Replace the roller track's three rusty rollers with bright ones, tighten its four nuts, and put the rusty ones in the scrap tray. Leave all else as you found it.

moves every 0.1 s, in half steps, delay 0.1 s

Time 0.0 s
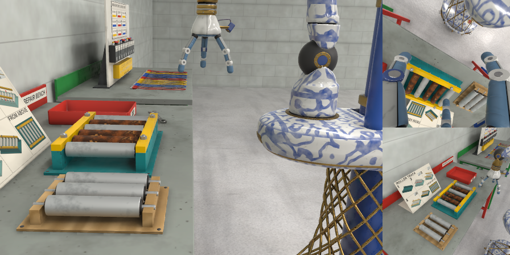C515 R511532539500600500504500400142t500418647i571541647m429541647e587439540

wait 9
R500500500500508500500
R500500500500550500500t500506500i495497500m505497500
R500500500500594500500t500512500i490494500m510494500
R500500500500614500500t500511500i490494500m510494500
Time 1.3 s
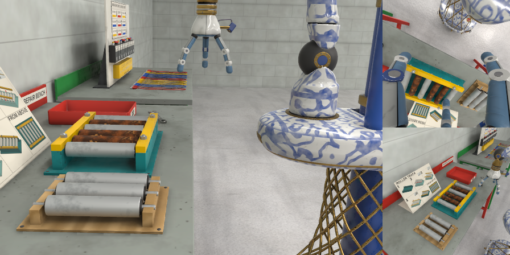C515 R511532539500600500468500405135t500425647i565538647m435538647e587439540

R500500500500616500500t500509499i491495499m509495499
R500498500500618500500t500506500i491495500m509495500
R500498500500618500500t500505500i490495500m510495500
R500500500500618500500t500506500i490494500m510494500
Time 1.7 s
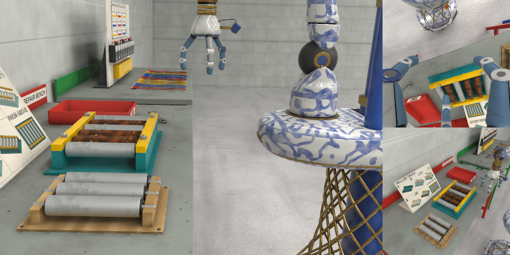C515 R511532539500600500411500455113t500434647i555532647m445532647e587439540

R500500500500618500500t500507500i490494500m510494500
R500500500500618502500t500508500i490494500m510494500
R500500500500618502500t500508500i490494499m510494499
R500500500500618500500t500508500i490494495m510494495
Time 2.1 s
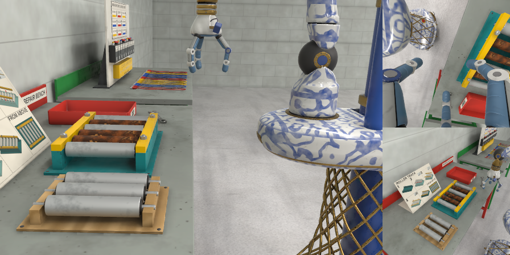C515 R511532539500600500409500541088t500443647i543525647m457525647e587439540

R500500500500618500500t500508500i490494490m510494490
R500500500500618502500t500508500i489494487m511494487
R500498500500618502500t500511495i491495491m509495491
R500498500500618500500t500512491i496498495m504498495
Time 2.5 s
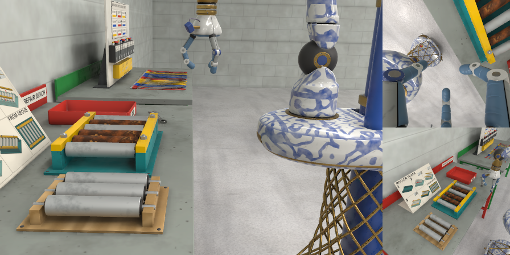C515 R511532539500600500485500599056t500455646i528516634m473516634e587439540

R500500500500618500500t500512489i497498499m503498499
R500500500500618502500t500512491
R500500500500610502500t500507499i495497498m505497498
R500500500500568500500t500496503i499500500m501500500
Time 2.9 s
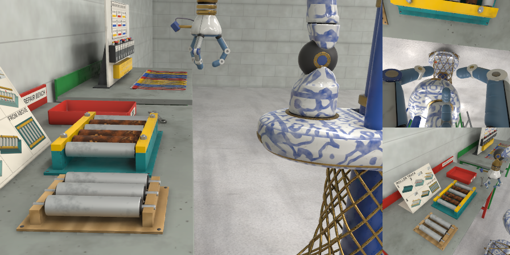C515 R511532539500600500558500581043t500469635i525514633m475514633e587439540

R500500500500524500500t500498499
Rt500501496m498501501
Rt500505496
Rt500503498i496498498m504497498
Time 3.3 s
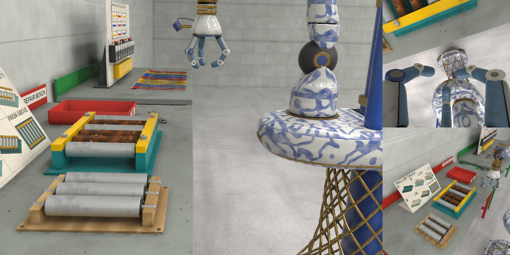C515 R511532539500600500574500568042t500469634i524514633m476514633e587439540

Rt500502499i501500500m499500500 B505501500
Rm499501500 B514502500
B524504500
B532505500
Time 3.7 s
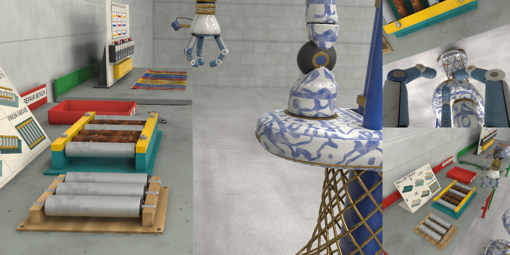C515 R505532538500600500573500568041t500471632i524514632m476514632e581439539

B537506500
B540507499
B540507499
B537506500
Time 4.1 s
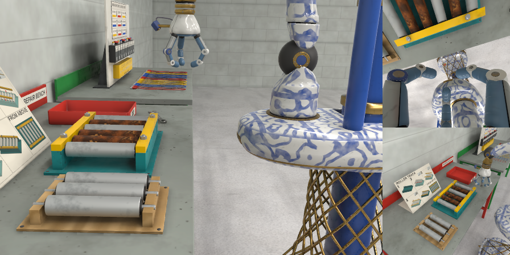C515 R490532535500600500573500568041t500471632i525514633m475514632e564439535

B531505500
B523504500
B514502500
hold
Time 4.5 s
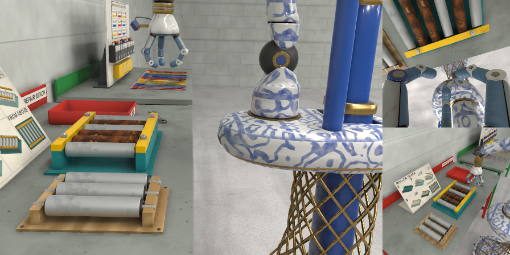C515 R478532532500600500573500568041t500471632i525514633m475514632e554439533

hold
hold
hold
hold
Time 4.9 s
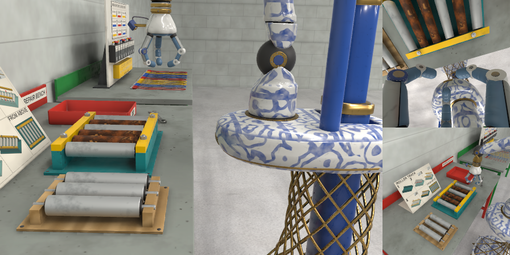C515 R478532532500600500573500568041t500471632i525514633m475514632e554439533

hold
R490538532500506500500
R480578564500512500500
R476594576500514500500
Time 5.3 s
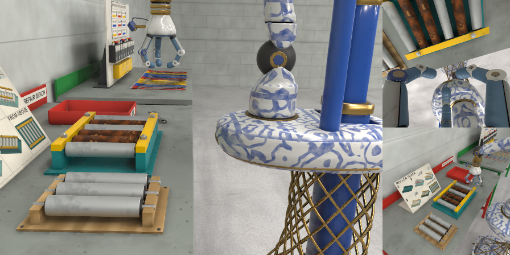C515 R476540539500600500576500565041t500471632i525514633m475514632e548440535

R478594576500516502500
R480594576500516502500
R480594578502516502500
R480592574502514502500
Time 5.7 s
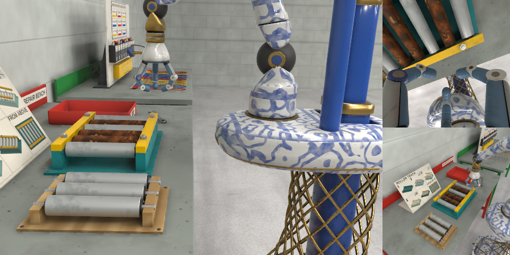C515 R472558553501600499583500556041t500471632i525514633m475515632e531445540

R482582566502512502500
R488552542
hold
hold
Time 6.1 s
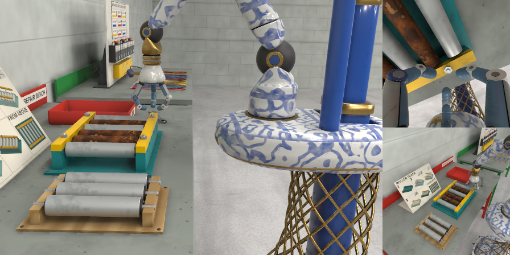C515 R468573564500600500586500551041t500471632i525514633m475515632e521450545

R502498500500502500500
hold
R500500500500500500500
R500502500t500503500i498499500m502499500
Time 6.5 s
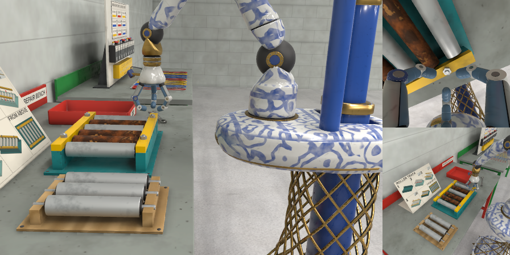C515 R469572564500600500587500550041t500471632i525514633m475515632e522450545

R498510502t500505500i496498500m504497500
R498520504t500505500i496498500
R498524504t500504500i496498500m504498500
R498522502i496498500m504498500
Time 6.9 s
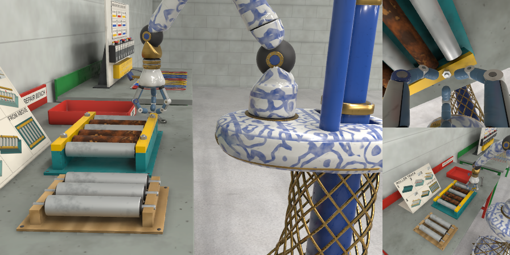C515 R468576565500600500586500550032t500477632i521512633m479512632e519452546

R500516500t500502500i496498500m504498500
R500510500t500503500i496498500m504498500
R500504500t500503500i496497500m504498500
Rt500504500i496497500m504498500
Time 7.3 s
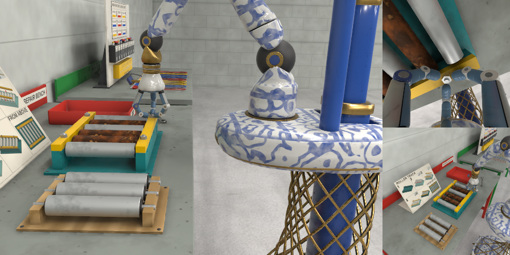C515 R468579565500600500587500550023t500480633i516509633m484510632e517453546

Rt500504500i496497500m504497500
Rt500504500i495498500m504497500
Rt500504500i495498500m500499500
R500500500500498500500t500504500i500500499m499500500
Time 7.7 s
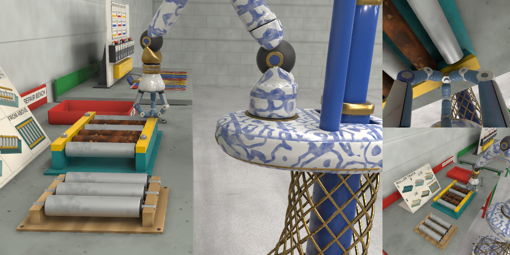C515 R468578565500600500587500550014t500485633i513507634m486508633e517453546

R500500500500488500500t500504500
R500500500500470500500t500501499i496498498m504499498
R500500500500436500500t500504496i490495494m509495494
R500500500500404500500t500507495i487493492m513493492e510500528
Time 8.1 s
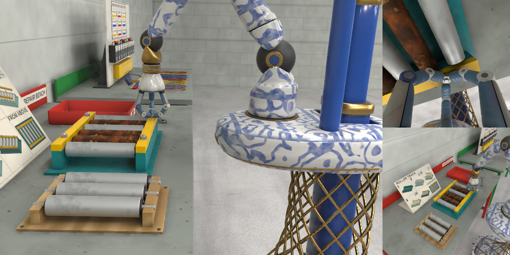C515 R468578565500600500564500577012t500487632i512507632m486507633e518453548

R500500500500390500500t500507495m512494492
R500500500500386498500t500508495i487493491m513493491
R500502502500386498500t500509494i486493490m514493490
R500502502500386500500i485493489m514492489e510504534
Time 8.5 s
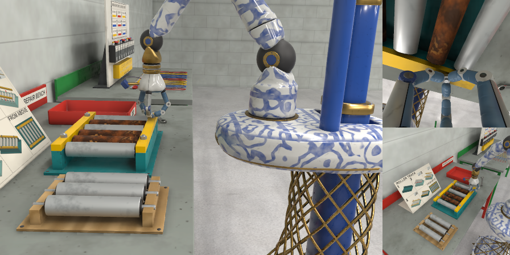C515 R468578564500600500483500599012t500487632i512506632m487507632e520453554

R500502502500386500500
R500502502500388498500t500509493
R500502504500386498500
R500502504500386498500e510510540
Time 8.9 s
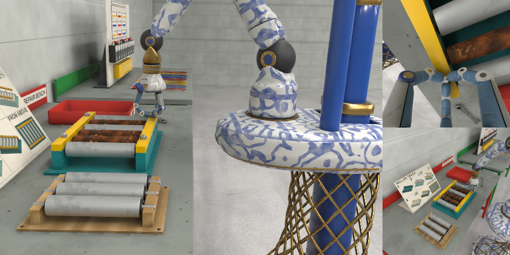C515 R468578564500600500414500551012t500486632i512505632m487507632e522454560

R500502504500386498500
R500502504498386498500
R500502504498386498500i484495490
R498504504500388498500
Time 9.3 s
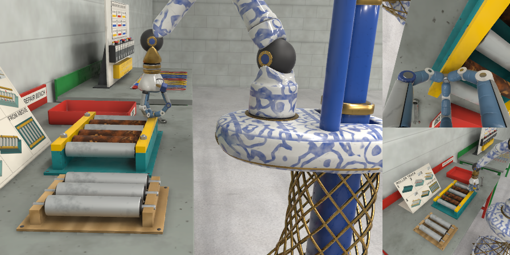C515 R468578564500600500405500469012t500486632i512505632m488507632e525456568

R498504504500388498500e510518540
R498504504500386498500
R498504504500386498500
R498504504500386498500
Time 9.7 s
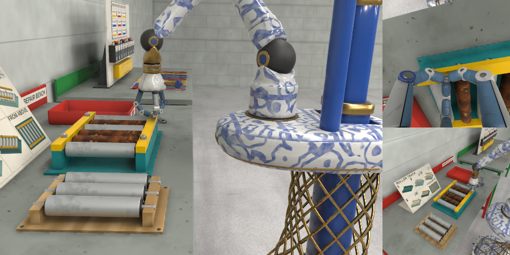C515 R468578564500600500452500412012t500487632i512505632m488507632e527460576

R498504504500386498500e510528546
R498504504500386498500
R498506502498386498500
R498506502498386498500
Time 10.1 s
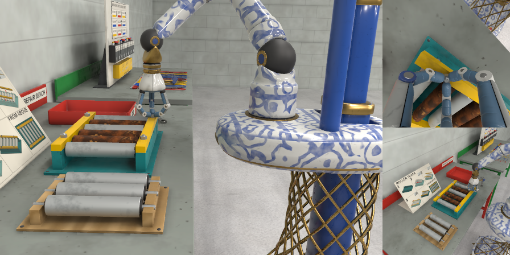C515 R468578564500600500545500411012t500487631i512506633m488508632e529465585

R500506502500386498500e508534542
R500506502500386498500
R500506502500386498500
R500506502500386498500m513490489
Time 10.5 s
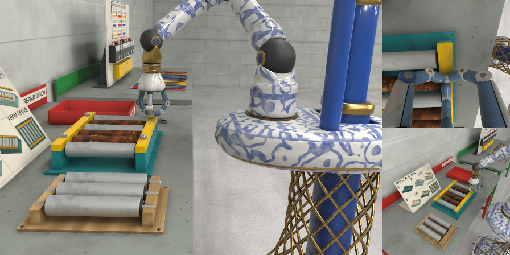C515 R468577564500600500594500466012t500487631i512506633m487508632e531472593

R500506502498386498500e508542536
R500508502498394498500
R502508502500432498500
R502508502500476498500
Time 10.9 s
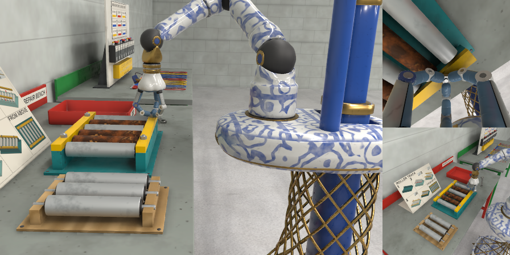C515 R468577564499600500593500536012t500487631i512506633m487507632e533478598

hold
hold
R502506498t500507496i488496492m511493492
R504506496500506500500t500502499i496499498m504497498
R504506496500512500500t500499500i500501500m499500500
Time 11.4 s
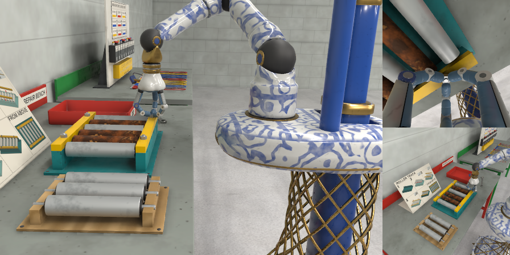C515 R468577564499600500593500537012t500487631i512506633m487507632e533478598

R502506496500526498500t500498500i501501500m499501500
R502506498500564500500t500498500i501501500m498501500e492488488
R502506498500600502500t500497500i502502500m497501500
R502502498500616502500t500494501i505504500m495503500
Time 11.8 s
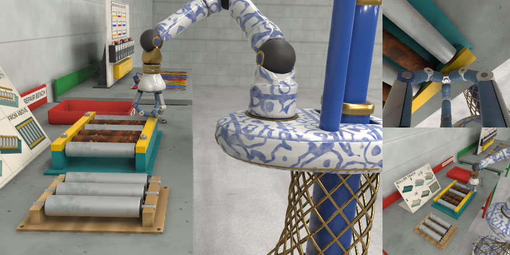C515 R468578564499600500600501493017t500484631i515507633m485508632e532474595

R500500500500618500500t500493501i506505499
R500498500500618502500m498502500
R500498500500618502500t500499501i501502500e494470466
R500498500500616502500
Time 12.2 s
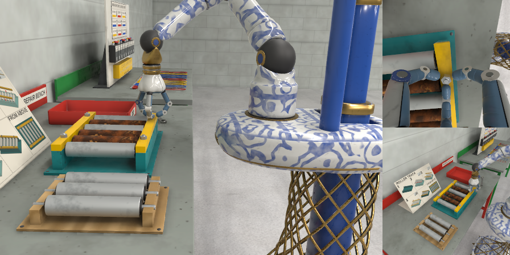C515 R468578564500600500566500425029t500477632i520511632m482511632e530467588

R500500500500616502500i499499500
R500500500500618502500
R500498500500618502500
R498498502500616500500e490480464
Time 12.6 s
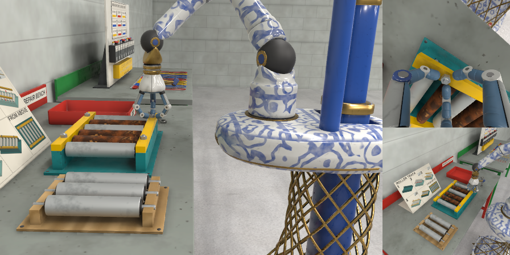C515 R468578564500600500473500404027t500478633i519511632m482511632e527461578

R498498500500616500500
R500498500500618502500
R500498500500616502500
R500500500500616502500e490488470
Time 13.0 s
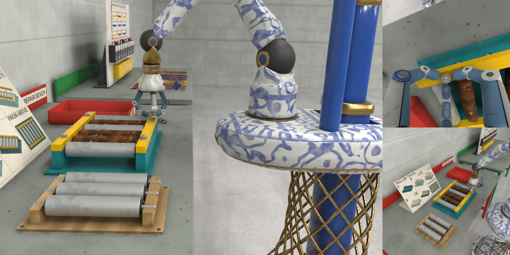C515 R468578564500600500413500450027t500478633i519510632m482511632e525457570

R500500500500616502500
R500498500500618502500
R500498500500618500500
R500498500500616500500
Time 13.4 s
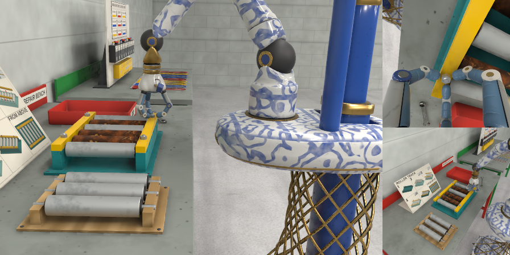C515 R468578564500600500406500535027t500478633i519510632m482511632e523455563

R500500500500616502500
R500500500500616502500
R500500500500618502500e492496474
R500498500500616502500
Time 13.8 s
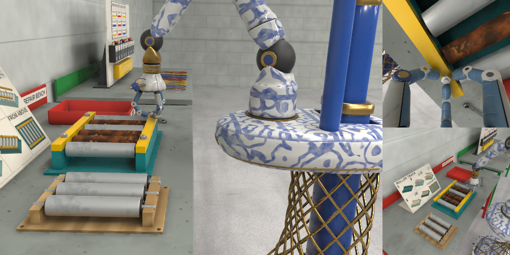C515 R468578564500600500468500595027t500478633i519510632m482511632e521453556

R500498500500616500500
R500500500500618500500
R500500500500618500500
R500498500500616502500
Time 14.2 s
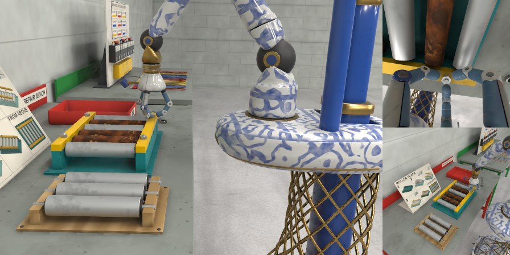C515 R468578565500600500553500585027t500478633i519510632m482511632e519453549

R500498498500608502500
R500500498500568500500
hold
R500500502
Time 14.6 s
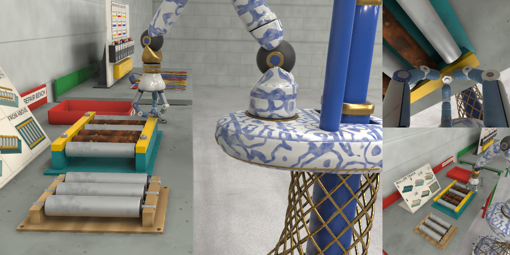C515 R468578564500600500593500537027t500478633i519510632m482511632e517453545

R500500500500500500500
R500500500
R500500500500502500500t500503500i498499500m502499500
R500500500500512500500t500505500i496498500m504497500e500500504
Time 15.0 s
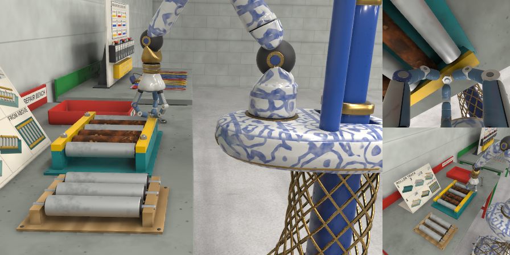C515 R468578565500600500594500535025t500480633i518510632m482511632e517453545

R500502500500518500500
R502502502500508500500t500504500i496498500m504497500
R502500500500484500500t500504500i496498500m504498500
R500498500502444500500t500504500i496498500m504498500
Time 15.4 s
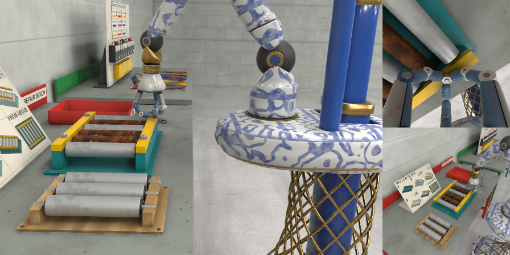C515 R468579565500600500594500534016t500485633i514508633m486508633e517453546

R500500500502408500500t500504500i500501500m500501500
R500500500500392498500t500501498i497498497m504499497
R500500502500388498500t500504496i492495494m509496494
R500500502500388500500t500507494i488492491m513493491e512502534
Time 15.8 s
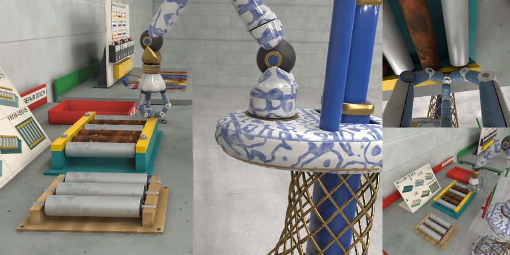C515 R468579564500600500545500589013t500486632i513508632m487507632e519453550

R500500500500388500500t500508495m513493491
R500500500500388498500
R498500500500388498500
R498500500498388498500
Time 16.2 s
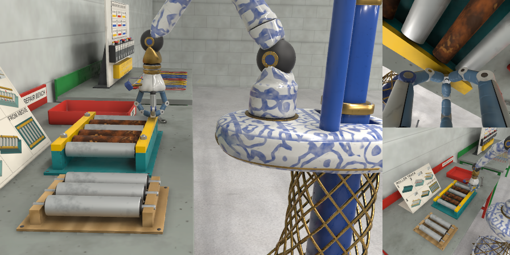C515 R468578564500600500453500588012t500487632i513506631m488507632e521453557

R498500500498390498500i489495493e510508538
R498500500500390498500
R498500500500388500500
R498500500500388500500
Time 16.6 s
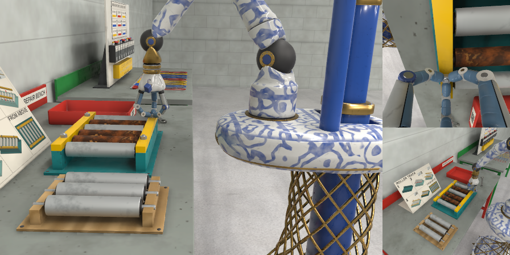C515 R468578564500600500403500524012t500486632i513506631m488507632e523455564

R498502500500390498500e510512538
R498502500500390498500
R498502500498388498500
R500502500500388498500
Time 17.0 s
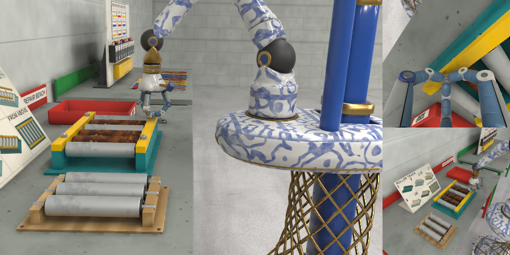C515 R468578564500600500412500453012t500486632i513506632m488507632e526457571

R500502498500388498500
R500502498500388498500e508522542
R500502498500388498500t500508494i488496493m510493492
R500504498500388498500
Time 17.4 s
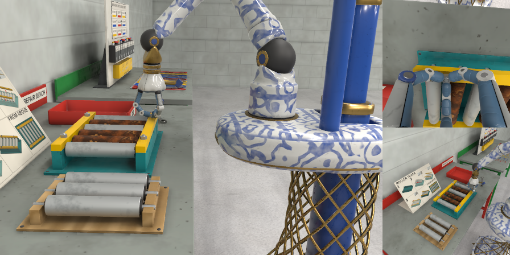C515 R468578564500600500487500401012t500486632i513506632m488507632e528461579

R500504498500388498500
R500504498500388498500e510532542
R500504498500388498500
R500504498500390498500
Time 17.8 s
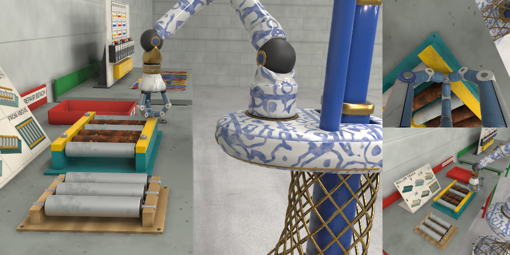C515 R468578564500600500557500418012t500486632i513506632m488507632e530467588

R500504498500390498500
R500504498500388498500e506538538
R500504498500388496500
R500504498498388496500
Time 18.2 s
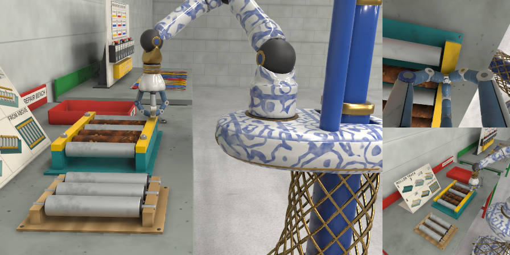C515 R468578564500600501599500487012t500487631i513506632m488507632e531474595

R500504498498394498500
R500504498498436500500
R500504498500476500500
hold
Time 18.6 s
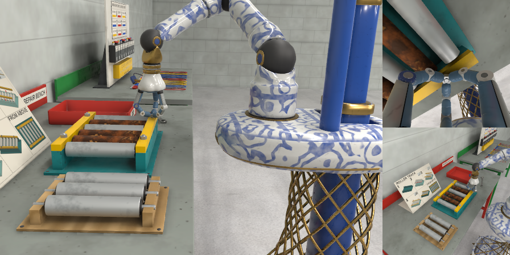C515 R468578564500600500593500537012t500487631i513507632m488507632e532478598

Rt500507496i487496492m510491492
Rt500505497i490497494m508493494
Rt500502499i496499498m503498498
R500504500500506500500t500499500i501500500m500501500
R500504500500514500500i501501500m499501500e496504500
R500504498500528498500t500498500i502501500m499501500
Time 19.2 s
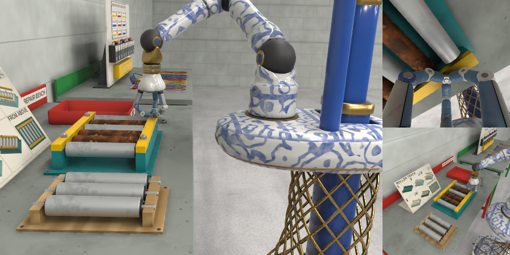C515 R468578564499600500594501535014t500486632i514507632m487508632e532478598

R500502498500564500500t500497500i502501500m498501500
R500500500500598502500t500494500i504503500m496502500
R500500500500614502500i504503500m495502500e494470472
R500500500500618502500
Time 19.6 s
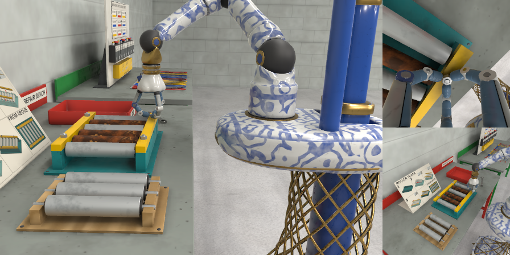C515 R468578564500600500598500481022t500481632i517509632m484510632e531473594

R500500500500618502500t500499501i501501501
R500498500500618502500t500499501
R500498500500616502500e490470466
R500498500500616502500
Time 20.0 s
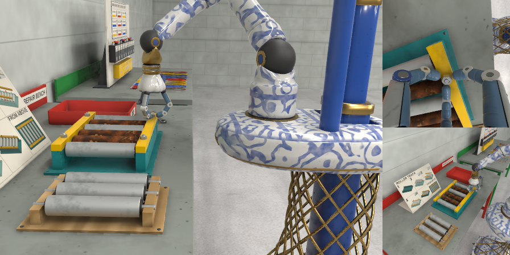C515 R468578564500600500548500412027t500479633i519511633m481511632e529466586

R500498500500618502500
R500498500500618500500
R500498500500616500500
R500500500500616502500e492482464
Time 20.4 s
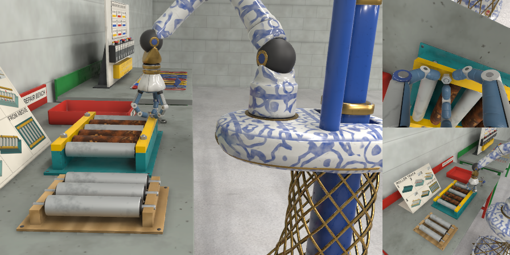C515 R468578564500600500462500408027t500479633i519511633m481511632e526460577

R500500500500616502500
R500498500500616502500
R500498500500618502500
R500498500500618502500
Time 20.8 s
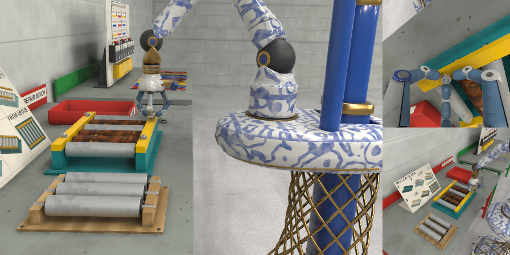C515 R468578564500600500404500470027t500479633i519511633m481511632e524456568

R500498500500616502500
R500500500500616500500e490492472
R500500500500616500500
R500500502500616502500
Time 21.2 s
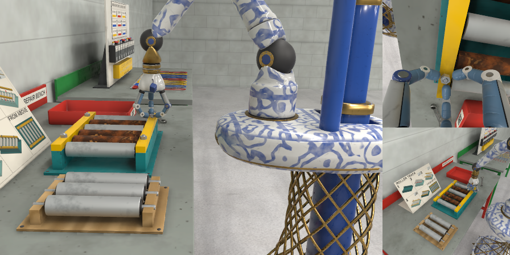C515 R468578564500600500423500564027t500479633i519511633m481511632e522454561

R500498500500616502500
R500498500500618502500
R500500500500618502500
R500500500500616500500e492498476
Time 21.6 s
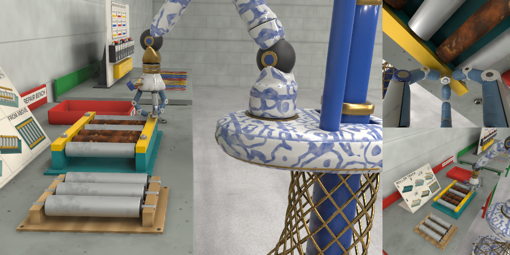C515 R468578565500600500490500599027t500479633i519511633m481511632e520453554

R500498500500616500500
R500498500500616500500
R500500498500618502500
R500500498500610502500
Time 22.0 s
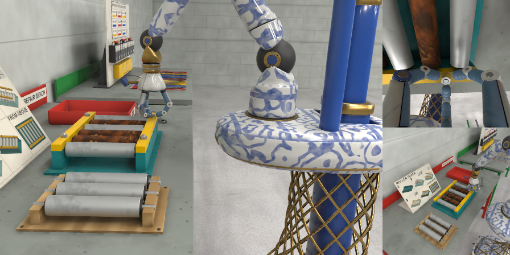C515 R468578565500600500570500571027t500479633i519511633m481511632e518453548

R500498500500568500500
hold
R500500500
hold
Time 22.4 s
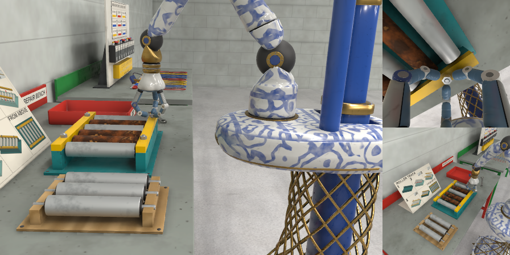C515 R468578565500600500593500537027t500479633i519511633m481511632e517453546

R500500500500500500500t500503500i497498500m502499500
R502500500500502500500t500505500i495497500m504498500
Rt500505500
R500500500500494500500t500504500i495497500m504498500
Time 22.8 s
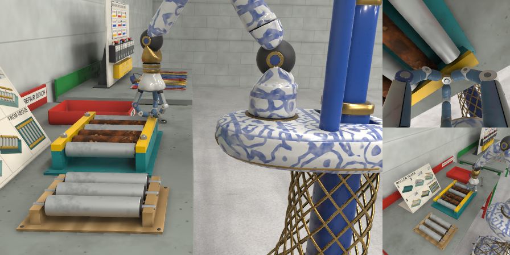C515 R468578565500600500593500536019t500483633i515508633m484510632e518453546

R500500500500478500500t500504500i495497500m504497500
R500500500500440500500t500504500i499500499m504497500
R500500500500402500500t500504500i500500499m499500500e510500528
R500500500502386498500t500501499i496497497m503499498
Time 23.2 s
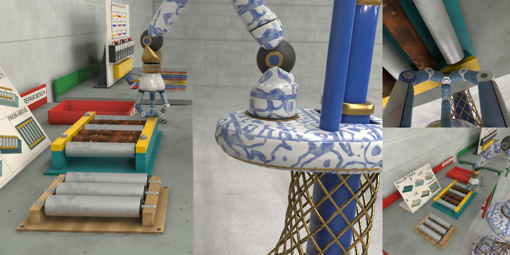C515 R468578565500600500562500579015t500487633i513508633m485508633e519453549

R502500500502384498500t500504496i490493494m508496494
R502500500500382498500t500508494i487491491m514494491
R500500500498382498500t500508494i487492491m513494491e512502538
R500500500498382500500m512494492
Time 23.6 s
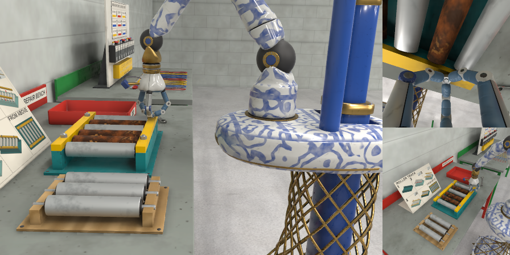C515 R468578564500600500489500599012t500487632i512506632m487508632e521453555

R500500502500382500500i487494491
R500500502500382498500
R500500502500382498500
R500500502500382498500e512510540
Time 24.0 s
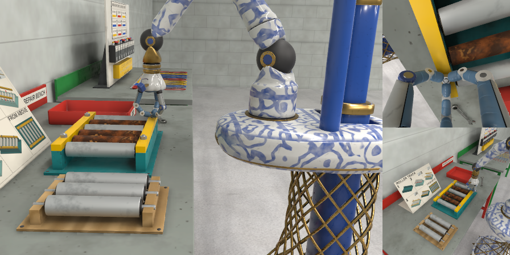C515 R468578564500600500410500544012t500486632i512505632m488507632e523454561

R500500500500382498500
R500502502498384498500
R500502502498382498500
R498502502500382498500i486496491m510494492
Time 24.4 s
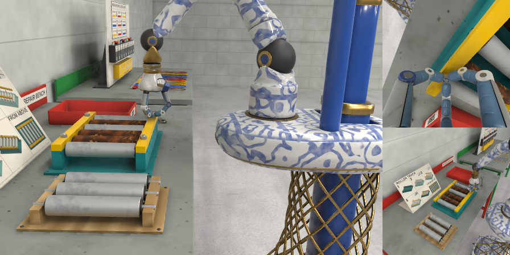C515 R468578564500600500405500468012t500486632i513505632m488507632e525457570

R498502500500382498500e510520542
R498502500500384498500
R500502500500382498500
R500502500500382498500
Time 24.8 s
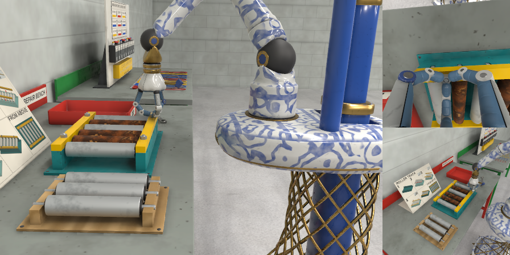C515 R468578564500600500475500403012t500486632i512506632m488507631e528460578

R498502500500382498500e510530546
R498504500500382498500
R498504498500382498500
R500504498500382498500
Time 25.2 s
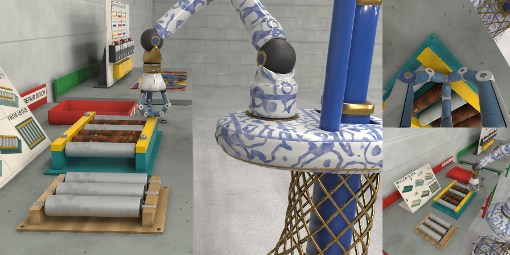C515 R468577564500600500550501414012t500487632i512506632m488508631e530466587

R500504498498382496500e506538540
R500504498500382496500
R500504498500382498500
R500504496498382498500m510492493e506540536
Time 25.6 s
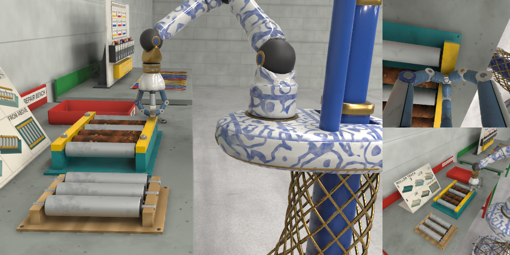C515 R468577564500600501599500484012t500487632i512506632m487508631e532474595

R500504496498390498500
R502504498500430498500
hold
hold
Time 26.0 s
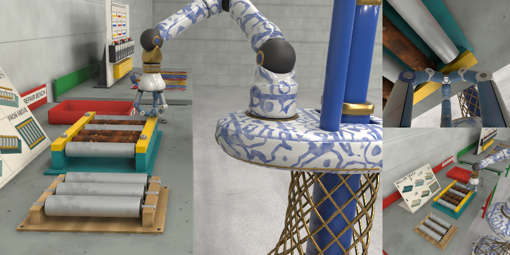C515 R468577564500600500593500537012t500487632i512506632m487508632e533478599

hold
R500504498t500504497i493498496m506496496
R500504498500504500500t500501500i499500500m501500500
R500504498500512500500t500499500i501500500m499500500
R500504498500526500500t500498500i501501500m499501500
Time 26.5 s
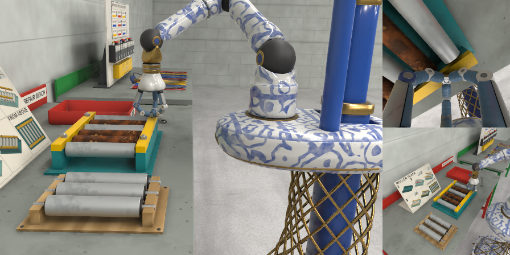C515 R468577564499600500594500534014t500486632i513507633m486509632e532478598

R500504498500558500500t500497500i501501500m498501500e496488490
R502502498500590500500t500497500i502501500m498501500
R502500498500604502500t500495500i505504499m495502500
R500498500500606502500t500495500i505504499
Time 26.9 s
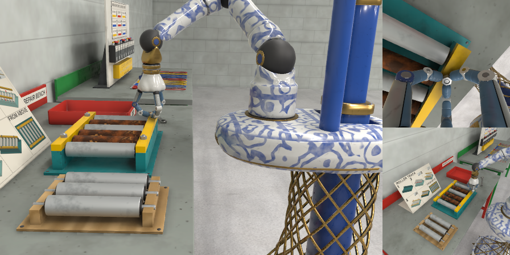C515 R468578564500600500594500467023t500481632i517509632m483510632e531473594

R500498500500606502500m498501500
R500500500500606502500t500498501i501501501e494474472
R502500500500606502500
R502498500500606500500
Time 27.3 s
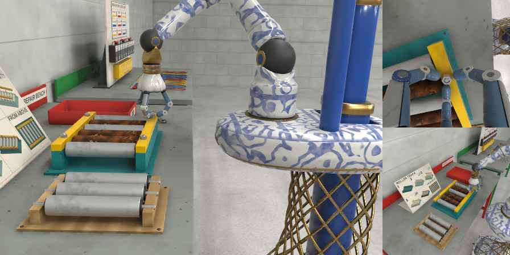C515 R468578564500600500550500414028t500478633i519511633m481511632e530467587

R500498500500606500500
R498498500500598502500
R500498500500560502500
R500500500500522500500
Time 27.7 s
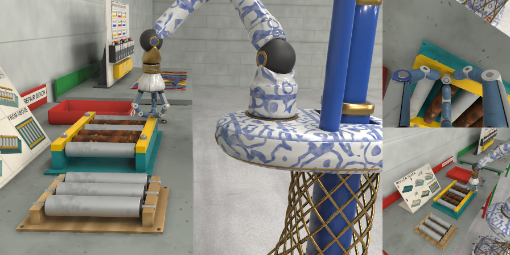C515 R468578564500600500487500401028t500478633i519511633m481511632e528462580

hold
R500500500
Rt500503500i497498500m502499501
R504498500500502500500t500506500i495497500m504498501
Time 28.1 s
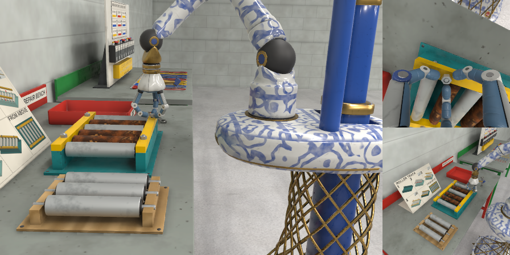C515 R468578564500600500485500401027t500479633i518511633m482511632e528462580

R506496500500504500500
R504496500500496500500t500504500i495497500m505497500
R500498500500480500500t500504500i495497500m505497500
R500500500500442500500t500504500i495497499m501499499e506516526
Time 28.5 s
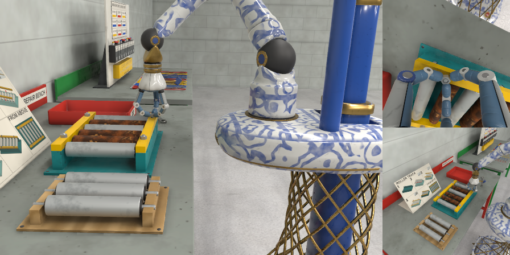C515 R469577564500600500496500400014t500485633i512507634m486508634e529462580

R500500500500404498500t500499500
R500502500500386498500t500503497i495497496m507497496
R498502500500384498500t500506495i491495493m512494493e510534542
R500498500500384498500t500510493i488493490m515492490
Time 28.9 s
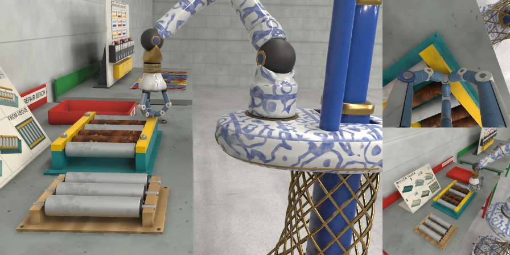C515 R469577564500600500564500423012t500485632i511506633m487508633e531468589

R500496500500382498500t500509494m513493491
R500496498500382498500
R500496500498392498500m511492492e508536534
R500498500498432498500
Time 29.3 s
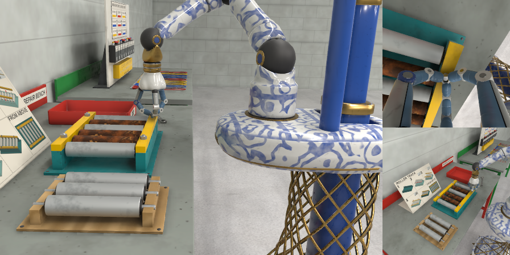C515 R468576564500600500600500498012t500486632i511506632m488508632e533475596

R500498500500476500500
R500500498
Rt500506497i491496494m508494495
R500496500500500500500
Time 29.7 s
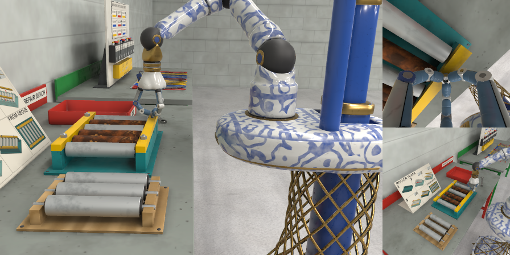C515 R468576564500600500600500509012t500486632i511506632m488507633e533476597

R500482500
R502468504500508500500t500506496
R508474520500546500500
R514488536500588500500
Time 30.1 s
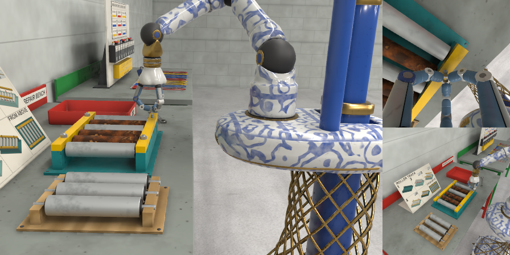C515 R470571567500600500599500485012t500486632i511506632m487507633e536472595

R516500544500608502500i490496493m509494493e522472484
R516506548500612502500t500507495i489495492m510493492e518476484
R516508550500612500500t500508494i488495491m511493491e512476480
R516508548502612500500m512492491e508476478
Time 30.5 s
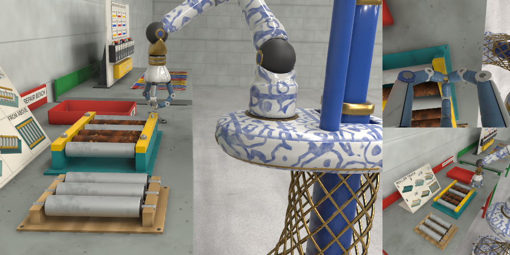C515 R472573576500600499563499423012t500486632i511506632m487507633e540466592

R516510548502614502500e504478480
R516516548502612502500e500484482
R514544544502602500500
R512574538500588500500
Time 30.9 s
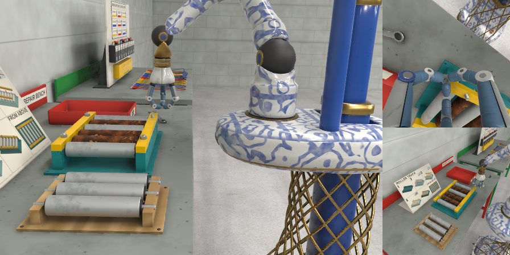C515 R476580587500600500478500402012t500486632i511506632m487507633e539464589

R508588530500568502500
R508584520502548502500
R504564508502524500500
R502542502
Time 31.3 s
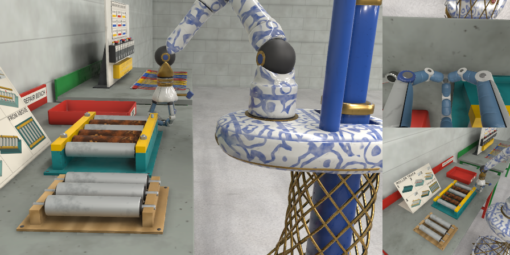C515 R477595591500600499450500413012t500486632i511506632m487507633e531471592

R500520500
Rt500507496i489496493m509493493
Rt500506497i491497494m508494494
hold
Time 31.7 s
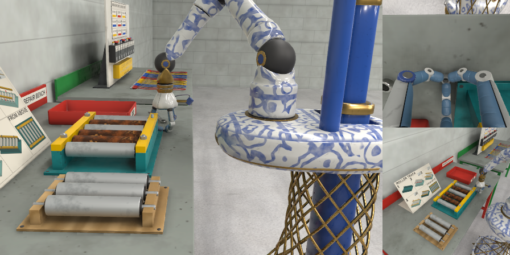C515 R477598591500600500450500413012t500486632i511506632m487507633e529472592

Rt500504498i493497496m506495496
Rt500502499i498499499m502498499
Rt500500499i501500500m500501500
Rt500499500i501501500m499501500
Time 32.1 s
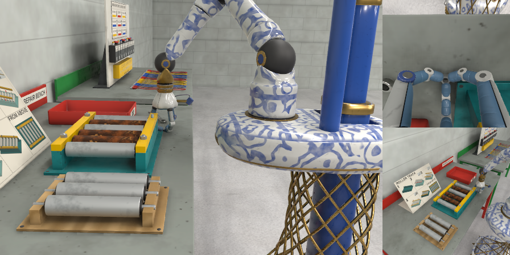C515 R477598591500600500450500413014t500485632i512506633m486508633e529472592

Rt500498499i501501499m499501499
Rt500497499i502501499m498501499
Rt500494500i506504500m495502500
Rt500489501i510506500m491505500
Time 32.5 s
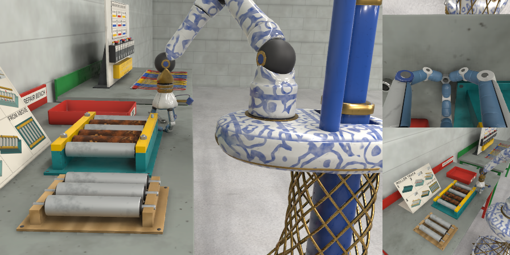C515 R477598591500600500450500413023t500480632i516509632m483510633e529472592

Ri510506500m491505500
hold
hold
Rt500499500
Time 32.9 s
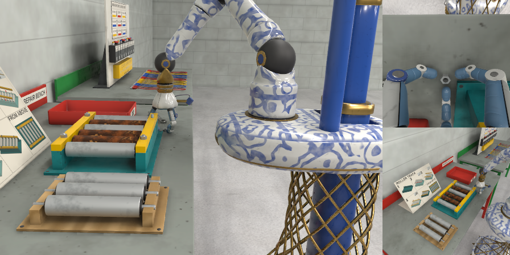C515 R477598591500600500450500413041t500472633i524514632m475514633e529472592

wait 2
R500494500500502500500
R494460498500510500500
R486424494500522502500
R478402490500538500500e526450464
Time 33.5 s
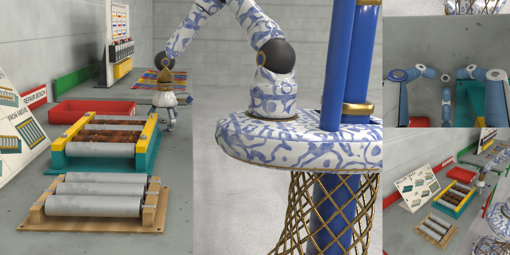C515 R476592591500600500446500416041t500471633i525514632m475514633e532467589

R468398486500552500500e516454460
R452430480500578500500e486472460
R438470474500600502500
R430490472500610502500
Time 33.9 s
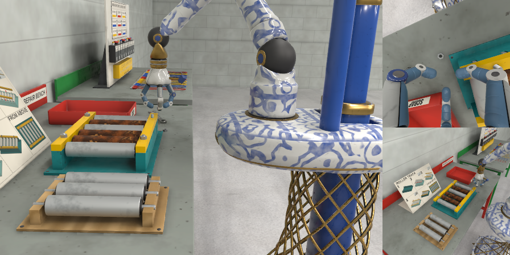C515 R468575587500600500413500451041t500471633i525514632m475514633e529461580

R430494472500612502500
R432496472500612502500
R432496472500610502500
R432494472500610502500e450516466
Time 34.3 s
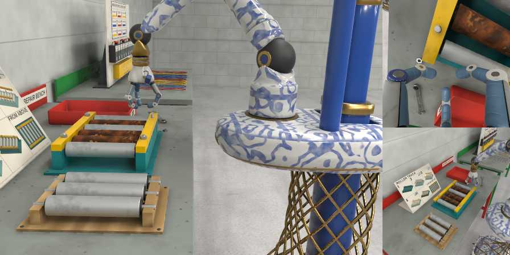C515 R453574581500600500405501533041t500471633i525514632m475514633e516463571

R432494472502612502500e452520466
R432496472502612502500
R432496472502610504500
R432494472502610504500
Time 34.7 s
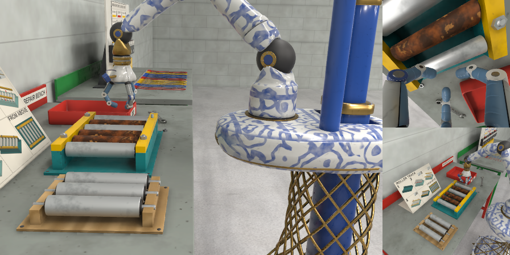C515 R436573574501600500471500596041t500471633i525514632m475514633e505468563

R434494472500612502500
R432496472500612502500
R432496472502612502500
R432496472502612502500
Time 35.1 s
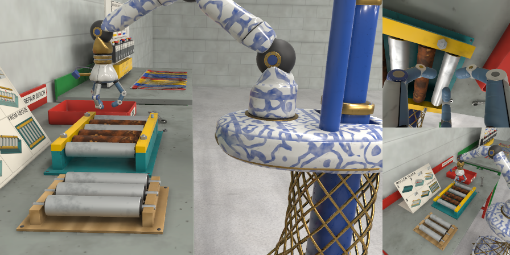C515 R422572568501600500552500585041t500471633i525514632m475514633e495477554

R438496472502604504500e462546470
R462498484502564504500
R488498496500522502500
hold
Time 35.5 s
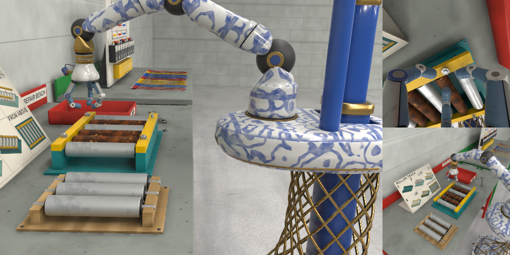C515 R413572564500600500587500550041t500471633i525514632m475514633e489484549

R500500500
R500502500t500504500i498499500m503499500
R500512498t500506500i496498500m505497500
R500522498
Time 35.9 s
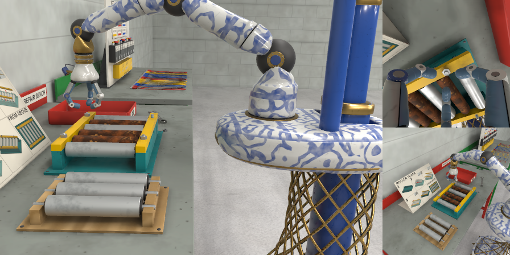C515 R413572564500600500587500550038t500474633i524513632m476514633e489484549

R498526498t500503500i496498500m504497500
R500524500t500503500i496498500m505497500
R500518500i496498500
R500512500t500503500i496498500m505498500
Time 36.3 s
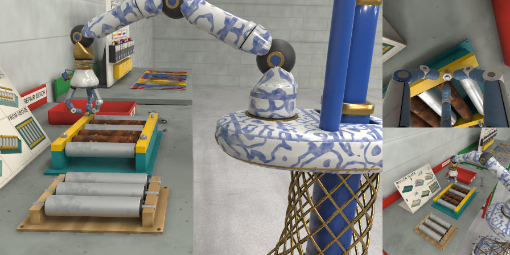C515 R413578564500600500587500550027t500479633i519511632m482510633e488486549

Rt500503500i496498500m505497500
Rt500504500i496498500m505497500
Rt500504500i496498500m505497500
Rt500504500i496498500m500500499
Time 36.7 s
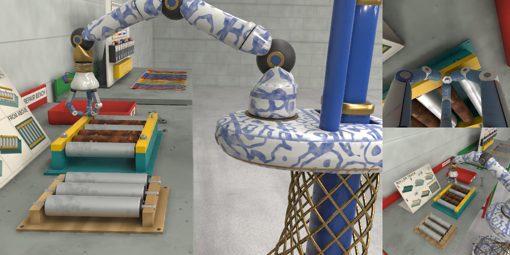C515 R413579564500600500587500550017t500483633i514508633m487508634e488486549

Rt500504500i500499500
R500500502500496500500t500504500i501500500
R500500500500486500500t500505500
R500500500500472500500t500500499i498499499m501499499
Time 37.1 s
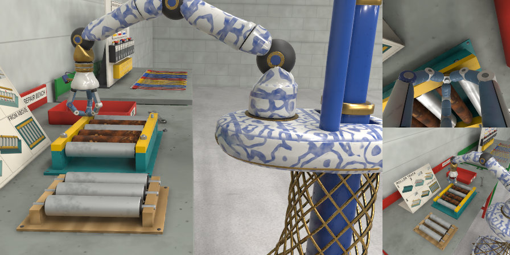C515 R413579564500600500585500552015t500487633i514508633m486508633e488486550

R500500500500436498500t500503497i493496496m507496496
R502500502500402498500t500507494i488493492m512493492
R500500502500388500500t500510493i486491489m515493489
R500500502500386500500i486493490
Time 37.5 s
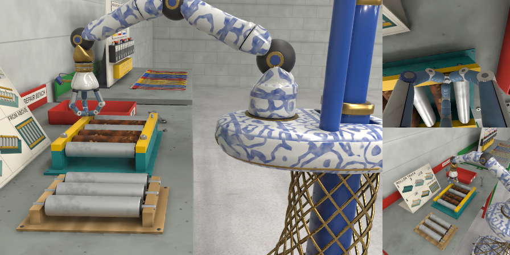C515 R413579564500600500545500589012t500488632i513507632m487507632e488486553

R500500502500384498500m514492490
R498500502500384498500e504508528
R498500502500386500500
R498502504500386500500
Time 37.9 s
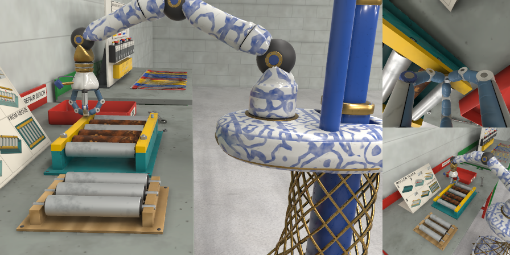C515 R413579564500600500461500592012t500488632i513506632m487508632e490487558

R498502502500386498500
R496502502500386498500
R496502502500384498500
R496502502500384498500
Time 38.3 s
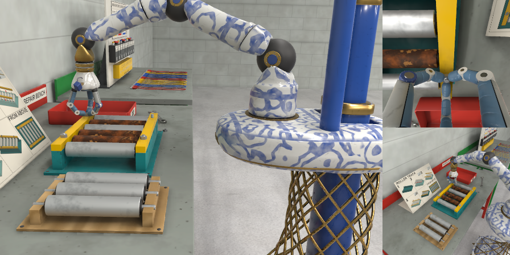C515 R414578564500600500405500530012t500487632i513505632m487507632e490488562

R496502502500384498500e502518524
R496502502500386498500
R496504502500384498500i486496491m513492490
R496504500500384498500
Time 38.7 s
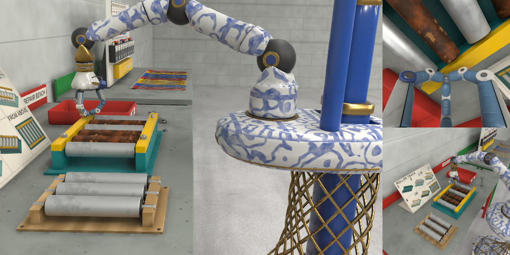C515 R413578564500600500422500437012t500487632i513505632m488507632e491491566

R496504500500384498500
R496504500500384498500
R498504500500386498500e502518520
R498504500500386498500
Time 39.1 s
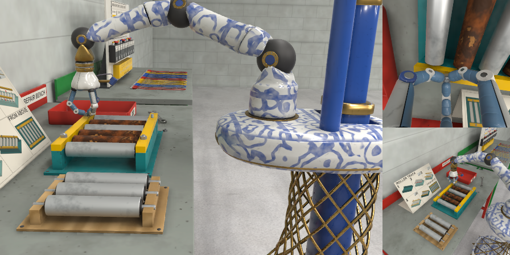C515 R413578564500600500487500401012t500487632i513505632m488507632e492494570

R498504500498384498500i485496491m512491490
R498504498500384498500
R498504498500384498500
R500506498500386498500
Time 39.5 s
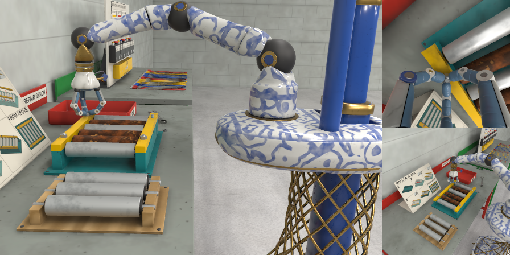C515 R413578564500600500567500426012t500488632i513506632m488507632e492496572

R500506500500386498500e502518516
R500506500500392498500
R500506500500432498500
R500506500500474500500
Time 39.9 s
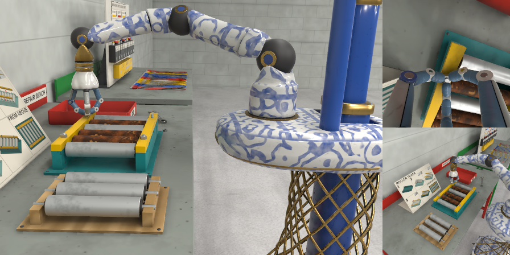C515 R413578564500600500600500496012t500488632i513506632m487508632e492499574

Ri485496490m512489489
hold
Rt500507495i489497493m509492492
R502506498500504498500t500502499i496499498m503497498
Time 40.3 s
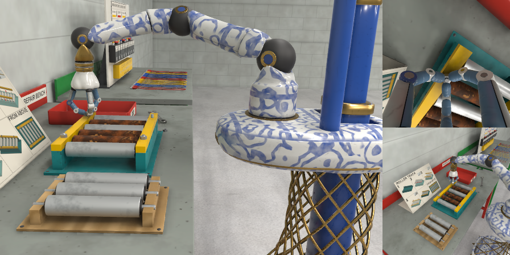C515 R413578564499600500600501502012t500488632i513506632m487508632e492499575

R504506498500506498500t500499500i501500500m500500501
R504506498500512500500t500499500i501501500m499501500
R504506498500526500500t500498500i502502500m498501500
R502504498500562500500t500497500i502502500m497502500
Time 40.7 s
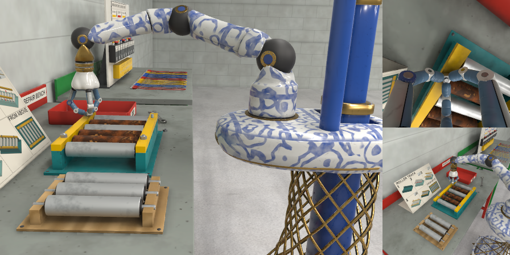C515 R413578564500600500600500492015t500486632i514507632m487508632e492498575

R502504500500600502500t500493500i505504500m495503500
R502502500500616502500t500492500e500490492
R500498500500618502500t500493501
R498498500500618502500t500498501
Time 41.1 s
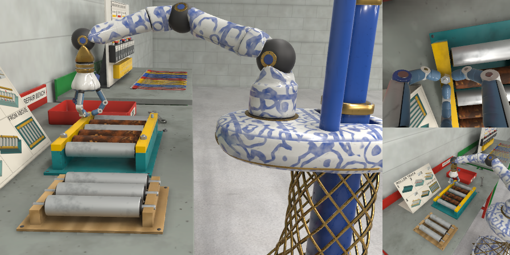C515 R413579564500600500554500416028t500477632i519510632m482511632e492496572

R500498500500618502500t500501500i500501500
R500498500500618502500t500502500
R500500500500616502500e496492488
R500500500500616502500
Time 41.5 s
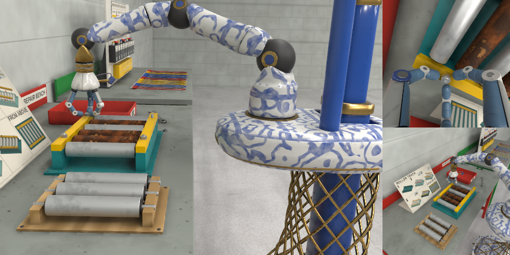C515 R413579564500600500469500405027t500478633i519511632m482511632e492493569

R500500500498616502500
R500498498498618502500
R500498500500618500500
R500498500500616500500
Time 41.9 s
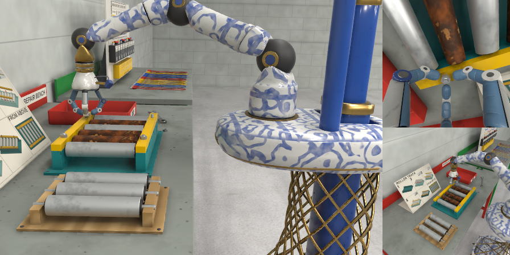C515 R413579564500600500411500454027t500478633i519511632m482511632e491490565

R500498502500616502500
R500500500500618502500e498492486
R500500500500618502500
R500500500500618502500
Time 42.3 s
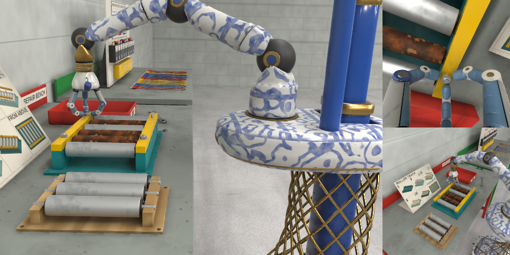C515 R413579564500600500413500549027t500478633i519511632m482511632e490488561

R500498500500616502500
R500498500500616502500
R500500500500616502500
R500500500500618502500e496496482
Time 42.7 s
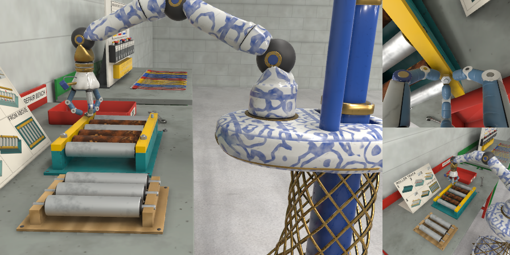C515 R413579564500600500482500598027t500478633i519511632m482511632e489487556

R500498500500618502500
R500498500500616500500
R500498498500616500500
R500500498500618502500
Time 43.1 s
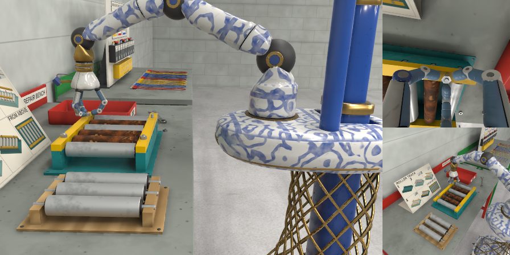C515 R413579564500600500565500576027t500478633i519511632m482511632e488486551

R500498500500616502500
R500498500500616502500
R500500500500610500500e496502484
R500500500500568500500
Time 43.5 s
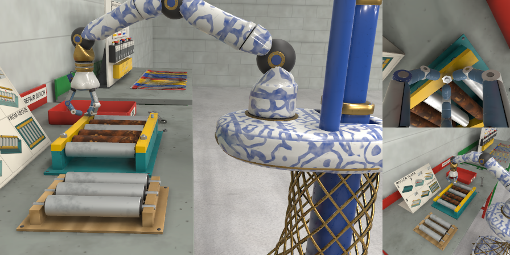C515 R413578564500600500599500511027t500478633i519511632m482511632e487486547

R500500500500524500500
hold
hold
R500500502t500503500i498499500m502499500
R500502504t500505500i496498500m504497500
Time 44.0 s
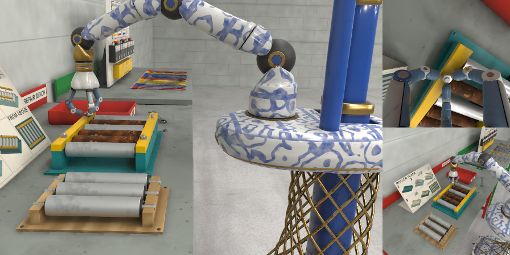C515 R413579564500600500600500500027t500479633i519511632m482511632e487486547

R500502504500492500500i496498500
R500500502500478500500t500504500i496497500m504497500
R500500500500440500500t500504500i496497500m504498500
R500500500500404500500t500504500i496497500m500501500
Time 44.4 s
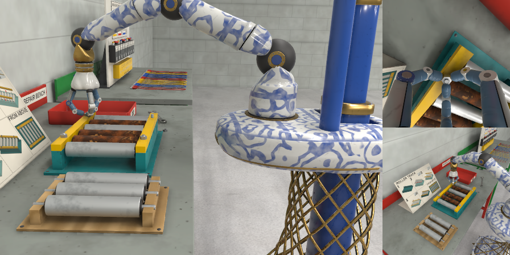C515 R413579564500600500597500522016t500485633i514508632m486508633e487486548

R502500502500386500500t500504500i501500500m499501500
R502500500500382498500t500501499i498498498m504499498
R502500500500382498500t500504496i493496495m510495494e506504526
R502500502500382498500t500508494i488493492m514492491
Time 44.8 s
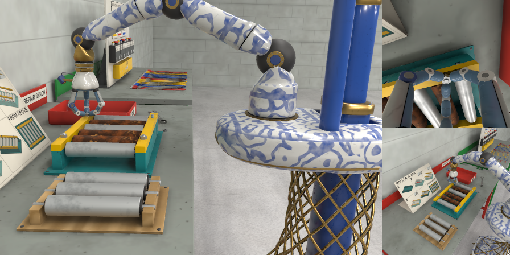C515 R413579564500600500546500589014t500486633i513507632m486508632e488486552

R500500502500382500500t500509494i488494492
R500500500500382500500
R500500500500382498500
R500500502500382498500e504508528
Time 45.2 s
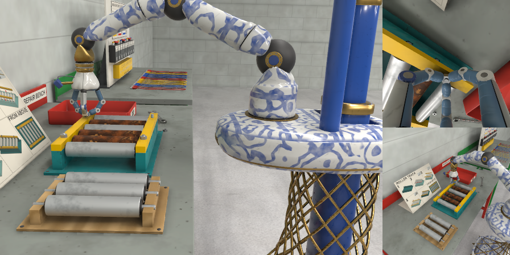C515 R413579564500600500470500595012t500486632i513506632m488508632e489487557

R500500502500382498500i488496493m510492492
R500502502500382498500
R500502500498382498500
R500502500498382498500
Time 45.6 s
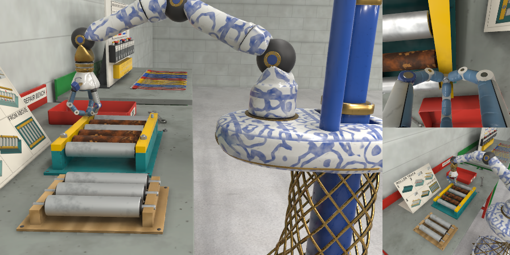C515 R413579564500600500403500526012t500486632i513505632m488508632e490488562

R500502500500382498500i487497493m509491492
R500502500500382498500e504514522
R500502500500382498500
R500502500500384498500
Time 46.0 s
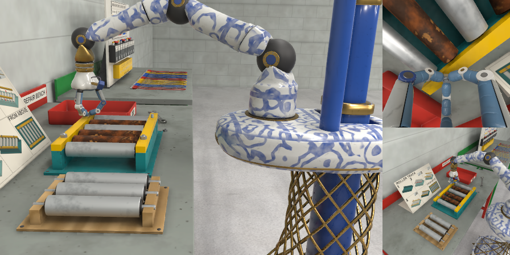C515 R413578564500600500413500451012t500486632i513506632m488507632e491491566

R500502500500382498500
R500502500500382498500
R500504500500382498500e502518520
R502504500500382498500t500509493i487498492m509490492
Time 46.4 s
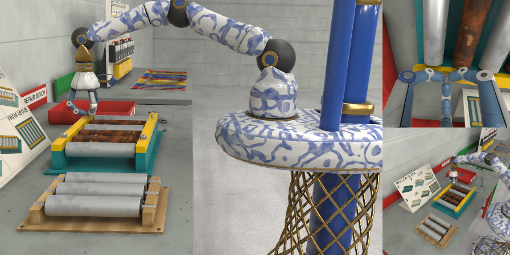C515 R413578564500600500494500400012t500486632i513506632m488507632e492493570

R502504500500382498500
R500504498500382498500
R500504498500382498500
R502504498500382498500e502518516
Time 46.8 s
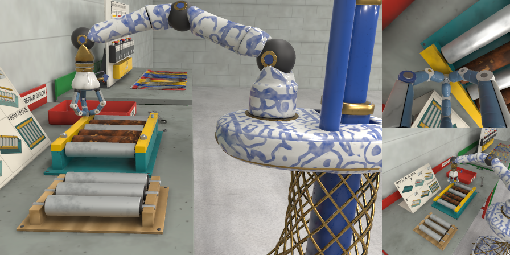C515 R413578564500600500566500425012t500486632i512507632m487507632e492496573

R502504498500382498500
R502504498500390498500
R502504498500432498500
R502504498500476500500
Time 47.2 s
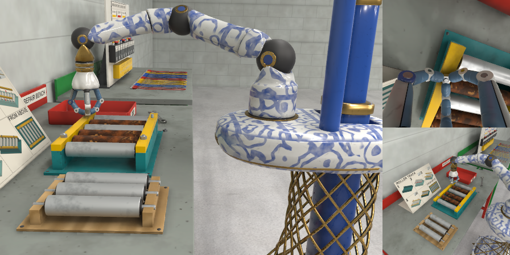C515 R413578564500600500600500497012t500486632i512507632m487507632e492499575

R502504498500496500500
hold
Rt500507495i491498495m507493494
R500504498t500502498i497499498m503497498
R500504498500504500500t500499500i501500500m499500500
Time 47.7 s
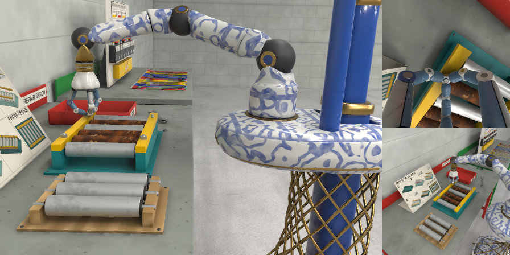C515 R413578564500600500600500502013t500486632i512507632m487507632e493499575

R500504498500512500500t500498500i501501500m499501500
R500502500500528500500t500498500i502501500m498501500
R500502500500564500500t500497500i502502500m498501500
R500500498500598502500t500495500i504503500m495503500e498494494
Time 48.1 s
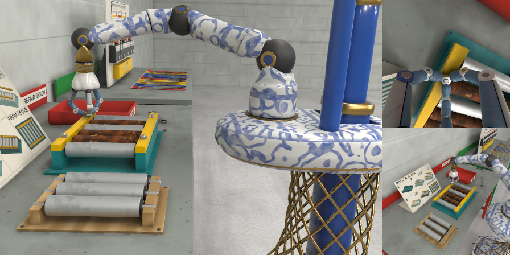C515 R413579564500600500597500477018t500483632i514508632m485508632e492498574

R500500498500614502500
R500498502500618502500i503502501
R500498502500618502500
R500500500500618502500
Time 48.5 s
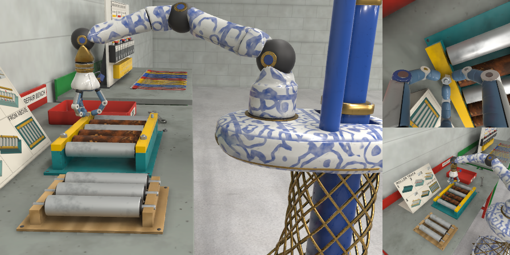C515 R413579564500600500545500411026t500479632i518510632m481510632e492495572

R500500500500618502500
R500498500500618502500
R500498500500618500500m501500500e498494488
R500500500498616502500
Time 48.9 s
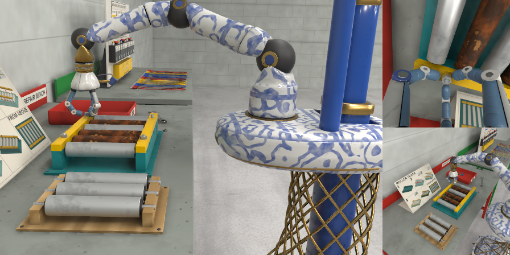C515 R413578564500600500459500409027t500479632i518511633m481511632e491493568

R500500500500616502500
R500498500500618502500
R500498500500616502500
R500500500500616502500
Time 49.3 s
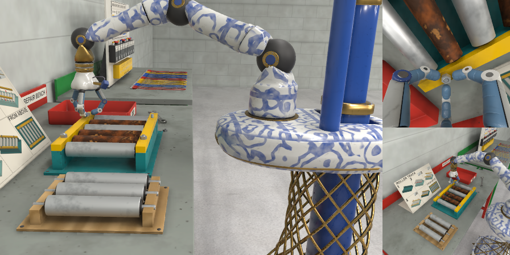C515 R413579564500600500404500473026t500479632i518511633m482511632e491490564

R500498500500618502500
R500498502500618502500e498494486
R500498500498618502500
R500500500498616502500
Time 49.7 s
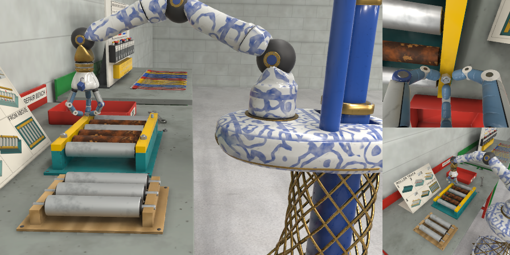C515 R413579564500600500419500558026t500479632i518511633m482511632e490488561

R500498500500616502500
R500498500500618500500t500500501
R500500500500618500500
R500500500500616502500
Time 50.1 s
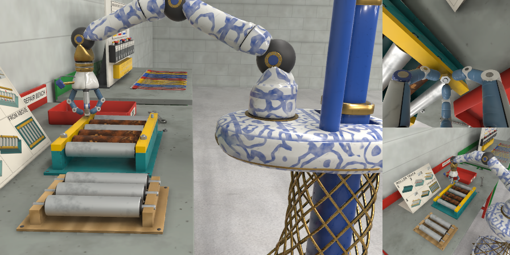C515 R413579564500600500493500600026t500479633i518511633m482511632e489487555

R500498500500616502500e498492482
R500498500500618502500
R500500500500618500500
R502500500500616500500
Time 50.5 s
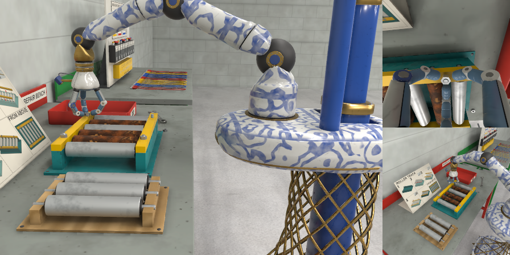C515 R413579565500600499573500568026t500479633i518511633m482511632e488486551

R500498500502616502500
R500498500502608502500e498498482
R500500500500568500500
hold
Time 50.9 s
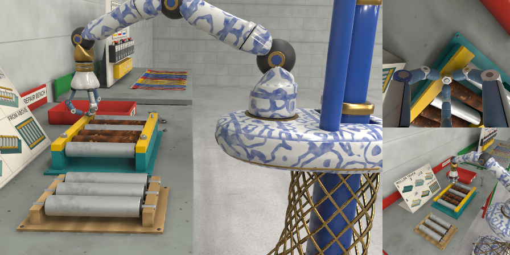C515 R413579565500600500600500503026t500479633i518511633m482511632e487486547

R500500500500504500500
hold
hold
R500498500500464500500
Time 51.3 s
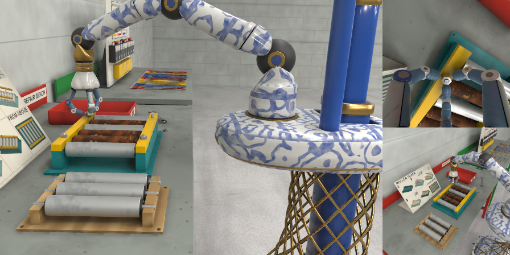C515 R413579565500600500600500501026t500479633i518511633m482511632e487486547

R500500500500430498500
R502500502500418498500
R500500500500416500500
R500498500500418500500
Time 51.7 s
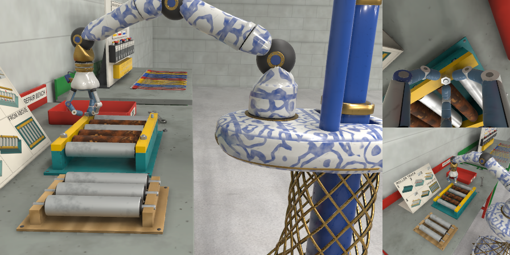C515 R413579565500600500584500555026t500479633i518511633m482511632e488486550

R500500500500424500500
R500500500500452500500
R500500500500482500500
hold
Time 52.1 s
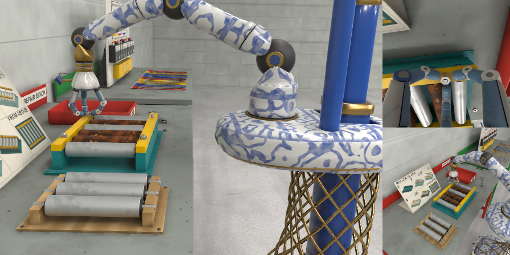C515 R413579565500600500558500581026t500479633i518511633m482511632e488486552

hold
R502498500t500503500i498499500m502499501
R502498500500498500500t500505500i496497500m504498501
R502500500500492500500t500505500m504498500
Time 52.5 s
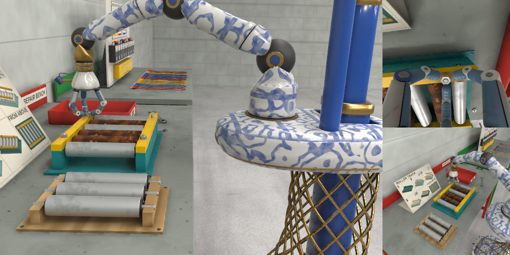C515 R413578565500600500558500582022t500481633i517510633m483510633e488486552

R500500500500478500500t500504500i496497500m505497500
R500500500500440498500t500504500i495498500m505497500
R500500500500404498500t500499500i495498500m500499500e504506524
R500500500500388498500t500500499i499500500m502499499
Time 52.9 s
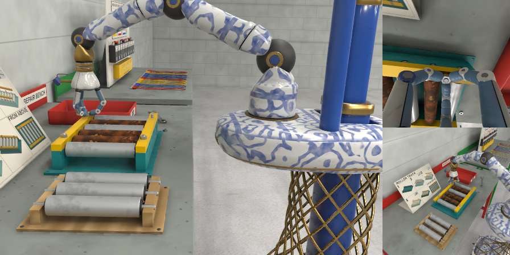C515 R413578564500600500519500598015t500484634i513507633m486508634e489486554

R500500500500384498500t500504497i496497496m507497495
R500500500500384498500t500509494i491495492m512495492
R502500500500384498500t500510494i488493491m514493490
R500500500500384498500
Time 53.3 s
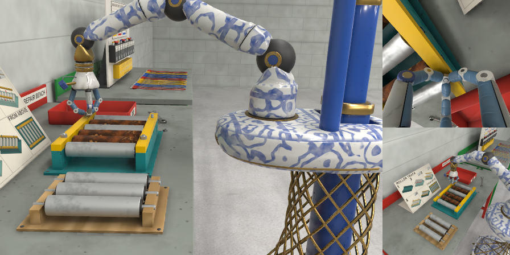C515 R413578564500600501437500577013t500485632i513506632m488507632e490487558

R500500500498384498500m511493491e506510528
R500500500498384498500m510492492
R500500500500384498500
R500500500500384498500
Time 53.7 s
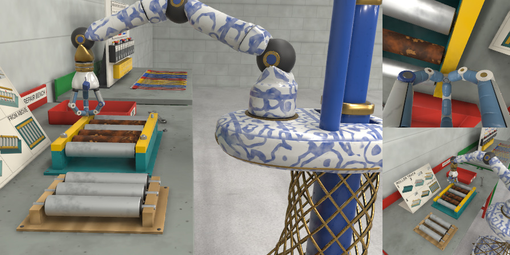C515 R413578564500600500400500501012t500486632i513505632m489508632e491489563

R500502500500384498500
R500502500500384498500
R500502500500384498500e504518524
R500502502500384498500
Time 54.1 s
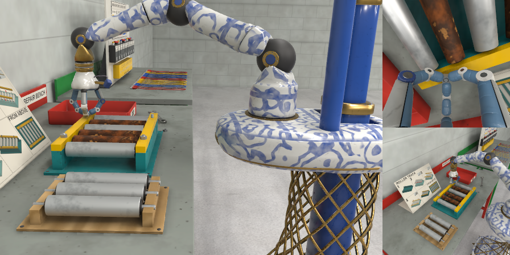C515 R413578564500600500436500424012t500486632i513505632m489508632e491492567

R500502502500384498500
R500502500500384498500i487495491m509491492
R500502500500384498500
R500502500500384498500
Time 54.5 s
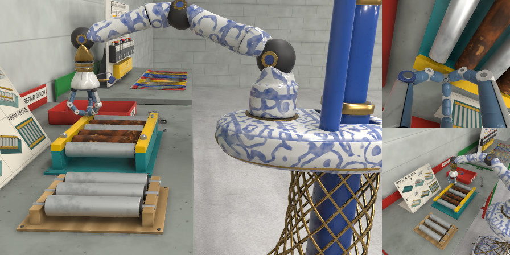C515 R413578564500600500528500404012t500486632i513506632m489508632e492494571

R500502500500384498500
R500502500500384498500e502518518
R500502500500384498500
R500502500500384498500
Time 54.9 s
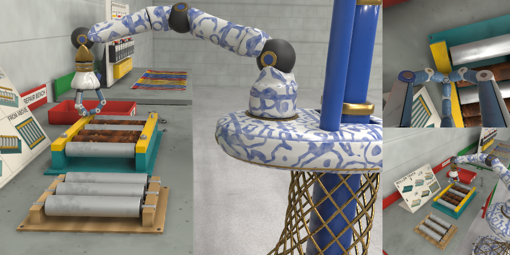C515 R413578564500600500592500460012t500486632i513506632m488507632e492497574

R500502500500392498500
R500502500500432498500
R500502500500476500500
R500502500500496500500i487496491
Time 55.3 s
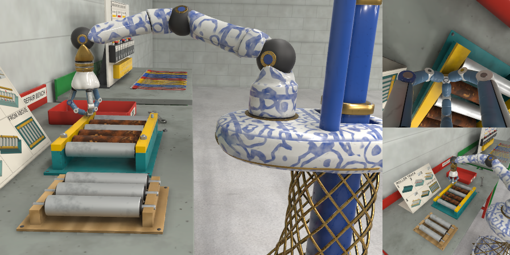C515 R413578564500600500600500500012t500486632i513506632m488507632e493499575

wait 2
Rt500506496i490497493m507493494
R500502500500504500500t500502499i496499498m503497498
R500502500500512500500t500499500i501500500m499500500
R500502500500526500500i501501500m499501500
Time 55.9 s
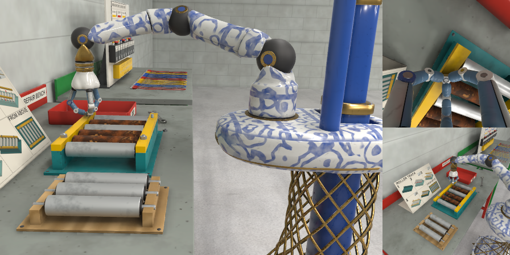C515 R413578564500600500600500497013t500485632i513506632m488508632e492499575

R500502500500560502500t500498500i502501500m499501500
R500502500500592502500t500498500i502501500m498501500e500496496
R500500500500604502500t500494500i505503500m495502500
R500498502500608502500t500494500i504503500m494502500
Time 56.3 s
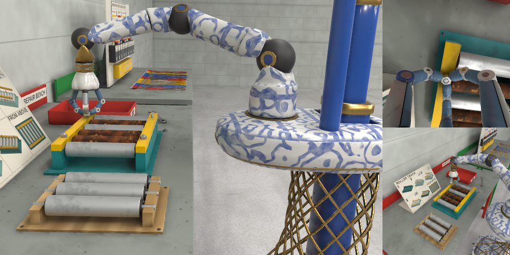C515 R413578564500600500586500449018t500482632i515507632m486509633e492497574

R500496500500610502500t500496500
R500498500500608502500t500499500m498501500
R500498500500608502500t500501500i500501500
R500500500500608500500
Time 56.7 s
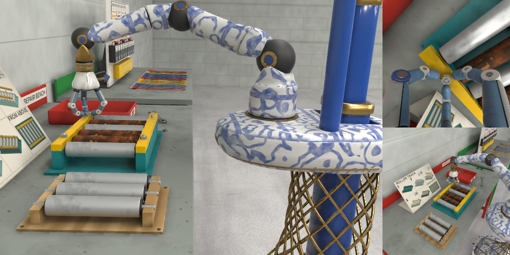C515 R413578564500600500522500402028t500478632i519510632m481511633e492494570

R500500500500608502500e496494490
R500500500500608502500
R502498502498608502500
R500498500500610502500
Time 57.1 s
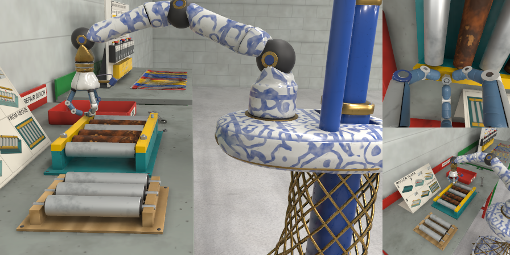C515 R413578564500600500436500423027t500479632i518510632m481511633e492492568

R500498500500610500500
R500500500500608502500
R500500500500608502500
R500498500500608502500e498492488
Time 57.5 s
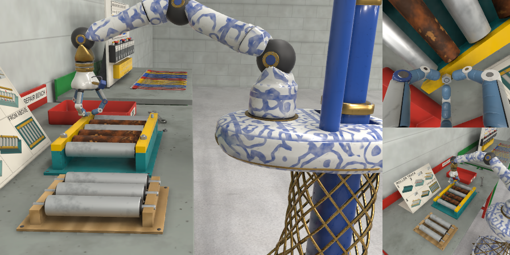C515 R413578564500600500400500495027t500479632i518510632m481511633e491489563

R500498500500608502500
R502500500500608502500
R500500498500608502500
R500498500500602502500
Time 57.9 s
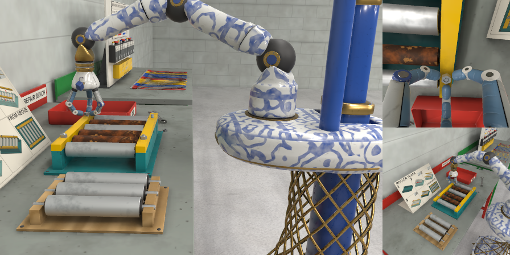C515 R413578564500600500421500561027t500479632i518510632m481511633e490487560

R500498500500564500500
hold
R500500502500502500500
hold
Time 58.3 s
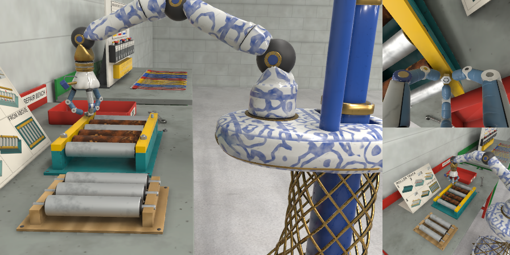C515 R413578564500600500450500587027t500479632i518510632m481511633e490487558

R502500500500502500500t500503500i498499500m502498500
R500500496500508500500t500505500i496498500m504497500
R500500494500514500500
R500500496500504500500t500504500i496498500m504498500
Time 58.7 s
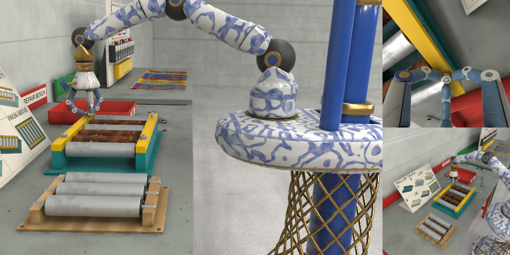C515 R413578564500600500455500589020t500483632i515509632m484509633e490487557

R500500498500484500500t500503500i496498500m504498500
R500500500500446500500t500504500i496498500m504498500
R500500500500410500500t500504500i501500500m500501500e504508524
R500500502500394498500t500499500i500499500m502500499
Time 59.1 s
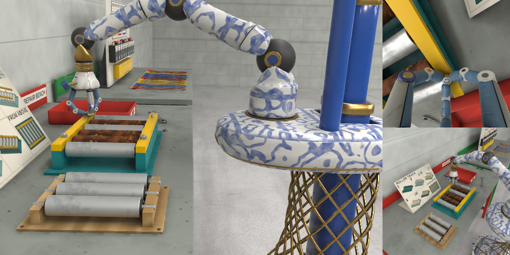C515 R413578564500600500425500566014t500487633i513508633m485508634e490487560

R500500502500394498500t500502498i495496497m507497496
R498500500500392498500t500506495i489494493m512494492
R500500500500392498500t500509494i487493491m514493490
R500500500500392498500
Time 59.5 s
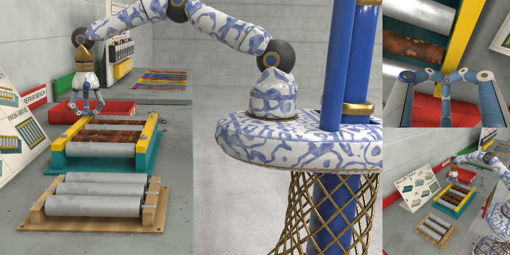C515 R413578564500600500400500502013t500486632i512507632m487507633e491489564

R500500500500392498500
R500500500500394498500m512493491
R500500500500394498500e502514522
R500500500500392498500
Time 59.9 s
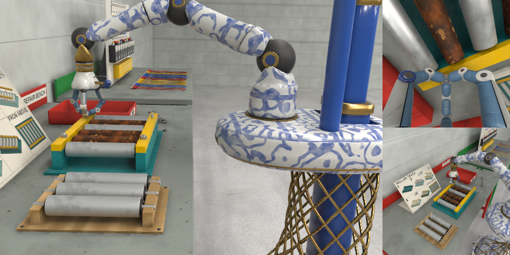C515 R413578564500600500429500429012t500487632i513506632m488508632e491492568

R500500500500392498500
R500498500500392498500i487496492m511492492
R500496500500392498500
R500494500500392498500
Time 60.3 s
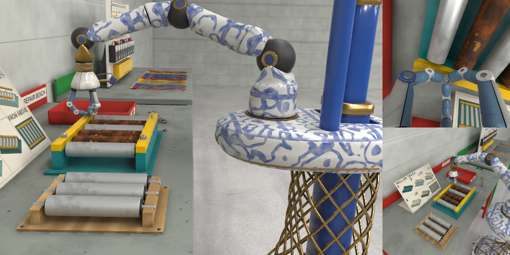C515 R413578564500600500503500400012t500487632i512506632m488508632e492494571

R500496500500400498500e502514514
R500498500500438500500
R500498500500478500500
Rt500507495i489497493m509492493
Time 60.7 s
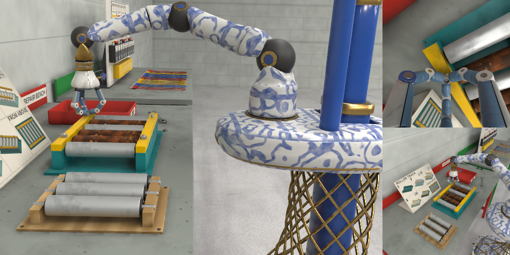C515 R413577564500600500558500419012t500487632i512506632m487507632e492496573

R500500500t500506497i491498495m507493495
R500498500
R500482500t500506496
R504466502500508500500
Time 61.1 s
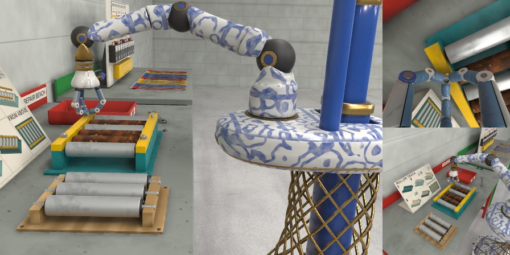C515 R413576564500600500558500418012t500486632i512507632m486507633e492495572

R522472518500540500500
R542488536500576502500
R554502548500598502500i491497494m509493494
R558512550498606500500t500507495i490496493m510493492
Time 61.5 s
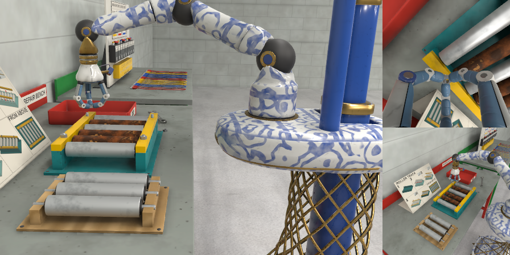C515 R419572569500600501522501403012t500486632i512507632m486507633e499486576

R558516552498608500500t500508494i488495492m511492491e540466524
R560516552500610500500t500509494e540466518
R562516552500612500500e536466510
R560518550500610500500e532468506
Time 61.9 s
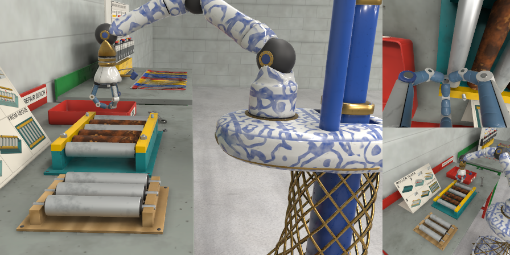C515 R432576580500600500444500417012t500487632i512507632m487507633e508478580

R558522550500610500500e528474504
R560530552500610500500
R560542552500610500500
R558554548500606502500
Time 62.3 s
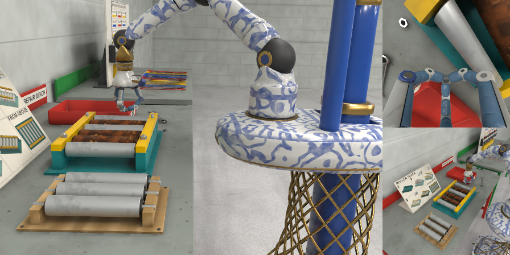C515 R445582592500600500401500486012t500487632i512507632m487507633e512474580

R550562542500594502500
R538564534500574500500
R522552520500542500500
R508536506
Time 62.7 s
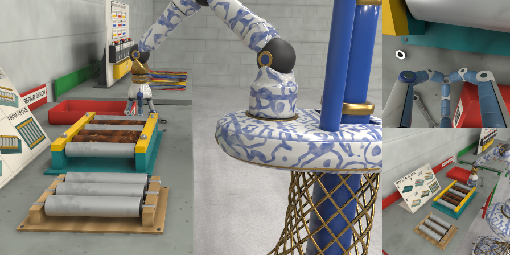C515 R455595600500600499412500548012t500487632i512507632m487507633e511477582

R502518500
hold
hold
hold
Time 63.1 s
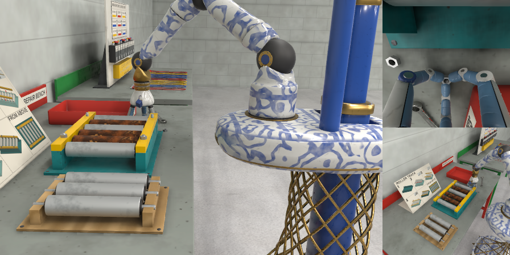C515 R455599600500600500413500549012t500487632i512507632m487507633e510478582

hold
Rt500506496i491496494m509493494
Rt500502499i497499498m503498498
Rt500499500i501500500m499500500
Rt500499500i501501500m499501500
Rt500498500i501501500m499501500
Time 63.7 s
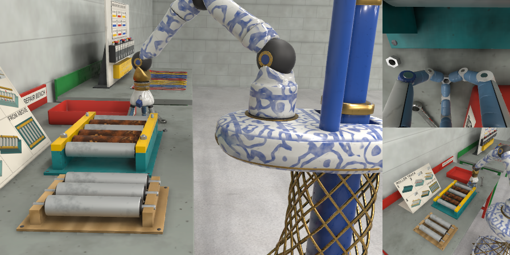C515 R455599600500600500413500549015t500485632i513507633m485507633e510478582

Rt500498500i502501500m498501500
Rt500494500i505503500m495503499
Rt500489500i509505500m491505499
Rt500489500i509505500m492505500
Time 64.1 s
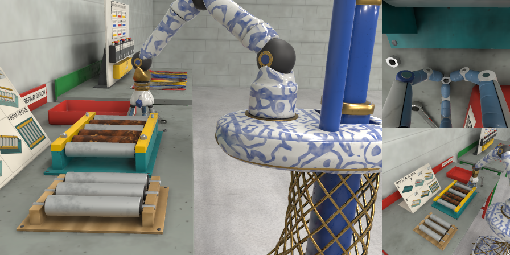C515 R455599600500600500413500549023t500481633i516510633m482509633e510478582

Ri507504500
hold
Rm499501500
R500494498500502500500
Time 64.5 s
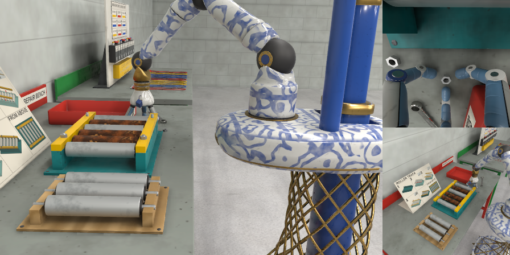C515 R455599600500600500413500549040t500471633i524514633m476513633e510478582

R494462486500510500500
R488430470500518500500
R478414448500532500500
R470416428500544500500e504452444
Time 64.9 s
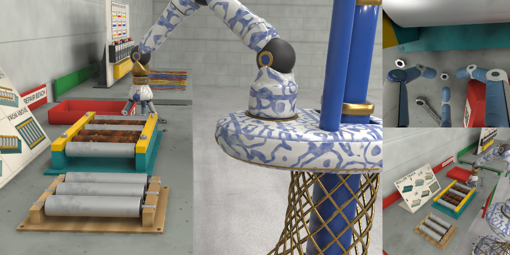C515 R452586594499600500421500561041t500471633i525514633m475514633e512470575

R460436410500554500500
R456460398500562500500
R450478390500568500500
R450490386498570500500
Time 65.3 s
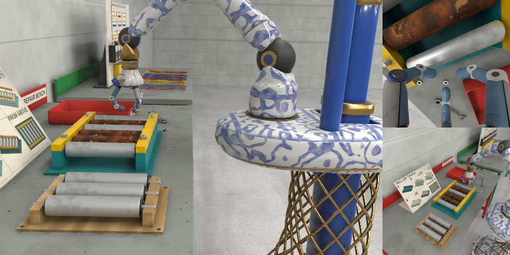C515 R445576576500600501450499586041t500471633i525514633m475514633e508464560

R450494386498570502500
R450494386500570502500
R452492386500568500500
R450494384500570502500
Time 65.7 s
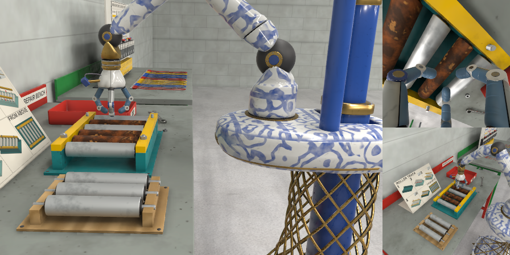C515 R434575551500600500500500600041t500471633i525514633m475514633e500467544

R450494386500570502500e472524434
R452494386500570502500
R452494386500570502500
R450494386500570502500
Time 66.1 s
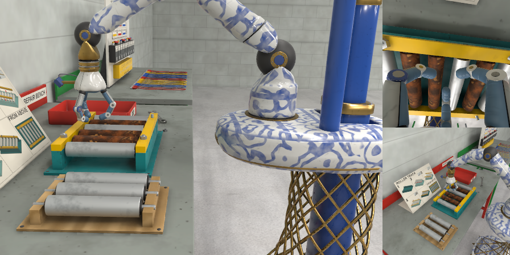C515 R422574523501600500556499583041t500471633i525514633m475514633e494473529

R450494386498570502500
R456494392498564502500
R474496432500540502500
R490498478500514502500
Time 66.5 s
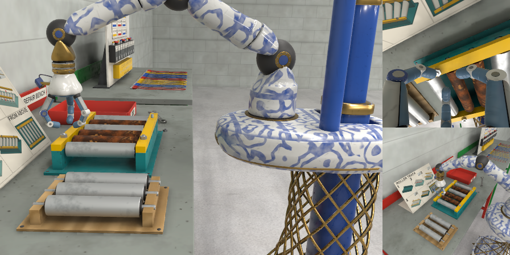C515 R414573502501600500586499551041t500471633i525514633m475514633e490484516

R498498500
hold
R500502502t500504500i498499500m503499500
R502510504t500506500i496497500m505498500
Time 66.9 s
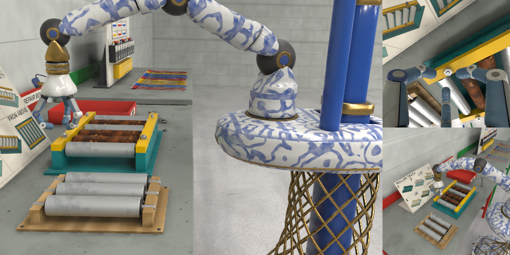C515 R413573502500600500586500551040t500472633i524514633m476514633e490484516

R504520506
R502524504t500504500i496497500m505497500
R500522502i495498500m505497500
R500518502t500502500i495498500
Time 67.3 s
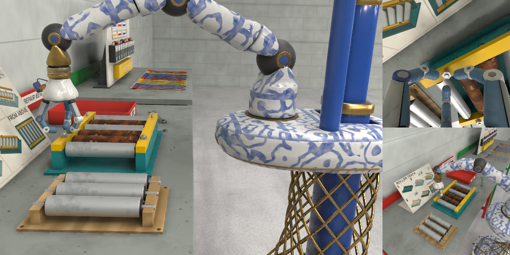C515 R414577502500600500586500551029t500478633i520511633m481511633e489485516

R500512500t500503500i495498500m505497500
Rt500504500i496497500m505497500
R500500500t500504500i496497500m505497500
Rt500504500i496497500m502498500
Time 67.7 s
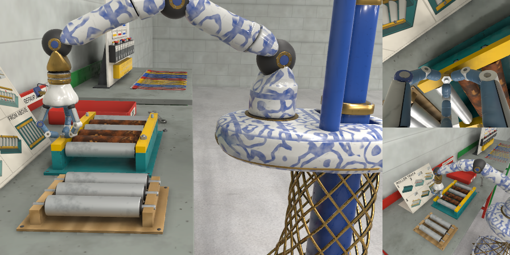C515 R414579502500600500586500551019t500482633i515508633m486508633e489486516

Rt500504500i495498500m500500499
Rt500504500i500500499
R500500500500496500500t500505500
R500500500500486500500t500501499i497498498m504498498
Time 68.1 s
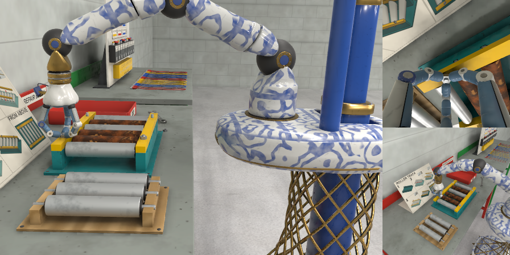C515 R414579502500600500586500552014t500486633i513508633m486508633e489486516

R500500500500472500500t500504496i490495494m509495494
R502500500500438500500t500506494i488493492m512493492
R500500500500404498500i489494493
R500500502502388498500
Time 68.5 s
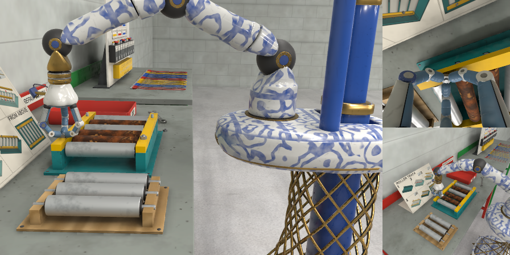C515 R414579502500600500563500577012t500487632i512506632m487507632e488486518

R500500502500384500500t500508495i487494492m512494491e494500530
R500500502500386500500t500509494i486493490m514493490
R500500502500386498500i485493490
R500502502500384498500
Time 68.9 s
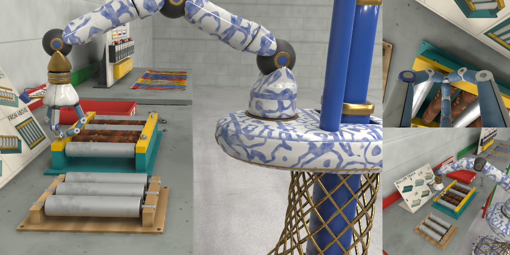C515 R414579502500600500482500598012t500486632i512506632m487507632e487486523

R500502502500386498500
R500502502500386498500
R500502504500384498500
R498502504500384498500e494510528
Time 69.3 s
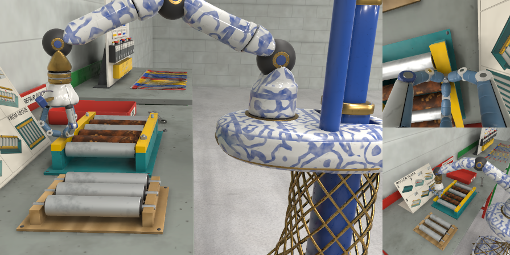C515 R414579502500600500413500550012t500486632i512506632m487507632e486487528

R498502504502386498500
R498502504502386498500
R498502504500386498500
R498502504500386498500
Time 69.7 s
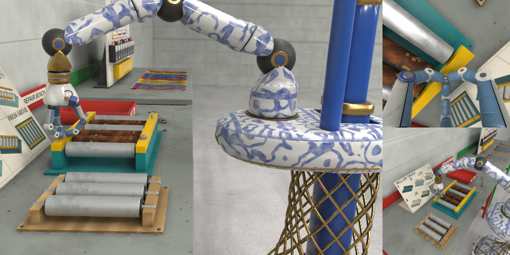C515 R414578502500600500410500456012t500486632i512505632m488507632e485489532

R498504504500386498500e494516522
R498504504500386498500t500510493i484495490
R498504504500386498500
R498504504502386500500
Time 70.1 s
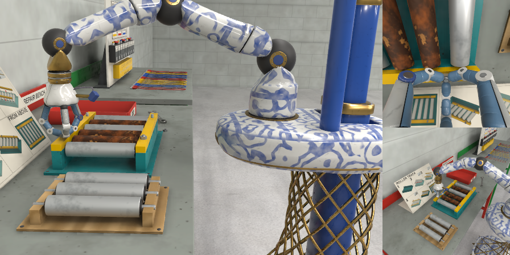C515 R414578502500600500464500407012t500486632i512506632m488507632e484491537

R498504504502386500500
R498504502502386498500e494520518
R498504502500384498500
R498506502500386498500
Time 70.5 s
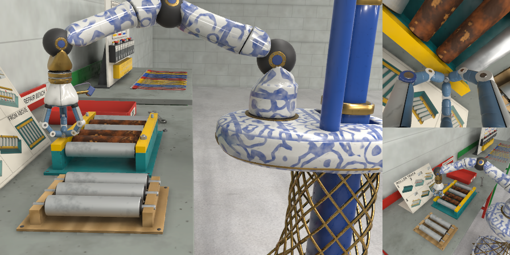C515 R414578502500600500548500412012t500487632i512506633m488508633e483494541

R498506502502386498500
R498506502502386498500
R498506502500384498500
R500506502500386498500e494520516
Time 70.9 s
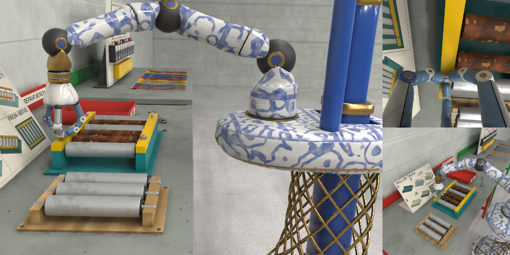C515 R414578502500600500598500480012t500487632i512506633m487508633e482497543

R500506502502394498500i484494489m514491489
R500506502500432498500
R500506502500476500500
hold
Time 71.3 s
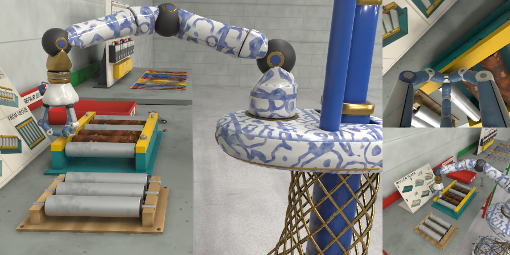C515 R414578502500600500591500541012t500487632i512506633m487508633e482499544

hold
R502506500t500507496i488495492m511493492
R502506500500504498500t500502499i495498498m504497498
R502506500500512498500t500499500i500501500m499500500
R502506500500528500500i501501500m499501500
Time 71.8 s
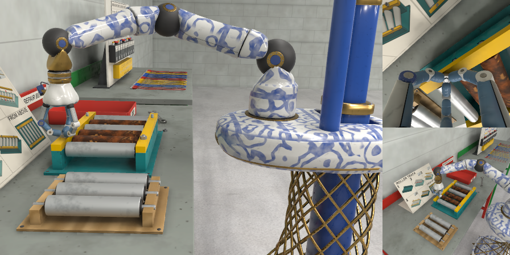C515 R414578502500600500592500538012t500487632i512506633m487507633e482499544

R502506498500564500500t500498500i502501500m498501500
R502504498500600500500t500497500i502502500m498501500
R502504500500616502500t500494500i506504500m495503500
R502502500500618502500t500493501i506504500m495503500e502490492
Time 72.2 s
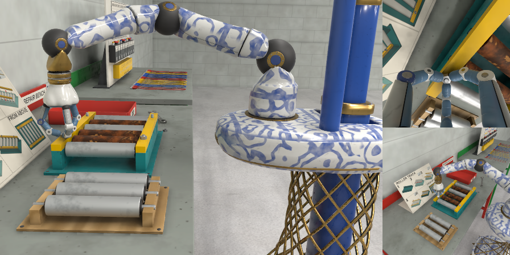C515 R414578502500600500599500486018t500484632i515508633m485509633e483496542

R500500500500618502500m496502500
R500498500498618502500t500498501i501501500m499500500
R500498500498618502500
R500498500500618500500
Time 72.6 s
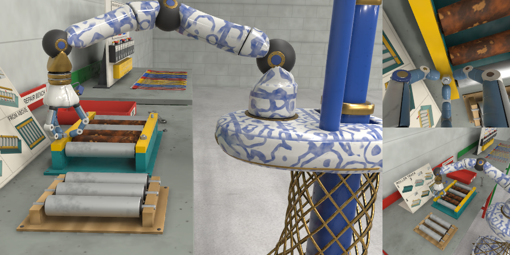C515 R414579502500600500552500414028t500478633i519511633m481511633e483493540

R500498500500618500500
R500500500500616502500
R500500500500616502500e504492488
R500498500498618502500
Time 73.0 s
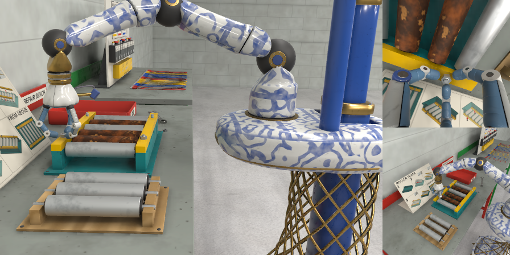C515 R414579502500600500467500406028t500478633i519511633m481511633e484491536

R500500500498618502500
R500498500500618502500
R500498500500616500500
R500498500498616502500
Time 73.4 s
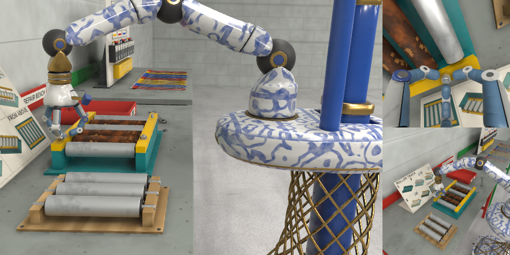C515 R414579502500600500406500466028t500478633i519511633m481511633e485488531

R500500500498618502500
R500498500500618502500
R500500500500616500500
R500500500498616502500e502496484
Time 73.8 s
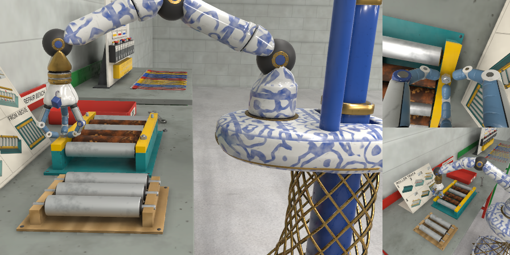C515 R414579502500600500414500551028t500478633i519511633m481511633e486487526

R500498502500618502500
R500498502500618502500
R500498498500618502500
R500498500500616500500
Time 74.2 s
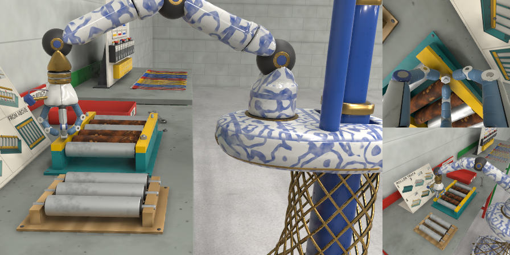C515 R414579502500600500485500599028t500478633i519511633m481511633e487486522

R500498500500616500500
R500500500500616502500
R500500500500618502500
R500500500500610502500e504500486
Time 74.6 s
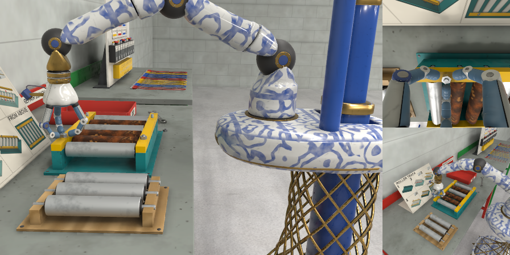C515 R414579502500600500575500566028t500478633i519511633m481511633e488486516

R500500500500568500500
R500500500500524500500
hold
hold
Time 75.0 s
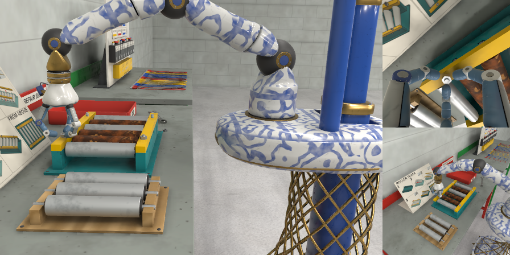C515 R414579502500600500592500540028t500478633i519511633m481511633e489486516

R502498500500464500500
R502498500500430500500
R500500500500418500500
R500500502500420498500
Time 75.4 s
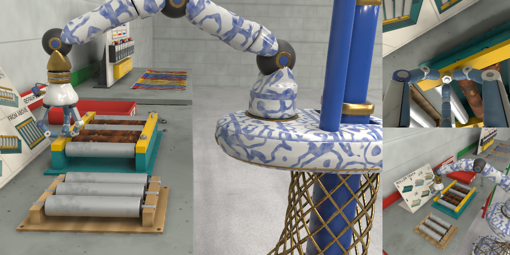C515 R414579502500600500567500574028t500478633i519511633m481511633e488485518

R500500500500420498500
R500500500500424500500
R500500500500452500500
hold
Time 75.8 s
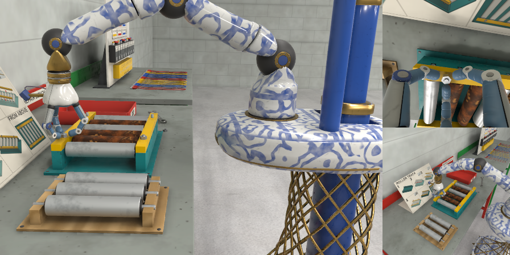C515 R414579502500600500523500597028t500478633i519511633m481511633e488486520

R500500500500498500500
hold
Rt500504500i497498500m502499500
R500500502500500500500t500506500i495497500m504498500
R500502502500498500500m504498500
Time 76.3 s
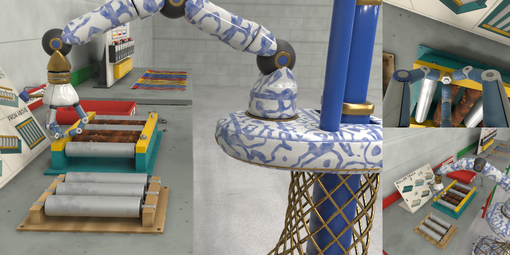C515 R414579502500600500522500598022t500482633i517510633m483510633e488486521

R500502500500490500500t500504500i495497500m504497500
R500500500500478500500t500504500i495497500m504497500
R500500500500442500500t500504500i495497500m502499500
R500500500500404498500t500500499i499499499
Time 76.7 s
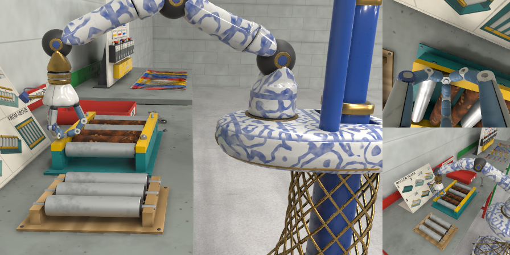C515 R414579502500600500508500600014t500485633i512507633m486508633e487486522

R502500500500386498500t500503496i495497495m507497495
R502500502500384498500t500507495i490494492m511494492
R500500502500382500500t500509494i488493490m513493490e492506528
R500500500500384500500m511494492
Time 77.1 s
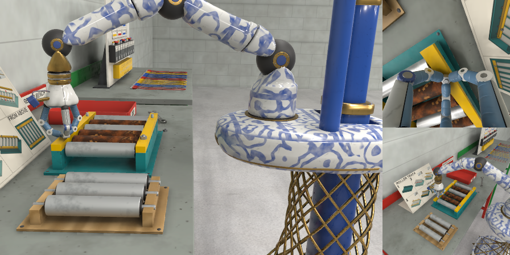C515 R414579502500600500431500573012t500486632i512506632m487507632e486487527

R500500500500384498500i488494491
R500500500502382498500
R500498500500382498500
R500500502500384498500
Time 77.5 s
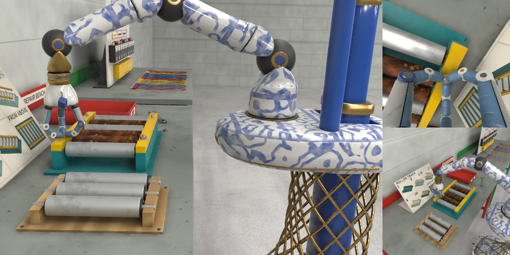C515 R414579502500600500402500482012t500486632i512506632m488507632e485488531

R500500502500384498500e494512526
R500500500500384498500
R500500500500384498500
R500500500500384500500
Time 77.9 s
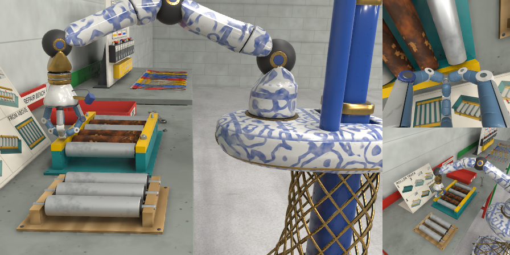C515 R414579502500600500451500413012t500486632i512506632m488507632e484491535

R500500500500382498500
R500500500500382498500
R500500500502384498500e494518518
R500500500502384498500
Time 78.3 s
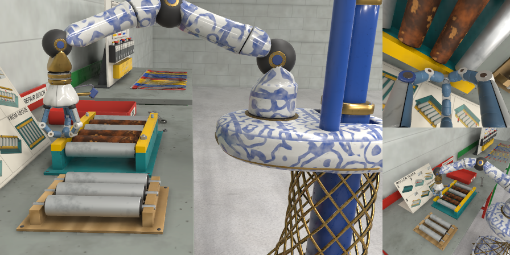C515 R414579502500600500536500407012t500486632i512506632m488507632e483493539

R500500500500384498500
R500500498500382498500
R500502498500382498500m510492493
R500502498500384498500
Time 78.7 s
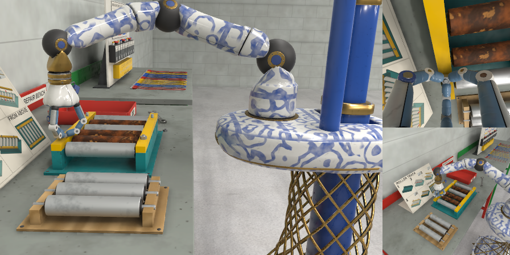C515 R414579502500600500595500468012t500486632i512506632m488507632e482496542

R500502498500384498500e498518516
R500502498500390498500
R500502498500432500500
R502502498500476500500
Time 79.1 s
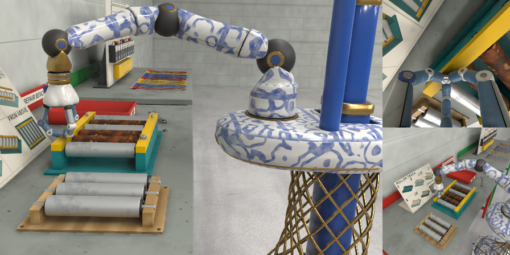C515 R414578502500600500592500539012t500486632i512506632m488507632e482499544

hold
hold
R500502498t500506497i490496494m507494495
R500502498500504500500t500502499i496498498m503498498
R500502498500512500500t500499500i501500500m499500500
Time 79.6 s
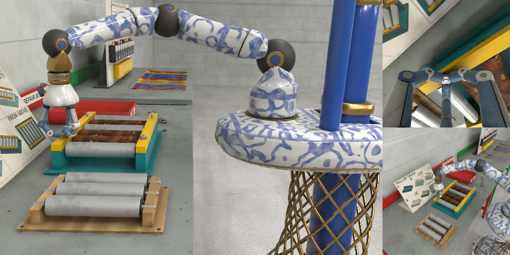C515 R414578502500600500591500541012t500486632i512506632m488507632e482499544

R500500498500526500500t500498500
R500500498500564502500t500498500i501501500m498500500
R500502500500600502500t500497500i501502500m498501500
R500500500500614502500t500495500i504504500m495502500
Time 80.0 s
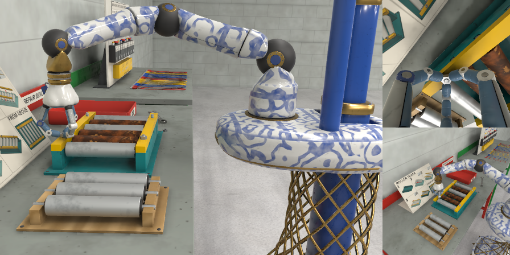C515 R414579502500600500600500497018t500483632i515507633m486509632e482497543

R500498500500616502500t500495500i504504499m495503500e502490490
R500498500500618502500t500497500i504504499m497502500
R500498500498618502500i502501500
R500498500498618502500
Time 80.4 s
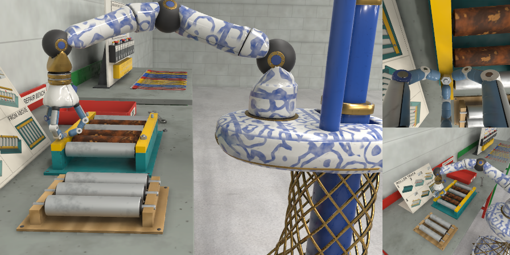C515 R414579502500600500561500421027t500479632i519511632m481511632e483494540

R500500500500616500500i499500501
R500500500500616500500
R500500500500618502500
R502498500500618502500t500500501e504490488
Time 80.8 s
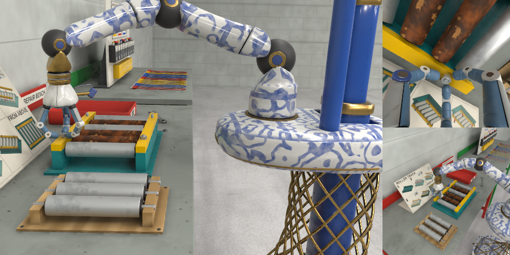C515 R414579502500600500489500401027t500478632i518511633m482511632e484491536

R500498500498618502500
R500500500498618502500
R500498500500618502500
R500498502500616500500
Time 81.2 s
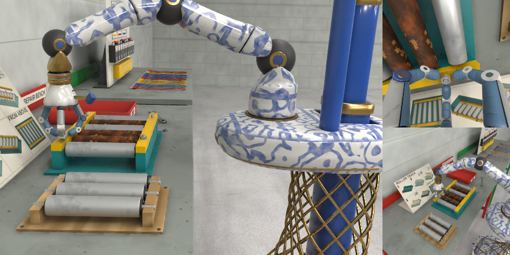C515 R414579502500600500416500447027t500478633i518511633m482511632e485489533

R500498500498616502500
R500498500500618502500
R502498500500618502500
R500500500500616502500e504494486
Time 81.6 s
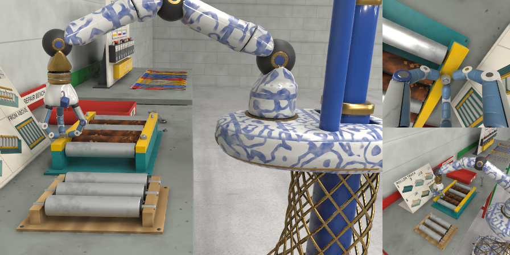C515 R414579502500600500409500541027t500478633i518511633m482511632e486487528

R500500500498618502500
R500500502498618502500
R500498500500616502500
R500498500500616500500
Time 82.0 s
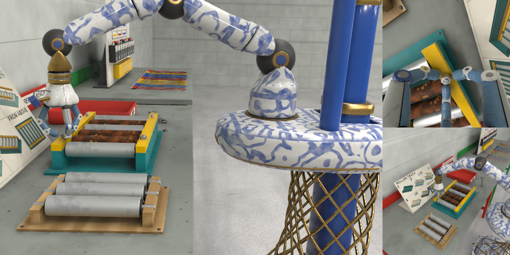C515 R414579502500600500475500597027t500478633i518511633m482511632e487486524

R500498500500616500500
R500500500500618502500
R502498498500616502500
R502498500500616502500
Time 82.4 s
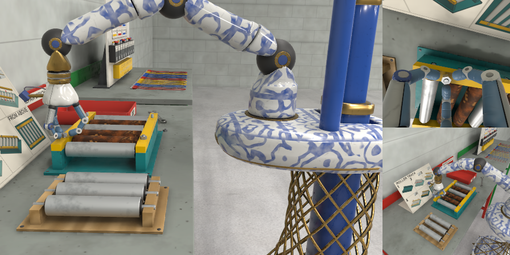C515 R414579502500600500549500587027t500478633i518511633m482511632e488485518

R500500500500608502500
R500500500500568500500
R500500500500524500500
hold
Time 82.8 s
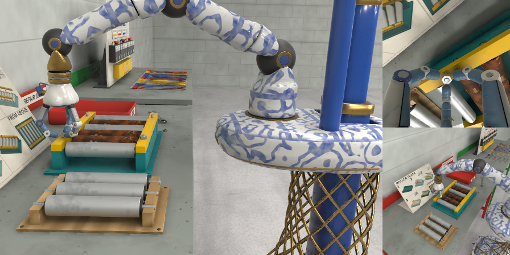C515 R414579502500600500591500541027t500478633i518511633m482511632e489485515

hold
R500500500500502500500t500503500i497498500m502499501
R500500502t500505500i496497500m504497501
R500500502500494500500t500505500i496497500m504497500
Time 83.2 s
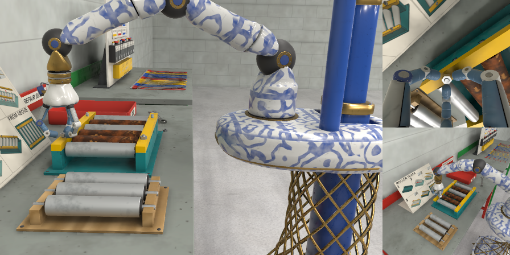C515 R414579502500600500592500540023t500481633i516510633m483510633e489485515

R500500502500480500500t500504500i495497500m505497500
R500500500500440500500t500504500i495497500m505497500e496500518
R500498500500402500500t500504500i495497500m502499500
R500498500500386498500t500501499i497498498m503499498
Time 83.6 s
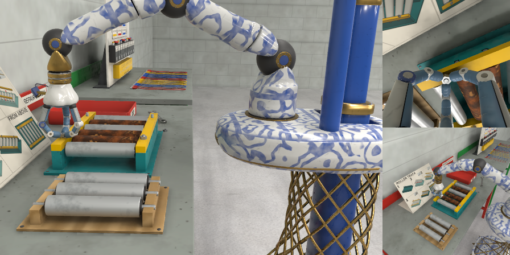C515 R414579502500600500567500574014t500485634i512508634m486507634e488485518

R500500500502382498500t500504496i493495494m508496494
R500502500500382498500t500507493i489493489m513494490
R500500500500382498500t500508494i488492490m514493490
R500498500500382500500
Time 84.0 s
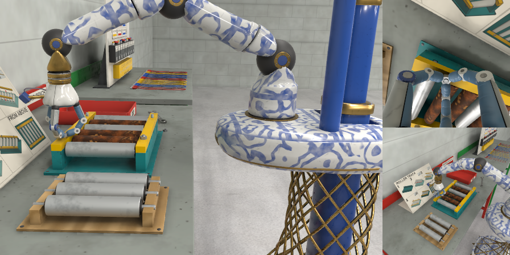C515 R414579502500600500474500597012t500486632i512506632m488507632e487486522

R500498500500382500500i488494491m512493491e494502530
R500498500500382498500
R500498500500382498500
R500498500500382498500
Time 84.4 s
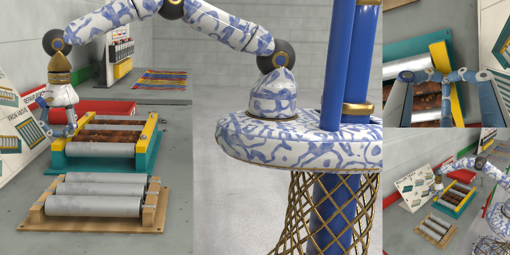C515 R414579502500600500409500541012t500486632i512506632m488507632e486487528

R500498502500382498500
R500498502500380498500
R500500502500382498500
R500500502500382498500e494514524
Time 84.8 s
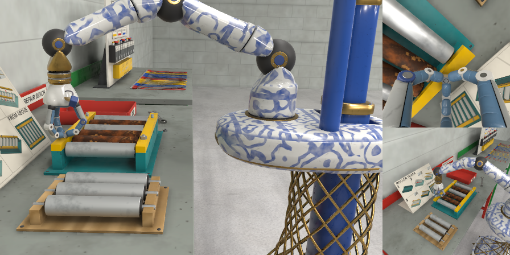C515 R414579502500600500407500465012t500486632i513506632m488507632e485489532

R500500500502382498500i486495491m510493492
R500500502502382498500
R500500502500382498500
R500500502500382498500
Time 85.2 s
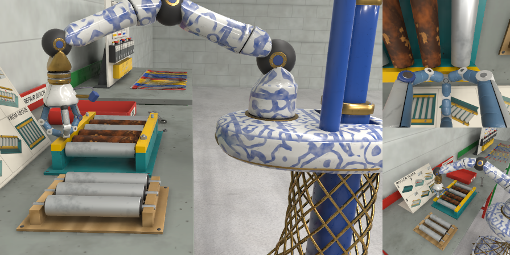C515 R414578502500600500480500402012t500486632i513506632m488507632e484491536

R500500502500382498500e494516522
R498500502500382498500
R498500502500382500500
R498500500500382500500
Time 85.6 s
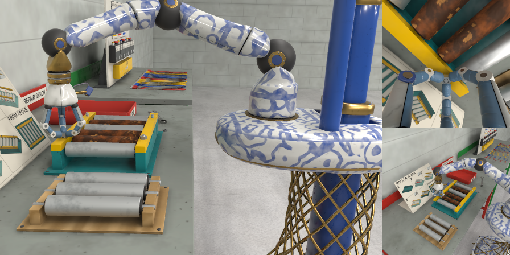C515 R414578502500600500554500416012t500486632i512506632m488507632e483494540

R498502500500382498500
R498502500500382498500
R500502500500382500500i486495491m511491492e496516518
R500502500500382500500
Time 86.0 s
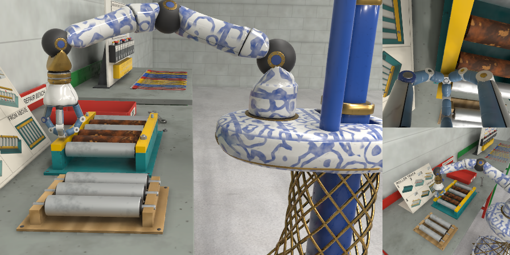C515 R414578502500600500600500500012t500486632i512507632m488507632e482497543

R500502500502390498500
R498502500502430498500
R500502500500474500500
hold
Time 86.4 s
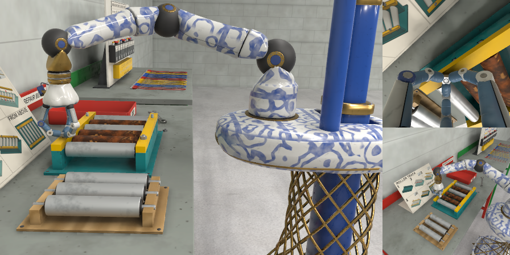C515 R414578502500600500591500542012t500486632i511507632m487507632e482499544

hold
Rt500505497i490496493m509494493
R500502500500504500500t500502499i496498498m503498498
R500502498500512500500t500499500i501500500m499500500
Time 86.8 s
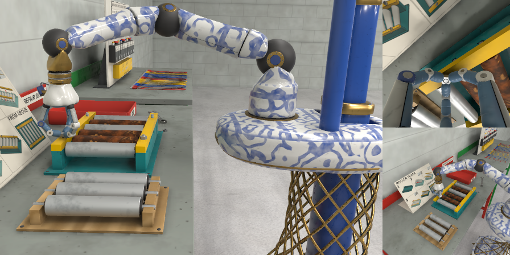C515 R414578502500600500591500541012t500486632i512507632m487507632e482499544

R500500498500526500500t500499500i501501500
R500500500500562500500t500498500i501501500m498501500
R500500500498596502500t500497500i501501500m498501500
R500500500498612502500t500494500i505504500m495503500e502492494
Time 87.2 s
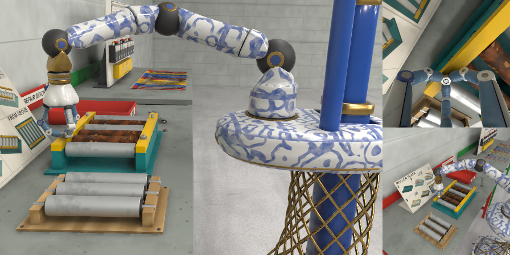C515 R414578502500600500600500498018t500483632i514508633m485508633e482497543

R500498500500616500500i506504499
R500500500500616500500
R500498500500614502500i502501500m499501500
R500498502500616502500t500500501
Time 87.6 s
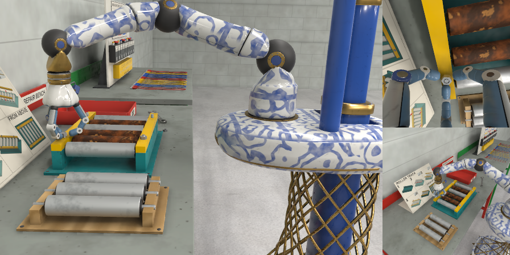C515 R414578502500600500563500422028t500478632i519511632m481511633e483494540

R500498500500616502500
R500498500500616502500i499499500e502490490
R500500502500614502500
R500500500498614502500
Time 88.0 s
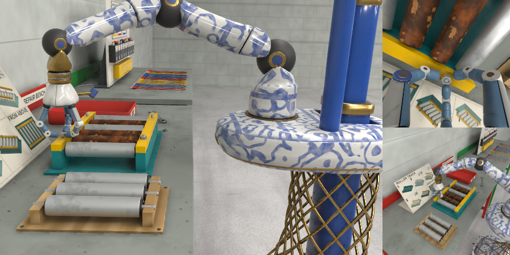C515 R414578502500600500481500402027t500478633i519511632m481511633e484492537

R500498498498616502500
R500498502500616500500
R500498502500608500500
R500498500500568502500
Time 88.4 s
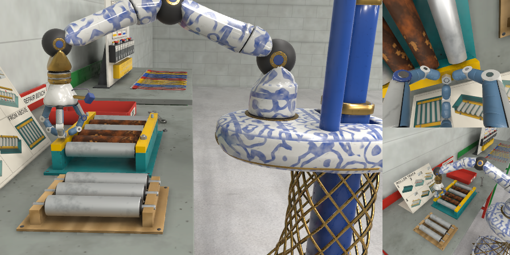C515 R414578502500600500411500455027t500478633i519511632m481511633e485489533

hold
R500500502500504500500
hold
hold
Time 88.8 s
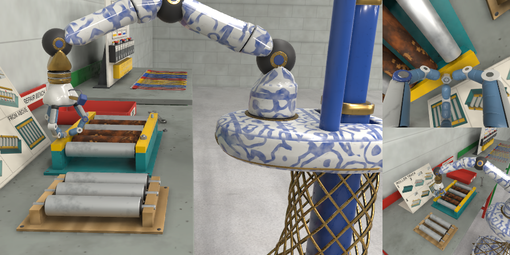C515 R414578502500600500409500459027t500478633i519511632m481511633e485489533

R504500496500510500500t500503500i498499501m503499500
R506498494500518500500t500505500i496498501m504497500
R504498496500506500500t500505500i496498500m504497500
R502498500500484500500t500504500i495497500m504497500
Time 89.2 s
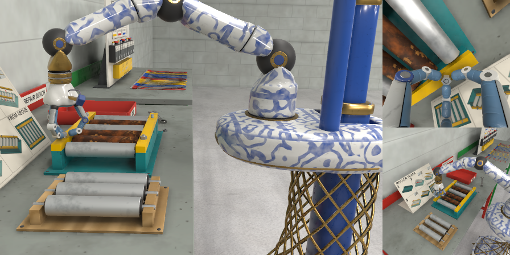C515 R415578502500600500406500465020t500483633i516509633m484509633e485488532

R500500500500446500500t500504500i495497500m501500500
R500500500500410498500t500504500i495497500e496512520
R500500500500396498500t500502499i499499499m500501499
R500500500500392498500t500502497i495497496m507497496
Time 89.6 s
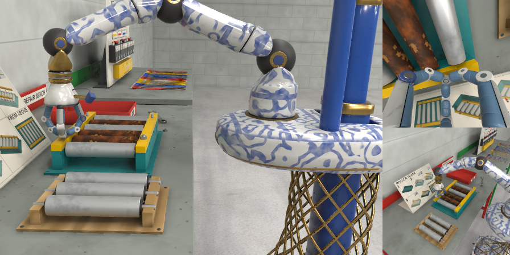C515 R415578502500600500440500420015t500486633i512507634m484509633e485490535

R500500500500392498500t500506495i491495493m512494493
R498500500500392498500t500509493i488493490m515492490
R500500500500392498500t500509494m513493491
R500500500500392500500e496512518
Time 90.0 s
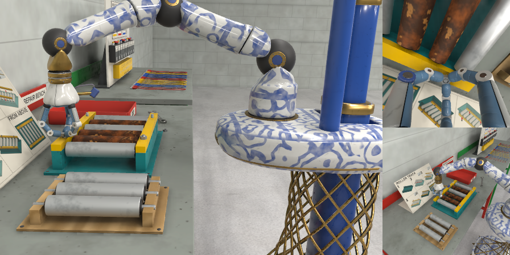C515 R414578502501600500517500401012t500486632i512505632m487508632e484492538

R500500500500394500500i488496492m510492493
R500500500502392498500
R500498498502392498500
R500496498500392498500e496516514
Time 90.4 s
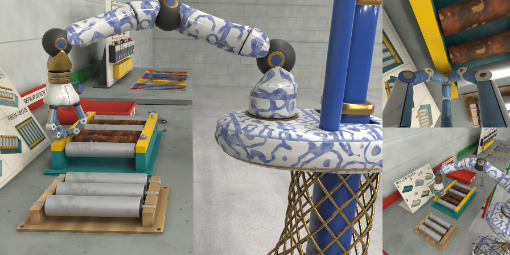C515 R414578502500600500583500444012t500486632i512505632m488508632e483495541

R500494498500392500500
R500494498500400500500
R500496500500438498500m509491492
R500500498500478500500
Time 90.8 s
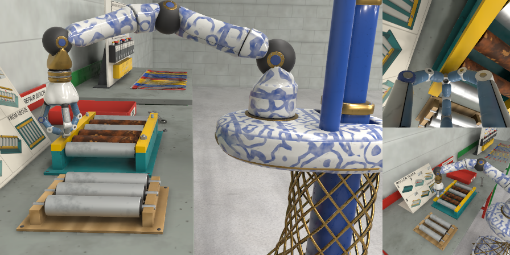C515 R414577502500600500600500508012t500486632i512505632m488508632e482497543

R500500498t500507495i489497493m507492493
Rt500506496i490498494m506492495
R500496498t500508495i488497493m508491493
R502482502500504500500t500509494i487496491m510491492
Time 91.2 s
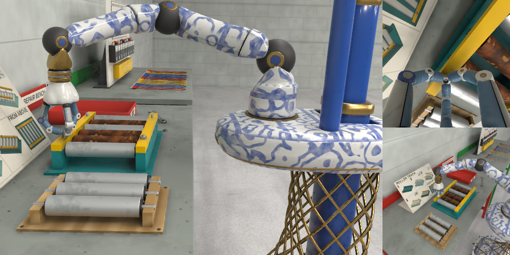C515 R414577502500600500600500510012t500486632i512506632m487507632e482497544

R508468512500514500500
R530476552500552500500t500507495i489497493m508492493
R550494592500590500500t500506496i491498495m506493495e544442580
R562504612498608500500m507492494e552440584
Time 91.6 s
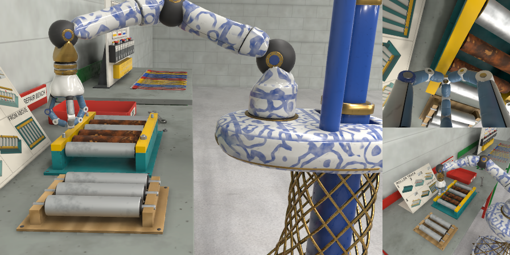C515 R420573512499600500596501473013t500486632i511506632m486507632e488488553

R564506614498612500500t500507495i490496493m509492493e558438570
R564504614500614500500t500508494i489495492m510491492e562440556
R564504616500614500500t500509494i488495492m511491492
R564506616500612500500
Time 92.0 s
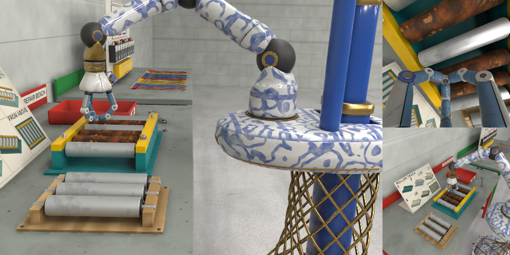C515 R435574540499600500535501406013t500486632i511506632m486507632e501475566

R564506614500612498500
R564504614498612498500
R562504612498612500500
R562504612500612500500
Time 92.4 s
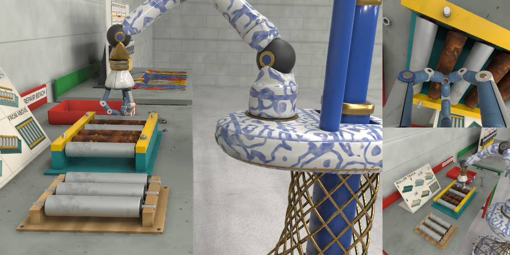C515 R448575564499600499453499412012t500486632i511506632m486507632e513465570

R562506612500610498500
R562514610500608500500
R560526606502604500500e524498522
R556548598502596500500e506514530
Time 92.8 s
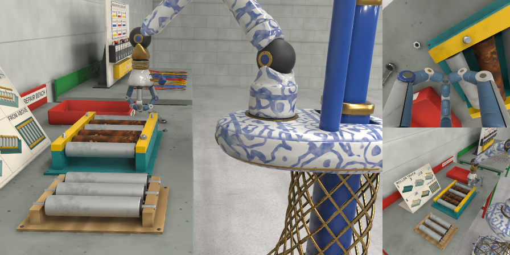C515 R460579585499600500407499464012t500486632i511506632m486507632e521462574

R550570586500588500500
R540574570500574500500
R530566556502558500500
R518552534502534500500
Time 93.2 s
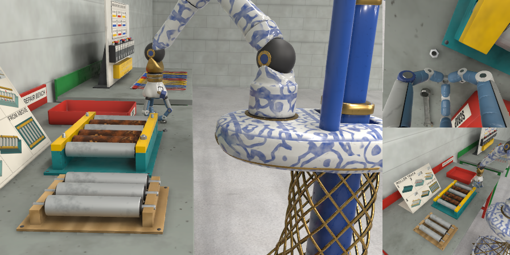C515 R469595602500600500403500524012t500486632i511506632m486507632e518469581

R508538514
R502520504t500507495i491496494m509491493
R500506500t500506496i493497495m507492494
Rt500507496i492496495
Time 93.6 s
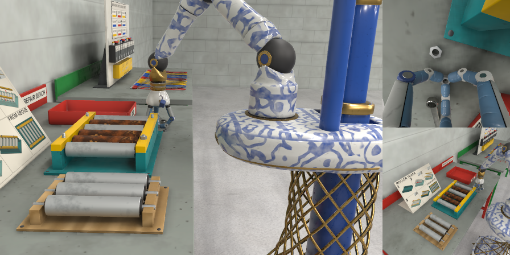C515 R470599603500600500403500525013t500486632i511506632m486507632e516472582

Rt500506496i493497495
R500502500t500505497i495498497m505494496
Rt500502499i498499499m502498499
Rt500499500i501500500m500501500
Ri501501500m499501500
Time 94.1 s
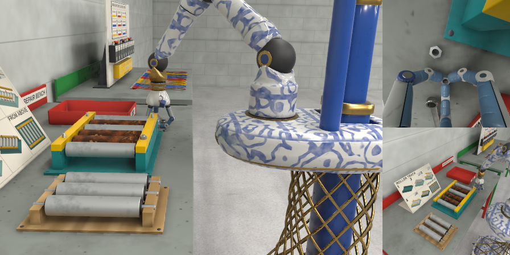C515 R470599603500600500403500525014t500485632i512506632m485507632e516472582

Rt500498500i502501500m498501500
Rt500497500i502502500m498501500
Rt500494500i507504500m495503500
Rt500487502i513508501m489507501
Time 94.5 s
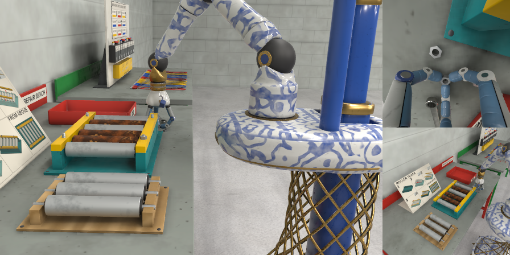C515 R470599603500600500403500525020t500482632i514508631m483508632e516472582

R500500500t500485503i515509501m487508501
Rt500486502i513508500m489508500
Rt500490501m493506500
Rt500499500i500500501m501500500
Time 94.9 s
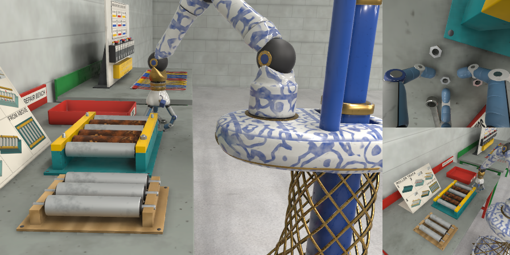C515 R470599603500600500403500525052t500466632i530517632m470518632e516472582

Rt500503500i494497499m506496498
Rt500509498i488493496m513492495
Rt500511496i484491492m515491492
Rt500509496i488493494m512493494
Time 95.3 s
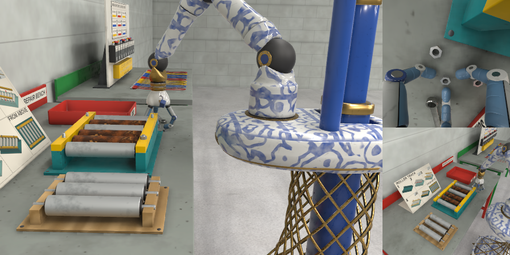C515 R470599603500600500403500525030t500475631i519511628m482511628e516472582

R500494496500502500500t500497502i506503504m494504505
R500468482500512500500
R500438464500524500500
R500420442500538500500
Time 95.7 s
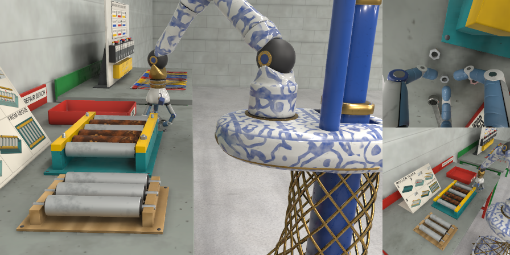C515 R470592599500600500406500534038t500472632i523513632m477514632e518467578

R498418426500550500500
R498430412498558500500m499500500
R498444400498566500500
R498462392498572500500
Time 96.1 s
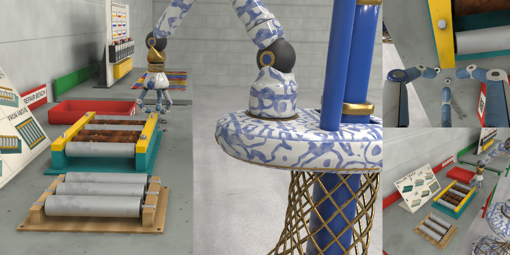C515 R470577581500600500428499570041t500472633i524514632m476514633e522454561

R498476386498576500500
R498488382498578500500
R498496382498578500500
R498498382498580500500
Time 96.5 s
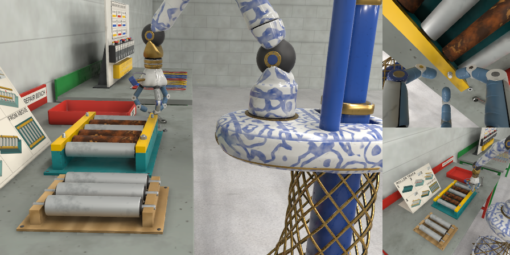C515 R469574553500600500486500599041t500472633i525514632m475514633e522450545

R496498382500580500500
R498498380500580500500
R498498382498580502500e504500446
R498498382498580502500
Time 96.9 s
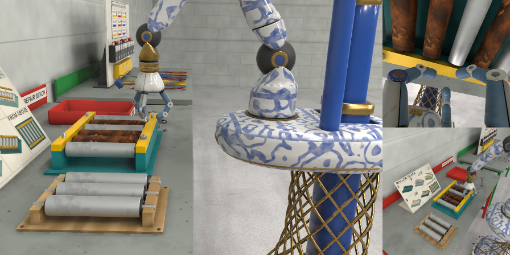C515 R469574530500600501537499593041t500472633i525514632m475514633e523449531

R498498382498580500500
R498498380498580500500
R500498390498574500500
R500498432498546500500
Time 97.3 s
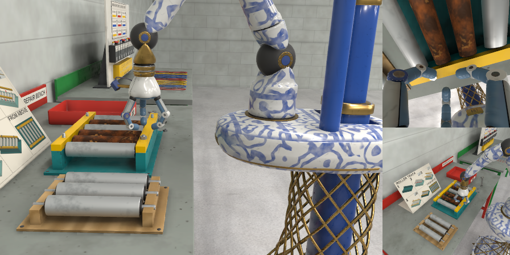C515 R469573505500600500582499557041t500472633i525514632m475514633e523450518

hold
R500500500
R500500502500500500500
hold
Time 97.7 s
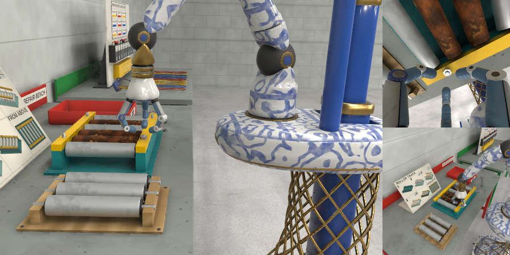C515 R469573502500600500586500550041t500472633i525514632m475514633e523451516

hold
hold
hold
R500510502t500505500i496498501m504498500
R500518504
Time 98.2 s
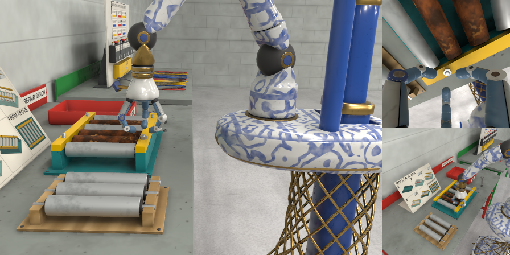C515 R469574502500600500586500551039t500473633i524514632m476514633e523451516

R498520504t500505500i496498500m504498500
R498518502t500503500i495497500m504497500e490508486
R500514500t500503500i495497500m504497500
R500510498i495497500m504497500
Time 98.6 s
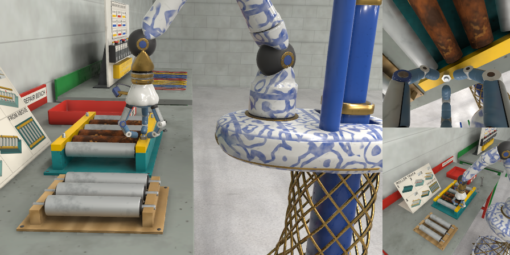C515 R469578503500600500586500551026t500479633i518510633m482510633e520453514

R500504500t500503500i495497500m505498500
Rt500503500i495497500m505498500
Rt500504500i495497500m505498500
Rt500504500i499500500m505497500
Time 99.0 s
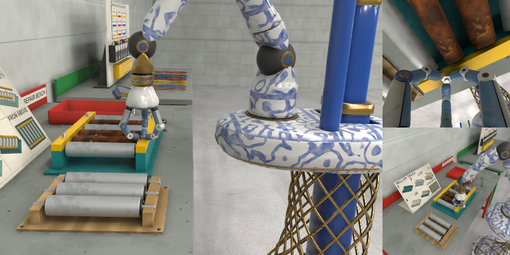C515 R469579503500600500586500551017t500482633i513508634m486508633e520453514

Rt500504500i500500499m500499500
R500500500500498500500t500504500m500500499
R500500500500488500500t500505500
R500500500500470500500t500500499i499500499m501499499
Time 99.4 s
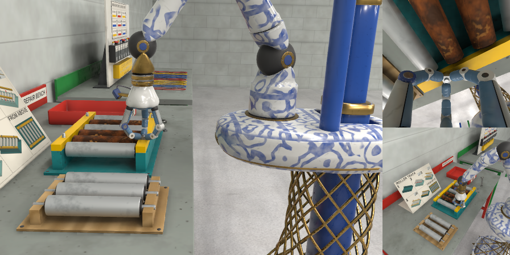C515 R469579503500600500584500554015t500486633i514508633m486508633e520453514

R500500502500434500500t500503497i493496496m507496496
R500500502500400500500t500507495i488493492m512493492
R500500502500384500500t500510493i486491489m516492489
R498500502500382500500i487492490
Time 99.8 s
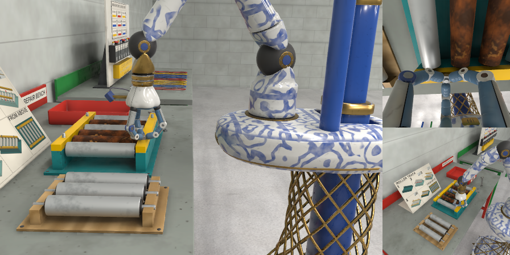C515 R469579503500600500534500594012t500487632i513506632m488507632e519453518

R498500502500382500500
R498500502500382500500i486494490
R498500502500382500500e488504536
R498500502500382498500
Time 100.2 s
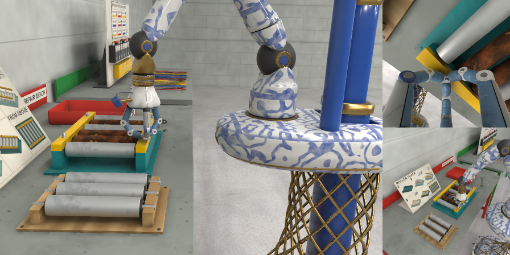C515 R469579503500600500448500585012t500487632i513506632m488507632e517453525

R496500502502384498500
R496500502502382500500
R498500502500382500500
R498500502500382498500
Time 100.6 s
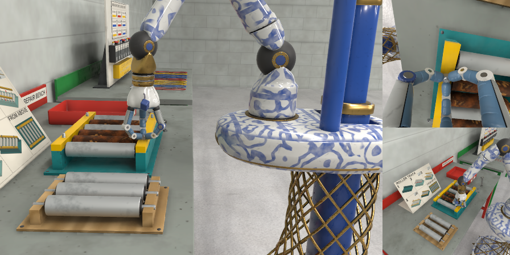C515 R469578503499600500401499514012t500486632i513505632m488507632e515454531

R498502502500382498500e482512542
R498502502500382498500i485495491m513492490
R498502502500382498500
R498502502502382498500
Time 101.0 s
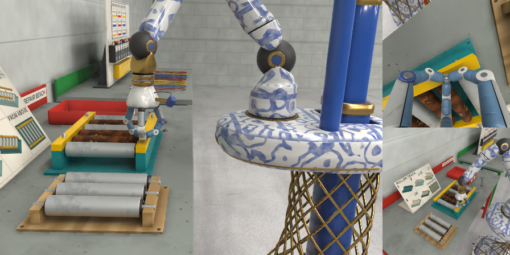C515 R469578503500600500436500423012t500486632i513506632m489507632e512456539

R498502502502382498500
R498502502500382498500
R498504504500382498500e482522544
R498504504502382498500
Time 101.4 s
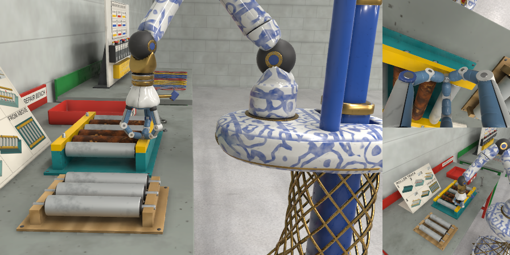C515 R469578503500600500519500402012t500487632i513506632m489508632e509459547

R498504502502382498500
R498504502500382498500i485495490m512490490e482530544
R498504504500382498500
R500506504500382498500
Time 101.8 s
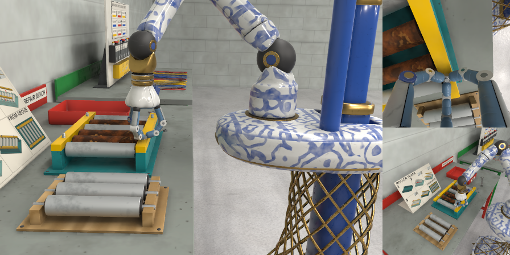C515 R469578502500600500588500453012t500488631i513507633m488508633e505465556

R500506504502382498500
R500506504502382498500e482538540
R500506504500382498500
R500506504500382498500e480550544
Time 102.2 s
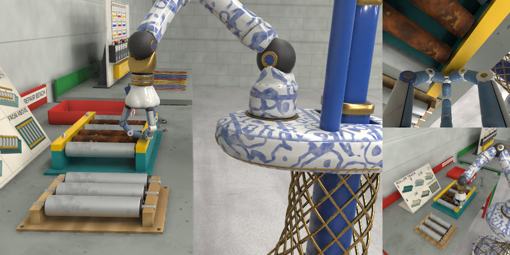C515 R469578502500600500596500528012t500488631i512507632m488508633e502472563

R500506504500382498500
R500506504500390498500m514490489
R500506504502430500500
Re494516508
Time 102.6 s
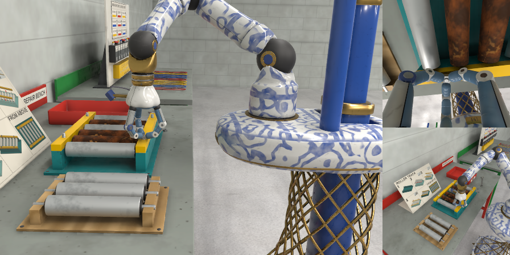C515 R469577502499600500551500586012t500487631i512507632m487507633e500479569

hold
hold
R500506502500502498500t500507496i489496493m511492492
R502506500500504498500t500502499i496499498m504497498
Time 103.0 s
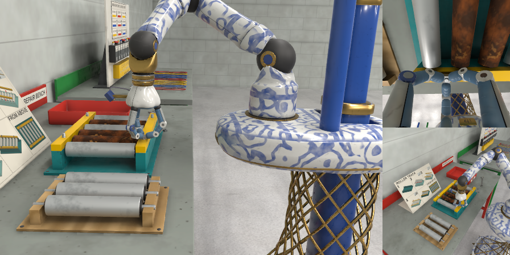C515 R469577502500600500550500586012t500487631i512507632m487507633e499480570

R502506500500512500500t500499500i501500500m499500500
R502506500500526500500t500498500i501501500m499501500
R500506500500564500500t500498500i502501500m498501500
R500504500500600500500t500497500i502502500m498501500
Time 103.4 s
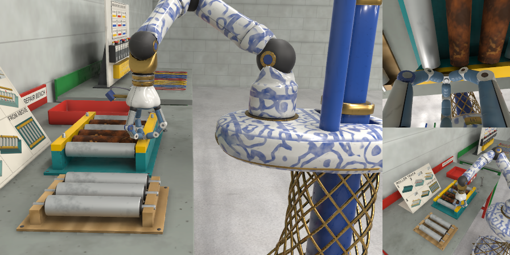C515 R469578502500600500570500572016t500485631i514507633m486508633e500478568

R500500500500614502500t500494501i505503500m495503500
R500500500500618502500t500493501i505504500m495502500
R500498500498618502500t500496501m495502500e514468470
R500498500498618502500i501501500m497501500
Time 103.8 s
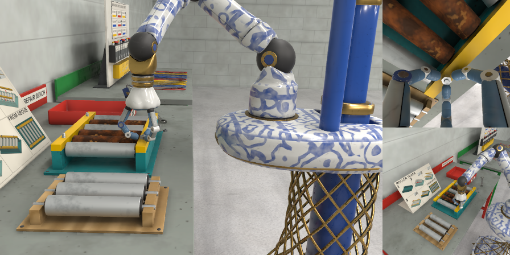C515 R469578502500600500600500493028t500478632i519511633m481511633e503470562

R502498500500618502500m500500499
R500498500500618502500m501500500
R500498500500616502500
R500500502498616500500e512478468
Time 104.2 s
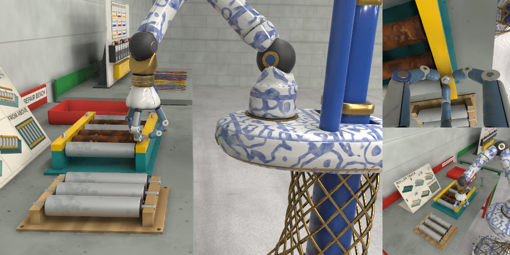C515 R469578502500600500558500418028t500478632i519511633m481511633e506463553

R500500500498616500500
R498498500500618502500
R500498500500618502500
R500498500498616502500
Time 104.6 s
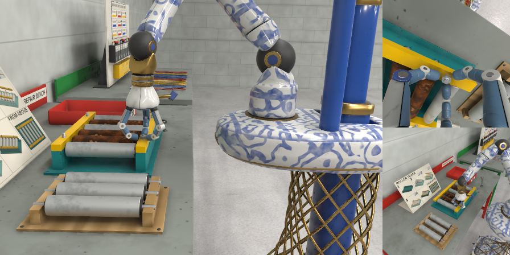C515 R469578502500600500463500407028t500478632i519511633m481511633e509458545

R500498502498616500500e512486470
R500498500500618500500
R500500500500618500500
R500500500500616502500
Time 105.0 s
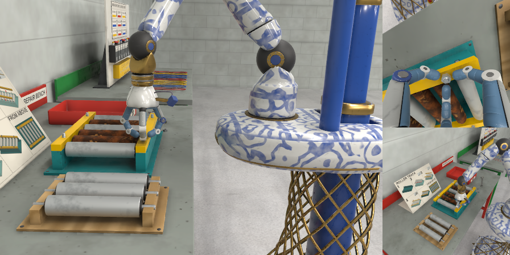C515 R469578502500600500408500460028t500478632i519511633m481511633e512455537

R500498500500616502500
R500498500498616502500
R500500500498618502500e510494476
R500500500500618500500
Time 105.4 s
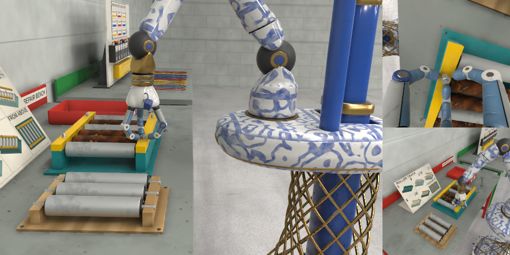C515 R469578503500600500416500555028t500478632i519511633m481511633e515454530

R500498500500616500500
R500498500500616502500
R502500500500616502500
R502500500500616500500
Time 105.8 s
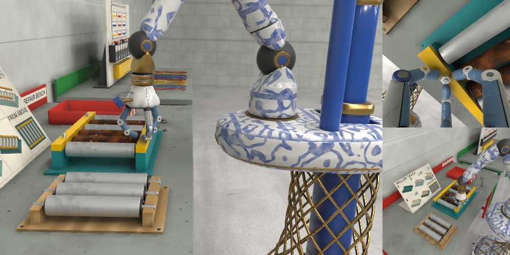C515 R469578503500600500478500598028t500478632i519511633m481511633e517453524

R500498500500618500500
R500498500500608502500
R500500500500568502500
R500500500500524500500
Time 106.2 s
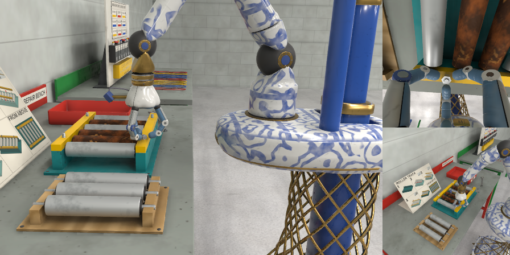C515 R469578503500600500549500587028t500478632i519511633m481511633e519452518

hold
hold
R500500500500506500500t500502500i498499500m503498500
R500502498500510500500t500505500i496498500m504497500
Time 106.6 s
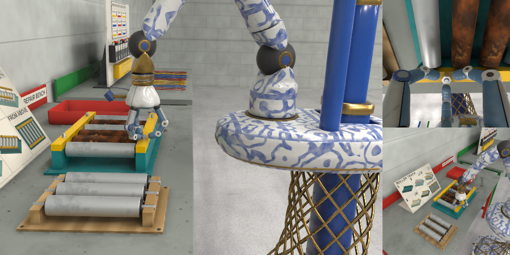C515 R469578503500600500552500585027t500479632i519511633m482511633e519453518

R500502498500500500500i496498500m504497500
R500500500500482500500t500504500i496498500m505497500
R500500502500442500500t500504500i496498500m505498500e494500522
R500500502500402500500i496498500m501500500
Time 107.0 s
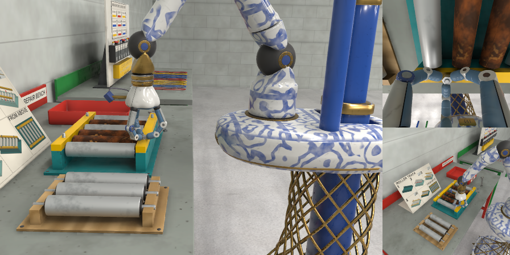C515 R469579503500600500536500593016t500484633i514509633m486507633e518453520

R500500500500384500500t500504500i500499500
R500500500500380500500t500501499i497498498m505498497
R500500500500380498500t500504496i493495494m511495493
R498500502502382498500t500507494i488493491m515493490
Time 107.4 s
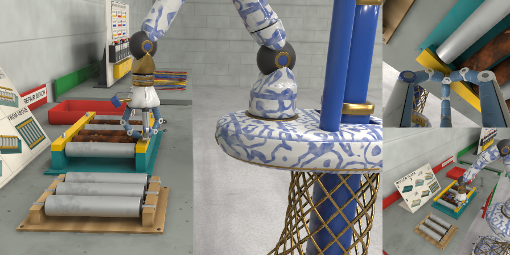C515 R469579502500600500450500587014t500486632i513508632m486507633e516453526

R498500500500382500500t500508494i488493491m514493490e488504534
R498498500500380500500
R498498500500382498500i488495492
R498500498500382498500
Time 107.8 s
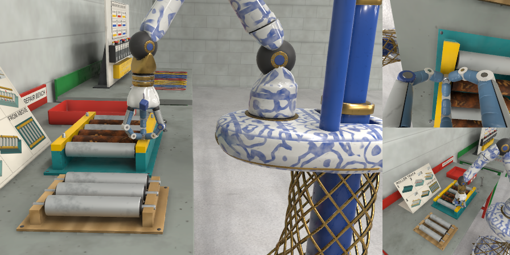C515 R469579503500600500401500516012t500486632i513506632m488507632e514454532

R498500498500380498500e486512538
R498500498500380500500
R498500498500382500500
R500500498502382498500e482516538
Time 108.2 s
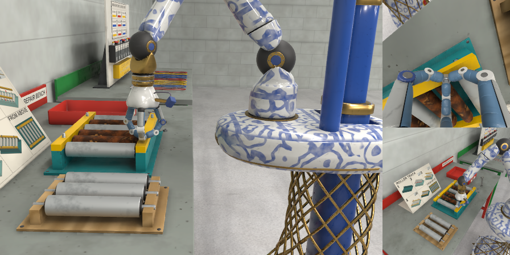C515 R469578502500600500426499433012t500486632i513506632m488507632e512456540

R500500498502382498500i487497493m511492492
R500500500500380498500
R500502498500380498500
R500502498502382498500
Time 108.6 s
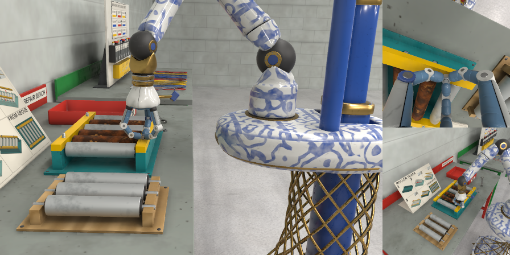C515 R469578502500600500506500400012t500486632i513506632m488506633e508460549

R500502498502382498500e482528542
R500502498500382498500
R500502500500382498500
R500502498502380498500
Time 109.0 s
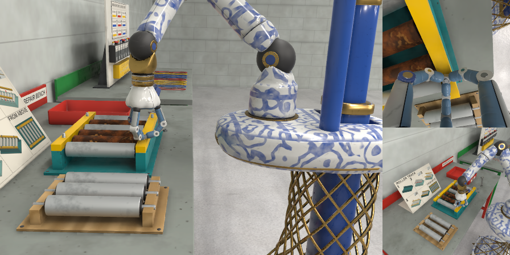C515 R469578502500600500588500452012t500486632i513506632m488507633e505466557

R500502498502380498500e482536536
R500504498500382498500
R500504498500382498500i486497491m511491491
R500504498500382498500e484538532
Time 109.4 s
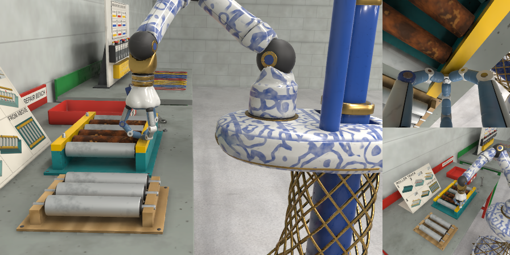C515 R469578502500600500596500528012t500486631i513507632m488507633e501474564

R500504498500382498500
R500504498500388498500
R502504498500430498500
R502504498500476500500
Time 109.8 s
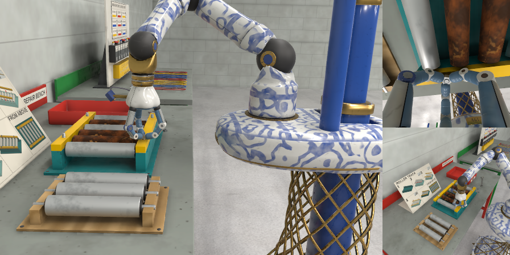C515 R469578502500600500552500585012t500486631i512508632m487506633e499480570

hold
hold
Rt500503498i494497496m507496496
R500502498500504498500t500499500i499500500m501500500
R500502498500512498500i501500500m499500500e496504498
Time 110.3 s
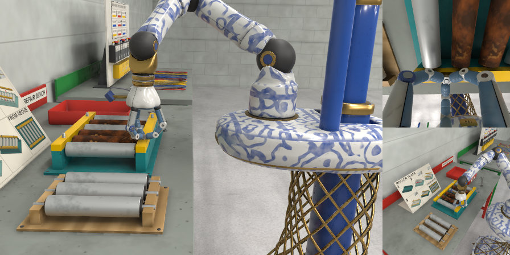C515 R469578502500600500552500586014t500486631i513509632m486507633e499480570

R500504498500526500500t500498500i501501500m499500500
R502504500500564500500t500498500i502501500m499500500
R502502500500600500500t500497500i502502500m498501499
R500498500500614502500t500495501i505503500m495503500e510470472
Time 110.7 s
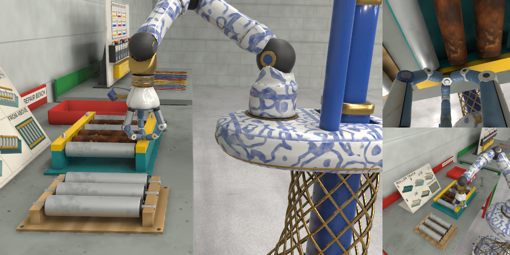C515 R469578502500600500589500546019t500483631i515510633m484508633e500476567

R500498500500618502500i504502500m494504500
R502500500500618502500t500497501m497503500
R500500500500616502500i501499500
R500498500498616502500i500499500m501500500
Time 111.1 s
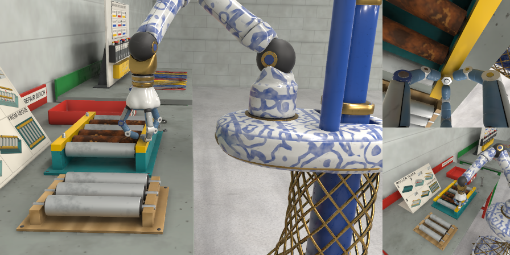C515 R469578502500600500596500471027t500479632i519511633m481511633e503469560

R500498500498618502500t500499500
R500498500500618500500e514474468
R500498500500616500500
R500498500498616502500
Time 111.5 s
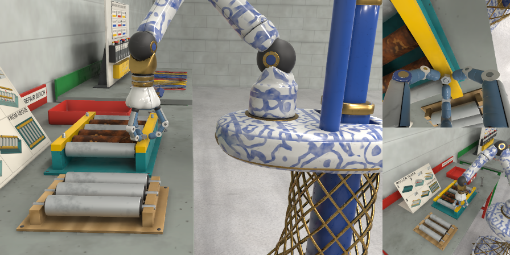C515 R469578502500600500538500407027t500478632i519511632m481511633e506463552

R500498500498616502500
R500498500500616500500
R500500500500618500500
R500500500500618502500
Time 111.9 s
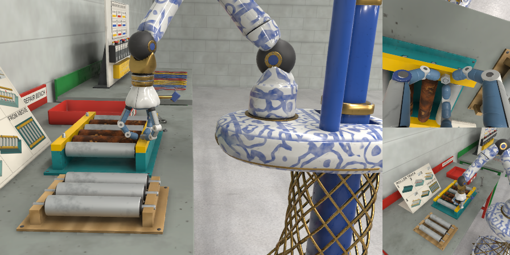C515 R469578502500600500452500412027t500478632i519511632m481511633e510458543

R500498500500616502500e512486470
R500498500498616502500
R500498502498618502500
R502500500500618500500
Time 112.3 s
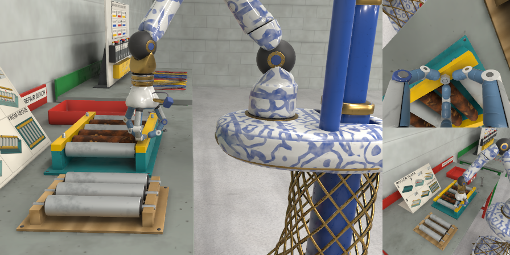C515 R469578502500600500402500481027t500478632i519511632m481511633e513455536

R500498500500616500500
R500498500500616502500
R500498500498616502500
R500500500498616502500
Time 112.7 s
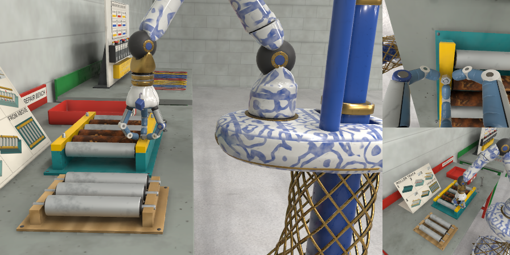C515 R469578502500600500423500564027t500478632i519511632m481511633e516453529

R500500500500616500500
R502500500500616500500e508498474
R502498498500616502500
R500498500500618502500
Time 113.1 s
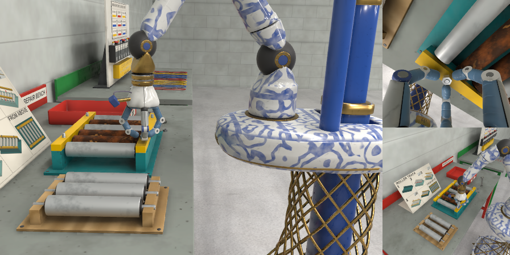C515 R469578502500600500512500599027t500478632i519511632m481511633e518452522

R500500500500610500500
R500500500500568500500
hold
hold
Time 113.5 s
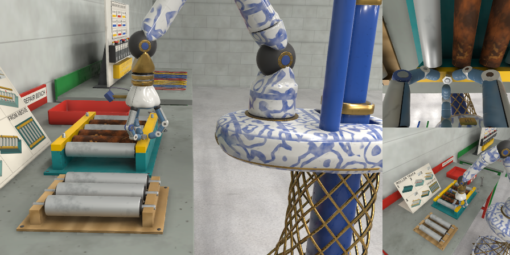C515 R469578502500600500551500586027t500478632i519511632m481511633e519452518

hold
R500500502500518500500t500505500i496498500m505497500
R498500502500534500500
R498500502500520500500i496498500
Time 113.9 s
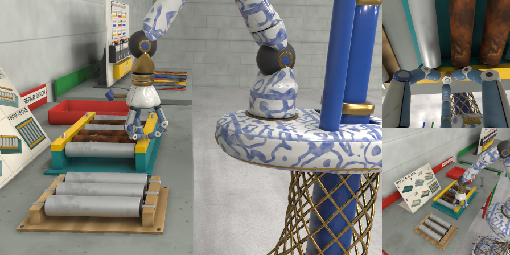C515 R469578503500600500563500578019t500483632i516509633m485508633e519452518

R500500500500488500500t500504500i496497500m505497500
R500500500500444500500i496497500m501500500
R500500500500406500500t500504500i500499500
R498500500500388500500t500504500i500500499e490500534
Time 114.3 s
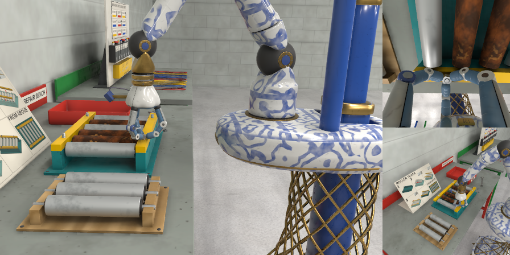C515 R469578503500600500529500596015t500486633i514508633m486508633e518452520

R500500500500386500500t500502498i495497496m507497496
R500500502502388498500t500504496i490494493m512494492
R500500502502388498500t500507494i486492491m516492489
R498500500500386500500i488493492m514493490
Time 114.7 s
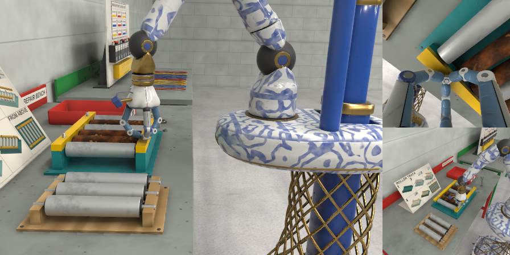C515 R469578503500600501438500578013t500486632i513506632m487507633e516453526

R498498500500388500500i488495492e488504536
R498498500500388498500
R498500500500386498500
R498500500500386498500m513492491
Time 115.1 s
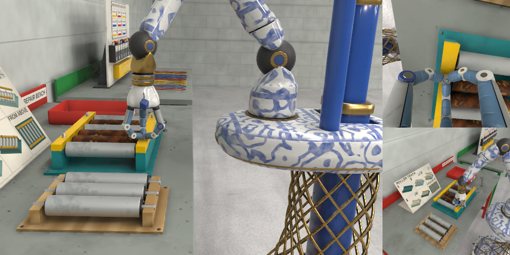C515 R469578502500600500401500515012t500486632i513506632m487507632e514454533

R498500500500388498500
R498500500500388498500
R498500500500388500500t500509494i487497493
R498500500502386498500e484516538
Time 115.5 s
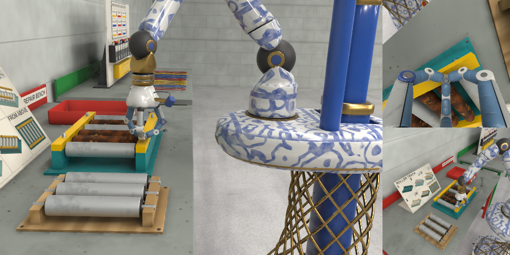C515 R469578502500600500431500428012t500486632i513505632m488507633e512456540

R498500498502386498500
R498502498500388498500
R498502498500388498500
R498502498500388498500e482526540
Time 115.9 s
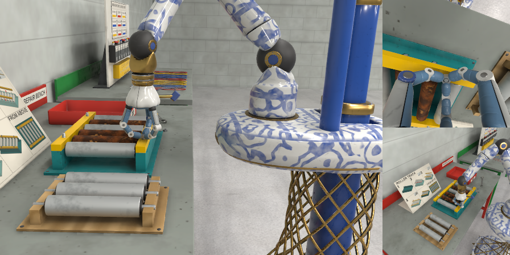C515 R469578502500600500498500400012t500486632i513506632m488507633e508460548

R498502498500386498500
R498502498500386498500i486498492m511492491
R498502498502386500500
R498502498502388500500e482532536
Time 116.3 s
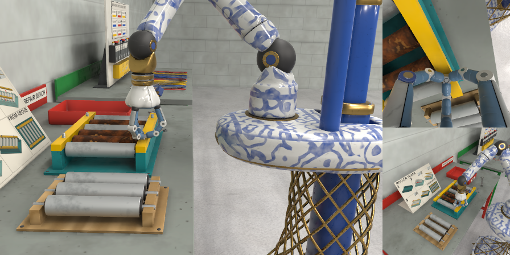C515 R469578502500600500581500441012t500487632i513507633m488507633e505465556

R500504498500388498500
R500504498500386498500
R500504498502386498500
R500504498502388498500t500507495m511490490e484538530
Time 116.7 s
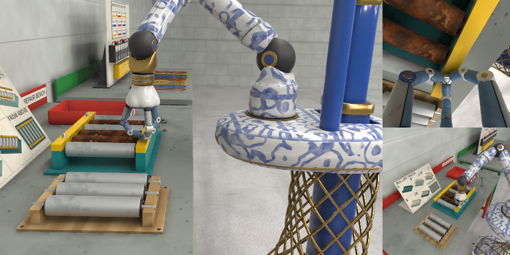C515 R469577502500600500599500511012t500487631i513507633m488507633e502472563

R500504498500386498500
R500504498500386498500
R500504498502394498500
R500504498502434498500
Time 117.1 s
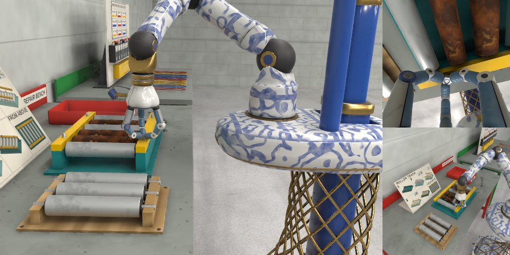C515 R469577502499600500558500581012t500487631i512509632m487506632e499479569

R500502498500478498500
R502502498i489493492m513493491
Re496508504
hold
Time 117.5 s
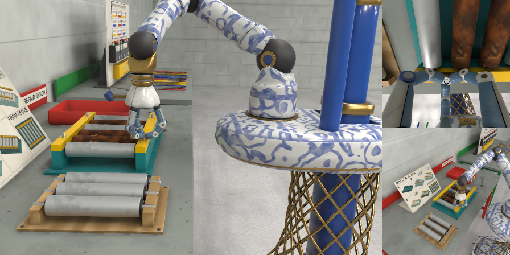C515 R469577502500600500550500587012t500487631i511509632m487506632e499481570

R500502498500500500500
hold
Rt500505496i492495494m510495493
R500502498500502498500t500502499i497498498m504498498
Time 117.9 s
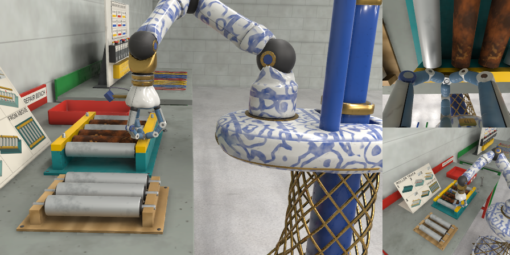C515 R469577502499600500549500587012t500487631i511509632m487506632e499481570

R500502498500504498500t500499500i500501500m500499500
R500502498500512500500t500498500i501501500m499500500
R500502500500526500500t500498500i501501500m499500500
R502502500500558500500t500497500i502501500m498501500
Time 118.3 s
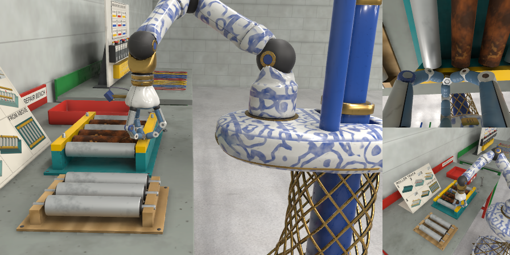C515 R469578502500600500557500582016t500485631i513510633m485507633e499480570

R502502500500590500500t500495500i505502499m496503499
R502500500500604502500t500495501i505501500
R500498500500606502500t500496501e510470476
R500498500500606502500
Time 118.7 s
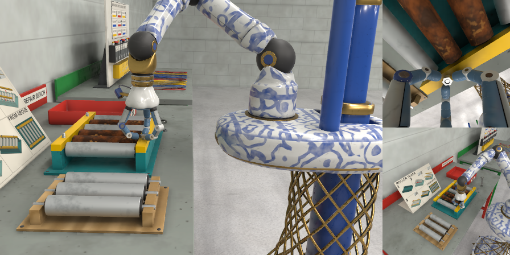C515 R469578502500600500597500523026t500480632i518511632m481510632e501474564

R500500500498606502500
R500500500498606502500
R500498500500606500500i500499500
R500498502500606500500
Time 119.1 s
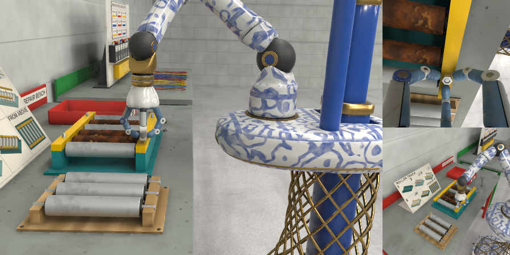C515 R469578502500600500578500438027t500479632i518511632m481510632e504467558

R500498500500598502500e514478474
R500498500500560502500
R500500500500522500500
R500500500
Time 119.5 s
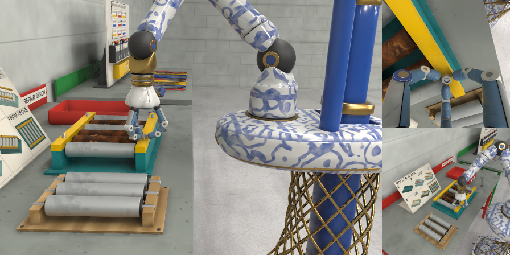C515 R469578502500600500550500413027t500479632i518510632m481510632e506464554

hold
R500500500500506500500
R500500500498546500500
R500498500498582502500
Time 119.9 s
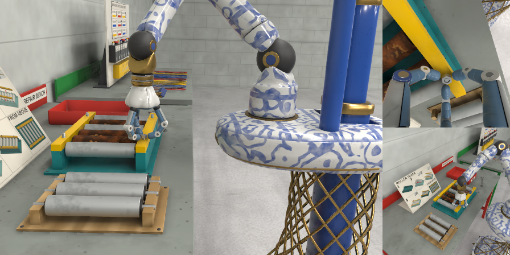C515 R469578502500600500537500407027t500479632i518510632m481510632e506463552

R500498500500562500500
R500498500500522500500
R500500502
hold
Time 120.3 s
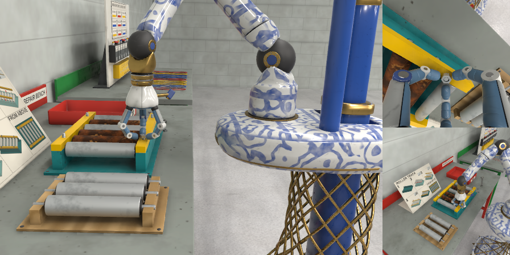C515 R469578502500600500510500400027t500479632i518510632m481510632e508461550

Rt500503500i498499500m502500500
R504498502t500505500i496498500m504499500
R506496504500498500500i496498500
R504496502500490500500t500504500i496498500m504498500
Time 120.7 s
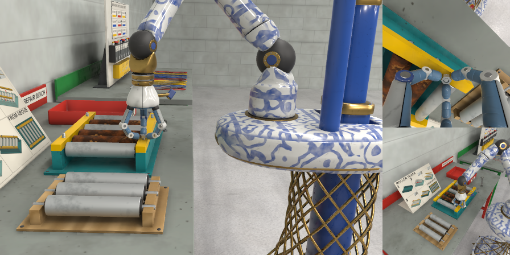C515 R470577502500600500511500401020t500483632i515509632m484510632e508460550

R502498502500478500500t500503500i496498500m504498500
R500500500500448498500t500503500i496498500m504498500
R500500500502418498500t500504500i496497500m499500500
R500500500502406498500t500501499i498499499m502499499e484524534
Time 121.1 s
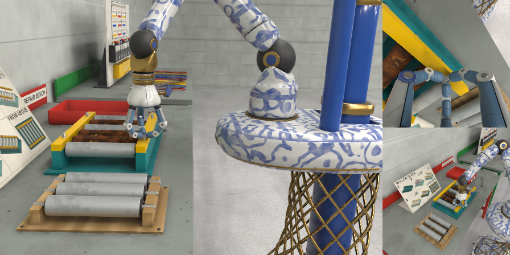C515 R470577503500600500546500411014t500486633i512507633m486508633e507462553

R500500500500402500500t500504497i494496495m507496495
R498500500500400498500t500507494i490494491m512493492
R500498498500402498500t500508494i489493491m513493491
R500496498500404500500i489494492m511494492
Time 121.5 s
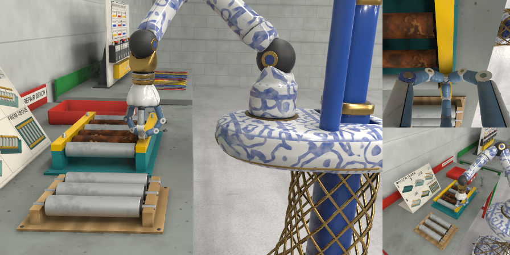C515 R470577503500600500594500466012t500486632i511506632m487507632e504468560

R500496500500410500500e490528530
R500496500500442500500
hold
R500500498500498500500t500507496i490496493m509495494
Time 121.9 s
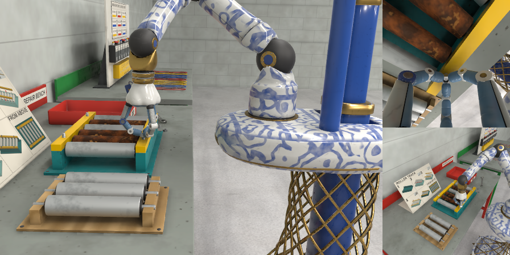C515 R469576503500600500600500509012t500486632i511506632m487507632e503472565

Rt500505497i492497495m507496496
R502498498
R504486496500508500500m507495495
R508476490500520500500t500506496i491496494m508495495
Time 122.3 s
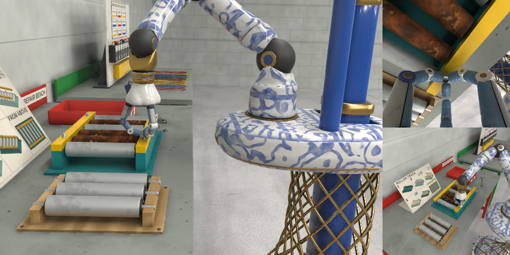C515 R470574502500600500600500505012t500486632i511506632m487507632e503471564

R518484474500556500500t500507495i490495493m509495494
R526502462500592502500t500506496i492496494m508495495
R530514454500608502500t500507496i490495493m509495494
R532518454498612502500t500508495i489494492m510494493
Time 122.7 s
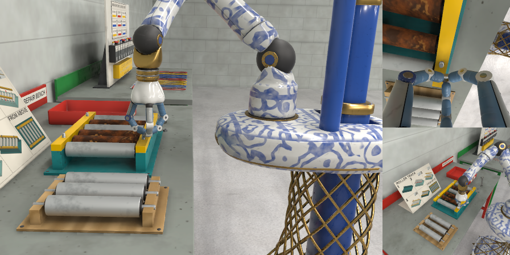C515 R475575495500600500587500450012t500486632i511506632m487507632e505464553

R532528454498612502500i489494491m511493492e498482432
R532538454498612500500
R532550454498612500500
R530558454498612502500
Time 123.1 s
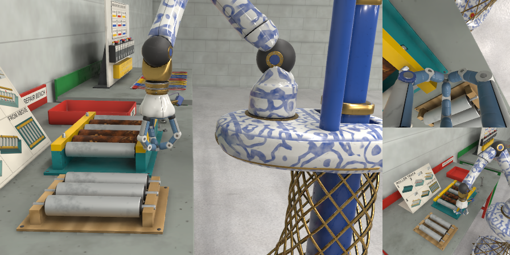C515 R483585484500600500510500401012t500486632i511506632m487507632e504462537

R528560456498612502500
R526556462498604502500
R518546474498566502500
R510536486500526500500
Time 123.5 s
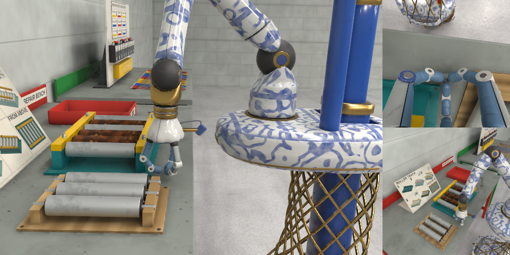C515 R488597477500600500451500413012t500486632i511506632m487507632e503465519

R504520494500506500500
R502506498t500507495i490495493m508494494
Ri489495492m509494494
Rt500509494i489494492m510494494
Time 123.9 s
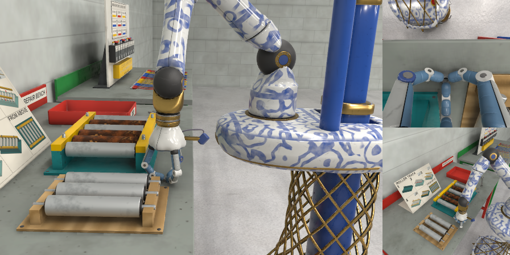C515 R488598476500600500450500413012t500485632i511506632m487507631e502466517

Rt500507496i492496494m508495496
Rt500502499i497498498m503498499
Rt500499500i501500500m499500500
Rt500498500i501501500m499501500
Rt500498500i502501500m498501500
Rt500497500i503502500m498502500
Rt500494501i507504501m495503501
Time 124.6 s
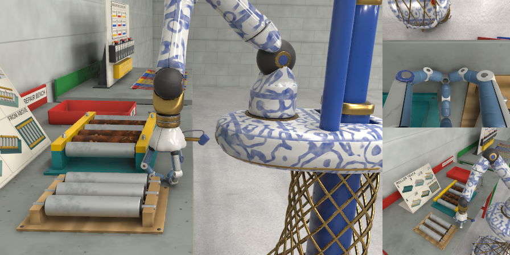C515 R488598476500600500450500413017t500483632i513507632m485508631e502466517

Rt500489501i511507501m489507502
Rm491505502
Rt500493501i506504500
Rt500497500
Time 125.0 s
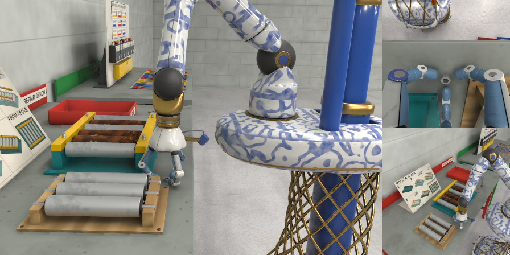C515 R488598476500600500450500413039t500473633i523513632m476513633e502466517

Rt500496501i499500499m502499499
Rt500499500i495497497m506497497
Rt500501499i501500500m499501500
R500496500
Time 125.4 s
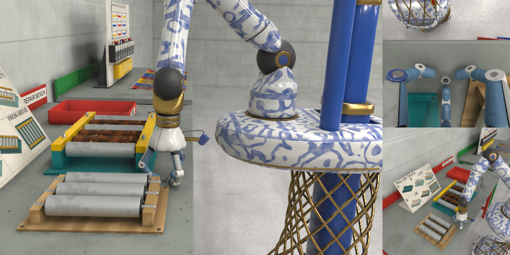C515 R488598476500600500450500413038t500471633i522513631m478513631e502466517

R500476500t500501500
R500458502
R502468502
R500488500
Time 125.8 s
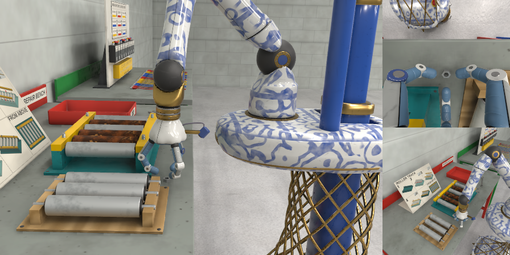C515 R488592477500600500451500413041t500471633i524514632m475514632e505462520

hold
R500500500
Ri500501501
Rt500494505i506504506m495503506
Rt500479513i520512514m481511514
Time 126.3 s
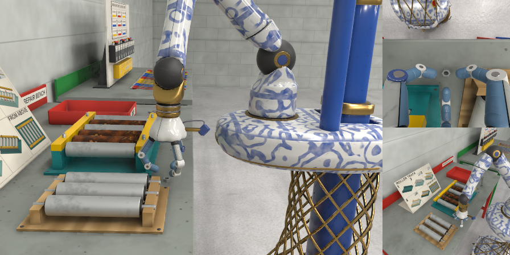C515 R488592476500600500450500413049t500468636i528516636m472516636e505462520

Rt500459515i531518515m469518515
Rt500459508i535520508m465521508
Rt500472501
Rt500484497i515509498m485509498
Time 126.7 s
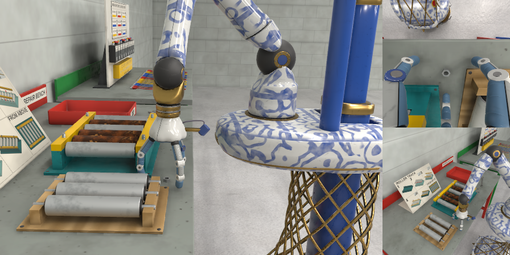C515 R488592476500600500450500413131t500425648i563536648m437537648e505462520

Rt500493498i508505498m492504498
hold
Rt500499500
hold
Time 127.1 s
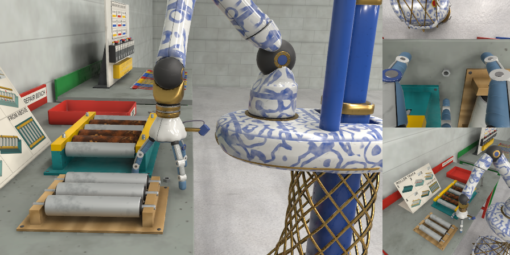C515 R488592476500600500450500413142t500418646i570541646m430541647e505462520

R500494502t500505500i497498500m503499500
R496464512t500512500i492495500m508496500
R494430522t500512500i490494500m511494500
R492414532t500510500i490494500m510494500e546458560
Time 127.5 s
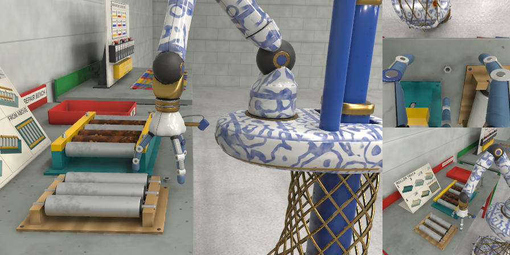C515 R487585479500600500450500413128t500429647i563536647m437536647e509458525

R488416540t500507500i490494500m510494500
R480438560500500498500t500505500i490494500m510494500
R476464580t500504500i490494500m510494500
R472480592t500506500i490494500m510494500
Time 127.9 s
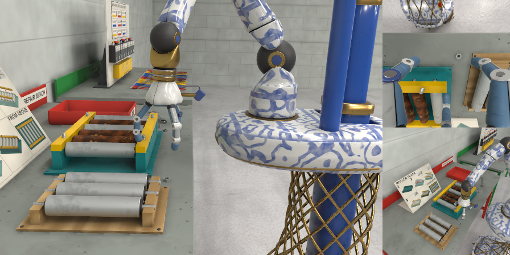C515 R483571491500600499451499413104t500437647i551529647m450529647e519451537

R470486596t500507500i496498500m504498500
R470494594t500508500i496498500m504498500
R470502594t500509500
R470506594t500499500i495497500m504497500e502508546
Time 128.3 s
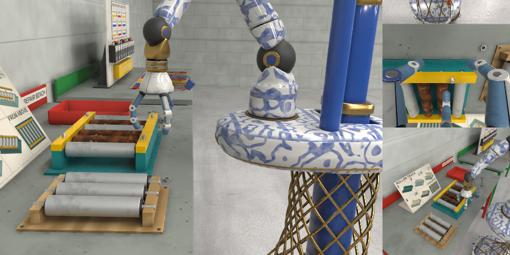C515 R475570514500600499451499413088t500447647i544526647m456526647e523450547

R470508596t500504500i488493499m512493499
R470508594502500500500t500501500i499500500m500499500
R472506586t500504500i503502500
R484502556
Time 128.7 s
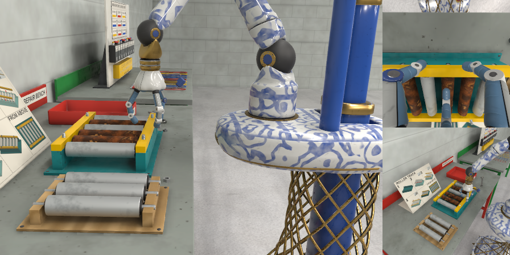C515 R469571533500600499451499413082t500449647i542524647m458524647e523452557

R496500520
Rm499501500
hold
R500504498
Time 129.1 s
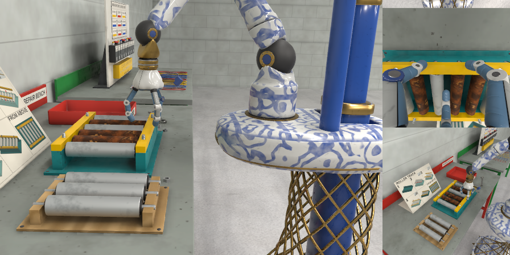C515 R469571534500600500451500413084t500450647i543525647m457525647e523452558

R502522492
R504540488498500500500
R498536492
R492522498
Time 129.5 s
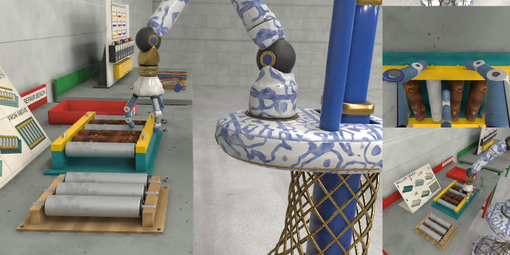C515 R469578532500600499451499413084t500450647i543525647m457525647e519455558

hold
R498502500
R500500500
hold
Rt500503500i498498500m503499500
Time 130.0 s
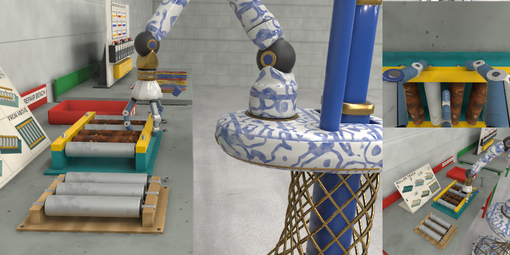C515 R468579532500600499451499413084t500450647i543525647m457525647e517456558

Rt500505500i496497500m504498500
Rt500505500m504498500
Rt500505500i496498500m504497500
Rt500505500i496498500m504497500
Rt500505500i496498500m504497500
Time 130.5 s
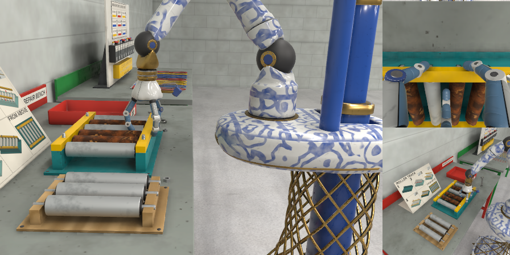C515 R468579532500600499451499413074t500455647i539522647m461522647e518456558

Rt500506500i499500500m505498500
Rt500500499i501501500m505498500
Rm505498500
Rm505497500
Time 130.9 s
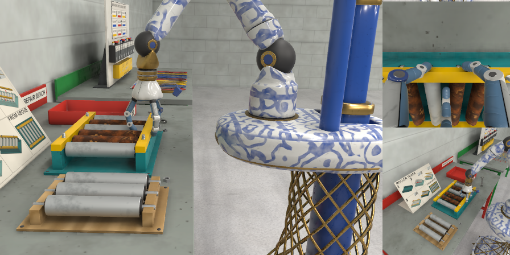C515 R468579532500600499451499413068t500457647i539522647m467519647e518456558

Rm505497500
Rm505497500
Rm505497500
Rm505497500
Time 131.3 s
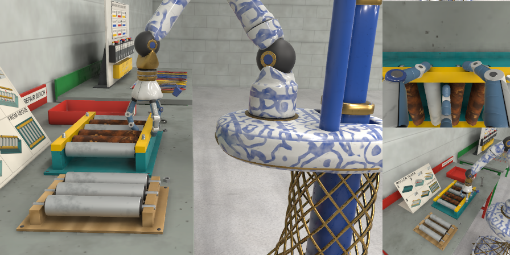C515 R468579532500600499451499413064t500456646i539522647m472516647e518456558

Rm505497500
Rm505497500
Rm505497500
Rm505497500
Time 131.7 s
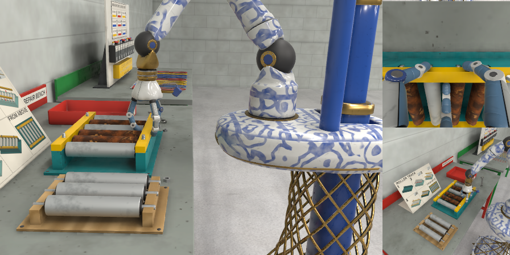C515 R468579532500600499451499413059t500456646i539522647m479512647e518456558

Rm505497500
Rm505497500
Rm505497500
Rm505497500
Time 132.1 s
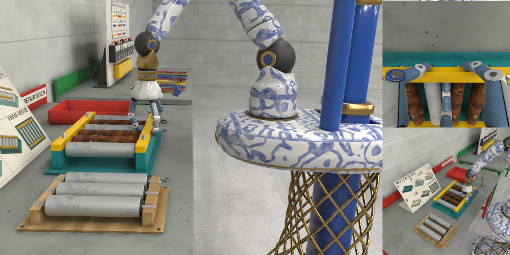C515 R468579532500600499451499413056t500456646i539522647m484510647e518456558

Ri498499500m502499499
Rt500507499i491495498m509495495
Rt500513498i483491496m515491490
Rt500517496i480489494m519489487
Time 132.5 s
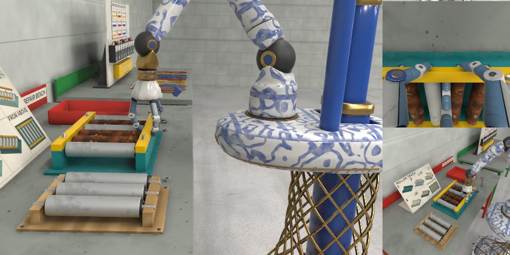C515 R468579532500600499450499413049t500459646i535518646m486509647e517456558

Ri483493496m519488488
Rt500516496i485497497m522486487
Ri487500498m520486488
Ri487501498
Rm520485487
Ri486502497
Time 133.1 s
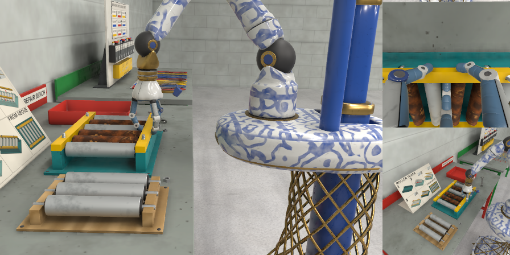C515 R468579532500600499450499413042t500462646i530513645m485509647e518456558

R500498498
R502496498
R502490498i486503497m520484487
R502482500
R502476500t500512497i486504497m521483486
R502476500i487495495m523487486
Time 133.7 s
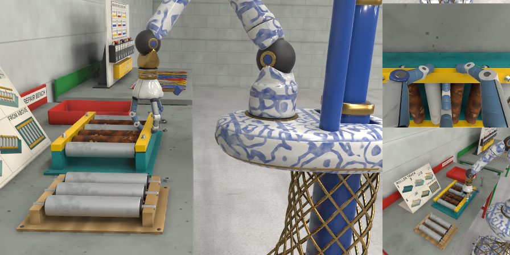C515 R469577532500600499450499413041t500465645i528514645m484509648e520454558

R500484500
R500490500
Ri489499497
hold
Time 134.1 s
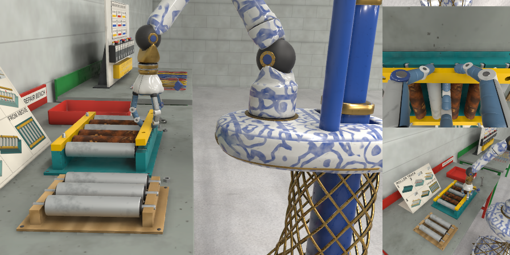C515 R469574532500600499450499413039t500465645i527511644m484510648e521453558

R500494500
R500484500502500500500
R500472498i490501498m523485486
R500466498504500500500
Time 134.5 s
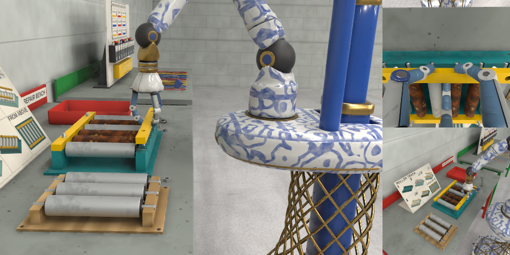C515 R469571532500600500450500413039t500466645i527511644m484510648e523452557

R502468500
R500478500i489502497m522484485
hold
hold
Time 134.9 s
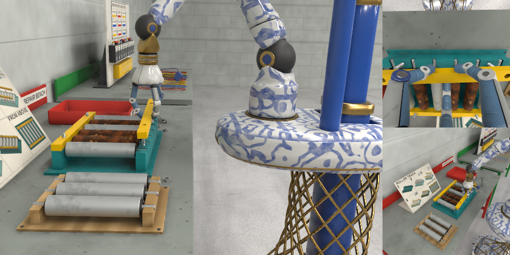C515 R469567532500600501450501413038t500467645i527510644m484510648e526450555

hold
R510490532i488504497m522483485
R518484566e536490522
R524488592e540492530
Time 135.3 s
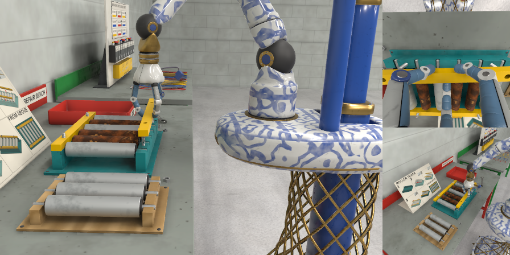C515 R471566539500600501450501413038t500467645i526511644m484510648e529449558

R524500600e536498532
R526508604m522482485
R526510604500502502500
R526514604i488505498
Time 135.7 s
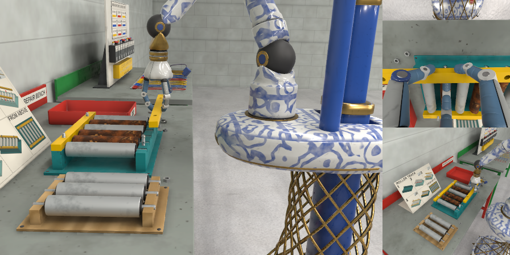C515 R476568564498600500450499414038t500467645i526511644m484510648e537449565

R526518602
R524524602
R524526602
R524526602500502500500i490498496m524486485
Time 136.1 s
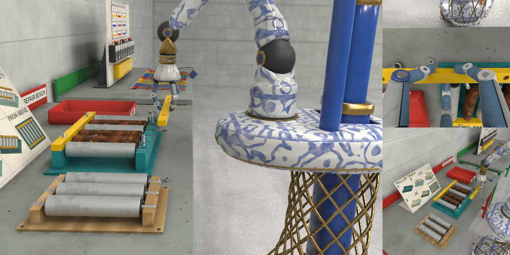C515 R480573584498600500450499414038t500467645i526511644m483510649e540453575

R526526600e520530556
R526526600
R524526600502500502500i489500497
R524526600i489502497
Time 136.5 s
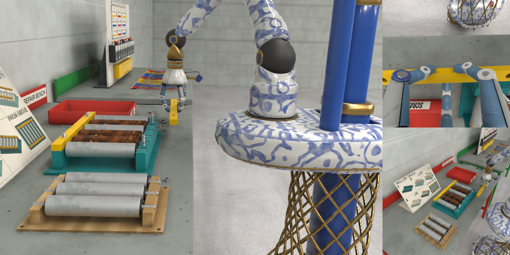C515 R486580606497600499449498414037t500468645i527509644m484510648e544461587

R526526600502502502500m523485485
R524526600i488502497
R522528596
R518534576500500502500i488503497
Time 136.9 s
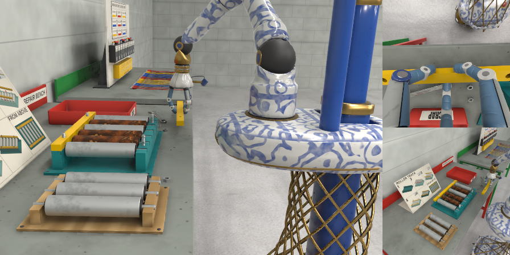C515 R491586627497600499449497414037t500468645i527509644m484510648e547471598

R512540552
R506534526
R500522508i488503497
R498508498
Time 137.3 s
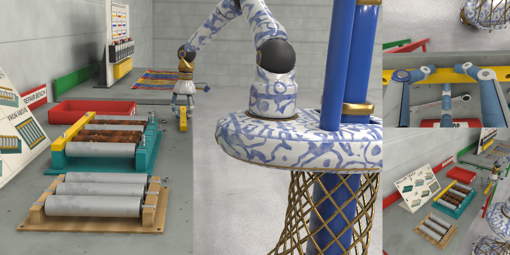C515 R492594635496600499449497414037t500468645i527510644m484510648e548478603

R498500498
Ri487504497m522484485
hold
R500502498t500506498i492499498m517488490
Rt500502499i497501499m506496497
R500502500t500499500i500501500m500501500
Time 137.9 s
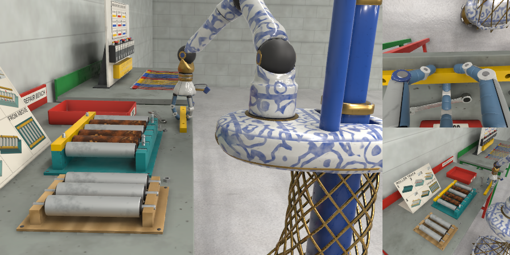C515 R492594635495600499448497414039t500467645i527509644m483511648e547477603

Rt500499500i501502500m499501500
Rt500498500i502502500m499501500
Rt500497500i502502500m499501499
Rt500494501i505505501m495503499
Rt500486501i512511502m486507498
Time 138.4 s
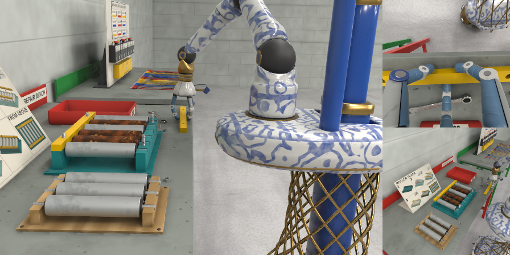C515 R492594635496600499448497414048t500462645i531512644m479513648e547478603

Rt500482501i518516502m479511499
Ri513512502m479511499
Rt500494501i506506501
Rt500501500i499501500
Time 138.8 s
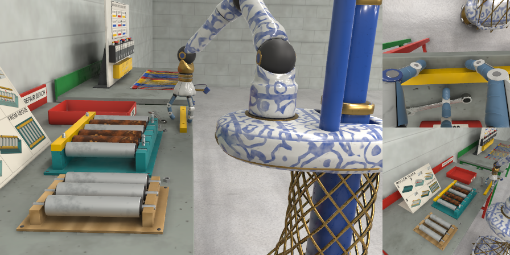C515 R492594635496600499448497414086t500446646i545526646m459524647e547478603

Rt500503500m498501500
Rt500503500i498499500
Rt500502500
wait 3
R500496500
R500472500
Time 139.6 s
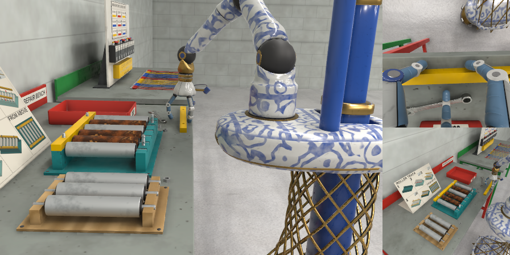C515 R492594635496600499448497414084t500450646i543525646m457525647e547477603

R496450494500506500500
R472450464500532498500e488464470
R446462432498558498500e460462460
R432470414498574500500
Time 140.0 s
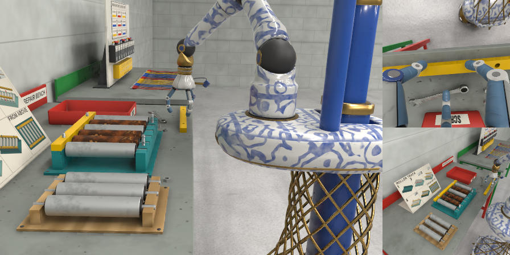C515 R488585630496600500435497424084t500450646i543525646m457525647e544470597

R428470410498580500500
R426472408496582500500
R426474406496582500500
R426474408496582500500
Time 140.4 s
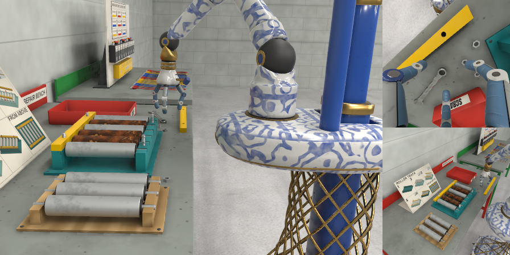C515 R473580610497600500403497474084t500450646i543525646m457525647e530463583

R426474406498582500500
R426476406498582500500
R426478406498584500500
R426482408498584500500
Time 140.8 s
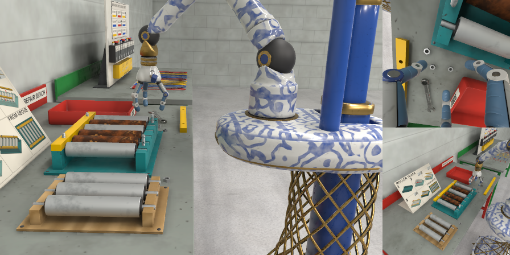C515 R457574589498600500406498535084t500450646i543525646m457525647e518460569

R426486406498584502500
R426490406498584502500
R426492406498584500500e452518444
R426494404498584500500e452524444
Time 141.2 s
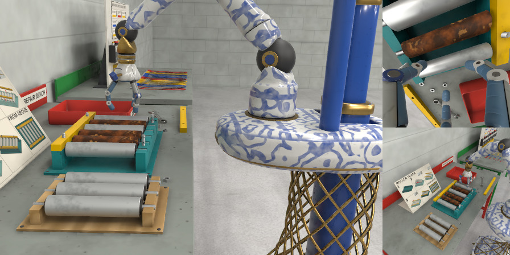C515 R441572569499600500446500584084t500450646i543525646m457525647e507463556

R426496406500584500500e452528438
R426498404500584502500e452534434
R426498404500584502500e454540434
R426500404500584502500
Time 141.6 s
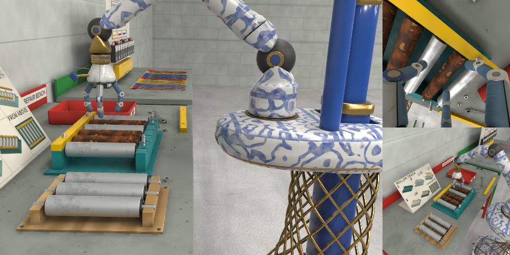C515 R425571548500600500506500600084t500450646i543525646m457525647e496471542

R432502410500578502500
R458504444500548502500
R486502482
hold
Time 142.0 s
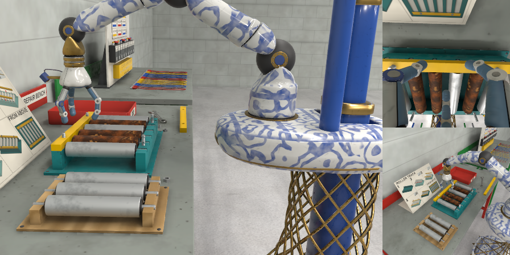C515 R414572532500600500549500587084t500450646i543525646m457525647e490479533

R502498502500500500500
hold
hold
hold
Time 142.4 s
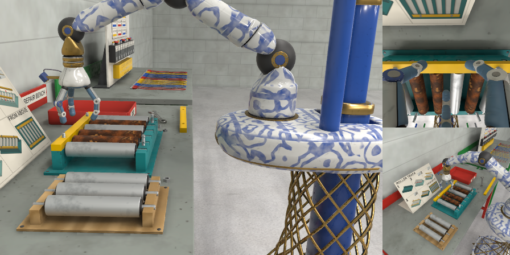C515 R414571533500600500550500587084t500450646i543525646m457525647e490479533

hold
R496520498
R494538496
R496542496
R500534498
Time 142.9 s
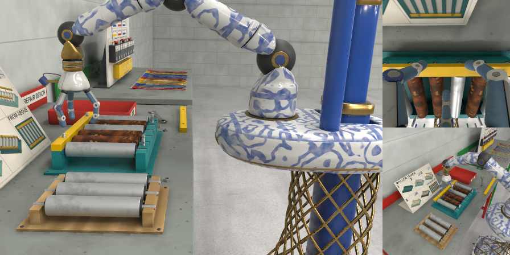C515 R413577532500600500550500587084t500450646i543525646m457525647e488482533

R506520500
R508510500
R506502500
hold
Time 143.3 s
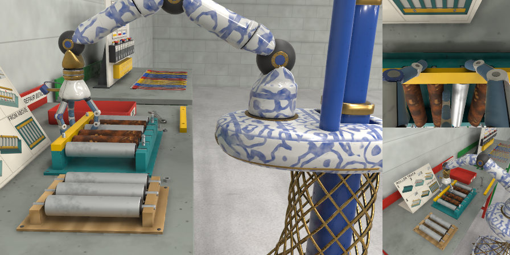C515 R415581532500600500550500587084t500450646i543525646m457525647e488482532

hold
Rt500503500i497499500m502499500
Rt500505500i496498500m504498500
Rt500505500i496498500m504498500
Rt500505500i496497500m504498500
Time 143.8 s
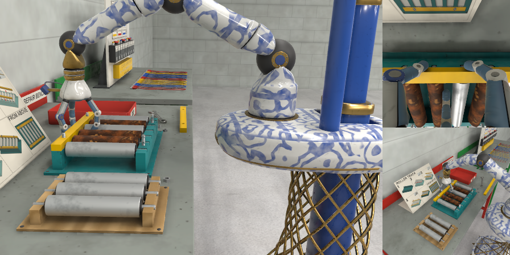C515 R415581532500600500550500587077t500454647i540523647m460523647e488482532

Rt500505500i496497500m504497500
Rt500505500i500501500m504497500
Rt500499500i501501500m504497500
Rt500499500m505498500
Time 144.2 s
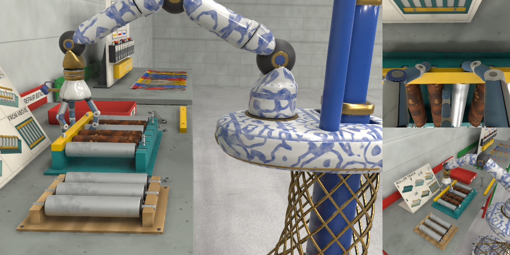C515 R415581532500600500550500587071t500456647i539522647m465520647e488482532

Ri501501500m505498500
Rm505498500
Rm505497500
Rm505497500
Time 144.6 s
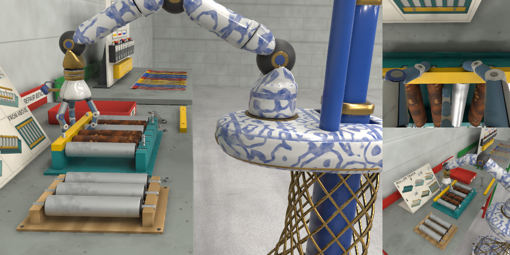C515 R415581532500600500550500587068t500455647i540523647m470517647e488482532

Rm505497500
Rm505497500
Rm505497500
Rm505497500
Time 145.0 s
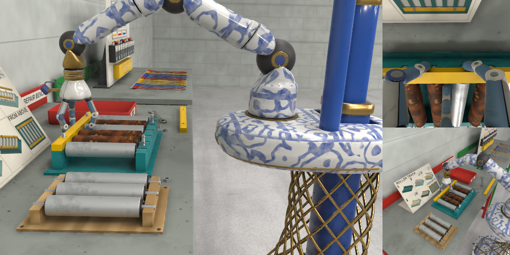C515 R415581532500600500550500587064t500455647i540523647m476514647e488482532

Rm505497500
Rm505497500
Rm505497500
Rm505497500
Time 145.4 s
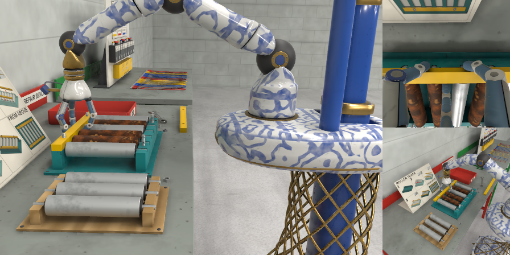C515 R415581532500600500550500587059t500455647i540523647m481511647e488482532

Rm505497500
Rm505497500
Rm505497500
Rt500503500i496498500m504497498
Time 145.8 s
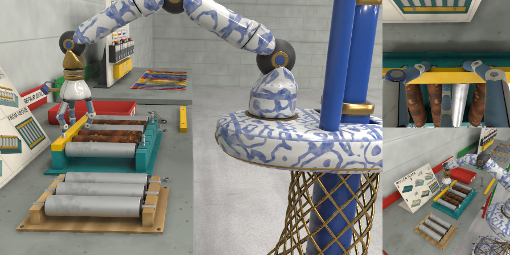C515 R415581532500600500550500587056t500455647i540523647m486508648e488482532

Rt500510498i488494498m510494493
Rt500516497i481489496m517490489
Rt500517496i481490495m519489487
Rt500518496i483494496m522486487
Ri487499497m521485487
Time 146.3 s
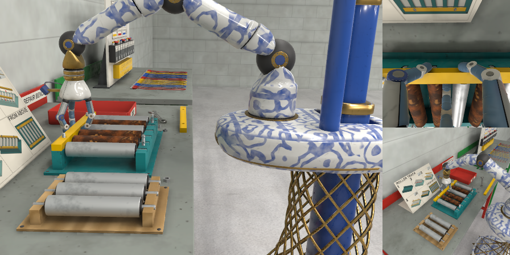C515 R414581532500600500550500587045t500460646i532514645m487509646e488482532

Ri487501498m520485488
R502498502500498500500t500515496i487502498m520484487
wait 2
R500498500i486496495m522487486
R498496500
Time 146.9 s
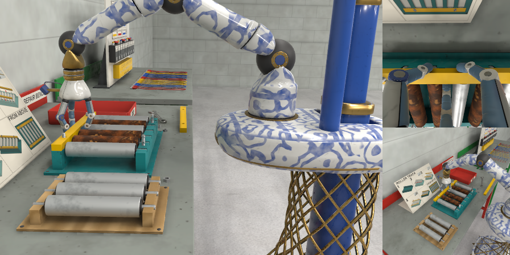C515 R414581532500600500550500587043t500461646i530514645m486509647e488483532

R498490500
R498482502
R500474502
R500474502
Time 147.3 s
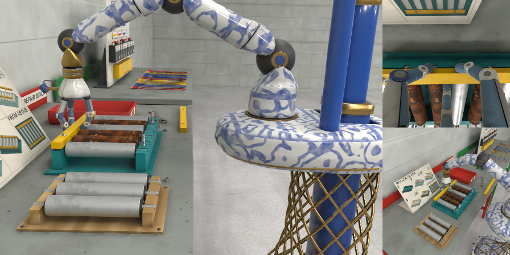C515 R414578532500600500550500587041t500463646i529511644m486510648e489482532

R500482500i489499497
R500490500
hold
hold
R500506502502500500500t500512497i489501498m522485486
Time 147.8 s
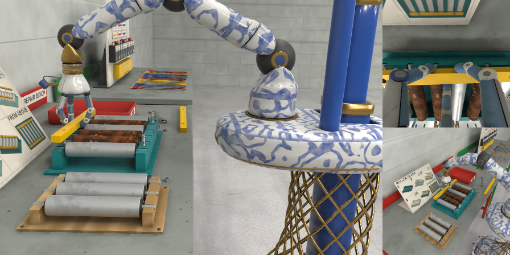C515 R414576532500600500550500587040t500463646i528511644m485510648e489481532

R500514502504500500500
R500518500506498500500
R500516500
R500502500
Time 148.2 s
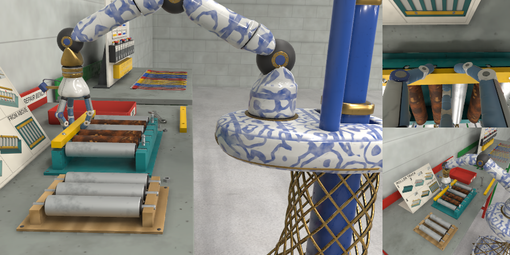C515 R414580532500600503549497587040t500464646i527511644m485510648e488483531

R500486500
R500476500502500502500
R500474500i489502497m524485485
R502482502
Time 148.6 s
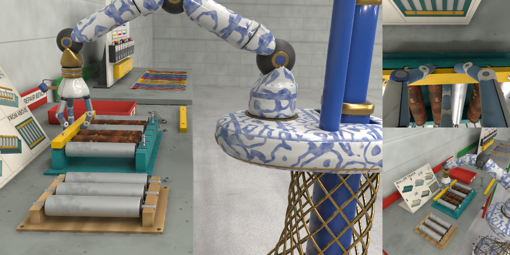C515 R414578532500600504550497587040t500464646i527511644m485510648e489481530

R500490502
hold
hold
R500484500i490499497
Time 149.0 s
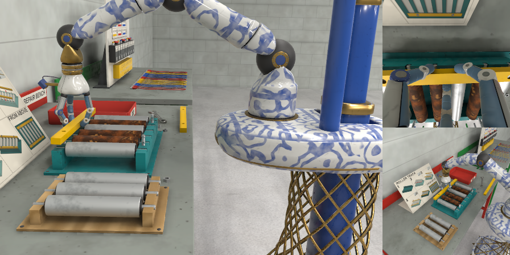C515 R414576532500600504550497587040t500465646i527511644m484510648e489481531

R500470500
R502464500502500500500
R500464500504498500500
R500474500
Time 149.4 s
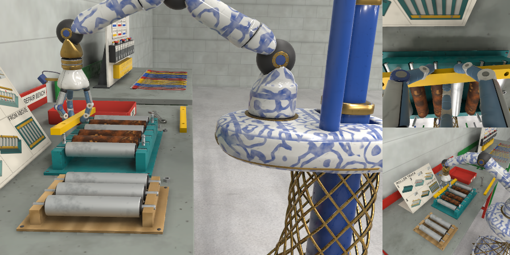C515 R414570532500600505549496587039t500465645i527510644m485511648e490479530

hold
Ri488502497m522484485
hold
R500492500i488503496
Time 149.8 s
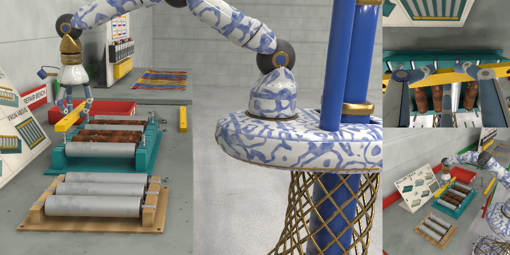C515 R414569532500600505549496587038t500467645i528509644m485511648e491478530

R502472500
R512452500i488504497
R548462498502502500500
R584484498e558428502
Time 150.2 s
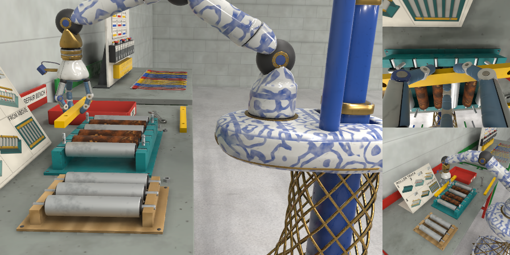C515 R415563532499600505549496587037t500467645i527509643m485511648e495472529

R602494498502504498500
R604496500
R602498498502502498500i487505498
R604498498502502498500
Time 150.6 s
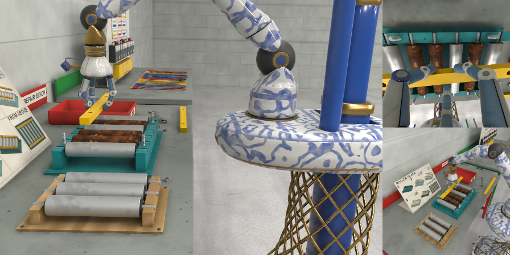C515 R437563532500600507551494586037t500467645i527509644m485511648e510457529

R604498496502504498500
R602496496
R602496498502502498500
R602502498502502498500
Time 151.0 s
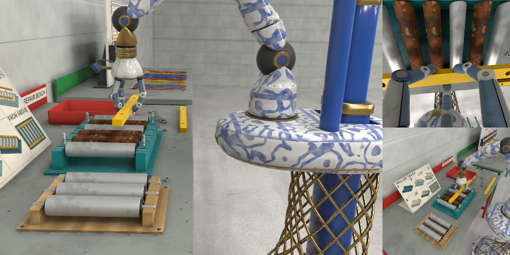C515 R462563531499600508552493585038t500467645i526510644m484511649e525448529

R594520498502504498500
R582540498
R570560498502502496500t500507498i487505497
R560574498
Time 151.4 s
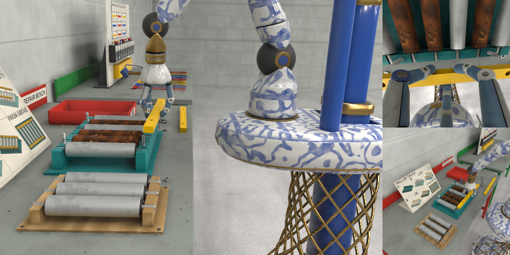C515 R479569531500600509554492584037t500467645i526510644m484511649e531445528

R550580498502502498500
R542578498
R526572498
R508560500
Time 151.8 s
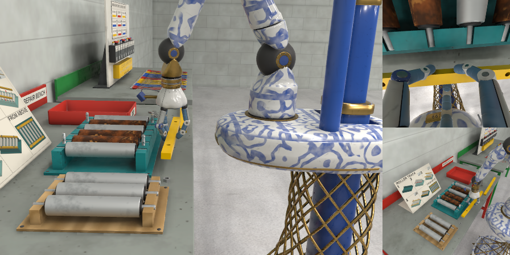C515 R489589531501599511555490583038t500467645i526511644m484511649e520451524

R500542500
R500524500
R502508500
Rt500508498i491499497
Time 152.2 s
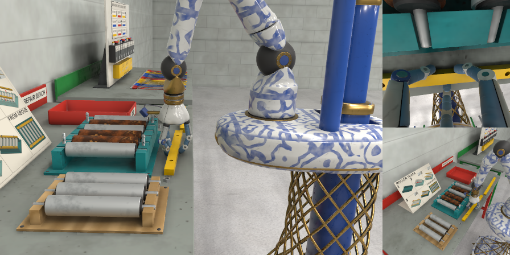C515 R489594531501599510555491583037t500467645i526510644m484511648e514455523

hold
hold
R500510502t500504499i495501499m512492494
Rt500499500i499502500m499500500
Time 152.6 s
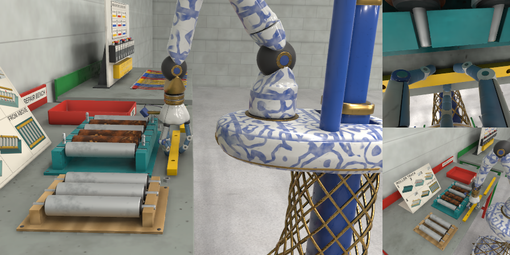C515 R489595531501600510555491583037t500468645i528508644m485511648e514455523

Ri500502500
Rt500498500i500503500m498501500
Rt500496501i501503500m497501501
Rt500495501i501503500m496501501
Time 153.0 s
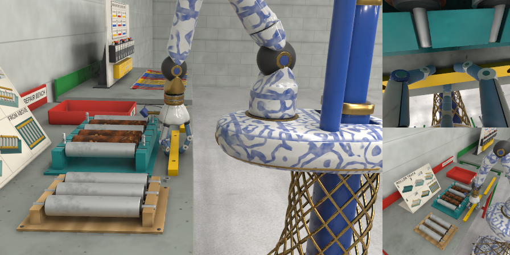C515 R489595531501600510555491583039t500468644i529509644m484512647e514455523

Rt500488503i507508502m488505501
Rt500485503i509510502m481508500
Rt500482503i509511502m476511499
Rt500480504i505510502m479510499
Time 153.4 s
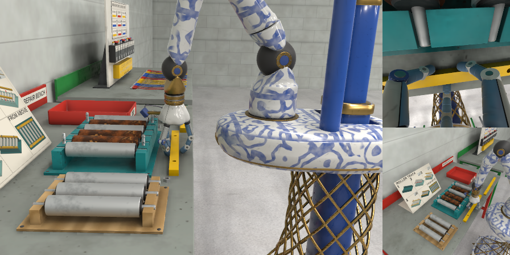C515 R490595531501600510555492583059t500465644i538518646m470518646e514455523

Rt500479504i499504501m485507499
R498508498t500492503i498501500m497502500
Rt500501502i492496499m510495500
Rt500507500i485492497m519490498
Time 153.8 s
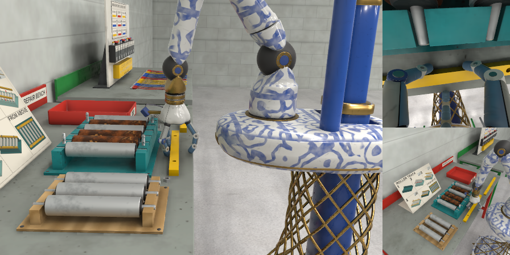C515 R490595531500600509555492583071t500463645i539522647m458524646e515454524

Rt500512498i479489494m524487495
Rt500495502i500501500m500500501
Rt500491503i506505502
Rt500486504i510508503m489506503
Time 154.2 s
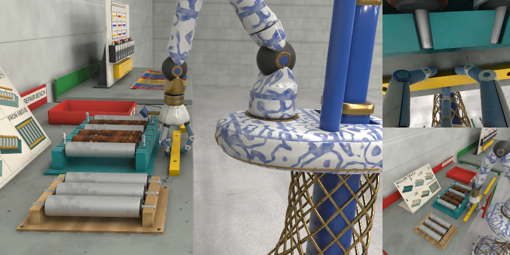C515 R489595531500600509555492583050t500470644i530517646m471517646e514455523

Rt500485504i505504501m495503501
Rt500484504i501501500
Rt500483504i499499500m498501501
Rt500482504i499499500
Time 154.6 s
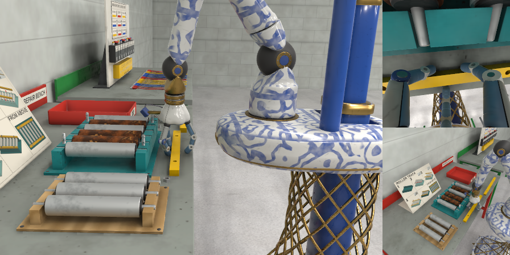C515 R490595531500600509555492583059t500467645i534520647m466520647e515454524

Rt500481504m500501500
Rt500480504m501500500
Rt500479504
Rt500478503
Rt500477503
R498496498502500498500t500480503i498499500m502499500
R498470498498500498500t500481503
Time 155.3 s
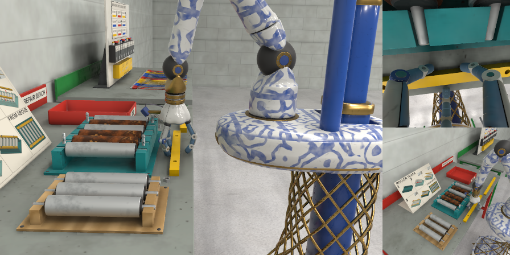C515 R489594531500600509555493583067t500453648i534520647m467519647e516454524

R500448500494500498500t500495501m501499500e548466536
R502434502492500500500t500512499e560462542
R502436504492500500500t500516498
R500436502492500500500t500513498
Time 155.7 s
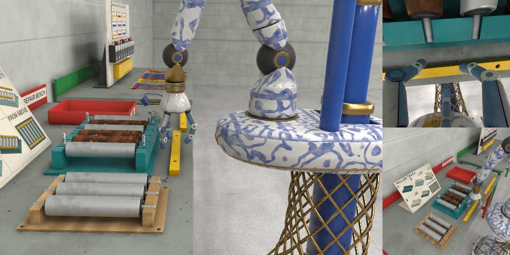C515 R489583531500600504555497584065t500453648i532519647m468519647e528446532

R500450500492500500500
R500476500
hold
hold
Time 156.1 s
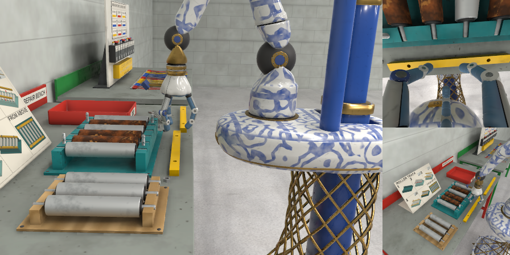C515 R489575531500600500555500584059t500462647i532519647m468519647e535444534

Rt500501500
B501498500
B501491500
B502481500
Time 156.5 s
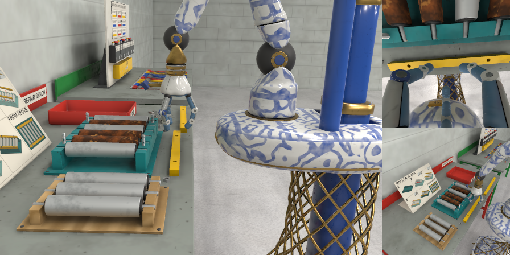C515 R489575532500600500555500584058t500463647i532519647m468519647e534444535

B502471500
B503462500
B504454500
B505449499
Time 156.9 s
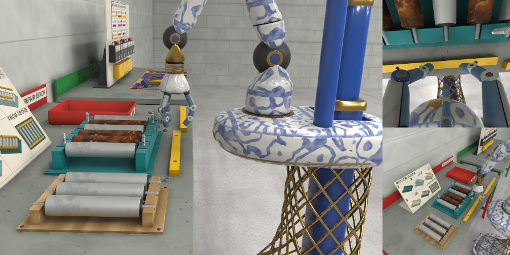C515 R487575548500600500555500584058t500463647i532519647m468519647e532444551

B505444499
B505441500
B506440500
B506441500
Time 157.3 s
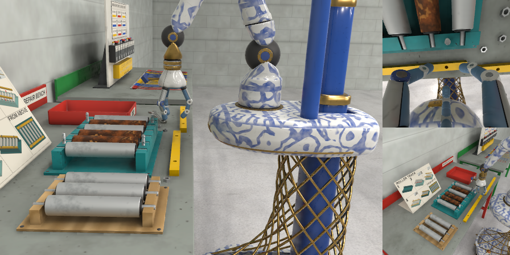C515 R484575573500600500555500584058t500463647i532519647m468519647e529444576

B505445500
B504450500
B504456499
B503464499
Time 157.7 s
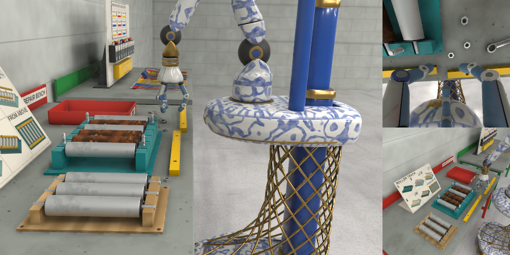C515 R481575595500600500555500583058t500463647i532519647m468519647e526444598

B502473500
B502482500
hold
hold
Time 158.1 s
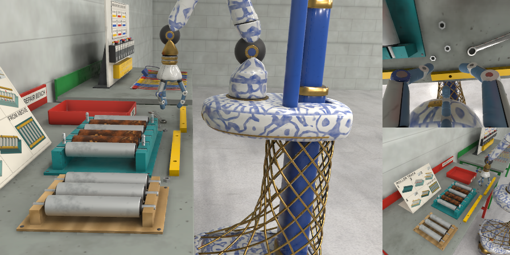C515 R480575604500600500555500583058t500463647i532519647m468519647e525444606

hold
hold
hold
hold
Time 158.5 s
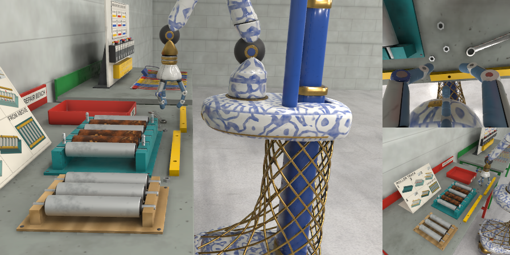C515 R480575603500600500555500583058t500463647i532519647m468519647e525444606

R470496466500488500500
R438492432500474500500
R426492416500468500500
R428492418500468500500
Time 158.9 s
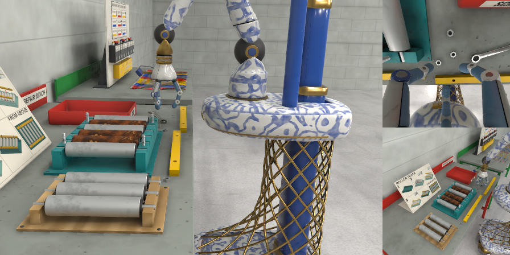C515 R472574594500600500544500590058t500463647i532519647m468519647e519446602

R428494420500470500500
R426496418500470500500
R428498418498468502500
R428498418498468502500
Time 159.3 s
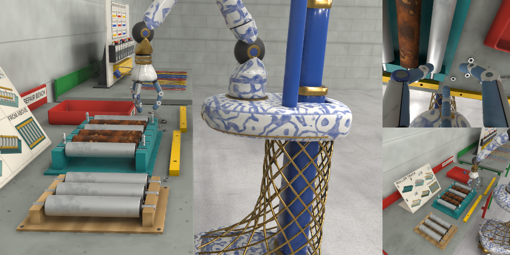C515 R456573576501600501522499597058t500463647i532519647m468519647e508453596

R428500418500470502500
R432504424500472502500
R458504454498482502500
hold
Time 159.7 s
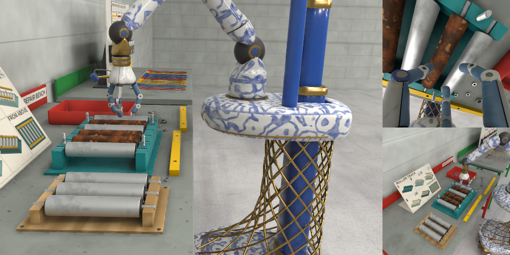C515 R442573559501600501501499600058t500463647i532519647m468519647e498461589

hold
hold
R500498500500500500500
hold
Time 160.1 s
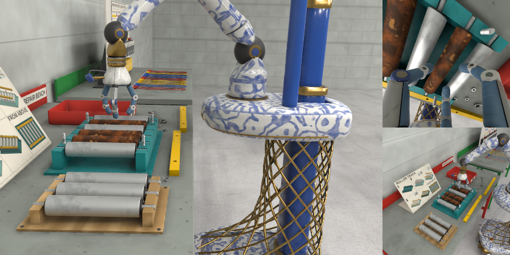C515 R441573559500600500500500600058t500463647i532519647m468519647e499461590

R502510500
R502532500
R502544500
R500544500e480520498
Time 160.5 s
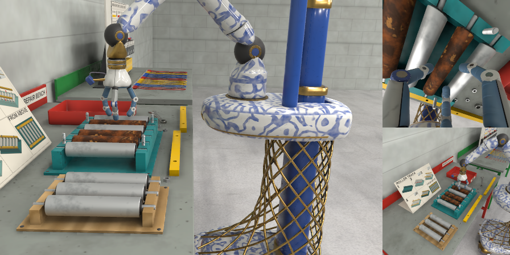C515 R442579558500600500500500600058t500463647i532519647m468519647e496463589

R500540500e480520498
R500540500e482520496
R502532498
Ri500499500
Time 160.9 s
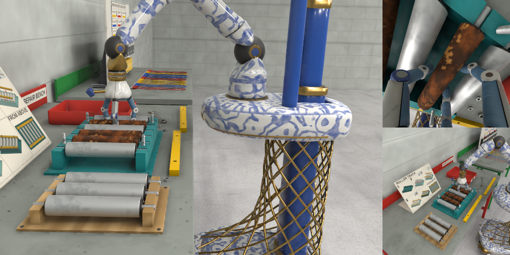C515 R442587559500600500500500600056t500466646i532519647m468519647e493467588

Rt500496500
hold
Rt500494501
R500502496t500493501
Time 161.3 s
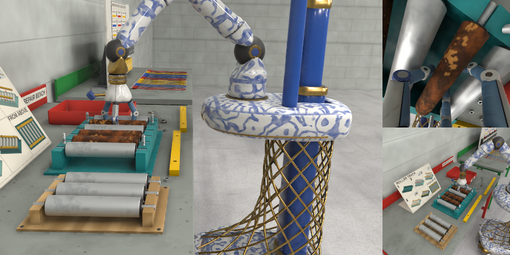C515 R442587559500600499500501600056t500467646i532518647m468518647e493467588

Rt500492501
Rt500499501i497499500m503499500
Rt500506501i492497500m508496500
Rt500510501i489495500m511494500
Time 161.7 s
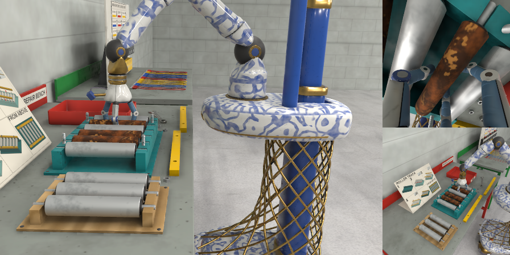C515 R442587559500600499500501600053t500467646i531517647m469518647e492467588

Rt500511501i489494500m511494500
Rt500501499i495496499m506496499
Rt500505497i495495497m506495497
Rt500510495i490492494m511491494
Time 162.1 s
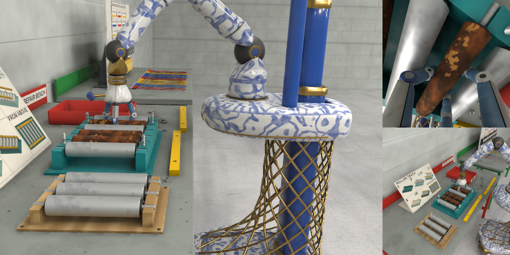C515 R442587558500600500500500600039t500472648i523515647m477515648e492467588

Rt500514494i486490492m514490492
hold
Rt500514495i489490495m511490494
hold
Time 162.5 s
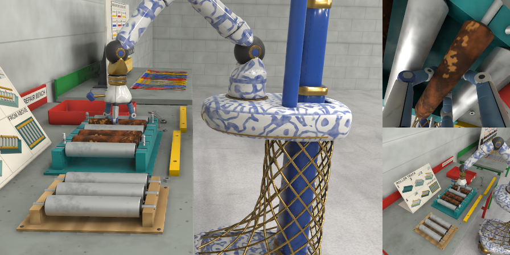C515 R442588558500600500500500600027t500475645i515513643m486513643e492468588

Rm507491496
hold
hold
hold
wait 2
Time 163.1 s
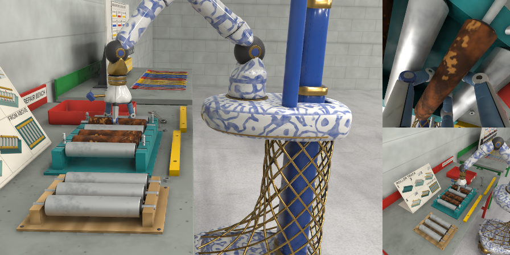C515 R442588558500600500500500600021t500477645i511511642m488512643e492468588

R500488500
R502478500
R502470502
R500464502
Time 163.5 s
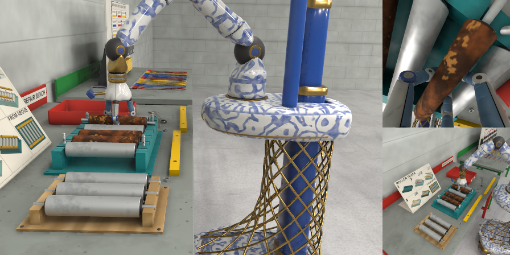C515 R442584558500600500500500600021t500477645i511511642m488512642e494466588

R500476500
hold
R500496500
hold
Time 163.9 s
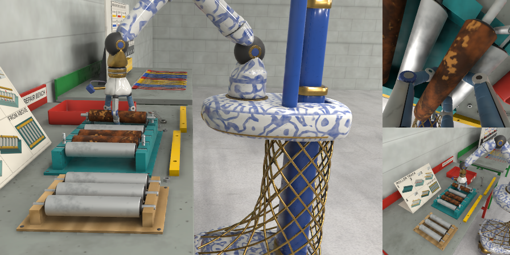C515 R442581558500600500500500600021t500477645i511511642m489512642e495464589

hold
hold
R500510500
R502520500
R500524500
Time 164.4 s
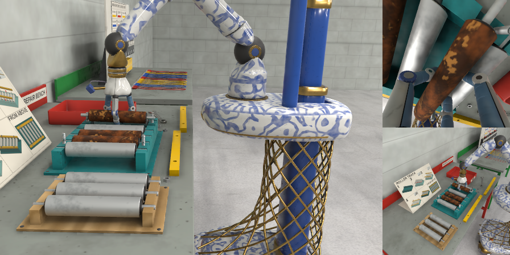C515 R442584558500600500500500600020t500477645i511511642m489512642e494466588

R500522500
R500514500
hold
hold
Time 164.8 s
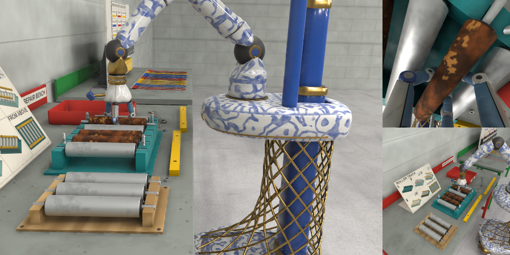C515 R442587558500600500500500600020t500477645i511511642m489512642e493467587

hold
hold
R502500500i497494497m504494497
Rt500505498i502498500m499497500
Rt500494501i512504503m488503503
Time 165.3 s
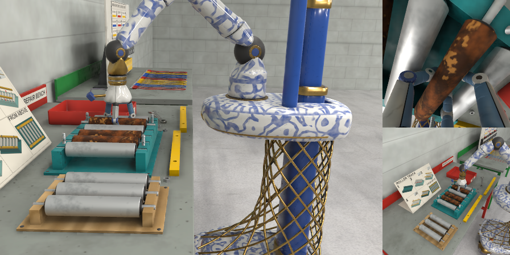C515 R442588558500600500500500600022t500477645i512512643m488512643e492468587

Rt500487501i519507504m481507504
R500496500t500486501i519507503m480507503
Rt500488501i516505502m484505502
Rt500490501i508503501m492502501
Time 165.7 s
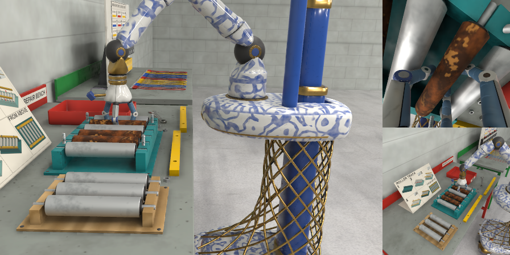C515 R442587559500600500500500600054t500467646i531518646m468518646e493467588

Rt500490501i503501500m498501500
Rt500490501i499500500m501500500
Rm502500500
Rt500490501m502500500
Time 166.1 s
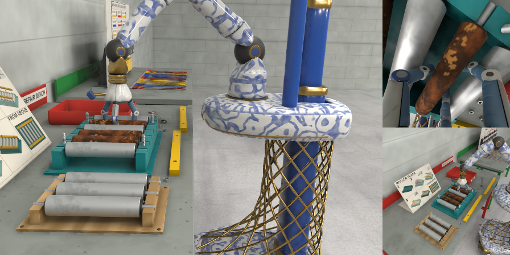C515 R442587559500600499500501600058t500465646i534518647m467518647e493467588

Ri498501500
Rm502501500
Rt500490501
hold
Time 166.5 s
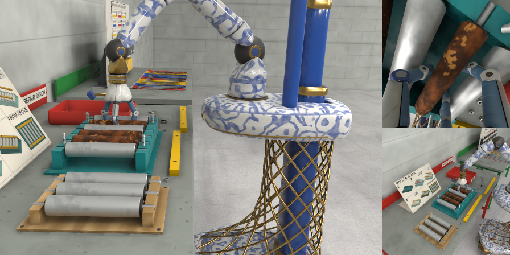C515 R442587559500600499500501600057t500464646i533518647m468518647e493467589

Ri499502499
Rt500490501
Ri499502500
Rt500489501i499503500
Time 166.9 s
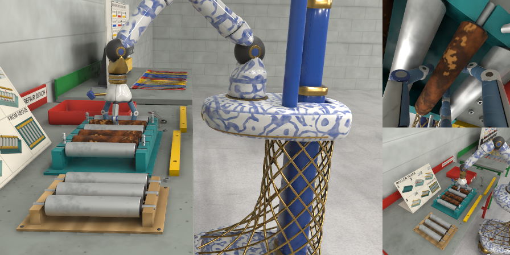C515 R442587559500600499500501600057t500464646i532518646m468518647e493467589

Rm501502499
R500500494
R502476494t500489502i500503501
R502450494m499502500
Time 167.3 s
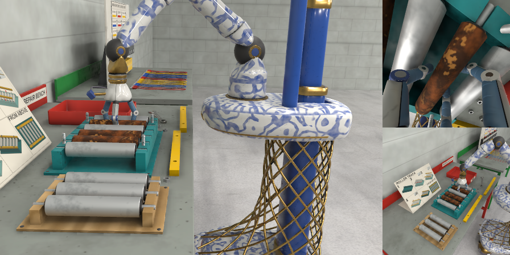C515 R442583559500600499500501600061t500458647i531520647m469520646e494466589

R502438496t500494501i501500500m499500500
R502440498t500497500i500498500m499499501
R502462500t500506499
Rt500508499i500499500
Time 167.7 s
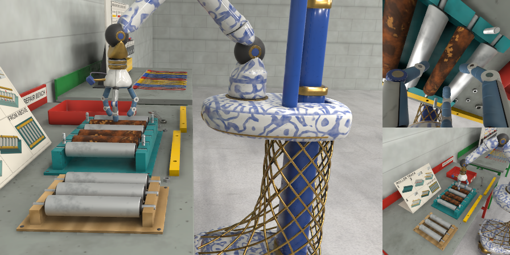C515 R442573558500600500500500600062t500457647i532519647m468519647e499461590

Rt500508499m500499500
hold
hold
hold
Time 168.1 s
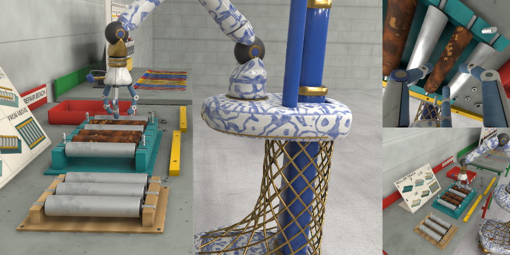C515 R442573558500600500500500600058t500463647i532519647m468519647e499461590

hold
hold
R500520500
R500540500
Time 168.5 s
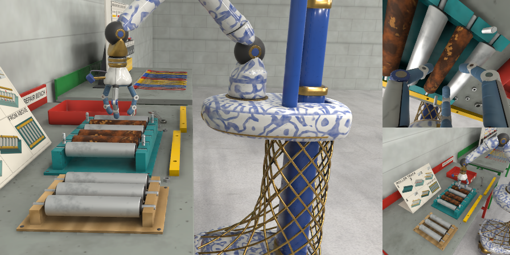C515 R442575558500600500500500600058t500463647i532519647m468519647e498461589

R498546500
R500542500
R500540500e480518498
R500536500e482518500
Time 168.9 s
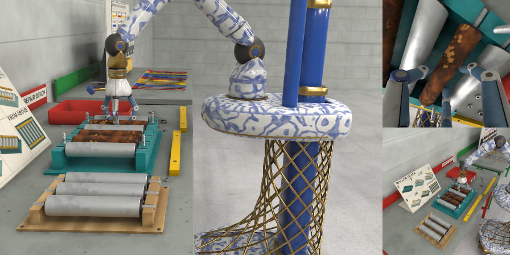C515 R442584558500600500500500600059t500463647i532519647m468519647e494466588

R500522500
hold
Rt500496501
Rt500495501
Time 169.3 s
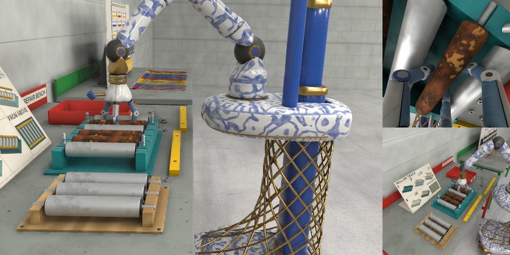C515 R442587559500600499500501600056t500466646i532518647m468519647e493467588

Rt500494501
Rt500494501
Rt500493501
Rt500504501i495497500m505497500
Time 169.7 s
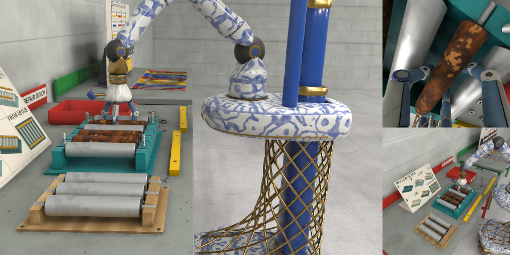C515 R442587559500600499500501600056t500466646i532518647m468518647e493467589

Rt500510501i490495500m510494500
Rt500512500i490494500m511494500
Rt500501500i489494500m511494500
Rt500504498i497497498m503497498
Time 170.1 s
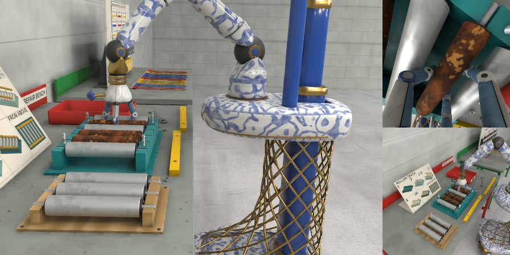C515 R442587558500600500500500600041t500472648i524516648m476516648e493467588

Rt500510496i492494495m508494495
R500500498t500515494i488491492m512491492
Rt500516494i487490493m514490493
Ri488490494
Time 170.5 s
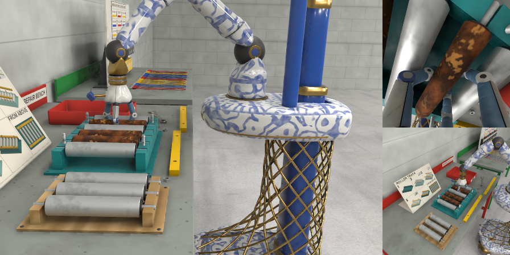C515 R442588558500600500500500600028t500475646i516514643m485514643e492467588

Ri492491496
hold
hold
hold
hold
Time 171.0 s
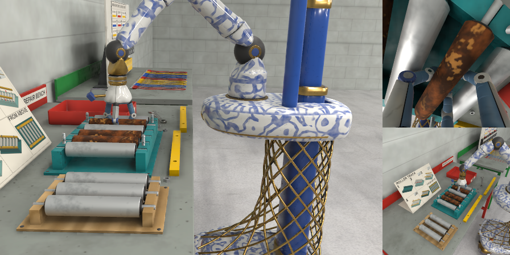C515 R442588558500600500500500600027t500476646i514513643m486514643e492467588

hold
hold
R500492500
R502484500
R502474500
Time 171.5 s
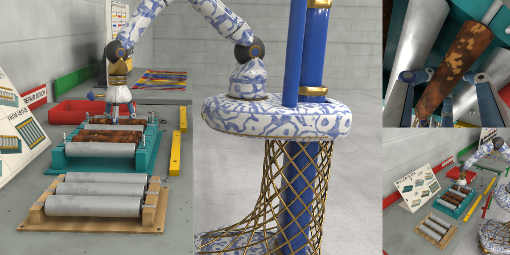C515 R442587558500600500500500600026t500476646i514513643m486514643e493467588

R500468500
R500470500
R500482500
hold
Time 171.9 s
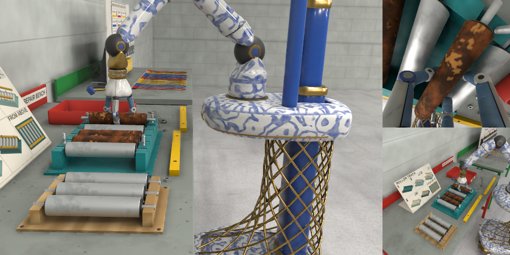C515 R442581558500600500500500600026t500476646i514513643m486513643e495464589

hold
hold
R502508502
R500520502
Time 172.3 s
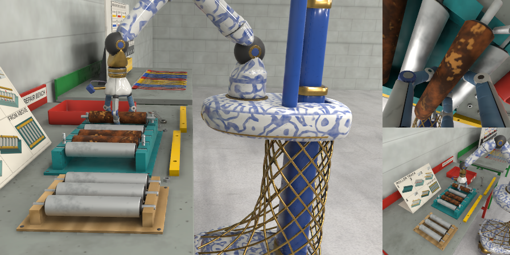C515 R442582558500600500500500600026t500476646i514513643m486513643e495465588

R500526500
R500522500
R502512500
hold
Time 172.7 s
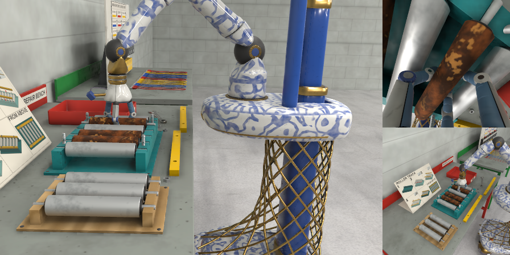C515 R442587558500600500500500600026t500476646i514513643m486513643e493467587

hold
hold
R500500500t500510496i496494497m504494497
Rt500501499i504499501m496499501
Rt500491501i514504503m486504503
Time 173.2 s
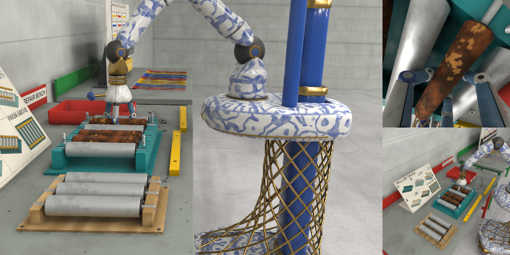C515 R442588558500600500500500600026t500476646i514514643m486514643e493467587

Rt500488501i517506503m483506503
Rt500488500i517505502m483505502
Rt500489500i511503501m489503501
Rt500490501i504500501m496500501
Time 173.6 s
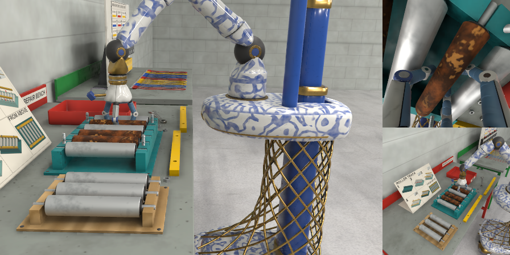C515 R442587559500600499500501600056t500467645i533518646m467519646e493467588

Rt500490501
Rt500490502i499501500m501500500
Rt500490502m502500500
Rt500489502i498501500
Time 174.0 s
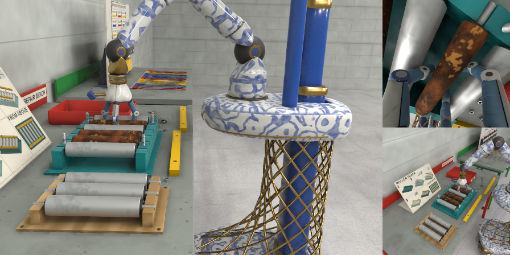C515 R442587559500600499500501600058t500465646i533518647m467518647e493467588

hold
hold
Rt500490501
Ri499502499m501501499
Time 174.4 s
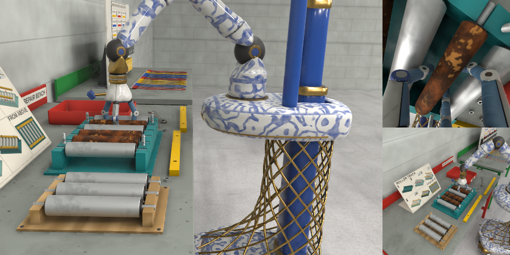C515 R442587559500600499500501600057t500464646i532518647m468518647e493467589

hold
Rt500490501
Ri500503500m500502500
hold
Rt500489501
R502490494
R502462494i500504501m499502501
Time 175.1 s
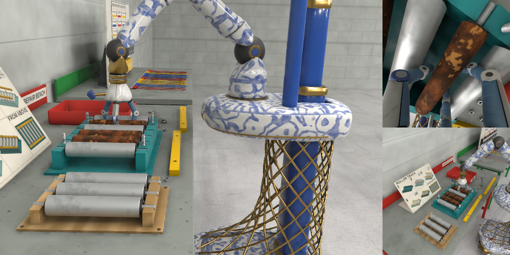C515 R442586559500600498500502600058t500461647i531519646m469519646e493466589

R502442494
R502436498i501499500m499499500
R500450500t500502500
R500476502t500508500i500498500
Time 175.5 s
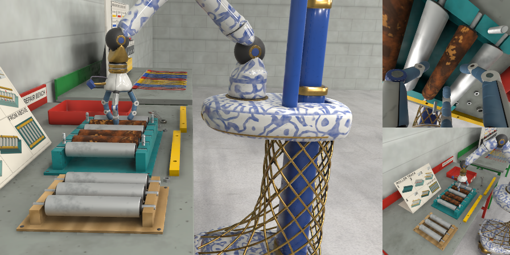C515 R442574558500600500500500600065t500454647i532520647m468519647e499461590

R500494500t500509499i500499500
hold
hold
hold
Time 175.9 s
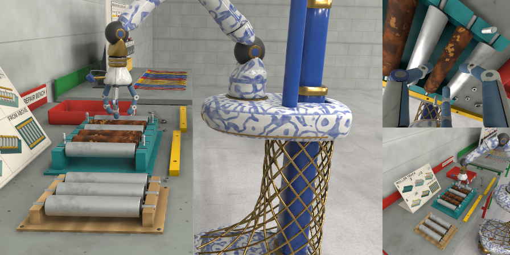C515 R442573558500600500500500600059t500462647i532519647m468519646e499461590

hold
R500500502
hold
hold
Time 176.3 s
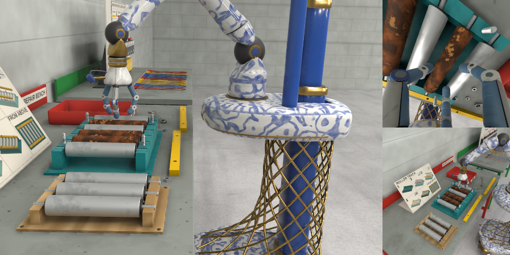C515 R442573559500600500500500600059t500463646i532519647m468519646e499461590

hold
R498520500
R496540498
R496544498e476522498
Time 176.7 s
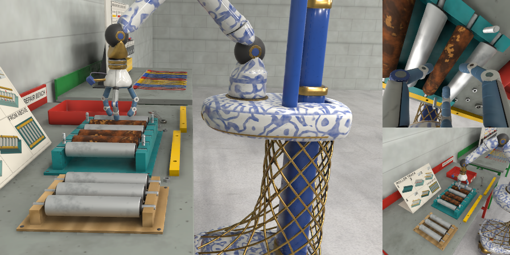C515 R442578558500600500500500600059t500463646i532519647m468519646e497463589

R498540500
R500538500
R500536498
R500524498i500499500
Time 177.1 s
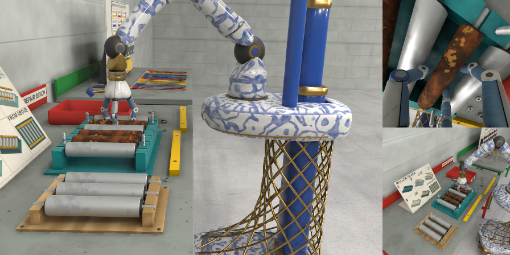C515 R441586559500600500500500600057t500465646i532519647m468519646e493467588

hold
Rt500496501
Rt500495501
Rt500500501i498499500m502499500
Rt500506501i493496500m507496500
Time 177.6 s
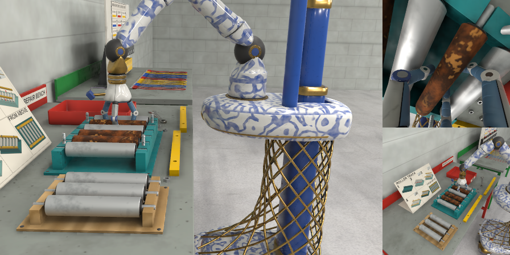C515 R441587559500600499500501600056t500466646i532518647m467519646e492467589

Rt500510501i490494500m510494500
Rt500511500i489494500m510494500
Rt500498500i489493500m510493500
Rt500504498i497496498m503496498
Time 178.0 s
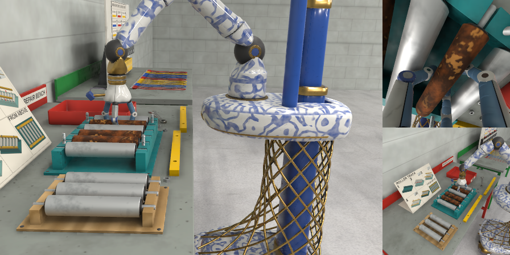C515 R441587558500600500500500600041t500472648i523516648m476516648e492467588

Rt500510496i492493495m508493495
Rt500516494i487490492m513491492
Rt500516494i486490492m514490493
Rt500516494
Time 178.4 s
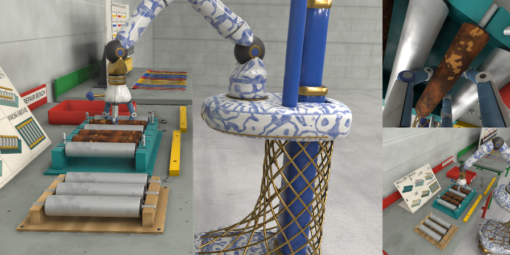C515 R441587558500600500500500600032t500474646i518514645m482515644e492468588

Rt500514495i492491496
hold
hold
hold
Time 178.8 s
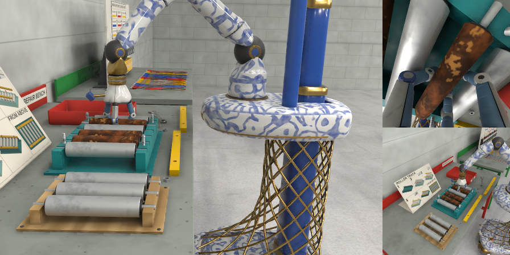C515 R441587558500600500500500600027t500476646i514514644m485514643e492468588

hold
hold
R500496502
R500488502
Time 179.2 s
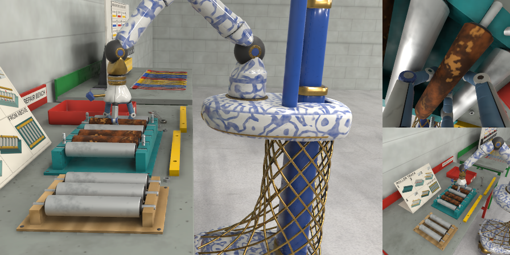C515 R441587558500600500500500600027t500476646i514514644m485514643e492467588

R502478500
R502470500
R500466500
R500476500
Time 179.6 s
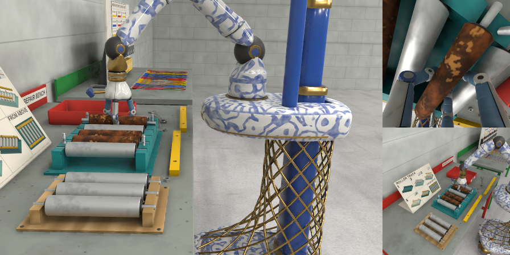C515 R441583558500600500500500600027t500476646i514514644m485514643e495465589

hold
R500496500
hold
R500498500
R500508500
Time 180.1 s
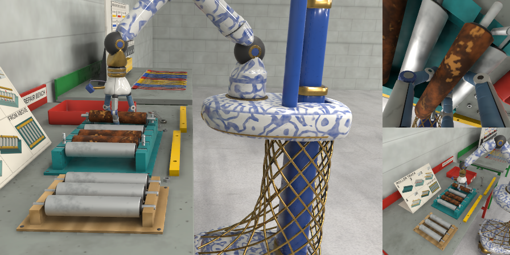C515 R441581558500600500500500600027t500476646i513514644m485514643e495464589

R500520500
R502524500
R502522500
R500512502
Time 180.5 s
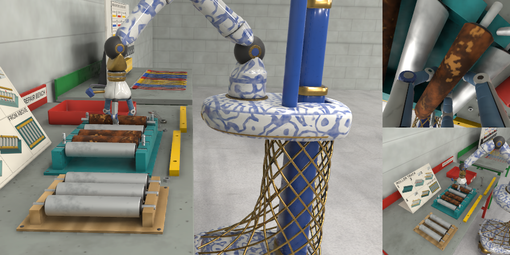C515 R442586558500600500500500600027t500476646i513514644m485514643e493467588

hold
R500498500
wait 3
R500498500t500511496i496494497m505494497
Rt500502498i504499500m496498500
Rt500491501i514504503m487504503
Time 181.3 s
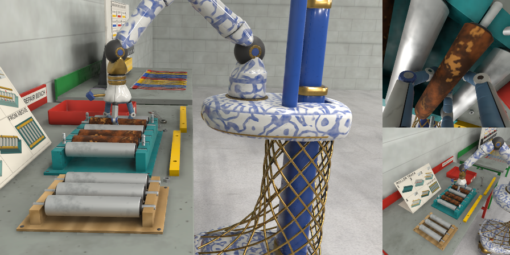C515 R441587558500600500500500600027t500476646i514514644m485515643e492467587

Rt500488501i517506503m484506503
R502498500t500488501i517505503m484505503
Rt500490500i512502501m490502501
Rt500491500i505500500m496500500
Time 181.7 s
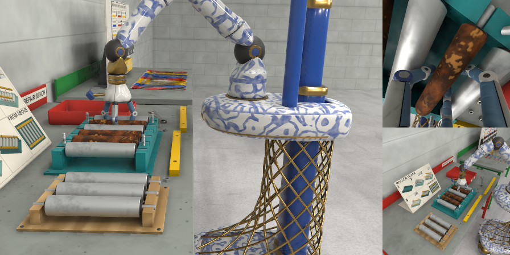C515 R441587559500600500500500600056t500466646i532519647m468519647e493467588

Rt500491501m499499500
Ri499500500
Rt500492501i499501500
Rt500492501m501500500
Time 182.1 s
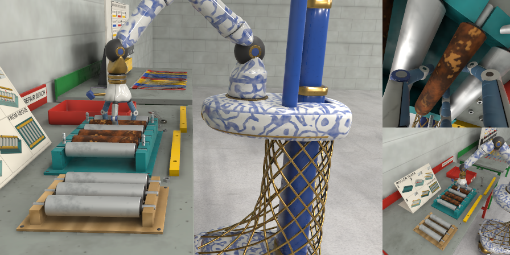C515 R441587559500600499500501600059t500464646i534518647m467518647e493467588

Rt500492501i499501500
Rt500491501i498501500
hold
hold
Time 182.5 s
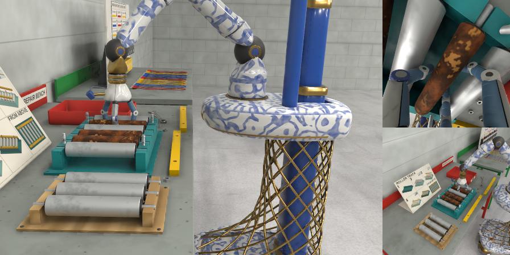C515 R441587559500600499500501600058t500464646i533518647m467518647e493467589

Ri499501499
hold
Ri499502500
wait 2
R502490494
R502462494t500491502i500502500
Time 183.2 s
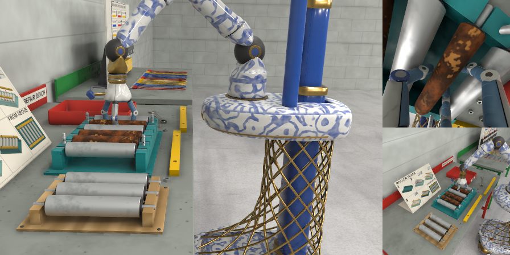C515 R441586559500600499500501600058t500463646i532518646m468518647e493466589

R502442496
R504438498t500497501i501499500
R504452502t500504499
R502476502t500507499
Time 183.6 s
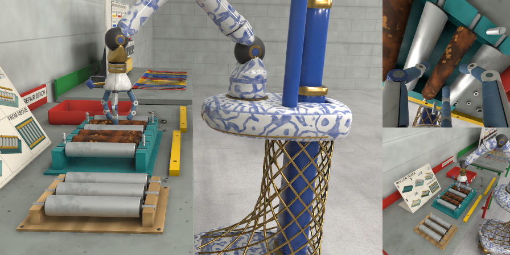C515 R442575558500600500500500600064t500455648i532519647m468519647e499461590

Rt500506499
Rt500504499
hold
R500500500t500501500
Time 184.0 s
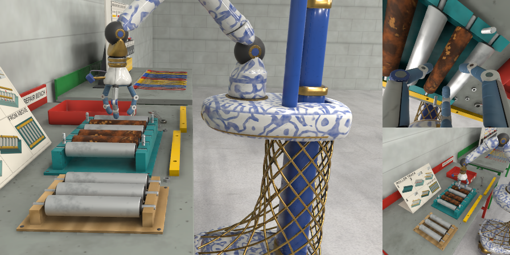C515 R442573558500600500500500600059t500462647i532519647m468519647e499461590

hold
hold
R500520500
R500540500
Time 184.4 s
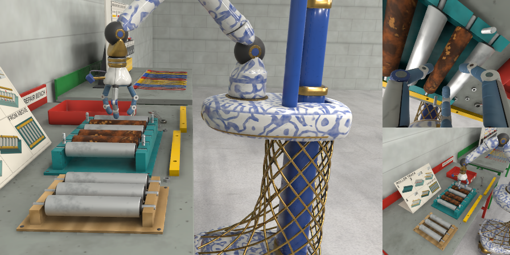C515 R442574558500600500500500600058t500463647i532519647m468519647e498461589

R500546498e478522498
R500542500
R500540500
R500536498
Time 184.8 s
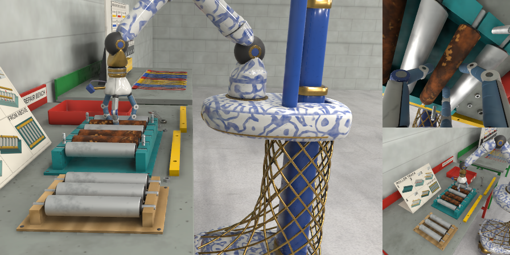C515 R442583559500600500500500600059t500463647i532519647m468519647e494466588

R500522500i500499500
R500510498
Rt500495501
hold
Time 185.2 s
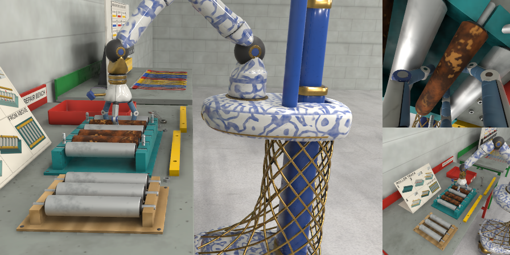C515 R442587559500600499500501600055t500467646i532518647m468518647e492467589

Rt500493501
Rt500500501i497499500m503499500
Rt500507501i493496500m508496500
Rt500511500i490494500m511494500
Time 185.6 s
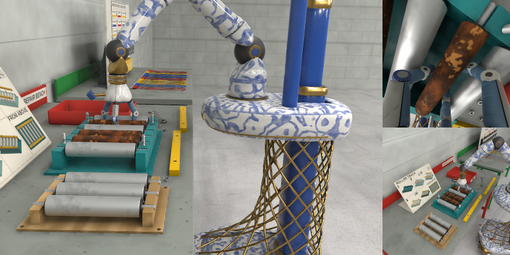C515 R442587559500600499500501600053t500468646i531517647m469518647e492467589

Rt500511500i490494500m511494500
Rt500498500i489493500m510493500
Rt500505497i495496497m505495497
Rt500511495i490493494m510492494
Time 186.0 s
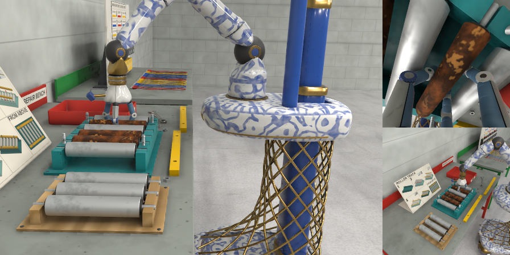C515 R442588558500600500500500600038t500472648i522514648m479515648e492468588

Rt500516494i487491492m513490491
hold
Rt500515495i490491495m510490495
Ri494492496
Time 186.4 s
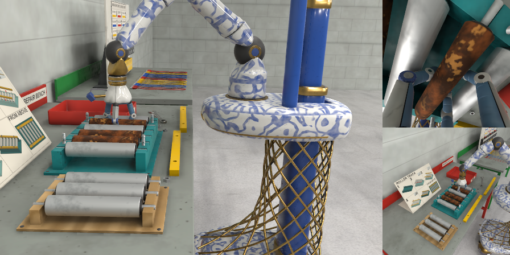C515 R442588558500600500500500600024t500477646i513512643m486513643e492468588

Ri495493497
hold
hold
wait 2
R500494500
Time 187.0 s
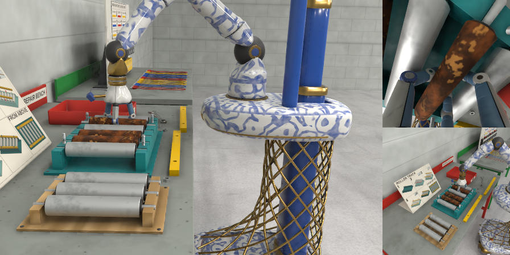C515 R442588558500600500500500600022t500478646i513512643m488512643e492468588

R500486500
R502478500
R502472502
R500466502
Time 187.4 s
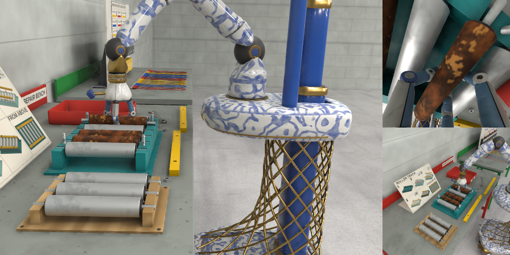C515 R442583558500600500500500600022t500478646i512512643m488512643e494466588

R500476500
hold
R500496500
hold
hold
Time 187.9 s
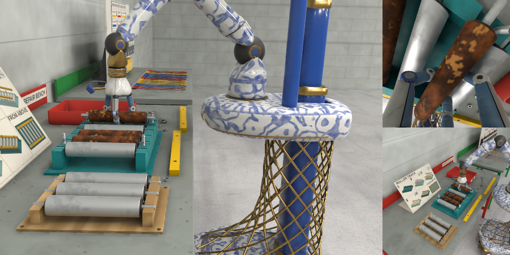C515 R442581558500600500500500600021t500478646i512512643m488512643e495464589

hold
R500508500
R502520500
R500526500
R500524500
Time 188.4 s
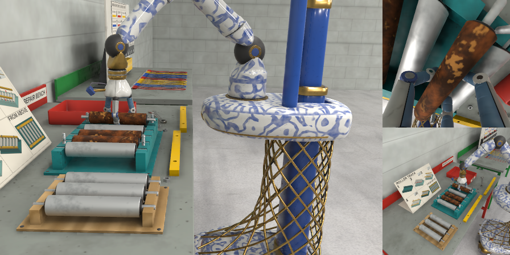C515 R442585558500600500500500600021t500478646i512512643m488512643e493466588

R500512500
hold
hold
R502486500
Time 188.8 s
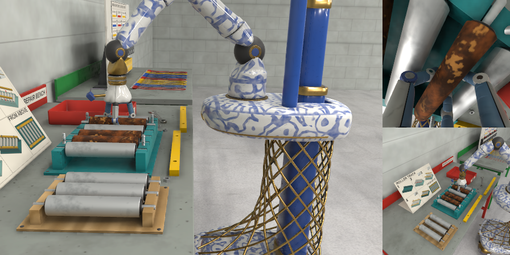C515 R442587558500600500500500600021t500478646i512512643m488512643e493467587

R502474500
R500468500
R498466504
R492450518
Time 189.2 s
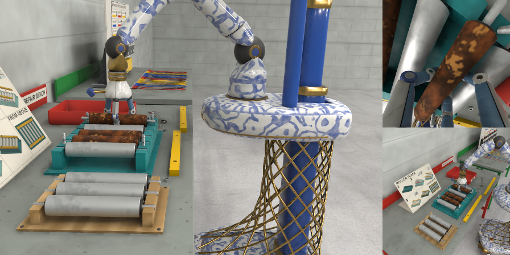C515 R442583558500600500500500600021t500478646i512512643m488512643e495464588

R482436538
R468452570
R452480598e484504554
R444498612500500498500
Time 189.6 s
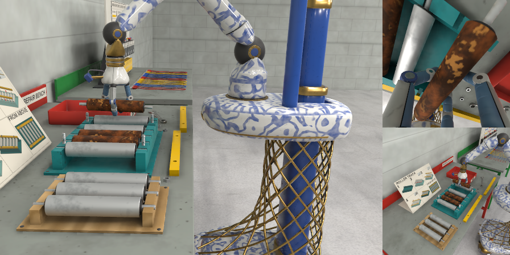C515 R435573572500600500500500600021t500478646i512512643m488512643e496462597

R444504616
R446506612
R446510612
R446512612500500500500
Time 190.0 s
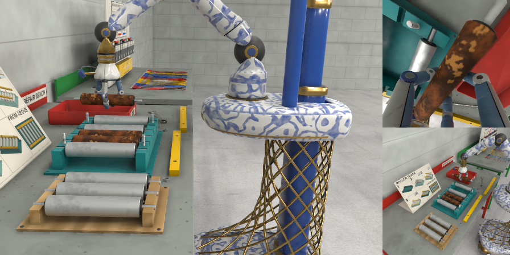C515 R424574594501600500500500600021t500478646i512512643m488512643e490468608

R446512612
R444510612502500500500
R448510604
R470506564500500500500
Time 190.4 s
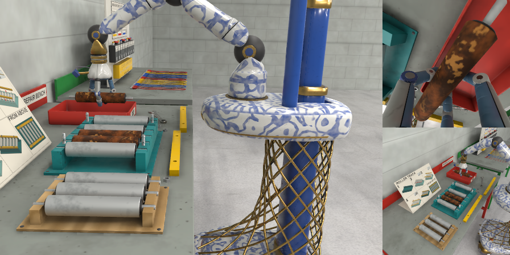C515 R410578621502600500500500600021t500478646i512512643m488512643e482479618

R490500522
hold
hold
hold
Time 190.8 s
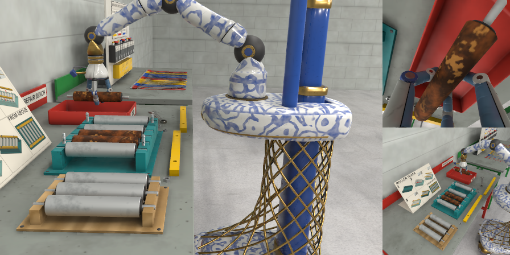C515 R409578623502600499500501600021t500478646i512512643m488512643e482481620

hold
R502496498
hold
hold
hold
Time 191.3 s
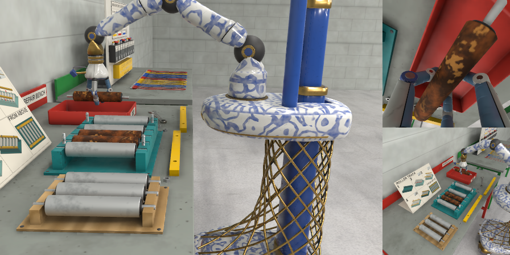C515 R409578623502600500500500600021t500478646i512512643m488512643e482480619

R500536498t500510496i497495498m504494497e494516508
R498570496500500502500t500504498i502498500m498498500
R496576496t500497500i509501503m491501503
R500560498500498502500t500495501i510502504m489502504
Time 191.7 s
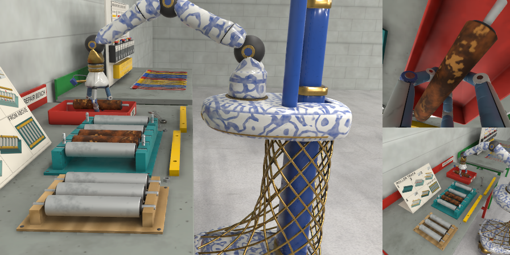C515 R408590623501600500500500600025t500477646i514513643m486513644e479486620

R502534500t500496501i511502504m489502503
R502508500500500502500t500498500i508501502m492501501
Ri506499501m494499500
Rm496498501
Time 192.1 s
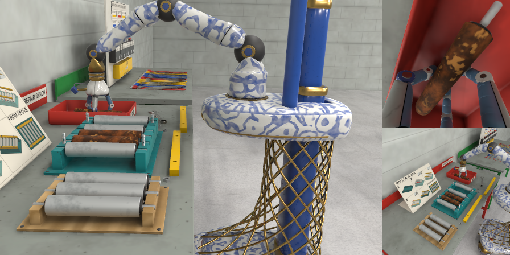C515 R409594623500600500499500600042t500471647i523515647m475516647e478488621

Rt500501500i504498501
Ri501498500m499498500
Rt500500499i502499499m498499499
Rt500496499i505502499m495501499
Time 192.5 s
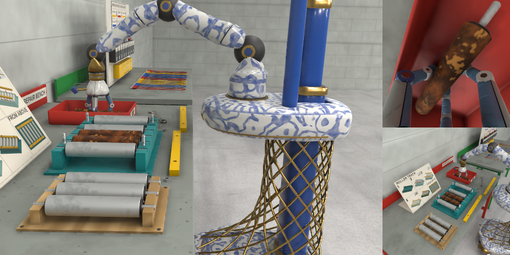C515 R409594623500600500499500600043t500470647i525515647m474515647e478488620

Rt500493500i507504500m494503500
R500500500t500493500i507504500m494503500
Ri505503500
Ri503501500
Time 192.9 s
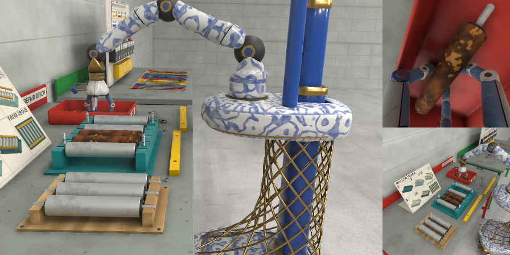C515 R409594623500600500499500600059t500462646i532519646m468518646e478488620

hold
hold
Rt500501500
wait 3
Ri499500500
R500496500
R500472500
R500446500
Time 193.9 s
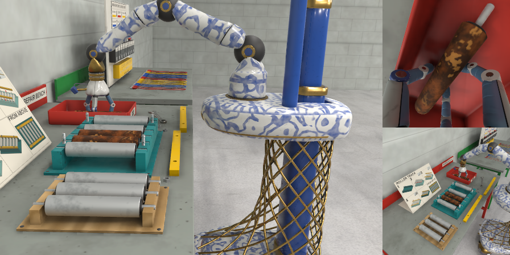C515 R409594623500600500499500600058t500463646i532519646m468518646e478487620

R502434498
R504438490
R514446458
R526458422
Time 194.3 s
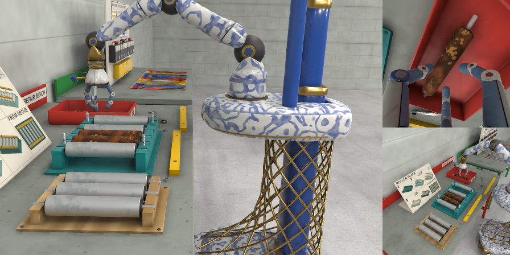C515 R410579619500600500499500600058t500463646i532519646m468519646e483478618

R534468396
R538476388e524462454
R540480386
R538482386
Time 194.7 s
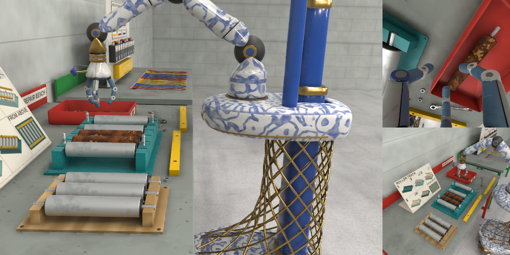C515 R417574598500600500499500600058t500463646i532519646m468518646e488469607

R538486384
R538492384
R540498386
R540500384
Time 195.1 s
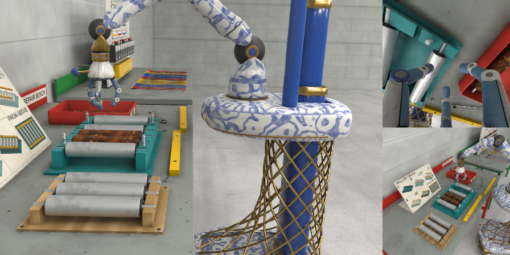C515 R426571573500600500499500600058t500463646i532519646m468519646e492466595

R538500384e510500452
R538500384e510504452
R538500386e512508448
R540500386498500502500e512510444
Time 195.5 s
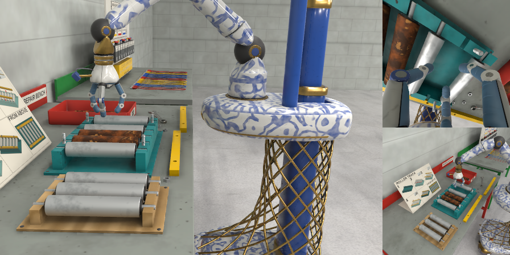C515 R434571548501600500499500600058t500463646i532519646m468519646e494467583

R536506396e508514448
R530512412
R516510448
hold
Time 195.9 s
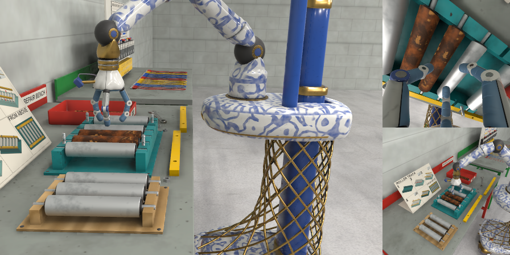C515 R442573528500600500499500600058t500463646i532519646m468518646e496470574

hold
R500498502
R500502500
R498520502
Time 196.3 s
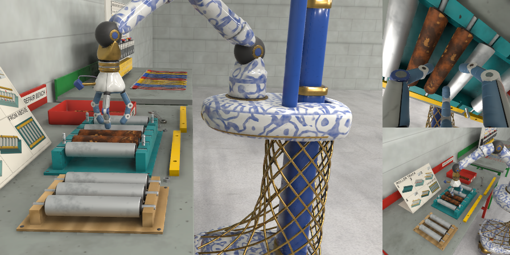C515 R442574527500600500499500600058t500463646i532519646m468518646e496470574

R498538502
R498542502
R500540500
R500538500500500500500
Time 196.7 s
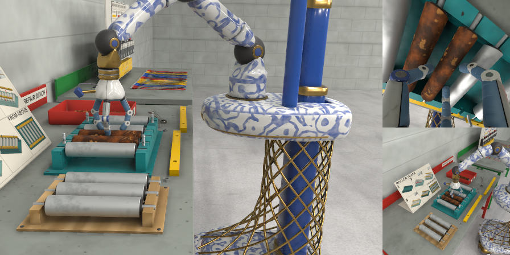C515 R442582527500600500500500600059t500463646i532519646m468519646e493474572

R500536500m500499500
R500522500
Ri500499500m501499500
Rt500496501
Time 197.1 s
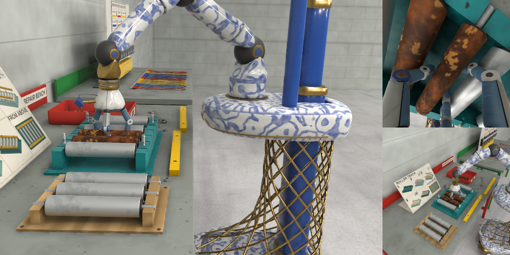C515 R442587528500600499500501600056t500466646i532519646m468519646e492476572

Rt500495501
Rt500494501
Rt500494501
Rt500493501
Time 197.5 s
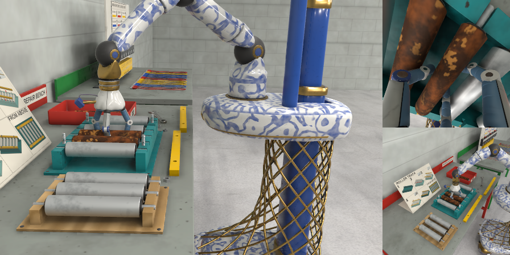C515 R442587528500600499500501600056t500466646i532519646m468518646e492476572

Rt500503501i495497500m505497500
Rt500510501i491495500m509495500
Rt500511500i490494500m510494500
Rt500503500i490493500m510494500
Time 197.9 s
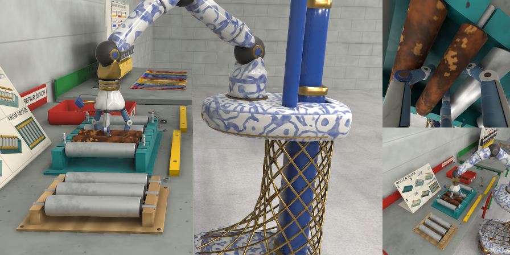C515 R442587527500600499500501600046t500471647i527517647m473517647e492476571

R500500500t500504499i498497499m502497499
Rt500509497i492494496m507494496
Rt500515495i487491493m513491493
Rt500516493i485489492m515489492
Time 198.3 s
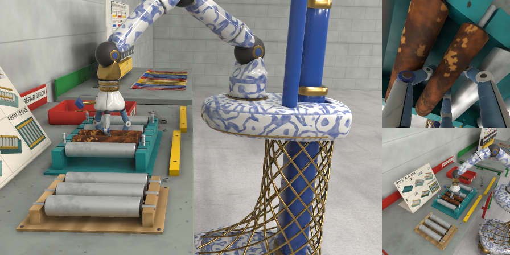C515 R442587527500600500500500600039t500472647i523516646m477515646e492476571

Rt500517494i486489493m514489493
Rt500515494i491490495
Rm507491496
hold
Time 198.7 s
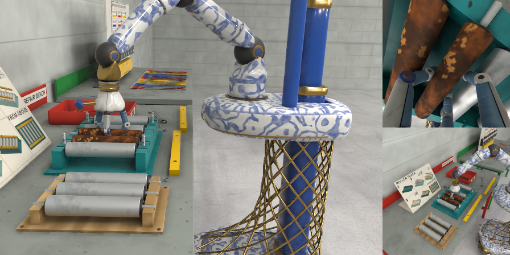C515 R442587527500600500500500600027t500475646i514514643m486514643e492477571

hold
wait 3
R500492500
R500482500
R502474500
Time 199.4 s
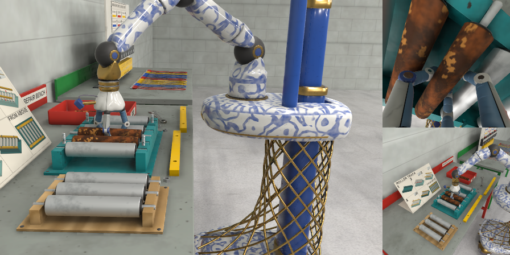C515 R442586527500600500500500600027t500475646i514514643m486514643e492476571

R502468500
R500470500
R500482502
hold
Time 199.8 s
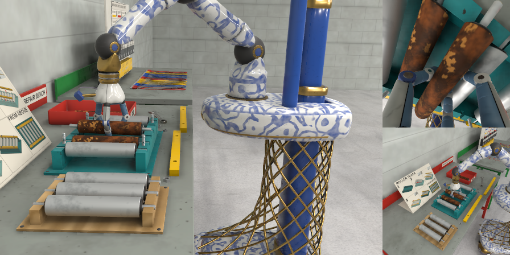C515 R442581527500600500499500600027t500475646i514514643m486514643e494473572

hold
R500496500
R498480510
R492452530
R482446562
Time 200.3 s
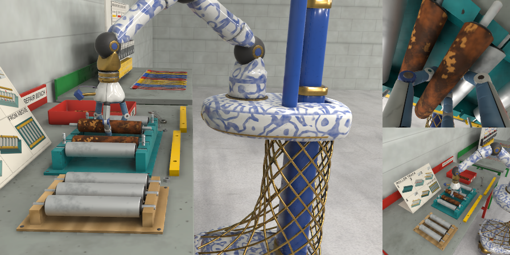C515 R441579529500600500499500600027t500475646i514514643m486514643e495471575

R474466594e498474558
R466486612500500498500e490484564
R464492620e490488562
R466494620e490490558
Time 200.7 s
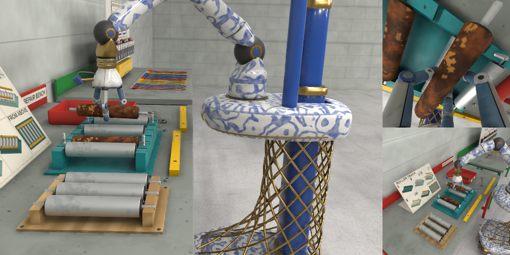C515 R434572553500600499499501600026t500475646i514514643m486514643e494466588

R466496618e490496556
R466500618e488502554
R466504618502500498500e484508554
R466506618
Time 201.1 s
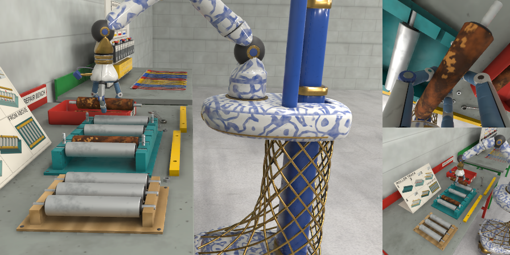C515 R426573578501600500499500600026t500475646i514514643m486514643e491466600

R464508618
R464508618
R466508618
R466508618
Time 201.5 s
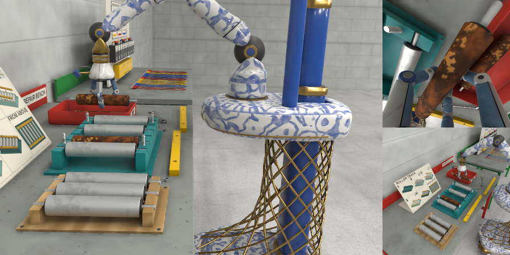C515 R418575604501600500499500600026t500475646i514514643m486514643e487471611

R466508618500500500500
R466510618
R466510618
R474506590e484542548
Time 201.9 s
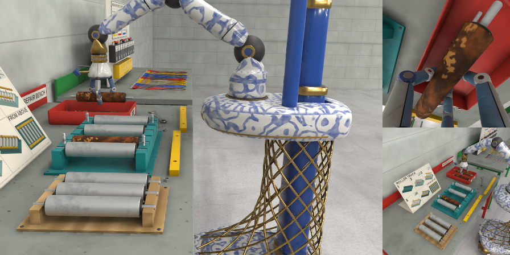C515 R410578630502600499499501600026t500475646i514514643m486514643e483480623

R488500544502500500500
hold
hold
hold
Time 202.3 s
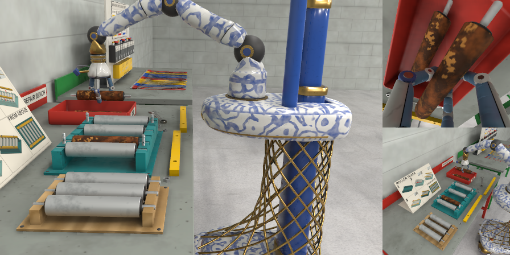C515 R408578635502600500499500600026t500476646i514514643m486514643e482483626

R498536498t500512496i495493497m505493497
R494570496500502502500t500506498i500497500m500496500
R494576498t500499501i507500503m493500503
R500558500500500504500t500496501i509502504m491502504
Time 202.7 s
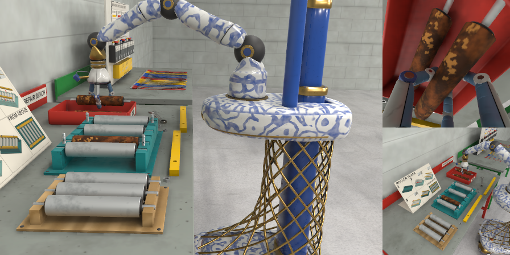C515 R407589635501600500500500600026t500476646i514513643m486514644e479489626

R502532500i510501503m490501503
R502510498t500498500i508499502m492499502
Ri506498501m494498501
Ri505497500m494497500
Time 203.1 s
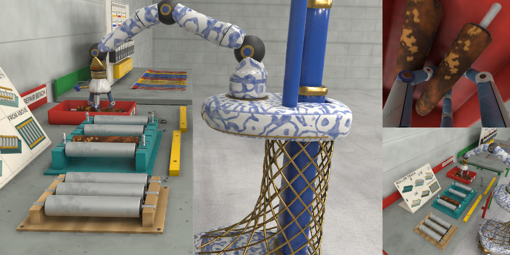C515 R408594635500600500500500600039t500472647i523515647m478516647e478490627

Rm494497500
Rt500499500i506499500m493498500
Rt500492499i510502499m488501499
Rt500489499i512504499m487503499
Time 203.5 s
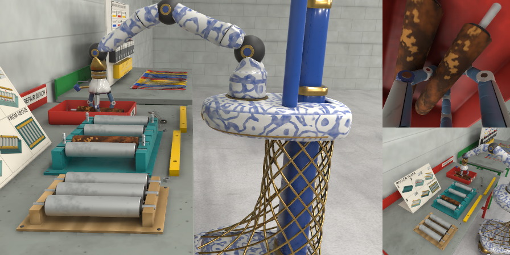C515 R408594635500600500500500600045t500471647i527515647m473515647e478491627

Rt500489499i511504499m489504499
Rt500494500
Rt500499500i501502500m499502500
Rt500508499i489497499m511497499
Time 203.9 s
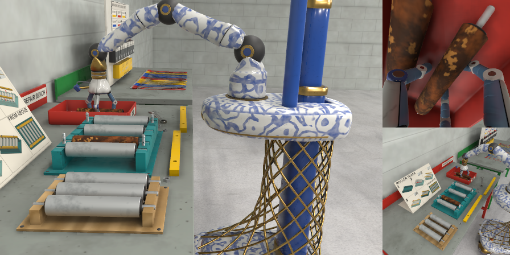C515 R408595635500600500500500600068t500459646i538519646m461518646e478491626

Rt500513498i481492497m518493497
Rt500514497i481491495m519491495
Rt500496502i503502502m497502502
Rt500494502i509504503m491504503
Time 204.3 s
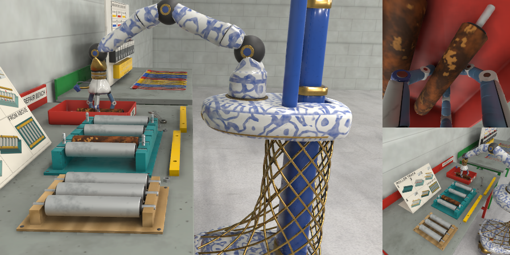C515 R408595635500600500500500600044t500467645i524516645m476515644e478491626

Rt500494502i512504503m489505503
Rt500495501m495502501
Rm499501500
hold
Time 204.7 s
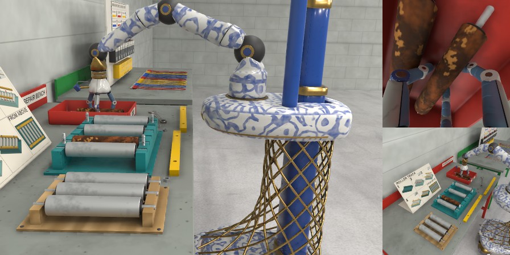C515 R408594635500600500500500600061t500462647i534519647m467519647e478490626

Ri501501500m501500500
R500498500
R500474500t500500501
R500446500t500501500i498499500
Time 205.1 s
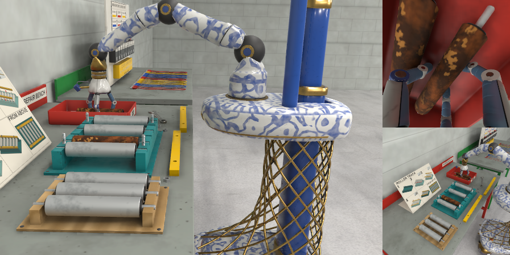C515 R408592635500600500500500600062t500461647i535520647m468519647e479489626

R502434500t500502500
R502434496t500502499
R506442476
R512454452
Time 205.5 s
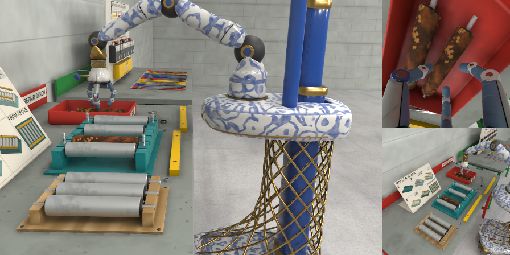C515 R408580634499600500500500600059t500463647i533519647m468519647e482481624

R522466422
R528476398i499500499
R532480386e520462454
R532480384
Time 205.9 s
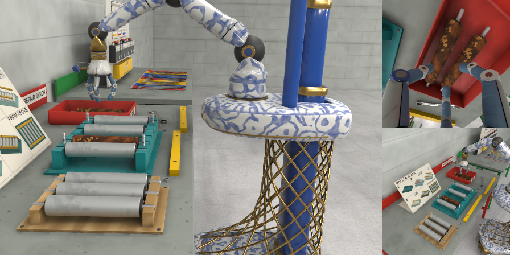C515 R413573615499600500500500600058t500463647i532518647m468519647e487472615

R532480384
R532482382
R532484380
R532486382
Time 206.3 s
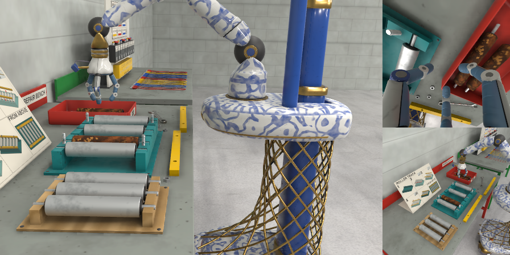C515 R420569590500600501500499600058t500463647i532518646m468519647e491466603

R532490382
R534494382
R532496382e508500454
R532498382
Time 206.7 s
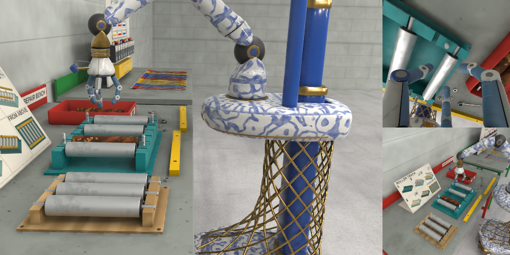C515 R428567564500600501500499600058t500463647i532518646m468519647e494465591

R532500382
R532502380
R532502380
R534504382498498502500
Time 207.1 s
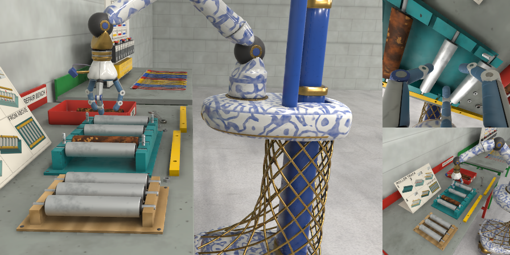C515 R435567538501600501500499600058t500463647i532518646m468519647e495469578

R534504382
R532508388
R520524424
R508536466
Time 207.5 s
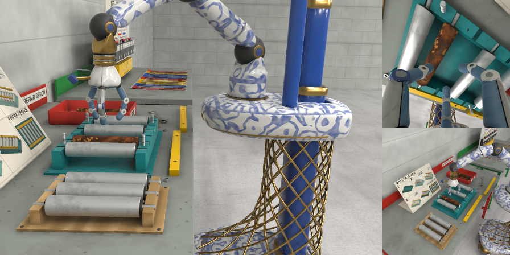C515 R442570513500600501499499600058t500463647i532518646m468519647e496475566

R502526492
hold
R500500502
hold
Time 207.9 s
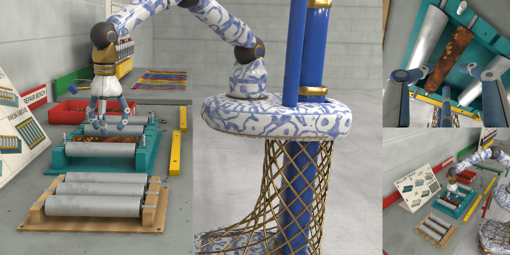C515 R443574512500600500499500600058t500463647i532518646m468519647e495477565

hold
hold
R498520500
R498540498500502500500
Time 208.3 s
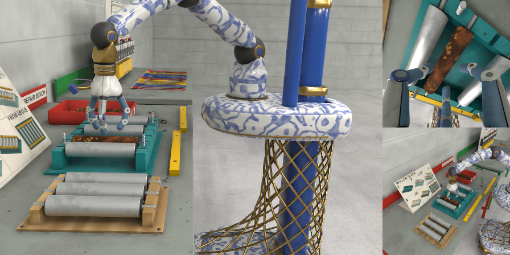C515 R442577512500600500499500600058t500463647i532518646m468519647e495478564

R498546498e486524498
R500540500
R500538502
R500536498m500499500
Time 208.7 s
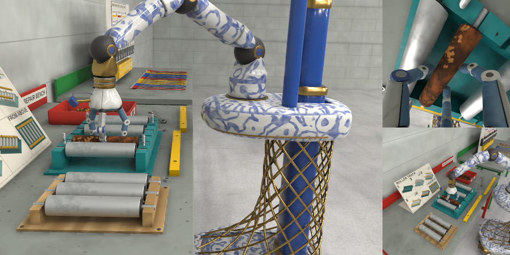C515 R442585512500600500500500600059t500463647i532519646m468520647e492483563

R500522498m500498500
hold
R500504496t500495501
Rt500494501
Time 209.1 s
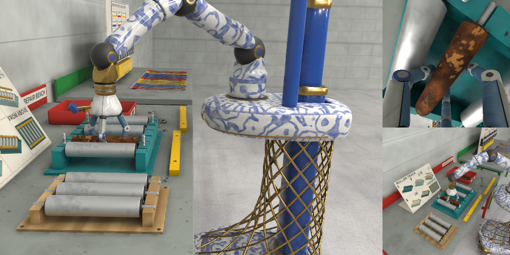C515 R442587512500600499500501600055t500467646i532519646m468518647e492484563

Rt500493501
Rt500492502
Rt500491502m500501500
Rt500502501i496498500m505498500
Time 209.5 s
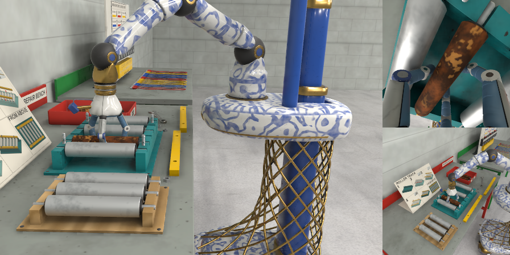C515 R442587513500600499500501600056t500466646i532519646m468518647e492484564

Rt500509500i492495500m510495499
Rt500512500i490494500m511494500
Rt500500501i490494500m511494500
Rt500497500i490493500m509493500
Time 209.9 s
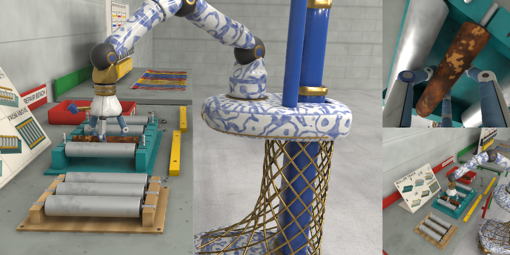C515 R442588512500600500500500600041t500473648i525516647m477516648e492484563

Rt500506498i496496498m505495497
Rt500513496i492493495m509493494
Rt500517494i488491492m513490491
Rm512490493
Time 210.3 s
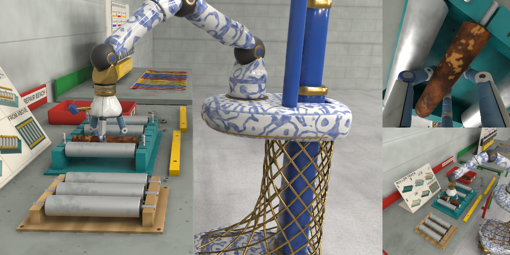C515 R442588512500600500500500600032t500474647i519514645m483514645e492484563

hold
Rm506491496
hold
hold
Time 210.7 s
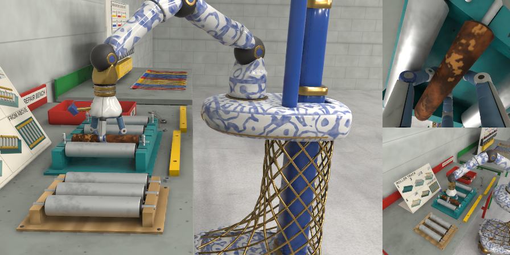C515 R442588512500600500500500600025t500477646i515513643m487513643e492484563

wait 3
R502492500
R502484500
R500474500
R500468500
R500468502
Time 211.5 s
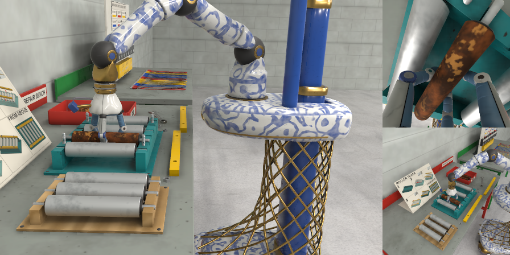C515 R442584512500600500500500600025t500477646i514513643m487513643e493482563

hold
hold
R500498500
hold
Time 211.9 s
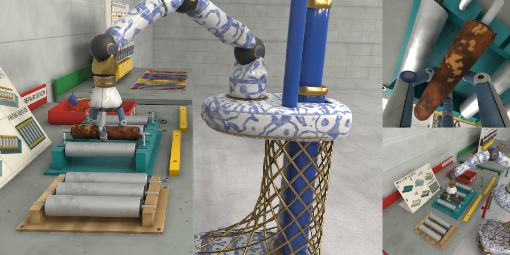C515 R442582512500600500500500600024t500477646i514513643m487513643e493481564

R498488514
R492472540
R484462570
R476464596
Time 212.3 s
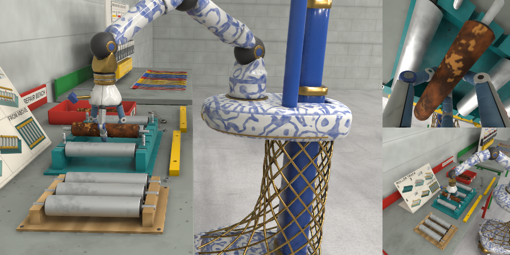C515 R440577520499600500500500600024t500477646i514512643m487512643e494476569

R472474612500500498500
R472482620
R474488618e494474568
R472490618
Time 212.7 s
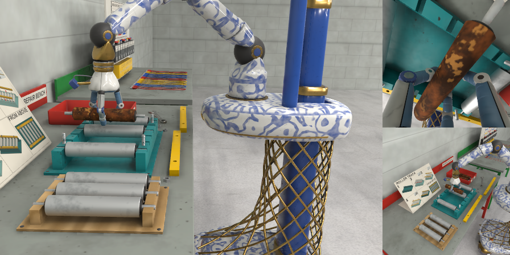C515 R434574545500600500500500600024t500477646i513512643m487512643e493469583

R472494618
R472496620
R472498620
R472500618
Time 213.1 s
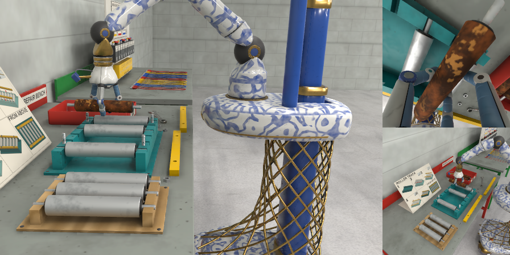C515 R427573570500600500500500600024t500477646i513512643m487512643e492466596

R472504618
R472506618e486512558
R472506618502502500500e486516560
R472506618
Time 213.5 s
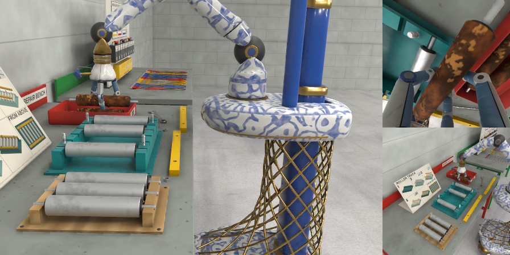C515 R422575593500600500500500600023t500477646i513512643m487512643e489468608

R472506618
R474508618500500500500
R474508616
R472506616
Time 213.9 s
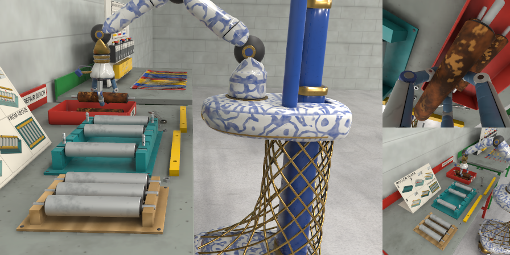C515 R415577619501600500501500600023t500477646i513512643m487512643e486474620

R472506618
R472508618
R478506596502500500500
R490502548
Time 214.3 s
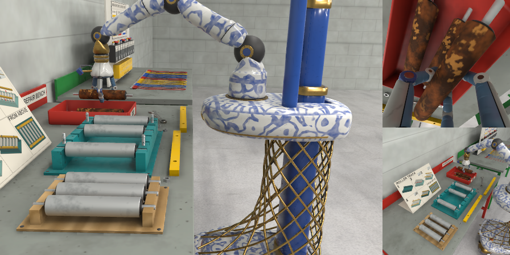C515 R409579646501600500501500600023t500477646i513512643m487512643e482485631

hold
hold
hold
R504534500t500510496i497495498m504494497
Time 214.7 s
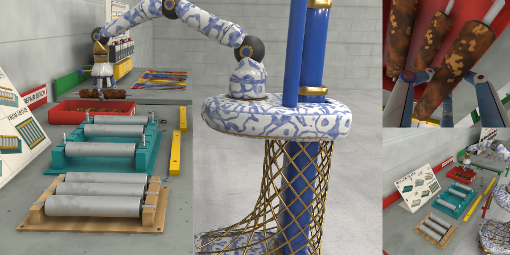C515 R408579647501600500501500600023t500477646i513512643m487512643e482486631

R508566500t500505498i502497500m499497500
R506572500t500498500i508501503m492501503e490530514
R502558500t500496501i510502504m490502504e492528512
R502532500t500496501i510501504m489502503
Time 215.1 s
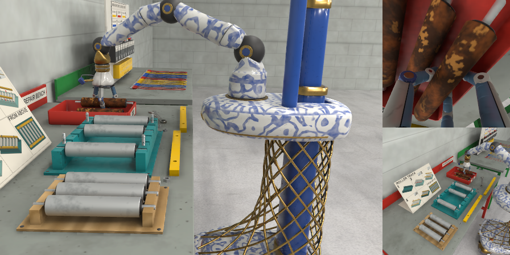C515 R409592647501600500501500600028t500476646i517513644m484513644e479492633

Rt500497501i508500502m491500502
hold
Rt500498501i505499501m495498501
R500504496
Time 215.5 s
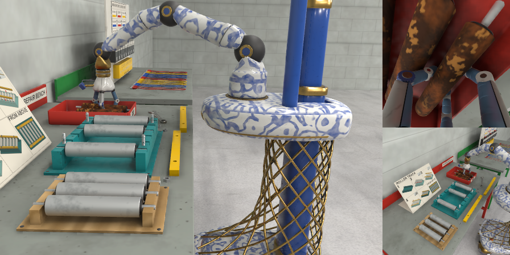C515 R409594648500600500501500600039t500473646i524515647m476515647e479492633

Rt500495501i506500501m493500501
Rt500488500i512503500m488503500
Rt500486500i514505500m486504500
R502504496500500500500t500487500i512505500m488504499
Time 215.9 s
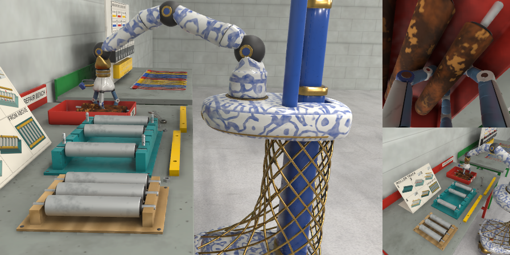C515 R409594647500600500501500600053t500466647i530516647m469516647e479492633

Rm493504499
Rt500497500i501501500m499502500
Rt500508499i490496498m512496498
Rt500514497i482492495m519491496
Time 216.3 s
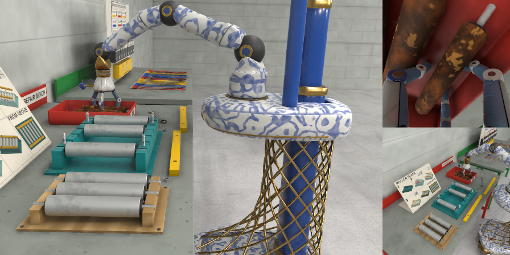C515 R409594647500600500501500600065t500459646i536519646m464519646e480492633

Rt500516497i480490495m520490495
Rt500512497m514493496
R500500500t500505500i498498500m502498500
Rt500498502i508503503m492503503
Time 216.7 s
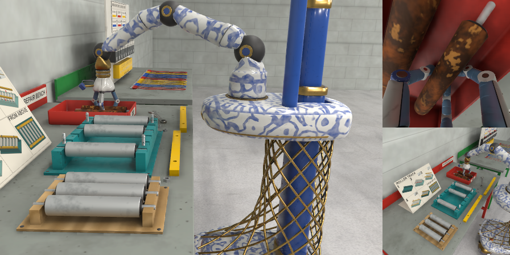C515 R409595647500600500501500600040t500467645i521514644m479515644e479492633

hold
Ri507502502
R500498500
R500474498500500500500
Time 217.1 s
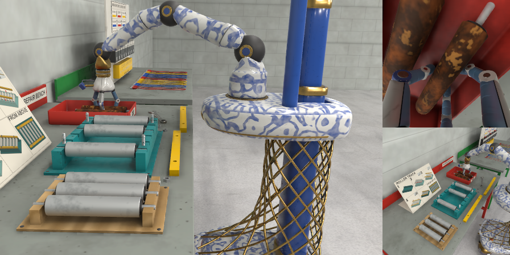C515 R409594647500600500501500600051t500466647i529517646m471517646e480492633

R500446498t500497500i503501500m497501500
R502430500t500502500i499499500m501499500
R502428500498500500500t500499500i501500500m498500500
R500430500i502501500m498501500
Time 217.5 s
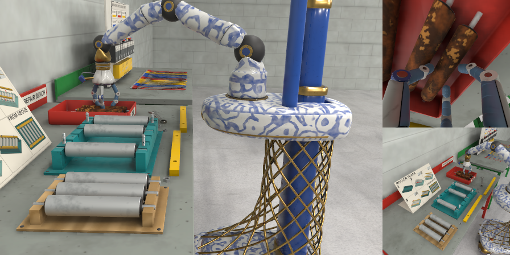C515 R409583647500600500501500600053t500465647i530518647m470518646e483485632

R500436500498500498500
R500460500
R500486500
hold
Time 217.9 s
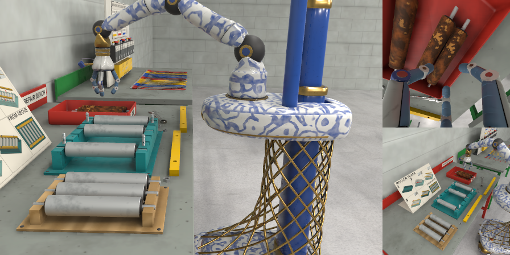C515 R409572647500600499500501600058t500464647i532519647m468519647e484482632

hold
hold
B500504500
B499511500
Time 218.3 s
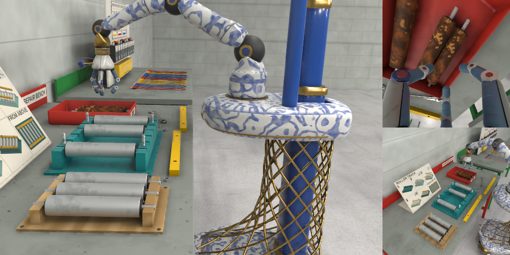C515 R409572647500600498500502600058t500464647i532519647m468519647e484482631

B498519500
B497527500
B496534500
B495540500
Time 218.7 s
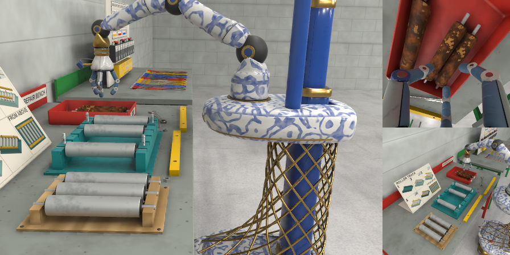C515 R411572635500600499500501600058t500464647i532519647m468519647e486482620

B495545500
B495550500
B494553501
B494554501
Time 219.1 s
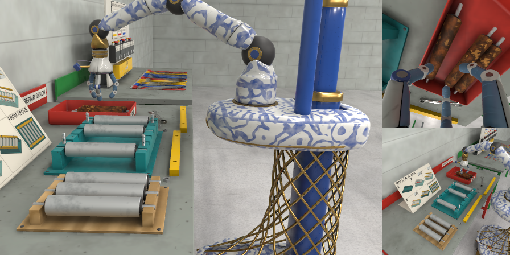C515 R414572614500600499500501600058t500464647i532519647m468519647e489482599

B494554500
B494552500
B494550500
B495546500
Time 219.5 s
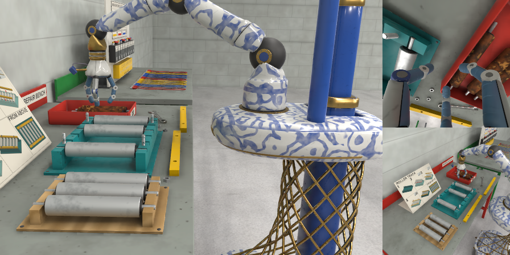C515 R417572589500600499500501600058t500464647i532519647m468519647e492482577

B496542500
B496536500
B497529500
B498521500
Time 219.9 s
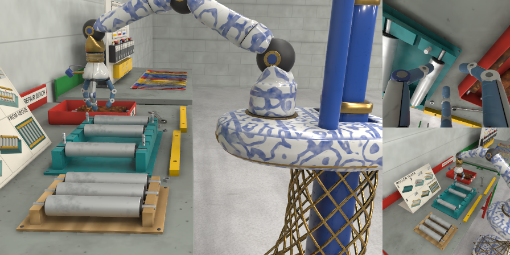C515 R419572574500600499500501600058t500464647i532519647m468519647e494482561

B498513500
hold
hold
hold
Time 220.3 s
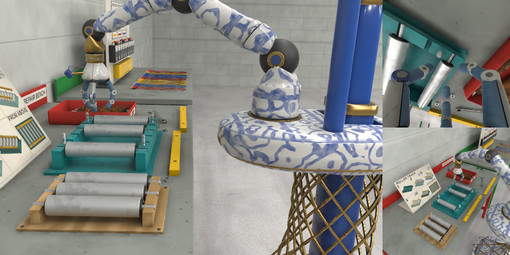C515 R420572573500600499500501600058t500464647i532519647m468519647e495482557

hold
hold
hold
R514488450
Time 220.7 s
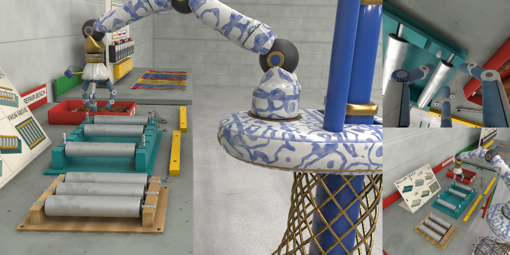C515 R420572572500600499500501600058t500464647i532519647m468519647e495482557

R528478400
R534484380
R532500380
R532506380
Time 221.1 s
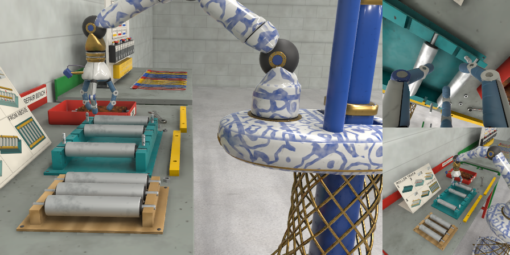C515 R426570549500600499500501600058t500464647i532519647m468519647e500470546

R534506380
R534506380e512478454
R532506380
R532506380498500500500
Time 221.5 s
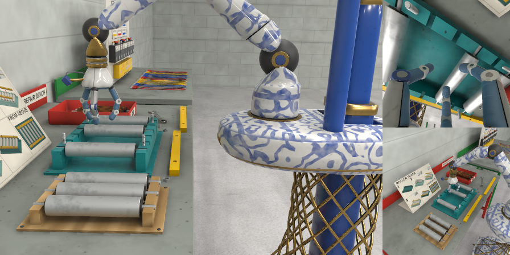C515 R435571520500600499500501600058t500464647i532519647m468519647e502465535

R532506380
R532506380
R534506380
R534508380
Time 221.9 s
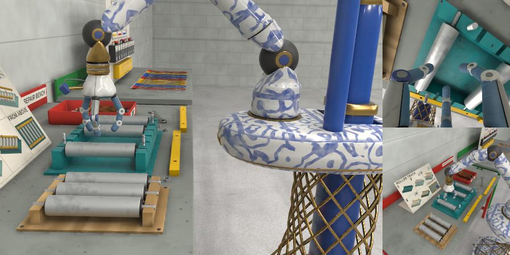C515 R442573494500600499500501600058t500464647i532519647m468519647e504464522

R532510380
R532514380e500516444
R532518380e500520444
R532520382e500524440
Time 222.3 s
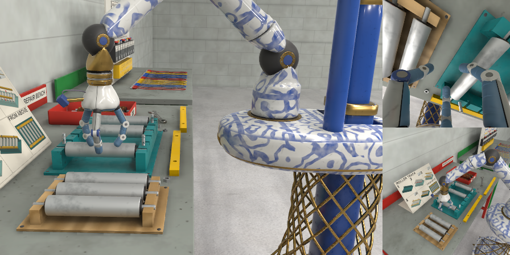C515 R449576471501600499500501600058t500464647i532519647m468519647e505467509

R530520390e502526440
R520512432e504516464
R508504476e502504490
R500500500498500502500
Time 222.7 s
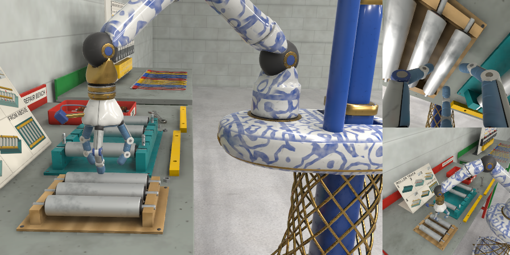C515 R453579455501600499500501600058t500464647i532519647m468519647e505471501

hold
hold
R506518502
R510538502
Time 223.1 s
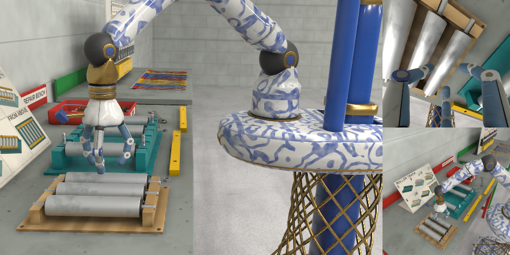C515 R454580456500600498500502600058t500464647i532519647m468519647e505471501

R506544502
R502540502
R502538500
R502536500
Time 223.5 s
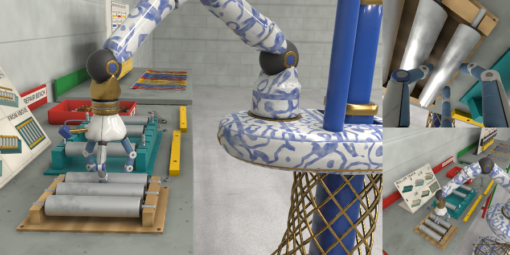C515 R455589456500600499501501600058t500464647i532519647m468519647e502475499

R500522500m500499500
Rt500498500
hold
Rt500496500
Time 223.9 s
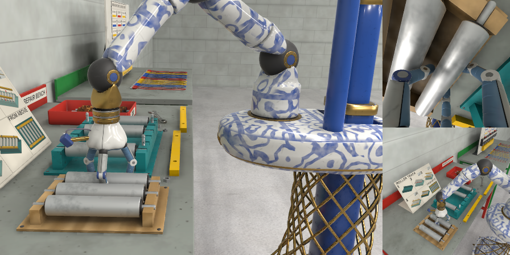C515 R455592456500600498501502600056t500466646i532519647m468519647e501476498

Rt500501500i498498500m502499500
Rt500508500i493496500m507496500
Rt500511501i490494500m510494500
Rt500511501i489494500m510494500
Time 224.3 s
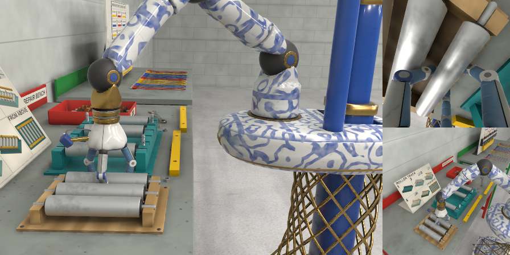C515 R455592456500600498500502600045t500472647i527516647m473517647e501476498

R500500500t500498500i489493500m511493500
Rt500505497i495496497m505496497
R500498500t500511495i491493494m509493494
Rt500516494i488491492m512491492
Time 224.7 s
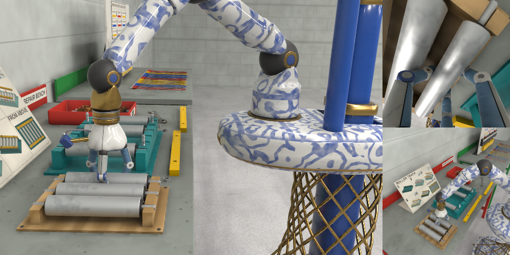C515 R455593456500600498500502600035t500473647i520514646m480514646e501477498

hold
Rt500515495i490491495m510491495
hold
hold
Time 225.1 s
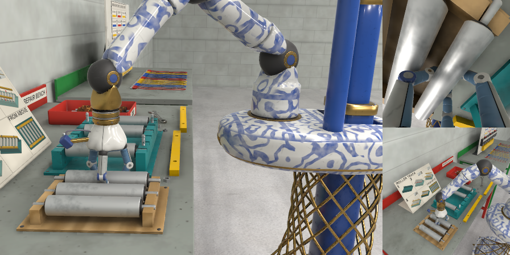C515 R455593456500600499500501600026t500476646i514513643m486513643e501477498

hold
hold
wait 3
R500488500
R500478500
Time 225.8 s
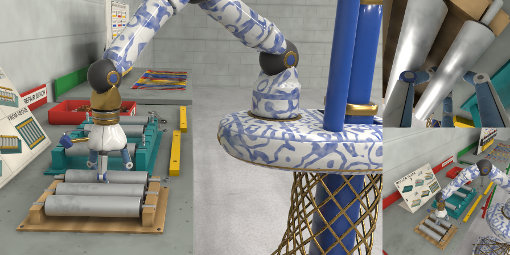C515 R455593456500600499501501600025t500476646i513513643m486513643e502476498

R502470500
R502466500
R500476500
R500488500
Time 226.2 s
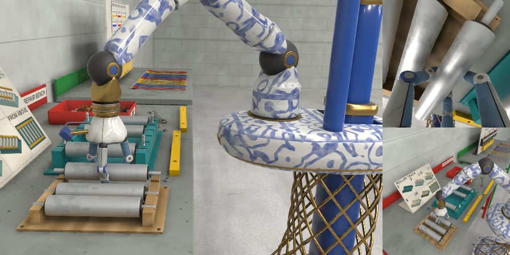C515 R455587456500600498500502600024t500477646i513513643m487513643e504473499

hold
hold
R498476522
R494456548
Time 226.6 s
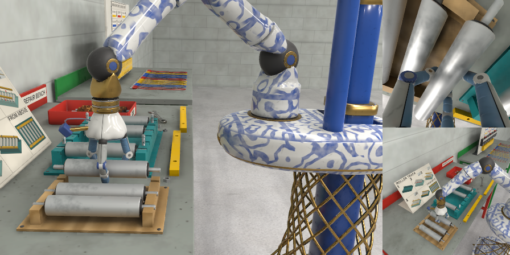C515 R455586456500600499500501600024t500477646i513513643m487513643e504472500

R492450580
R490458602e512462566
R486464612e510466572
R486466616
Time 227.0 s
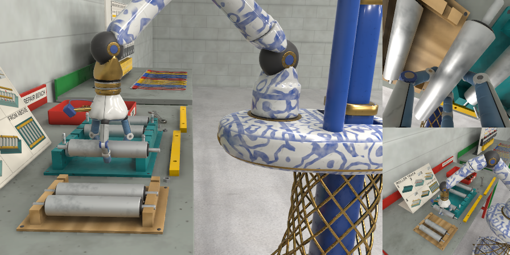C515 R452577474500600498500502600024t500477646i513512643m487513643e507463514

R488472616
R488482616
R486490618
R486494618
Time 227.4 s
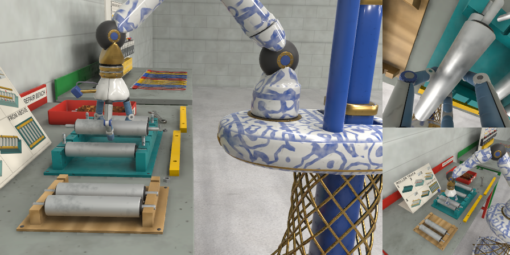C515 R449572499500600498500502600023t500477646i513512643m487513643e510459526

R488498620
R488500620
R486500618e496506556
R486500616e496510558
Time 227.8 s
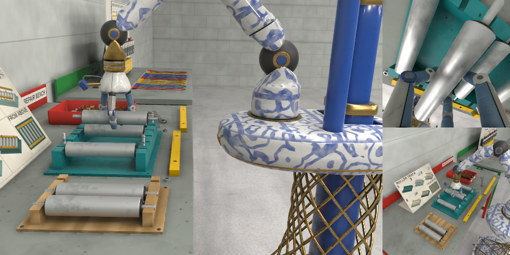C515 R446572525500600498500502600023t500477646i513512643m487513643e509459538

R486500618502498500500
R488502616
R490520602
R492536580500500500500
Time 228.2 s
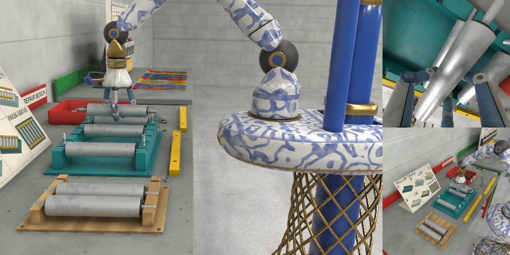C515 R443574550500600498499502600021t500478646i512512643m488512643e508463549

R494542544
R498538514
R500522500
hold
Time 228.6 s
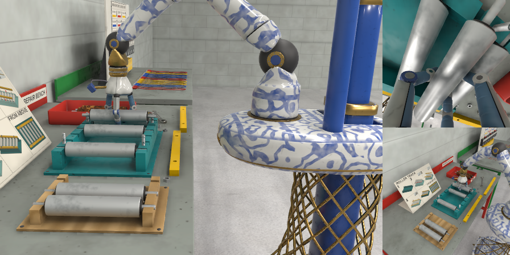C515 R442583559500600498499502600021t500478646i512512643m488512643e504467552

hold
hold
hold
hold
R498504498494500500500
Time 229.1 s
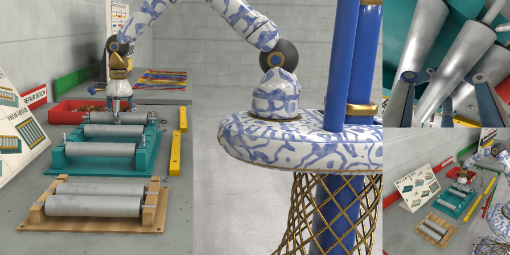C515 R442583559500600498499502600021t500478646i512512643m488512643e504467552

R494510496488500500500
R494514498484502500500
R498516496484500500500
R500520498488500500500
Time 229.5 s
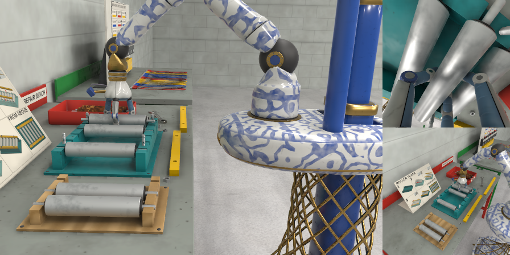C515 R441586557500599488500512599021t500478646i512512643m488512642e503471557

R500520500492500500500
R500512502496500500500
hold
hold
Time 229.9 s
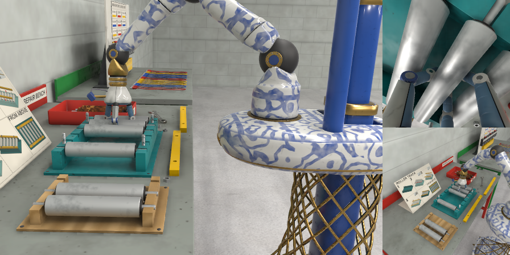C515 R440590557500599485500515599020t500478646i512512642m488512642e502474560

hold
R502498500t500508496i498495498m502495498
Rt500499499i507500502m493500502
R500498500t500488501i516506504m484506504
Rt500485501i519507504m481507504
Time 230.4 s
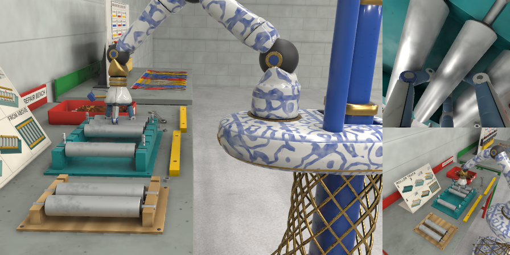C515 R440590557500599485500515599037t500472646i521514645m479514645e502473560

Rt500486501i517506502m483506502
Rt500489501m491503501
Rt500489501i507504500m494504500
Rt500488501i504505500
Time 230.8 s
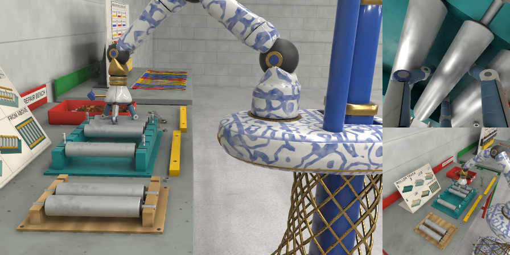C515 R440589558500599485500515599053t500468646i532515646m468516646e502473560

Ri503506501m497505501
Rt500487502
R500500496504500498500t500487502i502507501m498506501
R500496494512500500500t500486502
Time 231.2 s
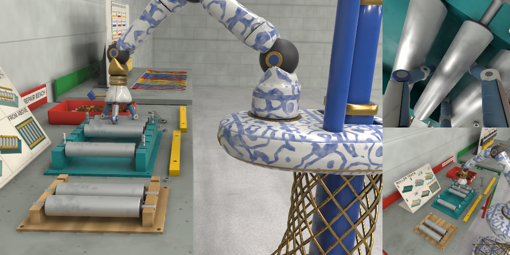C515 R440589558500599486500514599057t500466646i534517647m466517647e502473560

R500494494518500500500t500486502i501507500
R500492492520500500500t500486502m500505500
R500494492518500500500t500486502i500506500
R500494492i500505500
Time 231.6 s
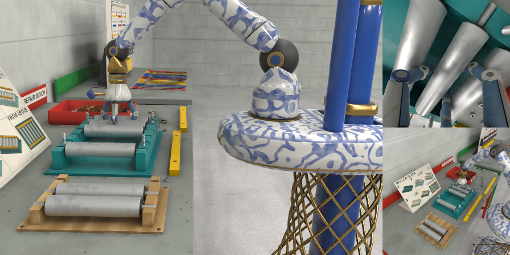C515 R440586558499600497500503600061t500463647i534520647m466521647e502470553

R500496492506500498500t500487501i499504500m501502500
R500496492i499503500
R500496492i499501500m501500500
R500494492t500490501i499500500m501497500
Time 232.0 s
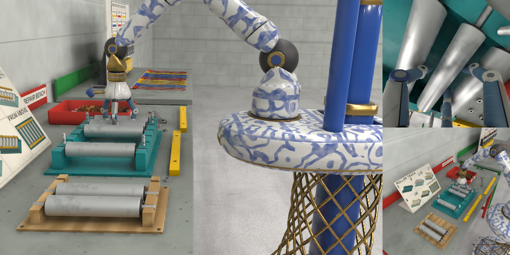C515 R440585558500600498500502600063t500461647i533523647m467522647e502469552

R500480492t500491501i499497500e508490500
R500456492i499496500
R502440490t500493501m501498500
R502438486t500497500i500498500
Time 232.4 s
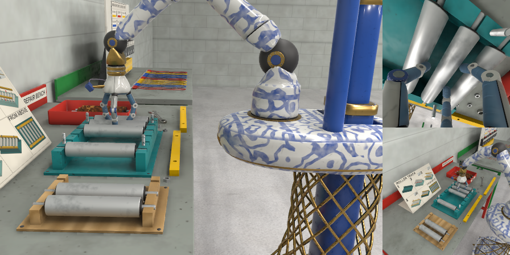C515 R441577557500600499500501600065t500453648i532519647m468519647e506465551

R504454460t500506499
R508478416t500509499
R512494384t500508499
R512500376
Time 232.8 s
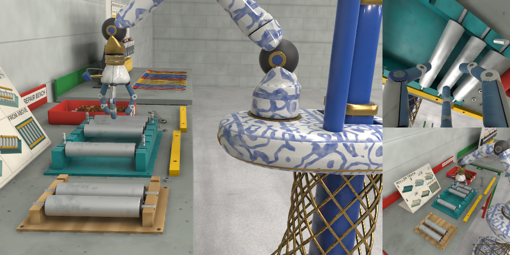C515 R443570538500600499500501600059t500462647i532519647m468519647e509460543

R512500376
R512502376
R512500374e498500452
R512500376
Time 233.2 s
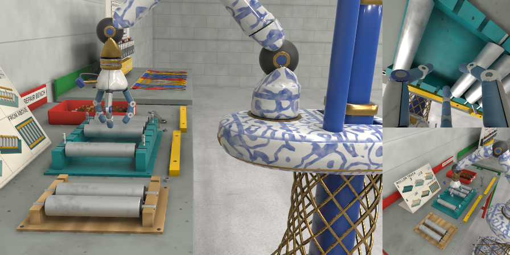C515 R446571510501600499500501600059t500462647i532519647m468519647e509459531

R512502376498500502500
R512502376
R512504376
R512506376
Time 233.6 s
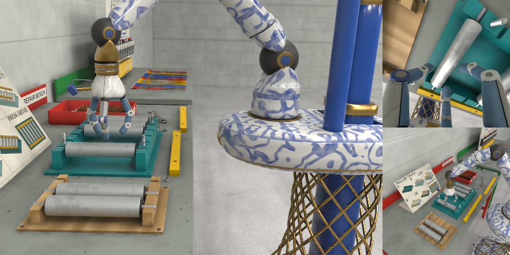C515 R448571487500600499500501600059t500462647i532519647m468519647e508461518

R514508376
R514510378
R512512378e488538440
R512514376
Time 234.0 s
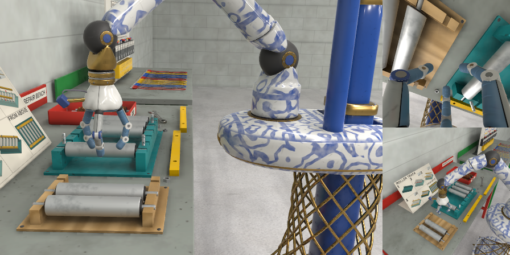C515 R452574457501600499500501600059t500462647i532519647m468519647e506468504

R512518390
R510524410
R506522442
R502512476
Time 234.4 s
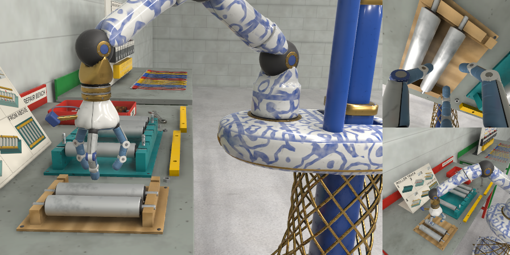C515 R454578441501600500500500600059t500462647i532519647m468519647e505477492

hold
hold
R504520502
R510538504
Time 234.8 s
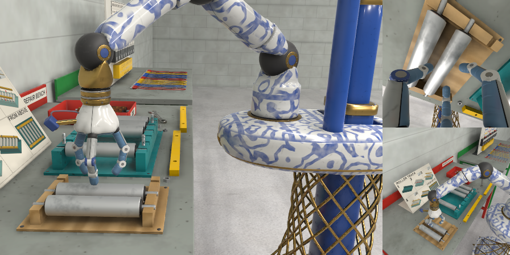C515 R454581440500600499500501600059t500462647i532519647m468519647e504478492

R508544502
R504540500
R502540500
R500538502
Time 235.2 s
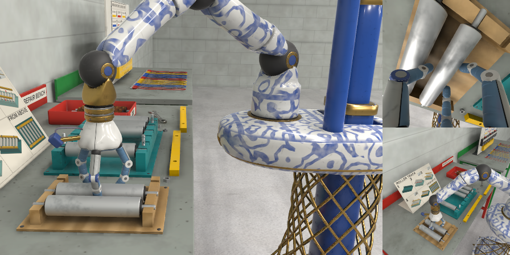C515 R455591441500600499500501600059t500463647i532519647m468519647e503482490

R500522500
R500508500
hold
Rt500497501
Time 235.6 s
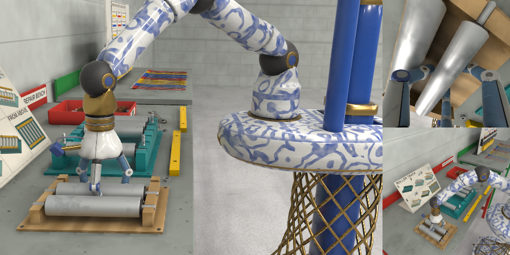C515 R455592441500600498500502600057t500465646i532519647m468519647e502483490

Rt500496501
hold
Rt500501501i497498500m503498500
Rt500508501i492496500m508495500
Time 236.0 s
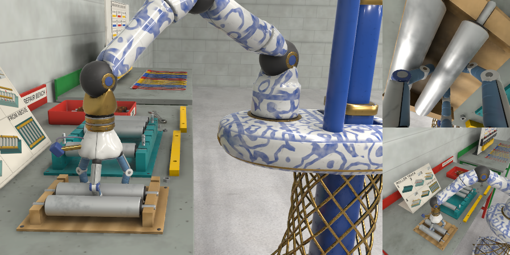C515 R455592441500600498500502600056t500466647i532518647m469518647e502483490

Rt500512500i489494500m511493500
Rt500513500i489494500m511493500
Rt500503499i497497499m503498499
Rt500507496i495495496m506495496
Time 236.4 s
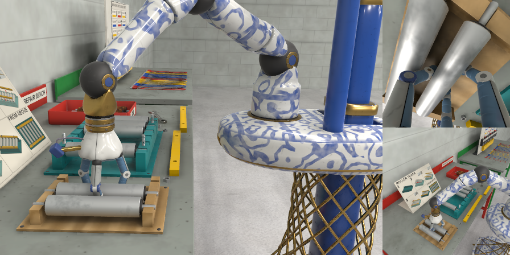C515 R455593441500600499500501600040t500472648i523515647m477515648e502483489

Rt500512494i489492494m512491493
Rt500515494i486490493m515489492
Rm513490493
Rt500514495i491491495
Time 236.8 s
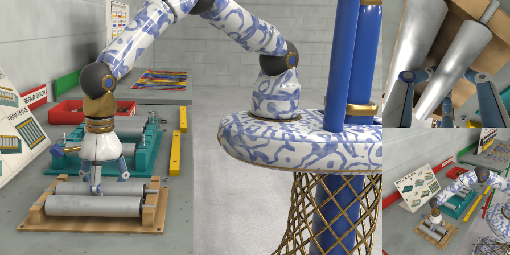C515 R455593441500600499500501600027t500475646i515513644m486512643e502483489

hold
hold
hold
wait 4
R502488500
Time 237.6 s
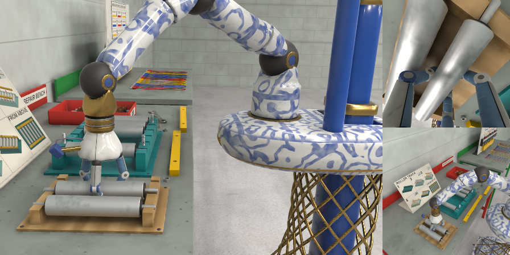C515 R455593441500600499500501600026t500476646i515513643m486513643e502483489

R502478500
R500470500
R500466502
R500474502
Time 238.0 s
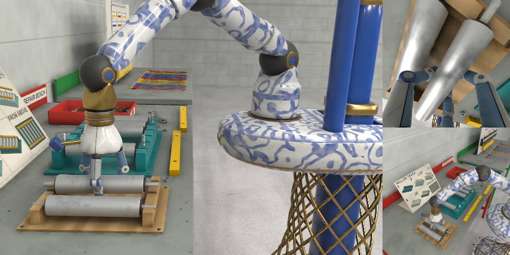C515 R455587441500600499500501600025t500476646i514513643m486513643e504480490

hold
hold
hold
R498478526
R494460554e502460544
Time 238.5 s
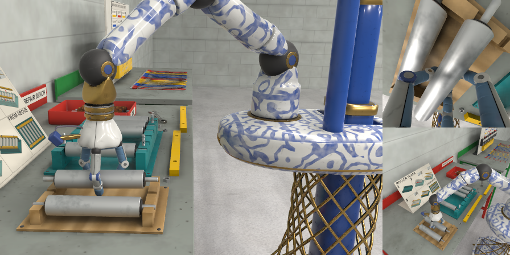C515 R455586441500600499500501600025t500476646i514513643m487513643e504478492

R488456588
R484466610
R484472620500500500500
R484472624
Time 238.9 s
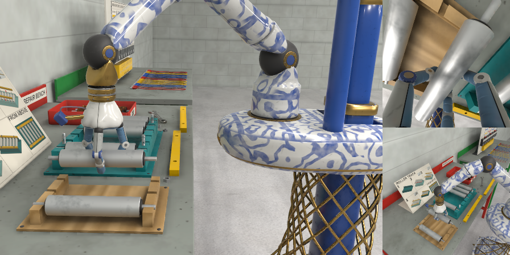C515 R452578461500600498500502600025t500476646i514513643m487513643e505468506

R484472624
R484476622
R484482622502500500500e508478564
R484490624e504486564
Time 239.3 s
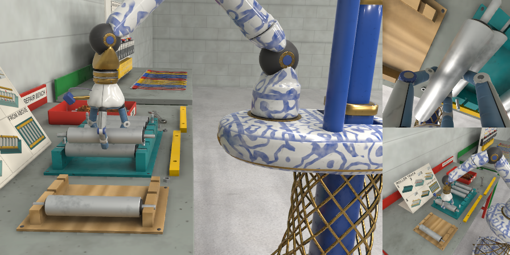C515 R448574487499600498500502600025t500476646i514513643m487513643e507461520

R484502624
R484512620500500502500
R486520612
R488526602
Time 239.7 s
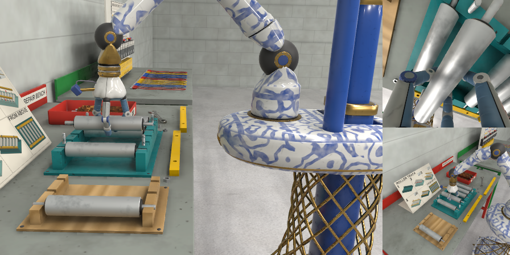C515 R444575514498600498500502600022t500478646i513512643m488512642e507461532

R490534572
R494534540
R498520516
hold
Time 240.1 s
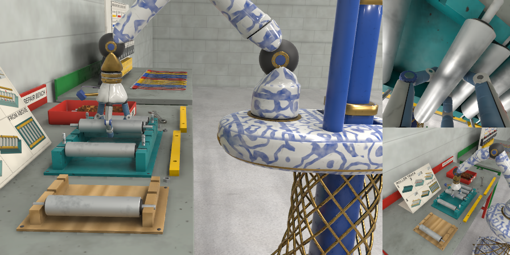C515 R442583527498600498500502600022t500478645i513512643m488512642e503465537

hold
hold
hold
R498504500
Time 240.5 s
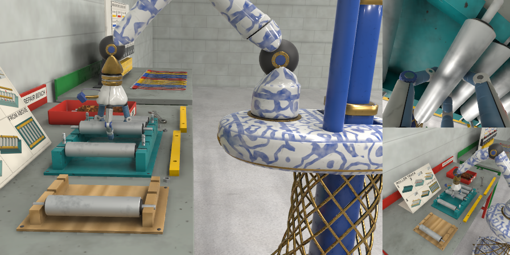C515 R442583527498600499500501600022t500478645i513512643m488512642e503464537

R498510498
R498516498
R500518498
R500520500
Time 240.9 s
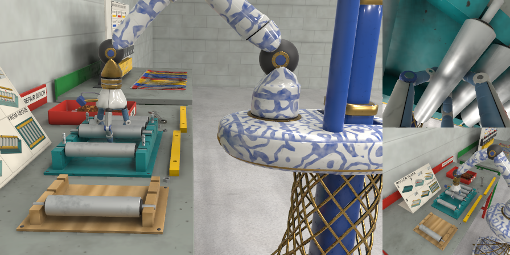C515 R442587527498600499500501600022t500478645i513512643m488512642e501467537

R500518500
R500510500
hold
hold
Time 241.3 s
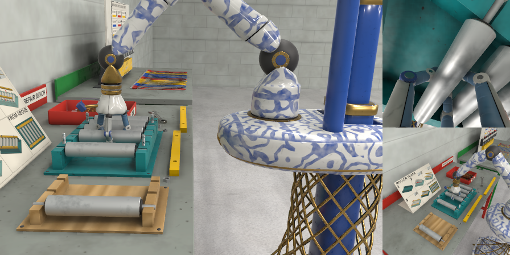C515 R442590527498600499500501600021t500478645i513512642m488511642e500468536

R502500500i496494498m504494498
Rt500505498i501497500m499497500
R500498500t500493500i512503503m488503503
R500496500t500486501i519507504m480508504
Rt500485501i519507503m480508504
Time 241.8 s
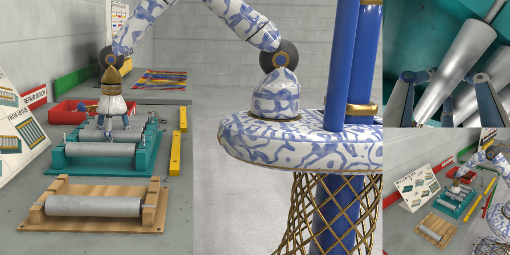C515 R442590527498600499500501600036t500472646i521514645m479514644e500468537

Rt500491501m487505502
Ri505502501m495502501
hold
hold
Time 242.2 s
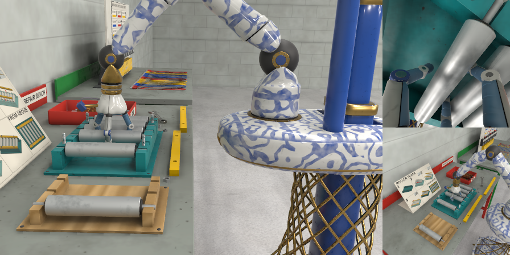C515 R442589527498600499500501600059t500463647i533518647m468519647e500468536

R500496500500500498500i499500500
R500492500
R500490500500500496500
R500488500
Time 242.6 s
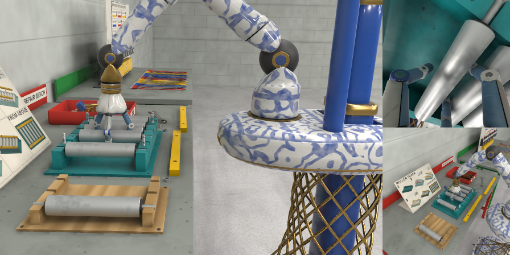C515 R442588527499600499500501600059t500463647i532519647m468519647e500468537

R500488500e504498508
R500490500
R500490500
R500490500
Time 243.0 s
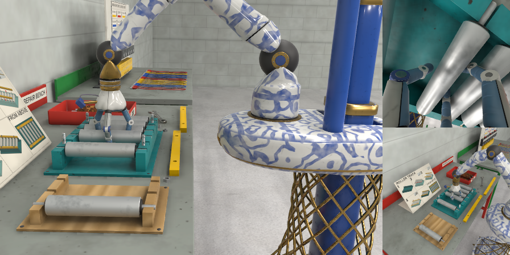C515 R442586527500600499500501600059t500463647i532519647m468519647e501467537

R500490500m500499500
R500486500
R500466498
R500442498
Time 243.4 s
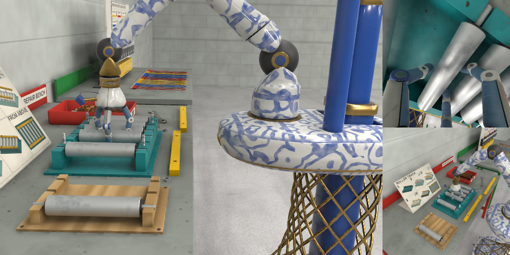C515 R442583527500600499500501600059t500463647i532519647m468519647e503465537

R502432496
R504438486
R506464442
R510488396
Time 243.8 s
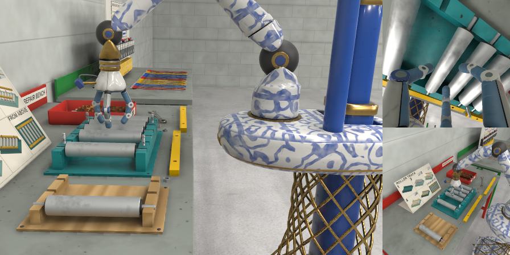C515 R442570524499600499500501600059t500463647i532519647m468518647e508460534

R514498374
R516500372
R514502372e492510448
R514504372
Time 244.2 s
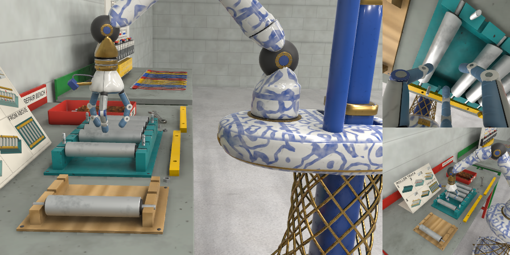C515 R446570494500600499500501600059t500463647i532519647m468518647e508461522

R514504374
R516506374
R514508374
R514510374
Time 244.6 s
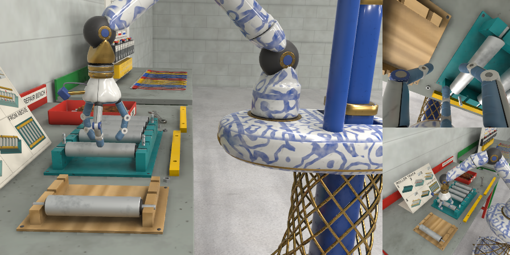C515 R449571470501600499500501600059t500463647i532519647m468518647e506466508

R516512372
R516512372498500502500
R514510374e496554434
R514512382e496560436
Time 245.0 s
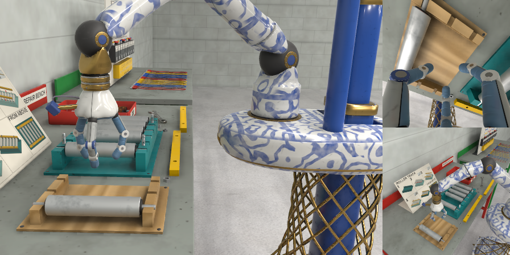C515 R453573442501600499500501600059t500463647i532519647m468518647e505477492

R510524410
R508530440
R502522472
hold
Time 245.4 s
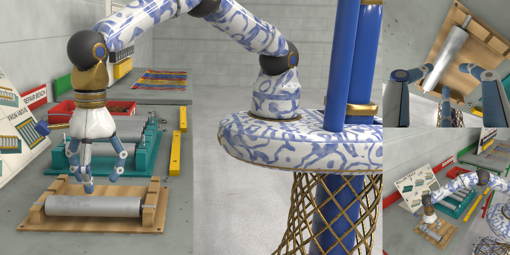C515 R455578425501600499500501600059t500463647i532519647m468518647e504487483

R500500500
hold
R500502500
R500518502
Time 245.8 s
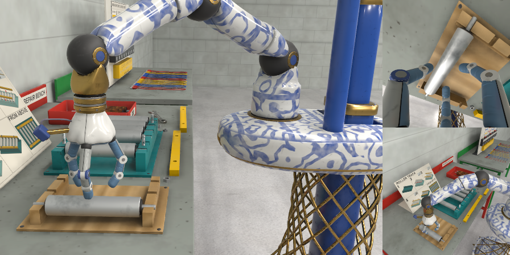C515 R455579424500600499500501600059t500463647i532519647m468518647e504487483

R502536504
R502544504
R500540502
R500538500
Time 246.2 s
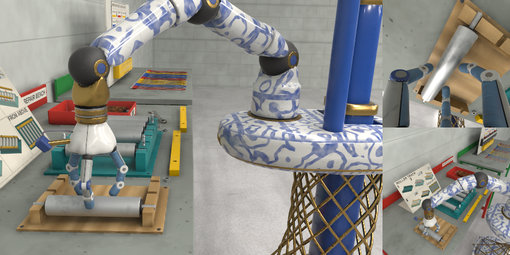C515 R455587425500600499500501600059t500463647i532519647m468519647e503490482

R500534500
R500522500
hold
hold
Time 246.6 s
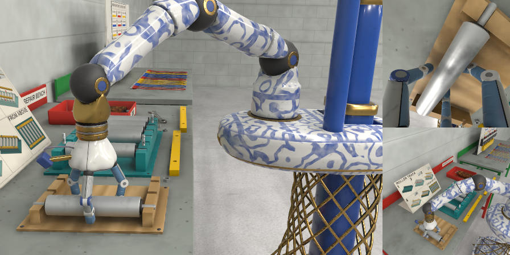C515 R455592425500600499500501600059t500463647i532519647m467518647e503493481

hold
hold
hold
Rt500503500i497498500m503499500
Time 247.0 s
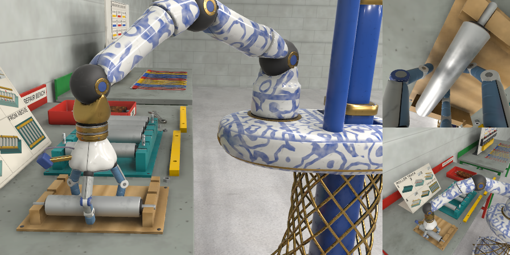C515 R455592425500600499500501600059t500463647i532519647m468518647e503493481

Rt500508500i492495500m508496500
Rt500512500i489494500m511494500
Rt500512500i489494500m511494500
Rt500504500i495496499m506496499
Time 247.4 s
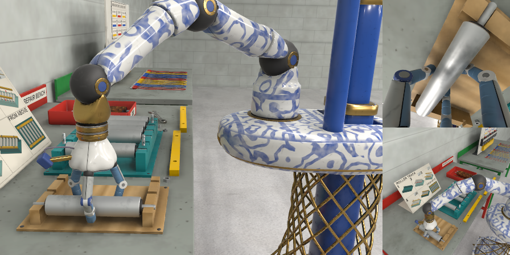C515 R455592425500600499500501600041t500471648i523515648m476515648e503493481

Rt500505498i495495497m505496497
Rt500509495i490492494m510492494
Rt500513494i486490492m514490492
hold
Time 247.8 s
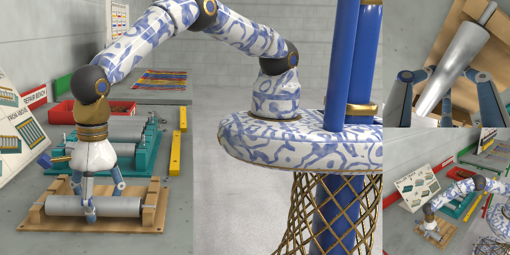C515 R455593425500600499500501600035t500472646i519514645m481514645e503493481

Rt500514495i489491494m511491494
Ri492492496m508492496
hold
R500496500
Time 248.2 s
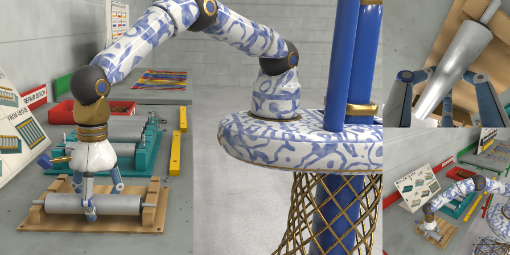C515 R455593425500600499500501600025t500474645i513512643m487512643e503493481

hold
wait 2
R500496500
R500488500
R500478500
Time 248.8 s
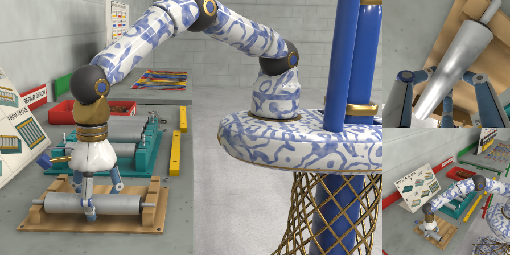C515 R455592425500600499500501600024t500474645i512512643m488512643e503493481

R500470502
R500466502
R500474500
hold
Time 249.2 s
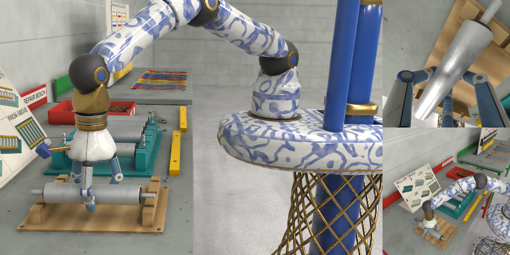C515 R455586425500600499500501600024t500474645i512512643m488512643e504490482

hold
hold
R494486550
R486476598
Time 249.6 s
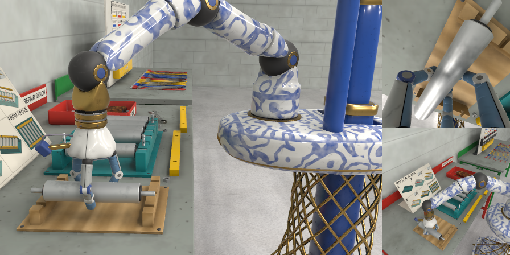C515 R454585432500600499500501600024t500474645i512512643m488512643e503487484

R484470620e492432578
R484472620
R484472620
R484472622
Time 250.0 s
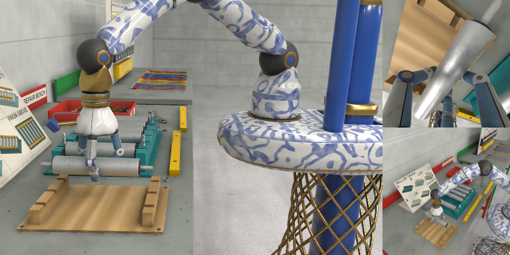C515 R450580454500600498500502600024t500474645i512512643m488512643e503473501

R484472620
R484474620
R484474620
R484478620e504478566
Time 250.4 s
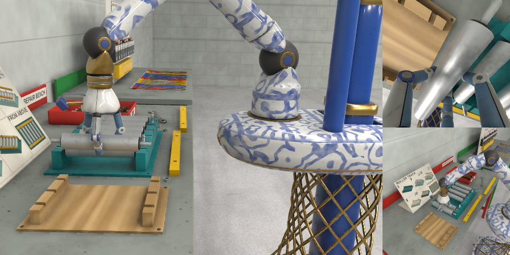C515 R446574483499600498500502600024t500474645i512512643m488512643e505465515

R484484620e502484566
R484494620
R486516608
R488534590502500498500
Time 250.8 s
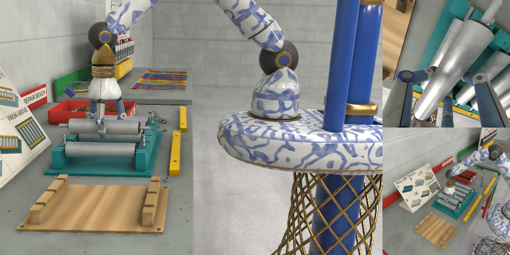C515 R443575505500600498500502600024t500475645i512512643m488512643e505463528

R492542552
R498538516
R500522500
hold
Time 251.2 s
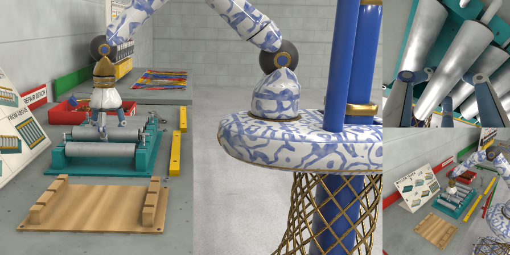C515 R442583512501600499500501600024t500475645i512512643m488512643e501467530

hold
hold
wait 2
R502504500492500500500
R502510498486500500500
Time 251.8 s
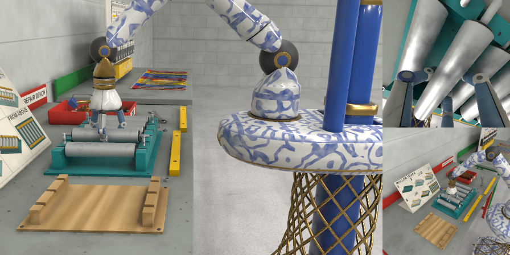C515 R442584511500600497500503600023t500475645i512512643m488512643e501467531

R500514500484500500500
R500516500484500500500
R500516502486500500500
R500514502
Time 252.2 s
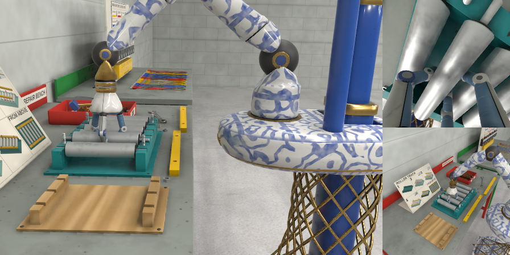C515 R442587511501599487500513599023t500475645i511512643m488512643e499469537

R502508500t500512496i494492496m505492496
R502500500498500500500
hold
hold
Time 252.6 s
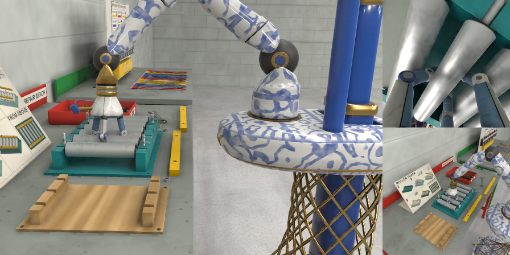C515 R442589511501599485500515599020t500477645i510511642m489511642e498470538

R500500500t500511496i495493497m505493497
Rt500504498i502497500m498497500
Rt500491501i516505504m485505504
R500496500t500482501i525511504m476510504
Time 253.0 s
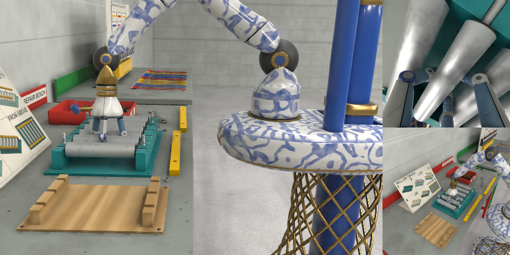C515 R442589511501599485500515599022t500476645i511512643m488512643e498470538

Rt500481501i526511503m475510503
Rt500486501i518508501m482508501
Rt500486501i512507500m489506500
Rt500485501i509508500m493507500
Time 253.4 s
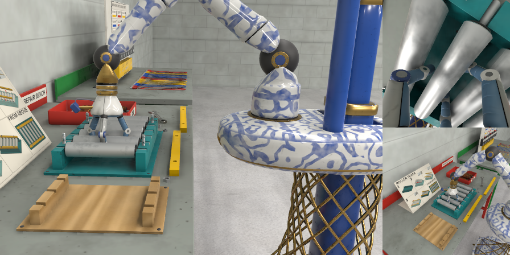C515 R442588511500599484500516599060t500466645i536517646m464517646e498470538

Rt500483501i507508500
Rt500482501i506509500m495508500
Rt500480501
Rt500480501m496509500
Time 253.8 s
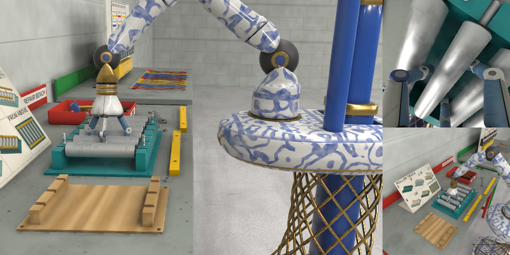C515 R442588511500599484500516599065t500464645i539517646m462517646e499470539

Rt500479501i504510500m496510500
Rt500479501
R502508498504500498500t500479501i503511500m497511500
R502506496510500498500t500478501
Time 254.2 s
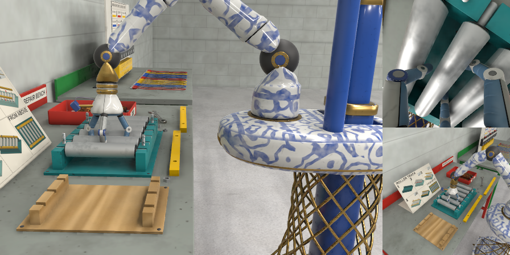C515 R442587512500599484500516599067t500461645i539518646m461518646e499470538

R502502496516500500500t500477501i503512500m497512500
R502500494520500500500t500476501i502512500m498513500
R500498492520500498500t500476501i501513500
R500496492514500498500t500476501
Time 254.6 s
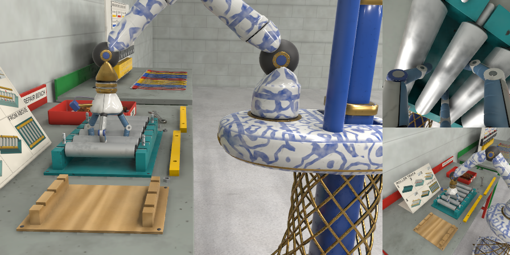C515 R442586512500600495500505600070t500460646i540520647m461521646e500468532

R500498492508500500500t500475501i500512500m499512501
R500498494m499510500
R502498492t500475500i499509500m500509500
R502500492m501507500
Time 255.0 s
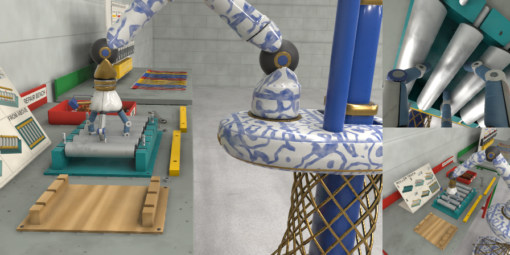C515 R442584512500600498500502600075t500457647i539525647m461525647e501467530

R502492492i499506500m501506500
R502468492i498505500m501505500
R504446492t500477499m501503500
R516444498500504500500t500481499i499499500m501499500e532468506
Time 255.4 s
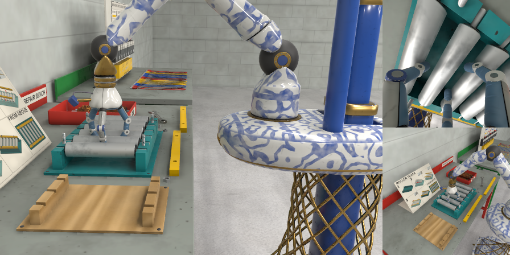C515 R442579512500600498500502600081t500450647i537529647m462529647e504464530

R534452510502512498500t500494499i500494500m500494500e540462510
R568470532500524498500t500516501i500493500m500493500
R600488546500534500500t500520501i500495500
R616498552500540500500t500516500i500497500
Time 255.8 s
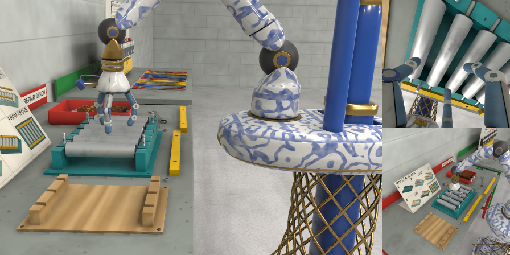C515 R453571516500600498513502599080t500445647i538524647m462523647e516454532

R618504552500540498500t500508499
R614524550500538496500
R606546548500536496500
R588570542500530498500
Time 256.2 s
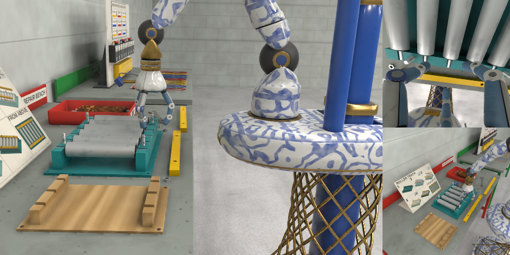C515 R477574527500600498541502591071t500457646i538522647m462522647e528447534

R568580530500524498500
R538552516
R514516506
hold
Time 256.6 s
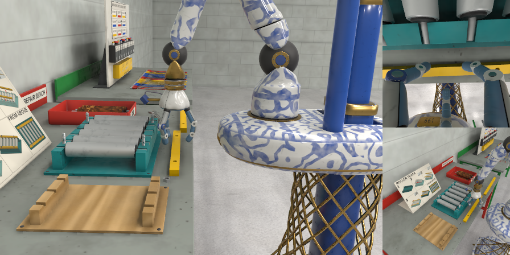C515 R489586533500600498553501585071t500457646i538522647m462522647e523449535

hold
R498500500
hold
hold
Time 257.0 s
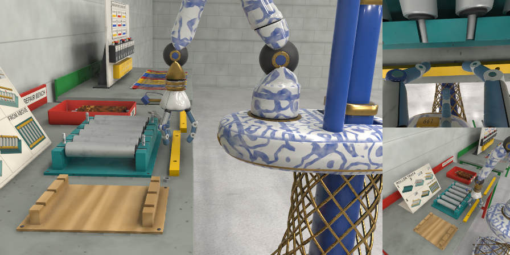C515 R489586533500600498553501585071t500457646i538522647m462522647e523449535

R498502498
hold
hold
hold
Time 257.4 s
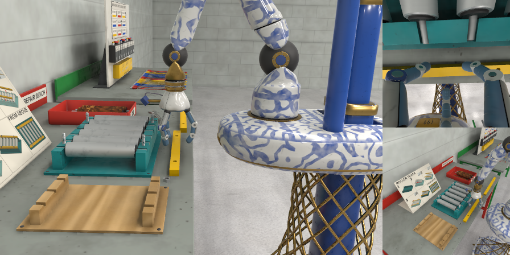C515 R489587533500600498553501585071t500457646i538522647m462522647e523449535

R502522500500496500500
R504544500500490500500
R506540500
R510522500
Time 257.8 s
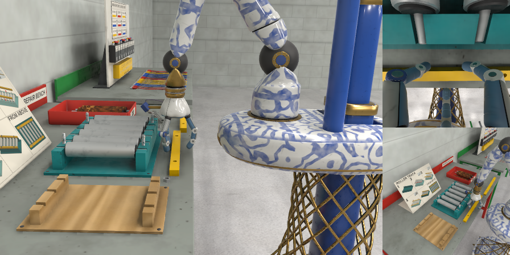C515 R490594533501600498549501587071t500457646i538522647m462522647e517453535

R508508500
hold
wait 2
Rt500505500i495498499m505497499
hold
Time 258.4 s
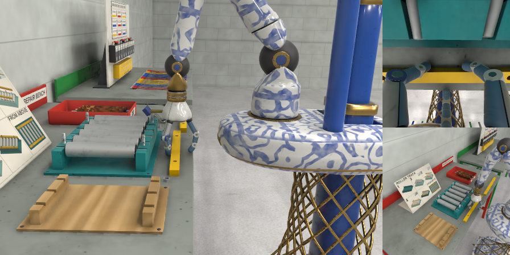C515 R491594533500600498549501587071t500457646i538522647m462522647e516454535

Rt500505500i495498500
Rt500499500i496498500m504497500
Ri496498500
Ri496498500m504498500
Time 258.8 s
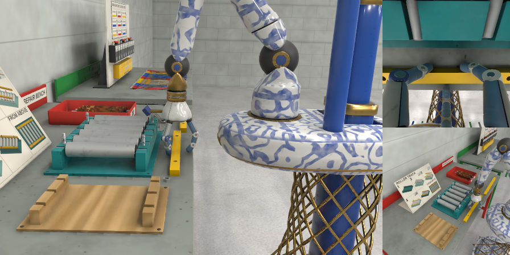C515 R491594533500600498549501587061t500460647i534519647m468518646e516454535

Ri495498500m504498500
Rt500499500i495498500m504498500
Ri495498500m504498500
Ri495498500m504498500
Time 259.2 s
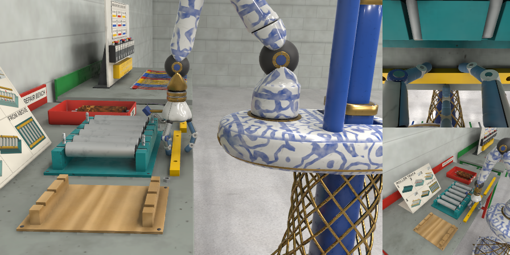C515 R491594533500600498549501587057t500459647i532517647m472516646e516454535

Ri495498499m504498500
Ri494498499m504498500
Ri494498499m504498500
Ri495498500m504498500
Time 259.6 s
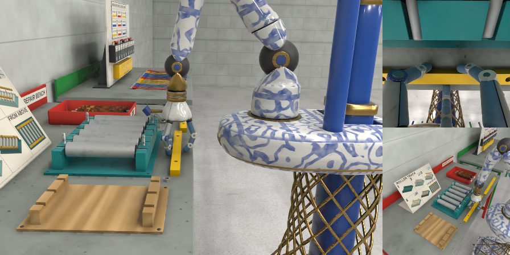C515 R491594533500600498549501587051t500458647i528515647m477514646e516454535

Ri495498500m504498500
Ri495498500m504497500
Ri494498499m499500500
Ri493498499m499500500
Rt500502499i495498498m504498498
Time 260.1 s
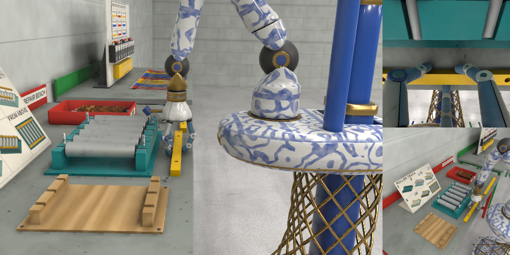C515 R491594533500600499549501587047t500458647i524513647m478512647e516454535

Rt500508499i489495496m511494496
Rt500513497i484492492m517490492
R500500500t500512497i483492492m518490491
Rt500507498
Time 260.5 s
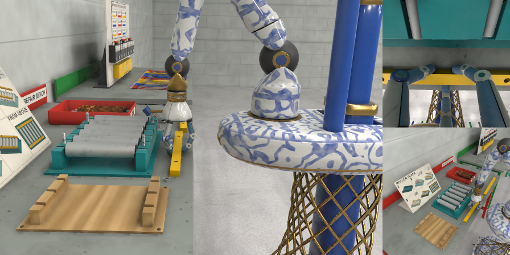C515 R491595533501600498549501587034t500468644i521506644m481510646e516454535

Rm517492492
Ri486498495
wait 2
R500488500
R500474500
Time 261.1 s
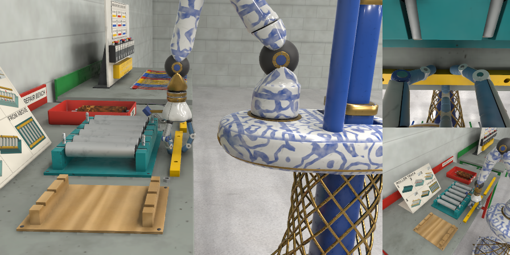C515 R491594533500600498549501587033t500469644i520505644m480510646e516453535

R502464500
R500458500
R500470500
hold
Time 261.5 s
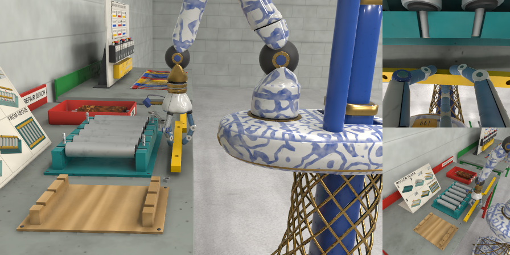C515 R491587533500600499549501587033t500470644i520505644m480509646e523449535

hold
hold
R474462500e522490510
R448428502498500500500e538482512
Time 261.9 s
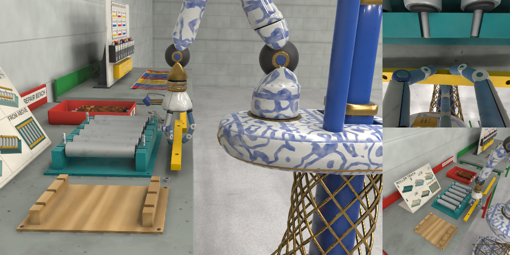C515 R489584533501600498549501587032t500470644i519504644m480509647e525448536

R434412506496500500500i487500495e538482506
R428416504e522492502
R418432504498500500500
R408448504496502500500
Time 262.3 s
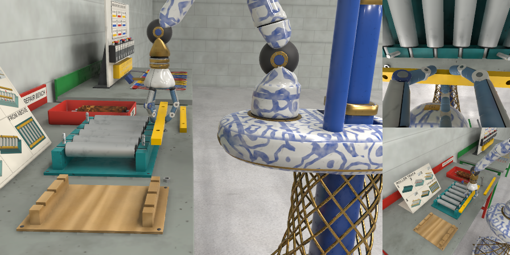C515 R473567533501600497549503587032t500470644i519504644m480509647e530446537

R398470504
R394490504498500500500
R390498504498500500500m519492491
R390498506
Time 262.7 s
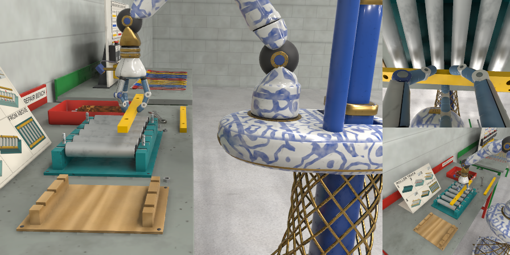C515 R450564534502600494550504587032t500470644i519504644m480510647e516454538

R390498506498502502500
R390498504496502502500i487501495
R392500504e432572512
R398500504498500504500
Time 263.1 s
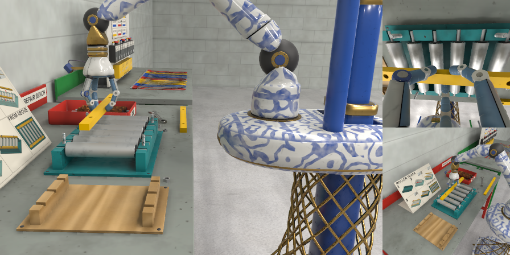C515 R423564535502600492550506586032t500470644i519504644m480510647e500469540

R418506504
R442512502498500502500
R470520500
R490524500
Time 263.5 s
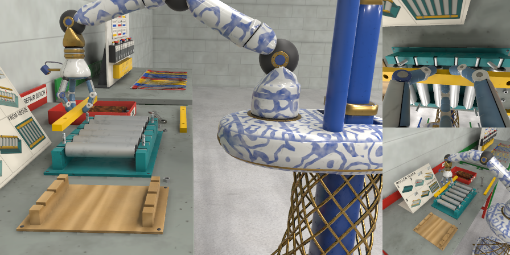C515 R413567535502600491550507586032t500470644i519504644m480510647e490482540

R500514500
R500504500
Rm519492490
hold
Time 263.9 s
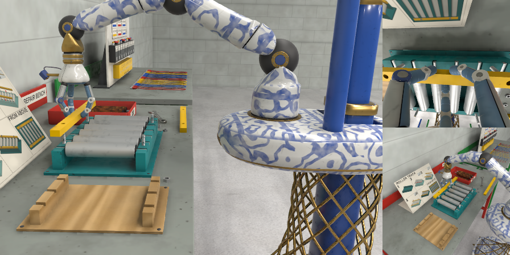C515 R413570535501600491550507586032t500470644i519504644m480510647e490483540

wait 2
R502496500i487502495
R502494500
R502494500
Rt500502500
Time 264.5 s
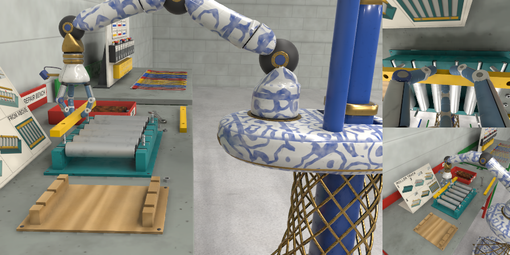C515 R413570535501600491550507586032t500470644i519505644m480510647e490482540

Ri488499495m518492491
hold
R500500500t500503499
R500504502498500498500
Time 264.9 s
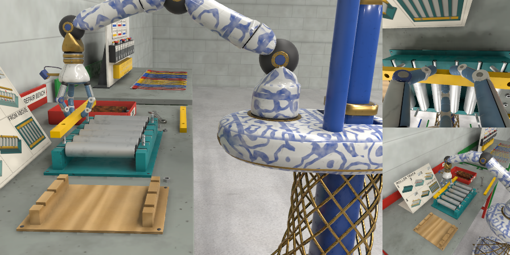C515 R413570535501600491550507586032t500470645i519504644m480510647e490483540

R500508502
R500510502498500498500
R500510502i487500496
R500512502
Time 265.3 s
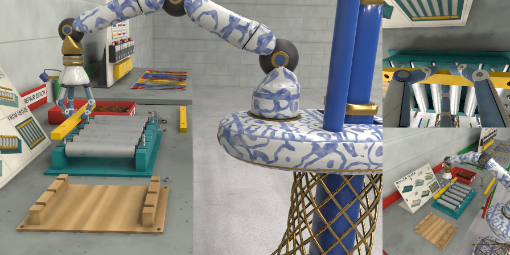C515 R413572535503599490550508586032t500470644i519504644m480510647e489485541

R500510502
hold
Ri488501495
hold
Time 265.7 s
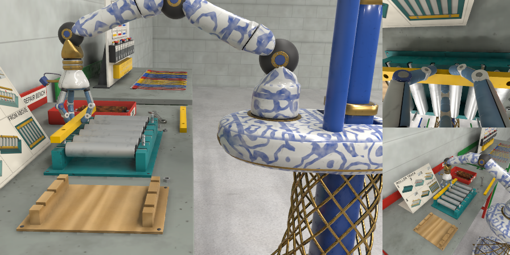C515 R413574535503599490550508586032t500470644i519504644m479509647e488486541

hold
R502506500
R502518500
R500526502
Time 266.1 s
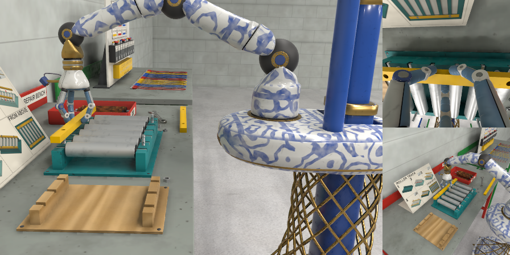C515 R413576535503599490551508586032t500470644i519504644m479509647e488486541

R500524502
hold
hold
R502500500i488502496
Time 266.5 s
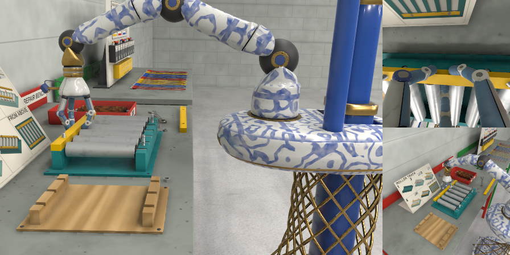C515 R413580535503599489551508586032t500470644i519504643m479509647e487488541

hold
R502502500t500502499i492499497m514495494
Rt500501499i497500499m505498498
Rt500499500i500501500m499500500
R500500500t500499500i501502500m499501500
Rt500498500i501502500m499501500
Rt500497500i502502500m498501500
Rt500493501i507506501m494504500
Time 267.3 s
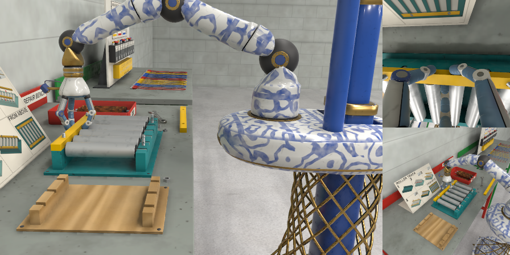C515 R413580535503599489551508586038t500467644i522504643m477510647e487488541

Rt500485502i517514503m486510500
Ri517516503m487510500
Rt500493501i510511502
Rt500500501
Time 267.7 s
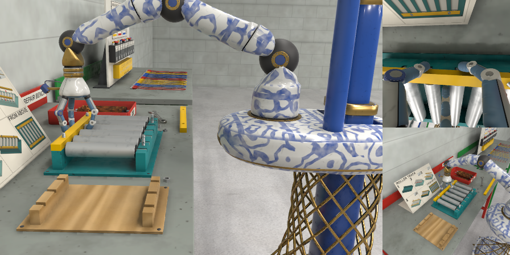C515 R413580535503599489551508586070t500454646i537519647m464520647e487488541

Rt500503500i500502500
Rt500503500m500501500
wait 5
R500496500
R502474502500498500500
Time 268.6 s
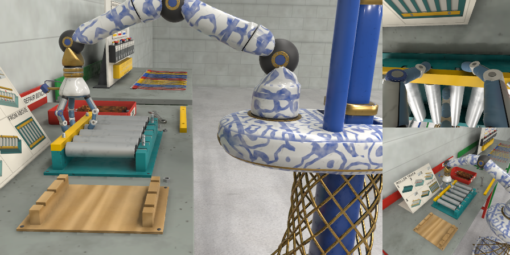C515 R413580535503599489551508586070t500457646i537521647m463521647e487488541

R508452510500492502500
R534460540500464504500
R560480574500434506500
R572494590500420506500
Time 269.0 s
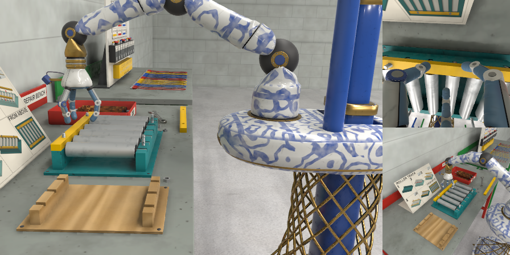C515 R417573541502599490533509594070t500457646i537521647m463521647e494478546

R576498594502416506500e552456568
R576502594502416506500
R576502594500416506500
R576504592500416504500
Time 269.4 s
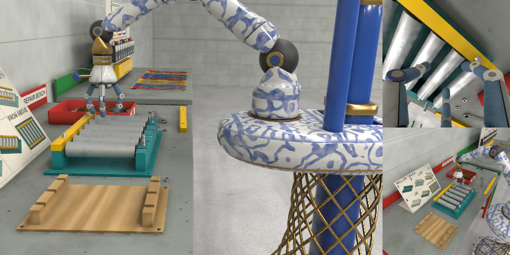C515 R434573562501600492471508595070t500457646i537521647m463521647e506469560

R576506592502416504500
R576508592502416504500
R576510592500416502500e556494562
R574514592500416502500e556502564
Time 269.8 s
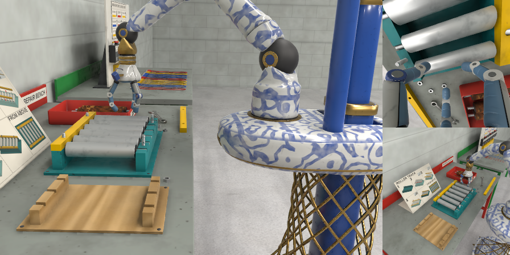C515 R452574584501600494415504553070t500457646i537521647m463521647e518466573

R574518592502416502500e556506560
R576522590502418502500
R574524588502418502500
R574524590502416502500
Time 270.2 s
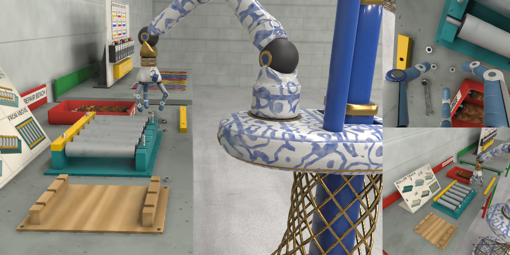C515 R468579604500600495400500493070t500457646i537521647m463521647e530468586

R576522590502418502500
R576522590502418502500
R574524590502416502500e566534550
R574524590502416502500e568538548
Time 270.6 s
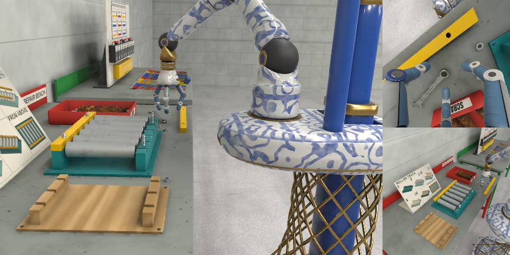C515 R482583621500600497418498442070t500457646i537521647m463521647e544474597

R570522584502424500500e562538540
R544512552502452500500e536522522
R514504518e512506506
hold
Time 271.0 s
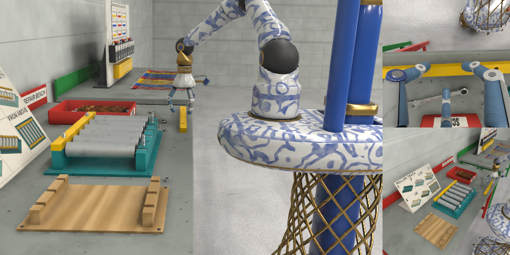C515 R493587636499600498452498412070t500457646i537521647m463521647e553479603

hold
hold
hold
hold
R498500500
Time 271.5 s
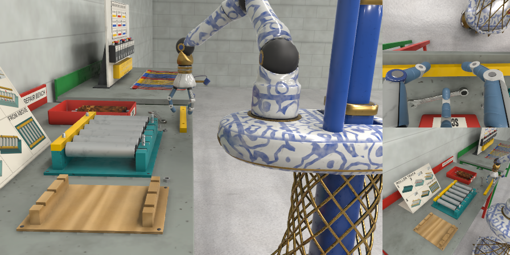C515 R493587636500600498451498413070t500457646i537521647m463521647e552479602

hold
hold
hold
R502522502500498500500
R502544506
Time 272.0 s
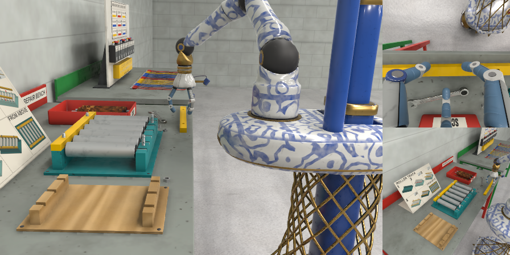C515 R493587636500600498452498413070t500457646i537521647m463521647e552480603

R496538504
R490522500
hold
hold
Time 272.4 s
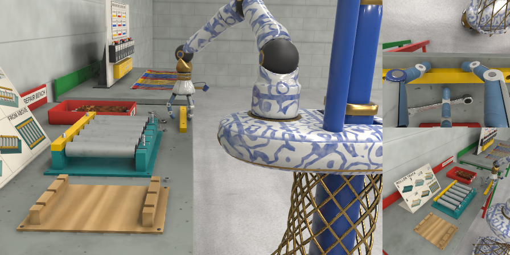C515 R492594636500600498452498412070t500457646i537521647m463521647e550484605

hold
R500500500
Rt500503500i497499500m503499500
Rt500505500i496498500m505497500
Rt500505500i496498500
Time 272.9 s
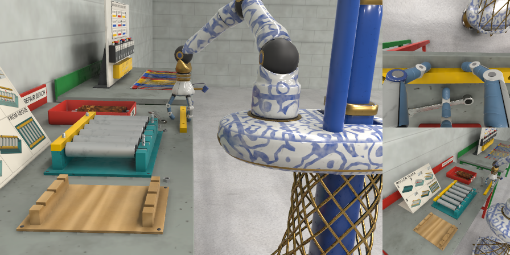C515 R492594636500600498452498412066t500459647i535520647m465520647e550484605

Rt500505500i495497500m505497500
Rt500499500m505497500
Ri495498500m505497500
Ri495498500m505497500
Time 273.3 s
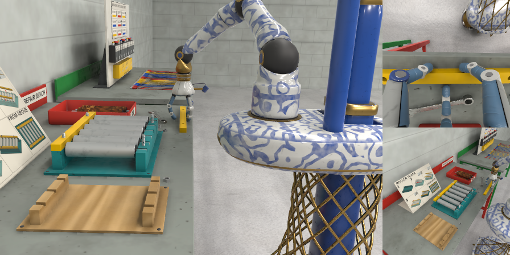C515 R492594636500600498452498412058t500460647i532518647m471517647e550484605

Ri495498500m505497500
Ri494497500m505497500
Ri494497500m505497500
Ri498500499m505497499
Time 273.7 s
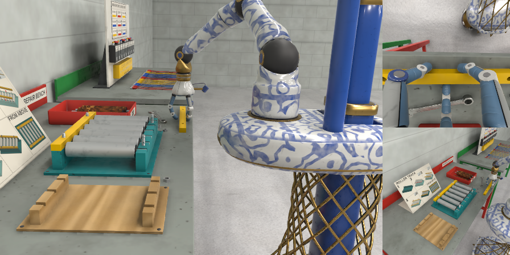C515 R492594636500600498452498412050t500460647i528515648m478513647e550484605

Rm505497500
Ri500501499m505497500
Rm504498500
Rt500503499i495498499m504498498
Rt500508499i489495497m509495495
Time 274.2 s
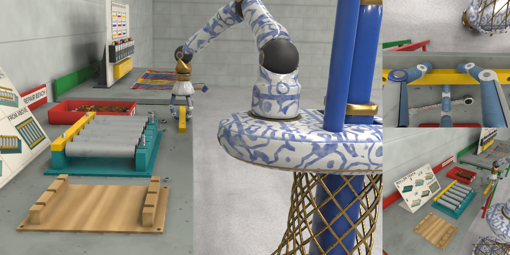C515 R492594636500600498452498412048t500460647i529516647m481511647e550484605

Rt500513497i483491494m515491492
Rt500512497i482492493m516491491
Ri485495494
Rt500507498
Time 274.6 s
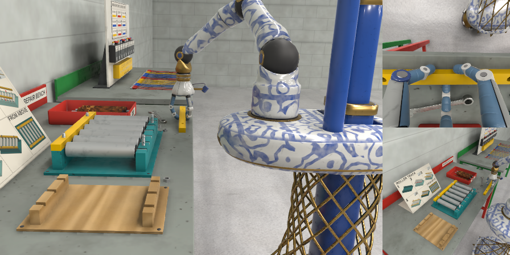C515 R492595636500600498452498412036t500468645i523508644m482510646e550484605

hold
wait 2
R500486500
R500474500
R500464500
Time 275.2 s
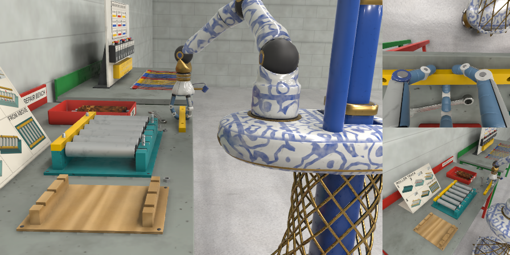C515 R492592637500600498452498412035t500469645i523507644m482510646e550482604

R500458500i488499496
R500470500
R500488498
hold
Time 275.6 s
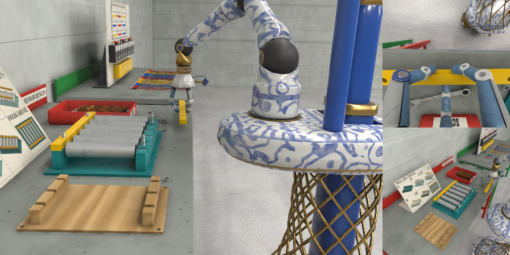C515 R492587637500600498452498412035t500469645i523507644m481510646e551480603

hold
R490486456i488500496
R480474414m517491491
R476468394m517492491e490450462
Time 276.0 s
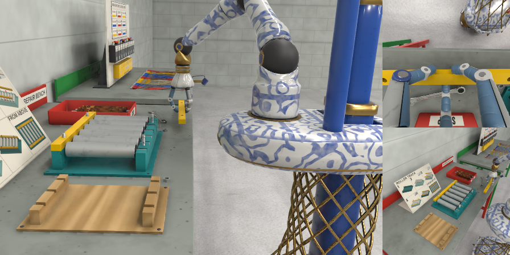C515 R489584625500600499452499412034t500469645i522507644m481510646e550474599

R476470394500502500500e490454462
R476470396
R474470394
R476470394498502500500
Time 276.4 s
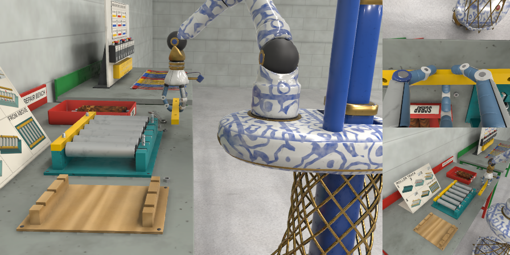C515 R485579605500600499451499413034t500469645i522507644m481510646e547464590

R476470394i488501496
R476470394
R476470396498500502500
R476472394498502502500t500504499
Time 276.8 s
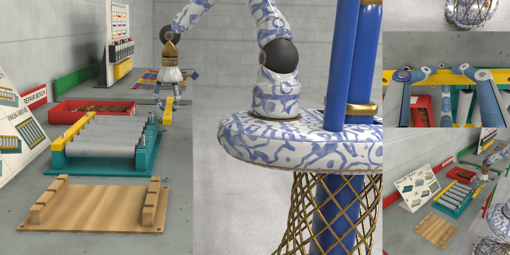C515 R480573582499600499451499413034t500469645i522507644m481510646e542457579

R476474394e480482460
R474476394
R474480396
R474484394i488501496m518492491
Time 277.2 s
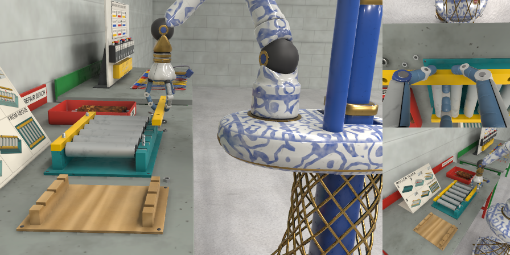C515 R475568559499600499450499414034t500469645i522507644m481510646e537453569

R474488392498502500500
R476492396
R478498404
R486510438
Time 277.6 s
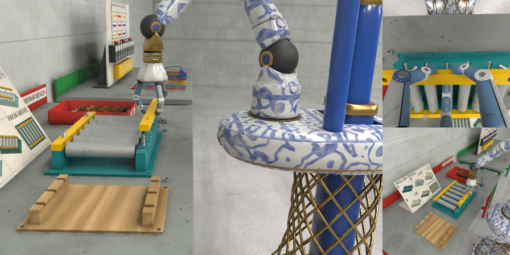C515 R470567537500600499449499414034t500469645i522507644m481511646e529452561

R494518472500500502500i487502496
R498512494
R500502500
hold
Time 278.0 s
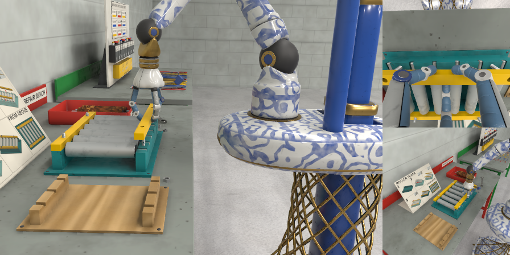C515 R469570533499600499449499414034t500470645i522508644m481511647e525454560

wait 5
R502498500
hold
hold
hold
R502502502
R504508502500498502500
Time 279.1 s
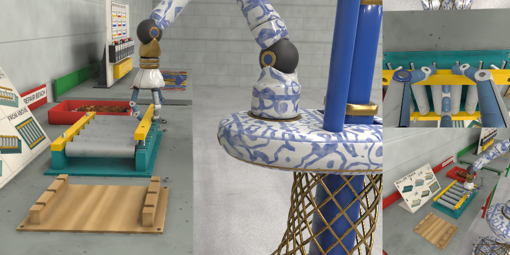C515 R470571533499600499449498414034t500470645i522508644m481511647e525454560

R504512502
R502512500i487502496
R500506500
hold
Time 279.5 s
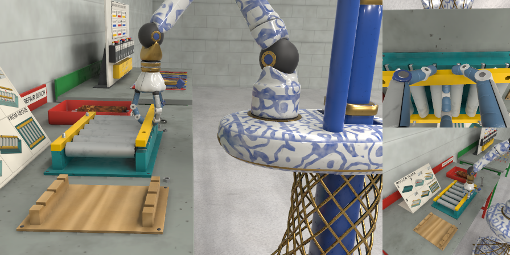C515 R470574534499600499450498414034t500470645i522508644m481511647e524454560

hold
R500490500
R500482500
R500478500
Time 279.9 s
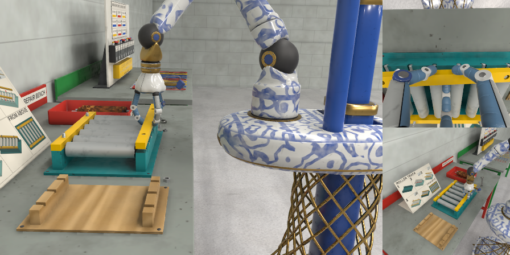C515 R470572534498600499450498414034t500470645i522508644m481511647e525454560

R500480500e510496504
R500488500
R500494500
Rm519492490
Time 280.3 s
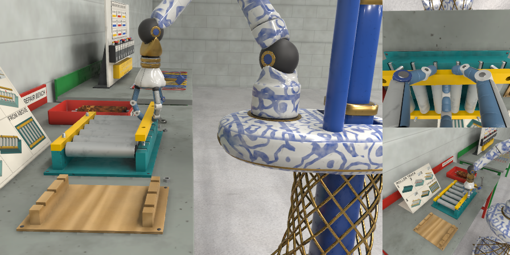C515 R470570534498600499450498414034t500470645i522508644m481511647e527453560

Rt500503499
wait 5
Rt500502499
hold
hold
R500500502498500500500
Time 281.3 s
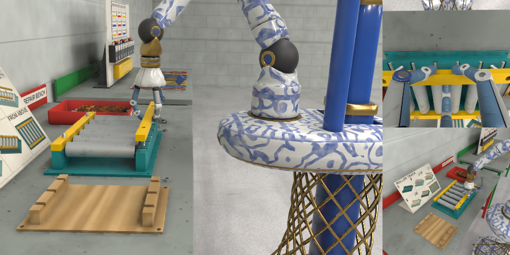C515 R470570534498600499450498414034t500470644i522508644m481511647e527453560

R498504502496500500500
R498508502496500500500
R500510502
R502510500
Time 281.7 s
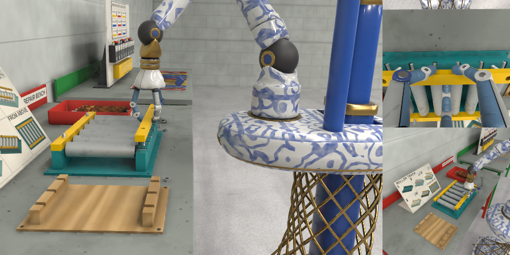C515 R470572534499600496450496414034t500470644i522508644m481511647e525454562

R500510500
hold
R500498500
hold
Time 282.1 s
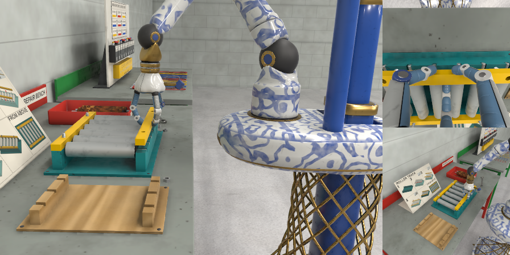C515 R470574534499600496450496414034t500470644i522508644m481511647e524455562

hold
R500508500
R500520500
R500524500498500498500
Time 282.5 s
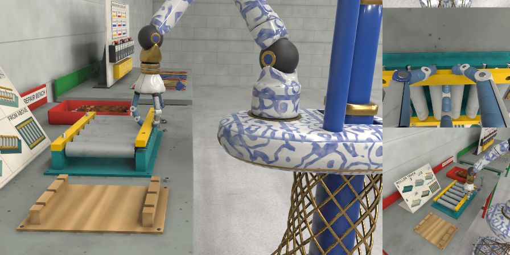C515 R470577534499600496450496414034t500470644i522508644m481511647e523456562

R502522500
R500512500t499502500i488502496m519491489
R500502500
hold
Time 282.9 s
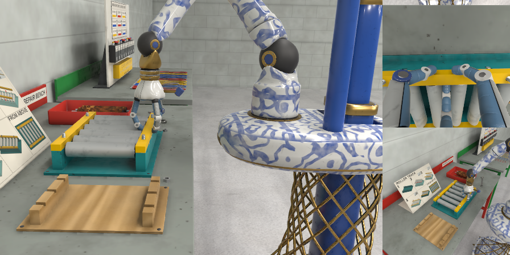C515 R470579534500600496450496414034t500470645i522508644m481511646e520458563

hold
R500502500t500501500i494500499m510496496
Rt500499500i500499500m501500500
Ri501501500m499500500
Rt500498500i501502500m499501500
R500502500t500497500i502502500m499501500
Rt500497500i502503500m498501500
Rt500490501i509509502m489506500
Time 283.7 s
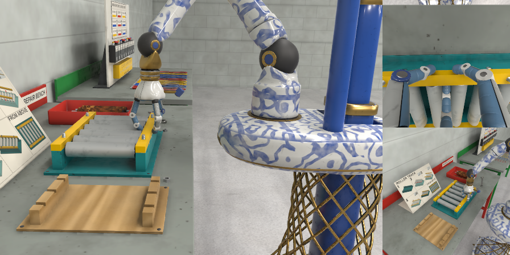C515 R470580534500600496450496414042t500466645i525510644m478513647e520458563

Ri509509502m488507500
Rt500494501i507507502
Rt500500501i503504501
Rt500502501
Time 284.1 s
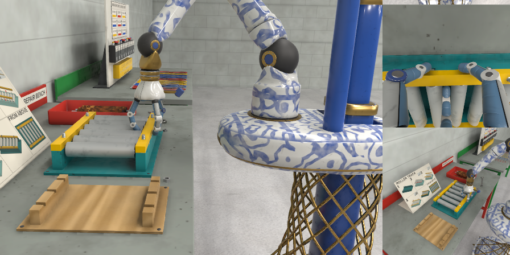C515 R470580534500600496450496414062t500459646i533518647m467519647e520458563

Rt500503500i501501500
Ri501501500
Rt500501500
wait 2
R500488500502500500500
R500466500506500498500
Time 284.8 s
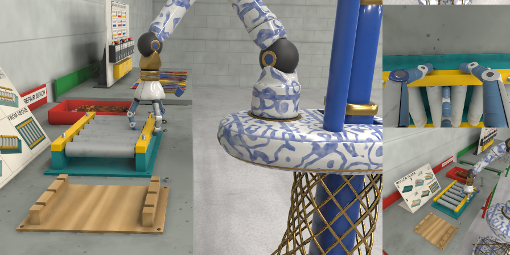C515 R470578534500600497450497414062t500461647i534519647m467520647e521458563

R500462500506500498500
R500480500
R500496500
hold
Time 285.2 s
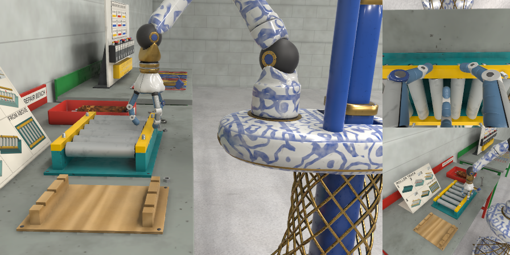C515 R470574534500600499450499414062t500461647i534519647m467520647e523455561

hold
Rt500497501i502501501m498501501
Rt500487503i511506503m489506503
Rt500473503i524514503m476514503
Rt500467501i531518500m471517500
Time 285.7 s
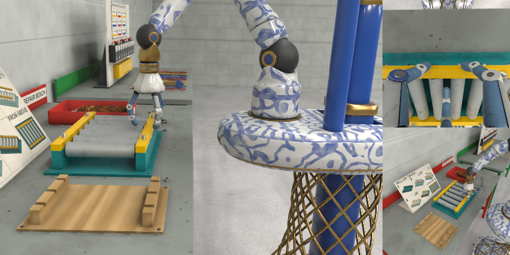C515 R470574534500600499450499414088t500448650i545526650m456526650e523455561

Rt500473498i526515497m473515497
Rt500484497
Rt500490497
hold
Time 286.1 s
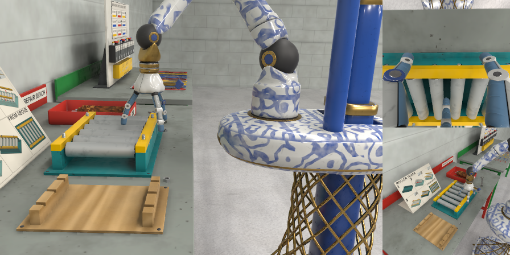C515 R470574534500600499450499414142t500418647i570540647m429541647e523455561

Rt500498499
R502494494t500512500i496498500m505498500
R506486482t500513500i491495499m510495499
R508484472t500511499i491495499m509495499
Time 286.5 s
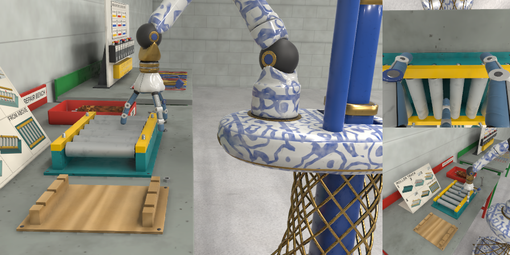C515 R470572532500600499450499414133t500427647i565538647m435538648e524454560

R510490464t500507499i491495499m508495499
R512494460t500506500i490494500m509494500
R512496460t500505500i489494500m510494500
R512496462t500505500i489494500m510494500
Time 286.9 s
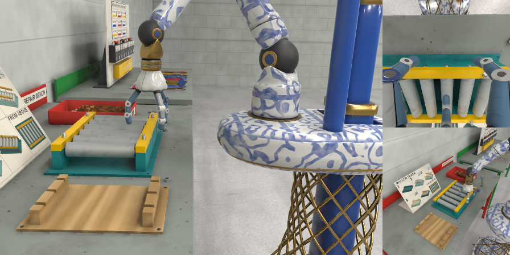C515 R473571524500600499450499414109t500435646i553531647m446531647e524453555

R512496462t500506500i489494500m510494500e496500490
R512496460t500507500i489494500m510494500e496500490
R510496462t500508500i489494497m510494499e496498484
R510496462t500509500i490494493m510494495
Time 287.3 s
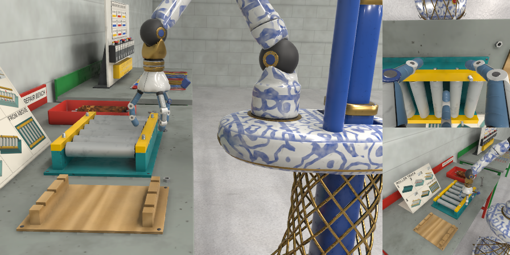C515 R476570516501600499450500414084t500444646i540523646m458524647e523452552

R512496460t500509500i490494489m510494491
R512496460t500509500i489494489m511494487
R512496460t500511495i496498494m510495490
R512498462t500512491i497498497m504498495
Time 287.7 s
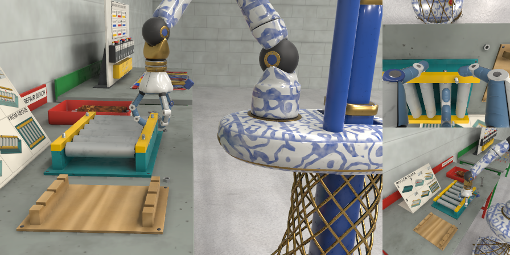C515 R478569507501600499450500414056t500456645i527516634m472516634e523451548

R512500462t500512488i498498499m503498499
R512500462t500511491i501500500m500499500
R512500462t500504499i497498498m504497498
R510502462t500496503i498499500m501500500
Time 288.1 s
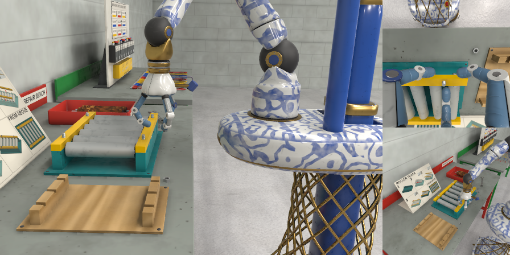C515 R481569498501600499450500414043t500469635i526515632m476514632e521451543

R510506462t500499499i498499500
R512506460t500503496
R512506460t500502498i499500500m501500500
R512508462t500502499i496498498m504497498
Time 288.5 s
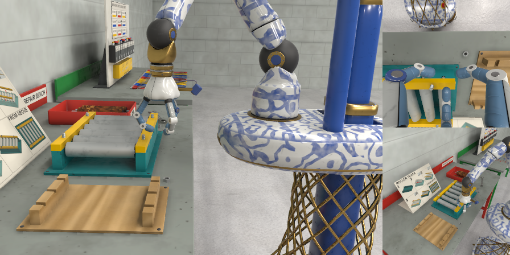C515 R484571489501600499450500414042t500469633i524514633m476514632e519452539

R510508462t500500499i500500499m499500500
R508512466i499499499m501499499
R508520472t500502500i502501501m498501501
R508528476t500502500
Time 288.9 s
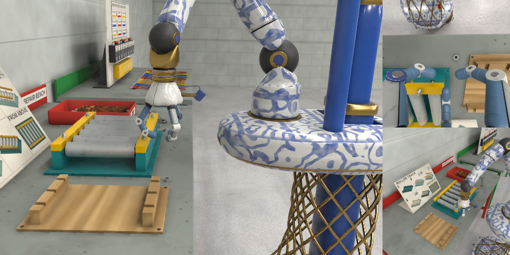C515 R486574483501600499450500414040t500470632i523513632m477513632e515454534

R506534482
R504536486
R504538488
R504538486498500502500
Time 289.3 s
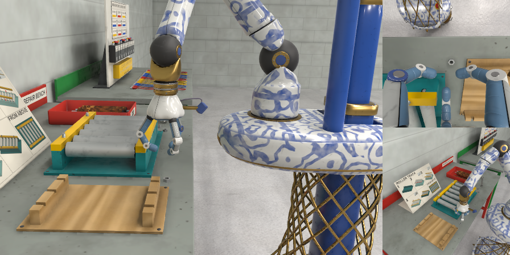C515 R487582479501600499450500414041t500471633i524514633m476514632e510458529

R504536486
R504536486e478522480
R504538486e476524478
R502530490e484518482
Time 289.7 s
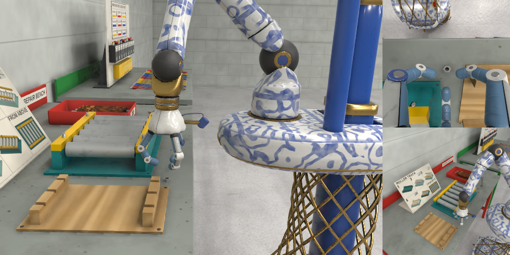C515 R488590476501600499450499414041t500471633i524514633m476514632e505463524

hold
hold
hold
hold
R502512504t500505500i496498500m504498500
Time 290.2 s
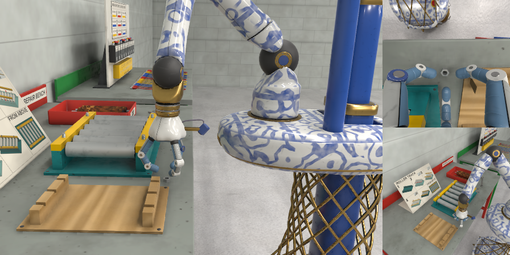C515 R488592476501600498450499414041t500471633i524514633m476514632e504464523

R502522506502500500500
R502524504t500505500i496497500m504498500
R500522500t500503500i496497500m504498500
R500516500t500503500i496497500m504498500
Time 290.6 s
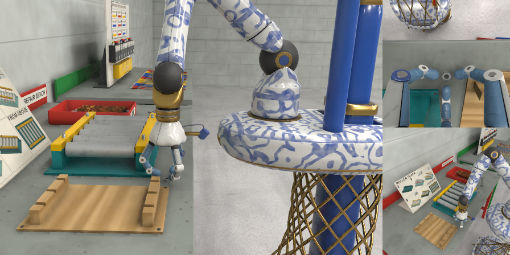C515 R488597476501600499450500414030t500477633i520511633m480512633e502467521

R500510500t500503500i496498500m504497500
R500504500t500503500i495498500m504497500
Rt500504500i496498500m504497500
R500500500t500504500i496498500m504498500
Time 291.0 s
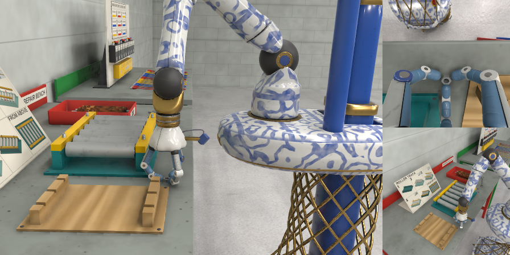C515 R488598477501600499450500414021t500480633i515509633m484509633e501467520

Rt500504500i496497500m505498500
Rt500504500i496497500m505498500
Rt500500499i499500499m501500499
Rt500502498i496498497m504498497
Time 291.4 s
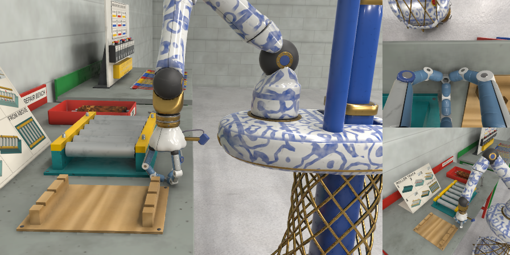C515 R488598477501600499450500414014t500484633i513507633m488507634e502467520

Rt500505496i493496494m507496494
R500496500t500506496i491495493m509495493
R498480504m508495494
R496462508500494500500i492496495
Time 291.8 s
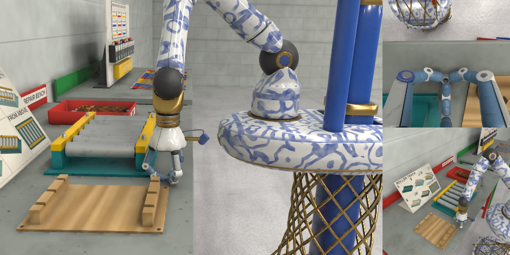C515 R488597477501600499450500414012t500485632i512507631m488507632e502466521

R492450514500464500500
R486448522500428500500
R480446530500406498500e504494578
R476444536502398498500e504500582
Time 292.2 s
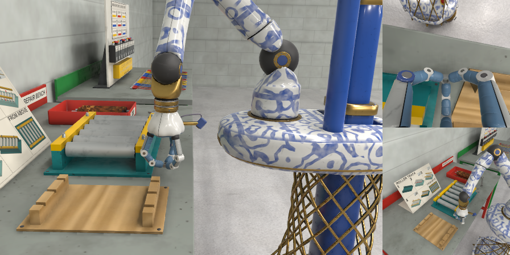C515 R486587480500600499483499401012t500485631i512507632m488506632e505462533

R476446538502396500500e506502578
R476452536500396500500
R474464536500394498500
R474474538502394498500
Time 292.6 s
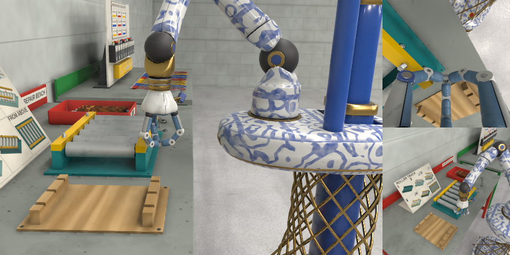C515 R480575488500600499558499418012t500485631i512507632m488506632e507464549

R476482538502394498500e494532562
R476488538500396500500e492538562
R474490538500396500500e492538558
R474490536500396500500e494538552
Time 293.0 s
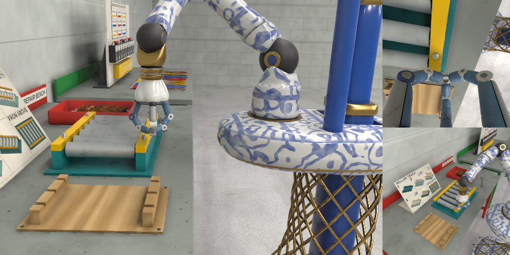C515 R474571497501600499600499493012t500485631i512507632m488506632e505471563

R478496534500402500500e496538546
R480502530500414500500e494536538
R488504518502448500500e494522520
hold
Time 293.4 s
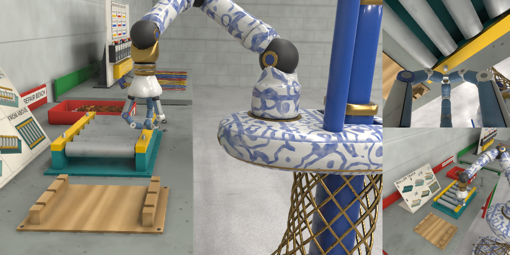C515 R470571503501600499587500549012t500485631i512507632m488506632e504478571

R500500500500498500500
hold
hold
R500512496
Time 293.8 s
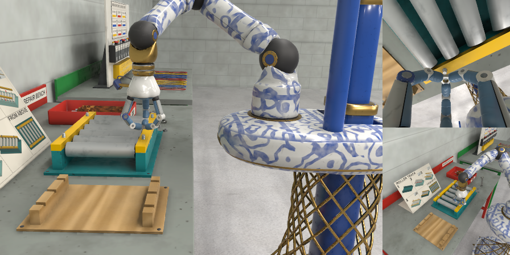C515 R470571503501600499586500551012t500485631i512507632m488506632e504478571

R500522494
R500524496502500500500
R502520500
R500516500
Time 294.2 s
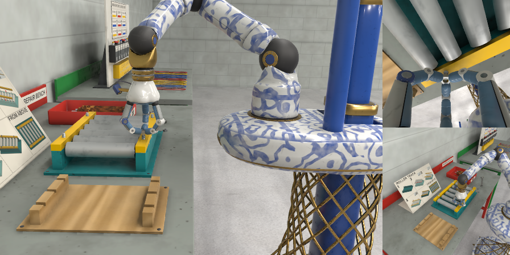C515 R470575502501600500586499551012t500485631i512507632m488506632e502480569

R500514500
R500510498
hold
hold
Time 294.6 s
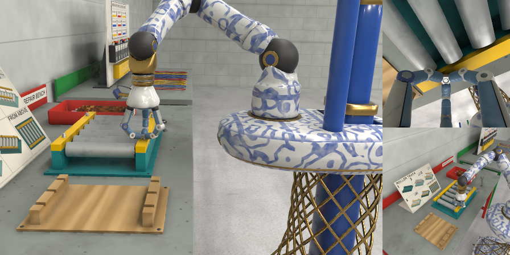C515 R470578502501600500586500551012t500485631i512507632m488506631e501481569

R500502498500508500500t500507497i489494493m510494494
R500502498500516502500t500507496i489493492m511494493
R500502498500526502500
R498502500500534500500i488493492
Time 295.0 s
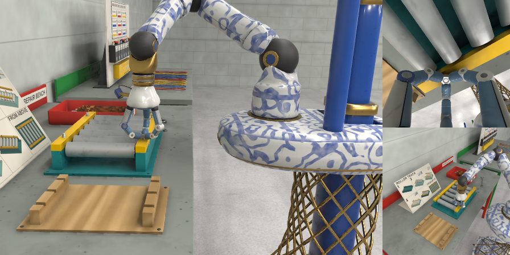C515 R470578502500600500591500541012t500485631i512507632m489507631e502479568

R498502498500544500500
R496502498500556500500
R496502500500580500500e504482482
R496502500500602502500
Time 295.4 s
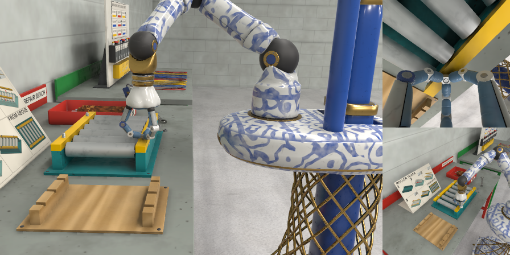C515 R470578502501600500600499499012t500485631i512507632m489507631e503476566

R498500500502612502500
R498500500502612502500e510470470
R498500500500614502500
R498500500500612502500
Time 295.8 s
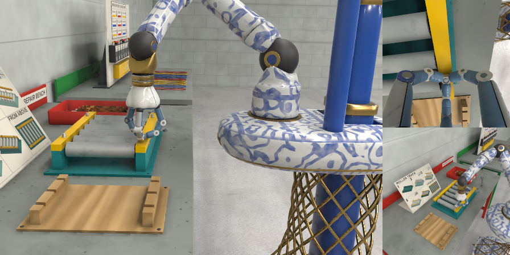C515 R469578502500600500566500425012t500485631i512507632m489507632e505469559

R498500500500612500500
R498500500500612502500
R498500500500612502500
R498498500500612502500e512480468
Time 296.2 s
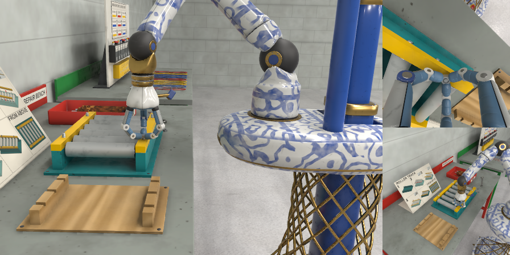C515 R469578502500600500478500402012t500485631i512506632m489507632e508462550

R500498500500612500500
R500498500500612500500
R500498500500612502500
R500498500500612502500
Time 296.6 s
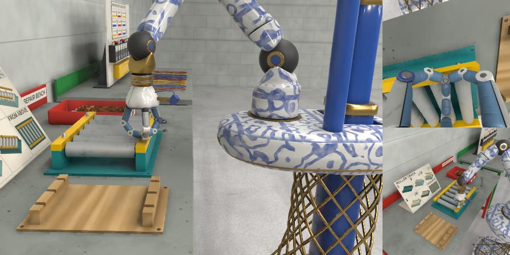C515 R469578502501600500418501443012t500485631i512506632m488506632e511458543

R500498500500612502500
R500498498500610502500
R502498498500610502500
R500496498498612502500e510490474
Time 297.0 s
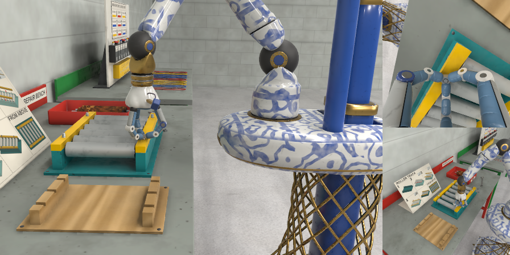C515 R469578503501600500406500533012t500485631i511506632m488507632e514455535

R500496498498610502500
R500496496500610502500i488494490m511493491
R500496496500610500500
R500496496500610500500
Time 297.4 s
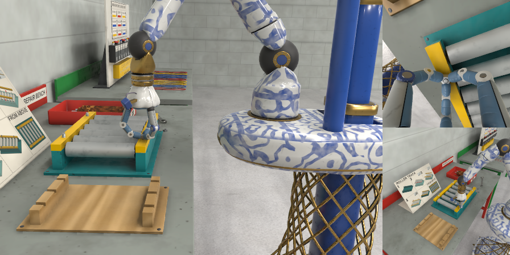C515 R469578503501600500452501588012t500485631i511507632m488507632e516454529

R500496496500612502500
R500496494500612502500e512496474
R500496494500610502500
R500496496502610500500t500505497
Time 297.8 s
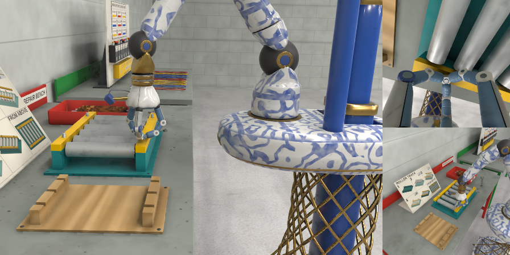C515 R469578503500600499534501594012t500486631i511507633m488507632e518453523

R500496494502610500500
R500496494500604500500e514498458
R500496494500564502500
R498496494502522502500
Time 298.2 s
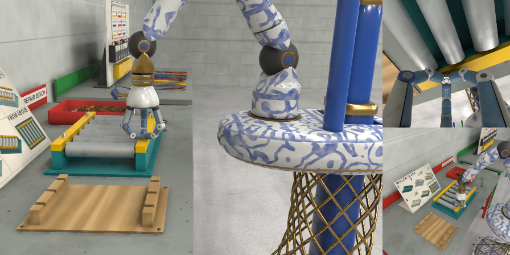C515 R469579503500600499586500550012t500486631i512507633m489507632e520453516

R498496496i487492489
hold
Rt500504498i490494492m508494494
R498496498t500501499i496498497m503498498
R498496500500494498500t500499500i501500500m499500500e502500494
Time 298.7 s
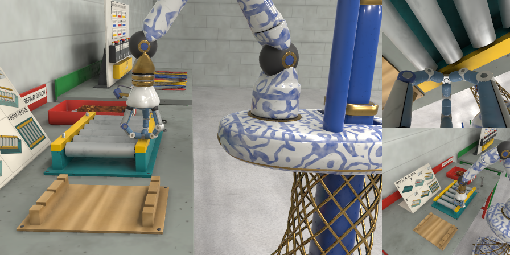C515 R469578503500600500587500549013t500486632i513508633m488508632e520453515

R498496502500486498500t500499500i501500500m499500500e502500490
R498498500500472500500t500498500i502501500m499500499
R500500500500436500500t500497500m499501499
R500500502500402500500t500495500i505503500m496503499
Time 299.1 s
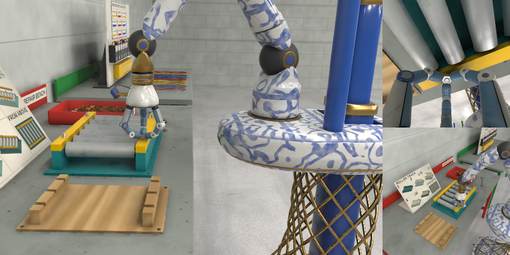C515 R469578503500600500565500576018t500483632i515509633m486509632e520453515

R500500502500386500500i505502500m495503500
R500500502500382500500m495503500
R500500500500384498500t500498501i501500500m497501501
R500500500500384498500m499500500
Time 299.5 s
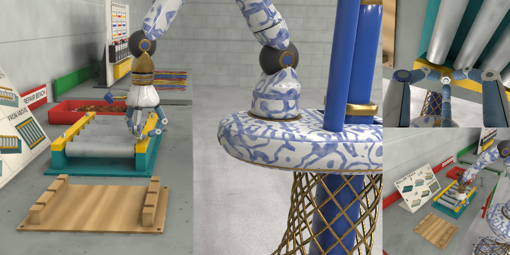C515 R469578503500600500494500600027t500479632i519511633m481512632e518453521

R500500500500382500500e490504534
R500500500500382500500m501499500
R500500500500384500500
R500500500500384498500
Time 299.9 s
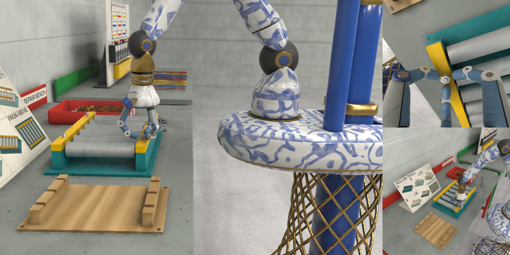C515 R469578503500600500419500558027t500478633i519511633m481511632e516453528

R500502502500384498500
R500500502500384498500e488510538
R500500500500384498500
R500500500500384498500
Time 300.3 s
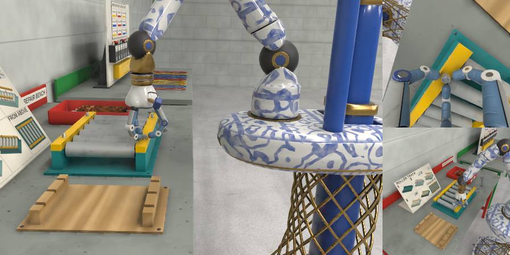C515 R469578503501600500403501474027t500478633i519511633m482511632e514455535

R500500500500382498500
R500500500500382498500
R500502500500384500500e486516540
R500502500500384500500
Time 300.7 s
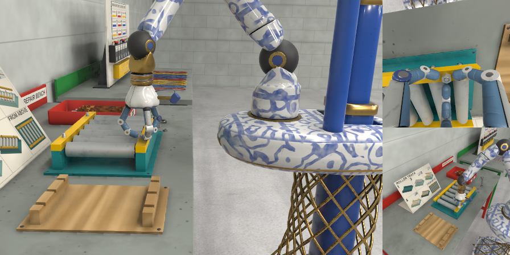C515 R469578502500600500459500409027t500478633i519511633m482511632e511458543

R500500500500384498500
R500500498500384498500
R500500500500382498500
R502500500500382498500e484528544
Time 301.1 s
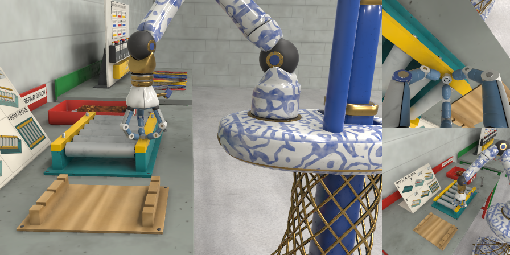C515 R469578502501600500554500416027t500478633i519511633m482511632e508463551

R500500500500384498500
R500502500500384498500
R500502500500384498500
R500500500500382500500e486534536
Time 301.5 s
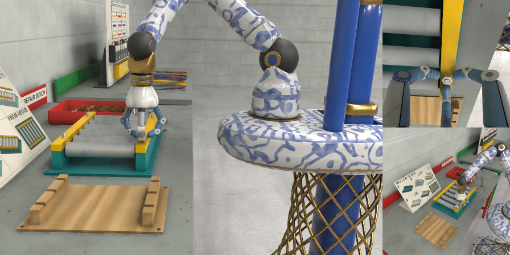C515 R469578502501600500597499477027t500478633i519511633m482511632e505469559

R500500500500384500500
R500500500500390498500
R500500498500432498500
R500500500500476500500
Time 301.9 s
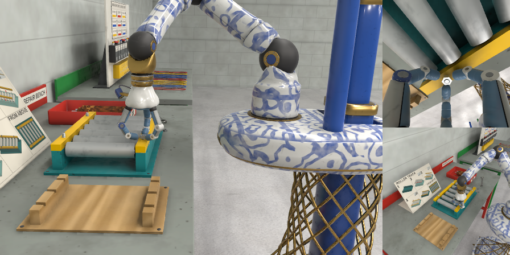C515 R469578502501600500588499548027t500478633i519511633m482511632e502475565

hold
hold
R500498500t500503500i497498499m502499500
R502496500500504500500t500505500i495497499m504498500
R502496502500510500500m504498500
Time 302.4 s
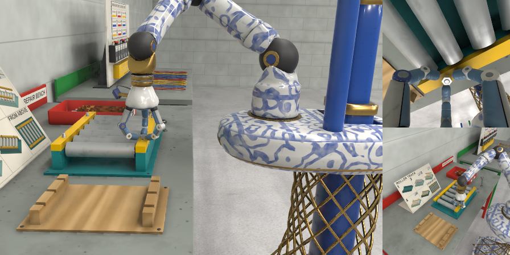C515 R469578502500600500587500549024t500480633i517510633m482510632e503475565

R500498502500522500500t500504500i496498500m504498500
R500498500500556500500t500504500i496498500m504498500e506488490
R500498498500592502500t500504500i496498500m502499500
R500500500500610502500t500499500i499500500m500499500
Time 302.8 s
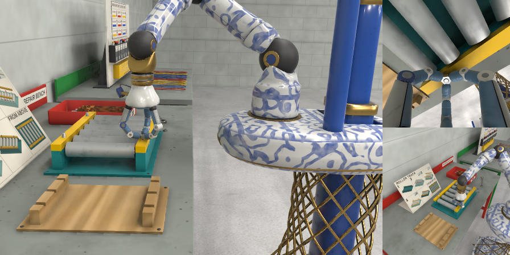C515 R469577502501600500598499520015t500485633i513507633m487509633e504472562

R500500500500612502500t500502497i495498496m505496496
R500500500500612502500t500506495i490495492m509493493
R498498500500612502500t500509494i487493490m512492490e512474468
R498498500500612502500
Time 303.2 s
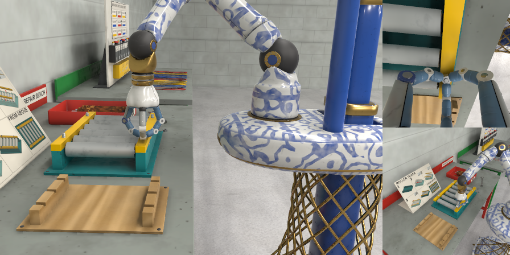C515 R469578502500600500580500440013t500486631i512507632m487507632e507465555

R498498500500612502500t500507496m512494492
R498498500500612500500
R498498500498612500500
R498498500500612502500m512495492
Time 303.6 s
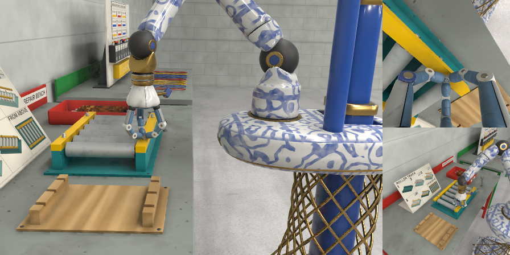C515 R469578503501600500498500400012t500487631i512508632m488507632e510460547

R498498500500612502500
R498498500500612502500
R498498502500612502500e510488472
R498498500500612500500
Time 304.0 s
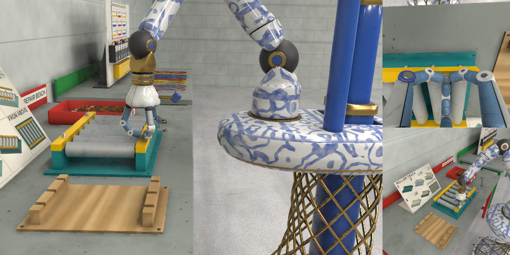C515 R469578503500600500431500427012t500486632i512507632m488507632e513456539

R498498502500614500500
R498498502500612502500
R498498502500612502500
R498498502500612502500
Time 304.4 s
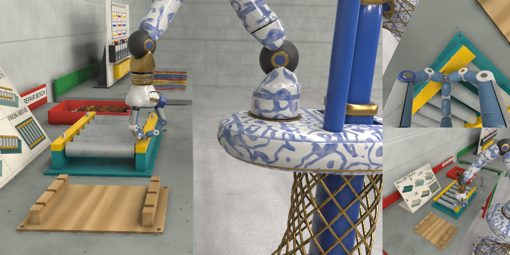C515 R469578503500600500400500504012t500486632i512507632m488506632e515454532

R500498500500612500500
R500498500500612500500i489492491m511497492
R500500500500612502500
R500500500500612502500
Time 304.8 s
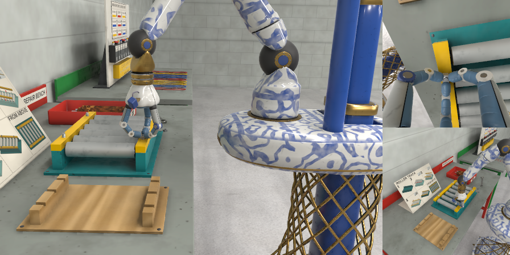C515 R469578503501600500437501577012t500486632i512507632m488506632e518453525

R498498500500612500500
R498498500500612500500e506498478
R498498500500612502500
R498498500500612502500
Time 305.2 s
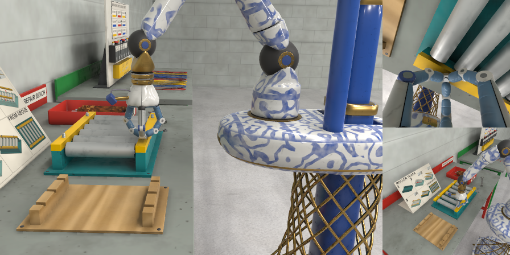C515 R469578503500600499527500596011t500486632i511507632m488507632e519452520

R498498500500612500500
R498500500500612500500
R500500500502604500500e512504458
R500498500502564500500
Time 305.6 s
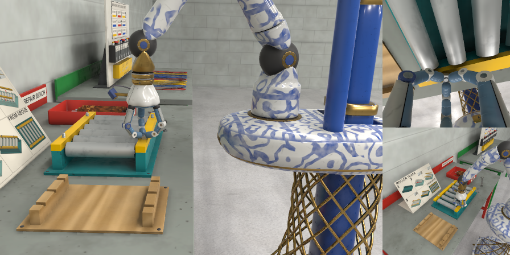C515 R469578503500600499584500554011t500486632i511507632m488507632e521453512

R498498500500524500500
hold
hold
Rt500505496i492493493m509497494e502502490
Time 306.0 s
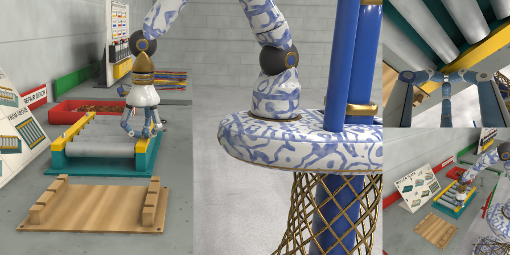C515 R469578503500600500593500536011t500486632i511507632m488507632e522453511

R500498500500494500500t500502499i497497498m503499498
R500498500500486500500t500499500i501500500m499500500e502502490
R500500500500472498500t500498500i501501500m499501500
R500500500500436498500t500497500i502501500m498501500
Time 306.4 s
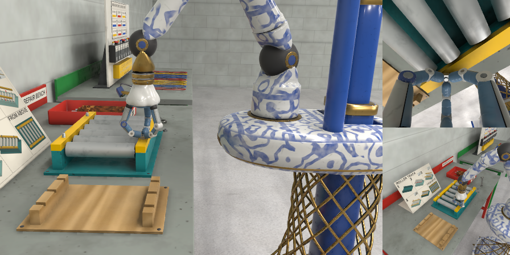C515 R469578503500600500591500542012t500486632i512507632m488508632e522453509

R500500502500402500500t500497500i502501500m497502500
R500500502500386500500t500494500i506503500m495503500
R500500500500382500500m495503500
R500500500500384500500
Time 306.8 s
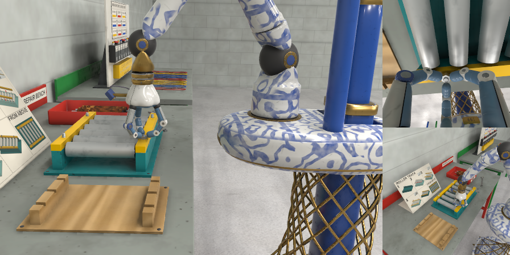C515 R469578503501600500540500592022t500481632i516509632m484510632e521453515

R500500500500382500500m498500500
R500500500500384500500
R500500502500384500500
R500500502500384498500e488502538
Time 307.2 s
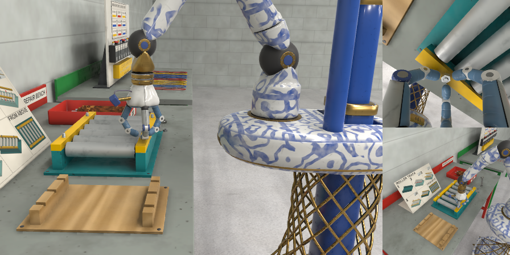C515 R469578503500600500445500583027t500479632i518511632m481510632e519452520

R500500500500384498500
R500500500500384498500
R500500500500382498500
R500500500500382498500
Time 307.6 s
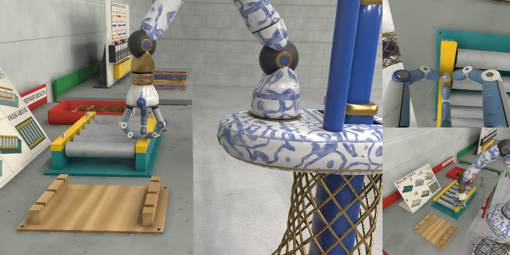C515 R469578503501600500401501510027t500479632i518511632m481510632e517453528

R500500500500382498500
R500500500500382498500
R500500500498384498500
R500502500498384498500e488512540
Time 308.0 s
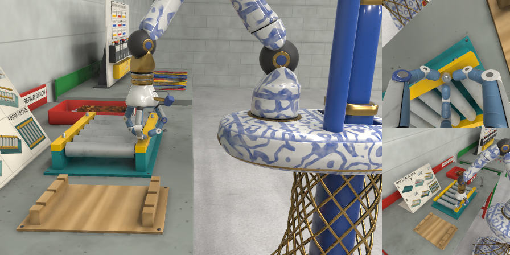C515 R469578503501600500422501437027t500479632i518511632m481510632e514455534

R500500502500384500500
R500500500500384500500
R502500500500382498500
R500500500500384498500e484518540
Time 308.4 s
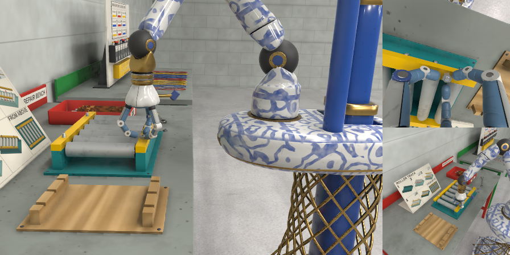C515 R469578503501600500510500400027t500479632i518511632m481510632e512458542

R500502500500384498500
R500502500500384500500
R500500500500384500500
R500500500500382498500e484528542
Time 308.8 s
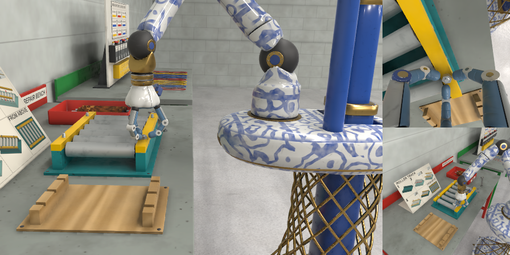C515 R469578503500600500583500444027t500479632i518511632m481510632e509462550

R500502500500382498500
R500502500500382498500
R500500500500392500500
R500500500500432500500
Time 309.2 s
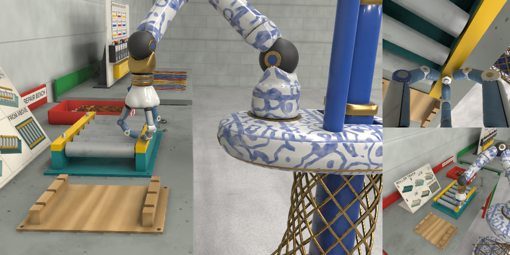C515 R469578502501600500598499518027t500479632i518511632m481510632e506468558

R500500500500476500500
hold
hold
R502500500500498500500t500503500i498498500m502499500
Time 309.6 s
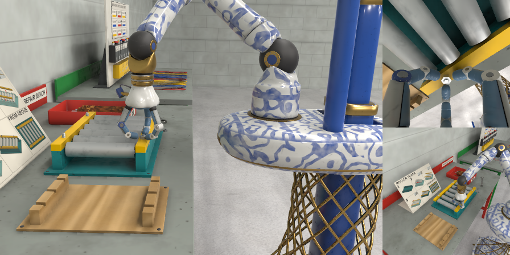C515 R469578503500600500593500537027t500479632i518511632m481510632e505469559

R502500498t500505500i496497500m504498500
R500500498500506500500
R500500500500520500500t500504500i496498500m504498500e500500500
R500500500500558500500t500503500i496498500m504498500
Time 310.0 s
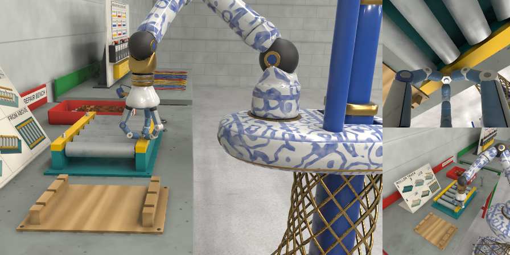C515 R469578502500600500595500532018t500484632i515508633m485508632e505469559

R500498500500594502500t500503500i496498500m504498500
R500498500500610502500t500501501i499500500m499500500
R500500500500612502500t500502498i495498496m504497496
R500500500500612500500t500505496i490495492m509494493
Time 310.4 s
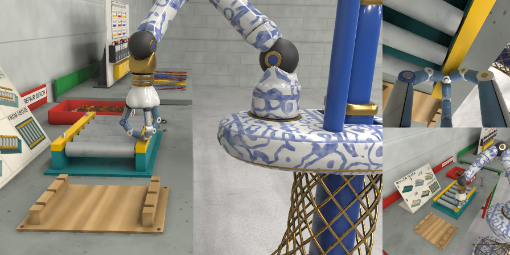C515 R469578502500600500590500457015t500485633i513507633m486508632e508463552

R500498500500612500500t500508494i487493490m512492491
R500498500500612502500t500507495m511493492
R500498500500612502500
R500496500500614502500i489493492m511496493
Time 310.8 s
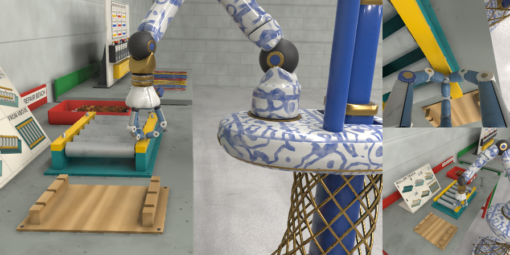C515 R469578502501600500528500404012t500486631i512507632m487506631e511458543

R498496500500612502500
R498496500500612500500m512496493
R500498500500612500500
R500498500500612502500e510490474
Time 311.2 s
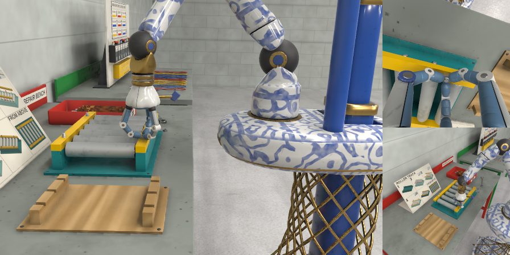C515 R469578503501600500446501416012t500486631i512507632m488506632e514455536

R500498500500612502500
R500498500500612500500
R500498500500612500500i489492491
R500498500500614502500
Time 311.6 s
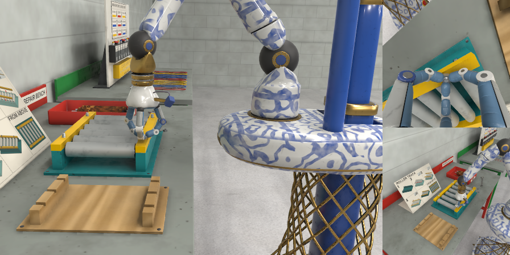C515 R469578503501600500403501474012t500486631i512507632m488506632e515454530

R500498500500612502500
R500498500500612500500
R500498500500612500500
R500498500500612502500
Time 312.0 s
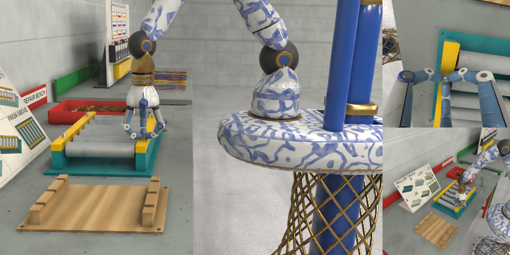C515 R469578503501600500417501556012t500486632i512507632m488506632e518453523

R500498500500612502500
R500498500500612500500
R500498500500612500500
R500498500500612500500
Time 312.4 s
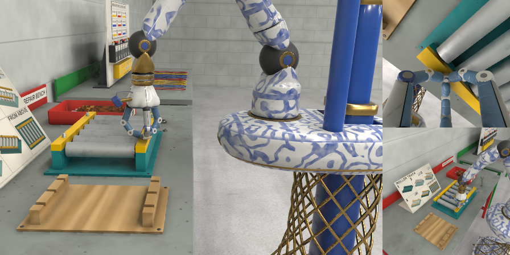C515 R469578503501600499487501599012t500486632i512507632m488506632e520453517

R500498500502612500500
R500498500502612500500
R500498500500612500500e508502476
R500498500500612500500i490492491m511497492
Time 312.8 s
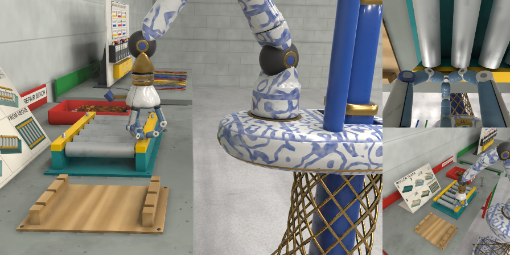C515 R469578503501600500566500575012t500486632i512507632m488506632e521453511

R500498498502604500500e512508456
R500498498502564500500
R500498498500522500500
hold
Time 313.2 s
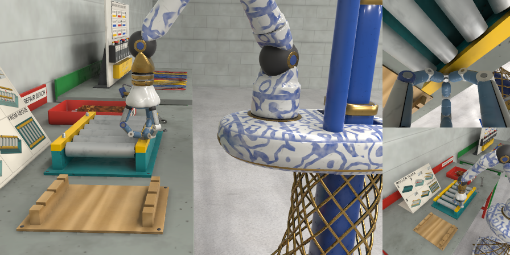C515 R469578503501600500597499524012t500486632i512507632m488507632e523454505

R500498500
Rt500505496i492493493m508497495
Rt500502499i497498498m503499498e504502490
R500498500500496500500t500499500i501500500m499500500
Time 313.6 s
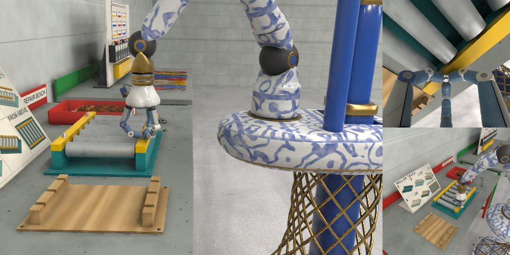C515 R469578503501600500597499525012t500486632i512507632m489507632e523454504

R500498500500490500500t500498500i501501500m499501500e504502490
R500500502500476500500t500497500i502501500m497501500
R500502500500442500500t500497500i503502500m497502500
R500500500500410500500t500495500i506503500m495503500
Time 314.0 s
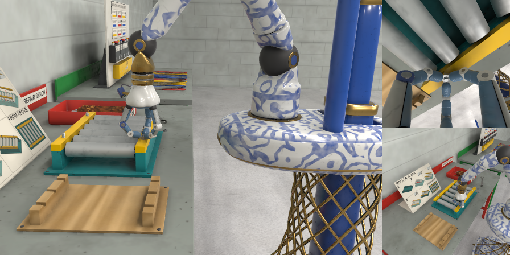C515 R469578503501600500589499546017t500483632i514508632m486508632e523454505

R500498502500398500500t500496501
R500500500500396500500t500497501i503502500m497502501
R500500500500394500500m498501501
R500500500500394500500
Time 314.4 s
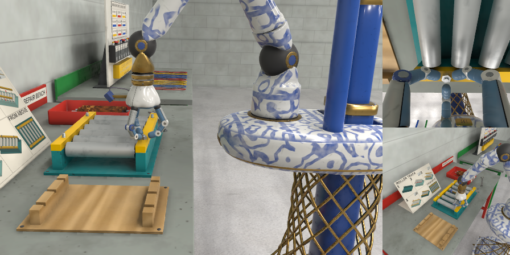C515 R469578503501600500530500595026t500479632i519510632m482510632e522453510

R500500502500394500500
R500500500498394500500
R500498500498396500500
R500498502500402500500
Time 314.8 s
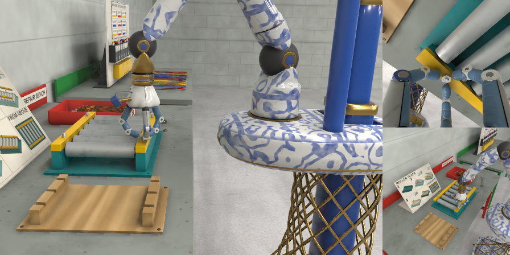C515 R469578503500600500453500588026t500479633i519510632m482510632e520453516

R500500502500438500500
R500500500500478498500
hold
hold
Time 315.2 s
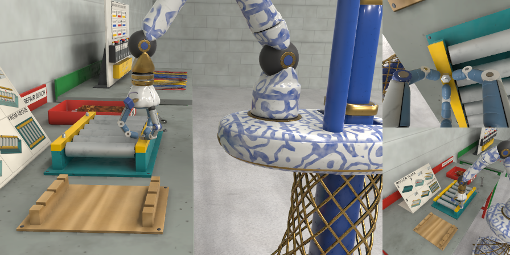C515 R469578503501600500430501571026t500479633i519510632m482510632e519453518

R502500496t500503500i498499500m502499500
R502500494500502500500t500506500i496498500m504498500
R500500496500508500500
R500498500500520500500t500504500i496498500m504498500
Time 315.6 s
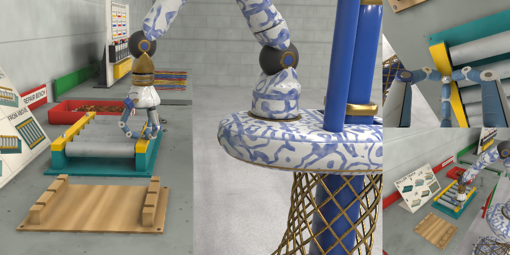C515 R469578502501600500432501573019t500484633i516509632m485509633e519453517

R500498500500542500500t500504500i496498500m504497500
R500500500500562502500i496498500m500499500
R500500500500572502500t500504500i496498500m499500500
R500500500500570500500t500501499i498499498m503497498
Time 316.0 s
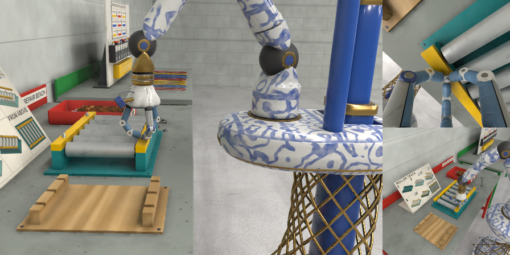C515 R469578502500600500473500596014t500488633i514507634m485509633e521453514

R502502500500544500500t500502498i494498496m506496496
Ri493498495m507496496
Rt500503498i492498495m507496496
Rt500504497i491498494
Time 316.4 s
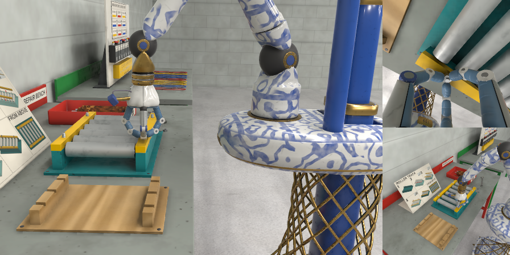C515 R469578502500600500486500599014t500487632i515507633m486509632e521453513

Rt500503498i493498496m506496497
Rt500501500i497499499m502499499
Rt500499500i501500500m499500500
Rt500498500i501501500m499501500
Rt500497500i502501500m498501500
R500500500t500497500i502502500m497502500
Rt500493500i505504500m495503500
Rt500488501i509506500m490505500
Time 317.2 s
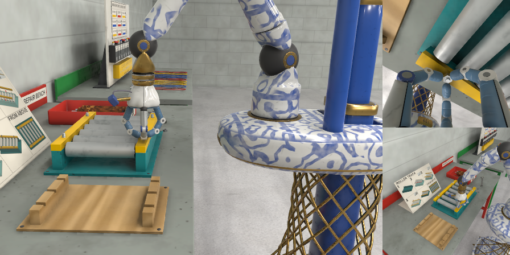C515 R469578502500600500486500599025t500481632i518509633m482511632e521453513

Rt500489501
Ri505504500m495502500
Rt500497500m498501500
hold
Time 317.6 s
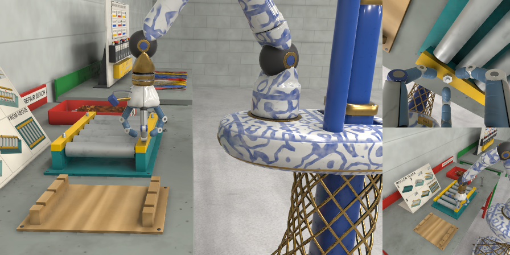C515 R469578502500600500486500599041t500471633i525514633m475514633e521453513

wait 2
R500496502500498500500
R502472512500490500500
R504452530500476500500
R508464570500446498500
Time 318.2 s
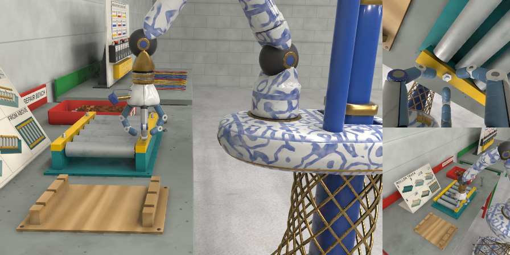C515 R470574504500600500480500598041t500471633i525514633m475514633e525450516

R510486608500416498500
R512498626500400498500
R512500628500398500500
R512502626502398500500
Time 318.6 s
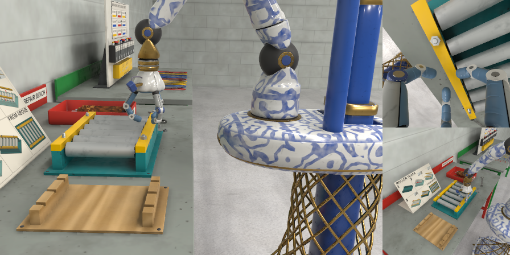C515 R472571530500600499420501560041t500471633i525514633m475514633e527447530

R512502626502396500500
R514502626502396498500
R514502626502398498500e504508572
R514508626502398498500
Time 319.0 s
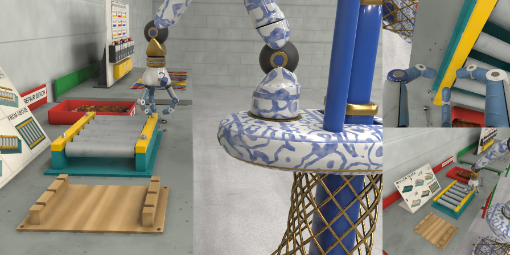C515 R474571558500600500401500487041t500471633i525514633m475514633e528448545

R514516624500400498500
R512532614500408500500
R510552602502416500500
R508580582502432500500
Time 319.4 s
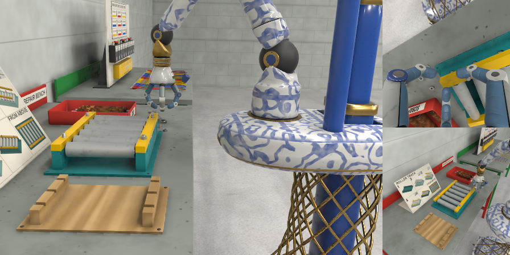C515 R477577580501600499427500432041t500471633i525514633m475514633e526454562

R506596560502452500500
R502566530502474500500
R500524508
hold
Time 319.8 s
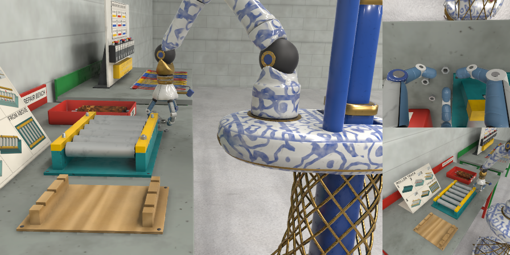C515 R478592591501600499451500413041t500471633i525514633m475514633e521463572

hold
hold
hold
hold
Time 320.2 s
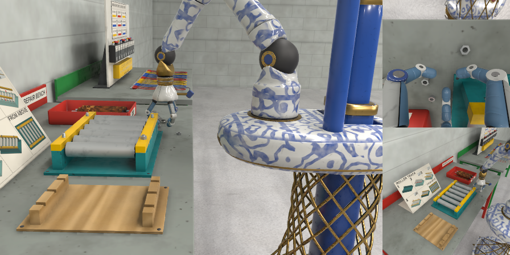C515 R478592590501600500450500413041t500471633i525514633m475514633e521462571

R514494490500532500500
R530490478500564502500
R542494468500586502500
R548504466498600500500
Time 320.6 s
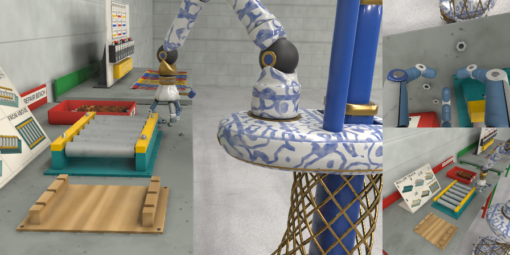C515 R482591587500600500426500433041t500471633i525514633m475514633e522459566

R548508464498606500500
R546506466498598500500
R528502480500560500500
R510502494500520500500
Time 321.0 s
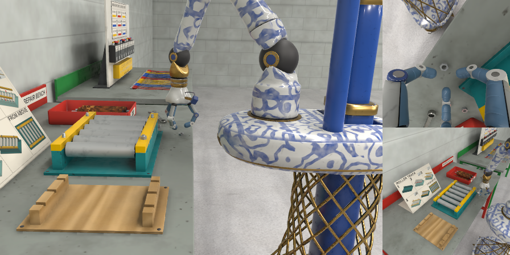C515 R492592580500600499400500499041t500471633i525514633m475514633e522456560

hold
hold
R502510498498500498500t500505500i497498500m502499500
R504522496t500507500i495497500m504497500
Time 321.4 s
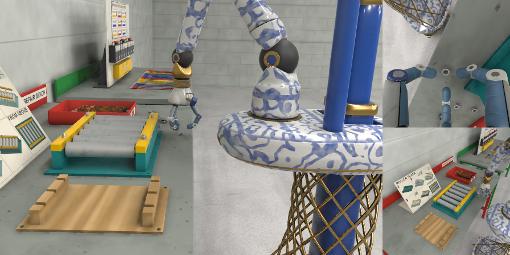C515 R492592580500600499400500503041t500471633i525514633m475514633e521456560

R502526498
R502524500t500504500i495497500m504498500
R500518500i495497500m504498500
R500510500t500502500i495497500m504498500
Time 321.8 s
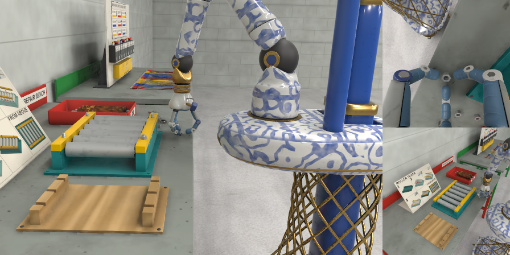C515 R493598580501600498400501503029t500479633i519511633m480512633e518460563

R500504500t500503499i495497499m504498500
Rt500504499i495497499m504498500
Rt500504500i495497500m504498500
Rt500504500i496498500m504497500
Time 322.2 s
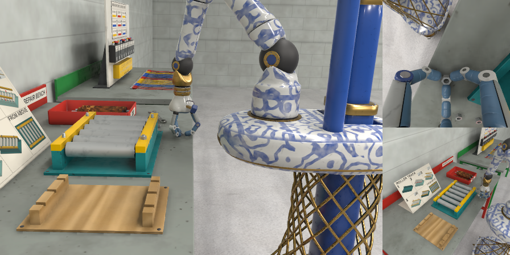C515 R493599580500600499400500503018t500482632i513508632m484509633e518460563

Rt500504500i496498500m504497500
Rt500500499i498499499m501499499
Rt500502497i495497496m505498496
Rt500505496i492495493m508496494
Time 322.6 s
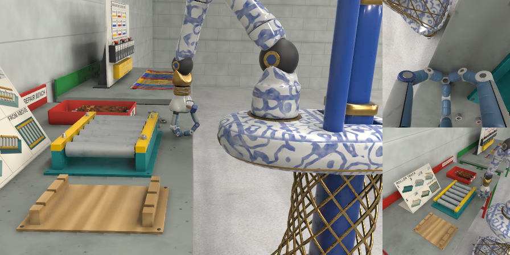C515 R493598580500600499400500503014t500484633i511506633m486508633e518460563

R498494498500496500500t500506496i491495493m509495494
R488468488500484500500
R474440474500468500500t500505497i492496495
R456420458500448500500m508496495
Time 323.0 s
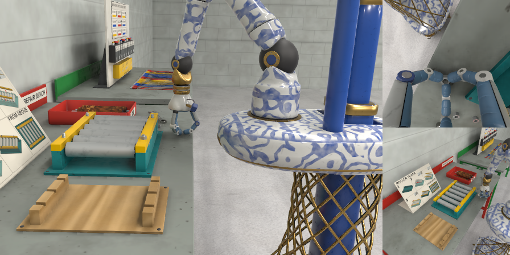C515 R491594578500600499400500494012t500485631i510506632m487507632e521456559

R440412444498432500500
R430418434498416500500
R422432426500406500500
R412460418500396500500
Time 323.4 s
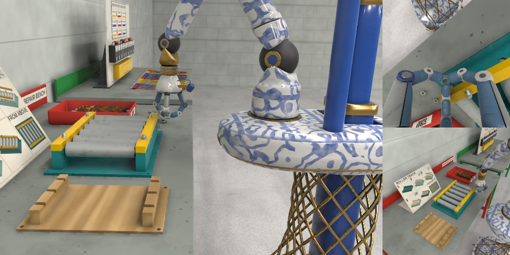C515 R476575563501600499423500436012t500485631i510506632m487507632e527450550

R406484414498390502500
R404498412498386502500
R406498410498386502500
R406498408500388502500
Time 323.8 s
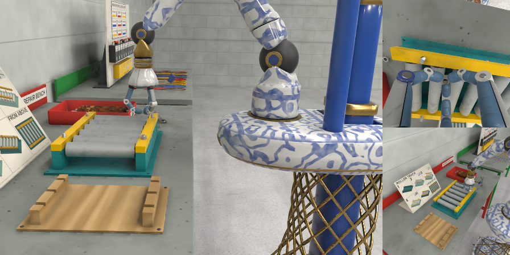C515 R458573546501600499487499401012t500485631i510506632m487507632e516456550

R406498410500388502500
R404498410498386502500
R404500410498388502500
R406500410500388502500
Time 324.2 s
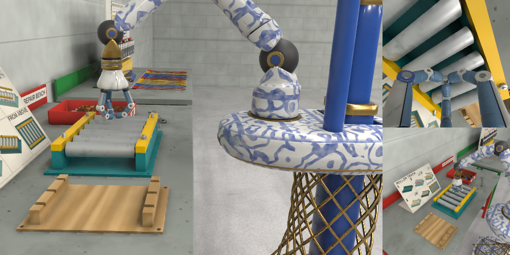C515 R438572527502600498566498425012t500485631i510506632m487507632e501469549

R406498410500386504500
R406498410498386504500
R412500416498396502500
R446502448500436502500
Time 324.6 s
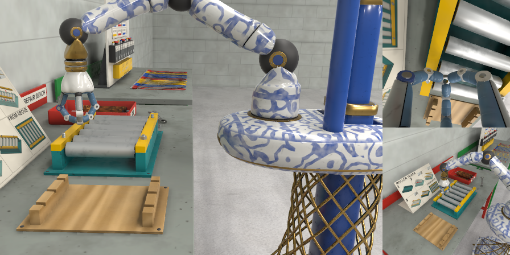C515 R418571507501600498600499500012t500485631i510506632m487507632e487489538

R482502482500478504500
hold
R500498502500500502500
hold
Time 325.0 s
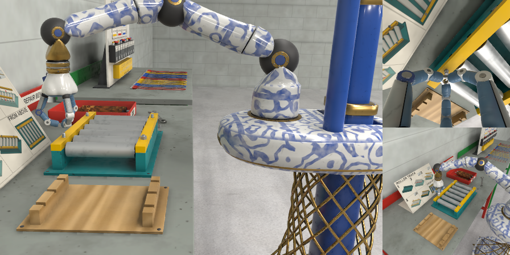C515 R413572503500600499598500519012t500485631i510506632m487507632e486491536

R500502500
R502512500
R504522498
R504522500
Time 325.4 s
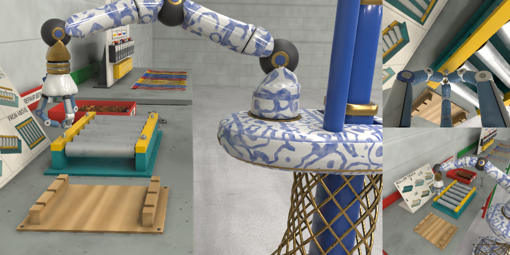C515 R414574503500600499598500519012t500485631i510506632m487507632e485491536

R504518500
R502518500500500502500
R500516500
R500510500
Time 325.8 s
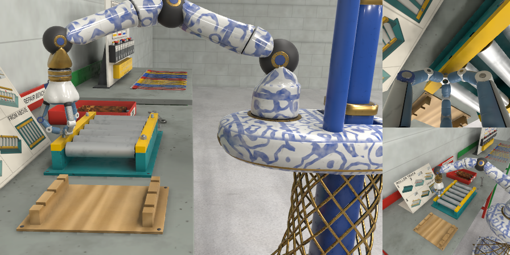C515 R414578502499600499598501519012t500485631i510506632m487507632e485492537

hold
hold
R498502500500508500500t500506496i490493492m511494492
R498502500500516500500t500507497i489493492
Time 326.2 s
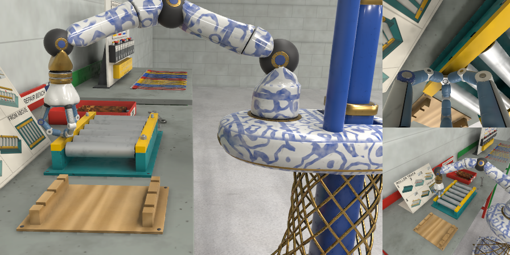C515 R414578503499600499598501518012t500485631i511506632m487508632e485492537

R498500500500526500500
R496500498500536500500
R496500498500544500500
R496500498500556500500
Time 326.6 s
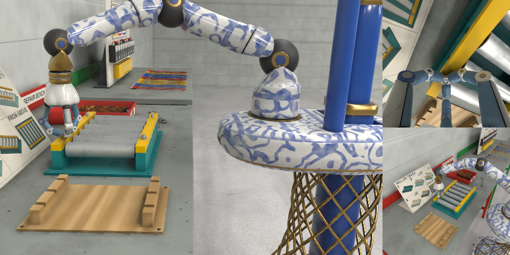C515 R414578502500600499600500496012t500486632i511506632m487508632e485492535

R496500498500578500500
R496500498498600500500
R496500498498610500500
R496500498500614500500
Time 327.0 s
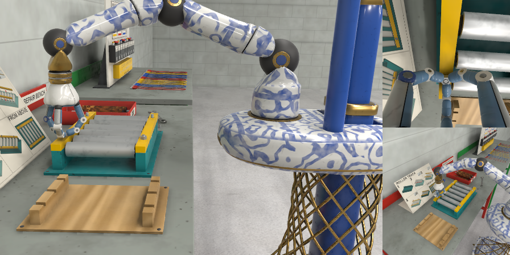C515 R414578502500600499579499439012t500486632i511507632m487508632e486490532

R494500498500614500500
R494500498500612502500
R494500500500612502500
R494500500498612500500
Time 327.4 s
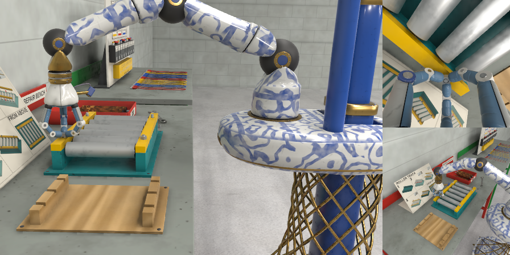C515 R414579502500600499507499400012t500486632i512506632m488508631e487488528

R494500500498612500500
R496498502498614500500t500507495i487493490
R496498502500612500500
R496498502500612500500
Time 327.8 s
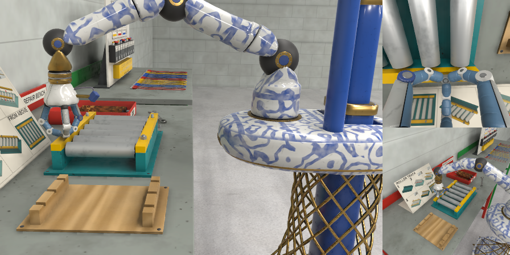C515 R414579502500600498431499428012t500485632i512505632m488507631e488487523

R496498500500614500500
R498498500498612500500
R498498502498612502500
R498498502500612500500
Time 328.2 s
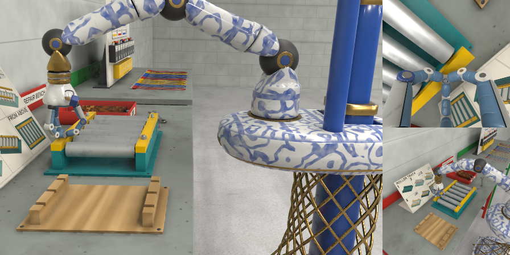C515 R414579502500600498400500503012t500485632i511505632m487507631e489486519

R500498500500612500500
R500498500498610500500
R500496500498610500500
R500496498500610500500
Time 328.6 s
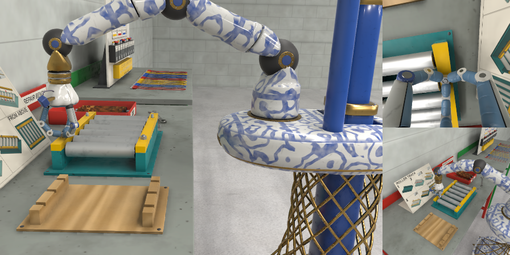C515 R414579502500600498444501583012t500485632i511505632m487507632e489487514

R500498498500612500500
R500498498498612500500
R500496496498612500500
R500496496500610500500
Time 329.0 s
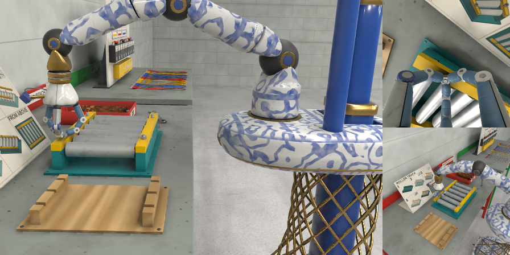C515 R414579503500600498525502597012t500486631i510506632m487508632e490487510

R500496496500610500500
R500496496500610500500
R500496494498610500500
R498496494498604500500
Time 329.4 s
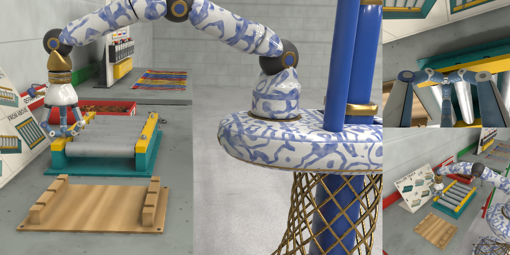C515 R414579503499600499583501556012t500486631i511507632m487508632e491489505

R498498494500566500500t500505497m511492492
R498498494
R498498494500502500500
hold
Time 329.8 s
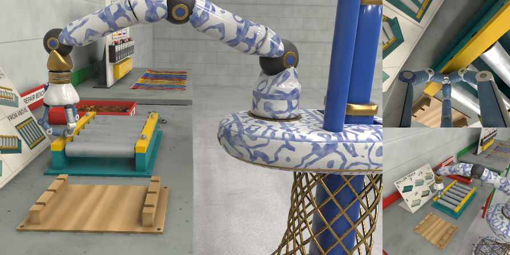C515 R414579503499600499598501519012t500486631i512507633m488508632e491489504

R498498496t500504498i490494493m508494494
R498498498t500501499i496498498m503498498
R498498500500496500500t500499500i501500500m499500500
R498498500500486500500t500498500i501500500m499501500
R498500500500472500500t500498500i501500499m498501500
R500500502500438500500t500497500i501500499m498501500
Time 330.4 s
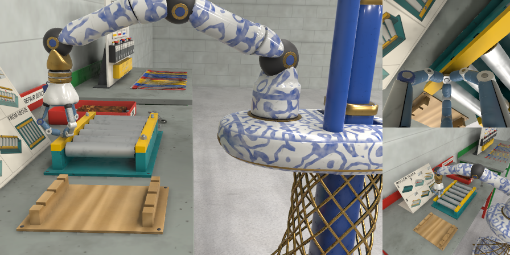C515 R414578503499600499596501529016t500485631i514508633m486510633e491489504

R500500500502402500500t500495500i505503499m495502499
R500500500502384500500t500495501i506503499m495502500
R500500500500382500500i504502500
R500500502500384500500m499500500
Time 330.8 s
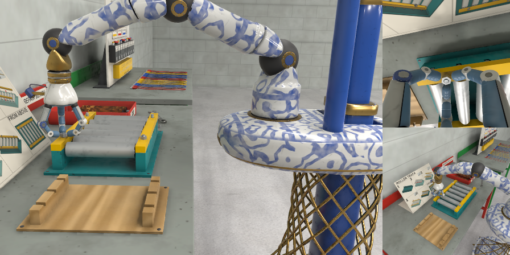C515 R414579503500600499546501589027t500480632i519511632m481511632e490488509

R500500502502384500500
R500500500500384500500
R500500500500382500500
R500498502500382502500
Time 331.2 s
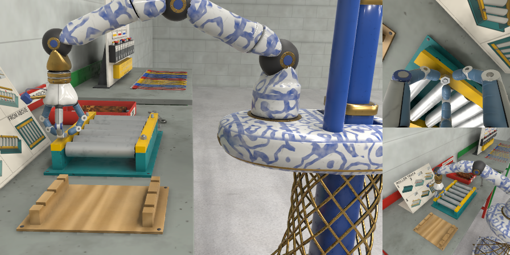C515 R414579503500600499460501592027t500479632i519511633m481511632e489487513

R500500500500384500500
R500500500502384500500
R500500500502382500500
R502498500500384500500
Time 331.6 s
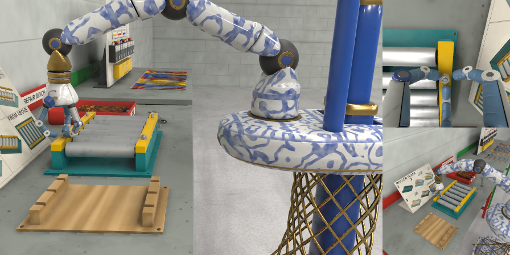C515 R413579503499600499404500527027t500479632i519511633m481511632e489487518

R500500500500384500500
R500500500500382500500
R500500500502382500500e494506528
R500500500502384500500
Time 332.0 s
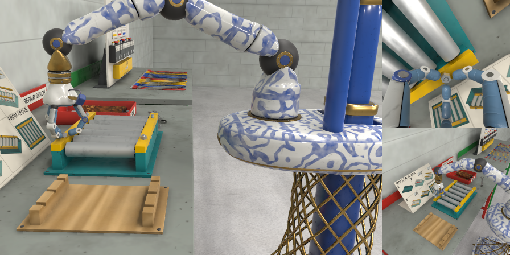C515 R414579502500600499418499443027t500479632i519511633m481511632e488487523

R500500500500384500500
R500500500500382500500
R500500500502382500500
R500500500502384500500
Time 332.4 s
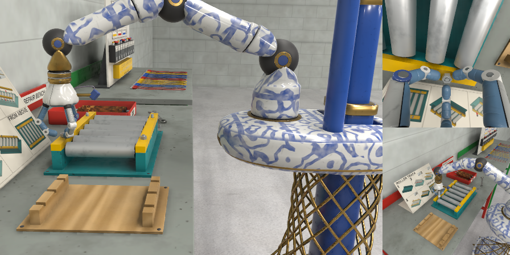C515 R413579502500600499503499400027t500479632i519511633m481511632e487489528

R502500500502384500500
R502500500500384500500
R500500500500382500500
R500500500502382500500
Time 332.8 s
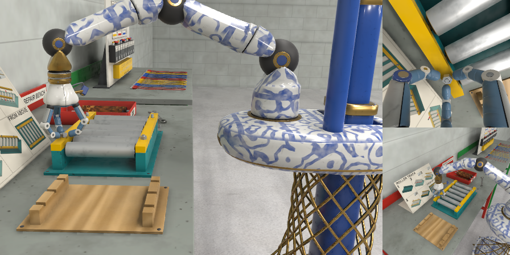C515 R413579502500600499579500439027t500479632i519511633m481511632e486490532

R500500498502384500500
R500500500500384500500
R500500500500392500500
R500500500500430500500
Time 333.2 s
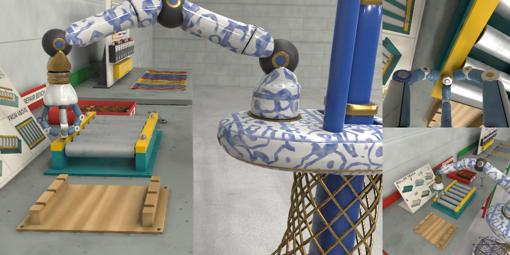C515 R414578502500600499599500515027t500479632i519511633m481511632e485493535

hold
hold
hold
R502498500500500500500t500505500i496497500m504498500
R502496500
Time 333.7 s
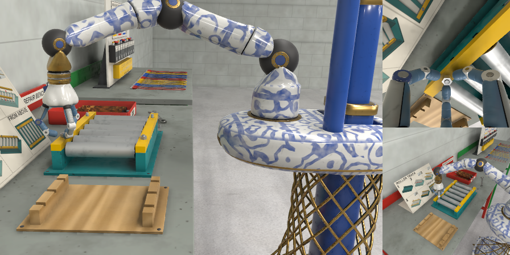C515 R414579502500600499598500520025t500480632i518510633m482511632e485493536

R502496500500508500500i495497500m504498501
R500498500500522500500t500503500i495498500m504497500
R500498500500560500500t500503501i495498500m504497500
R500498500500598500500t500503501i495497500m500499500
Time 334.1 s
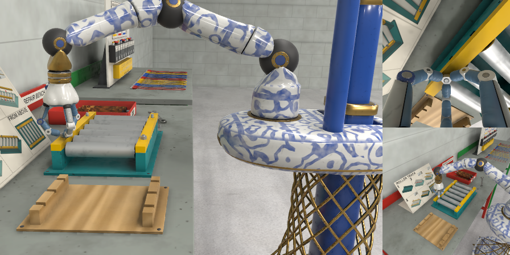C515 R414578502500600499600500507016t500485632i513508633m486509633e485492535

R500498500500616500500t500499500i499500499m501499499
R500500500498618500500t500502497i494497495m506496495
R500500500498618500500t500506495i489495491m511493492
R498498500500618500500t500509494i486493490m513492491
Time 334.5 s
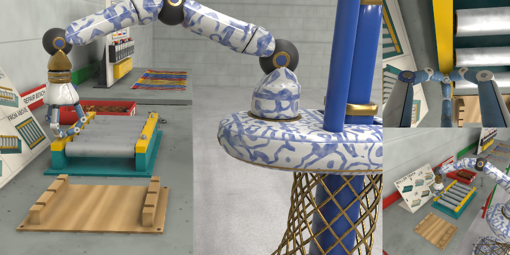C515 R414578502500600498571499429014t500486632i513507633m487508632e486489531

R498498500500618500500i486493490e502494486
R498498500500618500500t500507496
R498498502498618500500m512495492
R498498500498618500500
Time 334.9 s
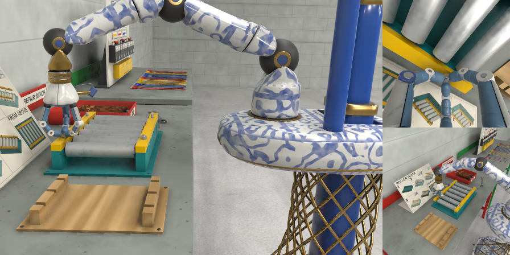C515 R414578502500600499479499402012t500487631i512507633m488506632e487488528

R498498500500618500500
R498498500500618500500
R498498502498618500500
R498500502498618500500
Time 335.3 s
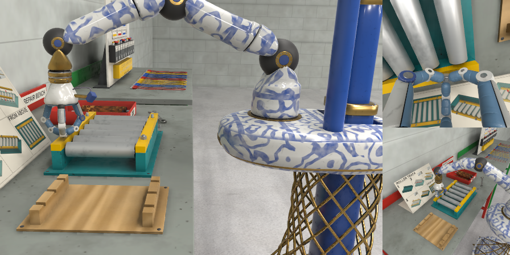C515 R414578502500600499416499445012t500486632i512507633m488506632e488486523

R498500502500618500500
R498500502500618500500
R498498502498618500500
R498498502498618500500
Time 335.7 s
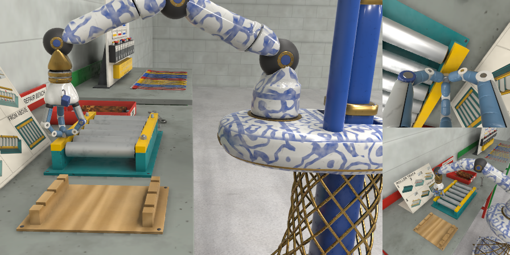C515 R414578502500600499405500531012t500486632i512507633m488506632e489486518

R498500502500618500500i488492490m512497493
R498500502500618500500
R498500502500618500500
R498500502498618500500
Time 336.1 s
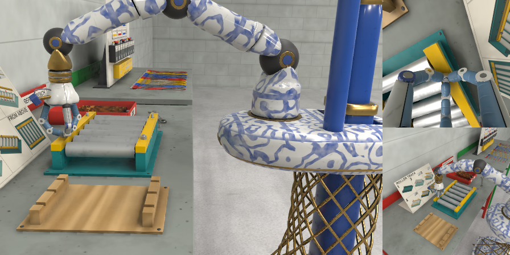C515 R414578503499600499474501597011t500486632i512506633m488506632e490486513

R498500502498618500500
R498500502500618498500
R498500502500618498500
R498500502500618500500
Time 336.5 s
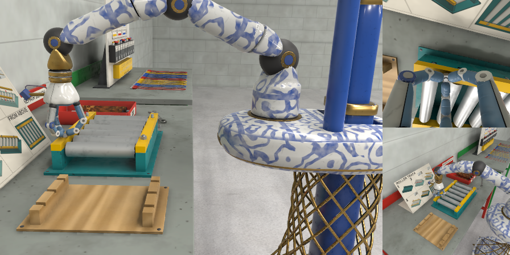C515 R414578503500600499549501587011t500486632i511506633m487506633e491487508

R498500502500620500500
R498500500500610500500
R498500500500568500500
R498500502500524500500
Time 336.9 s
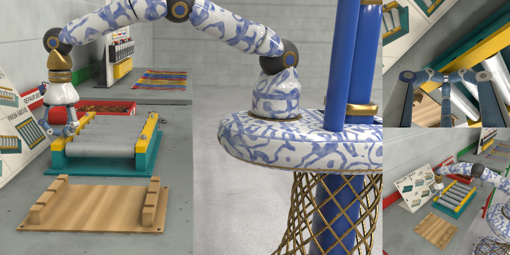C515 R414578503499600499597501523011t500487632i511507633m487507633e491489504

hold
hold
Rt500504497i494495495m507498496
R498500500500496500500t500501500i499500500m501500500
R500500500500488500500t500499500i501500500m499500500
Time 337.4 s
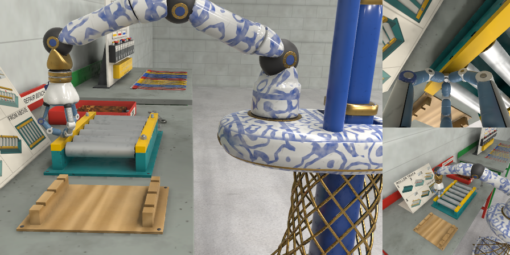C515 R414578503499600499598501518011t500487632i511507633m487507633e491489504

R500500500500472500500t500497500i502501500m498501500
R500502500500436500500t500496500i503501500m498501500
R500502502502402500500t500496500i503501500m497502500
R500500502502386500500t500494501i507503500m494504500
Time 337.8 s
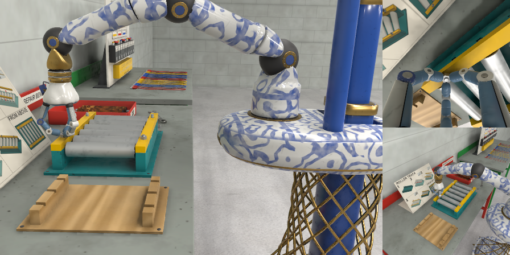C515 R414578503500600499586501551017t500484632i513509633m485508633e491488507

R500500500500382500500t500495500
R500500500500382500500i504502500m497502500
R500498500500382502500t500499500i501500500m500500499
R500498500500384502500m501500500
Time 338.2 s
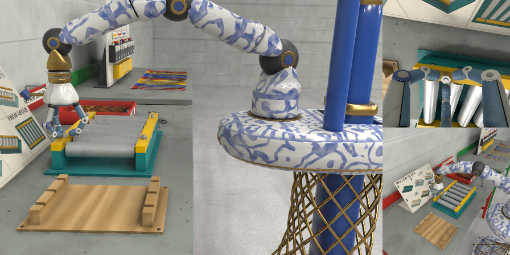C515 R414578503500600499504501600028t500479632i519511633m481511633e490487511

R500500502502384500500
R500500500502384500500
R500500500500382500500
R502500500500382500500
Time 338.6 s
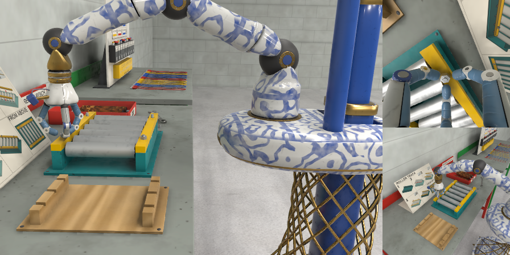C515 R414578503499600499425500566027t500479633i519511633m481511633e489486516

R500500500500384500500
R500500500502384500500
R500500502502384500500
R500500500500382500500
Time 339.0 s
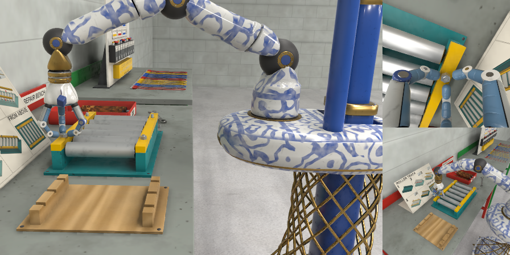C515 R414578502499600499400499496027t500479633i519510633m481511633e488486521

R500500500500382500500
R500500500502384500500
R500500500502384500500
R500500500500382500500
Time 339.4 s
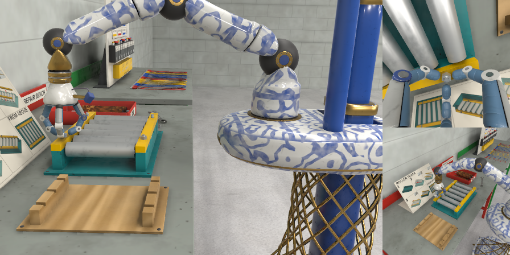C515 R414578502500600499449499414027t500479633i519510633m481511633e487487525

R500500500500384500500
R500500500502384500500
R500500500502384500500
R502500500502382500500e494512526
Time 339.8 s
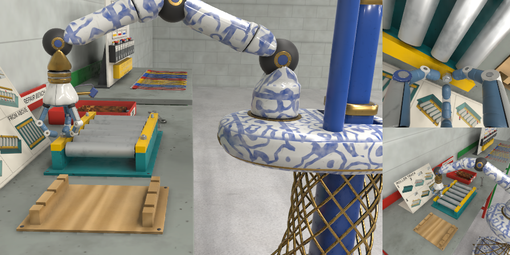C515 R414578502500600499524499403027t500479633i519510633m481511633e486489529

R502500500500382500500
R500500500500382500500
R500500500500384500500
R500500500500384500500
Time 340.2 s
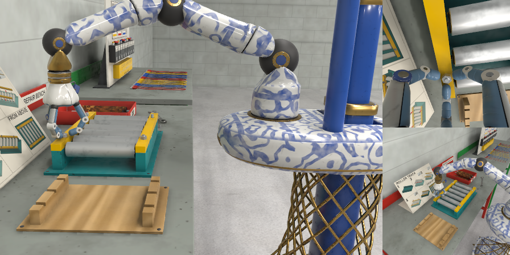C515 R414578502500600499594500467027t500479633i519510633m481511633e485492534

R500500500500390500500
R500500500500432500500
R500500500500476502500
hold
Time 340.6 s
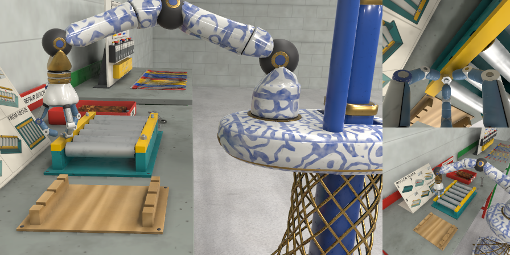C515 R414578502500600499598500518027t500479633i519510633m481511633e485493537

hold
R502500500500502500500t500503500i497499500m503498500
R502500498500504500500t500505500i495498500m505497500
R502498500500510500500i495498500
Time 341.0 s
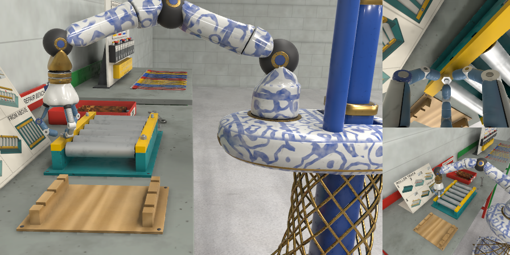C515 R414578502499600499598501518024t500480633i518510633m483510633e485492537

R500498500500522498500t500504500i495497500m505497500
R500500500500560498500t500504500i495497500m505497500
R500500500500598500500t500504500i495497500m501499500
R500500500500614502500t500499500i499499499m501498499
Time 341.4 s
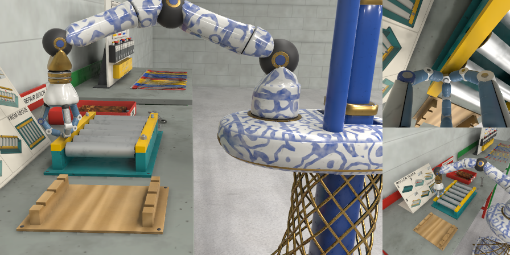C515 R414578502500600499599500485014t500485633i513507634m487508634e485491534

R498500500500616500500t500502497i494497495m506495495
R498500500498616500500t500506495i490495492m511493492
R498500500498618500500t500509494i486493490m513492490
R500498502500618500500t500507496
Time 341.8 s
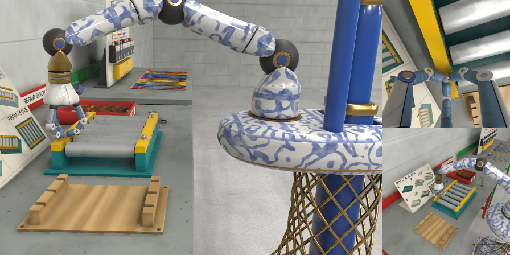C515 R414578502500600499542499409012t500486631i512508633m488507632e486489530

R500498500500618500500i487492490
R498498500498618500500
R498498500498618500500
R498498502500618500500
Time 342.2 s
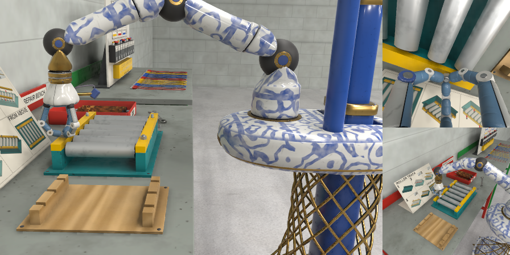C515 R414578502500600499456499410012t500486631i512507633m488506632e487487526

R498498502500618500500
R498500502498616500500
R500500502498616500500
R500500502500618500500i488492490m512495492
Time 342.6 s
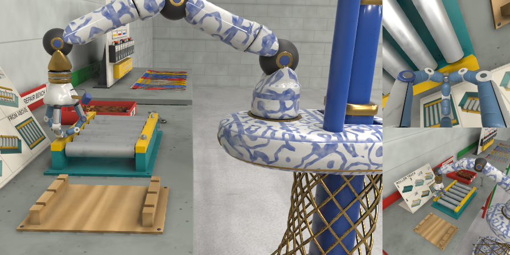C515 R414578502500600498406499466012t500486632i512507633m488506632e488486521

R500498500500618500500
R500498500498618500500
R500498500498618500500
R500500500500618500500
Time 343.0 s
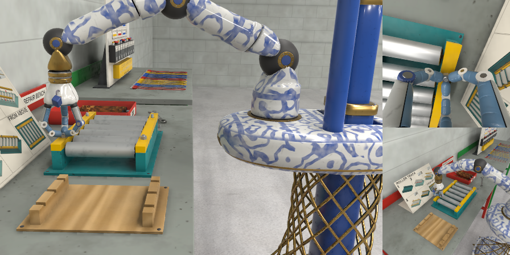C515 R414578502500600498414500551011t500486632i512507633m488506633e489486516

R500500500500616500500
R500500500498616500500
R498500500498618500500i488492490m513496491
R498498500500618500500
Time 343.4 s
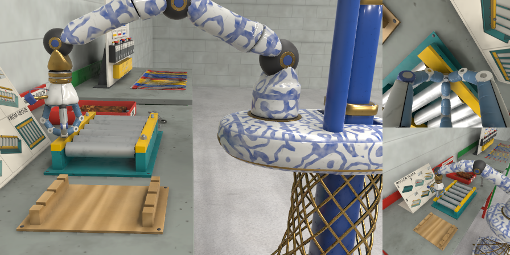C515 R414579503500600498485502599011t500486632i512507633m488506633e490487511

R498498500500618500500
R498500500500618500500
R498500500500618500500
R498500500498616500500
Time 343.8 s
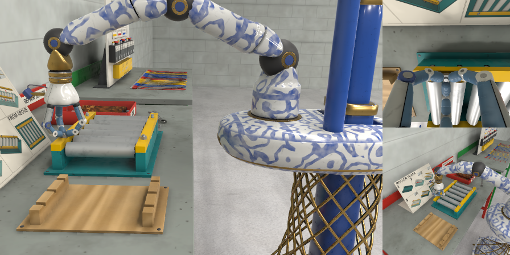C515 R414579503499600499567501574011t500486632i511507633m488506633e491488506

R498498500498610500500
R498498500500568498500
R498500500500524500500
Ri488490489
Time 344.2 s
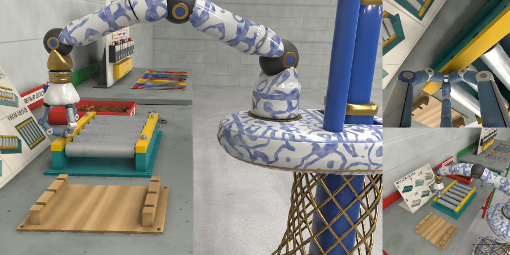C515 R414579503500600499598501519011t500486632i512507633m488507633e491489504

hold
Rt500505496i491492492m510497493
Rt500502499i497497498m504499498
R500500500500496500500t500499500i501500500m499500500
R500500500500488500500t500498500i501501500m499501500
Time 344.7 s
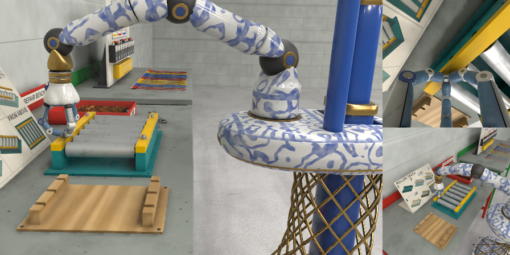C515 R414579503499600498598501520012t500486632i512507633m488507633e492489504

R500500500502474500500t500497500i502501500m498501500
R500500502502442500500t500497500i503501500m497502500
R500500500500410500500t500494500i506503500m494503500
R500500502500396500500
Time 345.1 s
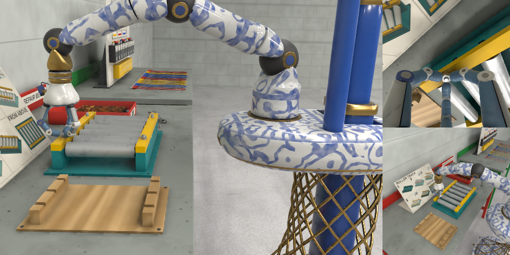C515 R414579503499600499582501557019t500482632i515509633m485509633e491488506

R500500502502394500500m496502500
R500500500502394500500t500499501
R500500500500394500500
R500498500500394500500
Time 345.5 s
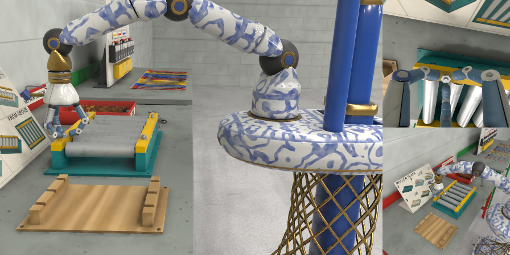C515 R414579503500600499506501600027t500479633i518511633m481511633e490487510

R500498500500394500500
R500500500500394500500
R500500500500402500500
R500500500500438500500
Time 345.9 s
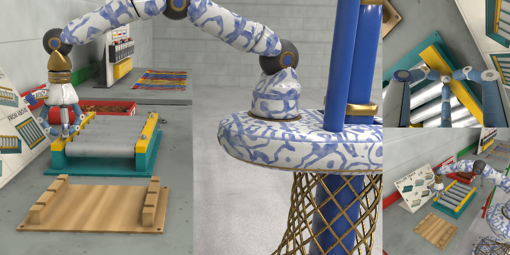C515 R414579502500600499437501578027t500479633i519511633m481511633e490486514

R500500500500478500500
hold
hold
R502498498500502500500t500504500i497498500m503499500
R502498496500504500500t500506500i495497500m505498500
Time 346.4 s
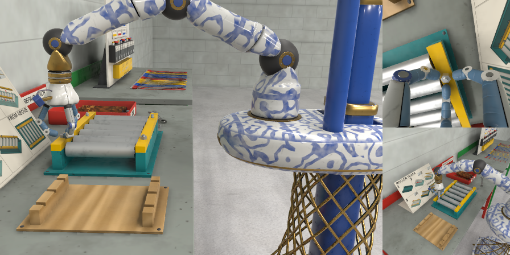C515 R414579502500600499434501575027t500479633i518511633m481511633e489486515

R502500496500510500500m505497500
R502500498500522500500t500504500i495497500m505497500
R500500500500550500500t500504500i495497500m505497500
R500498500498578500500t500504500i495497500m500500499
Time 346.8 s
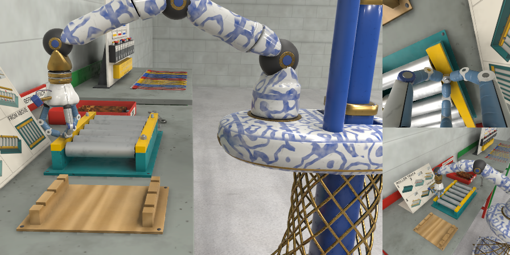C515 R414579502500600499445501583015t500485633i513508633m486508633e490486513

R500500500498590500500t500502500i500500499m499500499
R502502500500586500500t500502497i494497495m506495495
R502502500500554500500i493497494
Ri491498494m506496497
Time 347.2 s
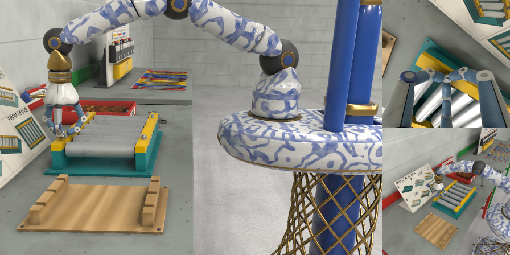C515 R414578502499600499505501600014t500487632i515506634m487508632e491486510

R500500500500502500500t500503498i490498494m506496497
Rt500504498i489499494m507496497
Rt500503498i491498495m506497497
Rt500501499i497499498m502499499
Rt500499500i501500500m499500500
Rt500498500i501501500m499501500
Rt500497500i502501500m498501500
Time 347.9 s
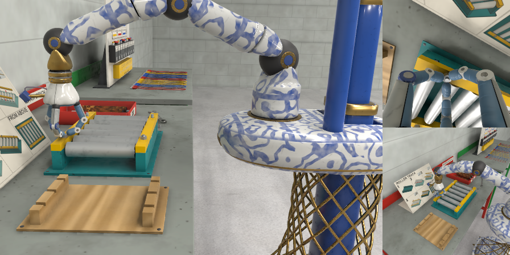C515 R414578502500600499506501600014t500486632i515505634m487508632e490487510

Rt500497500i503502500m497502500
Rt500494500i506504500m495503500
Rt500489500i509507499m490505500
Rt500490500
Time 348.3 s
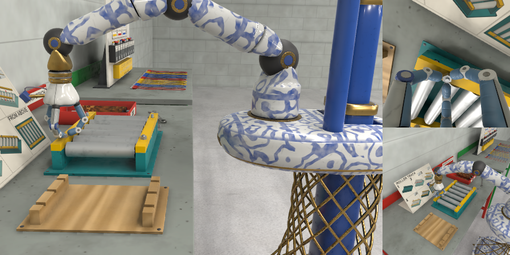C515 R414579502499600499506501600025t500481632i519508634m483511632e491487510

hold
hold
Ri500501500
hold
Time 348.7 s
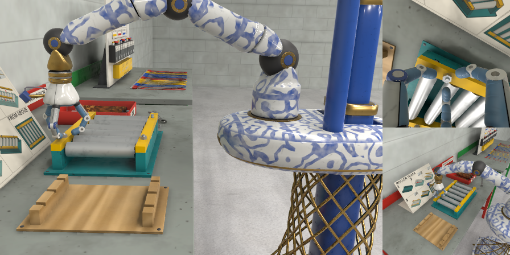C515 R414579502499600499506501600041t500472632i525514633m475514632e491487510

hold
R502496502
R508478516500496500500
R516460536500488500500e516460526
R530470570500478500500e520448544
R542492602500468500500
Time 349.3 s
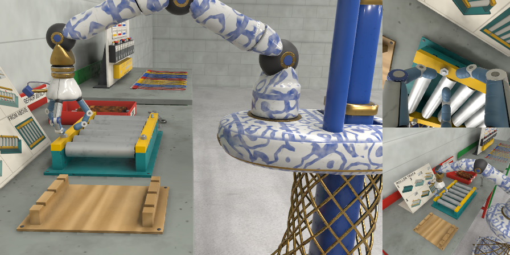C515 R416573508499600498500502600041t500472632i525514633m475514632e494479515

R548504616500464498500
R550504616502462498500
R550506614502462500500
R550506614500464500500
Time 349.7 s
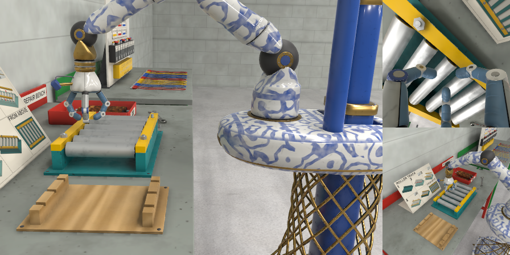C515 R428574535499600499469501595041t500472632i525514633m475514632e499469529

R550506616500464498500
R550506616502464498500
R550506614502464498500
R550506614500462500500
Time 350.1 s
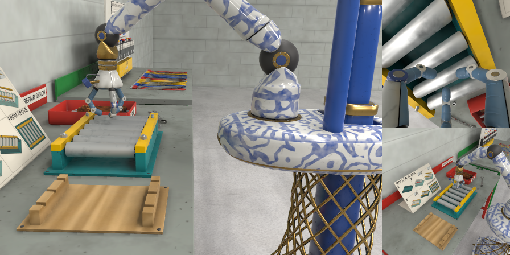C515 R437575557499600499448501585041t500472632i525514633m475514632e503465542

R550508614500462500500
R550510614500464498500
R546524610502466498500
R544544604502466500500
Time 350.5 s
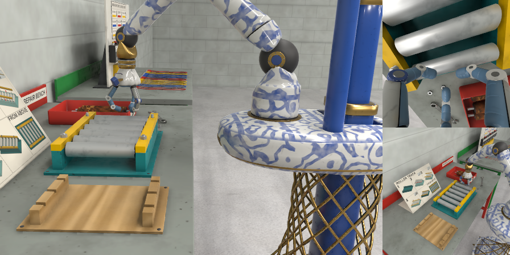C515 R448578582500600498426501568041t500472632i525514633m475514632e507466557

R540566592500470500500
R532576578500476500500
R518552544502486500500
R508518514
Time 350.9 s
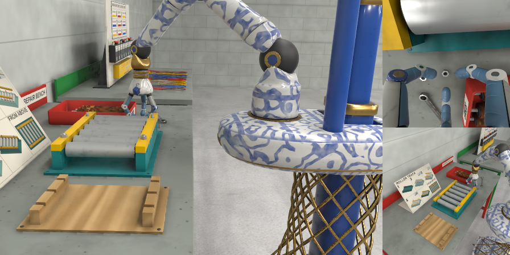C515 R456592600500600498414501551041t500472632i525514633m475514632e506474569

hold
hold
R496510498500512500500t500503500i497499500m502499500
R496520496500520500500t500505500i495498500m504498500
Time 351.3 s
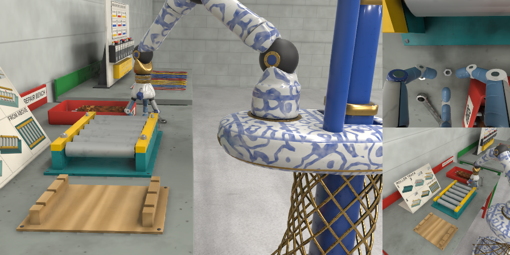C515 R456593601500600499414500551041t500472632i525514633m475514632e506474569

R496524496500516500500i495498500
R498522498t500503501i495497500m504498501
R500518500t500502501i496497500m504498501
R500512500t500503500i496497500m504497500
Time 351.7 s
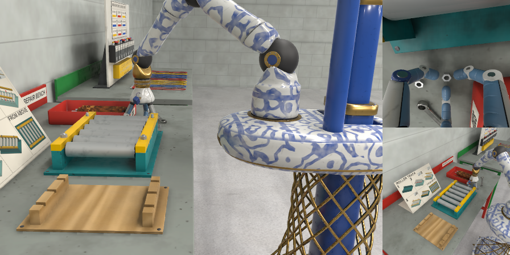C515 R455598600500600499419501559030t500477633i519511633m479512633e504477569

Rt500503500i495497500m505497500
Rt500504500i495497500m505497500
Rt500504500i495497500m505497500
Rt500504500i495497500m505497500
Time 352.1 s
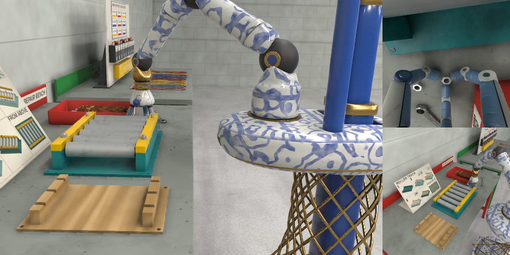C515 R455599600500600499419500559019t500481633i514508633m485509633e503478569

Rt500504500i495497500m505497500
Rt500500499i498499499m502499499
Rt500502498i495498496m505498496
Rt500505496i492496493m508496493
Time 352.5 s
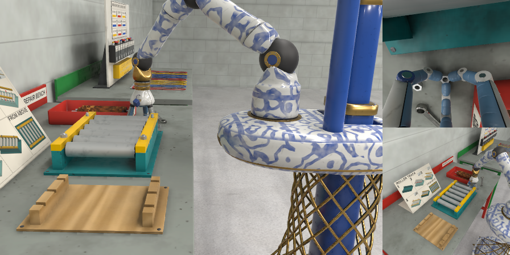C515 R455599600500600499419500559014t500483633i511506633m487507633e504478569

R500496500t500507496i491495493m509495493
R498478498500498500500t500506496
R492458492500490500500
R478442480500454500500t500505497
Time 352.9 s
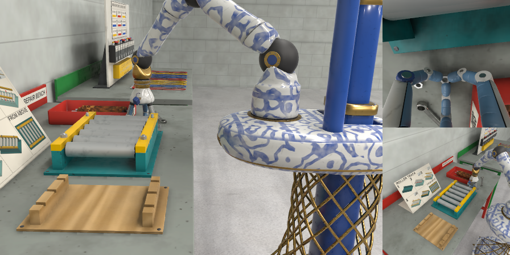C515 R455594600500600499417500556012t500484632i511506632m488507632e505475568

R464436470500414500500
R456442464500396500500
R452450460500392500500
R452460460500392500500
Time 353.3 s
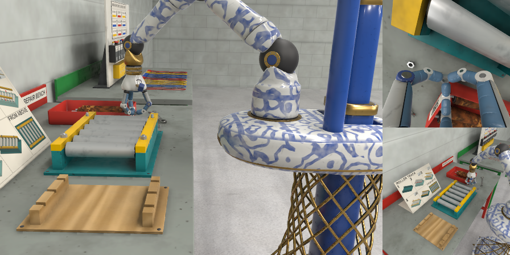C515 R444580591500600499402499478012t500484632i511506632m488507632e507471567

R452468460500394500500
R454478460500394500500
R452484458500392500500
R452486458500392500500
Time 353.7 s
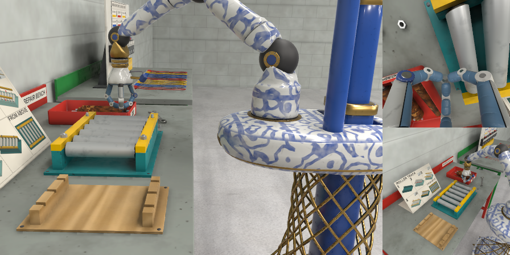C515 R434576582500600499449499414012t500484632i511506632m488507632e505474568

R452488458500392500500
R452488460500394500500
R452488458500394500500
R452488458500394502500
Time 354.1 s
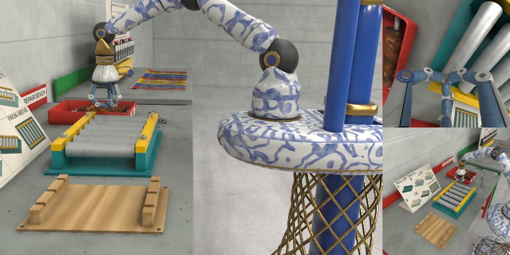C515 R424573573501600499527499404012t500484632i511506632m488507632e500481568

R452490460500392502500
R452492458500392500500
R454492460500400500500
R472496476500438502500
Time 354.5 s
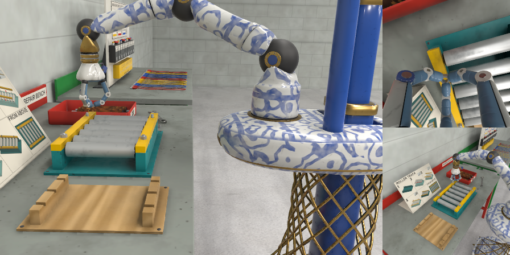C515 R414571564501600499585499448012t500484632i511506632m488507632e494489565

R492498492500478502500
R500498500
hold
R500502500
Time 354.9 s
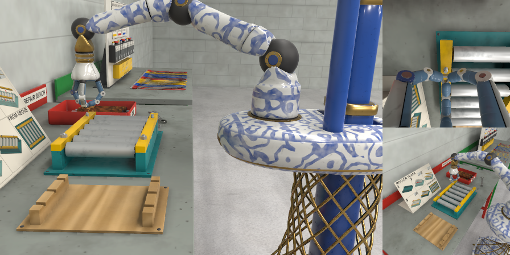C515 R413571564500600499587499451012t500484632i511506632m488507632e493490564

R500512500
R502522500e500510510
R502524500
R500520500500500502500
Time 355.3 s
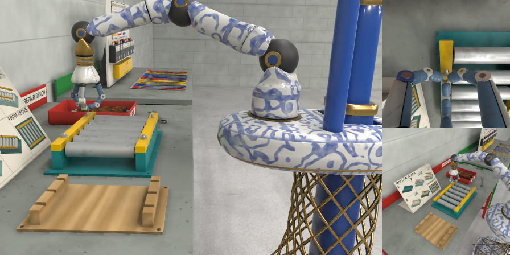C515 R414575564500600499587499451012t500484632i511506632m488507632e493492565

R500518500
R500516502
R500512502
hold
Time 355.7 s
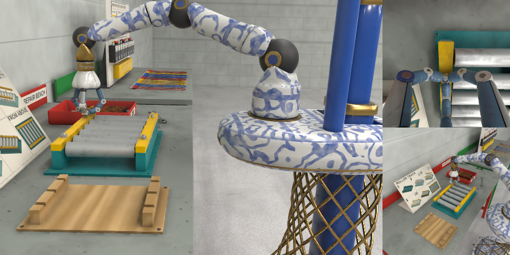C515 R414578564499600499587500451012t500485631i511506632m488507632e493493566

hold
R498502500500508500500t500506497i489493492m511494492
R498502500500516500500t500507496i488493491m512493491
R498500502500526500500
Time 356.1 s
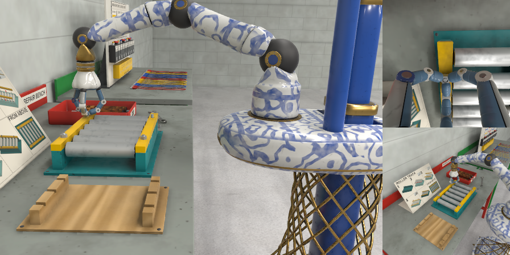C515 R414578564499600499584500446012t500485631i511506632m488507632e493493566

R498500502500536500500
R498500502500546500500
R496500504500556500500
R496500504500580500500
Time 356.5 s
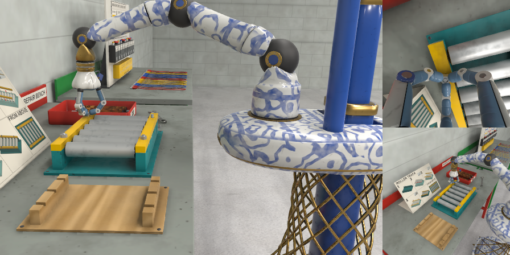C515 R414578564499600499562500422012t500485631i511506632m488507632e492492564

R496500504500602502500
R498500504498612502500
R498500504498614500500
R498500504498616500500
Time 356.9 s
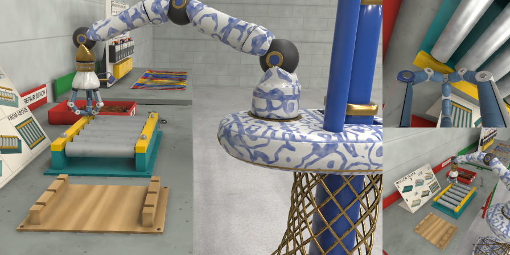C515 R413578564499600499477499403012t500485631i511507632m488507632e491490560

R498500504500616500500
R498500504500614500500
R500500504498614500500
R500500504498614500500
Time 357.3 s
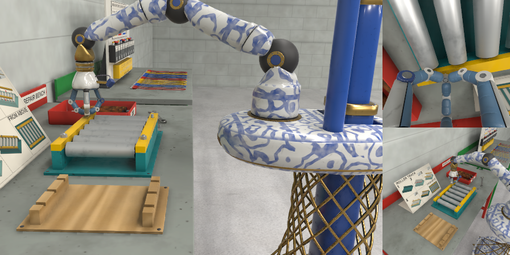C515 R413578564499600499412499453012t500485631i511507632m488507632e490489556

R500500504500616500500
R500500504500616500500
R502500504498614502500
R502498502498614502500
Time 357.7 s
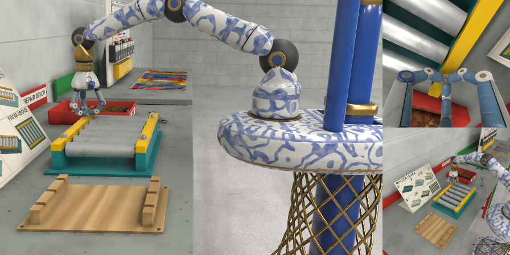C515 R413578564499600499403499526012t500485631i511506632m488507632e490488552

R502498502500614500500e498498486
R502498502500614500500t500506497i487492490
R502498500498616500500
R502500500498614500500
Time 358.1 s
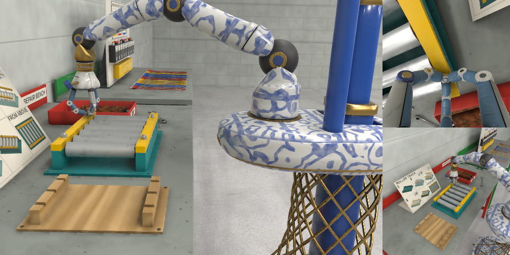C515 R413578565499600499456501590012t500485632i511506632m488507632e489488548

R502500498498614500500
R500500498500614500500
R500498498500614500500
R500498498500614500500
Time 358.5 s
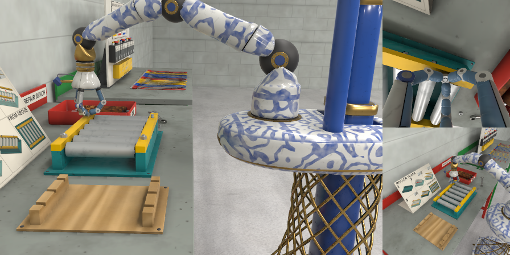C515 R413578565499600499538501592012t500485632i511506632m488506632e488488544

R498498496498614500500
R498498496498612500500
R498498496500614500500
R498500496500614500500
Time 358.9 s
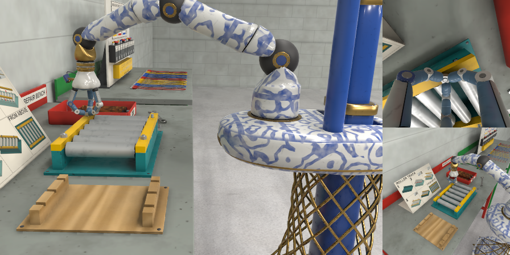C515 R414579565499600499595501531012t500485632i511506632m488507632e487489539

R496498496500606500500
R496498498500566500500
hold
hold
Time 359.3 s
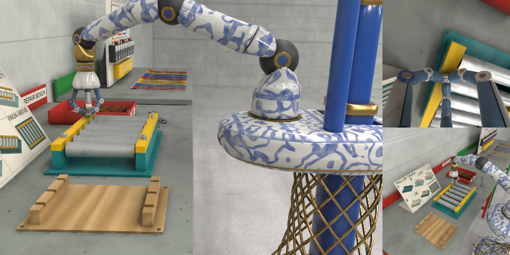C515 R414579565499600499598500481012t500485632i511506633m488507633e486490537

hold
R496498500t500503498i493496495m507496495
R496498502500496500500t500499500i499500500m501500500
R496500502500488500500i501500500m499500500
R496500502500474500500t500498500i502500500m499500500
R498500502500436500500t500497500i502500499m499500499
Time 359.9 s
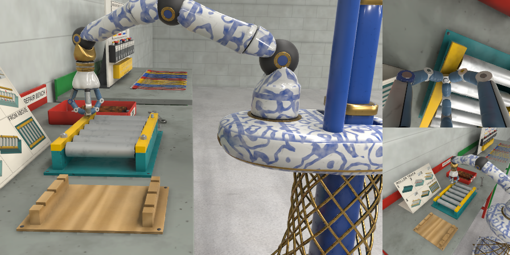C515 R413579565499600499599501490015t500484632i512508633m486508633e486490537

R500500502500400500500t500497500i502500499m498501499
R500500500500384500500t500496500i507503499m496503499
R500500502502382500500m496504499
R500500500502382502500i504503500
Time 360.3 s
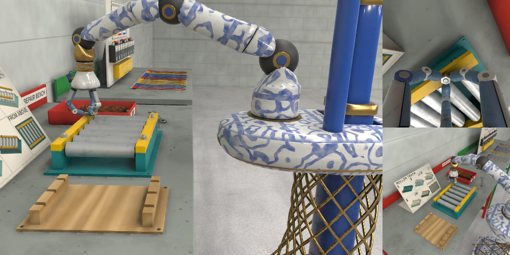C515 R413579565499600499583501557023t500480632i516509632m483510633e487489541

R500500500500384500500i501501500m499500500
R500498500500384500500t500499501
R500498500500384500500
R502498500500382500500
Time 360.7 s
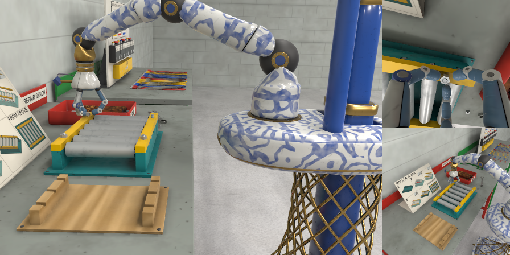C515 R413579565499600499509501600028t500478632i519511632m481511632e488488545

R500500500502382500500
R500500502502382500500
R500500500500384500500
R500500500500384500500
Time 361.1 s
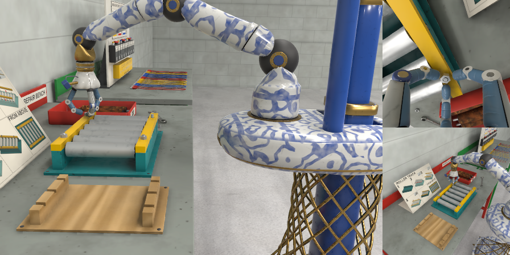C515 R413578565499600499421500562028t500478633i519511632m481511632e489488550

R500500500502384500500e504504528
R500500500502382498500
R500500500502382498500
R500500500500384500500
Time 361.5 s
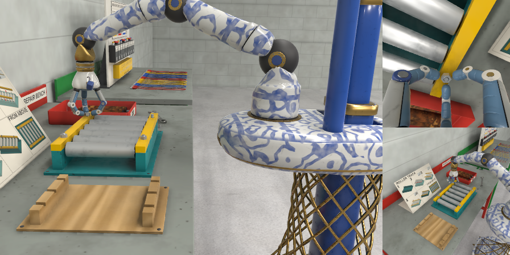C515 R413578565499600499402499478028t500478633i519511632m481511632e490489555

R502500500500384500500
R502500500502382500500
R500502500502382500500
R500500500500384498500
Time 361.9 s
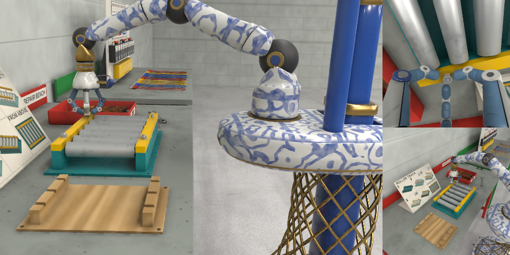C515 R413579565499600499455499411028t500478633i519511632m481511632e491490559

R500500500500384498500
R500500500502384500500
R500500500502382500500
R502500500502382500500
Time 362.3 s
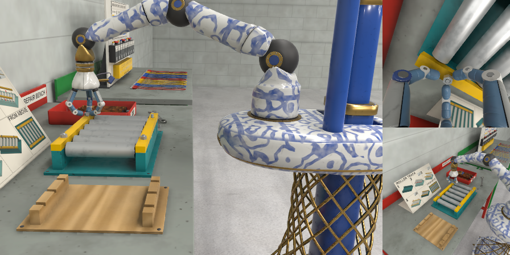C515 R413578565499600499530500405028t500478633i519511632m481511632e492492563

R502500500500382500500
R500500500500384500500
R500500500500392500500
R500500498500432500500
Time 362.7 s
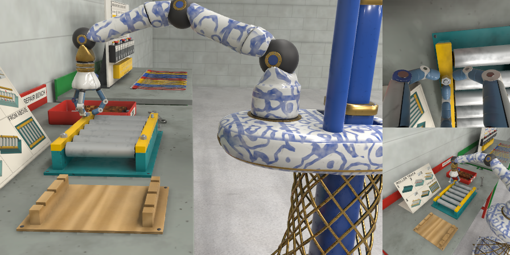C515 R413578565499600499592500462028t500478633i519511632m481511632e492494566

R500500500500476500500
hold
hold
R500498498500496500500t500503499i498499500m502499500
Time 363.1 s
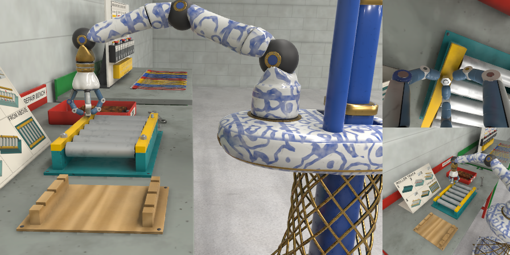C515 R413579565499600499598501481028t500478633i519511632m481511632e492494566

R500496498500492500500t500505499i496498500m504498500
R500496498500502500500t500505500m504498500
R500498500500520500500t500504500i496498500m504498500
R500500500500560500500t500503500i496498500m504498500e498498498
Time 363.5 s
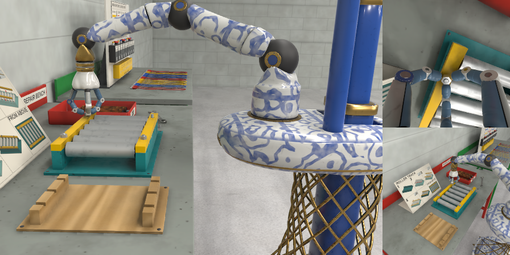C515 R413578564499600499598501481019t500483632i516509632m485509632e492494566

R500500500500598500500t500503500i496498500m504498500
R500500502500616500500t500504500i496497500m499500500
R500500502500618500500t500501499i498499499m503497498
R500500500500620500500t500504497i493496495m508494494
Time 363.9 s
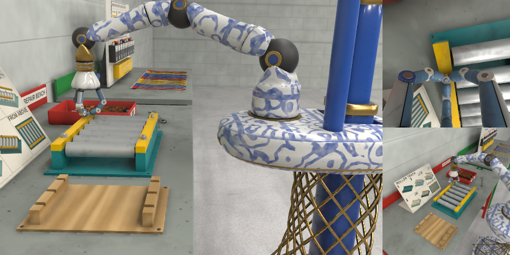C515 R413578564499600499552500415015t500486633i513508633m486509633e492492563

R500500500498620500500t500507494i489493490m513491490
R498500500498620502500i488493491
R498498502500618502500
R500498502500618500500m511495492
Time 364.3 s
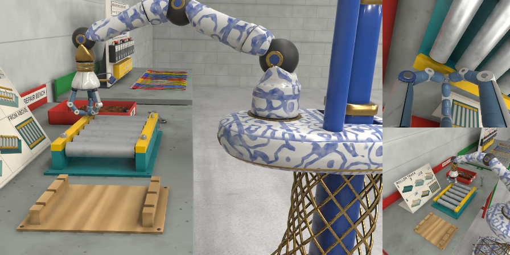C515 R413578564499600499476499403012t500487631i512508632m487506632e491490559

R500498502498618500500
R500498502498620500500i490492491
R498498502500620500500
R498498502500620500500
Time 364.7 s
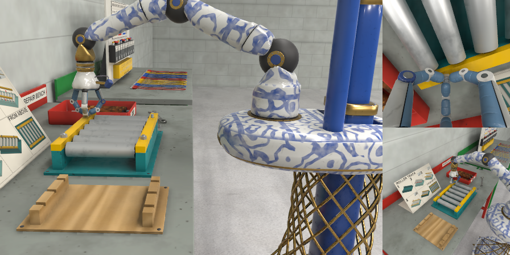C515 R413579564499600499409499458012t500486631i512508632m488506632e490489555

R500498502498618500500
R500498502498618502500
R500498504500620500500
R500498502500620500500m511497493e496500486
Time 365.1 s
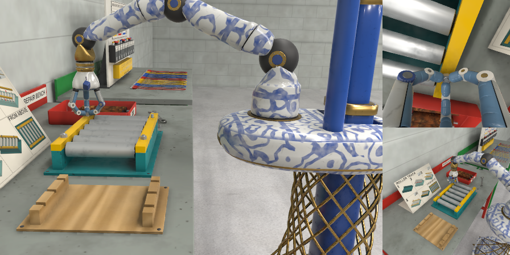C515 R413579564499600499416500555012t500486632i512507632m488506631e489488550

R500498502500618500500
R500498502498618502500
R500498502500618502500
R500498502500620500500
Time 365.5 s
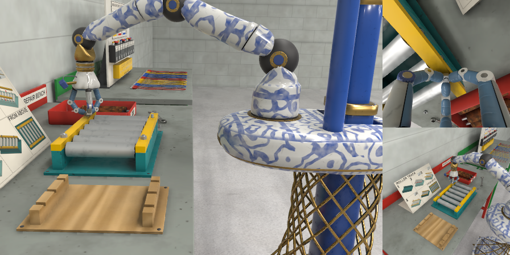C515 R413578565499600499478501598012t500485632i512507632m488506631e489487546

R500498502498620500500
R500498502498618500500
R498498502500618500500
R498498502500618500500
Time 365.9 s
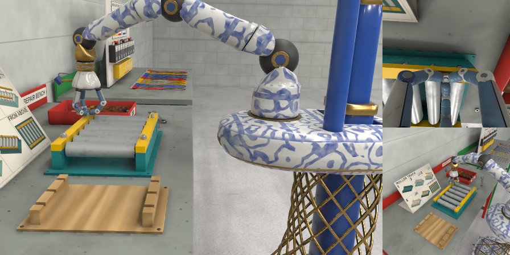C515 R414579565499600499563502578012t500486632i512507631m488506632e487488542

R500498502500620500500
R500500502498618500500
R500500502500610500500
R500500504500570500500
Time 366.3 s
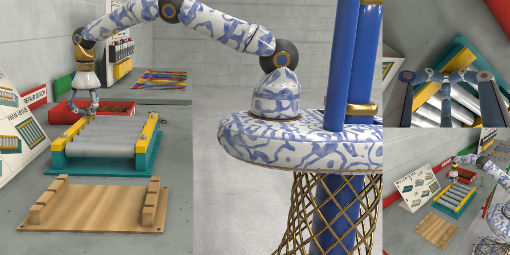C515 R413579565499600499600501500012t500486632i511507631m488507632e486490537

R500500502500524500500i491492492
R500500504500504500500
hold
Rt500505496i493494494m509497494
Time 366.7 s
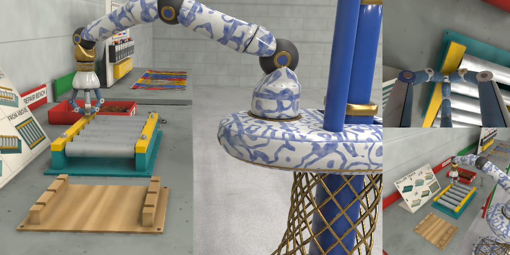C515 R413579565499600499598501479012t500486631i511507631m488507632e486490537

R500500502t500502499i498498498m503499498
R500500502500494500500t500499500i501500500m499500500
R500500502500486500500t500498500i501501500m499501500
R500500502500474500500t500497500i502501500m498501500
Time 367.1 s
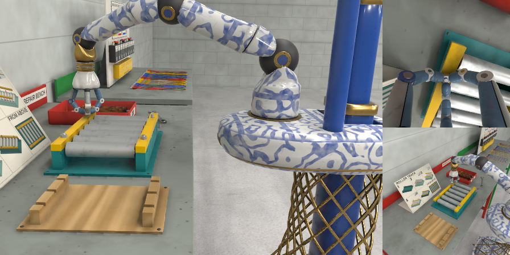C515 R413578565499600499599501483013t500486631i512507631m486507632e486490537

R500500502500438500500t500497500i503502500m498502500
R500500500502402500500t500495500i505503500m496503500
R500500500502384500500t500496501i505502501m496503500
R500500500502382500500t500497501
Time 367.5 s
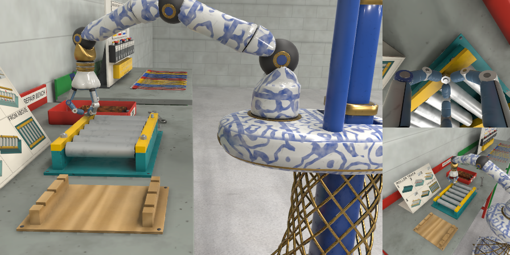C515 R413578565499600499589501545023t500480632i516510631m483510632e487489540

R500500500502382500500t500498501i502501501
R500500500500382500500
R500500500500384500500
R500500502502384500500
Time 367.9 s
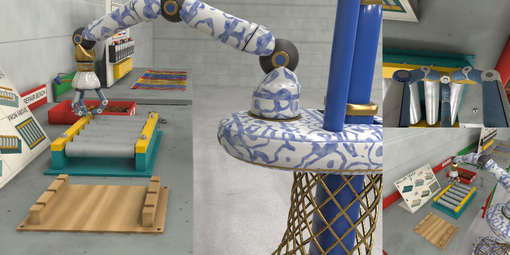C515 R413579565499600499522501598027t500479633i518511632m481511632e488488544

R500498500502382500500
R500498500500382500500
R500500500500384498500
R500500500502384498500
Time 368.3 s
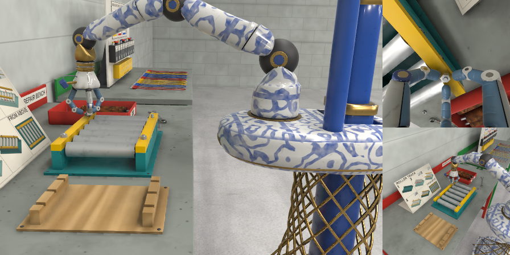C515 R413578565499600499438500579027t500479633i518511632m481511632e489488549

R500500500502382500500
R502500500500382500500e508502528
R500500500500384500500
R500500500500382500500
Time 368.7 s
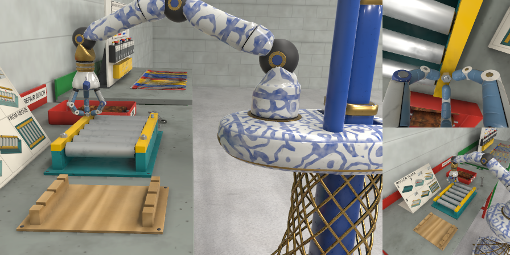C515 R413578565499600499400499502027t500479633i518511632m481511632e490488554

R500500500502382498500
R500500500502384498500
R500500500500384500500
R502502500500382500500
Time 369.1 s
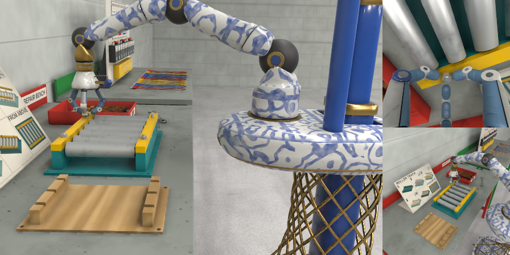C515 R413578565499600499435499424027t500479633i518511632m481511632e491490558

R502502500502384500500
R500500500502384500500
R500498500500382500500
R500500500500382500500
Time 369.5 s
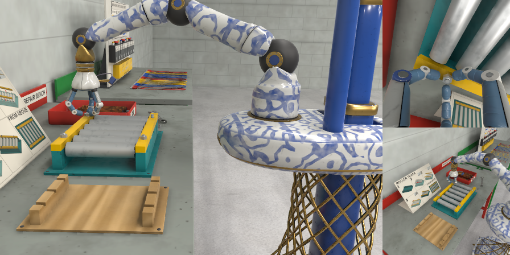C515 R413578565499600499518499402027t500479633i518511632m481511632e492491562

R500500500502384500500
R500500500502384500500
R500500500502382500500e502514522
R500500500502390500500
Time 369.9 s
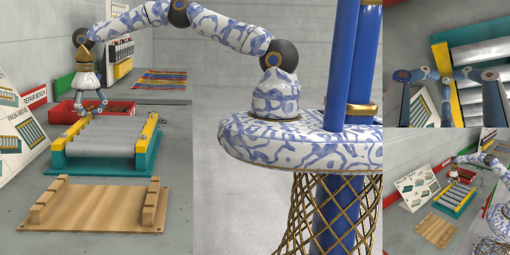C515 R413578565499600499587500451027t500479633i518511632m481511632e492494566

R500500500500432500500
R500500500500476500500
R500500500
hold
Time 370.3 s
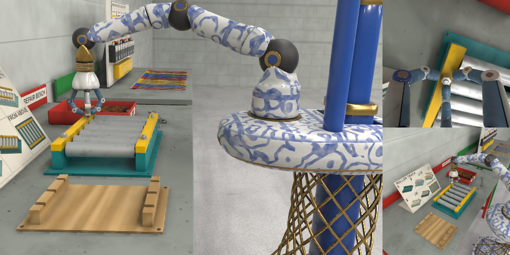C515 R413579565499600499598501480027t500479633i518511632m481511632e493494567

Rt500504500i498498500m502499500
R500500498500502500500t500506500i496497500m504498500
R500500496500506500500
R500498498500512500500t500504500i496498500m504498500
R500498500500522500500t500504500i496498500m504498500
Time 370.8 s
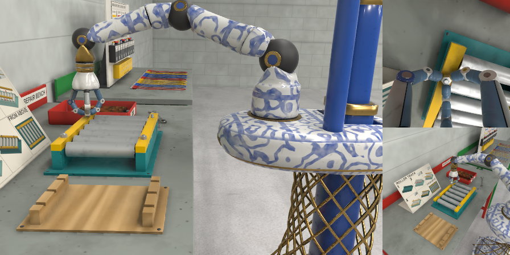C515 R413579564499600499597501477018t500484633i515508632m484509632e492494567

R500500500500558500500t500504500i496498500m504498500
R500500500498596500500t500500499i499500500m500499500
R500500500498614500500t500502497i495497496m504497496
R500500500500618500500t500506495i490495492m509494493
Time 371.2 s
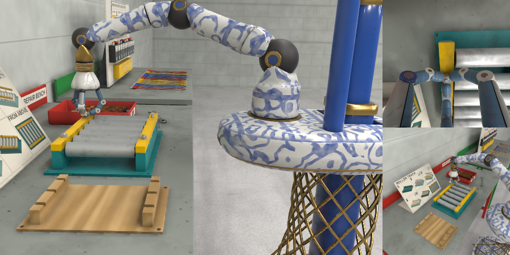C515 R413579564499600499565500424014t500486632i513507633m486508632e492493564

R500498500500618500500t500508494i487493490m511493491
R500498500500616502500
R500498500498616502500t500507495
R498496500498618500500t500507496m511495493
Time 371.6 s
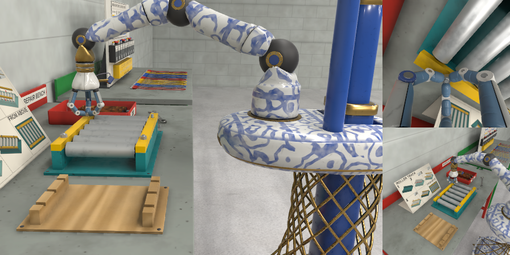C515 R413579564499600499482499402012t500487631i512507632m487507631e491490560

R498496500498618500500
R498496502500616500500i489493491
R498498502500616500500
R498498502500618500500
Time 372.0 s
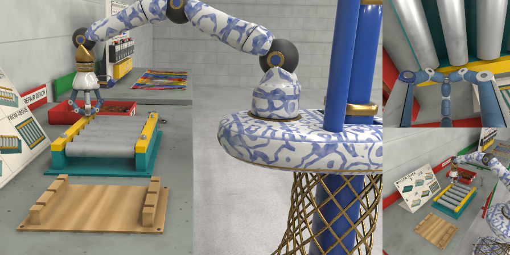C515 R413579564500600499419499442012t500487632i512507632m487507631e490489555

R498498502500618502500
R498496502498618502500
R498496502498616500500e498500490
R500498502500616500500
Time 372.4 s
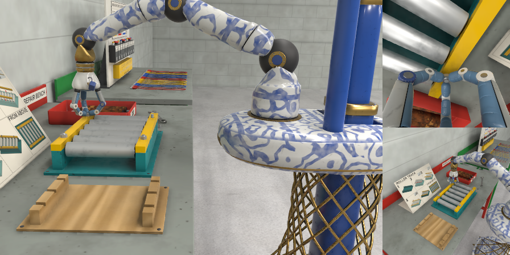C515 R413579564499600499404499526012t500486632i512507632m488506631e490488552

R500498502500616500500
R500498502498618500500
R500498502498618500500
R500498502500618500500
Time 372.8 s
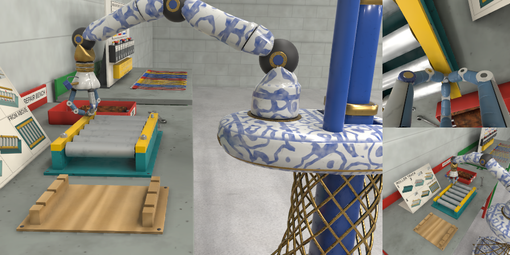C515 R413579564499600498469501595012t500486632i512506632m487506631e489488548

R500498502500618500500
R500498502500618500500
R500496502500616500500
R500496502500616500500
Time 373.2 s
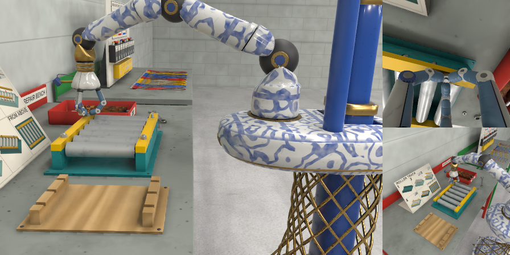C515 R413579565499600499554501584012t500486632i511506632m487506632e487489543

R500498502500616500500
R500498502500618500500
R500498500500618500500
R500498500500608500500
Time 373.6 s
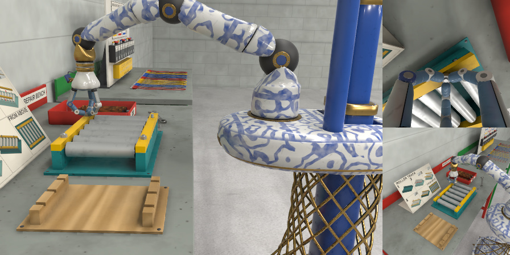C515 R413579565499600499597501523012t500487632i511507632m487507632e486490538

R500498500500568500500
R500498500500524500500i490493492m511495492
hold
hold
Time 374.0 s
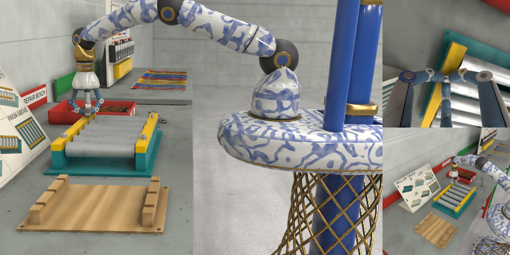C515 R413579565499600499598501481012t500487632i511507632m487507632e486490537

Rt500504497i495496496m506497496
R500498500500496500500t500500499i499500500m501500500
R500498500500488500500t500499500i501500500m499500500
R500498500500474500500t500498500i502501500m498501500
R500500500500442500500t500497501i502501500m497502500
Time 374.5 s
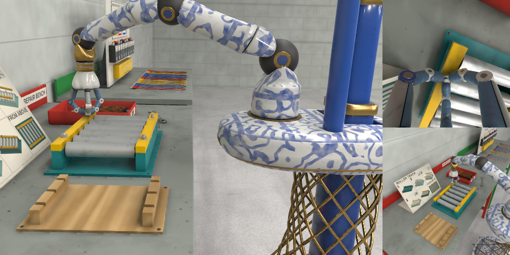C515 R413579565499600499599501488012t500486632i512507632m487507632e486490537

R500500500500412500500t500495500i504502500m496503500
R500500500502398500500t500494500i505503500m496503500
R502500502502394500500
R502500500500394500500
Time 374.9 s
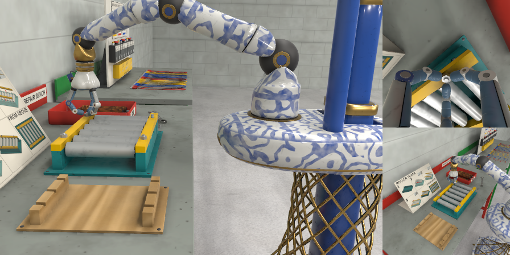C515 R413579565499600500586501551023t500480632i516509632m483510632e487489540

R500500500500394500500
R500498500500394500500i501500500
R500498500500394500500
R500500500500394500500
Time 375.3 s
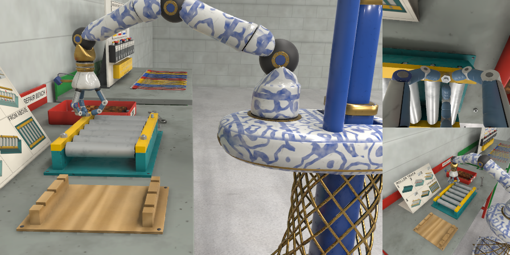C515 R413578565499600499523501597026t500479632i518510632m482511632e488488545

R500500502502402500500
R500500500500438500500
hold
R500500500500498500500
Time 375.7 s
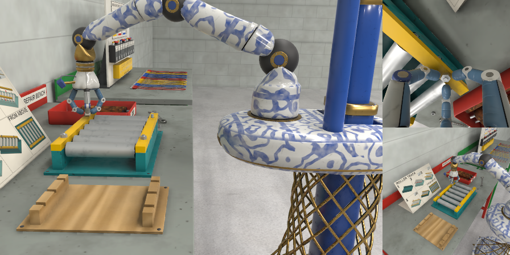C515 R413579565499600499467501594026t500479632i518510632m482511632e488488547

hold
Rt500503500i498499500m502499500
R500500496t500505500i496498500m504498500
R500500494500502500500
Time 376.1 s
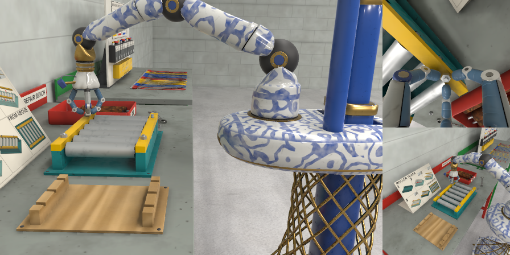C515 R413579564499600499467501594022t500481632i517509632m483510632e489488547

R500498496500510500500t500504500i496498500m504498500
R500498500500522500500t500503500i496498500m504497500
R500500500500548500500t500503500i496498500m504497500
R500500500498576500500t500504500i496498500m499500500
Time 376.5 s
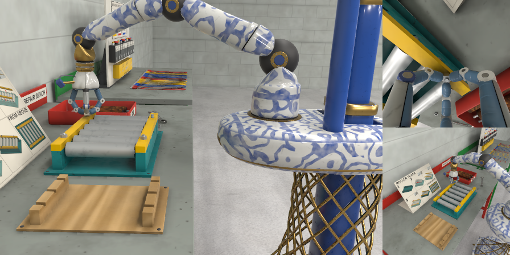C515 R413578564499600499486500599013t500486632i513507632m487508633e488488545

R500500498498588500500t500504500i500500501m499500500
R500502500500592500500t500500499i498498498m503498498
R500502500500592500500t500503497i493495494m509495495
R500502500500584500500t500506494i487493490m513492491
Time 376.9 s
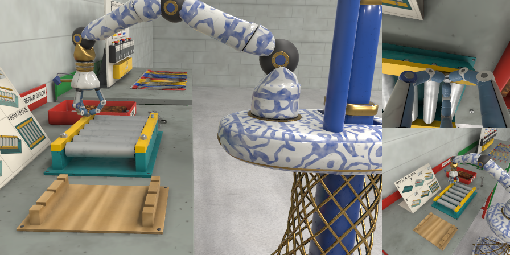C515 R413578564499600499558501582013t500487632i513507633m487508632e487488542

R500500500500552500500t500508494i486493489m514492490
R500500500500520500500m513493491
hold
Ri485493489
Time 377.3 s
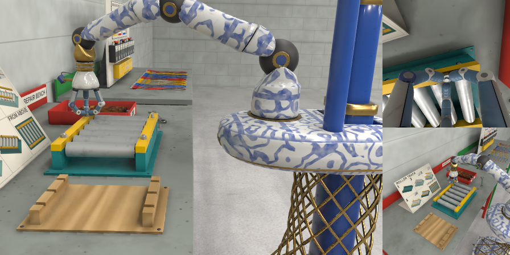C515 R413578564499600499570501572013t500487632i513507633m487508632e487489541

Rt500506496i489495493m510494494
Rt500502499i496498498m504498498
Rt500499500i501500500m499500500
Rt500498500i501501500m499501500
Rt500497500i502501500m498501500
Rt500497500i503502500m497502500
Rt500494500i505503500m495503500
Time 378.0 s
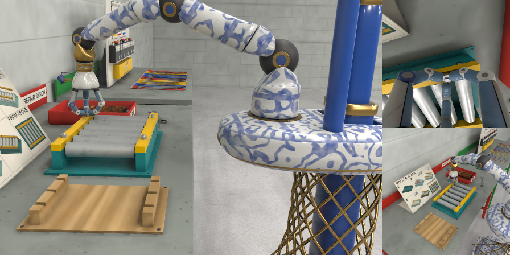C515 R413579564499600499570501572018t500484632i515508633m485509632e487489541

Rt500489500i509506500m491505500
Rt500489500i508506500m492505500
Rm494503500
hold
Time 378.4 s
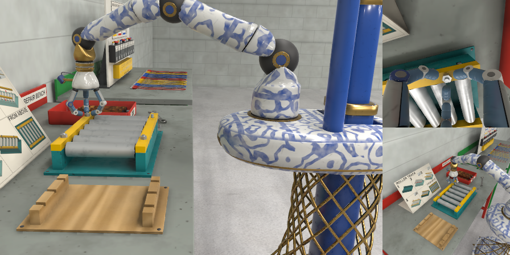C515 R413579564499600499570501572037t500473632i523513633m477513632e487489541

hold
R502496500500498500500
R514472508500488500500
R530452520500470500500e528450516
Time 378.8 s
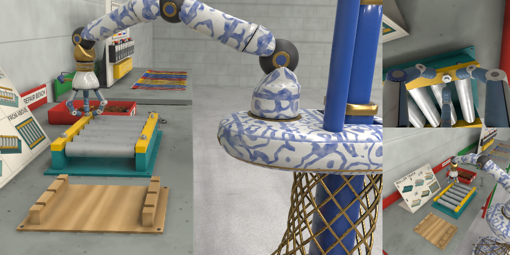C515 R414578564499600499568501573041t500471632i524514633m476514632e488486541

R562468544500436500500
R590498564500406500500
R604514572500392498500
R606518572502388498500
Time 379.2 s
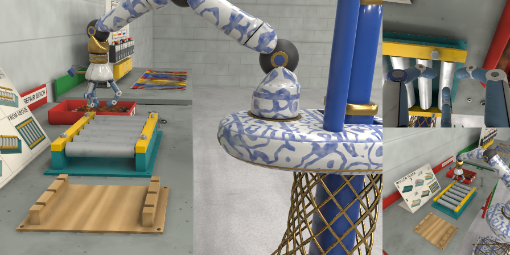C515 R431574577499600499511501599041t500471632i524514633m475514632e499472550

R606520572502388498500
R606524572500390498500
R600536568500394498500
R594550566500398498500e548498572
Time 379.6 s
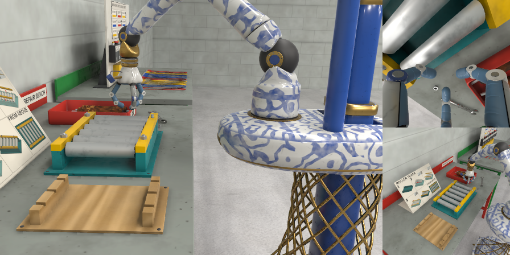C515 R451578591499600499442500582041t500471632i524514633m475514632e511465563

R588566562500406498500e540514576
R580570556500416500500
R548546532500448500500
hold
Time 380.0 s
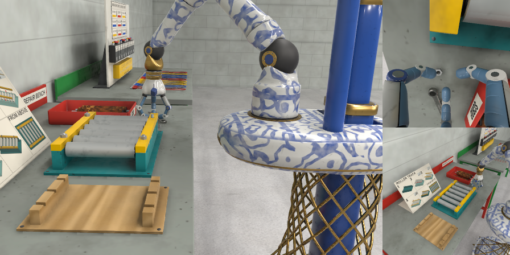C515 R469592603499600498404499529041t500471632i524514633m475514632e518469577

hold
hold
R504510500500514500500t500504500i497498499m502499500
R506522500500526500500t500506500i495497499m504498500
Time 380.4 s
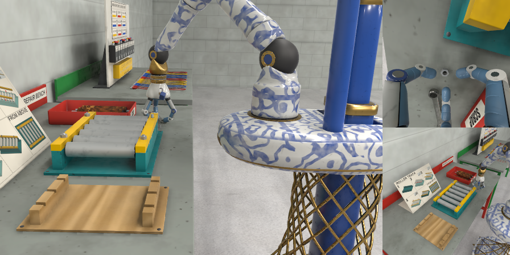C515 R469592603499600499404499527041t500471632i524514633m475514632e518469577

R504526500500518500500m504498500
R500522498500506500500t500503500i496497500m504498500
R500516500t500502500i496498500m504498500
R500512500t500503500i496498500m504498500
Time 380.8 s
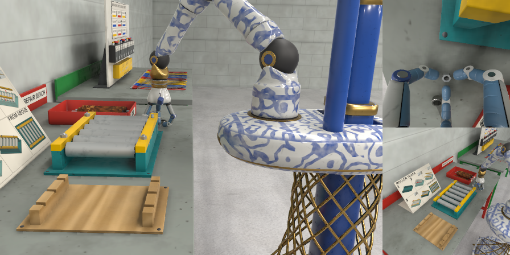C515 R470598603499600499407500538030t500477632i519511632m480512632e515472578

Rt500503500i496498500m504498500
Rt500504500i496498500m504498500
Rt500504500i496498500m504497500
Rt500504500i496497500m504497500
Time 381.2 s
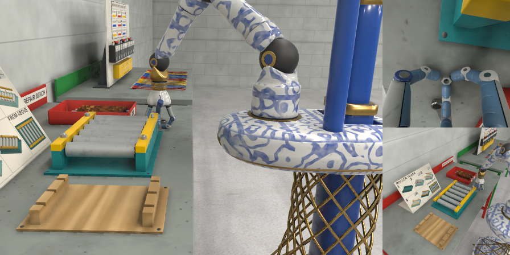C515 R470599603499600499407500538019t500482633i514508632m485509633e515472578

Rt500504500i496497500m504497500
Rt500504500i496497500m505498500
Rt500501499i498499498m502499498
Rt500503497i495497495m506497495
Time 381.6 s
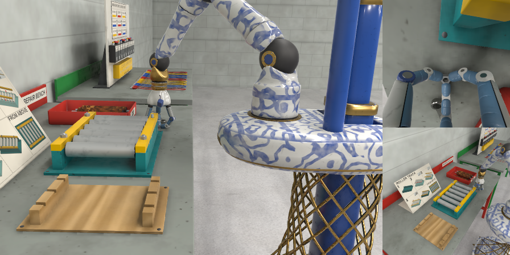C515 R470599603499600499407499538014t500484633i512507633m487507634e515472578

R500498500t500505496i491495493m509495493
R500478498t500506496
R500456492500494500500
R500440480500464500500i492496495
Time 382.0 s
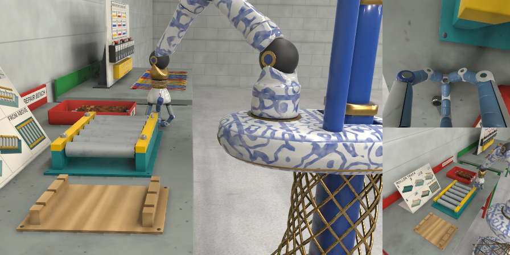C515 R470594602499600499407499536012t500485632i511506632m488507632e517469576

R500430468500430500500t500505497
R498424456500408500500
R498424450500398498500
R496444448502394498500
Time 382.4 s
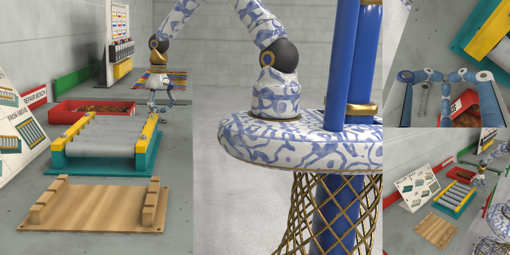C515 R470578593499600499403499474012t500485632i511506632m488507632e526459571

R496466446500394500500
R496482446500394498500
R496488448500394498500e516496508
R496490446500394498500
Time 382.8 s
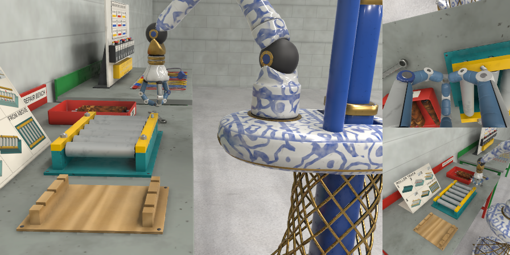C515 R469573582499600500452499412012t500485632i511506632m488507632e530456571

R498490448498394500500
R498490446498394500500
R498492448500396500500
R496498450500402500500
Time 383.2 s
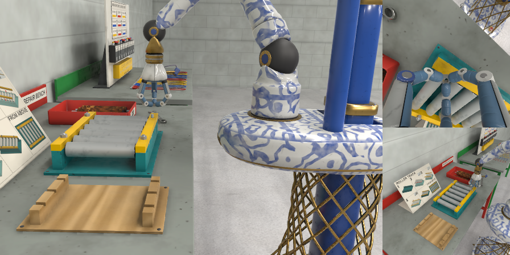C515 R469570570499600499529500404012t500485632i511506632m488507632e533456572

R496506456500414500500
R498506474500448500500
hold
hold
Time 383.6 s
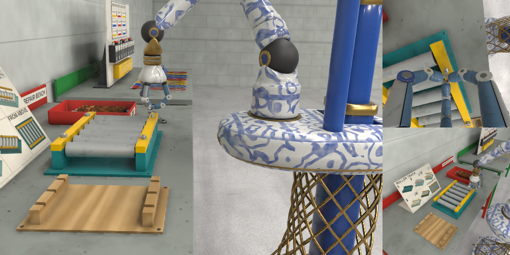C515 R468571564499600500566500424012t500485632i511506632m488507632e532457573

hold
R500512500
R500522500
R500522500
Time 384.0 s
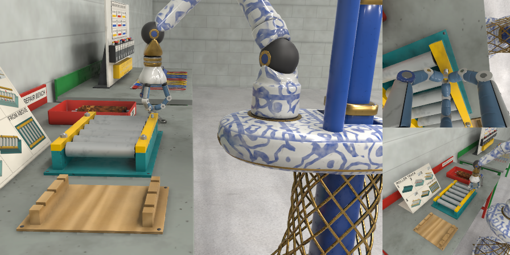C515 R468574564499600499565500424012t500485632i511506632m488507632e531458574

R500518500
R500516502
R500514502
R500508500
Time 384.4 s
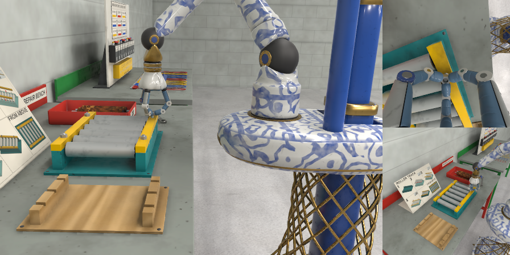C515 R468577564499600499565500424012t500485632i511507632m488507632e529460575

hold
hold
R500500500500508500500t500506496i491495494m510494493
R500500502500516500500t500507496i490494493m511493492
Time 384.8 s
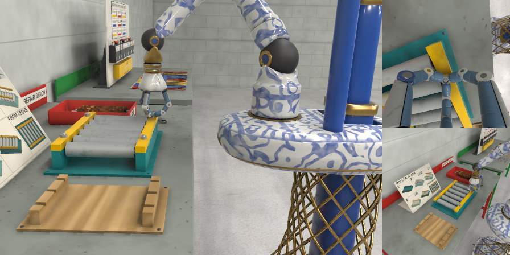C515 R468578564499600499563500422012t500485631i511507632m488507632e528460574

R500500502500526500500i489494492m511493491
R500500502500534500500t500507496
R498500502500544500500e498498494
R498500504500556500500
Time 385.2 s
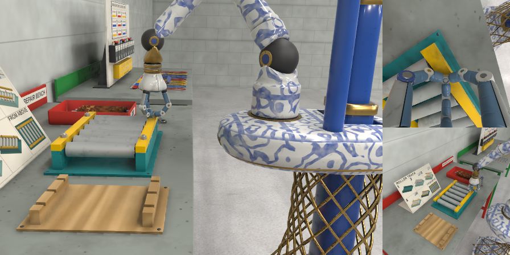C515 R468578564499600499542500409012t500485631i511507632m488507632e528459573

R500500504498580500500
R500500502498602500500
R500500502500612500500
R500500502500616500500
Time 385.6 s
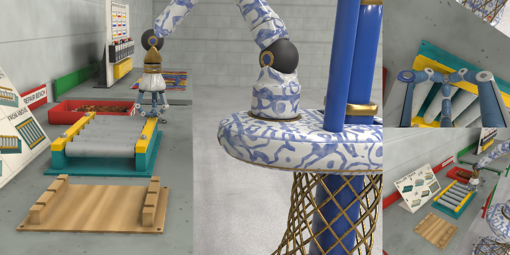C515 R468578564500600499464499407012t500486631i511507632m488507632e526457567

R500498502498616500500
R500498502498616500500
R500498502500616500500
R500498502500616500500
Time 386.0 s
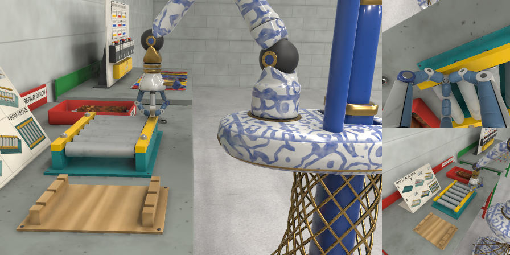C515 R468578564499600499406499467012t500486631i511507632m488507632e523455559

R500498502498616500500
R500498502498614500500
R500498502500614500500
R502498500500616500500
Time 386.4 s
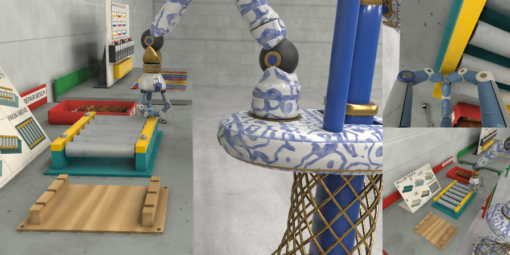C515 R468578565499600499409500541012t500485632i511507632m488507632e521454553

R502498500500614500500
R502498500498614500500
R500498498498614500500
R500498498500614500500
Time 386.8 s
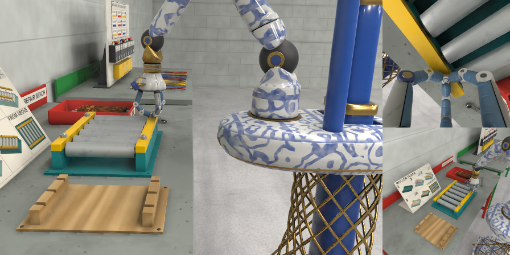C515 R468578565499600498472501596012t500485632i511507632m488507632e519453546

R500498498500614500500
R500498498500614500500
R500498498498614500500e492502476
R500498496498612500500
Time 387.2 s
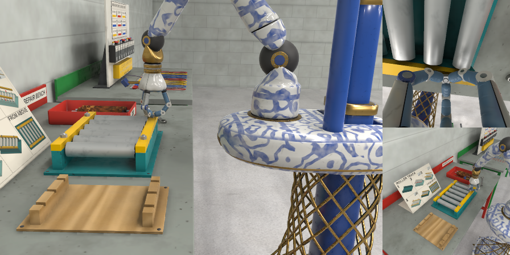C515 R468578565499600499563502577012t500486632i511507632m488507632e517454540

R500498496500614500500
R498498496500614498500
R498498496498612498500
R498500496498612500500
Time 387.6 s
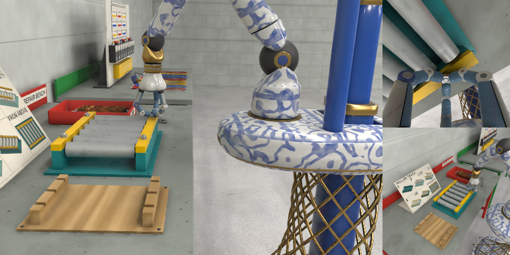C515 R469578565499600499600501504012t500486632i511507632m488507632e514455534

R498500496500614500500
R498500496498608498500
R496498496498566498500e486512468
R496498496500522500500t500506496i488493491m511494492
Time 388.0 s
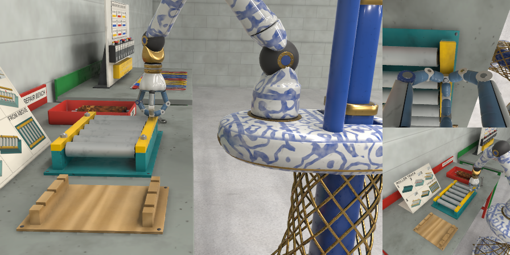C515 R469578565499600499583500445012t500486632i512507632m489507632e511457527

hold
hold
R498500502t500503498i493496495m506497496
R500500504500494498500t500501500i499500500m501500500e494504494
R500500504500486498500t500499500i501500500m499500500e494506490
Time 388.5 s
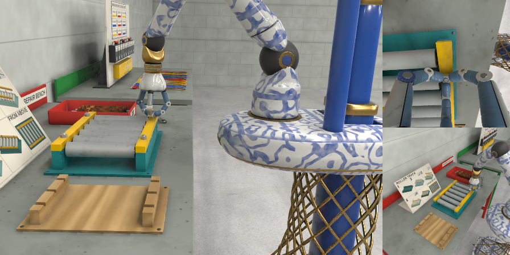C515 R469578565499600499584500445012t500485632i512507633m488507632e511458526

R498500502500474500500t500498500i502501500m499500500
R500500502502438502500t500497499i502500499m499501499
R500500502502402502500t500497500i503501500m498501499
R502500500502386500500t500496501i506503500m496503500
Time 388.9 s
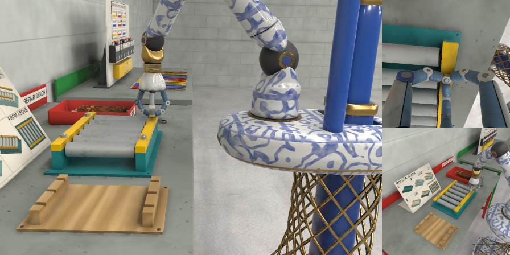C515 R468578565499600500597501476018t500483631i514508633m485508632e512457528

R500500500502382500500t500496501m496504500
R500500500500382500500i503502500
R500500500500384500500m499501500
R500498500502384502500
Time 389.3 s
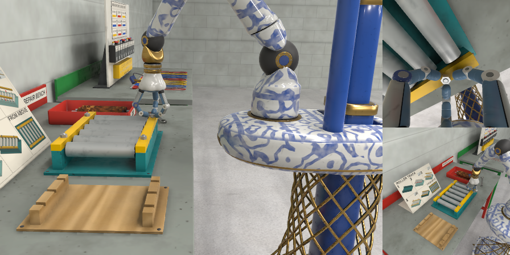C515 R469578565499600499580501560028t500479632i519511633m481511632e514455535

R500498500502384502500
R502500500500382500500
R500500500500382500500
R500500502502384500500
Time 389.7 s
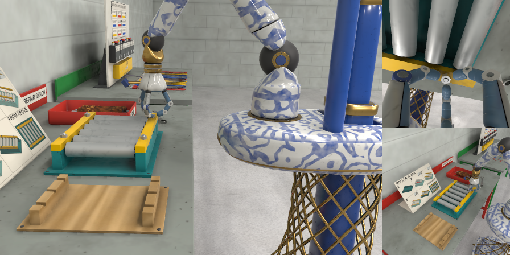C515 R468578565499600499493501600028t500479632i519511633m481511632e517454542

R500500500502384500500
R500500500500384500500
R500500500500384500500
R500500500500384500500
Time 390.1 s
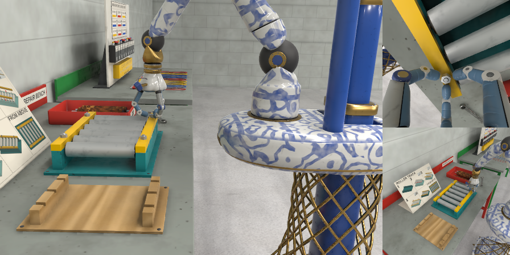C515 R468578565499600499426500567028t500479632i519511633m481511632e519453548

R500500500502382500500
R500500500502382500500
R502500500500384500500e512504536
R500500500500384498500
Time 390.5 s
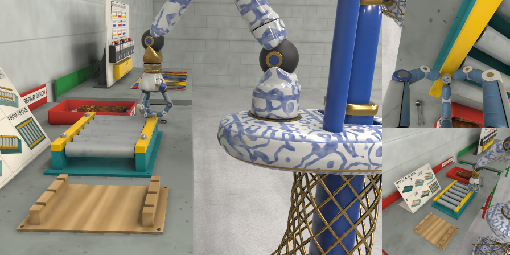C515 R468578565499600499401499485028t500479632i519511633m481511632e522454554

R500500500502384500500
R500500500502382500500
R500500500500382500500
R500500500500384500500
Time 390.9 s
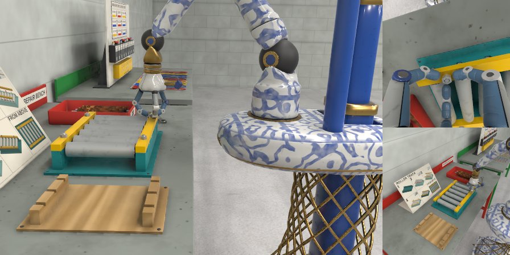C515 R468578565499600499449499414028t500479632i519511633m481511632e524455561

R500500500502384500500
R500500498502384500500e512512538
R500502500500384498500
R500500502500384500500
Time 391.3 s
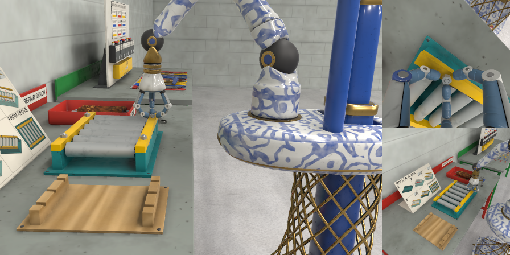C515 R468578564499600499534500406028t500479632i519511633m481511632e526458569

R500500500500392500500
R502500498500432500500
R500500500500476500500
R500500500
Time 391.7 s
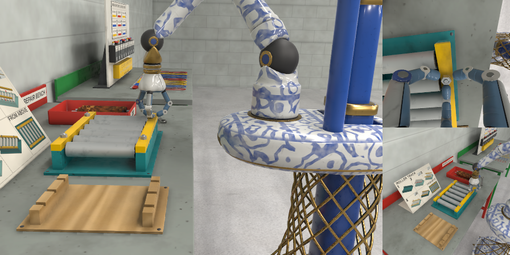C515 R468578564500600499583500445028t500479632i519511633m481511632e528460574

hold
Rt500503500i498498500m502499500
R500498500500502500500t500505500i496497500m504497500
R500498500500506500500t500505500i496497500
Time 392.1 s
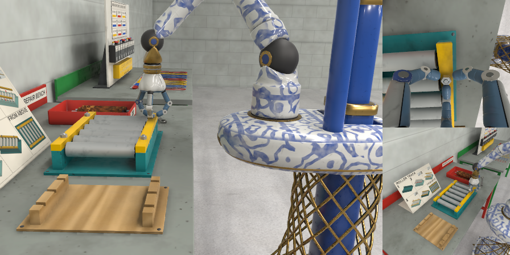C515 R468578564499600499583500444023t500481632i517510633m483510632e528460574

R500498500500512500500t500504500i495498500m504497500
R500498500500522500500t500503500i495498500m504498500
R500500500500556500500t500503500i495498500m504498500
R500500500500592500500t500501500i495497500m499500500
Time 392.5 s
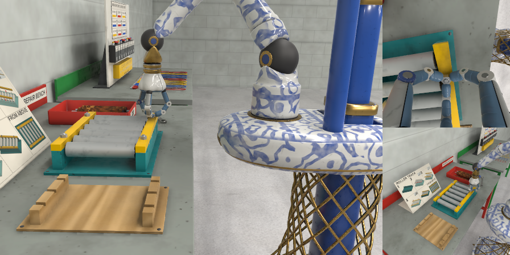C515 R468578565499600499568500427015t500485633i513507633m486509633e527458571

R500500500500608500500t500502498i496497497m504497497
R500500500500610500500t500505496i491495493m509494493
R498500500498612500500t500508494i488493489m513491490
R498498500498612502500i488494490m512492491
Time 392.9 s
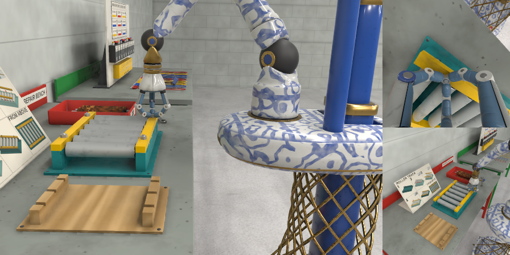C515 R468578564499600499482499402012t500486632i512507633m487507632e525456564

R500498502500610500500
R498496502500610500500
R498496502500610500500m512494492
R500498502498610500500
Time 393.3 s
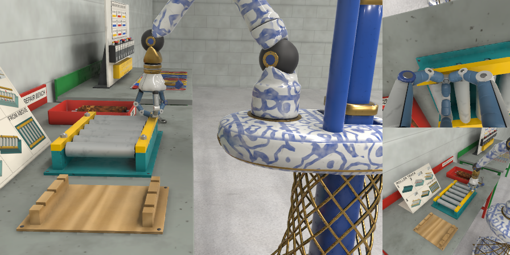C515 R468578564499600499415499447012t500486632i512507632m487507632e523454557

R500498502498612500500
R500496502500612500500
R500496502500612500500
R500498502498612500500
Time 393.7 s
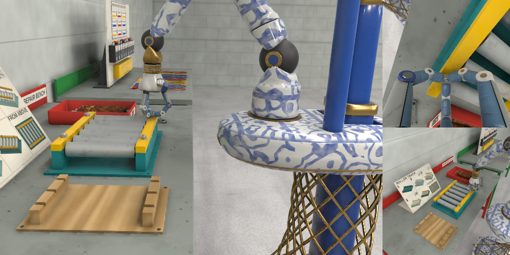C515 R468578564499600499402499517012t500486632i512507632m487507632e520453551

R500498502498612500500
R500498502498610500500
R500498502498610500500
R502496502500610500500
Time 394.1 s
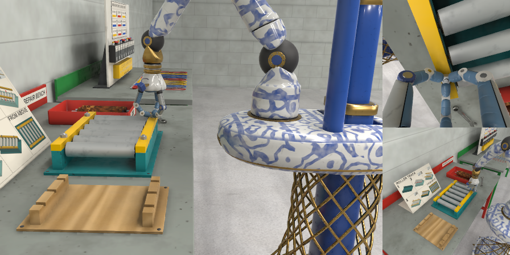C515 R468578565499600499447501585012t500486632i512507632m487507632e518453545

R502496502500610500500
R502498502498610500500
R500498500498612500500
R500498500498612498500
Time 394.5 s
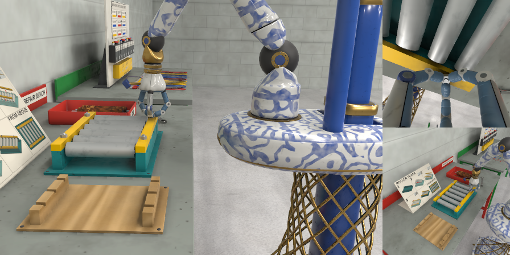C515 R468578565499600499538502593012t500486632i511507632m487506632e516454539

R500498500500610498500
R500498500500610500500e492504474
R500498500500610500500
R500498500498610500500
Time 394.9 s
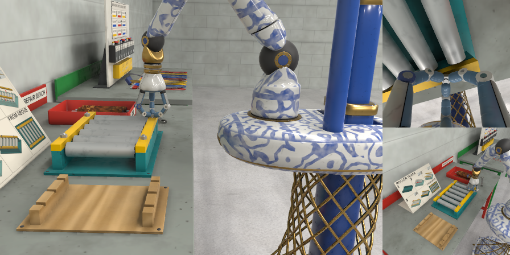C515 R468579565499600499590501544012t500486632i511507632m487506632e514455533

R500498500498610498500
R500498500498610498500
R500498500500612498500
R500498500500604498500t500507496i489492491
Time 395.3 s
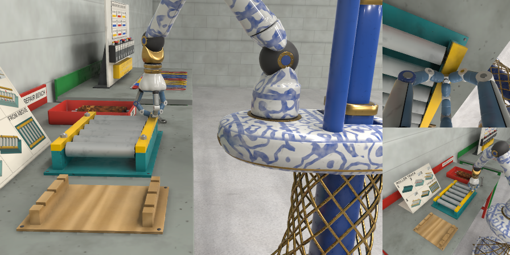C515 R469579565499600499588500453012t500486631i511507632m487507632e511458526

R500498500500564500500
R500498500500522500500
hold
Rt500504498i493494494m509497494
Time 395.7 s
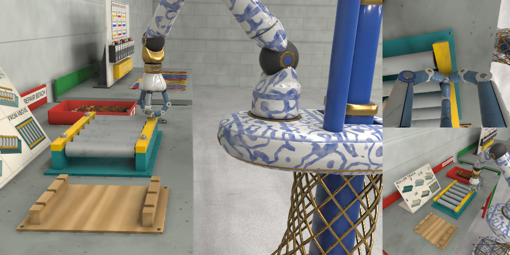C515 R469578565499600499578500437012t500486632i511507632m487507632e510459523

Rt500503498i494495495m507497495
R498498498500498500500t500501500i498498499m502499499e496504490
R498498498500496500500t500499500i500501500m499500500e494506486
R498500498500488500500i501501500m499501500e494506488
R500502500500474500500t500498500i501501499m498501500
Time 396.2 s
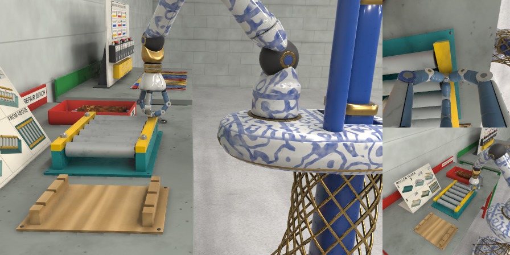C515 R469578565499600499579500439014t500486632i513508633m487507633e509460521

R500502500500438500500t500497500i501501499m497501500
R500500500502402500500t500494500i505503499m495503500
R500498500502386502500t500494500i506503500
R502500500502384502500t500497500
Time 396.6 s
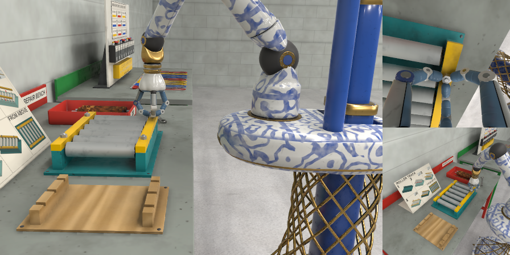C515 R468578565499600500599501489022t500481632i516510632m483509632e511457526

R502500502502384500500i502500500
R500498500502382500500
R500498500500382500500
R500500502500382500500
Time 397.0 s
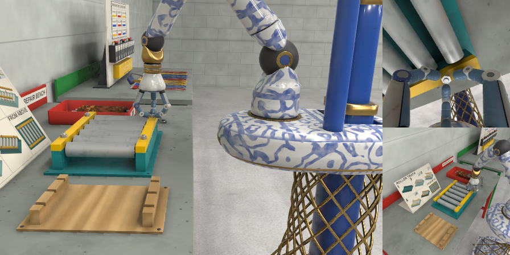C515 R469578565499600500563501578027t500479632i519511632m482510633e514455533

R498500502500384502500
R500500500500384502500
R502498500502384500500
R500498500502384500500
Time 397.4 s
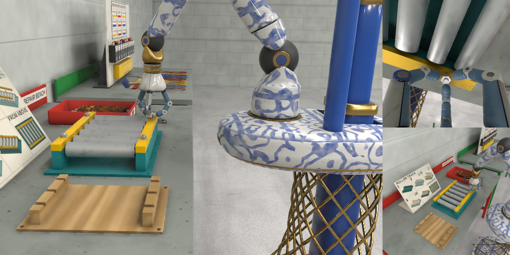C515 R468578565499600499491501600027t500479632i519511632m481510633e516454540

R500500500500384500500
R500500500500382500500
R500500500500382500500
R500500500502384500500
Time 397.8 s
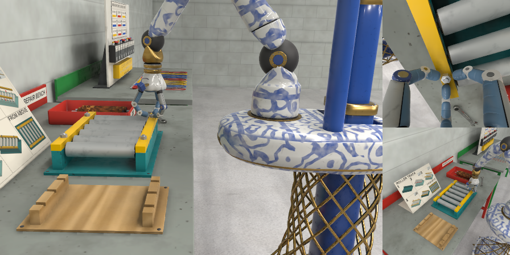C515 R468578565499600499417500556027t500479632i519511632m481510633e519453546

R500500500502384500500
R500500500500384500500
R500500500500382500500
R502500500502384500500
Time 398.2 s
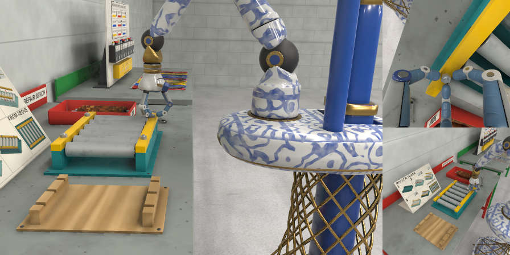C515 R468578565499600499404499472027t500479632i519511632m481510633e521453553

R502500500502384500500
R500500500500384500500
R498500500500382500500
R500500500502382500500
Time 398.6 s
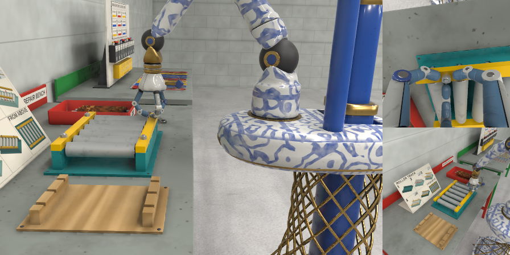C515 R468578564499600499461498408027t500479632i519511632m481510633e523454559

R502500500502384500500
R500500500502384500500e512512540
R500500500500384500500
R500502500500392500500
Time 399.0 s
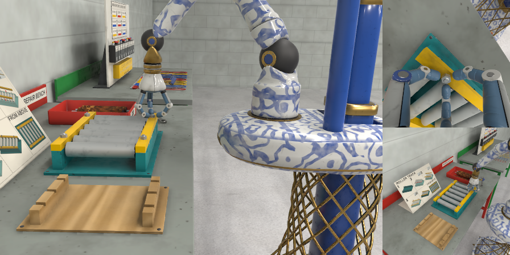C515 R468578564499600499556500417027t500479632i519511632m481510633e526457567

R500500500500432500500
R500500500500476500500
hold
hold
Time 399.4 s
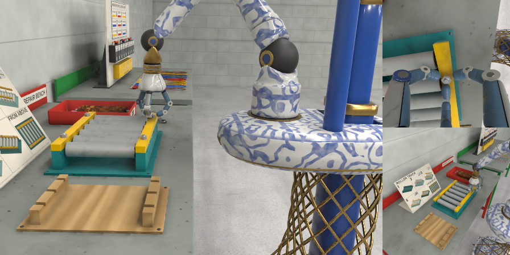C515 R468578564499600499578500438027t500479632i519511632m481510633e526458570

Rt500503500i498499500m502499500
R500500500500504500500t500505500i496498500m504498500
R500500500500510500500m504498500
R500498500500522500500t500504500i496498500m504498500
R502498500500560500500i496498500m504498500
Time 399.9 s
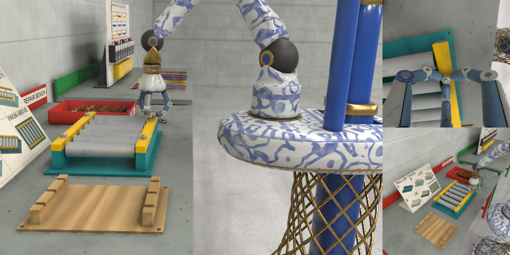C515 R468578564499600499575500433019t500484632i516509632m485509633e526457569

R502500500500598500500t500503501i496498500m504498500
R500500500500616500500t500498500i496498500m500500499
R500500502498620500500t500501499i498499499m503498498
R500500500498618500500t500505496i493496494m508495494
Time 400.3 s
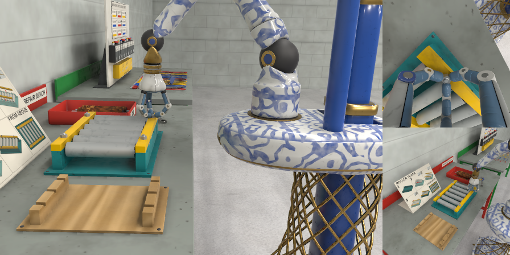C515 R468578564499600499501499400015t500484632i513508633m486509633e524455562

R498498500498618500500t500509494i489494491m512492491
R500498502500618500500i489494491m512492491
R500498502500618500500
R500498502498620500500t500507496i490492492
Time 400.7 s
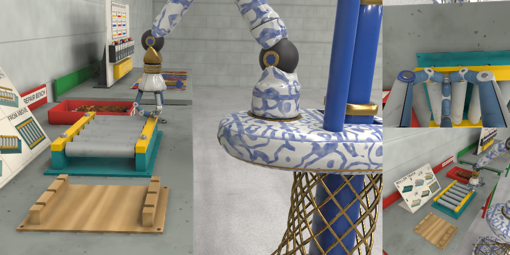C515 R468578565499600499422499437012t500486631i512508632m488506632e522454555

R500498500498620500500
R500498500498618500500i490492492m512495492
R500498502498618500500
R500498502498618500500
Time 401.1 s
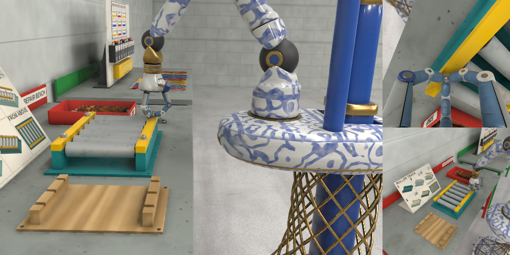C515 R468578565499600499401499510012t500486631i512508632m488506632e520453549

R500498500498618498500
R500498500498618498500
R500500500500618500500
R500500500500618500500
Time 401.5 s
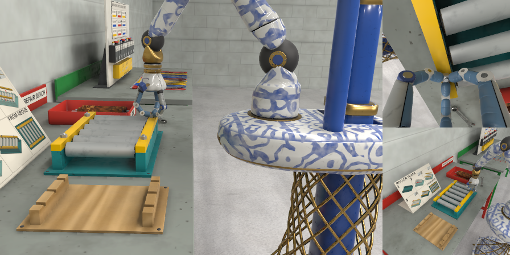C515 R469578565499600499456501590012t500486632i512507632m488506632e517453542

R500500500500618500500
R500498500498620500500
R498498502498618500500
R498500502498618498500
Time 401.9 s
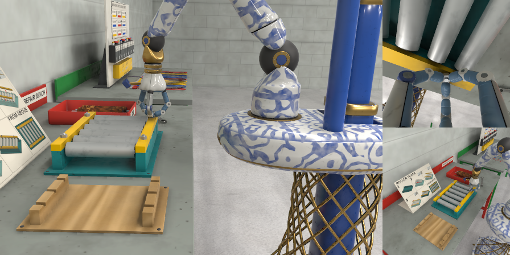C515 R469578565499600499532502595012t500486632i512507632m488506632e515454536

R498500502500618498500
R498500502500620498500t500508495i491492492m511496492
R498500502500618500500
R500500502498618500500
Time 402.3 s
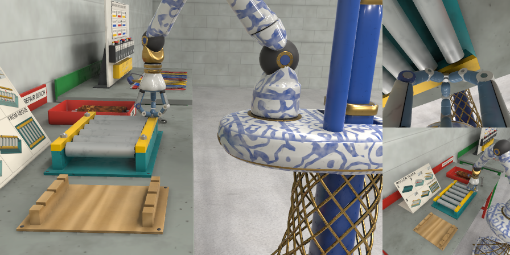C515 R469578565499600499594501534012t500486632i512507632m488506632e512457528

R500500502498618498500
R500500502498618498500
R500500502500610498500
R500498502500570498500
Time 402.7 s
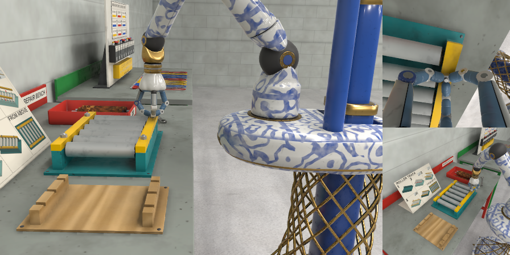C515 R469578565499600499586501449012t500486632i512507632m488506632e508460520

hold
hold
R500500502
Rt500505496i493493494m509497494
Rt500502499i497497498m503499498
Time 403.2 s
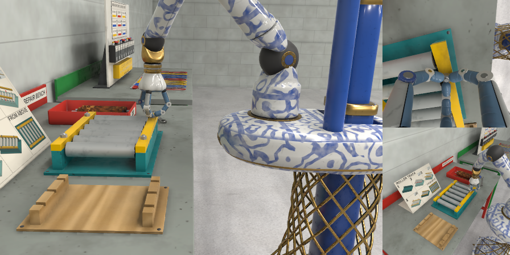C515 R469578565499600499573500432012t500487632i512507632m488507632e508461519

R500500502500496500500t500499500i501500500m499500500
R500500502500488500500t500498500i501501500m499501500
R500500502500474500500t500497500i502501500m498501500
R502500500500442500500t500497500i503502500m498501500
R502500500502410500500t500494500i505503500m494503500
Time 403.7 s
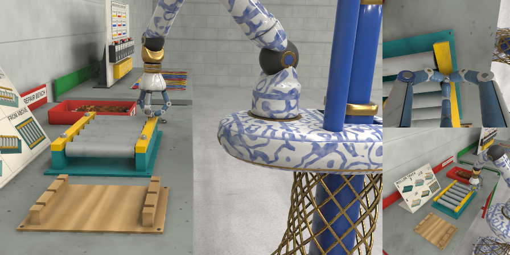C515 R468578565499600499587500451016t500484632i514508632m486508632e509460521

R502500500502396500500
R500500500500394500500t500496501
R500500500500394500500i502501501m499501500
R500498500502394502500
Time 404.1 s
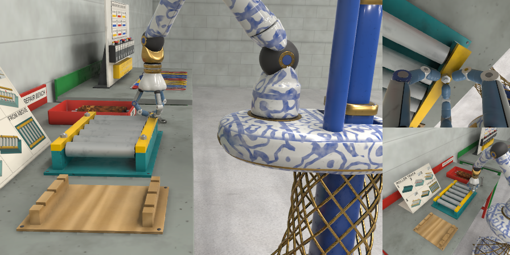C515 R469578565500600499598500517026t500479632i518511632m481510632e511457528

R500500500502394502500
R500500500500394502500
R500500500500394500500
R500498502502402500500
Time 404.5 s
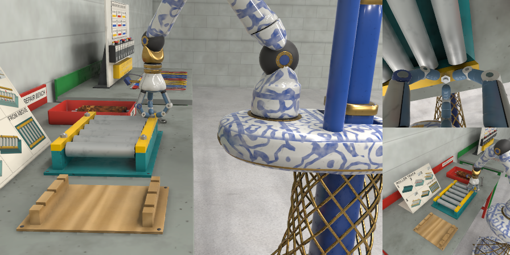C515 R469578565499600499547501588027t500478633i518511633m481511632e514455534

R500498500500438500500
hold
R500500500500498500500
hold
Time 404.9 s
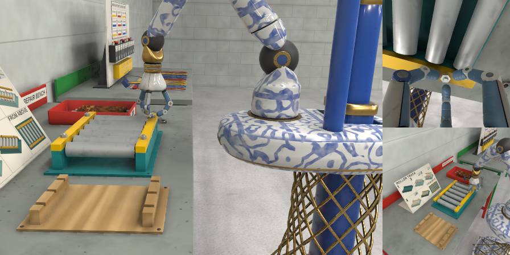C515 R468578565499600499521501598027t500478633i518511633m481511632e515454536

Rt500504500i498498500m502499500
R500500498500502500500t500506500i496497500m504498500
R498500494500506500500i496497500m504498500
R498500496500512500500t500504500i495497500m504498500
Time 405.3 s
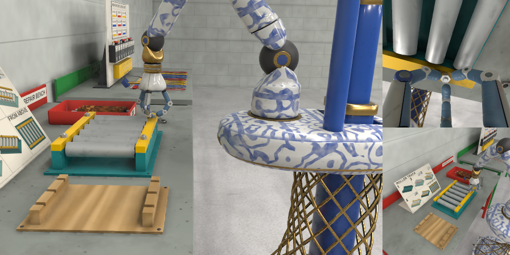C515 R468578565499600499522501597021t500483633i516509633m484509633e515454536

R500500500500522500500t500504500i495497500m504497500
R500500500498556500500t500504500i495497500m504497500
R500500498498590500500t500504500i499500500m499500500
R500500498498604500500t500501498i496499497m503498497
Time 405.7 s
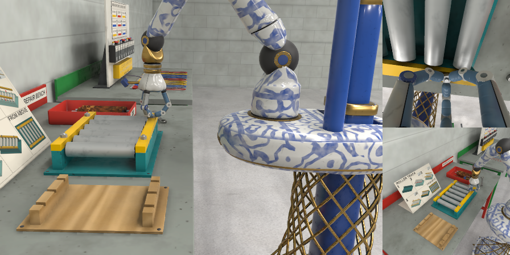C515 R468578565499600499552501586013t500487633i513507634m487508633e514455533

R500500500498600500500t500502497i494497495m505496496
R500500500500564498500i493497495
R500500500500524498500i492498495
Rt500503498i490498494m505496497
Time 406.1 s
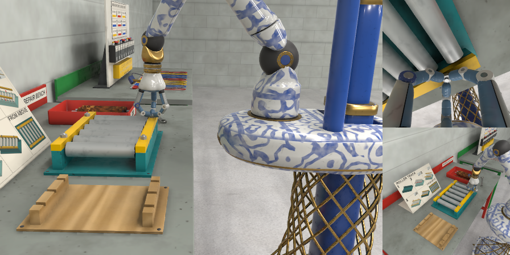C515 R468578565499600499590501543014t500487632i514506634m487508632e512456529

Rm506496496
Ri492498495m505496497
Rt500501499i497499498m502499499
Rt500499500i501500500m499500500
Rt500498500i501501500m499501500
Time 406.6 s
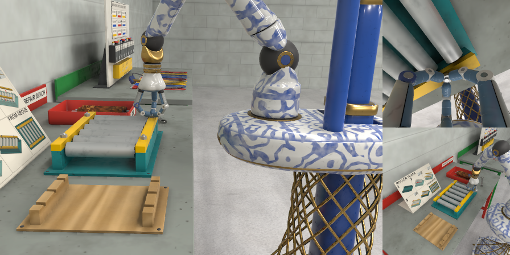C515 R468578565499600499590501543014t500487632i514506634m487508632e512456529

Rt500497500i502501500m498501500
Rt500497500i503502500m497502500
Rt500494500i506504500m495503500
Rt500489500i509506499m490505500
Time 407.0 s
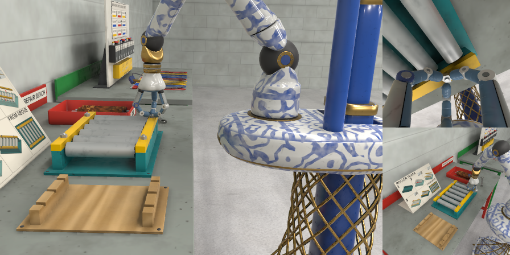C515 R468578565499600499590501543022t500482632i518508634m484510632e512456529

Rt500488501i509507499m490505500
hold
Ri503503500
hold
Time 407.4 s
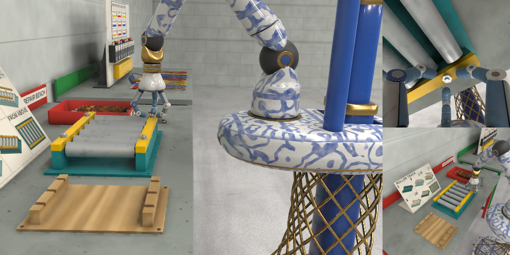C515 R468578565499600499590501543043t500471633i526514633m474515632e512456529

R500496500
R502478510500494500500
R504464526500482500500
R508474562502458500500
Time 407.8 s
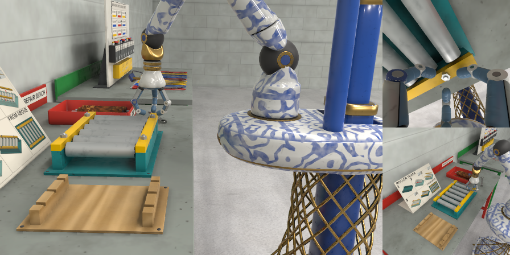C515 R469573569499600499585501552044t500470633i526515633m474515632e514455530

R508496598502434500500
R510512614500424500500
R512520616500424502500
R512532610502424502500
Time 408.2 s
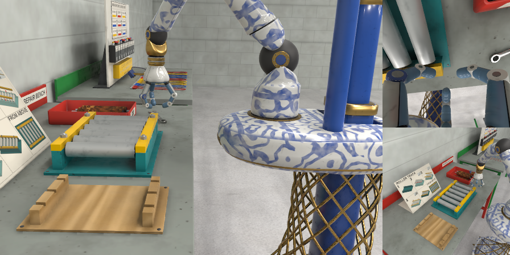C515 R470576590499600499551502586044t500470633i526515633m474515632e512458546

R510544606502426502500
R510550606502430500500
R512552604502430502500
R510552592502436502500
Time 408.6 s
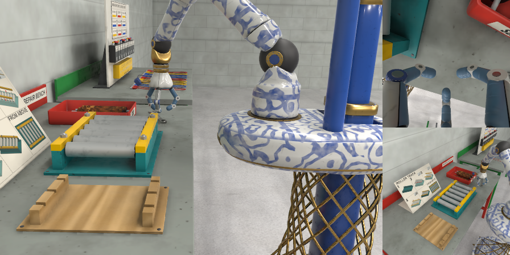C515 R472586613499600499499501600044t500470633i526515633m474515632e509468565

R508548576502448502500
R504528544502470502500
R502510514
hold
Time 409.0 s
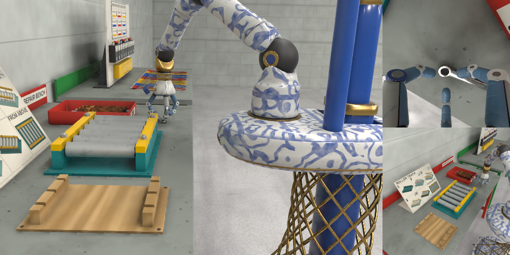C515 R474593623499600499474501597044t500470633i526515633m474515632e509475575

R500500498500500500500
hold
hold
R496512500
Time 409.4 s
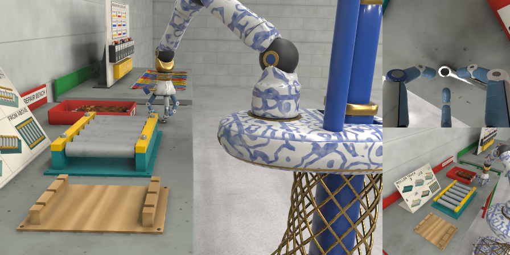C515 R473593623499600499474501597044t500470633i526515633m474515632e509475575

R492524498
R494526498
R496520500
R500512500
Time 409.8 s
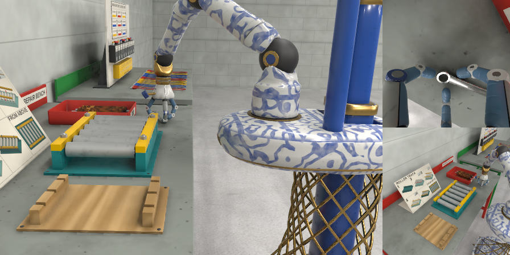C515 R472598623499600499474501597044t500470633i526515633m474515632e507478576

R500504500
hold
hold
Rt500502500i495498500m504498501
hold
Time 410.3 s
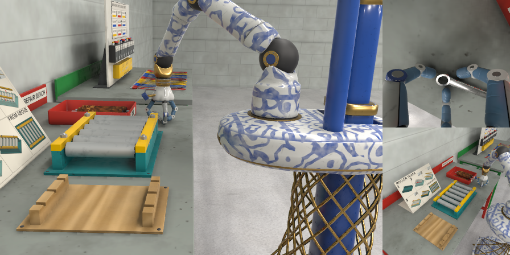C515 R472598623499600499474501597043t500471633i525514633m474515632e507479576

Rt500503500i495497500m504498500
Rt500506500i496497500m505497500
Ri496497500m505497500
Rt500501500i496497500m505497500
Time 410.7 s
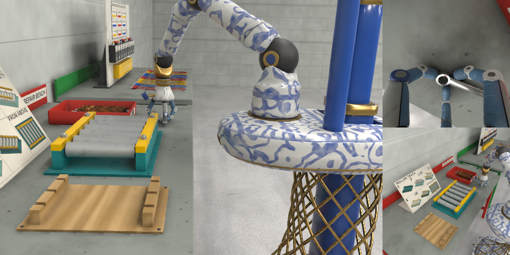C515 R472598623499600499474501597030t500476633i519511633m480512633e507479576

Rt500497500i495497500m505497500
Ri495498500m501499500
Ri495498500
Rt500505498i496498497m505497497
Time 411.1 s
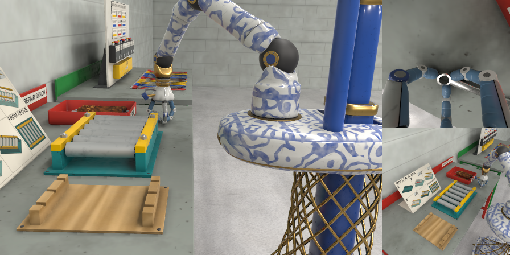C515 R472598623499600499474501597026t500473633i514508633m482510633e507479576

Rt500512495i489494491m514492491
Rt500516491i483490484m521488484
Rt500516490i480489482m522488482
Rt500512493i484492487m517489486
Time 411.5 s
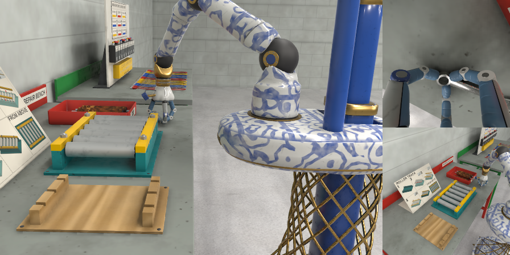C515 R472598623499600499474501597023t500477632i514507632m484510633e507479576

Rt500511494i486493489m516490488
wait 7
R500494500
R500490500
R500482500i485494489
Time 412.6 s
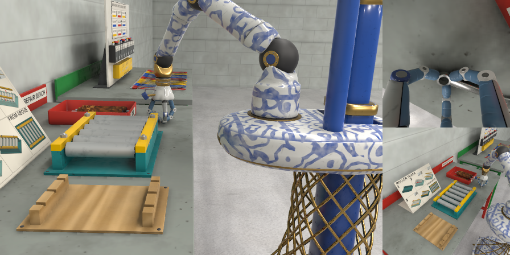C515 R472598623499600499474501597023t500477632i514507632m484510633e508478576

R500474500
R500468500i484493488m517489487
R500468500502500500500t500512493i482492486m519488485
R500476498t500514492i480491484m521487482
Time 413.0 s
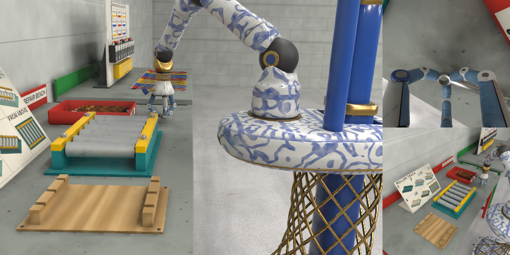C515 R472591623499600499474501597022t500477632i514508632m484510633e509475574

R500484498t500515491i480491483m521486481
hold
hold
R500498500
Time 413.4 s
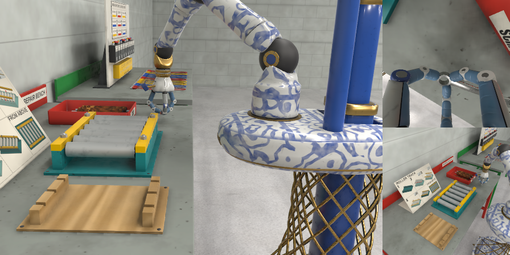C515 R472589623499600499474501597022t500477632i514508632m484510633e510474573

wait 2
B504492500
B510478500
B515464501
B518457501
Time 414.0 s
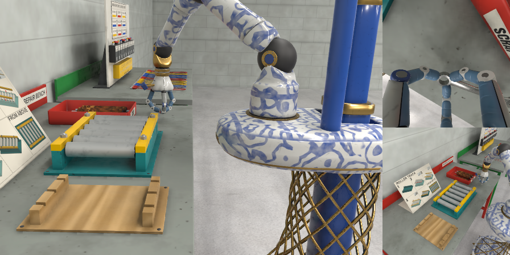C515 R469589629499600499474501597022t500477632i514508632m484510633e505473582

B518457500
B515464500
B510476500
hold
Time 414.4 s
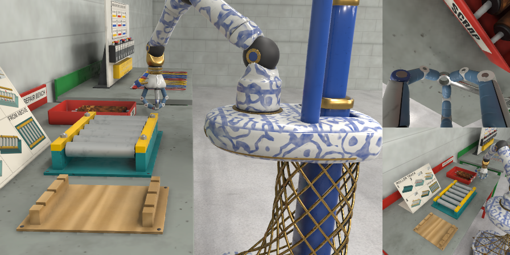C515 R461590646499600499474501597022t500478632i514508632m484510633e499474597

Ri479492483
hold
R500500502
hold
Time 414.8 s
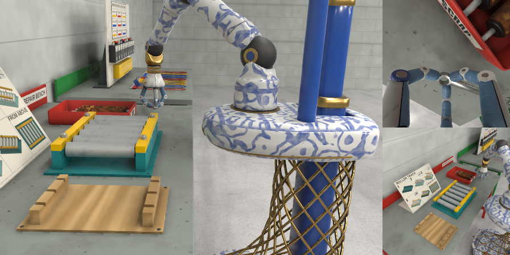C515 R461589647499600499474501597022t500478632i513508632m484510633e498474597

hold
hold
R498492498502494500500t500514492m522486480
R494484494502488500500
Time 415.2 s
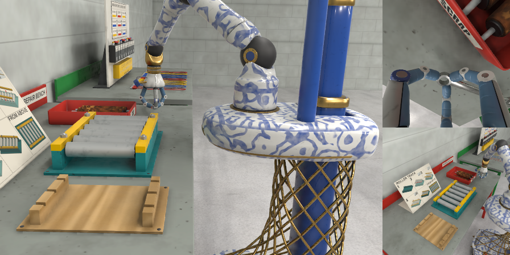C515 R461589647499600499474501597022t500478632i513508632m484510633e499473597

R490474490502478500500
R486466488502470502500
R480458482502460502500
R476456478504450500500
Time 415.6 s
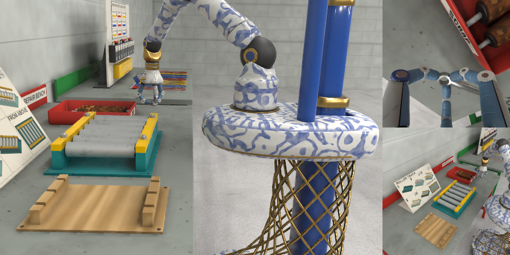C515 R459583644498600500456499590022t500478632i513508632m484510633e501469594

R470466474504440500500
R468480472504434500500
R466488472504432500500
R464488472504430500500
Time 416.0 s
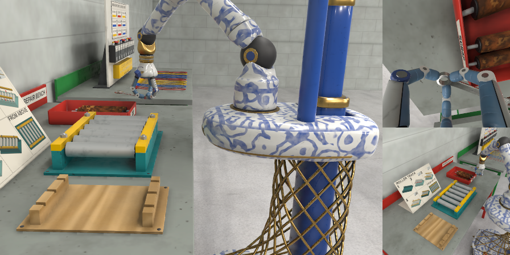C515 R451577638498600502417497555022t500478632i513508632m484510633e502467592

R464488470504430500500
R466488470504432500500
R466488472504432500500
R466486472504432498500
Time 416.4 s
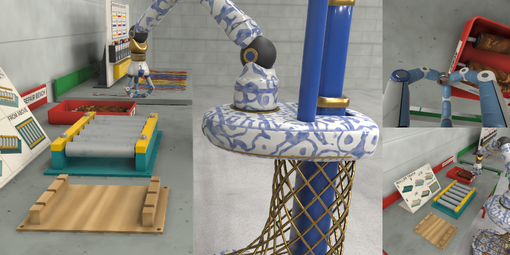C515 R444575632497600503401496512022t500478632i513508632m484510633e502466591

R466488472504432498500
R466488470504432500500
R466488470504432500500
R466488472504432498500
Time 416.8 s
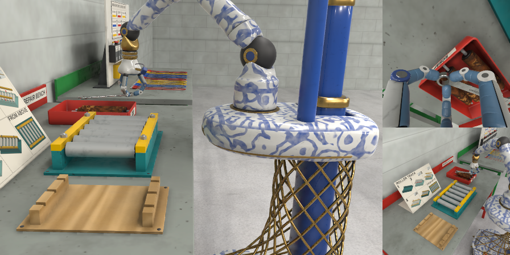C515 R437572626496600505408498461022t500478632i513508632m484510633e501466591

R466490472504432498500
R466490472504432498500i479493483m523486479
R470492474504438498500
R474494478504448498500
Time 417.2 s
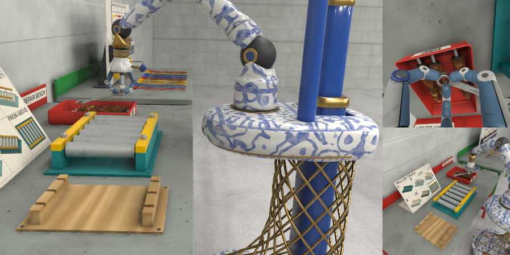C515 R430570620495600506439502421022t500478632i513508632m484510633e499468591

R480496482502458498500
R484498486500468500500
R488500490500478500500
R492498494500486500500
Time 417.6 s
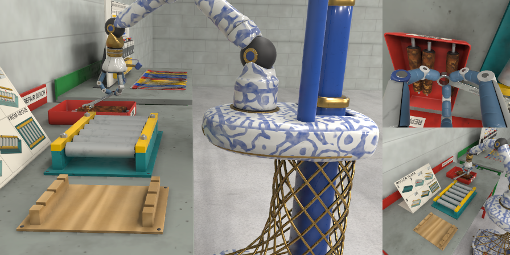C515 R425570616495600506467504406022t500478632i513508632m484510633e498470591

R496498496500492500500
hold
hold
hold
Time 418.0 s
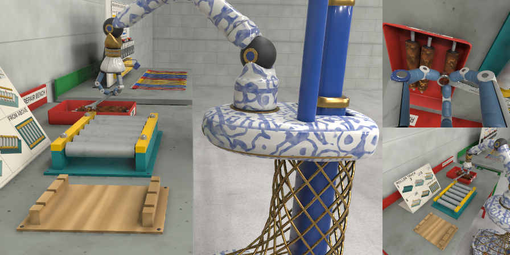C515 R425570616494600506470504405022t500478632i513508632m484510633e498470591

hold
hold
R500498502
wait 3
R500508494500498504500
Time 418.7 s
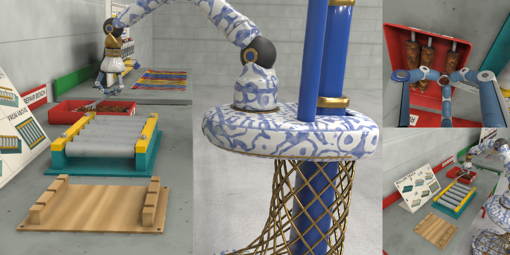C515 R425570616494600506470504405022t500478632i513508632m484510633e498470591

R500516490500496508500t500513493i479494483
R500518492
R502516494
R502510490
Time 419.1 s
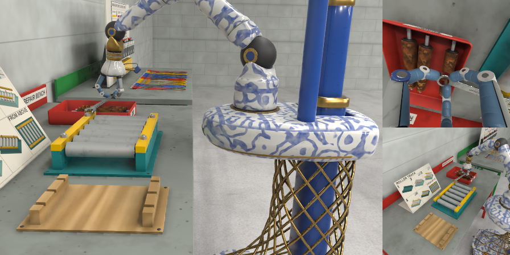C515 R424574614491599507471504404022t500478632i513508632m484511633e498470591

R500504488
R500500490
R500500494498502502500
R500500496
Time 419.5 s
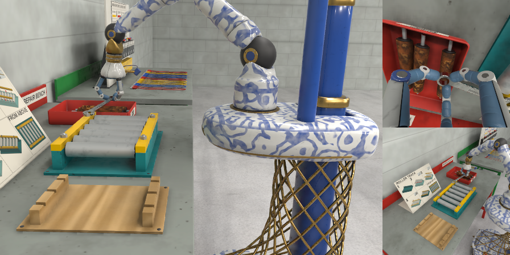C515 R424574612490599506471503404022t500478632i513509632m483510633e498469590

R502500496498502500500
hold
R500500498500502500500
hold
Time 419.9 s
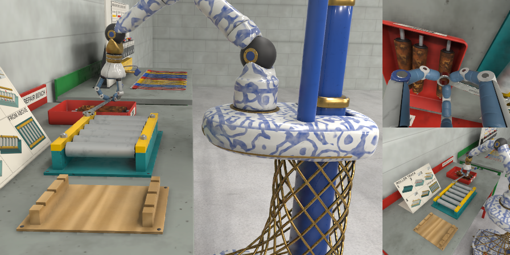C515 R425575612491599506469503405022t500478632i513509632m484510633e498469590

R500498500
R500498500
R500498494m523486477
R500500488
hold
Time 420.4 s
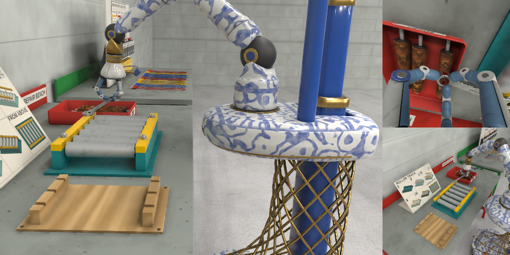C515 R425575610491599507469503405022t500478632i513509632m484510633e498469589

hold
hold
R500500494
R502500488
R512498488498500492500
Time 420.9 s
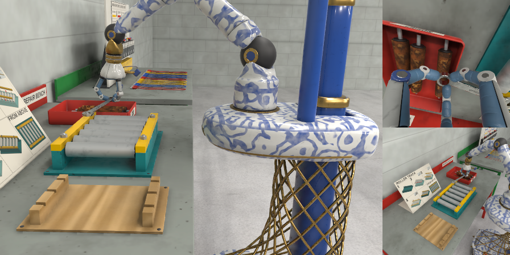C515 R425575609491599506469503405022t500478632i513509632m484510633e498468589

R524498490496502484500
R542498482496510484500
R560498472498520486500
R566498464500526486500
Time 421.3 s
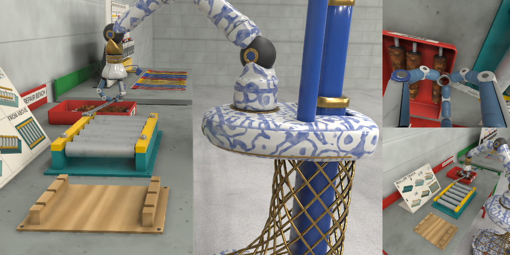C515 R432575606500600505465505407023t500478632i512510632m482509632e499466587

R562500458498528486500t500513494i480491483m525489479
R558500454496534486500
R556498448496542486500
R550498442496546486500
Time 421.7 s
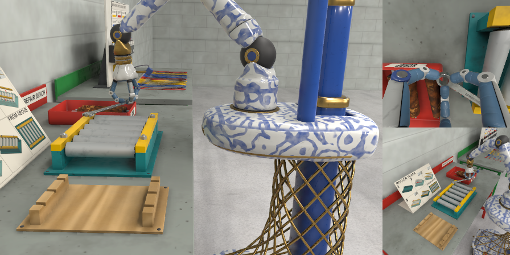C515 R447575596512599502440509421023t500477633i511511632m482507632e502461581

R544500438496546488500
R538500436496546492500t500513492i481489482m526492480
R532500432496546496500
R526500428498546498500
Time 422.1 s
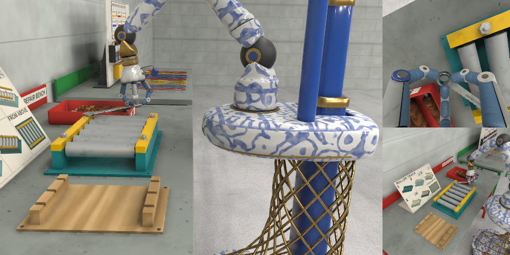C515 R455575584517599496419511443023t500477633i512511633m482507631e504457575

R520500428498546498500i481488482m525493482
R514500424498546498500
R506500422498546498500
R500500420498548500500t500514491m526494482
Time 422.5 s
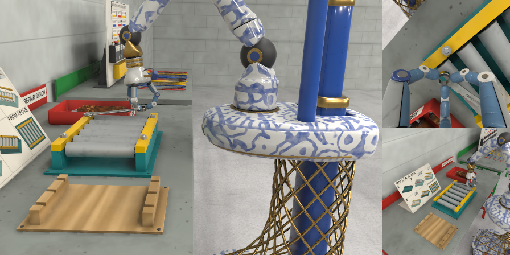C515 R459575567515598489403512478023t500477633i512510633m482507631e506454569

R492500420496548500500
R484500420496546500500i481487481m526495482
R478500422498546500500
R470498424498546500500
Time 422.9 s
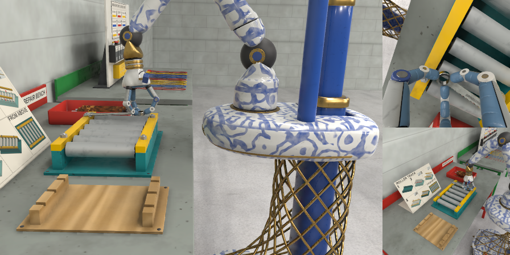C515 R458575553511598485401512510023t500477633i512510633m482507631e506453562

R464498426498546500500
R456500428498546500500
R450500430498546502500i482486481m527496483
R444498436498546502500
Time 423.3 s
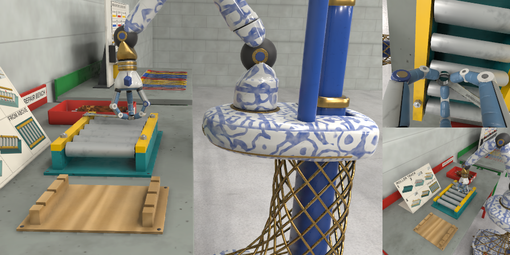C515 R451575537505598482413513547023t500477633i512510632m482507631e504454555

R442498442496544502500
R450500456496534502500
R464500472498520502500
R476498484i482485480m527497483
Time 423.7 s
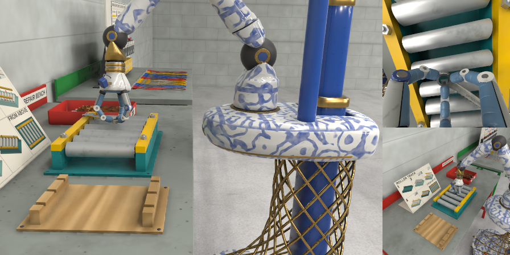C515 R443575529501598480427514567023t500477633i512510633m482507631e501457550

hold
R488500494498500504500
R488500494t500514490i482484480m527498484
hold
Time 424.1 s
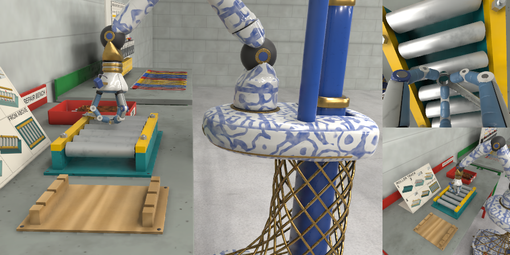C515 R442575528500598480428514568023t500477633i512510633m482507631e501457549

hold
R484498490498502502500
R480498488498506502500i482483479m528499484
R480500490
Rt500516489i483487482m523490484
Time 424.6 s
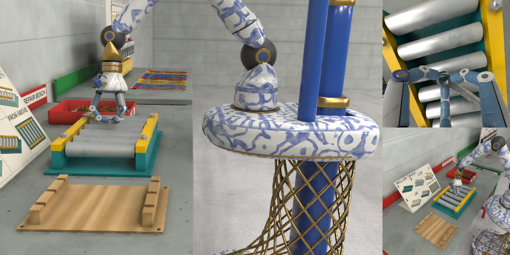C515 R442575528499598480430514571023t500477633i512510632m482508631e500457549

hold
hold
R484498492500500502500
R482498490500502500500
hold
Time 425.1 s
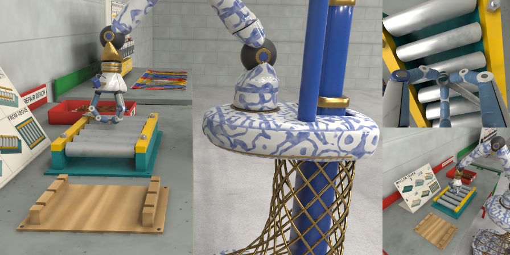C515 R441575528499598481431514571023t500476633i511509632m481507631e500457548

R484500492498500502500
hold
hold
R484498490498504502500
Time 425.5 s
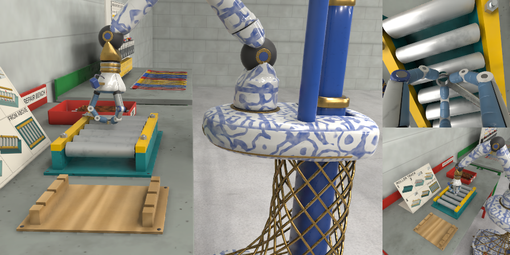C515 R441575527499598480431514571023t500476633i511509632m481507631e500457548

R480498488498506502500
hold
R484500492
hold
hold
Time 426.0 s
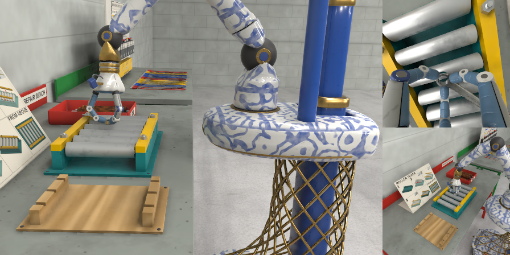C515 R440575527499598480433514573023t500476633i511509632m481507631e500458548

R494500498508506498500
R504500504518510492500
R512500508522512490500
R518500508520512492500
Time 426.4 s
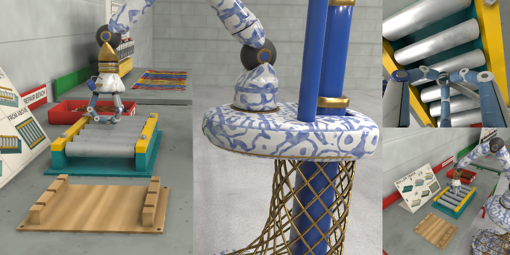C515 R442575528503600492439508579023t500477632i514509633m484509632e500458543

R522502498514506496500t500515490i481488482m521488483
R526502486
R526502482
R526500482t500515491i479490482m519486483
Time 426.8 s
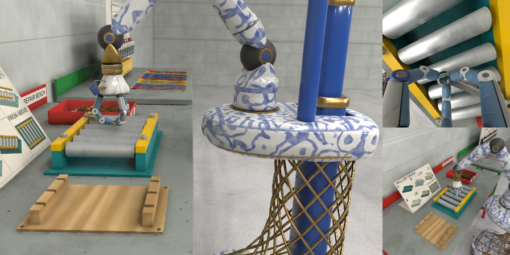C515 R447576526504600497441505580023t500477632i514508633m484509632e503457539

R514500488
R504500496500500498500
hold
R500498502
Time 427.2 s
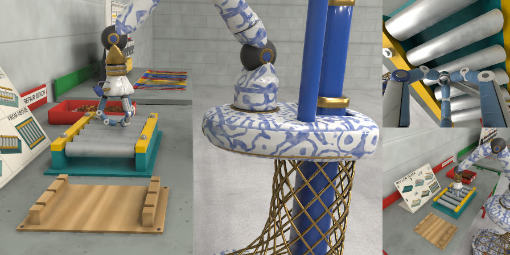C515 R449576524505600496441506580022t500477632i514509633m484509632e504456538

R500496502m520486482
R500486500
R500474500
R502466500502500502500
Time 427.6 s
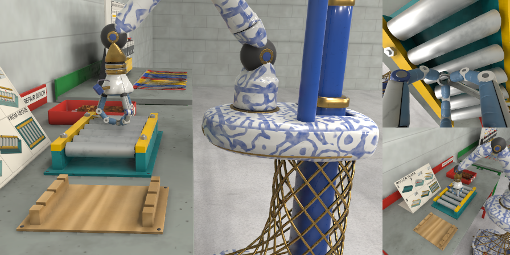C515 R449572525505600496441506580022t500477632i514509633m484508632e505455539

R500468500
R500480500t500514492i479490481m520486481
hold
hold
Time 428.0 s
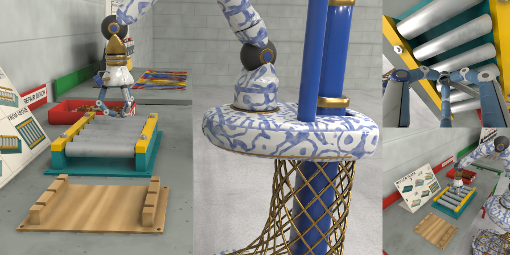C515 R449569525504600497441505580022t500477632i513509633m483508632e508453539

hold
R502490500504500506500
R502482500504500510500
R502484500502500508500
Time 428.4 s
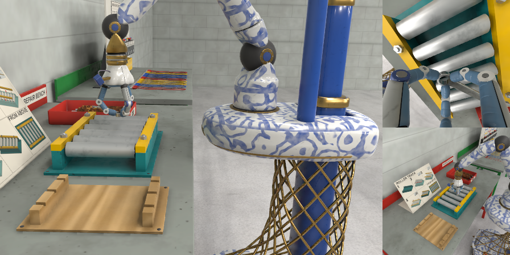C515 R449567524501600498440502580022t500477632i513509633m483508632e510452539

Ri479491482m521486481
hold
hold
hold
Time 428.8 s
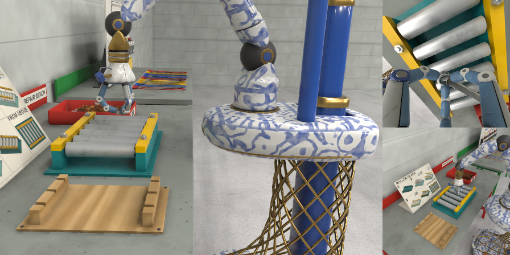C515 R449566525499600498440501580022t500477632i513510633m483507632e511451539

B497504499
B491510498
Rt500514493m521486480 B484518496
B480524494
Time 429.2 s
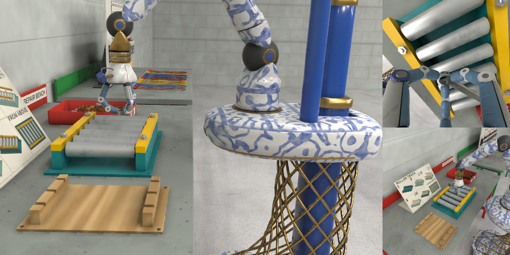C515 R452566521499600498441501581022t500477632i513510633m483507632e515451535

B477527494
B475529494
B475529493
Ri481488482m523490480 B477527494
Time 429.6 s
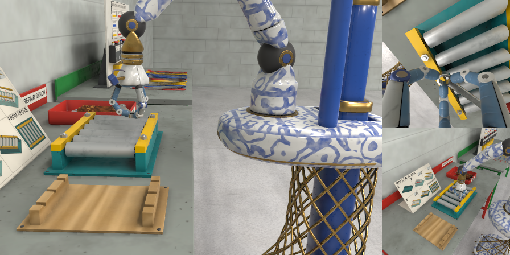C515 R464566510499600498443501582023t500478632i510513632m481502631e525451525

B482522495
Ri483485482m524495481 B487515496
B493508498
Rt501512494i483483482m524498482
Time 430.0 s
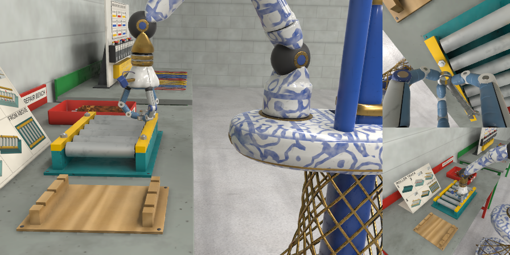C515 R468566506499600498443501582022t500479632i510514632m481499630e531451518

hold
Ri484482482m525499482
Rt500510495i486482483m523500483
hold
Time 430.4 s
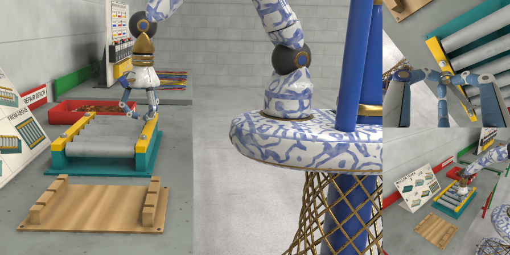C515 R468566506499600498443501582019t500481631i509514632m483500630e531451518

Ri486481482m523500484
R500498500502500500500
Rt500508497i483479478m523500484
hold
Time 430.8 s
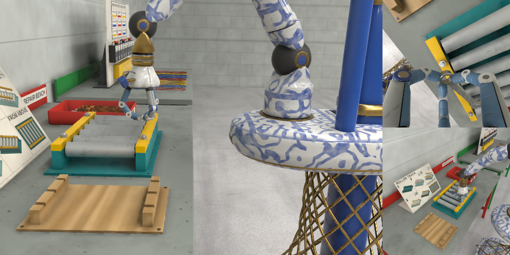C515 R468566506499600499443501582019t500481630i511513633m485501630e531451518

Ri484480479m522501484
R506498504
R516500508
R532500514500502500500t500508498i483480479m522502485
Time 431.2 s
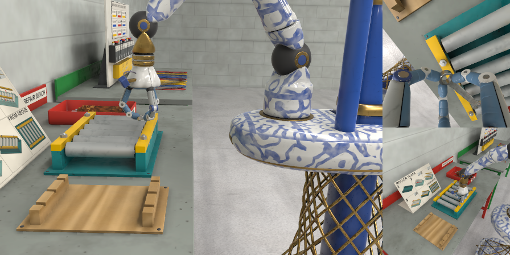C515 R470566507499600499443500582019t500481631i512513633m485501630e532451519

R546500520500504500500
R560502528500504502500
R574504536498504502500i483479478m522504485
R576506536498504500500
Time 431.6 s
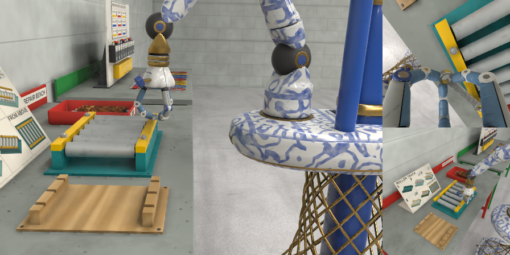C515 R482567513498600498446501584019t500480631i513513633m485501630e540446523

R570510534500504500500
R552514524500504500500
R534514516i482478477m522505486
R520512510
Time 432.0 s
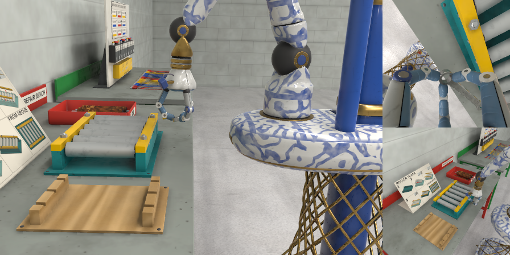C515 R494570518497600497448501585020t500480631i514513633m486502630e547443526

R512508506
R508504502
hold
Ri479480475m519503487
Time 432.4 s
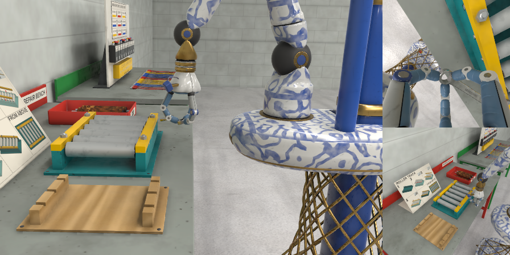C515 R496571519497600497448501585020t500480631i517511634m488505630e547443526

hold
hold
R500496502
R500492502
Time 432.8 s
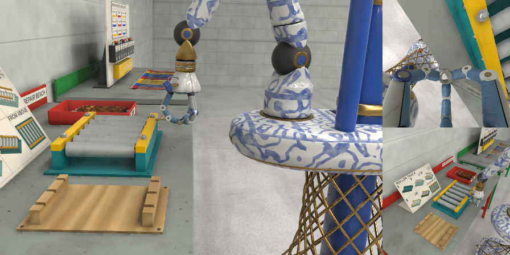C515 R496571519498600497448501585020t500480632i519510634m489506630e547443526

R500484500t501508497i476482475m517501488
R500478500
R498472502
R492466502
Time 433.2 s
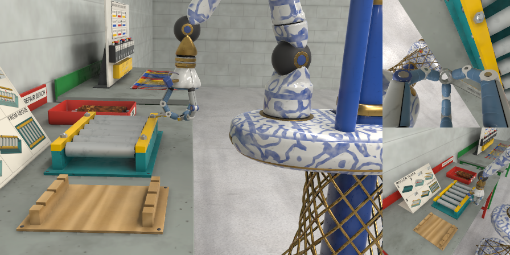C515 R495566519497600497448501585020t500480631i519510634m489506630e550442527

R482464504502502500500t501508497i476483474
R472464506
R450476510
R426490516502502498500
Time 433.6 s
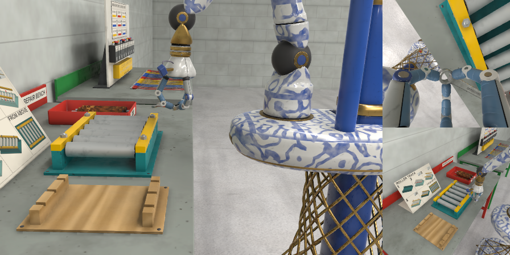C515 R489560521497600497449501586020t500480631i519510634m489506630e551442528

R412504520
R410510520502502500500t501508497i475484474m516501489
R414512518502502500500
R422512516
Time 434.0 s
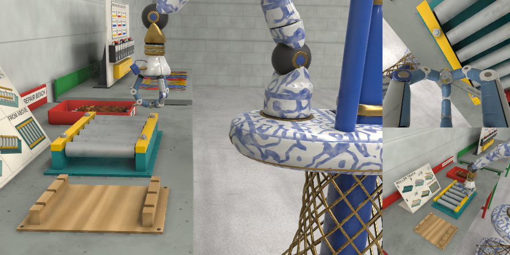C515 R470561524500600498450502587020t500480631i519510634m489506630e535448525

R434512514502502502500
R450510512
R464508508
R476506504502500502500
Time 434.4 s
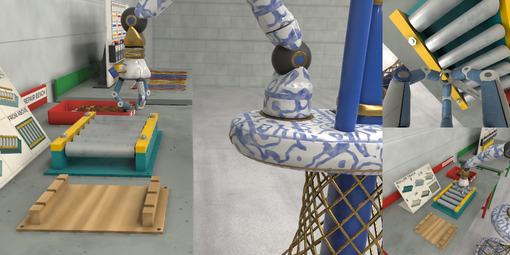C515 R457564527500600498451501587020t500480631i518510634m490508630e525454525

R488514502
R496526500t501508497i475484473m515499489
R500534500
R500536500
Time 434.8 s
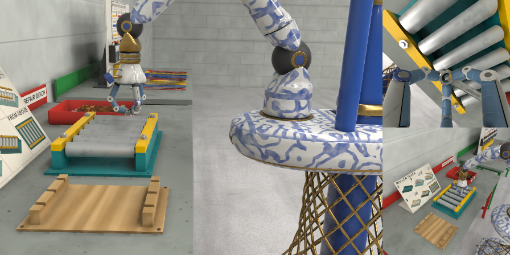C515 R456569527499600499451501587020t500480631i518510633m489508630e522457524

R500536500
R500536500
R500534500
R500528502
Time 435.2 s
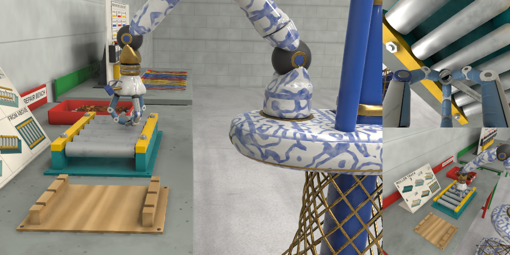C515 R456577527499600499451500587020t500480632i518510633m490508630e518460524

R500520502t501508496i475485474m514499491
Rt501507497i478487478m511500494
Rt501507496i478488480
Rt501508495i477487478m512498493
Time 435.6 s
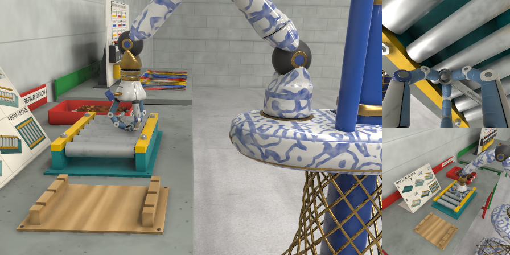C515 R456579527499600499451500587020t500479632i518510632m489507629e517461524

Rt501509495i477487481m511496493
Rt500504498i488494492m506499497
Rt500500501i500500501m500501500
Rt500499500i501501500m499501500
Rt500498500i501501500m499501500
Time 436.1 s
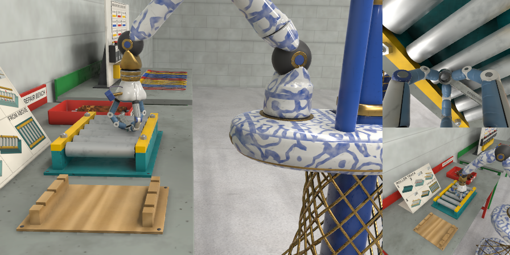C515 R456579527499600499451500587022t500478633i518511632m488507630e517461524

Rt500498499i502501500m498502500
Rt500496500i504502501m497503500
Rt500491501i508505500m487508501
Rt500493500i507504500m488506502
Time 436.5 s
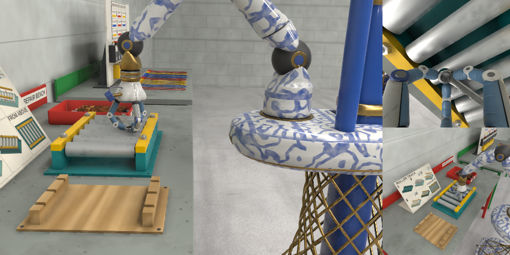C515 R456580527499600499451500587029t500474633i521512633m486510630e516461524

Rt500497500i504502500
Rt500501499i501500500
hold
Rm499500501
hold
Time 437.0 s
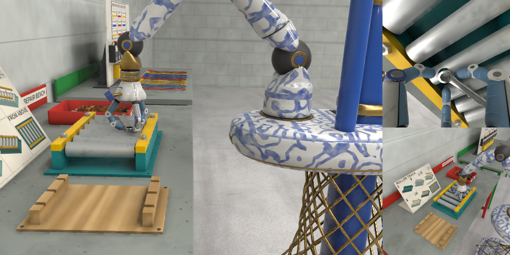C515 R456580527499600499451500587044t500470632i526515632m474515632e516461524

hold
R500496502498520500500
R500492506498544500500
R498492506500540500500
R500496504500518500500
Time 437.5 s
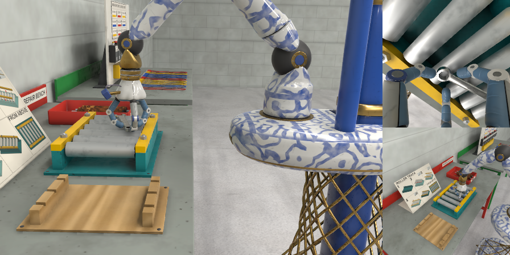C515 R456579528499600499472501596044t500470632i526515632m474515633e517461523

hold
hold
R494506494500502498500
R490510490500504496500
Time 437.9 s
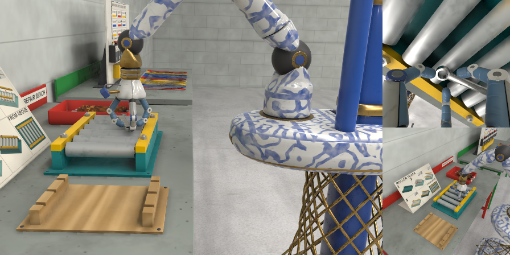C515 R456579528499600499474501597044t500470632i526515632m474515633e516461523

R494510494
R498502498500502500500
hold
hold
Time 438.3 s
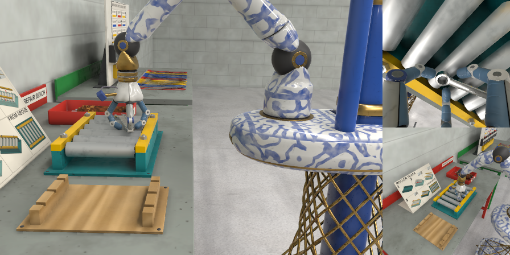C515 R455580527501600499476501597044t500470632i526515632m474515633e515462522

Rt500504500i498499500m503499500
Rt500506500i496498500m504498500
Ri496498500m504497500
Rt500504500i496498500m504497500
Rt500498500i496498500m504497500
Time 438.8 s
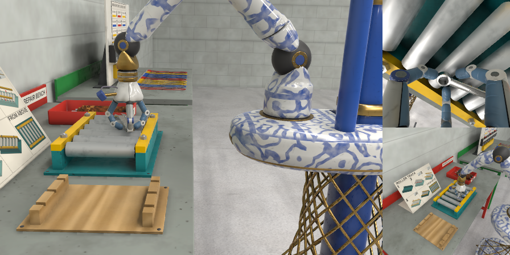C515 R455580527501600499476501597035t500475632i523513632m478513633e515462522

Ri496498500m505498500
Ri496498500m505498500
Ri496498500m505498500
Ri496498500m505497500
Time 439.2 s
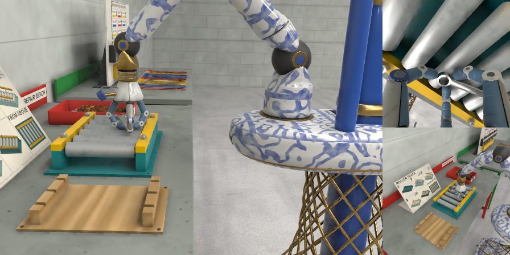C515 R455580527501600499476501597030t500473632i519511632m483510633e515462522

Ri496498500m505497500
Rt500503499i498499498m502498498
Rt500509497i491495494m509495493
Rt500514493i484491487m516491486
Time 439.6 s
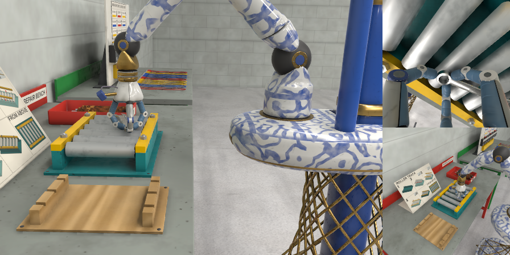C515 R455580527500600499476501597024t500475632i516509632m486508633e515462522

Rt500517491i480489484m520488482
hold
Rt500515491
Ri481490485
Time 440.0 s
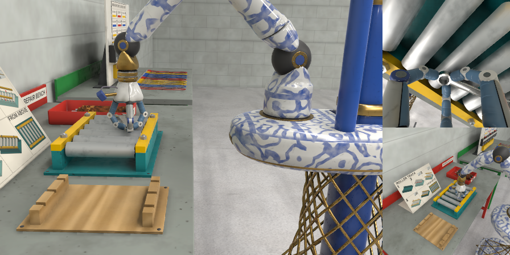C515 R455580527501600499476501597023t500477632i515508631m485509632e515462522

Rm521488482
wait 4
R502500498
R504498494
R508496490
R510492486
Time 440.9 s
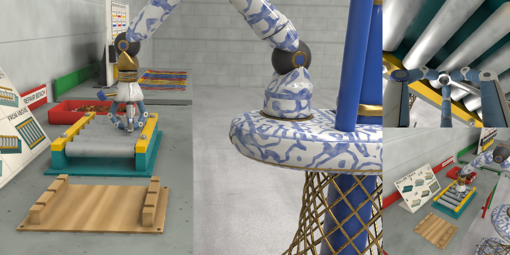C515 R456580526501600499476501597023t500477632i515509631m485509633e516462521

R510482484
R510474486
R508468492i481491485
R504468496
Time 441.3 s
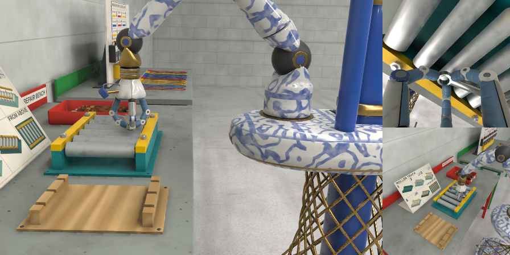C515 R458576523500600498476502597023t500477631i515509632m485509633e520459520

R500474498
R500482498
hold
hold
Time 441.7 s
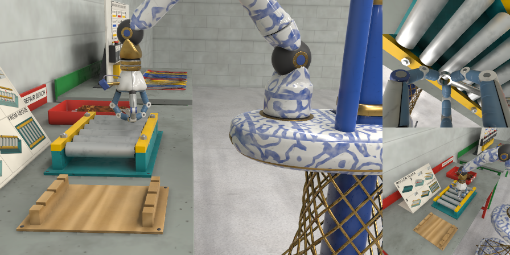C515 R458571523500600498476502597023t500477631i515509632m485509633e522457520

hold
hold
R512498498500498500500
R526496498500496500500
R542494496500492498500
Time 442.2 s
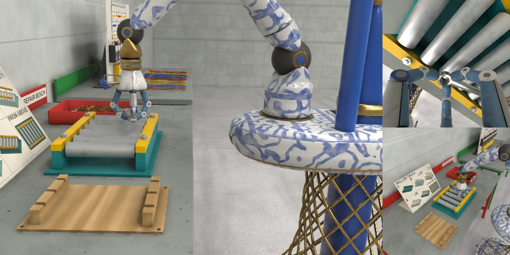C515 R460571522501600498475502597023t500477631i515509632m485509633e523456521

R558492494500490498500
R578490494500486498500
R592490492500484496500
R594494492498484496500i480491485m522488481
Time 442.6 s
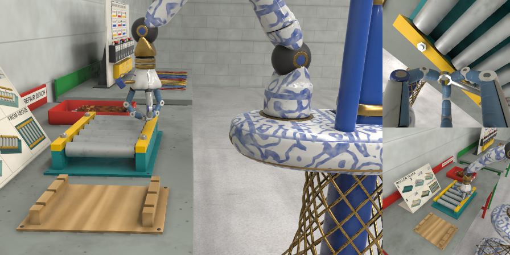C515 R474569521502600498466503594023t500477631i515509632m485509633e534449522

R588498492498484496500
R570502494500488496500
R550506496500490496500
R532508496
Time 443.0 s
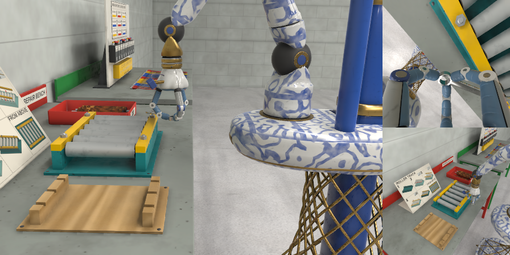C515 R491569520504600497457505590023t500477631i515509632m485509633e543445524

R522506498500496498500
hold
hold
hold
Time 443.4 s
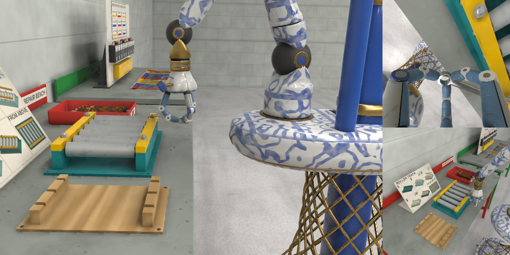C515 R495571519505600496454506589023t500477631i515509632m485509633e543444525

R500504506502500502500
R502512510504498504500
R500516510
R498514506
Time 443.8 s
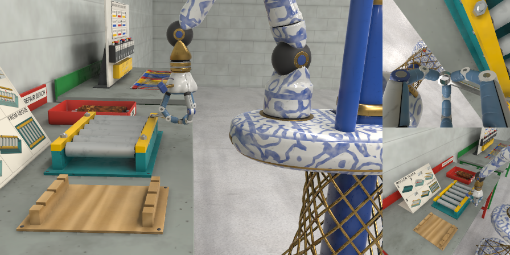C515 R495572521504600498453504588023t500477631i515509632m485509633e542445524

R494508506
R492504508
R492502508
R494500506
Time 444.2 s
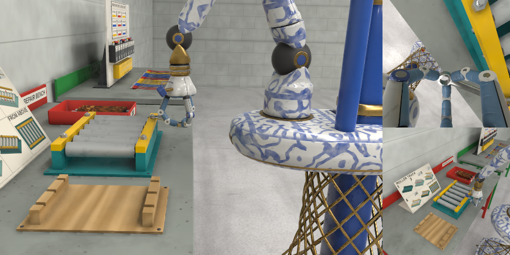C515 R494574522504600498454504588023t500477631i515509632m485509633e540446524

R498500504500502500500
R498500502500504500500
Rt500513492i480492484m523489479
hold
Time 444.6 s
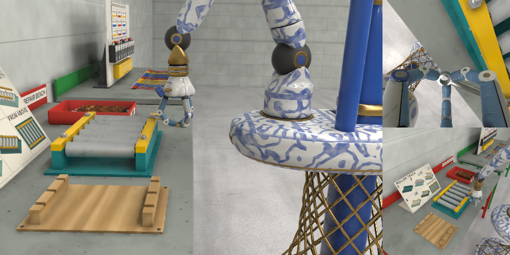C515 R493575523504600498455504589023t500477631i515509632m485509633e539446524

hold
R496500506
R492500510
hold
hold
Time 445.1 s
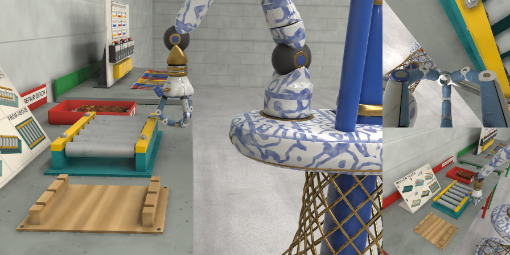C515 R492575524504600498455504589023t500477631i515509632m485509633e539446525

hold
R496500506
R492500508500502500500
R484500500498508500500
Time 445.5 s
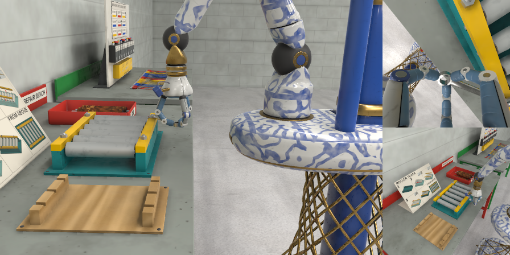C515 R491575525504600498455504589023t500477631i515509632m485509633e538447525

R474498490496516500500
R456498482496528500500
R438498480498538500500t500513493i479492484m522489481
R428500482500544500500
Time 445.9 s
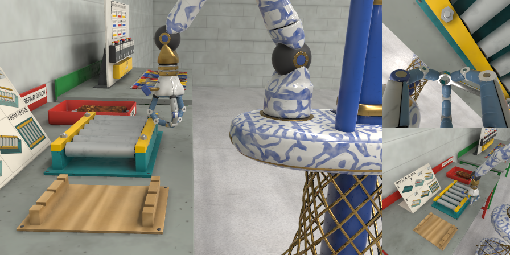C515 R482575521504600495473506596023t500477631i515509632m485509633e533450523

R426500488500546500500
R426498496500546502500
R426498502500548502500
R424498510500548502500m523490480
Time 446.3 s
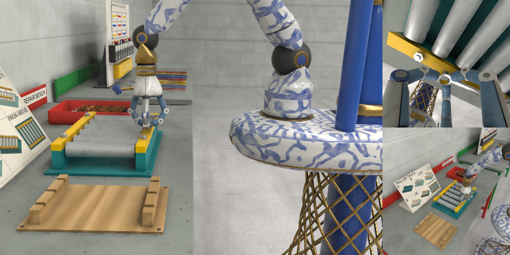C515 R466575519503600494508506600022t500477631i515509632m485509633e524456519

R424498516500546502500
R428498524500548502500
R430498530500548502500
R432498538500548500500
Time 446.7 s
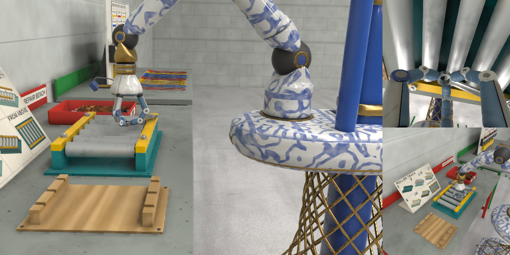C515 R449575524500600493546506589022t500477631i515509632m485509633e515463517

R434498544500548500500
R438500550500548502500
R446498552502546502500
R462498544502534502500
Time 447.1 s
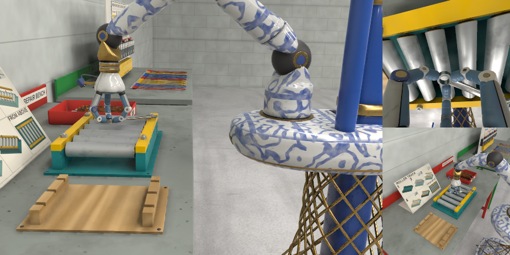C515 R438575532499600493570506571022t500477632i515509632m485509633e507472519

R478498530500520502500
R490498520500510502500
hold
R498498510502502500500
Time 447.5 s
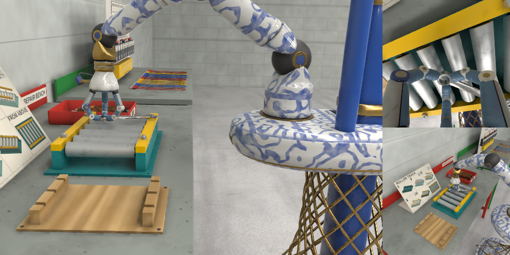C515 R435575534498600493576506564022t500477632i515509632m485509633e506474520

hold
hold
R508498500500496500500
R516498490500490500500
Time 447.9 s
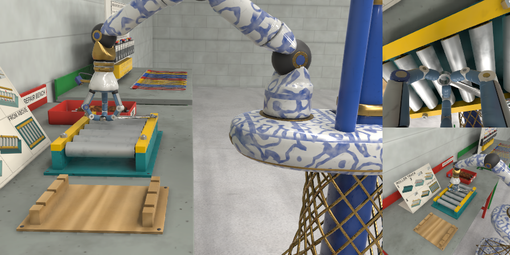C515 R435575534498600493575506566022t500477632i515509632m485509633e506473520

R516496484500488500500
R512496482500490500500
R502498480
R492496478
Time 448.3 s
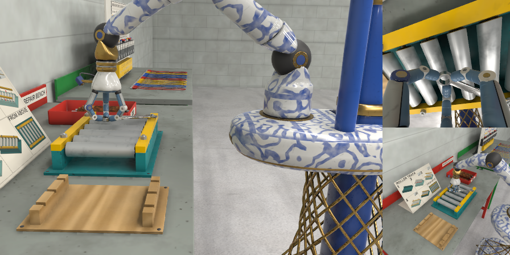C515 R437574531498600493571506570023t500477632i515509632m485510633e508472518

R490490480
R492484484
R494476488
R496472492
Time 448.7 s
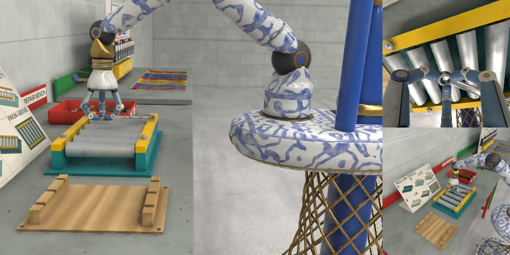C515 R435571526498600493571506570023t500478631i515510632m485510633e508472517

R498480494
Rt500511493i479493483
hold
hold
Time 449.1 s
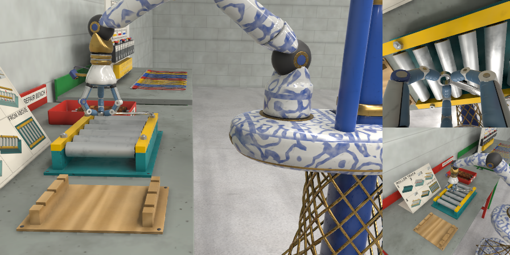C515 R435569526498600493571506570023t500478631i515510632m485510633e509471516

R510498500502494498500
R520498496502488498500
R534498492502480500500
R546498492502472500500
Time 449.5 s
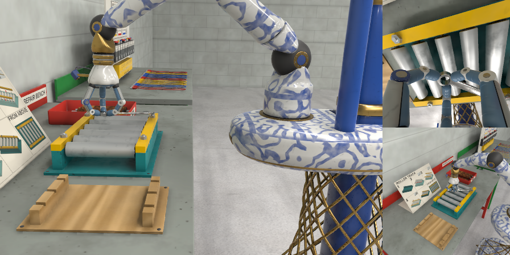C515 R440569525498600494563506578023t500478631i515510632m485510633e511468516

R564496488502462500500
R576498482500454498500
R586498482500448498500
R592498482502446498500
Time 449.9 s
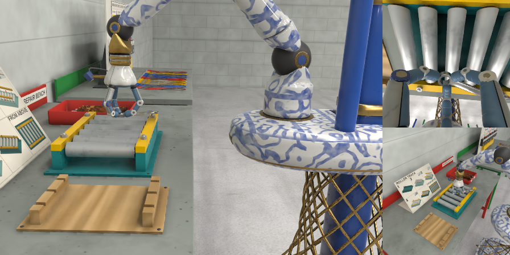C515 R457569521500600494532506595023t500478631i515510632m485510633e521459517

R596500480502444498500
R592500478500444498500t500511495m523490481
R584502482500448498500
R574504486500456498500
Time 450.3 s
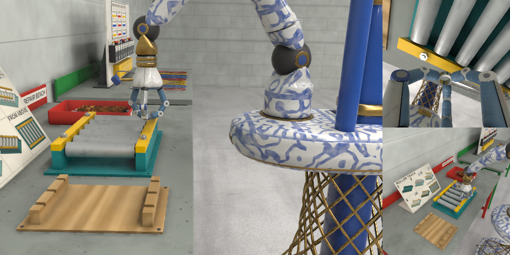C515 R476569517502600494492506600022t500478631i515510633m485510633e533450520

R558506488500466498500
R544506492502474498500
R530504494502482498500
R520504496500488498500
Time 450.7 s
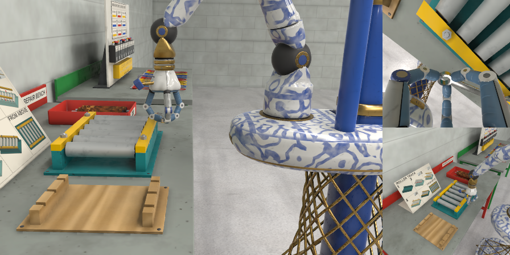C515 R485570516503600495475506597022t500478631i515510633m485510633e538447521

hold
R502500500500498500500
hold
R500498500
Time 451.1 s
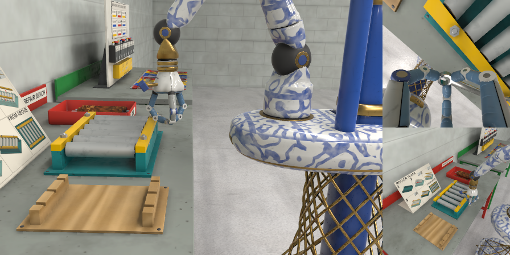C515 R486571516504600495473506596022t500478631i515510633m485510633e538447521

R498498500502500500500
R496502500504498502500
R496506502506498504500
R498510504
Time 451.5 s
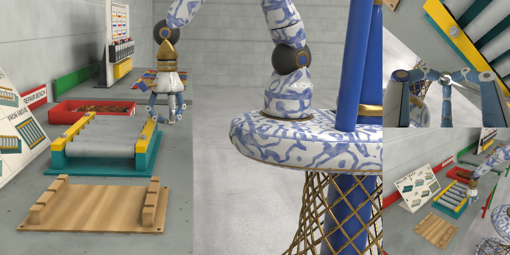C515 R485572516502600497472503596022t500478631i515510633m485510633e538447520

R498512504502500502500
R494510508
R494504510t500510495m523490480
R496500508
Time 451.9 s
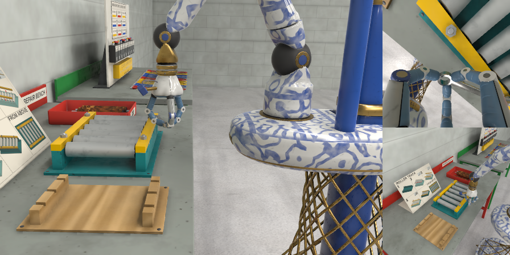C515 R484573517502600497472503596022t500478631i514510632m485510633e536448520

R496500506
R496500504500502500500
R498500504500504500500
hold
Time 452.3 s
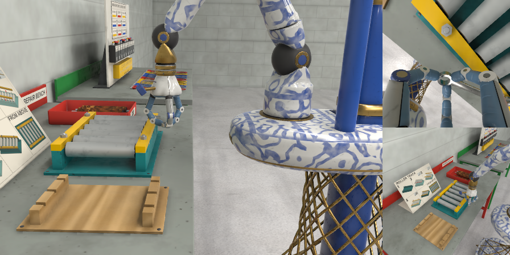C515 R484574518502600497473503596023t500478631i515510633m485510633e535448521

Rm524490479
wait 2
R498500506
R494500510
R494500508
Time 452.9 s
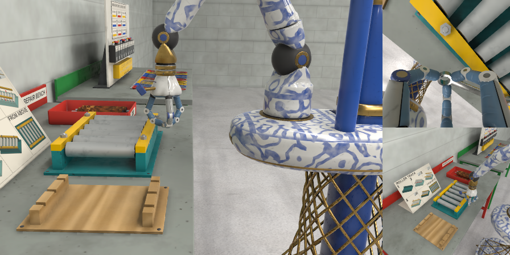C515 R483574519502600497473503596022t500478631i515510633m485510633e535449521

R498500504
hold
hold
R498500508t499509495i478493482
R494500512
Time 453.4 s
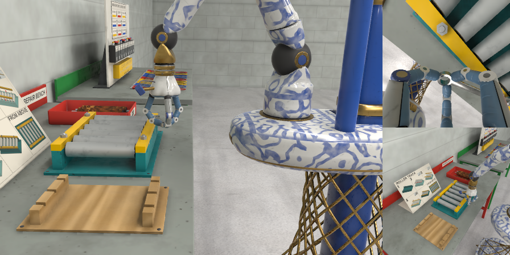C515 R483574520502600497473503596022t500478631i515510633m485510633e534449521

R484498506498502500500
R472498498494504500500
R454500494492514502500m524491480
R436500494492524506500
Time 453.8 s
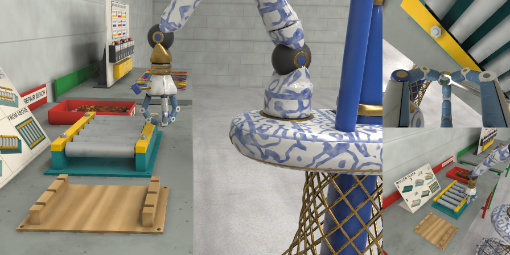C515 R477574520502600493478507597023t500478632i514511632m485509633e531451522

R424498496492530512500
R420498502492532514500
R422498510494538514500
R422498518494544512500i481491482m525494481
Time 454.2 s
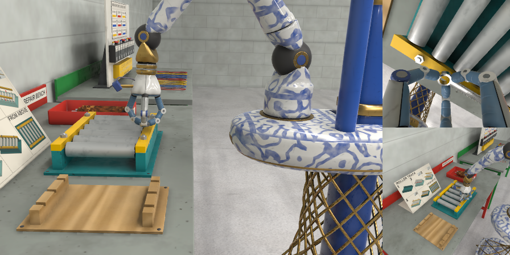C515 R462574520493599489502511599022t500477632i513512632m484508632e525455521

R422498524494548512500
R422498530496548514500
R426498538500548510500
R432498542500546506500t499510494i481490483m525495483
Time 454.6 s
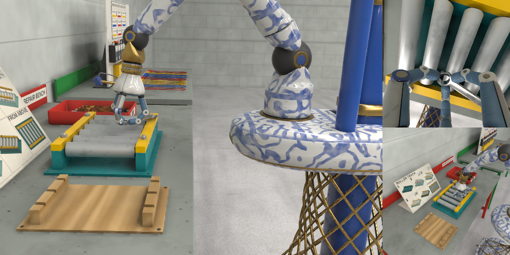C515 R447574525483598491535514593023t500477632i513511632m484508631e519460520

R448498536500534504500
R466498526500522504500
R480498516
Rt499510494m525496484
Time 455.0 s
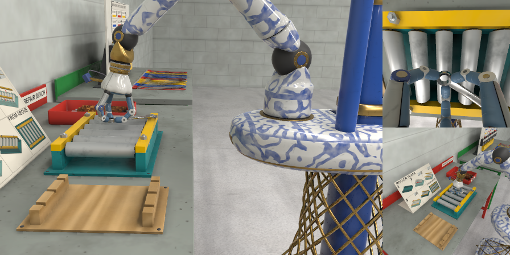C515 R441574529482598494550515585023t500477632i513511632m484508631e515463519

R490498510500502502500
hold
Rt499510494i482489482m526497484
R490498510
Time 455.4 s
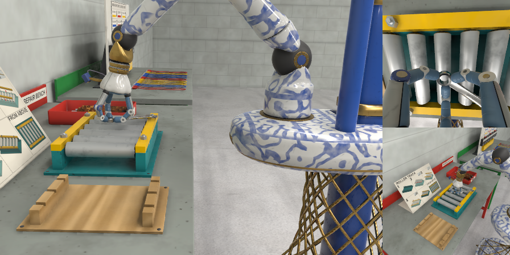C515 R441574529482598494550515585023t500477632i513511632m484508631e515463519

R486498514502506502500
R484498516502508502500
R486498514500506502500
R490498512
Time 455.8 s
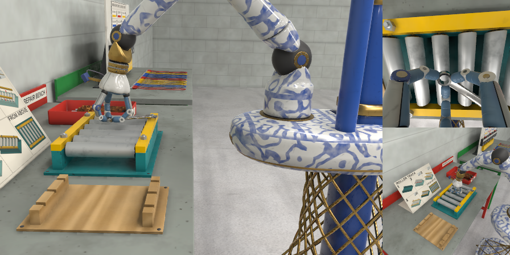C515 R439574530482598495553515583023t500477632i513511632m484508631e515464519

Rt499511493i482488482m526498485
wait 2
R488498514500504502500
R484498516500508502500
R486498516
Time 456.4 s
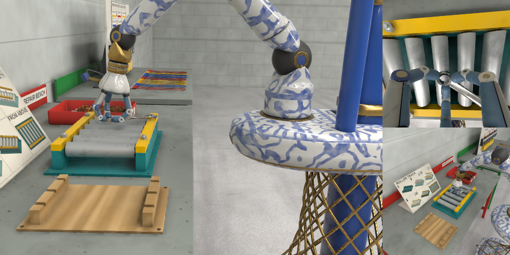C515 R439574530482598495555515582023t500477632i513511632m484508631e514464519

hold
hold
R488498514502504502500
R484498518502508502500t499511493i482487482m526499486
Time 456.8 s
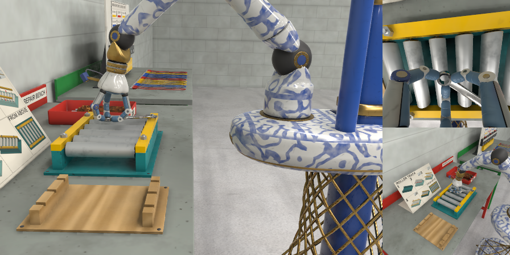C515 R438574531482598495556514581023t500477632i513511632m484508631e514465518

hold
hold
hold
R490498514500502502500
R488498516500504502500
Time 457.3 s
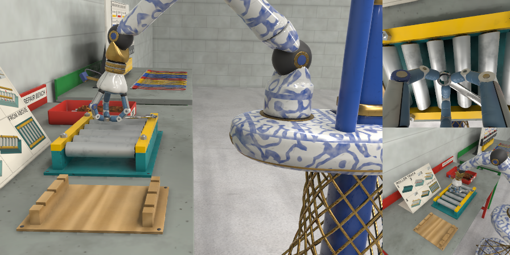C515 R437574532482598496559514580023t500477632i513511632m484508631e513465518

Rt499512492i482487481
hold
hold
R488498516500504502500
R486498520500508502500
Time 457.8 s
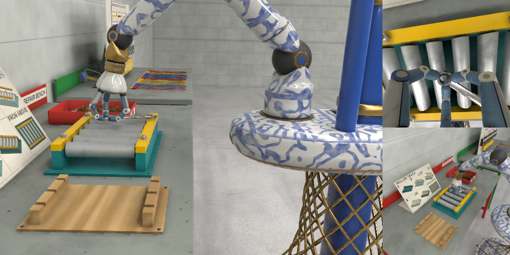C515 R437574532482598496560514579023t500477632i513511632m484508631e513466518

R486498518
hold
hold
hold
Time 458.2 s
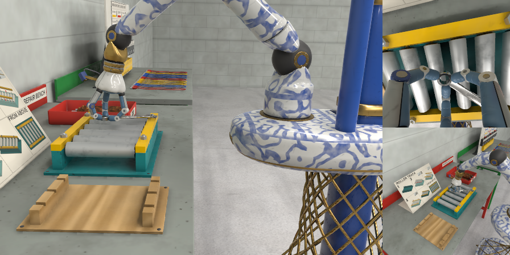C515 R436574533482598496562514577023t500477632i513511632m484509631e512466518

R490498516500504502500t499512492i483486481m525499487
R486498520500508502500
hold
hold
R492498514
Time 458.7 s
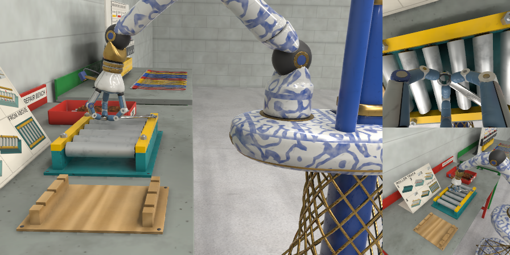C515 R435574534481598497564515575023t500477632i513511632m484509631e512467518

hold
Rt499513491i483485481
R490500516502502502500
R490500516502504502500
R490498516t500514491i483486484m521488484
hold
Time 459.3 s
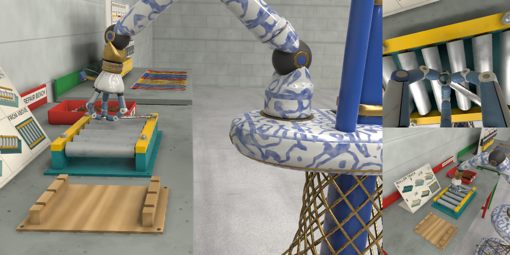C515 R435574534482598497565514574023t500477632i513511632m484509631e511467518

hold
hold
R488498516500504502500
R486498518500506502500
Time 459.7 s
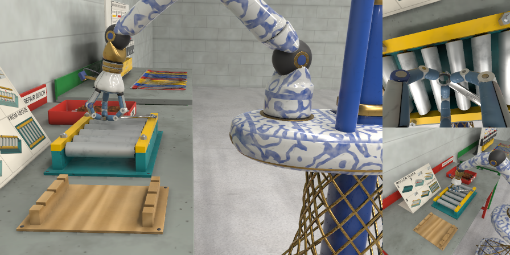C515 R435574535481598498565514575023t500476632i512510632m483507631e511467518

R486498518500506502500
hold
hold
R496498506498504494500
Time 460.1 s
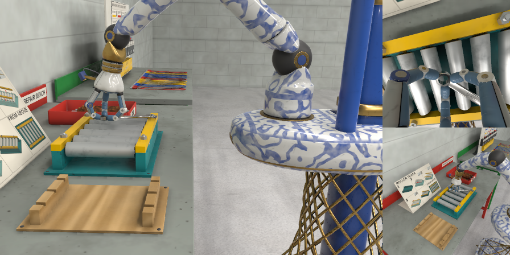C515 R435574535482598497566514574023t500476632i511510632m483507632e511467518

R502500498494506484500
R508502490494504478500
R510502484494504478500
R502502476494502486500
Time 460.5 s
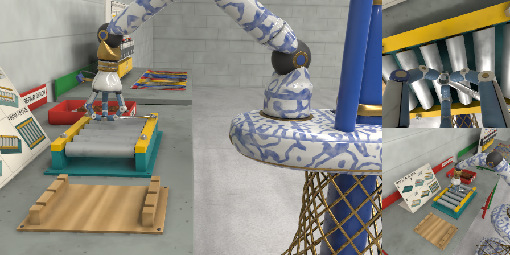C515 R436574533495600495569507572022t500476632i514509633m485508632e508471518

R490502470i481489482
R484500466
R482500468500502500500
R490500480
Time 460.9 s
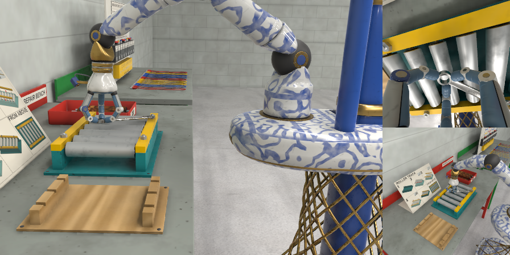C515 R433575526497600493570507571022t500477632i514510633m485508632e506474516

hold
hold
hold
R514500490500490500500
R526500480502480500500
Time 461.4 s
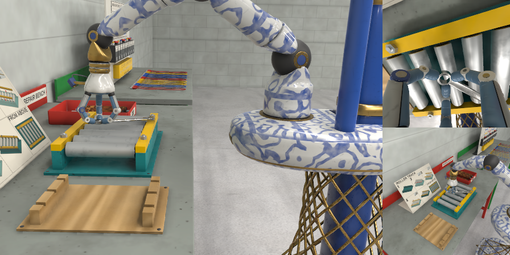C515 R434575525497600493569507572022t500477632i514510633m485508632e507474515

R530500474502478500500
R532502474502478500500
R532502478504478500500i481489482m520488482
R532502478504478500500
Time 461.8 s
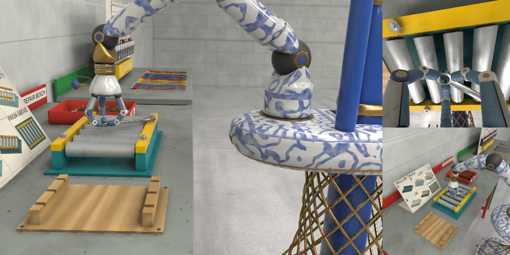C515 R440575520498600494556506582022t500477632i514510633m485508632e511469512

R530502478502478500500
R532504482502478500500
R532504482502478498500
R532504484502478498500
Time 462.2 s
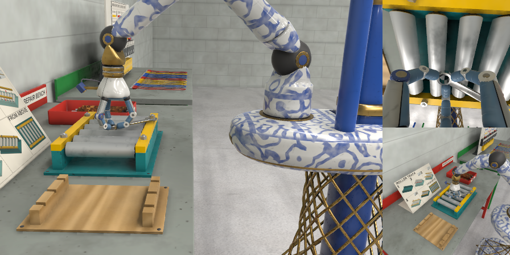C515 R447576516498600496542504591022t500477632i514510633m485508632e515466511

R532504484502478500500
R530506486502478500500
R524510490502484498500
R514512494502490498500
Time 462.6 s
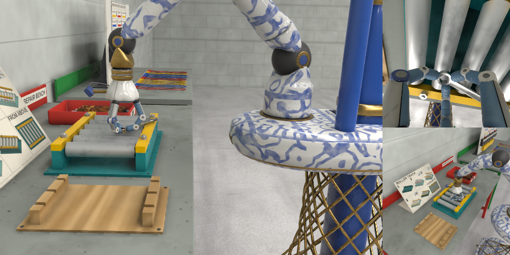C515 R455578512499600498525502597022t500477632i514510633m485507632e518463510

R506508496i480490482
hold
hold
R500500500
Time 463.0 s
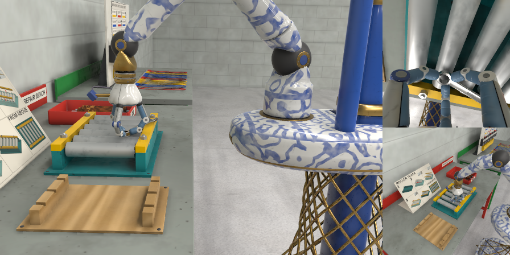C515 R455579512500600499523501597022t500477632i514510632m485507632e518463509

hold
hold
R500500498
hold
hold
R500500500
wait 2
Rt500507496i489495492m511494492
Rt500500499i499500500m501500500
Rt500499500i501500500m499500500
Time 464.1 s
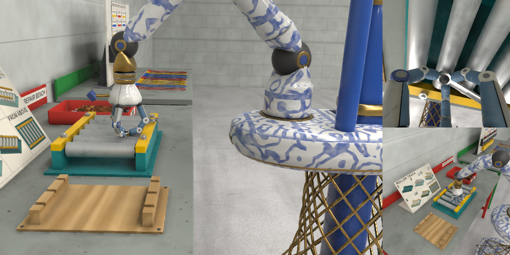C515 R455579512500600499523501597022t500477632i514510633m485507632e518464509

Rt500498500i501501500m498501500
Rt500498500i502501500m498501500
Rt500497500i502501500m498502500
Rt500493500i510505500m491506500
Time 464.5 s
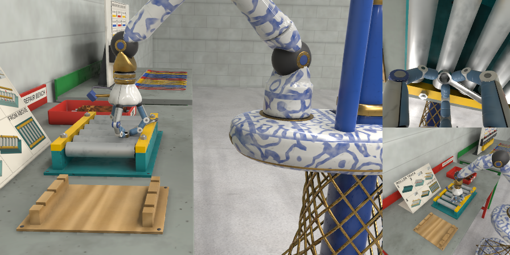C515 R455579512500600498524502597027t500474632i516511633m483508632e518463509

Rt500495500i510504500m491506500
Rt500498500
hold
Ri501500500
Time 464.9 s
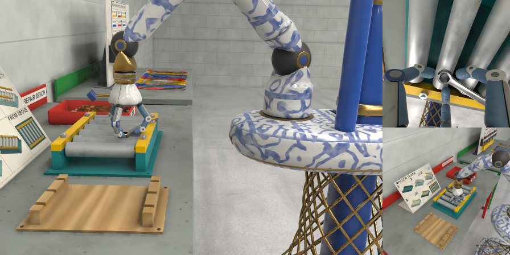C515 R455579512500600498524502597044t500469632i525515633m474514632e518463509

Rm500501500
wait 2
R500498502500508500500
R502494504500524500500
R502494504500528500500
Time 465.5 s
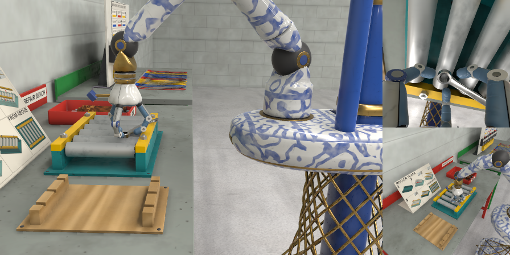C515 R455579512499600498528502596044t500470632i526515633m474515633e518463509

hold
R500498500500504500500
hold
hold
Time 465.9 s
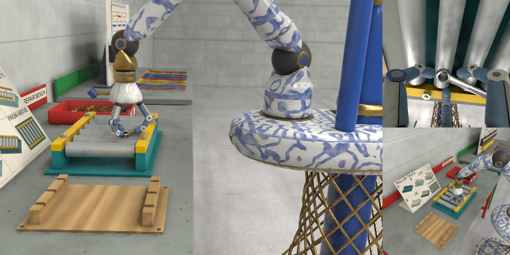C515 R455578512499600498538502593044t500470632i526515633m474515633e519463508

R500508502500504500500
R500514502502508498500
R500510500
R500502500500502500500
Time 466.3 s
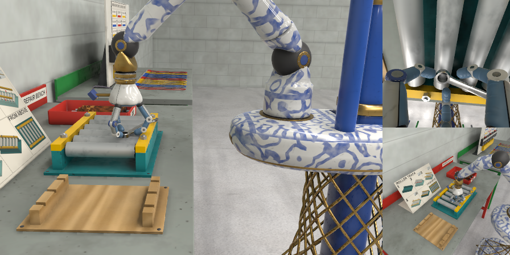C515 R455580512500600499541501591044t500470632i526515633m474515633e518464508

hold
hold
Rt500501500i497498500m502499500
Rt500503500i495497500m504498500
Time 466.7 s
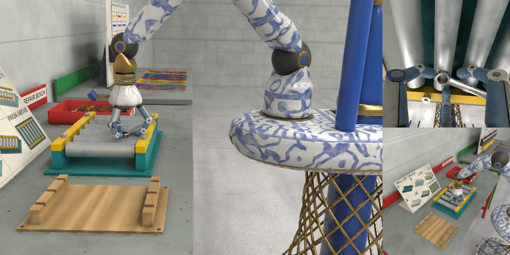C515 R455580512500600499542501591044t500470632i525515633m474515633e518464508

R500500500t500503500
Rt500506500i495497500m504498500
Rt500500501i495497500m504497500
Rt500499500i495497500m504497500
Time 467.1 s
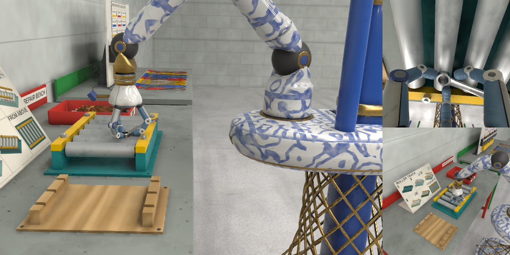C515 R455580512500600499542501591032t500474633i519511633m479512633e518464508

Ri495497500m504497500
Ri495497500m504498500
Ri495497499m504498500
Rt500503499i498498498m502499499
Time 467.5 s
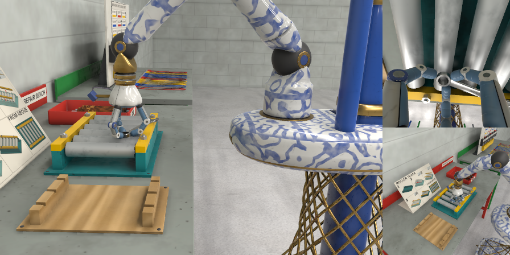C515 R455580513500600499542501591027t500472632i515508633m483509633e518464508

Rt500508497i492495493m509496494
Rt500514494i484492487m516492488
Rt500516491i480489483m521489483
Ri481491485
hold
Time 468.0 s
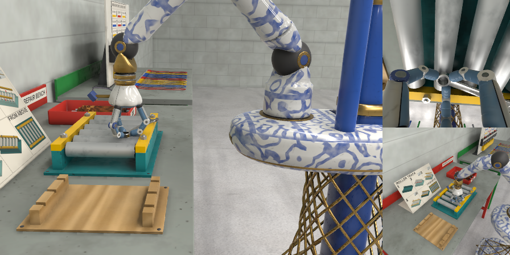C515 R455580512500600499542501591023t500477632i514507631m484509632e518464508

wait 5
R500498496
R500498492
R498496488
R498492484i480491486m520487483
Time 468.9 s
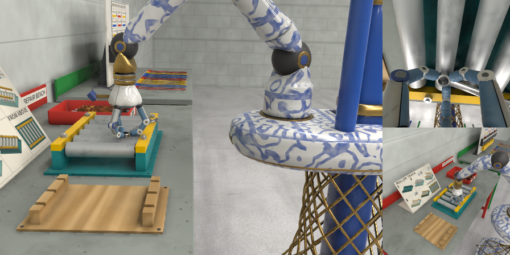C515 R455580510500600499541501591022t500477632i514507631m484510632e518464507

R498482482
R498472482
R500468488
R500468494
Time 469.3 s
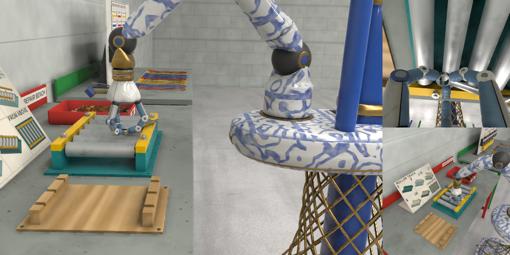C515 R455574507500600499541501591022t500477631i513507632m483510633e520463506

R500476498
R500484500i481491484m521487481
R500490500
hold
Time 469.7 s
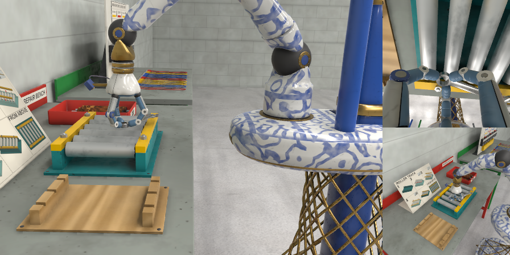C515 R455571507500600499541502591022t500477631i513507632m483510633e522461506

hold
hold
R500486500
R500474500
R502480500
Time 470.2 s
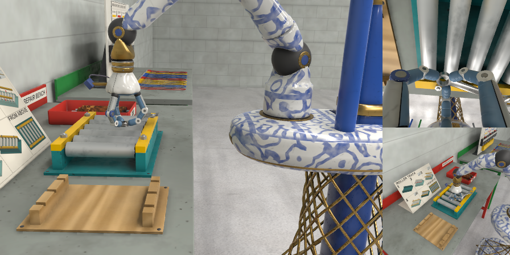C515 R455569507500600499541502591022t500477631i513507632m483510633e523460507

hold
R500498500
hold
Ri480492484
B506493500
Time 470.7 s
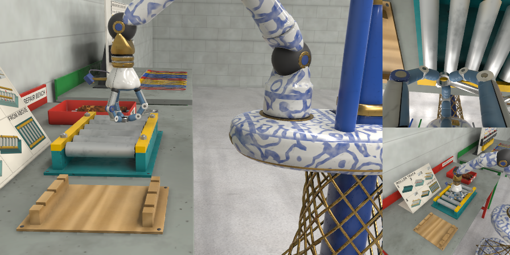C515 R455568507500600499541501591022t500477631i513507632m483510633e523460507

B515482500
B525472500
B531466499
B532463499
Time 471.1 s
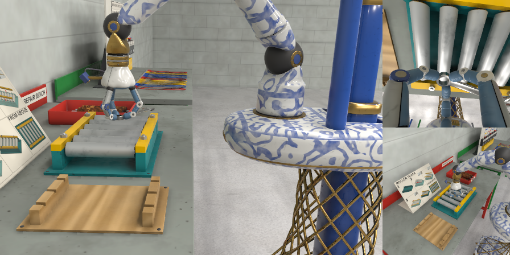C515 R447568516500600499542501591022t500477631i513507632m483510633e514460518

B530465500
B524473500
B515484500
hold
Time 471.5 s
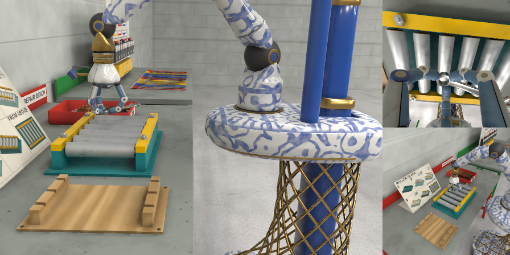C515 R435568530500600498542502591022t500477631i513507632m483510633e504460529

R504498498502500500500
hold
hold
hold
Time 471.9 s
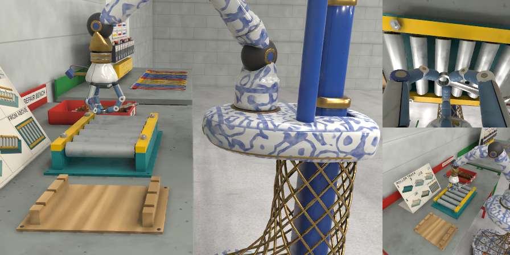C515 R435568530500600499542501591022t500477631i513507632m483510633e503460530

R500498500
hold
hold
hold
R504498498500490500500
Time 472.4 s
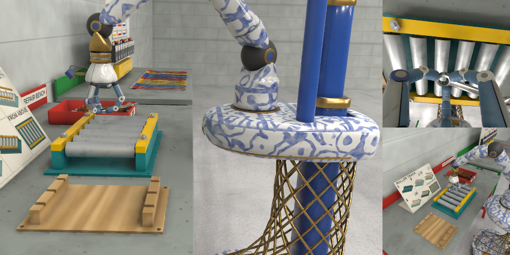C515 R435568530500600499542501591022t500477631i513507632m483510633e503460529

R510498494500480500500
R518500488502466500500
R526500484502452498500t500514492i480493484m522487480
R534500478502436498500
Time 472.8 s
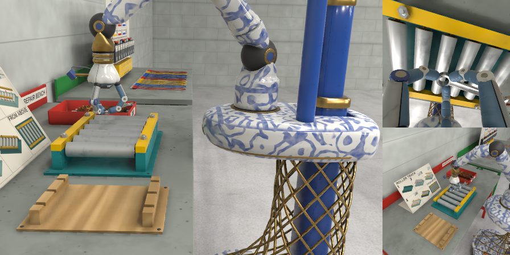C515 R440568527500600499512501599022t500477631i513508632m483510633e506458531

R538500474500424498500
R544500472500414498500
R544500472500410498500
R546500470500408498500
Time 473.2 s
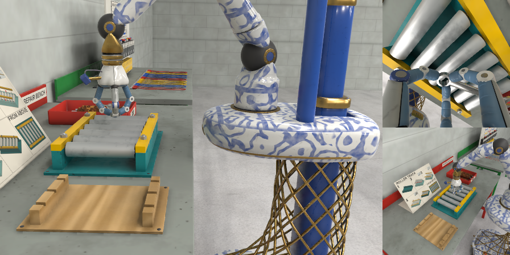C515 R448568522501600499457501590022t500477631i513508632m483510633e510454533

R546500470500408498500
R546500470498408498500
R546502472498410498500
R540504474498420498500
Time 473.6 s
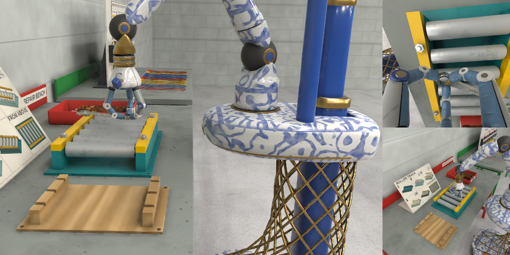C515 R459569514503600499406503534022t500477631i513508632m483510633e514451536

R534506476500432498500
R526508482500446498500
R518508488498462500500
R514506492498476500500
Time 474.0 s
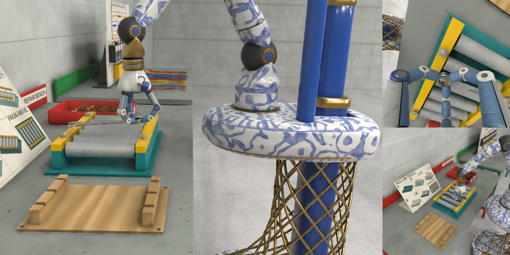C515 R464571511504600499400504498022t500477631i513508632m483510633e515450537

R508502494498484500500
R504500496
hold
hold
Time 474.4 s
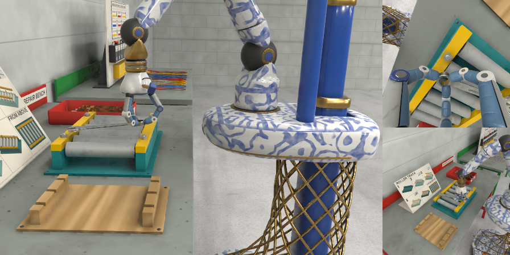C515 R465571510504600499400504493022t500477631i513508632m483510633e515450537

hold
R498504502502498500500
R498508502504494498500
R498512500t500513493i480493484
R496514500
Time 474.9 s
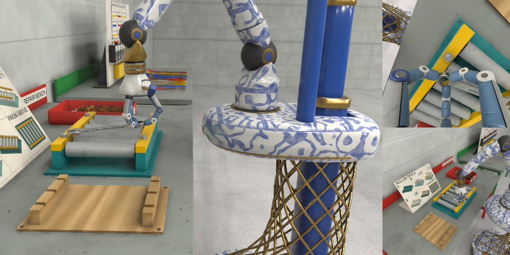C515 R465573510505600501401505491022t500477631i513508632m483510633e513451536

R492510498
R490504496
R492500496
R494498498500502502500
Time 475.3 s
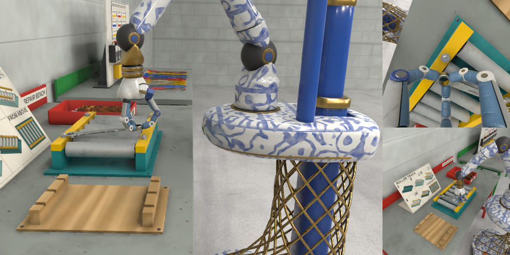C515 R463574510505600501401505491022t500477631i512508632m483509633e511453535

R496500498
R496500498500502500500
R498500500500502500500
hold
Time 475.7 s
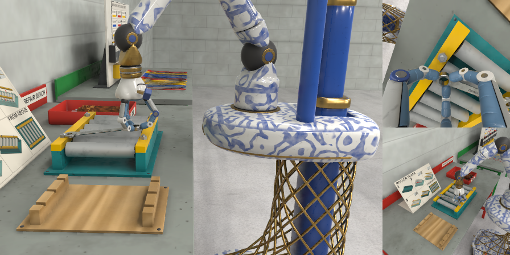C515 R462574509506600501400506492022t500477631i513508632m483510633e510453535

hold
R494500498
R490500496
R492500498
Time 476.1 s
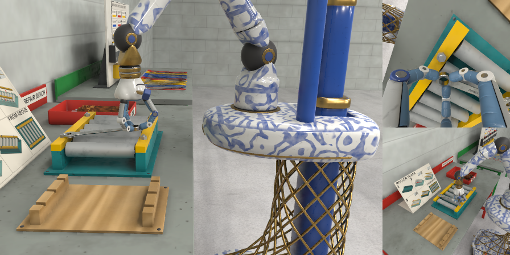C515 R461575509505600501400506492022t500477632i513508632m483510633e509454535

R496498500i480494485m523488479
hold
hold
R496498498
R490498494500502500500
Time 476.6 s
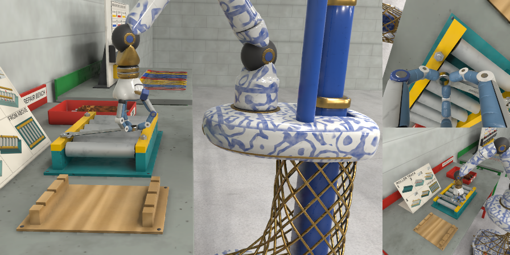C515 R461575509505600501400505492022t500477631i513508633m483510633e509454534

R494500484502506500500
R500500472504514500500
R500500450502526500500
R496498432500538500500
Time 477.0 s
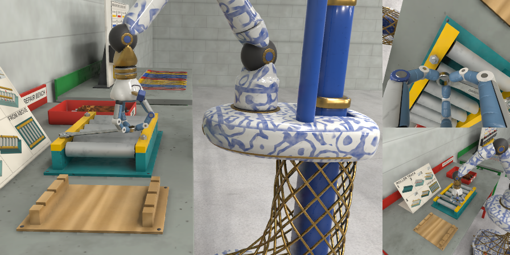C515 R460575502506600502400506504022t500477632i512508632m483510633e508456530

R488498426500544500500
R482500424500544502500
R474500426500546502500
R468498430500548502500
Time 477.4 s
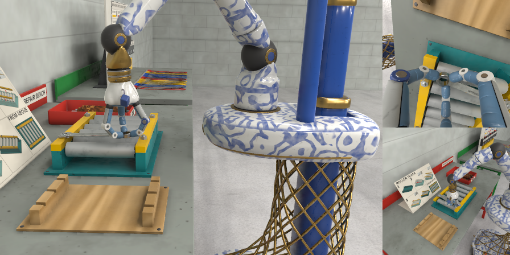C515 R458575488507600501406506532022t500477632i512508632m482509633e507462521

R460498434500548502500
R454498436500548502500
R448500442500548502500
R444500446500548502500
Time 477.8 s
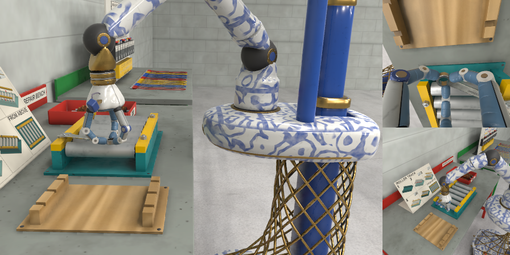C515 R448574472507600499427506568022t500477632i512508632m482509633e503471512

R438500452500548502500
R432500458500550502500
R428498464500550502500
R428498470500546504500t500512493i482493485m524489479
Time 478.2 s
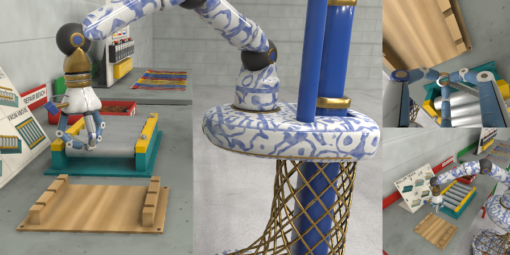C515 R436574463507600497453506588022t500477632i512508632m482509633e496486506

R446500482500534504500
R466500492500520502500
R482500498500508502500
hold
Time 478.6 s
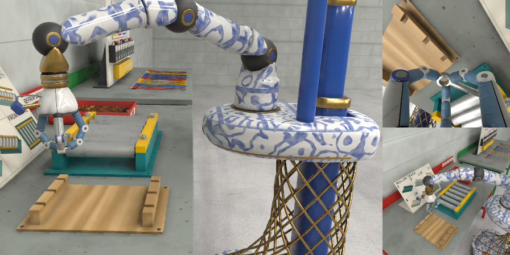C515 R427575459506600496473506596022t500477632i512509632m482510633e491496505

R494498502500500502500
hold
R498500502
R508498506500496500500
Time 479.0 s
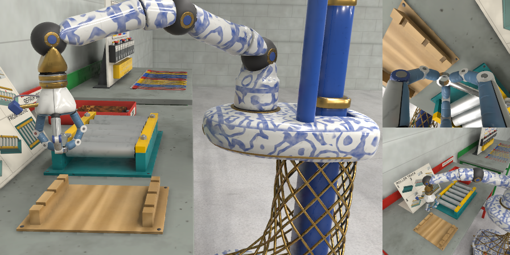C515 R427575459505600496473506596022t500477632i512509632m482510633e491496505

R518498508500492500500
R522498506500490500500
R522496502500492500500m524489477
R520496492
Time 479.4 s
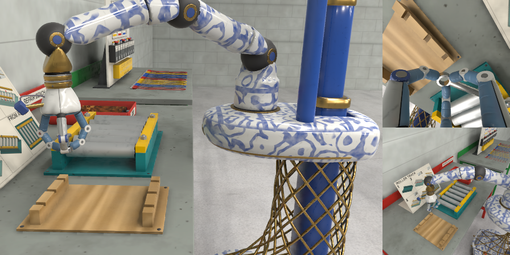C515 R431574460505600495468506595022t500477632i512508633m483510633e494489505

R518496484502498500500
R514492482m523489479
R514484484
R510474490
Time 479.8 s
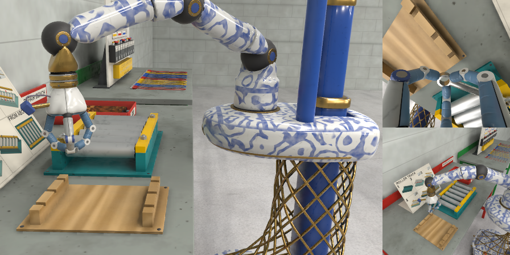C515 R434573457505600496467505594022t500478631i513509633m483511633e496488503

R506472492
R504480494
hold
hold
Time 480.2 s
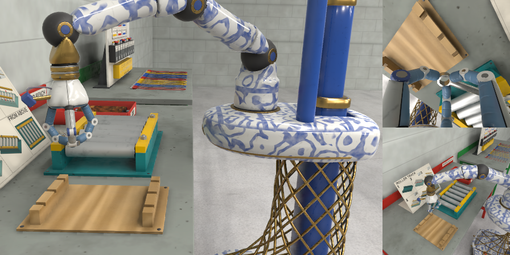C515 R435569455505600496467506594022t500478631i513509633m483511633e497487503

hold
hold
R496496508500494500500
R494490516500486500500
R490484526500476502500
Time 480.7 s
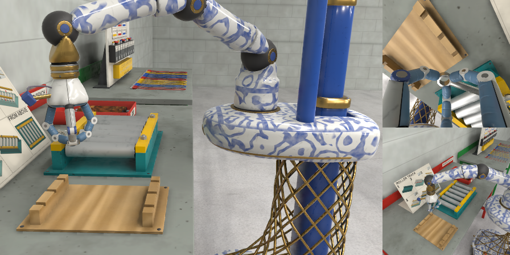C515 R435568457506600496462506592022t500478631i513509633m483511633e497486504

R486478536500468502500t499511494m524488478
R480472550500458502500
R476468558500448504500
R474462564502440504500
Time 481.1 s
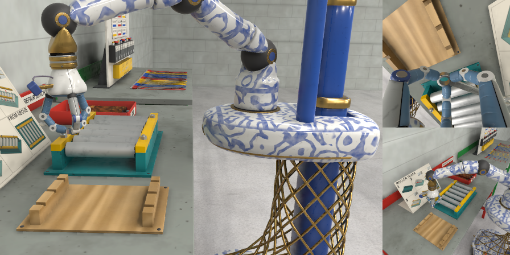C515 R430563467505600496436506576022t500478631i513509633m483511633e495481510

R472460566502438504500
R472462568500436502500
R472460568500436502500
R472460568502438502500
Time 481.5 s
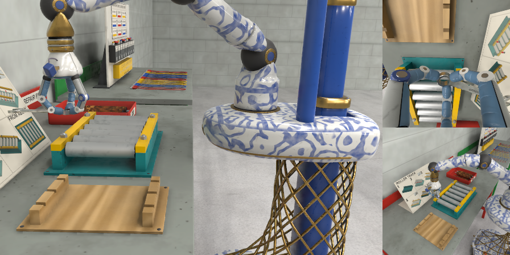C515 R424554481503600498407504538022t500478631i513509633m483511633e493476519

R472462566502438502500
R472462566502436502500
R472464568502436504500
R472478568500436502500
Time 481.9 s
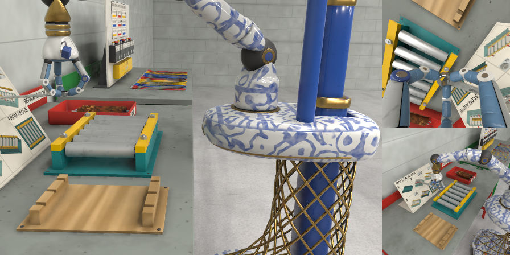C515 R417546497502600499401502485022t500478631i513509633m483511633e491473528

R470494570502434502500
R470508570502434502500
R472516568502434502500
R472526568502434502500
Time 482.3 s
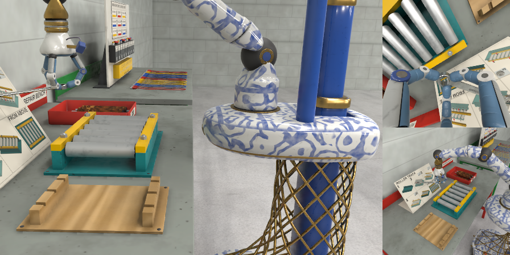C515 R410548512500600501421501439022t500478631i513509633m484511633e488473536

R470532568502436500500
R470534568502436500500
R472536568502436502500
R472534566502436502500
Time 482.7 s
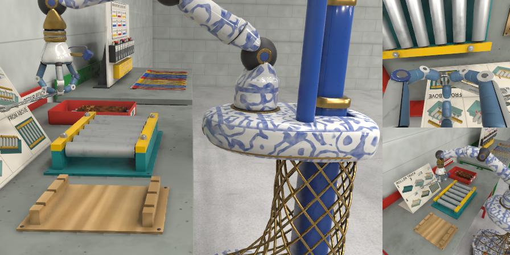C515 R404556527499600502458502409022t500478631i513509633m484511633e483477544

R472534566502436502500
R472536568502436500500
R472536566502438500500t499510495m523488479
R474532560502444500500
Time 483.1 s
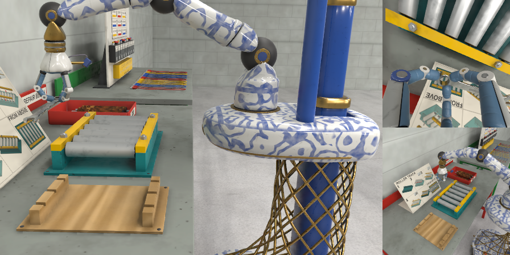C515 R398563540499600503499503400022t500478631i513509633m484511633e478484552

R478530550502452500500
R484526540502462502500t499510495m524488478
R488522532502470502500
R492514522500478500500
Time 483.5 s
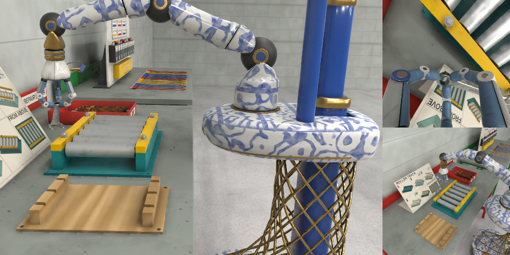C515 R395569549497600504529504404022t500478632i513508633m484511633e476489557

R494508512500486500500
R496502506
hold
hold
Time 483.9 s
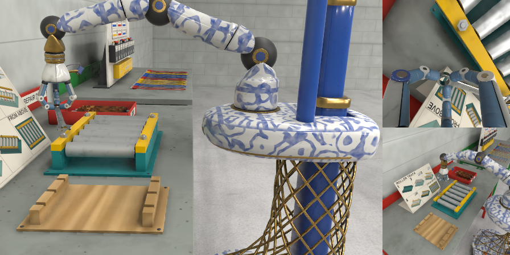C515 R394570551497600504535505406022t500478632i513508633m484511633e475491558

R502498500498500500500
hold
hold
R496504496498502496500
R494510494498504494500
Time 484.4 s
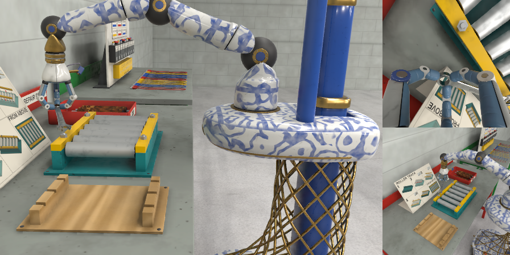C515 R393571551498600503535504406022t500478632i513508633m484511633e474492558

R498516494
R502514496
R506508494
R508504492
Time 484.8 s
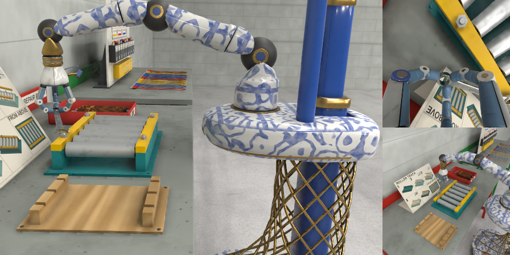C515 R393574550499600503533503406022t500478632i513508633m484511633e473495557

R508500492498502500500t499510495i480494485
R504500494
R504500496
R504500496500502500500t499510495m523488479
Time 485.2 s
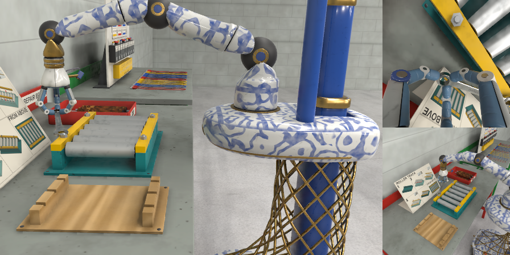C515 R394574548499600502532502405022t500478632i513509633m483511633e474493557

hold
R500498500
hold
hold
R504500494
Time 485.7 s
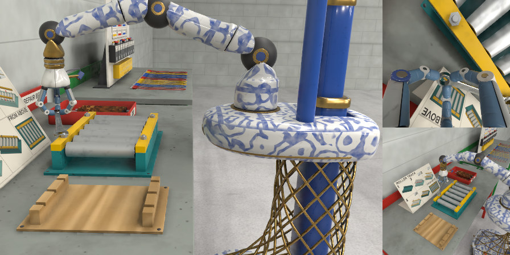C515 R395574548499600503532503405022t500478632i513509633m483511633e474493557

R508500490
Rt499510495m523488478
hold
hold
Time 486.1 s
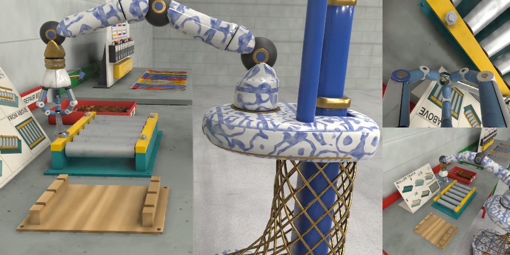C515 R396574547499600503532503405022t500478632i513509633m483511633e475492556

R504498494
R510498492
R516498498500500504500
R526498506500500506500
R546498514504508502500
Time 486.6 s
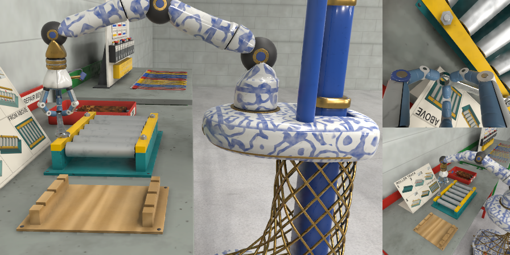C515 R399574546496600503531504405022t500478632i512509633m483510633e478485557

R562498516508518494500i481494485m523489480
R572500512508524490500
R576500506506526488500
R578500500506534486500
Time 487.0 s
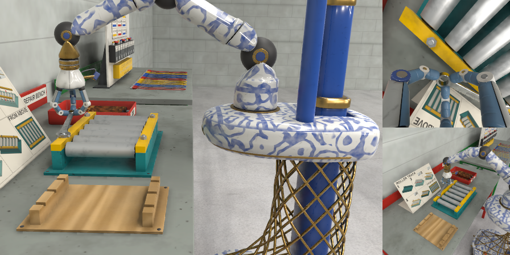C515 R413574548502600508516508402023t500477632i510510632m481508632e484475556

R578500492506542486500
R576500486504546486500i484492486m526492481
R574500480504546486500
R574500472502546490500t499511493i484492486m526493482
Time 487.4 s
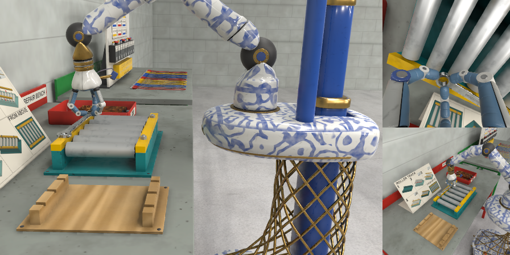C515 R428574546513599509484511402023t500477633i510510632m480508631e488469553

R574500466500546494500
R572500458500544496500
R564502456500542496500
R548500462498532496500t499512492i485491485m526494482
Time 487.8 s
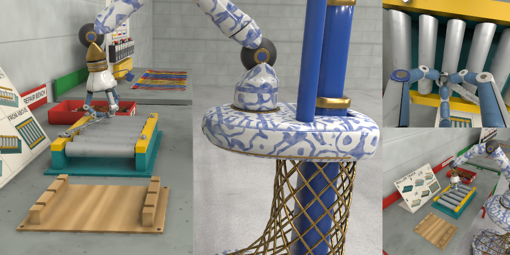C515 R441574540516599505453512413023t500477633i509509632m480507631e495462550

R532500472498520496500
R520500480
Rt499512492m527495483
hold
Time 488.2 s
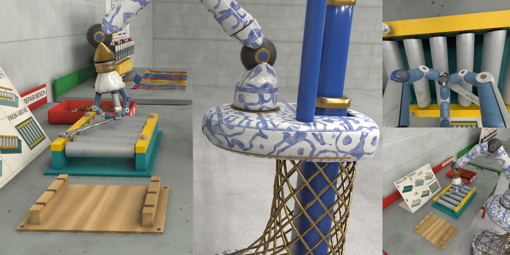C515 R444574537517598503445512417023t500477633i509510632m480508631e496461549

hold
R512502486500504498500
R516502482500506498500t499512492i485490485m527496484
R514500482498504498500t500515490i485487483m524490485
hold
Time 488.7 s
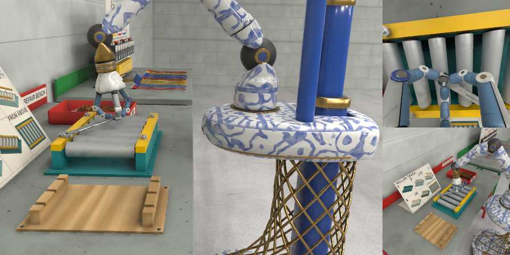C515 R445574537517599503443512419023t500477633i509509632m479508631e497461549

hold
hold
R504500496500504506500
R496502504502508518500
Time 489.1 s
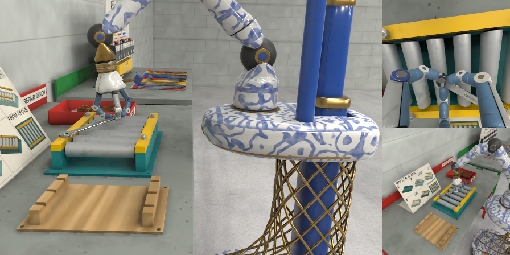C515 R445574536517599502442512419022t500476633i507507632m477507631e497460549

R490502512504508522500
R486500518504508522500
R492500526502504514500
R506500530t500514491i484491482m523488482
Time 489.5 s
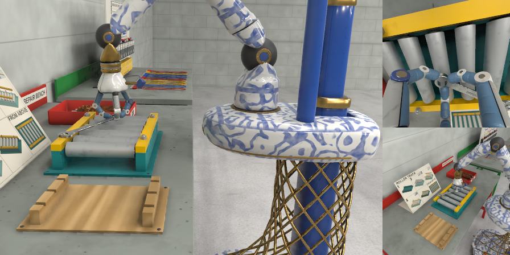C515 R442575540501600504436504423021t500477632i510506632m480509633e501457549

R512502532500500502500
R512502530
R508500518t500513492m522486482
hold
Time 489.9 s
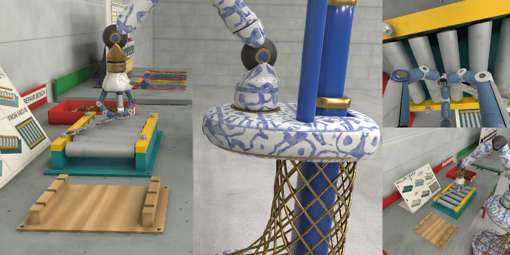C515 R444575546500600504436504423021t500477632i510506632m480510633e503456551

hold
Ri483493483m522485481
hold
R500498502
R498498502
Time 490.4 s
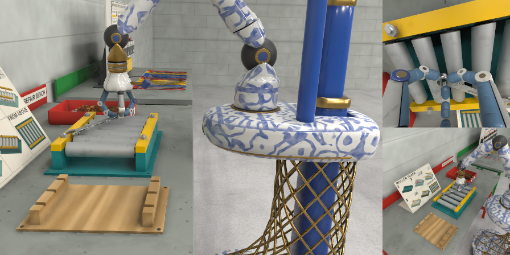C515 R444575546500600505436504423021t500477632i510506632m480509633e503456551

hold
hold
Ri482494483m522484480
hold
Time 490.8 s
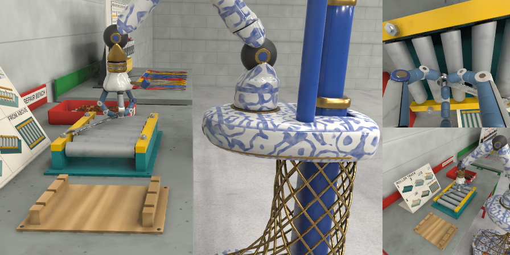C515 R444575546500600505436504423021t500477632i510506632m480509633e502456551

R494500506500496500500
R480504516498488500500
R470508522496482500500t500513493i482495484m522483480
R466508524496482500500
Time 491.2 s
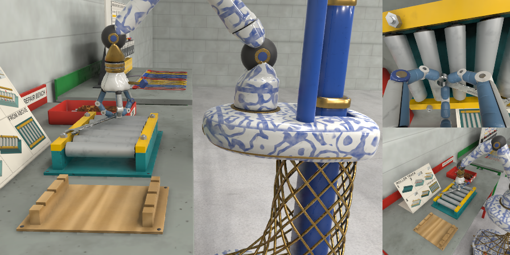C515 R439576550501600503444503418021t500477632i509506631m480509633e500458554

R466506522496482502500
R468506520496480502500m522483479
R468504520498480500500
R466502516498482500500
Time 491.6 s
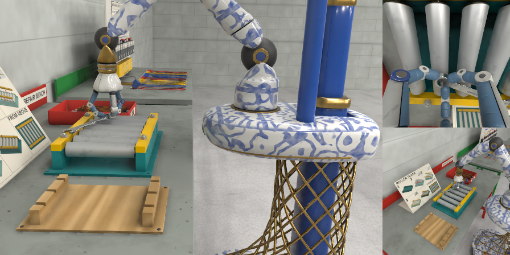C515 R432578554500600501456501410021t500477632i509506631m480509633e495462558

R470504514496484502500i482496484m521482478
R480510510498488502500
R490510504
R496504500
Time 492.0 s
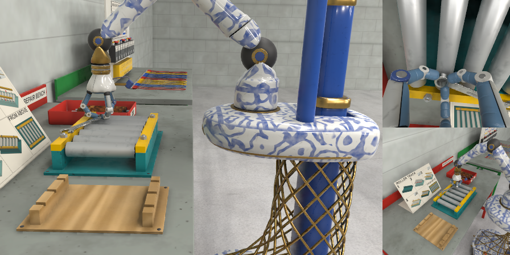C515 R428579556500600500463500407022t500477632i509506631m479508632e492465561

hold
Ri482497485m522482478
hold
Rt500507496i491498493m513490490
Rt500501500i500499500m501500500
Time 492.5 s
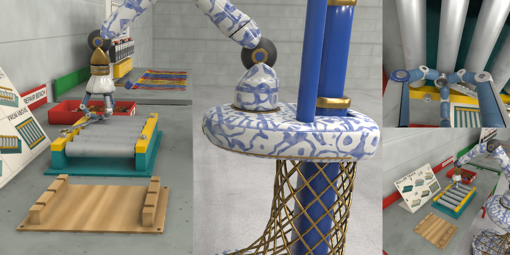C515 R428580556499600500462500407022t500477632i509506631m479508632e492465561

Rt500499500i501500500m499500500
Rt500498500i502501500m499502500
Rt500497500i502501500m498502500
Rt500497499i503502499m498502500
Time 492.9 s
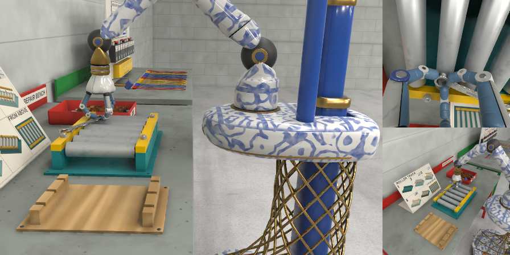C515 R428579556499600500462500407025t500475633i511507632m478509632e492465561

Rt500493500i511506500m494505500
Rt500495500i514508501m495505500
Rt500498500m498504500
hold
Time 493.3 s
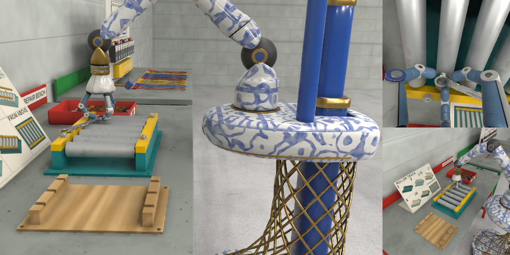C515 R428579556499600500462500407043t500469633i523514632m473514633e492465561

Ri503501500
hold
Ri501500500
hold
R498498500
R492494500
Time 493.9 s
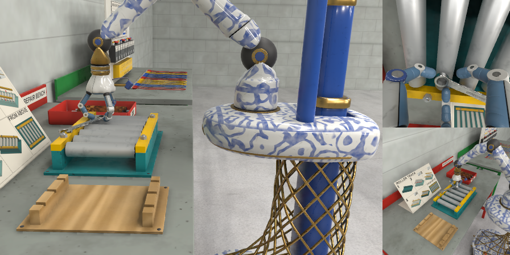C515 R428579556499600500462500407044t500470632i526515632m473515633e492465561

R492494500500498500500
R496496500
hold
hold
hold
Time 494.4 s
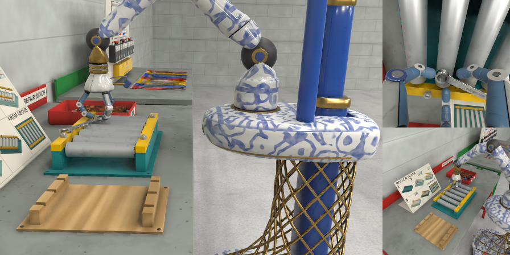C515 R427578556499600500463500407044t500470632i526515632m474515633e492465561

R500506502500508498500
R498512502498514498500
R498510500498510500500
R500502500500504500500
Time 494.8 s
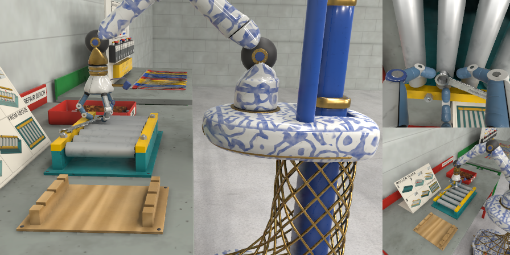C515 R427580556500600499457499410044t500470632i526515632m474515632e491467561

R500500500
hold
Rt500501500i498499500m502499500
Rt500503500i496498500m504498500
Rt500505500
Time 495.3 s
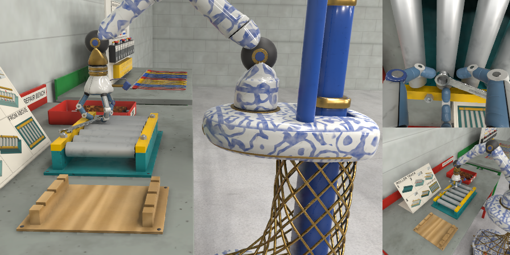C515 R427580556500600499457500410041t500471632i524514632m476514632e490467561

Rt500505500i496498500m504498500
Rt500499500i496497500m504498500
Ri496497500m504498500
Ri496497500m504498500
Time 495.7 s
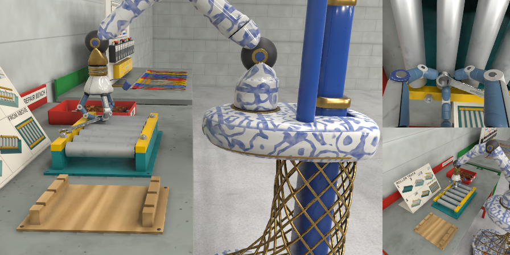C515 R427580556500600499457500410032t500472632i519511632m481511632e490467561

Ri496498500m504498500
Ri496498500m504498500
Ri496498500m504498500
Rt500504500i498499499m501499499
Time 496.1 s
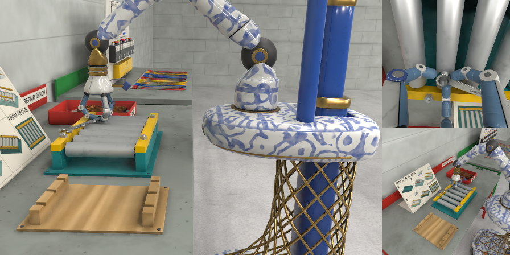C515 R427580556500600499457500410027t500472632i516509633m484509633e490467561

Rt500509497i492496494m508496494
Rt500514493i485492488m515492488
Rt500516490i480489483m520489483
Rt500515492i481490486
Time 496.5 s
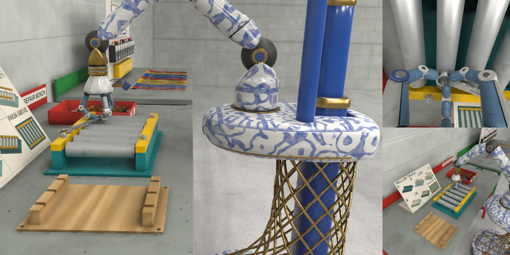C515 R427580556500600499457500410023t500476632i514507630m484509632e490467561

Ri482491487
Rt500515491
Rm520488483
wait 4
R500498504i481492487
R502498508
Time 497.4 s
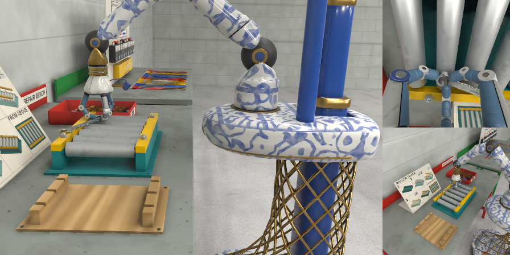C515 R427580556500600499457500410023t500476632i514507631m484509632e491467561

R502496514
R502492518
R502482518
R502474516
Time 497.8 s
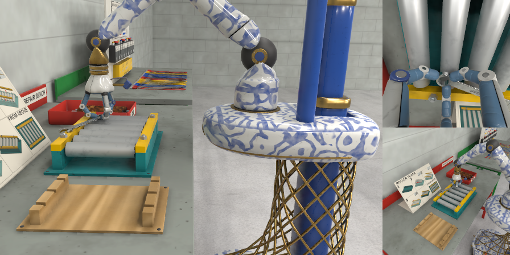C515 R427579559500600499457500410023t500477632i514508631m484509632e492466563

R502468510
R502468506m521487481
R502474504
R500482502
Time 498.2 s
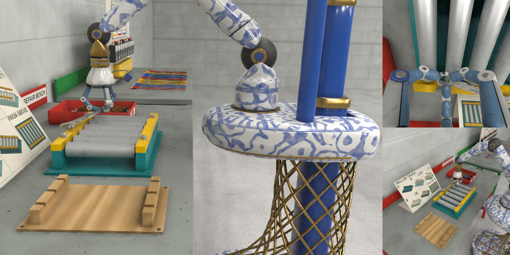C515 R427573561500600500457500410022t500477631i514508632m484510632e494463563

hold
hold
hold
R500498494498494500500i481492485
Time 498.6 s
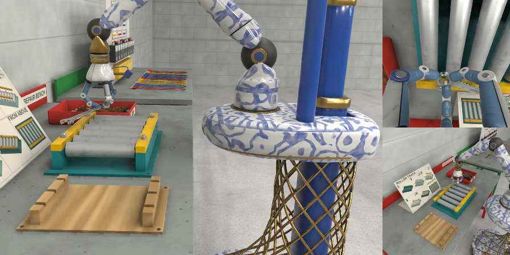C515 R427571561500600500457500410022t500477631i514508632m484510632e495463563

R500496486498484502500
R498494478500472502500
R498492470500460502500
R496492458500446502500
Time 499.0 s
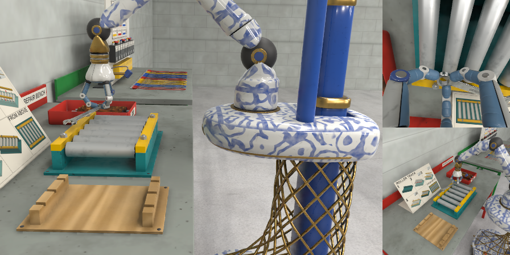C515 R427571557500600500471499404022t500477631i514508632m484510632e495462563

R496492450500436502500
R494494444500430502500
R494496440500426504500
R494496440500424504500i481493486e494504488
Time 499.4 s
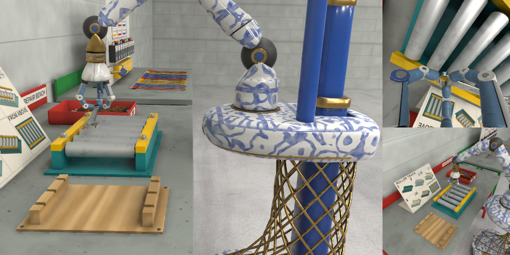C515 R426569545497600499527500404022t500477631i514508632m484510632e494463561

R496498442500426502500
R496502446500436502500
R496506458500448502500
R498506468500462502500
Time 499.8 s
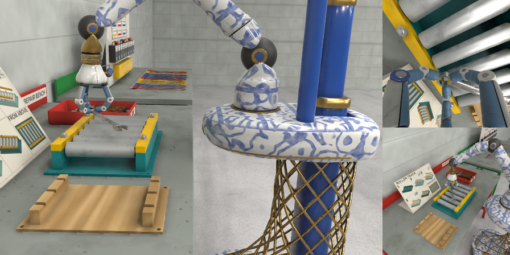C515 R425570533496600499569502428022t500477631i514508632m484510632e493464559

R498506478500472502500
R500506486500482500500
R500504492500488500500
R500500496t500513492m521486480
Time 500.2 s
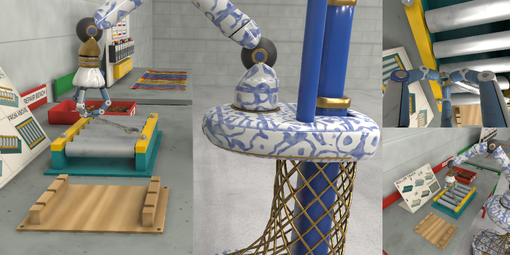C515 R424571530495600499579503439022t500477631i514508632m484510632e491466558

hold
hold
hold
R504504500502500498500
R508508500
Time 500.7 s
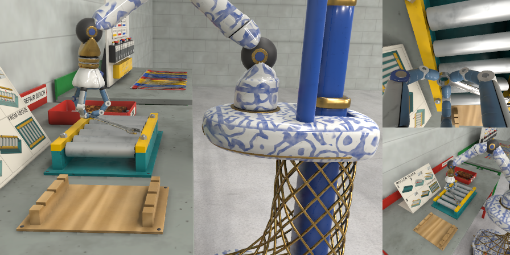C515 R424571529495600499580503440022t500477631i514508632m484510632e491466558

R508512498502498498500
R506512498
R508510498i481494486m522486479
R510504496
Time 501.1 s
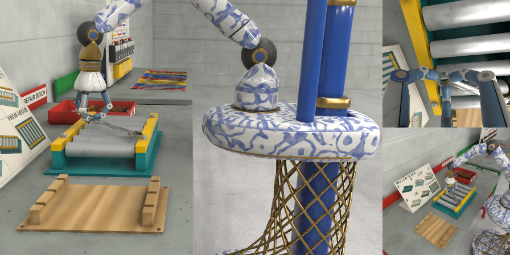C515 R426574529496600500581503441022t500477631i513508632m484510632e491466557

R510500496500502498500
R508500498m521487480
R504500500498502500500
R504500500498504500500
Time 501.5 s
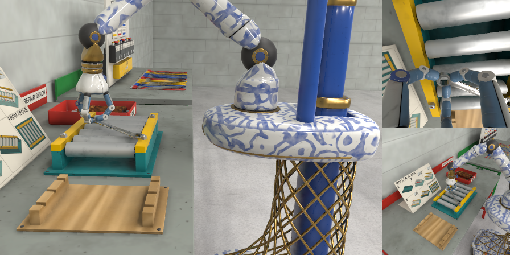C515 R428575529496600500580503440022t500477631i513508632m484510632e491465557

hold
Rt500513493m522486479
hold
hold
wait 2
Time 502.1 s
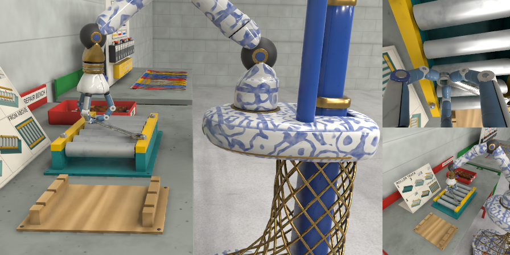C515 R428575529496600500579503439022t500477631i514508632m484510632e492465557

R500498500
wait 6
Rt500512493i481495486
hold
R504500498
R510500496
R510500496
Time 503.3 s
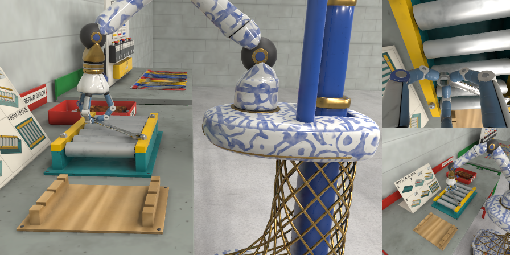C515 R429575528496600500579503439022t500477631i514508632m484510632e492465557

hold
hold
R506498498
R512498498500502500500
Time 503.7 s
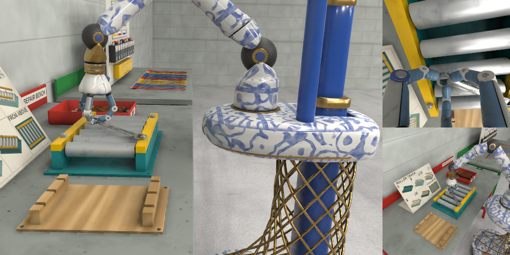C515 R430575528496600500579503439022t500477631i514508632m484510632e492464557

R516498508500506502500i481496487m522486478
R518498520500512504500
R530500536500524504500
R542500546500534502500
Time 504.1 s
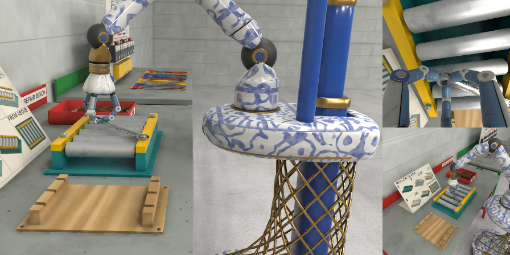C515 R435575532494600501573505432022t500477632i513508632m484509632e497460558

R552498548500538500500
R556500544500540498500
R560500538498542498500
R564500534498544498500
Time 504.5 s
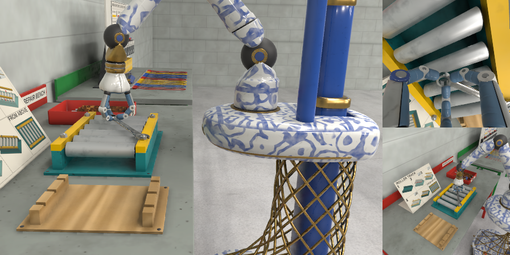C515 R445575541494600502553505415023t500477632i513509631m483509632e505454559

R566498528500544498500
R566498520500544498500
R570500514500544498500i483495488m523488478
R572500508500544500500
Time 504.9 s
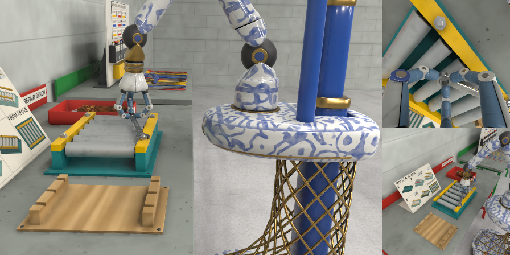C515 R459575547495600503522504402023t500477632i513509631m483509632e513449557

R572498502500544500500
R572500496498544498500
R572500488498544498500
R568500484500542498500
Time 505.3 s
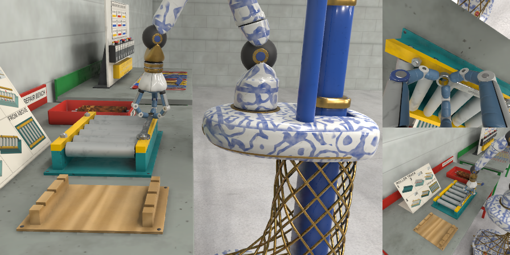C515 R474575548497600504488504401023t500477632i513509632m483509632e523444555

R550498484500532498500
R530500488498518498500
R514500492498508500500
R506498494500502500500
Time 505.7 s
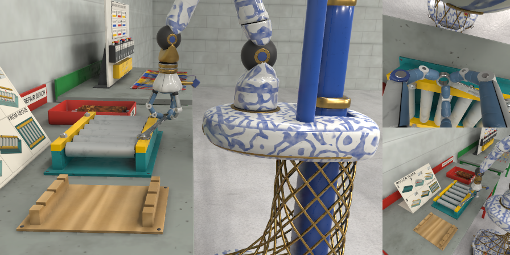C515 R483575546498600505468504405023t500477632i513509632m483509632e527443553

hold
R500500496
R498500496t500512494i483495489m524489477
R488498500500496500500
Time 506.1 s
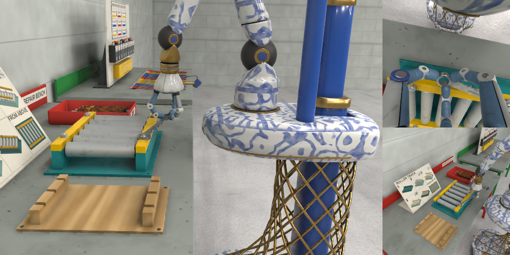C515 R484575546499600505467504406023t500477632i513508632m483509632e527443553

R478498504500492500500
R476498508
R480498512500494502500m524488476
R488496518
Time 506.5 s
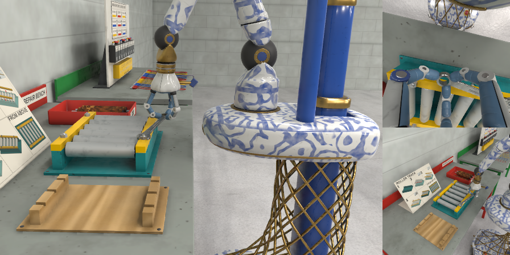C515 R480575547499600505470504405022t500477632i514509632m484510632e525444554

R496496524
R500492526500500500500m522486477
R500484526i481493488
R498474520
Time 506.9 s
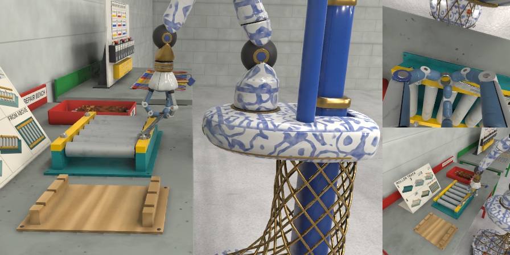C515 R479573551498600505471504404023t500479631i514510633m485512632e526443556

R498472510t499509494
R500482506
R500492502m523487476
hold
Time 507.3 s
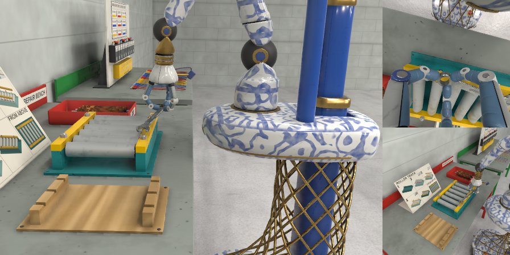C515 R479569554498600505471504404023t500478631i514509633m484511632e530442556

Rm523487477
R498500500498498500500
R494498494498494500500
R488498486498488500500
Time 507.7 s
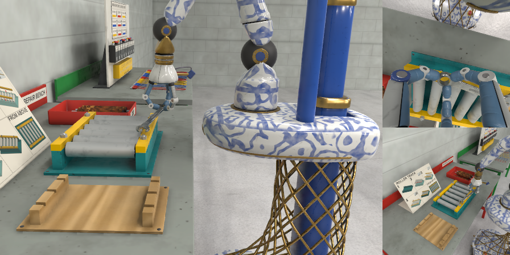C515 R478569553498600505472504404023t500478631i514509633m484511632e530442556

R480498476500480500500
R472498468500472500500
R462498456498460500500
R454498450498452500500
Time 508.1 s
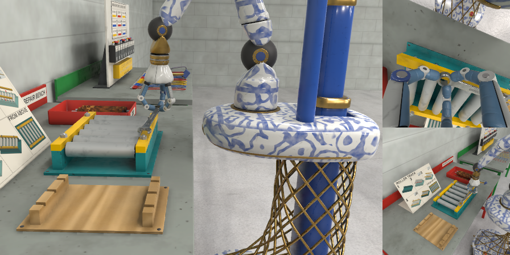C515 R472569546497600504494504400023t500478631i514509633m484510632e525443555

R448498442498448500500
R448498438498446498500t499510495i481495487
R446500438498444500500
R446500438498444500500
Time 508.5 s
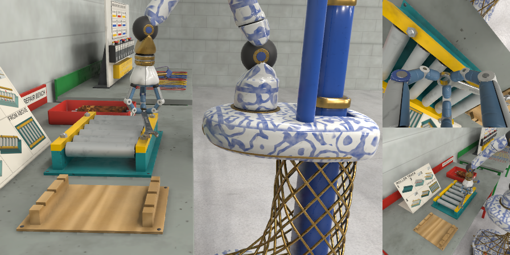C515 R462569535498600503530503405023t500478631i514509633m484510632e515448553

R446498440498446500500
R446498438498444502500
R446500438498444502500
R446500438498446502500
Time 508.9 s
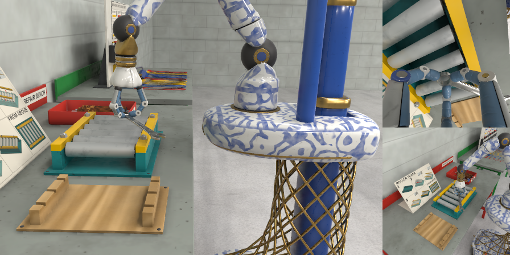C515 R451569521497600501566503425023t500478631i514509633m484510632e505454551

R446500440498446502500
R446500438498444502500
R446500438498444502500
R446500438498444502500t499509496
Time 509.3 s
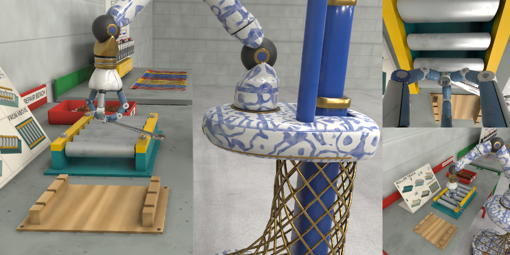C515 R439569507496600498591503459023t500478631i514509633m484510632e495462549

R446498438500444502500
R448500440500446502500
R452502446498452502500
R460504454498460504500
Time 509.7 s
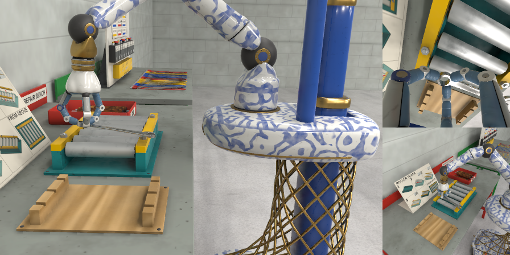C515 R427569494496600497600504499023t500478632i514509633m484510632e485474544

R468504462500468504500
R476504472500474502500
R484504480500482500500
R490502488500490502500
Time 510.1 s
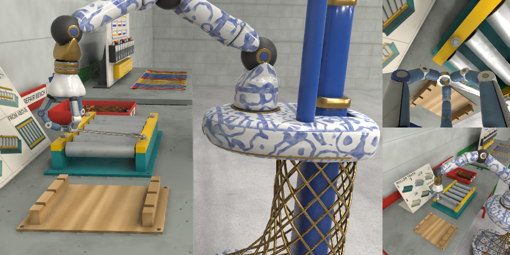C515 R421570486496600495597505522023t500478632i514509633m484510632e481481540

R496500494498494502500
R498498498498498500500
hold
hold
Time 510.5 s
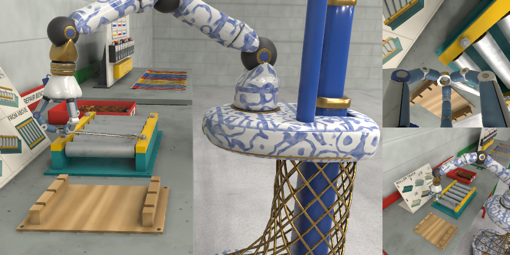C515 R420571485495600494596506526023t500478632i514509633m484510632e481482540

R504504506508500498500
R506508510514498498500
R506512506512498498500
R506514504
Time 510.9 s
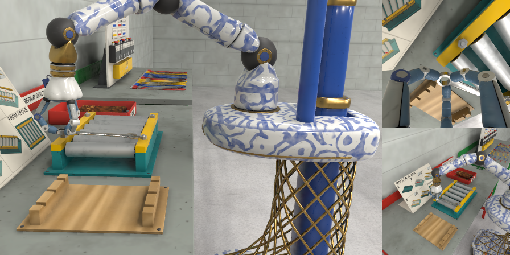C515 R420573486496600501596504527023t500478632i513509633m484510632e481483537

R508510506
R512504508
R510500506
R506500502500502498500
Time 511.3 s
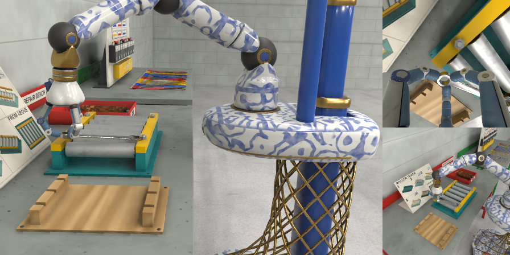C515 R422574487496600502596504527022t500478632i513509633m484510632e481482538

R504500502500504498500
hold
R502498502500502500500
hold
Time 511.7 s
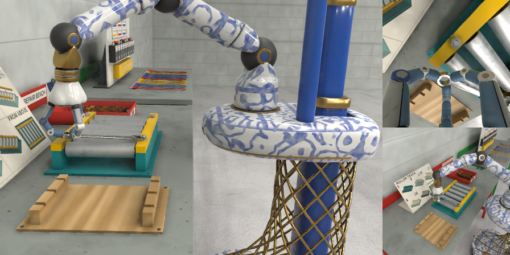C515 R423574488496600502597503525023t500478632i514509633m484510632e482482538

hold
R506500504
R510500506
R508500504
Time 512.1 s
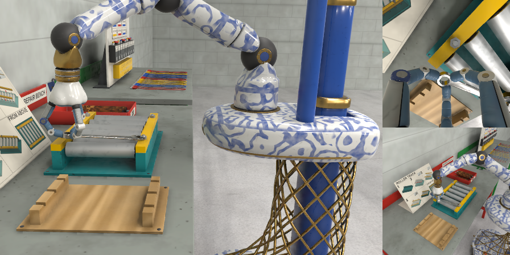C515 R424574489496600502597503525023t500477632i514509633m484510632e482481539

hold
R502500500i481495486m523489477
hold
hold
R506498504
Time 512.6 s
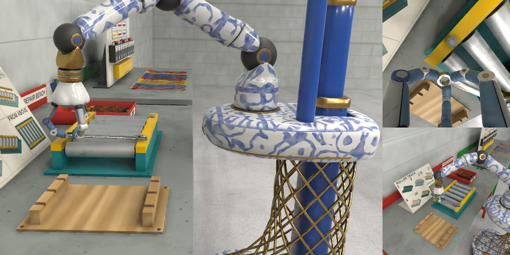C515 R424575489496600502597503525023t500477632i514509633m484510632e482480539

R508498508
R504498516494500500500
R496500528490502502500
R492500550494514506500
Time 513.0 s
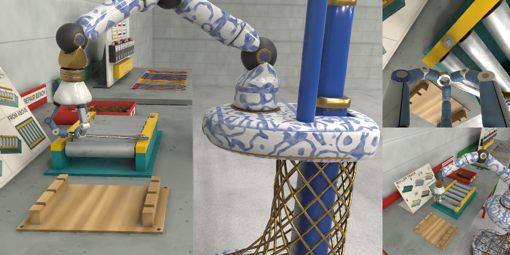C515 R425575492495600498597505524023t500477632i513510632m484509632e483478543

R492498568504526508500
R498498582510532506500
R504498586512536506500
R514500586512542506500
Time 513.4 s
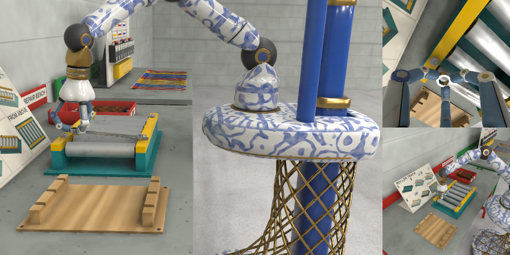C515 R424574505491600503599509506023t500477633i511510632m482508631e487471548

R522500584512548504500t499510494m526492479
R530500584512550502500e526470496
R536500580512552502500i485493488m526493480
R544498576508552500500
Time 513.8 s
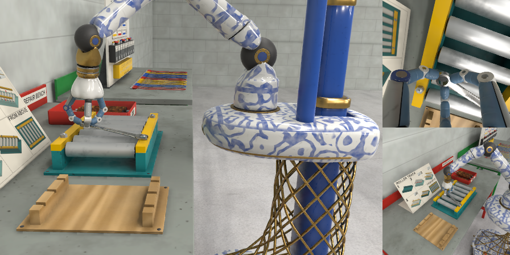C515 R429575523491599515594513467023t500476633i511510632m481507630e492465548

R548500570504548500500
R540500554504536500500
R528500534504522498500
R518500520t499512493m527494481
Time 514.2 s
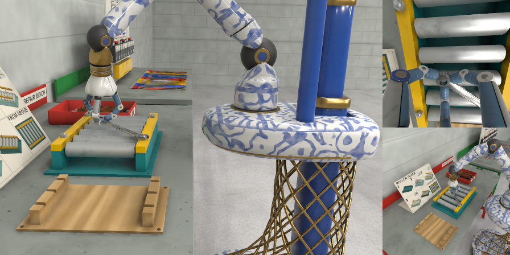C515 R435574533495598517583514445023t500476633i510510632m481507630e496461550

hold
hold
Ri486492488m527495482
R510500510502502500500
R518500518502510500500
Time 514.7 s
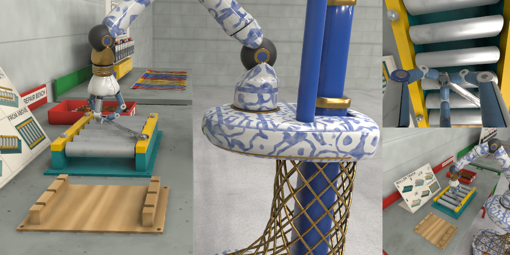C515 R436574534496598518581513443023t500476633i510510632m481507630e496461550

R526500524502516498500
R522500520502512498500t499512492i486491488m527496482
R514500514
hold
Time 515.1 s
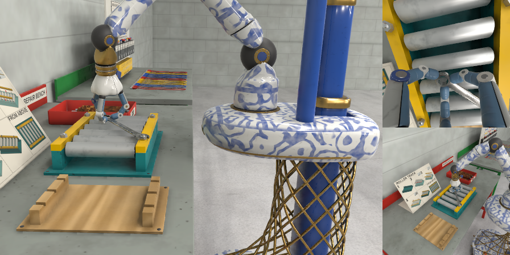C515 R438574536498598518576513437023t500476633i510510632m481507630e497460550

hold
R514500512502504500500
R518500514502506500500
R516500514502504498500t499512491i487490487m528497482
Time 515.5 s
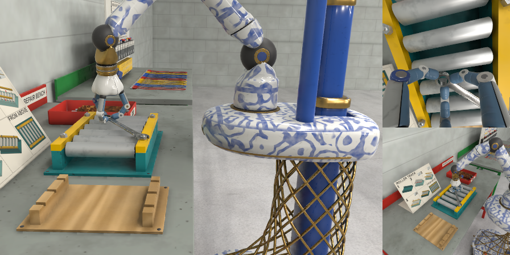C515 R439574537498598518575513435023t500476633i510510632m481507630e498459551

Rt500515490i485488484m523491486
hold
hold
R514502510502502498500
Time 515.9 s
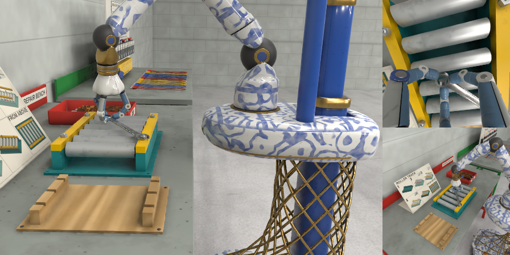C515 R439574537498598518575513435023t500476633i509509632m480507630e498459551

R514500512502504498500
R514500512
hold
hold
R504502506492504502500
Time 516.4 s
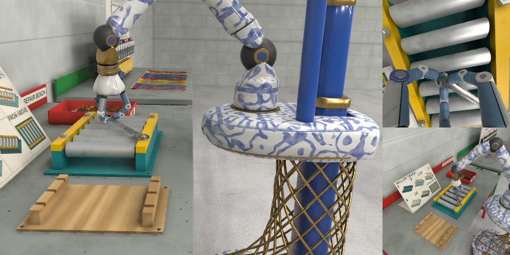C515 R440574537498598518574513434023t500475633i509508632m480506630e498459551

R494502498482506506500
R488502494478506506500
R480502492480506506500m523490485
R474502500488504504500
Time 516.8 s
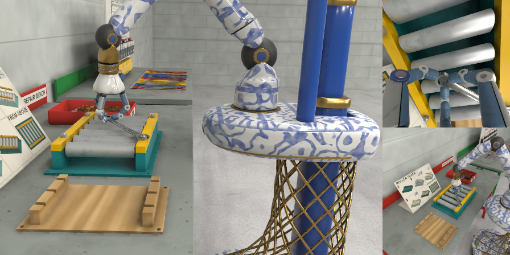C515 R438575535495600505571507430023t500476632i511508632m482508632e498459556

R472502510i483490483m522488483
R470502516498500500500
R472500516
R484500510
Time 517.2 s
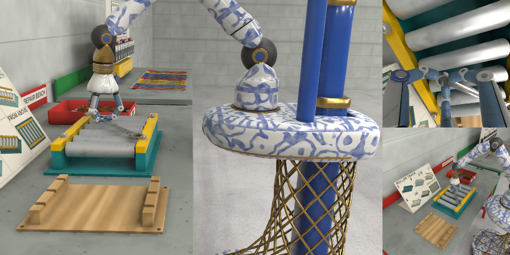C515 R431576537494600501570505429022t500476632i512508632m482508632e495462559

hold
hold
Ri482491484m521487482
R500498500
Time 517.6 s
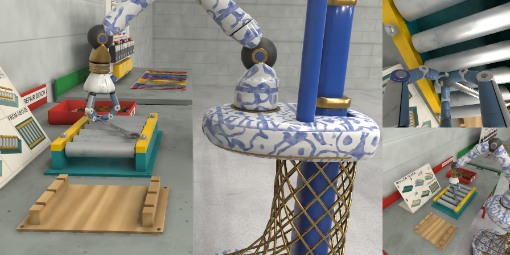C515 R430576538494600501570505429022t500476632i512508632m482508632e494462559

R500486500
R500472500
R500466500
R500468500
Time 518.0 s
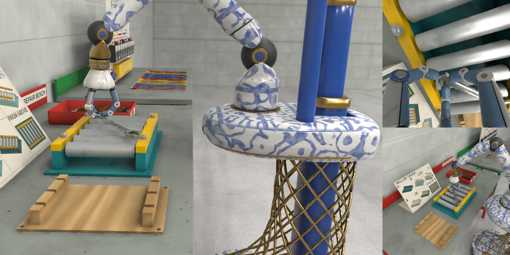C515 R430571538494600502570506429022t500476632i512508632m482509632e497460559

R500480500t500514492i482492483m521486481
hold
hold
hold
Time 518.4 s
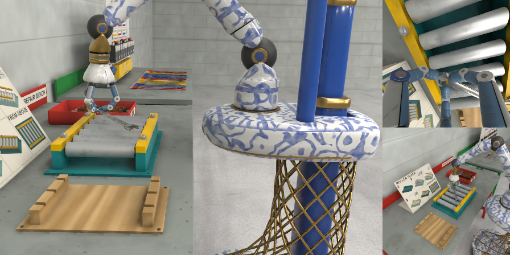C515 R430569538494600502570506429022t500476632i512508632m482508632e498459559

R500490500498500496500
R500482500496500494500
R500478502496500492500
R500480502498500492500i482493483m521485480
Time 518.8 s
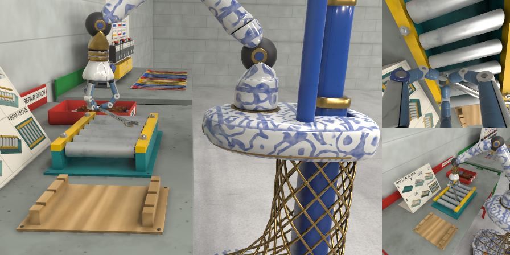C515 R430565538498600500570501429022t500476632i512508632m482508632e498460560

R504488504498506494500
R506494510500514498500
R510496520500524500500
R514496528498532500500
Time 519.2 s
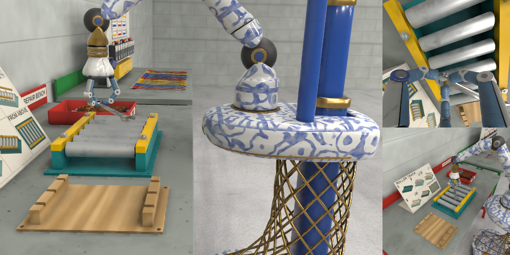C515 R432564541499600500560500420023t500476632i511508632m482507632e499459560

R520496538498546500500
R524496546500558500500
R528500554500568498500
R532502562498574498500t500513493i482494484m521485479
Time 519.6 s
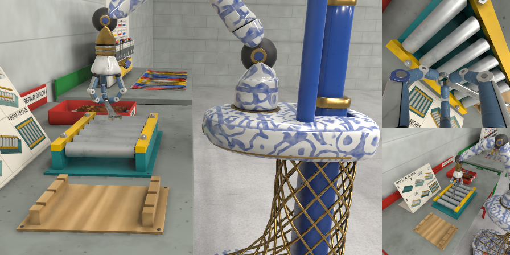C515 R436564550499600500526500403023t500476632i511509632m482507632e503455562

R534502566498578500500
R534502566498580500500
R534502564498578500500
R534502564500578498500
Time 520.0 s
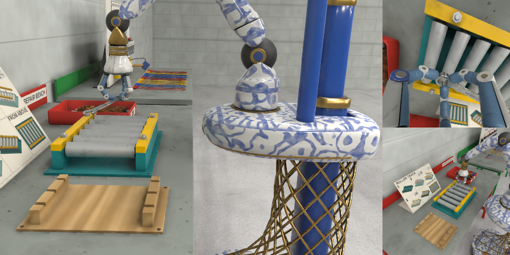C515 R443565564499600499467499406023t500476632i511509631m481506632e509452563

R534504564500578498500
R532506562500578500500
R532506564500578500500
R534506564498578500500
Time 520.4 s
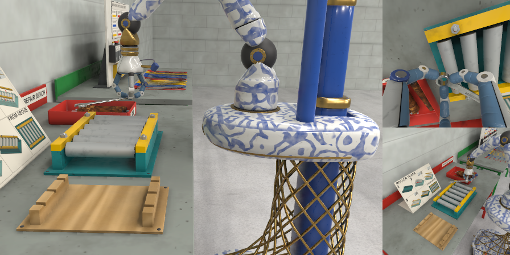C515 R450566578500600500420500441023t500476632i511509631m481506632e511450565

R534508564498578500500i482493484m523487478
R534510564500578500500
R534512564502578500500
R532512564500578502500
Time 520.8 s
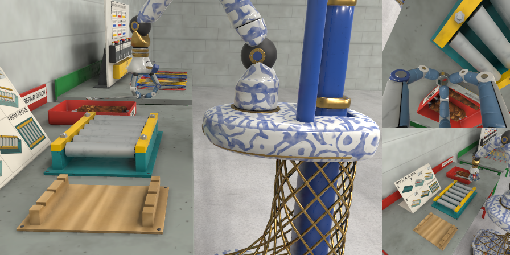C515 R458569594500600500400500504023t500476632i511509631m481506632e512450567

R532514564500578502500
R534516564500578500500
R532518562500578500500
R532520562500576500500
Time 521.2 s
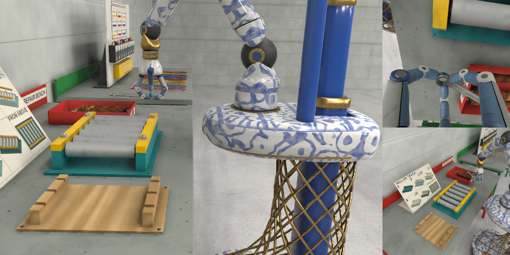C515 R465573608500600499419500559023t500476632i510509631m481506632e510452571

R532524560502574500500
R528530554502568502500
R522540544502554502500
R516548532500538500500t501513494i483493485m523487477e468528518
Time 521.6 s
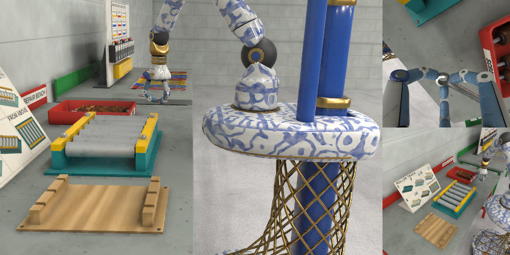C515 R471581619499600499454501589023t500476632i510509631m481506632e506456576

R510546522502524500500
R506540514502514500500
R506528508502510502500
R504518506502506502500
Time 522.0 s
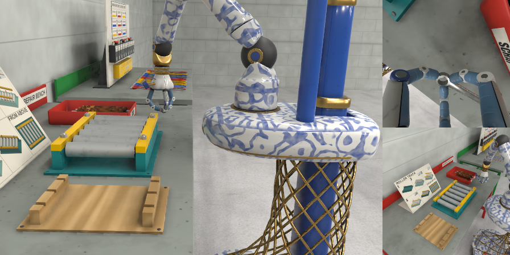C515 R472588622499600499464500593023t500476633i511509631m481506632e501461579

R502508502
Rt501513494m524488476
hold
hold
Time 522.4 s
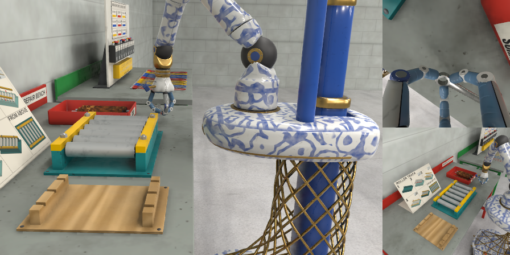C515 R472589622499600500465500594023t500476633i511509631m481506632e500462580

R500512500500494500500
R500526500500488500500
R498530500502486500500
R498528500502486500500
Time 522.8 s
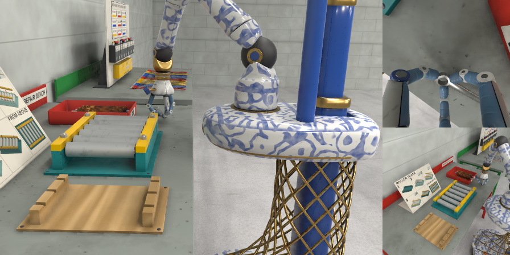C515 R472594622499600500459500591023t500476633i511509631m481506632e499464582

R500524500
R500522500500496502500
R500512498
hold
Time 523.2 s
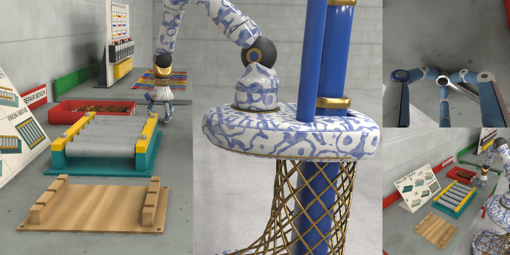C515 R472598622499600499455500589023t500476633i511509631m481506632e497467585

R500500500502500500500
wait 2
Rt500510495i486494489m519491483
Rt500503499i495498497m508496495
Rt500499500i501500500m500500501
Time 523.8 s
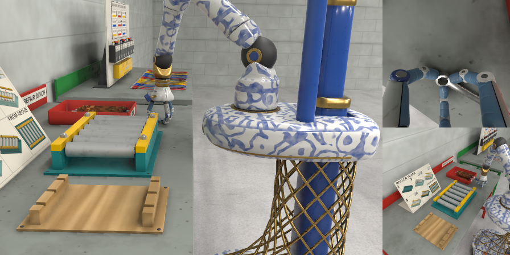C515 R472598622499600500455499589023t500476633i511509632m481506632e497467585

Rt500498500i501501500m499501500
Rt500498500i502501500m498501500
Rt500498500i502501500m498501500
R500500500498500500500t500495499i507503500m495504500
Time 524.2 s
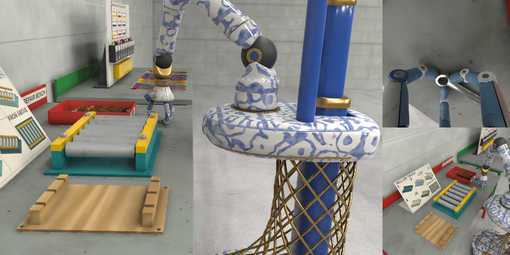C515 R472598622499600500455499589027t500473633i512510632m479507632e497467585

Rt500493500i512505501m493508501
Rt500497500i512504501m495507501
Rt500501500
Rm500502500
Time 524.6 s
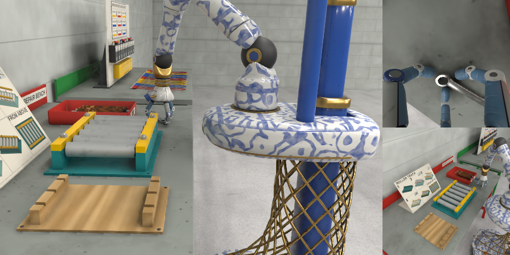C515 R472598622499600499455500589044t500469633i525515633m473514633e497467585

hold
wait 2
R502494500
R502466500
R500432500
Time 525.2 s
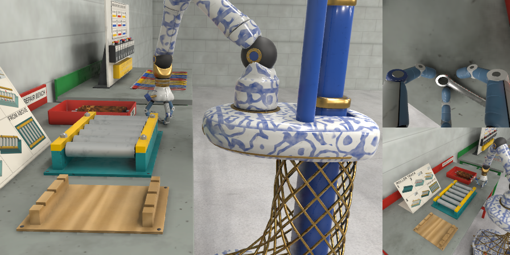C515 R472596622499600500455500589044t500470633i526515633m474515633e499465584

R500402498
R504388496
R512386490
R522392482
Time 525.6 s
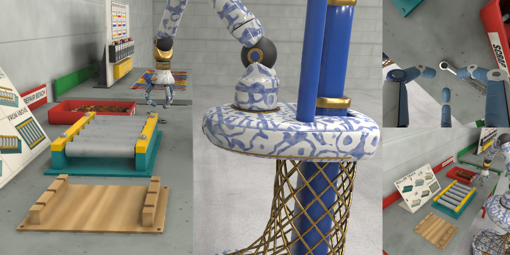C515 R473576621498600500455499589044t500470633i526515633m474515633e510453574

R536404472
R542420468
R528452478
R510484492
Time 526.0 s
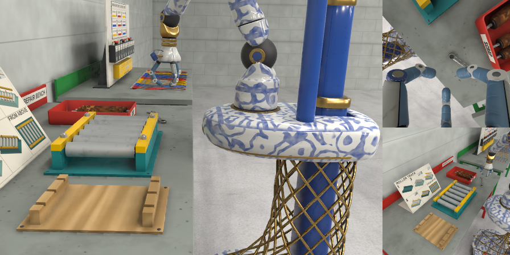C515 R480557616498600500454499589044t500470633i526515633m474515633e525444567

hold
R500500500
hold
hold
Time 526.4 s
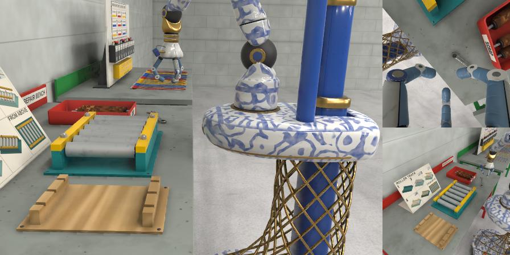C515 R480556615499600500454500589044t500470633i526515633m474515633e525444567

hold
hold
hold
hold
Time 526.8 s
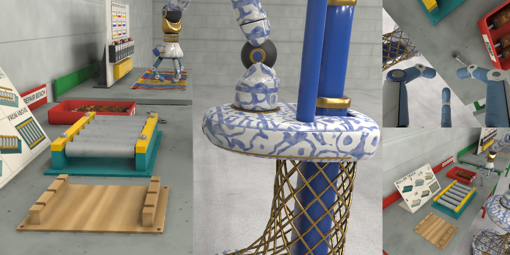C515 R480556615499600500454500589044t500470633i526515633m474515633e525444567

hold
hold
hold
hold
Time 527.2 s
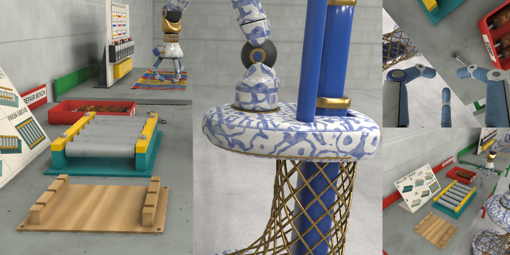C515 R480556615499600500454500589044t500470633i526515633m474515633e525444567

done
